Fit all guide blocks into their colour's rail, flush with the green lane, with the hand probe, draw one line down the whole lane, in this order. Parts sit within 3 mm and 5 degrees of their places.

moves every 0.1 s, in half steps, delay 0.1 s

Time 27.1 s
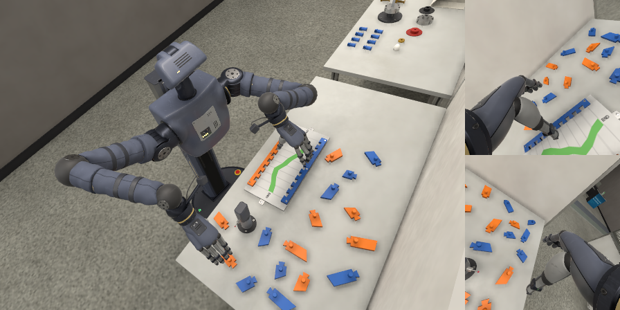C550 R449696326500600500572500431096t515488623i521606624m504606625r487607622l472604602e354634364 L519701406500600500428500569096t515512623i521394624m504394625r487393622l472396602e543695478

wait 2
Li501500500r500511501l500502501
Li502500500m501500500r500542494l502524507
Li502500500m502500500r502563467l506554496
Lr503551448l507561468
Lr502523457l505539455
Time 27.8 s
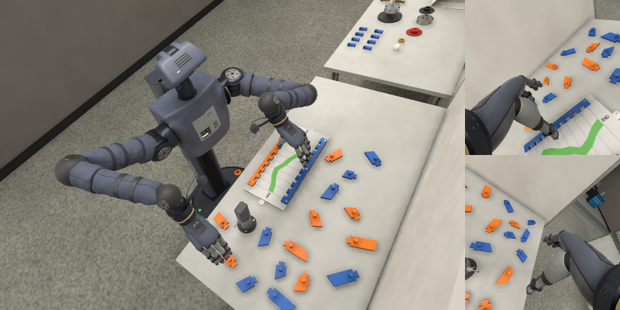C550 R449696326500600500572500431096t515488623i521606624m504606625r487607622l472604602e355634364 L519701406500600500428500569096t515512623i523395624m505394625r488450602l476438606e543695478

Ll501510465
Ll500499484
Lr500500498
R500498500 Lr500499496l501500497
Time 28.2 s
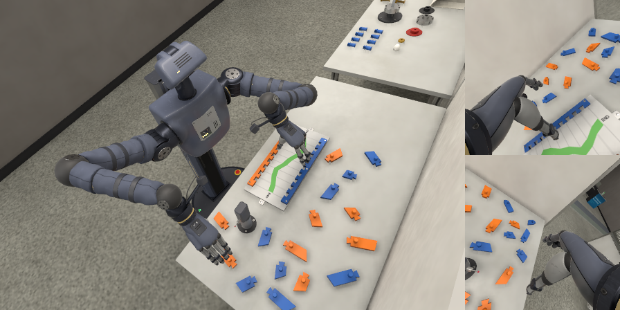C550 R449696326500600500572500431096t515488623i521606624m504606625r487607622l472604602e355634364 L519701406500600500428500569096t515512623i523394624m506394625r490460570l478461562e543695478

R500492500e500492500 L500502500r500500498e501498503
R500484500e500484500 Lr500500498e500494506
R500478500e500476500 Lr500500498e499492508
R499472502e500472500 Le499490510
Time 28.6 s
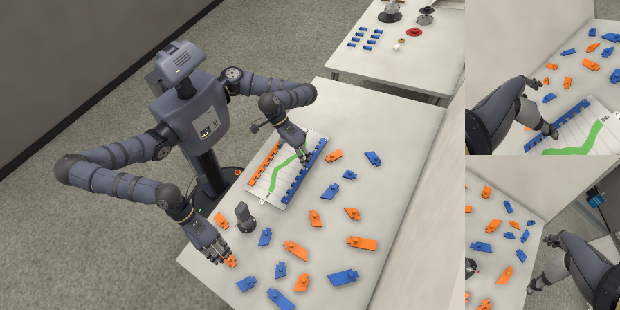C550 R449693326500600500572500431096t515488623i521606624m504606625r487607622l472604602e355631364 L519701406500600500428500569096t515512623i523394624m506394625r490460567l479461560e543694479

R499468502e500468500 Le500488513
R500464500e500464500 Le500486513
R500462500e500462500 Le499484515
R500460500e500460500 Le499484515
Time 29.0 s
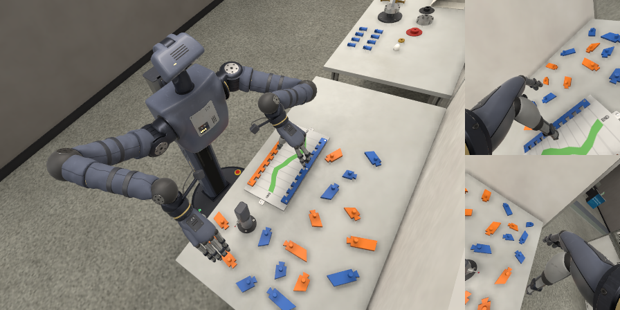C550 R449686326500600500572500431096t515488623i521606624m504606625r487607622l472604602e355623364 L519701406500600500428500569096t515512623i523394624m506394625r490460566l479461560e543690481

R500462500e500460500 Le497482514
R500464500e500462500 Le497484514
R499468502e500468500 Le498484512
R500474500e500474500 Le499486510
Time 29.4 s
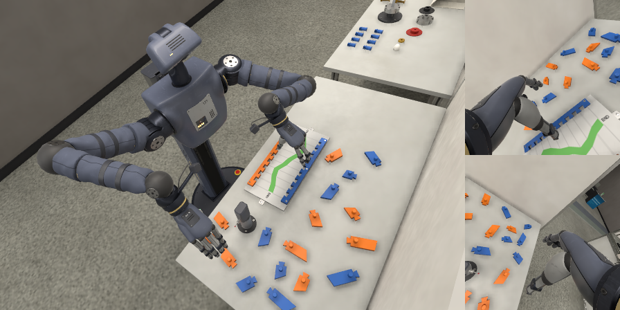C550 R449677326500600500572500431096t515488623i521606624m504606625r487607622l472604602e355615364 L519701406500600500428500569096t515512623i523394624m506394625r490460566l479461560e542687484

R500478500e500478500 L500498500e497490508
R500484500
hold
hold
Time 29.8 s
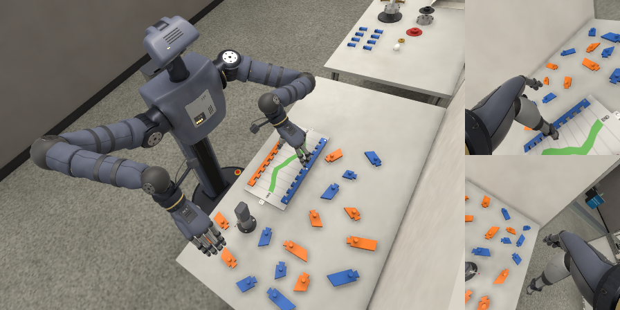C550 R449673326500600500572500431096t515488623i521606624m504606625r487607622l472604602e354612364 L519701406500600500428500569096t515512623i523394624m506394625r490460566l479461560e542686485

hold
hold
L514512509500502500500t500499500i500503501m500501500
L529526521500504500500t500492502i500507502m500504500r500500499l500500499
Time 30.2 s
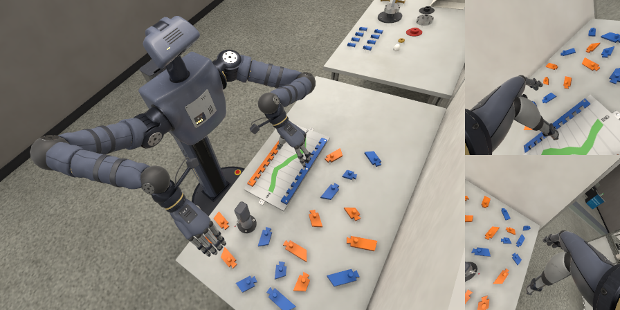C550 R449673326500600500572500431096t515488623i521606624m504606625r487607622l472604602e354612364 L520702407500600500428500570096t515512623i523395624m506394625r490460566l479461560e542686487

L545540533500508500500t500497501i500506501m500503500r500499500l500500499
L558550540500510500500t500493501i501505500m500508500r500499500l500500501
L563554544500510500500t500495500i501503499m500505500r500500501l500500501e498506599
L564554542498510499500t500492500i500507500m500508500
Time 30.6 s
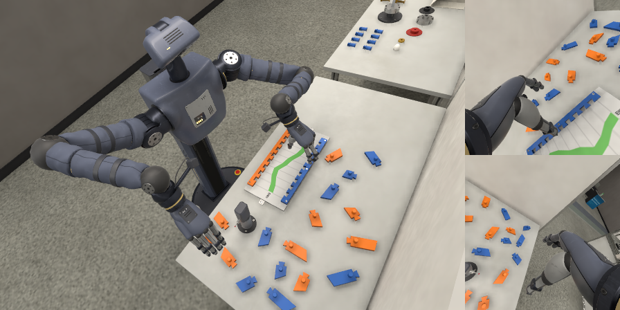C550 R449673326500600500572500431096t515488623i521606624m504606625r487607622l472604602e354611364 L531713415500600501433500574087t515504625i524403625m506401625r490459566l479461560e543689505

L562554539498510499500t500491500i500505500
L562554539500508500500i500509500m500508500
L563552544500508500500i500504500m500511500
L562554548500510500500t500493500i500507500m500512500
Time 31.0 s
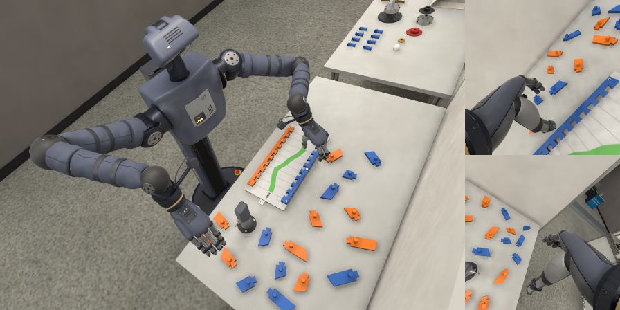C550 R449673326500600500572500431096t515488623i521606624m504606625r487607622l472604602e355611364 L545725424500600500439500579069t515496625i524412625m506411625r490460567l478461560e540688523

L562554548500510500500t500490500i500505500m500510500
L562554548498510499500t500490500i500508500m500507500
L562556548498510499500t500490500i500511500m500505500
L558556546500508500500t500491500i500511500m500505500
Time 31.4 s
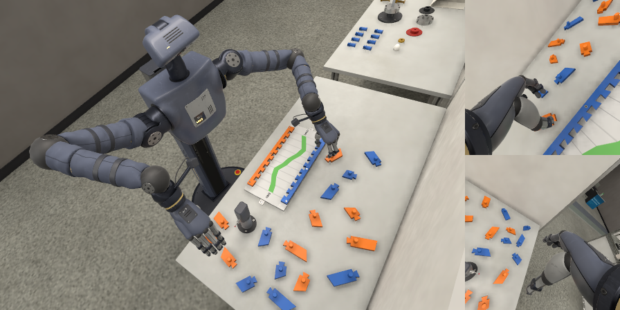C550 R449673326500600500572500431096t515488623i521606624m504606625r487607622l472604602e355611364 L559737434500600500445500584049t515485625i524421625m506422625r490460567l478461560e537686535

L545542535500506500500t500498500i500505500m500505500
L531526522500504500500t500497500i500503500m500505500
L514512509500502500500t500493498i500505499m500504499r500500499l501500499
Lt500498500i500502500m501502500
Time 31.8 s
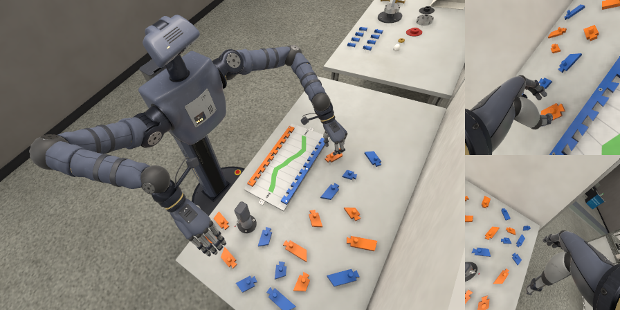C550 R449673326500600500572500431096t515488623i521606624m504606625r487607622l472604602e355611364 L566744440500600500448500586036t515479624i524428625m506428625r490460566l479461560e536685538

Lt501492498i499504499m500504499
Lt500502500i500498500m500500501
L500502500t500502500i500499500l500500501
L502508501
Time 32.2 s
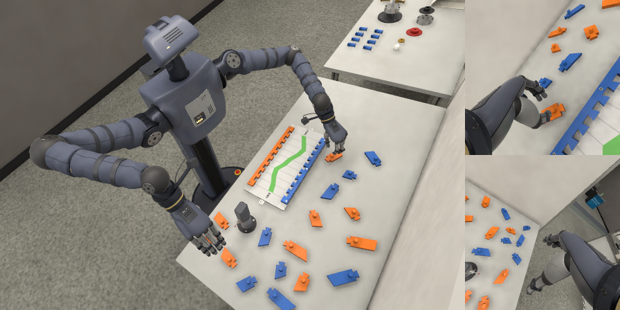C550 R449673326500600500572500431096t515488623i521606624m504606625r487607622l472604602e355611364 L566744439500600500448500586032t515476624i523429625m506429625r490460566l479461559e536685538

L503518503i500499501m500501500
L505528504i500500501m500500499
L506538506i500501500e501504498
L506544508
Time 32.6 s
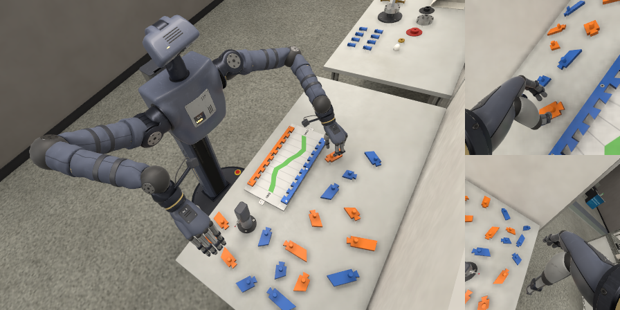C550 R449673326500600500572500431096t515488623i521606624m504606625r487607622l472604602e355611364 L567750440500600500448500586034t515478624i524429626m506429625r490460566l479461560e535686538

L504542506
L499532502
L500520500
L500510500
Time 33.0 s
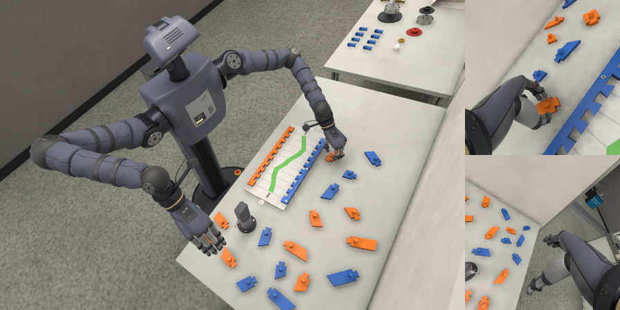C550 R449673326500600500572500431096t515488623i521606624m504606625r487607622l472604602e355612364 L568757441500600500448500586034t515478624i523429625m506429625r490460566l479461560e535688537

hold
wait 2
L500502500
L497504501t500497500i500504500m500503500
Lt500496500i500505500m500504500
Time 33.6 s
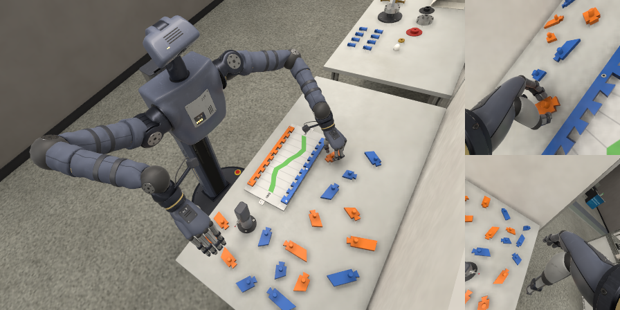C550 R449673326500600500572500431096t515488623i521606624m504606625r487607622l472604602e355612364 L568758441500600500448500586034t515478624i523430625m506429625r490460566l479461560e535689537

L500500500
Lt500497500i500505500m500504500
Lt500497500i500505500m500504500
Li500505500
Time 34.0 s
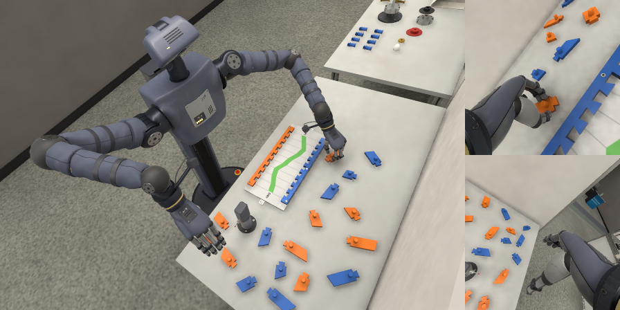C550 R449673326500600500572500431096t515488623i521606624m504606625r487607622l472604602e355612364 L568758441500600500448500586024t515474624i524436625m506434625r490460566l479461560e535689537

Lt500497500i500505500m500504500
Lt500497500i500505500m500504500
Lt500496501i500505500m500504501
Li500506500m500504501
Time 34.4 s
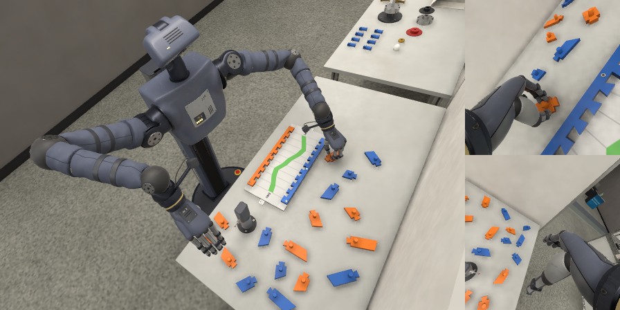C550 R449673326500600500572500431096t515488623i521606624m504606625r487607622l472604602e355612364 L568758441500600500448500586015t515470624i524442626m506439625r490460566l479461560e535689537

Lt500496500i500506500m500505500
Lt500494500i500503500m500506500
Lt500497499m500501499
Lt501489497i499505498m500504498r500500499l500500499
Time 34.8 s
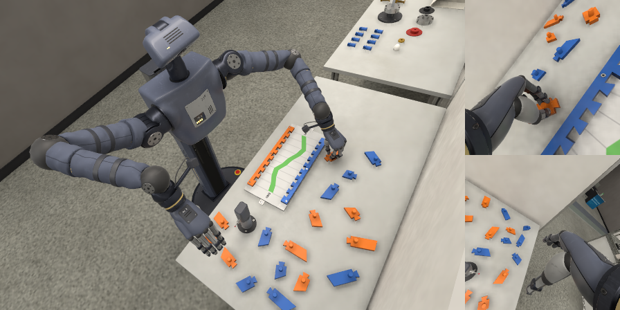C550 R449673326500600500572500431096t515488623i521606624m504606625r487607622l472604602e355612364 L568758441500600500448500586009t515468625i524446626m506443626r490460566l479461560e535689537

Lt501482494i498509497m500507496r500500497l500500497
Li498509496l501500497
Lm499509496r500500497
L500496500r500500497l501499497
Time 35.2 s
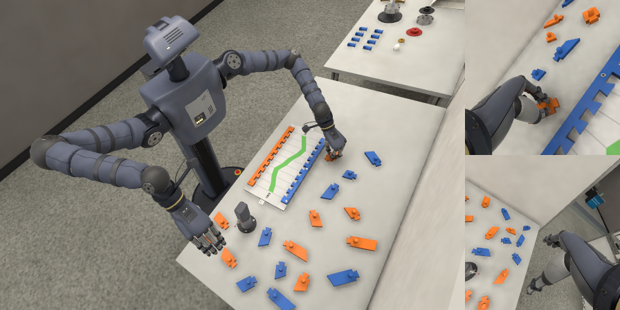C550 R449673326500600500572500431096t515488623i521606624m504606625r487607622l472604602e355612364 L568758441500600500448500586006t515466625i524448625m506442626r490460563l479461557e535689537

L500482500t502484495i498507498
L497464501m500509496r500500497l500500498
L486446503500502500500r500499497l500500498
L472436507500506500500
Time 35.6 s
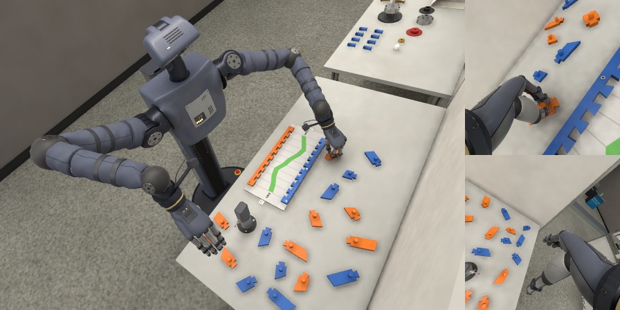C550 R449673326500600500572500431096t515488623i521606624m504606625r487607622l472604602e355612364 L567753441500600500448500586005t515466625i524448626m506442626r490460560l479460554e535686539

L455448512500518500500r500499498l500499498
L445468516500530500500
L441488517500536500500t502482494i497508497m500510495r500499498l500499498
L437500516499536502500t502480493i497509496m500511495
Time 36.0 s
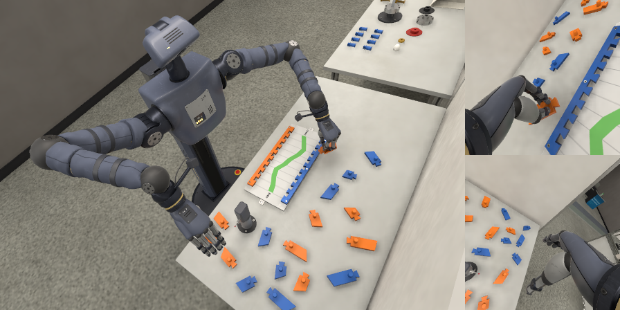C550 R449673326500600500572500431096t515488623i521606624m504606625r487607622l472604602e355612364 L557743444501600500463501593005t515466625i524448626m506442626r490459557l478459552e534679545

L437502516501536503500t502479492m500512494r499499499l500499499
L439498516502536501500t502478492i497510496r499498499
L441498515500536500500
L442498513499536502500m499513494
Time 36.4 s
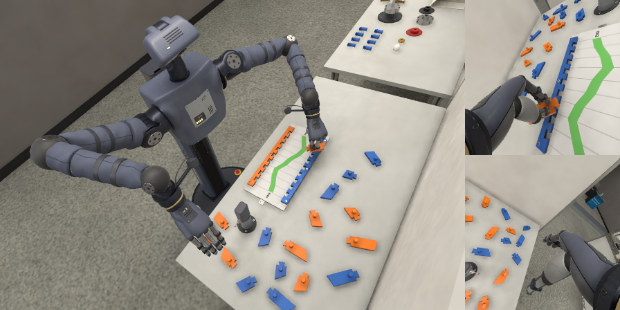C550 R449673326500600500572500431096t515488623i521606624m504606625r487607622l472604602e355612364 L543743448500600500490500600005t515465625i524449626m507442626r490457556l478458551e532676549

L441498515499534502500
L438500518500534500500
L440500519500536500500
L443498518499536502500
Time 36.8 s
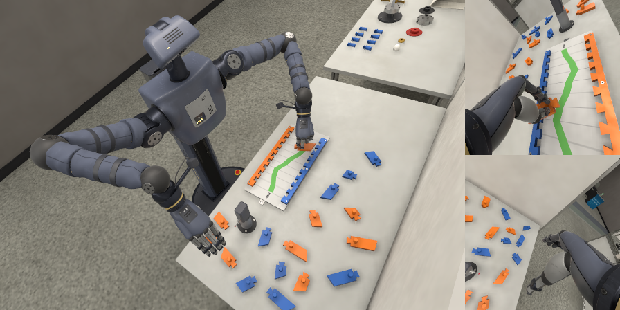C550 R449673326500600500572500431096t515488623i521606624m504606625r487607622l472604602e355612364 L530743451500600500517500599005t515465625i524449626m507442626r490457556l478458551e531674551

L443500516501536503500
L441506515502536501500
L444516514500532500500
L450526514500526500500
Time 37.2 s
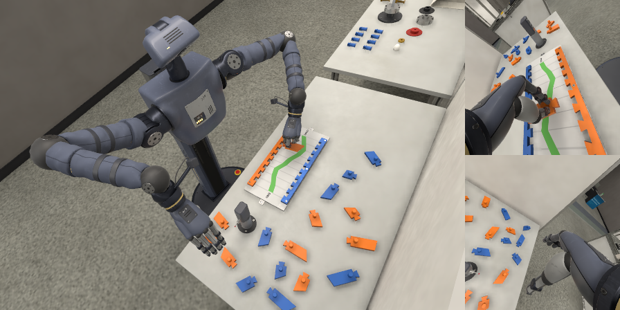C550 R449673326500600500572500431096t515488623i521606624m504606625r487607622l472604602e355612364 L517744455500600500543500590005t515465625i524449626m507442626r490457556l478458551e530674552

L467532509500516500500
L483530505
L495518502
hold
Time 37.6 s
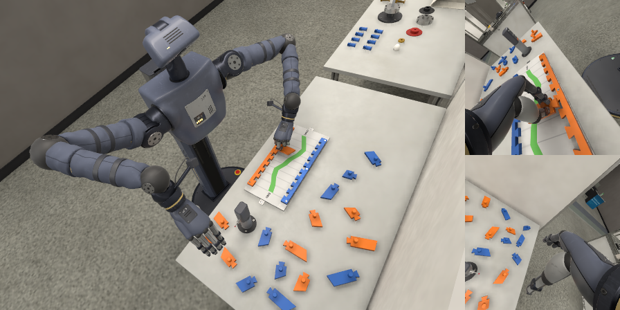C550 R449673326500600500572500431096t515488623i521606624m504606625r487607622l472604602e355612364 L511750457500600500552500585005t515465625i524449626m507442626r490457556l478458551e530677551

Lt504478492i497509496m498513493
hold
L500500500
L502504501497498501500
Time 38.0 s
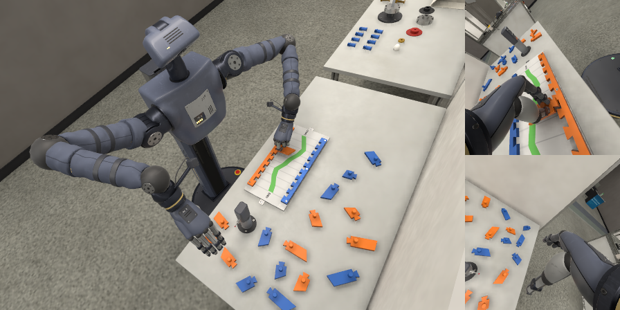C550 R449673326500600500572500431096t515488623i521606624m504606625r487607622l472604602e355612364 L511750457500600500552500586005t516465625i523448626m505443625r490457556l478458551e530677551

L504508501497498503500
L504508501t501480492i498511495m501512494
L501506498
L498504499498500499500
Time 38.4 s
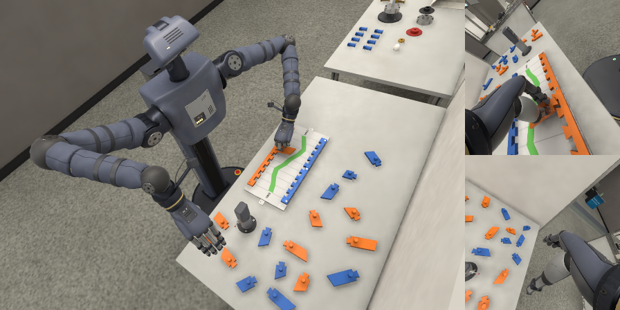C550 R449673326500600500572500431096t515488623i521606624m504606625r487607622l472604602e355612364 L512752457499600499551502586004t517465624i524448625m505443625r490457556l478458551e530677551

L500502500i497509496
hold
hold
hold
hold
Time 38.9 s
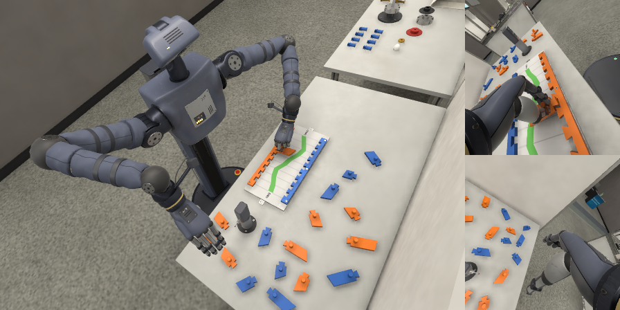C550 R449673326500600500572500431096t515488623i521606624m504606625r487607622l472604602e355612364 L512752457499600498551502586004t517465624i525449625m506443625r490457556l478458551e530677551

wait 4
Lt500479492
hold
hold
hold
L500498500500504500500
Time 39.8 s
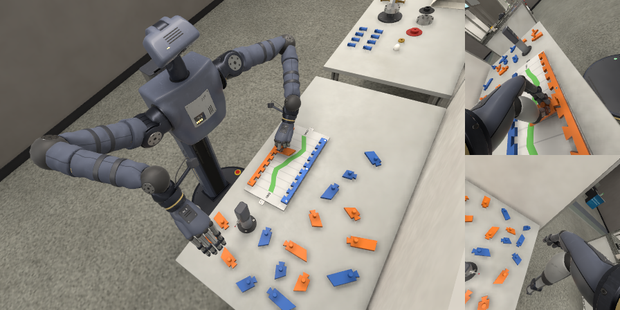C550 R449673326500600500572500431096t515488623i521606624m504606625r487607622l472604602e355612364 L512752457499600498551502586004t516465624i525449625m506442625r490457556l478458551e530677551

L500498500503508499500
L500498500503514497500
L500498500503518497500
L500500500503512499500
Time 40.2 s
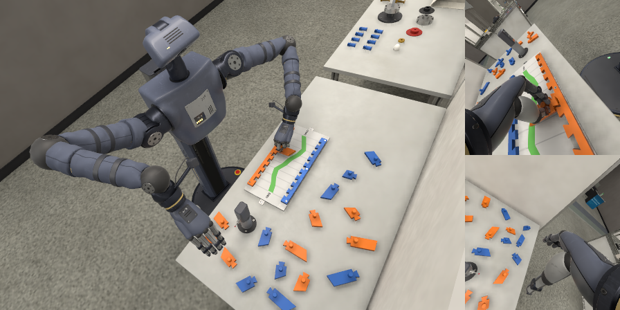C550 R449673326500600500572500431096t515488623i521606624m504606625r487607622l472604602e355612364 L512752457500600500559500581004t516465624i525449625m506442625r490457556l478458551e531679549

hold
hold
hold
L497498501
hold
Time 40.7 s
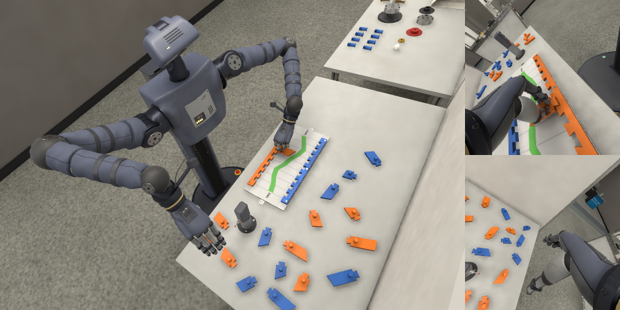C550 R449673326500600500572500431096t515488623i521606624m504606625r487607622l472604602e355612364 L512752457500600500560499580004t516465624i525449625m506442625r490457556l478458551e531679549

L500500500t498486495i498505498m499510495
L500502500
L500504500
L500504500t499485495
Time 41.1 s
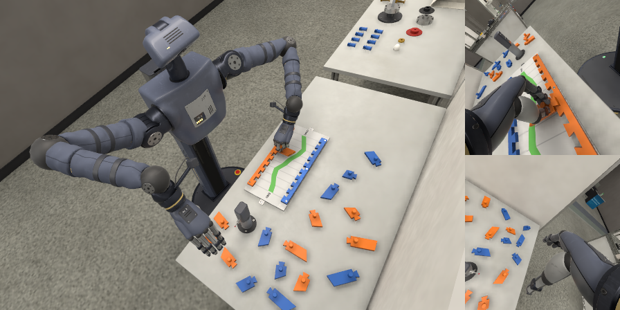C550 R449673326500600500572500431096t515488623i521606624m504606625r487607622l472604602e355612364 L512753457500600500560499580005t515465624i524449625m505442625r490457556l478458551e531679549

hold
hold
L500498500
L498496499
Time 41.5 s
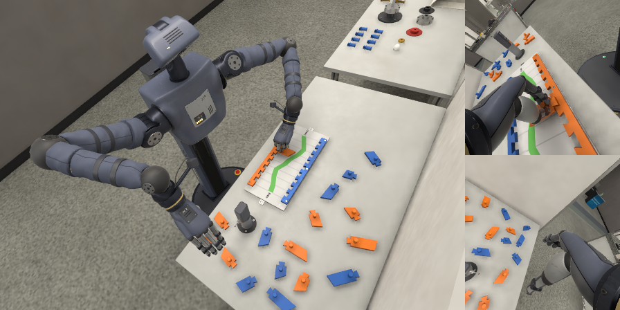C550 R449673326500600500572500431096t515488623i521606624m504606625r487607622l472604602e355612364 L512753457500600500560499580005t516465624i524449625m505442625r490457556l478458551e531679549

hold
L498498499
L500500500
L501502498
L501506498
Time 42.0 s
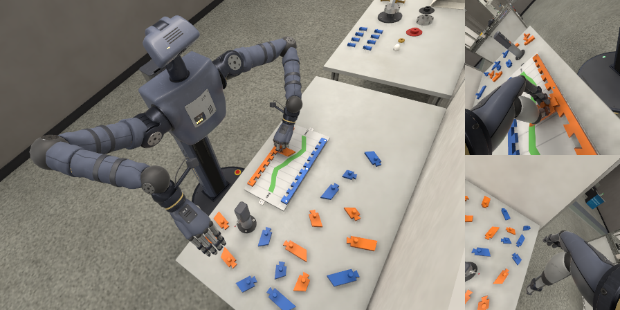C550 R449673326500600500572500431096t515488623i521606624m504606625r487607622l472604602e355612364 L511753457500600500560499580005t516465624i524449625m505442625r490457556l478458551e531680549

L500506500
L499504502
hold
hold
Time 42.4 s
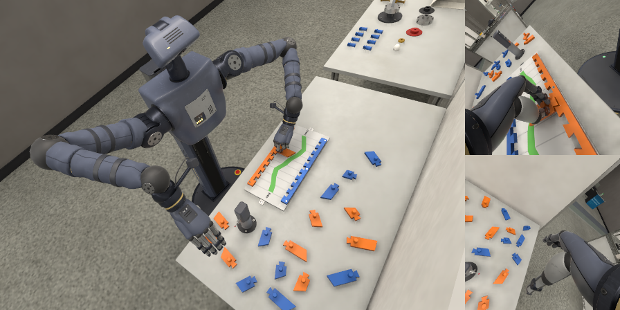C550 R449673326500600500572500431096t515488623i521606624m504606625r487607622l472604602e355612364 L511754457500600500560499580005t515465624i524449625m505442625r490457556l478458551e531680549

L500502500
L500506500501498498500
L502506501
L502506501500498500500
L500506500
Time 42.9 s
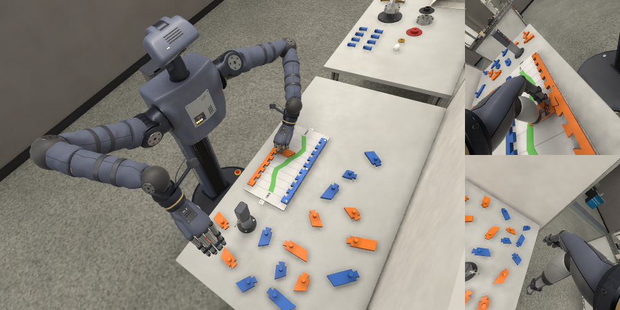C550 R449673326500600500572500431096t515488623i521606624m504606625r487607622l472604602e355612364 L512755457501600501560499580005t515465624i524449625m505442625r490457556l478458551e531680549

L500506500
L500504500
hold
Lt499483494i498506498m500511495
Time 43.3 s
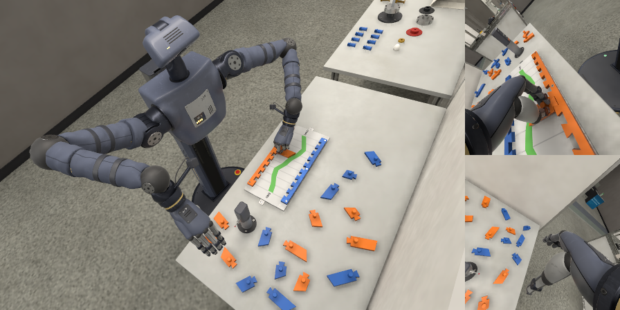C550 R449673326500600500572500431096t515488623i521606624m504606625r487607622l472604602e355612364 L512756457501600500559499581004t515465624i524449625m505443625r490457556l478458551e531681548

Lt499481493i497507497m500512494
Lt499484495i498505498m500510496
Lt500495499i500502500m500503499
Lt500501500i501499500m500499500
Lt500502500i500498500m500498500
Lt500503500i501494501m500497500
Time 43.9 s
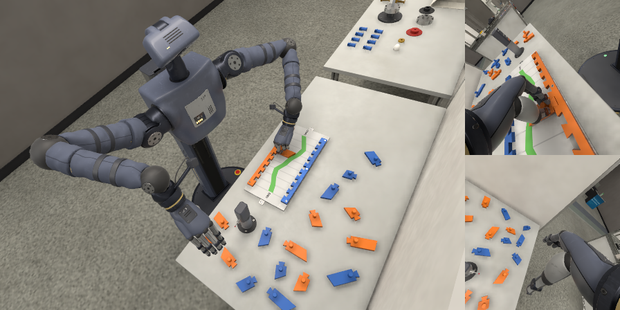C550 R449673326500600500572500431096t515488623i521606624m504606625r487607622l472604602e355612364 L511756457501600501559499581008t515467625i524448625m505441625r490457556l478458551e531681548

Lt500504500i500495500m500496500
Lt500505500i501488500m501493500r500502504l501502504
Lt500502500i499491500m501496500l500501503
Li499493500r500502507l501502506
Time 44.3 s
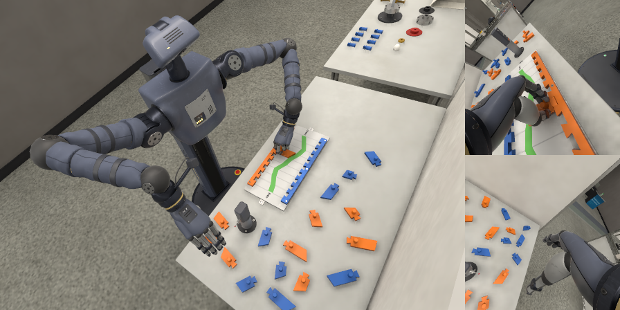C550 R449673326500600500572500431096t515488623i521606624m504606625r487607622l472604602e355612364 L512756457501600501559499581021t515472625i525437626m506435625r490459559l478460554e531681548

Lr500500504l500500503
Lr500500504l500500503
Ll500500502
Lr500500502
Lr500500502
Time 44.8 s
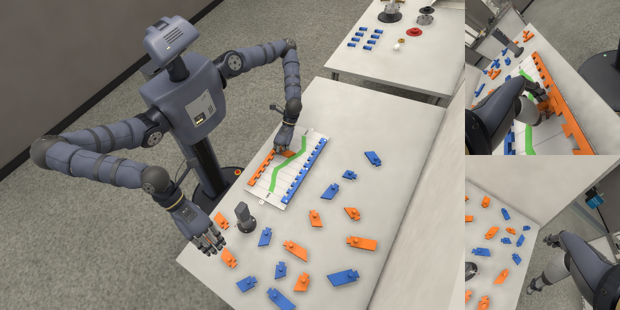C550 R449673326500600500572500431096t515488623i521606624m504606625r487607622l472604602e355612364 L512756457501600501559499581021t515472625i524435625m506435625r490459565l478460558e531681548

Ll501500501
Lr500501501
L501494503
L501486503
L500470500
L501458492i500499500
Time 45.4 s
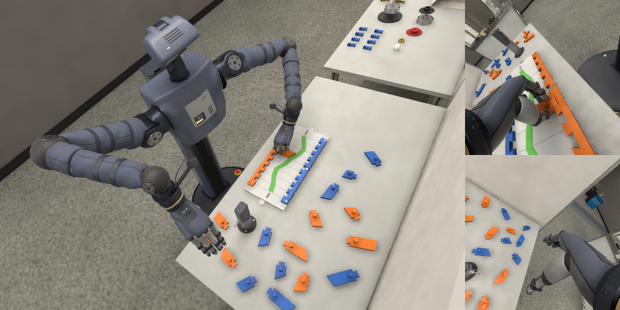C550 R449673326500600500572500431096t515488623i521606624m504606625r487607622l472604602e355612364 L512754457501600501559499581021t515471625i524435625m506435625r490460566l479460559e531679549

L510456465499492502500e512498483
L519462437499482502500t500501500i500498500m500499500
L523474419499476502500
L527484412499470502500t500502500m500498500
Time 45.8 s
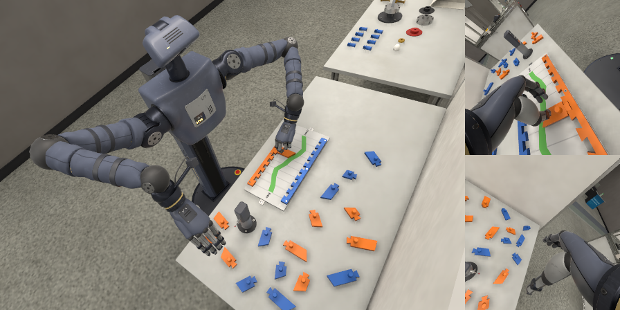C550 R449673326500600500572500431096t515488623i521606624m504606625r487607622l472604602e354612364 L514745447500600500552500586023t515472625i524434625m506434625r490460566l479460559e534682542

L528492410500468500500i500499500
L526496409500468500500t500502500i500499500m500498500
L525498411498468499500i500499500
L527502414499466497500t500502500i500498500
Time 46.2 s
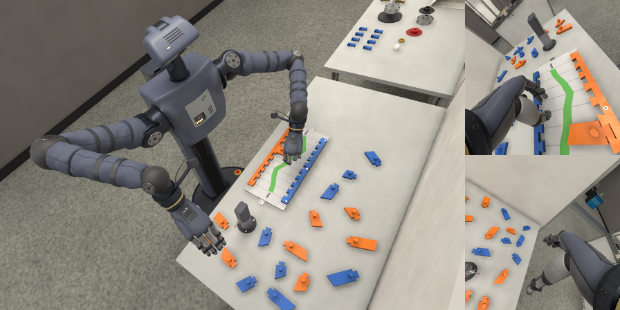C550 R449673326500600500572500431096t515488623i521606624m504606625r487607622l472604602e355612364 L520743427499600500530500595026t515474625i524433625m506432625r490460566l479460559e538692526

L525502413499466497500i500499500m500499500
L521502412500468500500i500498500m500499500
L522500410500468500500i500499500
L524500411499468497500t500501500i500499500m500498500
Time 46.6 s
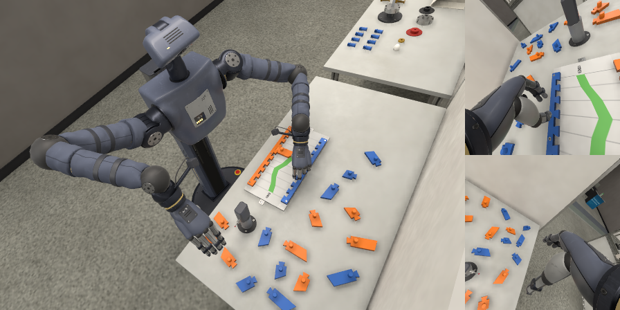C550 R449673326500600500572500431096t515488623i521606624m504606625r487607622l472604602e355611364 L525744408499600500505500600029t515475625i524431625m506431625r490460566l479460559e538699508

L524500409499468497500e493514413
L524500409501466498500t500502500i500499500
L525500413501466498500
L525502418499468497500i500499500
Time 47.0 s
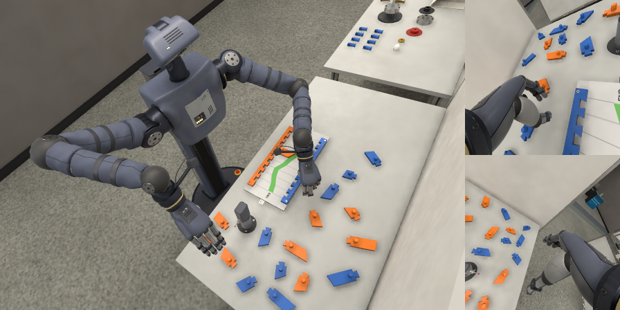C550 R449673326500600500572500431096t515488623i521606624m504606625r487607622l472604602e355611364 L531743388499600501480499598032t515476625i524430625m506429625r490460566l479460559e536701489

L524510421499468497500
L522518427498470499500
L516526450498480499500
L509532476501490498500
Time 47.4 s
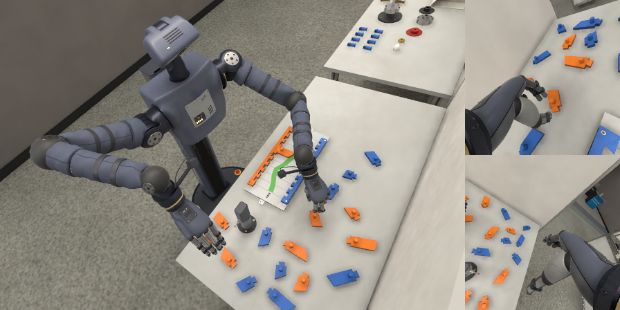C550 R449673326500600500572500431096t515488623i521606624m504606625r487607622l472604602e355611364 L535746371499600500458500591033t515477625i524429626m506429625r490460566l479460559e530703473

L505522493
L503508499
hold
hold
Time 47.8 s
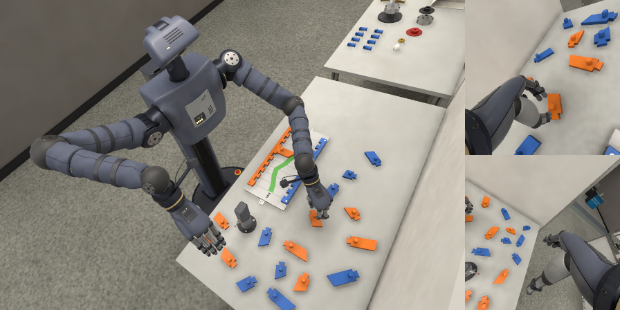C550 R449673326500600500572500431096t515488623i521606624m504606625r487607622l472604602e355612364 L537750369500600500456500590033t515477625i524429626m506429625r490460566l479460559e528703472

L498504499498494499500
L498508499498486499500
L496510499500478500500
L496512499500470500500
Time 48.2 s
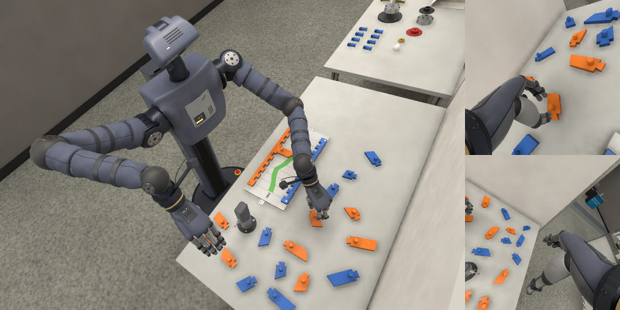C550 R449673326500600500572500431096t515488623i521606624m504606625r487607622l472604602e355612364 L536751369500600500449500586033t515477625i524429626m506429625r490460566l479460559e527705471

L496516499500468500500
L497518497500470500500e485506484
L501522498501478498500
L500524500501486498500
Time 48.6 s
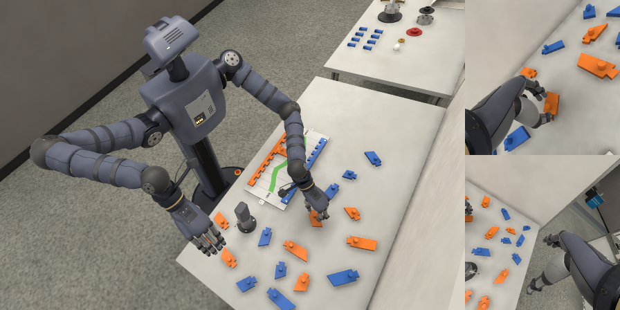C550 R449673326500600500572500431096t515488623i521606624m504606625r487607622l472604602e355611364 L535754368500600499431500573033t515477625i524429626m506429625r490460566l479460559e523707467

L499524502
L499516502500498500500
hold
L498502499
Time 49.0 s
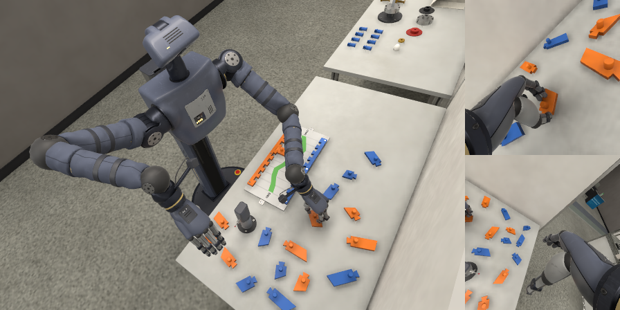C550 R449673326500600500572500431096t515488623i521606624m504606625r487607622l472604602e355611364 L536759368500600500428500569033t515477625i524429625m506430625r490460566l479460559e522708467

Lt500494500i500505500m500504500
Lm500505500
Lt500494500i500506500m500505500
Li500506500m500505500
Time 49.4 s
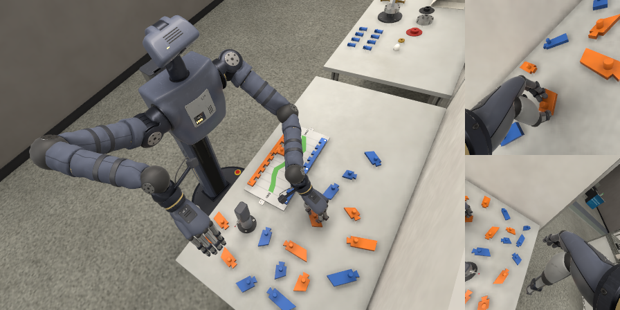C550 R449673326500600500572500431096t515488623i521606624m504606625r487607622l472604602e355611364 L535759368500600499428501569024t515473625i524434626m506434625r490460566l479460559e522708467

Lt500500499i500506500m500505500
Li500506500m500505500
Li500506500m500505500
Li500506500m500505500
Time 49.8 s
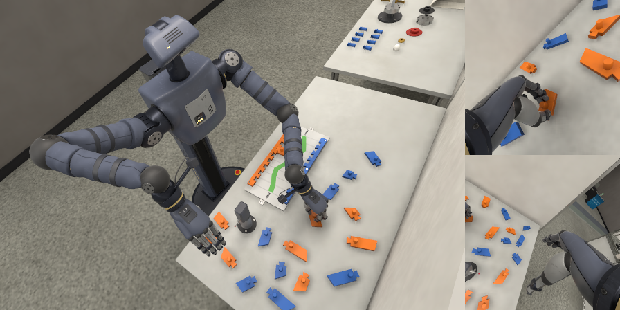C550 R449673326500600500572500431096t515488623i521606624m504606625r487607622l472604602e355611364 L535759368500600499428501569017t515472624i524441626m506440626r490460566l479460559e522708467

Li500506500m500505500
Li500506500m500506500
Li500505500m500506500
Lt501499500i499502499m500501499
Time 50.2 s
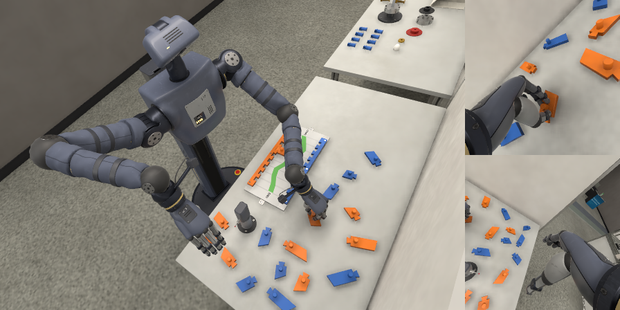C550 R449673326500600500572500431096t515488623i521606624m504606625r487607622l472604602e355611364 L535758368500600499428501569011t515473624i524448626m506446626r490460566l479460559e522708467

L502498501t501490498i499503498m500503498r500500499l500500499
L502496501t502481495i498507496m500505496r500500497l500500497
Lt502478493i498509496m499509495
L500496500t501484495i498507497m499508495r500500497
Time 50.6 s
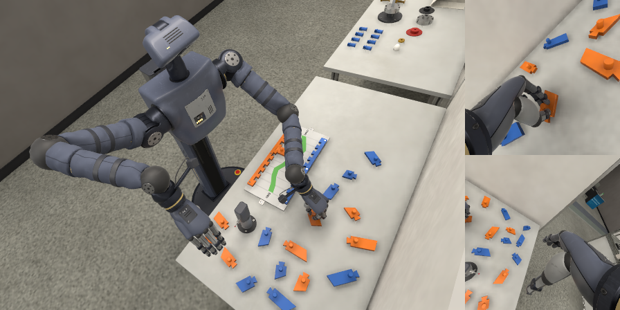C550 R449673326500600500572500431096t515488623i521606624m504606625r487607622l472604602e355611364 L536758368500600500428500569007t515469624i524450625m506445625r490460564l479460557e522708467

Lt500487497i498506498m499508496r500500497l501500498
Lt500488497m500509496l501499498
Lr500500497l500499498
Lr500499497l500500498
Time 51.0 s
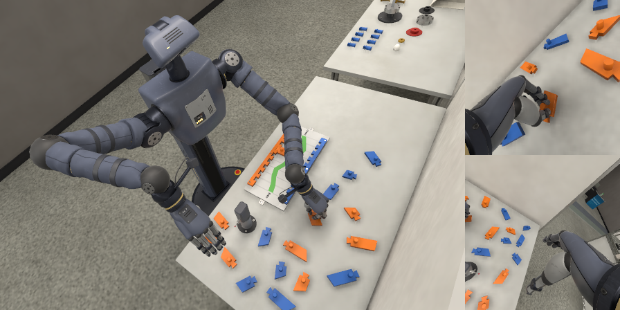C550 R449673326500600500572500431096t515488623i521606624m504606625r487607622l472604602e355611364 L536758368500600500428500569007t515470624i523450625m506446625r490460561l479460554e522708467

hold
Lm500508496r500499497l500499498
L500496500
L500482500
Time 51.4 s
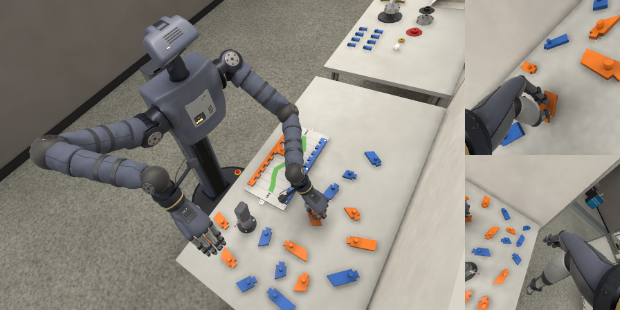C550 R449673326500600500572500431096t515488623i521606624m504606625r487607622l472604602e355611364 L536758368500600500428500569007t515470624i523450625m506446625r490459557l479459552e522708467

L499466504r500499499l500499499
L493448514
L486440527500496500500
L482450549500488500500t500485496m499509496r500499499
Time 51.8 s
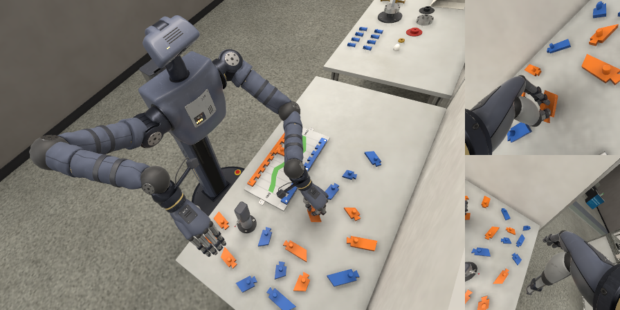C550 R449673326500600500572500431096t515488623i521606624m504606625r487607622l472604602e355611364 L534748371500600499427501569007t515470624i523450625m506446625r490458556l478458551e525706469

L476468566500482500500t500483494i499506497m499510495e517506542
L471486575500478500500t500481494i498507497m499511495
L468498578502476501500t501481493i498508497m499512494
L469502576502476501500i498507497
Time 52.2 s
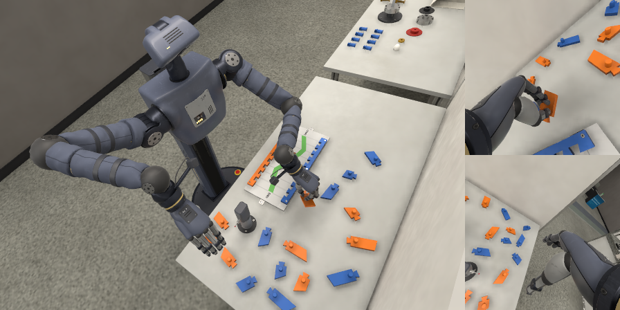C550 R449673326500600500572500431096t515488623i521606624m504606625r487607622l472604602e355611364 L528743387501600499417501556006t515469624i523451625m505445626r490457556l478458551e527710479

L473502575502476501500
L474502578502476501500e500516542
L473500582500476500500
L472496584500476500500
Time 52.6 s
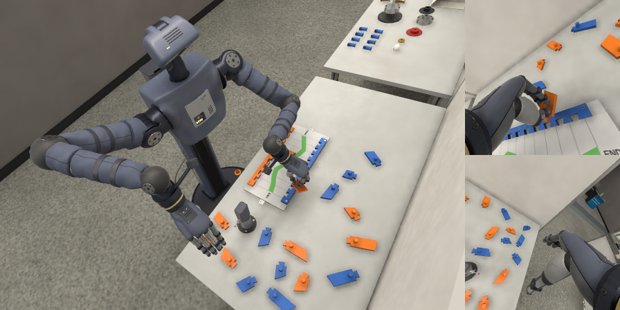C550 R449673326500600500572500431096t515488623i521606624m504606625r487607622l472604602e354611364 L522743404501600499409501541005t515468623i524451624m504445626r490457556l478458551e527714489

L473494582502476501500
L471498581502476501500e492512540
L470502577500478500500t500483494m501513493e520482533
L471502568500480500500e563422514
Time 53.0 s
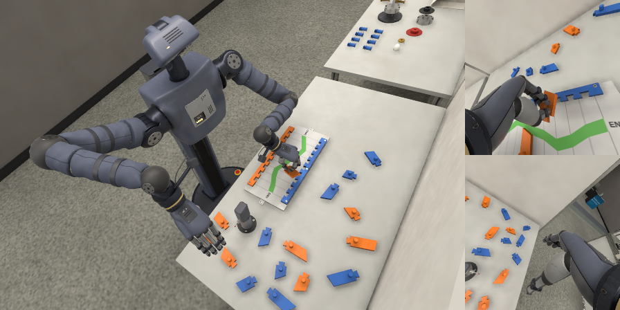C550 R449673326500600500572500431096t515488623i521606624m504606625r487607622l472604602e355611364 L516742421501600498403502524005t515468623i524451624m505445626r490457556l478458551e527714498

L479498565502480501500e578388496
L484500569502478501500e562392493
L479506577502478501500e545408493
L476514579502478501500e529432496
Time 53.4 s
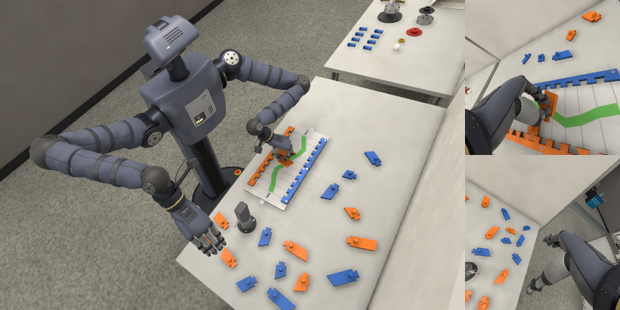C550 R449673326500600500572500431096t515488623i521606624m504606625r487607622l472604602e355611364 L511743437502600498400502509005t515468623i524452624m506445626r490457556l478458551e541692497

L479530571501480503500e513468500
L484540552501484503500e504492499
L492538527502490501500t499485495i498504498m499512493e499502496
L499528510t499483494m499513493
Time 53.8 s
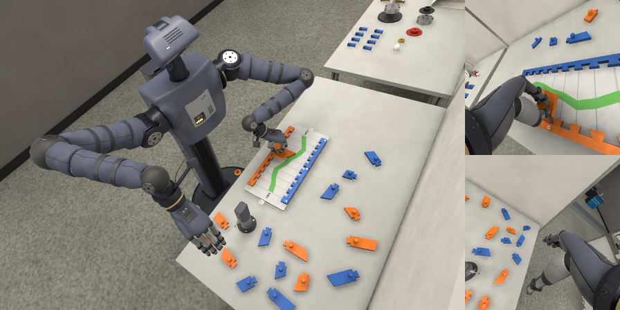C550 R449673326500600500572500431096t515488623i521606624m504606625r487607622l472604602e354611364 L508750448502600498400502498005t515468623i524451624m506445626r490457556l478458551e542689497

Lt499485495m499512493
Lt499489497i499503500m499511495
hold
Li499503499
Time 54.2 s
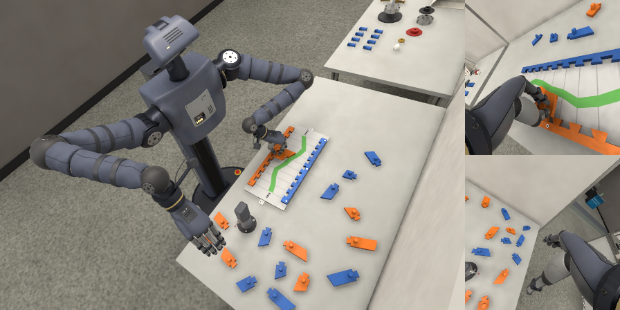C550 R449673326500600500572500431096t515488623i521606624m504606625r487607622l472604602e355611364 L508752448502600499400502497006t514469624i523451625m505445626r490457556l478458551e542689497

L499502497500498500500m500511494
L496504494498494499500
L494506494498494499500
L495506496
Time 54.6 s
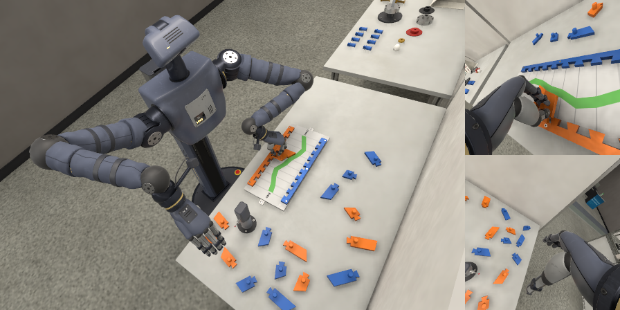C550 R449673326500600500572500431096t515488623i521606624m504606625r487607622l472604602e355611364 L507753447502600498400502494006t514469624i523451625m505445626r490457556l478458551e541691496

L496504499
hold
hold
L502498501498498499500
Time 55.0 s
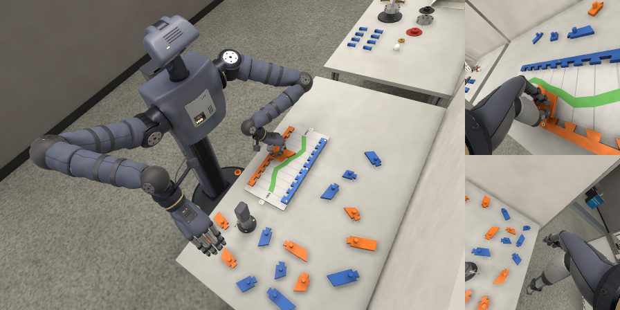C550 R449673326500600500572500431096t515488623i521606624m504606625r487607622l472604602e355611364 L506753447502600498400502494006t514469624i523451625m505445625r490457556l478458551e541692495

L506498502498496499500
hold
L500500500
hold
hold
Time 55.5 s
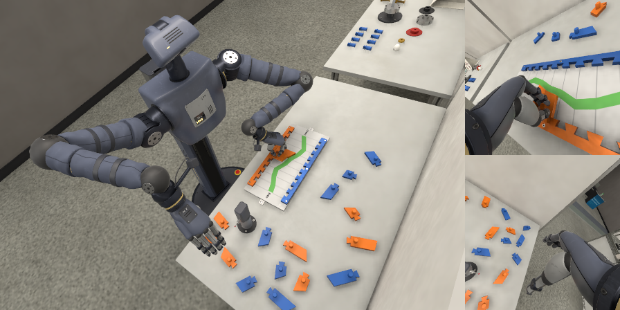C550 R449673326500600500572500431096t515488623i521606624m504606625r487607622l472604602e355611364 L507753447503600497400502492006t514469624i523451625m505445626r490457556l478458551e541692496

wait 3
L500502500
Lt500487496i500501499
L500504500
L500506500
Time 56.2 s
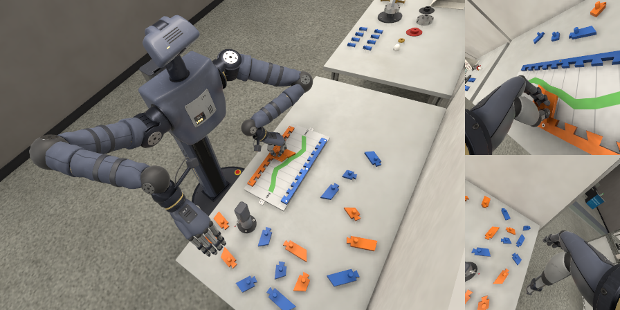C550 R449673326500600500572500431096t515488623i521606624m504606625r487607622l472604602e355611364 L507753447503600497400502492006t514469624i523451625m505445626r490457556l478458551e541692496

hold
Lt500486496i499504499m500512494
Lt500484495i498505498m500514493
Lt500482494i498506497m500514492
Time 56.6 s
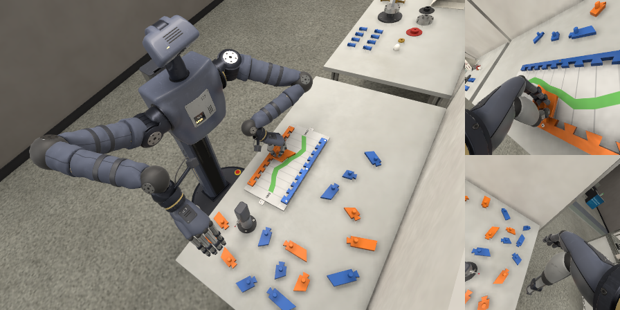C550 R449673326500600500572500431096t515488623i521606624m504606625r487607622l472604602e355611364 L507754447503600497400502492005t514468623i524451625m506445626r490457556l478458551e541692496

Lm499513493
L499498502i499505498
L501492503
L502492501t500486496i499503499
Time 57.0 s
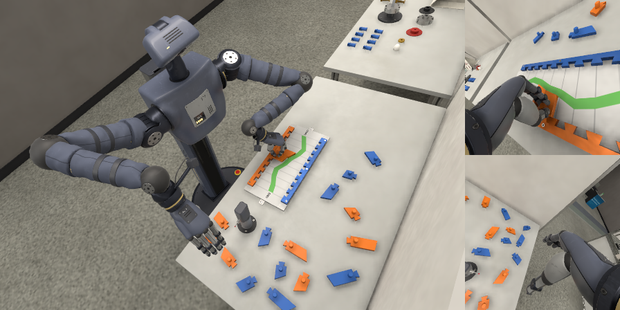C550 R449673326500600500572500431096t515488623i521606624m504606625r487607622l472604602e355611364 L507753447503600497400502492005t514467623i524451625m505444626r490457556l478458551e541692496

Lm500514493e503492497
hold
Lt501485495i499504499
Lt501484494i499504498
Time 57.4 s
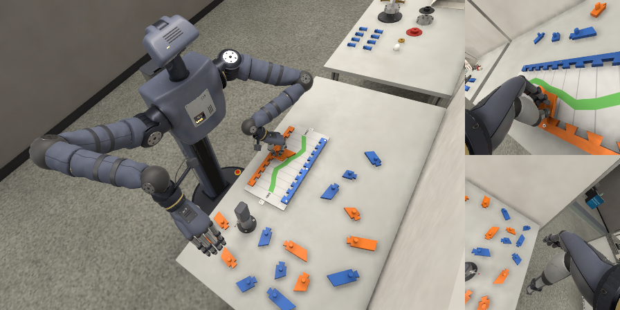C550 R449673326500600500572500431096t515488623i521606624m504606625r487607622l472604602e355611364 L507752447503600497400502492005t514468624i523451625m504446625r490457556l478458551e541691495

Lt500482494i498506498m501515492e507480486
Lt500481494e511458468
Li498506498m502516492e512450462
Le510448461
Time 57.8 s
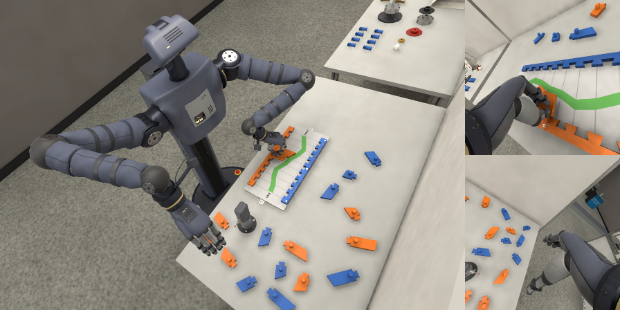C550 R449673326500600500572500431096t515488623i521606624m504606625r487607622l472604602e355611364 L507752447503600497400503492004t515467624i523452625m502446625r490457556l478458551e543684490

Le507448458
Lt499482493m504516490e503454463
hold
Lt497483493
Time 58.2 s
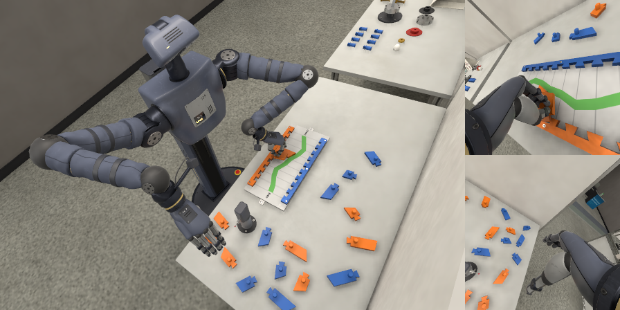C550 R449673326500600500572500431096t515488623i521606624m504606625r487607622l472604602e355611364 L507752447503600497400503492002t515466623i523453624m503445626r490457556l478458551e544675483

Lm502515491
hold
hold
L498498499500508500500
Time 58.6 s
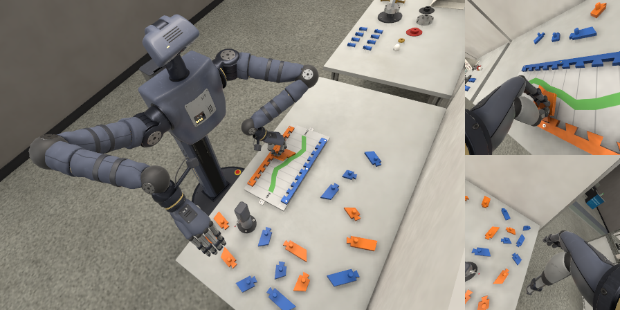C550 R449673326500600500572500431096t515488623i521606624m504606625r487607622l472604602e355611364 L507752447503600497400502492003t514466623i523454624m504444626r490457556l478458551e544675483

L497496501500518500500t498483494i499502499m501517491
L497496501500522500500
L497498501499520497500m502520489e504506518
L497498501499512497500m504520488
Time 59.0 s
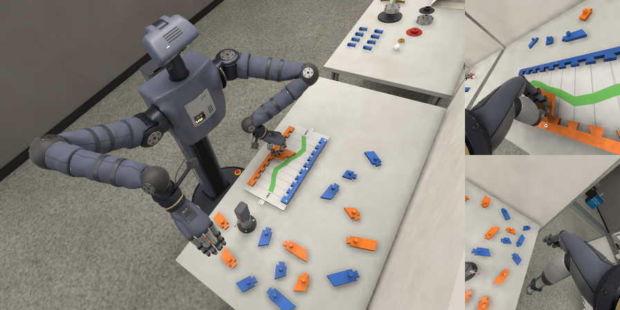C550 R449673326500600500572500431096t515488623i521606624m504606625r487607622l472604602e355611364 L507752447503600496400503507001t514466623i522453624m501445626r490457556l478458551e544674485

L499500502500504500500
L500502500i500501500m500517490
L501504498i501499501m499517491
Lt500489496i501496501m498514493
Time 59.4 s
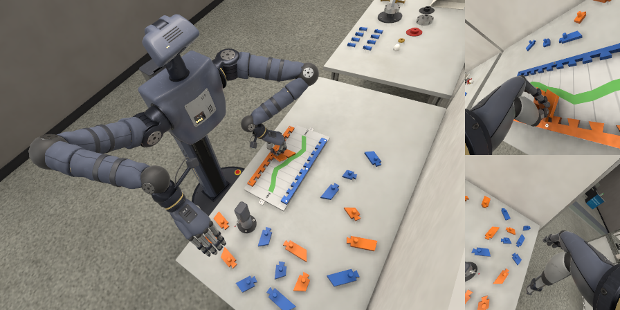C550 R449673326500600500572500431096t515488623i521606624m504606625r487607622l472604602e355611364 L507752447503600496400503509002t510466623i522457623m510442627r490457556l478458551e544675486

Lt502489497
Lm498519490
Lt503489497
hold
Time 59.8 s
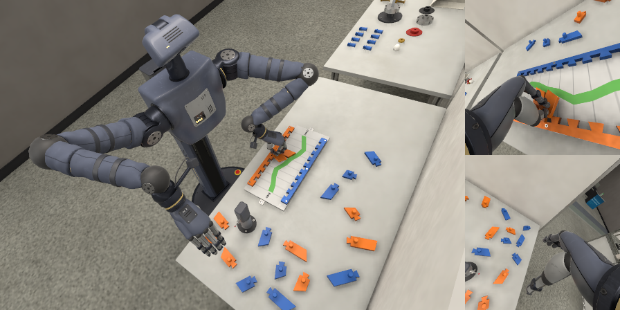C550 R449673326500600500572500431096t515488623i521606624m504606625r487607622l472604602e355611364 L507752447503600496400503509003t512468624i522456623m504444626r490457556l478458551e544675486

L499494496t502486496
L500488489500498500500
L501492479502492501500
L504500470501484503500
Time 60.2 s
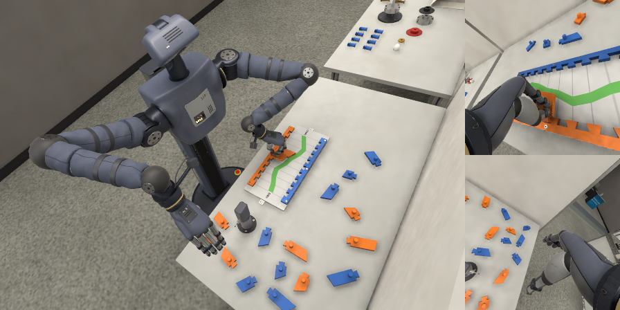C550 R449673326500600500572500431096t515488623i521606624m504606625r487607622l472604602e355611364 L507751445503600497400503506003t514468624i522455624m503445626r490457556l478458551e544675484

L506502466501482503500t499486495i501498501
L504502465503482503500
L504500465503480503500
L501502467501482503500
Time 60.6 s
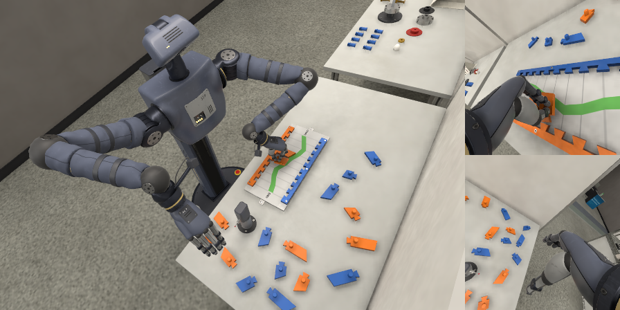C550 R449673326500600500572500431096t515488623i521606624m504606625r487607622l472604602e355611364 L508751437501600499400500491003t515467623i523453625m503445626r490457556l478458551e542677479

L501510475502488501500t497486495i499502499m502517490
L501518485500492500500t496486495
L502518494m501516491
L501514498t497484495i500499500m499515492
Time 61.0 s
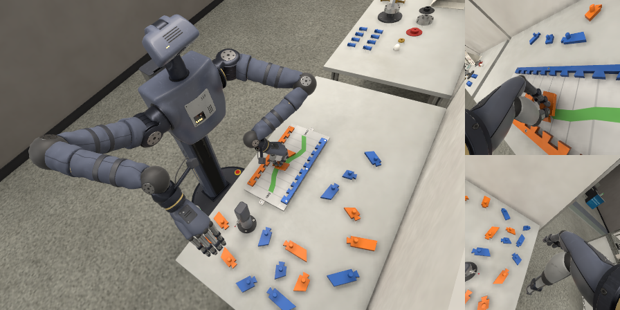C550 R449673326500600500572500431096t515488623i521606624m504606625r487607622l472604602e355611364 L508754433500600499401500484003t513468623i522455624m508444626r490457556l478458551e541680476

L500508500t498487496i501497501m498513493
Lt501487496i502494502
Lt502487496i501496502m498517491
Li500499500
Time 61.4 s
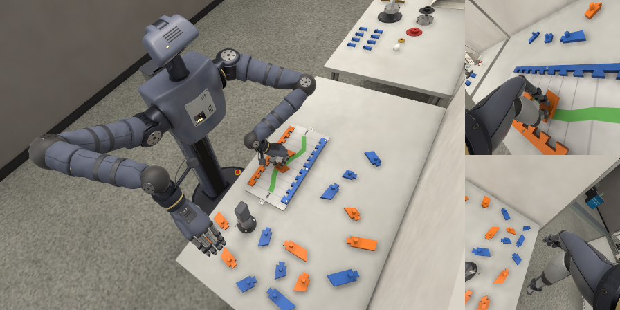C550 R449673326500600500572500431096t515488623i521606624m504606625r487607622l472604602e355611364 L508756433500600499401500484006t511469624i524452625m509444626r490457556l478458551e540680476

Lt501490498i499501500m497513494
Lt500496499i500502499m497504498
Lt500499499i500500499m500498500
Lt500500499i501496500m500496500
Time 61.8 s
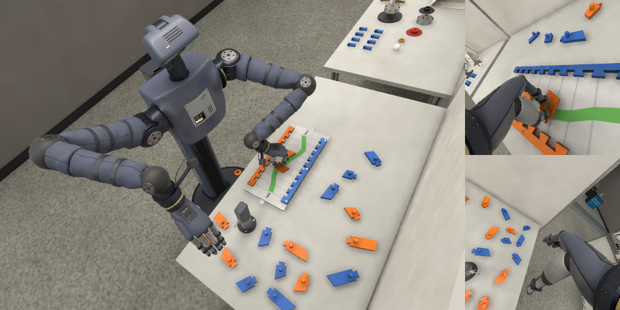C550 R449673326500600500572500431096t515488623i521606624m504606625r487607622l472604602e355611364 L508756433500600499401500484008t511471624i524452625m509444626r490457556l478458551e540680476

Lt500502499m500496500
Lt500503500i500496500m500496500
Lt502508501i501485501m499489500r500500503l501502502
Lt503505501i500485500m498491499r500501504l500501503
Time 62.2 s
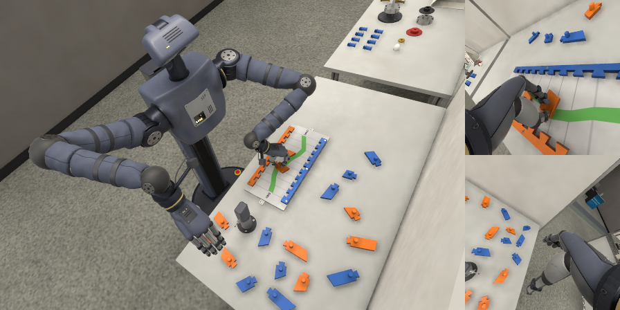C550 R449673326500600500572500431096t515488623i521606624m504606625r487607622l472604602e355611364 L508755433500600499401500484018t512474623i524445625m509437626r490458556l478458551e540680476

Lt503501501m498495499r500502507l501502506
Lt502498500i499495500r500501504l500501503
Lr500500504l501502503
L500496500r500500502l500501503
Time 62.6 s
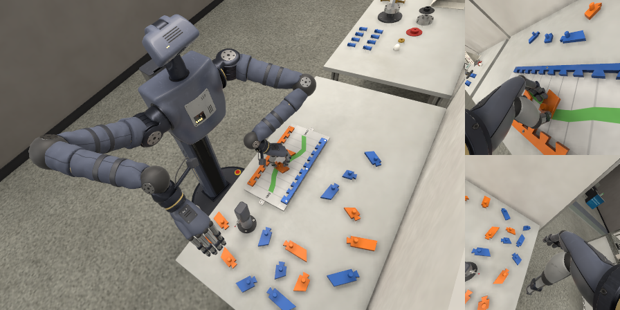C550 R449673326500600500572500431096t515488623i521606624m504606625r487607622l472604602e355611364 L508755433500600499401500484028t514475624i524433625m507432625r490459563l479461556e540680476

L500494500r500500502e502492494
Lt500499500r500500502
L500498500502500501500
Lr500501501l500500501
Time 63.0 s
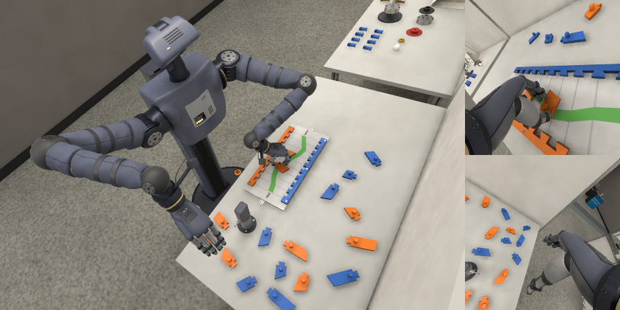C550 R449673326500600500572500431096t515488623i521606624m504606625r487607622l472604602e354612364 L508755433500600500401500484027t515474624i524432625m507432625r490459565l479461559e541679476

L500500500r500501501
hold
L499500502500504500500
L499500504500512500500
L497502503500520500500
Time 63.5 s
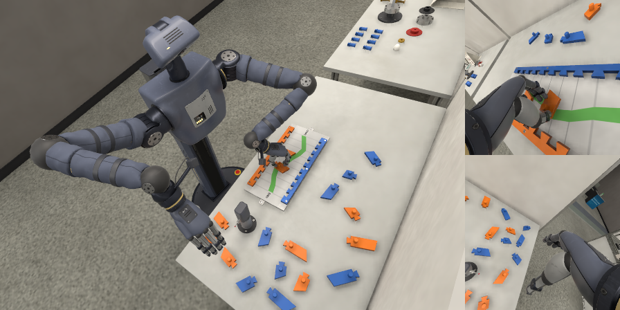C550 R449673326500600500572500431096t515488623i521606624m504606625r487607622l472604602e355612364 L508755433500600500401500487027t515474624i524432625m507432625r490460566l479461560e541679476

L495502502500524500500
L494502504500526500500
L495502502500524500500
L497502503500518500500
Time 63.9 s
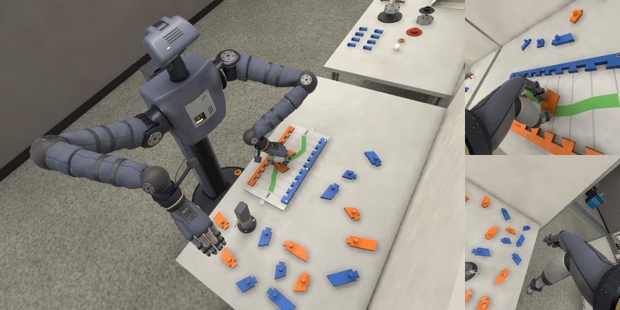C550 R449673326500600500572500431096t515488623i521606624m504606625r487607622l472604602e355612364 L507755434500600500400500505027t515474624i524432625m507432625r490460566l479461560e542677477

L499502502500512500500e503488503
hold
L500500500500502500500
hold
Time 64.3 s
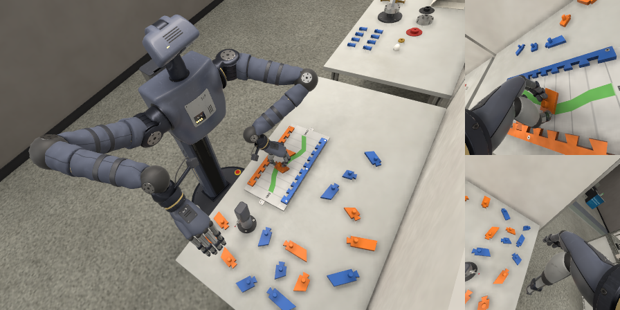C550 R449673326500600500572500431096t515488623i521606624m504606625r487607622l472604602e355611364 L507756434500600500401500513027t515474624i524432625m507432625r490460566l479461560e542676478

Lt500497500i500504500m499505500
Lt500490500i500510500m499511500
Lt501496499i500502499m499503499r500500499l500500499
Lt500499501i500502500m500503500r499500500l501500500
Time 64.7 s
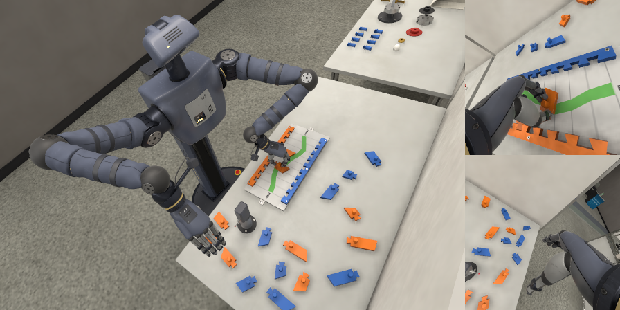C550 R449673326500600500572500431096t515488623i521606624m504606625r487607622l472604602e355611364 L506756434500600500401500513015t515469624i524438625m506439626r490460566l479461560e542675478

Lt500498500i500504500m500503500
Lt500498501i500503501
Lt500495500i500504500
Lt501493498i499503499m500503498r501500499l500500499
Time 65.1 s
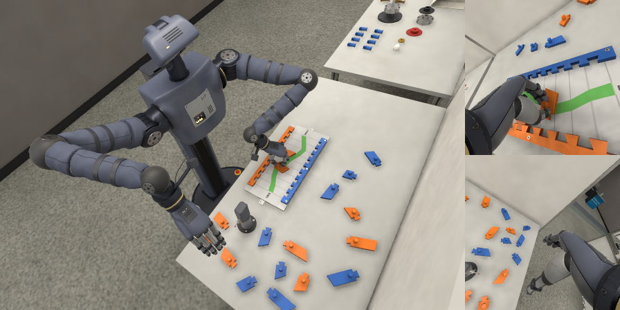C550 R449673326500600500572500431096t515488623i521606624m504606625r487607622l472604602e355611364 L506756434500600500401500513012t515467625i524441626m506441626r489460566l479461560e542675478

Lt501486495i499506497m500506497r501500497l500500498
Lt502484494i499507497m500508496l501500497
Lt501484494i499508497r500500497
Li498509497m499508496r500500497l501499497
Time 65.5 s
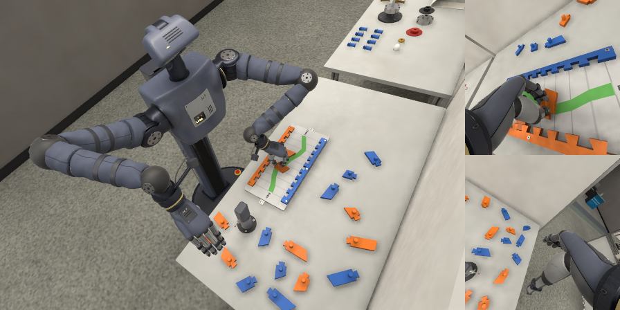C550 R449673326500600500572500431096t515488623i521606624m504606625r487607622l472604602e355611364 L507756434500600500401500513008t516464624i524441625m506442625r490460563l479461557e542675478

Lt501483494i498510497m499509496r500500497
Lr500500497l500500498
Lm500509496r500500497l500500498
L500498500t502482493l500500498
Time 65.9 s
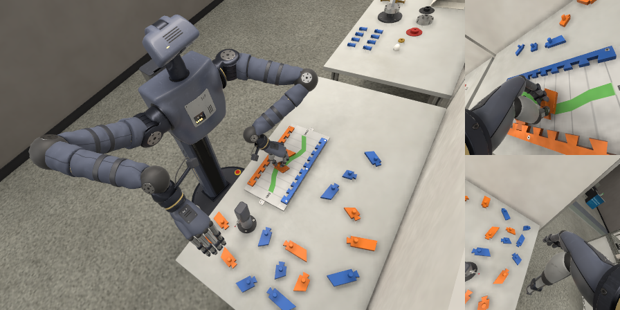C550 R449673326500600500572500431096t515488623i521606624m504606625r487607622l472604602e355611364 L507756434500600500401500513007t515464624i524442625m506443625r491460560l479461554e542675478

L500490500
L499480502r499499498l500499498
L499476508498498499500t501483493
L498476516498494499500
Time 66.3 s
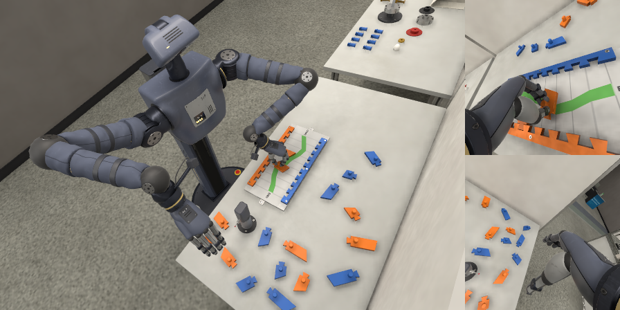C550 R449673326500600500572500431096t515488623i521606624m504606625r487607622l472604602e355611364 L506753435500600500401500513007t516464624i524442625m506442625r490460558l479460552e543674479

L498482529500490500500t501484494r500498499l500499499
L498492540502488501500
L497496544500488500500t501482494e506504519
L498496542500488500500
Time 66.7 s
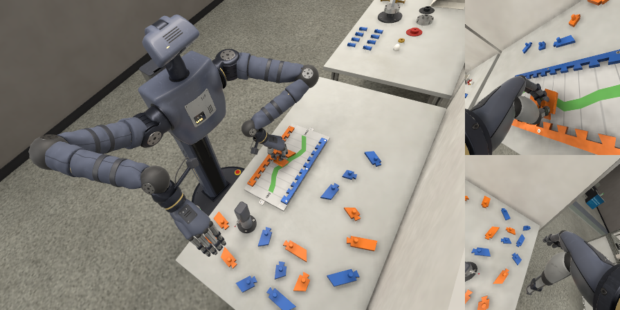C550 R449673326500600500572500431096t515488623i521606624m504606625r487607622l472604602e354611364 L506750442500600500400500505007t515464623i524442625m506443625r490458556l478459551e544674483

L499498532500490500500
L499500521500492500500t501483494r500499499
L499504510t501485494i498508496m500508496
L499508502t501486495i498508497m500508497
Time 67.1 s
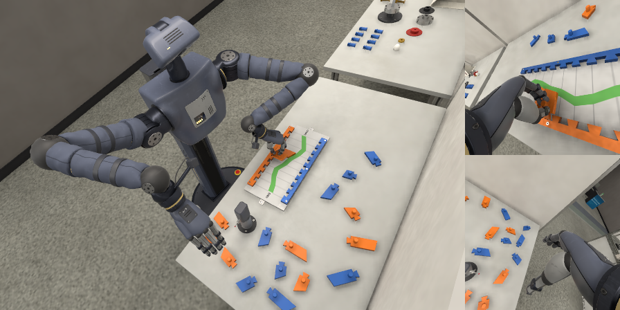C550 R449673326500600500572500431096t515488623i521606624m504606625r487607622l472604602e354612364 L506749448500600499400500499007t515464624i524442625m506442625r490457556l478459551e545676486

L500510500m500507497
Lt501484494i498509497m499508496
L497502501t501483494m499509496
Lt501484494
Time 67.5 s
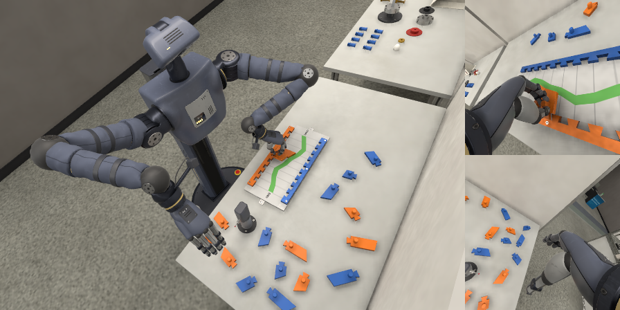C550 R449673326500600500572500431096t515488623i521606624m504606625r487607622l472604602e354612364 L506751448500600500400500499007t515464624i524442625m506442625r490457556l478459551e544677486

hold
hold
L501502503500502500500
L503506503498502499500
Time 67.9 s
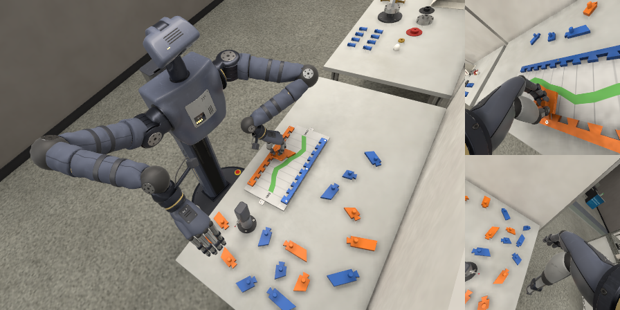C550 R449673326500600500572500431096t515488623i521606624m504606625r487607622l472604602e354612364 L506751448500600500400500499007t515464624i524442625m506443625r490457556l478459551e544677486

L503506503498502499500
hold
hold
L500500500
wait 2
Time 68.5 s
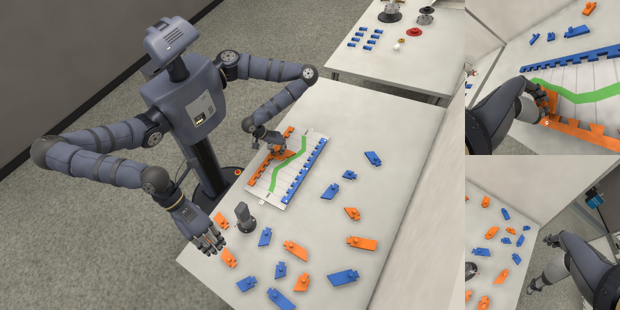C550 R449673326500600500572500431096t515488623i521606624m504606625r487607622l472604602e354612364 L506752449500600499400500500007t515464624i524442625m506443625r490457556l478459551e544677487

L501502498
hold
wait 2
L498500499498502499500
L496500501
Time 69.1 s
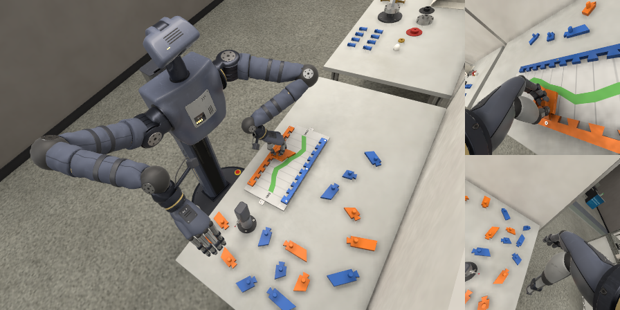C550 R449673326500600500572500431096t515488623i521606624m504606625r487607622l472604602e354612364 L506753448500600499400500500007t515464624i524442625m506443625r490457556l478459551e544677486

L496502501498502499500
hold
hold
L502500501
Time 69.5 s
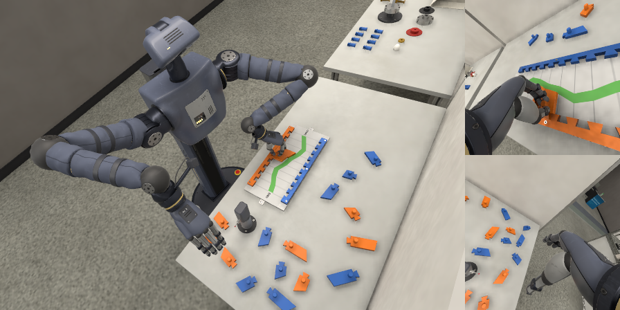C550 R449673326500600500572500431096t515488623i521606624m504606625r487607622l472604602e354612364 L505753448501600498400501502007t515464624i524442625m506443625r490457556l478459551e544678486

hold
hold
L499502502
hold
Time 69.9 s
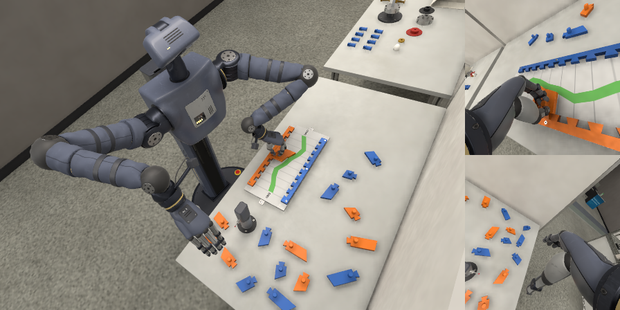C550 R449673326500600500572500431096t515488623i521606624m504606625r487607622l472604602e354612364 L506753448501600498400501502007t515464624i524442625m506443625r490457556l478459551e544678486

hold
hold
L500502500
L501502498
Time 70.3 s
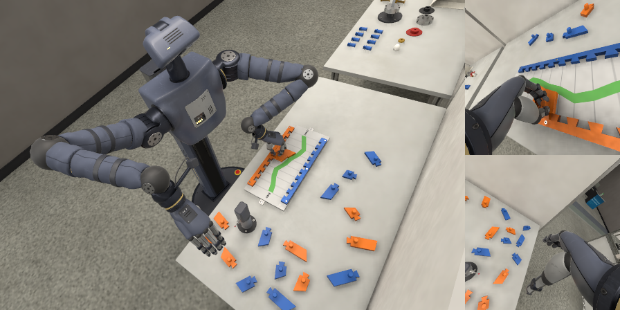C550 R449673326500600500572500431096t515488623i521606624m504606625r487607622l472604602e354612364 L506753448501600498400501501007t515464624i524442625m506443625r490457556l478459551e544678486

hold
L502500501
L501500503
hold
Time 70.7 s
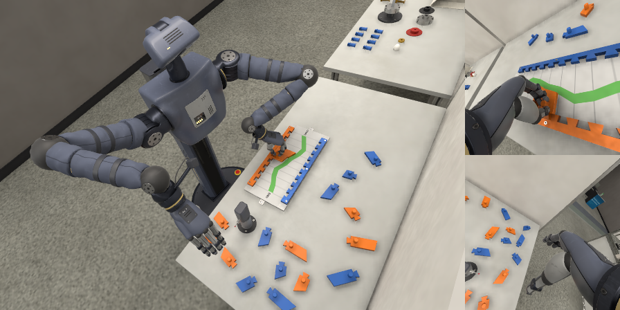C550 R449673326500600500572500431096t515488623i521606624m504606625r487607622l472604602e354612364 L506753448500600498400501502007t516464624i524442625m506443625r490457556l478459551e544677487

L499502502
Lt500485494
hold
hold
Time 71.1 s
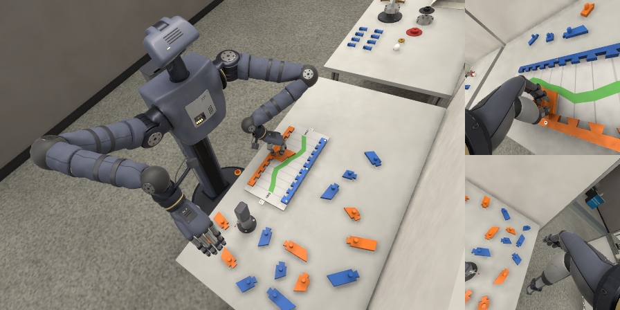C550 R449673326500600500572500431096t515488623i521606624m504606625r487607622l472604602e354612364 L506753448501600498400501501007t515464623i524442625m506442625r490457556l478459551e544678487

L500500500t500483494i498510496
Lm500509495
L500502500
hold
L499504502e499496496
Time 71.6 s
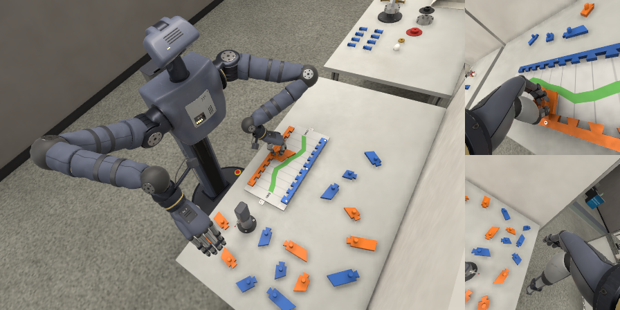C550 R449673326500600500572500431096t515488623i521606624m504606625r487607622l472604602e354612364 L506753448501600498400501501007t515464623i524442625m507442625r490457556l478459551e544678487

L500504500
L500504500
hold
hold
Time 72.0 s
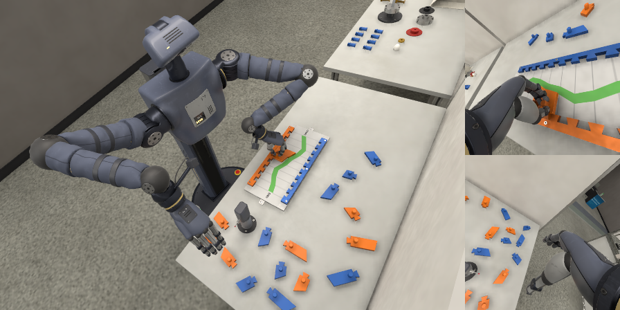C550 R449673326500600500572500431096t515488623i521606624m504606625r487607622l472604602e355611364 L506753448501600498400501501007t515463623i524442625m507442625r490457556l478459551e544677486

L500500500
L498496499
L498490499
L500488500
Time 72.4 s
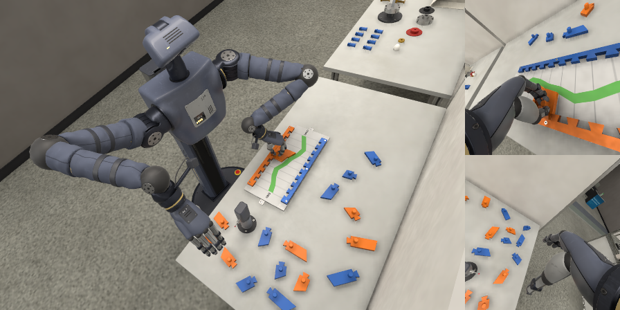C550 R449673326500600500572500431096t515488623i521606624m504606625r487607622l472604602e355611364 L506753448500600498400500501007t515464623i524442625m507442625r490457556l478459551e544677486

hold
L500500500
L500502500
hold
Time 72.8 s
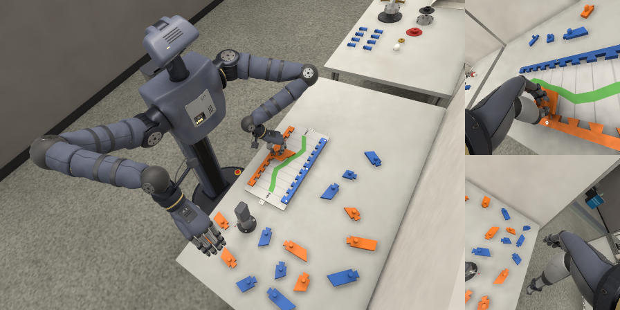C550 R449673326500600500572500431096t515488623i521606624m504606625r487607622l472604602e355611364 L506752448501600498400501502007t515464623i524442625m507442625r490457556l478459551e544676486

hold
L500502500
hold
hold
hold
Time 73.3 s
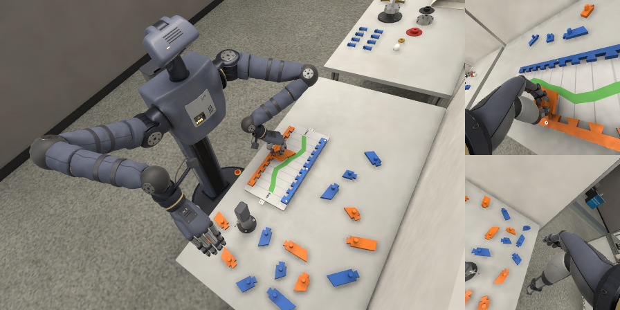C550 R449673326500600500572500431096t515488623i521606624m504606625r487607622l472604602e355611364 L506752448501600498400501501007t515464623i524442625m507442625r490457556l478459551e544677486

L500500500
L500502500
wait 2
Lt502482494m499510496
hold
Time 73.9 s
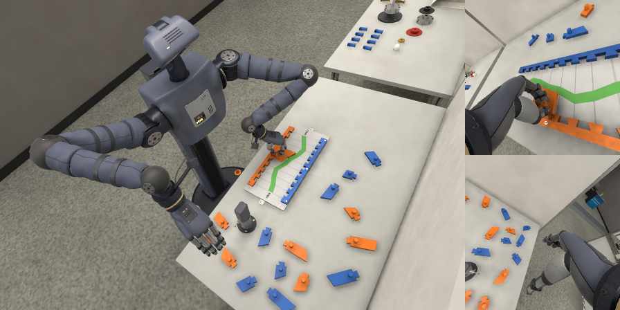C550 R449673326500600500572500431096t515488623i521606624m504606625r487607622l472604602e355611364 L506753448501600498400501501007t515464624i524442625m507442625r490457556l478459551e544677486

hold
hold
Lt501484494i498509497m499509496
Lt501486495i498508497m499508496
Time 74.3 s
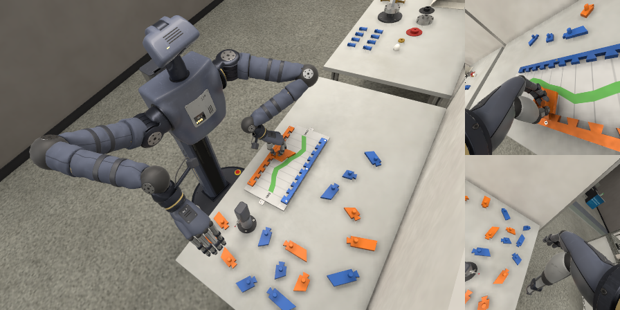C550 R449673326500600500572500431096t515488623i521606624m504606625r487607622l472604602e355611364 L506753448501600498400501502007t515464624i524442625m506442625r490457556l478459551e544677486

Lt501487495
hold
Li498507498m500507497
Lt501485494i498508497m500508496
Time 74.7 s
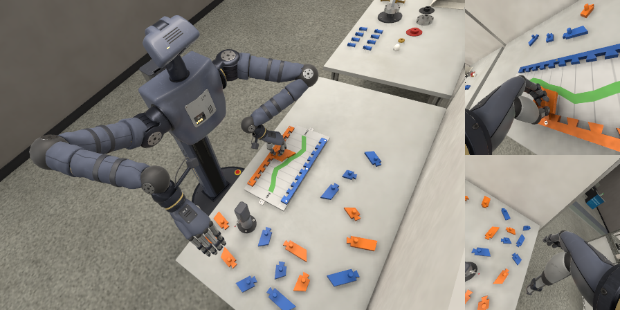C550 R449673326500600500572500431096t515488623i521606624m504606625r487607622l472604602e355611364 L506753448501600498400501502007t515464624i524442625m506443625r490457556l478459551e544677486

Lt501483494i498509497m500509496
Li498510496
Lt501482493
L502496501
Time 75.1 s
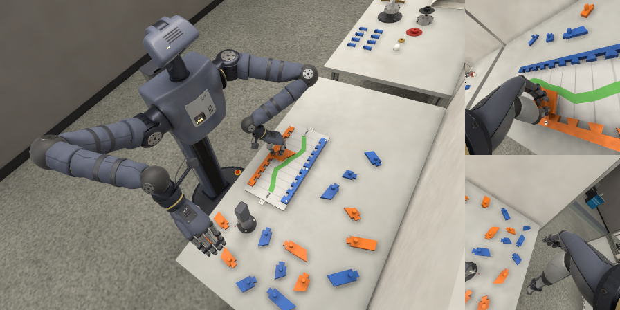C550 R449673326500600500572500431096t515488623i521606624m504606625r487607622l472604602e355611364 L506753448501600498400501501007t515464624i524442625m506443625r490457556l478459551e544677486

L502492501
L501492503493502502500
L502494505486502503500
L502496507484502503500
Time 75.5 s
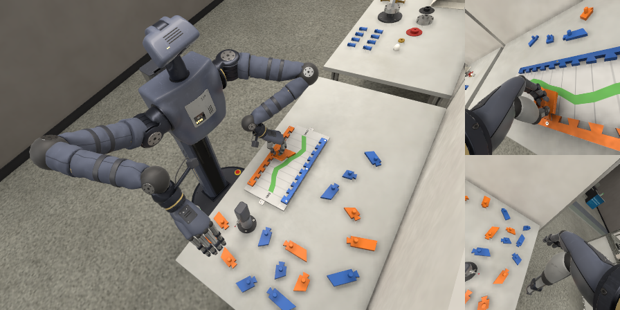C550 R449673326500600500572500431096t515488623i521606624m504606625r487607622l472604602e355611364 L506751449499600493400499502007t515464623i524442625m506443625r490457556l478459551e545676490

L500496506484502503500t501483494e504504537
L501500504490502503500e500512534
L499504502
L500504500
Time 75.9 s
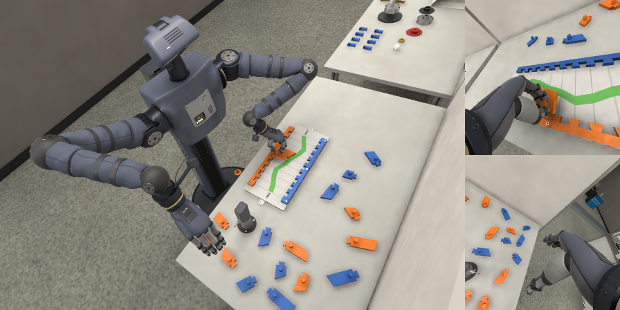C550 R449673326500600500572500431096t515488623i521606624m504606625r487607622l472604602e354612364 L506751449497599485400498504007t515464624i524442625m506443625r490457556l478459551e546677496

hold
Lt501484494i498508497m500508496
hold
Le498508506
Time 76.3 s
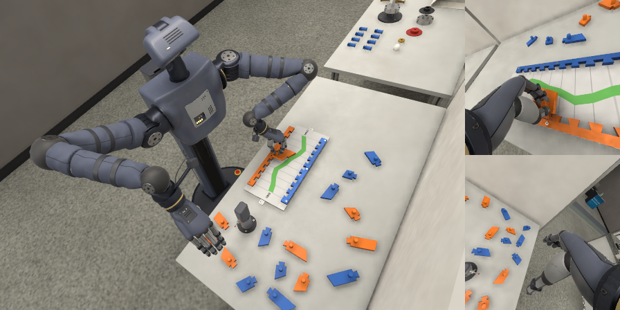C550 R449673326500600500572500431096t515488623i521606624m504606625r487607622l472604602e355612364 L506751449497599485400498504007t515464624i524442625m506443625r490457556l478459551e546677496

L498502499
L497506501500498500500e497516509
L497506501
L500504500e497514514
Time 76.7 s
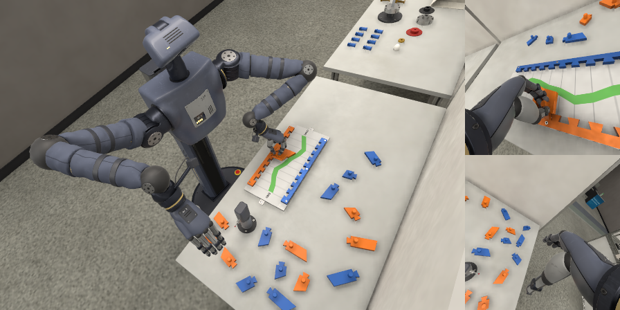C550 R449673326500600500572500431096t515488623i521606624m504606625r487607622l472604602e355611364 L506752449498599486400498503007t515464624i524442625m506443625r490457556l478459551e545680498

L500504500
hold
L499500502
hold
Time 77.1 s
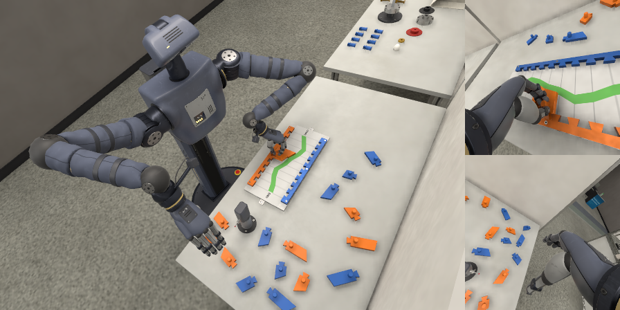C550 R449673326500600500572500431096t515488623i521606624m504606625r487607622l472604602e355611364 L506753449498599485400498503007t515464624i524442625m506443625r490457556l478459551e545682499

L500502500503500499500
L498502499506500496500
L497502497508500494500
L497502497508500494500
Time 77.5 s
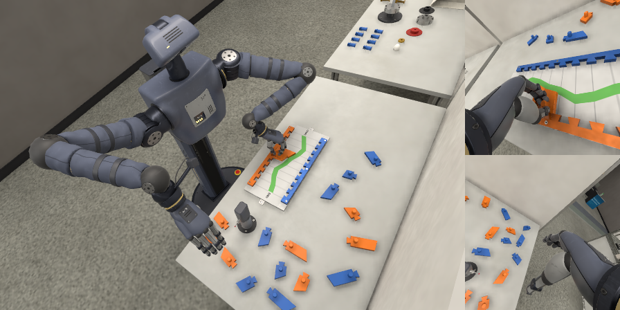C550 R449673326500600500572500431096t515488623i521606624m504606625r487607622l472604602e355611364 L506753449500599489400500503007t515464624i524442625m506443625r490457556l478459551e544683496

L497504497509500493500
L495504496509500493500t500483494i498510497m499509496
hold
hold
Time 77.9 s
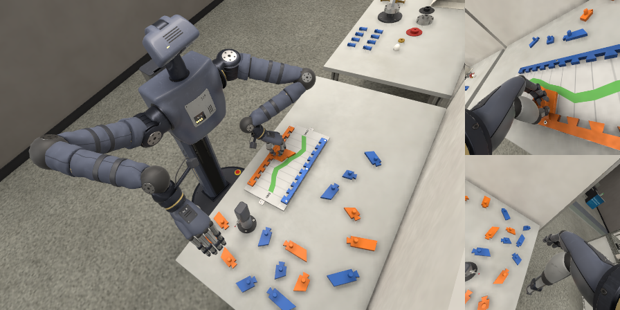C550 R449673326500600500572500431096t515488623i521606624m504606625r487607622l472604602e355611364 L505754449505600495400505503007t515464624i524442625m505442625r490457556l478459551e543685491

hold
L499504502t500486495i498509496
L499508502500502500500t500487495m500508496
L499510502i498508497
L500508500
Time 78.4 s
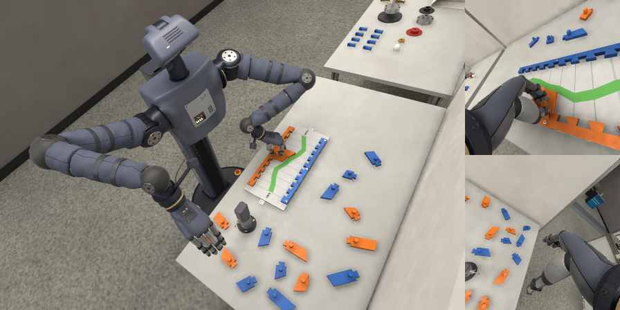C550 R449673326500600500572500431096t515488623i521606624m504606625r487607622l472604602e355611364 L506755449505600495400505504007t515464624i524442625m505443625r490457556l478459551e543685491

L500506500t500484494i498510497m500509496
L500504500t501483494i498511496
L500504500
Li498510496
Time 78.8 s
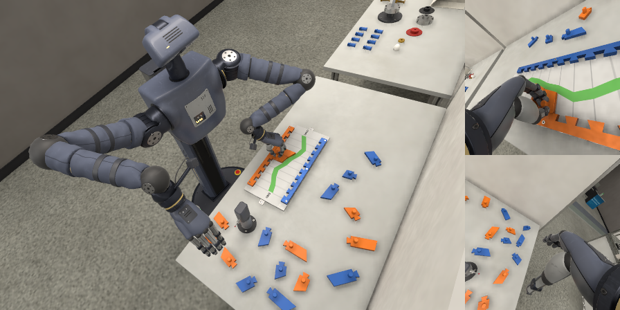C550 R449673326500600500572500431096t515488623i521606624m504606625r487607622l472604602e355611364 L506756449505600495400505504007t515464624i524442625m505443625r490457556l478459551e543686491

Lt500483494
hold
Lt500487495i499507497m500507497
Lt500496499i499502499m500502499
Lt500501500i500499500m500499500
Lt500502500i500498500m500498500
Lt500503500i500497500m500497500
Lt500504500i500497500m500496500
Li500497500
Lt500505500
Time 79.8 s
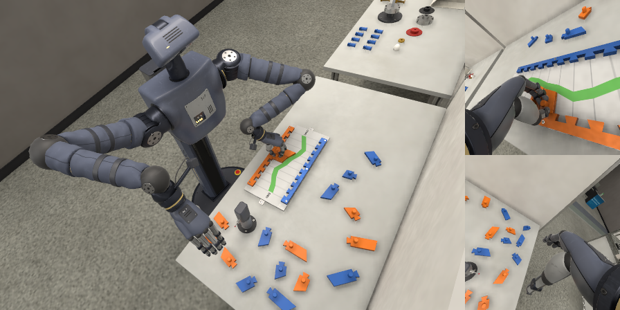C550 R449673326500600500572500431096t515488623i521606624m504606625r487607622l472604602e355611364 L506756449504600495400505504013t515466623i524438625m505438625r490457556l478459551e543686491

hold
Lt500504501
Lt500503501
Lt500503501
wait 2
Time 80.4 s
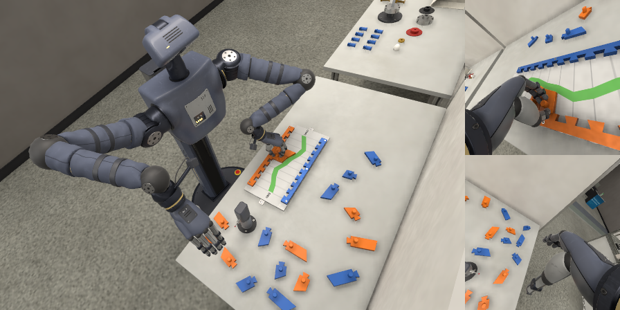C550 R449673326500600500572500431096t515488623i521606624m504606625r487607622l472604602e355611364 L506756449504600495400505504018t515469623i524436625m505437625r490457556l478459551e543686491

L499496502
L497488501
L498472499t500500501m500499500r500501502l500501501e506484496
L503458497502500501500i500499500m500498500r500502504l500501503
L522454474505502504500m501498500l501502507
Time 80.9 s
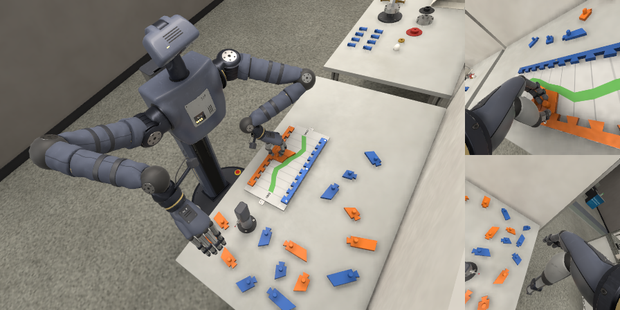C550 R449673326500600500572500431096t515488623i521606624m504606625r487607622l472604602e355611364 L505752449504600495400504504020t515471624i524436625m505437625r490458557l478459551e544683491

L544458450508506507500t500501500i500498501m501497501r500501506
L557472436508508507500i500498500l500500503e512446502
L562488429505508504500t500502500r500501504l500500502
L564496427501508503500m500499500r500500502l500500502
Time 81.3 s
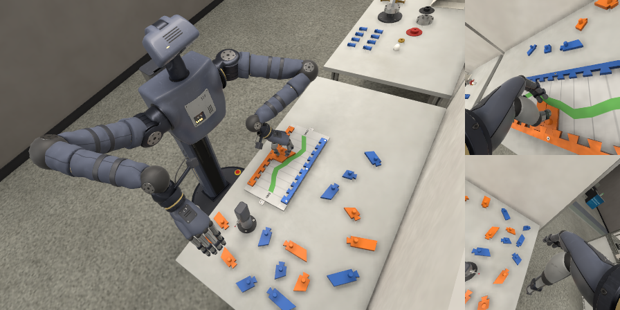C550 R449673326500600500572500431096t515488623i521606624m504606625r487607622l472604602e355611364 L515744438500600500400500508023t515472625i524434625m506434626r490459563l479461557e546673491

L564498427500510500500t500502500i500499500m500499500r500500502e501478490
L564498429500510500500i500499500r500500502
L564498427498510499500i500498500m500498500
L564498427498510499500t500501500m500499500e497488478
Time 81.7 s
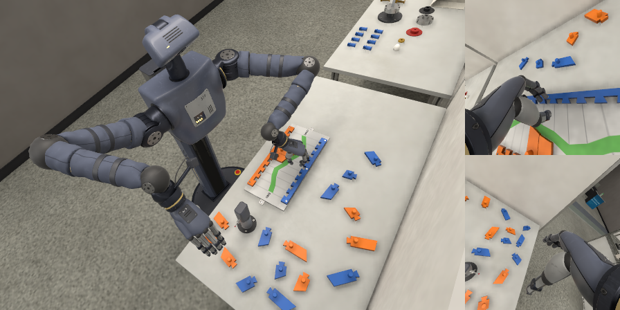C550 R449673326500600500572500431096t515488623i521606624m504606625r487607622l472604602e355611364 L529744421499600501401499515026t515474625i524433625m506433626r490460566l479461559e546669488

L564498429498508499500t500501500m500498500
L562498429498508499500m500499500
L560502428498510499500t500502500i500499500m500499500e492498463
L560502428499510497500
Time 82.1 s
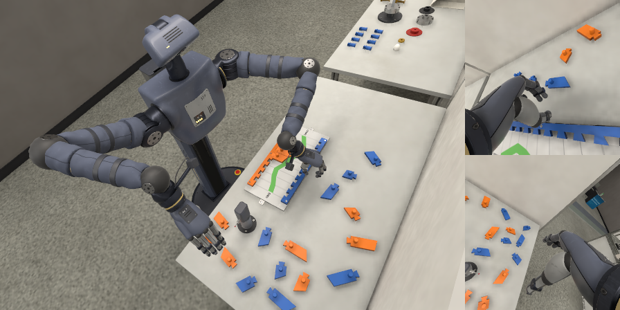C550 R449673326500600500572500431096t515488623i521606624m504606625r487607622l472604602e355611364 L543744405499600501402499522028t515475625i524432625m506431626r490460566l479461559e544668481

L561500431499510497500i500498500m500499500
L560500432498508499500
L559502436500508500500t500501500m500498500e483504453
L559502436500510500500
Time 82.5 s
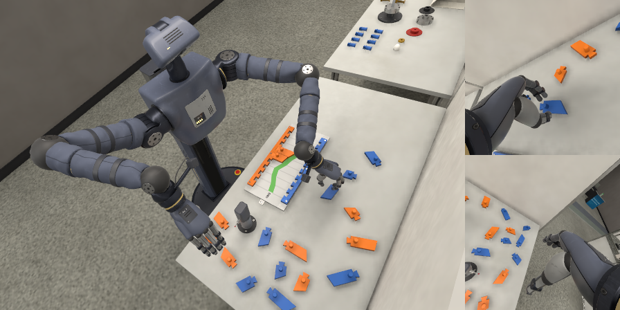C550 R449673326500600500572500431096t515488623i521606624m504606625r487607622l472604602e354612364 L556744390499600501404499528031t515476625i524430625m506430626r490460566l479461559e541669472

L560504432499510497500
L560512432499508497500
L556520437498508499500
L540528455498506499500e459528443
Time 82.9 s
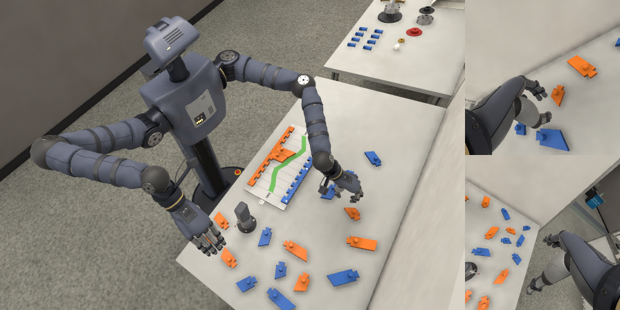C550 R449673326500600500572500431096t515488623i521606624m504606625r487607622l472604602e354612364 L570745375499600501406499535033t515477625i524430625m506429626r490460566l479461559e534674459

L520532475
L506522489
L501510498
hold
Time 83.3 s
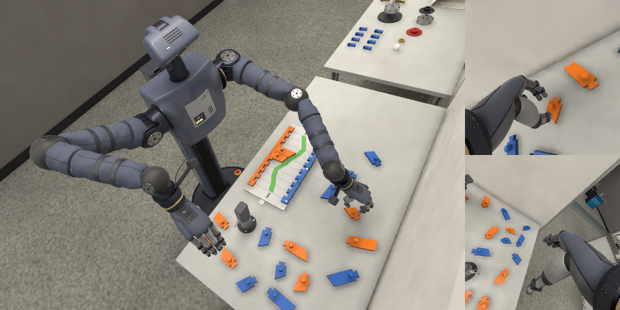C550 R449673326500600500572500431096t515488623i521606624m504606625r487607622l472604602e355611364 L574750370499600500407499537033t515477625i524429625m506429626r490460566l479461559e529677453

hold
L499510502
L497520501501502498500
L498528499
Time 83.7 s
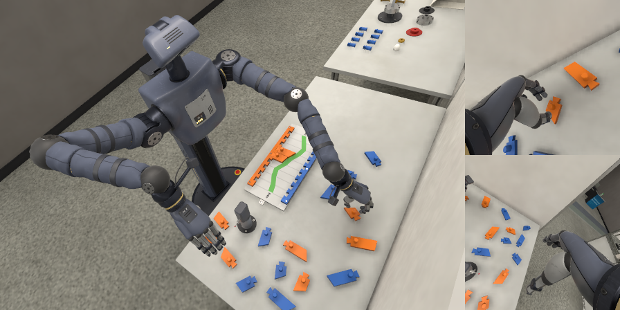C550 R449673326500600500572500431096t515488623i521606624m504606625r487607622l472604602e355611364 L574751370500600500407500537033t515477625i524429625m506429626r490460566l479461559e529678453

L500530500
L500528500
L501518498
L500508500
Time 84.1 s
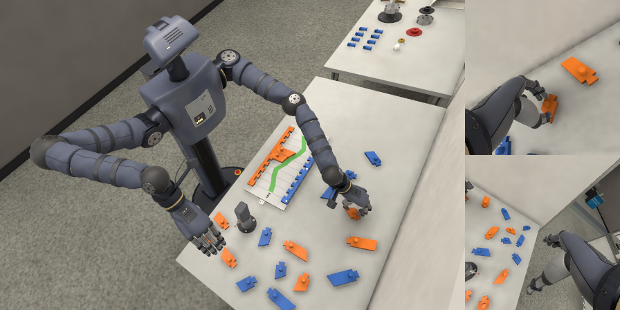C550 R449673326500600500572500431096t515488623i521606624m504606625r487607622l472604602e355611364 L574757370500600500407500538033t515477625i524429625m506429626r490460566l479461559e526682451

hold
Lt500495500i500504500m500505500
Lt500487500i500511500m500513500
Li500511500m500513500
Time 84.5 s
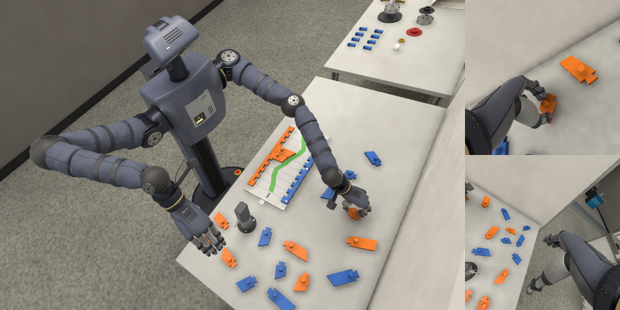C550 R449673326500600500572500431096t515488623i521606624m504606625r487607622l472604602e355611364 L574758370500600500407500538028t515474625i524432625m506431626r490460566l479461559e526682451

L500500500t501495499i499502500m500503499
Lt502484494i498508497m499508496r500500498l500500498
Lt502480492i498509497m499510495r500500497
Lt502481493i499510497l501500497
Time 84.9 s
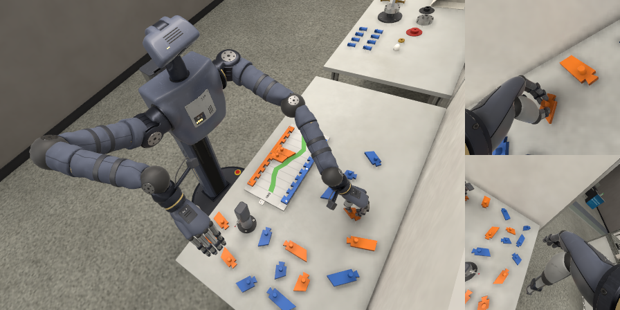C550 R449673326500600500572500431096t515488623i521606624m504606625r487607622l472604602e355611364 L574758370500600500407500538008t516463623i523439625m506441625r490460565l479461558e526682451

Lt502477491i498513496m500511495r500500497
Lt502477490i498513495r500500497l501499498
Ll500500498
Lt502479491i498512495r500500497l500500498
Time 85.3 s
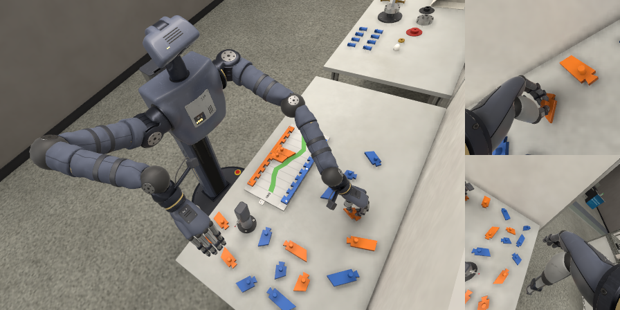C550 R449673326500600500572500431096t515488623i521606624m504606625r487607622l472604602e355611364 L574758370500600500407500538007t516462623i524440625m506441625r490460561l479460556e526682451

L500496500t501481492i498511496m500509496l500500498
L502480501t501482493r500500497l500499498
L502460501t501483493i498510496l500499498
L494442511500502500500t501484494i498510497m499508496r499499498
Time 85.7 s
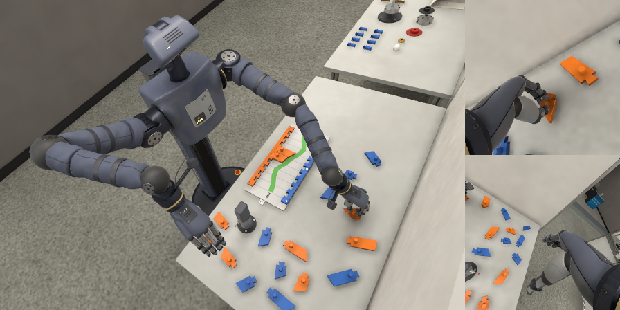C550 R449673326500600500572500431096t515488623i521606624m504606625r487607622l472604602e355611364 L574755370500600500407500538007t516462623i524440625m506441625r491460558l479460553e528680453

L484434522500506500500l500499499e546448549
L477452530499518502500l500499499
L471474534499530504500t501481493i497511496m500509496r500499499
L466488535497536503500t502479491i497512495m500510495
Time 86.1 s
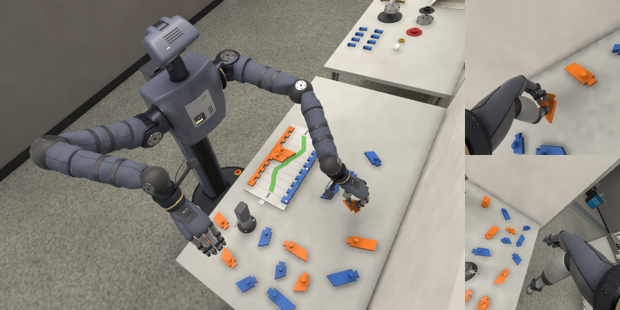C550 R449673326500600500572500431096t515488623i521606624m504606625r487607622l472604602e355612364 L570744375500600500411500546007t515462623i524440625m505442624r490459557l478459551e538671465

L465492532497536501500i497513495r500498499
L465496532499536502500e523484555
L465498532499536502500
L465498532497536501500
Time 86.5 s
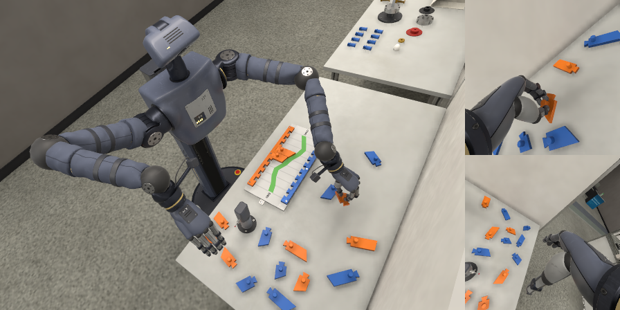C550 R449673326500600500572500431096t515488623i521606624m504606625r487607622l472604602e355611364 L563742382499600498427501569006t515462623i524440625m506442624r490457556l478458551e543668478

L466502535497536501500
L469500533497536501500
L470500532499536502500
L468502531499536502500t501481492m500510496e507488539
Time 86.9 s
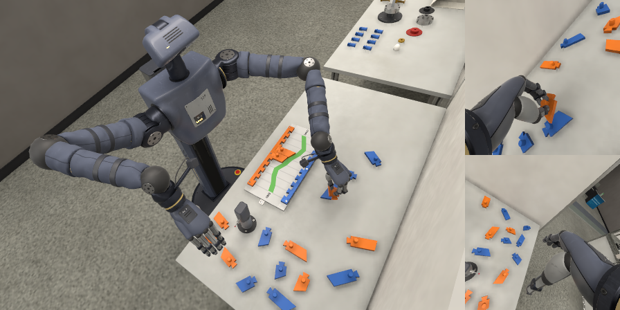C550 R449673326500600500572500431096t515488623i521606624m504606625r487607622l472604602e355611364 L556742389499600497449502586006t515462623i524440625m506442624r490457556l478458551e546667489

L465502532497534501500
L465500532497534501500
L466500530497536501500
L466500528498536499500
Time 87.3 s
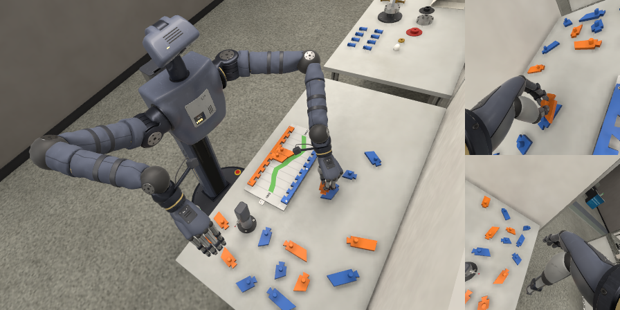C550 R449673326500600500572500431096t515488623i521606624m504606625r487607622l472604602e355611364 L548742396497600496474503596006t515462623i524440625m506442625r490457556l478458551e547665497

L466498528498536499500t500485494i498511496m500507496e502486524
L466498530497536501500t501484494
L467498533497536501500t500486495i498510496m500506497
L465500532498536499500t500488496i498509497
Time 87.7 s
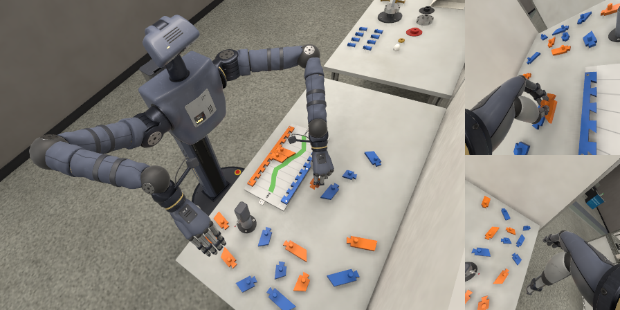C550 R449673326500600500572500431096t515488623i521606624m504606625r487607622l472604602e355611364 L541742402496600495501505600007t515462623i524440625m506442625r490457556l478458551e548664503

L465500532498536499500t501484494i498511496m500507497
L463500531498536499500t501485495i498509497m500506498
L463498531496536499500
L464498534496536499500t501487495
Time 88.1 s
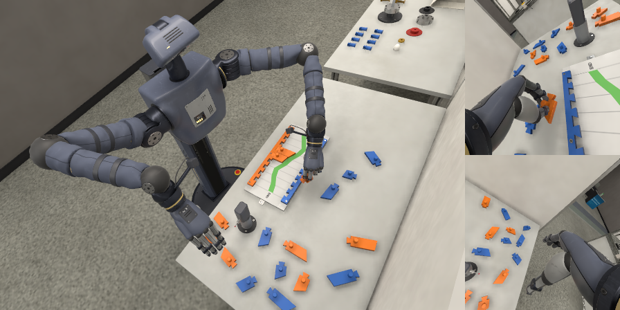C550 R449673326500600500572500431096t515488623i521606624m504606625r487607622l472604602e355611364 L533742409496600494528507596007t514463624i523440625m506442625r490457556l478458551e547667509

L468500535498536499500t501486495m500506497e497510520
L469500533498536499500t501488496i499509497
L469500533496536499500t501487495
L468498531496536499500t501488496m500505498
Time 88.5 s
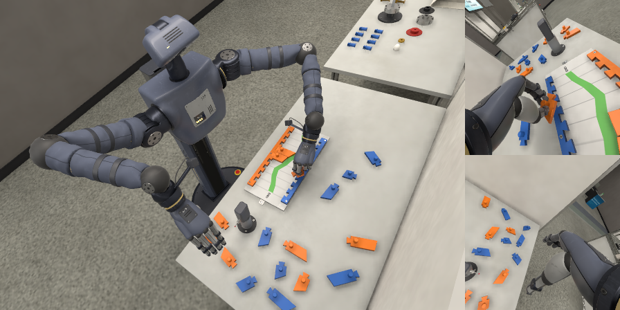C550 R449673326500600500572500431096t515488623i521606624m504606625r487607622l472604602e355611364 L525742417495600493553509584007t514463624i524440625m506442625r490457556l478458551e546669514

L466498530498534499500i498508497
L468500531498534499500i498509497
L469502533496536499500i498508497
L469502533496536499500
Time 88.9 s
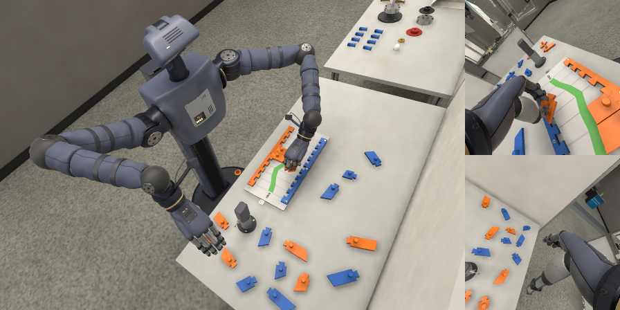C550 R449673326500600500572500431096t515488623i521606624m504606625r487607622l472604602e355611364 L518742424494599491574510567007t514463624i524440625m506442625r490457556l478458551e546672517

L469502533496536499500e499500502
L469502533496534499500
L470504532497534497500
L468508531499536497500
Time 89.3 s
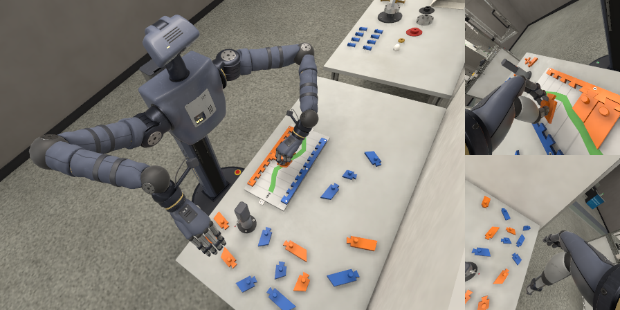C550 R449673326500600500572500431096t515488623i521606624m504606625r487607622l472604602e355611364 L511742431493599490589510544007t514463624i524440625m506442625r490457556l478458551e545672518

L466510530499536497500
L468518529496534499500
L471524528496532499500
L480528520499522497500
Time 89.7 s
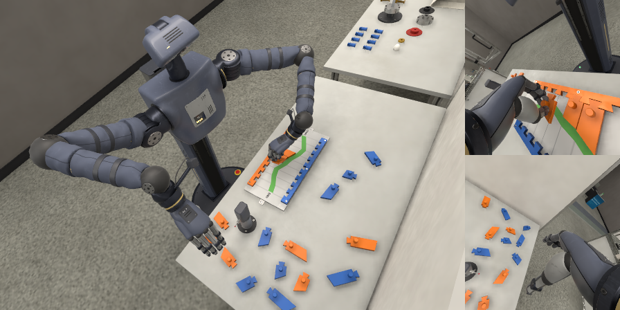C550 R449673326500600500572500431096t515488623i521606624m504606625r487607622l472604602e355611364 L504746438492599489598510519007t514463624i524440625m506442625r490457556l478458551e545674517

L489530513501512498500e501506490
L495522507500506500500
L499510502
hold
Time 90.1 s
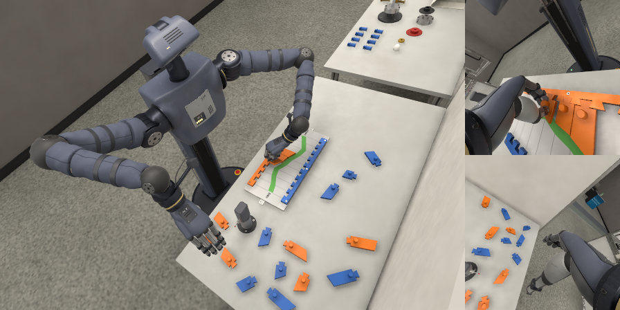C550 R449673326500600500572500431096t515488623i521606624m504606625r487607622l472604602e355611364 L502751440492599489599509510007t514463624i524440625m506442625r490457556l478458551e545676515

hold
hold
L498500499502492501500
L496502501504486501500
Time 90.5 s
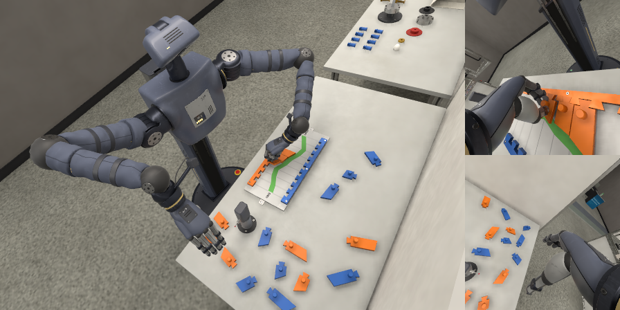C550 R449673326500600500572500431096t515488623i521606624m504606625r487607622l472604602e355611364 L502751440492599490599509512007t514463624i524440625m506442625r490457556l478458551e545676516

hold
L498504499500496500500
hold
L500500500
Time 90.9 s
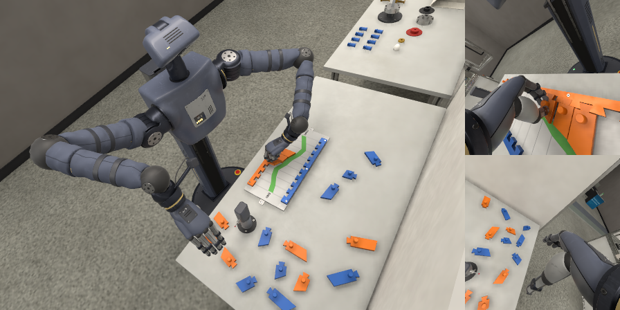C550 R449673326500600500572500431096t515488623i521606624m504606625r487607622l472604602e355611364 L501752441492599490598509517007t514463624i524440625m506442625r490457556l478458551e545676516

hold
Lt502488496i498509497
hold
L502500501502502501500
L503502499
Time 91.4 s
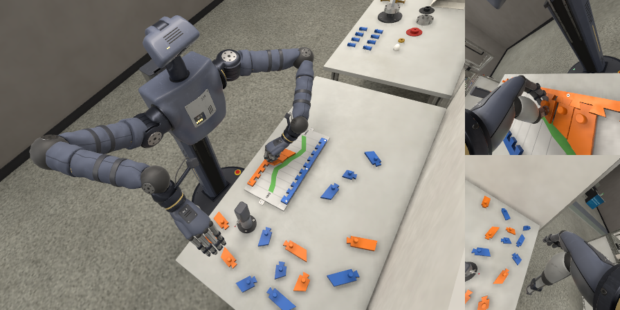C550 R449673326500600500572500431096t515488623i521606624m504606625r487607622l472604602e355611364 L501752441492599491598509517007t515463624i523440625m506442625r490457556l478458551e545676516

hold
L500504500
L499502502
L501500504
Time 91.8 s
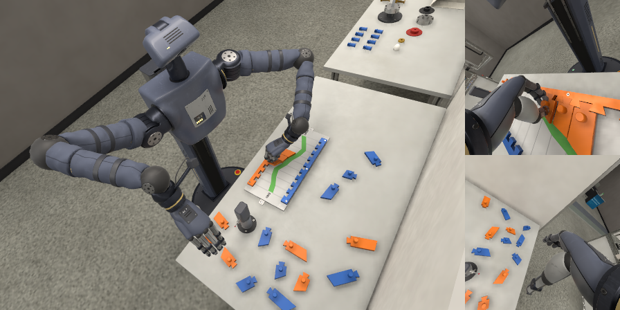C550 R449673326500600500572500431096t515488623i521606624m504606625r487607622l472604602e355611364 L502753440492599491598509516007t515463624i523440625m506442625r490457556l478458551e545677516

hold
L499500502
L498502499503502499500
L499504497508500496500
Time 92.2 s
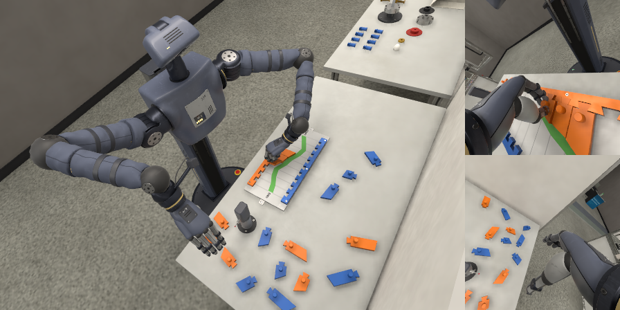C550 R449673326500600500572500431096t515488623i521606624m504606625r487607622l472604602e355611364 L502753441492599491598509516007t515463624i523440625m506442625r490457556l478458551e545677516

L499504496508500494500
L498502495508500494500
L497502497509500493500
L496502499509500493500
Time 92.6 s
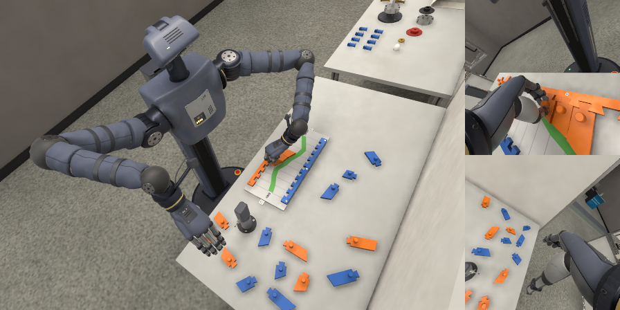C550 R449673326500600500572500431096t515488623i521606624m504606625r487607622l472604602e355611364 L501753440496600498599504516007t515463624i523440625m506442625r490457556l478458551e546676511

L496502499
hold
hold
hold
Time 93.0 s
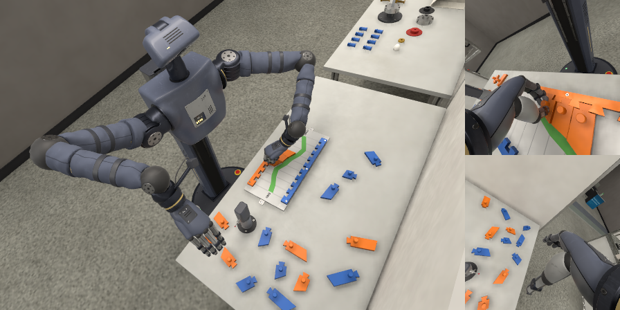C550 R449673326500600500572500431096t515488623i521606624m504606625r487607622l472604602e355611364 L501754440499600501599501516007t515463624i523440625m506442625r490457556l478458551e546676510

L500502500
L500506500500502500500
L500508500
L500506500
L500506500
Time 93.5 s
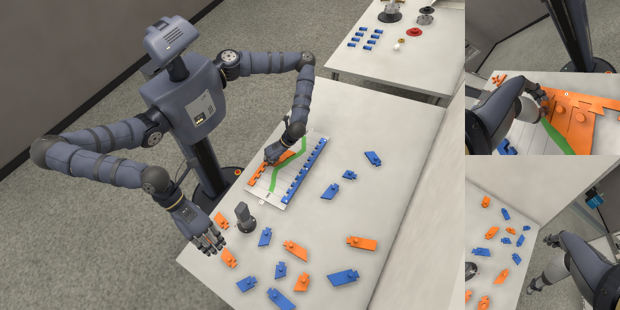C550 R449673326500600500572500431096t515488623i521606624m504606625r487607622l472604602e355611364 L501755440499600501599501515007t515463624i523440625m506442625r490457556l478458551e546677509

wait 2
L500502500t501490496i499507497m500504498
Lt500497499i500503499m500501499
Lt500501500i500499500m500499500
Lt500502500i500497500m500497500
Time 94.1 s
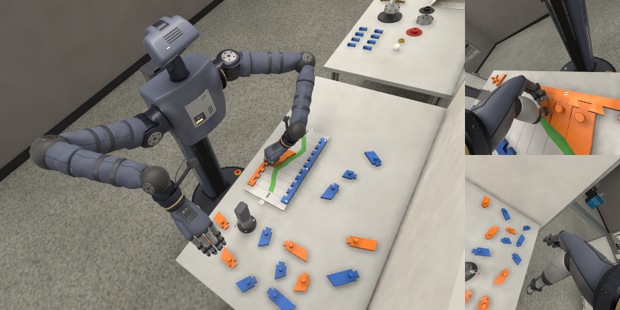C550 R449673326500600500572500431096t515488623i521606624m504606625r487607622l472604602e355611364 L501756440499600501599501515010t515465624i524439625m505441624r490457556l478458551e546677509

Lt500503500i499496500m500496500
Lt500503500i500496500m500496500
Li500498500
Lt500503500m500498500r500500503l500501501
Lt500503500m501498500r500501504l500502505
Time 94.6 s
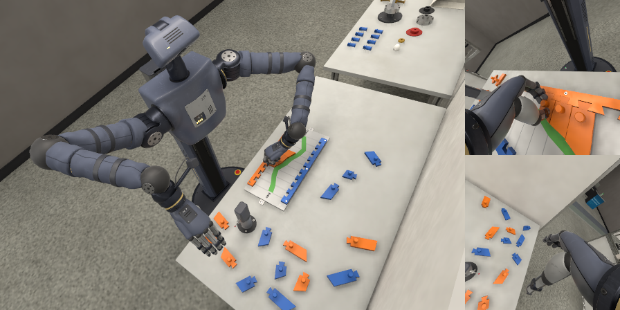C550 R449673326500600500572500431096t515488623i521606624m504606625r487607622l472604602e355611364 L501756440499600501599501515017t514468624i524435625m506437624r490457557l478459551e546677509

Lm501499501r500502507l500501504
Lr500501504l500501503
Lm500500501r500499503l500500502
Lr500500502
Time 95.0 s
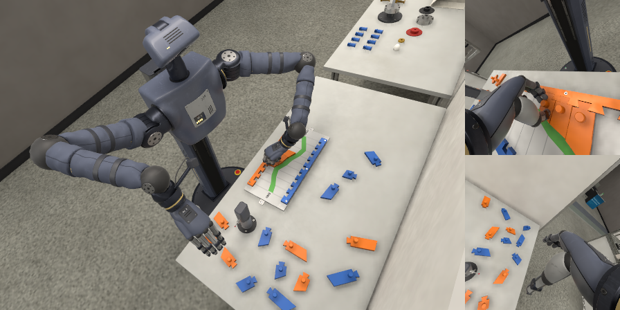C550 R449673326500600500572500431096t515488623i521606624m504606625r487607622l472604602e355611364 L501756440499600501599501515020t514470624i524435625m506436626r490458563l478460557e546677509

Lr500500502l501500502
L502494501t501501501
L502486501r500501501l500500502
L502472501r500501501l500500502e503480503
L506458500500498500500m500499500r500501501
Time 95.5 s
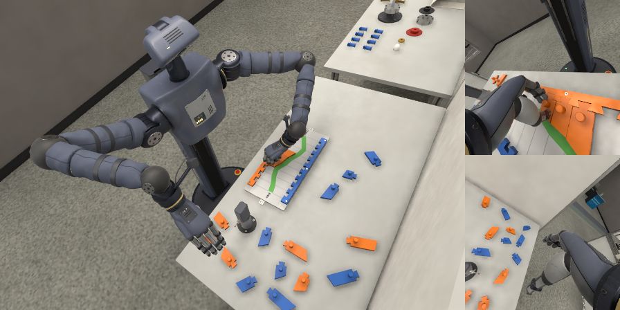C550 R449673326500600500572500431096t515488623i521606624m504606625r487607622l472604602e355611364 L501753440499600501599501515021t515471625i524435625m506436626r490459565l478460559e546675510

L526456499500490500500
L547460498499482497500t500501500i500499501
L558470498499474497500
L560482498499466497500i500499500m500499499
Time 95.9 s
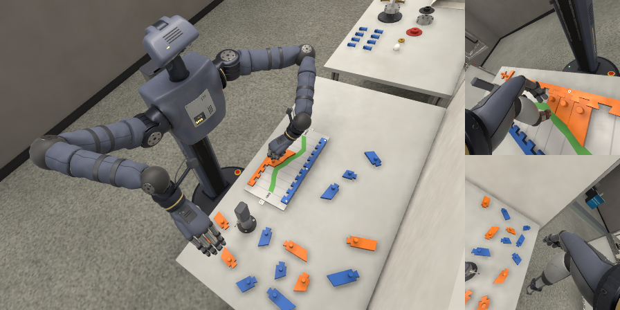C550 R449673326500600500572500431096t515488623i521606624m504606625r487607622l472604602e355611364 L510744440500600500596500528023t515472625i524434626m506435626r490460566l478461560e546670516

L559492496498464499500m500499500
L557498495500466500500t500501500i500499500m500499500
L556500492500464500500
L557502491500464500500m500499500
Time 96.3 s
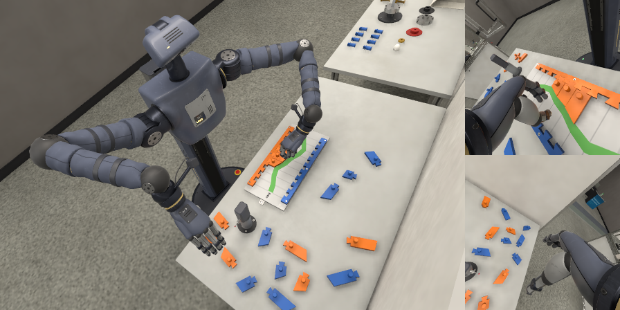C550 R449673326500600500572500431096t515488623i521606624m504606625r487607622l472604602e355611364 L523743438500600500585500553024t515473625i524433626m506434625r490460566l478461560e545669523

L558502493500464500500e496492516
L559500496498466499500i500499500
L560498498499466497500
L560500498500464500500t500501500
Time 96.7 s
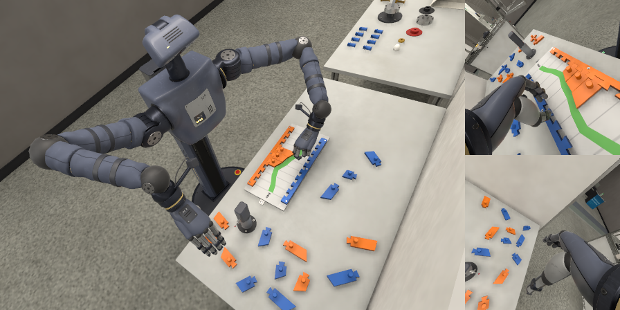C550 R449673326500600500572500431096t515488623i521606624m504606625r487607622l472604602e355611364 L536743437500600500568500574025t515473625i524433626m506433625r490460566l478460560e544668526

L559500496500464500500
L556502497500464500500m500499500
L556502497500466500500t500501500
L556504497501466498500i500499500
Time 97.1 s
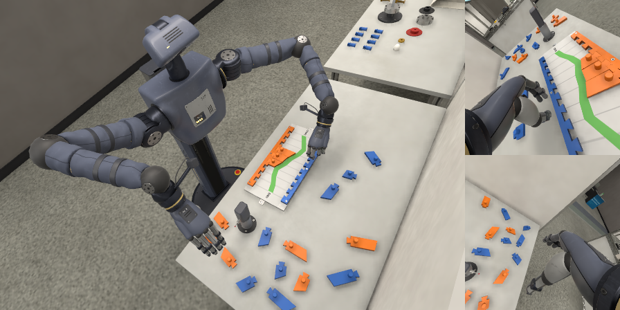C550 R449673326500600500572500431096t515488623i521606624m504606625r487607622l472604602e355611364 L549743436500600500545500589027t515474625i524432626m506432625r490460566l478460560e543668528

L556502497499464497500e502488501
L556498497498464499500t500501500m500499500
L557496495500464500500
L558498493500466500500i500499500
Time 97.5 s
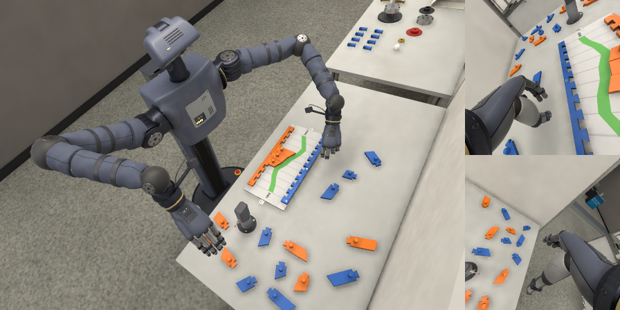C550 R449673326500600500572500431096t515488623i521606624m504606625r487607622l472604602e354612364 L562743435500600500519500598029t515475625i524431626m506431625r490460566l478460560e544667528

L559498496500466500500
L559498496501464498500t500501500m500499500
L556500497501464498500
L554502498498466499500
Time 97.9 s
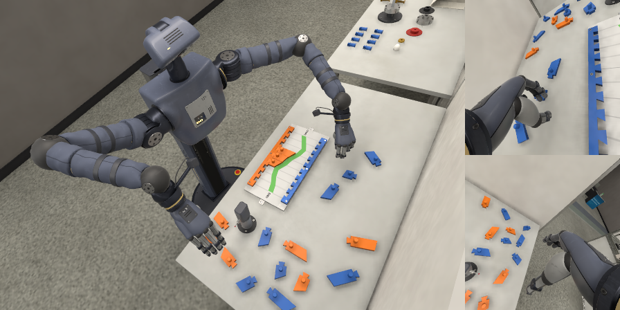C550 R449673326500600500572500431096t515488623i521606624m504606625r487607622l472604602e354612364 L575743434500600500492500600030t515475625i524431626m506430626r490460566l478460560e544666525

L556500497498466499500
L557498495501464498500t500501500i500499500
L558498493501464498500
L558500491500464500500m500499500
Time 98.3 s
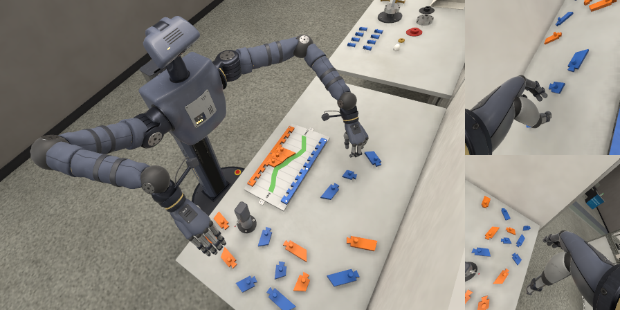C550 R449673326500600500572500431096t515488623i521606624m504606625r487607622l472604602e354612364 L587743433500600499465501594031t514476625i524430626m506430626r490460566l478460560e546665521

L561500494500464500500e509490463
L563498495501466498500
L561502496501466498500
L556508499500464500500
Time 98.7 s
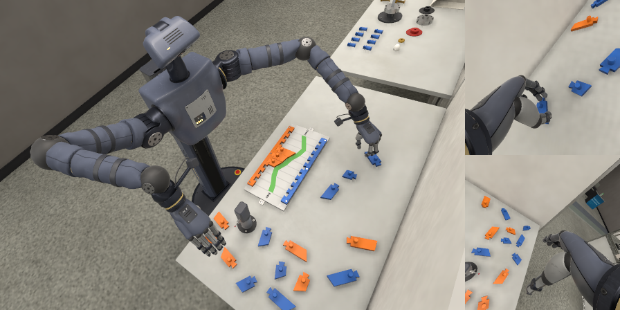C550 R449673326500600500572500431096t515488623i521606624m504606625r487607622l472604602e354612364 L601743432500600500442500581032t514476625i524430626m506429626r490460566l479460560e547664513

L556510497498464499500
L554514496501466498500
L540522495501476498500
L523528495501486498500
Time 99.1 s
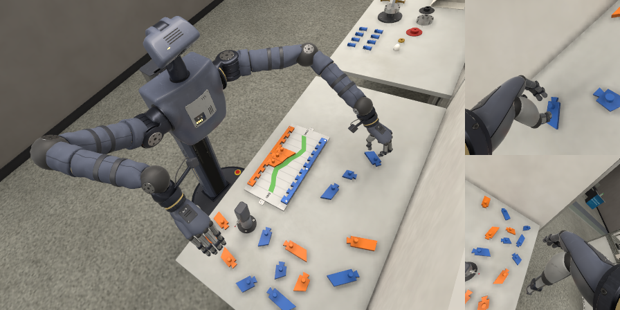C550 R449673326500600500572500431096t515488623i521606624m504606625r487607622l472604602e354612364 L612747431500600499424500565032t514476625i524430626m506429626r490460566l479460560e547666504

L511518498
L503506499500498500500
L499500502
hold
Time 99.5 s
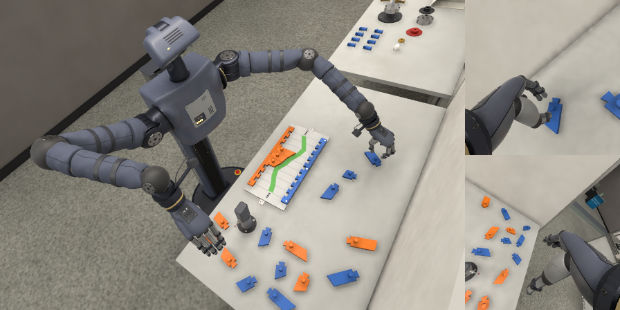C550 R449673326500600500572500431096t515488623i521606624m504606625r487607622l472604602e354612364 L613749431500600500422500563032t514476625i524430626m506429626r490460566l479460560e547668502

hold
hold
L500508500
L497518501
L497530501
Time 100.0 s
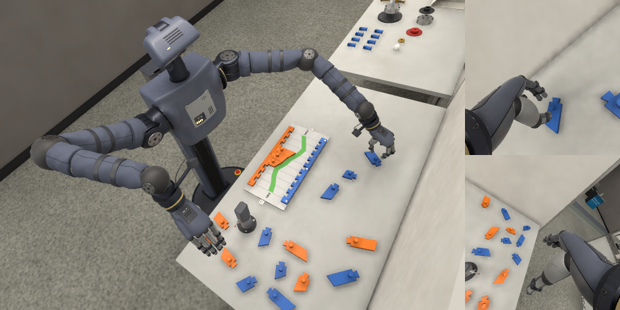C550 R449673326500600500572500431096t515488623i521606624m504606625r487607622l472604602e354612364 L613751431500600500422500563032t514476625i524430626m506429626r490460566l479460560e547669502

L500536500
L500532500
L501522503
L501512503
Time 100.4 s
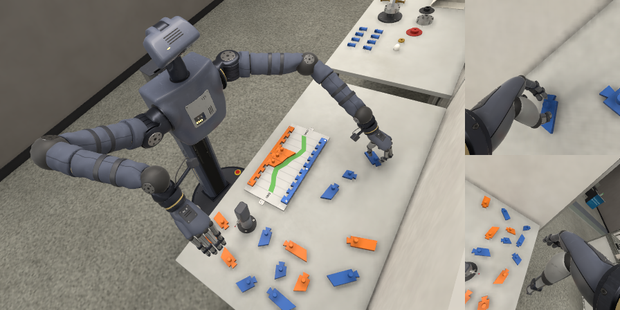C550 R449673326500600500572500431096t515488623i521606624m504606625r487607622l472604602e354612364 L613757431500600500422500563032t514476625i524430626m506429626r490460566l479460560e547673500

L500502500
hold
Lt501495500i500505500m500505500
Lt501487500i500513500m500513500
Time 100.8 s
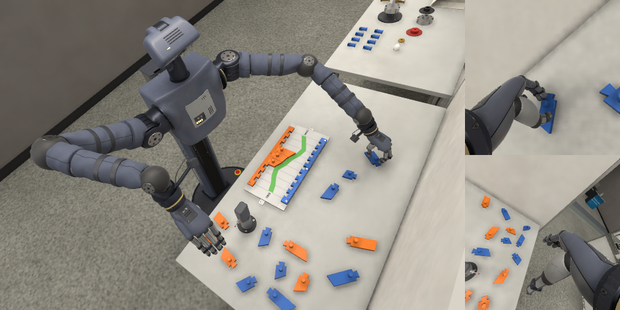C550 R449673326500600500572500431096t515488623i521606624m504606625r487607622l472604602e354612364 L613758431500600500422500563032t514476625i524430626m506429626r490460566l479460560e547674499

Lt500490500i500510500m500510500
Lt501489497i499506498m500505498r500500499l500500499
Lt502477491i498511496m499510495r500500497l500500498
Lt502483494i499509497m499507497l501500497
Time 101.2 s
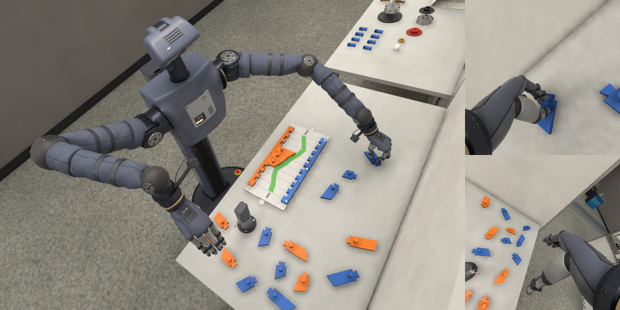C550 R449673326500600500572500431096t515488623i521606624m504606625r487607622l472604602e354612364 L613758431500600500422500563010t515465624i523439625m506440625r490460565l478460559e547674499

Lt502479492i498514495m499510496r500500497
Lt503478491i497515494m500510495r500500497l501499498
Lt503479491m500509496l500500498
Lt503481492i497514495m500508496r500500497l500500498
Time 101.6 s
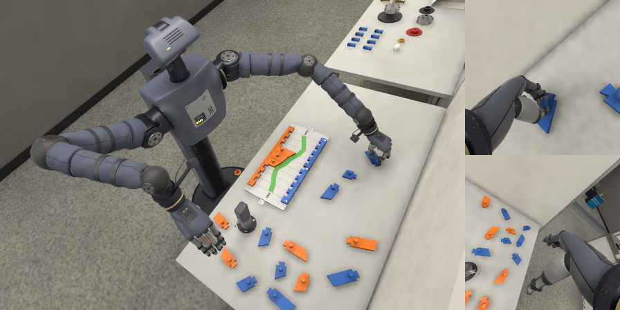C550 R449673326500600500572500431096t515488623i521606624m504606625r487607622l472604602e354612364 L613758431500600500422500563006t515462623i524440625m506443624r490460561l479460556e547674499

Lt502482493i498513495m500507497l500500498
L500496500t502484494i498512496m500506497r500499497l500499498
L498482499t502485495l500499498e502482501
L496464499t502486495i498511496m500505497l500499498
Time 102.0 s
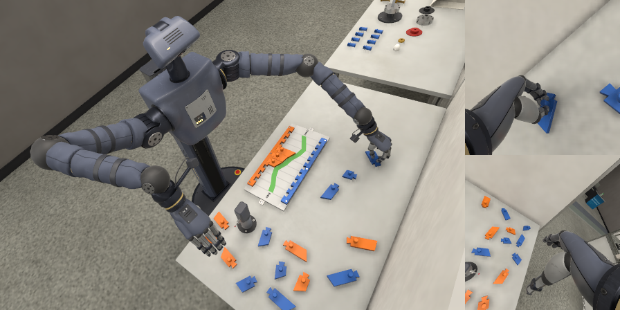C550 R449673326500600500572500431096t515488623i521606624m504606625r487607622l472604602e355611364 L613758431500600500422500563006t515462623i524440625m506443624r490459558l479459553e547672500

L486444497t502487495m500505498r500499499l500499498
L469436497502498501500t502487496i498510497
L446444496502490501500t502487495r499499499
L427466497503482499500t502485494i497511496r499499499
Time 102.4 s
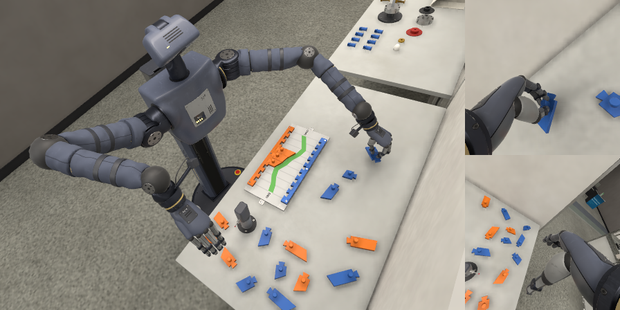C550 R449673326500600500572500431096t515488623i521606624m504606625r487607622l472604602e355611364 L609746430500600500421500561007t515463624i525440625m506443624r490458557l478458551e548662506

L418484498503478499500t502483494m500506497e498468523
L415498501503476499500r500499499
L415504501504476499500t503483494i498512496
L418502503503476499500
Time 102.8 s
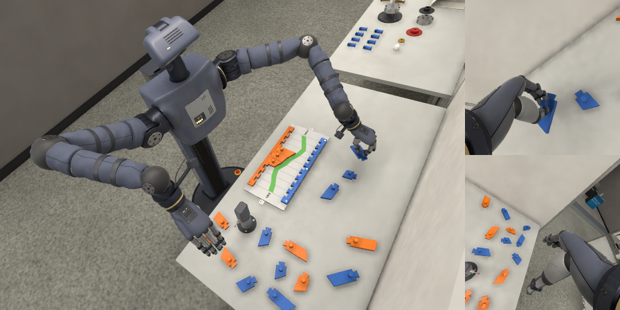C550 R449673326500600500572500431096t515488623i521606624m504606625r487607622l472604602e354612364 L590743431502600502412501547007t515463624i524440625m506443624r490457556l478458551e547658511

L418500503503476499500
L416498502503476497500t503485495i497511496
L416496502503478497500e502496477
L416498502503478499500t503487495i497510496m500505498
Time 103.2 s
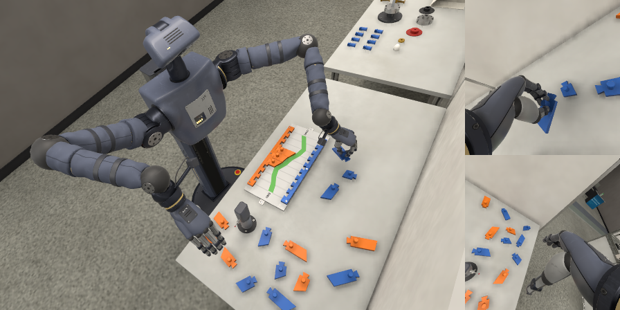C550 R449673326500600500572500431096t515488623i521606624m504606625r487607622l472604602e355611364 L572742431504600504405503531006t515463624i525441626m506443624r490457556l478458551e547658509

L415500499503476499500m500504498
L416504497504476499500
L416504497505476498500e501508445
L413504501503476497500t502483494i498512496m499505498
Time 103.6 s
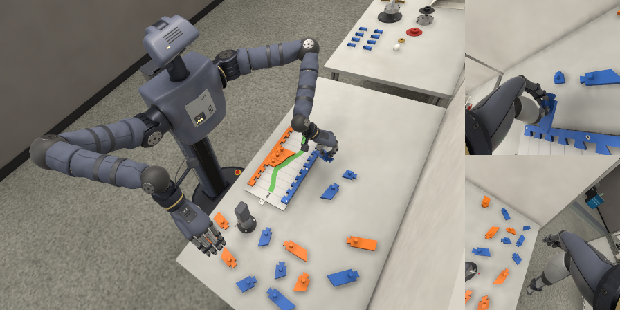C550 R449673326500600500572500431096t515488623i521606624m504606625r487607622l472604602e355611364 L554742432505600506401505513007t515463624i524440625m506443624r490457556l478458551e548659500

L415506499503478497500t503482493i497513495m499506497
L420514497503478497500t503481493e491524431
L426524499503478497500t503482493
L436530500503482499500
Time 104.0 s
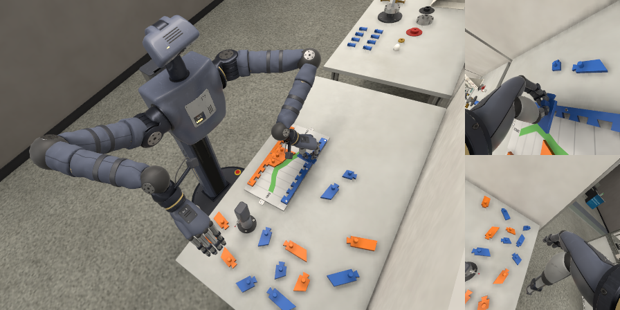C550 R449673326500600500572500431096t515488623i521606624m504606625r487607622l472604602e355611364 L536744431508599508400508496006t515463623i523440625m505443624r490457556l478458551e546665486

L460532500502488501500t503489496i499510496m501503498
L481530500500494500500
L494522500
L500512500t502486496
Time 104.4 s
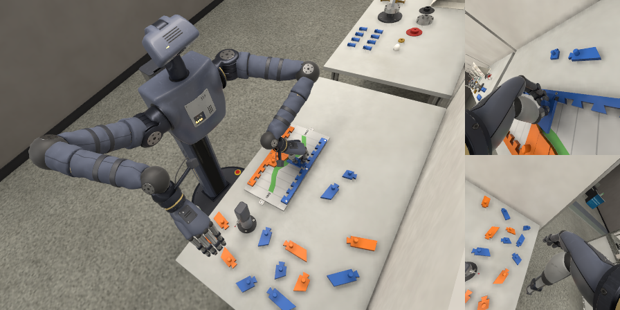C550 R449673326500600500572500431096t515488623i521606624m504606625r487607622l472604602e355611364 L528751431507599509401509488007t515464624i525441625m506443624r490457556l478458551e544671481

L500504500t502485495i497511496m499504498
Lt502484494m499505498
hold
Lt503486495
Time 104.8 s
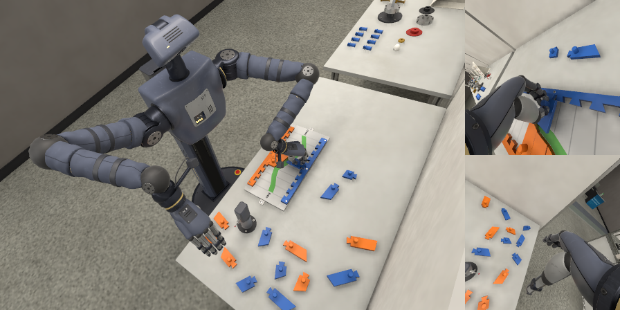C550 R449673326500600500572500431096t515488623i521606624m504606625r487607622l472604602e355611364 L528752431507599509401508488006t514463624i524440625m506443624r490457556l478458551e544671481

hold
L499502502499498497500
L499506502499496497500e498500493
L499508502
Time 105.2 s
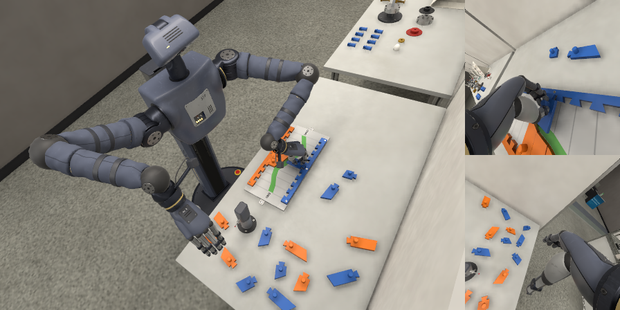C550 R449673326500600500572500431096t515488623i521606624m504606625r487607622l472604602e355611364 L528752432508599509401509487006t515463624i524440625m506443624r490457556l478458551e544672480

L500506500
L499504497t503487496m500504499
L499500497
L499500497
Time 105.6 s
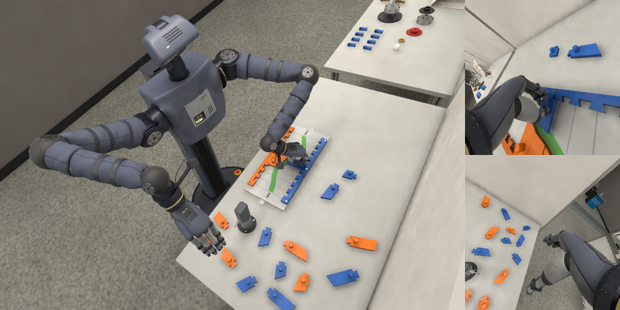C550 R449673326500600500572500431096t515488623i521606624m504606625r487607622l472604602e355611364 L528754431508599509401509487007t515463624i524440625m506443624r490457556l478458551e543672479

hold
L500500500497500501500t503488496i498510497m500502499
L501502503492500504500t502489496
L503502503491500507500
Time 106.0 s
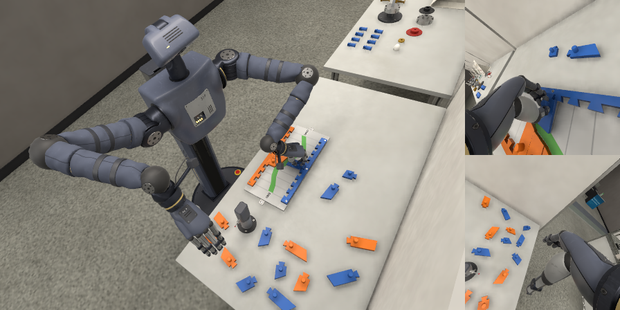C550 R449673326500600500572500431096t515488623i521606624m504606625r487607622l472604602e355611364 L528754431508599508401509486007t515464624i524440625m506443624r490457556l478458551e544672481

L503502503491500507500t502490497
L503504503491500507500i498509497m501501499
L503504503492500506500
L501502503495500502500t502490497
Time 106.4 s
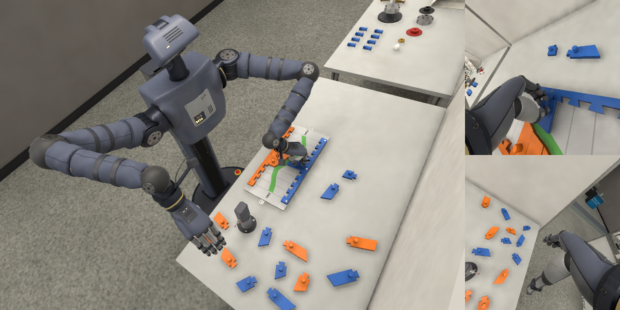C550 R449673326500600500572500431096t515488623i521606624m504606625r487607622l472604602e355611364 L529755432502600501401502486007t515464624i524440626m506443624r490457556l478458551e545672486

L499500502497500501500
hold
hold
L501502498
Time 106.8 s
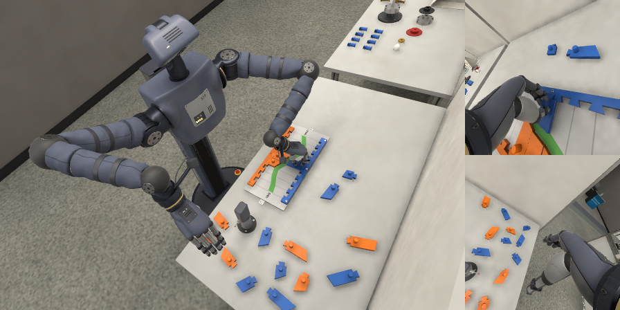C550 R449673326500600500572500431096t515488623i521606624m504606625r487607622l472604602e355611364 L529755432501600499401501486007t515464624i524440626m506443624r490457556l478458551e545672487

L501506498500502500500
L499508497
L501508498t502488496i498510496m500503499
L500506500t502486495i498511496m500504499
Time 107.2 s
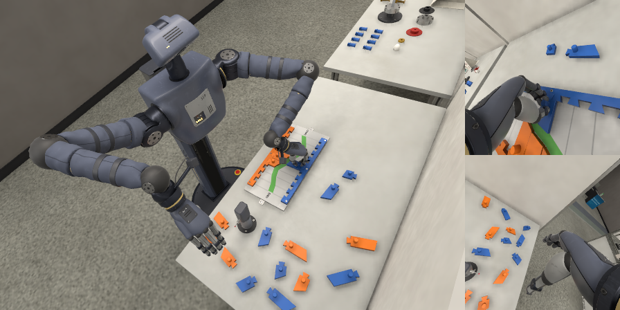C550 R449673326500600500572500431096t515488623i521606624m504606625r487607622l472604602e355611364 L529756432501600499401501487007t515464624i524440626m506443624r490457556l478458551e545673487

L498504499t503484494i498512495m500504498
L498506499t503483494m500505498
hold
L500504500t503482493i497513495m500506498
Li497514495
Lt502486495i498510496m500505498
Lt501495499i500504499m500501499
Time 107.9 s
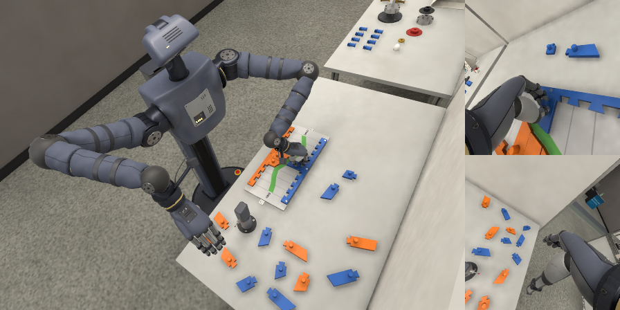C550 R449673326500600500572500431096t515488623i521606624m504606625r487607622l472604602e355611364 L529756432501600499401501487009t515464624i524439625m506442624r490457556l478458551e545673487

Lt500501500i500499500m500499500
Lt500502500i500498500m500498500
Lt500504500i500497500m500496500
Lt500504500i500497500m500495500
Lt500504500i500497500
L500504500t500504500i500497500m500499500
Lt501504501i500497500
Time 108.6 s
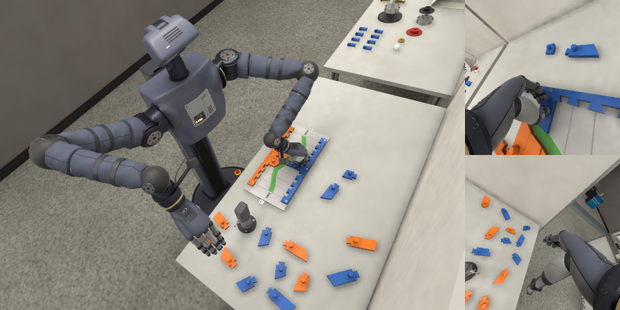C550 R449673326500600500572500431096t515488623i521606624m504606625r487607622l472604602e355611364 L529756431501600499401501487015t515467623i524437625m506437624r490457556l478458551e545673487

Lt501504501i500497500
Lt501504501
Li500500501
Lt501505501i500502500
hold
L497498501
L497488501t500504501
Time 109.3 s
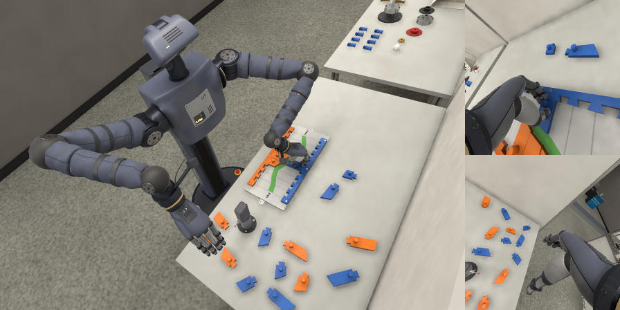C550 R449673326500600500572500431096t515488623i521606624m504606625r487607622l472604602e355611364 L529756432501600499401501487018t516470624i524436625m506438624r490457556l478458551e545673487

L499472502r500500501l500500501e503480499
L500456506i500498500m500497501r500501504l500502504
L507440528502508501500m500496501l500501503
L517434553501518503500t500502500i500496500m500495501r500502506l501502505
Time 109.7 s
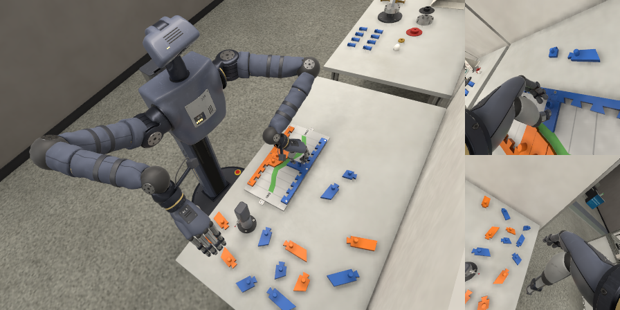C550 R449673326500600500572500431096t515488623i521606624m504606625r487607622l472604602e355611364 L529747434501600499401501489022t515472624i524435625m506436624r490458559l478460554e547667491

L527446571501524503500m500496501r500500504l500500503
Re500500500 L533464580502526501500t500504500i500496501m500496501r500500504l500500503e498462625
L535476585502526501500r500500502l500500502
L535482585500526500500t500504500i500497500m500497500r500500502
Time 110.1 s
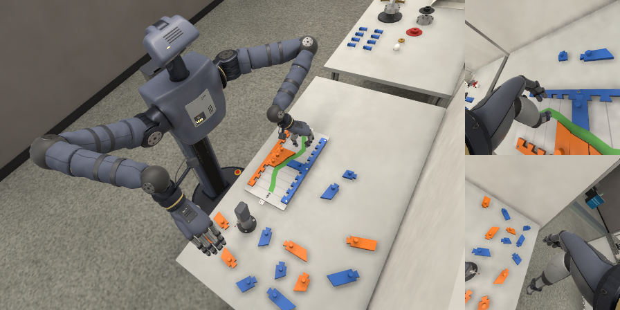C550 R449673326500600500572500431096t515488623i521606624m504606625r487607622l472604602e355611364 L536738451500600500400500508030t515476624i524430626m506431625r490459564l478460558e546659519

L537486588500526500500r500501502l501501502
L540486591500526500500t500503500i500497500m500497500
L540484591500528500500
L538484588500528500500t500503500i500497500m500497500
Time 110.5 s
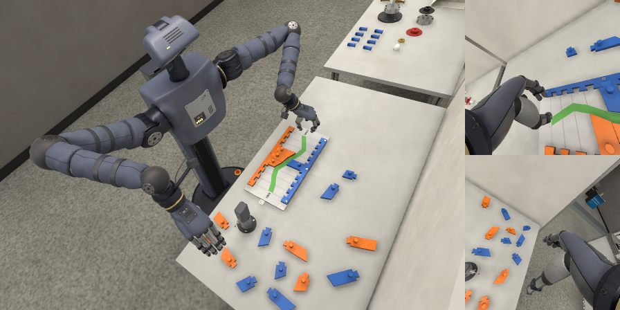C550 R449673326500600500572500431096t515488623i521606624m504606625r487607622l472604602e355611364 L545734470499600500404499529037t515479624i524427626m506428625r490460566l479461559e529661555

L535486587500526500500
L531486585500526500500t500502500m500498500
L525488566501520498500
L517492540501512498500
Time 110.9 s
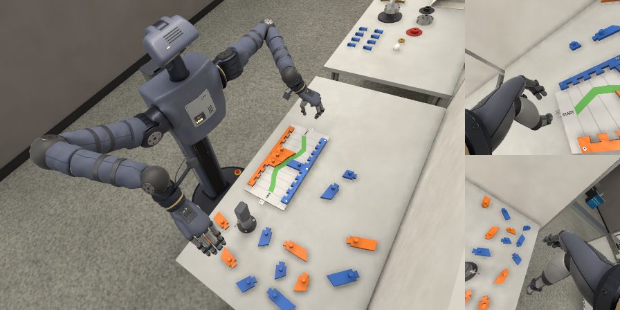C550 R449673326500600500572500431096t515488623i521606624m504606625r487607622l472604602e355611364 L552731488500600500411500546041t515481624i524425625m506425625r490460566l479461559e505666575

L510496519500506500500
hold
hold
hold
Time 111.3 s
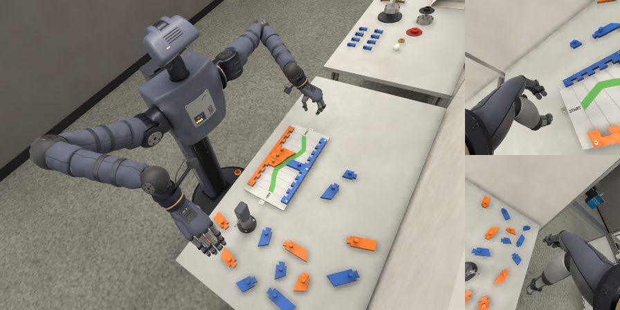C550 R449673326500600500572500431096t515488623i521606624m504606625r487607622l472604602e355611364 L553731490500600500412500548041t515481624i524425625m506425625r490460566l479461559e503666576

hold
Rr500499500
Ri501500500m501500500r500480501l501492504
Ri502500500m502500500r501448487l503463506
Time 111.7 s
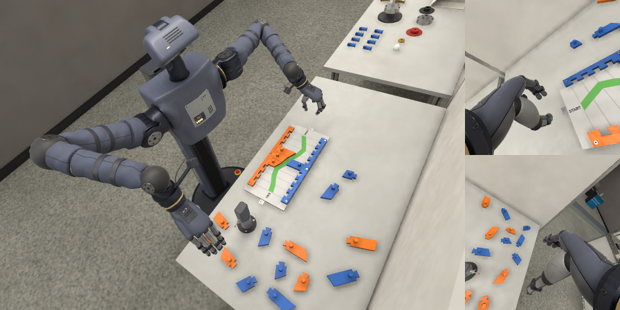C550 R449673326500600500572500431096t515488623i521606624m504606625r487601622l472603603e355611364 L553731490500600500412500548041t515481624i524425625m506425625r490460566l479461559e503666576

Ri502500500r502438457l507439486
Rr502459447l506447460
Rr502486461l505474456
Rr501498487
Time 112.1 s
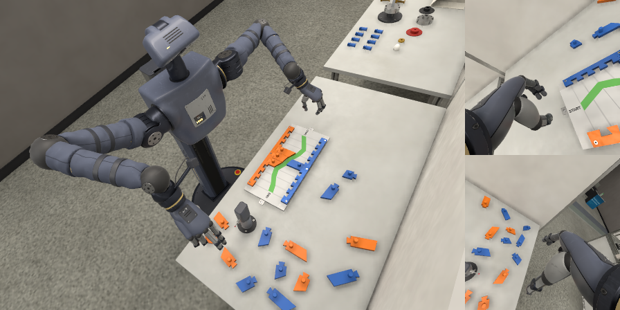C550 R449673326500600500572500431096t515488623i523606624m506606625r490540571l479538571e355611364 L553731490500600500412500548041t515481624i524425625m506425625r490460566l479461559e503666576

Rr500500498
Rr500500498
Rr500500498l500500498 B500500506
Rr500500498 B500500518
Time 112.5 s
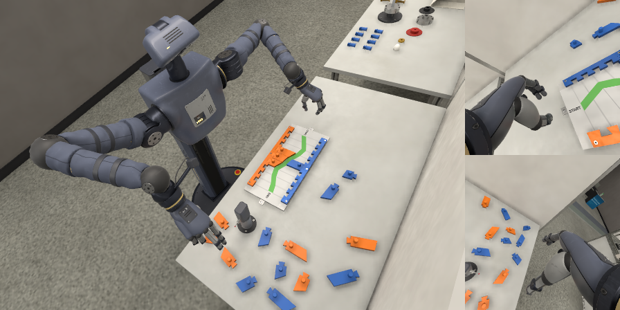C550 R450673326500600500573500431096t515488623i523606624m506606625r490540568l479539563e355611363 L553731491500600500412500548041t515481624i524425625m506425625r490460566l479461559e502666577

Rr500500498l500500498 B500500531
R503498503l500500498 L501502503 B500500543
B500500553
R504500501 B500500561
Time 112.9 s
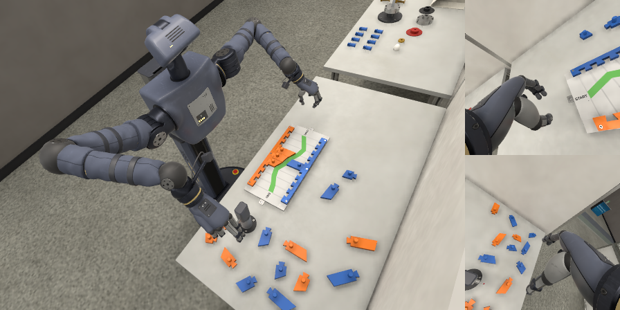C550 R468673332500600500581500441096t515488623i523606624m506606625r490540566l479539560e369611357 L550731508500600500407500536041t515481624i524425625m506425625r490460566l479461559e489666587

L499500502 B500500567
B500500572
L499500502 B500500575
B500500575
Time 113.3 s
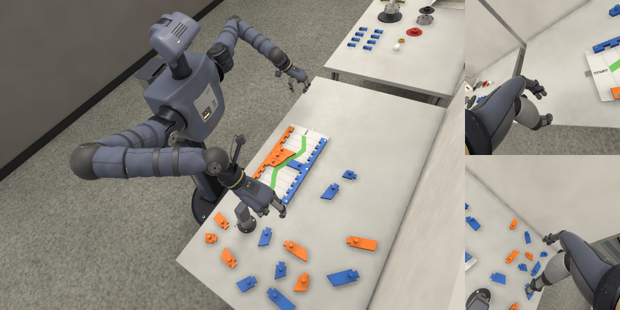C550 R498673347500600500591500460096t515488623i523606624m506606625r490540566l479539560e396611350 L539731537500600500401500515041t515481624i524425625m506425625r490460566l479461559e462666601

B500500573
B500500569
B500500563
B500500554
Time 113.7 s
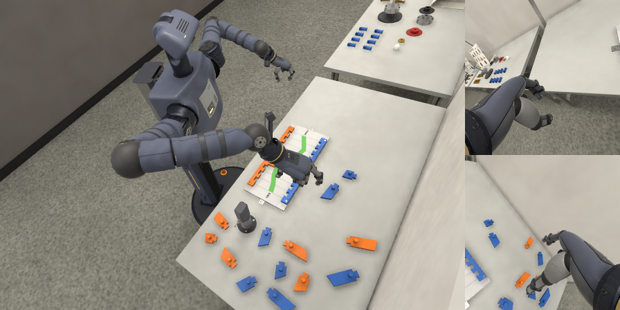C550 R523673368500600500598500480096t515488623i523606624m506606625r490540566l479539560e423611350 L523731562500600500400500494041t515481624i524425625m506425625r490460566l479461559e434666608

R498500499 B500500544
L501498498 B500500533
R499500497 B500500522
B500500510
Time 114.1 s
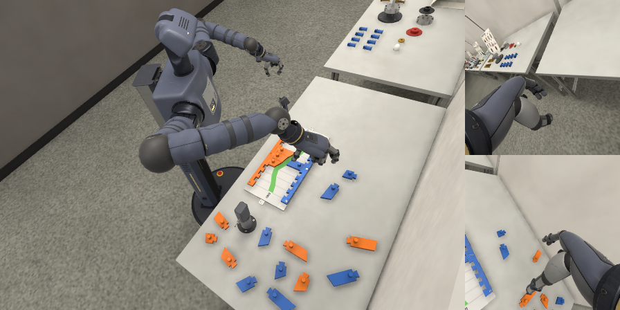C550 R534673381500600500600500491096t515488623i523606624m506606625r490540566l479539560e436611351 L513731574500600500401500483041t515481624i524425625m506425625r490460566l479461559e420666610

R498500495 L501500496
hold
hold
hold
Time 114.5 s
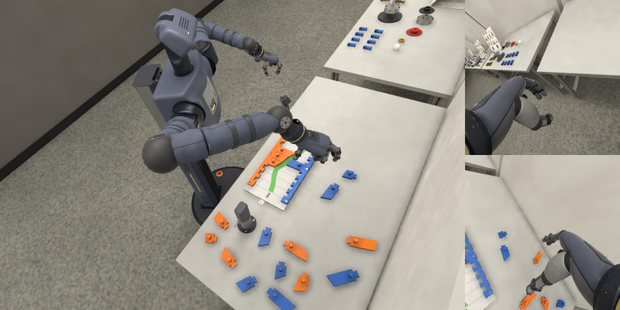C550 R534673381500600500600500491096t515488623i523606624m506606625r490540566l479539560e436611351 L513731574500600500401500483041t515481624i524425625m506425625r490460566l479461559e420666610

hold
R501500498
R500498489501502498500
R499496474501506498500
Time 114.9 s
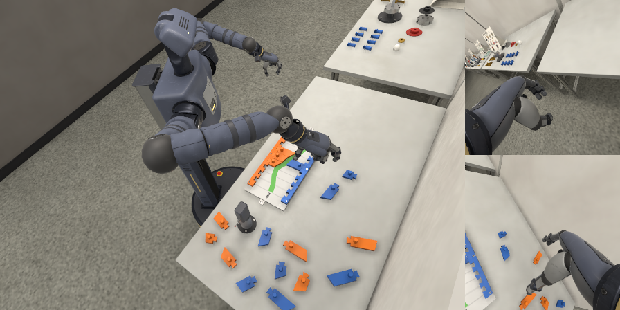C550 R534673380500600500600500490096t515488623i523606624m506606625r490540566l479539560e436612351 L513731574500600500401500483041t515481624i524425625m506425625r490460566l479461559e420666610

R499492455501508496500
R498492435503510492500e470518483
R493496419503514492500
R489500407503518491500
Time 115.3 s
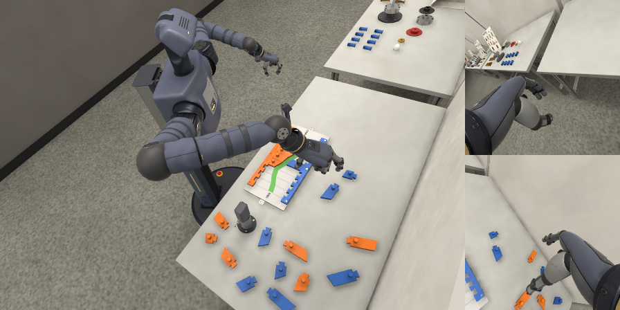C550 R533672366505600502598495482096t515488623i523606624m506606625r490540566l479539560e430616347 L513731574500600500401500483041t515481624i524425625m506425625r490460566l479461559e420666610

R486508397505518491500e456546474
R482518391505518491500
R479532393506518494500
R479548399508516494500
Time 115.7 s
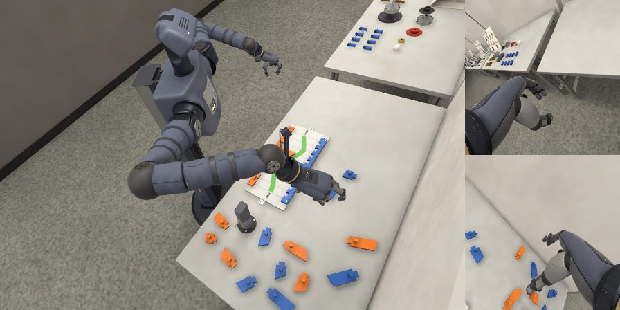C550 R530676343512599506594490468096t515488623i523606624m506606625r490540566l479539560e420629340 L513731574500600500401500483041t515481624i524425625m506425625r490460566l479461559e420666610

R484564409508514496500e477576475
R490580426509512499500e491582478
R499592444510506501500e504588482
R512600466508500503500e518590485
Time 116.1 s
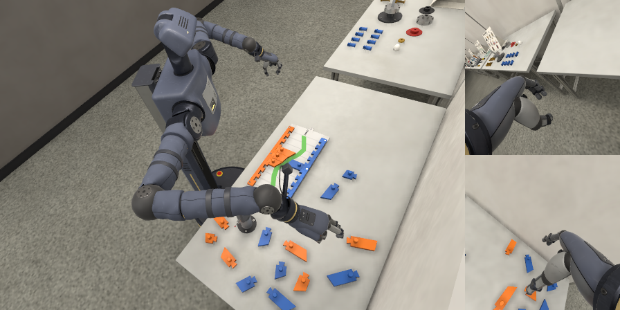C550 R527692327514598513591492460096t515488623i523606624m506606625r490540566l479539560e418648336 L513731573500600500401500483041t515481624i524425625m506425625r490460566l479461559e420666610

R524602487505496504500
R537598509504492506500
R546596525502488507500e555580501
R554582539498484506500e562556505
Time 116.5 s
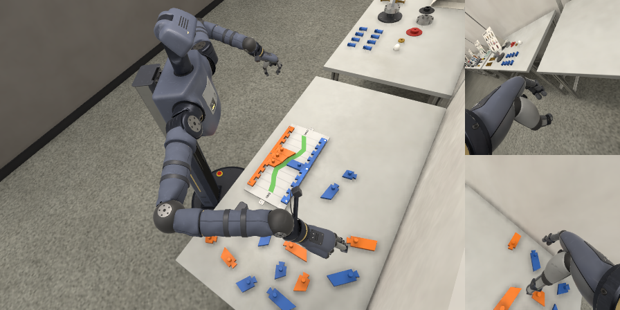C550 R535715328509598517594497466096t515488623i523606624m506606625r490540566l479539560e427666334 L513731574500600500401500483041t515481624i524425625m506425625r490460566l479461559e420666610

R562566548494482504500e567540509
R561556554492480506500e572534513
R559542555488480504500e567524515
R555530549487480502500e562514516
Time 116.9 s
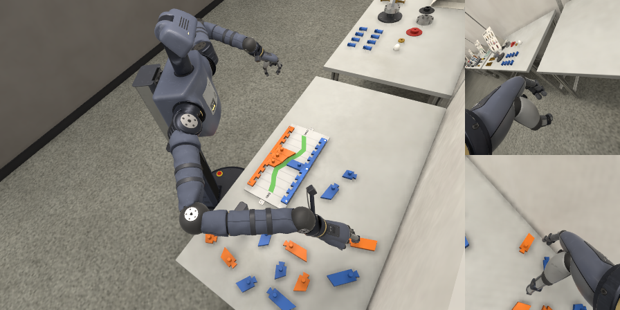C550 R548727339503599512598499480096t515488623i523606624m506606625r490540566l479539560e443674337 L513731574500600500401500483041t515481624i524425625m506425625r490460566l479461559e420666610

R550520545487482502500e558506517
R543512539489484502500
R535508532489486502500e541500515
R527504525491490501500
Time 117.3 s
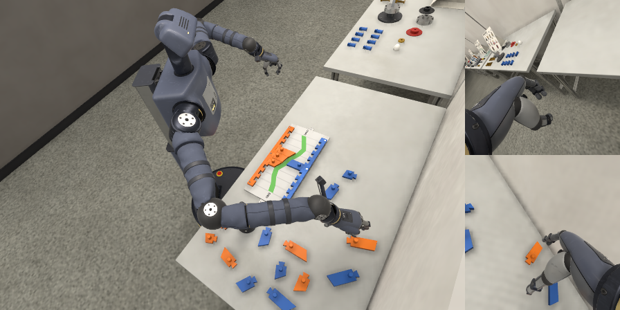C550 R558731347500600503600500493096t515488623i523606624m506606625r490540566l479539560e454675341 L513731574500600500401500483041t515481624i524425625m506425625r490460566l479461559e420666610

R520498516494494500500
R509500510496496499500e509494503
hold
hold
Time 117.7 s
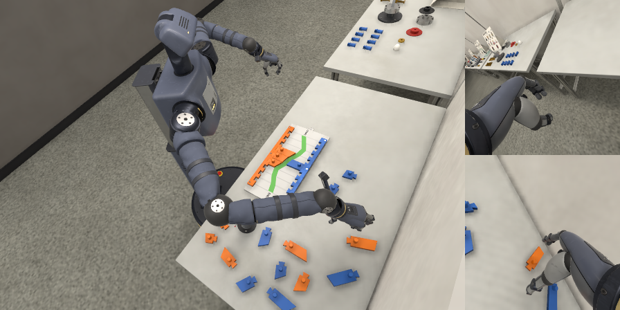C550 R561731349500600500600500497096t515488623i523606624m506606625r490540566l479539560e457674342 L513731574500600500401500483041t515481624i524425625m506425625r490460566l479461559e420666610

hold
hold
Re503480497
R500500500e506468496
Re505470498
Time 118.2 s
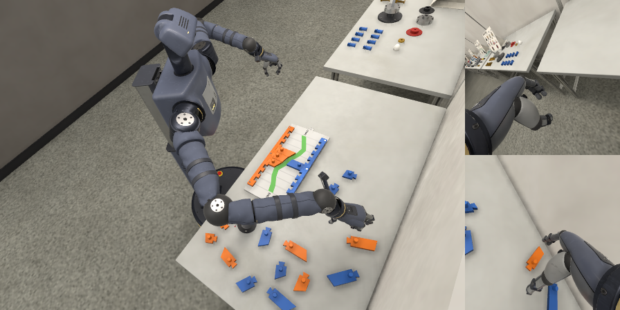C550 R561731349500600500600500497096t515488623i523606624m506606625r490540566l479539560e458671341 L513731574500600500401500483041t515481624i524425625m506425625r490460566l479461559e420667610

Re506472500
Re506470500
Re508472501
Re508474501
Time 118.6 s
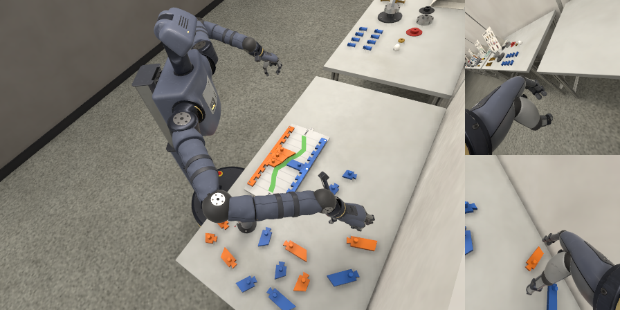C550 R561731349500600500600500497096t515488623i523606624m506606625r490540566l479539560e459664341 L513731574500600500401500483041t515481624i524425625m506425625r490460566l479461559e420666610

Re508472501
Re509470503 Le500502500
Re509470505
hold
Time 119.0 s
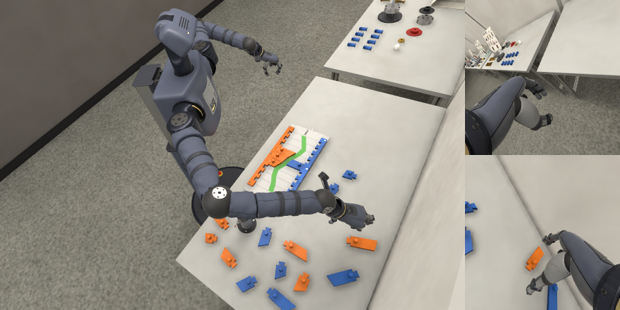C550 R561731349500600500600500497096t515488623i523606624m506606625r490540566l479539560e461658342 L513731574500600500401500483041t515481624i524425625m506425625r490460566l479461559e420666610

hold
hold
R502508494500498500500t500503501i500496501m500497500
R505516491500496500500t500505502i500495502l500500499
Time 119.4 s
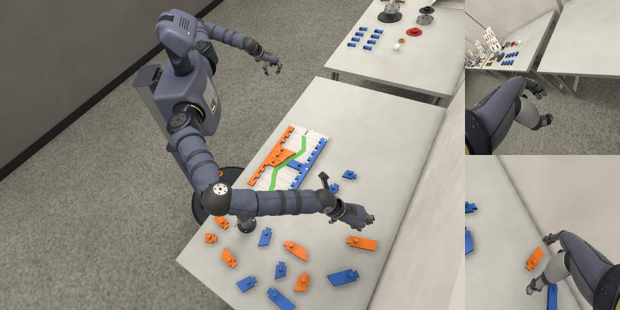C550 R561731349500600500600500497096t515488623i523605624m506606625r490540566l479539560e461658342 L513731574500600500401500483041t515481624i524425625m506425625r490460566l479461559e420666610

R509524486500492500500t500518504i500489503m500491501r500501498l500500498
R513530481500490500500t500506501i501492500m500494500r500501500l501500500
R514534479500490500500t500510499i500491499m500489499r500500501
R515534482500490500500i500494498m500489499l500500501
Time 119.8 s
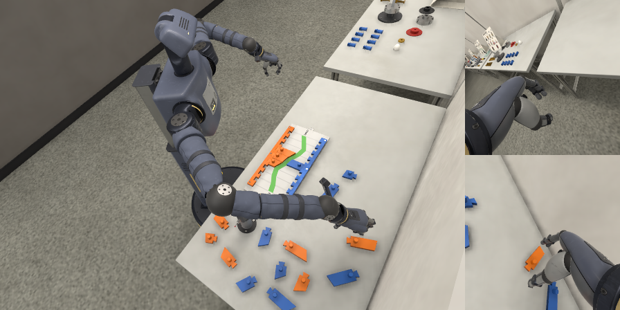C550 R563737346500600500600500503081t515500626i524594627m506598626r490540565l479539559e464662344 L513731574500600500401500483041t515481624i524425625m506425625r490460566l479461559e420666610

R515534482500490500500t500507499i500491499m500488500
R515532482500490500500t500511500i500488500m500488501
R514532484t500512500i500487500m501488500
R512532490t500511500i500488500m501488500
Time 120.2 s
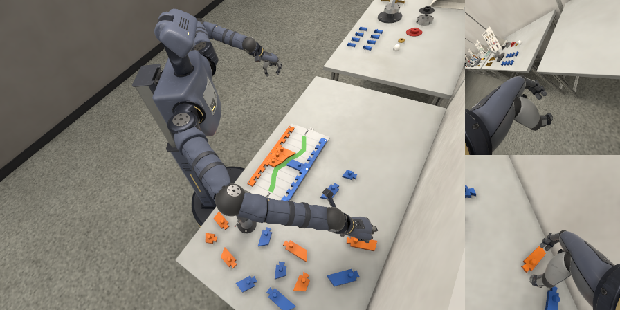C550 R566744342500600501599500510057t515510625i523582625m506582626r490540566l478539560e469669347 L513731574500600500401500483041t515481624i524425625m506425625r490460566l479461559e420666610

R508526494t500510500i500495500m500495500
R503518497498500499500t500502500i500496500m500495500
R502510501t500503500i500497500m500497500
Ri500499500m500498500
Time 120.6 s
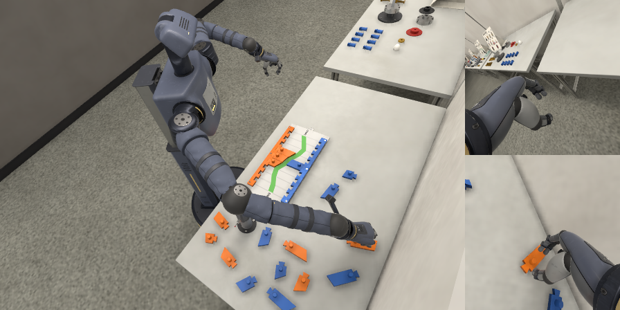C550 R568750341500600500599500511039t515519625i523573625m506573625r490540566l478539560e472673349 L513731574500600500401500483041t515481624i524425625m506425625r490460566l479461559e420666610

Rt501515497i500493499m500493498r500501498l501501498
Rt500504500i500499500m500498500r500501500l501500500
R501500498t501513497i499493499m500493498r500500498l500500498
R501508498t499494501i500503501m500503501r500500501l500500501
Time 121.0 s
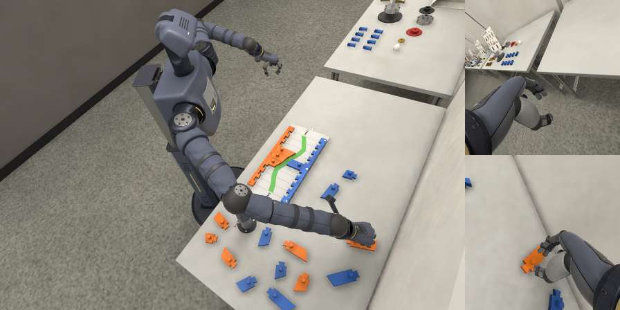C550 R568750341500600500599500511026t516528624i523568625m506568625r490541565l479539559e472673349 L513731574500600500401500483041t515481624i524425625m506425625r490460566l479461559e420666610

R500516500
R501528503
R504534501e512518513
R504528501
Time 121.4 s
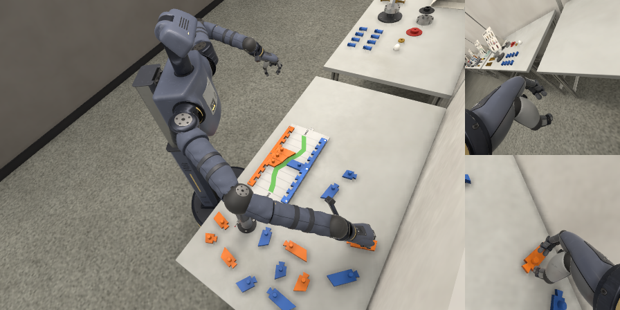C550 R568754341500600500599500510032t515523624i523571626m507571625r490541566l479539560e473676351 L513731574500600500401500483041t515481624i524425625m506425625r490460566l479461559e420667610

R501518498
R500508500
hold
R500500500
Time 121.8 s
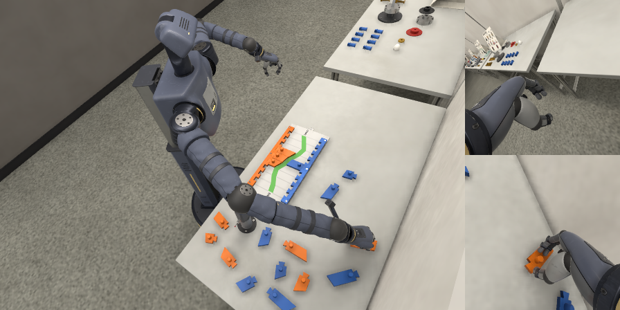C550 R568758341500600500599500510033t515523624i523571626m507571625r490541566l479539560e474678352 L513731574500600500401500483041t515481624i524425625m506425625r490460566l479461559e420667610

Rt500509500i500490500m500492500
Rt500512500i500487500m500488500
Rt500512500i500491500m500488500
Rt500504500i500494499m500494500
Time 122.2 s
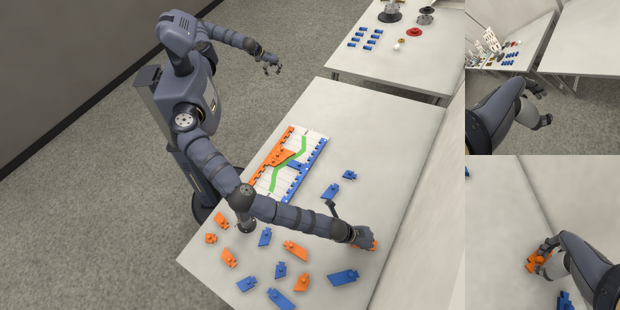C550 R569758341500600500599500510012t515533624i524560626m507560625r490541566l479539560e474678352 L513731574500600500401500483041t515481624i524425625m506425625r490460566l479461559e420667610

Rt500499500m500499500
Rt502512496i499491497m499495497r500500499l500500499
Rt503525490i498487495m499489494r500500497l500500497
Rt503523491i498489496m499491495l501500497
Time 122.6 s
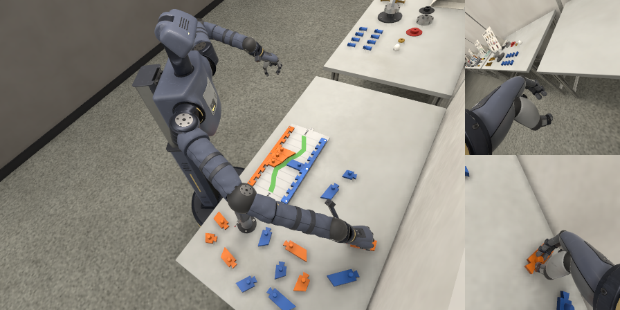C550 R569758341500600500599500510007t515535624i524558625m506556624r490541565l479539559e474678352 L513731574500600500401500483041t515481624i524425625m506425625r490460566l479461559e420667610

Rt502518493m500493497r500500497
Rt502517494m500494498r500500497l501501498
Rt502516494l500500498
Rm500495498r500500497l500500498
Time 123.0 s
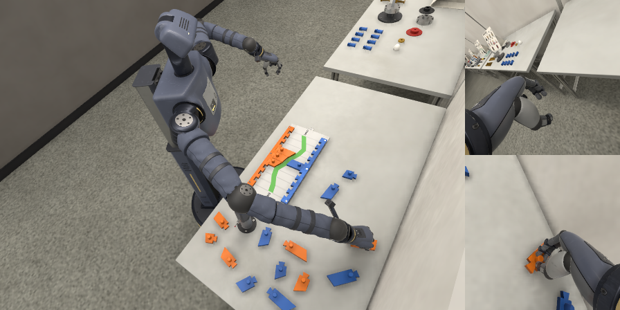C550 R569758341500600500599500510006t515536624i524558625m506556624r490541561l479540556e474678352 L513731574500600500401500483041t515481624i524425625m506425625r490460566l479461559e420667610

Rt502514495r500500497l500500498
R500490500t502513496i498490497m500496499l500501498
R501470498t502512496m500497499r500501497l500501498
R498448506i497491497l500501498
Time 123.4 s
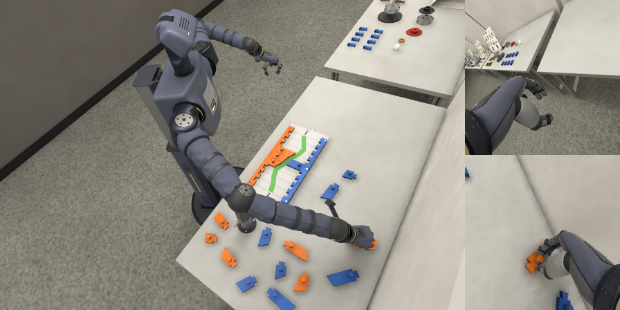C550 R569755340500600500599500510007t515535624i525558626m506556625r490541558l479540553e474676351 L513731574500600500401500483041t515481624i524425625m506425625r490460566l479461559e420667610

R491434524t501511496
R482438545503502499500t501510497m500497498r499501499l500501499e472440473
R473460565503506499500l500501499
R466480577503508499500t502511496r499501499
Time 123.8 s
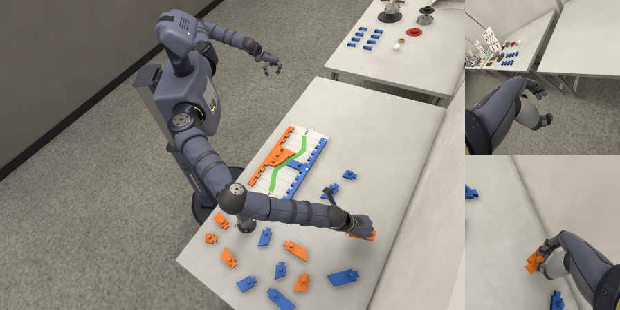C550 R565743350501600500600499508007t515535624i523558626m506556624r490542556l478542551e468664346 L513731574500600500401500483041t515481624i524425625m506425625r490460566l479461559e420667610

R463492580503508499500t502513496r500501499
R460496581503508499500t502514495i498490496m500496498
R461498586504508501500t502515495i498489496m500495498
R464498587504508501500
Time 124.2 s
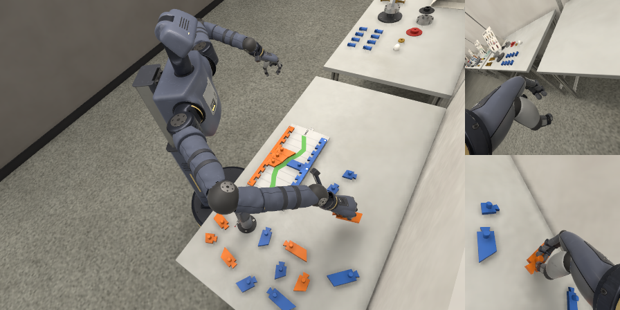C550 R557742368501600502600499503007t515535624i524558626m506556624r490543556l478542551e464658343 L513731574500600500401500483041t515481624i524425625m506425625r490460566l479461559e420667610

R467498586503508499500t502516495i498488496
R464500583503508499500
R463500578503508499500t502515495
R465498579503506499500t502513495i498489496e511506506
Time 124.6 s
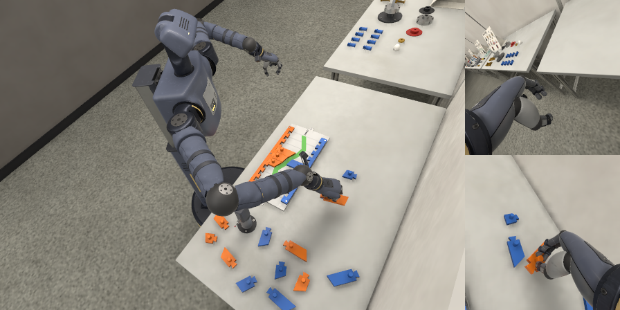C550 R549742386503600503600497496007t515536624i524558626m506556625r490543556l478542551e463661343 L513731574500600500401500483041t515481624i524425625m506425625r490460566l479461559e420667610

R466498583503506499500t502511496i498490496m500496498
R467500586503508499500t502510497i498491497m500497499
R466502588502508501500t502509497m500498499
R467502586502508501500t502511497m500497499e540512525
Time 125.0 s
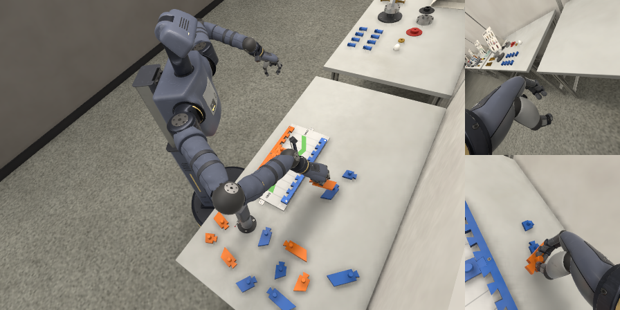C550 R542742405504600505600497491007t515535624i524558626m506557625r490543556l478542551e469663346 L513731574500600500401500483041t515481624i524425625m506425625r490460566l479461559e420667610

R467500581503506499500
R467500581503506499500
R465502581504508501500t502510497e548516538
R467502581503508499500t502508497i498492497m500498499
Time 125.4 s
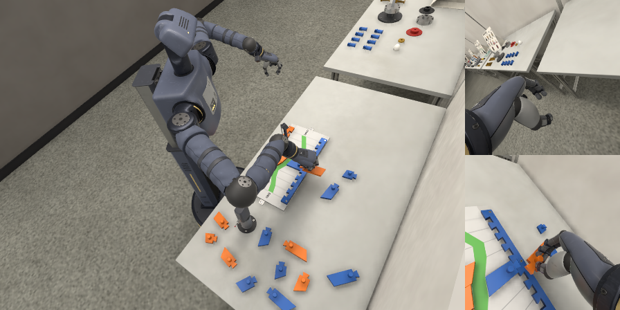C550 R534742424504600507599497485007t515535624i524558626m506557625r490543556l478542551e478667353 L513731574500600500401500483041t515481624i524425625m506425625r490460566l479461559e420666610

R467500581503506499500
R467500581502506501500t502507498m500499499e552520557
R467502581502508501500t502510497i498491497m500498499
R467504581503508499500t502513496i498490496m500497498
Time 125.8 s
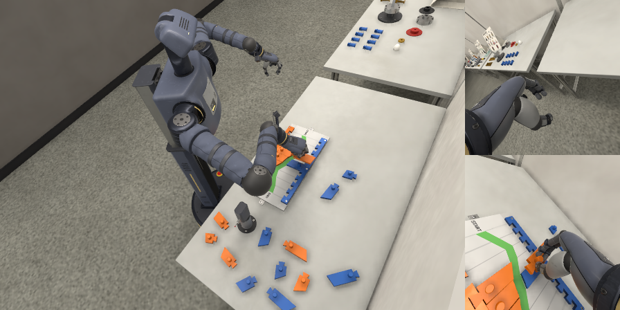C550 R527742442506600508598496479008t515535624i524558626m506557624r490543556l478542551e490672366 L513731574500600500401500483041t515481624i524425625m506425625r490460566l479461559e420666610

R465504581503506499500t502514495m499496498e544528573
R465510579503506499500i497489496
R469524576502506501500t503514495
R477534560502506501500t503515495i497488496m500495498e522538568
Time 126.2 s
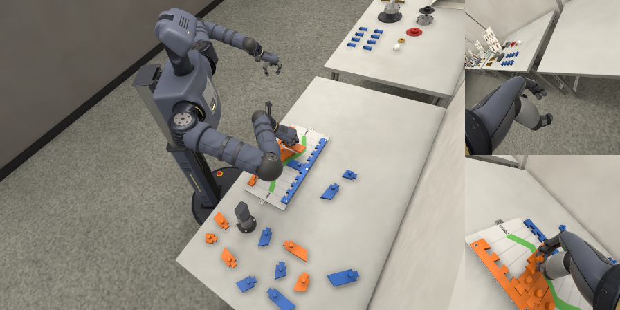C550 R520745459507599510597496474007t515536623i524558626m506556624r490543556l478542551e498680383 L513731574500600500401500483041t515481624i524425625m506425625r490460566l479461559e420666610

R487534531t503516495i497487495
R494528511
R497516501t503515495
R497508497t503514495i498488495m500496498
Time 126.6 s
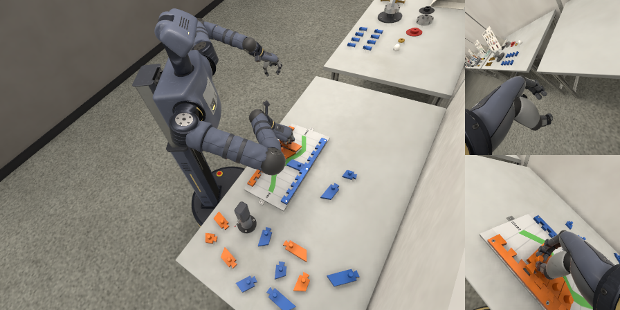C550 R518751464507599510596496473006t515536624i523558626m506556624r490543556l478542551e499685388 L513731574500600500401500483041t515481624i524425625m506425625r490460566l479461559e420666610

Rt502512496i498489496m500497499
hold
Rt502511496
Ri498489496m500497499
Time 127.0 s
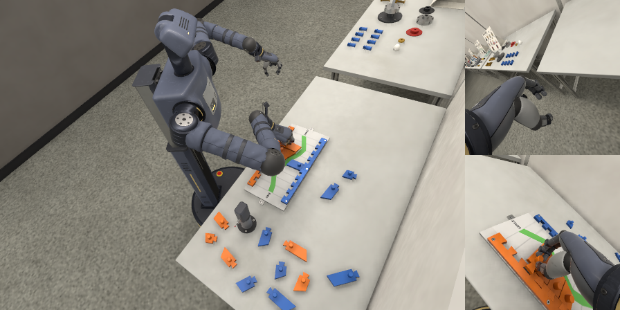C550 R518752464507599510596496473007t515535624i523558626m506556625r490543556l478542551e499685388 L513731574500600500401500483041t515481624i524425625m506425625r490460566l479461559e420666610

R500498500500500494500t502510497m500498499
R497496501502498484500t502511497
R495496502504498484500t502512496m500497498
R497498501
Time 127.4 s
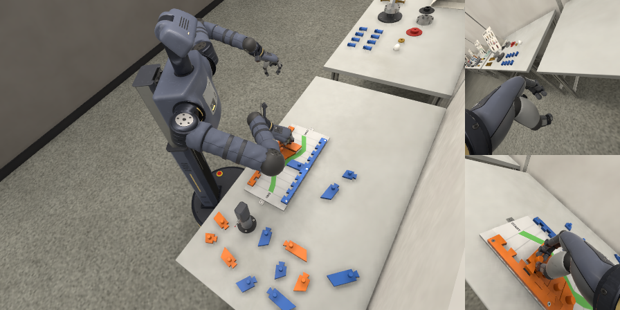C550 R518751464515598511596488474007t515535624i524558626m506556624r490543556l478542551e499686388 L513731574500600500401500483041t515481624i524425625m506425625r490460566l479461559e420666610

R498502499501500498500
hold
Rt502513496i498488496
R500500500i498488495
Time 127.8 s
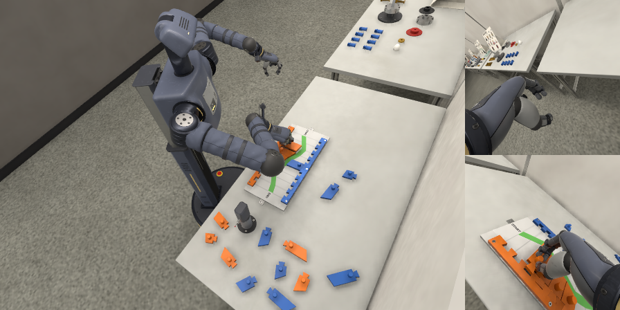C550 R517751464516598512596488474007t515535624i524558626m506556624r490543556l478542551e499686388 L513731574500600500401500483041t515481624i524425625m506425625r490460566l479461559e420666610

hold
hold
R498502499499500497500
R497504501
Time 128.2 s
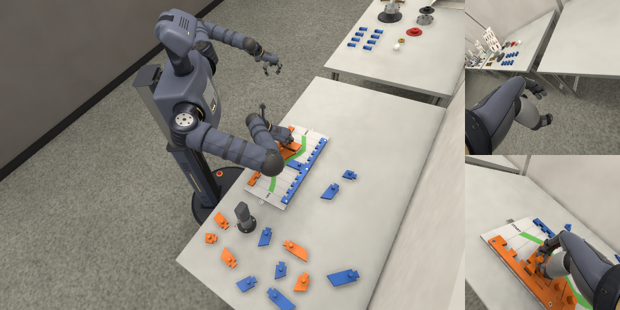C550 R517751464516598511596487474007t514535624i524558625m506556624r490543556l478542551e499687388 L513731574500600500401500483041t515481624i524425625m506425625r490460566l479461559e420666610

R497504501t503514495
R498504499
hold
R499500497
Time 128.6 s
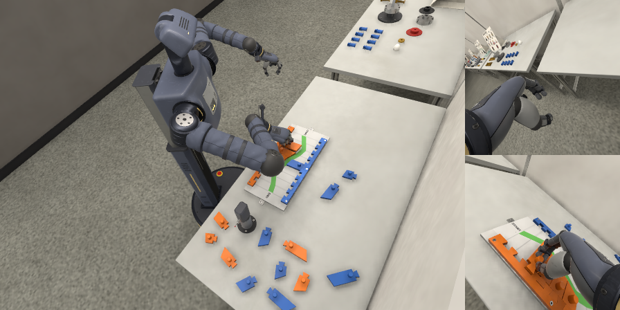C550 R517752464517598511596487474006t514536623i524558625m506556624r490543556l478542551e498687389 L513731574500600500401500483041t515481624i524425625m506425625r490460566l479461559e420666610

R497498497t504515495i497487495m500496498
R496500499499500502500
R500502500497500503500
R501502503492500506500e508490513
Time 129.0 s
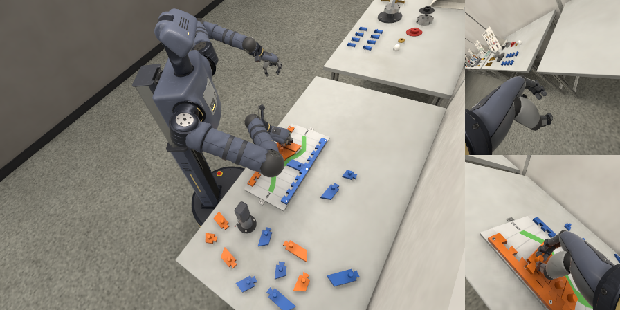C550 R517753464516598510596488474006t515536623i524558626m506556624r490543556l478542551e499687389 L513731574500600500401500483041t515481624i524425625m506425625r490460566l479461559e420666610

R501502504491500507500
R500504506491500507500
R501504504492500506500
R501500503492498504500
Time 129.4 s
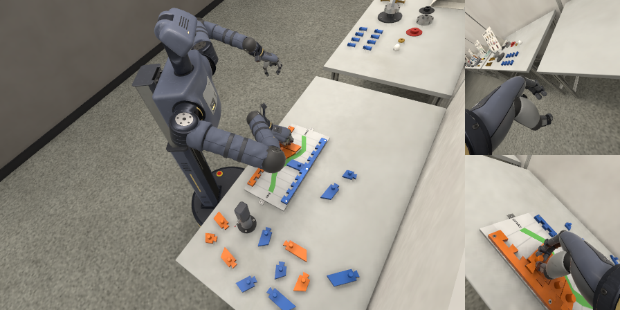C550 R517753464511599503596491475006t515536624i524558626m506556624r490543556l478542551e500686392 L513731574500600500401500483041t515481624i524425625m506425625r490460566l479461559e420666610

hold
R500500500
hold
hold
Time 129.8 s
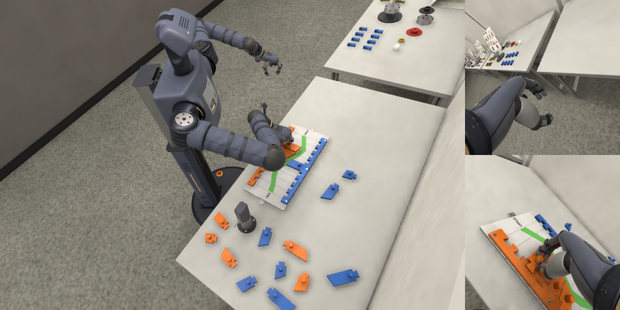C550 R517753464510600502597491475006t515536624i524558626m506556624r490543556l478542551e500686393 L513731574500600500401500483041t515481624i524425625m506425625r490460566l479461559e420666610

R500502500
R500506500
R499508502
R499506502
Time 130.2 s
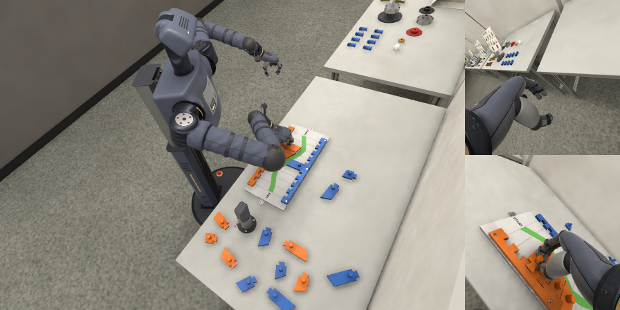C550 R517755464510600502597491475006t515536624i524558626m506556624r490543556l478542551e500687393 L513731574500600500401500483041t515481624i524425625m506425625r490460566l479461559e420666610

R500506500
R500506500t502514495i497486494m500497499
hold
hold
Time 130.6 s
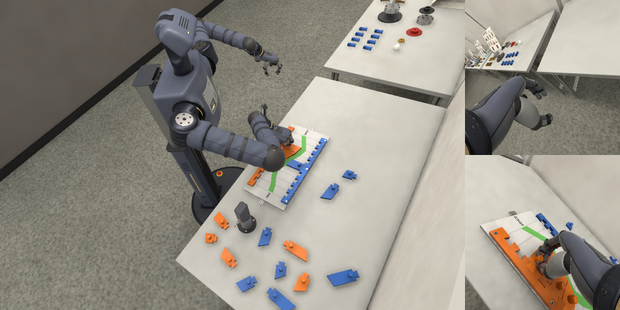C550 R517755464510600502597491475008t515535624i525560626m506557624r490543556l478542551e500687393 L513731574500600500401500483041t515481624i524425625m506425625r490460566l479461559e420666610

Rt501507498i498493498m500498500
Rt501500500i500500501m500500499
Rt500499500i500502500m500502500
Rt500497500i500502500m500503500
Rt500496500i500503499m500504500
Rt500496500i500503499m500504500
Rt500498500
Rt500499500i500503500m500503500r500500503l500499503
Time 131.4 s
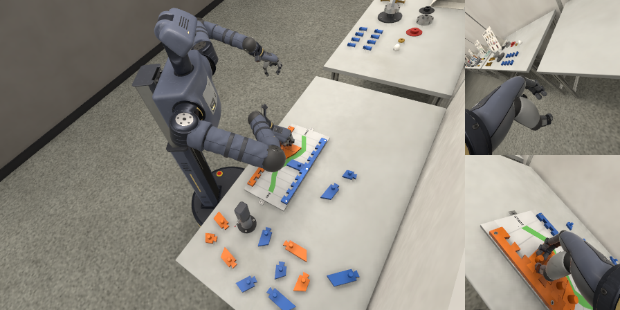C550 R517756464510600502597491476016t515531624i525563625m506561624r490543556l478542551e500687393 L513731574500600500401500483041t515481624i524425625m506425625r490460566l479461559e420666610

Rt500499500i499502500m500502501r500499503
Rm500502501r500498507l501498506
Rt500499501r500499503l500499503
Rr500500502l500500503
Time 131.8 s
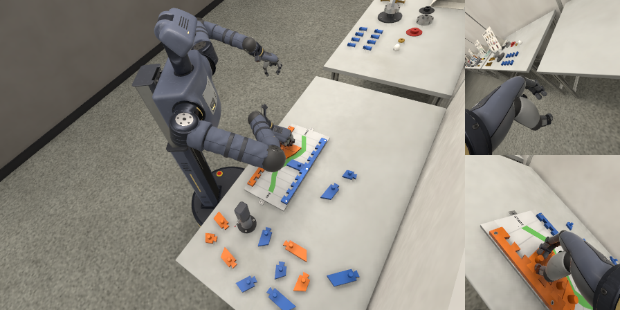C550 R517756464510600502597491475019t515530624i524565625m506564625r490541561l478540556e500687393 L513731574500600500401500483041t515481624i524425625m506425625r490460566l479461559e420666610

Rr500500502l500500502
R498498499
R496492499r500500502
R498480499r500500502l501500501
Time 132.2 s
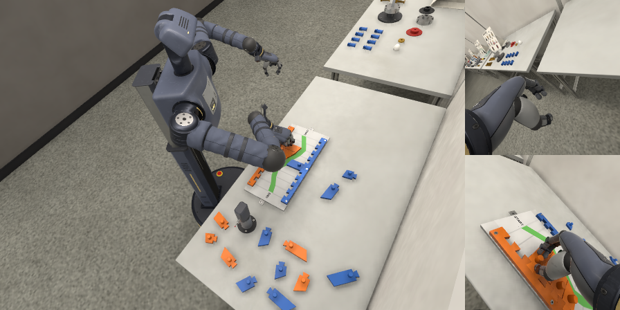C550 R517755464510600502597491475020t515529625i524565625m506564625r490541564l478540558e500687393 L513731574500600500401500483041t515481624i524425625m506425625r490460566l479461559e420666610

R498466499e507480498
R498454482499500504500t500499500m500501500
R499448451498498512500r500499501l500499501
R497458425497494514500t500498500i500501500m500502500e479448416
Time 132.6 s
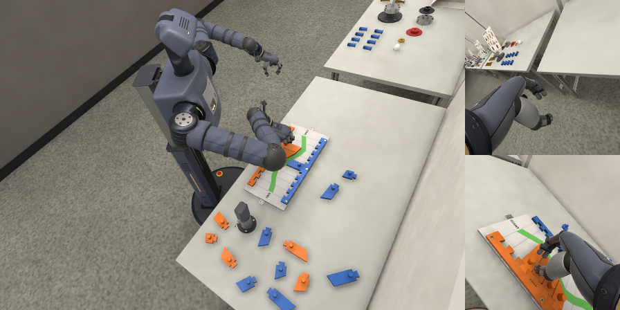C550 R516746460506600501597495476021t514529625i524565625m506565625r490541565l479540559e500681387 L513731574500600500401500483041t515481624i524425625m506425625r490460566l479461559e420666610

R496476409499492510500
R493492406499490508500i500501500
R491498407499490504500e439470404
R490500409500490500500t501499500i500501500m500501500
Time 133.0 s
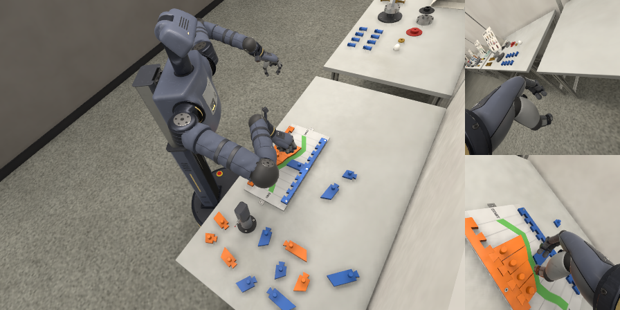C550 R515742439500600500599500483024t514527625i524566625m506566625r490540566l479539560e489672365 L513731573500600500401500483041t515481624i524425625m506425625r490460566l479461559e420666610

R491504407500490500500
R493504406500490500500i500501500e411474417
R496502405500490500500t500499500
R496500405500490500500t500499500i500501500m500501500
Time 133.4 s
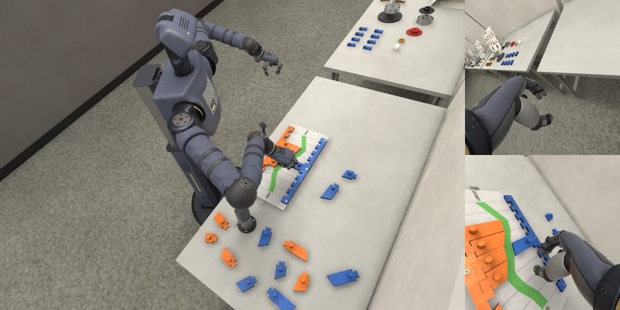C550 R513743419500600500600500491026t515527625i524567625m506567625r490540566l479539560e469667347 L513731574500600500401500483041t515481624i524425625m506425625r490460566l479461559e420667610

R496500405500492500500e391478444
R496502405500492500500t500499500i500501500m500502500
R497502408500490500500
R499500408500490500500t500499500i500501500
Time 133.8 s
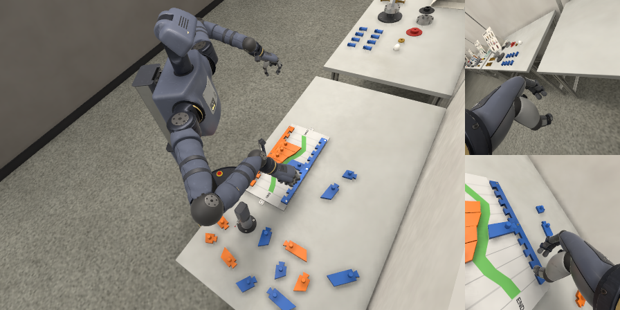C550 R512743398500600500600500498028t515526625i524568625m506569625r490540566l479539560e445663337 L513731574500600500401500483041t515481624i524425625m506425625r490460566l479461559e420666610

R499498408500490500500t500499500
R497498408500490500500t500498500i500501500m500501500
R493500406500490500500i500501500
R492500404498490499500i500501500
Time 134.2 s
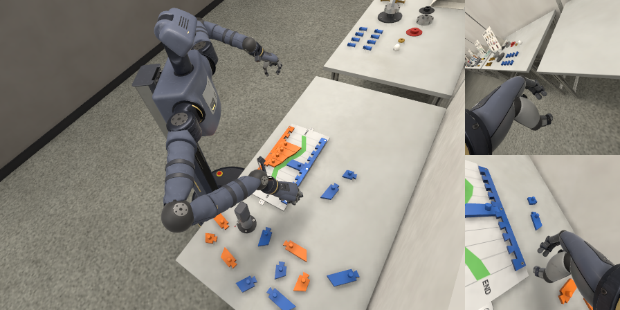C550 R511743377500600501600500506030t515524625i524569625m506570625r490540566l479539560e426662334 L513731574500600500401500483041t515481624i524425625m506425625r490460566l479461559e420666610

R489500400498490499500i500501500
R491500401500490500500t500499500i500501500m500501500
R495500402500490500500
R496506405500490500500
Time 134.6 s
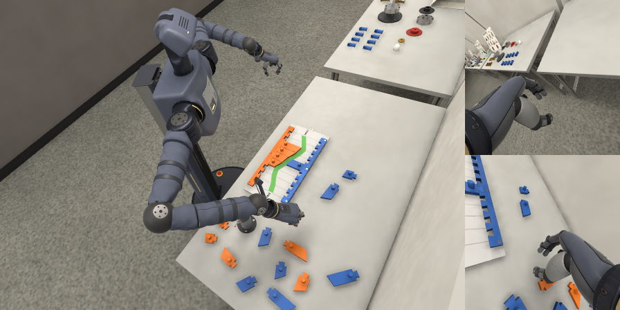C550 R509743355500600500599500513032t515523625i524570625m506571625r490540566l479539560e415662335 L513731574500600500401500483041t515481624i524425625m506425625r490460566l479461559e420666610

R494518409500490500500
R495528426498492499500
R496532458498494499500
R497524484
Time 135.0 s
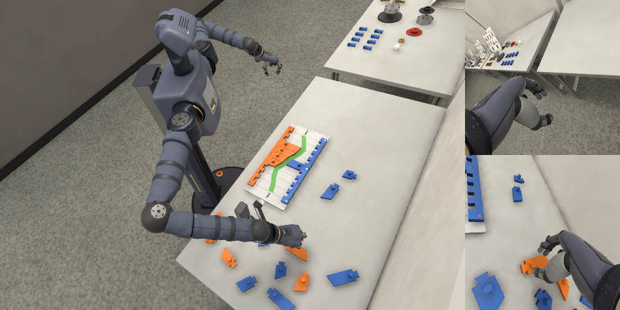C550 R508749340500600500598499519033t515523625i524570625m506571625r490540566l479539560e415662335 L513731573500600500401500483041t515481624i524425625m506425625r490460566l479461559e420666610

R499510496
hold
hold
hold
hold
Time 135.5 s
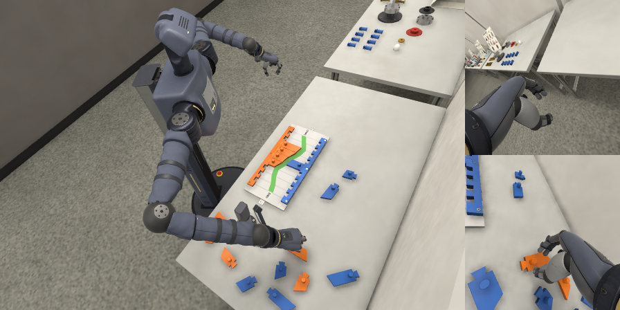C550 R508750339501600500598499519033t515523625i524570625m506571625r490540566l479539560e416662335 L513731574500600500401500483041t515481624i524425625m506425625r490460566l479461559e420666610

R499506502
R499516504
R499526504
R499530502
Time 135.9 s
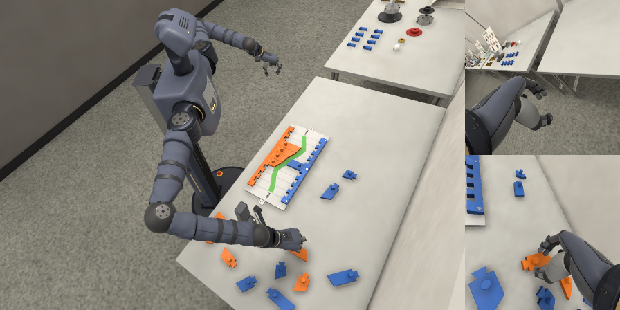C550 R508753340500600500598500519033t515523625i524570625m506571625r490540566l479539560e418662335 L513731574500600500401500483041t515481624i524425625m506425625r490460566l479461559e420666610

R500526500
R498518499
R497508501
R500502500500500500500
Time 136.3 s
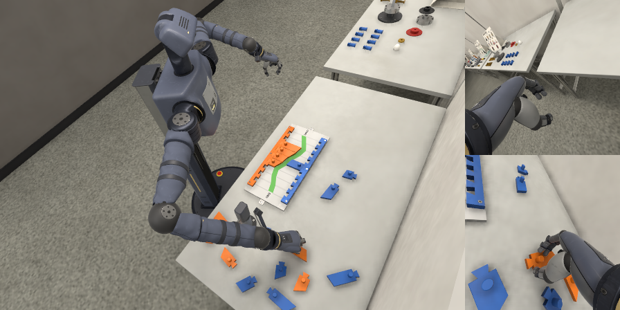C550 R508757340500600500598500519033t515523625i524570625m506571625r490540566l479539560e420663334 L513731574500600500401500483041t515481624i524425625m506425625r490460566l479461559e420666610

hold
Rt500505500i500496500m500496500
Rt500513500i500488500m500488500
hold
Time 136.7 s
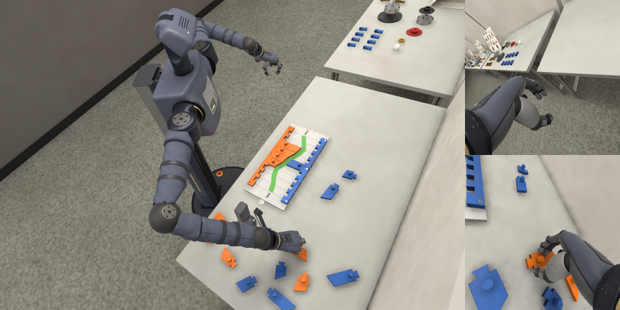C550 R508757340500600500598500519023t515528625i524566625m506566625r490540566l479539560e420663334 L513731574500600500401500483041t515481624i524425625m506425625r490460566l479461559e420666610

Rt501505498i500498499m500498499
Rt502517494i499493497m500493496r500501498l500501498
Rt503527488i498487495m500487494r500500497l501500497
Rt504534483i497482493m499482492r500500497l501500497
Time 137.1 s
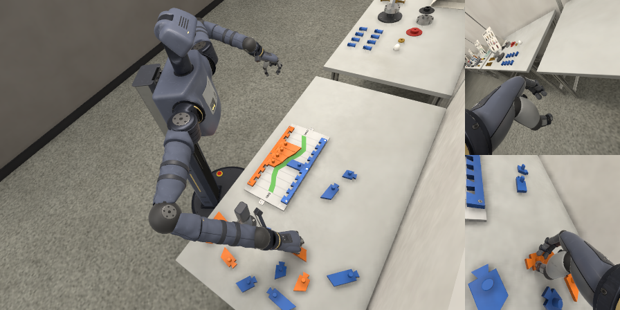C550 R508757340500600500598500519007t516538623i524559624m506561624r490541564l479539558e420663334 L513731574500600500401500483041t515481624i524425625m506425625r490460566l479461559e420666610

Rr500500497l501500497
Rr500500497
Rm500482491r500500497l500500498
Rt504530484i497485494r500500497l500500498
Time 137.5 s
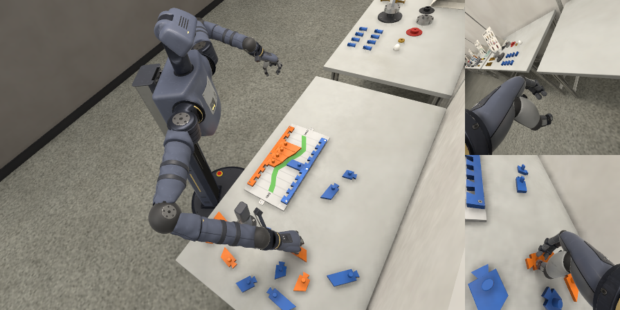C550 R508757340501600500598499519005t516539623i524558624m505560624r490540560l479539555e420663334 L513731574500600500401500483041t515481624i524425625m506425625r490460566l479461559e420666610

R500498500t504529486m500483492l500500498
R500480500t503527486i497486494m500484492r500501497l500501498
R501460504t503526488i497487495l500501498
R501442520t502524489i497488495m501486493e467502503
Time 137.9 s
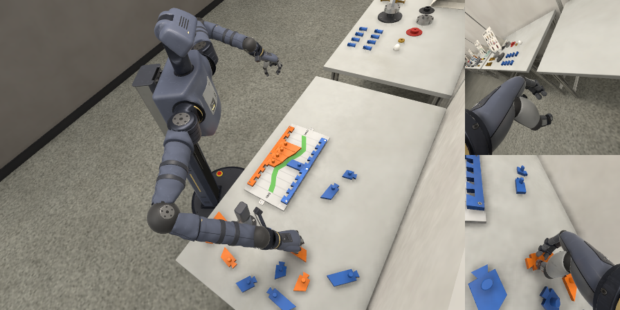C550 R508753340500600500598499519005t516539623i524558624m505560625r490541557l479540552e417662335 L513731573500600500401500483041t515481624i524425625m506425625r490460566l479461559e420666610

R504432537t502523489r499501499l500501499
R506448560t502522490i498489496m500487494
R508472579502500501500t502521491r500502499l500501499
R509488586503500499500i498490496
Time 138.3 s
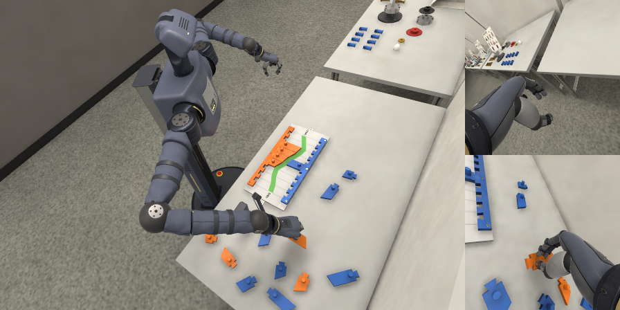C550 R509742353500600500598500519006t516539623i524558624m506561625r490542556l478541551e413662335 L513731574500600500401500483041t515481624i524425625m506425625r490460566l479461559e420667610

R509496586503500499500t501520491
R509498586503500499500t501520492m499487494
R509498586503500499500t501519492i497491497
R509500586503500497500t502520492
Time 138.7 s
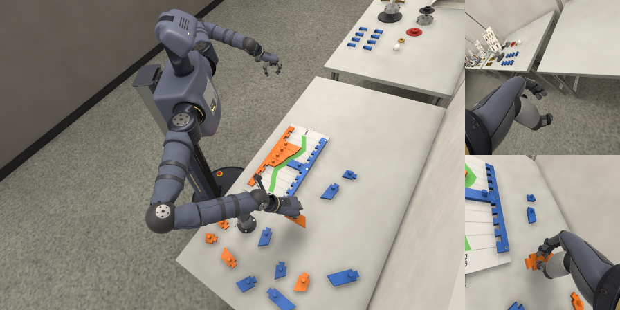C550 R511742372502600502598498519006t516538623i524558624m506560625r490543556l478542551e420663334 L513731574500600500401500483041t515481624i524425625m506425625r490460566l479461559e420666610

R509502588e553500500
R509500588503500499500
R509498588504500499500e567500503
R511500589 Le498508499
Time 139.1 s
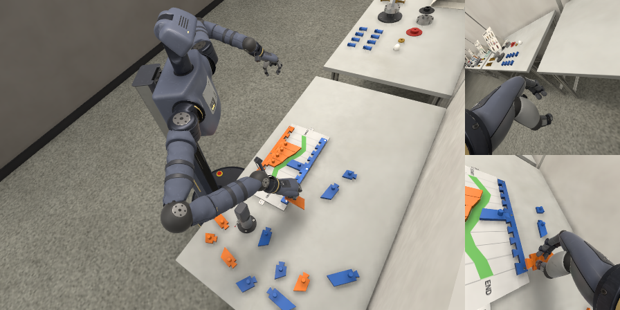C550 R513742391503600504598497519006t516538623i523559625m506560625r490543556l478542551e433663335 L513731574500600500401500483041t515481624i524425625m506425625r490460566l479461559e420665610

R513498589501500498500e583506513
R511500589503500499500t501519492m500488494
R509500588503500497500
R504502589e587518531
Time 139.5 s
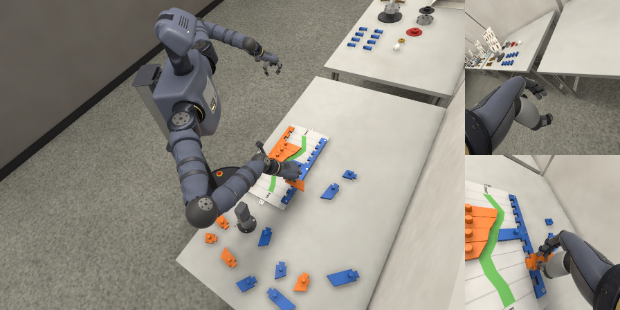C550 R516742411504600505598495519006t516538623i523558625m506561625r490543556l478542551e451666338 L513731574500600500401500483041t515481624i524425625m506425625r490460566l479461559e420666610

R506498591503500499500
R507496592503500499500
R507498592e587520553
R506500589501498498500
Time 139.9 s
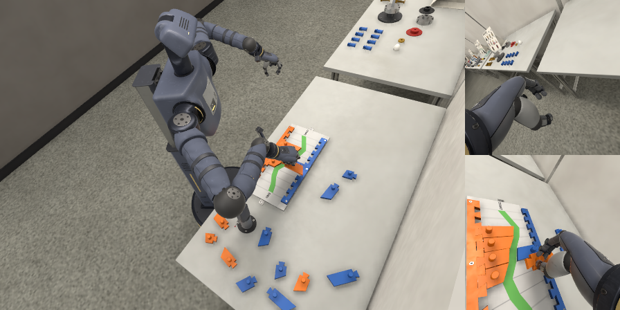C550 R518741431505600507598494519006t516538623i523558625m506561625r490543556l478542551e471670348 L513731574500600500401500483041t515481624i524425625m506425625r490460566l479461559e420666610

R505502587503500497500
R508502590e572526571
R509500593
R512498591501498498500
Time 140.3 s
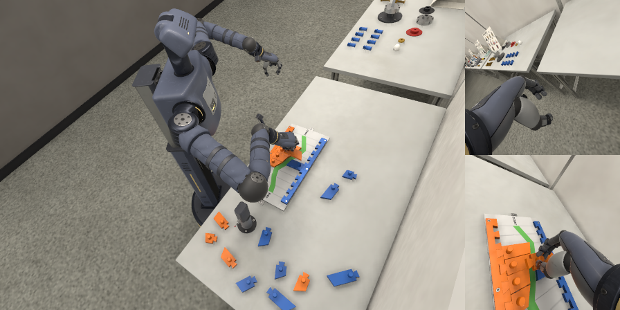C550 R520742451506599508598492519006t516538623i523558625m506561625r490543556l478542551e487676364 L513731573500600500401500483041t515481624i524425625m506425625r490460566l479461559e420666610

R509502586503500497500e551520578
R510512580
R509522571
R506530549
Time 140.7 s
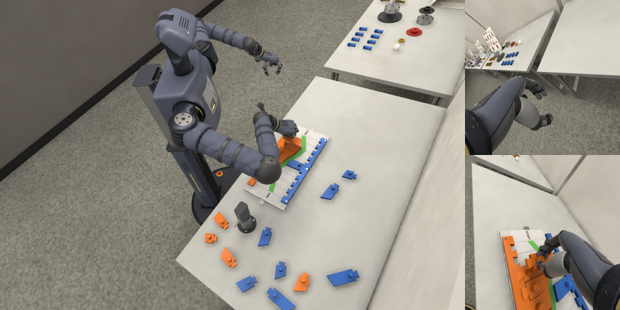C550 R522745469507599509598491519006t516538623i523558625m506560625r490543556l478542551e497682381 L513731574500600500401500483041t515481624i524425625m506425625r490460566l479461559e420666610

R502532524
R500524506
R500512500e501502503
hold
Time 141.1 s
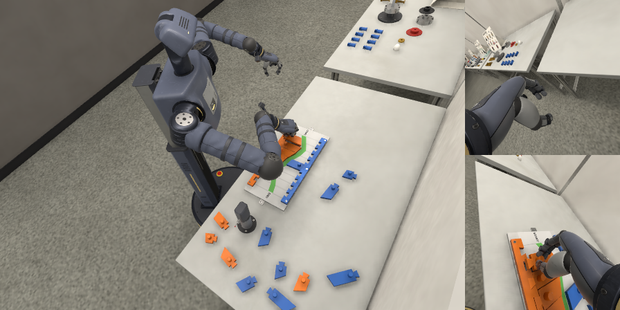C550 R522750473507599510598491519006t516538623i523558625m506560625r490543556l478542551e497685384 L513731573500600500401500483041t515481624i524425625m506425625r490460566l479461559e420666610

hold
Rt501518493
hold
R499500497501500498500
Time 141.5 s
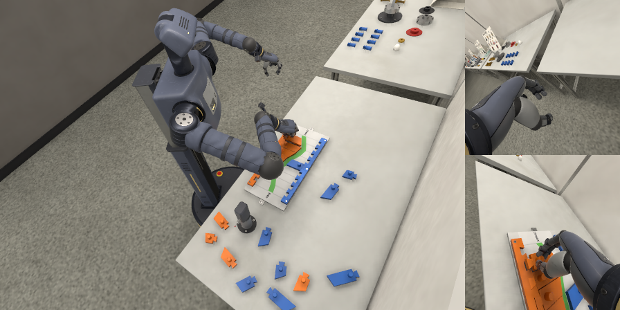C550 R522750473507599510598491519006t515538623i523558625m506560625r490543556l478542551e497685384 L513731574500600500401500483041t515481624i524425625m506425625r490460566l479461559e420666610

R499502497501498492500i499491497
R498504499500498487500i499492497
R497504501
R497502501499500497500
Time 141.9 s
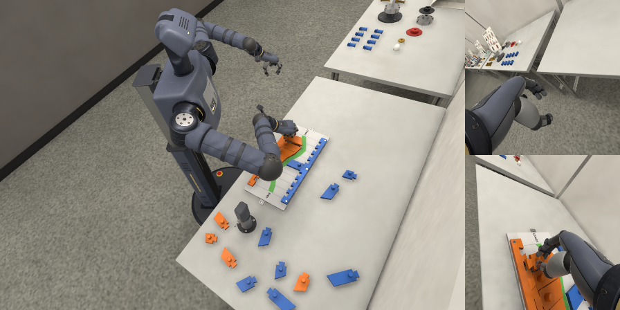C550 R522750473513599510597485520006t515538623i524558625m506560625r490543556l478542551e497687384 L513731574500600500401500483041t515481624i524425625m506425625r490460566l479461559e420666610

hold
R500500500
hold
R500500500
hold
R501502498500502500500
R501504498500504500500
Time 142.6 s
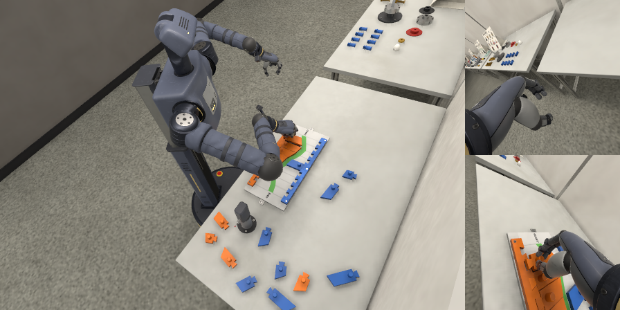C550 R522751473514599510597485519006t515538623i524558625m507560625r490543556l478542551e497687384 L513731574500600500401500483041t515481624i524425625m506425625r490460566l479461559e420666610

R501506498500504500500
R501506498
hold
R499500497
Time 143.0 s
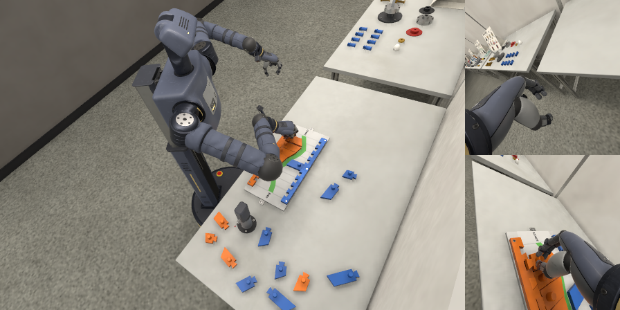C550 R523752472514599509597485517006t515538623i524558625m507560625r490543556l478542551e496688385 L513731574500600500401500483041t515481624i524425625m506425625r490460566l479461559e420666610

R497500497
R496500499
R497500501497500503500
R501502503494500506500
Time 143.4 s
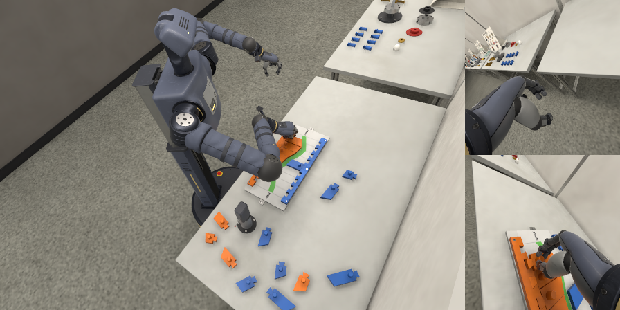C550 R522752472513599509597485517006t516538623i524558625m507560625r490543556l478542551e497688385 L513731574500600500401500483041t515481624i524425625m506425625r490460566l479461559e420666610

R503504503492500506500
R503504503492500506500
R503504503491500507500
R503502503491500507500e512488519
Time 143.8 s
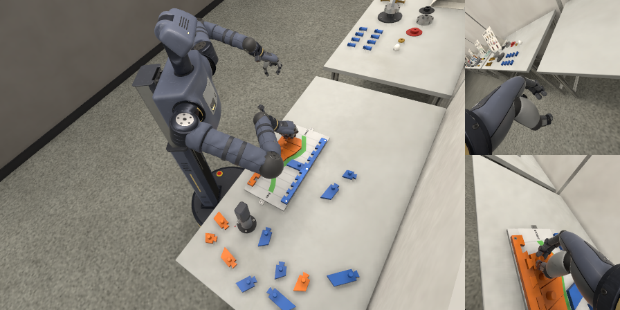C550 R522753472509600503598491518006t516538623i524558625m506560625r490543556l478542551e498687388 L513731574500600500401500483041t515481624i524425625m506425625r490460566l479461559e420666610

hold
R500500500
R498500499
hold
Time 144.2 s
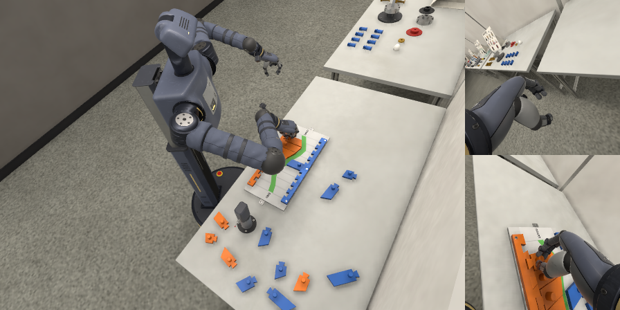C550 R523753473506600500598494518006t515538623i524558625m507560625r490543556l478542551e499686389 L513731574500600500401500483041t515481624i524425625m506425625r490460566l479461559e420666610

hold
R500502500t501517493m499487493
R502506501498500499500
R500506500
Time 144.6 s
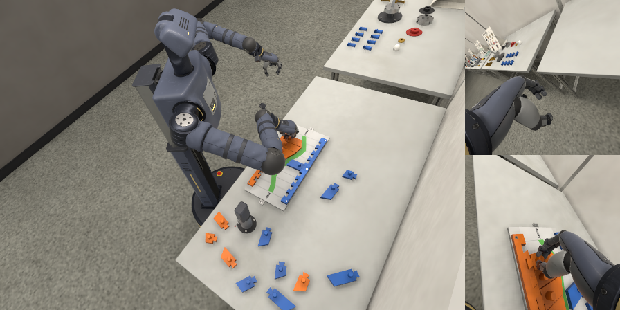C550 R523754473506600500598494518006t516538623i524558625m506560625r490543556l478542551e499686390 L513731574500600500401500483041t515481624i524425625m506425625r490460566l479461559e420666610

R499504502t502518492
R499504502t502519492i498492497m499487493
hold
Rt502521491i498491496m500486492
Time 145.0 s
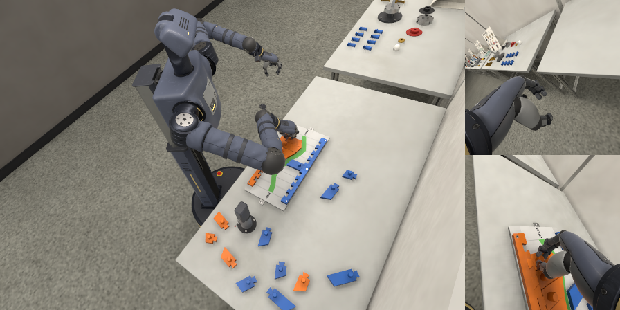C550 R523755473506600499598494518006t516538623i524558625m505560624r490543556l478542551e499687390 L513731574500600500401500483041t515481624i524425625m506425625r490460566l479461559e420666610

Rt502522491i498490496
Rt502523490m500485492
hold
R500502500t501518493i498493497m499488494
Rt500506498i499497499m500496498
Rt500499500i500501500m500501500
Rt500498500i500502500m500502500
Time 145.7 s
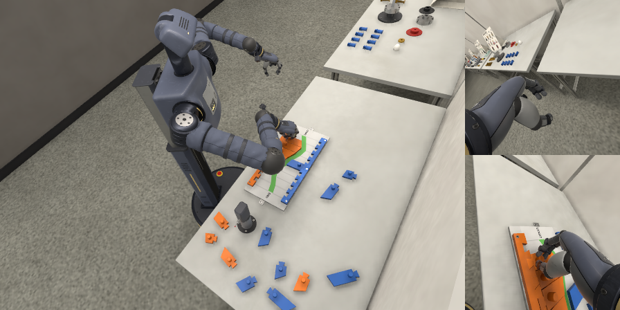C550 R523755473506600499598494518008t516537623i525559624m506562625r490543556l478542551e499687390 L513731574500600500401500483041t515481624i524425625m506425625r490460566l479461559e420666610

Rt500497500i500503500m500503500
Rt500497500i500503500m500503500
hold
Rt500498500
Rt500497500i500502500m500499500r500499502l500499501
Rt500496501i499502501r500498506l500498505
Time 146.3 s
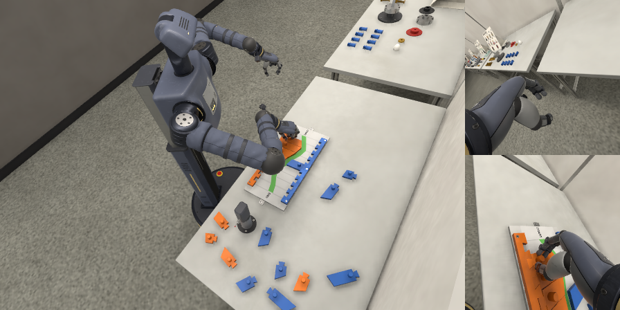C550 R523755473506600499598494518016t516533623i525562624m506565625r490543556l478541551e499687390 L513731574500600500401500483041t515481624i524425625m506425625r490460566l479461559e420666610

Ri499502501m500500501r500498505l500499504
Rl501499506
Rr500498503
R498498499r500498503l501499504
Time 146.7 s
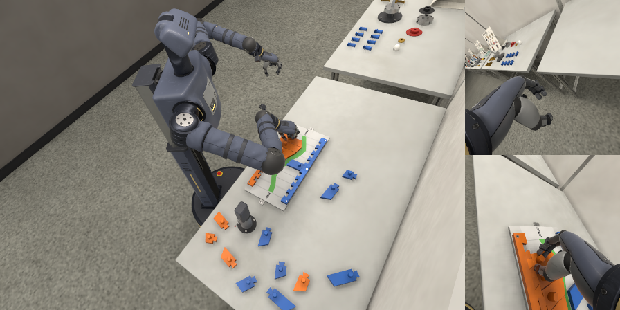C550 R523755473506600499598494518020t515529624i524564625m506565626r490540562l479539557e499687390 L513731574500600500401500483041t515481624i524425625m506425625r490460566l479461559e420666610

R498494499r500499503l500500502
R497486501
R497472501
R500458494502502501500t500499500i500501500r500501501e505474491
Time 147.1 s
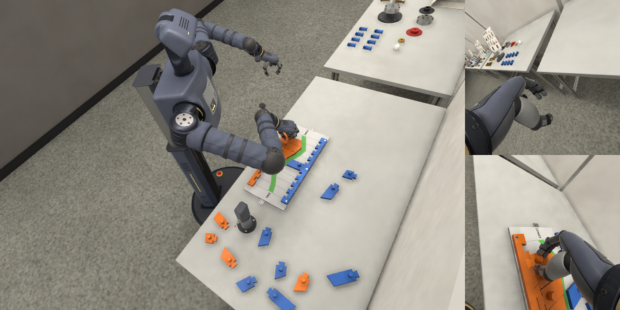C550 R522752473507600499598494518020t515529624i524564625m506565626r490539565l479539559e500686390 L513731574500600500401500483041t515481624i524425625m506425625r490460566l479461559e420666610

R500454464502506505500
R500458436501512509500m500501500
R502474418501518509500e473474433
R502490411502522507500t500499500i500501500
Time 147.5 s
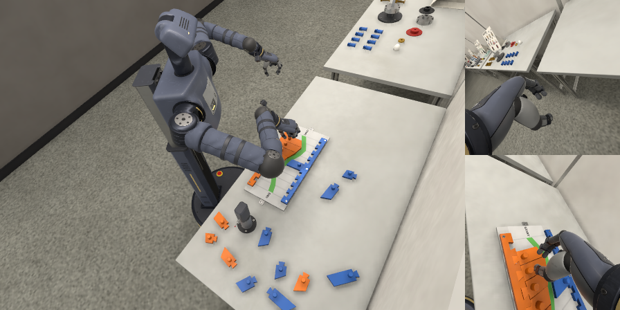C550 R522743461502600500600498509022t515528624i524565625m506565626r490540565l479539559e496679379 L513731574500600500401500483041t515481624i524425625m506425625r490460566l479461559e420666610

R500498411501522504500
R498502412499522502500e461490437
R500500411500524500500
R501496409498524499500m500501500
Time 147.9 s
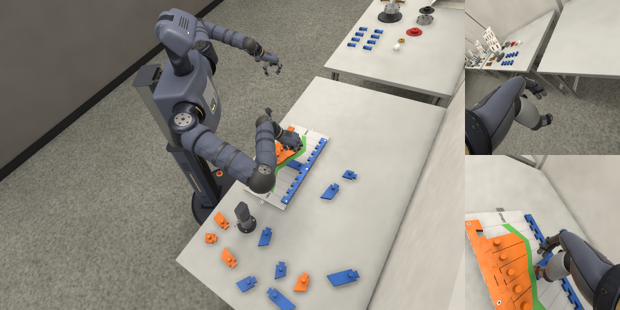C550 R522743441500600501600500492023t515528624i524566625m506566626r490540565l479539559e487677364 L513731574500600500401500483041t515481624i524425625m506425625r490460566l479461559e420666610

R498498410498524499500e451484442
R498500410500524500500t500499500i500501500
R499500408500524500500
R500502406499522502500
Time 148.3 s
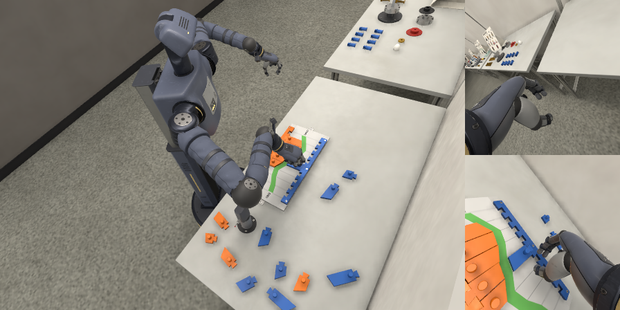C550 R522743421501600501596500474025t515527624i524567625m506567626r490540565l479539559e475674352 L513731574500600500401500483041t515481624i524425625m506425625r490460566l479461559e420666610

R500502406499522502500e441482458
R501502409500524500500m500501500
R500502411498524499500
R498502412500524500500t500499500i500501500
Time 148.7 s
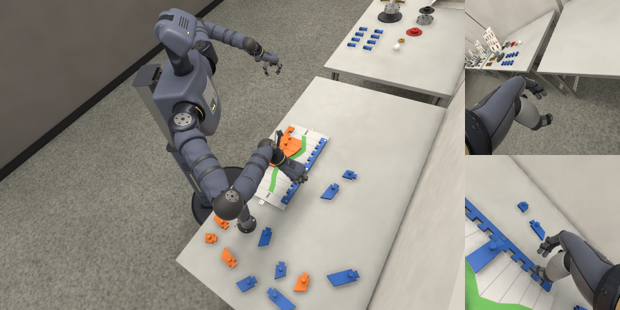C550 R522743401500600500590500457025t515527624i524567625m506567626r490540565l479539559e461671343 L513731574500600500401500483041t515481624i524425625m506425625r490460566l479461559e420666610

R495500413500524500500
R495498413500524500500e451482478
R498502410500522500500
R501504407498522499500t500499500m500501500
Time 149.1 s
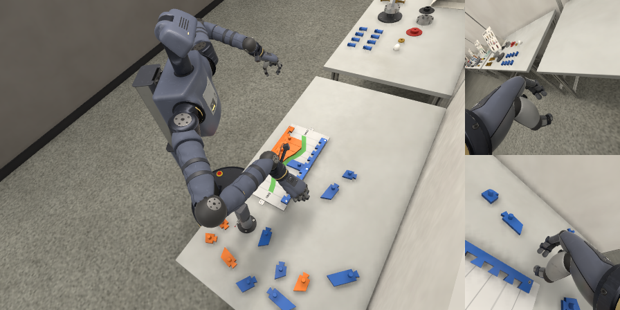C550 R521744381500600501581500442027t515526624i524568625m506568626r490540565l479539559e449668338 L513731574500600500401500483041t515481624i524425625m506425625r490460566l479461559e420667610

R500502406497524501500
R498498406500524500500i500501500
R498498410500524500500
R499498415500524500500t500499500
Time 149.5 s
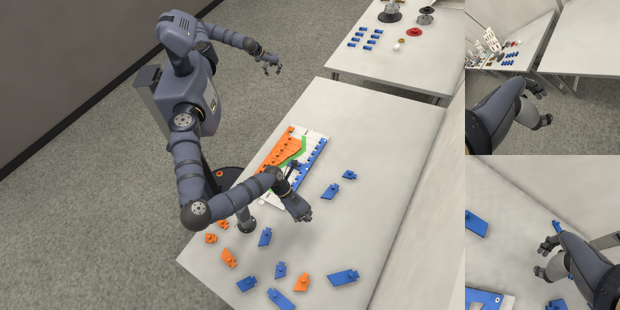C550 R520744360500600501569500428028t515525624i524569625m506568626r490540565l479539559e440667336 L513731574500600500401500483041t515481624i524425625m506425625r490460566l479461559e420667610

R499498413500524500500e478488496
R497498408498524499500m500501500
R496498409498522499500
R496500409500522500500i500501500
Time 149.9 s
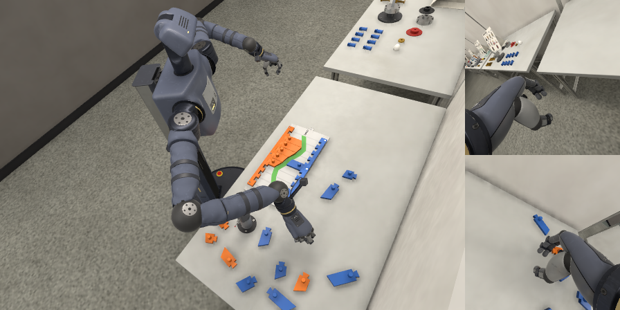C550 R520743340500600500555500417029t515525624i524569625m506569626r490540565l479539559e435665335 L513731574500600500401500483041t515481624i524425625m506425625r490460566l479461559e420666610

R500500411500524500500
R499498413500524500500t500499500
R499496413500524500500
R500498411498524499500m500501500
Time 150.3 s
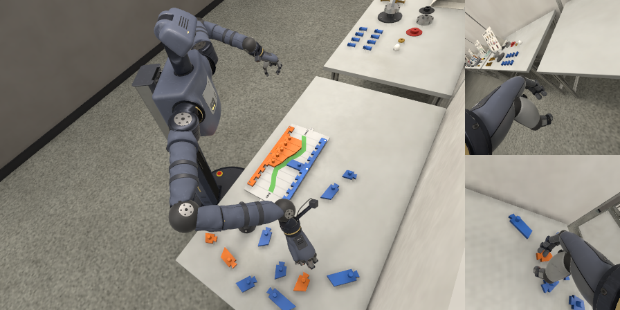C550 R520743321500600501539501408030t515524624i524570626m506569626r490540565l479539559e435665335 L513731574500600500401500483041t515481624i524425625m506425625r490460566l479461559e420666610

R500500411498522499500
R500502411499522502500t500499500i500501500
R500502411499524502500e528500504
R502502411498524499500m500501499
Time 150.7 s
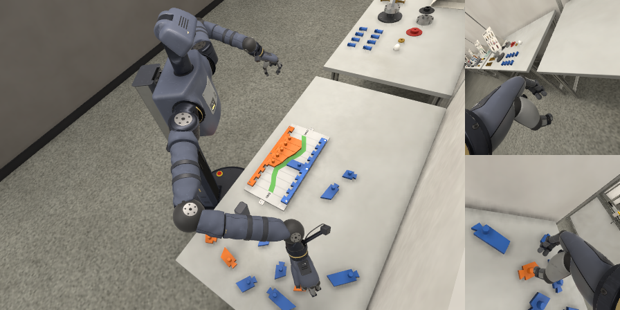C550 R519744301499600501522501402032t515523624i524570626m506570626r490540565l479539559e439665335 L513731574500600500401500483041t515481624i524425625m506425625r490460566l479461559e420666610

R502500411498524499500
R500504411498524499500
R498512412498522499500
R497520420498520499500
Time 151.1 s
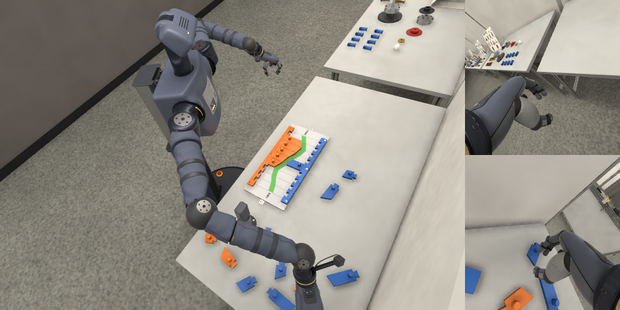C550 R519745281500600501504501400033t514523624i524571626m507571625r490540565l479539559e449668338 L513731574500600500401500483041t515481624i524425625m506425625r490460566l479461559e420666610

R497526444498514499500
R500528470498508499500
R500518489
hold
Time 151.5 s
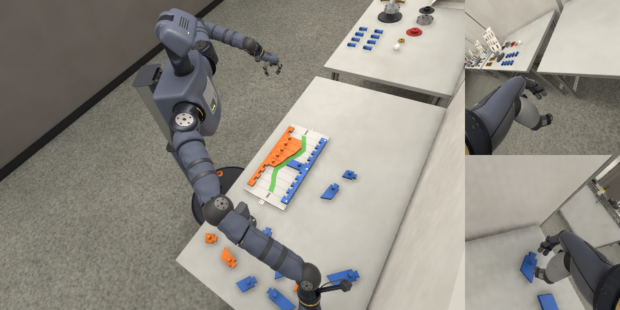C550 R519750273500600501497501400033t514523624i524571626m507571625r490540565l479539559e457674342 L513731574500600500401500483041t515481624i524425625m506425625r490460566l479461559e420666610

hold
hold
R502508501
R503518503
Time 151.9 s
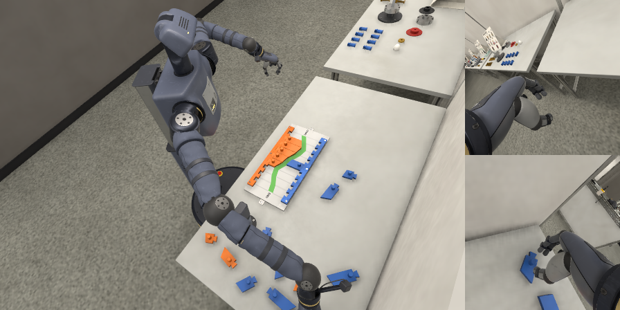C550 R519751273501600500497500400033t514523624i524571626m507571625r490540565l479539559e457674342 L513731574500600500401500483041t515481624i524425625m506425625r490460566l479461559e420666610

R503528503
R504532501
R504528501
R502518501
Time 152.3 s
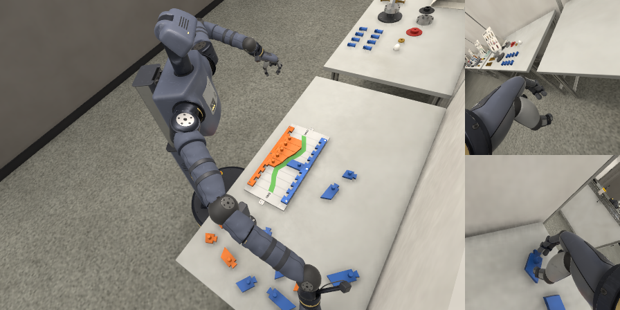C550 R520757273500600500497500400033t514523624i524571626m507571625r490540565l479539559e461678344 L513731574500600500401500483041t515481624i524425625m506425625r490460566l479461559e420666610

R500508500
hold
hold
Rt501504500i500495500m500497500
Rt501512500i500487500m500489500
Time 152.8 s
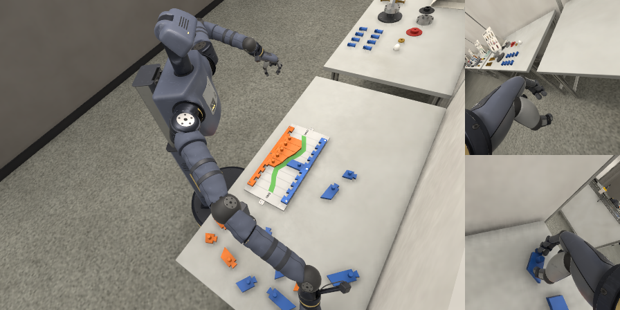C550 R520758273501600500497500400033t515523624i524571626m507571625r490540565l479539559e461679345 L513731574500600500401500483041t515481624i524425625m506425625r490460566l479461559e420666610

Rm500489500
Rt500507500i500493499m500490500
Rt500503500i500497499
Rt500505498i499496499m500498499
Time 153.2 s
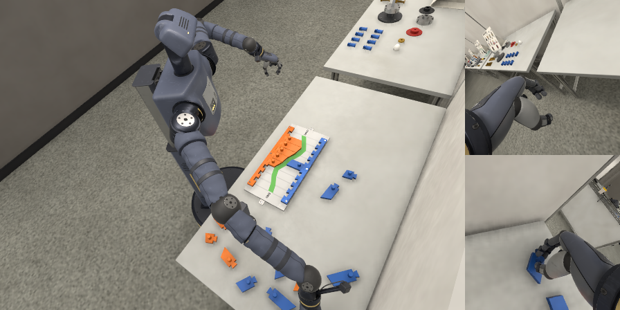C550 R520758273501600500497500400011t515533625i524559625m507560625r490540565l479539559e461679345 L513731574500600500401500483041t515481624i524425625m506425625r490460566l479461559e420666610

Rt502519493i498490497m499493496r500501498l500500498
Rt503530486i497485494m499488493r500500497
Rt502522491i498489496m499491495l501500497
Rt501516494i498492497m500492497r500500497
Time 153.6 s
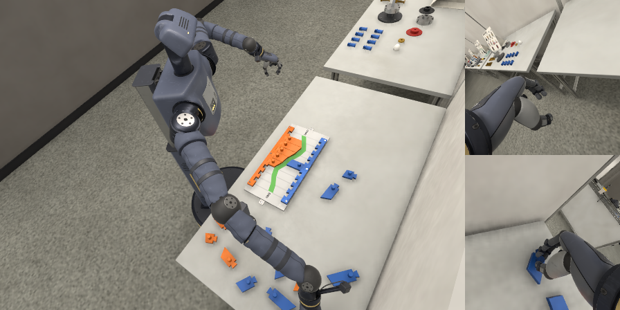C550 R520758273501600500497500400006t516537623i524556625m506559624r491540563l479539558e461679345 L513731574500600500401500483041t515481624i524425625m506425625r490460566l479461559e420666610

Rt501515494m500492496r500500497l501501498
Rt501514495l500500498
Rt501514495m499493497r499500497l500500498
R500496500t501513495i499493497l500500498
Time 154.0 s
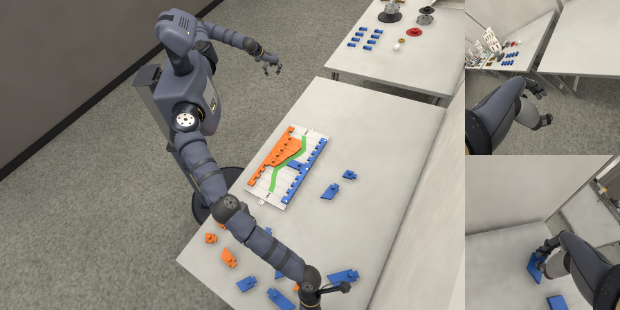C550 R520758273501600500497500400007t516536623i523556625m506559624r491540560l479540555e461679345 L513731574500600500401500483041t515481624i524425625m506425625r490460566l479461559e420666610

R499480502r500501497l500501498
R499460504r500501498l500501498e486468485
R500444517t501514495l500501498 Le500502500
R504438536502498501500t501515494i498492497m500492496r500501499e460454475
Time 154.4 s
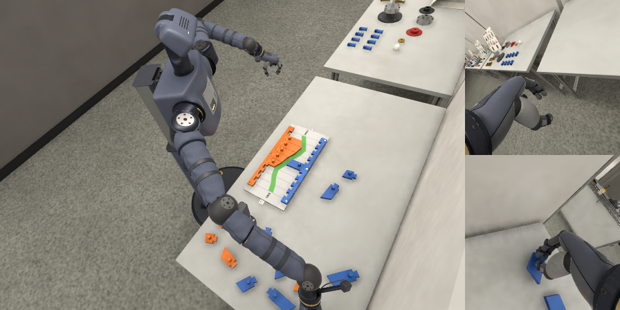C550 R520752274500600500497500400006t516536623i524556625m505560625r490541557l478541552e457673341 L513731573500600500401500483041t515481624i524425625m506425625r490460566l479461559e420666610

R503450556502494501500t501517494i498491497m500491496l500501499
R505468574502490501500t502520492i497490496m500490495r500501499
R507486581503486499500t502522490i497488495m500488494r499501499
R508494584503486499500t502523490r499502499
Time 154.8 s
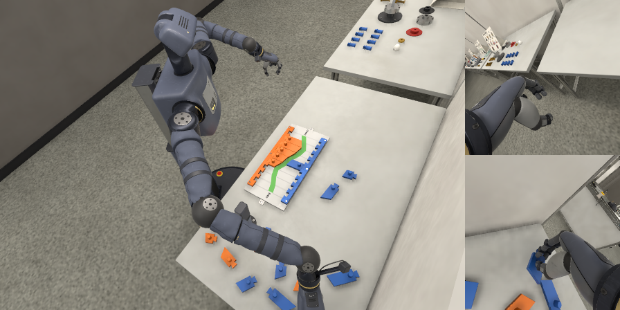C550 R521743288500600500503500400006t515537623i524556625m505559624r490542556l478542551e447666337 L513731574500600500401500483041t515481624i524425625m506425625r490460566l479461559e420665610

R507498587503486499500
R506500589503486499500t502522491
R505500587503486499500t502521491m500489495
R507500587503486499500t501520492i498489496
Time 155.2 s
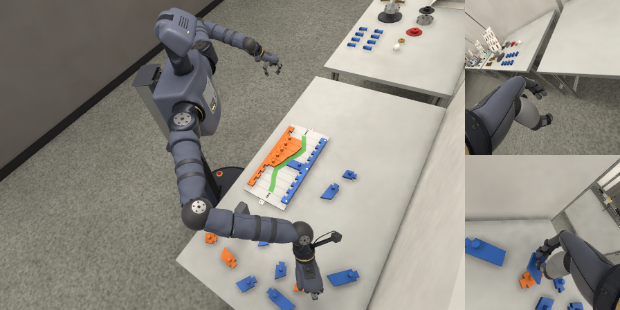C550 R523742307502600502513501401005t515537623i524555625m505559624r490543556l478542551e442665336 L513731574500600500401500483041t515481624i524425625m506425625r490460566l479461559e420665610

R509500586503486499500t501516494i498491497m500491496
R511500587503486499500t500511496i498494497m500493497e508496501
R511500587503486499500t500510496i498494497m500494497
R509500586503486499500t500510497i498495498
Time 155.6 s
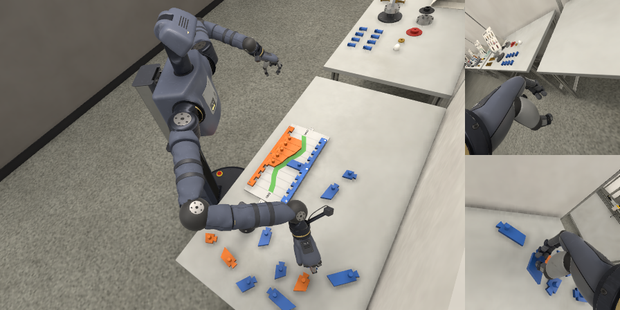C550 R525742326503600503524502403006t515536623i524555625m506559624r490543556l478542551e443665336 L513731574500600500401500483041t515481624i524425625m506425625r490460566l479461559e420666610

R507500587503486499500t500512496i499494498
R507500587503486499500t501516494i498492497m500492496
R507500587503486499500
R507502587503486499500e531500509
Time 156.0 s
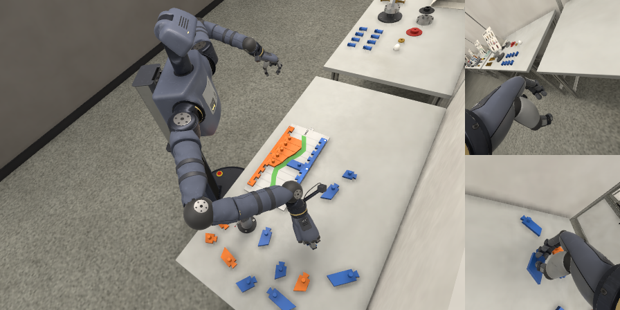C550 R527742345503600504534503406006t515536623i523555625m506559624r490543556l478542551e447666337 L513731574500600500401500483041t515481624i524425625m506425625r490460566l479461559e420666610

R507500587501486498500 Le498506499
R507496587501486498500
R506496585502486501500
R507498581503486499500i498491496e541502517
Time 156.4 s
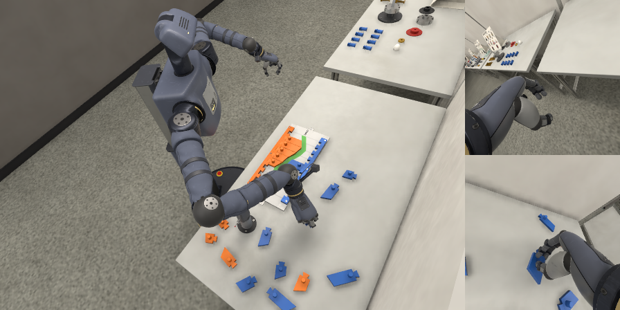C550 R528742365504600505544503410006t515536623i523556625m506560624r490543556l478542551e454668340 L513731574500600500401500483041t515481624i524425625m506425625r490460566l479461559e420666610

R506502583501486498500
R506502585501486498500
R504502584503486499500
R504500582503486499500e547508528
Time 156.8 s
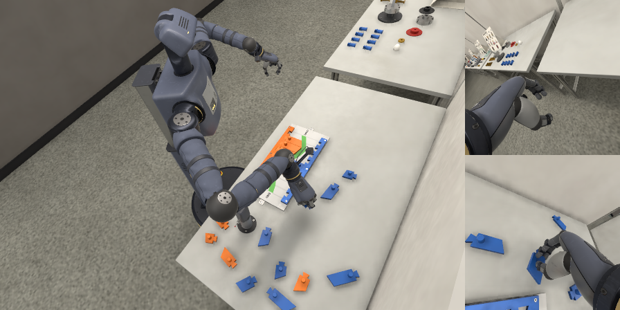C550 R530742383505600507554503416006t515536623i523555624m505559624r490543556l478542551e464670344 L513731574500600500401500483041t515481624i524425625m506425625r490460566l479461559e420666610

R506500583501486498500t501517494
R506498585501488498500
R507496587503488499500
R509496588503486499500e554508545
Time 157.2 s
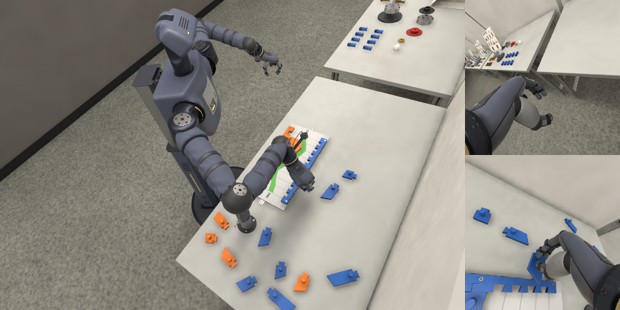C550 R531742402505600508562503421006t515536623i523555624m506560624r490543556l478542551e476672352 L513731574500600500401500483041t515481624i524425625m506425625r490460566l479461559e420666610

R509496588501486496500
R507498587501486496500
R508502586501486498500t501515494i499492497e549510554
R509506582501486498500
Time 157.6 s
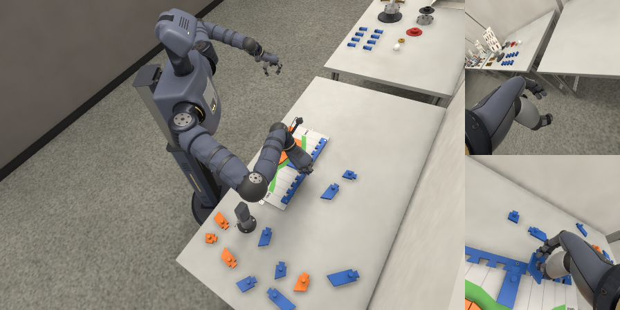C550 R533742422506599509570502428006t514536623i523555624m506560624r490543556l478542551e487674363 L513731574500600500401500483041t515481624i524425625m506425625r490460566l479461559e420667610

R510516580501486498500
R509530571501488498500
R507534547e520520539
R501534522501498498500
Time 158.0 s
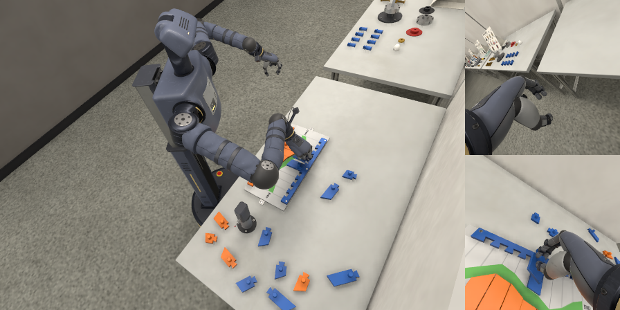C550 R535746438507599510576501435006t515537623i524555624m506560624r490543556l478542551e494679375 L513731574500600500401500483041t515481624i524425625m506425625r490460566l479461559e420666610

R501524504t502519493i497490496m500490496
R499514497t501516494i498492496m500491496
hold
Rt501515494
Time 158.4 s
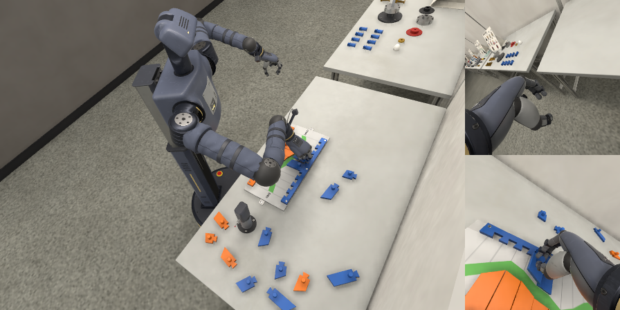C550 R535751440507599510576501436006t514537623i523555624m506560624r490543556l478542551e494681376 L513731574500600500401500483041t515481624i524425625m506425625r490460566l479461559e420666610

hold
hold
R499500502t502518494i498491497m500489496
R499502504499502497500
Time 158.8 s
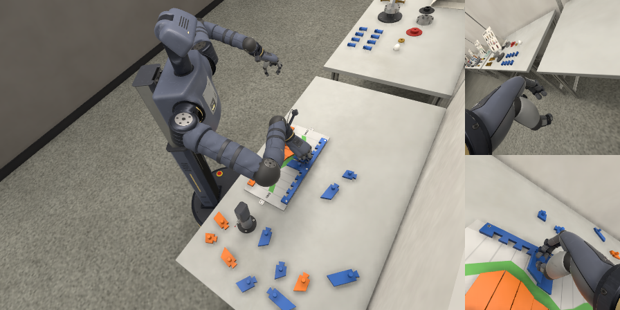C550 R535751440507599510576501436006t515536623i524555624m506560624r490543556l478542551e494681376 L513731574500600500401500483041t515481624i524425625m506425625r490460566l479461559e420666610

R497504503
R497504501
Rt501515495i498492497m500491496
Rt501512495i498493497m500492496
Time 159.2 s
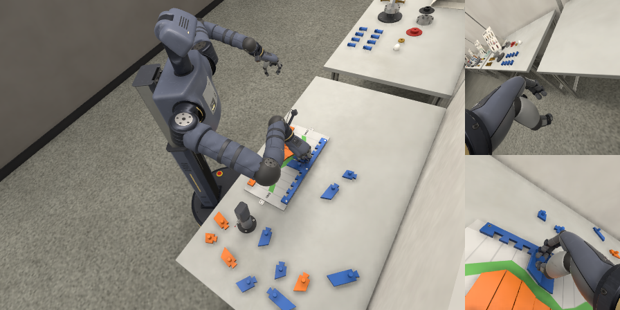C550 R535752440509599510576500435006t515536624i524554624m506559625r490543556l478542551e494682376 L513731574500600500401500483041t515481624i524425625m506425625r490460566l479461559e420666610

Rt501511496i498494498m500493497
Rt501510497i498495498m500494497
hold
R500500500500502500500t501512496
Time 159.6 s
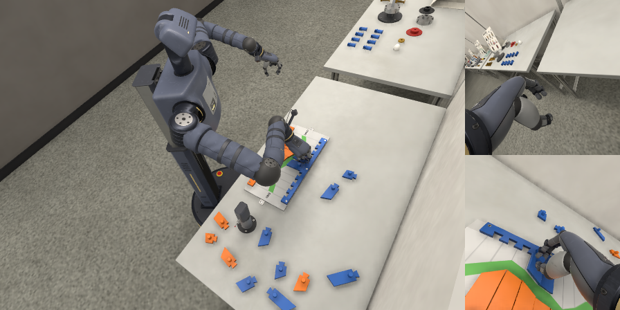C550 R535752440509599510576500435007t515535624i523555624m506559625r490543556l478542551e494682376 L513731574500600500401500483041t515481624i524425625m506425625r490460566l479461559e420666610

R500502500t501513496i499494498m500493497
R500504500500502500500
R501504498
R499504497
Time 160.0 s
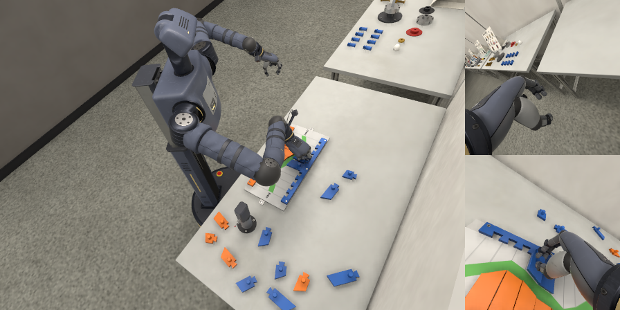C550 R535752440509599510575500434006t515535624i524554625m507559625r490543556l478542551e494683377 L513731574500600500401500483041t515481624i524425625m506425625r490460566l479461559e420666610

Rt501511496
R498500499
R498500499
R500502500497500503500
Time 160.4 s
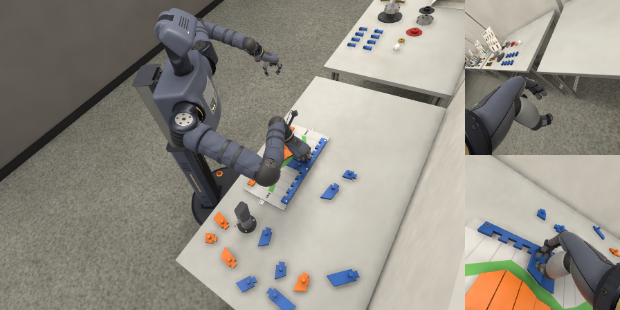C550 R535753440509599510575500434007t515535624i524554625m507559625r490543556l478542551e494683377 L513731574500600500401500483041t515481624i524425625m506425625r490460566l479461559e420666610

R502504501494500504500
R504502501492500506500
R504502501491500507500t502512496
R503502503491500507500
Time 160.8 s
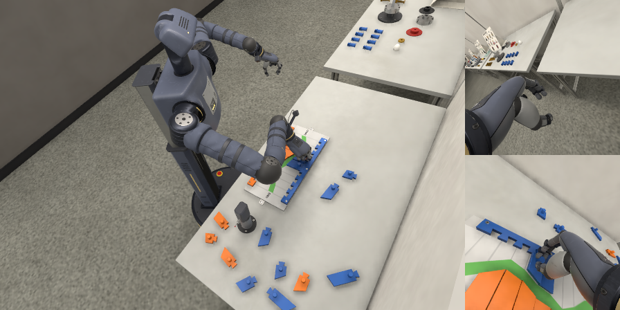C550 R535754440504600504575499434006t515535624i524554625m507559625r490543556l478542551e496683380 L513731574500600500401500483041t515481624i524425625m506425625r490460566l479461559e420666610

R501504504492500506500
hold
R500500500497500501500
R500500500
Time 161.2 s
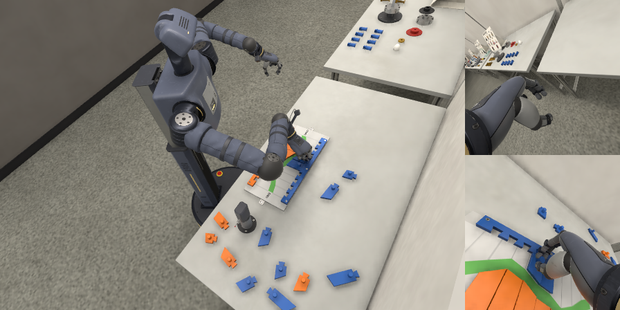C550 R535754440502600500575499434007t515535624i524554625m507559625r490543556l478542551e497683382 L513731574500600500401500483041t515481624i524425625m506425625r490460566l479461559e420666610

hold
hold
R500502500
R499504497e502496501
R499506497
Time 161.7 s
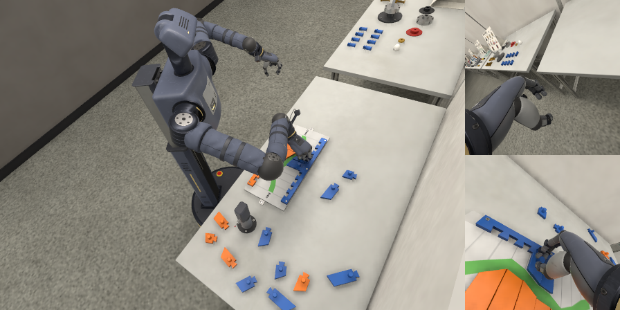C550 R535755440502600499575499434007t515535624i524554625m507559625r490543556l478542551e497683382 L513731574500600500401500483041t515481624i524425625m506425625r490460566l479461559e420666610

R500506500
R500506500
R499504497
Rt503513496i498494498m499492497
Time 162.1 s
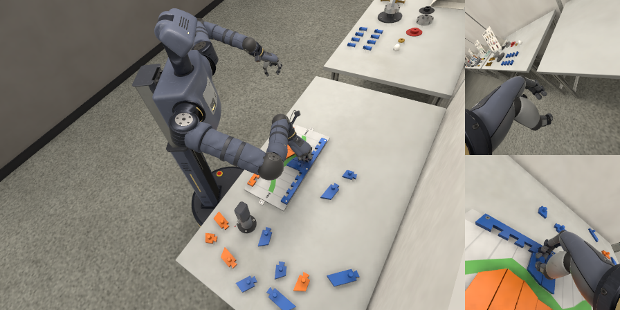C550 R535756440502600500575498434006t515535624i524554625m507559625r490543556l478542551e497683383 L513731574500600500401500483041t515481624i524425625m506425625r490460566l479461559e420666610

Rt503515495i498493497m499491496
Rt503518494i498492497m499490496
Ri498491497
Rt502514496i499494498m500493497
Rt501504499i499498499m500497499
Rt500499500i500501500m500501500
Rt500498500i500502500m500502500
Rt500497500i500503500m500503500
Rt500496500i500504500m500504500
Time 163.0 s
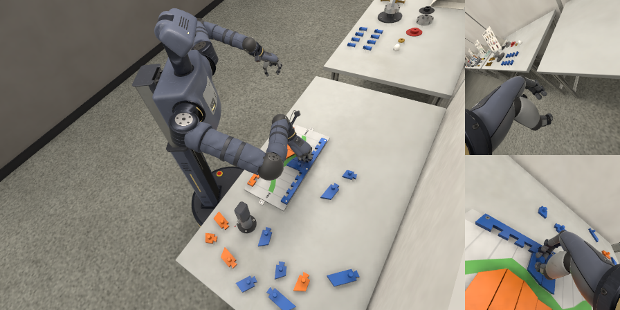C550 R535756440502600500575499434011t515533624i524556625m506561625r490543556l478542551e497683382 L513731574500600500401500483041t515481624i524425625m506425625r490460566l479461559e420666610

Rm500503500
Rt500499500i499502500m500501500
Ri500501500
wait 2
Rt500499500i500504500r500498504l501498503
Rm500501500r500499503l500499503
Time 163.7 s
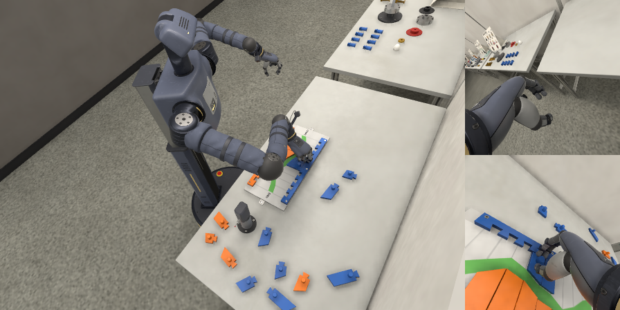C550 R535756440501600500575499434016t515530624i524560625m506564625r490543556l478542551e497683382 L513731574500600500401500483041t515481624i524425625m506425625r490460566l479461559e420666610

Ri500504500r500498507l501498505
Rt500499500r500500504l500499503
Rr500500503
R499494502r500500502l500500502
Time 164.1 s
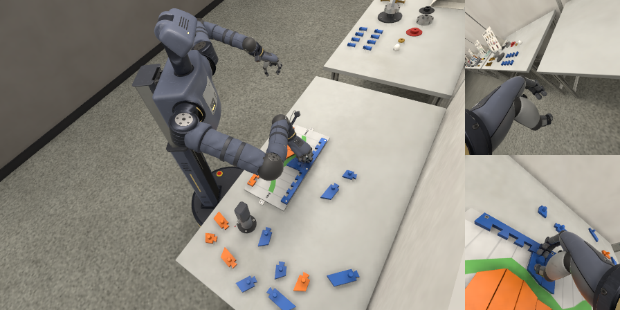C550 R535756440502600500575499434020t515529624i524564625m506565625r490541562l478540556e497683382 L513731574500600500401500483041t515481624i524425625m506425625r490460566l479461559e420666610

R497488503r500500502
R497476501r500500502
R503464499t500499500i500501500m500501500r500500502l500500502
R525458490502504501500
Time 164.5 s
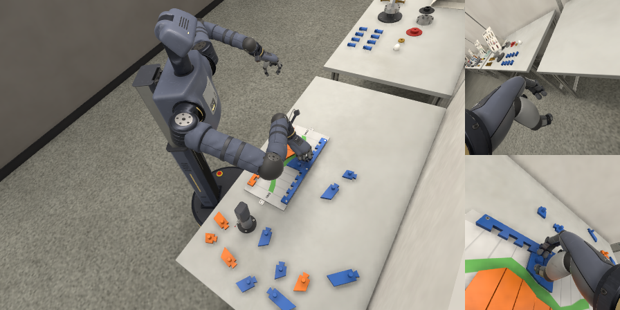C550 R535752440502600500575499434020t515529624i524564625m506565625r490541565l478540558e497681382 L513731574500600500401500483041t515481624i524425625m506425625r490460566l479461559e420666610

R548460479501506503500t500497500i500503500m500503500r500499501e505470493
R560470468499508502500l501500501
R565482462499510502500t500497500i500503500m500503500
R570490459502512501500
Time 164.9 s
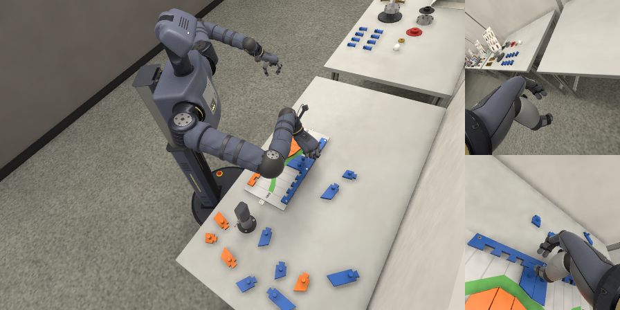C550 R545745435500600500571500430026t515526624i524567625m506567625r490540566l479539560e498676380 L513731574500600500401500483041t515481624i524425625m506425625r490460566l479461559e420666610

R571496462500512500500t500498500i500502500m500502500e504490506
R570498464500510500500
R571498462501510498500t501498500i500502500m500502500
R571500462501512498500
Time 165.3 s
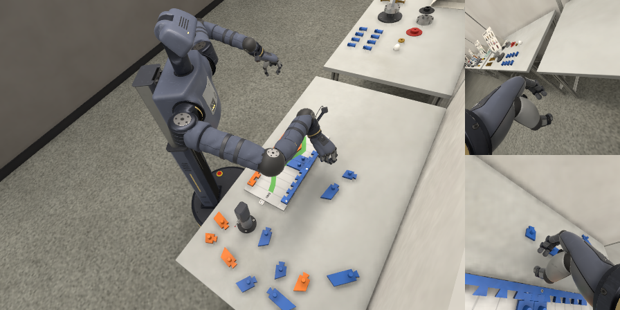C550 R561744426499600500565501424030t514524624i524569625m506570625r490540566l479539560e499675382 L513731574500600500401500483041t515481624i524425625m506425625r490460566l479461559e420666610

R570504464499512497500e513500530
R570514466498512499500
R564522470500510500500
R542528479501506498500
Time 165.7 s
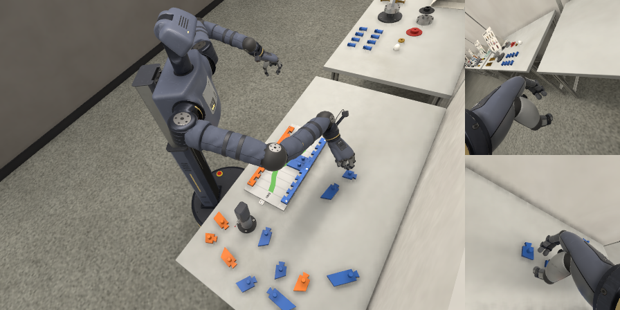C550 R577746418499600500558501419032t515523624i524571625m506571625r490540566l479539560e502677390 L513731574500600500401500483041t515481624i524425625m506425625r490460566l479461559e420666610

R521526488499504497500
R506518496
hold
hold
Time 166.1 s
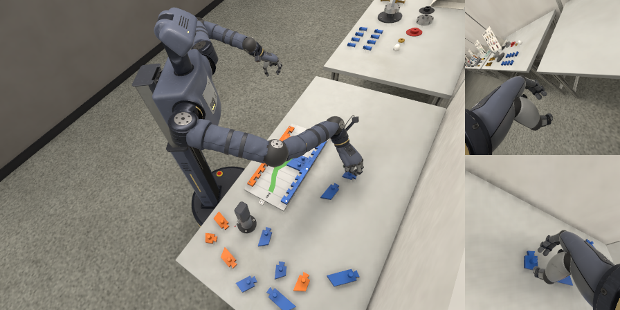C550 R581750416500600500556500417033t515523624i524571625m506571625r490540566l479539560e502679393 L513731574500600500401500483041t515481624i524425625m506425625r490460566l479461559e420666610

R503506499
R505516498
R503526499
R502530501
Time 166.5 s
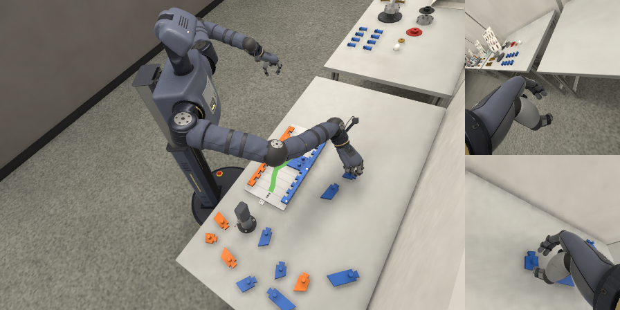C550 R582752415500600500556500417033t515523624i524571625m506571625r490540566l479539560e502681394 L513731574500600500401500483041t515481624i524425625m506425625r490460566l479461559e420666610

R500526500
R500516500
R498508499
hold
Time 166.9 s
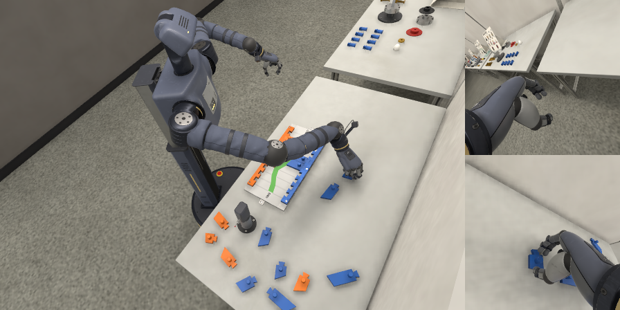C550 R582757415500600500556500417033t515523624i524571625m506571625r490540566l479539560e502683396 L513731574500600500401500483041t515481624i524425625m506425625r490460566l479461559e420666610

R500500500
Rt500504500i500497500m500497500
Rt500512500i500489500m500489500
Rm500489500
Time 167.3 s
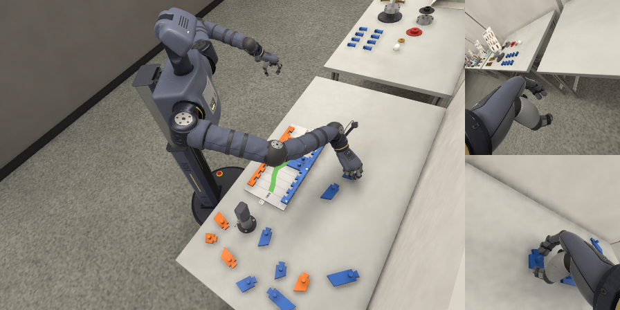C550 R582757416500600500556500417025t515527624i524567625m506567625r490540566l479539560e502683396 L513731574500600500401500483041t515481624i524425625m506425625r490460566l479461559e420666610

Rt500505500i500495500m500495500
Rt501509498i499496499m500496499r500500499l500500499
Rt502522492i498490497m499490496r500500497l500500497
Rt504533484i497483494m499484492
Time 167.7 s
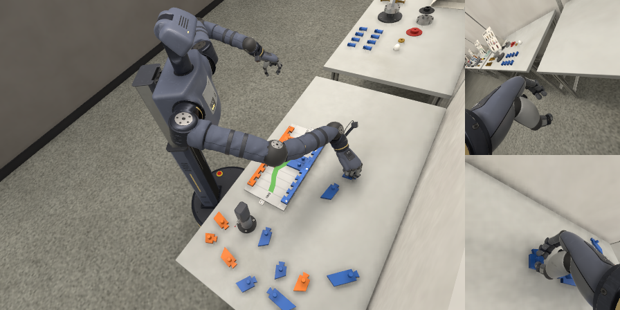C550 R582757416500600500556500417008t516537623i523560625m506560625r490540565l479539559e502683396 L513731574500600500401500483041t515481624i524425625m506425625r490460566l479461559e420666610

Rt504532483i497483493m499483491r500500497l501500497
Rt504532483i497482492m500483491r500500497l501500498
Rt503530484l501500498
Rt503529486i497483493m499483492r500500497l500500498
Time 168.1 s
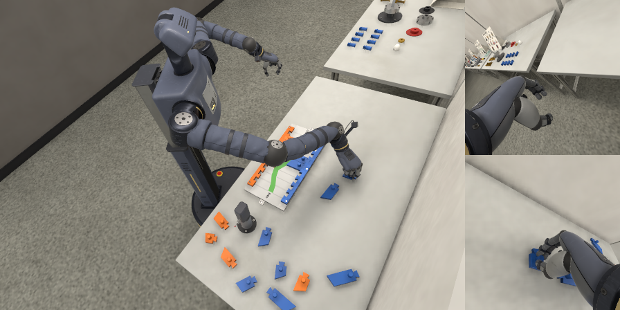C550 R582757416500600500556500417007t517538623i524559625m509560625r490540561l479539555e502683396 L513731574500600500401500483041t515481624i524425625m506425625r490460566l479461559e420666610

Rt501527487i497486494m496485492l500500498
Rt501524489i498487495m497486493r500501497l500500498
R501498498t502520491i498489496m499488494l500501498
R499482497t502519492m500489495r500501498l500501498
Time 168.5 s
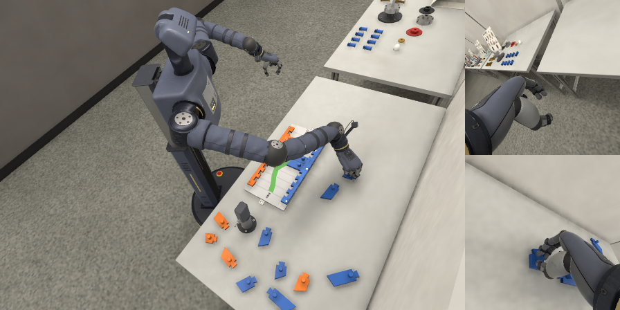C550 R582757415500600500556500417006t515538623i524559625m506559625r490541558l479540553e502683396 L513731574500600500401500483041t515481624i524425625m506425625r490460566l479461559e420666610

R496462501r500501498e503474480
R488442510i498489496l500501499
R477432524r500501499
R457446536503504499500
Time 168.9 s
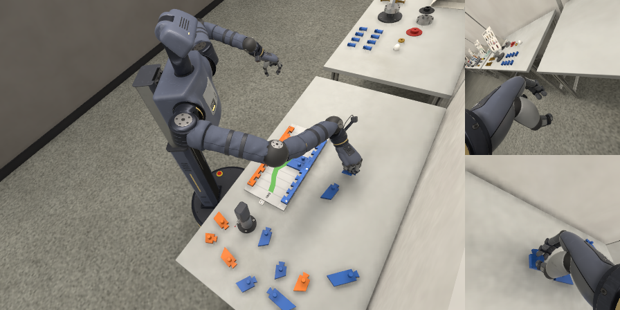C550 R579746418500600500556500417006t515538623i523559625m505559625r490542556l478541551e502677391 L513731574500600500401500483041t515481624i524425625m506425625r490460566l479461559e420667610

R439472546505506498500t502521491m500488494r500502499
R431492552505508498500e495496485
R429500555505508498500
R429502555505508498500i498488495
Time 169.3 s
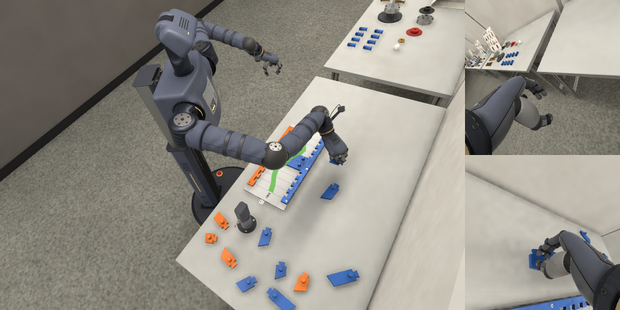C550 R565742429504600503552501414006t515538623i524559625m505559625r490543556l478541551e501676388 L513731574500600500401500483041t515481624i524425625m506425625r490460566l479461559e420666610

R427502555507506498500
R427500550507506498500e499510504
R428500546505508498500
R433514546505508498500t502522491
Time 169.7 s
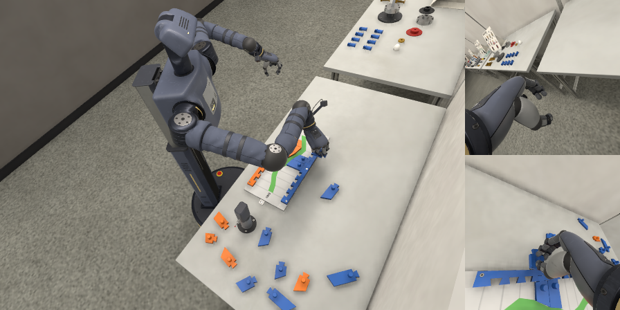C550 R549742441507600507547503412006t515538623i524559625m505559625r490543556l478541551e501678388 L513731574500600500401500483041t515481624i524425625m506425625r490460566l479461559e420666610

R440528542504506499500
R462532529504504499500
R484532515e500514511
R494524504
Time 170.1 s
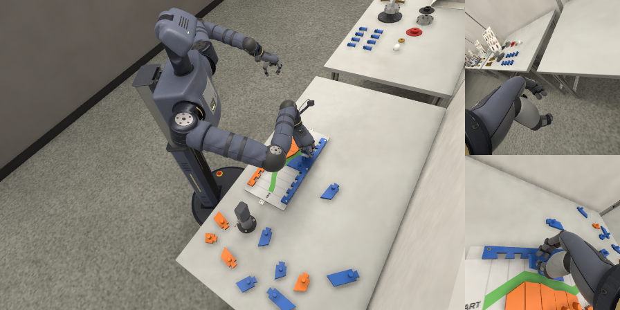C550 R540749447508599510544505410006t515538623i524559625m505559625r490543556l478541551e500684391 L513731574500600500401500483041t515481624i524425625m506425625r490460566l479461559e420666610

R499512502499500502500
Rt502520491
R500502500
hold
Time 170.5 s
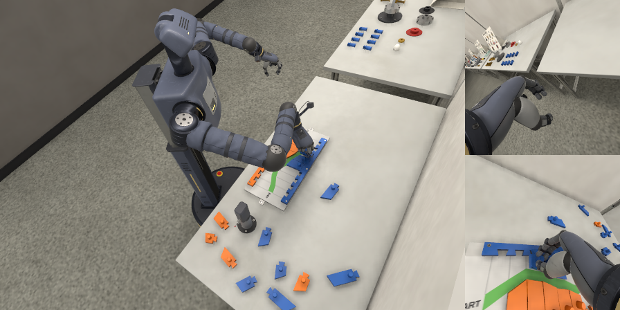C550 R540751448507599510544506410006t515538623i524558624m505559625r490543556l478541551e501685392 L513731574500600500401500483041t515481624i524425625m506425625r490460566l479461559e420666610

hold
R500500500502500494500t502522491i497488495m500487494
R499500502504500489500
R497502501
R497504501501500496500
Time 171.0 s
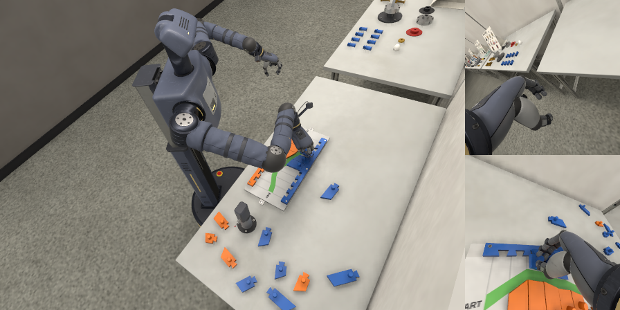C550 R540751448512599511544505410006t515538623i523559624m505559625r490543556l478541551e500685391 L513731574500600500401500483041t515481624i524425625m506425625r490460566l479461559e420666610

hold
R500502500
hold
hold
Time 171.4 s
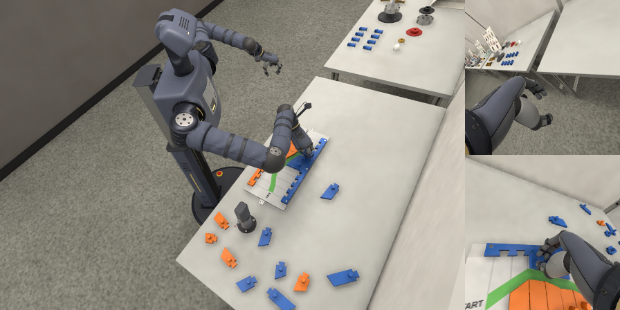C550 R540751448513598512544505410006t515538623i523559624m505559625r490543556l478541551e500686391 L513731574500600500401500483041t515481624i524425625m506425625r490460566l479461559e420666610

R500500500498500506500
R502502501495500509500
R504504501t501521491m501488494
R501504498
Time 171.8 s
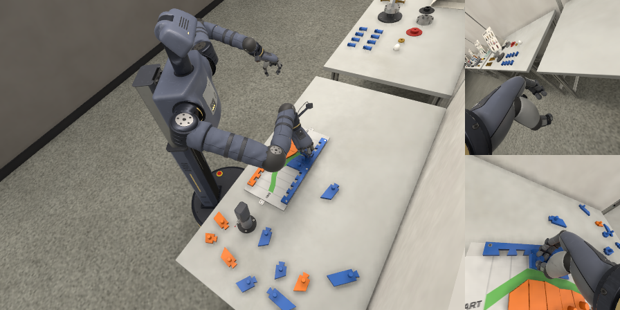C550 R541752448509599509544505410006t515537623i523559624m505559625r490543556l478541551e500686392 L513731574500600500401500483041t515481624i524425625m506425625r490460566l479461559e420666610

hold
R497502497
hold
R499500497
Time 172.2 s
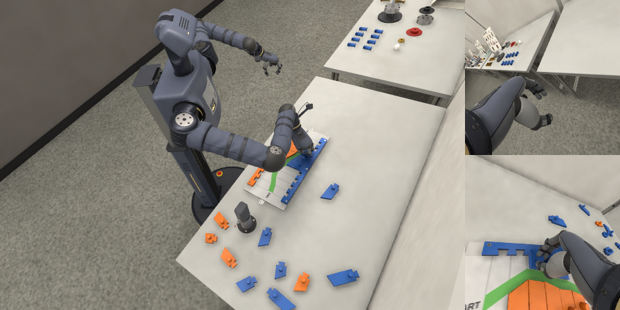C550 R540752448509599509544504410006t515537623i523558624m506559625r490543556l478541551e500686392 L513731574500600500401500483041t515481624i524425625m506425625r490460566l479461559e420666610

R500502500497500503500
R501502503494500504500
R503502503492500506500
R505502504491500507500
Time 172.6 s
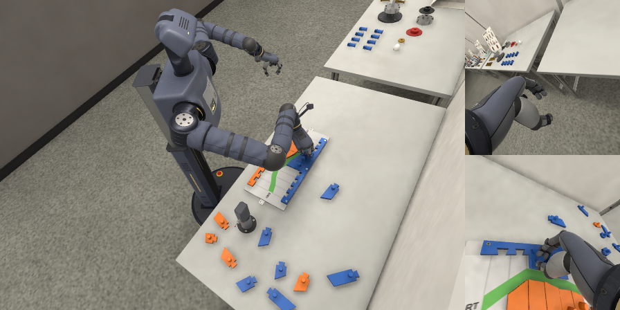C550 R540753448506600505544502410006t515537623i523558624m506559625r490543556l478541551e501686394 L513731574500600500401500483041t515481624i524425625m506425625r490460566l479461559e420666610

R504502506491500507500
R504502506492500506500
hold
hold
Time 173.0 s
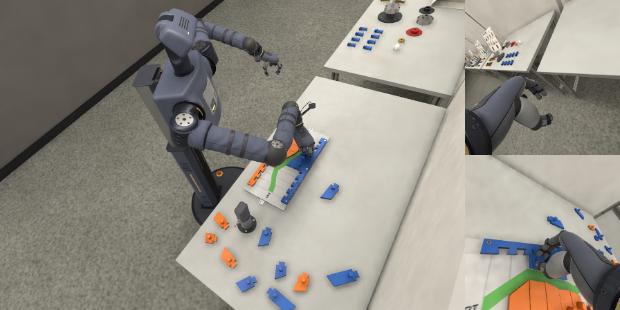C550 R541753448502600500544499410007t515537623i523559624m506559625r490543556l478541551e502686399 L513731574500600500401500483041t515481624i524425625m506425625r490460566l479461559e420666610

R500500500
hold
hold
R499504502
R499508502
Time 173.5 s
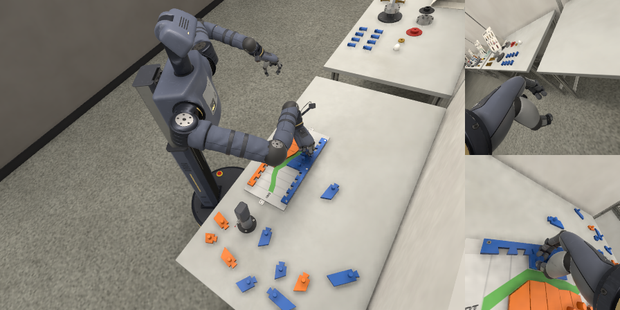C550 R541754448502600500544499410007t515537623i523558624m506559625r490543556l478541551e502686399 L513731574500600500401500483041t515481624i524425625m506425625r490460566l479461559e420666610

R500508500500500500500
R502506501
R499506502
R499506502t502521492i499489496
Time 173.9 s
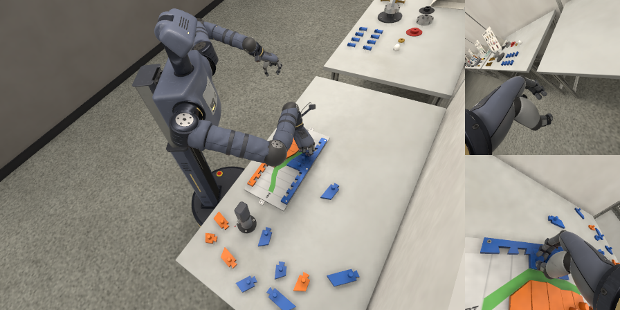C550 R541755448502600500544499410007t515537623i523559624m506559625r490543556l478541551e502687399 L513731574500600500401500483041t515481624i524425625m506425625r490460566l479461559e420666610

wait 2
Rt501516494i498492497m499491496
Rt500505498i499497499m500497499
Rt500499500i500501500m500501500
Rt500498500i500502500m501502500
Rt500497500i500503500m500503500
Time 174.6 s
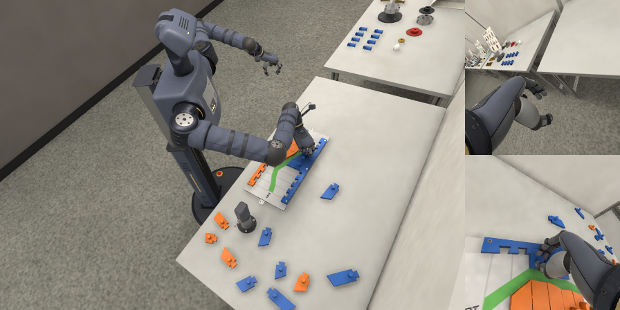C550 R541755448502600500544499410009t515536624i524560625m506560625r490543556l478541551e502687399 L513731574500600500401500483041t515481624i524425625m506425625r490460566l479461559e420666610

Rt500496500i500503500m500504500
Rt500497500i500503500
Rt500497500i500501500m500501500r500499501l500499501
R499500497t500498500r500499502l500499504
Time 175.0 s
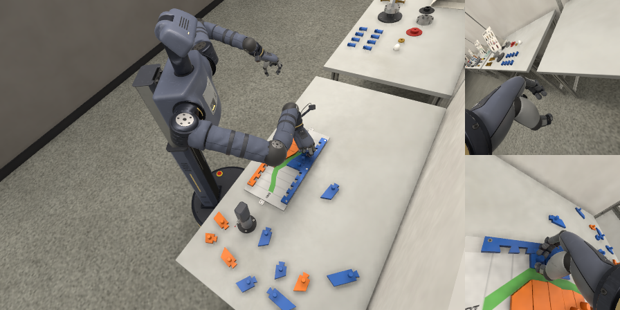C550 R541756449502600500544499410017t515532624i524563625m506564625r490543556l478541551e502687399 L513731574500600500401500483041t515481624i524425625m506425625r490460566l479461559e420666610

Rt500498501i499501501m500500501r500498506l500499503
Rt500498501r500499504l501499506
Rm500501500r500498506
Rr500499505l501499504
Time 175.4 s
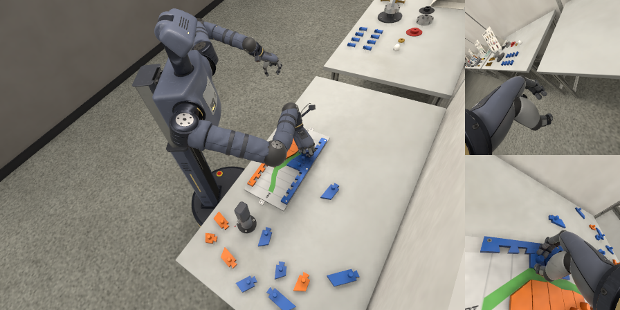C550 R541756448502600500544499410020t515529624i524564626m506564626r490541561l479540556e502687399 L513731574500600500401500483041t515481624i524425625m506425625r490460566l479461559e420666610

R500498500r500499503l500500502
R500494500r500500502l500500501
R500486500
R501472498
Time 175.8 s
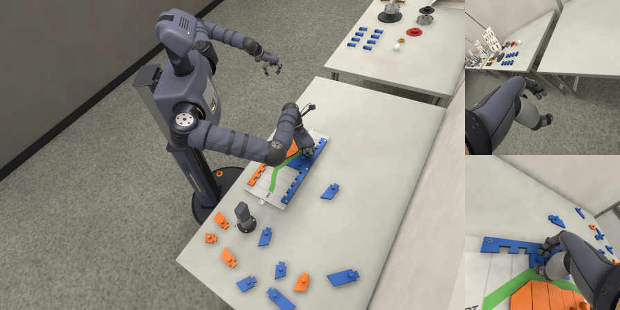C550 R541755448502600500544499410021t515529625i523564626m506565625r490540565l479539559e502687399 L513731574500600500401500483041t515481624i524425625m506425625r490460566l479461559e420666610

R499462491i500501500e505474487
R489458464499492502500
R478458437499482504500t500499500m500501500
R472472424501474503500i500501500
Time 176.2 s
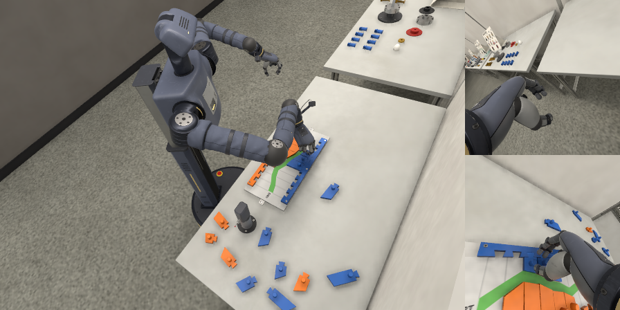C550 R540747443501600500548499412021t515529625i523565626m506565625r490540566l479539559e501680389 L513731574500600500401500483041t515481624i524425625m506425625r490460566l479461559e420666610

R471488422501468503500
R471496420499466502500t500499500e455468405
R471496420500466500500t500499500i500501500m500501500
R473498416500466500500
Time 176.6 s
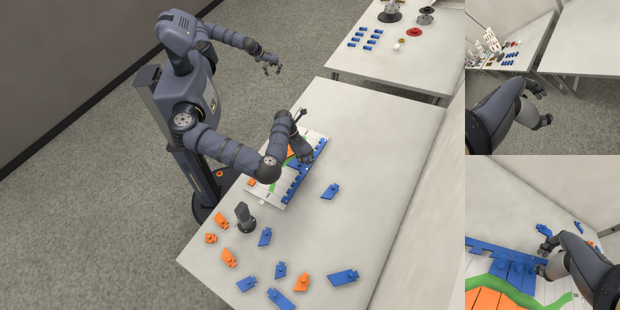C550 R533744426500600500567500426023t515528625i523566626m506566625r490540566l479539559e490674367 L513731574500600500401500483041t515481624i524425625m506425625r490460566l479461559e420666610

R472500411500466500500t500499500m500501500
R472500411500466500500e411470411
R472500413500464500500t500499500i500501500m500501500
R470498417500464500500
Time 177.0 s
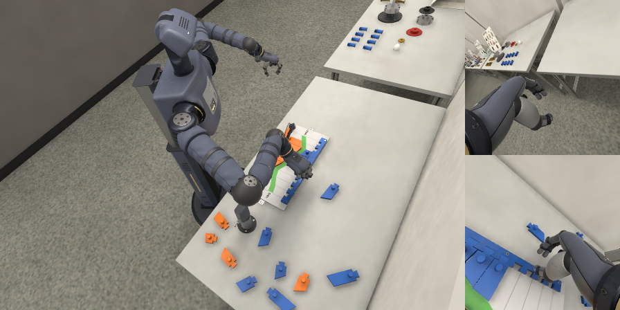C550 R527744406500600500585500447025t515527625i523567626m506567625r490540566l479539559e471668348 L513731573500600500401500483041t515481624i524425625m506425625r490460566l479461559e420667610

R470496419500466500500t500499500i500501500m500501500
R470498417500466500500
R472502418500466500500t500499500i500501500m500501500e386480461
R473504420500466500500
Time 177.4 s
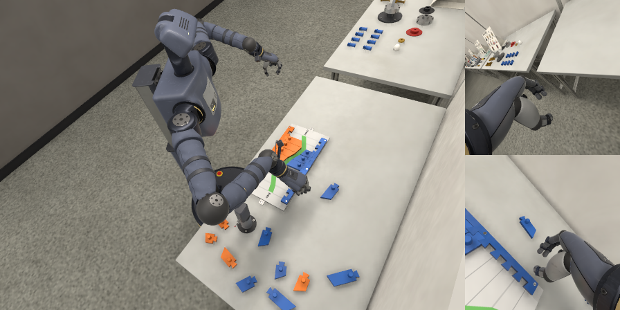C550 R520743388500600500596500471027t515526625i523568626m506568625r490540566l479539559e445664337 L513731574500600500401500483041t515481624i524425625m506425625r490460566l479461559e420667610

R473504420500466500500t500499500i500501500m500501500
R471504420500466500500
R472502418500466500500t500499500i500501500m500501500
R475500421500466500500
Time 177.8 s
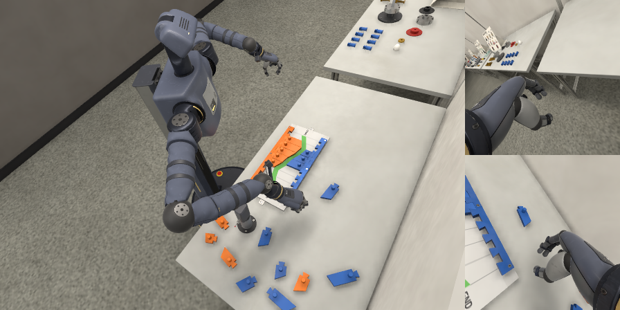C550 R514744371500600500600500497029t514525625i523569626m506569625r490540566l479539559e423663334 L513731574500600500401500483041t515481624i524425625m506425625r490460566l479461559e420667610

R478498426500468500500t501499500
R477498428500470500500i500501500
R478496426500470500500
R474498425500468500500t500499500m500501500
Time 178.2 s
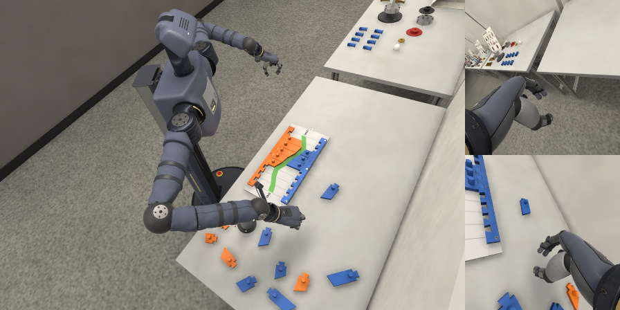C550 R509744354500600500598500520030t515524625i524570626m506570625r490540566l479539559e413663335 L513731574500600500401500483041t515481624i524425625m506425625r490460566l479461559e420667610

R472500424500468500500
R473500422500466500500t500499500i500501500m500501500
R470500417500464500500t500499500
R470502417500464500500
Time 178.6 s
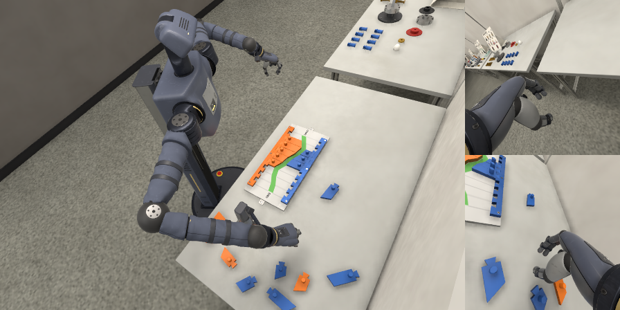C550 R502744336500600500590500543032t515523625i524571626m506571625r490540566l479539559e411663335 L513731574500600500401500483041t515481624i524425625m506425625r490460566l479461559e420667610

R471512422500464500500
R474524431498468499500
R485530454498480499500
R493530478500490500500
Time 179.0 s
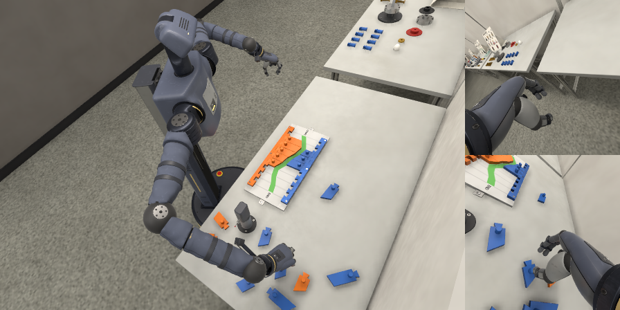C550 R496747320501600500577499564033t515523625i524571626m506571625r490540566l479539559e419663335 L513731573500600500401500483041t515481624i524425625m506425625r490460566l479461559e420667610

R498518495
R500506500
hold
hold
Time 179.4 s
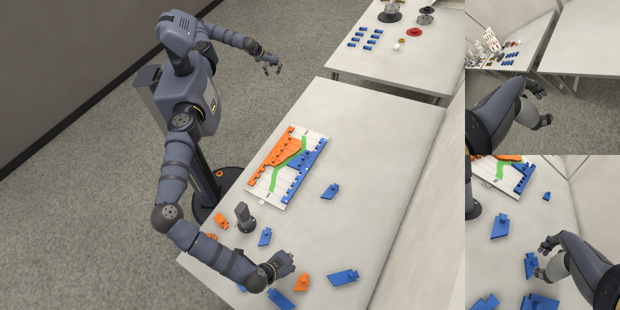C550 R496750319501600501575499566033t515523625i524571626m506571625r490540566l479539559e421663334 L513731574500600500401500483041t515481624i524425625m506425625r490460566l479461559e420667610

R501508498
R503518499
R503530499
R503536499
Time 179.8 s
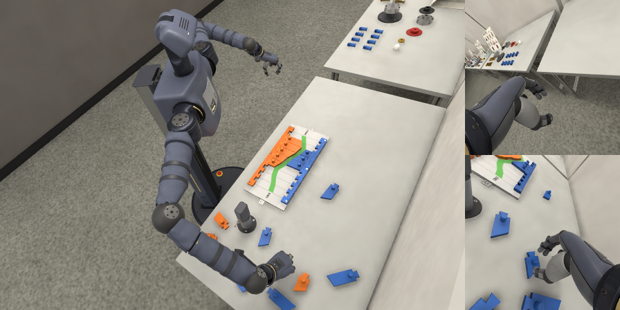C550 R496753319500600501575499566033t515523625i524571626m506571625r490540566l479539559e424664334 L513731574500600500401500483041t515481624i524425625m506425625r490460566l479461559e420667610

R499530497
R500518500
R500506500
hold
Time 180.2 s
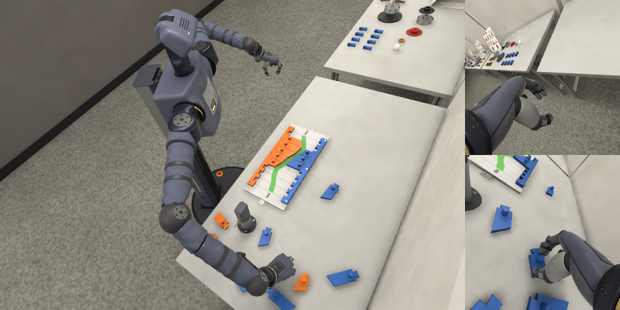C550 R496759318500600501575499566033t515523625i524571626m506571625r490540566l479539559e427665334 L513731574500600500401500483041t515481624i524425625m506425625r490460566l479461559e420667610

hold
Rt500505500i500495500m500496500
Rt500513500i500487500m500488500
Ri500487500m500488500
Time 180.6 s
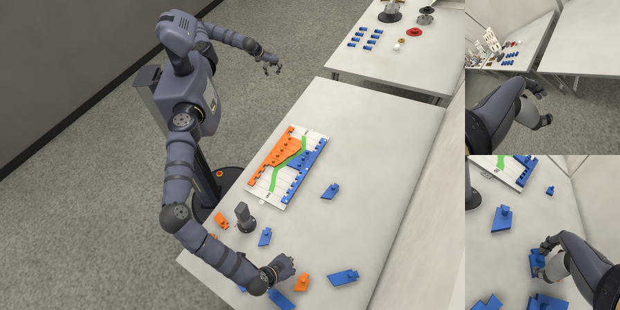C550 R496758318500600500575500566024t515527625i524566626m506566625r490540566l479539559e427665334 L513731574500600500401500483041t515481624i524425625m506425625r490460566l479461559e420667610

Rt500506499i500496499m500498499
Rt502515494i499494497m499495497r500500498l500500498
Rt503526487i498488494m499490494r500500497
Rt504530485i497485493m499487493l501500497
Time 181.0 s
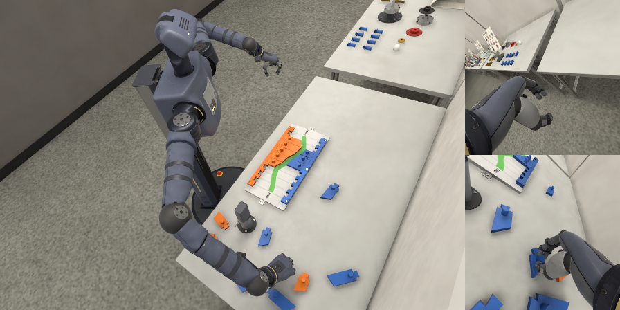C550 R496759318500600500575499566007t516538622i524560625m506560624r490540564l479539558e427665334 L513731574500600500401500483041t515481624i524425625m506425625r490460566l479461559e420667610

Ri497484493m500487493r500500497
Rt503528486i497482493m500485493r500500497l501501498
Rm500484493l500500498
Rm499484492r500500497l500500498
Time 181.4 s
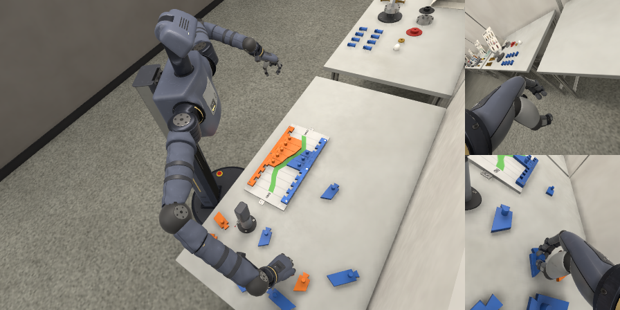C550 R496759318501600500575499566006t516539622i525559625m506560624r491540561l479540555e427665334 L513731574500600500401500483041t515481624i524425625m506425625r490460566l479461559e420667610

R500498500
R500480500i496484493m499485492r499501497l500501498
R501460503t503526487l500501498
R505440517499502502500
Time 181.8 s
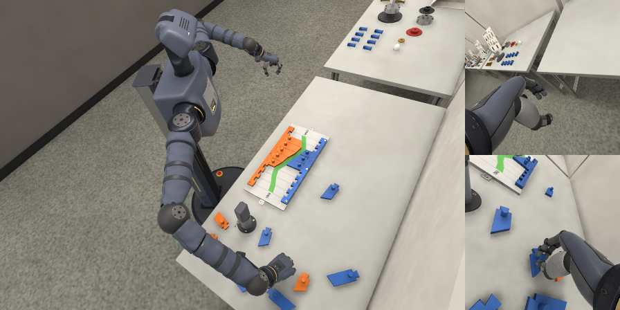C550 R496754318500600500575499566004t515539622i525558624m505559624r490541558l479540553e424664334 L513731573500600500401500483041t515481624i524425625m506425625r490460566l479461559e420667610

R511432534499506502500t503524489i496486494m501486493r500501499l500501498
R517446553500516500500
R524468568503526499500
R527484578503532499500t503523490m500487493r500501499
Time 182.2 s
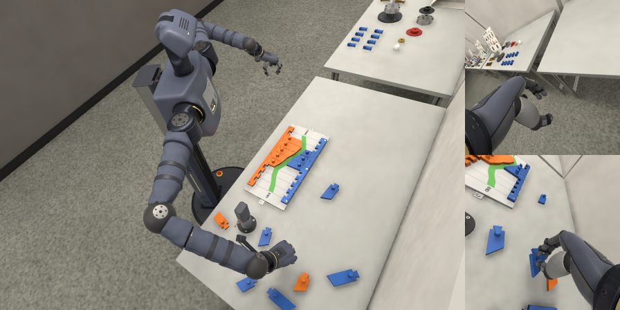C550 R500743329500600500582500557005t515539622i525558624m506560624r490542557l478541551e414663335 L513731574500600500401500483041t515481624i524425625m506425625r490460566l479461559e420667610

R529494580503534499500t503522490i496487494
R528496582503534499500i497487495r500501499
R528494582503534499500t502521491i497488495m499488494
R525496577503532499500i497487495
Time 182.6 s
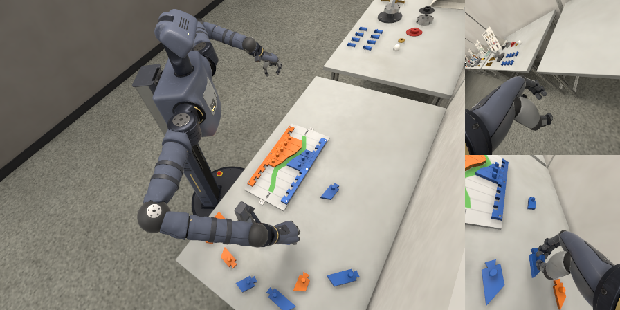C550 R507742347501600501594499534006t515538622i525558625m506560624r490543556l478541551e412662335 L513731574500600500401500483041t515481624i524425625m506425625r490460566l479461559e420667610

R523500572503530499500
R522502569503530499500
R524502570503530499500t503522491m500487493
R524504570502530501500
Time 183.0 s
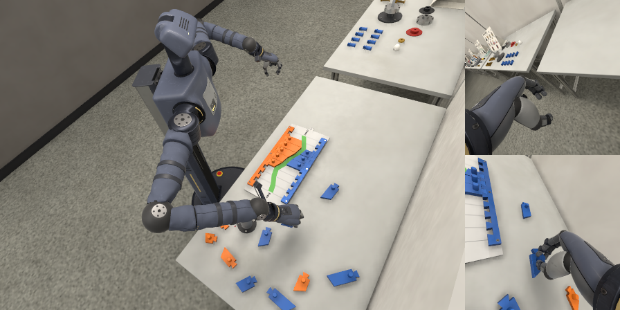C550 R512742363502600503599498512005t515538623i524558625m506560624r490543556l478541551e417662335 L513731574500600500401500483041t515481624i524425625m506425625r490460566l479461559e420667610

R527504571502532501500
R532502575503534499500
R536496579503534499500t503521491e587512506
R536494579503534499500
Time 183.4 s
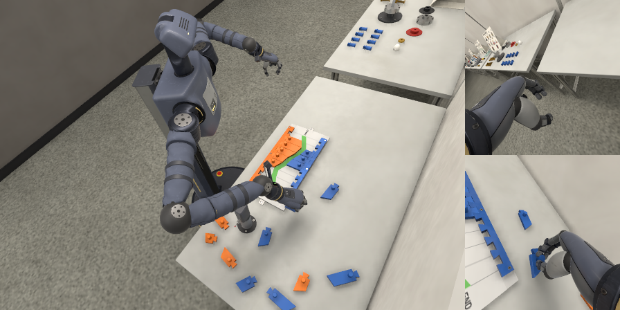C550 R518742380503600504599498488006t515538623i524558625m506560624r490543556l478541551e433665335 L513731574500600500401500483041t515481624i524425625m506425625r490460566l479461559e420666610

R535496581504536499500t503520491i497488495m499488493
R532498582504536501500e609522528
R529498580502534501500
R529500578502534501500t503522490i497487494m501487493
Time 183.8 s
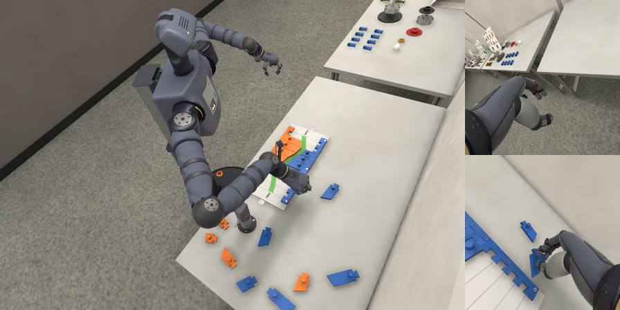C550 R526742398504600505592498462005t515538623i524558625m505559624r490543556l478541551e456670341 L513731574500600500401500483041t515481624i524425625m506425625r490460566l479461559e420666610

R528502582504534501500t503523490i497486494m501486493
R530500583504534501500t503523489e603524569
R530500583502534501500i497485494
R528500582502532501500
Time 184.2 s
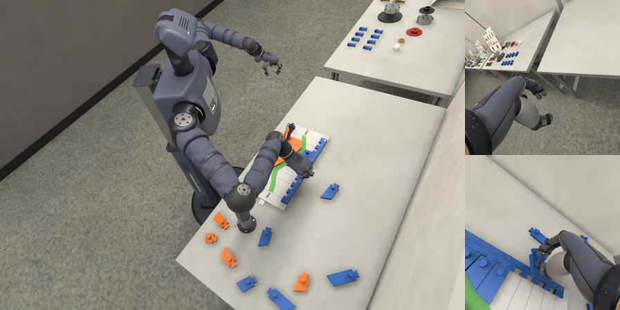C550 R533742416505600507579500439006t515538623i524558625m506559624r490543556l478541551e479676355 L513731574500600500401500483041t515481624i524425625m506425625r490460566l479461559e420666610

R526500582504532501500e575524586
R525498579504534501500
R527498580504534501500
R529504580504532501500
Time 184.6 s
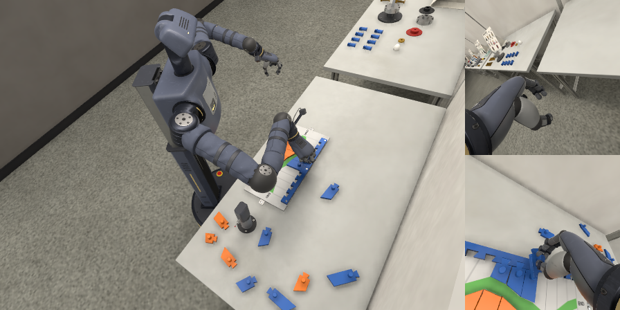C550 R539742434506599508561503421006t515538623i524558625m506559624r490543556l478541551e494682375 L513731574500600500401500483041t515481624i524425625m506425625r490460566l479461559e420666610

R530508581504532501500e543520600
R531512579504532501500
R525522573504530501500
R515534559502524501500
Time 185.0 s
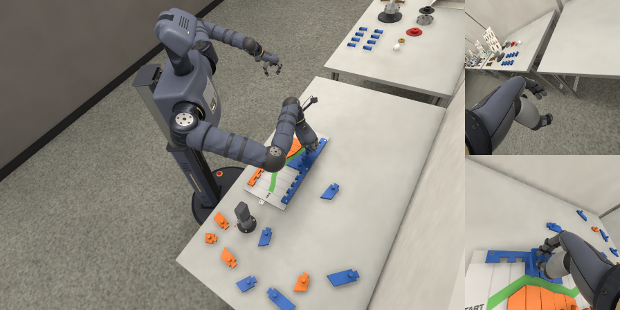C550 R545745451506599509540506409006t515538623i524558625m506559624r490543556l478541551e501687397 L513731574500600500401500483041t515481624i524425625m506425625r490460566l479461559e420666610

R511536536502514501500
R505532517501506498500
R501520504501502498500t502522490i497486494m499486492
R500510500t501514495i498490496m499489494
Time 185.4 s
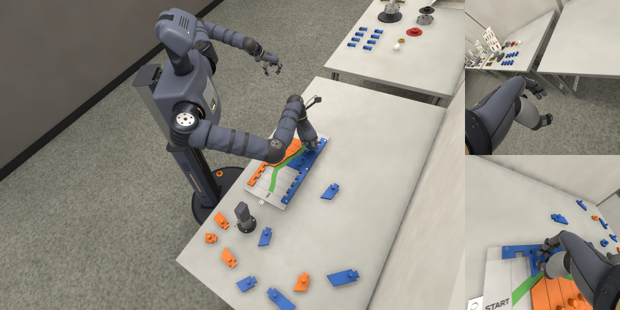C550 R546752456507599509533506406006t515538623i523558625m506559624r490543556l478541551e501691404 L513731574500600500401500483041t515481624i524425625m506425625r490460566l479461559e420666610

Rt501513495
Rt501514495
Rt501515494
Rt502517493i498489496
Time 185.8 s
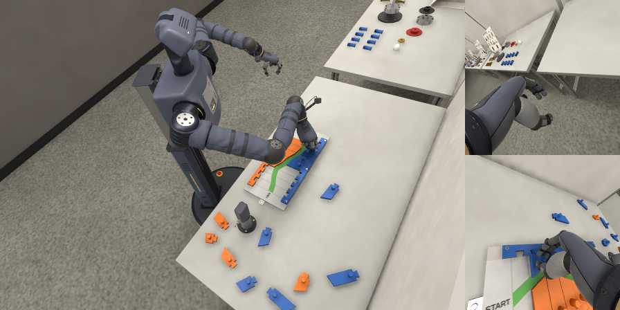C550 R547752456507599509534506406006t515537623i524558624m505559624r490543556l478541551e501692404 L513731574500600500401500483041t515481624i524425625m506425625r490460566l479461559e420666610

R501500498t502518492m501489494
R501500498503496497500
R501500498504492495500i497488495
hold
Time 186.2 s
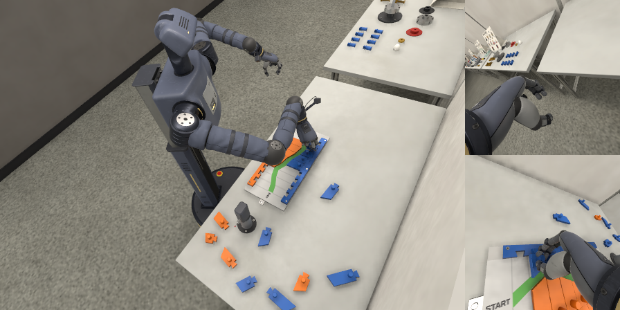C550 R547752456509599511536507407006t515537623i524558624m507559624r490543556l478541551e501692402 L513731574500600500401500483041t515481624i524425625m506425625r490460566l479461559e420666610

R501500498
hold
hold
R500500500497504503500
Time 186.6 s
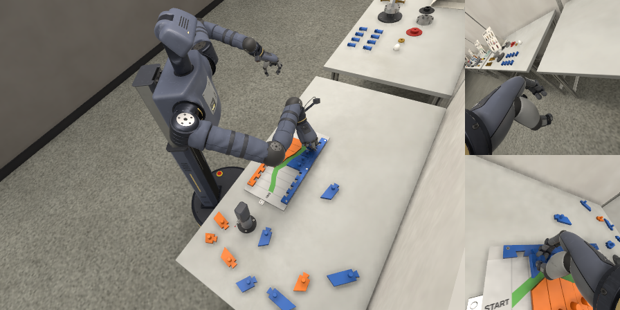C550 R547752456509599511537507407006t515537623i523558624m507559624r490543556l478541551e501692402 L513731574500600500401500483041t515481624i524425625m506425625r490460566l479461559e420666610

R500502500494508504500
R502504501497506503500
R500504500e502496505
hold
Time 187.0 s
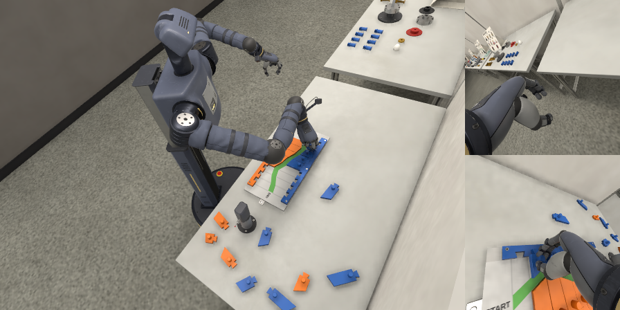C550 R547753456507599508533506406006t515537623i523558624m507559624r490543556l478541551e501691405 L513731574500600500401500483041t515481624i524425625m506425625r490460566l479461559e420666610

hold
R499500497
hold
R498502499497500503500
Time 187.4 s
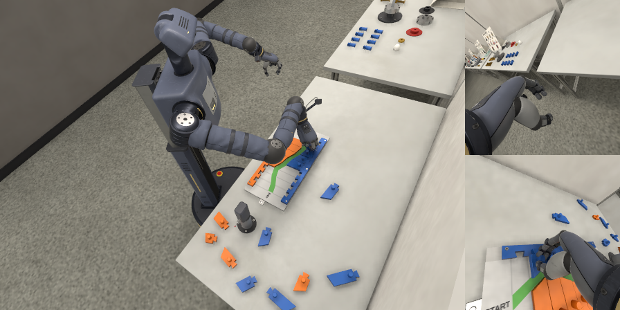C550 R547753456507599509533506406006t515537623i523558624m507559624r490543556l478541551e501691404 L513731574500600500401500483041t515481624i524425625m506425625r490460566l479461559e420666610

R499504502494500504500
R501502503492500506500
R503502503489500507500
R503504503489500507500
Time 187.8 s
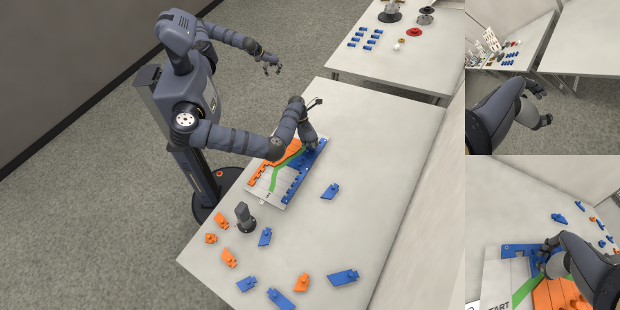C550 R547754456503600502533501406006t515537623i523558624m507559624r490543556l478541551e502691409 L513731574500600500401500483041t515481624i524425625m506425625r490460566l479461559e420666610

R503504503492500506500
R501502503
hold
R500500500500500500500
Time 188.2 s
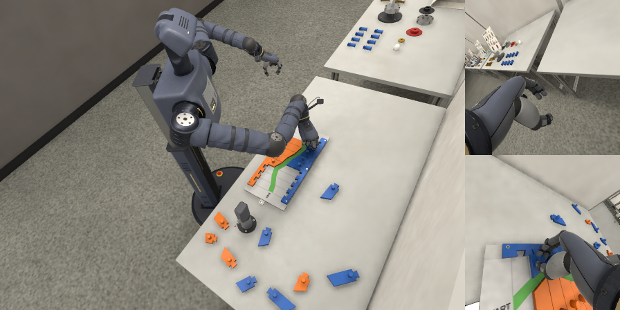C550 R547755456500600499533499406006t515537623i523558624m507559624r490543556l478541551e502691412 L513731574500600500401500483041t515481624i524425625m506425625r490460566l479461559e420666610

hold
hold
R500502500
R500506500
R498508499t502519493i498489496m499488494
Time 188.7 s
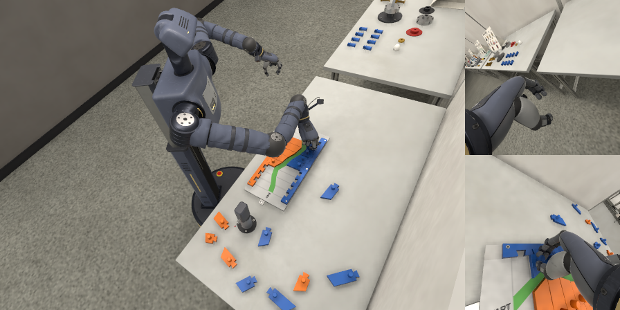C550 R547755456500600498533498406006t515537623i523558624m507559624r490543556l478541551e502691412 L513731574500600500401500483041t515481624i524425625m506425625r490460566l479461559e420666610

R498506499
hold
R501502498
hold
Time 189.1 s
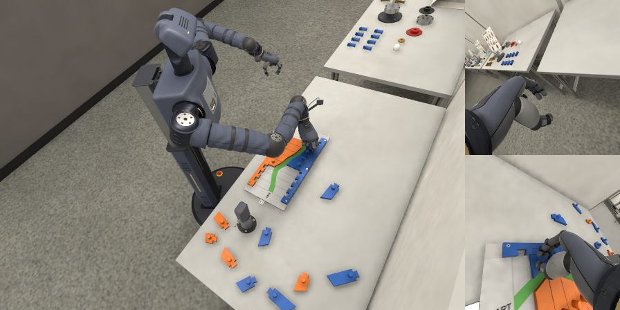C550 R547756456500600498533498406006t515536623i523557624m506559624r490543556l478541551e502692412 L513731574500600500401500483041t515481624i524425625m506425625r490460566l479461559e420666610

R500502500
Rt503522491i498489495m499487493
hold
Rt502518493i498491496m499490494
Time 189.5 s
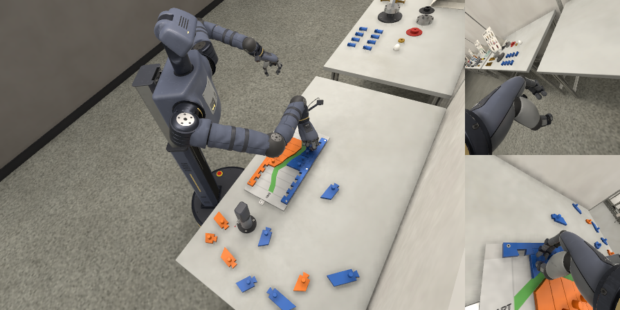C550 R547756456500600498533498406006t515536623i524557624m505559623r490543556l478541551e502692412 L513731574500600500401500483041t515481624i524425625m506425625r490460566l479461559e420666610

Rt501506498i499497499m500496498
Rt500499500i500501500m501501500
Rt500498500i500502500m501503500
Rt500497500i500503500m501504500
hold
Rt500498500
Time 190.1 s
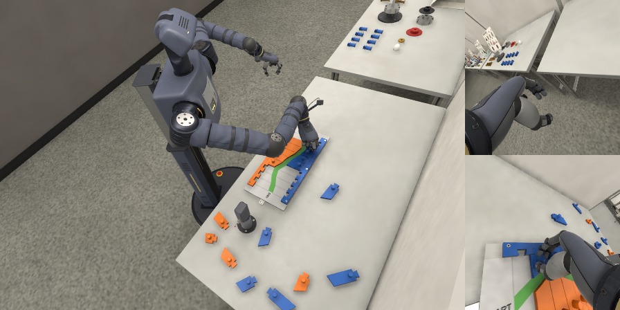C550 R547756456500600498533498406012t515534623i524560624m507562623r490543556l478541551e502692412 L513731574500600500401500483041t515481624i524425625m506425625r490460566l479461559e420666610

Rt500498500m500499500
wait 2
R500496500
R500488500
R498472499
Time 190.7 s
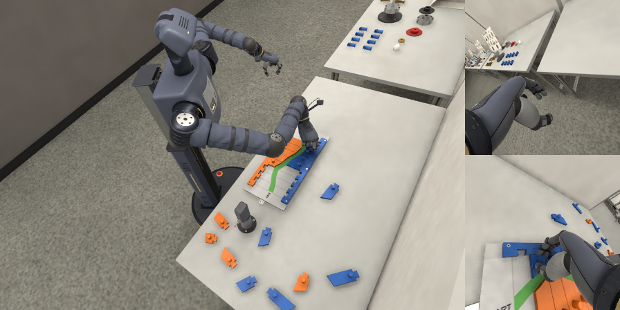C550 R547756456500600498533498406014t515532623i524561624m507562623r490543556l478541551e502691412 L513731574500600500401500483041t515481624i524425625m506425625r490460566l479461559e420666610

R496460494500498500500i500501500e510476484
R489454473500492500500t500499501i500502501m500501501r500499502l500499501e512456455
R482454451502484501500t500497501i500504501m500503501r500499504l500499503
R480464438502474501500l500498506e498454412
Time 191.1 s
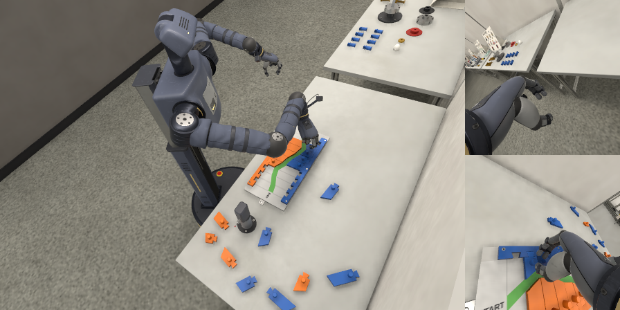C550 R545747453501600499537498407016t514531623i524562625m507562624r490542557l478541551e503684402 L513731574500600500401500483041t515481624i524425625m506425625r490460566l479461559e420666610

R481478434502468501500t501497501i500503500m500503501r500499506l501499505e492444410
R479488435501466503500
R474496437499466502500t500498500i500502500m500502501r500500503l500500502
R471500439500466500500t500499500r500500502l500500502e466476416
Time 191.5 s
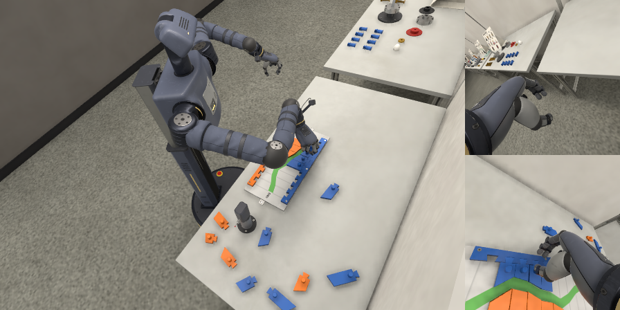C550 R541743438500600500559500419023t515528624i524566625m507566625r490541563l479540557e499675383 L513731574500600500401500483041t515481624i524425625m506425625r490460566l479461559e420666610

R472500437500464500500t500499500r500500502
R472500437500464500500t500499500m500501500l500500502
R472500437500466500500t500499500i500501500m500501500r500499502
R472500437499466502500t500499500e438476423
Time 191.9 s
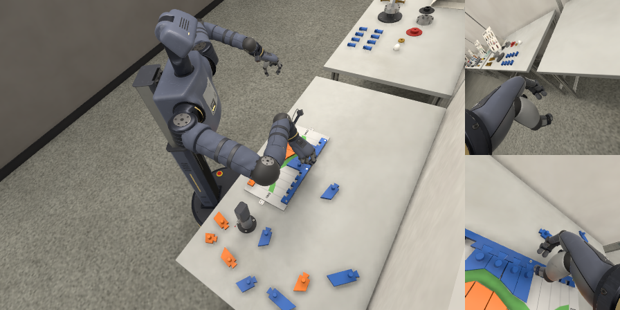C550 R534743425501600500578499438025t515527624i524567625m507567625r490541565l478539559e489671364 L513731574500600500401500483041t515481624i524425625m506425625r490460566l479461559e420667610

R470500436499466502500t500499500i500501500m500501500
R468500435500466500500l501500500
R470502436500466500500t500499500i500501500m500501500
R472500437500466500500
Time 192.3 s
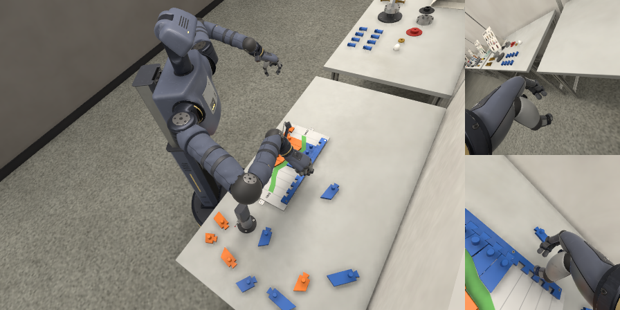C550 R527743410500600500592500461027t515526624i524568625m507568625r490540566l479539560e472666349 L513731574500600500401500483041t515481624i524425625m506425625r490460566l479461559e420666610

R474500437500466500500t500499500i500501500m500501500
R474498437500464500500t500499500e402480452
R474498437502464501500t500498500i500501500m500501500
R472498437502466501500
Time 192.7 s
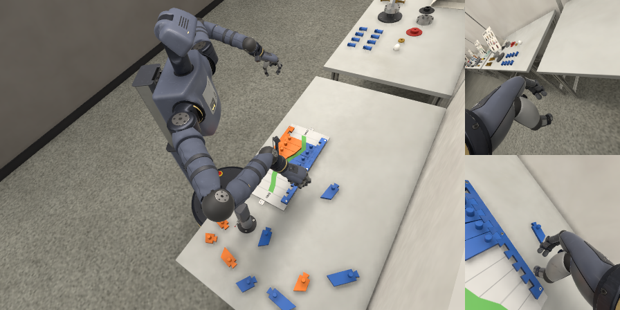C550 R521743397500600499599500487029t515525624i524569625m507569625r490540566l479539560e450663338 L513731574500600500401500483041t515481624i524425625m506425625r490460566l479461559e420666610

R472500437500466500500i500501500m500501500
R472500437500466500500
R468502435500464500500i500501500m500501500
R470500436500464500500
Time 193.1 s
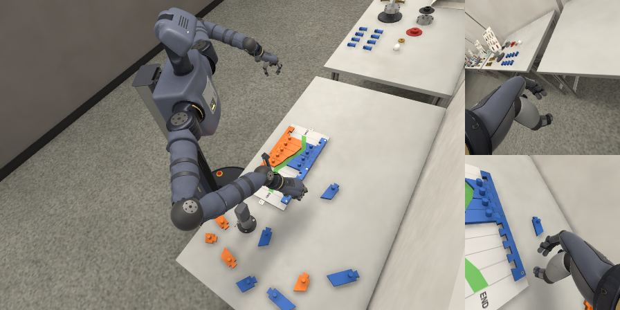C550 R515743383500600500599500513031t515524624i524570625m507570625r490540566l479539560e430662334 L513731574500600500401500483041t515481624i524425625m506425625r490460566l479461559e420666610

R471500439500466500500
R468500442500464500500
R462502446500464500500
R452504451500464500500
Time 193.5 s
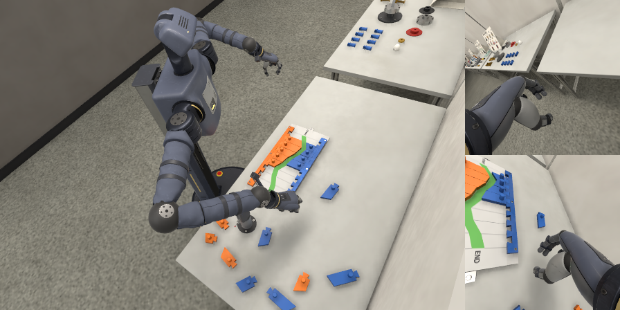C550 R508743369500600500592500539032t515524624i524571625m507570625r490540566l479539560e416662335 L513731574500600500401500483041t515481624i524425625m506425625r490460566l479461559e420666610

R445504457500464500500e448510509
R442502460500464500500
R441504462500464500500
R439510470500464500500
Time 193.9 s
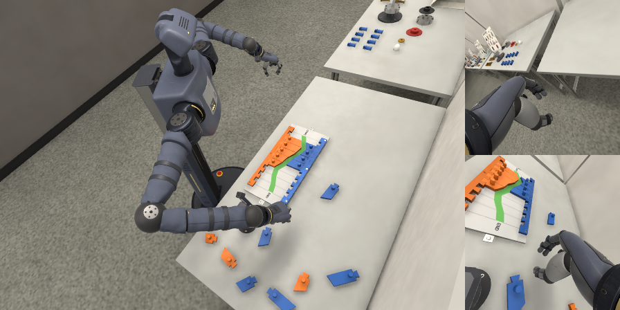C550 R496743360500600500579500561032t515524624i524571625m507570625r490540566l479539560e405664337 L513731574500600500401500483041t515481624i524425625m506425625r490460566l479461559e420666610

R440520478500466500500
R460528481499476502500
R482530485499486502500
R494518492
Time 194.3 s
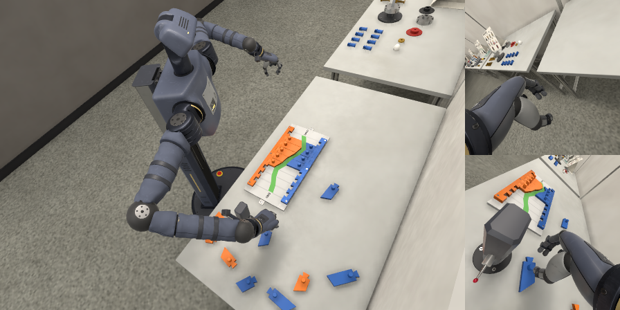C550 R485748355500600500564500577032t515524624i524571625m507570625r490540566l479539560e402665338 L513731574500600500401500483041t515481624i524425625m506425625r490460566l479461559e420666610

hold
R500500500
hold
R500502500
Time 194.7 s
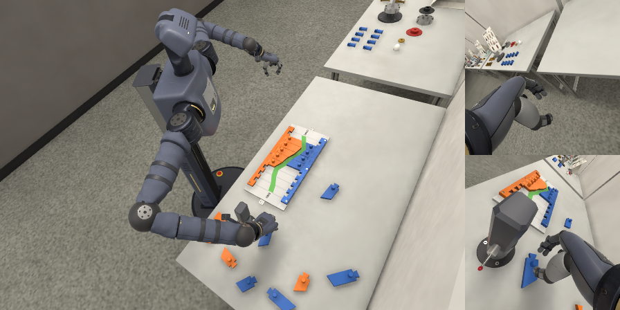C550 R485749354500600500563500578032t515524624i524571625m507570625r490540566l479539560e403665338 L513731574500600500401500483041t515481624i524425625m506425625r490460566l479461559e420666610

R501510496
R501518492
R500528494
R501534496
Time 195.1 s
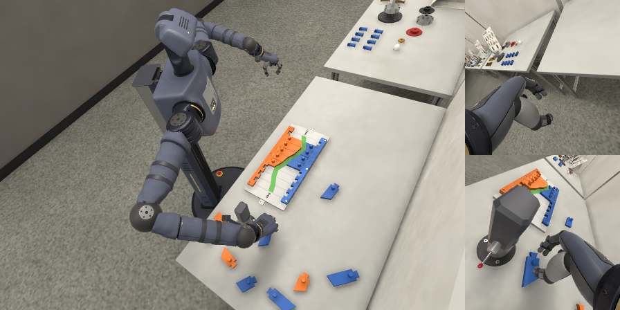C550 R485752353500600500563500577032t515524624i524571625m507570625r490540566l479539560e405665337 L513731574500600500401500483041t515481624i524425625m506425625r490460566l479461559e420666610

R503530499
R501520498e519492494
R500508500
hold
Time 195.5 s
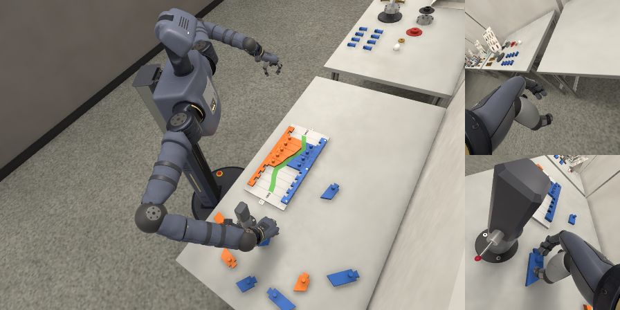C550 R485758353500600500563500578032t515524624i524571625m507570625r490540566l479539560e409664336 L513731574500600500401500483041t515481624i524425625m506425625r490460566l479461559e420666610

hold
R500500500t500504500i500496500m500495500
Rt500512500i500488500m500488500
Ri500488500m500488500
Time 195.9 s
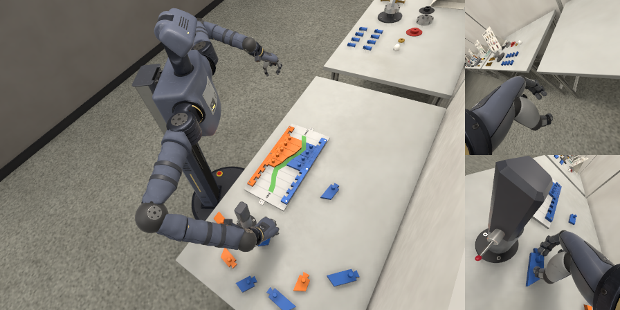C550 R485758353500600500563500578028t515525624i524568625m507568626r490540566l479539560e409664336 L513731574500600500401500483041t515481624i524425625m506425625r490460566l479461559e420666610

Rt501505499i499497499m499497499r500501499
Rt502517494i498492497m499492496r500500498l500500498
Rt504528488i498487495m499487493r500500497
Rt504534484i497481493m499483492r500500497l500500497
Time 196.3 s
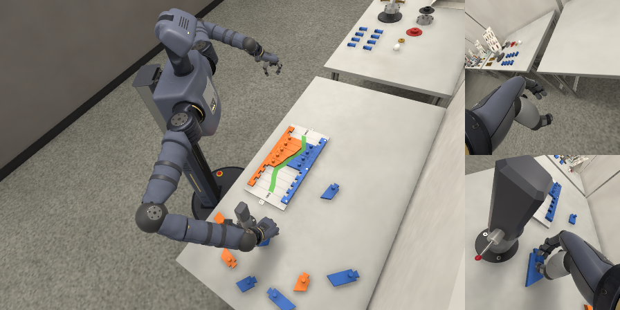C550 R485758353500600500563500578008t515536623i523560625m506559624r490540565l479539559e409664336 L513731574500600500401500483041t515481624i524425625m506425625r490460566l479461559e420666610

Rt504532484i497481492m499484492r500500497
Rm499483491r500500497l501500498
Rt504530485i497482493m500484492r500500497l501501498
Rt503527487i497484493m500486493r500500497l500501498
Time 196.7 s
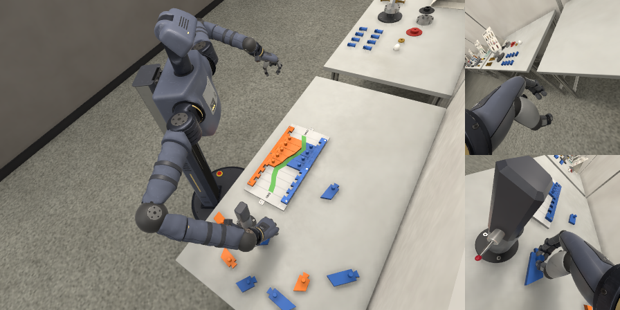C550 R485758353500600500563500578005t516538623i524559625m505557624r491540561l479540556e409664336 L513731574500600500401500483041t515481624i524425625m506425625r490460566l479461559e420666610

R500498500t502522490i497486495m500490495r500500497l500500498
R500482500t500518493i497488496m499492496l500500498
R501462503t499510496i497492497m500496498r499501497l500500498
R509442510t499509497l500501498
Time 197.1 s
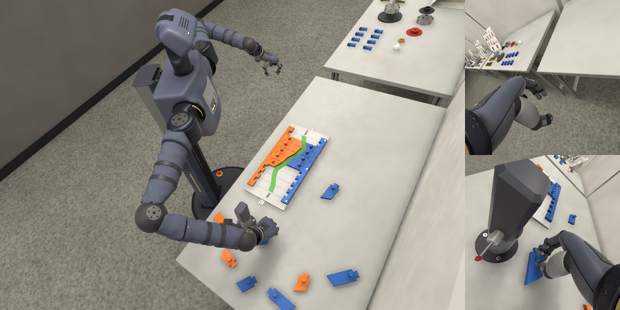C550 R485755353500600500563500578006t517538623i525560625m506557624r491540558l479540553e406663337 L513731573500600500401500483041t515481624i524425625m506425625r490460566l479461559e420666610

R523432519500506500500t499508497m500497498
R544444531500518500500t499510497r500502499l500501499
R562466541503528499500t500513496i498491497m500496498
R567486551503534499500t501515495i498490497m500494498
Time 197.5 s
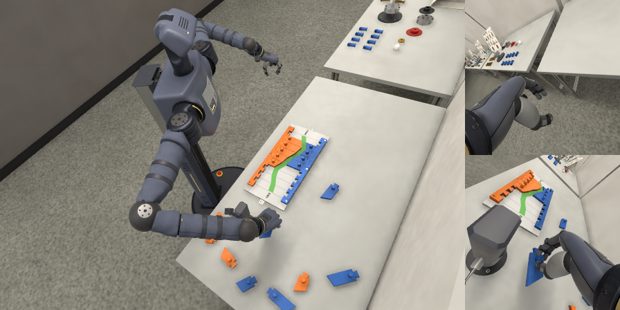C550 R492743358500600500570500571007t515536623i524559625m506557624r490542556l478541551e407662336 L513731574500600500401500483041t515481624i524425625m506425625r490460566l479461559e420666610

R562498558503536499500t502517493i497489496m500493497r500501500
R558500563503536499500t502519492i497488495m499491496
R556500563503536499500t502520492i497487495
R548500566503534499500
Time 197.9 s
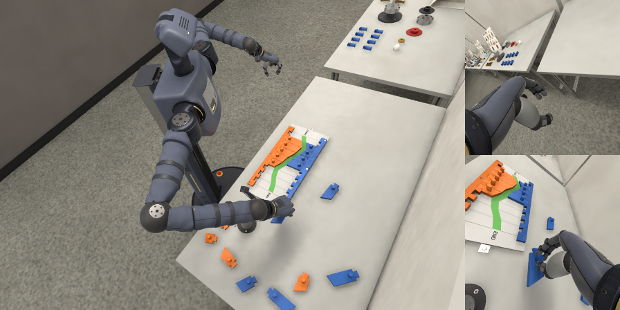C550 R506742371501600502586498550006t515537623i524559625m506557624r490543556l478542551e418662335 L513731574500600500401500483041t515481624i524425625m506425625r490460566l479461559e420666610

R540498567503532499500
R536496570503532499500
R537496575503534499500t503518493i497488496
R538496577503536499500
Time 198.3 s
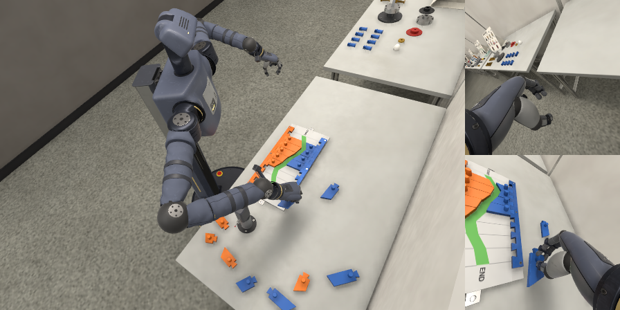C550 R515742386502600503596497528006t514538623i524559625m505557624r490543556l478542551e433664335 L513731574500600500401500483041t515481624i524425625m506425625r490460566l479461559e420666610

R539496580503538499500e601512519
R541496581503538499500t503517493m501493496
R544498579503536499500t503516494i498489496m501493497
R540502578504536501500t502515494m500494497
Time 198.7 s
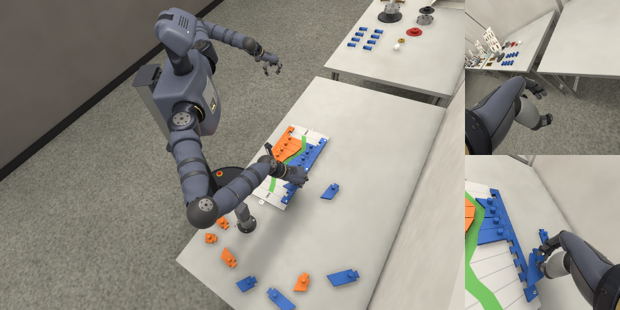C550 R524741404504600504600496501006t515537623i524559625m506557624r490543556l478542551e456668340 L513731574500600500401500483041t515481624i524425625m506425625r490460566l479461559e420666610

R537502581504538501500e609526558
R536500583504536499500t502515495
R536498583503536499500
R536498583502536501500t502512496i498490496m500495498e592526588
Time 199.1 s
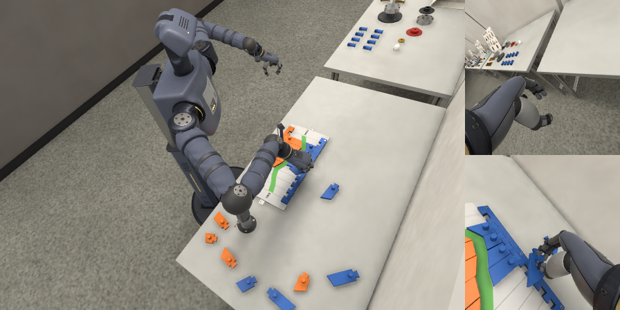C550 R533741422505600507596497473006t515537623i524559625m506557624r490543556l478542551e479675355 L513731574500600500401500483041t515481624i524425625m506425625r490460566l479461559e420666610

R534502582504536501500t502514495
R537502579504536501500
R537502579504536501500i497490496e562522599
R537500579504536501500
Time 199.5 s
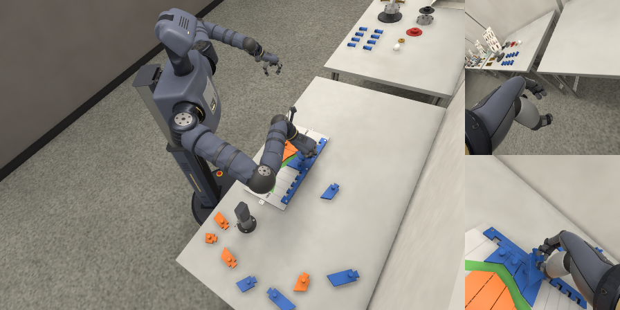C550 R541742440506600508585499447006t515537624i524559625m506557624r490543556l478542551e495680376 L513731574500600500401500483041t515481624i524425625m506425625r490460566l479461559e420666610

R539500582504534501500
R536508579504532501500
R531522573504532501500t503515494i498489496m500494497e523520602
R522530557504524501500
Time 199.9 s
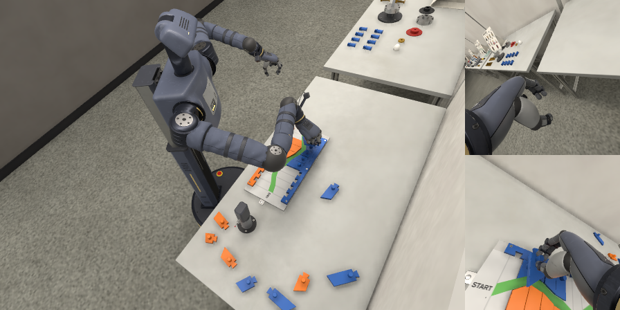C550 R549743458506599509568502427006t515537624i524560625m506557624r490543556l478542551e503685399 L513731574500600500401500483041t515481624i524425625m506425625r490460566l479461559e420666610

R512532532503514499500
R504528512501506498500t502517493i498488495
R501518503t502518493i497487495m500493497
R501510498t503519493i497486495
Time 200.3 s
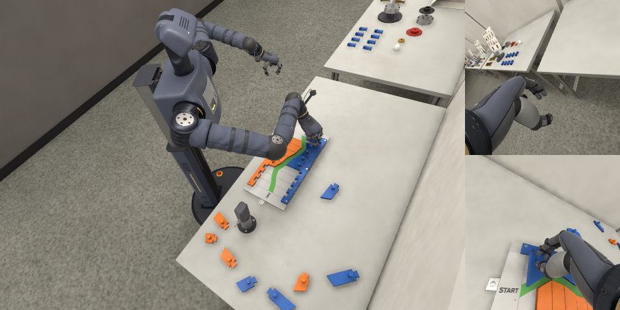C550 R552750464507599510561503421006t515537623i524559625m506557624r490543556l478542551e503689406 L513731574500600500401500483041t515481624i524425625m506425625r490460566l479461559e420666610

Rt503519492m500492496
hold
Rt502512496i498490496m500496498
Rt502511496
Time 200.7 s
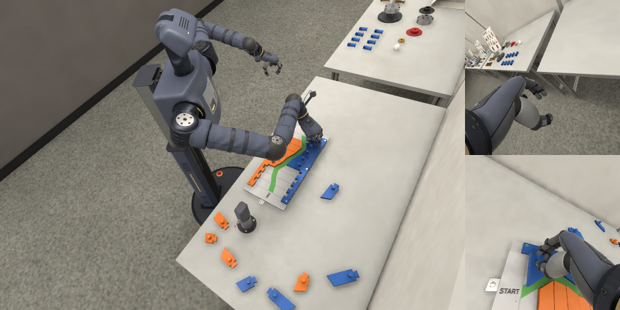C550 R552751464507599510561503421006t515537623i523560625m506557624r490543556l478542551e502689406 L513731574500600500401500483041t515481624i524425625m506425625r490460566l479461559e420666610

R498500499500504500500t502510496m501497498
R499504497499510497500t502510497
R501504498499512497500t502512496
R500502500t502516494i498489496m500495498
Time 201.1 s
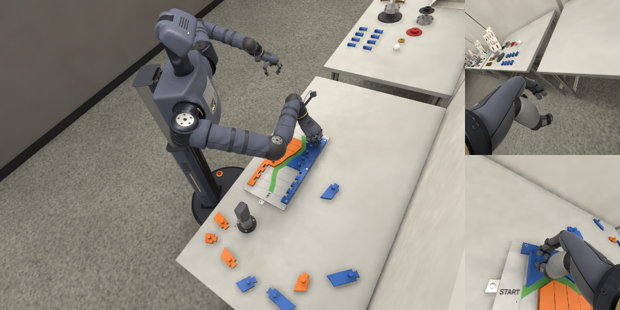C550 R552751464509599509557502418007t515536623i523559625m506557624r490543556l478542551e502690408 L513731574500600500401500483041t515481624i524425625m506425625r490460566l479461559e420666610

Rt502517494
hold
hold
R500502500497500501500
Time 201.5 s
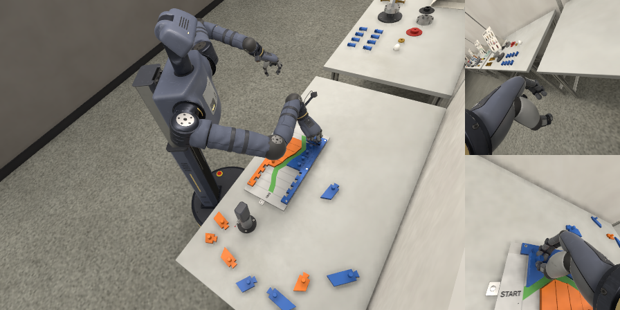C550 R552752464509599509556502417006t515537623i523559625m506557624r490543556l478542551e502690408 L513731574500600500401500483041t515481624i524425625m506425625r490460566l479461559e420666610

R500504500497502503500t502515495
R500506500
R500506500499500502500
R499504497
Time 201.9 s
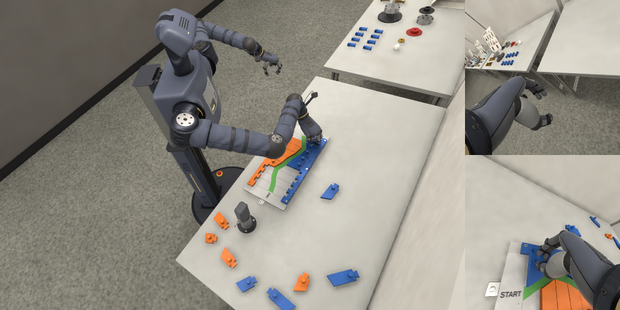C550 R552753464508599507555502416006t515537624i523559625m506557624r490543556l478542551e502691409 L513731574500600500401500483041t515481624i524425625m506425625r490460566l479461559e420666610

Rt502513495m500496498
R499500497
Ri498490496
R500500500497500501500
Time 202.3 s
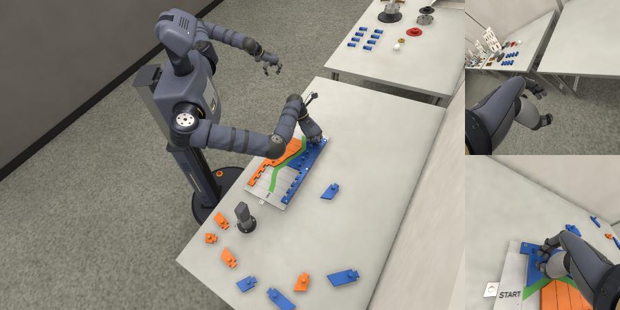C550 R552753463507599507555502417007t515537623i523559625m506557624r490543556l478542551e502691409 L513731574500600500401500483041t515481624i524425625m506425625r490460566l479461559e420666610

R502502501492500504500
R503504503492500506500t502515495i498489496m500495498
R503504503491500507500
R503502503491500507500i498488496
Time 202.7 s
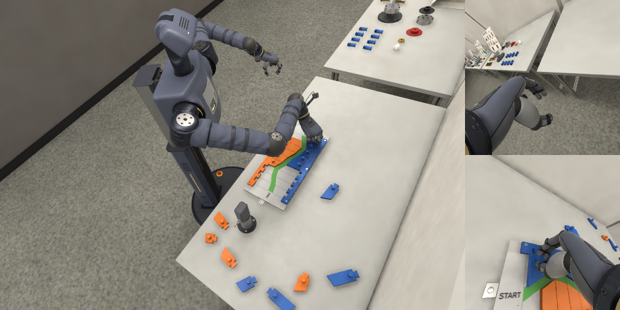C550 R552754464503600501555499417006t515537623i524559625m506557624r490543556l478542551e503690413 L513731574500600500401500483041t515481624i524425625m506425625r490460566l479461559e420666610

R503502503492500506500
hold
R503500499497500501500
R501498498t502513495i498490496m500496498
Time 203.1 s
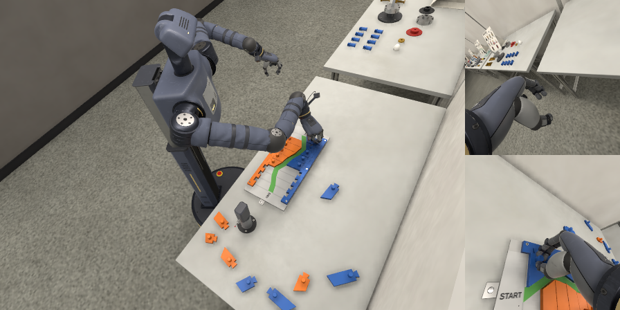C550 R553754464500600497555497417006t515536624i524559625m506557624r490543556l478542551e503690416 L513731574500600500401500483041t515481624i524425625m506425625r490460566l479461559e420666610

Rt502513496
Rt502512496m500497499
R501502498
R500506500500502500500
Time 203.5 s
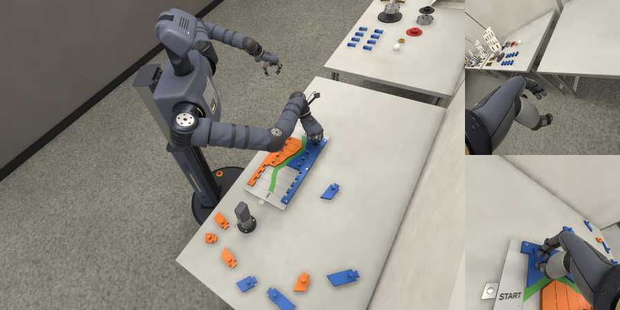C550 R553754464500600497555497417007t515536624i524559625m506557624r490543556l478542551e503690416 L513731574500600500401500483041t515481624i524425625m506425625r490460566l479461559e420666610

R500508500
R500506500
R498504499t502512496
R498504499
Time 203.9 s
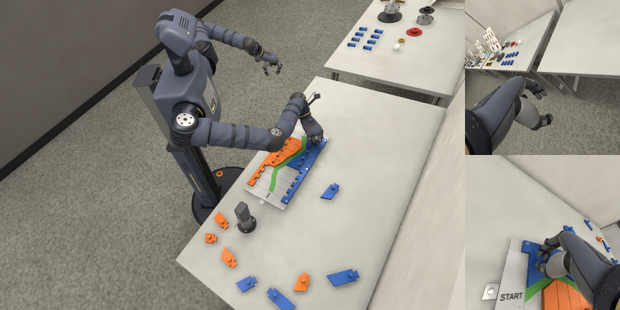C550 R553756464500600497554497416007t515536624i524559625m506557625r490543556l478542551e502691417 L513731574500600500401500483041t515481624i524425625m506425625r490460566l479461559e420666610

hold
Rt502513496
Rt503515495i497489496m500496498
Rt503517494m500495498
Rt502514495i498491496m500496498
Rt501505499i500497499m500499500
Rt500499500i501501500m500501500
Rt500498500i500502500m500502500
Rt500496500i500503500m500504500
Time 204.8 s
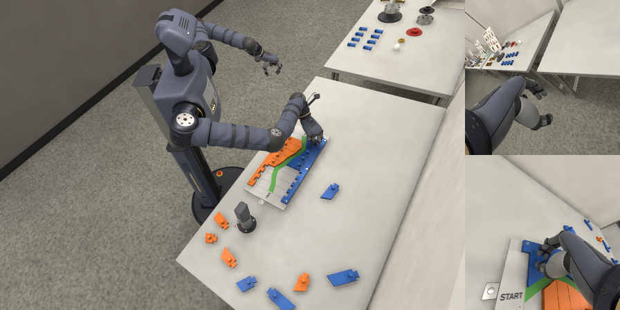C550 R552756464500600496554497416009t515535624i524560625m506557625r490543556l478542551e502691417 L513731574500600500401500483041t515481624i524425625m506425625r490460566l479461559e420666610

Rt500496500i500503500m500504500
Ri500503500m500504500
Ri500501500m500503500r500499502l500499501
hold
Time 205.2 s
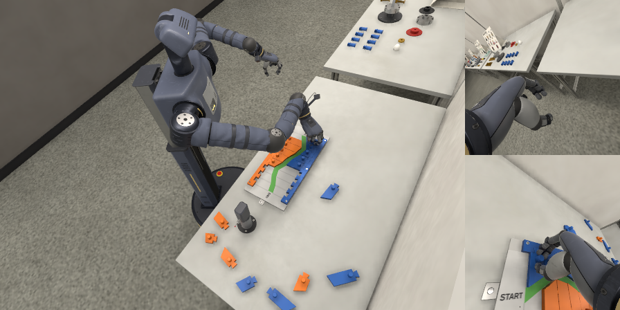C550 R552756464500600496554497416017t515531624i524564625m506562624r490543556l478542551e502691417 L513731574500600500401500483041t515481624i524425625m506425625r490460566l479461559e420666610

Rt500499500r500499504l500499504
Rm500501500r500499504
Rt500498500i499501500
Rm500501501r500500502l501498503
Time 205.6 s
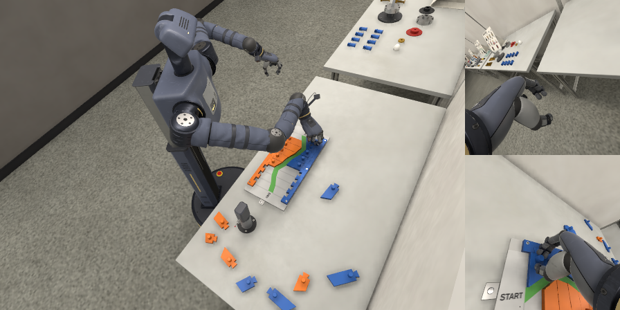C550 R552756464500600497554497416018t515530624i524564625m506564625r490541561l478540555e502691417 L513731574500600500401500483041t515481624i524425625m506425625r490460566l479461559e420666610

Rr500500502
R499494502l501499503
R499486502r500500502e505488498
R500472500r500500502
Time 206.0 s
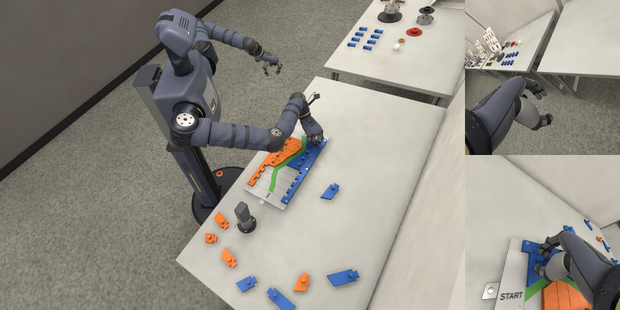C550 R552755464500600497554497416021t515529624i523565625m506565626r490541563l479539558e503690417 L513731574500600500401500483041t515481624i524425625m506425625r490460566l479461559e420667610

R498460493m500501500r500500502l500500501
R487454470503500499500
R477456441504498499500t500499501r500499501
R471468422506498502500e492482404
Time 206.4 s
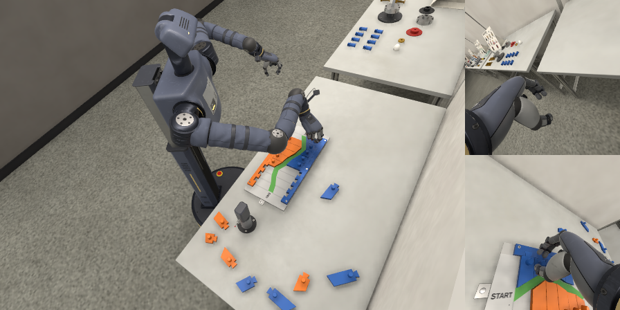C550 R550745458501600498555498417021t515529624i523565625m506565626r490541565l479539559e504686407 L513731574500600500401500483041t515481624i524425625m506425625r490460566l479461559e420667610

R469484415504498501500i500501500
R470496417502496501500
R470502423t501499500m500501500
R469504421499498502500e471490422
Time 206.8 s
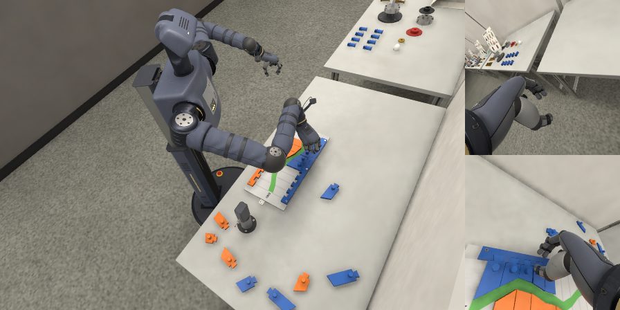C550 R543743440501600501557500418023t515528625i523566625m506566626r490540566l479539559e499685386 L513731574500600500401500483041t515481624i524425625m506425625r490460566l479461559e420666610

R468504416499496502500i500501501
R467500414
R467500414500496500500i500501500m500501500
R471500415e449482424
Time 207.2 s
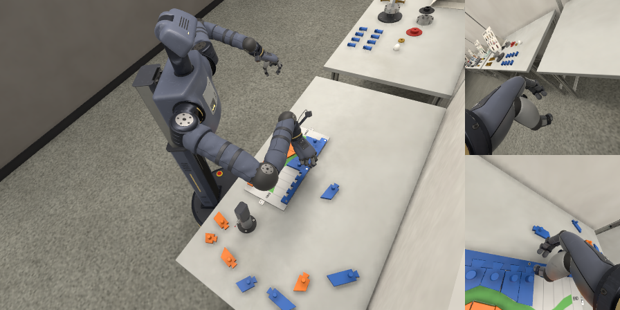C550 R536744421501600501559500419025t515527625i523567626m506567626r490540566l479539559e489682368 L513731574500600500401500483041t515481624i524425625m506425625r490460566l479461559e420666610

R471498415499498502500t500499500
R471496415497496501500
R468496416498496499500i500501500
R468500416500498500500e431476439
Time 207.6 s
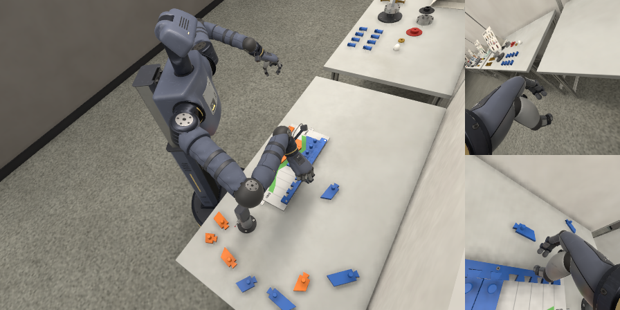C550 R529743402500600500561500421026t515526625i523567625m506567626r490540566l479539559e475678353 L513731574500600500401500483041t515481624i524425625m506425625r490460566l479461559e420666610

R468504416500498500500t500499500m500501500
R468502418500496500500
R468502418500496500500i500501500
R468500416500496500500
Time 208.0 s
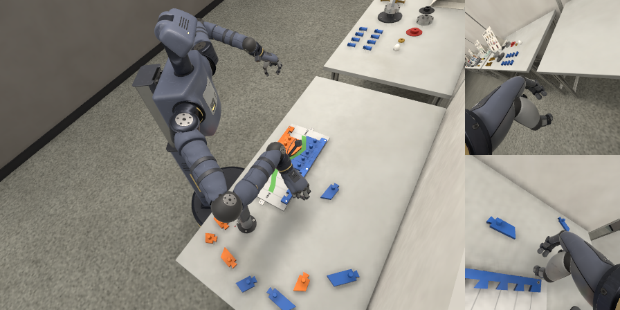C550 R522744384500600500563500422027t515526625i523568625m506568626r490540566l479539559e458673342 L513731574500600500401500483041t515481624i524425625m506425625r490460566l479461559e420666610

R470500417t500499500m500501500
R470498417500498500500
R468498418500496500500
R464496417
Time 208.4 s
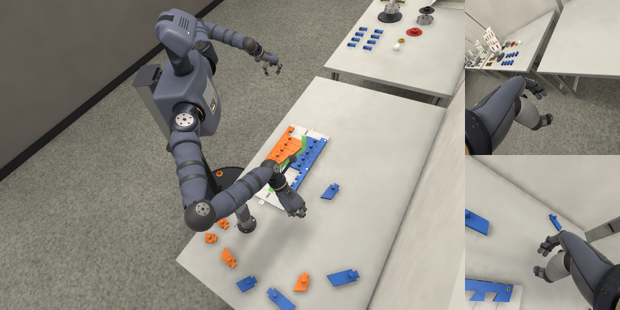C550 R515743366500600500565500424029t515525625i523569625m506569626r490540566l479539559e439668336 L513731574500600500401500483041t515481624i524425625m506425625r490460566l479461559e420666610

R464496417500498500500t500499500i500501500
R465498415500496500500
R467498414m500501500
R467498414500498500500
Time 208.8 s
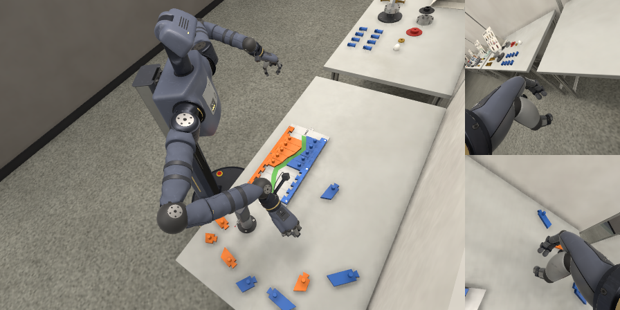C550 R507743347500600500567500426030t515524625i523570625m506569626r490540566l479539559e422663334 L513731574500600500401500483041t515481624i524425625m506425625r490460566l479461559e420666610

R469498415500496500500t500499500i500501500
R468498416
R468498416500498500500m500501500e453488507
R468502416500498500500
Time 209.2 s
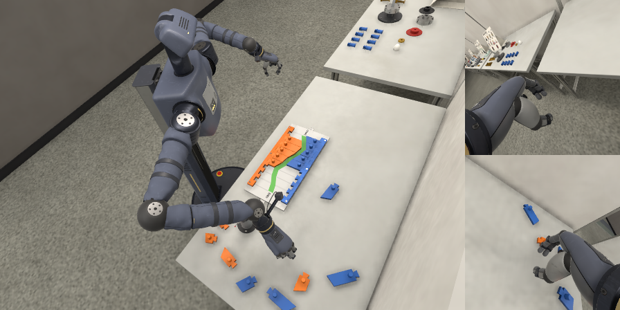C550 R500743328500600500569500428032t515524625i523570625m506570626r490540566l479539559e411658336 L513731574500600500401500483041t515481624i524425625m506425625r490460566l479461559e420667610

R471504415500496500500t500499500
R472504413498496499500
R472504413
R470512419500498500500
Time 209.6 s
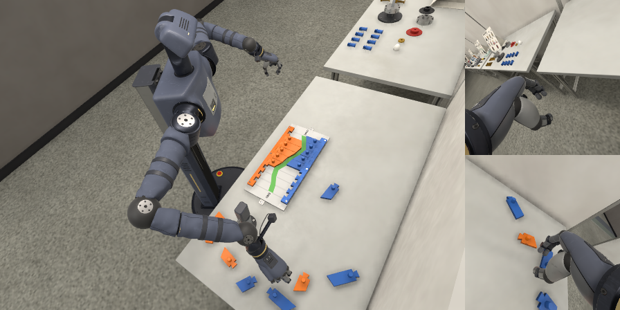C550 R493744309500600500571500429033t515523625i523570625m506571626r490540566l479539559e406656337 L513731574500600500401500483041t515481624i524425625m506425625r490460566l479461559e420667610

R472522430500496500500e498504499
R481528453
R490526475
R494518492
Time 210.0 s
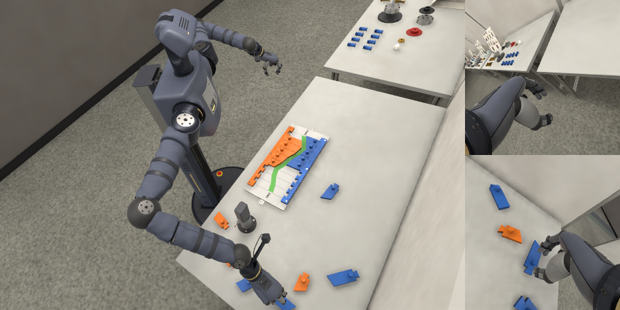C550 R489749298500600500572500431033t515523625i523570625m506571626r490540566l479539559e407657336 L513731573500600500401500483041t515481624i524425625m506425625r490460566l479461559e420667610

hold
hold
hold
hold
hold
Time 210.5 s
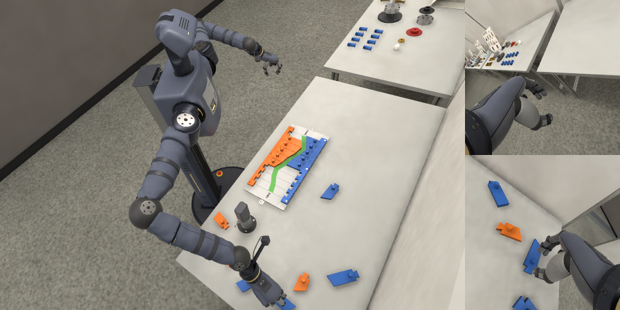C550 R488750298500600500572500430033t515523625i523570625m506571626r490540566l479539559e407657336 L513731574500600500401500483041t515481624i524425625m506425625r490460566l479461559e420667610

R502500501
hold
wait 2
R501508498
R499518497
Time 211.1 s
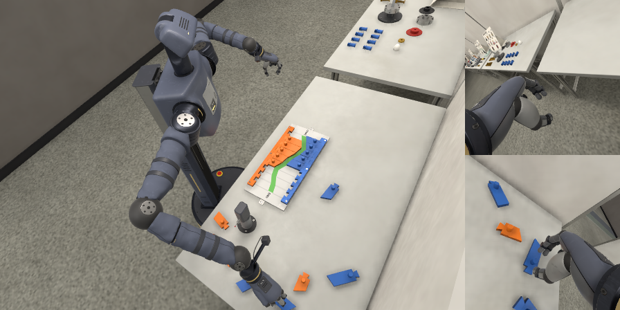C550 R489750298500600500572500430033t515523625i523570625m506571626r490540566l479539559e408657336 L513731574500600500401500483041t515481624i524425625m506425625r490460566l479461559e420667610

R499528496
R501532496
R500528500
R499520502
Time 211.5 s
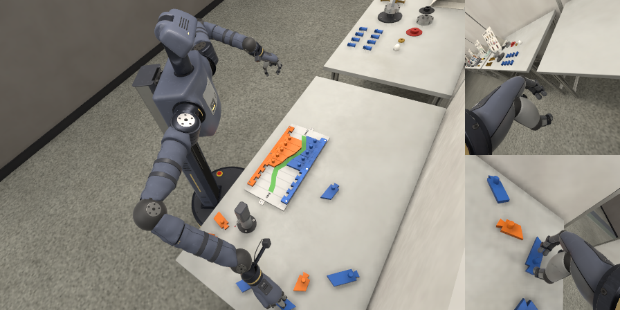C550 R489756297500600500572500431033t515523625i523570625m506571626r490540566l479539559e411659335 L513731574500600500401500483041t515481624i524425625m506425625r490460566l479461559e420667610

hold
R500502500
hold
Rt500509500i500492500m500491500
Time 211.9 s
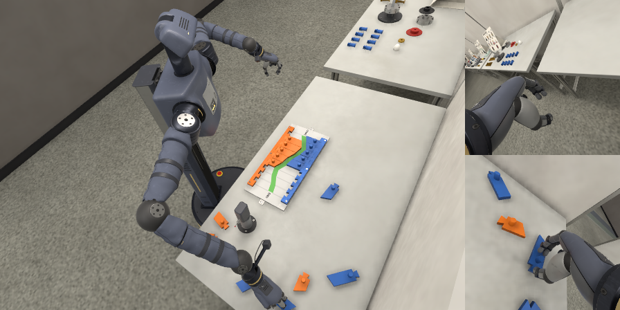C550 R489758297500600500572500430033t515523625i523570625m506571626r490540566l479539559e412660335 L513731574500600500401500483041t515481624i524425625m506425625r490460566l479461559e420667610

Rt500513500i500488500m500487500
Rt500510500i500491500m500491500
Rt501511497i499495498m500495497r500500499l500501499
Rt503522491i498489496m499489494r500500498l500501498
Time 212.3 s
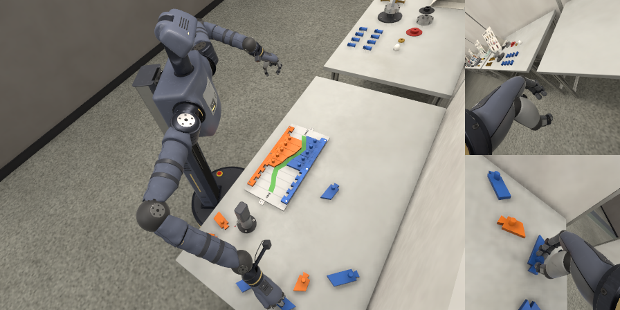C550 R489758297500600500572500430011t515534624i523560625m506560625r490540566l479539559e412660335 L513731574500600500401500483041t515481624i524425625m506425625r490460566l479461559e420667610

Rt503527488i498486495m499486493r500500497l501500497
Rt504531485i498482493m499483492r500500497l501500497
Rt504532483i497481492m499483492r500500497
Rt504532484i496483493m499484492r500500497l500500498
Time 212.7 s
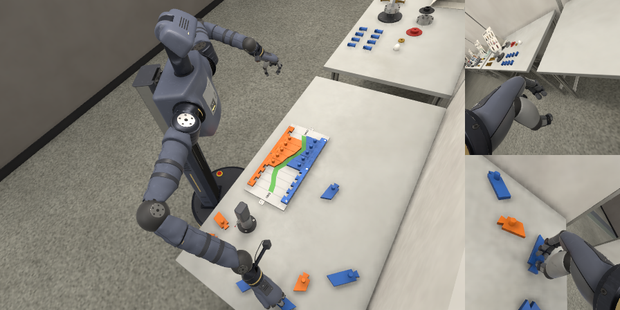C550 R489758297500600500572500430006t515537623i525558625m507558625r491540562l479539556e412660335 L513731574500600500401500483041t515481624i524425625m506425625r490460566l479461559e420667610

Rt503529486i496485494m498485493r500500497l500500498
Rt503525488i497486494m499488494r500500497l500500498
R500490500t502521492i498488496m499490496r500501497l500501498
R500470500t502518493m501492496l500501498
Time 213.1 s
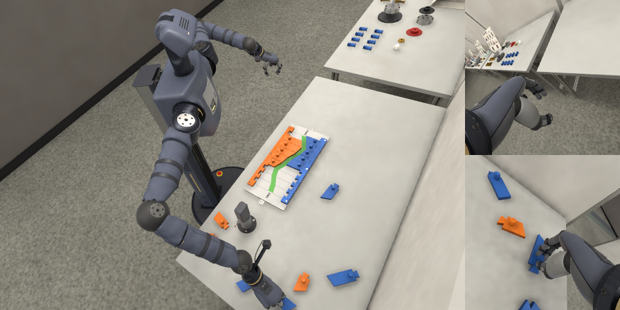C550 R489757297500600500572500430006t515538623i524559625m505557625r491540558l479540553e412659335 L513731574500600500401500483041t515481624i524425625m506425625r490460566l479461559e420667610

R502450505500498500500t502516494i497489496m501493497
R508434518500496500500t502515495i497490497r499501499l500501499
R512438532500488500500t501513495i498492497m500494497
R511460540500476500500t501512496r499501499l500501499
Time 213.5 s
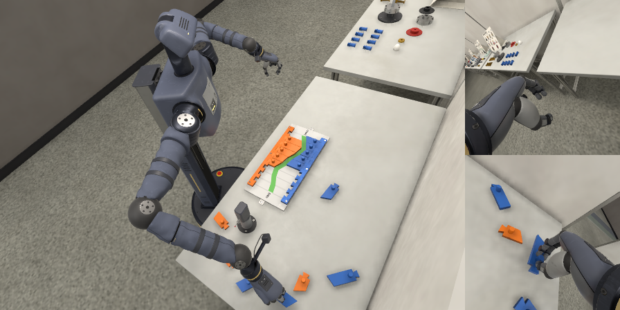C550 R490745301500600499575500434007t515537624i524559626m506558625r490541557l479541552e405656337 L513731574500600500401500483041t515481624i524425625m506425625r490460566l479461559e420667610

R510482542500468500500m500495498r500501499
R514492545500464500500i498491497r500502499
R515494548500464500500t501514495m500494497
R512496549499466502500e496502501
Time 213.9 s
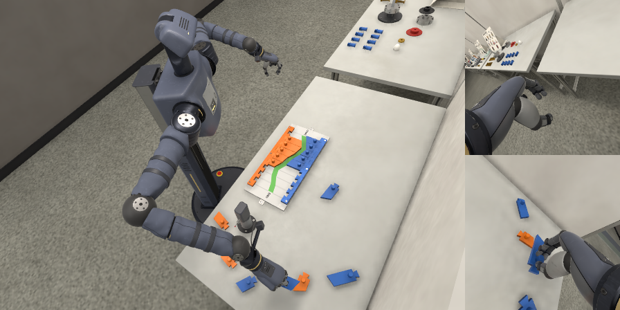C550 R493742311500600499589500455007t515537624i524559625m506558625r490543556l478542551e404654337 L513731573500600500401500483041t515481624i524425625m506425625r490460566l479461559e420667610

R511498551499464502500i498491496
R513500552500464500500
R511502551500464500500t502515495i498490496
R513500552499464502500t502517493m499493496
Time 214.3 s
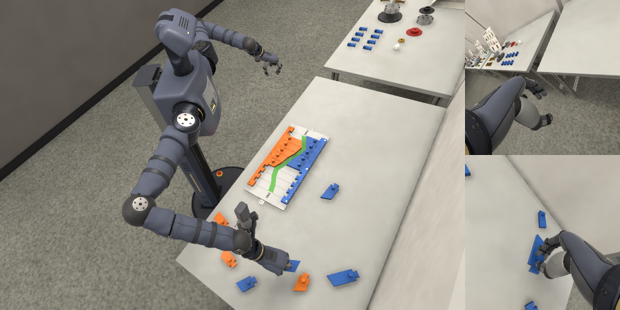C550 R496742322499600498598500481007t515537624i524559625m507558625r490543556l478542551e404654337 L513731574500600500401500483041t515481624i524425625m506425625r490460566l479461559e420666610

R513500552499464502500t502519493i497489496m499492496
R514502550499466502500
R515502548501466503500t503520492i497487495m500491496
R512500549501464503500
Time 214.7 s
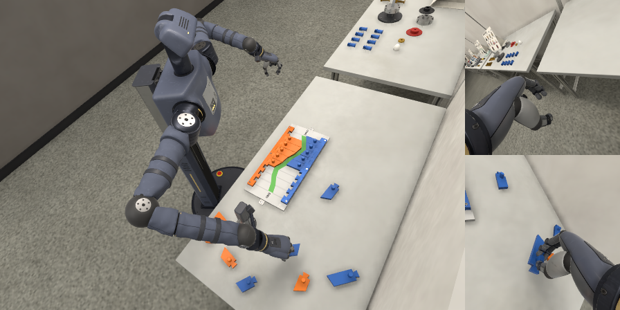C550 R499742333498600497600502508006t515537623i524560625m506558625r490543556l478542551e407655337 L513731574500600500401500483041t515481624i524425625m506425625r490460566l479461559e420666610

R512500549500464500500
R512498549500464500500t502519492
R514496550501464503500
R515496548501466503500
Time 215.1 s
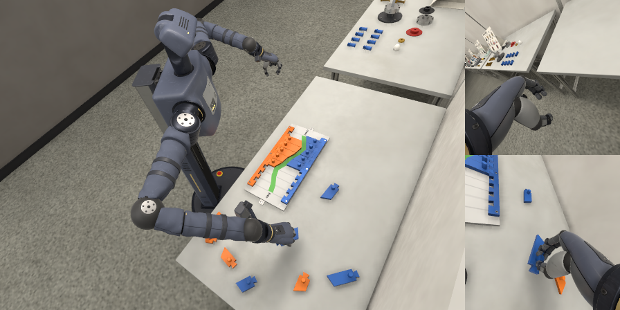C550 R502742344498600497594503535006t515537623i524559625m506558625r490543556l478542551e411657336 L513731574500600500401500483041t515481624i524425625m506425625r490460566l479461559e420666610

R514498545499466502500
R514498545499464502500
R513500547501464503500
R513500547501466503500
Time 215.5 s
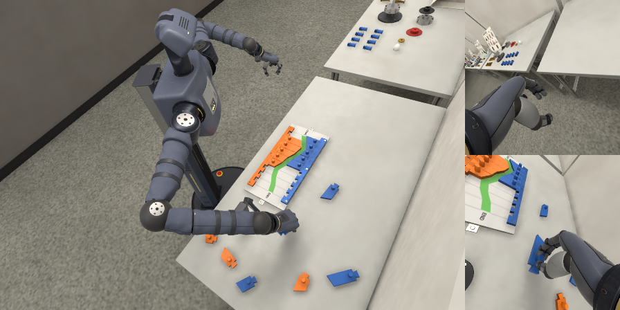C550 R505742354497600496581505559006t515537623i524559625m506558625r490543556l478542551e417660335 L513731574500600500401500483041t515481624i524425625m506425625r490460566l479461559e420666610

R513500547501466503500
R513502547501464503500
R510500538499472502500
R506500519500488500500t502518493
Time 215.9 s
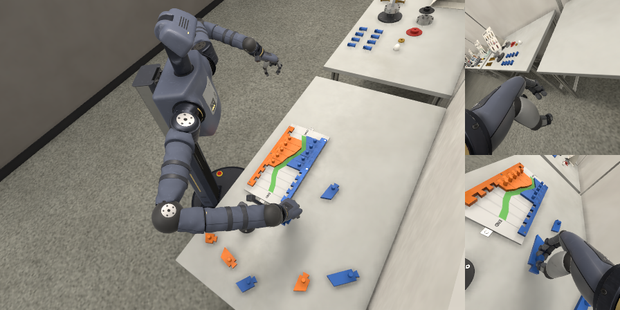C550 R508742364496600495564506577006t515537623i524559625m506558625r490543556l478542551e424663334 L513731574500600500401500483041t515481624i524425625m506425625r490460566l479461559e420666610

hold
R498500499
hold
hold
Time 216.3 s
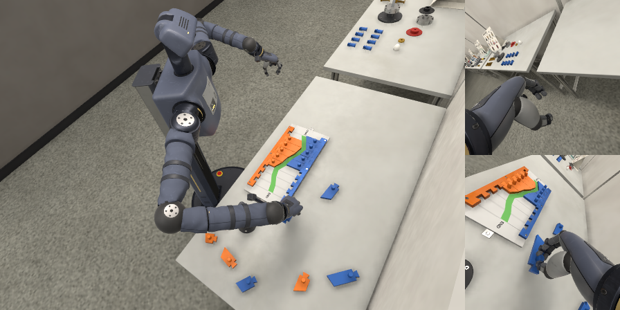C550 R508742365497600495563506577006t515537623i524559625m506558625r490543556l478542551e424663334 L513731574500600500401500483041t515481624i524425625m506425625r490460566l479461559e420666610

R505500521499484502500t502517493m500492496
R511498540499470502500
R514498550501466503500m500492497
R514500550501464503500t502518493
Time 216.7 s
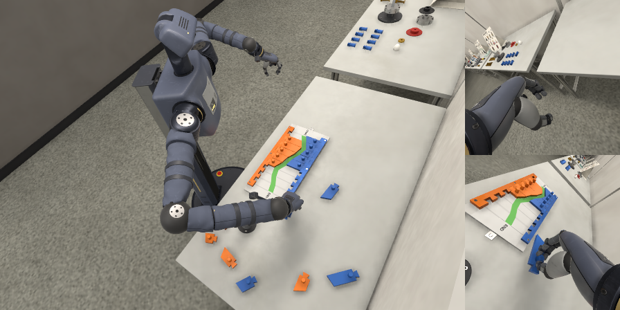C550 R510742372496600495548506587006t515537623i524559625m506558625r490543556l478542551e431665335 L513731574500600500401500483041t515481624i524425625m506425625r490460566l479461559e420666610

R515500548501464503500
R513500547501466504500e554510509
R513500547501466504500
R515500546499464502500
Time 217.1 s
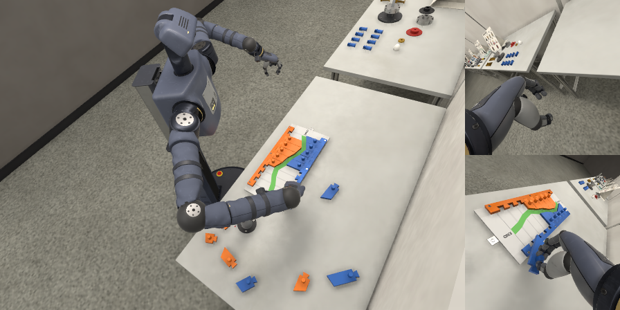C550 R513742382495600494523507597006t515537623i524559625m506558625r490543556l478542551e442668336 L513731573500600500401500483041t515481624i524425625m506425625r490460566l479461559e420665610

R514498545501464503500t502517494
R512496545501466503500
R511500546501466503500
R512502549501464503500e560508523
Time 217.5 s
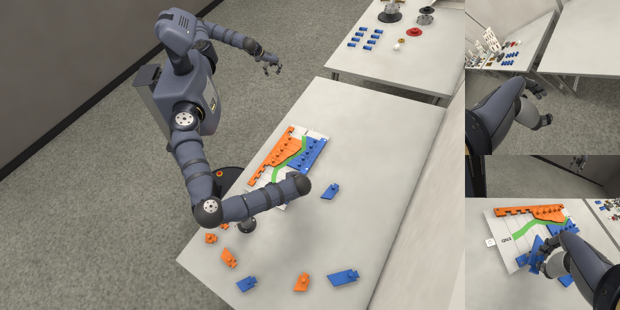C550 R516742392495600493496506600007t515537624i524559625m506558625r490543556l478542551e454672340 L513731574500600500401500483041t515481624i524425625m506425625r490460566l479461559e420665610

R514500550501464504500t502516494i498488496m500493497
R516498550501466504500i498489496m500494497
R514498550501466503500t502515495
R514500550501466503500t502514495
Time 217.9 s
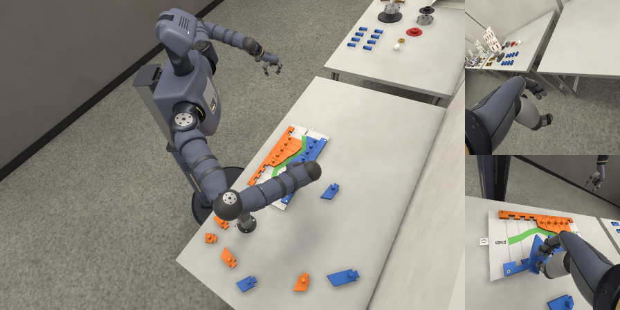C550 R519742403494600493469505595007t515537624i524559625m507558625r490543556l478542551e467674347 L513731574500600500401500483041t515481624i524425625m506425625r490460566l479461559e420666610

R513500552501466504500m499494497
R513500552501464504500t502513495i497490496
R514504550501464503500m500495498e557504548
R515510548501466503500t502514495
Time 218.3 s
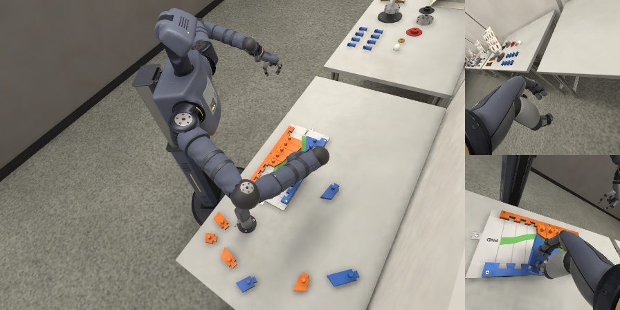C550 R522743414494599492444503583007t515536624i524559625m506558625r490543556l478542551e480676357 L513731574500600500401500483041t515481624i524425625m506425625r490460566l479461559e420666610

R513516547501466504500t503517494i498488495m500493497
R510524544501468504500t503519493
R507530532501478503500
R507530517500488500500t503518493i497488495
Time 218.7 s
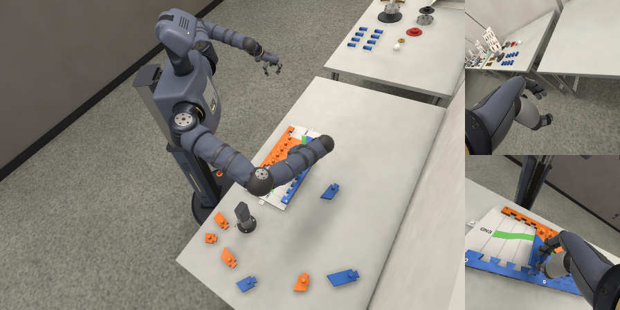C550 R524748424493599491427501568006t515537623i525558625m506558625r490543556l478542551e489679368 L513731574500600500401500483041t515481624i524425625m506425625r490460566l479461559e420666610

R502522505
R500512500
hold
hold
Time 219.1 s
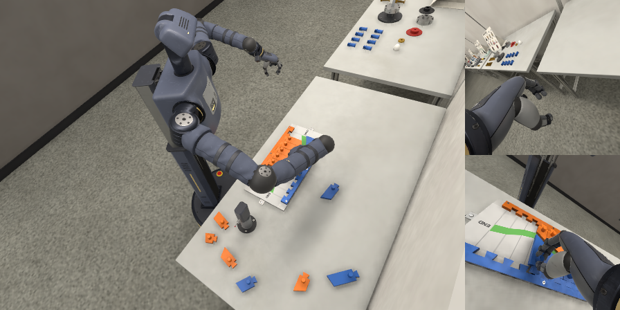C550 R525751424493599490426501567006t515537623i524558625m506558625r490543556l478542551e490681370 L513731574500600500401500483041t515481624i524425625m506425625r490460566l479461559e420666610

R500500500t503517494
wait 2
R500498500502500501500
R499500497504504501500t503516494i497489495m500494497
R498504493506510502500
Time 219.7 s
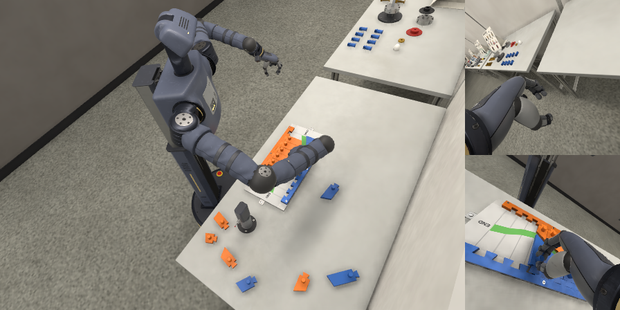C550 R525751424493599491426500567006t515537624i524558625m506558625r490543556l478542551e490681369 L513731574500600500401500483041t515481624i524425625m506425625r490460566l479461559e420666610

R500504494508510503500
hold
Rt503519493i497487495m500492497
Rt503520492m499492496
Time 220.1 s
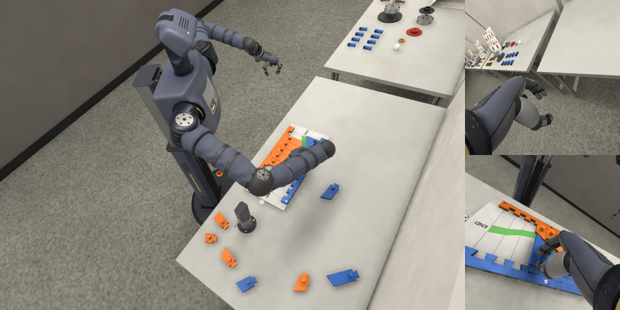C550 R525752423491600496430497571007t515537624i524559625m506558625r490543556l478542551e488682368 L513731573500600500401500483041t515481624i524425625m506425625r490460566l479461559e420666610

hold
hold
hold
R496500499i498485494
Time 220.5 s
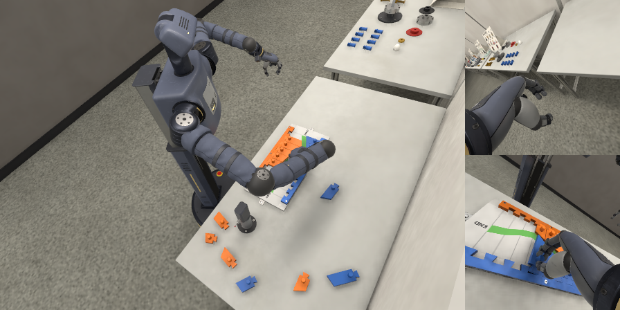C550 R525752423491600495429497571006t515537623i523559625m505557625r490543556l478542551e488682368 L513731574500600500401500483041t515481624i524425625m506425625r490460566l479461559e420666610

hold
hold
hold
R501500498500494500500
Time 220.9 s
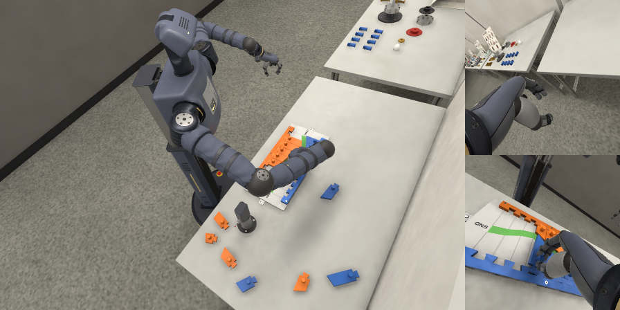C550 R524752423491600495429497571006t515537623i523559625m505557625r490543556l478542551e488682368 L513731574500600500401500483041t515481624i524425625m506425625r490460566l479461559e420666610

R501502498502488501500
R500504500503490499500
R498504499
hold
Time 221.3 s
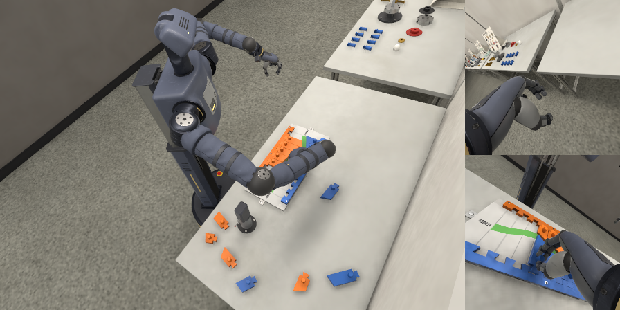C550 R524752423492600496425497566006t515537623i523559625m505557625r490543556l478542551e489683369 L513731574500600500401500483041t515481624i524425625m506425625r490460566l479461559e420666610

R500498500
R501498503
hold
R500502500503500499500t502519492
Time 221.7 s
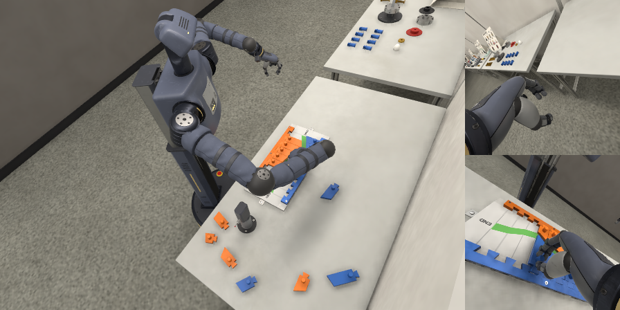C550 R525752423492600496425497566006t515537623i523559625m505557625r490543556l478542551e489683369 L513731574500600500401500483041t515481624i524425625m506425625r490460566l479461559e420666610

R499504497506500496500
R497504497508500494500
R496502494509500493500e489496483
R496502494509500493500t502520492i498485494m501492496
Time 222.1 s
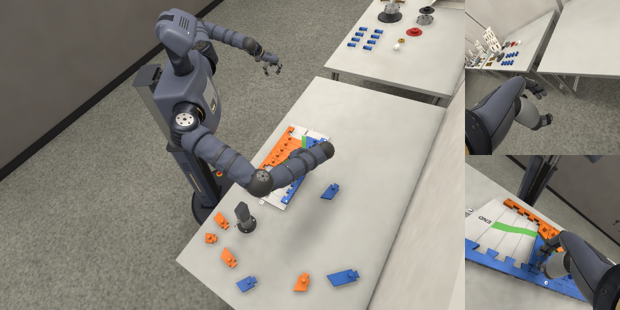C550 R524753423495600501425496566006t514537623i523559625m505557625r490543556l478542551e487683366 L513731574500600500401500483041t515481624i524425625m506425625r490460566l479461559e420666610

R497502497508500494500t503521492
R499502497505500498500m500491496
Rt503520492
hold
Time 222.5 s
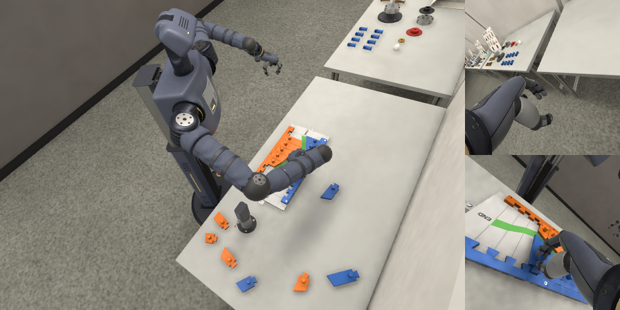C550 R524753423499600505425496566006t514537623i524558625m506558625r490543556l478542551e485683364 L513731574500600500401500483041t515481624i524425625m506425625r490460566l479461559e420666610

Rt503518493m500491496
hold
R501496496503500503500t503517493i497486494m500492496
R504492495502502507500t503517494
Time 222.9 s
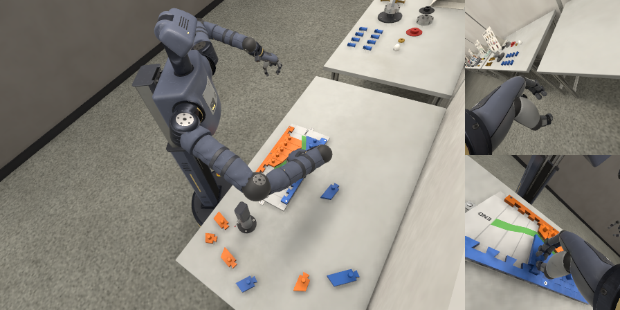C550 R524753423498600506425495566006t514537623i524558625m506558625r490543556l478542551e485683364 L513731574500600500401500483041t515481624i524425625m506425625r490460566l479461559e420666610

R504490499494506511500
R504492506488510510500
R503496503489506507500
hold
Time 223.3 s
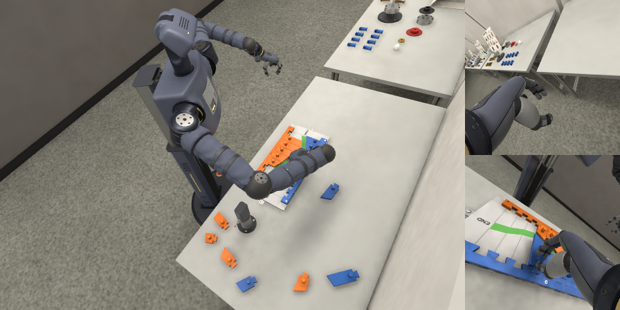C550 R525752422492600501429493570006t514536624i524558624m506558625r490543556l478542551e487683367 L513731574500600500401500483041t515481624i524425625m506425625r490460566l479461559e420666610

R500498500
Ri497488495m500493497
R500500500500502500500
R497500503494510498500
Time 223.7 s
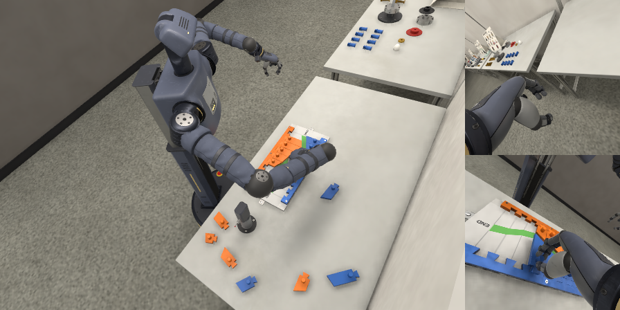C550 R525752422491600500429494570006t514536624i524558624m507558625r490543556l478542551e487683367 L513731573500600500401500483041t515481624i524425625m506425625r490460566l479461559e420666610

R495500507489516494500t504517494
R496502505493512495500m499494497
R499504502498504499500t504516494
hold
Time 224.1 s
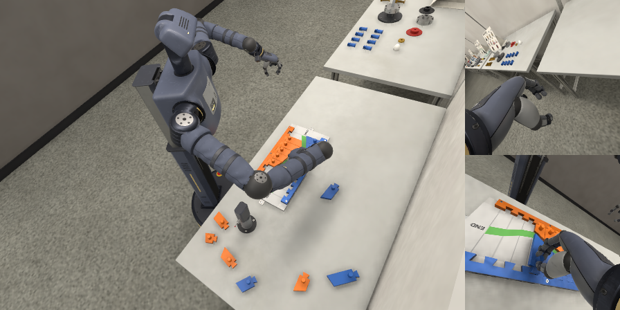C550 R524752423494600495435499576006t514536624i524558624m506558625r490543556l478542551e486682365 L513731574500600500401500483041t515481624i524425625m506425625r490460566l479461559e420666610

R501502503t504517494m500493497
R501500503t504518493i497487494
R501500503t504519493
R499500502503500497500
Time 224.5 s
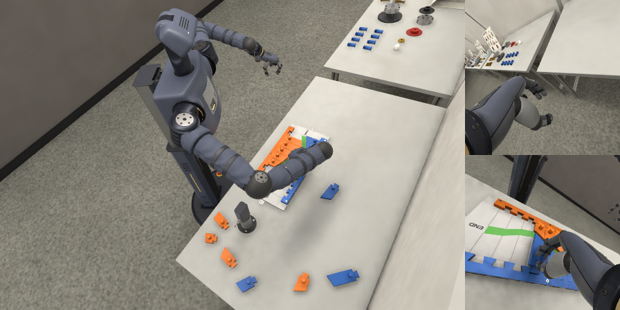C550 R525752424493600496435499576006t514536624i524558624m506558625r490543556l478542551e487682366 L513731574500600500401500483041t515481624i524425625m506425625r490460566l479461559e420666610

R498502499506500496500
R498504495508500494500
R498504495509500493500
R498504495509500493500
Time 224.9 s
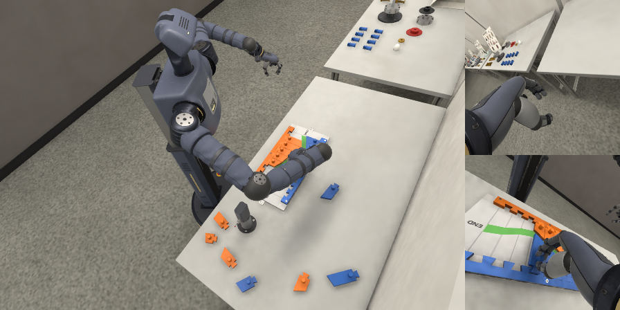C550 R524753423497600500434498576006t514537624i524558624m506558625r490543556l478542551e484683363 L513731574500600500401500483041t515481624i524425625m506425625r490460566l479461559e420666610

R498504495508500494500
hold
R499500497503500499500
hold
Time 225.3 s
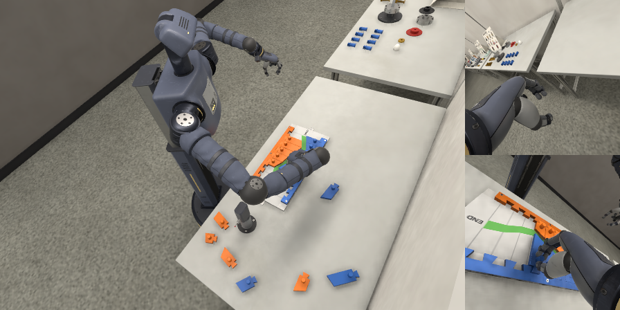C550 R524754423500600505434497575006t514537624i524558624m506558625r490543556l478542551e482684361 L513731574500600500401500483041t515481624i524425625m506425625r490460566l479461559e420666610

hold
R500502500t506519493i496487495
R498506499500502500500
R498508499
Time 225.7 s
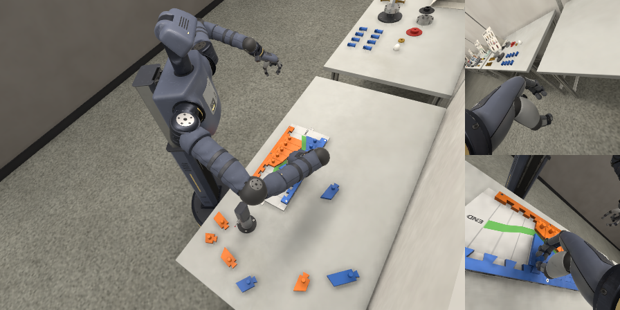C550 R524754423501600505434496575007t514537624i523558624m506558625r490543556l478542551e482684361 L513731574500600500401500483041t515481624i524425625m506425625r490460566l479461559e420666610

R500506500
R500506500
R500504500
R500502500
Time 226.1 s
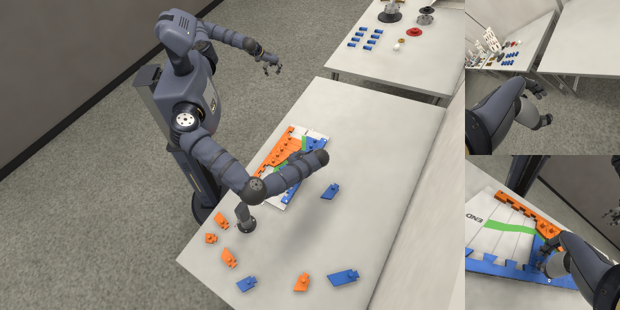C550 R524756423501600505435496576007t514536624i523558625m506558625r490543556l478542551e482685362 L513731574500600500401500483041t515481624i524425625m506425625r490460566l479461559e420666610

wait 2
Rt503509497i499493498m500496499
Rt500501500i500499500m500499500
Rt500499500i500502500m500502500
Rt500498500i500503500m500503500
Rt500497500i499504500m500504500
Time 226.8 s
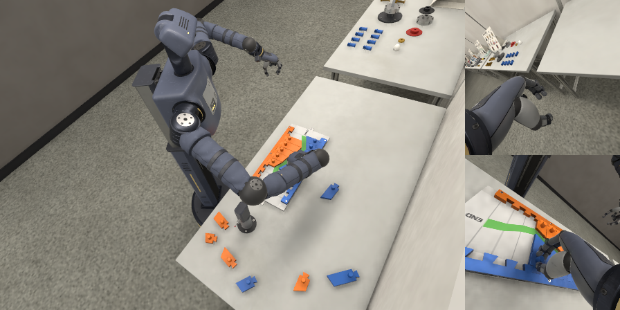C550 R524756423501600505435496576011t513534624i523561625m506560625r490543556l478542551e482685362 L513731574500600500401500483041t515481624i524425625m506425625r490460566l479461559e420666610

Rt500497500m500503500
hold
Rt501497500i501501500m500502500r500498504l500499504
Rr500499504l500499503
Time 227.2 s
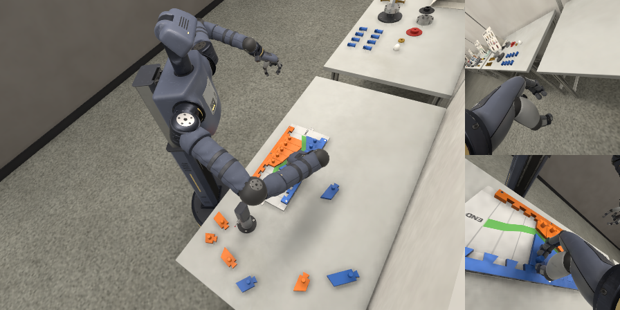C550 R524756423501600505435496576017t513531624i523563625m506563625r490542557l478541552e482685362 L513731574500600500401500483041t515481624i524425625m506425625r490460566l479461559e420666610

Ri501501500r500498507l501498506
Rt501499500m500501500l500499503
Rr500500503l500500503
Rr500500502l500500502
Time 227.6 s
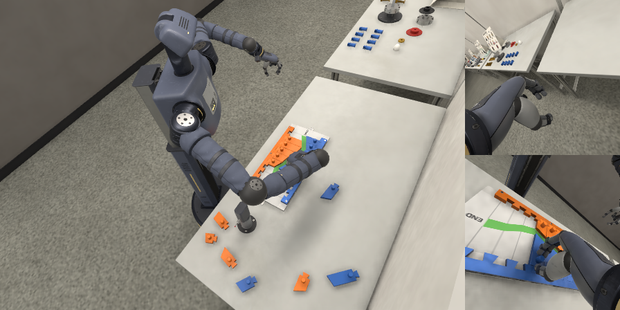C550 R524756423501600505435496576020t515529624i524564625m506565625r490541564l478540558e482685362 L513731574500600500401500483041t515481624i524425625m506425625r490460566l479461559e420666610

Rr500500502
hold
R500496500r500500502l500500501
R501490498
R501480498e502484494
R501466498
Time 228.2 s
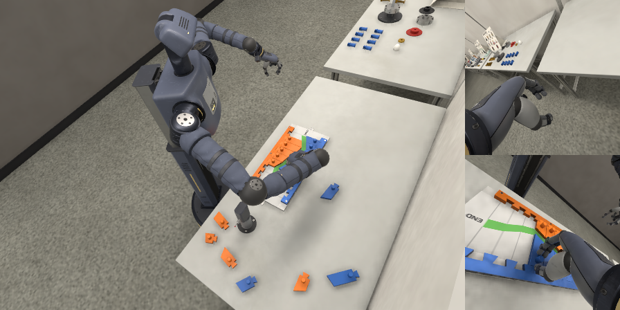C550 R524754423501600505435496576020t515529624i524564625m506565625r490541566l478540559e482683361 L513731574500600500401500483041t515481624i524425625m506425625r490460566l479461559e420666610

R503460486497504501500i500501500
R508460465496512501500
R513466452495522502500t500499500i500501500m500501500
R514474450495530502500
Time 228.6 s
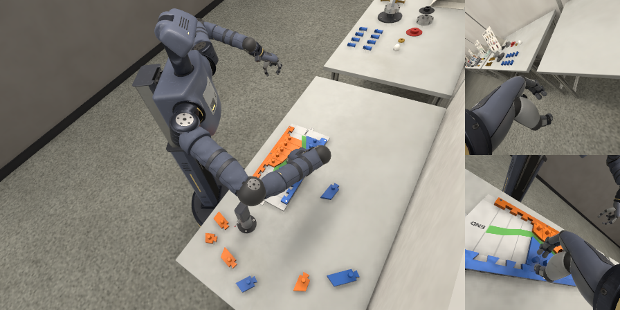C550 R526746418501600503440498580021t515529624i524565625m506565625r490541566l478540559e479679357 L513731574500600500401500483041t515481624i524425625m506425625r490460566l479461559e420666610

R516484450495532502500t500499500i500501500
R516492448496534501500
R516498448498536499500t500499500m500501500e471488475
R516502448500534500500
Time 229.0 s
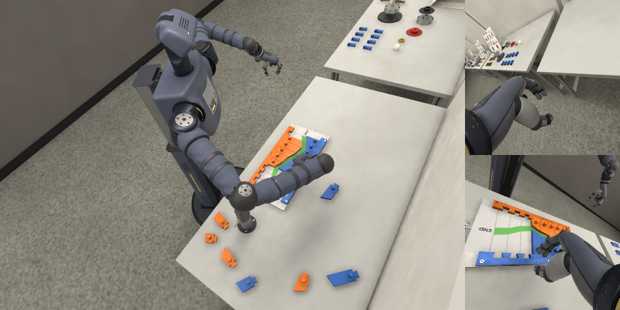C550 R529743406500600500462500593023t515528624i524566625m506566625r490541566l478540559e473676351 L513731574500600500401500483041t515481624i524425625m506425625r490460566l479461559e420666610

R514502448500534500500i500501500
R513502447500534500500
R514502448500534500500t500499500
R516504448500534500500
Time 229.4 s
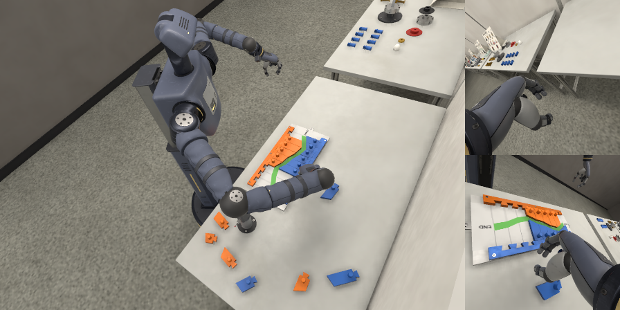C550 R532743395500600500488500599024t515527624i524567625m506567625r490541566l478540559e467676347 L513731574500600500401500483041t515481624i524425625m506425625r490460566l479461559e420666610

R518502449500536500500m500501500
R519500447500536500500
R516500448499534497500i500501500e479490486
R516502450499534497500
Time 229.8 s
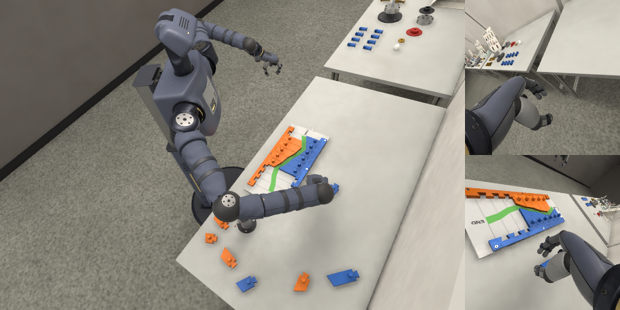C550 R536744383499600500515500599025t514527624i524567625m506567625r490541566l478540559e462675344 L513731574500600500401500483041t515481624i524425625m506425625r490460566l479461559e420666610

R514500450500534500500t501499500m500501500
R511500451500534500500
R512502449500534500500t500499500i500501500
R513502447500534500500
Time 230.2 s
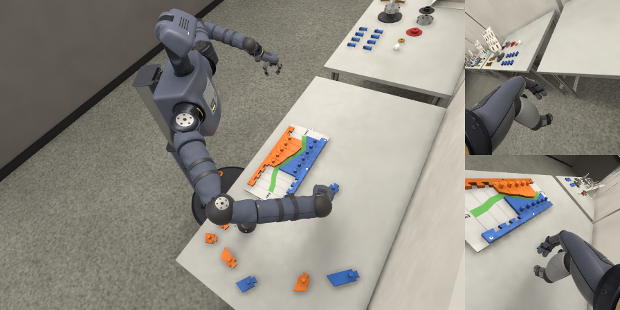C550 R539744372500600500540500592027t515526624i524568625m506568625r490541566l478540559e457674342 L513731574500600500401500483041t515481624i524425625m506425625r490460566l479461559e420667610

R513500447498536499500t500499500
R514500450498536499500
R514498450500534500500m500501500
R516498448501534498500e493490495
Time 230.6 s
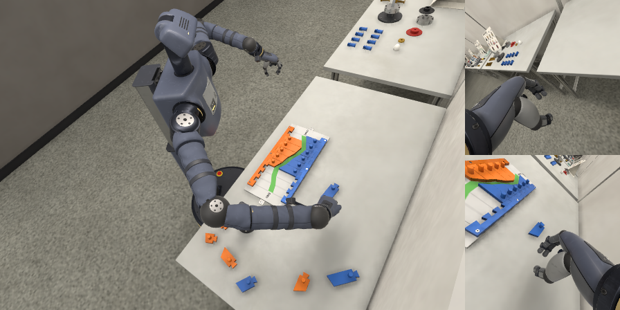C550 R542744360500600500563500577028t515525624i524569625m506568625r490541566l478540559e454673340 L513731574500600500401500483041t515481624i524425625m506425625r490460566l479461559e420667610

R517498447501534498500t500499500i500501500
R515498446498534499500
R515500446498534499500
R514500448500534500500
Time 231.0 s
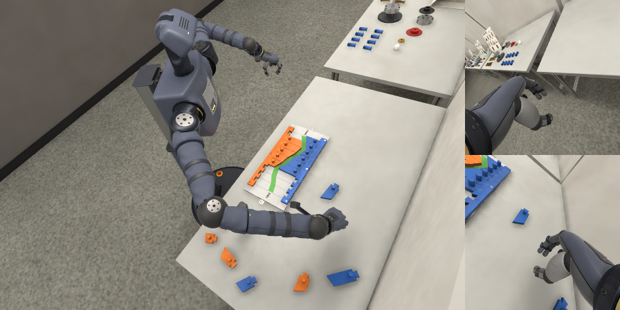C550 R546744349500600500581500558030t515524624i524569625m506569625r490541566l478540559e453672340 L513731574500600500401500483041t515481624i524425625m506425625r490460566l479461559e420666610

R513500447500536500500t500499500m500501500
R513500447498536499500
R512500449498534499500i500501500
R514500450500534500500
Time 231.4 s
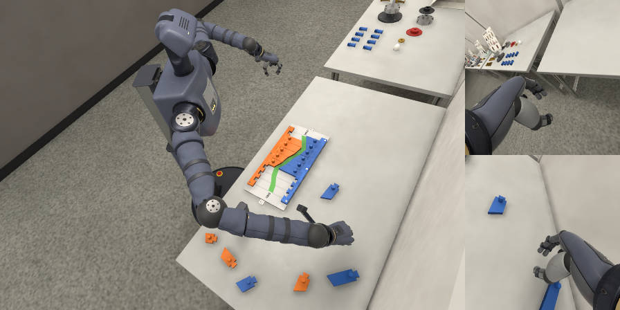C550 R548744337500600500594500534031t515524624i524570625m506570625r490541566l478540559e453672340 L513731574500600500401500483041t515481624i524425625m506425625r490460566l479461559e420666610

R516500450500534500500t500499500m500501500
R519498447498534499500
R518498449498534499500e519492507
R516502450500534500500
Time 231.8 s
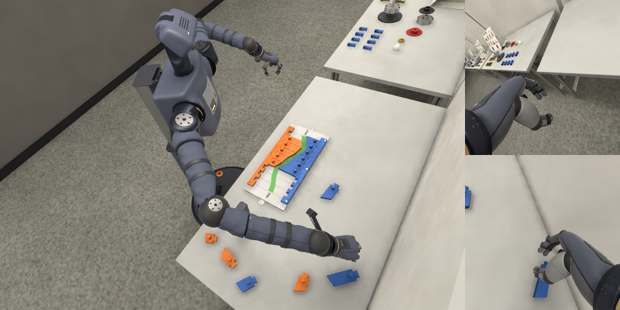C550 R552744325500600500600500508033t515523624i524570625m506571625r490541566l478540559e456671341 L513731574500600500401500483041t515481624i524425625m506425625r490460566l479461559e420666610

R514508450500534500500
R514516448498534499500
R514520456498530499500
R510528472500520500500
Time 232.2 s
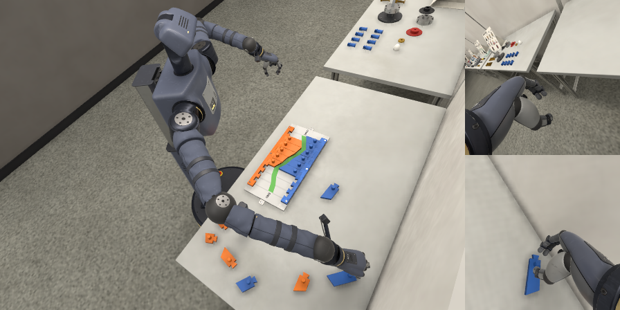C550 R555746314500600500598500483033t515523624i524570625m506571625r490541566l478540559e461673343 L513731574500600500401500483041t515481624i524425625m506425625r490460566l479461559e420666610

R505524485500510500500
R502512494
hold
hold
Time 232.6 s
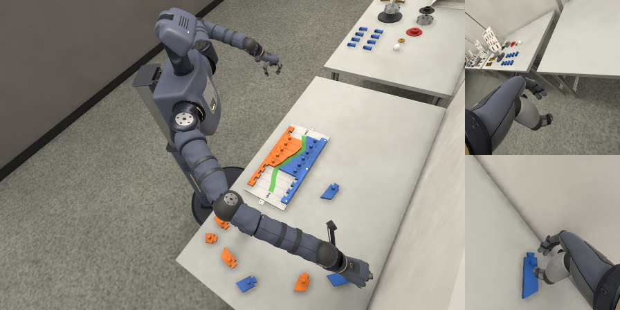C550 R556750311500600501597500476033t515523624i524570625m506571625r490541566l478540559e464675345 L513731574500600500401500483041t515481624i524425625m506425625r490460566l479461559e420666610

R497506501
R497516501
R497526501
R498532499
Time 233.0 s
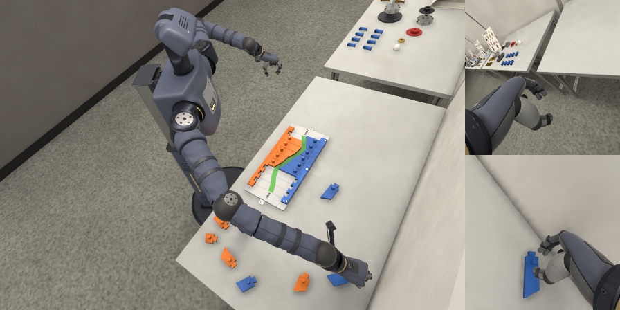C550 R556752311500600500597500476033t515523624i524570625m506571625r490541566l478540559e464677346 L513731574500600500401500483041t515481624i524425625m506425625r490460566l479461559e420666610

R498528499
R501520503
hold
hold
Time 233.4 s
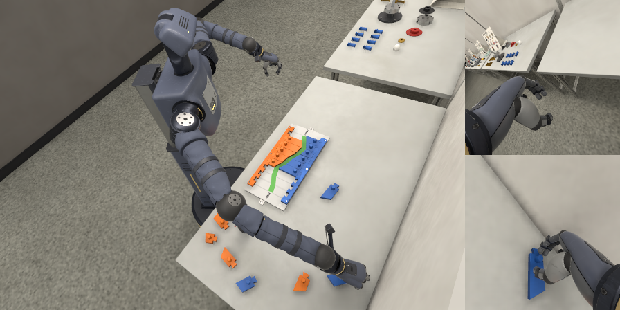C550 R556758312500600500597500476033t515523624i524570625m506571625r490541566l478540559e466680347 L513731574500600500401500483041t515481624i524425625m506425625r490460566l479461559e420666610

R500500500
Rt500507500i500492500m500491500
Rt500511500i500489500m500488500
Rt500511500i500489500m500488500
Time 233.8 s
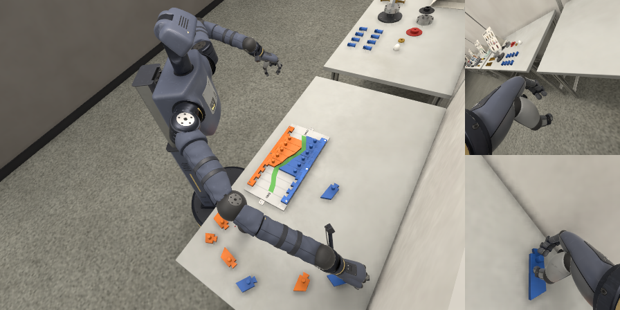C550 R556758312500600500597500476021t515528624i524564625m506564626r490541566l478540559e466680347 L513731574500600500401500483041t515481624i524425625m506425625r490460566l479461559e420666610

Rt500505500i500495500m500494499
Rt500502500i500497500
Rt501505498i499497499m500496498r500500499
Rt502519492i498490496m499490495r500500497l501500498
Rt504531485i497485493m499484492
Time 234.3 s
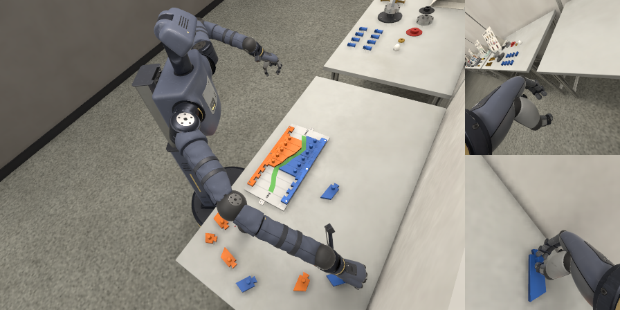C550 R556758312500600500597500476010t515534624i524558625m507558625r490541566l478540559e466680347 L513731574500600500401500483041t515481624i524425625m506425625r490460566l479461559e420666610

Rt504531485i497485493r500500497l501500497
Rt504531485i497484493m499483492r500500497
Rr500500497l500500498
Rt503529487i498485494m496484492r500500497l500500498
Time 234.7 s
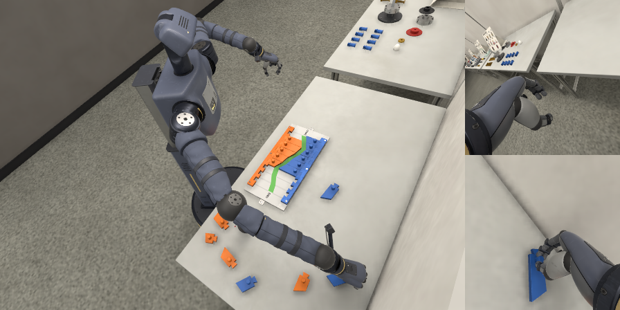C550 R556757312500600500597500476007t516535623i524557625m511558625r490541562l479540556e466680347 L513731574500600500401500483041t515481624i524425625m506425625r490460566l479461559e420666610

Rt502525489i498488495m495485492r500500497l500501498
Rt502522491i497490496m495487493l500501498
Rt502518493i497492497m497489494r500501497l500501498
Rt503517494i498493497m498490495l500501498
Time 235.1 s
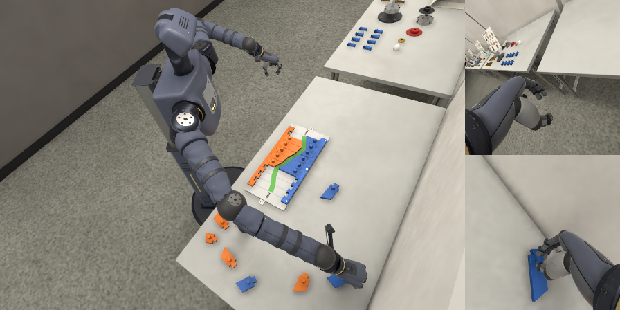C550 R556758312500600500597500476007t514536623i524557625m507558625r490541559l479541553e466680347 L513731574500600500401500483041t515481624i524425625m506425625r490460566l479461559e420666610

hold
Rt503518494i498491497r500501499l500501499
Rt503520492i498490496m500490495
Rt503521492i497489496m500489495r499501499
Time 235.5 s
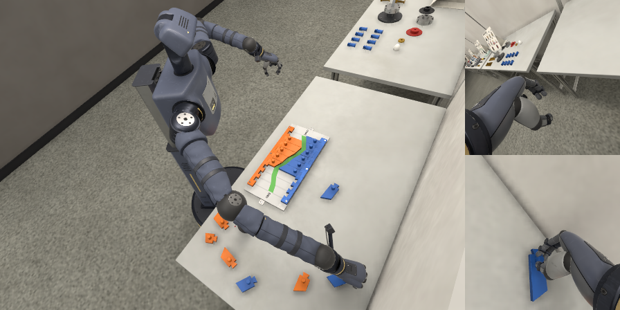C550 R556758312500600500597500476007t515536623i524558625m506557625r490542557l478542551e466680347 L513731574500600500401500483041t515481624i524425625m506425625r490460566l479461559e420666610

R500496500i497488496r499501499
R500480500
R499462502
R495442513t502519493i498489496m499489495e475452476
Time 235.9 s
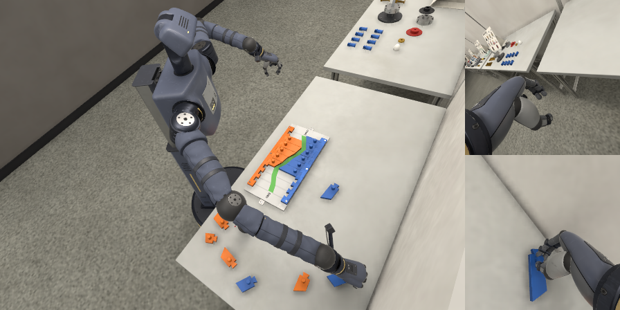C550 R556755312500600500597500476007t515536623i524558625m506557625r490543556l478542551e464677346 L513731573500600500401500483041t515481624i524425625m506425625r490460566l479461559e420666610

R489434530499504502500t502517494i498490496m499490496
R479446552499510502500t502516494m500491496
R472468573497516501500t502516495i498491497m500492497
R468486582497520501500t502515495i499492497m500493497
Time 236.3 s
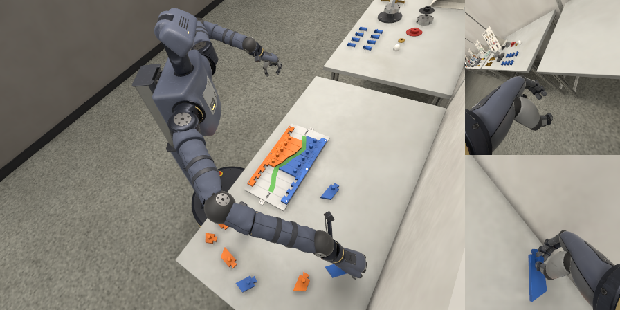C550 R553743320500600499596500471007t515535624i523557625m506556625r490543556l478542551e455665340 L513731574500600500401500483041t515481624i524425625m506425625r490460566l479461559e420666610

R470496585499522502500t501514495
R470502585499522502500t501513496i499493498m500494497
R470500585497522501500t501511496i498494498
R470500585497522501500
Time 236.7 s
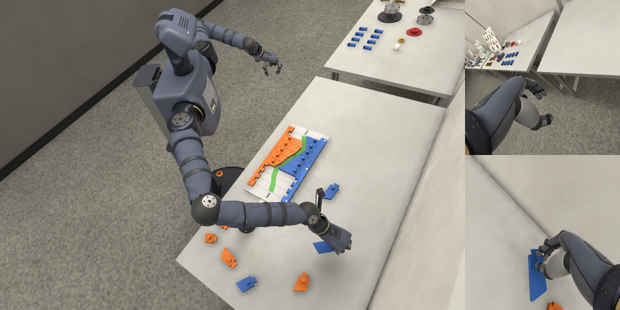C550 R546742339499600497590500456007t515535624i524557625m506556625r490543556l478542551e450664338 L513731574500600500401500483041t515481624i524425625m506425625r490460566l479461559e420666610

R472500584499522502500t501511497m500495498
R472500584499522502500e523500508
R472500584497520503500t501513496 Le498504499
R471502581497520503500m500494497
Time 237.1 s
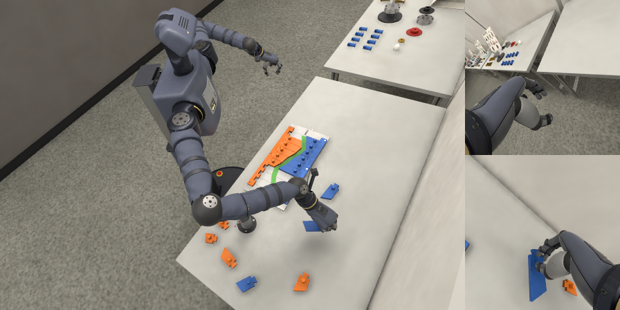C550 R539742357498600496581499441007t515535624i524557625m506556625r490543556l478542551e454665339 L513731573500600500401500483041t515481624i524425625m506425625r490460566l479461559e420666610

R469502580497522501500t501511496m500495497e541506517
R471500581497522501500i499494498
R470500583497520501500t501510497m500496498
R470502583497520501500t501512496m500495498
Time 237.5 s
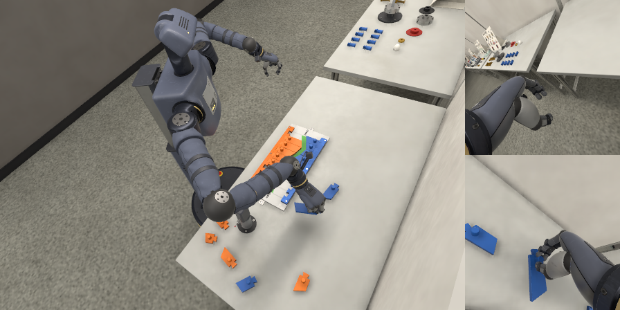C550 R533742375497600494571498429007t515535624i524557625m506556625r490543556l478542551e463667344 L513731574500600500401500483041t515481624i524425625m506425625r490460566l479461559e420667610

R473500582497520501500t501514495i498493497m500494497e562512539
R470500583497522503500
R470498583497522503500
R470500585497520501500t501516495i499492497m500493497e564522557
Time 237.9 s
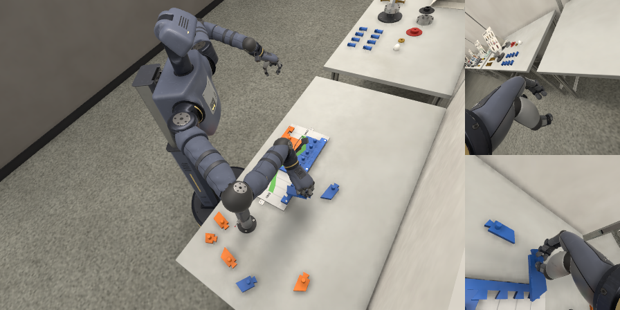C550 R526742393495600492558496419007t515535624i523558625m506557625r490543556l478542551e477671353 L513731574500600500401500483041t515481624i524425625m506425625r490460566l479461559e420666610

R470504585497520501500t502517494i498491497m500492497
R472514579496520501500t502518494i498490497e564516572
R475526570496518501500t501516494i498491497e561502573
R483532547497512501500t501515495e544498556
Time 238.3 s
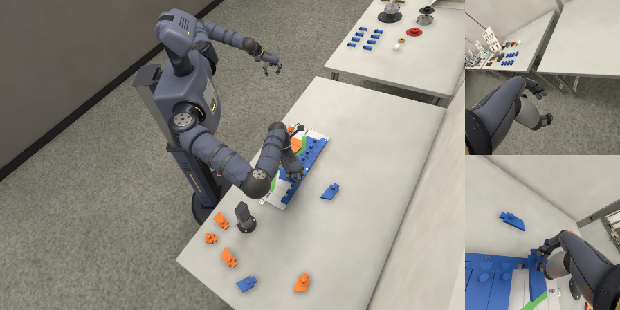C550 R520744411494599490545494411007t515535624i524558625m507557626r490543556l478542551e491674368 L513731574500600500401500483041t515481624i524425625m506425625r490460566l479461559e420667610

R491530524499506502500t501513496i498493498m499493497
R497520508502502501500t501511496m499494497
R499512497t501510497i499494498m500495498
R499506497t501509497i499495498m500496498
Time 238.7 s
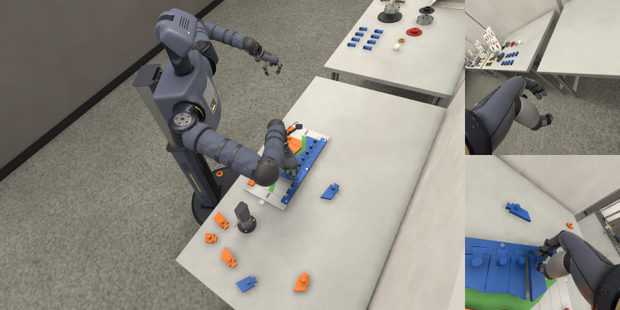C550 R518750416493599490541493409007t515535624i523558626m506556625r490543556l478542551e493675372 L513731574500600500401500483041t515481624i524425625m506425625r490460566l479461559e420667610

R500502500t500508497
Rm500497498
Rm500496498
Rt501513496i499494498m500495498
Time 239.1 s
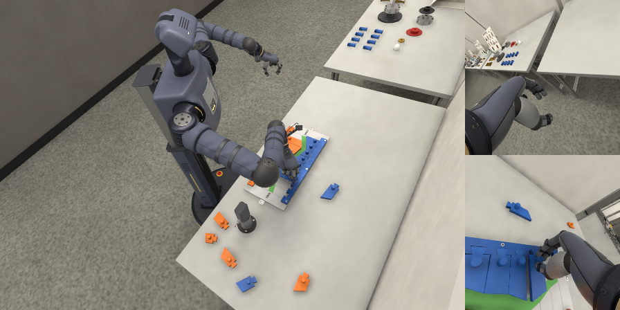C550 R518751416493599490541494409008t514534624i524557625m506557625r490543556l478542551e493676372 L513731574500600500401500483041t515481624i524425625m506425625r490460566l479461559e420667610

Rt502516495i499492497m500493497
Rt502517494i498491497m500492497
R498498499
Rt501515495i498492497m499493496
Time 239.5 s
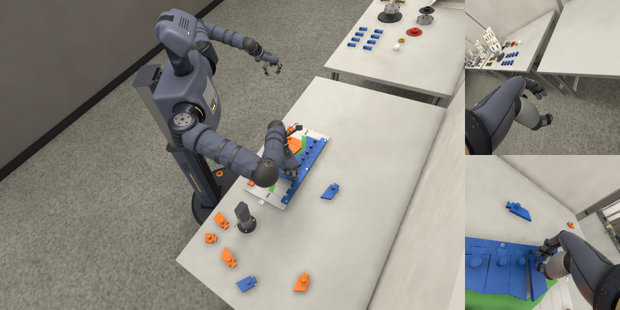C550 R518751416493599490541494409007t515535624i524557625m507557626r490543556l478542551e493676372 L513731574500600500401500483041t515481624i524425625m506425625r490460566l479461559e420667610

Rt501513496i498493497m499493497
Rt501512496m499494497
Ri499494498m500495498
R500502500497502501500e506494508
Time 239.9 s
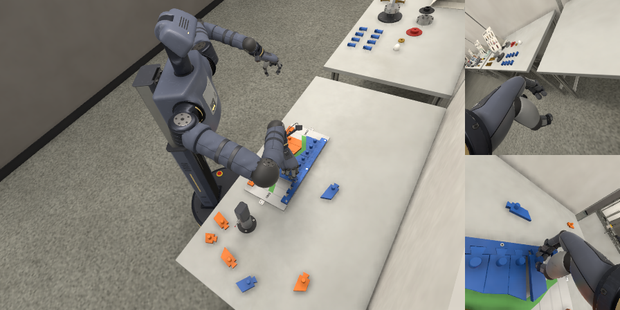C550 R518750416493599490541494409007t514535624i523557625m506556625r490543556l478542551e493676372 L513731574500600500401500483041t515481624i524425625m506425625r490460566l479461559e420667610

R502506501494504504500i499493498
R502508501495504507500m500494497e513492517
R500510500e512488515
hold
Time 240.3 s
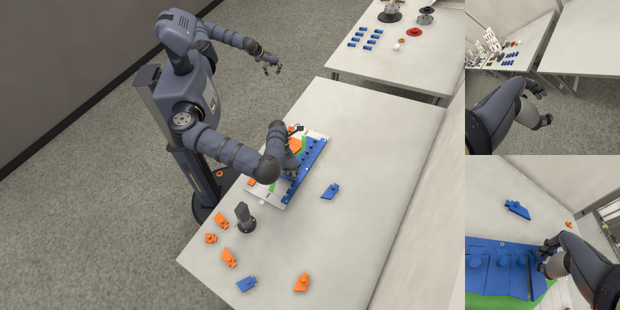C550 R518752416489599487539493408007t514535624i524557625m506557625r490543556l478542551e496674375 L513731574500600500401500483041t515481624i524425625m506425625r490460566l479461559e420667610

R502502501t501511497i498494498m500495498
R501502503
R501500504500502500500t501510497
R501500503501502498500i499495498
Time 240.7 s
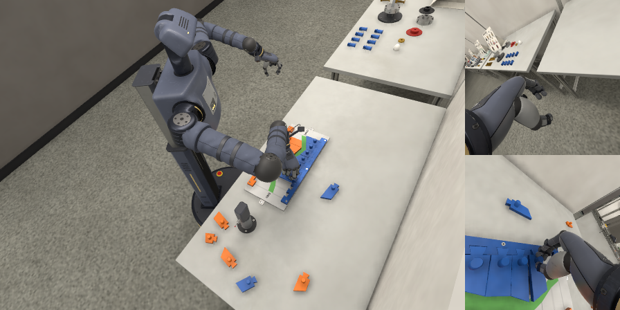C550 R518753416489599487539493408007t515535624i524557625m507557626r490543556l478542551e496674376 L513731574500600500401500483041t515481624i524425625m506425625r490460566l479461559e420667610

R500502500504502495500t501509497m499496498
R499504497508502494500t501508497
R498502495510502495500
R498502495508500494500t501511497
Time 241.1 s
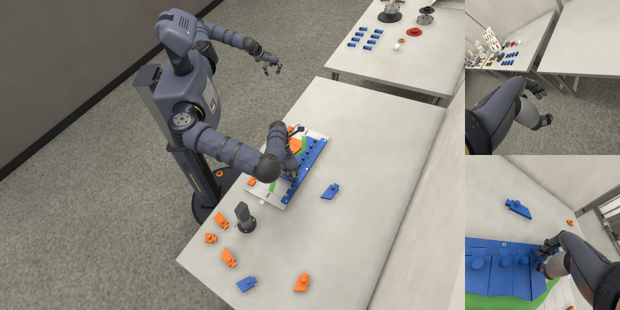C550 R518753416492599491537495407008t515534624i524557625m506556625r490543556l478542551e494674373 L513731574500600500401500483041t515481624i524425625m506425625r490460566l479461559e420667610

R497504497509500493500t501514495i498493497m500494497
R497502497508500494500t502517495i498492497m500493497
Rt502516495
hold
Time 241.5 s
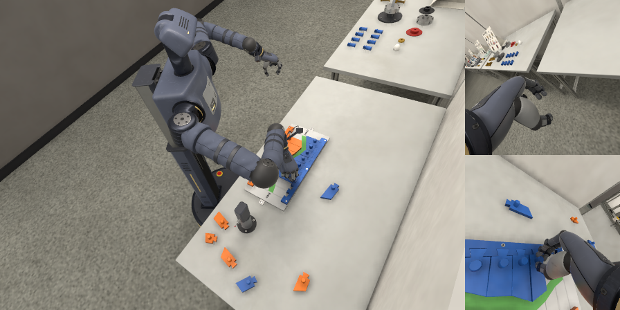C550 R518754415496600498537499407007t515535624i524557625m506556625r490543556l478542551e492674370 L513731574500600500401500483041t515481624i524425625m506425625r490460566l479461559e420667610

Rt501514495
Rt501513495i498492497m500494497
R500502500t501511496i498493497m500495497
R501504498500498500500i499493498m500495498
R501506498t501513496i499493498m500495498
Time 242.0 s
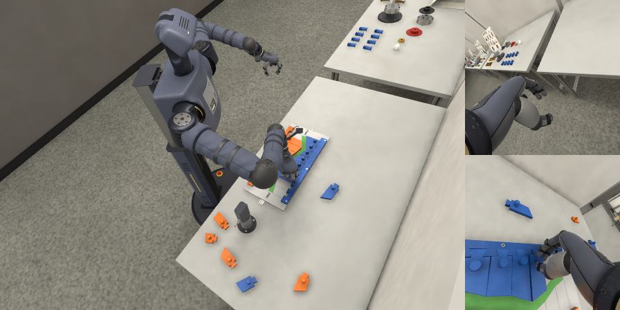C550 R518754416496600498537499407007t515535624i524557625m506556625r490543556l478542551e492674370 L513731574500600500401500483041t515481624i524425625m506425625r490460566l479461559e420667610

R498506499t502516495i498491497m500493497
R498504499i498492497
R500504500t501514495m500494497
R500504500t501512496i498493497
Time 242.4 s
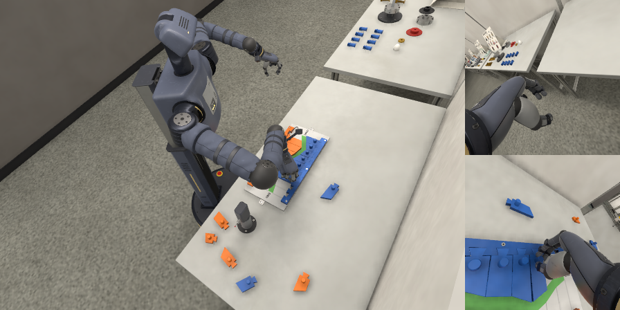C550 R518755415496600497538499408007t515535624i524557625m506556625r490543556l478542551e492675370 L513731574500600500401500483041t515481624i524425625m506425625r490460566l479461559e420667610

Rt501511497m500495498
Ri498494498
Rt501512496
Ri499493498
Rt501506498i499496499m500497499
Rt500499500i500500499m500499500
Rt500498500i500502500m500501500
Rt500497500i500503500m500503500
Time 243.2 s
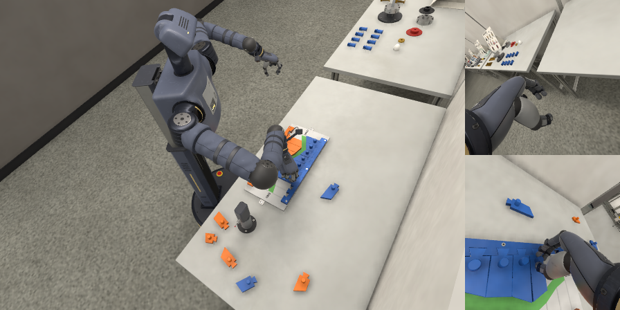C550 R518755415496600497538499408010t515533624i524559625m506557625r490543556l478542551e492675370 L513731574500600500401500483041t515481624i524425625m506425625r490460566l479461559e420667610

Rt500497500i500504500m500505500
R500502500t500496500i500505500m500508500r500499502l500499501
Rt500498500m500506500r501497503l501498505
Rm500503500r500498506l500499503
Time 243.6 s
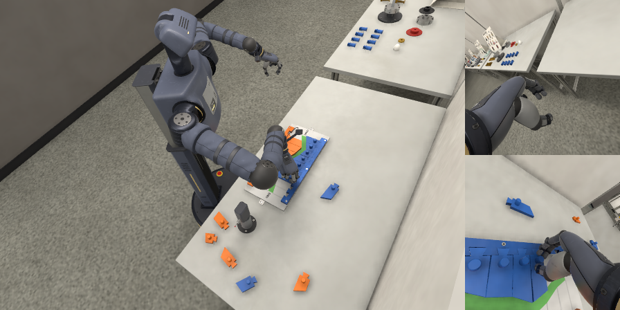C550 R518756415496600497538499408020t514529624i524564625m506565625r490541558l478541553e492675370 L513731574500600500401500483041t515481624i524425625m506425625r490460566l479461559e420667610

Rl501499505
Rr500500503l500499504
Rr500500502
Rr500500502
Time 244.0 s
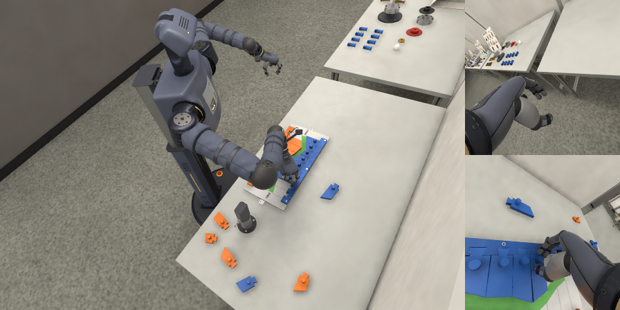C550 R518756415496600498538499408021t515529624i524565625m506565625r490540563l478539558e492675370 L513731574500600500401500483041t515481624i524425625m506425625r490460566l479461559e420667610

Rr500500502l501500501
R500496500r500500502
R499490502r500500502
R497478501e504482501
R498464499
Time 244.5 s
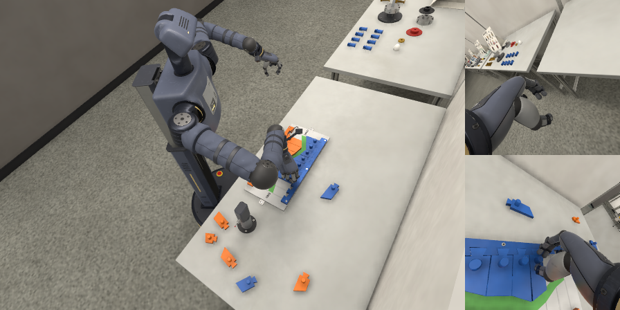C550 R518753416496600498538499408021t515529624i524565625m506565625r490540566l479539559e492673370 L513731574500600500401500483041t515481624i524425625m506425625r490460566l479461559e420667610

R510458495501494498500t500499500i500501500
R529464485501484498500
R541474481501476498500t500498500i500502500m500502500
R542482483503470497500
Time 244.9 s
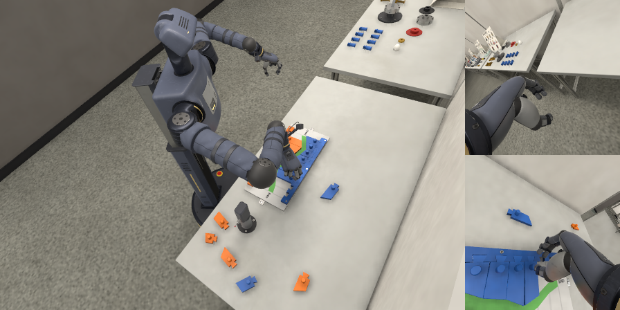C550 R523745413498600498548499412022t514528624i524566625m506565625r490540566l479539559e490667366 L513731574500600500401500483041t515481624i524425625m506425625r490460566l479461559e420667610

R538486484503466497500t501498500i500502500m500502500
R536490483503464497500
R535492485503464497500t500498500m500501500e479476475
R536494489501466498500i500501500m500501500 Le502496501
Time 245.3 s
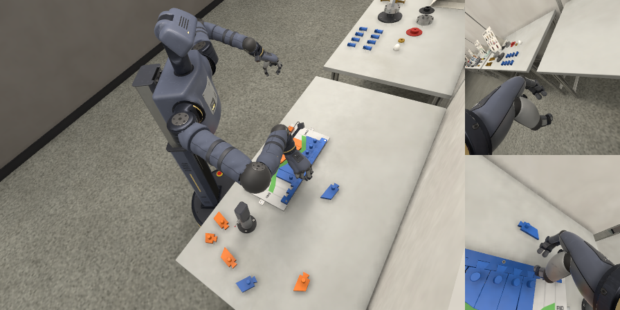C550 R531743410500600500569500428026t515526624i524568625m507567625r490540566l479539559e485662360 L513731574500600500401500483041t515481624i524425625m506425625r490460566l479461559e420667610

R535496491500466500500i500501500m500502500
R536498489500464500500
R534500487501464498500t500499500i500502500
R535500485501466498500m500501500
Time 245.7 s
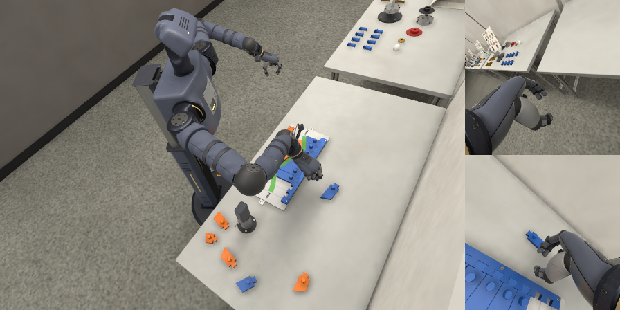C550 R539743407500600500586500450029t515525624i524569625m507569625r490540566l479539559e482660356 L513731574500600500401500483041t515481624i524425625m506425625r490460566l479461559e420666610

R535502485500466500500t500498500m500501500
R534502487500464500500
R533502486500464500500i500501500m500501500
R533504484502466501500e490490492
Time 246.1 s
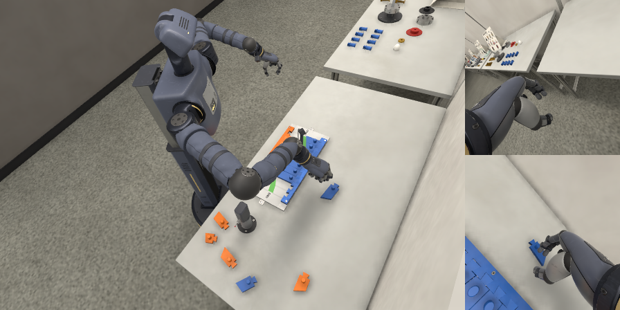C550 R547743404500600499597500475032t515524624i524570625m507570626r490540566l479539559e478659353 L513731574500600500401500483041t515481624i524425625m506425625r490460566l479461559e420666610

R535506485503466499500
R537508486501464498500
R537512486500464500500
R536514488500464500500e505506504
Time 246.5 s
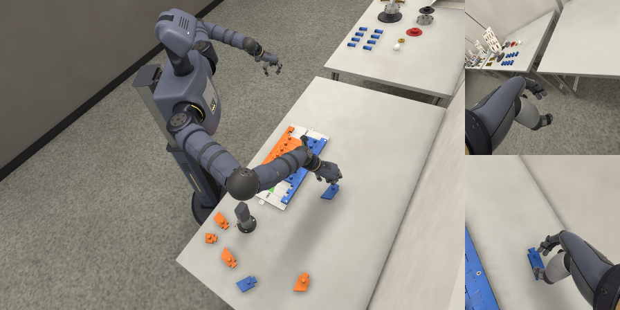C550 R555745401499600500600501502032t515523624i524571625m507571626r490540566l479539559e478658353 L513731574500600500401500483041t515481624i524425625m506425625r490460566l479461559e420666610

R532518488501470498500
R520524490501480498500
R511520493501488498500
R503512497
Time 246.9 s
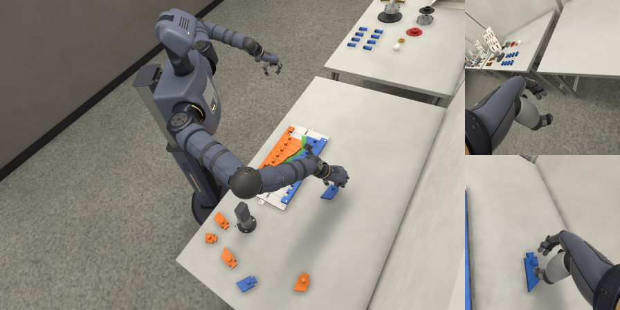C550 R560750399500600500598500519032t515523624i524571625m507571626r490540566l479539559e480660355 L513731574500600500401500483041t515481624i524425625m506425625r490460566l479461559e420666610

hold
R499498502500500500500
hold
hold
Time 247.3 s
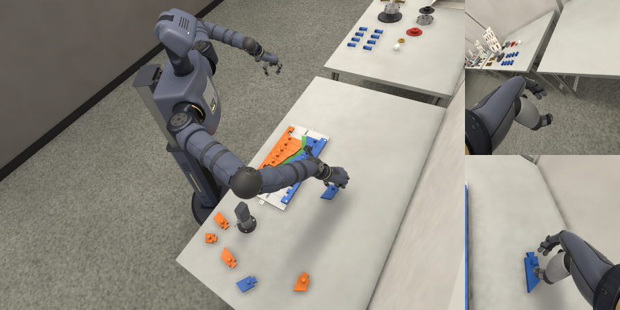C550 R560750399500600500598500519032t515523624i524571625m507571626r490540566l479539559e480660355 L513731574500600500401500483041t515481624i524425625m506425625r490460566l479461559e420666610

R502508501
R502516501
R502526501
R504534501
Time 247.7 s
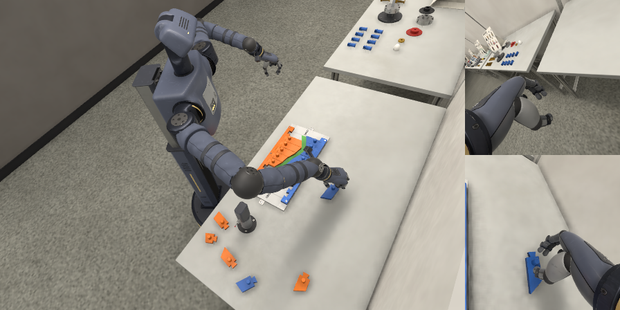C550 R561753399500600500598500519032t515523624i524571625m507571626r490540566l479539559e481662356 L513731574500600500401500483041t515481624i524425625m506425625r490460566l479461559e420666610

R502530501
R500518500
R500506500
R500502500
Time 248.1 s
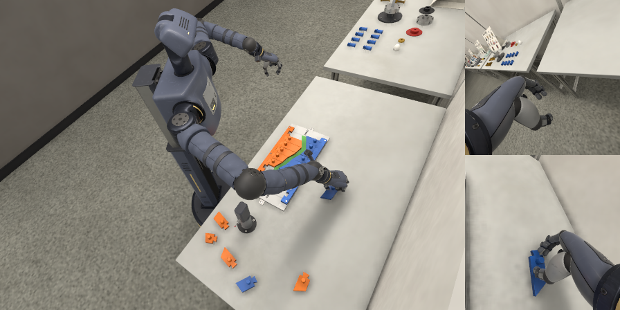C550 R561758399500600500598500519032t515523624i524571625m507571626r490540566l479539559e482665357 L513731574500600500401500483041t515481624i524425625m506425625r490460566l479461559e420666610

hold
Rt500503500i500496500m500495500
Rt500511500i500488500m500487500
Ri500488500
Rt500509501i499494500m500494500
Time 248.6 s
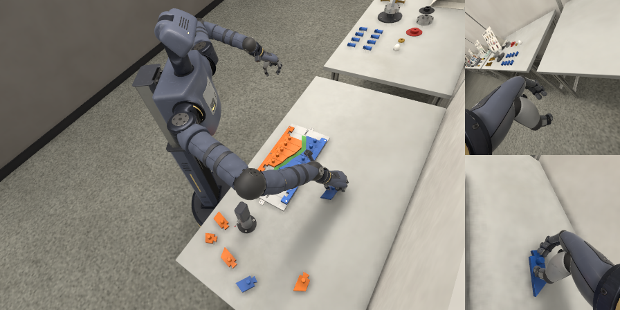C550 R561758399500600500598500519019t515529624i524564626m507562626r490540566l479539559e482665357 L513731574500600500401500483041t515481624i524425625m506425625r490460566l479461559e420666610

Rt500502500i499496499m500497499
Rt501505498i499496499m499495498
Rt502518492i498490496m499488494r500500497l500500498
Rt503528487i498486495m499484492
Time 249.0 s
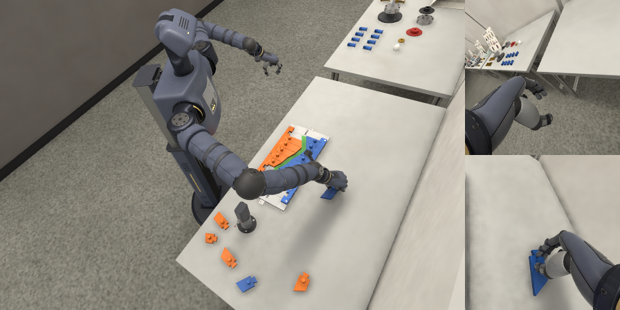C550 R561758399500600500598500519009t515533624i523557625m506559626r490540566l479539559e482665357 L513731574500600500401500483041t515481624i524425625m506425625r490460566l479461559e420666610

Ri498488495m499486493r500500497l501500497
Rt501519493i499491497m499488495r500500497
Rt501518494i498492497l501500498
Rt500516494i498493497m500489495r500500497l500500498
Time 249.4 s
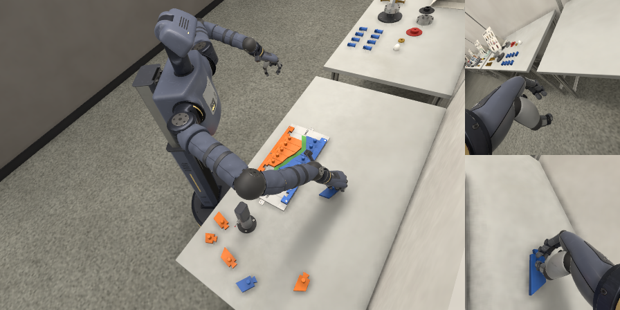C550 R561758399500600500598500519006t516536623i524555624m506558625r490540562l479539556e482665357 L513731574500600500401500483041t515481624i524425625m506425625r490460566l479461559e420666610

Rt500514495i498494498m500490495r500500497l500500498
R500496500t499512496i499496498m500492496l500500498
R500480500t499511497i499496499r500501497l500501498
R496460501t499510497l500501498
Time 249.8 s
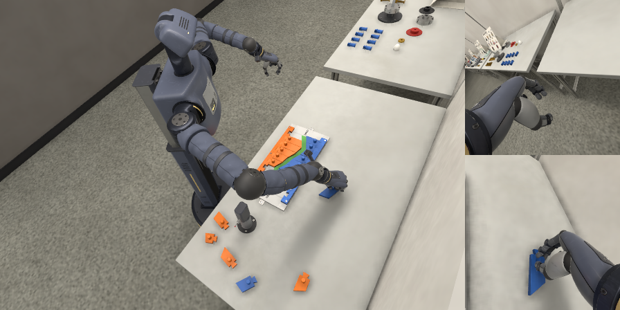C550 R561757399500600500598500519007t516535624i523555624m506558625r490540559l479540553e482664356 L513731574500600500401500483041t515481624i524425625m506425625r490460566l479461559e420666610

R484442503500502500500i499497499m500492497
R471434504499506502500m500493497r500501499l500501499
R462452505499516502500t498511496e477474481
R457476506497528503500t499512495i499496498m499492496r500502499l500501499
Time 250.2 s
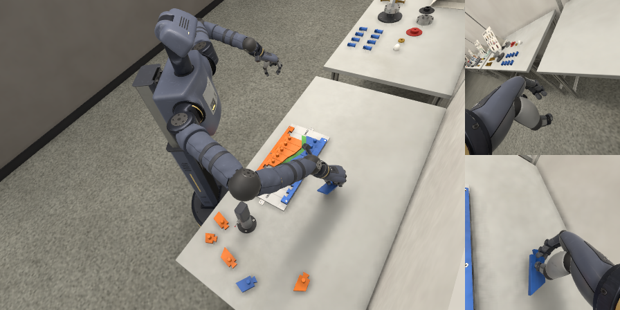C550 R557745400500600500599500515007t516534624i523556625m507558626r490541557l479541552e476658352 L513731574500600500401500483041t515481624i524425625m506425625r490460566l479461559e420666610

R457488508495534502500t499514495i499495498m499491496
R459492509497536503500t500516494i499494498m499490495
R457494508497534501500t500521492i499492497m499487494r499501500
R455496507496534501500t500522491i498491496
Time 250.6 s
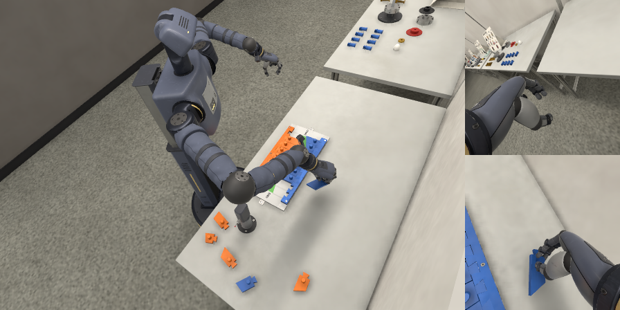C550 R547742401498600498599502490007t515535623i523555624m506558625r490543556l478542551e474659350 L513731574500600500401500483041t515481624i524425625m506425625r490460566l479461559e420666610

R455500507495534502500m500486493
R456500510495534502500t500521492i498492497e516502510
R459500509496534501500
R459500509496534501500t500519492m499488494
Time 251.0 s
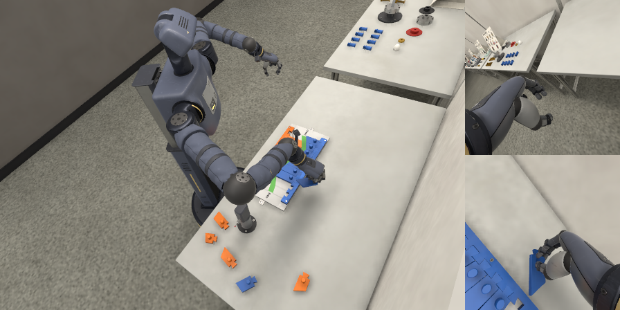C550 R537742403497600495593501464006t515535623i523555624m507558626r490543556l478542551e476660352 L513731574500600500401500483041t515481624i524425625m506425625r490460566l479461559e420666610

R456500510495534502500t500518494i499494498m499489495
R454500509495534502500t499516494i499495498
R456500510496534501500t499515495m499490495e524506521
R457498508494534500500t499514495i499496498
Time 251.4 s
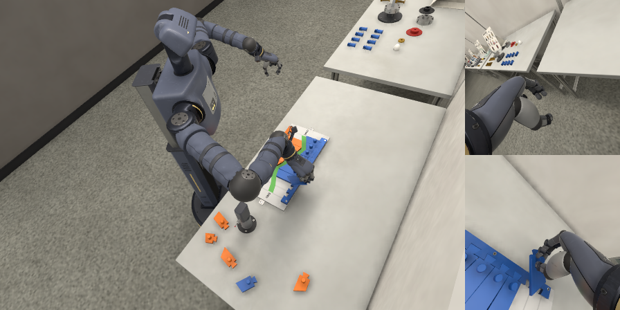C550 R527742405495600493581500441006t515535623i523555624m507558626r490543556l478542551e481663355 L513731574500600500401500483041t515481624i524425625m506425625r490460566l479461559e420666610

R456502510494534500500t499513496i499496499m499491496
R456510510496534501500m500490496
R457520508496534501500t499515495m500489495
R461526509494530500500
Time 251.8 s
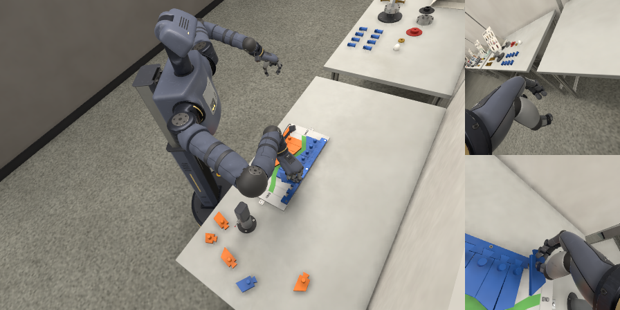C550 R518743407494599491562496422007t515535624i523555625m506558626r490543556l478542551e485667360 L513731574500600500401500483041t515481624i524425625m506425625r490460566l479461559e420666610

R474530508496522501500t499512496m500491496
R486530503500512500500t499511496i499497498e509518516
R494524500500504500500t498506498i500500499m500494497r500500499
R501512498t498505498
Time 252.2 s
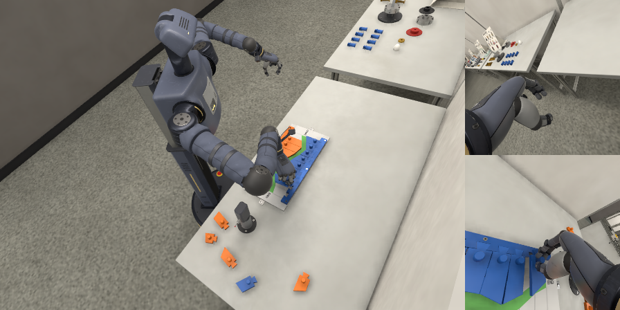C550 R513750408493599490551494414007t514534624i523555624m507558626r490543556l478542551e488672363 L513731574500600500401500483041t515481624i524425625m506425625r490460566l479461559e420666610

R501506498t499508498i500499500m499492497
Rt499511497i499497500m499491496
Rt500514495i499496499m499490495
Rt500513496
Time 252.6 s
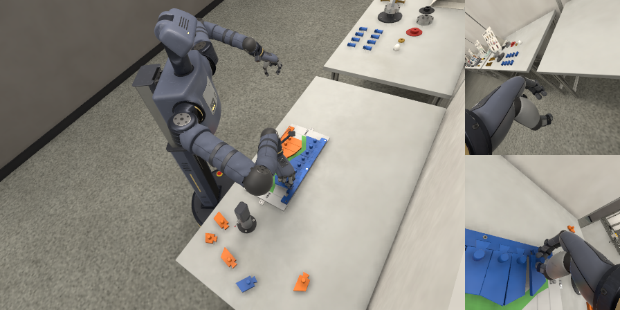C550 R513751408493599489551494414007t514534624i523555625m506558626r490543556l478542551e488673363 L513731574500600500401500483041t515481624i524425625m506425625r490460566l479461559e420666610

R500500500499502502500t500511497m500490496
R502502501494508504500i499497499m500491496
R503506503492512506500i500498500
R503504503494508504500t499510497m500492497
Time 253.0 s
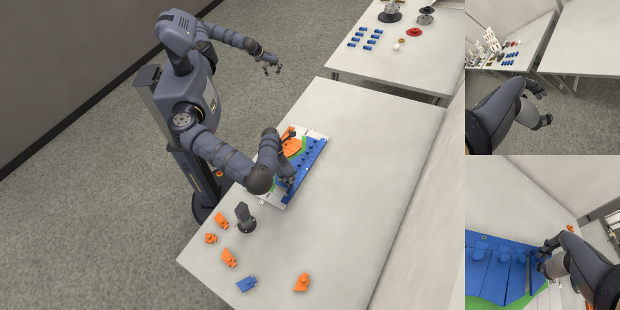C550 R513751408490599487547493412007t514534624i523554624m506558626r490543556l478542551e489674366 L513731573500600500401500483041t515481624i524425625m506425625r490460566l479461559e420666610

Rt499509498i500499500
Rt499507498m499493497
Rt499505498i499500500m499494497r500500501l500500501
Rt499503499i500501500m499495498r500499502l501499502
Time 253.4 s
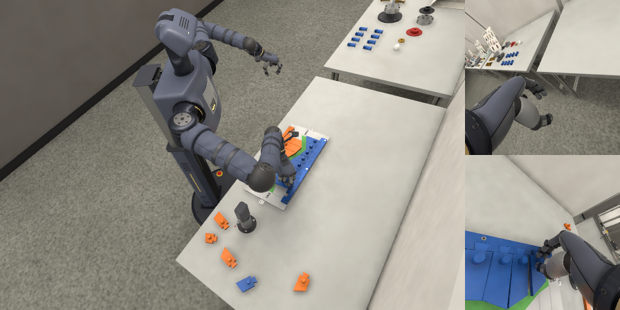C550 R513752408489598486545492411008t514534624i524555625m506558626r490543556l478542551e490674367 L513731574500600500401500483041t515481624i524425625m506425625r490460566l479461559e420666610

R500500500498504499500r500499503l501499503
R501502498496508501500t500505499r500499503
R499504497t500506498m500495498
R498506499t500507498i499499500
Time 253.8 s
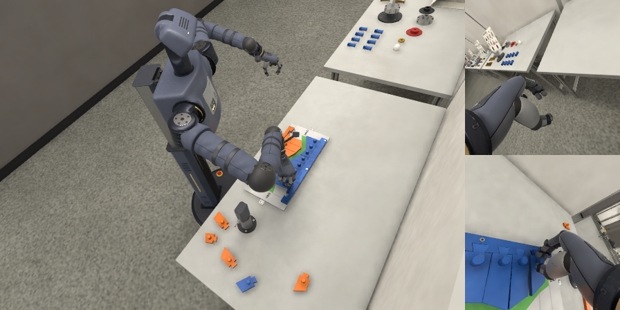C550 R513752408488598484542491410009t514533624i524556625m506558626r490542559l479541553e490675368 L513731574500600500401500483041t515481624i524425625m506425625r490460566l479461559e420666610

R499504502r500500499
R501502503t500507498i499498499m500494497l500500499
R501500504r500501498
R501500504
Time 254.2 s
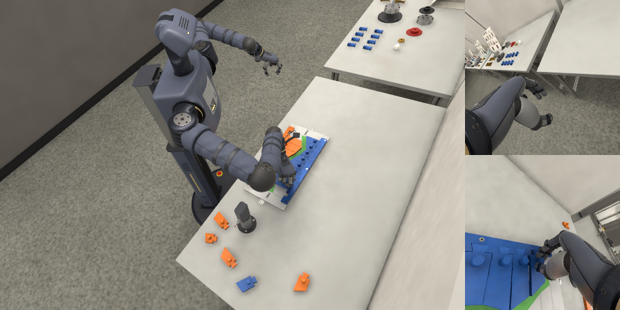C550 R513753408488598484542491410009t514533624i523555625m506558626r490542559l479541553e491675368 L513731574500600500401500483041t515481624i524425625m506425625r490460566l479461559e420666610

R502502501503502497500t500509497l500501499
R499502497506502494500t500511497i500497499m499493497r500500499l500501499
R497502497508500494500t500512497r500501498l500501499
R498504495508500494500t500514496i499496499m500492497
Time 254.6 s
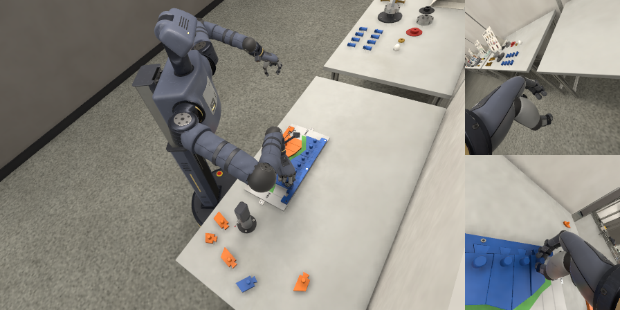C550 R513753408491599487541492409008t515533624i523555625m506557626r490542557l478541552e489676366 L513731574500600500401500483041t515481624i524425625m506425625r490460566l479461559e420666610

R498504495509500493500l500500499
R495504496509500493500t501512496m500491496
R497502497t500510497i500497499m499492496
Rt500506498i500499499m499494497
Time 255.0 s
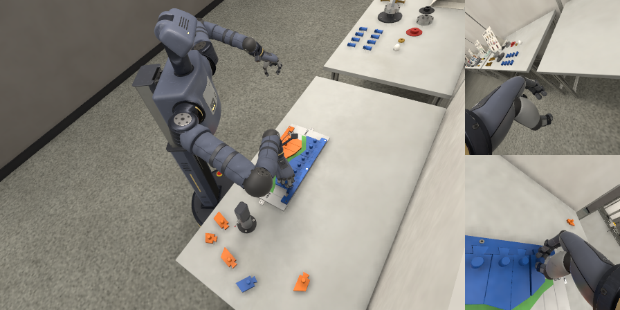C550 R512754408495600493541496409008t515534624i523555625m507558626r490543556l478542551e486676363 L513731574500600500401500483041t515481624i524425625m506425625r490460566l479461559e420666610

Rt500505499i500499500r500499501l501500501
hold
R500500500502500501500t500508498
R500502500
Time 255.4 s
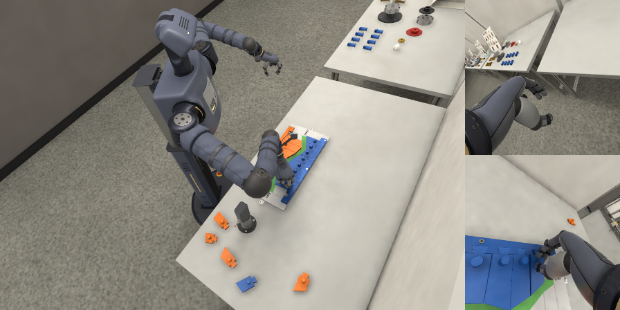C550 R512754408495600494541496409009t515533625i524555625m506557626r490542557l478542552e486676363 L513731574500600500401500483041t515481624i524425625m506425625r490460566l479461559e420666610

R500504500500498500500t500506498m500495498r500500501
R501506498t500505498i500500499l500499501
R501506498t499504499r500499502l500499502
R500506500t500505499m500496498
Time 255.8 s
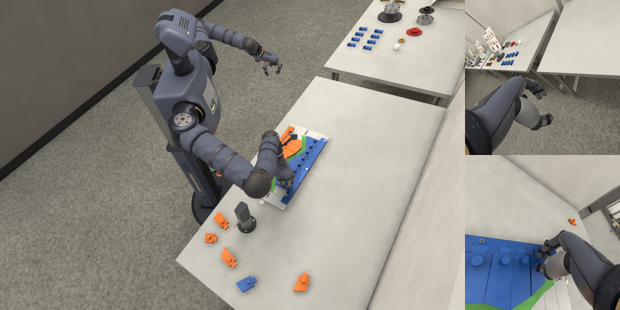C550 R513755407495600494542496409009t515533624i524555625m507558626r490542558l478541552e486676363 L513731574500600500401500483041t515481624i524425625m506425625r490460566l479461559e420666610

R500504500t500509498i499498500m500494498
R500502500t500512496i499496499m499493496r500501499l500501499
Rt500513496i499495499m499492496r500501498
Rm499491496l500501498
Rt500510497i499497499m500493497r499501498
Rt500508498m500494498
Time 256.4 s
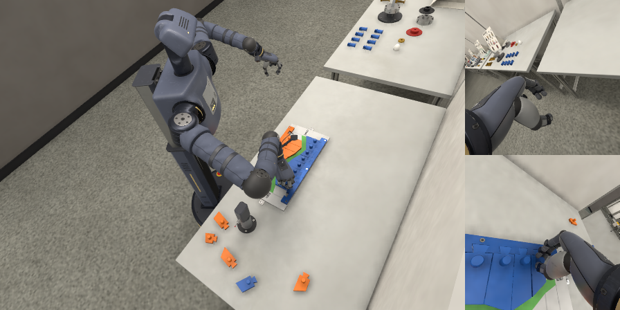C550 R513756407495600494542496409008t514534624i523555625m506558626r490543557l478542552e486676363 L513731574500600500401500483041t515481624i524425625m506425625r490460566l479461559e420666610

Rt500503499i500499499m500498499r500500501
Rt500499500i500501500m500501500l500500501
Rt500498500i500502500m500502500
Rt500497500i500504500m500503500
Rt500496500i500504500m500504500
Rt500496500i500507500m500505499r500498503l501498503
Rt501497500r500498504l500499503
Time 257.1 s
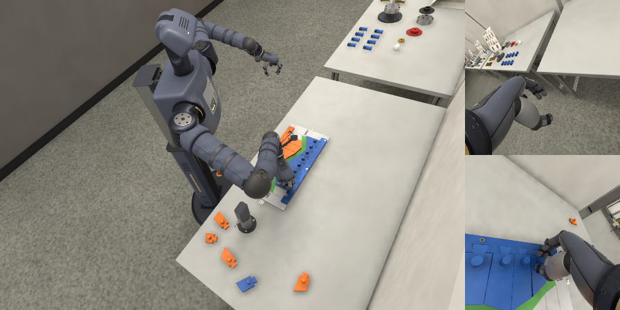C550 R513756407495600494542496409016t514529624i523560625m506562626r490543558l478542552e486677363 L513731574500600500401500483041t515481624i524425625m506425625r490460566l479461559e420666610

Rr500500504l501498505
Rr500501503l501499504
Rr500500502l501499503
Rr500500502l500500502
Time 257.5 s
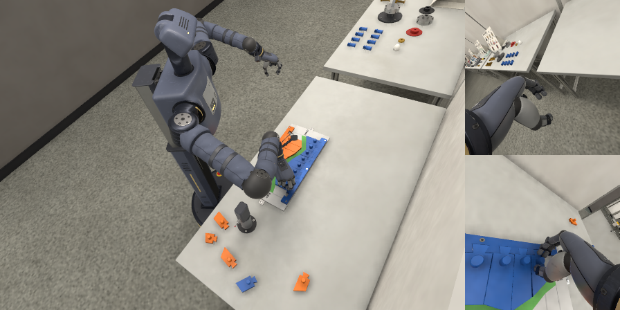C550 R513756407495600494542496409022t515527624i523564625m506565625r490542563l479539558e486677363 L513731574500600500401500483041t515481624i524425625m506425625r490460566l479461559e420666610

hold
Rr500499501l500500501
Rr500499501
hold
R499494502r500500501
R499486502
R499474502t500502500e503482497
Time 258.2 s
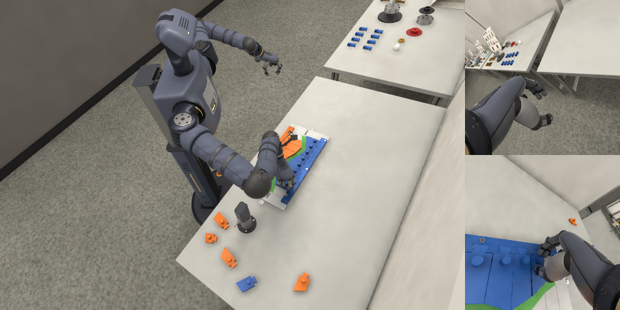C550 R513754408495600494542497409022t515527624i523564625m506565625r490541566l479539560e486676363 L513731574500600500401500483041t515481624i524425625m506425625r490460566l479461559e420666610

R499462496t500501500i500501500
R497456467503494497500
R493458436506488494500t500499500i500502500m500502500
R487470417508482494500e406458418
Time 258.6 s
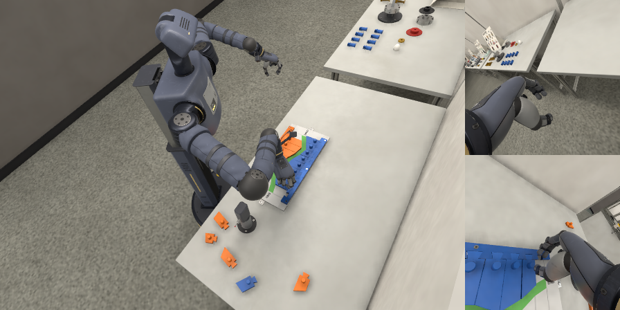C550 R512746401498600496546498411022t515528624i523565625m506565625r490541566l479539560e479669354 L513731574500600500401500483041t515481624i524425625m506425625r490460566l479461559e420667610

R487480411508478496500t500498500i500502500m500502500
R491488412505476498500
R491494414501476498500t500498500i500502500m500502500
R488498415500476500500
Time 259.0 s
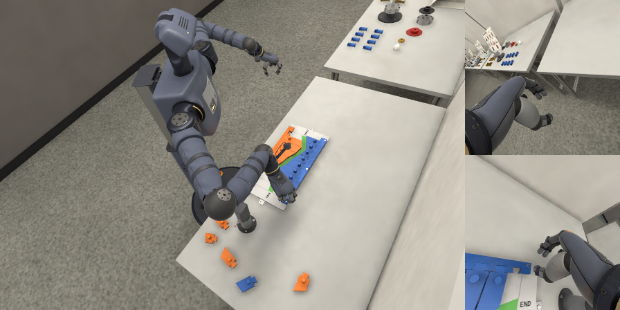C550 R510743382500600500561500421026t515526624i523567625m506567625r490541566l479539560e454663339 L513731574500600500401500483041t515481624i524425625m506425625r490460566l479461559e420666610

R484500415500476500500t500498500i500502500m500502500
R484500415500474500500
R483498417500474500500t500498500i500502500m500502500
R487498417499476497500
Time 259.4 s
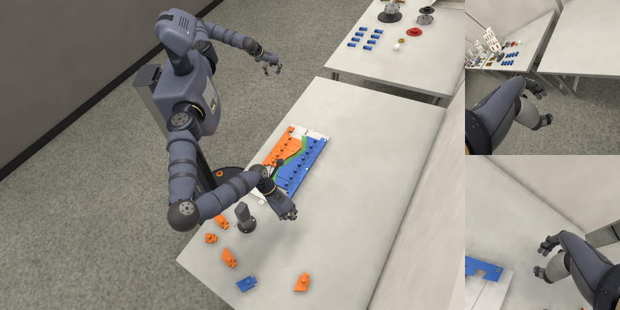C550 R506743363499600500575501434030t515524624i523569625m507570625r490541566l479539560e428662334 L513731573500600500401500483041t515481624i524425625m506425625r490460566l479461559e420666610

R486498414499476497500t500498500
R473498420500476500500e405508510
R461498426500476500500
R452500432500476500500
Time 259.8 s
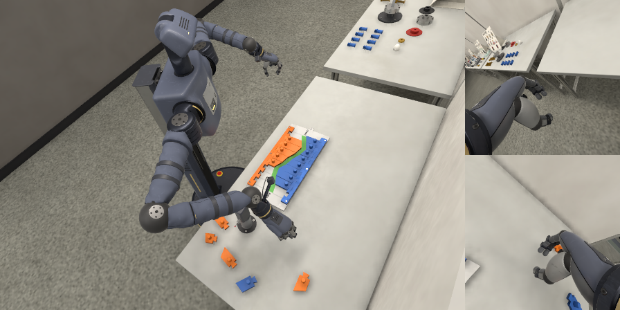C550 R501742345500600500586500449033t515523624i523570625m507571625r490541566l479539560e407663336 L513731574500600500401500483041t515481624i524425625m506425625r490460566l479461559e420667610

R447502434500476500500e422496523
R445504435500474500500
R445502434500474500500
R443502435500476500500
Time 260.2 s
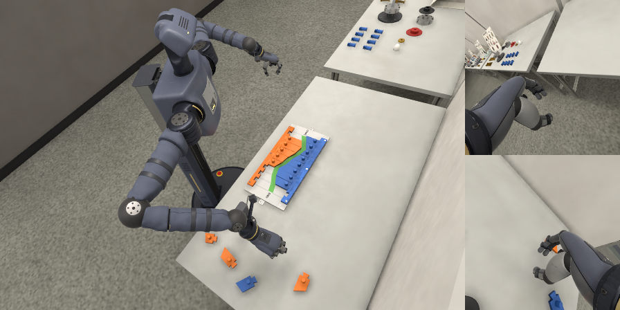C550 R488743331500600500594500466033t515523624i523570625m507571625r490541566l479539560e393660341 L513731574500600500401500483041t515481624i524425625m506425625r490460566l479461559e420666610

R441500439500476500500e471472515
R443500439500476500500
R445498440498478499500e467514516
R443506446498478499500
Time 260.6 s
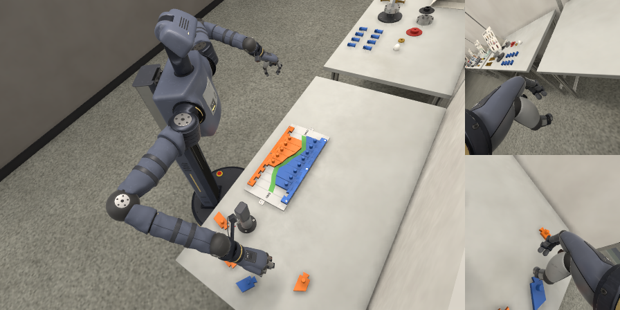C550 R476743317500600499598500483033t515523624i523570625m507571625r490541566l479539560e386658344 L513731574500600500401500483041t515481624i524425625m506425625r490460566l479461559e420666610

R440520455500476500500
R450530467500480500500
R473532480500488500500
R491524488
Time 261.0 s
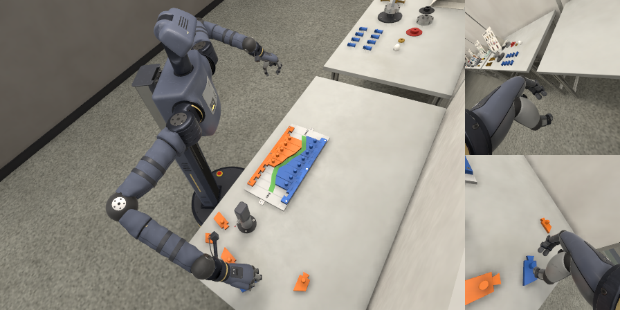C550 R465748309501600500600499496033t515523624i523570625m507571625r490541566l479539560e382666347 L513731573500600500401500483041t515481624i524425625m506425625r490460566l479461559e420666610

R499510496
hold
R499500502
hold
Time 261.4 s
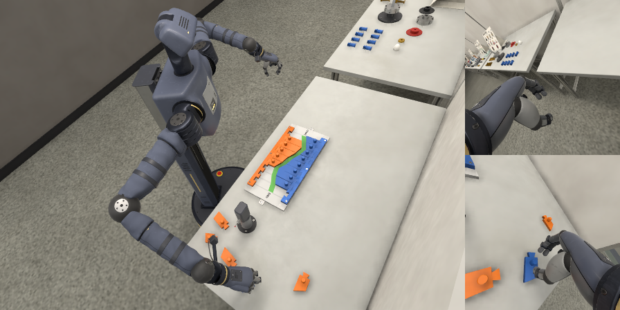C550 R465750309500600500600500496033t515523624i523570625m507571625r490541566l479539560e382667347 L513731574500600500401500483041t515481624i524425625m506425625r490460566l479461559e420666610

R500506500
R498514499
R498524499
R498534499
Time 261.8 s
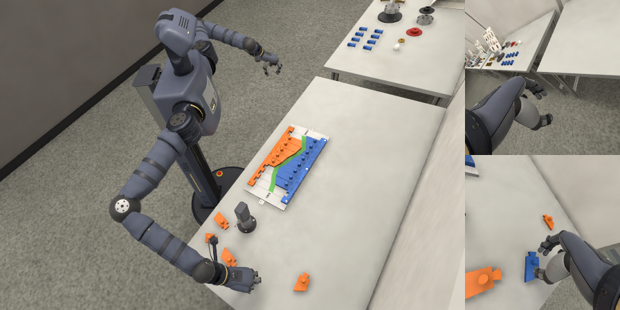C550 R465753309500600500600500496033t515523624i523570625m507571625r490541566l479539560e383668347 L513731574500600500401500483041t515481624i524425625m506425625r490460566l479461559e420666610

R499532497
R501522498
R500510500
hold
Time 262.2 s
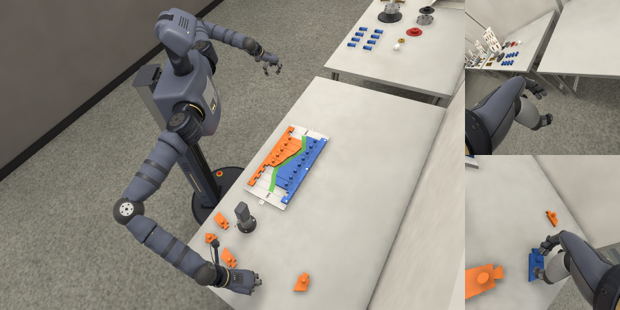C550 R465758309500600500600500496033t515523624i523570625m507571625r490541566l479539560e384670346 L513731573500600500401500483041t515481624i524425625m506425625r490460566l479461559e420666610

hold
R500500500t500505500i500497500m500495500
Rt500512500i500490500m500488500
Ri500490500m500488500
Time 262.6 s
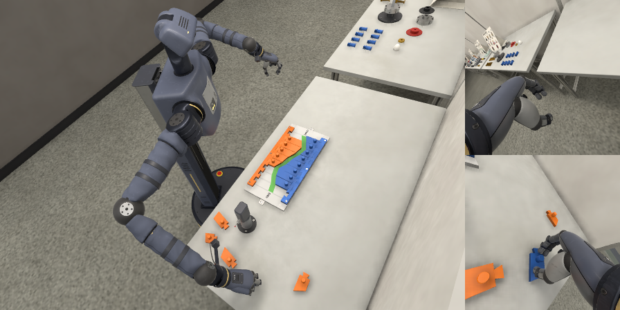C550 R465758309500600500600500496024t515527624i523567625m507566625r490541566l479539560e384670346 L513731574500600500401500483041t515481624i524425625m506425625r490460566l479461559e420666610

Rt500509500i500491500m500495500
R500500500t500503500i500496500m500497500
Rt501504499m500497499
Rt502517494i499493497m499491496r500500498l500500498
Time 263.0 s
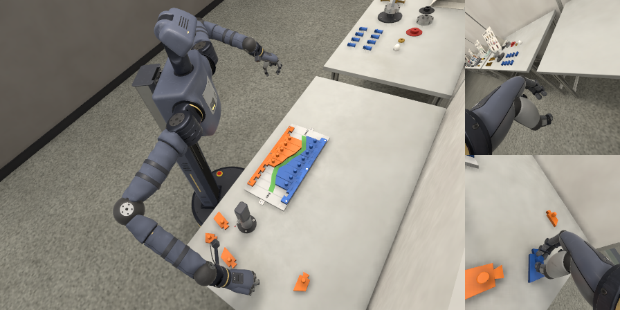C550 R465758309500600500600500496011t515534624i524560625m507559625r490541566l479539560e384670346 L513731574500600500401500483041t515481624i524425625m506425625r490460566l479461559e420666610

Rt503527488i498488495m499486493r500500497l501500497
Rt502519492i498491496m499491495
Rt502518493i498489496m499491496r500500497l501501497
Rr500500497
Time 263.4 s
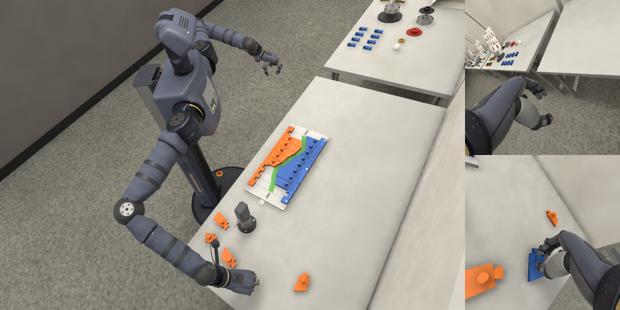C550 R465758309500600500600500496006t515537623i524560625m506557624r490541563l479539556e385670346 L513731574500600500401500483041t515481624i524425625m506425625r490460566l479461559e420666610

Rl500500498
Rt501518493m500492497r500500497l500500498
R500496500t501517494m501493498l500500498
R500482500t501516494i498490496r500501497l500501498
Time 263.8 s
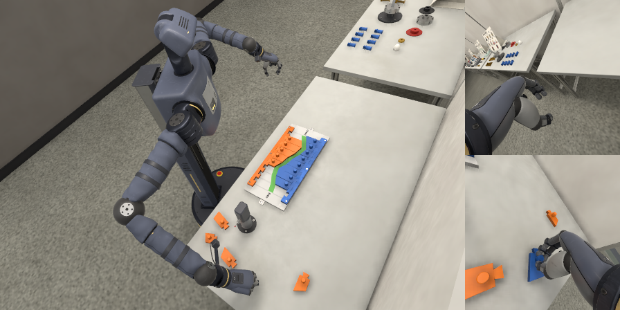C550 R465758308500600500600500496006t515537623i524559625m506556625r490541559l479540554e384670346 L513731574500600500401500483041t515481624i524425625m506425625r490460566l479461559e420666610

R501464503t501515494m500494497l500501498
R510442512t501514495i498491497r500501498
R524434523500504500500t500513495m500495497l500501499
R544448533499512502500t500513496r499501499l500501499e507456492
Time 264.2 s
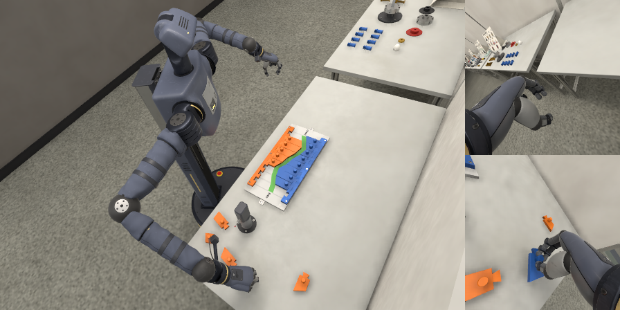C550 R467747311500600499600500495006t515536623i524559625m506556625r490542557l479541552e382664347 L513731574500600500401500483041t515481624i524425625m506425625r490460566l479461559e420666610

R558468540499520502500
R561488549499522502500
R554500556497520501500t501515495r500501499e534474482
R550502562497520501500t500512495i498492497m499496498e524508487 Le500502500
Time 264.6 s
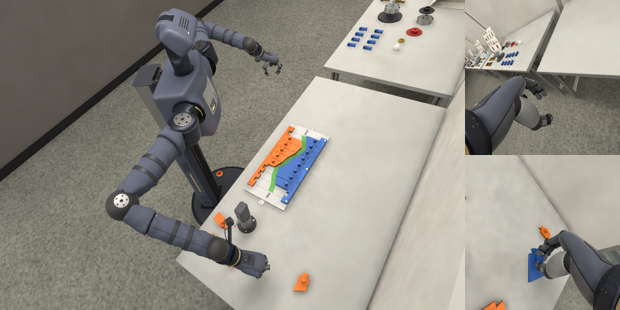C550 R480743321498600498598501481007t515536624i524559625m507556625r490542556l478542551e389656343 L513731574500600500401500483041t515481624i524425625m506425625r490460566l479461559e420666610

R549498564498522499500t500513495m499495498
R554498564498524499500t501515495i497491497m499494498
R558498563497526501500t502518493i497489496m500492496
R559498566496526501500t502521491i497487495m500491495
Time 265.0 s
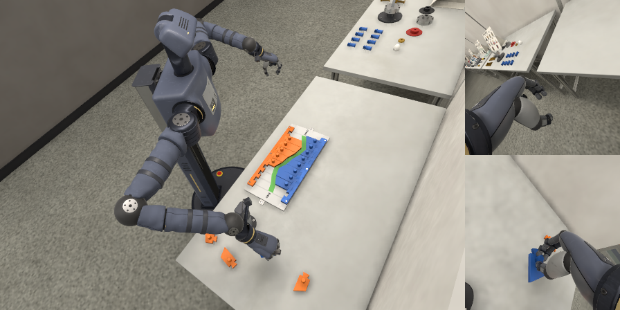C550 R491743336497600497593501464006t515536623i523560625m506556625r490543556l478542551e397661339 L513731574500600500401500483041t515481624i524425625m506425625r490460566l479461559e420666610

R560498568496524501500t502520492i498487495m500492496
R555498573497524501500
R546498574498524499500
R532498577496524499500t501518493
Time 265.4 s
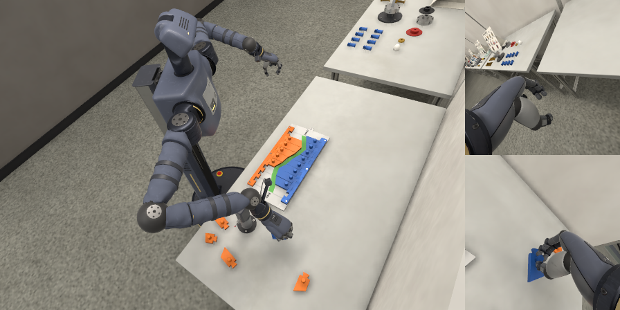C550 R503742351496600495585500447006t515537623i524559625m506556625r490543556l478542551e416663335 L513731574500600500401500483041t515481624i524425625m506425625r490460566l479461559e420666610

R518500581496524501500i498488496m500493497
R511500582497524501500t501517494e605498504
R508496584497524501500t501516494i497489496m500494497
R506496585496524501500t501515494
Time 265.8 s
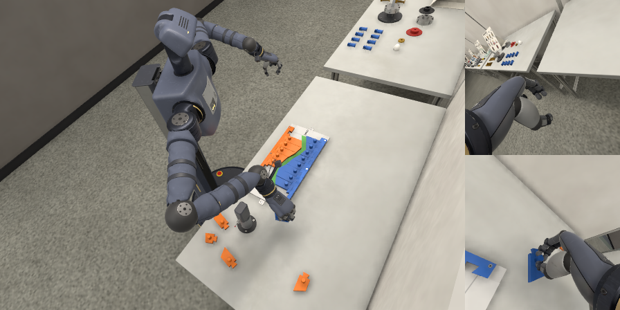C550 R507742369495600493574498433006t515537623i524559625m506556625r490543556l478542551e439663335 L513731573500600500401500483041t515481624i524425625m506425625r490460566l479461559e420665610

R501500585496524501500t501514495i498490496m500495498e620510532
R502502584496524501500
R504504584497524501500t501515495e618512555
R498514582497522501500
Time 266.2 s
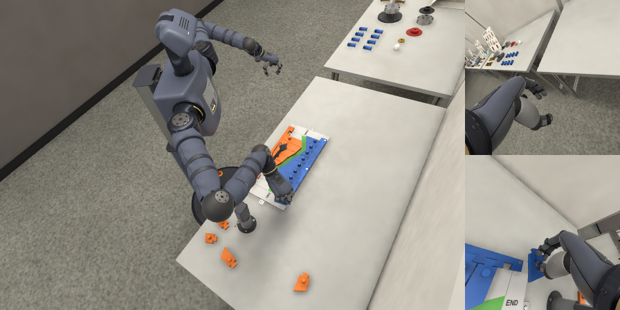C550 R507742388494599491560496420006t515536624i524559625m506556625r490543556l478542551e465665344 L513731574500600500401500483041t515481624i524425625m506425625r490460566l479461559e420666610

R490526575496520501500e595530566
R490534552497516501500
R498532525t501514495
R502524507500502500500t501512496i497491497m500496498
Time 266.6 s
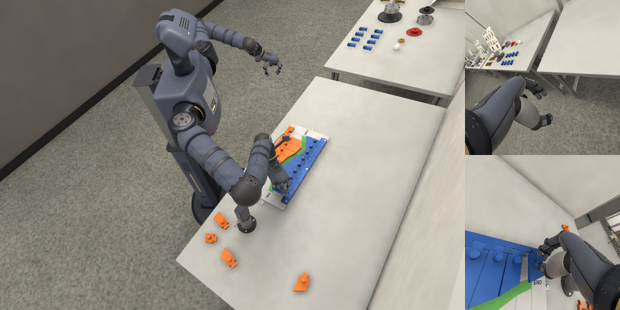C550 R506749400492599489551495414006t515536624i524559625m506556625r490543556l478542551e479672355 L513731574500600500401500483041t515481624i524425625m506425625r490460566l479461559e420666610

R500516500t500508498i498493498m500498499
R501508498
hold
R500500500t501508497i498494497
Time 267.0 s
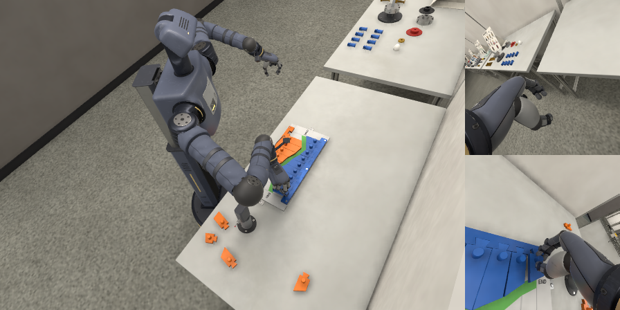C550 R506751400493599489551494414007t515535624i524559625m507556625r490543556l478542551e479673355 L513731574500600500401500483041t515481624i524425625m506425625r490460566l479461559e420666610

Rt501507498i498494498m500499500
hold
R500500500502506501500t501509497m500498499
R498502499502512501500i499492498
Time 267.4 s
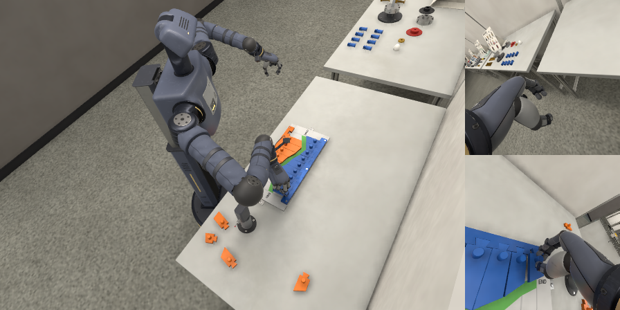C550 R506751400492599490549495413008t515535624i523560625m506556625r490543556l478542551e479673355 L513731574500600500401500483041t515481624i524425625m506425625r490460566l479461559e420666610

R498502499500510500500i499493497
R500500500500504500500
hold
Rt501510497i498492497
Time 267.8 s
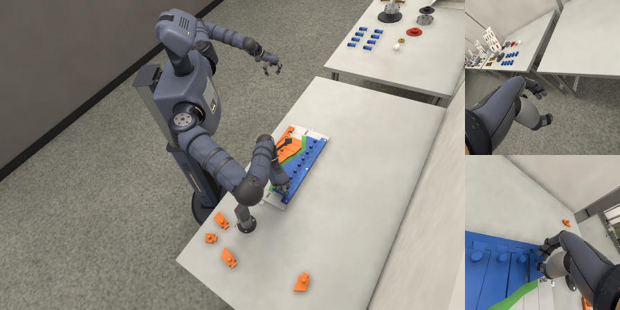C550 R506751400492599490545495411007t515536624i524559625m506556625r490543556l478542551e480674356 L513731574500600500401500483041t515481624i524425625m506425625r490460566l479461559e420666610

Rt501512496i498491497m500496498
R501502498
R501504498497498503500
R499506497497496503500
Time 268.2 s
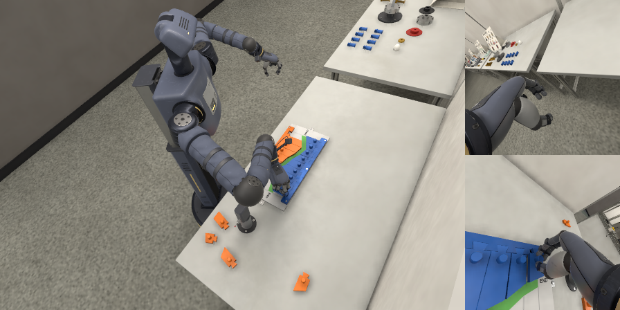C550 R506752399491599490546495411007t515536624i524559625m507556625r490543556l478542551e480674356 L513731574500600500401500483041t515481624i524425625m506425625r490460566l479461559e420666610

R498506499499498502500
R498504499
R501502503
R503502503
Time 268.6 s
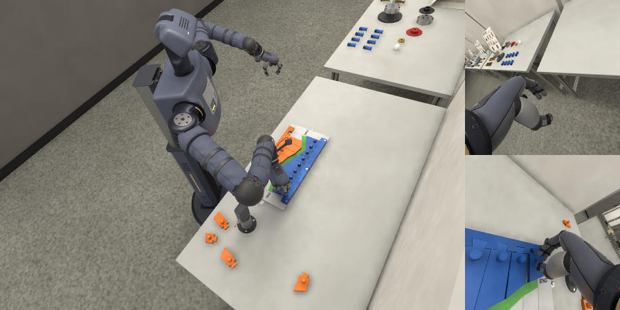C550 R506753399490599489547495412007t515536624i524559625m507556625r490543556l478542551e480675356 L513731574500600500401500483041t515481624i524425625m506425625r490460566l479461559e420666610

R505502504
R503504503503500499500t501513496i498491497
R500504500506500496500m500497499
R499504497508500494500t502514495i498490496m500496498
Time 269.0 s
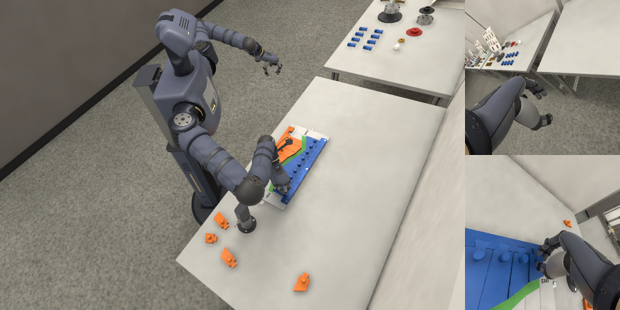C550 R506753400491599491547496412007t515536624i524559625m506556625r490543556l478542551e480675356 L513731574500600500401500483041t515481624i524425625m506425625r490460566l479461559e420666610

R497504497509500493500t502516494i498489496m500495498
R497504497509500493500t501512496i498491497m500497499
R495504496509500493500t501511496
R495504496508500496500e489492490
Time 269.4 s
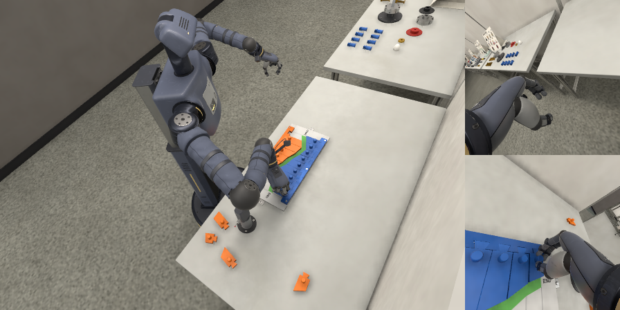C550 R506754399497600498546499411007t515536624i524559625m507556625r490543556l478542551e475675352 L513731574500600500401500483041t515481624i524425625m506425625r490460566l479461559e420666610

Rt501510497m500497499
R500498500
hold
Ri498492497m500498499
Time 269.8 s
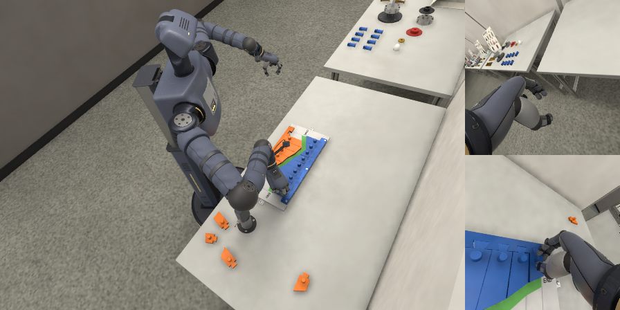C550 R506755399497600499547501411007t515536624i524559625m507556625r490543556l478542551e475674352 L513731574500600500401500483041t515481624i524425625m506425625r490460566l479461559e420667610

R500500500
R501502498t502510497
hold
R501502498
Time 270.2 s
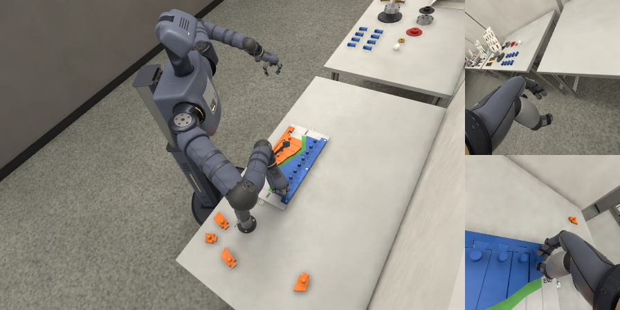C550 R506755399497600499547501412007t515535624i523559625m507556625r490543556l478542551e475674352 L513731574500600500401500483041t515481624i524425625m506425625r490460566l479461559e420667610

hold
hold
hold
R500502500
R500504500
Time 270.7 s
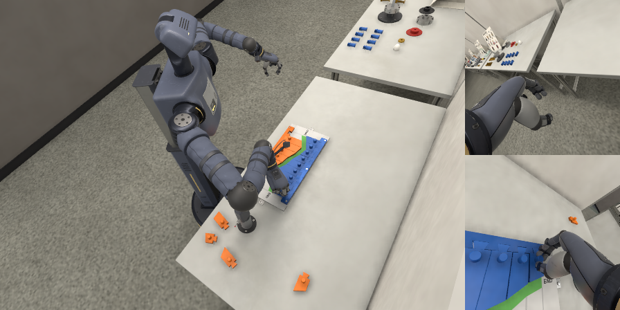C550 R506755399497600499547501412007t515535624i523559625m507556625r490543556l478542551e475674352 L513731574500600500401500483041t515481624i524425625m506425625r490460566l479461559e420667610

R501504498
hold
Rt502512496
Rt502514495i498491497m500497499
Rt502511496i499493497
Rt501504499i500498499m500499500
Rt500499500i500501500m500501500
Rt500498500i500502500m500503500
Rt500497500i500504500m500504500
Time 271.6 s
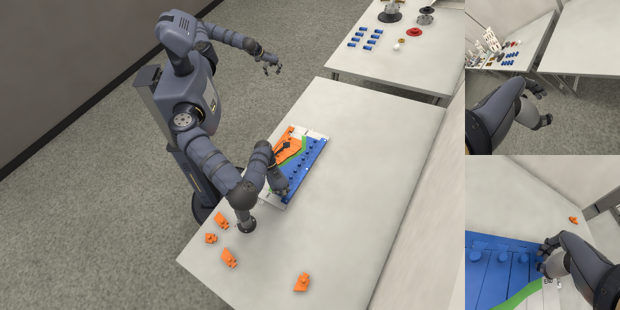C550 R506756399497600499547501411009t515534624i524560625m506556625r490543556l478542551e475674352 L513731574500600500401500483041t515481624i524425625m506425625r490460566l479461559e420667610

Rt500496500i500504500m500505500
Ri500503500
Ri500501500m500504500r500499502l500499501
Rm500503500r500497503l501497503
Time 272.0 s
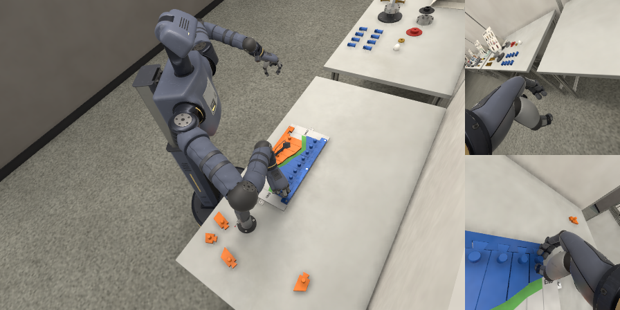C550 R506756399497600499546501411018t514530624i524564625m506561625r490543556l478542551e475674352 L513731574500600500401500483041t515481624i524425625m506425625r490460566l479461559e420667610

Rr500498506l500499504
Ri500501501m500502501r500499504l500499503
Rl500501504
Rr500500502l501499504
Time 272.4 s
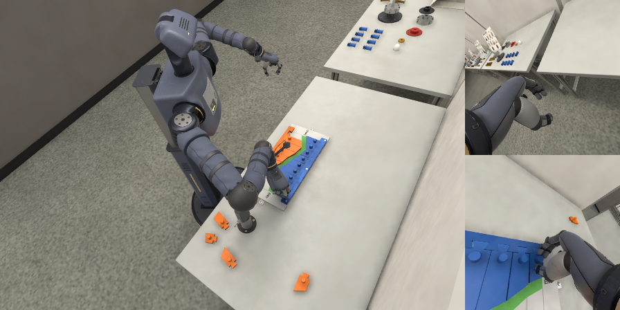C550 R506756399497600499546501411020t514529624i524565625m507564625r490540561l478540555e475674352 L513731574500600500401500483041t515481624i524425625m506425625r490460566l479461559e420667610

Rr500500502l501499504
R499494502r500500502
R499486502r500500502
R500470500r500500502
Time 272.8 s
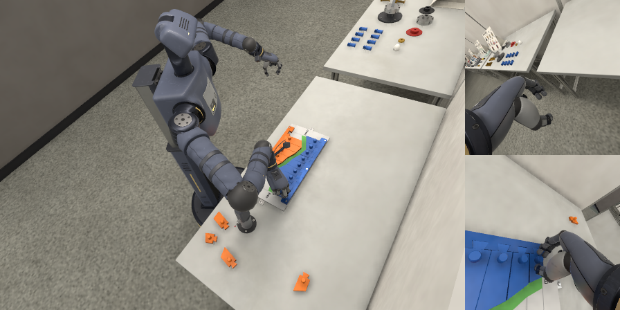C550 R506755399497600499547501412021t514529624i524565626m507565626r490540564l479539559e475674352 L513731574500600500401500483041t515481624i524425625m506425625r490460566l479461559e420667610

R500458494501498498500t501499501m500501500r500500502
R500454466501492498500
R503458433501484496500t500498500i500501500m500501500
R507472415501478496500e394460439
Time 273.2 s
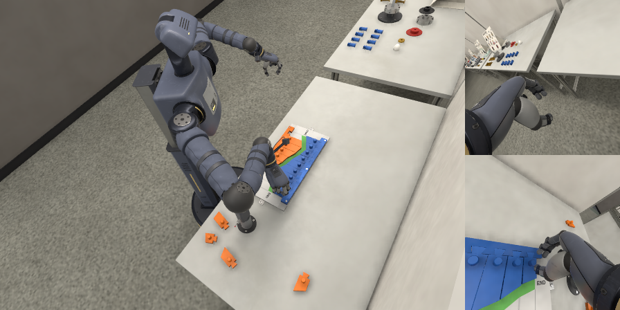C550 R506746394498600499550500414022t515528625i524565626m507566626r490540566l479539559e465668344 L513731574500600500401500483041t515481624i524425625m506425625r490460566l479461559e420667610

R510486408501472496500i500502500m500501500
R512496407501470498500t500499500
R512500409500470500500t500499500i500502500m500502500
R512500409500470500500
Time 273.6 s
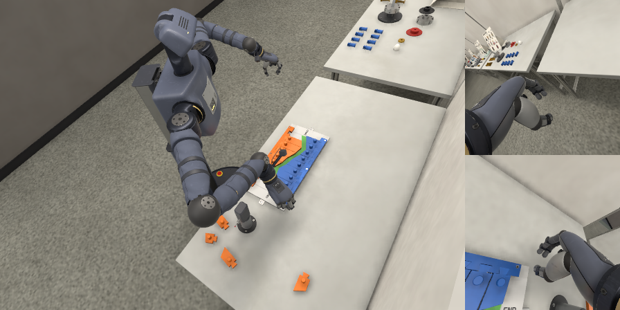C550 R508743374500600500567500426025t515527624i524567626m507567626r490540566l479539559e440663335 L513731573500600500401500483041t515481624i524425625m506425625r490460566l479461559e420666610

R511500404499470497500t500498500m500502500
R510500406499470497500i500501500
R509502410500470500500t500498500i500501500
R508500414500470500500i500501500
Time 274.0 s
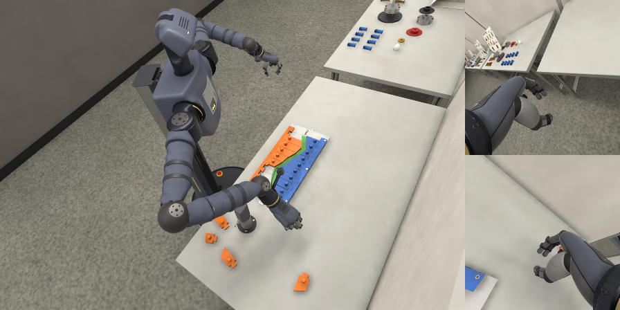C550 R511743353500600500583500444028t515525624i524568626m507569626r490540566l479539559e422662334 L513731574500600500401500483041t515481624i524425625m506425625r490460566l479461559e420666610

R508498414501470498500t500498500i500502500m500501500
R508502412500470500500
R509504410500470500500m500502500
R510502414500470500500
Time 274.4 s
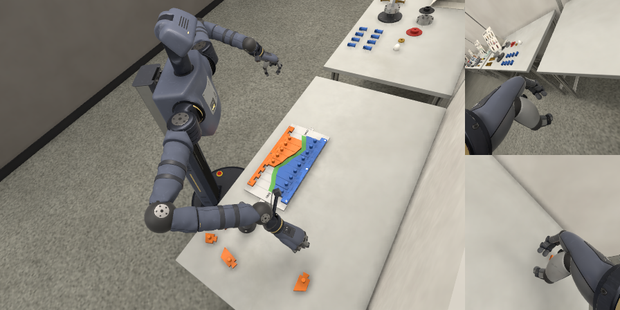C550 R512744334499600501593501464032t515523624i524570626m507570626r490540566l479539559e417662335 L513731574500600500401500483041t515481624i524425625m506425625r490460566l479461559e420666610

R508500418498472499500
R506508424498474499500
R507516428501474498500
R506522441501478498500
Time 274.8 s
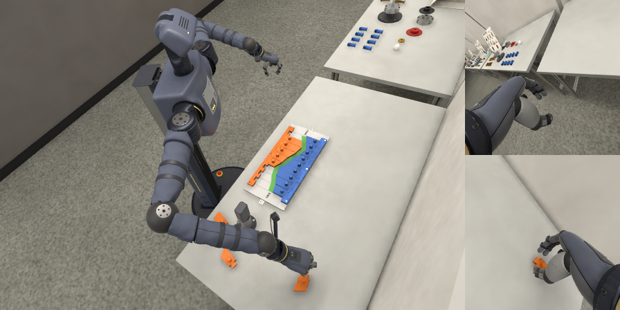C550 R514745316500600500599500484032t514523624i524570626m507571626r490540566l479539559e422662334 L513731574500600500401500483041t515481624i524425625m506425625r490460566l479461559e420666610

R506528460498486499500
R503528480
R500514494498498499500
R500502500
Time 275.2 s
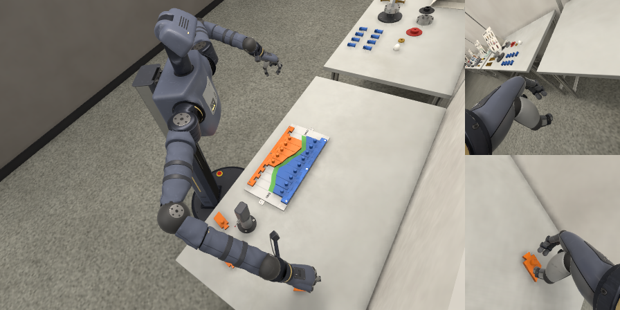C550 R515751308500600500600500492032t514523624i524570626m507571626r490540566l479539559e427663334 L513731573500600500401500483041t515481624i524425625m506425625r490460566l479461559e420666610

hold
hold
hold
hold
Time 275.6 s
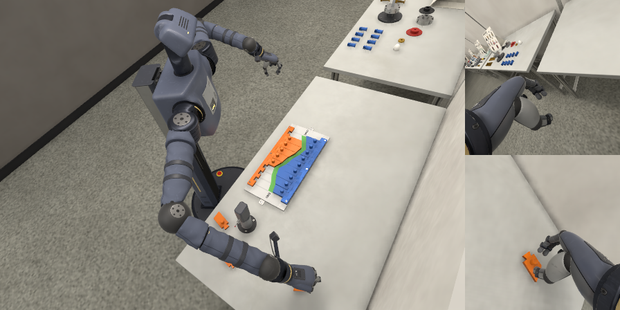C550 R515751308500600500600500493032t514523624i524570626m507571626r490540566l479539559e427663334 L513731574500600500401500483041t515481624i524425625m506425625r490460566l479461559e420666610

R499500502
hold
R499500502
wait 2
R501506498
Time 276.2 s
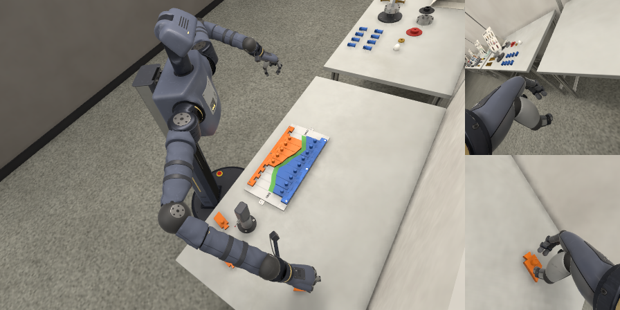C550 R515751309500600500600500493032t514523624i524570626m507571626r490540566l479539559e427663334 L513731574500600500401500483041t515481624i524425625m506425625r490460566l479461559e420666610

R503514497
R503524497
R501530498502500501500
R498528499
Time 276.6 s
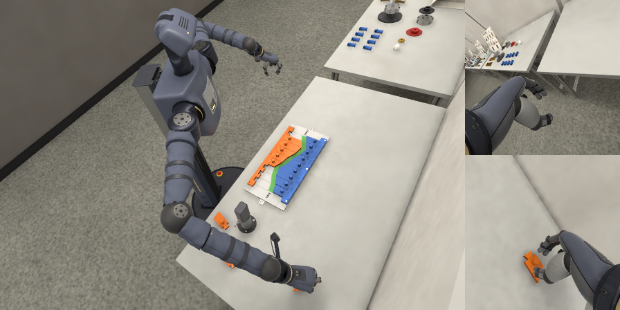C550 R515755308500600500600500493032t514523624i524570626m507571626r490540566l479539559e430665334 L513731574500600500401500483041t515481624i524425625m506425625r490460566l479461559e420666610

R499518502
R498508499
hold
R500500500
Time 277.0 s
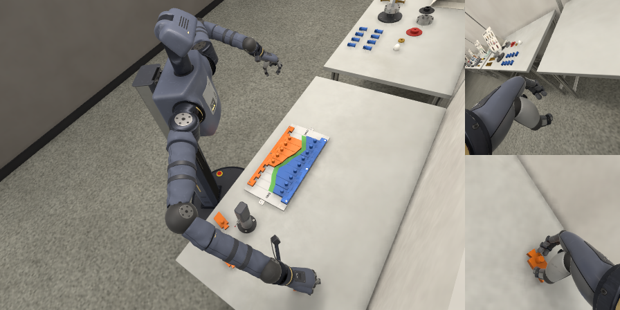C550 R515758308500600501600500493032t514523624i524570626m507571626r490540566l479539559e431666335 L513731574500600500401500483041t515481624i524425625m506425625r490460566l479461559e420666610

Rt501504500i500495500m500495500
Rt501512500i500487500m500487500
Rt500512500
Rt500506499i499496499m500497499
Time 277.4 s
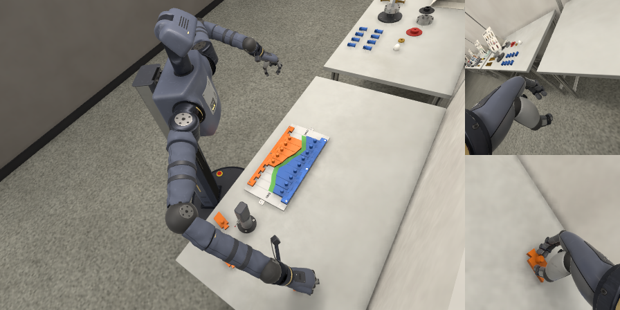C550 R515758308500600500600500493013t515532624i524560626m507561626r490540566l479539559e431666335 L513731574500600500401500483041t515481624i524425625m506425625r490460566l479461559e420666610

Rt501517495i498491497m499492496r500500498l500501498
Rt503526489i497487494m499488493r500500497l500500497
Rt504532485i497482493m499483492
Rt504531484i497482492r500500497l501500497
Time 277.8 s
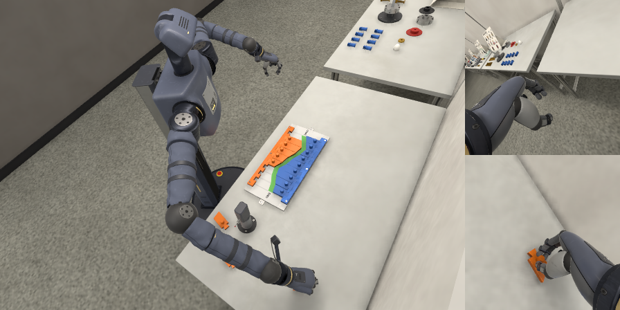C550 R515758308500600500600500493007t515537623i523559625m506559624r490540563l479539557e431666335 L513731574500600500401500483041t515481624i524425625m506425625r490460566l479461559e420666610

Rt504529486r500500497
Rt503527487i497483493m498485493l501501498
Rt502520492i498487495m498489495r500500497l500500498
R500496500t501513495i499491497m499492496l500500498
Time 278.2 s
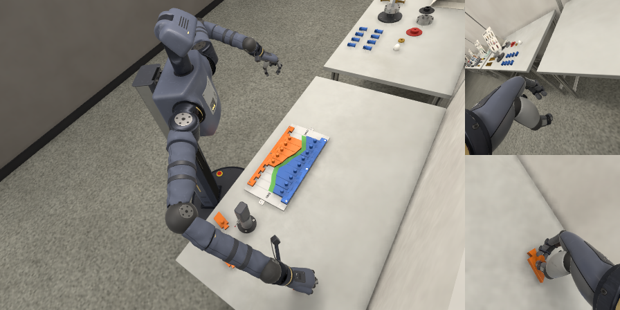C550 R515758308500600500600500493006t515537623i523559625m505558625r490540560l479540554e431666335 L513731574500600500401500483041t515481624i524425625m506425625r490460566l479461559e420666610

R500482500t501511496m501494497r500501497l500500498
R497462503t500510496i499492497l500501498
R492442516500498500500i498493498m500495498r500501498
R490432533500494500500t501513496m499494497r500501499l500501499
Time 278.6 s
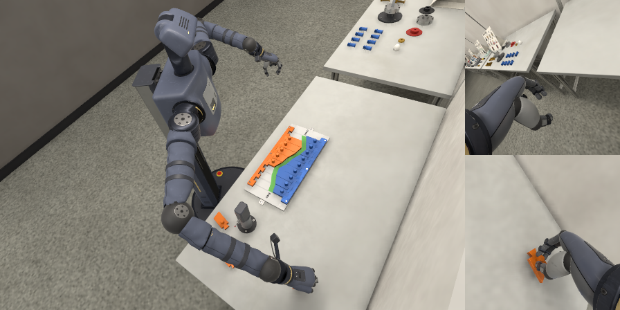C550 R515750309500600500600500493007t515536623i524558625m506558625r490541557l479540552e426663334 L513731573500600500401500483041t515481624i524425625m506425625r490460566l479461559e420666610

R487448555500484500500t501517494i498491497m499492496l500501499
R486472574499474502500t502520493i498489496m500491496r499501499
R485488582499468502500t502522491i498488495m500490495r499501499
R480496584499466502500i497487495m500489495r499501499
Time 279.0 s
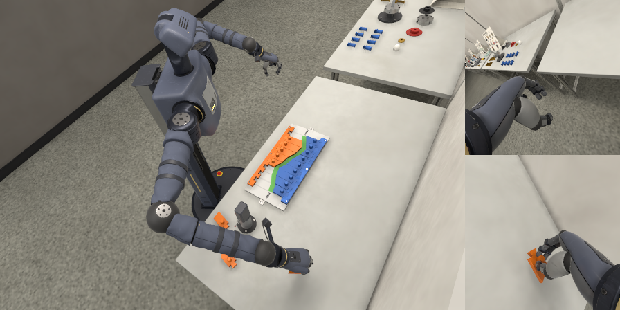C550 R512743324499600499599501511006t515537623i524558625m506558625r490542556l478541551e418662335 L513731574500600500401500483041t515481624i524425625m506425625r490460566l479461559e420666610

R480498584500466500500i497488495
R484496586502468501500t501520492m500490495
R482498585501468503500t501519492r500501500
R480500584499466502500t501518493i498489496
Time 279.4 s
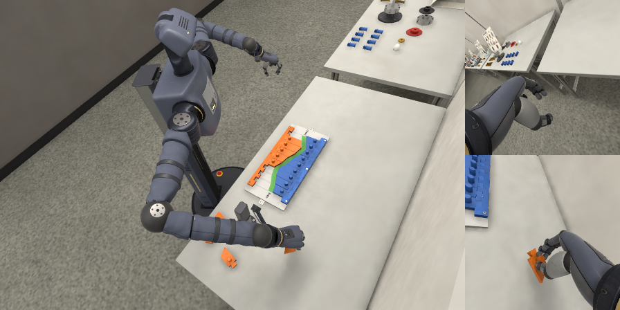C550 R508742343499600499594502535007t515537623i523558625m506558625r490543556l478541551e414661335 L513731574500600500401500483041t515481624i524425625m506425625r490460566l479461559e420666610

R482500585499466502500i498490496m499491495
R482500585501468503500t501517493
R480502584501468503500t501517494m499491496
R478502586501468503500
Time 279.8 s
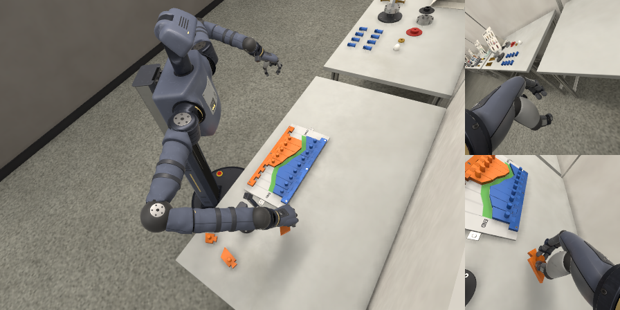C550 R503742362498600498582503558007t515536623i523558625m505558624r490543556l478541551e415661335 L513731574500600500401500483041t515481624i524425625m506425625r490460566l479461559e420666610

R475500587501468503500t501519493i498489496m500491496
R476500585499466502500
R477500583499466502500
R479498582501468503500
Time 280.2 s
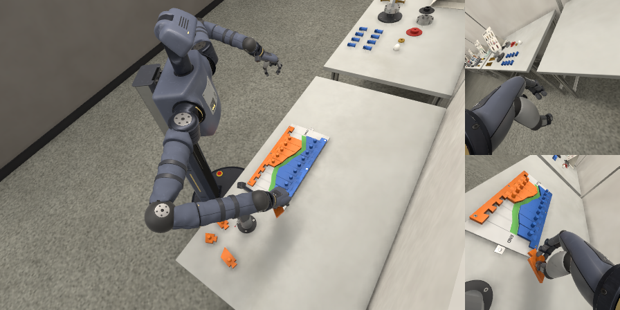C550 R498743381497600496564504576006t515537624i523558625m505558625r490543556l478541551e419662334 L513731574500600500401500483041t515481624i524425625m506425625r490460566l479461559e420666610

R481500582501468503500t501517493i498490496
R482500585501468503500
R482498585501468504500e557506501 Le499500502
R480498584501468503500
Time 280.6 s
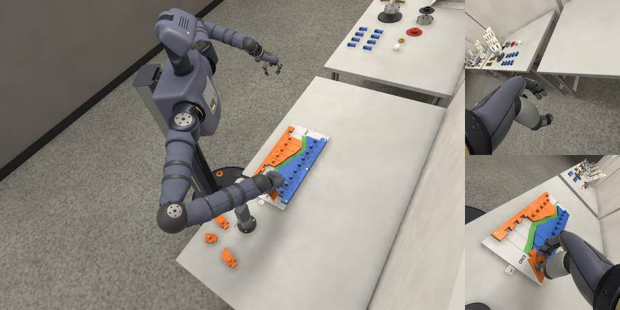C550 R494743399496600496543506590006t515537623i523558625m505558625r490543556l478541551e429663334 L513731573500600500401500483041t515481624i524425625m506425625r490460566l479461559e420666610

R482498585501468503500
R482504585501468504500t501519493i498489496m500490495e581508512
R485518582501470503500
R491532573502474501500
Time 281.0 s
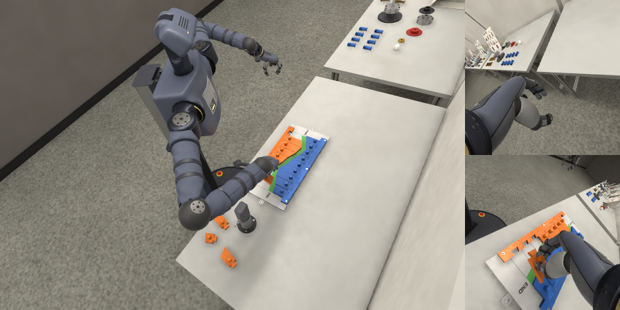C550 R491744418495600495520506598006t515537623i523558625m505558625r490543556l478541551e447666337 L513731574500600500401500483041t515481624i524425625m506425625r490460566l479461559e420666610

R493538549499482502500
R497532520500492500500t501518493i498490496m500491495
R498520506
R498512499t500514495i499492497m500493496
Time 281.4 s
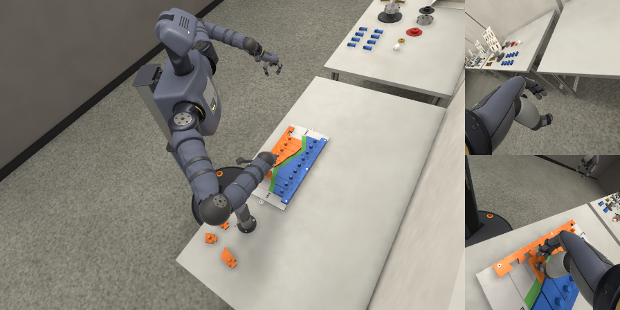C550 R490751424495600495512506599006t515537623i523558625m506558624r490543556l478541551e455669340 L513731574500600500401500483041t515481624i524425625m506425625r490460566l479461559e420666610

Rt499510496i499494498m500494497
Rt500511496
hold
Rt501514495i498493497m500493496
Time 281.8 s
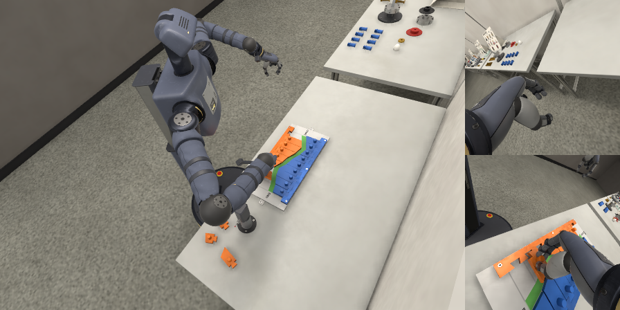C550 R490752424495600495512506599007t514536623i524558625m506558624r490543556l478541551e455670340 L513731574500600500401500483041t515481624i524425625m506425625r490460566l479461559e420666610

Rt501515495i498492497m500492496
hold
Rt501517494i499491497m500491496
R501498498
hold
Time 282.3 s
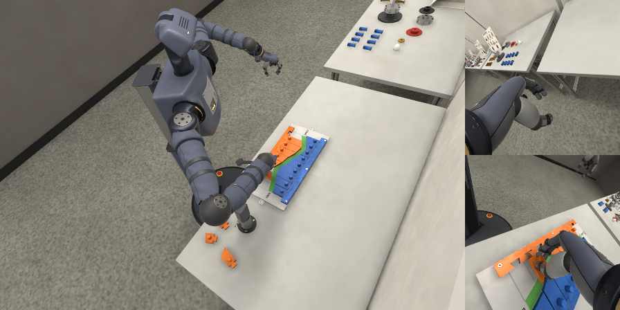C550 R490752424495600495512506599006t514537623i524558625m506558624r490543556l478541551e455670340 L513731574500600500401500483041t515481624i524425625m506425625r490460566l479461559e420666610

Rt501516494
hold
Rt501514495i498492497m500492496
R498502499499500502500
R496502501496500505500
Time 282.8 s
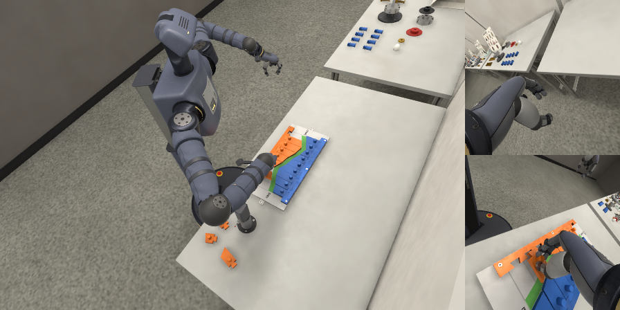C550 R490751424495600495512506599006t514536623i524557625m506558624r490543556l478541551e455670340 L513731574500600500401500483041t515481624i524425625m506425625r490460566l479461559e420666610

R496502501496502505500i498493497
hold
hold
hold
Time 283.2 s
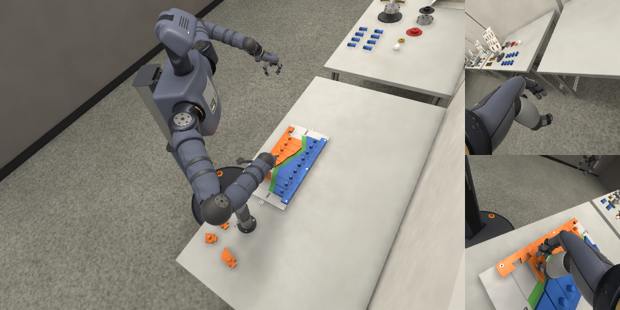C550 R489752424492599493513508599007t514536623i524558625m506558624r490543556l478541551e456670341 L513731574500600500401500483041t515481624i524425625m506425625r490460566l479461559e420666610

hold
R501502498
R501504498t502515494i498492497m500491496
R498506499
R499504502
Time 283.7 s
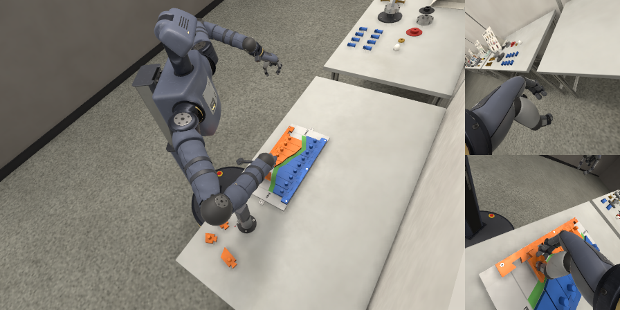C550 R489753424492599493513508599007t514536623i524558625m506558624r490543556l478541551e456670341 L513731574500600500401500483041t515481624i524425625m506425625r490460566l479461559e420666610

Rt501516494
R501500503i498491497
Rt502517494
R500500500501500498500
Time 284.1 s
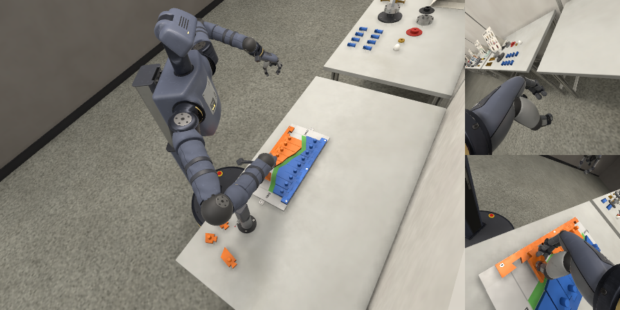C550 R489753424492599493513508599007t515536623i524558625m507558624r490543556l478541551e457670341 L513731574500600500401500483041t515481624i524425625m506425625r490460566l479461559e420666610

R499502497506500496500
R498502495508500494500
R496502494509500493500t501515495
R495504496509500493500
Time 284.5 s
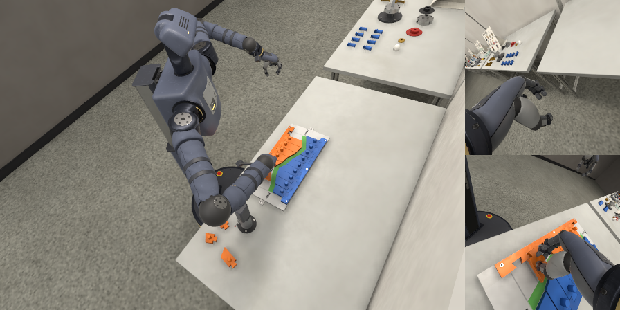C550 R489753424496600497513503599007t515537623i524558625m507559624r490543556l478541551e453670339 L513731574500600500401500483041t515481624i524425625m506425625r490460566l479461559e420666610

R495506496508500494500
R497506497t502517494
Rt503519493i497491497m499490495
R496504499500500500500t503521492i497490496m499489494
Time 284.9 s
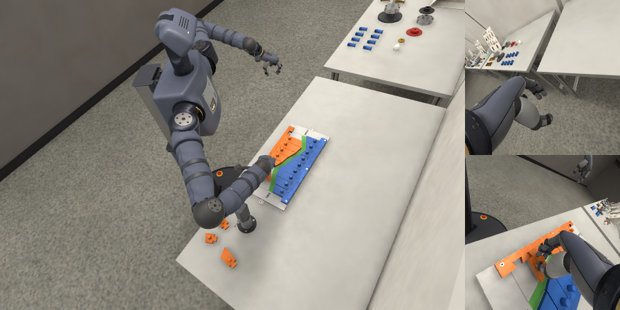C550 R489754423499600502513498599007t514536623i524557625m507558624r490543556l478541551e450671339 L513731574500600500401500483041t515481624i524425625m506425625r490460566l479461559e420666610

Rt503520492
hold
R498498499t502517493i498491496m500490495
R498496499500498500500t503519493i498489496m500489495
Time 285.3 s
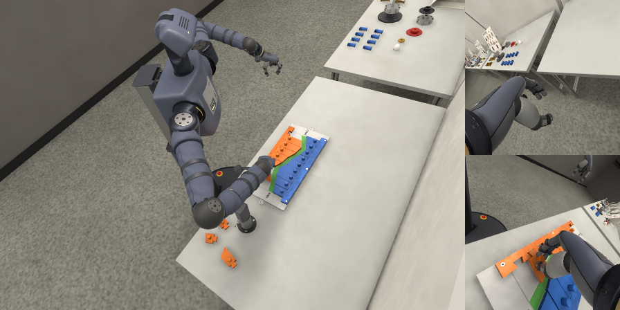C550 R489754423500600502513498599006t515537623i523558625m506558624r490543556l478541551e450671339 L513731574500600500401500483041t515481624i524425625m506425625r490460566l479461559e420666610

R498496499500496500500
R498496499500494500500t502520492m499488494
Rt502519492
Rt501518493i498489496m499489495
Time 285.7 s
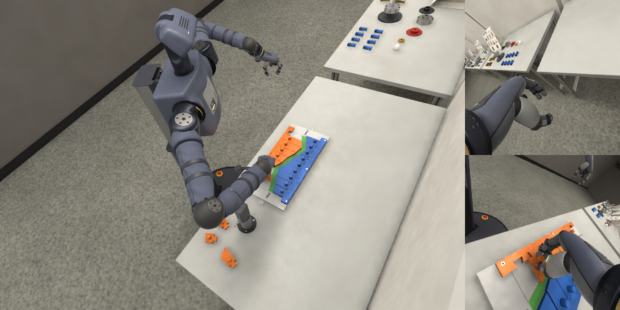C550 R488754423500600502510498599007t515537623i524558625m506559624r490543556l478541551e450671339 L513731574500600500401500483041t515481624i524425625m506425625r490460566l479461559e420666610

Rt502517494i498490496
Rt501510497i498493498m500493497
hold
R500502500500498500500t501510497
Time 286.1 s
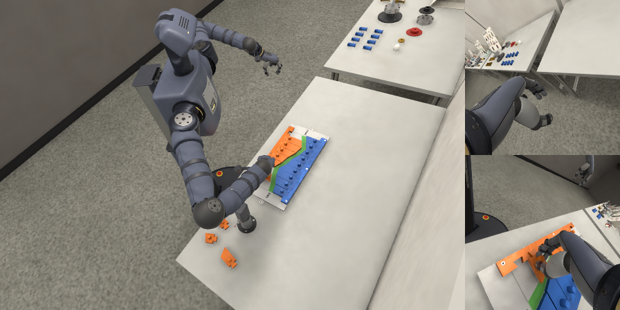C550 R488753423500600502510498599007t515536624i524558625m505558624r490543556l478541551e450671339 L513731574500600500401500483041t515481624i524425625m506425625r490460566l479461559e420666610

R499504502500496500500i499494497m500494497
R499506502t500510497
R499506502t500509497i499495498
R499506502t501511496
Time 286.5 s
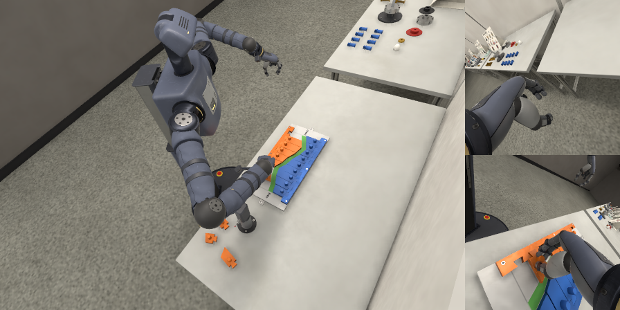C550 R488754424500600502508498600007t514535624i524558625m505558624r490543556l478541551e451671339 L513731574500600500401500483041t515481624i524425625m506425625r490460566l479461559e420666610

R497506501t501513496i499494498m500494497
Ri499493498m500493497
Rt502515494i498492497m500492496
Rt502518493i498491497m500491496
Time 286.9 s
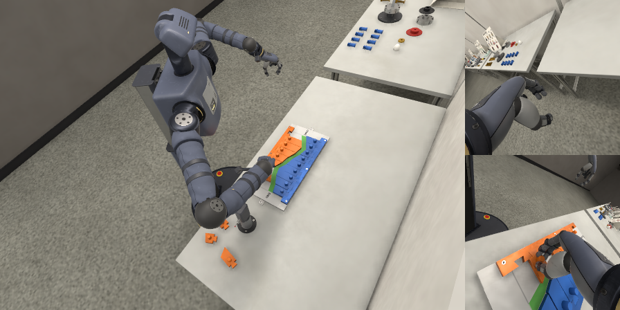C550 R488755424500600502508498600007t514536624i524557625m505558624r490543556l478541551e451671339 L513731574500600500401500483041t515481624i524425625m506425625r490460566l479461559e420666610

Rt502519492i498491496m500490495
Rt502515494i499492497m500492496
Rt500505499i499498499m500497499
Rt500499500i500501500m500501500
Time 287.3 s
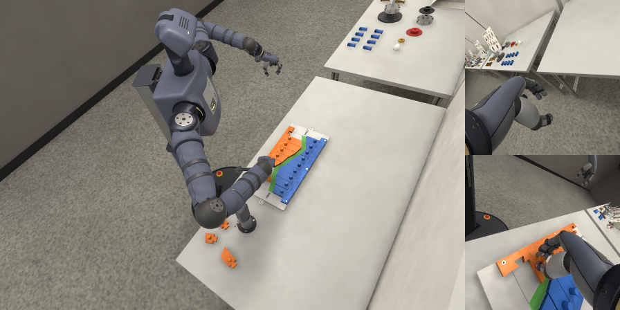C550 R488755424500600502508498600007t514536623i524557625m505558624r490543556l478541551e451671339 L513731574500600500401500483041t515481624i524425625m506425625r490460566l479461559e420666610

Rt500498500i500503500m500502500
R500500500t500497500i500504500m500504500
Rt500497500m500504500
hold
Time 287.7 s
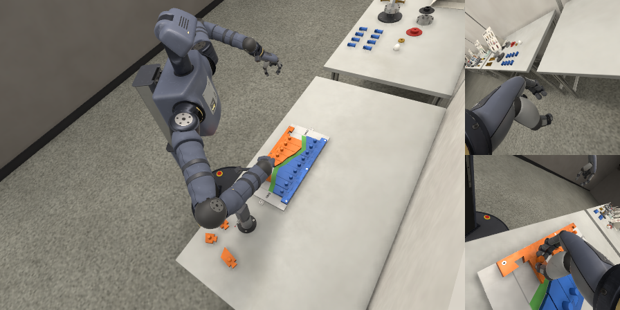C550 R488755424499600502508498600013t514532624i524561625m505561624r490543556l478541551e451671339 L513731574500600500401500483041t515481624i524425625m506425625r490460566l479461559e420666610

Ri500502500r500499502l500499501
Rt501498500i500502500m501501500r500498504l500499503
Rm501501501r500498507l501498506
Rm501501501r500500504
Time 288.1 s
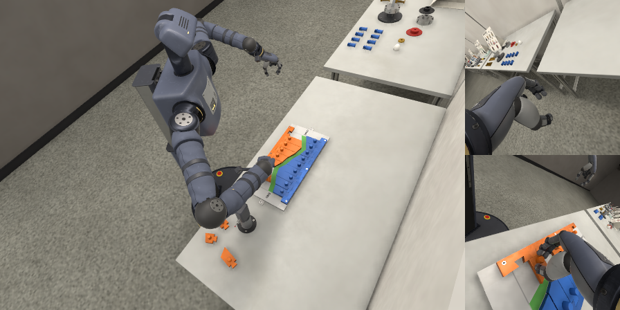C550 R488755424500600502508498600018t515530624i524563625m506563624r490541559l478540553e451671339 L513731574500600500401500483041t515481624i524425625m506425625r490460566l479461559e420666610

Ri500501501m500501501r500500502l500500503
Rr500500502l500500503
R500498500l500500502
R498494499r500500502
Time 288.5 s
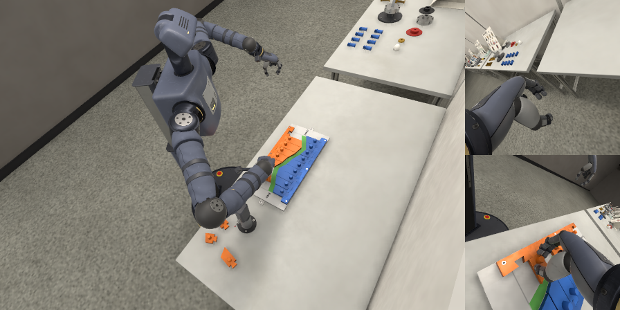C550 R488755424500600502508498600020t515529624i524565626m506564625r490541564l479539558e451671339 L513731574500600500401500483041t515481624i524425625m506425625r490460566l479461559e420666610

R499488497r500500502l500500501
R499474497
R500460494t500499501m500501500r500499501
R509454469498496499500
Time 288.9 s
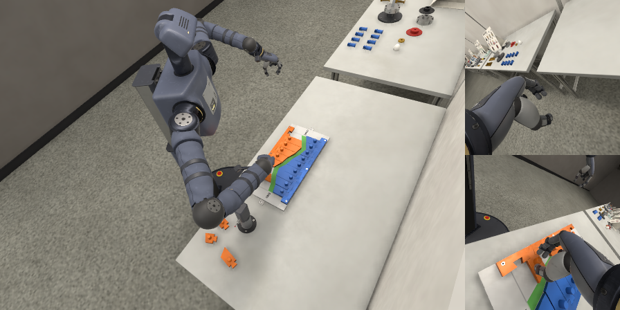C550 R488750423500600502508498600020t515529624i524565626m506565625r490541566l478539559e449669338 L513731574500600500401500483041t515481624i524425625m506425625r490460566l479461559e420666610

R518454443496490499500t500498501i500501500m500502500
R528466427497488501500t500499500m500501500
R535480421497486501500t500498500i500502500m500502500e483482494
R532492416498482499500
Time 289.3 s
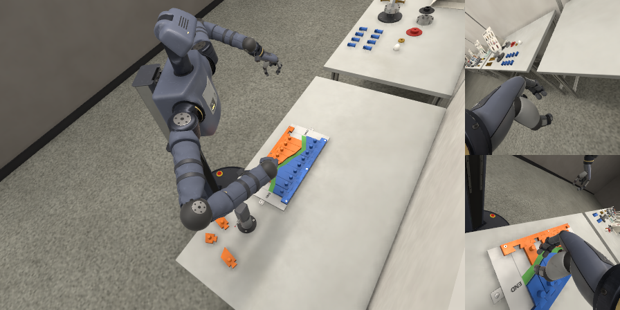C550 R494742408500600500500500600024t515527625i524566626m506566625r490540566l478539559e442665336 L513731574500600500401500483041t515481624i524425625m506425625r490460566l479461559e420667610

R530498411500482500500t500498500i500502500m500502500
R528500410499484502500
R528500410499484502500t500498500i500502500m500501500
R530500411498482499500m500501500
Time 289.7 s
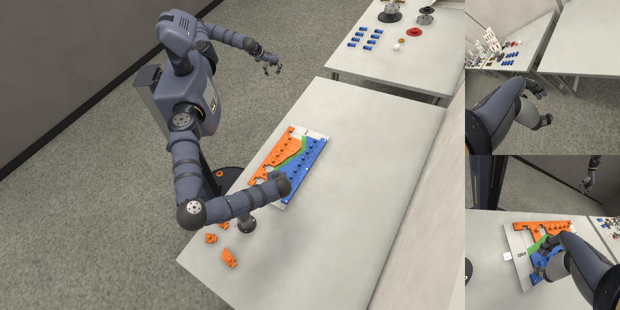C550 R500742388500600501487499599028t515525625i524568626m506568626r490540566l478539559e440665336 L513731574500600500401500483041t515481624i524425625m506425625r490460566l479461559e420667610

R530500415498482499500i500502500m500502500
R524498415498484499500m500501500
R513500416497484501500t501499500m500501500e514496503
R490500416499482502500
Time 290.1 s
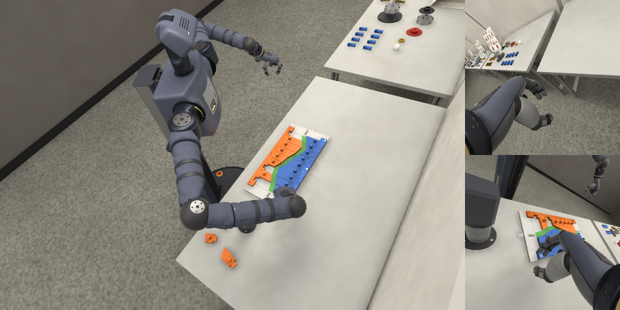C550 R505742369500600500474500597030t515524625i524570626m506570626r490540566l478539559e443665336 L513731574500600500401500483041t515481624i524425625m506425625r490460566l479461559e420667610

R470500417500482500500t500499500i500501500m500501500
R459502417498484499500
R456502421498484499500t500499500
R456500422498482499500
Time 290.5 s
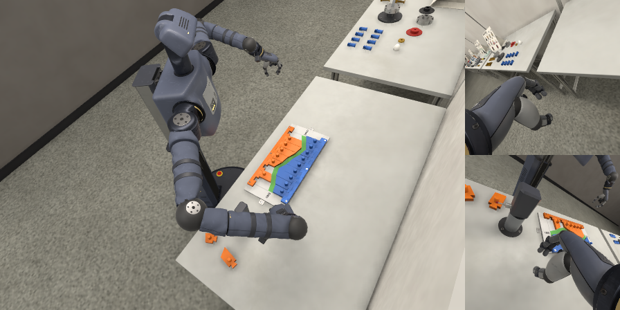C550 R497742351501600501462499592032t515524625i524571626m506571626r490540566l478539559e438664335 L513731574500600500401500483041t515481624i524425625m506425625r490460566l479461559e420666610

R451500423499482502500
R440502430499484502500
R431504437497484501500
R428502440498484499500
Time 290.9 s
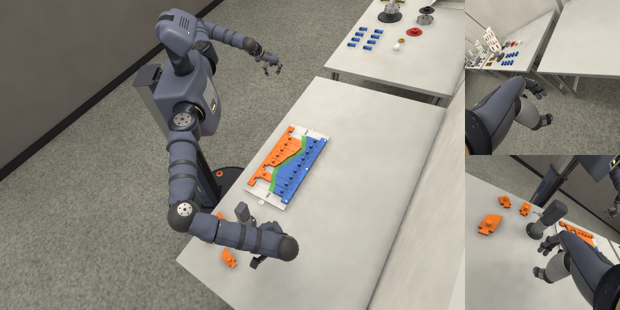C550 R484742335500600500450500587033t515523625i524571626m506571626r490540566l478539559e431664334 L513731574500600500401500483041t515481624i524425625m506425625r490460566l479461559e420666610

R427500442500482500500
R426502450499482502500
R425504460499484502500
R416504480500484500500
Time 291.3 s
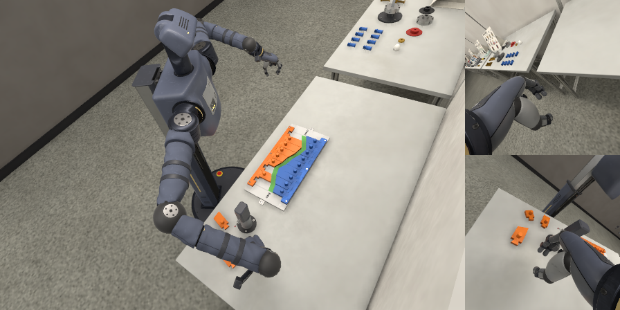C550 R467743324500600500439500579033t515523625i524571626m506571626r490540566l478539559e421662334 L513731574500600500401500483041t515481624i524425625m506425625r490460566l479461559e420666610

R408506501500484500500
R419514530499484502500e431492509 Le498500499
R438524548499484502500
R466530528500490500500
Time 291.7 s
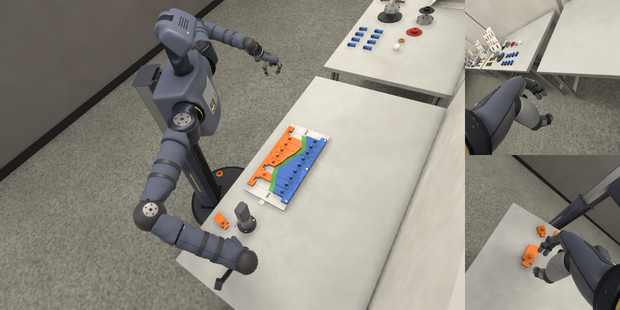C550 R450746329500600500430500571033t515523625i524571626m506571626r490540566l478539559e407660336 L513731574500600500401500483041t515481624i524425625m506425625r490460566l479461559e420666610

R483530500500496500500
R494518492
hold
hold
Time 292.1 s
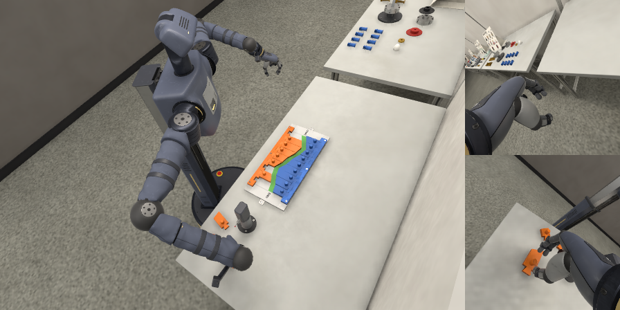C550 R448750329500600500428500570033t515523625i524571626m506571626r490540566l478539559e407660336 L513731573500600500401500483041t515481624i524425625m506425625r490460566l479461559e420666610

hold
hold
hold
R503502499
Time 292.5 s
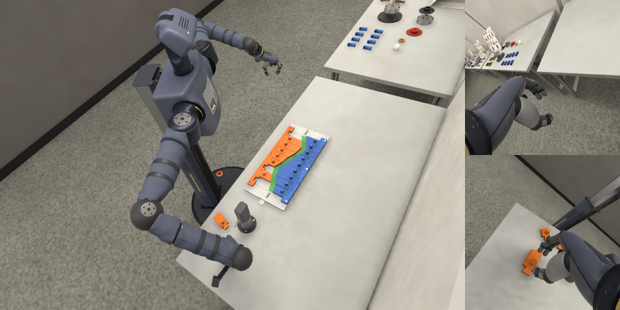C550 R448750329500600500428500570033t515523625i524571626m506571626r490540566l478539559e407660336 L513731574500600500401500483041t515481624i524425625m506425625r490460566l479461559e420666610

hold
hold
hold
R500506500
R503516499
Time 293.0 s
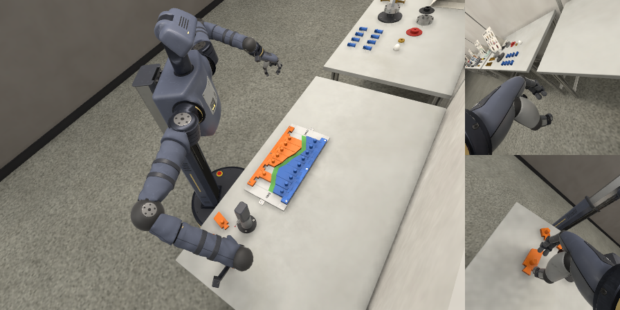C550 R448751329500600500428500570033t515523625i524571626m506571626r490540566l478539559e408660336 L513731574500600500401500483041t515481624i524425625m506425625r490460566l479461559e420666610

R503526499
R500534500
R500528500500498500500
R497516501
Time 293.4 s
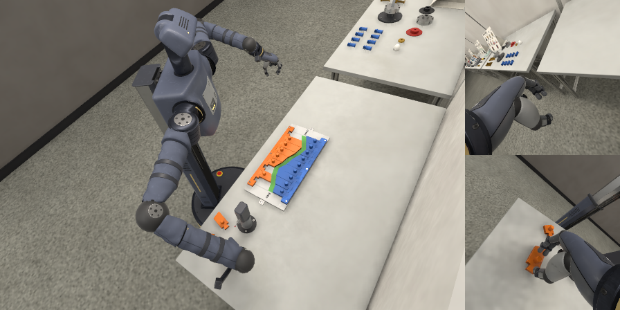C550 R448757329500600500428500569033t515523625i524571626m506571626r490540566l478539559e412661335 L513731574500600500401500483041t515481624i524425625m506425625r490460566l479461559e420666610

R499508502500500500500
hold
hold
Rt500505500i500494500m500495500
Rt500513500i500487500m500487500
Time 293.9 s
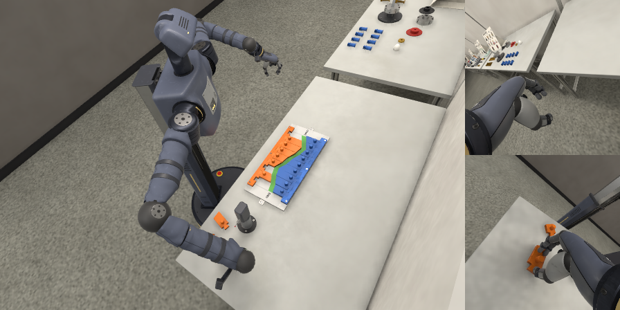C550 R448758329500600500428500569032t515523625i524571626m506570626r490540566l478539559e413661335 L513731574500600500401500483041t515481624i524425625m506425625r490460566l479461559e420666610

Rt500508500i500492500m500493500
Rt501512497i499493498m500495498r500500499l501500499
Rt500503499i500496499m500496499r500500501l501500500
Rt501509497i499493498m500494498r500500499
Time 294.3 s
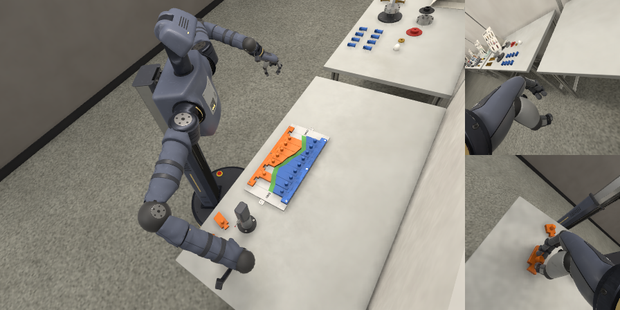C550 R448758329500600500428500569011t515535624i524560625m506561625r490540565l479539559e413661335 L513731574500600500401500483041t515481624i524425625m506425625r490460566l479461559e420666610

Rt502521492i498486496m499489496r500501498l500500498
Rt503526489i497486494m499489494r500500497
Rt503523490i498488495m499491495r500500497l500500497
Rt503521492m500491496r500500497l501500498
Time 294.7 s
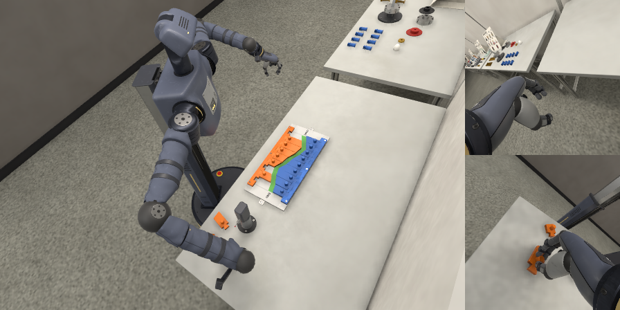C550 R448758329500600500428500569006t515536623i524558625m505558624r490540563l479539557e413661335 L513731574500600500401500483041t515481624i524425625m506425625r490460566l479461559e420666610

Rt502519493i498489496r500500497l501501498
Rt502518493m500492496r500500497l501501498
Rt502517494i497490497m500492497l500500498
R500496500t501514495i498491497m500493497r500501497l500500498
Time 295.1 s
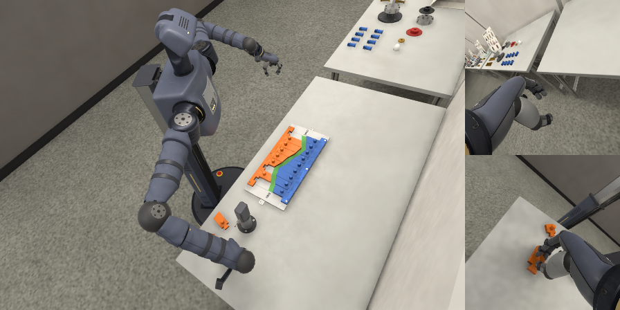C550 R448758329500600500428500569006t515536623i524558625m506558624r490540560l479540554e413661335 L513731574500600500401500483041t515481624i524425625m506425625r490460566l479461559e420666610

R501480498l500500498
R503462499t501513496i498492497m500494497r500501498
R510442508500502500500t501512496r500501498l500501499
R518432509500506500500t501511496l500501499
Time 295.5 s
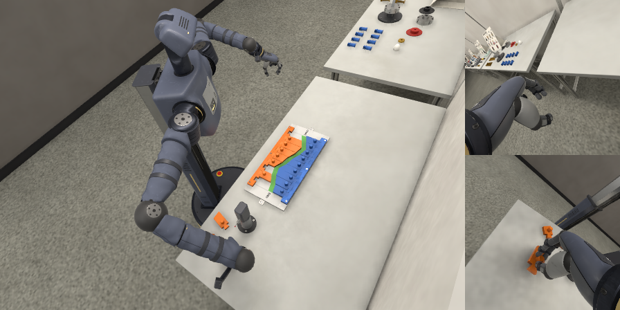C550 R449750330500600500428500570007t515536624i524558625m506558625r490541557l479540552e408660336 L513731573500600500401500483041t515481624i524425625m506425625r490460566l479461559e420666610

R533448486500518500500t501512496m500495498r500501499
R548470462502530501500t502514495i498491497m500494497r499501499l500501499
R567488467502534501500i499492497
R580496484503534499500t502516495i498491497m500493497
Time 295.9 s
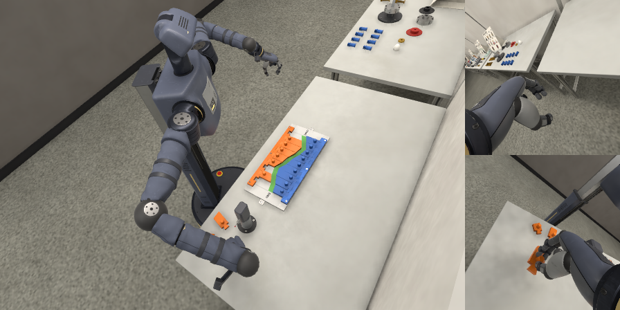C550 R459742325500600501443499582007t515536624i524558625m506558624r490543556l478542551e414661335 L513731574500600500401500483041t515481624i524425625m506425625r490460566l479461559e420666610

R583498500501536498500t502518493i498489496m500492496r500501500
R578500513500536500500t502519493
R569500533500534500500t502518493
R562500552501534498500t501517494
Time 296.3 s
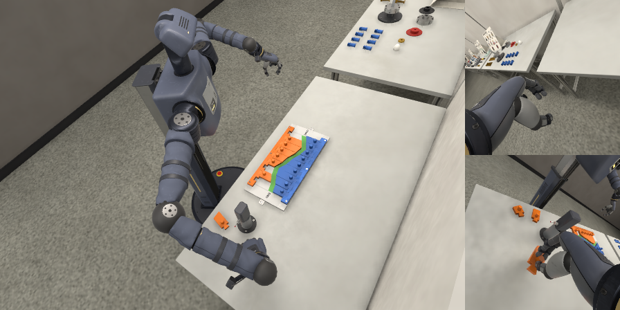C550 R477742328500600502467499594007t516536624i524558625m506558625r490543556l478542551e424663334 L513731574500600500401500483041t515481624i524425625m506425625r490460566l479461559e420666610

R559498560501536498500t501516494i497490496
R561496560503536499500
R563496561503536499500t501515495m500493497
R565498562503536499500
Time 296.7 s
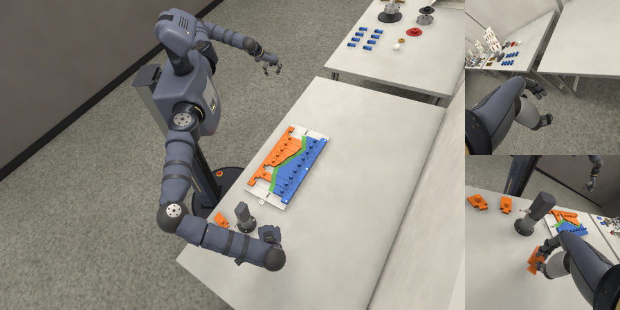C550 R490742341501600502494498600007t515536624i523558625m506558625r490543556l478542551e427663334 L513731574500600500401500483041t515481624i524425625m506425625r490460566l479461559e420666610

R561498560503534499500
R557498561503534499500
R541500568501536498500i499491497
R529502578501536498500
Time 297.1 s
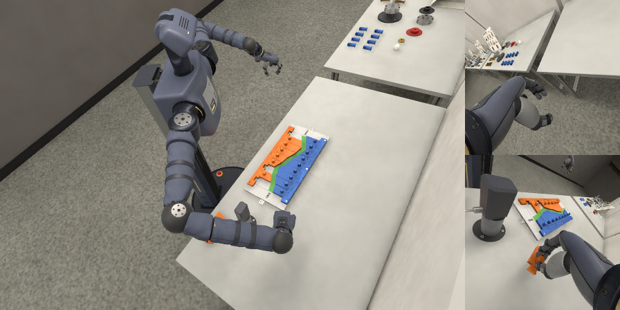C550 R503742355502600503521496598007t515536624i524558625m507558625r490543556l478542551e429663334 L513731573500600500401500483041t515481624i524425625m506425625r490460566l479461559e420666610

R523500583503536499500t502514495
R523498583503534499500
R523500583503534499500t501513496i498492497
R525502585503536499500t501512496m499494497
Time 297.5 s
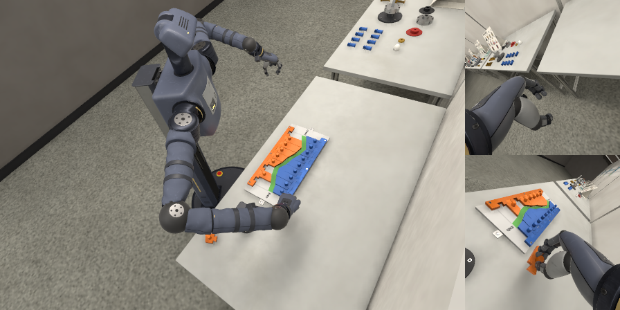C550 R508742373502600504546495589007t516536624i525557625m507558625r490543556l478542551e428664334 L513731574500600500401500483041t515481624i524425625m506425625r490460566l479461559e420666610

R523502583503536499500e517498500
R520502575503532499500
R513500547503520499500
hold
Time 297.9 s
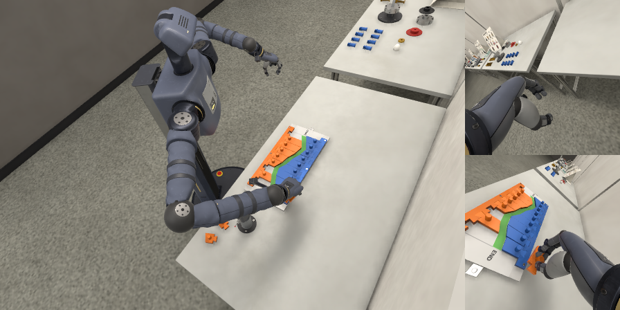C550 R513742388504600505565494576007t516536624i524557625m506558624r490543556l478542551e432664335 L513731574500600500401500483041t515481624i524425625m506425625r490460566l479461559e420666610

Rt501511496i498493497
Rt501509497i498494498m500496498
hold
Rt501511497i498493498m500495498
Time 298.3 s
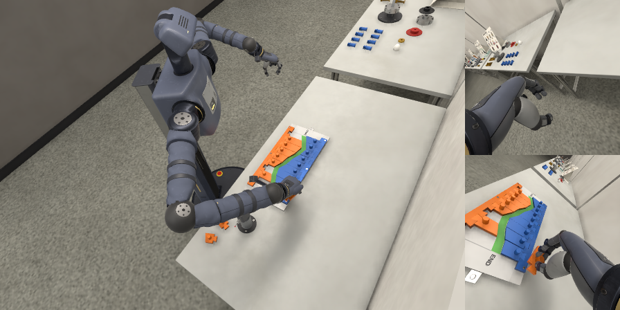C550 R513742388504600505565493576007t516535624i524558625m506558624r490543556l478542551e432664335 L513731573500600500401500483041t515481624i524425625m506425625r490460566l479461559e420666610

Rt501512496
hold
Rt501511496
hold
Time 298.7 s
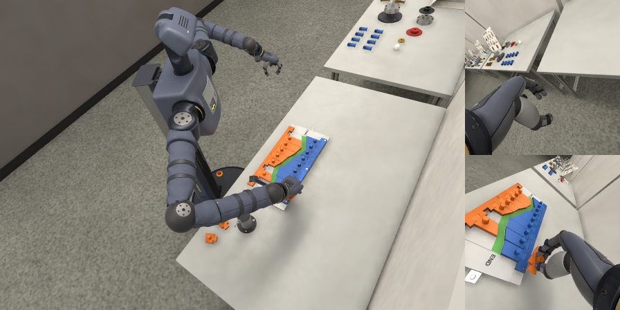C550 R513742388504600505565493576007t516536624i524558626m506558625r490543556l478542551e432664335 L513731574500600500401500483041t515481624i524425625m506425625r490460566l479461559e420666610

Rt501510497
R499498502
R505500517500508500500
R516502544500520500500
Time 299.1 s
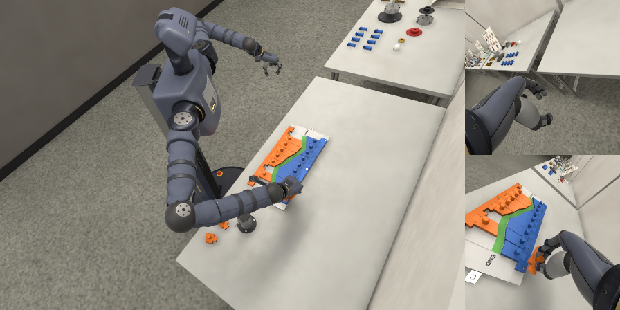C550 R513742389504600505567493574007t515535624i524557626m506558624r490543556l478542551e433664335 L513731574500600500401500483041t515481624i524425625m506425625r490460566l479461559e420666610

R523502566502528501500
R523498572504530501500t501512496
R519496571504532501500t501514495i498492496m500494497
R517496572502534501500t501515495i498491497m500493497e548534515
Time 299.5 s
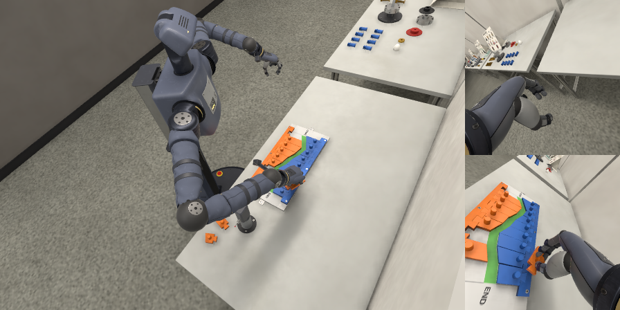C550 R518742404504600506581493558007t515536624i524557625m506558624r490543556l478542551e442667336 L513731574500600500401500483041t515481624i524425625m506425625r490460566l479461559e420666610

R515496578502534501500t501513496i498492497m500494497
R515498582504536501500t502517494i498490496m500492496
R514498586504538499500
R511500589503536499500t502516494
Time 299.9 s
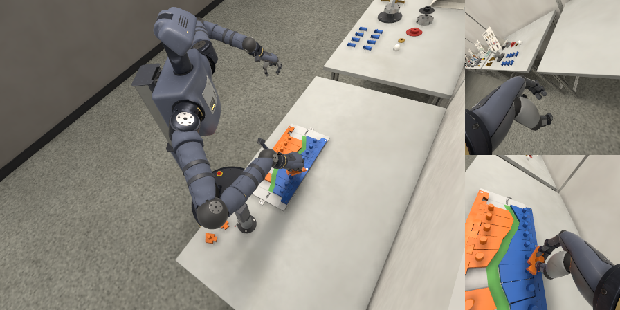C550 R521742422505600507594493534007t515536624i523557625m506558624r490543556l478542551e456677342 L513731574500600500401500483041t515481624i524425625m506425625r490460566l479461559e420665610

R509502588502536501500e587556561
R511502587504536501500
R514502586504536501500
R512502585503536503500e577550593
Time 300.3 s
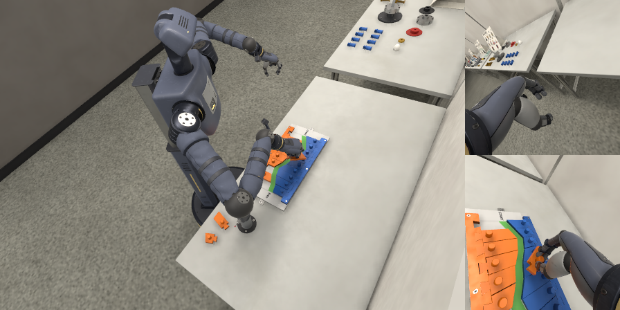C550 R524742442506599508600493507007t516536624i524557625m506558624r490543556l478542551e474690358 L513731574500600500401500483041t515481624i524425625m506425625r490460566l479461559e420666610

R510500584501534503500
R508500584502534501500t501517494e562538605
R508500584504536501500t501515495i498491497m499493497e557526608
R507498581503536503500t501513496i498492497m499494497
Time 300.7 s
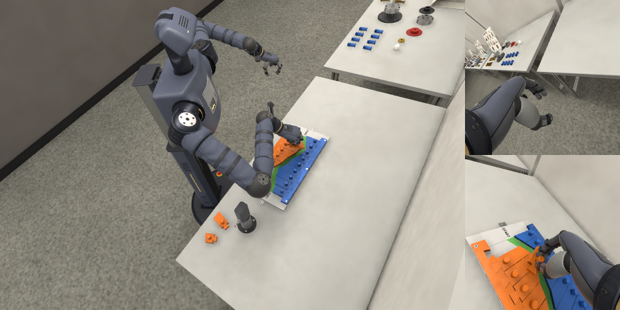C550 R526743460507599509598495480007t515536624i524557625m506558624r490543556l478542551e489698380 L513731574500600500401500483041t515481624i524425625m506425625r490460566l479461559e420666610

R508500579503534503500t501514495m500493497
R507512575504532501500t501512496m500494497e522526606
R507526570502530501500t501510497i499493498m500495498
R508532550502520501500
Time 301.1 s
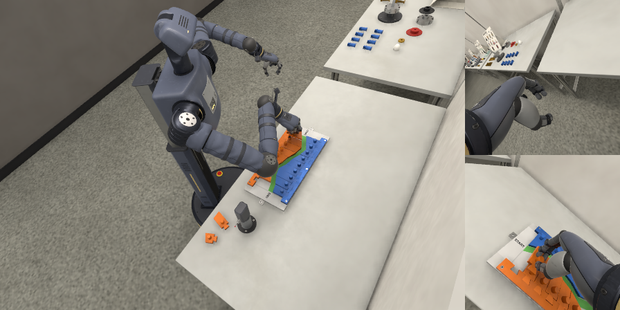C550 R528745477507599510590498456007t515536624i523558625m506558624r490543556l478542551e494704403 L513731574500600500401500483041t515481624i524425625m506425625r490460566l479461559e420666610

R508530526502510501500t501511496
R504522508500504500500t501510497
R499512502t500509497
R500506500
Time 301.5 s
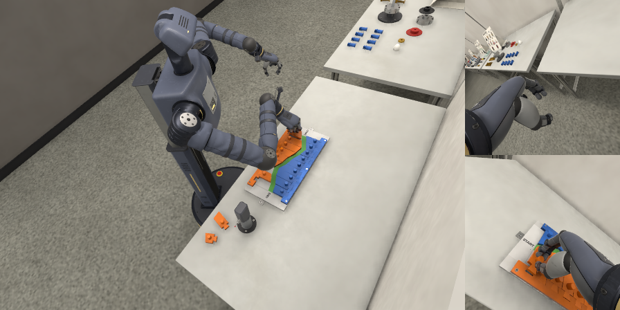C550 R529750481507599510587498451007t515535624i524557626m506558625r490543556l478542551e493707408 L513731573500600500401500483041t515481624i524425625m506425625r490460566l479461559e420666610

R500502500i499494498m500496498
hold
hold
R499502497502496494500
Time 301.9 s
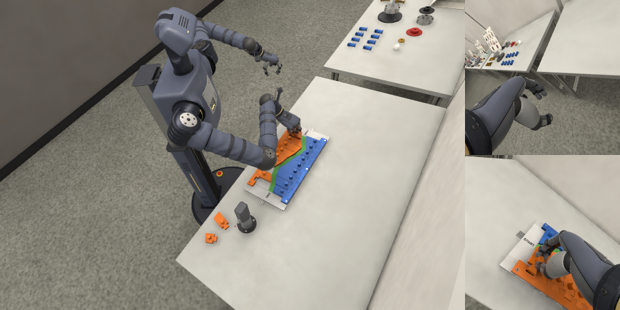C550 R529751481507599510587498452007t515535624i524557626m506558624r490543556l478542551e493707408 L513731574500600500401500483041t515481624i524425625m506425625r490460566l479461559e420666610

R497506497504492489500t501509497
R496508499
R498506499
R498504499
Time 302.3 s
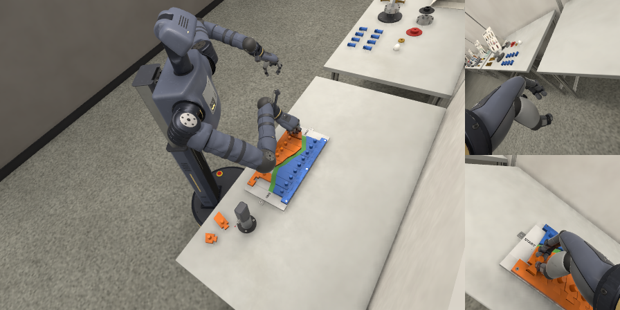C550 R529752481512599512589495455007t515535624i524557626m506558624r490543556l478542551e492708406 L513731574500600500401500483041t515481624i524425625m506425625r490460566l479461559e420666610

R496502499t501510497m500495498
R497500497t501511497i498493498
R497500497
R498500499497500501500i498493497
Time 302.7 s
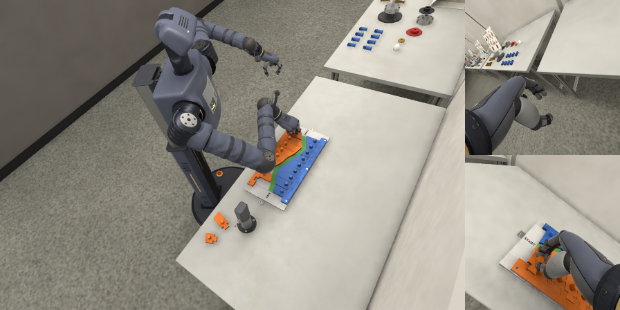C550 R528752480512599512589495455007t515536624i524557626m506558625r490543556l478542551e491708406 L513731574500600500401500483041t515481624i524425625m506425625r490460566l479461559e420666610

R499502502494502504500t501509497
R503502503492502506500t501508498i499494498m500495498e509490516
R502502505491500507500i499494498m500496498
R502504505491500507500
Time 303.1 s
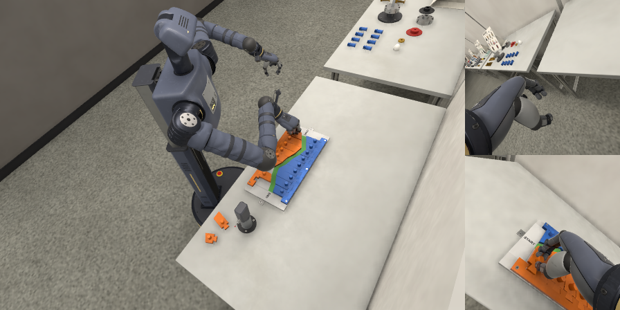C550 R529753481508599506589496454007t515535624i524557626m506558625r490543556l478542551e493707409 L513731574500600500401500483041t515481624i524425625m506425625r490460566l479461559e420666610

R502504505492500506500
Rt501507498i499495498
hold
R500498500499500502500
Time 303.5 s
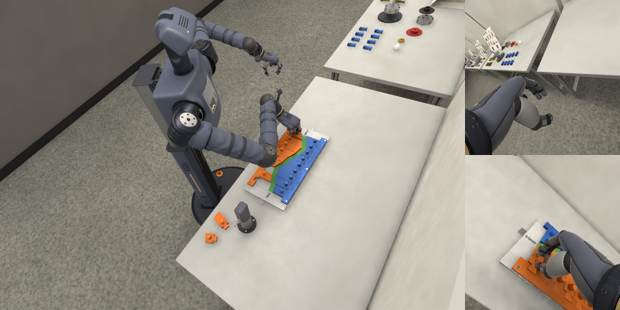C550 R529754481505600502589496454008t515535624i524557625m506558625r490543556l478542551e493706411 L513731574500600500401500483041t515481624i524425625m506425625r490460566l479461559e420666610

hold
R500500500500500500500
hold
R500502500
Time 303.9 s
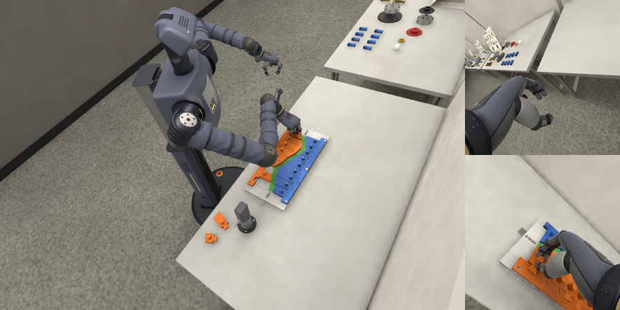C550 R529754481505600502589497454008t515535624i524557625m506558624r490543556l478542551e493706412 L513731574500600500401500483041t515481624i524425625m506425625r490460566l479461559e420666610

R500504500
R500506500
R500506500
R500504500
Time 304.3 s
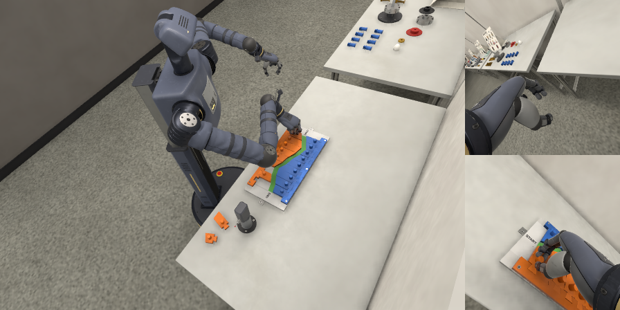C550 R529755481505600502589497454008t515535624i524557625m506558624r490543556l478542551e493707412 L513731574500600500401500483041t515481624i524425625m506425625r490460566l479461559e420666610

R498504499
hold
hold
hold
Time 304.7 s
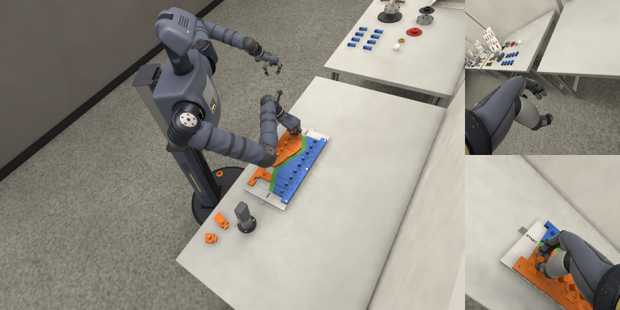C550 R529755481505600502589497454008t516535624i524558625m506558624r490543556l478542551e493707411 L513731574500600500401500483041t515481624i524425625m506425625r490460566l479461559e420666610

Rt500504499i499497499m500498499
Rt500499500i500499500m500499500
Rt500498500i500501500m500501500
Rt500497500i500503500m500503500
Rt500496500i500504500m500504500
Rt500496500i500506500m500505500r500499502l500499501
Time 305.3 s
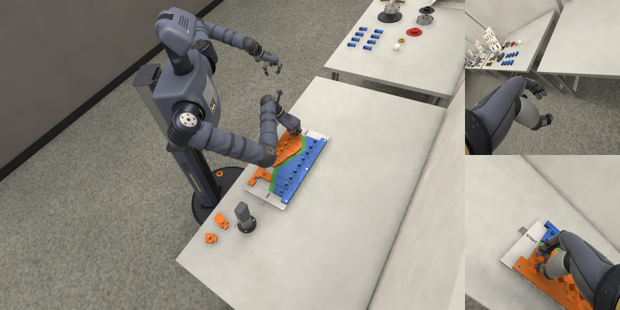C550 R529755481505600502589497454013t515533624i524560626m506560625r490543556l478542551e493707412 L513731574500600500401500483041t515481624i524425625m506425625r490460566l479461559e420666610

Ri499504500m500504500r500498505l501497503
Rr500499504l500499504
Rr500497504l500499503
Rm500500501r500498504l500500505
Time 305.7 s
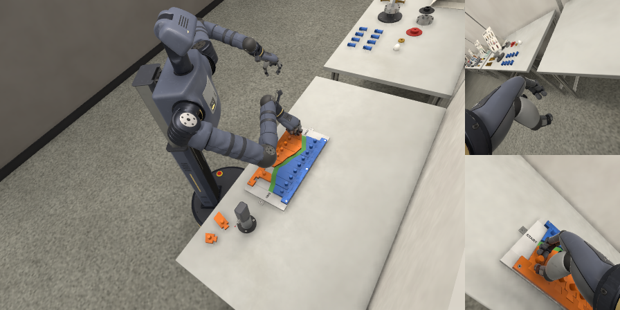C550 R529755481505600502589497454020t515529624i524565626m506565625r490542560l478540554e493707412 L513731574500600500401500483041t515481624i524425625m506425625r490460566l479461559e420666610

hold
Rl501500504
Rr500500502
hold
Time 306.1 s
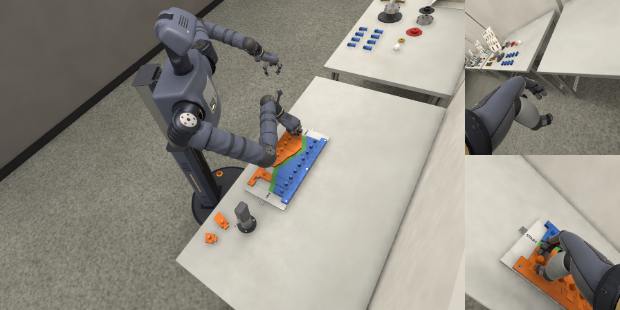C550 R529755481505600502589497454021t515529624i523565626m506565626r490539565l479539559e493707412 L513731574500600500401500483041t515481624i524425625m506425625r490460566l479461559e420666610

hold
R500494500r500501501
R497488501
R499474502
R502466501
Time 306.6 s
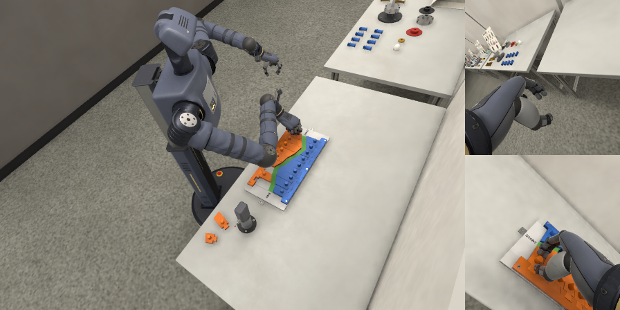C550 R529752481505600502589497454021t515529624i523565626m506565626r490540566l479540560e494706412 L513731574500600500401500483041t515481624i524425625m506425625r490460566l479461559e420666610

R500476500
hold
hold
hold
R501496498 L500496500
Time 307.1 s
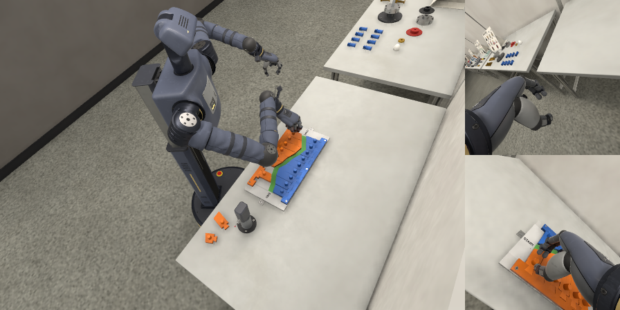C550 R529749481505600502589497454021t515529624i523565626m506565626r490540566l479540560e494705412 L513731574500600500401500483041t515481624i524425625m506425625r490460566l479461559e420666610

R501486498e503480497 L500484500e500486500
R500470500e503464499 L500470500e500468500
R500456500e500456500 L500456500e500458500
R498448499e503454499 L498448499e498456499
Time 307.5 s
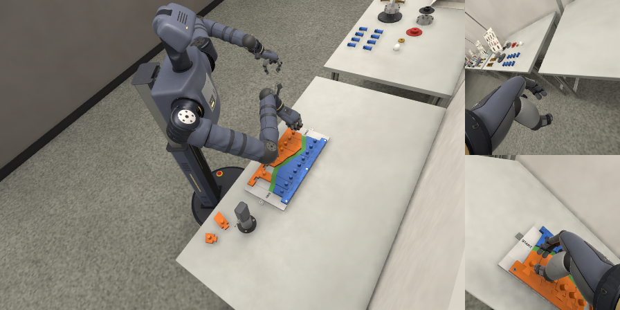C550 R529743481505600502589497454021t515529624i523565626m506565626r490540566l479540560e495699412 L513725574500600500401500483041t515481624i524425625m506425625r490460566l479461559e420660610

R500450500e503456499 L498450499e498458499
R500458500e500460500 L500458500e500460500
R500460500e498460499 L501460498e500460500
R500460500e499458497 L501460498e500458500
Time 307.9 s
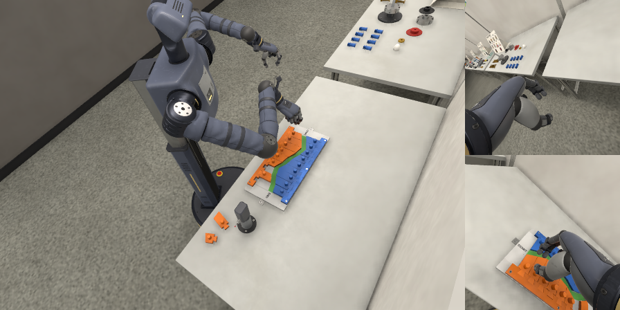C550 R529733481505600502589497454021t515529624i523565626m506565626r490540566l479540560e495689412 L513714574500600500401500483041t515481624i524425625m506425625r490460566l479461559e420651610

R500458500e501456498 L500456500e500456500
R501458498e501458498 L500456500e500456500
R501464498e498462499 L498466499e502458501
R500480500e496470499 L498480499e504466501
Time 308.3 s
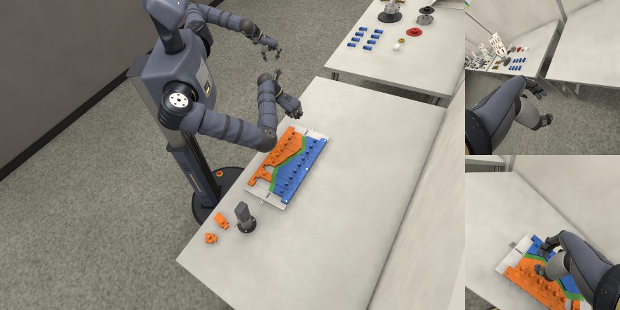C550 R529724481505600502589497454021t515529624i523565626m506565626r490540566l479540560e495680412 L513705574500600500401500483041t515481624i524425625m506425625r490460566l479461559e420641610

L500494500
hold
hold
hold
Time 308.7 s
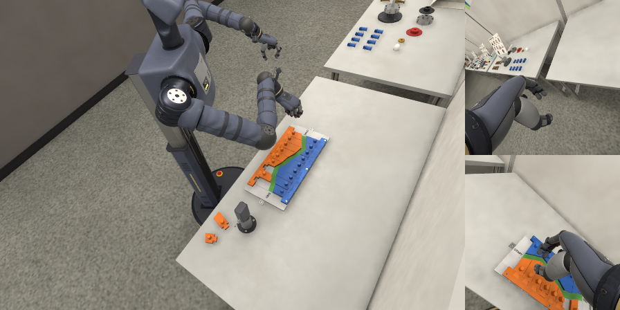C550 R529723481505600502589497454021t515529624i523565626m506565626r490540566l479540560e495678412 L513705574500600500401500483041t515481624i524425625m506425625r490460566l479461559e420639610

hold
R498498499 B497500497
B485500486
R498498499 B470501470
L492494497 B457502457
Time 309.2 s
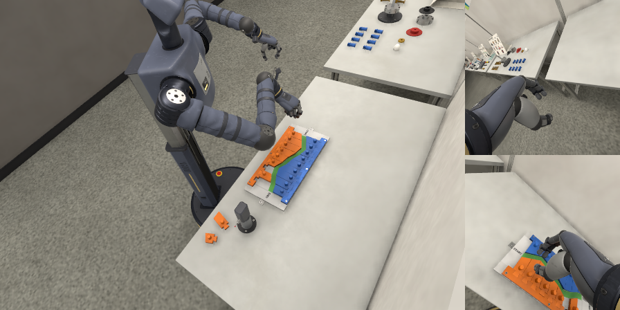C550 R526724479504600502588497452021t515529624i523565626m506565626r490540566l479540560e485678409 L513706571499600500401499486041t515481624i524425625m506425625r490460566l479461559e420639610

R489492496 B451502451
B451502453
R500500500 B458502459
B472501472
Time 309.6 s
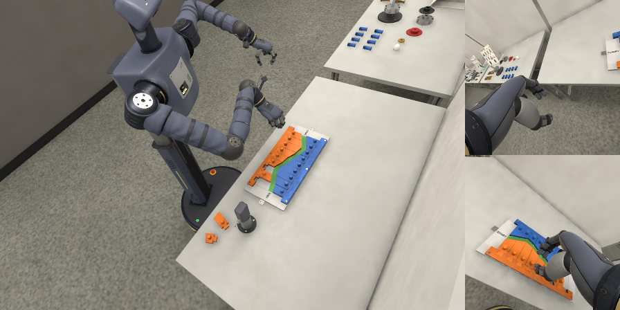C550 R503723465506600501580496440021t515529624i523565626m506565626r490540566l479540560e455678402 L503704559500600500400500500041t515481624i524425625m506425625r490460566l479461559e419639611

B488500489
R510504501 L508504501
hold
hold
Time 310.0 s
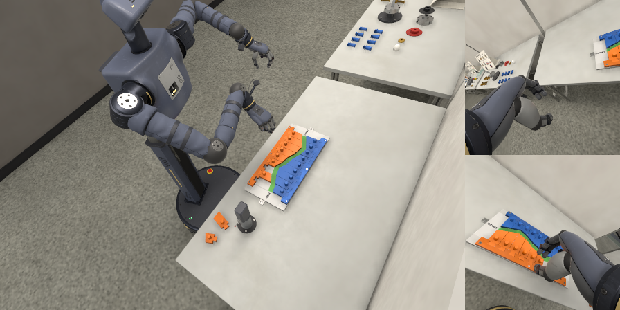C550 R499723463505600501578497437021t515529624i523565626m506565626r490540566l479540560e450678402 L502705557500600500400500503041t515481624i524425625m506425625r490460566l479461559e418639611

hold
hold
hold
hold
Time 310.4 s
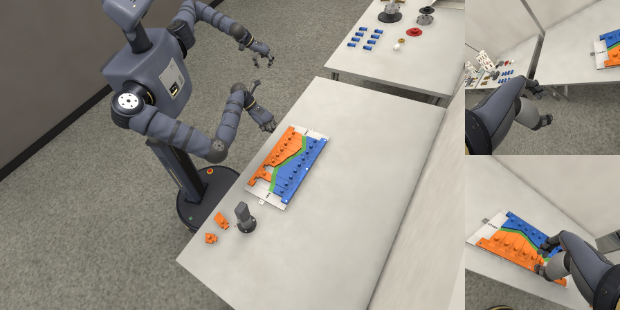C550 R498723463505600501578496437021t515529624i523565626m506565626r490540566l479540560e450678402 L501704557500600500400500503041t515481624i524425625m506425625r490460566l479461559e418639611

R493502485500502500500t500499500
R479504465500506500500t500498500i500501500m500501500
R463506444500508500500
R455508431499510502500t500498500i500502500m500502500
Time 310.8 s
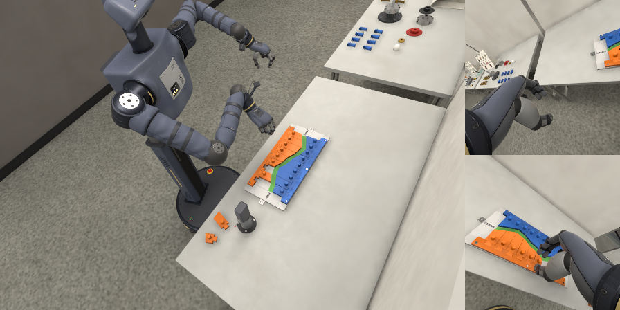C550 R495724458505600501576496435022t515528624i523565626m506565626r490540566l479540560e447680396 L502705557500600500400500503041t515481624i524425625m506425625r490460566l479461559e418639611

R454506426501512503500e465504437
R456504427501512503500t500498500i500502500m500502500
R454506428499512502500t500499500
R449508429499512502500t500499500m500502500e456502440
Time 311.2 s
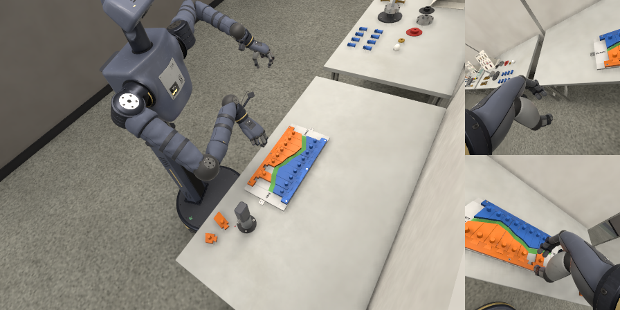C550 R485725442504600501570498429026t515526624i523567626m506567626r490540566l479540560e438681382 L502705557500600500400500503041t515481624i524425625m506425625r490460566l479461559e418639611

R447510428499510502500t500499500i500501500
R448512426499512502500i500501500
R450516427500512500500t500499500e444492442
R451520429499512502500t500498500i500501500m500501500
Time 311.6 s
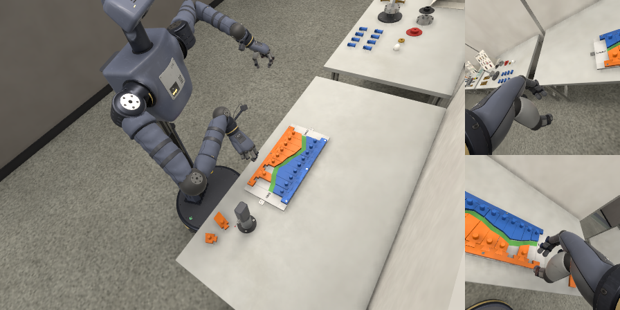C550 R473727426504600501563498423028t515525624i523569626m506569626r490540566l479540560e426680368 L501705557500600500400500503041t515481624i524425625m506425625r490460566l479461559e418639611

R450520431499512502500t500499500
R448518431499510502500t500499500i500501500
R446516432499510502500t500499500e433476450
R445516434499512502500i500501500m500501500
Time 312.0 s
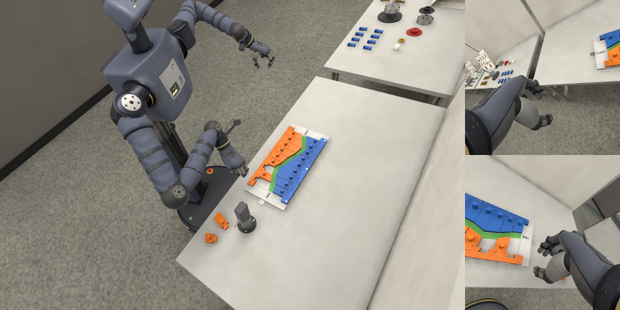C550 R462732411503600500557499418030t515524624i523570626m506570626r490540566l479540560e411677357 L502705557500600500400500503041t515481624i524425625m506425625r490460566l479461559e418639611

R447518434500512500500t500499500
R447522434500512500500
R448522432501512503500e434462464
R449520429501512503500
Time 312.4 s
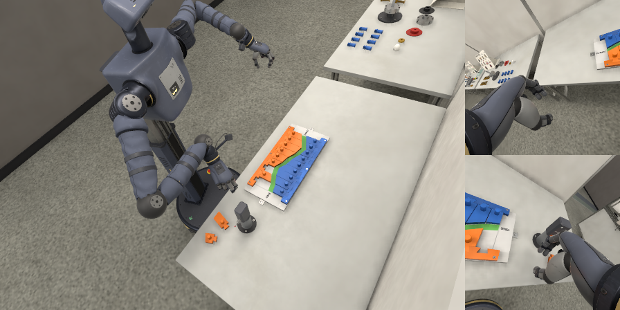C550 R450736396502600500549499413032t515523624i524570626m506571626r490540566l479540560e396670349 L502705557500600500400500503041t515481624i524425625m506425625r490460566l479461559e418639611

R452518427500512500500
R454516428500510500500
R454518426499510502500
R454520426499512502500
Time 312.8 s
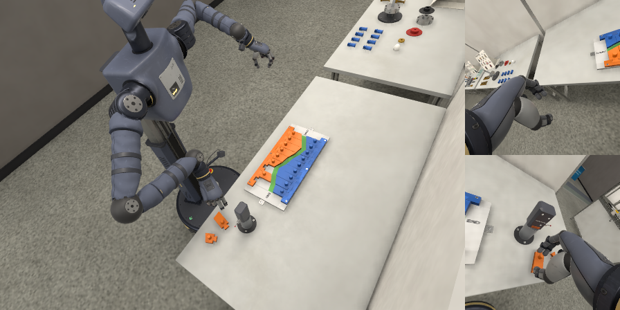C550 R439740380501600500542500409032t515523624i524570626m506571626r490540566l479540560e381660343 L502705557500600500400500503041t515481624i524425625m506425625r490460566l479461559e418639611

R454520426499512502500
R457520425499512502500
R466526428500512500500
R475532434500510500500
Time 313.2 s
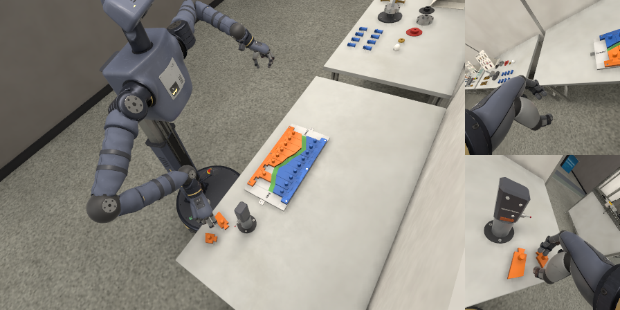C550 R429745364500600500533500406032t515523624i524570626m506571626r490540566l479540560e372651342 L502705557500600500400500503041t515481624i524425625m506425625r490460566l479461559e418639611

R482528449499508502500
R487520466500506500500
R493510485
R498502495
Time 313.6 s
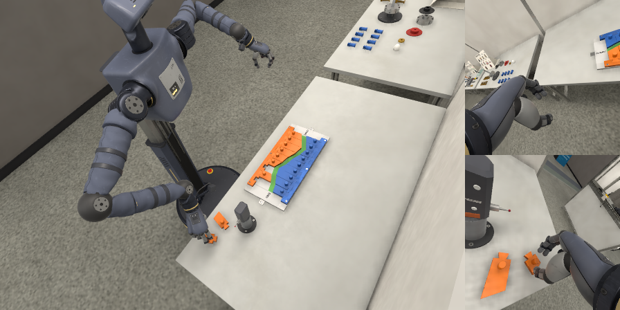C550 R426750354500600500528500404032t515523624i524570626m506571626r490540566l479540560e370649342 L502705557500600500400500503041t515481624i524425625m506425625r490460566l479461559e418639611

hold
hold
R500506500
R500516500
R499526502
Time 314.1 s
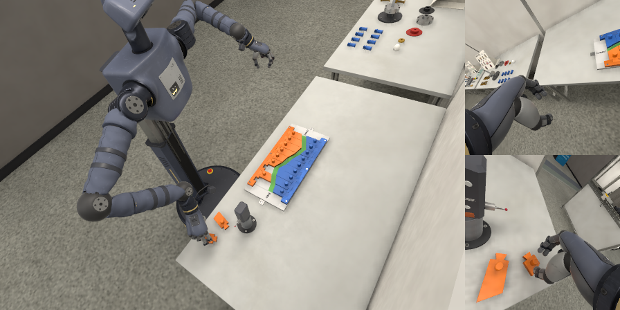C550 R426751353500600500528500404032t515523624i524570626m506571626r490540566l479540560e371650342 L502705557500600500400500503041t515481624i524425625m506425625r490460566l479461559e418639611

R497530501e516518502
R497526501
R503516499
R502508501
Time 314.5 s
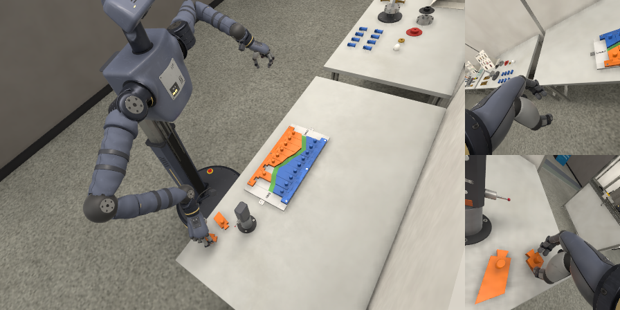C550 R425757354500600500528500404032t515523624i524570626m506571626r490540566l479540560e373654342 L502705557500600500400500503041t515481624i524425625m506425625r490460566l479461559e418640611

R500502500
hold
Rt500504500i500495499m500495499
Rt500512500i500487499m500487499
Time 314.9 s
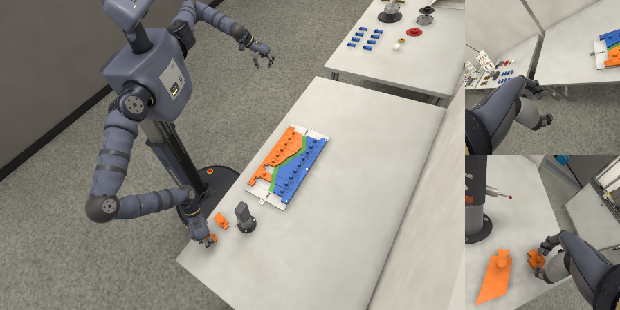C550 R426758354500600500528500404031t515524624i524569625m506570626r490540566l479540560e373654342 L502705557500600500400500503041t515481624i524425625m506425625r490460566l479461559e418640611

Ri500488500m500488500
Rt501503500i500499500m500499500
Rt502515495i499494498m500493497r500500498l500500498
Rt503528488i498487495m499487493r500500497
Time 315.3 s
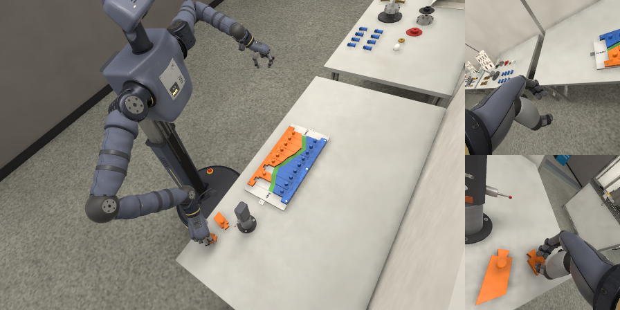C550 R426758354500600500528500404011t515534624i524560625m506561625r490540566l479540559e373654342 L502705557500600500400500503041t515481624i524425625m506425625r490460566l479461559e418640611

Rt504535482i497481492m499482491r500500497l500500497
Rt504533483r500500497
Rr500500497l501501498
Rt503531484r500500497l501501498
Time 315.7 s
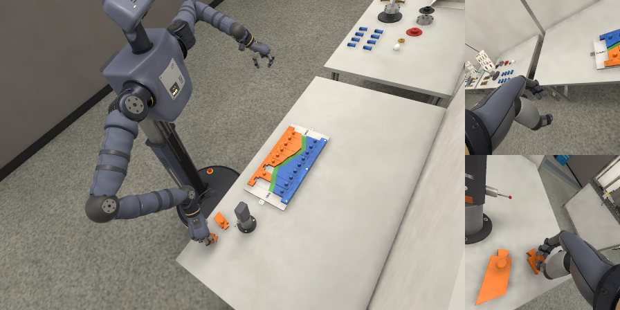C550 R425758354500600500528500404006t516538623i525559625m508559625r490540562l479540556e373654342 L502705557500600500400500503041t515481624i524425625m506425625r490460566l479461559e418640611

Rt503529486i496484493m497484492r500500497l501501498
R502498501t502525488i496486494m497486493l500500498
R502482501t502523490i497487495r500501497l500500498
R501462503t502522490m499488494l500500498
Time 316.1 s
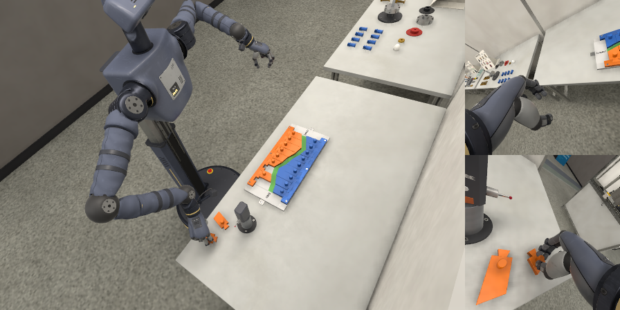C550 R426756354500600500528500404006t516538623i523559625m506558624r490540559l479540553e373653342 L502705557500600500400500503041t515481624i524425625m506425625r490460566l479461559e418640611

R507444511500498500500t502522491i498487495l500501498
R513438522499494502500t502521492m500489495r500501499
R516450533499484502500r500501499l500501499
R514468539500472500500
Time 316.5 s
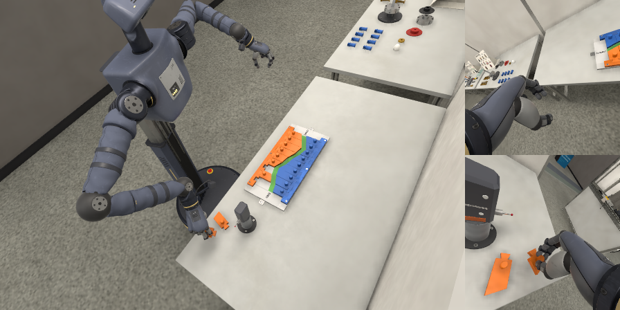C550 R428744358500600500534500406006t516537623i524559625m505558625r490542557l478542552e370648341 L501705557500600500400500503041t515481624i524425625m506425625r490460566l479461559e418640611

R514484543500466500500t502520492i497488496r499501499
R519492543500464500500t502519492i498489496m500490495
R524498540500464500500t501518493
R524500539500466500500t501517493i498489496m500491496
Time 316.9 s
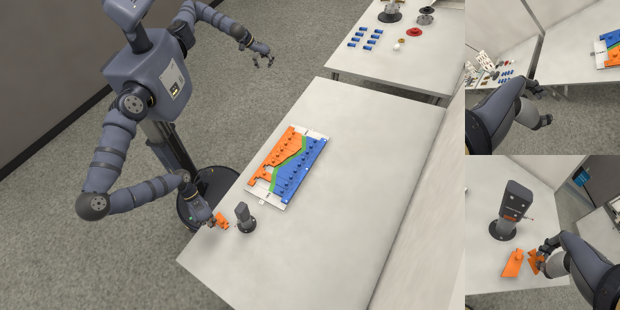C550 R432742367500600499557500418006t516537623i524559625m506558625r490543556l478542551e370648341 L501705557500600500400500503041t515481624i524425625m506425625r490460566l479461559e418640611

R526500539500466500500
R527500537500466500500t501516494i497490496
R530500536500464500500
R528500535500464500500t501517493i498489496
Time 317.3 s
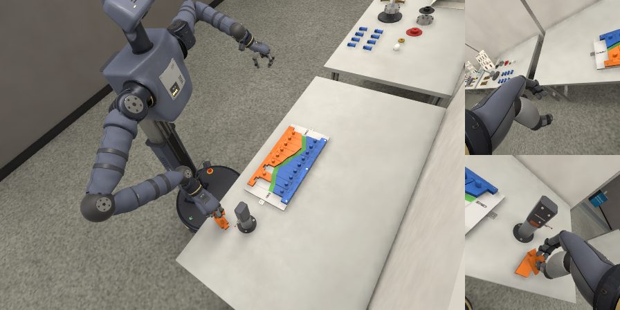C550 R438742376499600499577500436007t516537623i523559625m506558625r489543556l478542551e373651341 L502705557500600500400500503041t515481624i524425625m506425625r490460566l479461559e418640611

R528500535500466500500
R528500535500466500500e517504500
R528500535500466500500t501519492m500490495
R526500535500466500500t501520492i497489496
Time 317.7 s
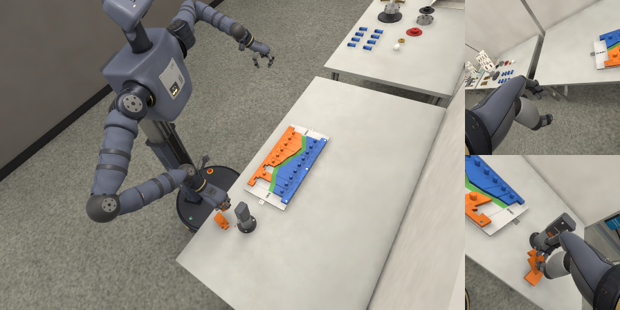C550 R445742383499600498591500459006t516537623i524559625m506558625r489543556l478542551e376653342 L502704557500600500400500503041t515481624i524425625m506425625r490460566l479461559e418639611

R526500535500466500500i497488495
R528500534500466500500
R528498535500466500500
R525498537500466500500
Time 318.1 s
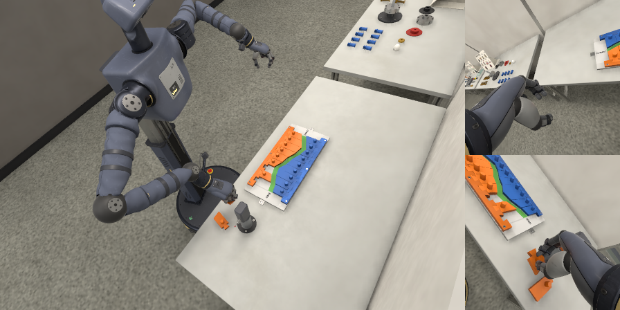C550 R451742391499600498599500484006t516537623i523559625m506558625r489543556l478542551e380655342 L502705557500600500400500503041t515481624i524425625m506425625r490460566l479461559e418639611

R528500535500464500500
R531500532502464501500
R534498529502466501500e536500500
R534498529500466500500
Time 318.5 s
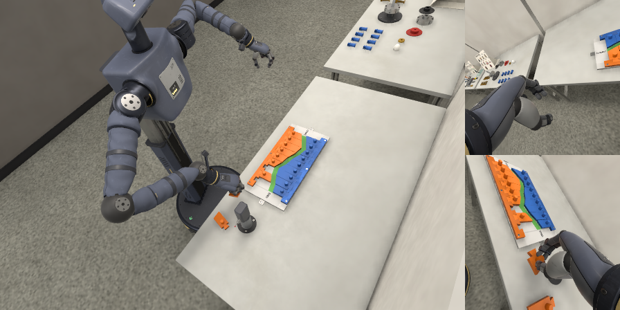C550 R458742399500600498599501511006t516537623i523559625m506558625r489543556l478542551e387656342 L501705557500600500400500503041t515481624i524425625m506425625r490460566l479461559e418639611

R533498531500466500500
R533498533499466502500
R533498533499466502500
R533498533500466500500
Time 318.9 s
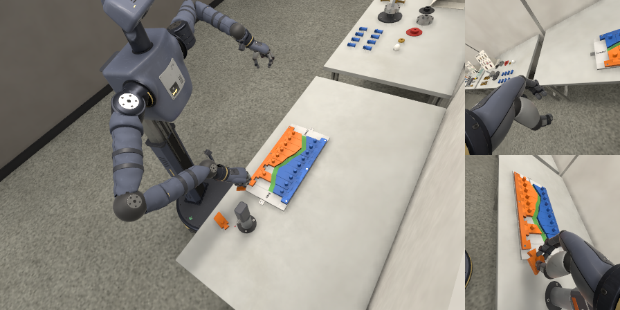C550 R465742406499600497593502537006t516537623i523559625m506558625r489543556l478542551e397656343 L502705557500600500400500503041t515481624i524425625m506425625r490460566l479461559e418639611

R535498532500466500500
R536498530499464502500
R536498530499464502500e573470516
R536500530502466501500
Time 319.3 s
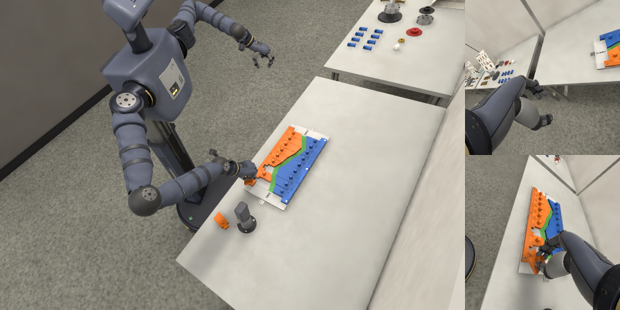C550 R473742413499600497579503561006t515537623i523559625m506558625r489543556l478542551e411652346 L502704557500600500400500503041t515481624i524425625m506425625r490460566l479461559e418639611

R534502529502466501500
R532502530499466502500
R530500530499468502500e585452541
R528502527499470502500e579454545
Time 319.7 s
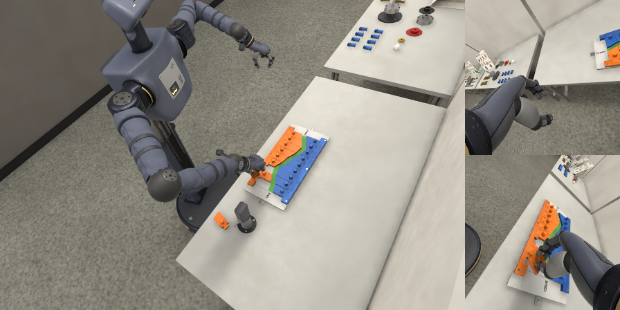C550 R480742419499600497561503579006t515537623i523559625m506558625r489543556l478542551e429643353 L502705557500600500400500503041t515481624i524425625m506425625r490460566l479461559e418639611

R530500523500470500500e562470541
R529498525498470499500t500519492
R528500527499470502500
R528508527501468503500
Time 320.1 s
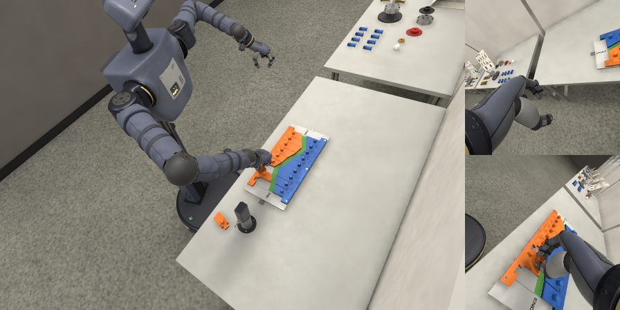C550 R487742425499600495542504591006t515537623i523558625m506558625r489543556l478542551e437643359 L502705557500600500400500503041t515481624i524425625m506425625r490460566l479461559e418640611

R533514527502466501500
R533522527500466500500
R525528524500472500500
R515530518500482500500
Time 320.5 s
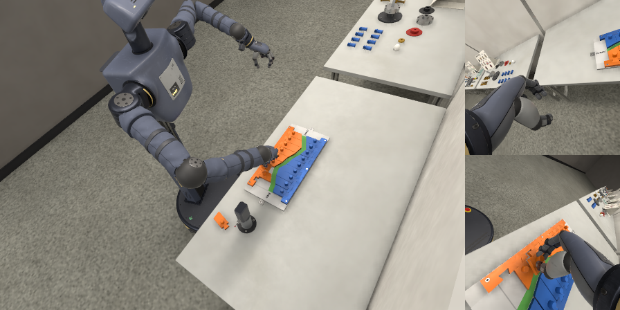C550 R494747431499600496519504598006t515537623i523558625m506558625r489543556l478542551e441655366 L502705557500600500400500503041t515481624i524425625m506425625r490460566l479461559e418639611

R507526509500490500500
R502518501
R499510497
R500504500
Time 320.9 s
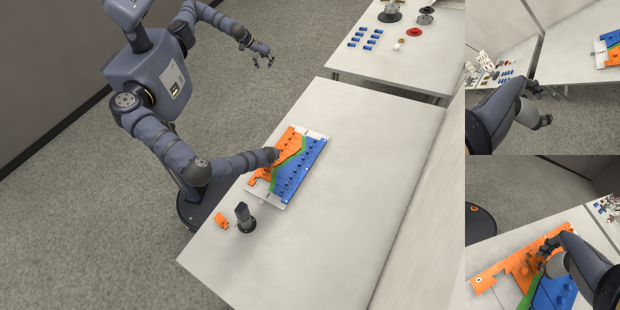C550 R495751432499600496514504599006t515537623i523558625m506558625r489543556l478542551e442660369 L502705557500600500400500503041t515481624i524425625m506425625r490460566l479461559e418639611

hold
hold
hold
R502498501496492505500e515494516
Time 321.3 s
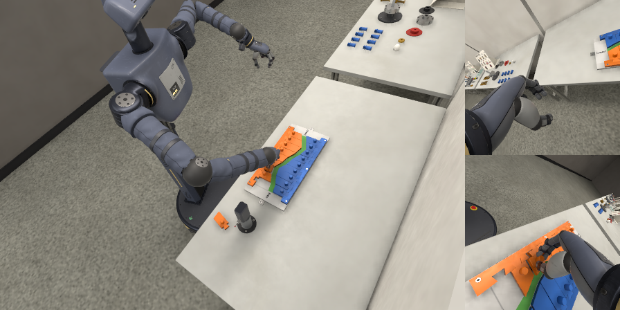C550 R495752432499600496514504599006t515537623i523558625m506558625r489543556l478542551e442660369 L502705557500600500400500503041t515481624i524425625m506425625r490460566l479461559e418639611

R503498503494486511500
R503498503497490509500
hold
Rt502520492m500489494
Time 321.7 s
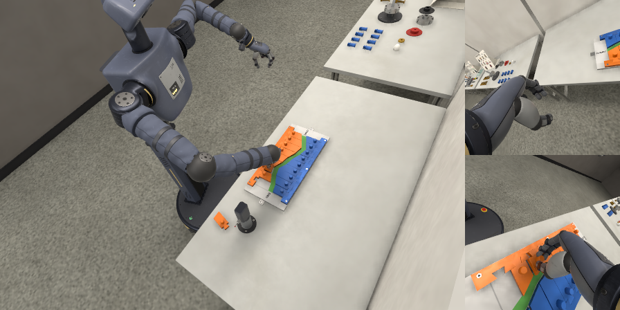C550 R495751432494600493507507599006t515537623i523558625m506558625r489543556l478542551e445659373 L502705557500600500400500503041t515481624i524425625m506425625r490460566l479461559e418639611

hold
hold
hold
R502502501
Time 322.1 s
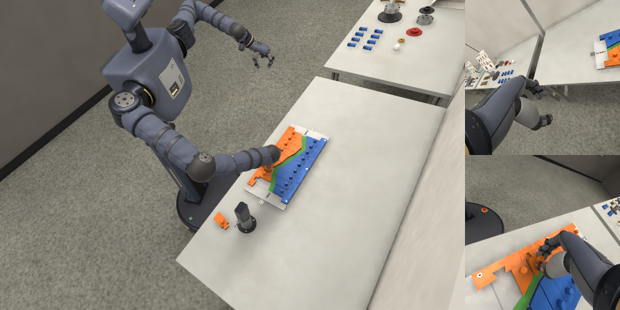C550 R495751432494600493507507599006t515537623i523558625m507558625r489543556l478542551e445659373 L502705557500600500400500503041t515481624i524425625m506425625r490460566l479461559e418639611

R500504500502498501500
R500506500
R500506500
R502504501
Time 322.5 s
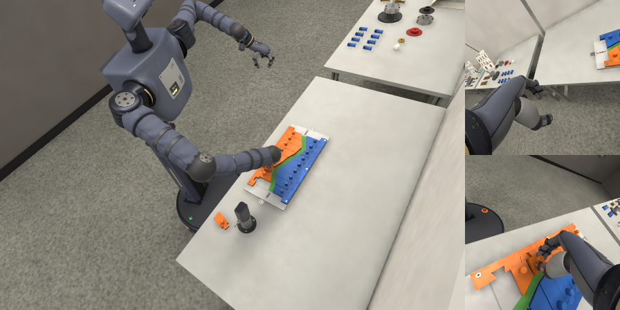C550 R495752432494600494506506600006t515537623i523558625m507558625r489543556l478542551e445661373 L502705557500600500400500503041t515481624i524425625m506425625r490460566l479461559e418639611

hold
R501500503
R501500504
R501500503503500497500
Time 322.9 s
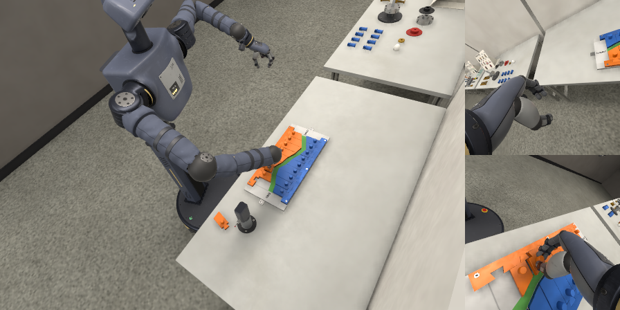C550 R495753433494600494506506600006t515537623i523558625m507558625r489543556l478542551e445661374 L502705557500600500400500503041t515481624i524425625m506425625r490460566l479461559e418639611

R501502498506500496500
R499504497508500494500
R497504497509500493500
R497506497511502493500
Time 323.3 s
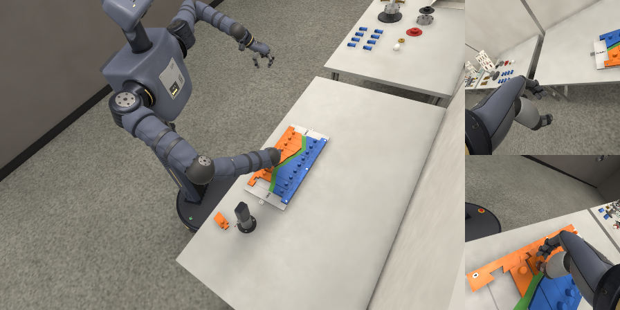C550 R495753432498600499506501600006t515537623i523558625m507558625r489543556l478542551e442663372 L502705557500600500400500503041t515481624i524425625m506425625r490460566l479461559e418639611

R497506497510502495500
R496504499506500496500
hold
R500500500
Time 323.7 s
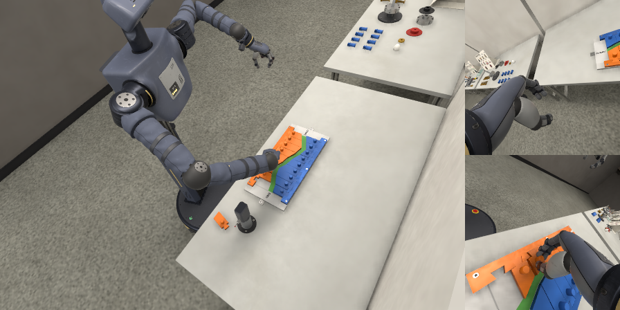C550 R495754432501600504507496600006t515537623i523558625m507558624r489543556l478542551e440666370 L502705557500600500400500503041t515481624i524425625m506425625r490460566l479461559e418639611

hold
hold
R500504500
R500506500500502500500
R499506502
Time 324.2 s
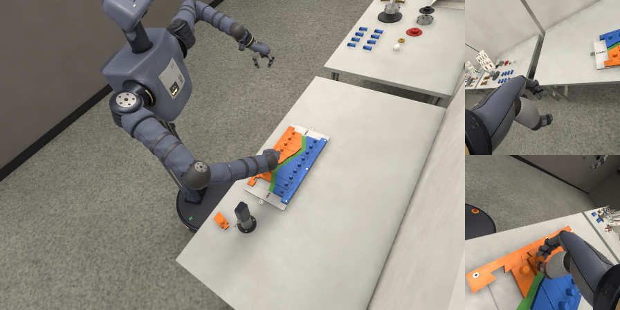C550 R495754432501600504507496600006t515537623i523558625m507558624r489543556l478542551e440666370 L502705557500600500400500503041t515481624i524425625m506425625r490460566l479461559e418639611

R499506502
R500504500
R500504500
hold
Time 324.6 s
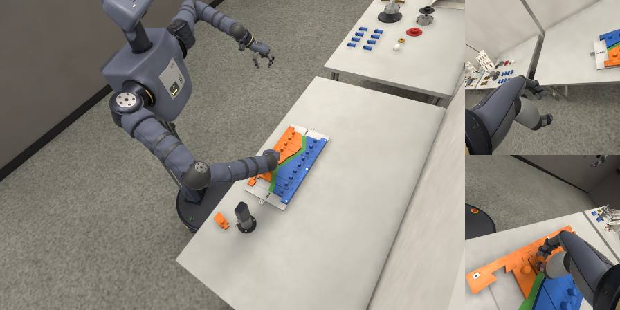C550 R495755432501600504507496600007t515537623i523558625m507558624r489543556l478542551e439667370 L501705557500600500400500503041t515481624i524425625m506425625r490460566l479461559e418639611

Rt503521491
hold
Rt503522491m499488494
Ri498488495
R501502498500504500500t503523490
R501500498500506500500
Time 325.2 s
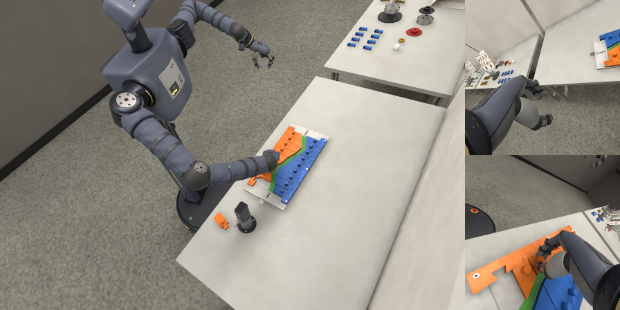C550 R495755432501600504509496600006t515537623i524558624m507558624r489543556l478542551e439667370 L501705557500600500400500503041t515481624i524425625m506425625r490460566l479461559e418639611

R499502497499506502500
R501502498499506502500
Rt503522491
hold
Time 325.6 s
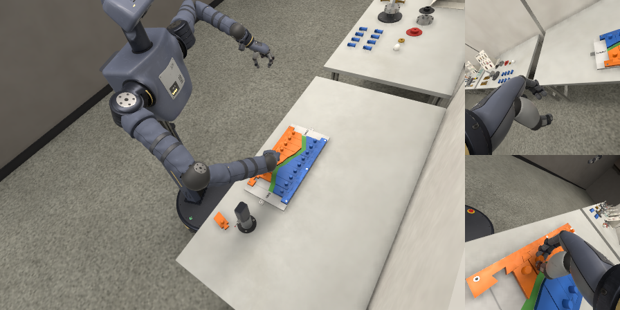C550 R495755432501600504512496599006t515537623i524558624m507559624r489543556l478542551e439666369 L501705557500600500400500503041t515481624i524425625m506425625r490460566l479461559e418639611

hold
Rt502511496i498494498m499494497
Rt500501500i500499500m500499500
Rt500499500i500502500m500502500
Rt500497500i500503500m501503500
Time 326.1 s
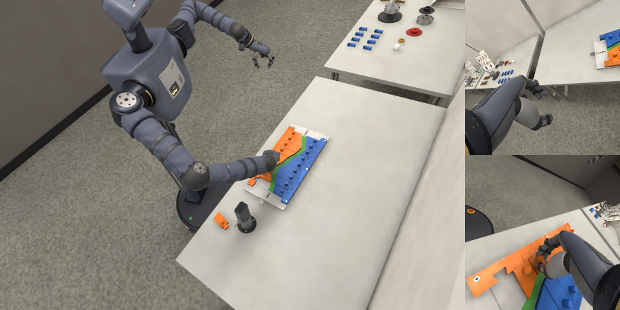C550 R495755432501600504512496599009t515535624i525559625m507560625r489543556l478542551e439666369 L501705557500600500400500503041t515481624i524425625m506425625r490460566l479461559e418639611

Rt500497500i500504500m500504500
Rt500497500m500503500
hold
Ri500499500m500503501
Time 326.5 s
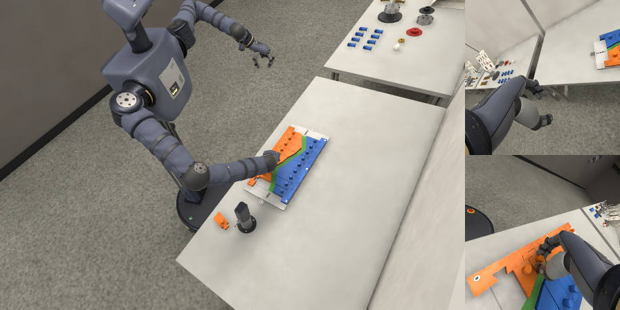C550 R495756431501600504512496599016t515532624i525563625m507562624r489543556l478542551e439666369 L502705557500600500400500503041t515481624i524425625m506425625r490460566l479461559e418639611

R500500500i500499500
hold
Rm500502500
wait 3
R498494499m500502501e504490495
R499486497
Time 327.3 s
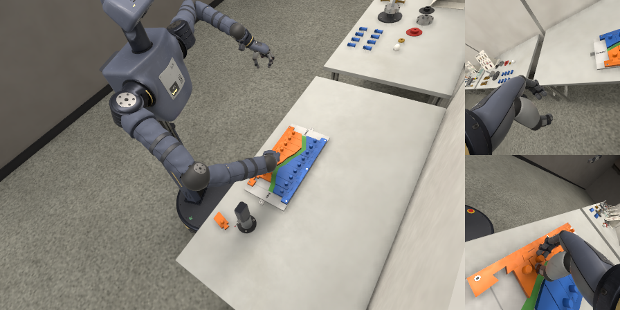C550 R495756431501600504512496599016t515532624i525562625m507564624r489543556l478542551e439666369 L502705557500600500400500503041t515481624i524425625m506425625r490460566l479461559e418639611

R499472497t500499500i500501500m500500501r500499502l500499502
R496460494500502500500t500498500i499502500r500499504l501498503
R484460486498510499500t500497501r501497505l501498506
R472464477497518501500i499503501m499501500r500499506l500500504
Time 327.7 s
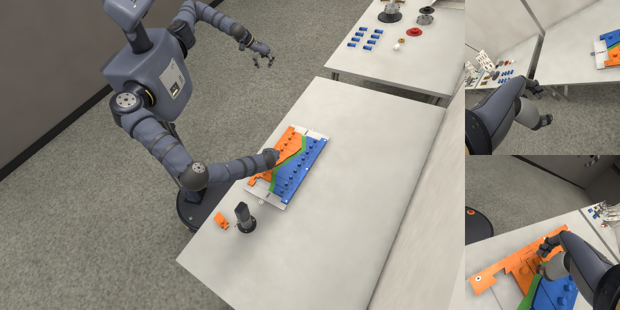C550 R494749430501600504514496599018t515531624i524563625m507565625r490541559l478540554e437660364 L502705557500600500400500503041t515481624i524425625m506425625r490460566l479461559e418639611

R468474478497526503500l500500503e481450464
R469484485497534503500t500499500i500502500r500501503l500500502
R471488485497536501500r500500502
R474490484497534501500t500499500m500501500r500500502e497444484
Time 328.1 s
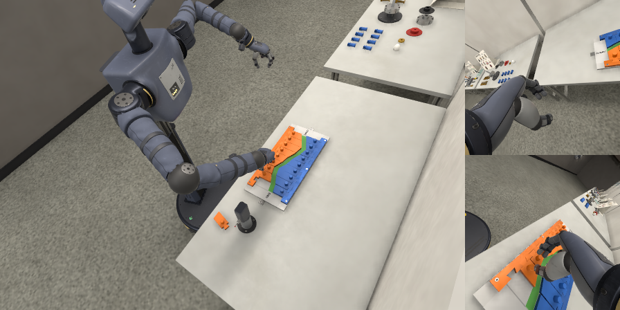C550 R487744426500600501535499594022t515528624i524566625m506566625r490541564l478540558e434648357 L501705557500600500400500503041t515481624i524425625m506425625r490460566l479461559e418639611

R478494484497532501500l500499501e503452492
R479498486499528502500e494472492
R479500486501526503500
R480500484502530501500
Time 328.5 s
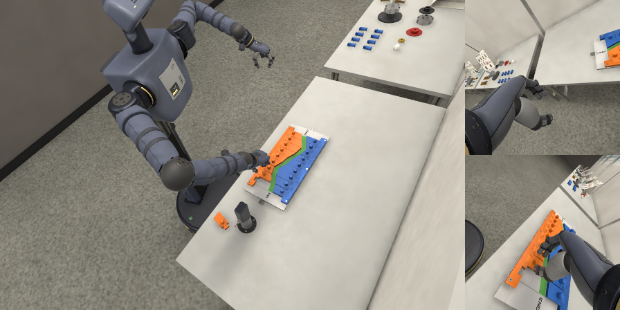C550 R482743423500600500555500583023t515528624i524566625m506567625r490540566l478539559e432642355 L502705557500600500400500503041t515481624i524425625m506425625r490460566l479461559e418639611

R480498478500536500500t500499500i500501500
R480498474498538499500
R480500474498536499500m500501500
R481500476500536500500
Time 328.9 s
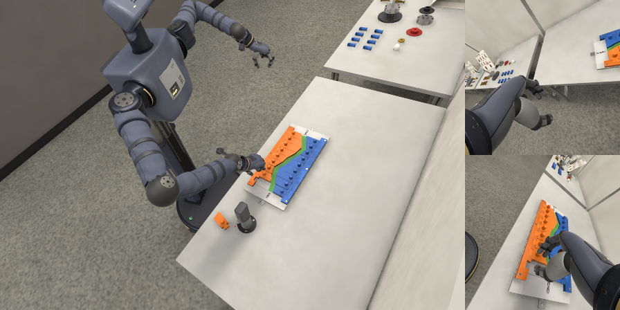C550 R477742418499600500575500566025t514527624i524567625m506567625r490540566l478539559e415654348 L501704557500600500400500503041t515481624i524425625m506425625r490460566l479461559e418639611

R480498478500536500500
R478500477500536500500
R478500477500536500500t501499500i500501500
R476500477500536500500
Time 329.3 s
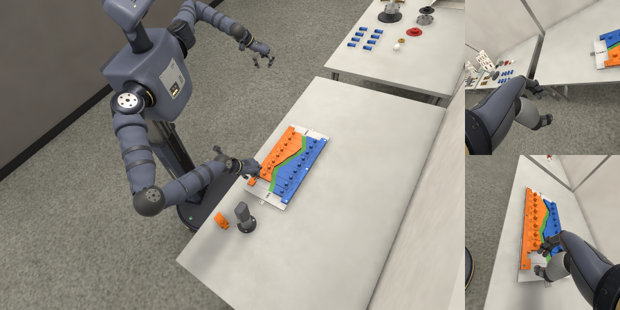C550 R473742413499600500591501542025t514527624i524567625m506567626r490540566l478539559e403660346 L502705557500600500400500503041t515481624i524425625m506425625r490460566l479461559e418639611

R476500477498536499500
R478500477498534499500t500499500
R481500476500534500500m500501500
R478500477500536500500
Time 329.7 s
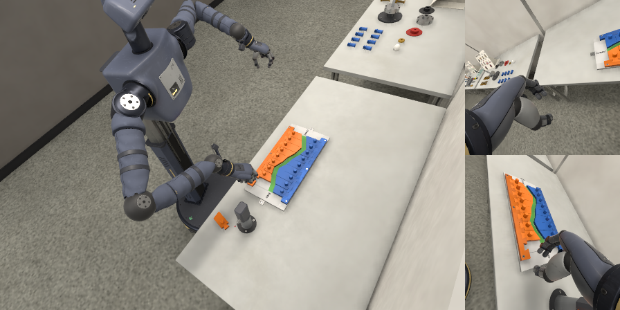C550 R468742408500600500599500516027t515526624i524568625m506568626r490540566l478539559e396663345 L502705557500600500400500503041t515481624i524425625m506425625r490460566l479461559e418639611

R480502480500532500500e483504500
R489502490500516500500
hold
hold
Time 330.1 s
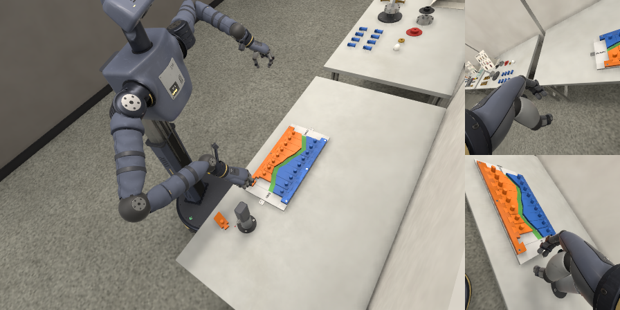C550 R465742404500600500600500498028t515525624i524568625m506568626r490540566l478539559e393664345 L501704557500600500400500503041t515481624i524425625m506425625r490460566l479461559e418639611

R499500502500500500500
hold
hold
hold
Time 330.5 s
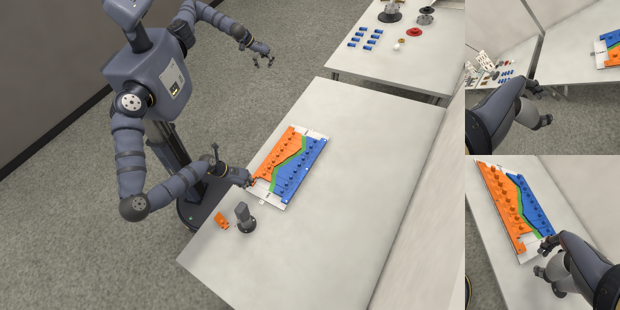C550 R465742404500600500600500498028t515525624i524568625m506568626r490540566l478539559e393664345 L502705557500600500400500503041t515481624i524425625m506425625r490460566l479461559e418639611

R491500490500516500500i500501500
R481500481500530500500t500499500
R476500477500536500500
R476502477500536500500m500501500
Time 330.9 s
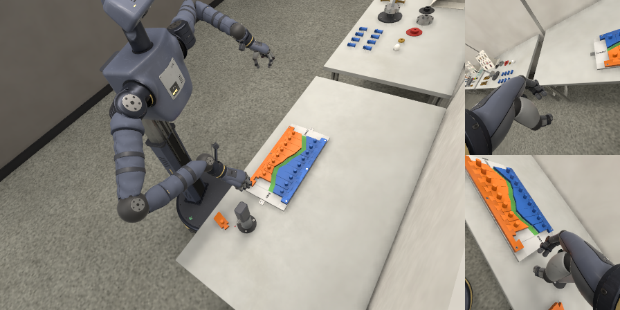C550 R461742401500600501598500480029t515525624i524569625m506568626r490540566l478539559e390665346 L502705557500600500400500503041t515481624i524425625m506425625r490460566l479461559e418639611

R477500475500536500500
R480500474497536501500i500501500
R480502474497536501500
R479502475500536500500t500499500e497504501
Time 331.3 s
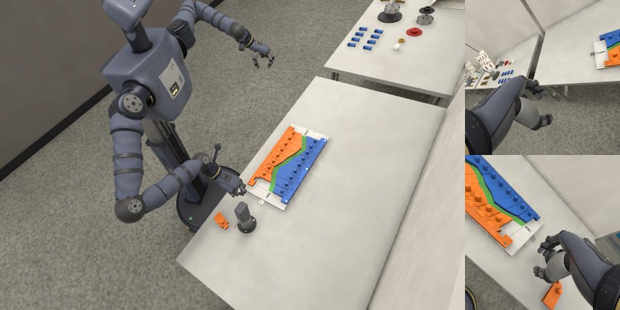C550 R457742395500600500589500454030t515525624i524569625m506569626r490540566l478539559e388667346 L502705557500600500400500503041t515481624i524425625m506425625r490460566l479461559e418639611

R479500475500536500500
R476498477500534500500m500501500
R476498479499534502500
R475500476499536502500t500499500i500501500
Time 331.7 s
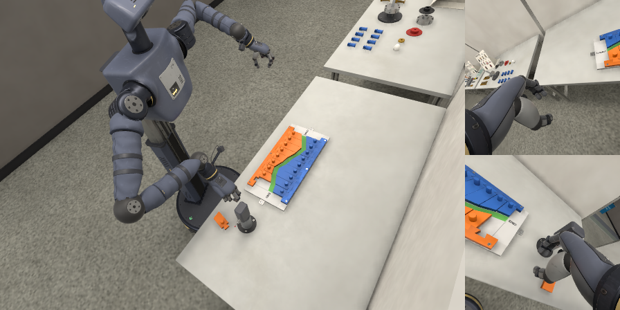C550 R451742390500600500573500432031t515524624i524570625m506570626r490540566l478539559e386667346 L502705557500600500400500503041t515481624i524425625m506425625r490460566l479461559e418639611

R476500479500536500500
R478502479500536500500
R480502478500536500500
R478502477499534502500m500501500
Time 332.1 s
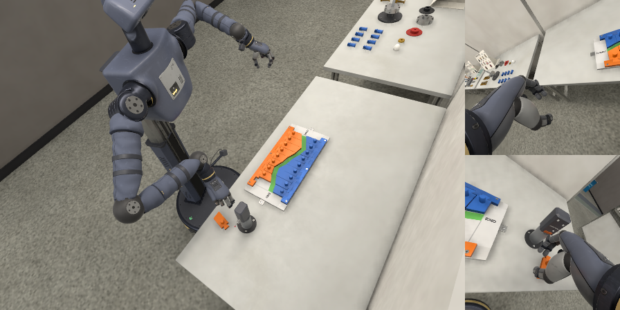C550 R446742385500600501551500414032t515523624i524571625m506570626r490540566l478539559e385669347 L502705557500600500400500503041t515481624i524425625m506425625r490460566l479461559e418639611

R478500477499534502500e502500501
R479500475498536499500
R485504471498536499500
R492508469499536502500
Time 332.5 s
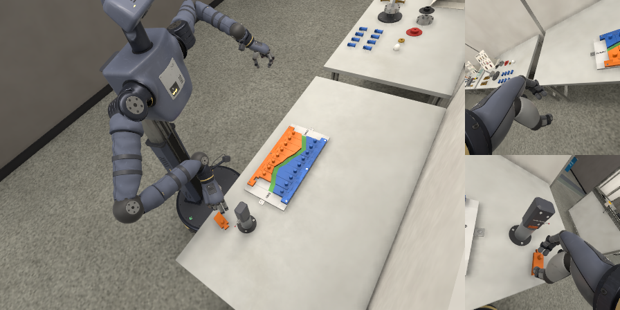C550 R442743380500600500526500404033t515523624i524571625m506571626r490540566l478539559e384669347 L502705557500600500400500503041t515481624i524425625m506425625r490460566l479461559e418639611

R496510469499536502500
R496512469500536500500
R494516470500536500500
R493518472500534500500
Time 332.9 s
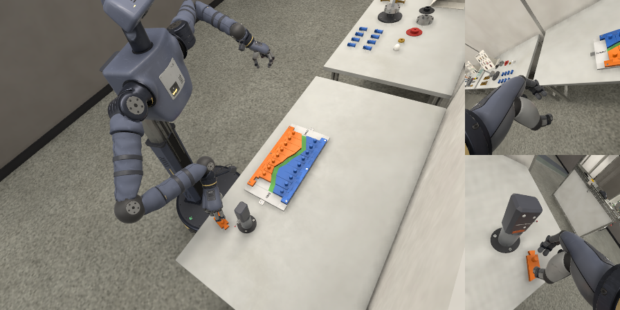C550 R441746373500600500499500400033t515523624i524571625m506571626r490540566l478539559e385671348 L502705557500600500400500503041t515481624i524425625m506425625r490460566l479461559e418639611

R493520478500526500500
R493520485500516500500
R494514492500508500500
hold
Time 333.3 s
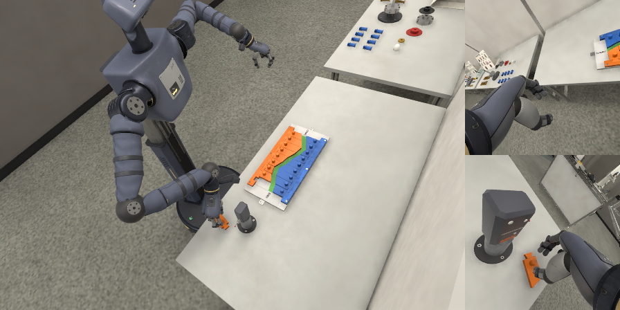C550 R439750369500600500484500401033t515523624i524571625m506571626r490540566l478539559e384673349 L502705557500600500400500503041t515481624i524425625m506425625r490460566l479461559e418639611

hold
hold
R499508502
R499518502e508504503
R499528502
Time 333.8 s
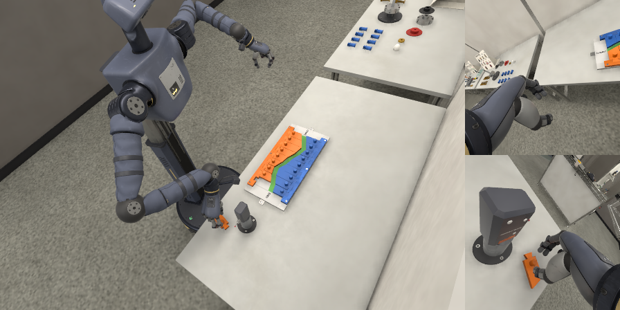C550 R439751369500600500484500401033t515523624i524571625m506571626r490540566l478539559e385673349 L502705557500600500400500503041t515481624i524425625m506425625r490460566l479461559e418639611

R499532502
R499530504
R497520501
hold
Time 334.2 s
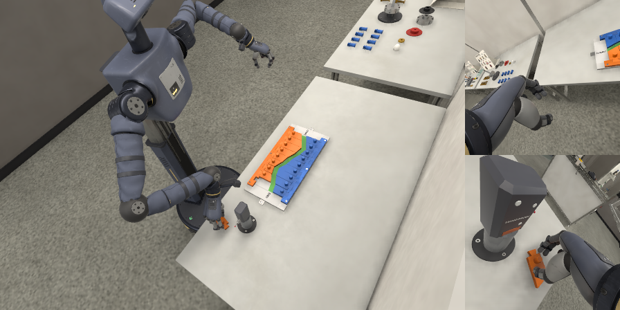C550 R439757370500600500484500401033t515523624i524571625m506571626r490540566l478539559e386676351 L502705557500600500400500503041t515481624i524425625m506425625r490460566l479461559e418639611

R500502500
Rt500504500i500496500m500495500
Rt500512500i500489500m500487500
Rt500512500i500489500m500487500
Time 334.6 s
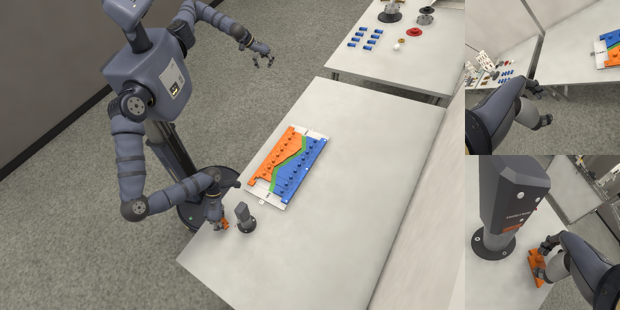C550 R439758370500600500484500401028t515525624i524568625m506569626r490540566l478539559e386676351 L502705557500600500400500503041t515481624i524425625m506425625r490460566l479461559e418639611

Rt500504499i500498500m500497499l501500500
Rt502515495i499492498m500492496r500500498l501500499
Rt503528488i498486495m499487493r500500497l501500497
Rt505535482i497481492m499482491
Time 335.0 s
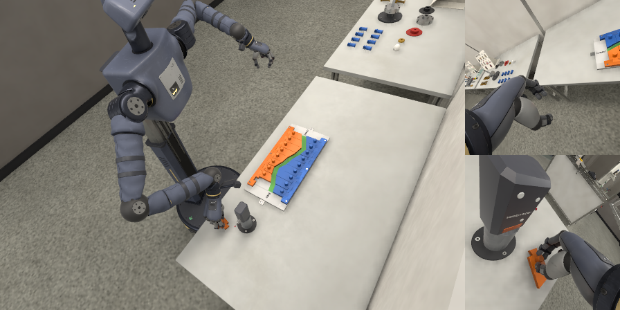C550 R439758370500600500484500401008t515536623i524561625m506558624r490540565l479539559e386676351 L502705557500600500400500503041t515481624i524425625m506425625r490460566l479461559e418639611

Rt504533483i496481492m499485492r500500497l501500497
Rt503529486i496482493m499487494r500500497
Rt501521491i496485494m498490495l501501498
Rt501518493i497487495m499492496r500500497l500500498
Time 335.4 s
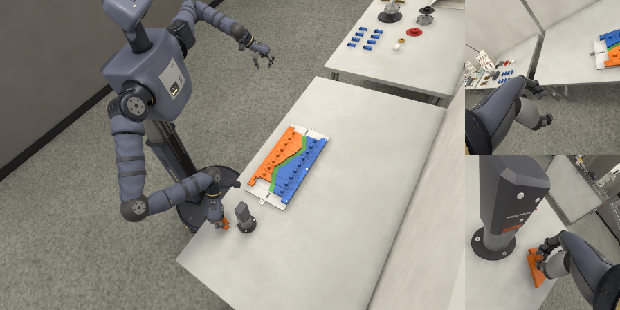C550 R439758370500600500484500401005t516538623i524561625m507557624r490540561l479539555e386676351 L502705557500600500400500503041t515481624i524425625m506425625r490460566l479461559e418639611

R500498500t500514494i498490496m499494497l500500498
R500482500t500513496m499495498r500501497l500500498
R502462501t500512496i498490497l500501498
R507442509500498500500t500514495i498490497r500501498
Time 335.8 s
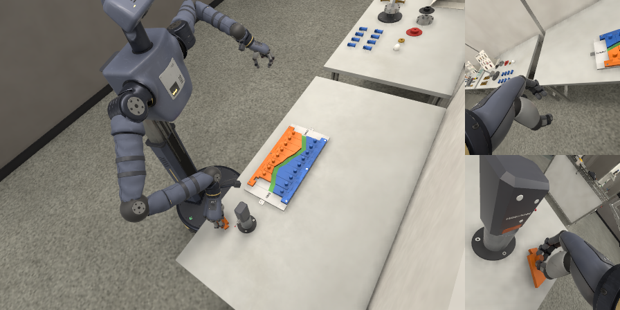C550 R439755370500600500484500401006t516537623i524561625m506556624r490541558l479540553e385674350 L502705557500600500400500503041t515481624i524425625m506425625r490460566l479461559e418639611

R514434520500494500500r500501499l500501499
R512456526499482502500
R506482525499470502500t501516494i498489496m500494497r500501499l500501499
R503492522500466500500t502518493i497488496m500493497r499501499e500488494
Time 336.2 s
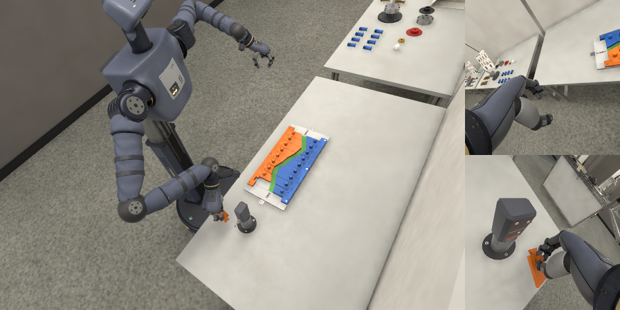C550 R441744374499600500494500400006t515537623i524560625m506557624r490542557l478541551e386672349 L502705557500600500400500503041t515481624i524425625m506425625r490460566l479461559e418639611

R501492522500466500500t502520492i497487495m500492496r499501499
R501492522500464500500
R502492524500464500500
R506494524500466500500t501513495i498490496m500496498
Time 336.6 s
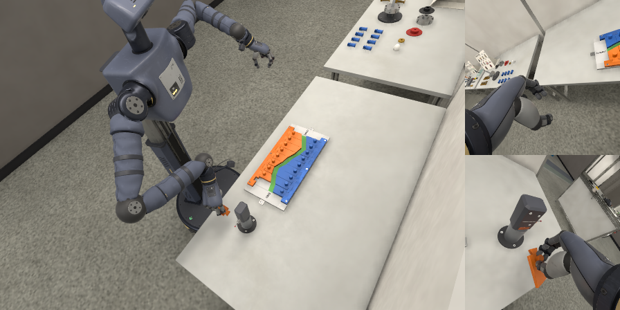C550 R442743379499600499521500402006t515538623i524560625m506556624r490542556l478541551e385670347 L502705557500600500400500503041t515481624i524425625m506425625r490460566l479461559e418639611

R510494519500466500500t501512496i498490497r500501500
R511496517500464500500
R512500515500464500500
R513500517499466502500
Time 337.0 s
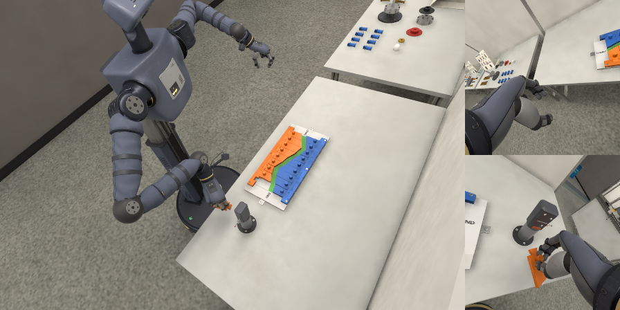C550 R444742383499600499547499412007t515537623i523560625m506556624r490543556l478541551e384668347 L502705557500600500400500503041t515481624i524425625m506425625r490460566l479461559e418639611

R517500519500466500500
R517500517500464500500e503486492
R516502514500464500500
R516500514500466500500t501511496i499491497m500497499
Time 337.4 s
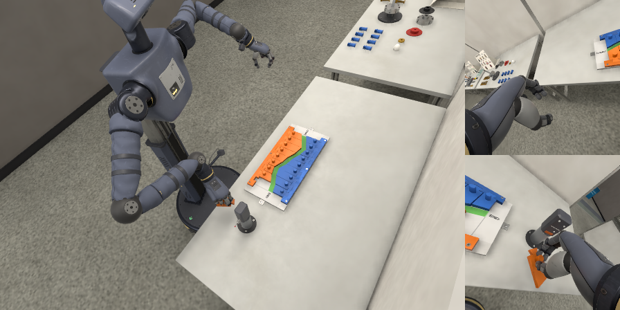C550 R448742387499600498569499428007t515537624i523560625m506556624r490543556l478541551e385666345 L502705557500600500400500503041t515481624i524425625m506425625r490460566l479461559e418640611

R514498515499466502500
R514496514500464500500
R516498514500466500500
R515498516499466502500t501512496
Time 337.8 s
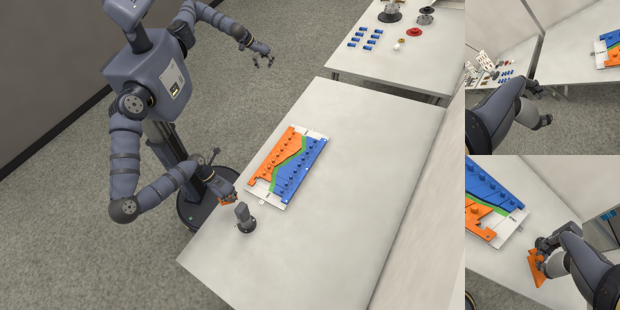C550 R451742390499600497586499449007t515537623i524560625m506557625r490543556l478541551e384663344 L502705557500600500400500503041t515481624i524425625m506425625r490460566l479461559e418640611

R517498519501464503500
R517500519502464501500t501513495i498490496m500496498
R515502518500466500500t501514495
R514502515500466500500e510488497
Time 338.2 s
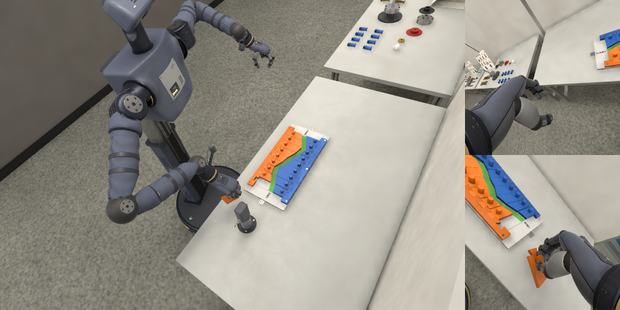C550 R455742394498600497596501473006t515537623i524560625m506557624r490543556l478541551e385662344 L502705557500600500400500503041t515481624i524425625m506425625r490460566l479461559e418640611

R515500516502466501500t502516494i497489496m500495498
R516500514501466503500t502518493i497488496m500494497
R516500514499468502500t503519492i497487495m500493496
R510498508500480500500m500493497
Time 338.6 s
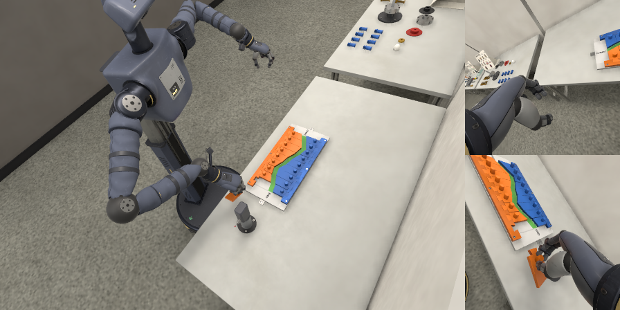C550 R458742398498600496600502499006t515537623i524560625m506557624r490543556l478541551e387659343 L502705557500600500400500503041t515481624i524425625m506425625r490460566l479461559e418640611

hold
Rt502512496i498490497m500496499
Ri498490496
R502500501500496500500t501511496m500497498
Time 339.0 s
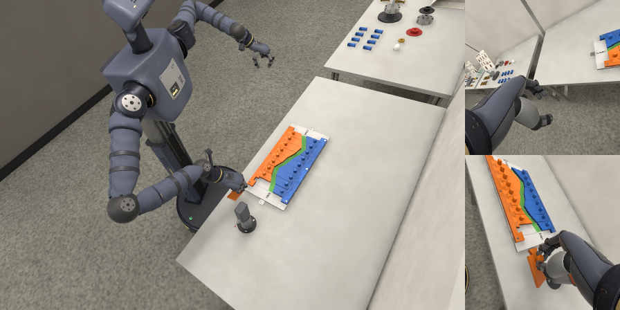C550 R459742398498600496600502505006t515537623i524561625m506557625r490543556l478541551e387659343 L502705557500600500400500503041t515481624i524425625m506425625r490460566l479461559e418639611

R508500507500484500500m500497498
R514498514499472502500t501511496i498491497
R517498517499466502500t502513496i498490497
R517500519501464503500t502515494i498489496m500496498
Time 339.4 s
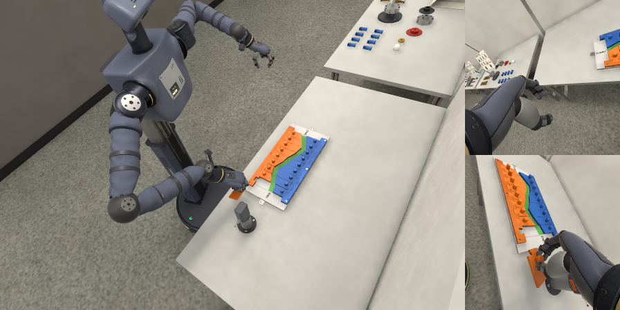C550 R461742400498600496598503520007t515537623i524560625m506557624r490543556l478541551e390658343 L502705557500600500400500503041t515481624i524425625m506425625r490460566l479461559e418639611

R517500519501464503500m500495498
R515500518499466502500
R514500515499466502500t502515494i497488496e536480500
R515498516501464503500t502516494
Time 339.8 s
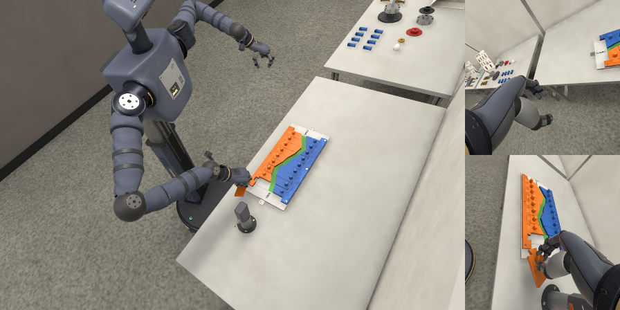C550 R465742404497600495589504546006t515537623i524560625m506557624r490543556l478541551e397655343 L502705557500600500400500503041t515481624i524425625m506425625r490460566l479461559e418639611

R517498517501464503500t503518493i497487495m500494497
R515500518501466503500t503520492i497486494m500493497
R515498518502466501500t503521491i497485494
R515498516499464502500
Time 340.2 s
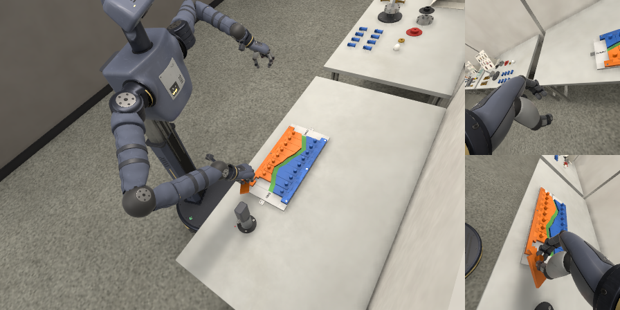C550 R468742408497600495573505568006t515537623i523560625m506556624r490543556l478541551e407650344 L502705557500600500400500503041t515481624i524425625m506425625r490460566l479461559e418639611

R516498514499464502500
R517500512499466502500t502514495i499489496m500496498
R519502511499466502500e539496516
R522502510501464503500
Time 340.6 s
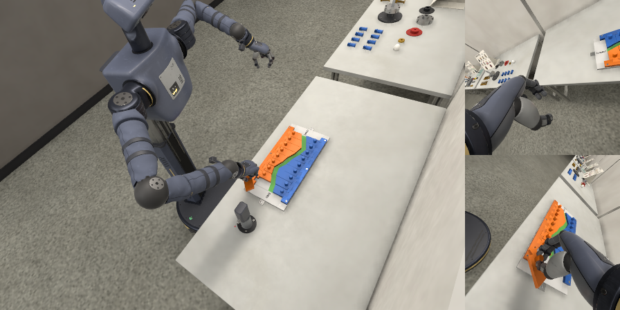C550 R472742411497600494553507585006t515537623i524560625m506556624r490543556l478541551e418646347 L502705557500600500400500503041t515481624i524425625m506425625r490460566l479461559e418639611

R521504507501464503500
R521504506501464503500t502516494i497488496m499495498
R521504507501464503500t503519493i497487495m499494497
R523506508501464503500t503520492i497486495m499493497
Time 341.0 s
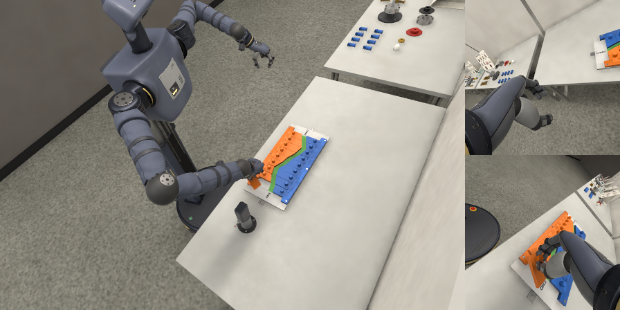C550 R477743412497600494528507596006t515537623i524560625m506556624r490543556l478541551e424650351 L502705557500600500400500503041t515481624i524425625m506425625r490460566l479461559e418639611

R523506506499464502500i497486494
R523508506499466502500
R522516510499466502500
R519524511501466503500e543522541
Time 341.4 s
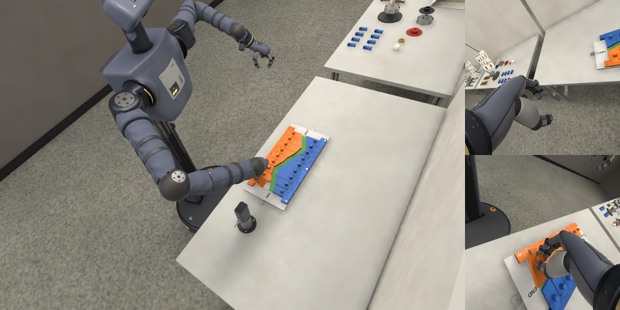C550 R482745414497600493501507600005t515538623i524560625m505556624r490543556l478541551e431656357 L502705557500600500400500503041t515481624i524425625m506425625r490460566l479461559e418639611

R513528511501474503500
R508526507499484502500
R501518504498492499500
R500508500
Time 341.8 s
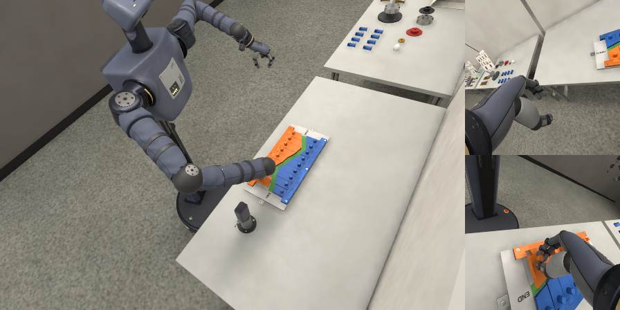C550 R485751416496600493484506598005t515538623i524560625m505556624r490543556l478541551e436659363 L502705557500600500400500503041t515481624i524425625m506425625r490460566l479461559e418639611

R498504499500500500500
hold
hold
hold
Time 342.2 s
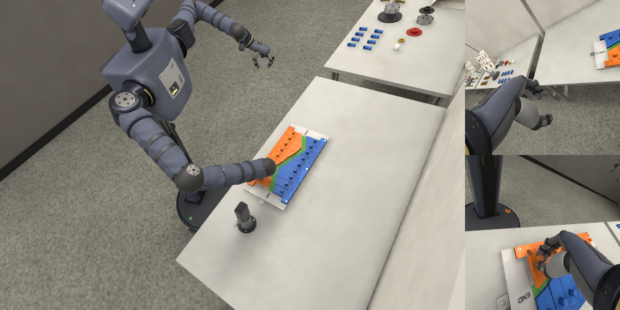C550 R484751416496600493483506598005t515538623i524560625m505556624r490543556l478541551e436660363 L502705557500600500400500503041t515481624i524425625m506425625r490460566l479461559e418639611

R498502499
R498502499499502502500t503518493m500495498
R498502499
R498500499500502500500
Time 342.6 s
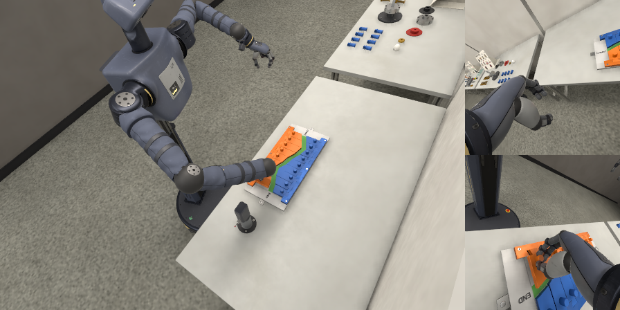C550 R484752416496600493484506599006t515537623i524560625m505556624r490543556l478541551e436660364 L502705557500600500400500503041t515481624i524425625m506425625r490460566l479461559e418639611

hold
R500500500
hold
hold
R498502499
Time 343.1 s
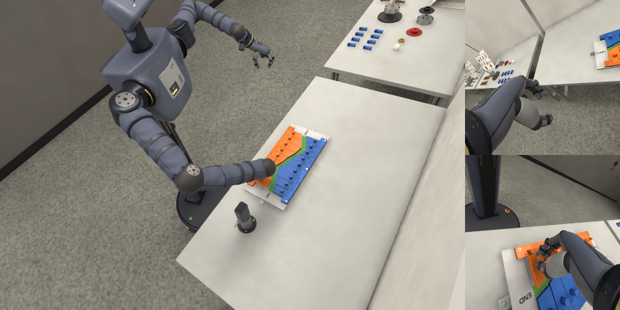C550 R484752416496600493485506599006t515537623i524560625m505556624r490543556l478541551e436660363 L502705557500600500400500503041t515481624i524425625m506425625r490460566l479461559e418639611

R498504499
R498504499
hold
R501500503
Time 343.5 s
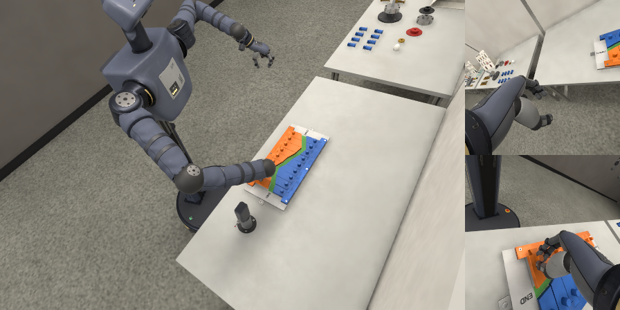C550 R484753416496600493485506599006t515537623i524560625m505556624r490543556l478541551e436661363 L502705557500600500400500503041t515481624i524425625m506425625r490460566l479461559e418639611

R503500503
R501502503
R500504500503500499500
R499504497506500496500
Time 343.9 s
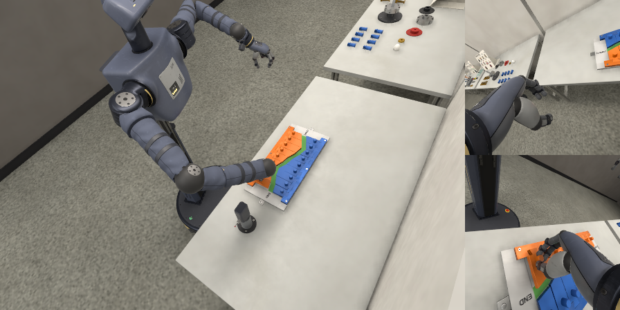C550 R484753416496600494485506599006t515537623i524560625m505556624r490543556l478541551e436661364 L502705557500600500400500503041t515481624i524425625m506425625r490460566l479461559e418639611

R498504495509500493500
R496504494509500493500
R496504494511500493500
R498502495508500494500
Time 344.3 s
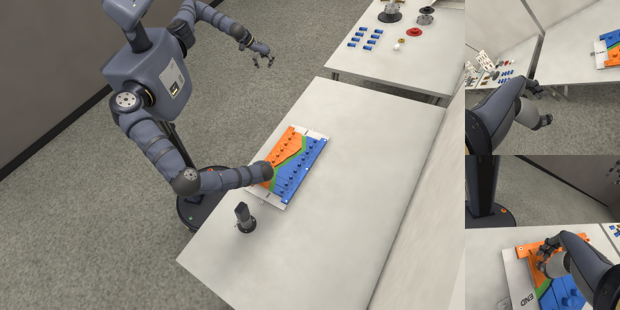C550 R484754416501600501485500599006t515537623i524560625m505556624r490543556l478541551e432663362 L502705557500600500400500503041t515481624i524425625m506425625r490460566l479461559e418639611

R497502497505500498500
R498500499503500499500
hold
R500500500
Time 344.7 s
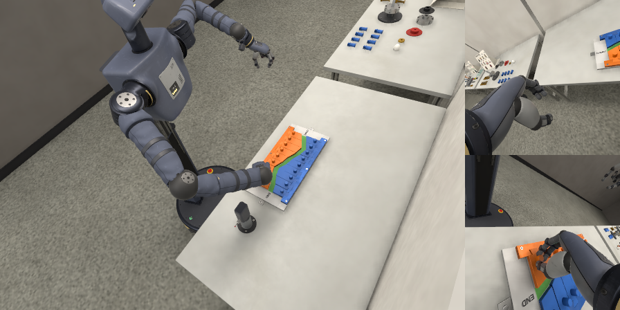C550 R483754415503600503485497599006t515537623i524560625m505556624r490543556l478541551e430664361 L502705557500600500400500503041t515481624i524425625m506425625r490460566l479461559e418639611

hold
R500502500
R500504500
R500506500
R499506502
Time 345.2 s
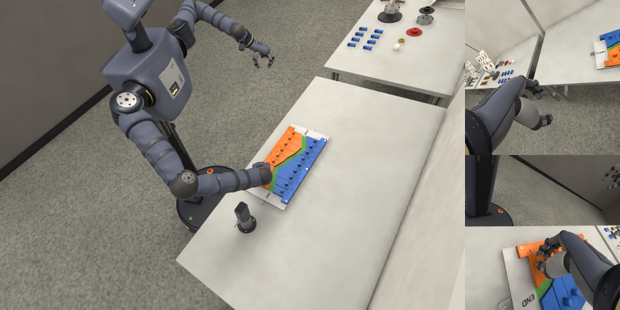C550 R483755415503600503485497599006t515537623i524560625m505556624r490543556l478541551e431665361 L502705557500600500400500503041t515481624i524425625m506425625r490460566l479461559e418639611

hold
R500502500
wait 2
Rt501509497i499493498m500498499
Rt500501500i500500501m500499500
Rt500499500i500502500m500502500
R500504500t500497500i500503500m500503500
Rt500497500i500504499m500504500
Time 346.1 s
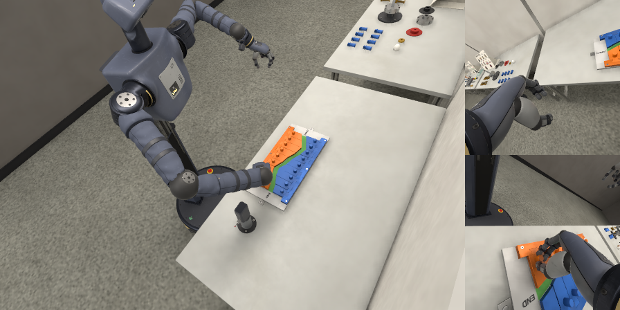C550 R483756415503600503485497599009t514535624i524562625m505557624r490543556l478541551e431665362 L501705557500600500400500503041t515481624i524425625m506425625r490460566l479461559e418639611

Rt500497500
Rt500497500i500501500m500504500r500499501l500499501
R500498500i500499500m500504500r500499502l500499502
Rr500500503l501498502
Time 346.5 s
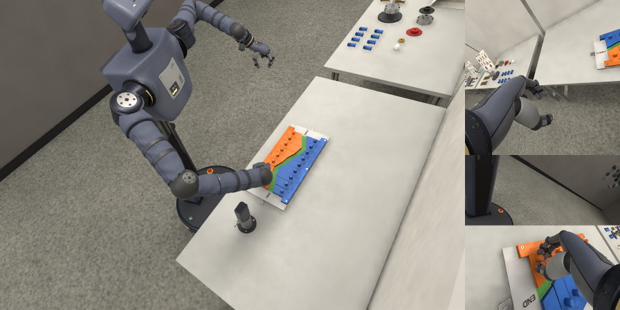C550 R483756416503600503485497599016t514532624i524565625m505561624r490542557l478541551e431665362 L502705557500600500400500503041t515481624i524425625m506425625r490460566l479461559e418639611

Rt501498500r500500504l501499505
Rt501498501m501501501r500499504l501499503
Ri500501501r500500503l500500503
Rr500500502l500500502
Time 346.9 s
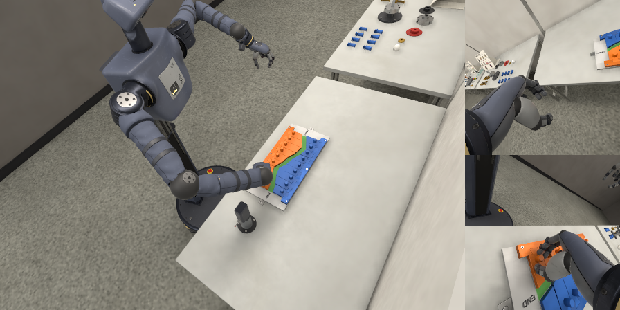C550 R484756416503600503485497599019t515530624i524564625m506564625r490542561l479539555e431665362 L502705557500600500400500503041t515481624i524425625m506425625r490460566l479461559e418639611

R500498500r500500502
R498492499r500500502l500500502
R498480499500502500500t500498500i500501500m500502500
R498464499497506503500r500499501l500500502e500470483
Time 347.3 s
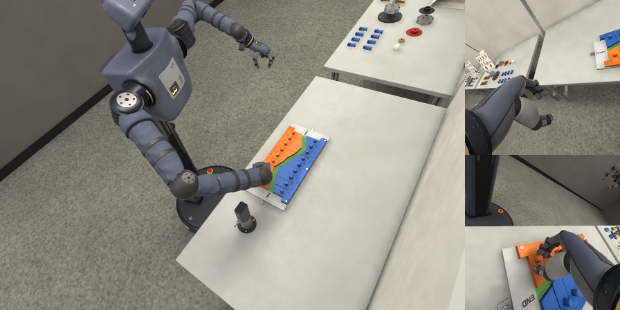C550 R483754415503600503485498599021t515529624i524565626m506565625r490542564l478539558e430664361 L502705557500600500400500503041t515481624i524425625m506425625r490460566l479461559e418639611

R499452497496512505500t500496500i500503500m500504500r500499501
R498446493497520503500
R496452488499528504500t500497500i500503500m500503500r500499501
R493464483499532502500e472466471
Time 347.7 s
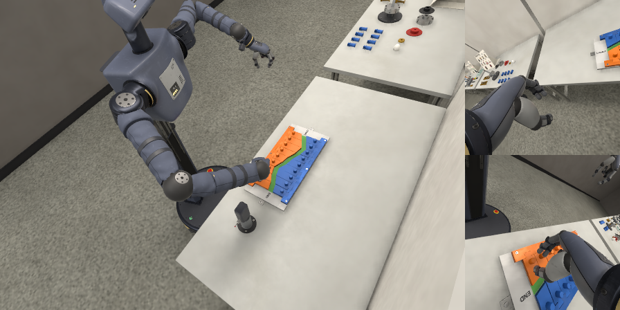C550 R483743414500600500500500600028t515525624i524568626m506569626r490541565l478539559e427656355 L502705557500600500400500503041t515481624i524425625m506425625r490460566l479461559e418639611

R495474479500534500500t500498500i500502500m500502500l501500500
R495476479500534500500
R493476478500534500500t500498500i500502500m500502500
R493476478500536500500t500498500
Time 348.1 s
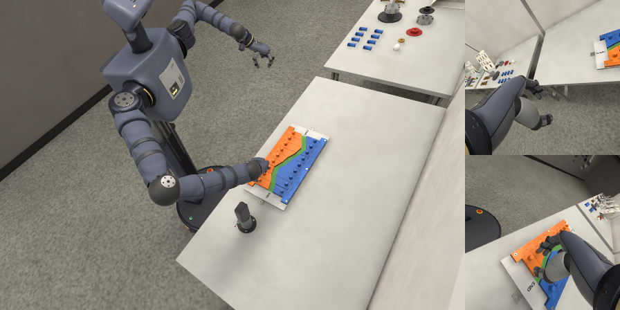C550 R481737409500600500526500597032t515523624i524570626m506571626r490540566l479539559e420650349 L502705557500600500400500503041t515481624i524425625m506425625r490460566l479461559e418639611

R491476478500536500500t500497500i500502500m500502500
R493472478500534500500e473464482
R492472480500534500500t500498500i500502500m500502500
R492474480500534500500
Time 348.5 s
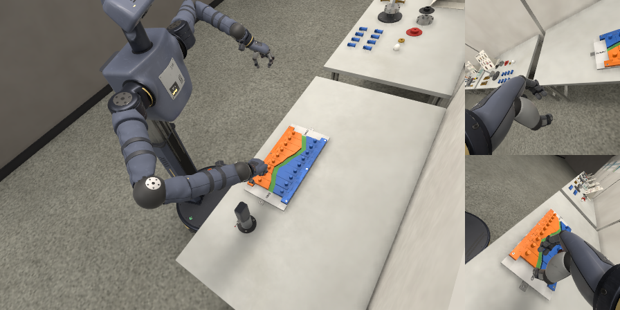C550 R480731405500600500551500586037t515521624i524572626m507573626r490540566l479539559e413643345 L502705557500600500400500503041t515481624i524425625m506425625r490460566l479461559e418639611

R492476480500536500500t500498500i500502500m500502500
R492476480500536500500
R490476481499534502500t501498500i500502500m500502500
R490476481499534502500e470480489
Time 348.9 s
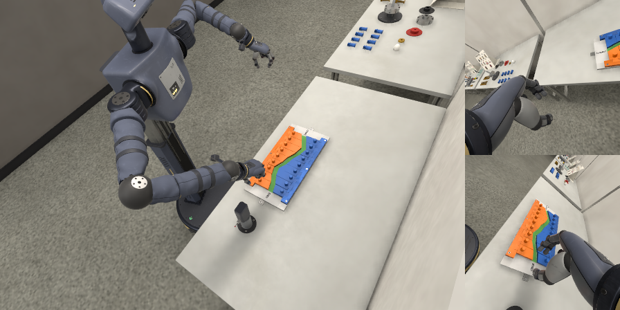C550 R478726400500600500572500569041t515519624i524574626m507575626r490540566l479539559e407637342 L502705557500600500400500503041t515481624i524425625m506425625r490460566l479461559e418639611

R492476482500536500500t500498500i500503500m500502500
R492474480502536501500t500498500
R491476478502536501500t500497500i500502500m500502500
R489482477500536500500
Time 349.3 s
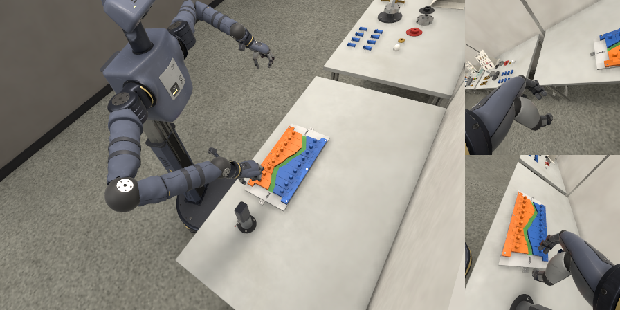C550 R476721396500600501588500547045t515517624i524577626m507577626r490540566l479539559e398637340 L502705557500600500400500503041t515481624i524425625m506425625r490460566l479461559e418640611

R490486475500534500500t500497500i500502500m500502500
R490488473500534500500
R489490471500536500500t500498500i500503500m500502500
R492492469498536499500
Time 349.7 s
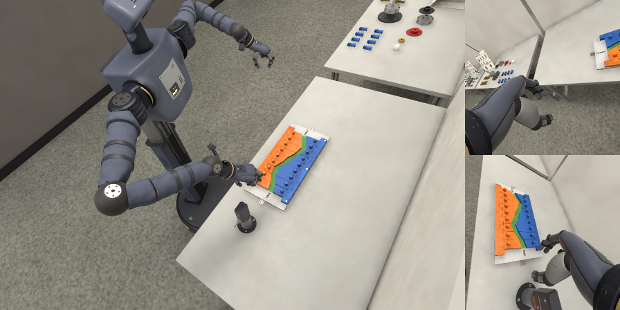C550 R473718390500600501598500522050t515514624i524579626m507579626r490540566l479539559e390638339 L502705557500600500400500503041t515481624i524425625m506425625r490460566l479461559e418640611

R492494469499534502500t500498500i500502500m500503500
R489494471499534502500
R490492469500536500500t500497500i500502500m500503500
R489494466500536500500t500498500
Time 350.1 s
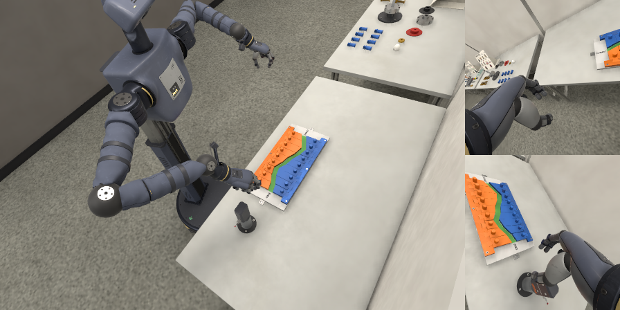C550 R471716383500600500600500495055t515512624i524581626m507582626r490540566l479539559e386639339 L502705557500600500400500503041t515481624i524425625m506425625r490460566l479461559e418640611

R488494468500534500500t500498500i500503500m500502500
R488492468500534500500e491494501
R490492469498534499500t500498500i499502500m500502500
R491496471497534501500
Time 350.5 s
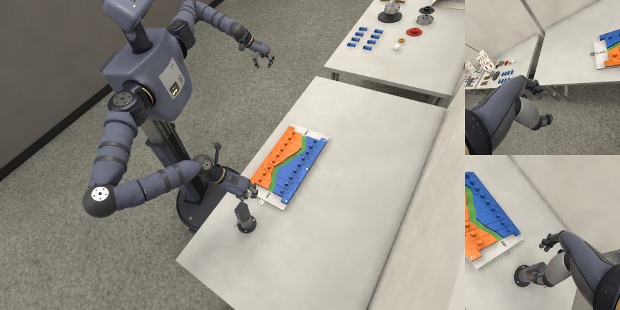C550 R469715376501600500595500469059t515510624i524584626m507584626r490540566l479539559e383638339 L502704557500600500400500503041t515481624i524425625m506425625r490460566l479461559e418639611

R491500471499534502500t500497500i500502500m500502500
R491500471500534500500
R492502474500530500500
R494502481500522500500
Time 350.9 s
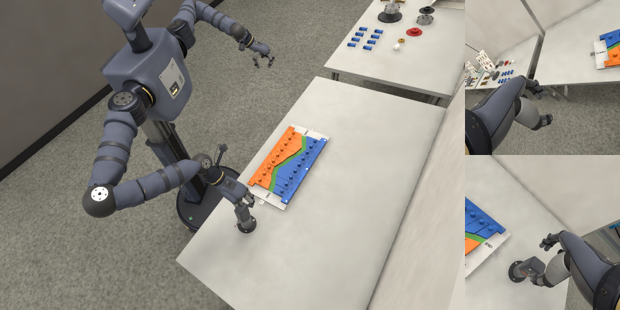C550 R467715370500600500584500446063t515508624i524586626m507586626r490540566l479539559e383639339 L502705557500600500400500503041t515481624i524425625m506425625r490460566l479461559e418639611

R495502490500512500500
hold
R498500499499502502500
hold
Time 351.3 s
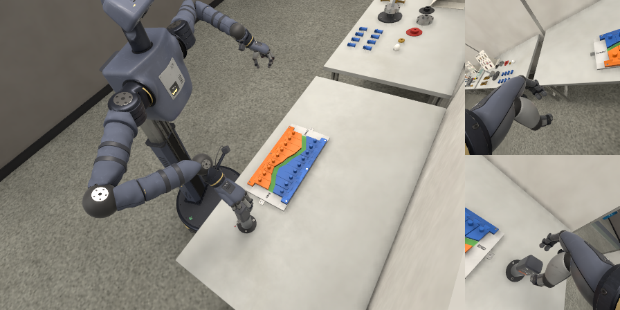C550 R466715368500600500581500441063t515507624i524586626m507586626r490540566l479539559e383639339 L502705557500600500400500503041t515481624i524425625m506425625r490460566l479461559e418639611

hold
Rt500499500i500502500m500501500
Rt500495500i499506500m499504500r500500503l500499501
Rt500488500i498510500m499510500r499501525l501497514
Rt500484499i498515499m498516500r497526551l499509538
Rt500486498i498514498m498516499r495559550l494540546
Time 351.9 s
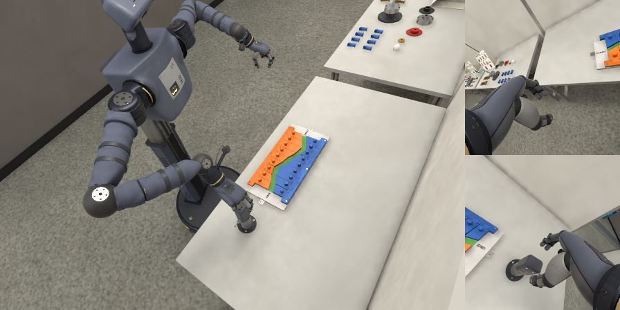C550 R466715368499600500581501441080t515499625i523594626m506593626r489538582l480536568e383639339 L502705557500600500400500503041t515481624i524425625m506425625r490460566l479461559e418639611

Rr499559529l492567526
Rr500541505l492555505
Rm500501500r501517498l499527494
Rl500508496
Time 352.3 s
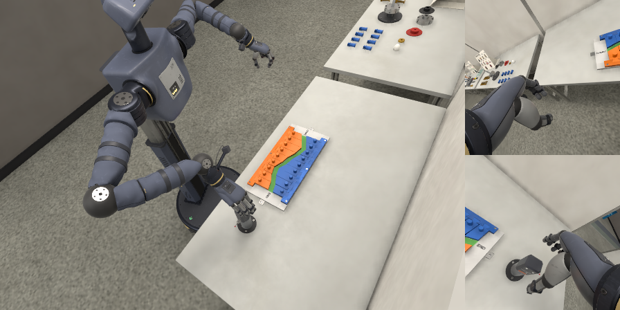C550 R466715368499600500581501441096t515489623i521606624m504606625r487602623l471601604e383639339 L502705557500600500400500503041t515481624i524425625m506425625r490460566l479461559e418639611

hold
hold
hold
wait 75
R501512503t500505501i500494501m500495500r500496500l501497502
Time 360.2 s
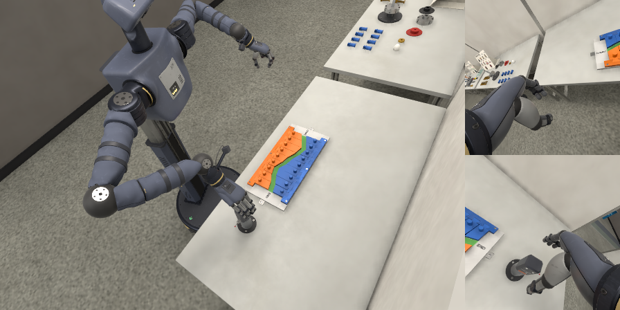C550 R466715368499600500581501441096t515488623i521606624m504606625r487606622l472605602e383639339 L502705557500600500400500503041t515481624i524425625m506425625r490460566l479461559e418639611

R501526503t500509501i500492501m500490500r500491500l501493504
R499538502t500511502i500492501m500489501r500489500l501491504
R497546501t500509501i500491500m500492500l500491504
R497552501t500507500i500495500m500495500r500495500l500493503e519512500
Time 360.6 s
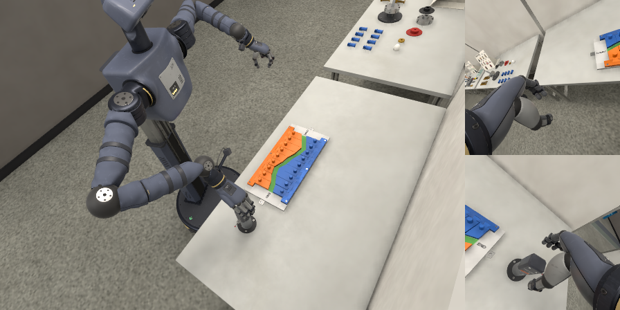C550 R466721369499600500581501441084t515498624i521597625m504596625r487596622l473596606e386642339 L502705557500600500400500503041t515481624i524425625m506425625r490460566l479461559e418639611

R500552500i500492500m500495500r500495500l500493503
R503542499t500505500m500495500r500495500
R500536500t500506500i500495500m500495500r500495500l500496501
R499528502i500496500m500495500r500495500l500498500
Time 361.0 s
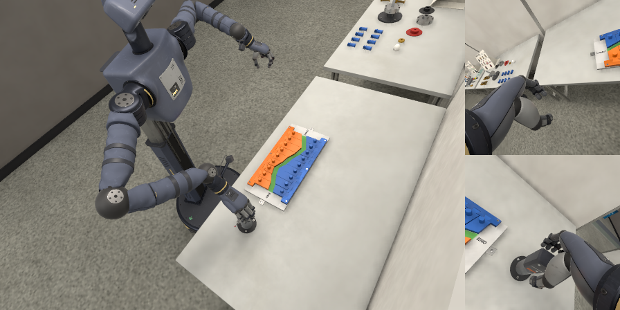C550 R466732369499600500581501441069t515505624i521588625m504589625r487590622l472589609e390645340 L502705557500600500400500503041t515481624i524425625m506425625r490460566l479461559e418640611

R501518503t500504500i500498500m500499500r500496500
R502508501t501515500i500492500m500496500r500497500
Rt501505500i500497500m500498500
Rt500497500i500501500
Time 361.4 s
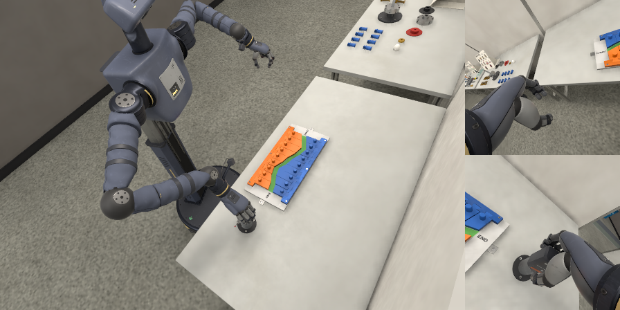C550 R466735369499600500581501441053t515515624i521582625m504585625r487585622l472587609e391646340 L502705557500600500400500503041t515481624i524425625m506425625r490460566l479461559e418640611

Ri500503500
Rt500503500i500495500m500496500r500496500l500496500
Rt500505500i500495500m500495500r500495500l500495500
Ri500495500m500495500r500495500
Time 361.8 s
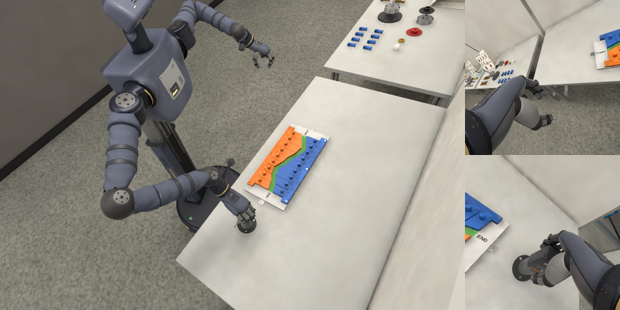C550 R466735369499600500581501441054t515513624i521581625m504583625r487583622l472585609e391646340 L502705557500600500400500503041t515481624i524425625m506425625r490460566l479461559e418640611

Rt500504500i500495500m500495500r500495500l500496500
Ri500495500m500495500r500495500l500495500
Rt500504500i500495500m500495500r500495500
Rt500504500i500495500m500495500r500495500l500496500
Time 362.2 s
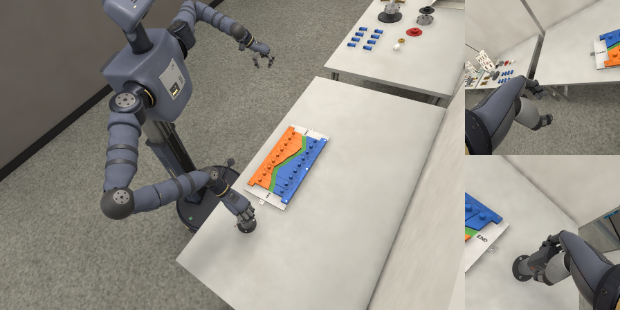C550 R466735369499600500581501441043t515518624i521575625m504576625r487577622l472579609e391646340 L502705557500600500400500503041t515481624i524425625m506425625r490460566l479461559e418640611

Rt500504500i500495500m500495500r500495500l500495500
Rt500504500i500495500m500495500r500495500
Rt500504500i500500499m500495500r500495500l500495500
Rt500501500i500499500m500499500r500493500l500494500
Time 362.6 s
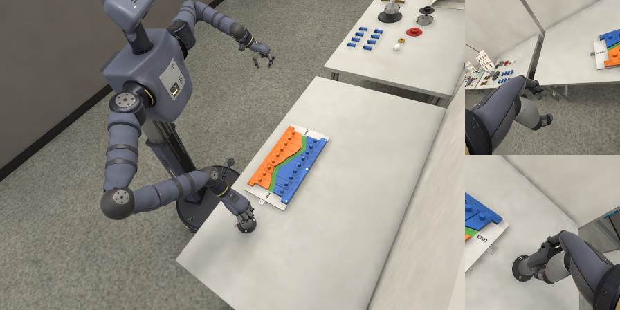C550 R466735369500600500581500441034t515521625i521570626m504571626r487571622l472573609e391646340 L502705557500600500400500503041t515481624i524425625m506425625r490460566l479461559e418640611

Rt501515496i500492498m500497498r500498499l500494500
Rt502530490i500484496m500493497r501496499
Rt503539484i499479493m500490496r501495498
R500500500t503537485
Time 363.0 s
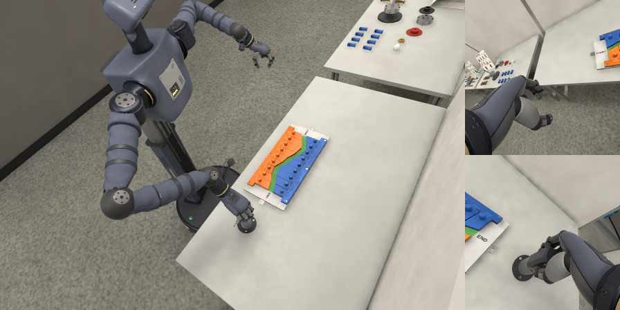C550 R466735369499600500581501441030t516524624i521570625m504570625r487569622l472567609e391646340 L502705557500600500400500503041t515481624i524425625m506425625r490460566l479461559e418640611

Ri499477493m500489496l500499500
hold
Rt502536485
hold
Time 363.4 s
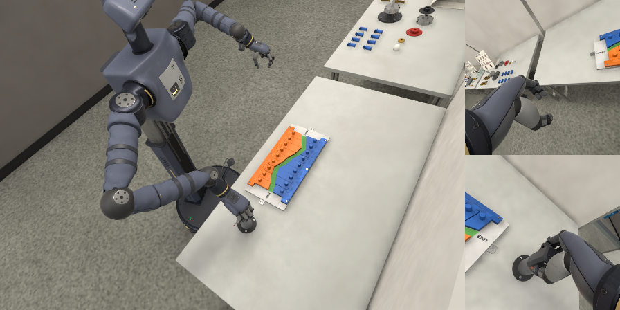C550 R466735369500600500581500441030t517525624i520570625m504569625r488569621l472566609e391646340 L502705557500600500400500503041t515481624i524425625m506425625r490460566l479461559e418640611

hold
R500494500
R500486500
R501474498
R501466498
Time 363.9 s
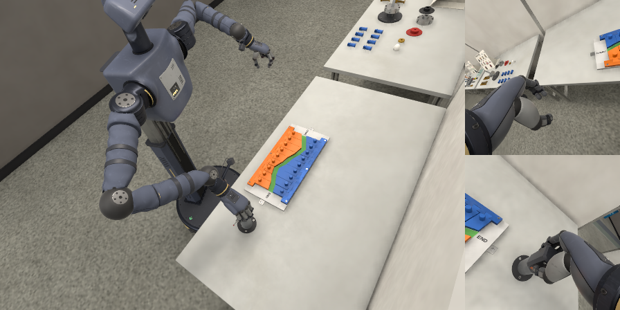C550 R466733369499600500581501441030t517525624i520570626m504570625r488569621l472566609e390645340 L502705557500600500400500503041t515481624i524425625m506425625r490460566l479461559e418640611

R500456500
R500450500
R502448501t501536485
R502448501
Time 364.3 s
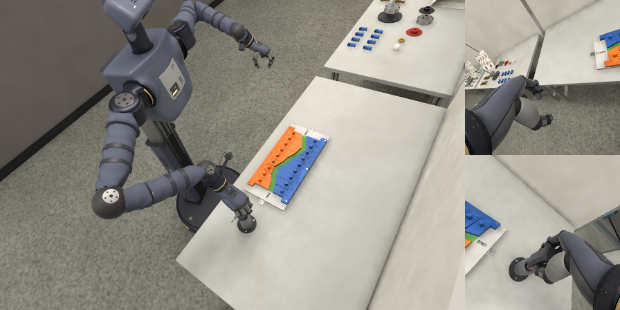C550 R466722368500600500581500441030t516525624i520570626m504570625r488569621l472566609e386642339 L502705557500600500400500503041t515481624i524425625m506425625r490460566l479461559e418640611

R500446500
R499446497e484478498
R499458497
R498470499
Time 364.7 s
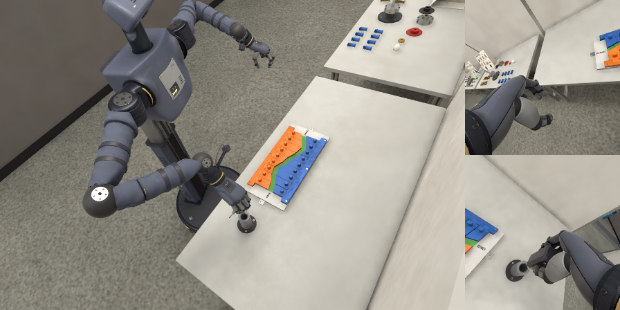C550 R466712368500600500581500441030t516525624i520570626m504570625r488569621l472566609e383638339 L502704557500600500400500503041t515481624i524425625m506425625r490460566l479461559e418639611

R500484500
Rt500536485m501489497
hold
hold
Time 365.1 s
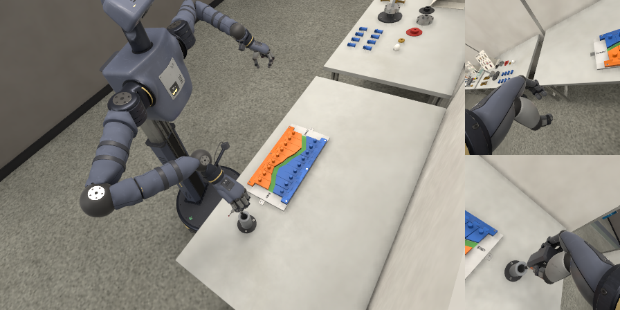C550 R467710368500600500581501441030t516525624i520570626m504570625r488569621l472566609e382637339 L502705557500600500400500503041t515481624i524425625m506425625r490460566l479461559e418639611

R509498516500494500500
R521498535500488500500
R537496556500484500500
R549496571501480498500
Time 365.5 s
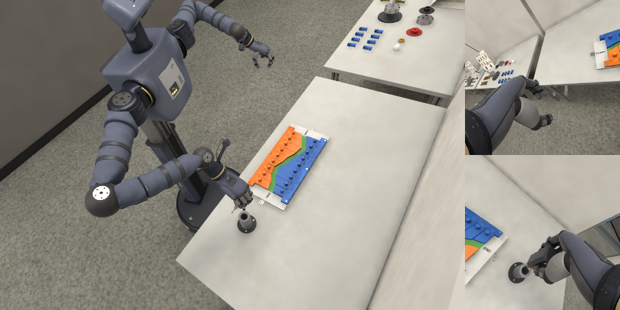C550 R471710375500600500585501448030t515525624i520570626m504570625r488569621l472566609e389639339 L501704557500600500400500503041t515481624i524425625m506425625r490460566l479461559e418639611

R552498580501478498500e581506510
R549502581498476499500
R547504576498476499500
R547508570500476500500
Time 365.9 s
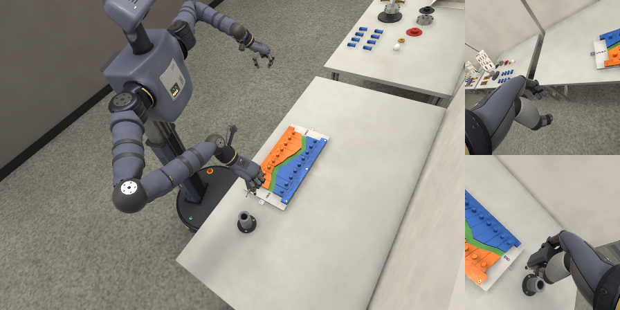C550 R482710393500600500593500464030t515525624i520570626m504570625r488569621l472566609e407641342 L502705557500600500400500503041t515481624i524425625m506425625r490460566l479461559e418640611

R547510570500476500500e571506528
R548508573500476500500
R549508571501476498500
R549510571501476498500e564508536
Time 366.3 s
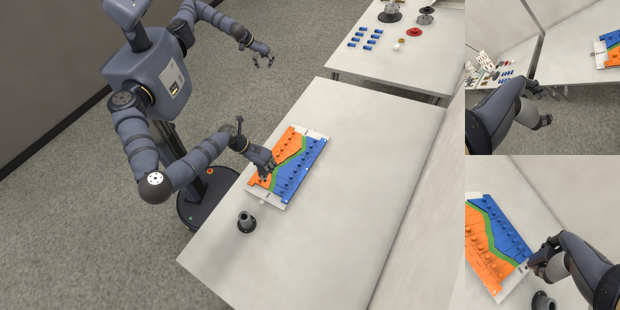C550 R493713408500600500598500481030t515525624i520570626m504570625r488569621l472566609e423643349 L502705557500600500400500503041t515481624i524425625m506425625r490460566l479461559e418638611

R550506573500476500500
R550502573500476500500
R548502573501476498500
R545504569501478498500e553500547
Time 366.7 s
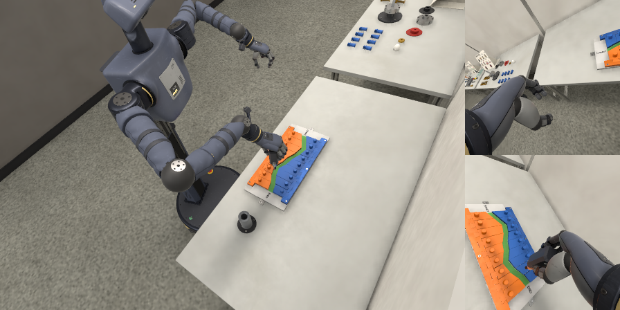C550 R505714424500600500600500500030t515525624i520570626m504570625r488569621l472566609e437644359 L502705557500600500400500503041t515481624i524425625m506425625r490460566l479461559e418639611

R543504571500478500500
R546504574500476500500
R547506576501476498500
R549506577501476498500e546502561
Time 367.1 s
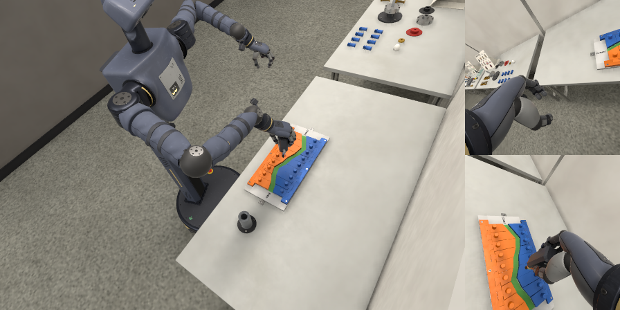C550 R515716441500600500598500518030t515525624i520570626m504570625r488569621l472566609e448645371 L502705557500600500400500503041t515481624i524425625m506425625r490460566l479461559e418639611

R550508575501476498500
R549510571501476498500
R545510569500476500500
R547508570500476500500e534504572
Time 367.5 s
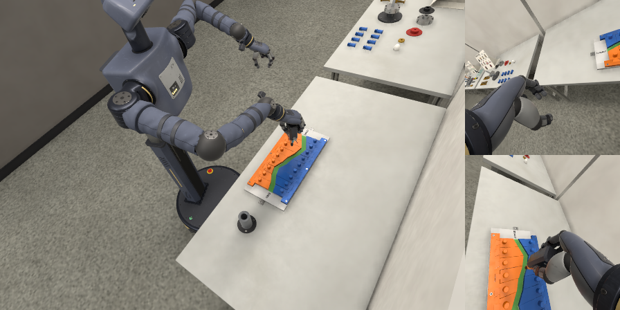C550 R526719457500600500593500536030t515525624i520570626m504570625r488569621l472566609e457646386 L502705557500600500400500503041t515481624i524425625m506425625r490460566l479461559e418639611

R549510571501478498500
R548514573501480498500
R544526573501484498500
R538536565501488498500e504558591
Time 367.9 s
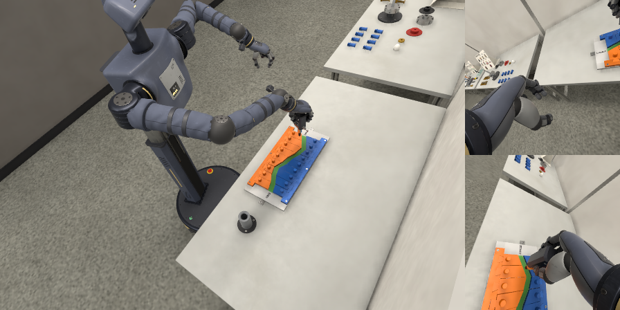C550 R537723473500600500587500550030t515525624i520570626m504570625r488569621l472566609e463651405 L502705557500600500400500503041t515481624i524425625m506425625r490460566l479461559e418639611

R527534548e495560575
R517526529500496500500
R510510512e497520526
R503500503
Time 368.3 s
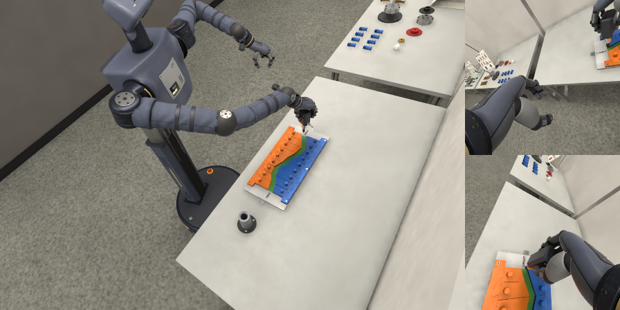C550 R541728481499600500584500554029t515525624i520570626m505570625r488569621l472566609e462660417 L502705557500600500400500503041t515481624i524425625m506425625r490460566l479461559e418639611

hold
R499498497
hold
hold
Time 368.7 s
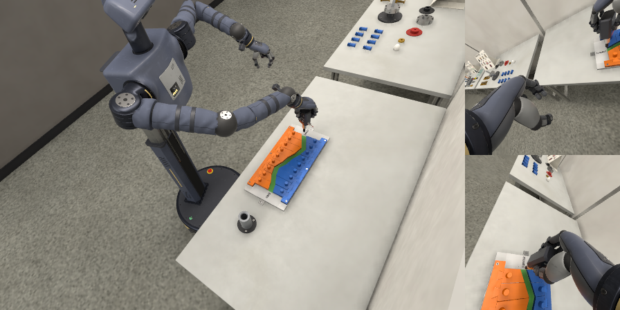C550 R541728481500600500584500553029t515525624i520569626m504570625r488569621l472566609e462660417 L502705557500600500400500503041t515481624i524425625m506425625r490460566l479461559e418640611

R499506497
R499516496
R498518493
R498516493
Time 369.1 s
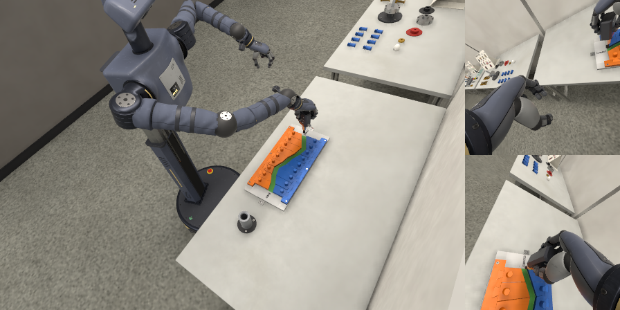C550 R541731480500600500585500553029t515525624i520569626m505570625r488569621l472566609e461662417 L502705557500600500400500503041t515481624i524425625m506425625r490460566l479461559e418640611

R500514494
R501510498
R500508500
R500506500
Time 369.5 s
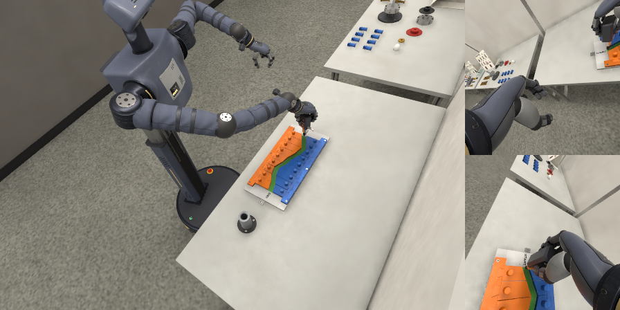C550 R541734479500600500585500553029t515525624i520569626m505570625r488569621l472566609e461663418 L502705557500600500400500503041t515481624i524425625m506425625r490460566l479461559e418640611

R499504502
R500502500
R500502500t501535486i500477492r500495499
hold
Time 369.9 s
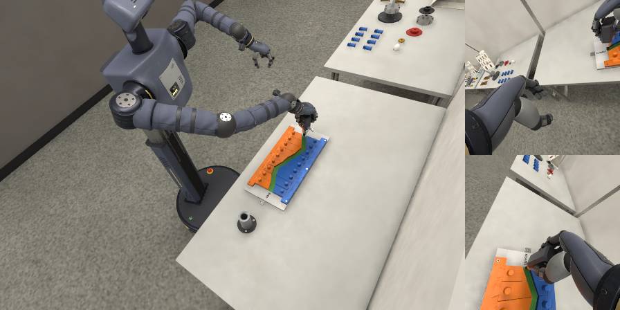C550 R541735479500600500584500553029t515525624i521569626m505570625r488569622l472566609e461664419 L502705557500600500400500503041t515481624i524425625m506425625r490460566l479461559e418640611

hold
hold
hold
R497502501
hold
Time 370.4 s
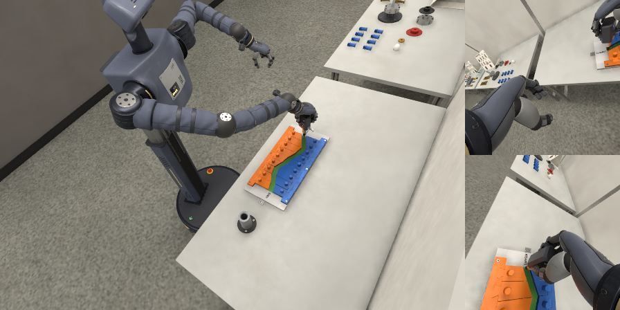C550 R541735479500600500585500553029t515525624i521569625m505570625r487569622l472566609e461664419 L502705557500600500400500503041t515481624i524425625m506425625r490460566l479461559e418640611

R499504502
hold
hold
hold
R499500496
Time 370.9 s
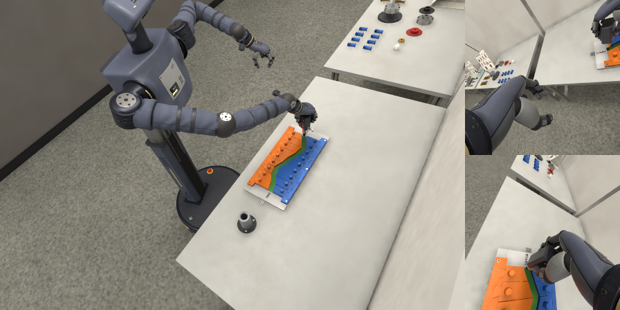C550 R541735480500600500585500553029t515525624i521569625m505570625r487569622l472566609e461664420 L502705557500600500400500503041t515481624i524425625m506425625r490460566l479461559e418640611

R499500491
R498500487
R495498483t503535486
R494500481
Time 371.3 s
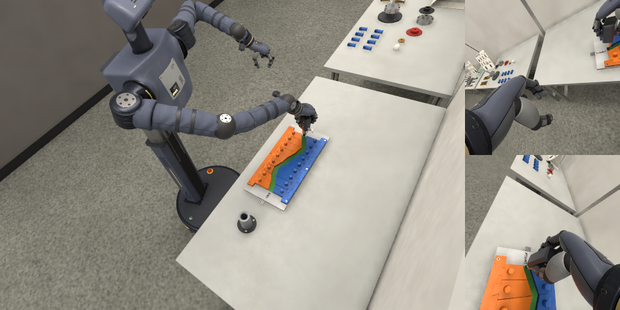C550 R541735477500600500584500554029t515525624i521569625m505570625r487570622l472566609e461664416 L502705557500600500400500503041t515481624i524425625m506425625r490460566l479461559e418640611

R496502482
R496504482
R496504482
R496502482
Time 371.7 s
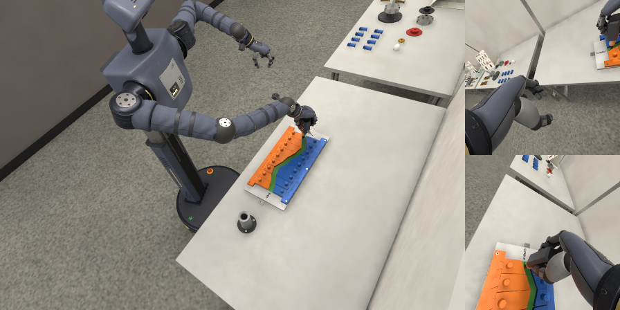C550 R540736474500600501584500554029t515525624i522569625m505570625r487569622l472566609e460665412 L502705557500600500400500503041t515481624i524425625m506425625r490460566l479461559e418640611

R497500480
R498500482
R499502480
R498502482
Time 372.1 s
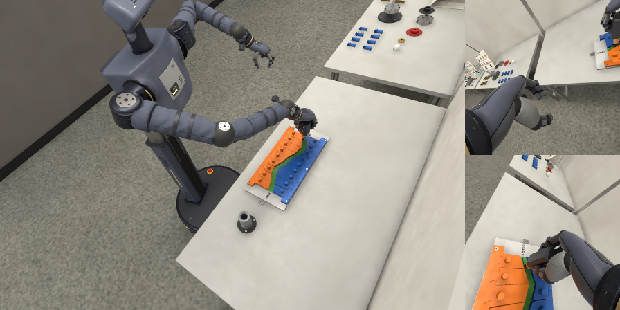C550 R539736470500600500585500553029t515525624i522569625m505570625r487569622l472566609e459665408 L502705557500600500400500503041t515481624i524425625m506425625r490460566l479461559e418640611

R496502482e499494485
R497502484
R500500489
hold
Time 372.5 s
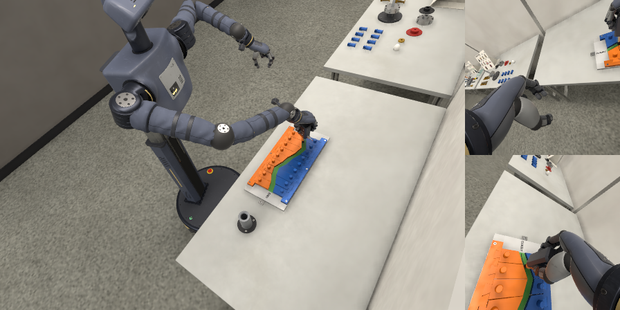C550 R539736467500600501584500553029t515525624i522569625m505570625r487569622l472566609e459664406 L502705557500600500400500503041t515481624i524425625m506425625r490460566l479461559e418639611

hold
hold
R500500494
R503500486
R501500479
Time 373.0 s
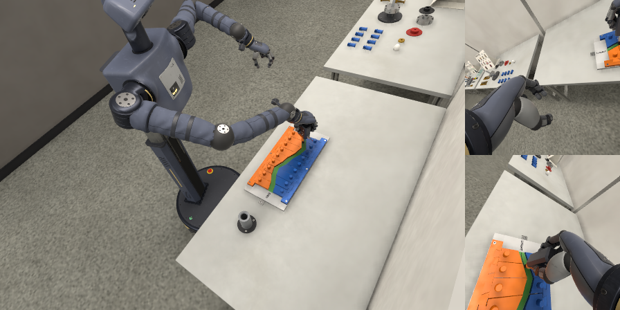C550 R539736465500600500584500553029t515525624i522569625m505570625r487569622l472566609e459664405 L502705557500600500400500503041t515481624i524425625m506425625r490460566l479461559e418639611

R499498478i499477492r500493498
R499498478
R499500480
R497502480
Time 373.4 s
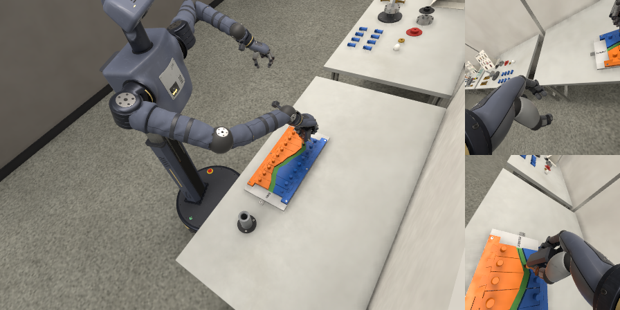C550 R539735461500600500585500553029t515525624i522569625m505569625r487569622l472566609e458664401 L502705557500600500400500503041t515481624i524425625m506425625r490460566l479461559e418639611

R496502482
R497500480
R494498481
R488498485
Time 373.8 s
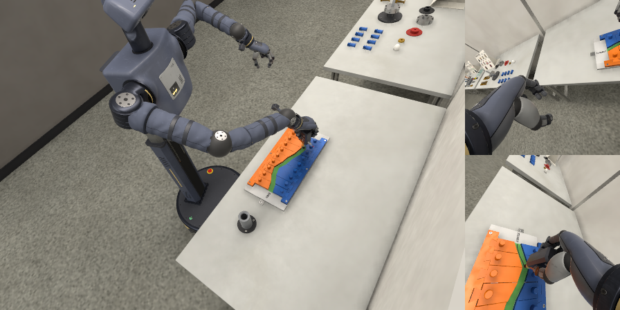C550 R538735457500600501584500554029t515525624i522569625m505569625r487569622l472566609e457664397 L502705557500600500400500503041t515481624i524425625m506425625r490460566l479461559e418639611

R484500486
R483502489
R483502489
R483502489
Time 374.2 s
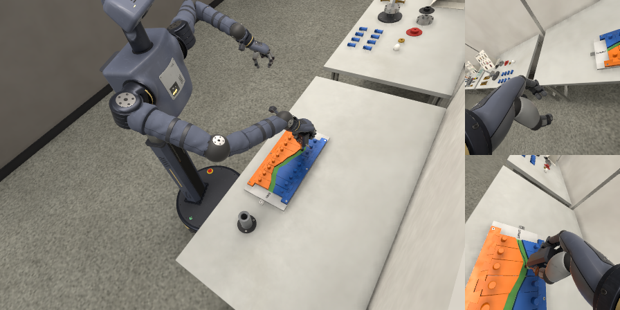C550 R534735454500600500584500553029t515525624i522569625m505569625r487569622l472566609e455664392 L502705557500600500400500503041t515481624i524425625m506425625r490460566l479461559e418639611

R484502486e495494479
R485500488
R486498486
R484500486500500500500
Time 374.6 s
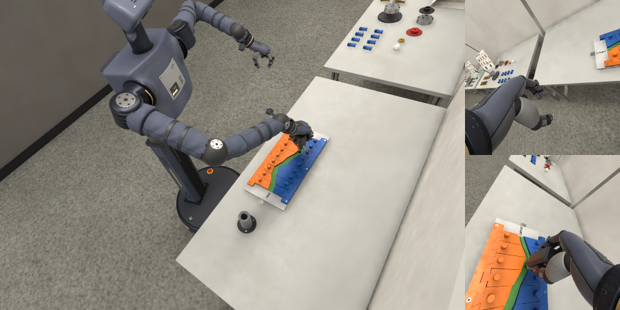C550 R531735452500600500585500553029t515525624i522569625m505569625r487569622l472566609e453663388 L502705557500600500400500503041t515481624i524425625m506425625r490460566l479461559e418640611

R482500485
R481502489
R481502489
R483502489
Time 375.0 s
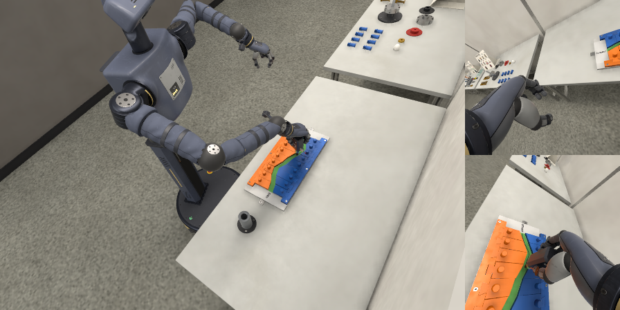C550 R527735449501600501585499553029t515525624i522569625m505569625r487569622l472566609e451663383 L502705557500600500400500503041t515481624i524425625m506425625r490460566l479461559e418640611

R483500488
R484500490
R486502491
R487502493
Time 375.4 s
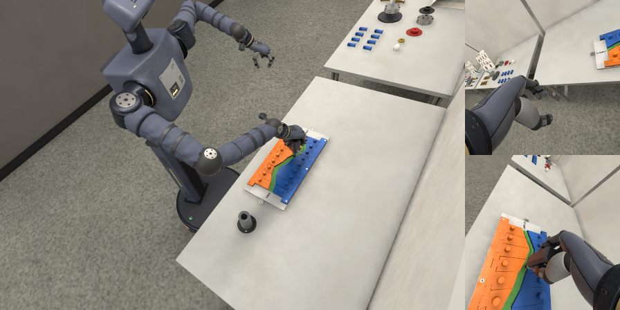C550 R524735447501600501585499553029t515525624i522569625m505569625r487569621l472566609e449663380 L502705557500600500400500503041t515481624i524425625m506425625r490460566l479461559e418640611

R489502496
hold
hold
hold
R494500498
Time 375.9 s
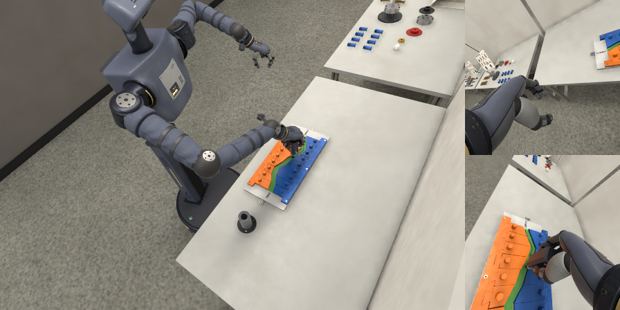C550 R523736446501600500585499553029t515525624i522569625m505569625r487569621l472566609e448664379 L502705557500600500400500503041t515481624i524425625m506425625r490460566l479461559e418640611

R489500496
R485500495
R482500491
R483500488
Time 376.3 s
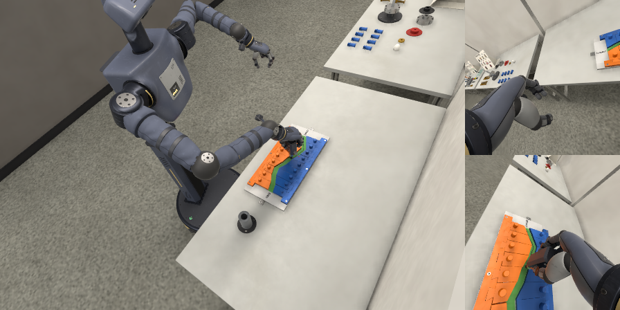C550 R520735445501600500584499553029t515525624i522569625m505569625r487569621l472566609e446664376 L502705557500600500400500503041t515481624i524425625m506425625r490460566l479461559e418640611

R484502486
R483502488
R484502486e490492486
R483502488
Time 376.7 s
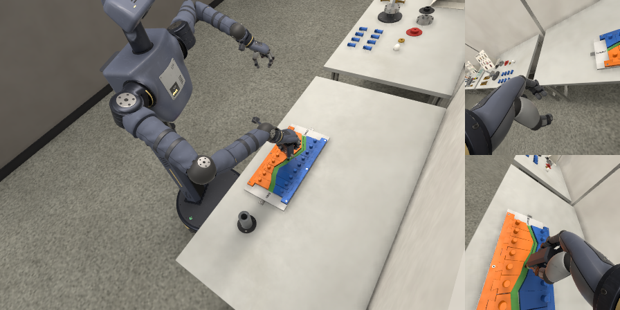C550 R516736442501600501585499553029t515525624i522569625m505569625r487569621l472566609e443663373 L502705557500600500400500503041t515481624i524425625m506425625r490460566l479461559e418639611

R483502488
R484502486
R484502486
R483502488
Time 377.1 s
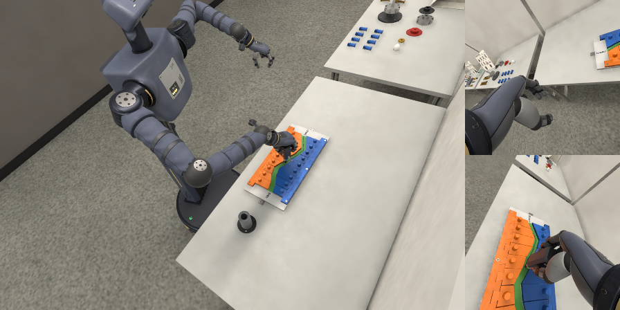C550 R513736439501600501585499553029t515525624i522569625m505569625r487569621l472566609e441663369 L502705557500600500400500503041t515481624i524425625m506425625r490460566l479461559e418639611

R483500489
R481500489
R481502489
R483502489
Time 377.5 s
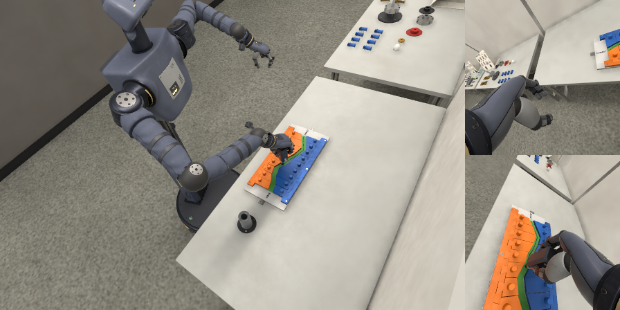C550 R509736437501600501584499553029t515525624i522569625m505569625r487569621l472566609e437663366 L502705557500600500400500503041t515481624i524425625m506425625r490460566l479461559e418639611

R483500489
R483500489
R483502489
R482502491
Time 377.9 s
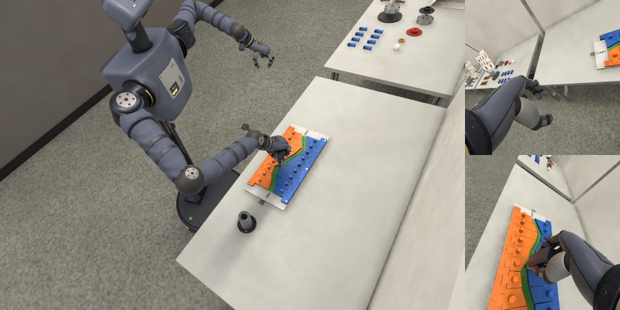C550 R505736435501600501585499553029t515525624i522569625m505569625r487569621l472566609e434663363 L502705557500600500400500503041t515481624i524425625m506425625r490460566l479461559e418639611

R484502490
R486502485t503535486i498476491r502494498
R487502483
R490500480
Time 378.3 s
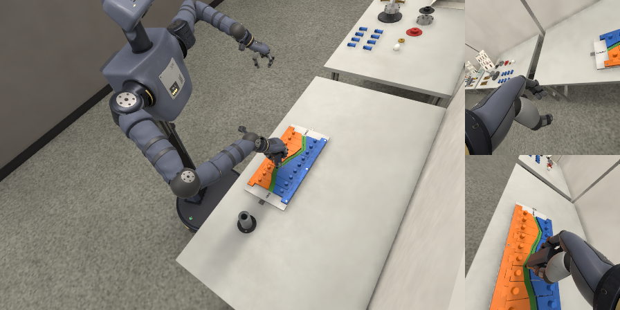C550 R502736432501600501585499553029t516524624i520569625m505569625r488568621l472566609e431663361 L502705557500600500400500503041t515481624i524425625m506425625r490460566l479461559e418639611

R494500476
R494500476t502536486i500477492r500496499
R491500478
R490500480
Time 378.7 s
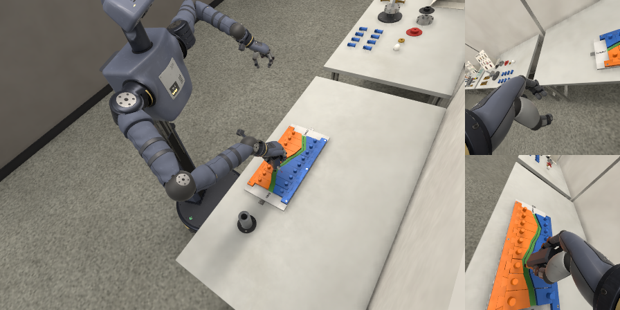C550 R500736427501600501584499553029t516524624i520569625m505569625r488568621l472566609e428661358 L502705557500600500400500503041t515481624i524425625m506425625r490460566l479461559e418639611

R492502480e493490489
R492502480
R494502481
R495502483
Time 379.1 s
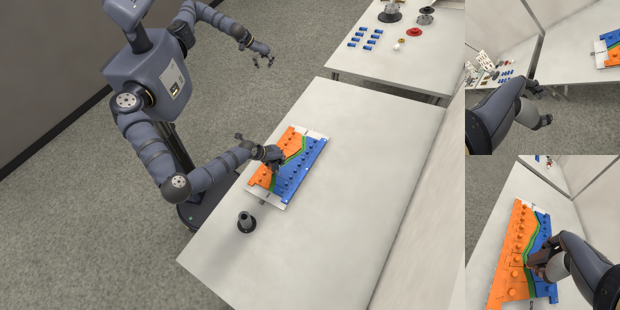C550 R499736423501600501585499553029t516524624i520569625m505569625r488568621l472566609e426660355 L502705557500600500400500503041t515481624i524425625m506425625r490460566l479461559e418640611

R496502488
hold
hold
hold
R502500494
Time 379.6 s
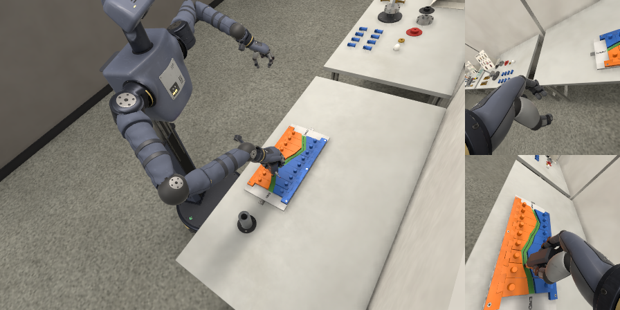C550 R498736422501600501585499553029t516524624i520569625m505569625r488568621l472566609e425659355 L502705557500600500400500503041t515481624i524425625m506425625r490460566l479461559e418639611

R502500488
R503500480
R502502477
R500502477
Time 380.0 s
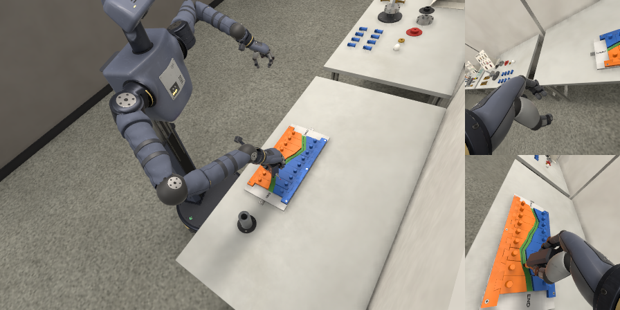C550 R498736418500600501585499553029t516524624i520569625m505569625r488568621l472566609e424658353 L502705557500600500400500503041t515481624i524425625m506425625r490460566l479461559e418639611

R499502478
R499502480
R497502480t501536486
R497500480
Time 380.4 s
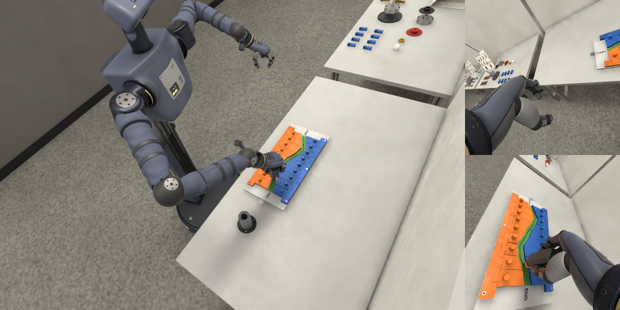C550 R498736414500600501585499553029t516524624i520569625m505569625r488568621l472566609e422657352 L502705557500600500400500503041t515481624i524425625m506425625r490460566l479461559e418639611

R497500480
R494500481
R493500483
R493502483
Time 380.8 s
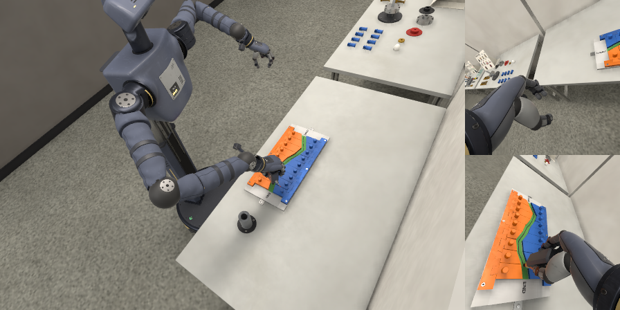C550 R497736410501600501585499553029t516524624i520569625m505569625r488568621l472566609e420655350 L502705557500600500400500503041t515481624i524425625m506425625r490460566l479461559e418639611

R492502480
R492502480
R492500482e492488493
R492500482
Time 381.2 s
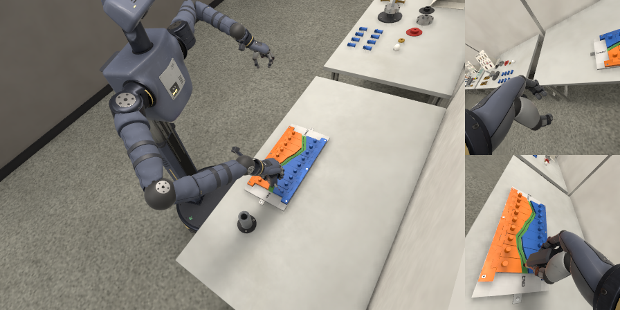C550 R495736406501600501584499554029t516524624i520569625m505569625r488568621l472566609e417654349 L502705557500600500400500503041t515481624i524425625m506425625r490460566l479461559e418639611

R492500480
R493500483
R496500488
hold
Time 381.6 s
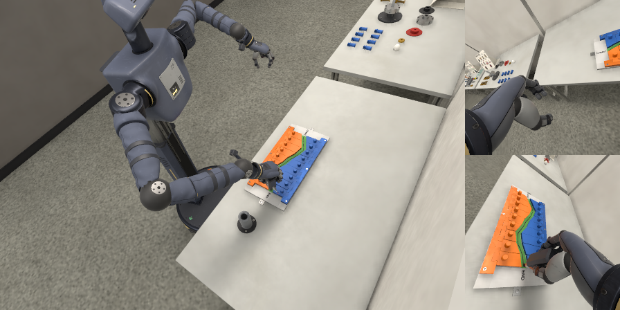C550 R494735403501600501585499553029t516524624i520569625m505569625r488568621l472566609e415652347 L502705557500600500400500503041t515481624i524425625m506425625r490460566l479461559e418639611

hold
hold
R499500496
R498500493
Rt500536486
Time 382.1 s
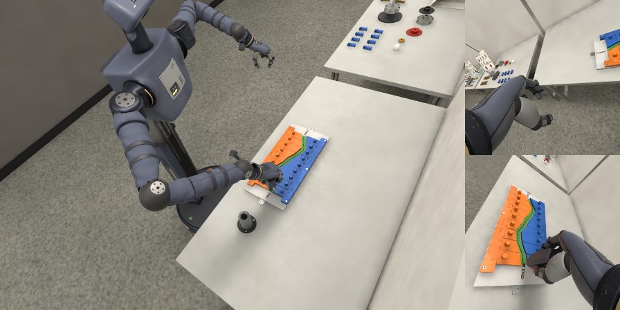C550 R494735402500600501585499553029t516524624i520569625m505569625r488568621l472566609e415652347 L502705557500600500400500503041t515481624i524425625m506425625r490460566l479461559e418639611

hold
hold
R499496502
R499492502
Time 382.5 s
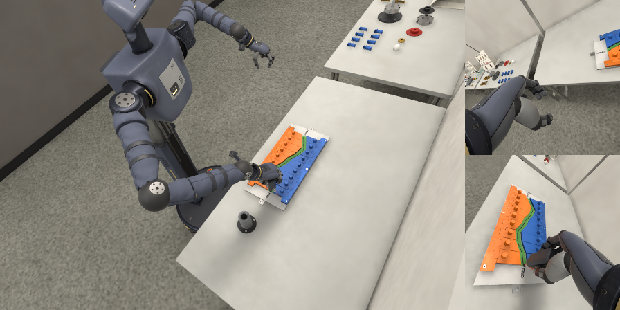C550 R493735402500600501585499553030t515524624i520569625m505569625r488568621l472566609e414652347 L502705557500600500400500503041t515481624i524425625m506425625r490460566l479461559e418639611

R501486503
R502480501
R499470497500504500500
R494460494500510500500
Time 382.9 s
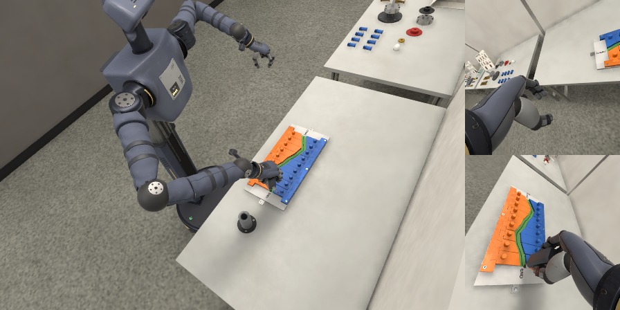C550 R493731402500600501585500552030t515524624i520569625m505569625r488568621l472566609e414651346 L502705557500600500400500503041t515481624i524425625m506425625r490460566l479461559e418639611

R486452485500518500500
R479450475500524500500
R471456468500530500500
R469464463500534500500
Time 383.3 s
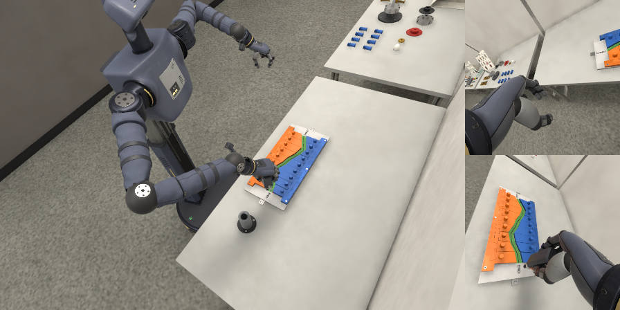C550 R489721397500600500593500536030t514524624i520569625m505569625r488569621l472566609e405647343 L502705557500600500400500503041t515481624i524425625m506425625r490460566l479461559e418639611

R467466463500534500500
R469468463500534500500
R470476464500536500500
R472484465499536502500
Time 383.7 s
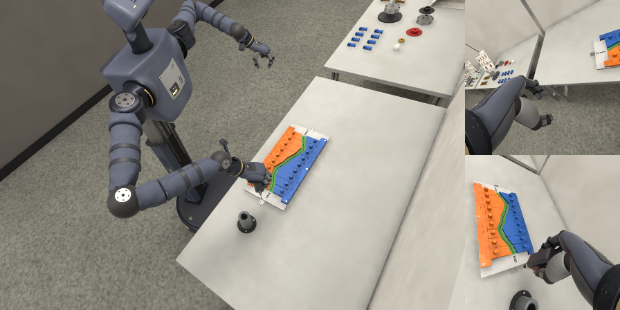C550 R482715388501600501599499510030t514524624i520569625m505569625r488569621l472566609e394645340 L502705557500600500400500503041t515481624i524425625m506425625r490460566l479461559e418639611

R472490465499534502500t503536486r500496499
R472490465500534500500
R470490464500536500500
R472490465500536500500
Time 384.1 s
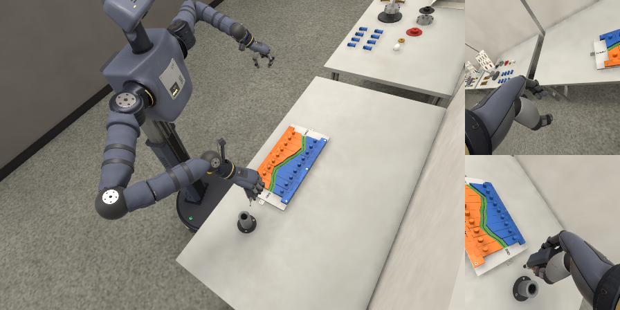C550 R476713380501600501598500483030t515524624i520569625m505569625r488569621l472566609e386644339 L502705557500600500400500503041t515481624i524425625m506425625r490460566l479461559e418639611

R474490465499534502500
R475492463499534502500
R473494463498536499500e481488500
R472498465500534500500
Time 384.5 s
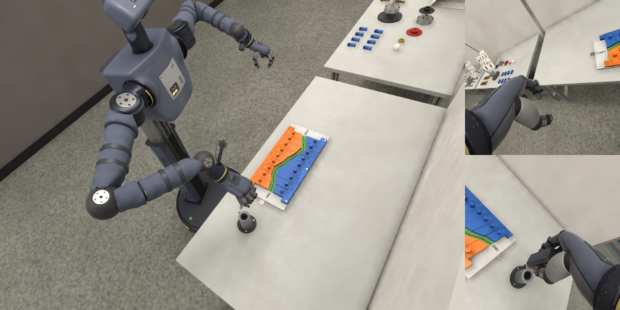C550 R470711372501600500590499457030t515524624i520569625m505569625r488569621l472566609e381642339 L502705557500600500400500503041t515481624i524425625m506425625r490460566l479461559e418639611

R476502472499526502500
R481504482499516502500
R491502490500508500500
hold
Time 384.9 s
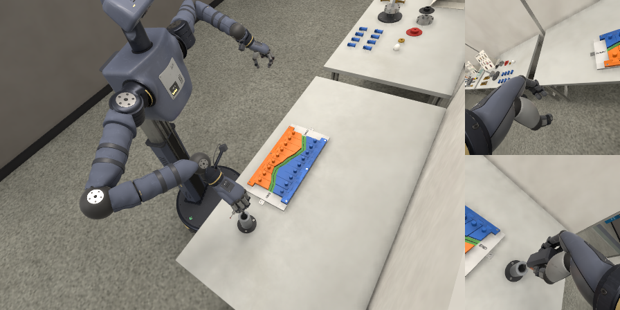C550 R466712368501600501583500444030t515524624i520569625m505569625r488569621l472566609e379641339 L502705557500600500400500503041t515481624i524425625m506425625r490460566l479461559e418639611

hold
hold
R501500503496500505500
R504502506492500506500
R506506506491500507500
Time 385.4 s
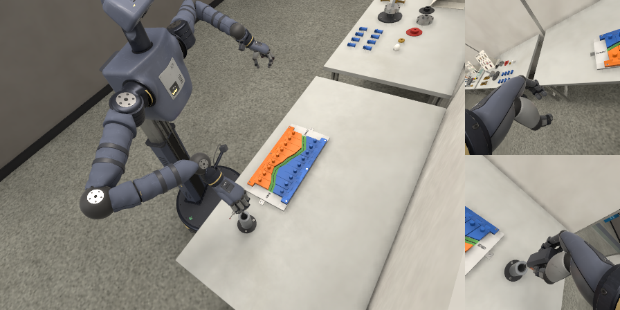C550 R466712368498600499583501444030t515524624i520569625m505569625r488569621l472566609e381642339 L501705557500600500400500503041t515481624i524425625m506425625r490460566l479461559e418639611

R504510508493500508500
R501518504
R497528501
R498532499
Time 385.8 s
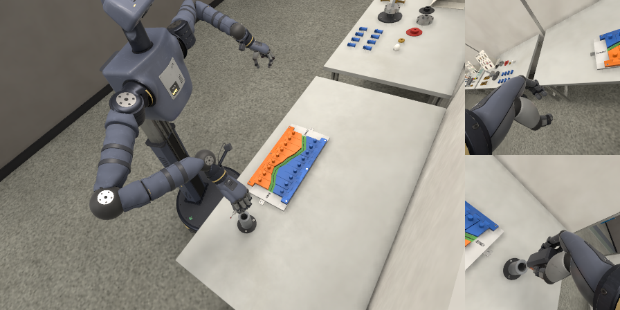C550 R467716369495600495583501444030t515524624i520569625m505569625r488569621l472566609e385645340 L502705557500600500400500503041t515481624i524425625m506425625r490460566l479461559e418639611

R500534500
R501528503
R500522500
R500512500t504536486r499496499
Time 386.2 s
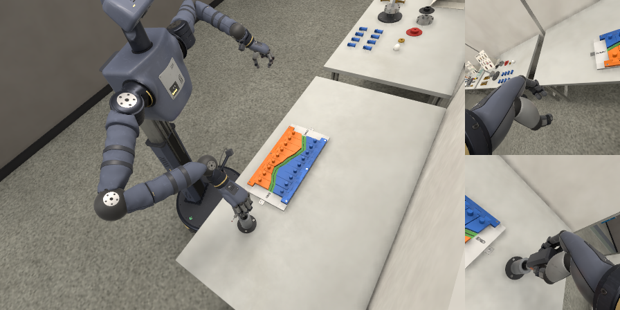C550 R467723369495600495583501444030t515524624i520569625m505569625r488569621l472566609e387647340 L502705557500600500400500503041t515481624i524425625m506425625r490460566l479461559e418639611

R498504499
hold
hold
hold
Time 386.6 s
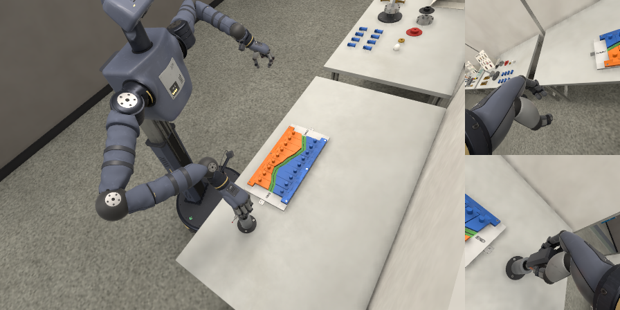C550 R467724369495600495583501444030t515524624i520569625m505569625r487568621l472566609e386647340 L502705557500600500400500503041t515481624i524425625m506425625r490460566l479461559e418639611

R503498503498498499500
R502500505
R501502504
R501504503
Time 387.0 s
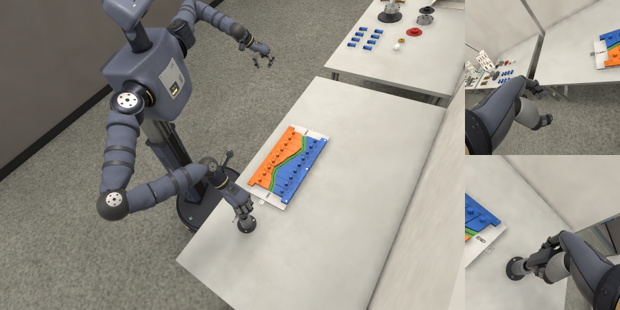C550 R467724369495600494583501445030t515524624i520569625m505569625r487568621l472566609e387648340 L502705557500600500400500503041t515481624i524425625m506425625r490460566l479461559e418639611

R500510500
R500516500
R500522500e511504500
R499526502
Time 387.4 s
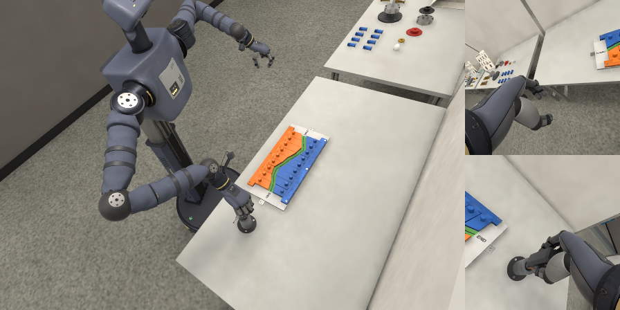C550 R467728369495600494583501445030t515524624i520569625m505569625r487568621l472566609e389649340 L502705557500600500400500503041t515481624i524425625m506425625r490460566l479461559e418639611

R501524503
R501524503
R499520502
R497514501
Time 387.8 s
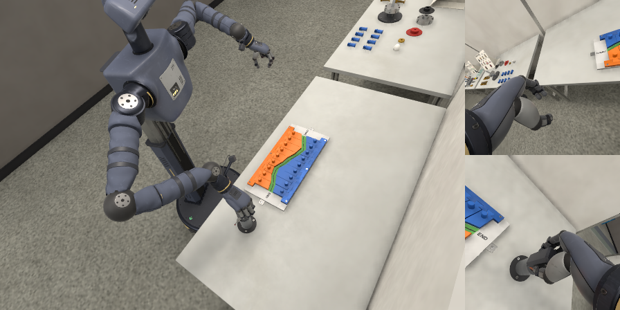C550 R467734370495600494583501445030t515524624i520569625m505569625r487568621l472566609e390651341 L502705557500600500400500503041t515481624i524425625m506425625r490460566l479461559e418640611

R500508500
hold
R500500500
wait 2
R498498499
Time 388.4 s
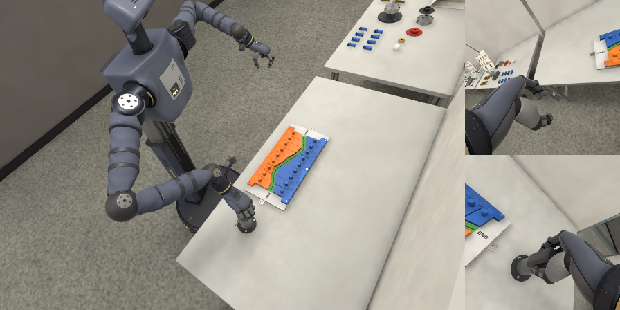C550 R467735370495600494583501445030t515524624i520569625m505569625r487568621l472566609e391652341 L502705557500600500400500503041t515481624i524425625m506425625r490460566l479461559e418640611

R499500497
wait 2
Rt501528491i500482495m500492497r501498500
Rt500510498i500494499m500497499r500499500
Rt500499500i500501500m500501500r500501500l500501500
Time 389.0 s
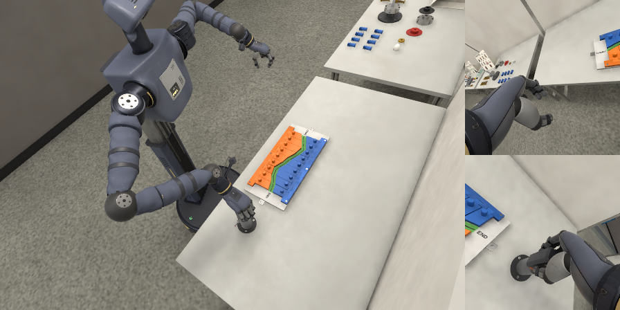C550 R467735369495600494583501445030t515524624i520569625m504569625r487569621l472566609e390652341 L502705557500600500400500503041t515481624i524425625m506425625r490460566l479461559e418640611

Rt500498500i500502500m500502500r500502500l500503500
Rt500497500i500503500m500503500r500504500l500504500
Rt500497500i500504500m500504500r500505500l500505500
Rt500489500i500512500m500511500r500511500l500515500
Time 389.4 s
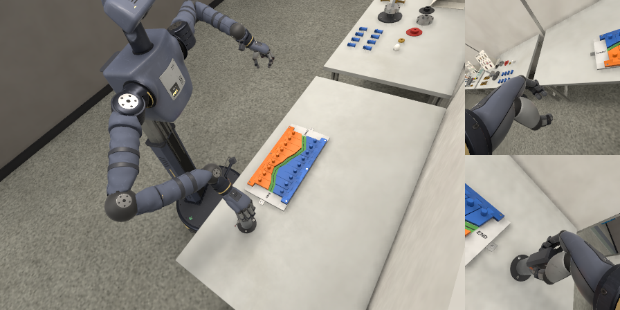C550 R467735369495600494583501445037t515520624i520573625m504572625r487572621l472570609e390652341 L502705557500600500400500503041t515481624i524425625m506425625r490460566l479461559e418640611

Rt500486500i500515500m500515500r500514500l500517500
Ri501510500m500511500l501513500
Rt500495500i501504500r501506500
Rl501503500
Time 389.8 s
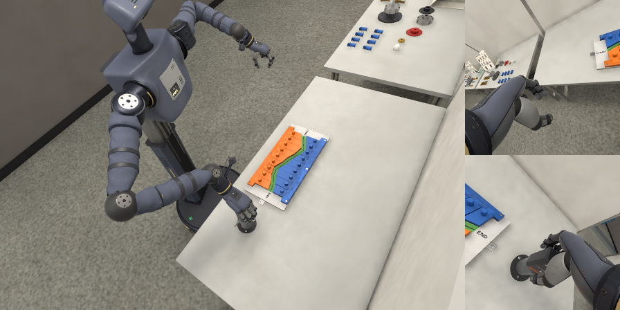C550 R467735369495600494583501445064t515507624i521586625m504586626r487586622l472587610e390652341 L502705557500600500400500503041t515481624i524425625m506425625r490460566l479461559e418640611

hold
hold
hold
R499484502t500498500i500502500m500502500r500503500l499503499
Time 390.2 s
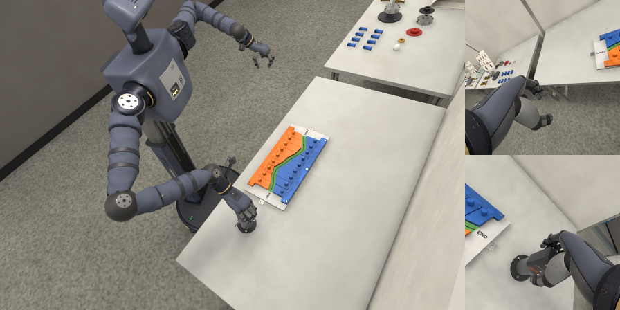C550 R467735369495600494583501445064t515507625i521586626m504586626r488587622l473588610e390652341 L502705557500600500400500503041t515481624i524425625m506425625r490460566l479461559e418640611

R499466502t500496500i500505500m500505500r500505500l499505498
R498442499t500495500i500506500m500506500r500506500l499506498
R499426497i500504500m500504500r500503500
R499422502500498500500t500494500i500506500m500506500r500506500l500507497
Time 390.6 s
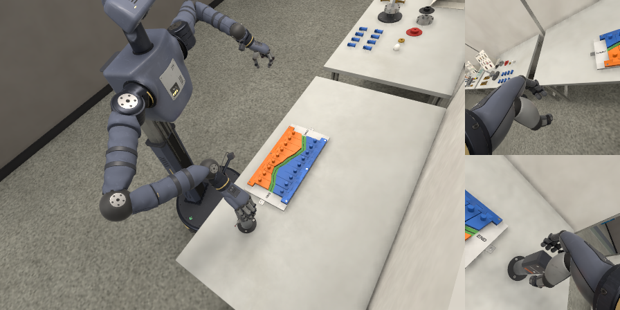C550 R467724369495600494583500445074t515502625i521592626m504592626r488592622l472592608e387647340 L502705557500600500400500503041t515481624i524425625m506425625r490460566l479461559e418640611

R498430506502494501500i500504500m500504500r500504500l500505498
R497450514502484501500t500494500i500505500m500506500r500506500l500505498
R497470526503472499500t500495500i500504500m500504500r500504500l499505498e482478498
R497480531505466498500t500496500i500504500m500505500r500505500l500504498
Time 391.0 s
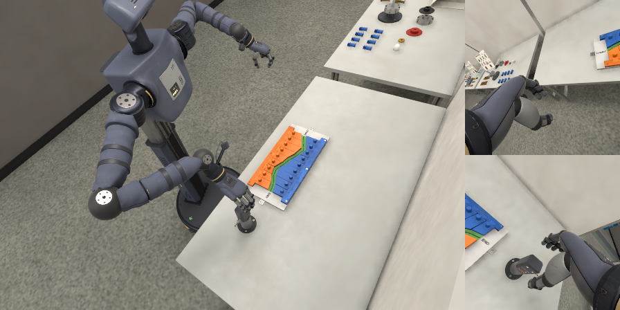C550 R466712373496600494590501456088t515495625i521598626m504598626r488599622l472598606e383643339 L502705557500600500400500503041t515481624i524425625m506425625r490460566l479461559e418640611

R497482531505464498500t500496500i500504500m500505500r500505500l500504498
R497482531505466498500i500503500
R497482533505466498500t500496499i500504499m500504500r500504500l500504498
R497482533504466499500
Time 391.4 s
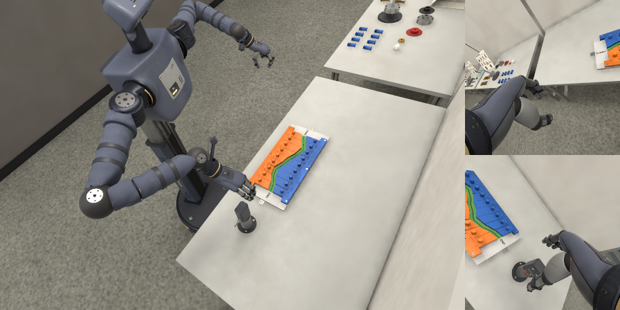C550 R466708380499600497598500481096t515491624i521603625m504603626r488604622l472602603e378640339 L502705557500600500400500503041t515481624i524425625m506425625r490460566l479461559e418639611

R497484531504466499500t500497499i500503499m500503500r500503500l500502499
R498488525504474499500
R498490516503484499500
R499494508503492499500
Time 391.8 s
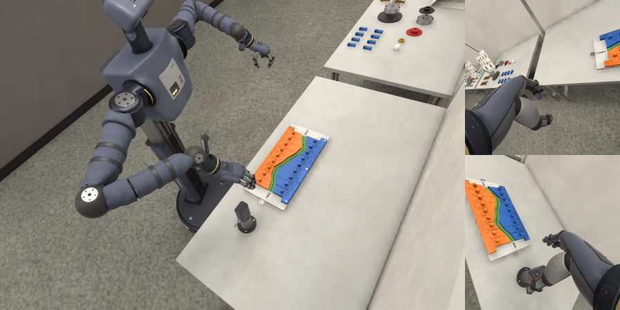C550 R466705385500600500600500501096t515488623i521605624m504606626r487607622l472604602e377639339 L502705557500600500400500503041t515481624i524425625m506425625r490460566l479461559e418639611

hold
R501500498500500500500
hold
hold
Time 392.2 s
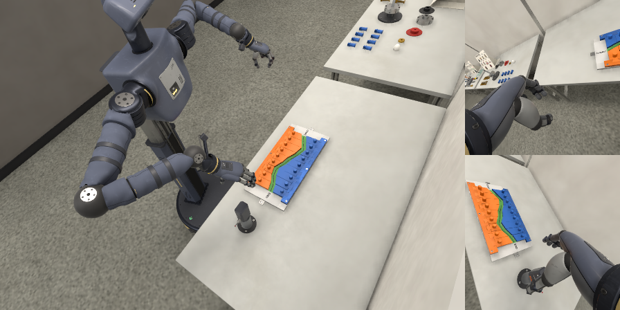C550 R466705386500600500600500502096t515488623i521606624m504606626r487607622l472604602e377639339 L502705557500600500400500503041t515481624i524425625m506425625r490460566l479461559e418639611

hold
hold
hold
hold
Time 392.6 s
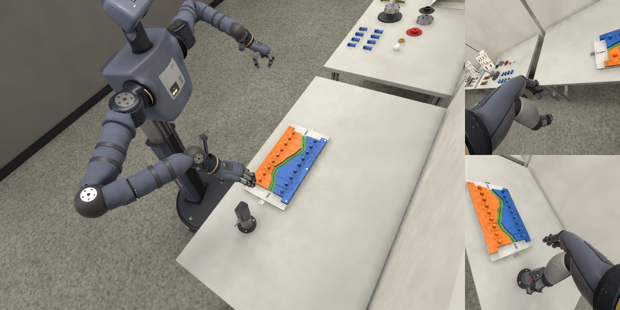C550 R466705386500600500600500502096t515488623i521606624m504606626r487607622l472604602e377639339 L502705557500600500400500503041t515481624i524425625m506425625r490460566l479461559e418639611

hold
hold
hold
hold
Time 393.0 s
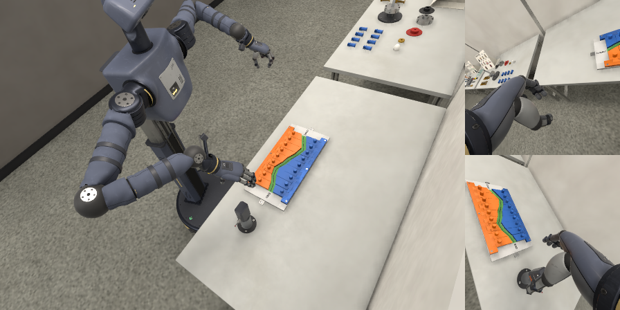C550 R466705386500600500600500502096t515488623i521606624m504606626r487607622l472604602e377639339 L502705557500600500400500503041t515481624i524425625m506425625r490460566l479461559e418639611

done
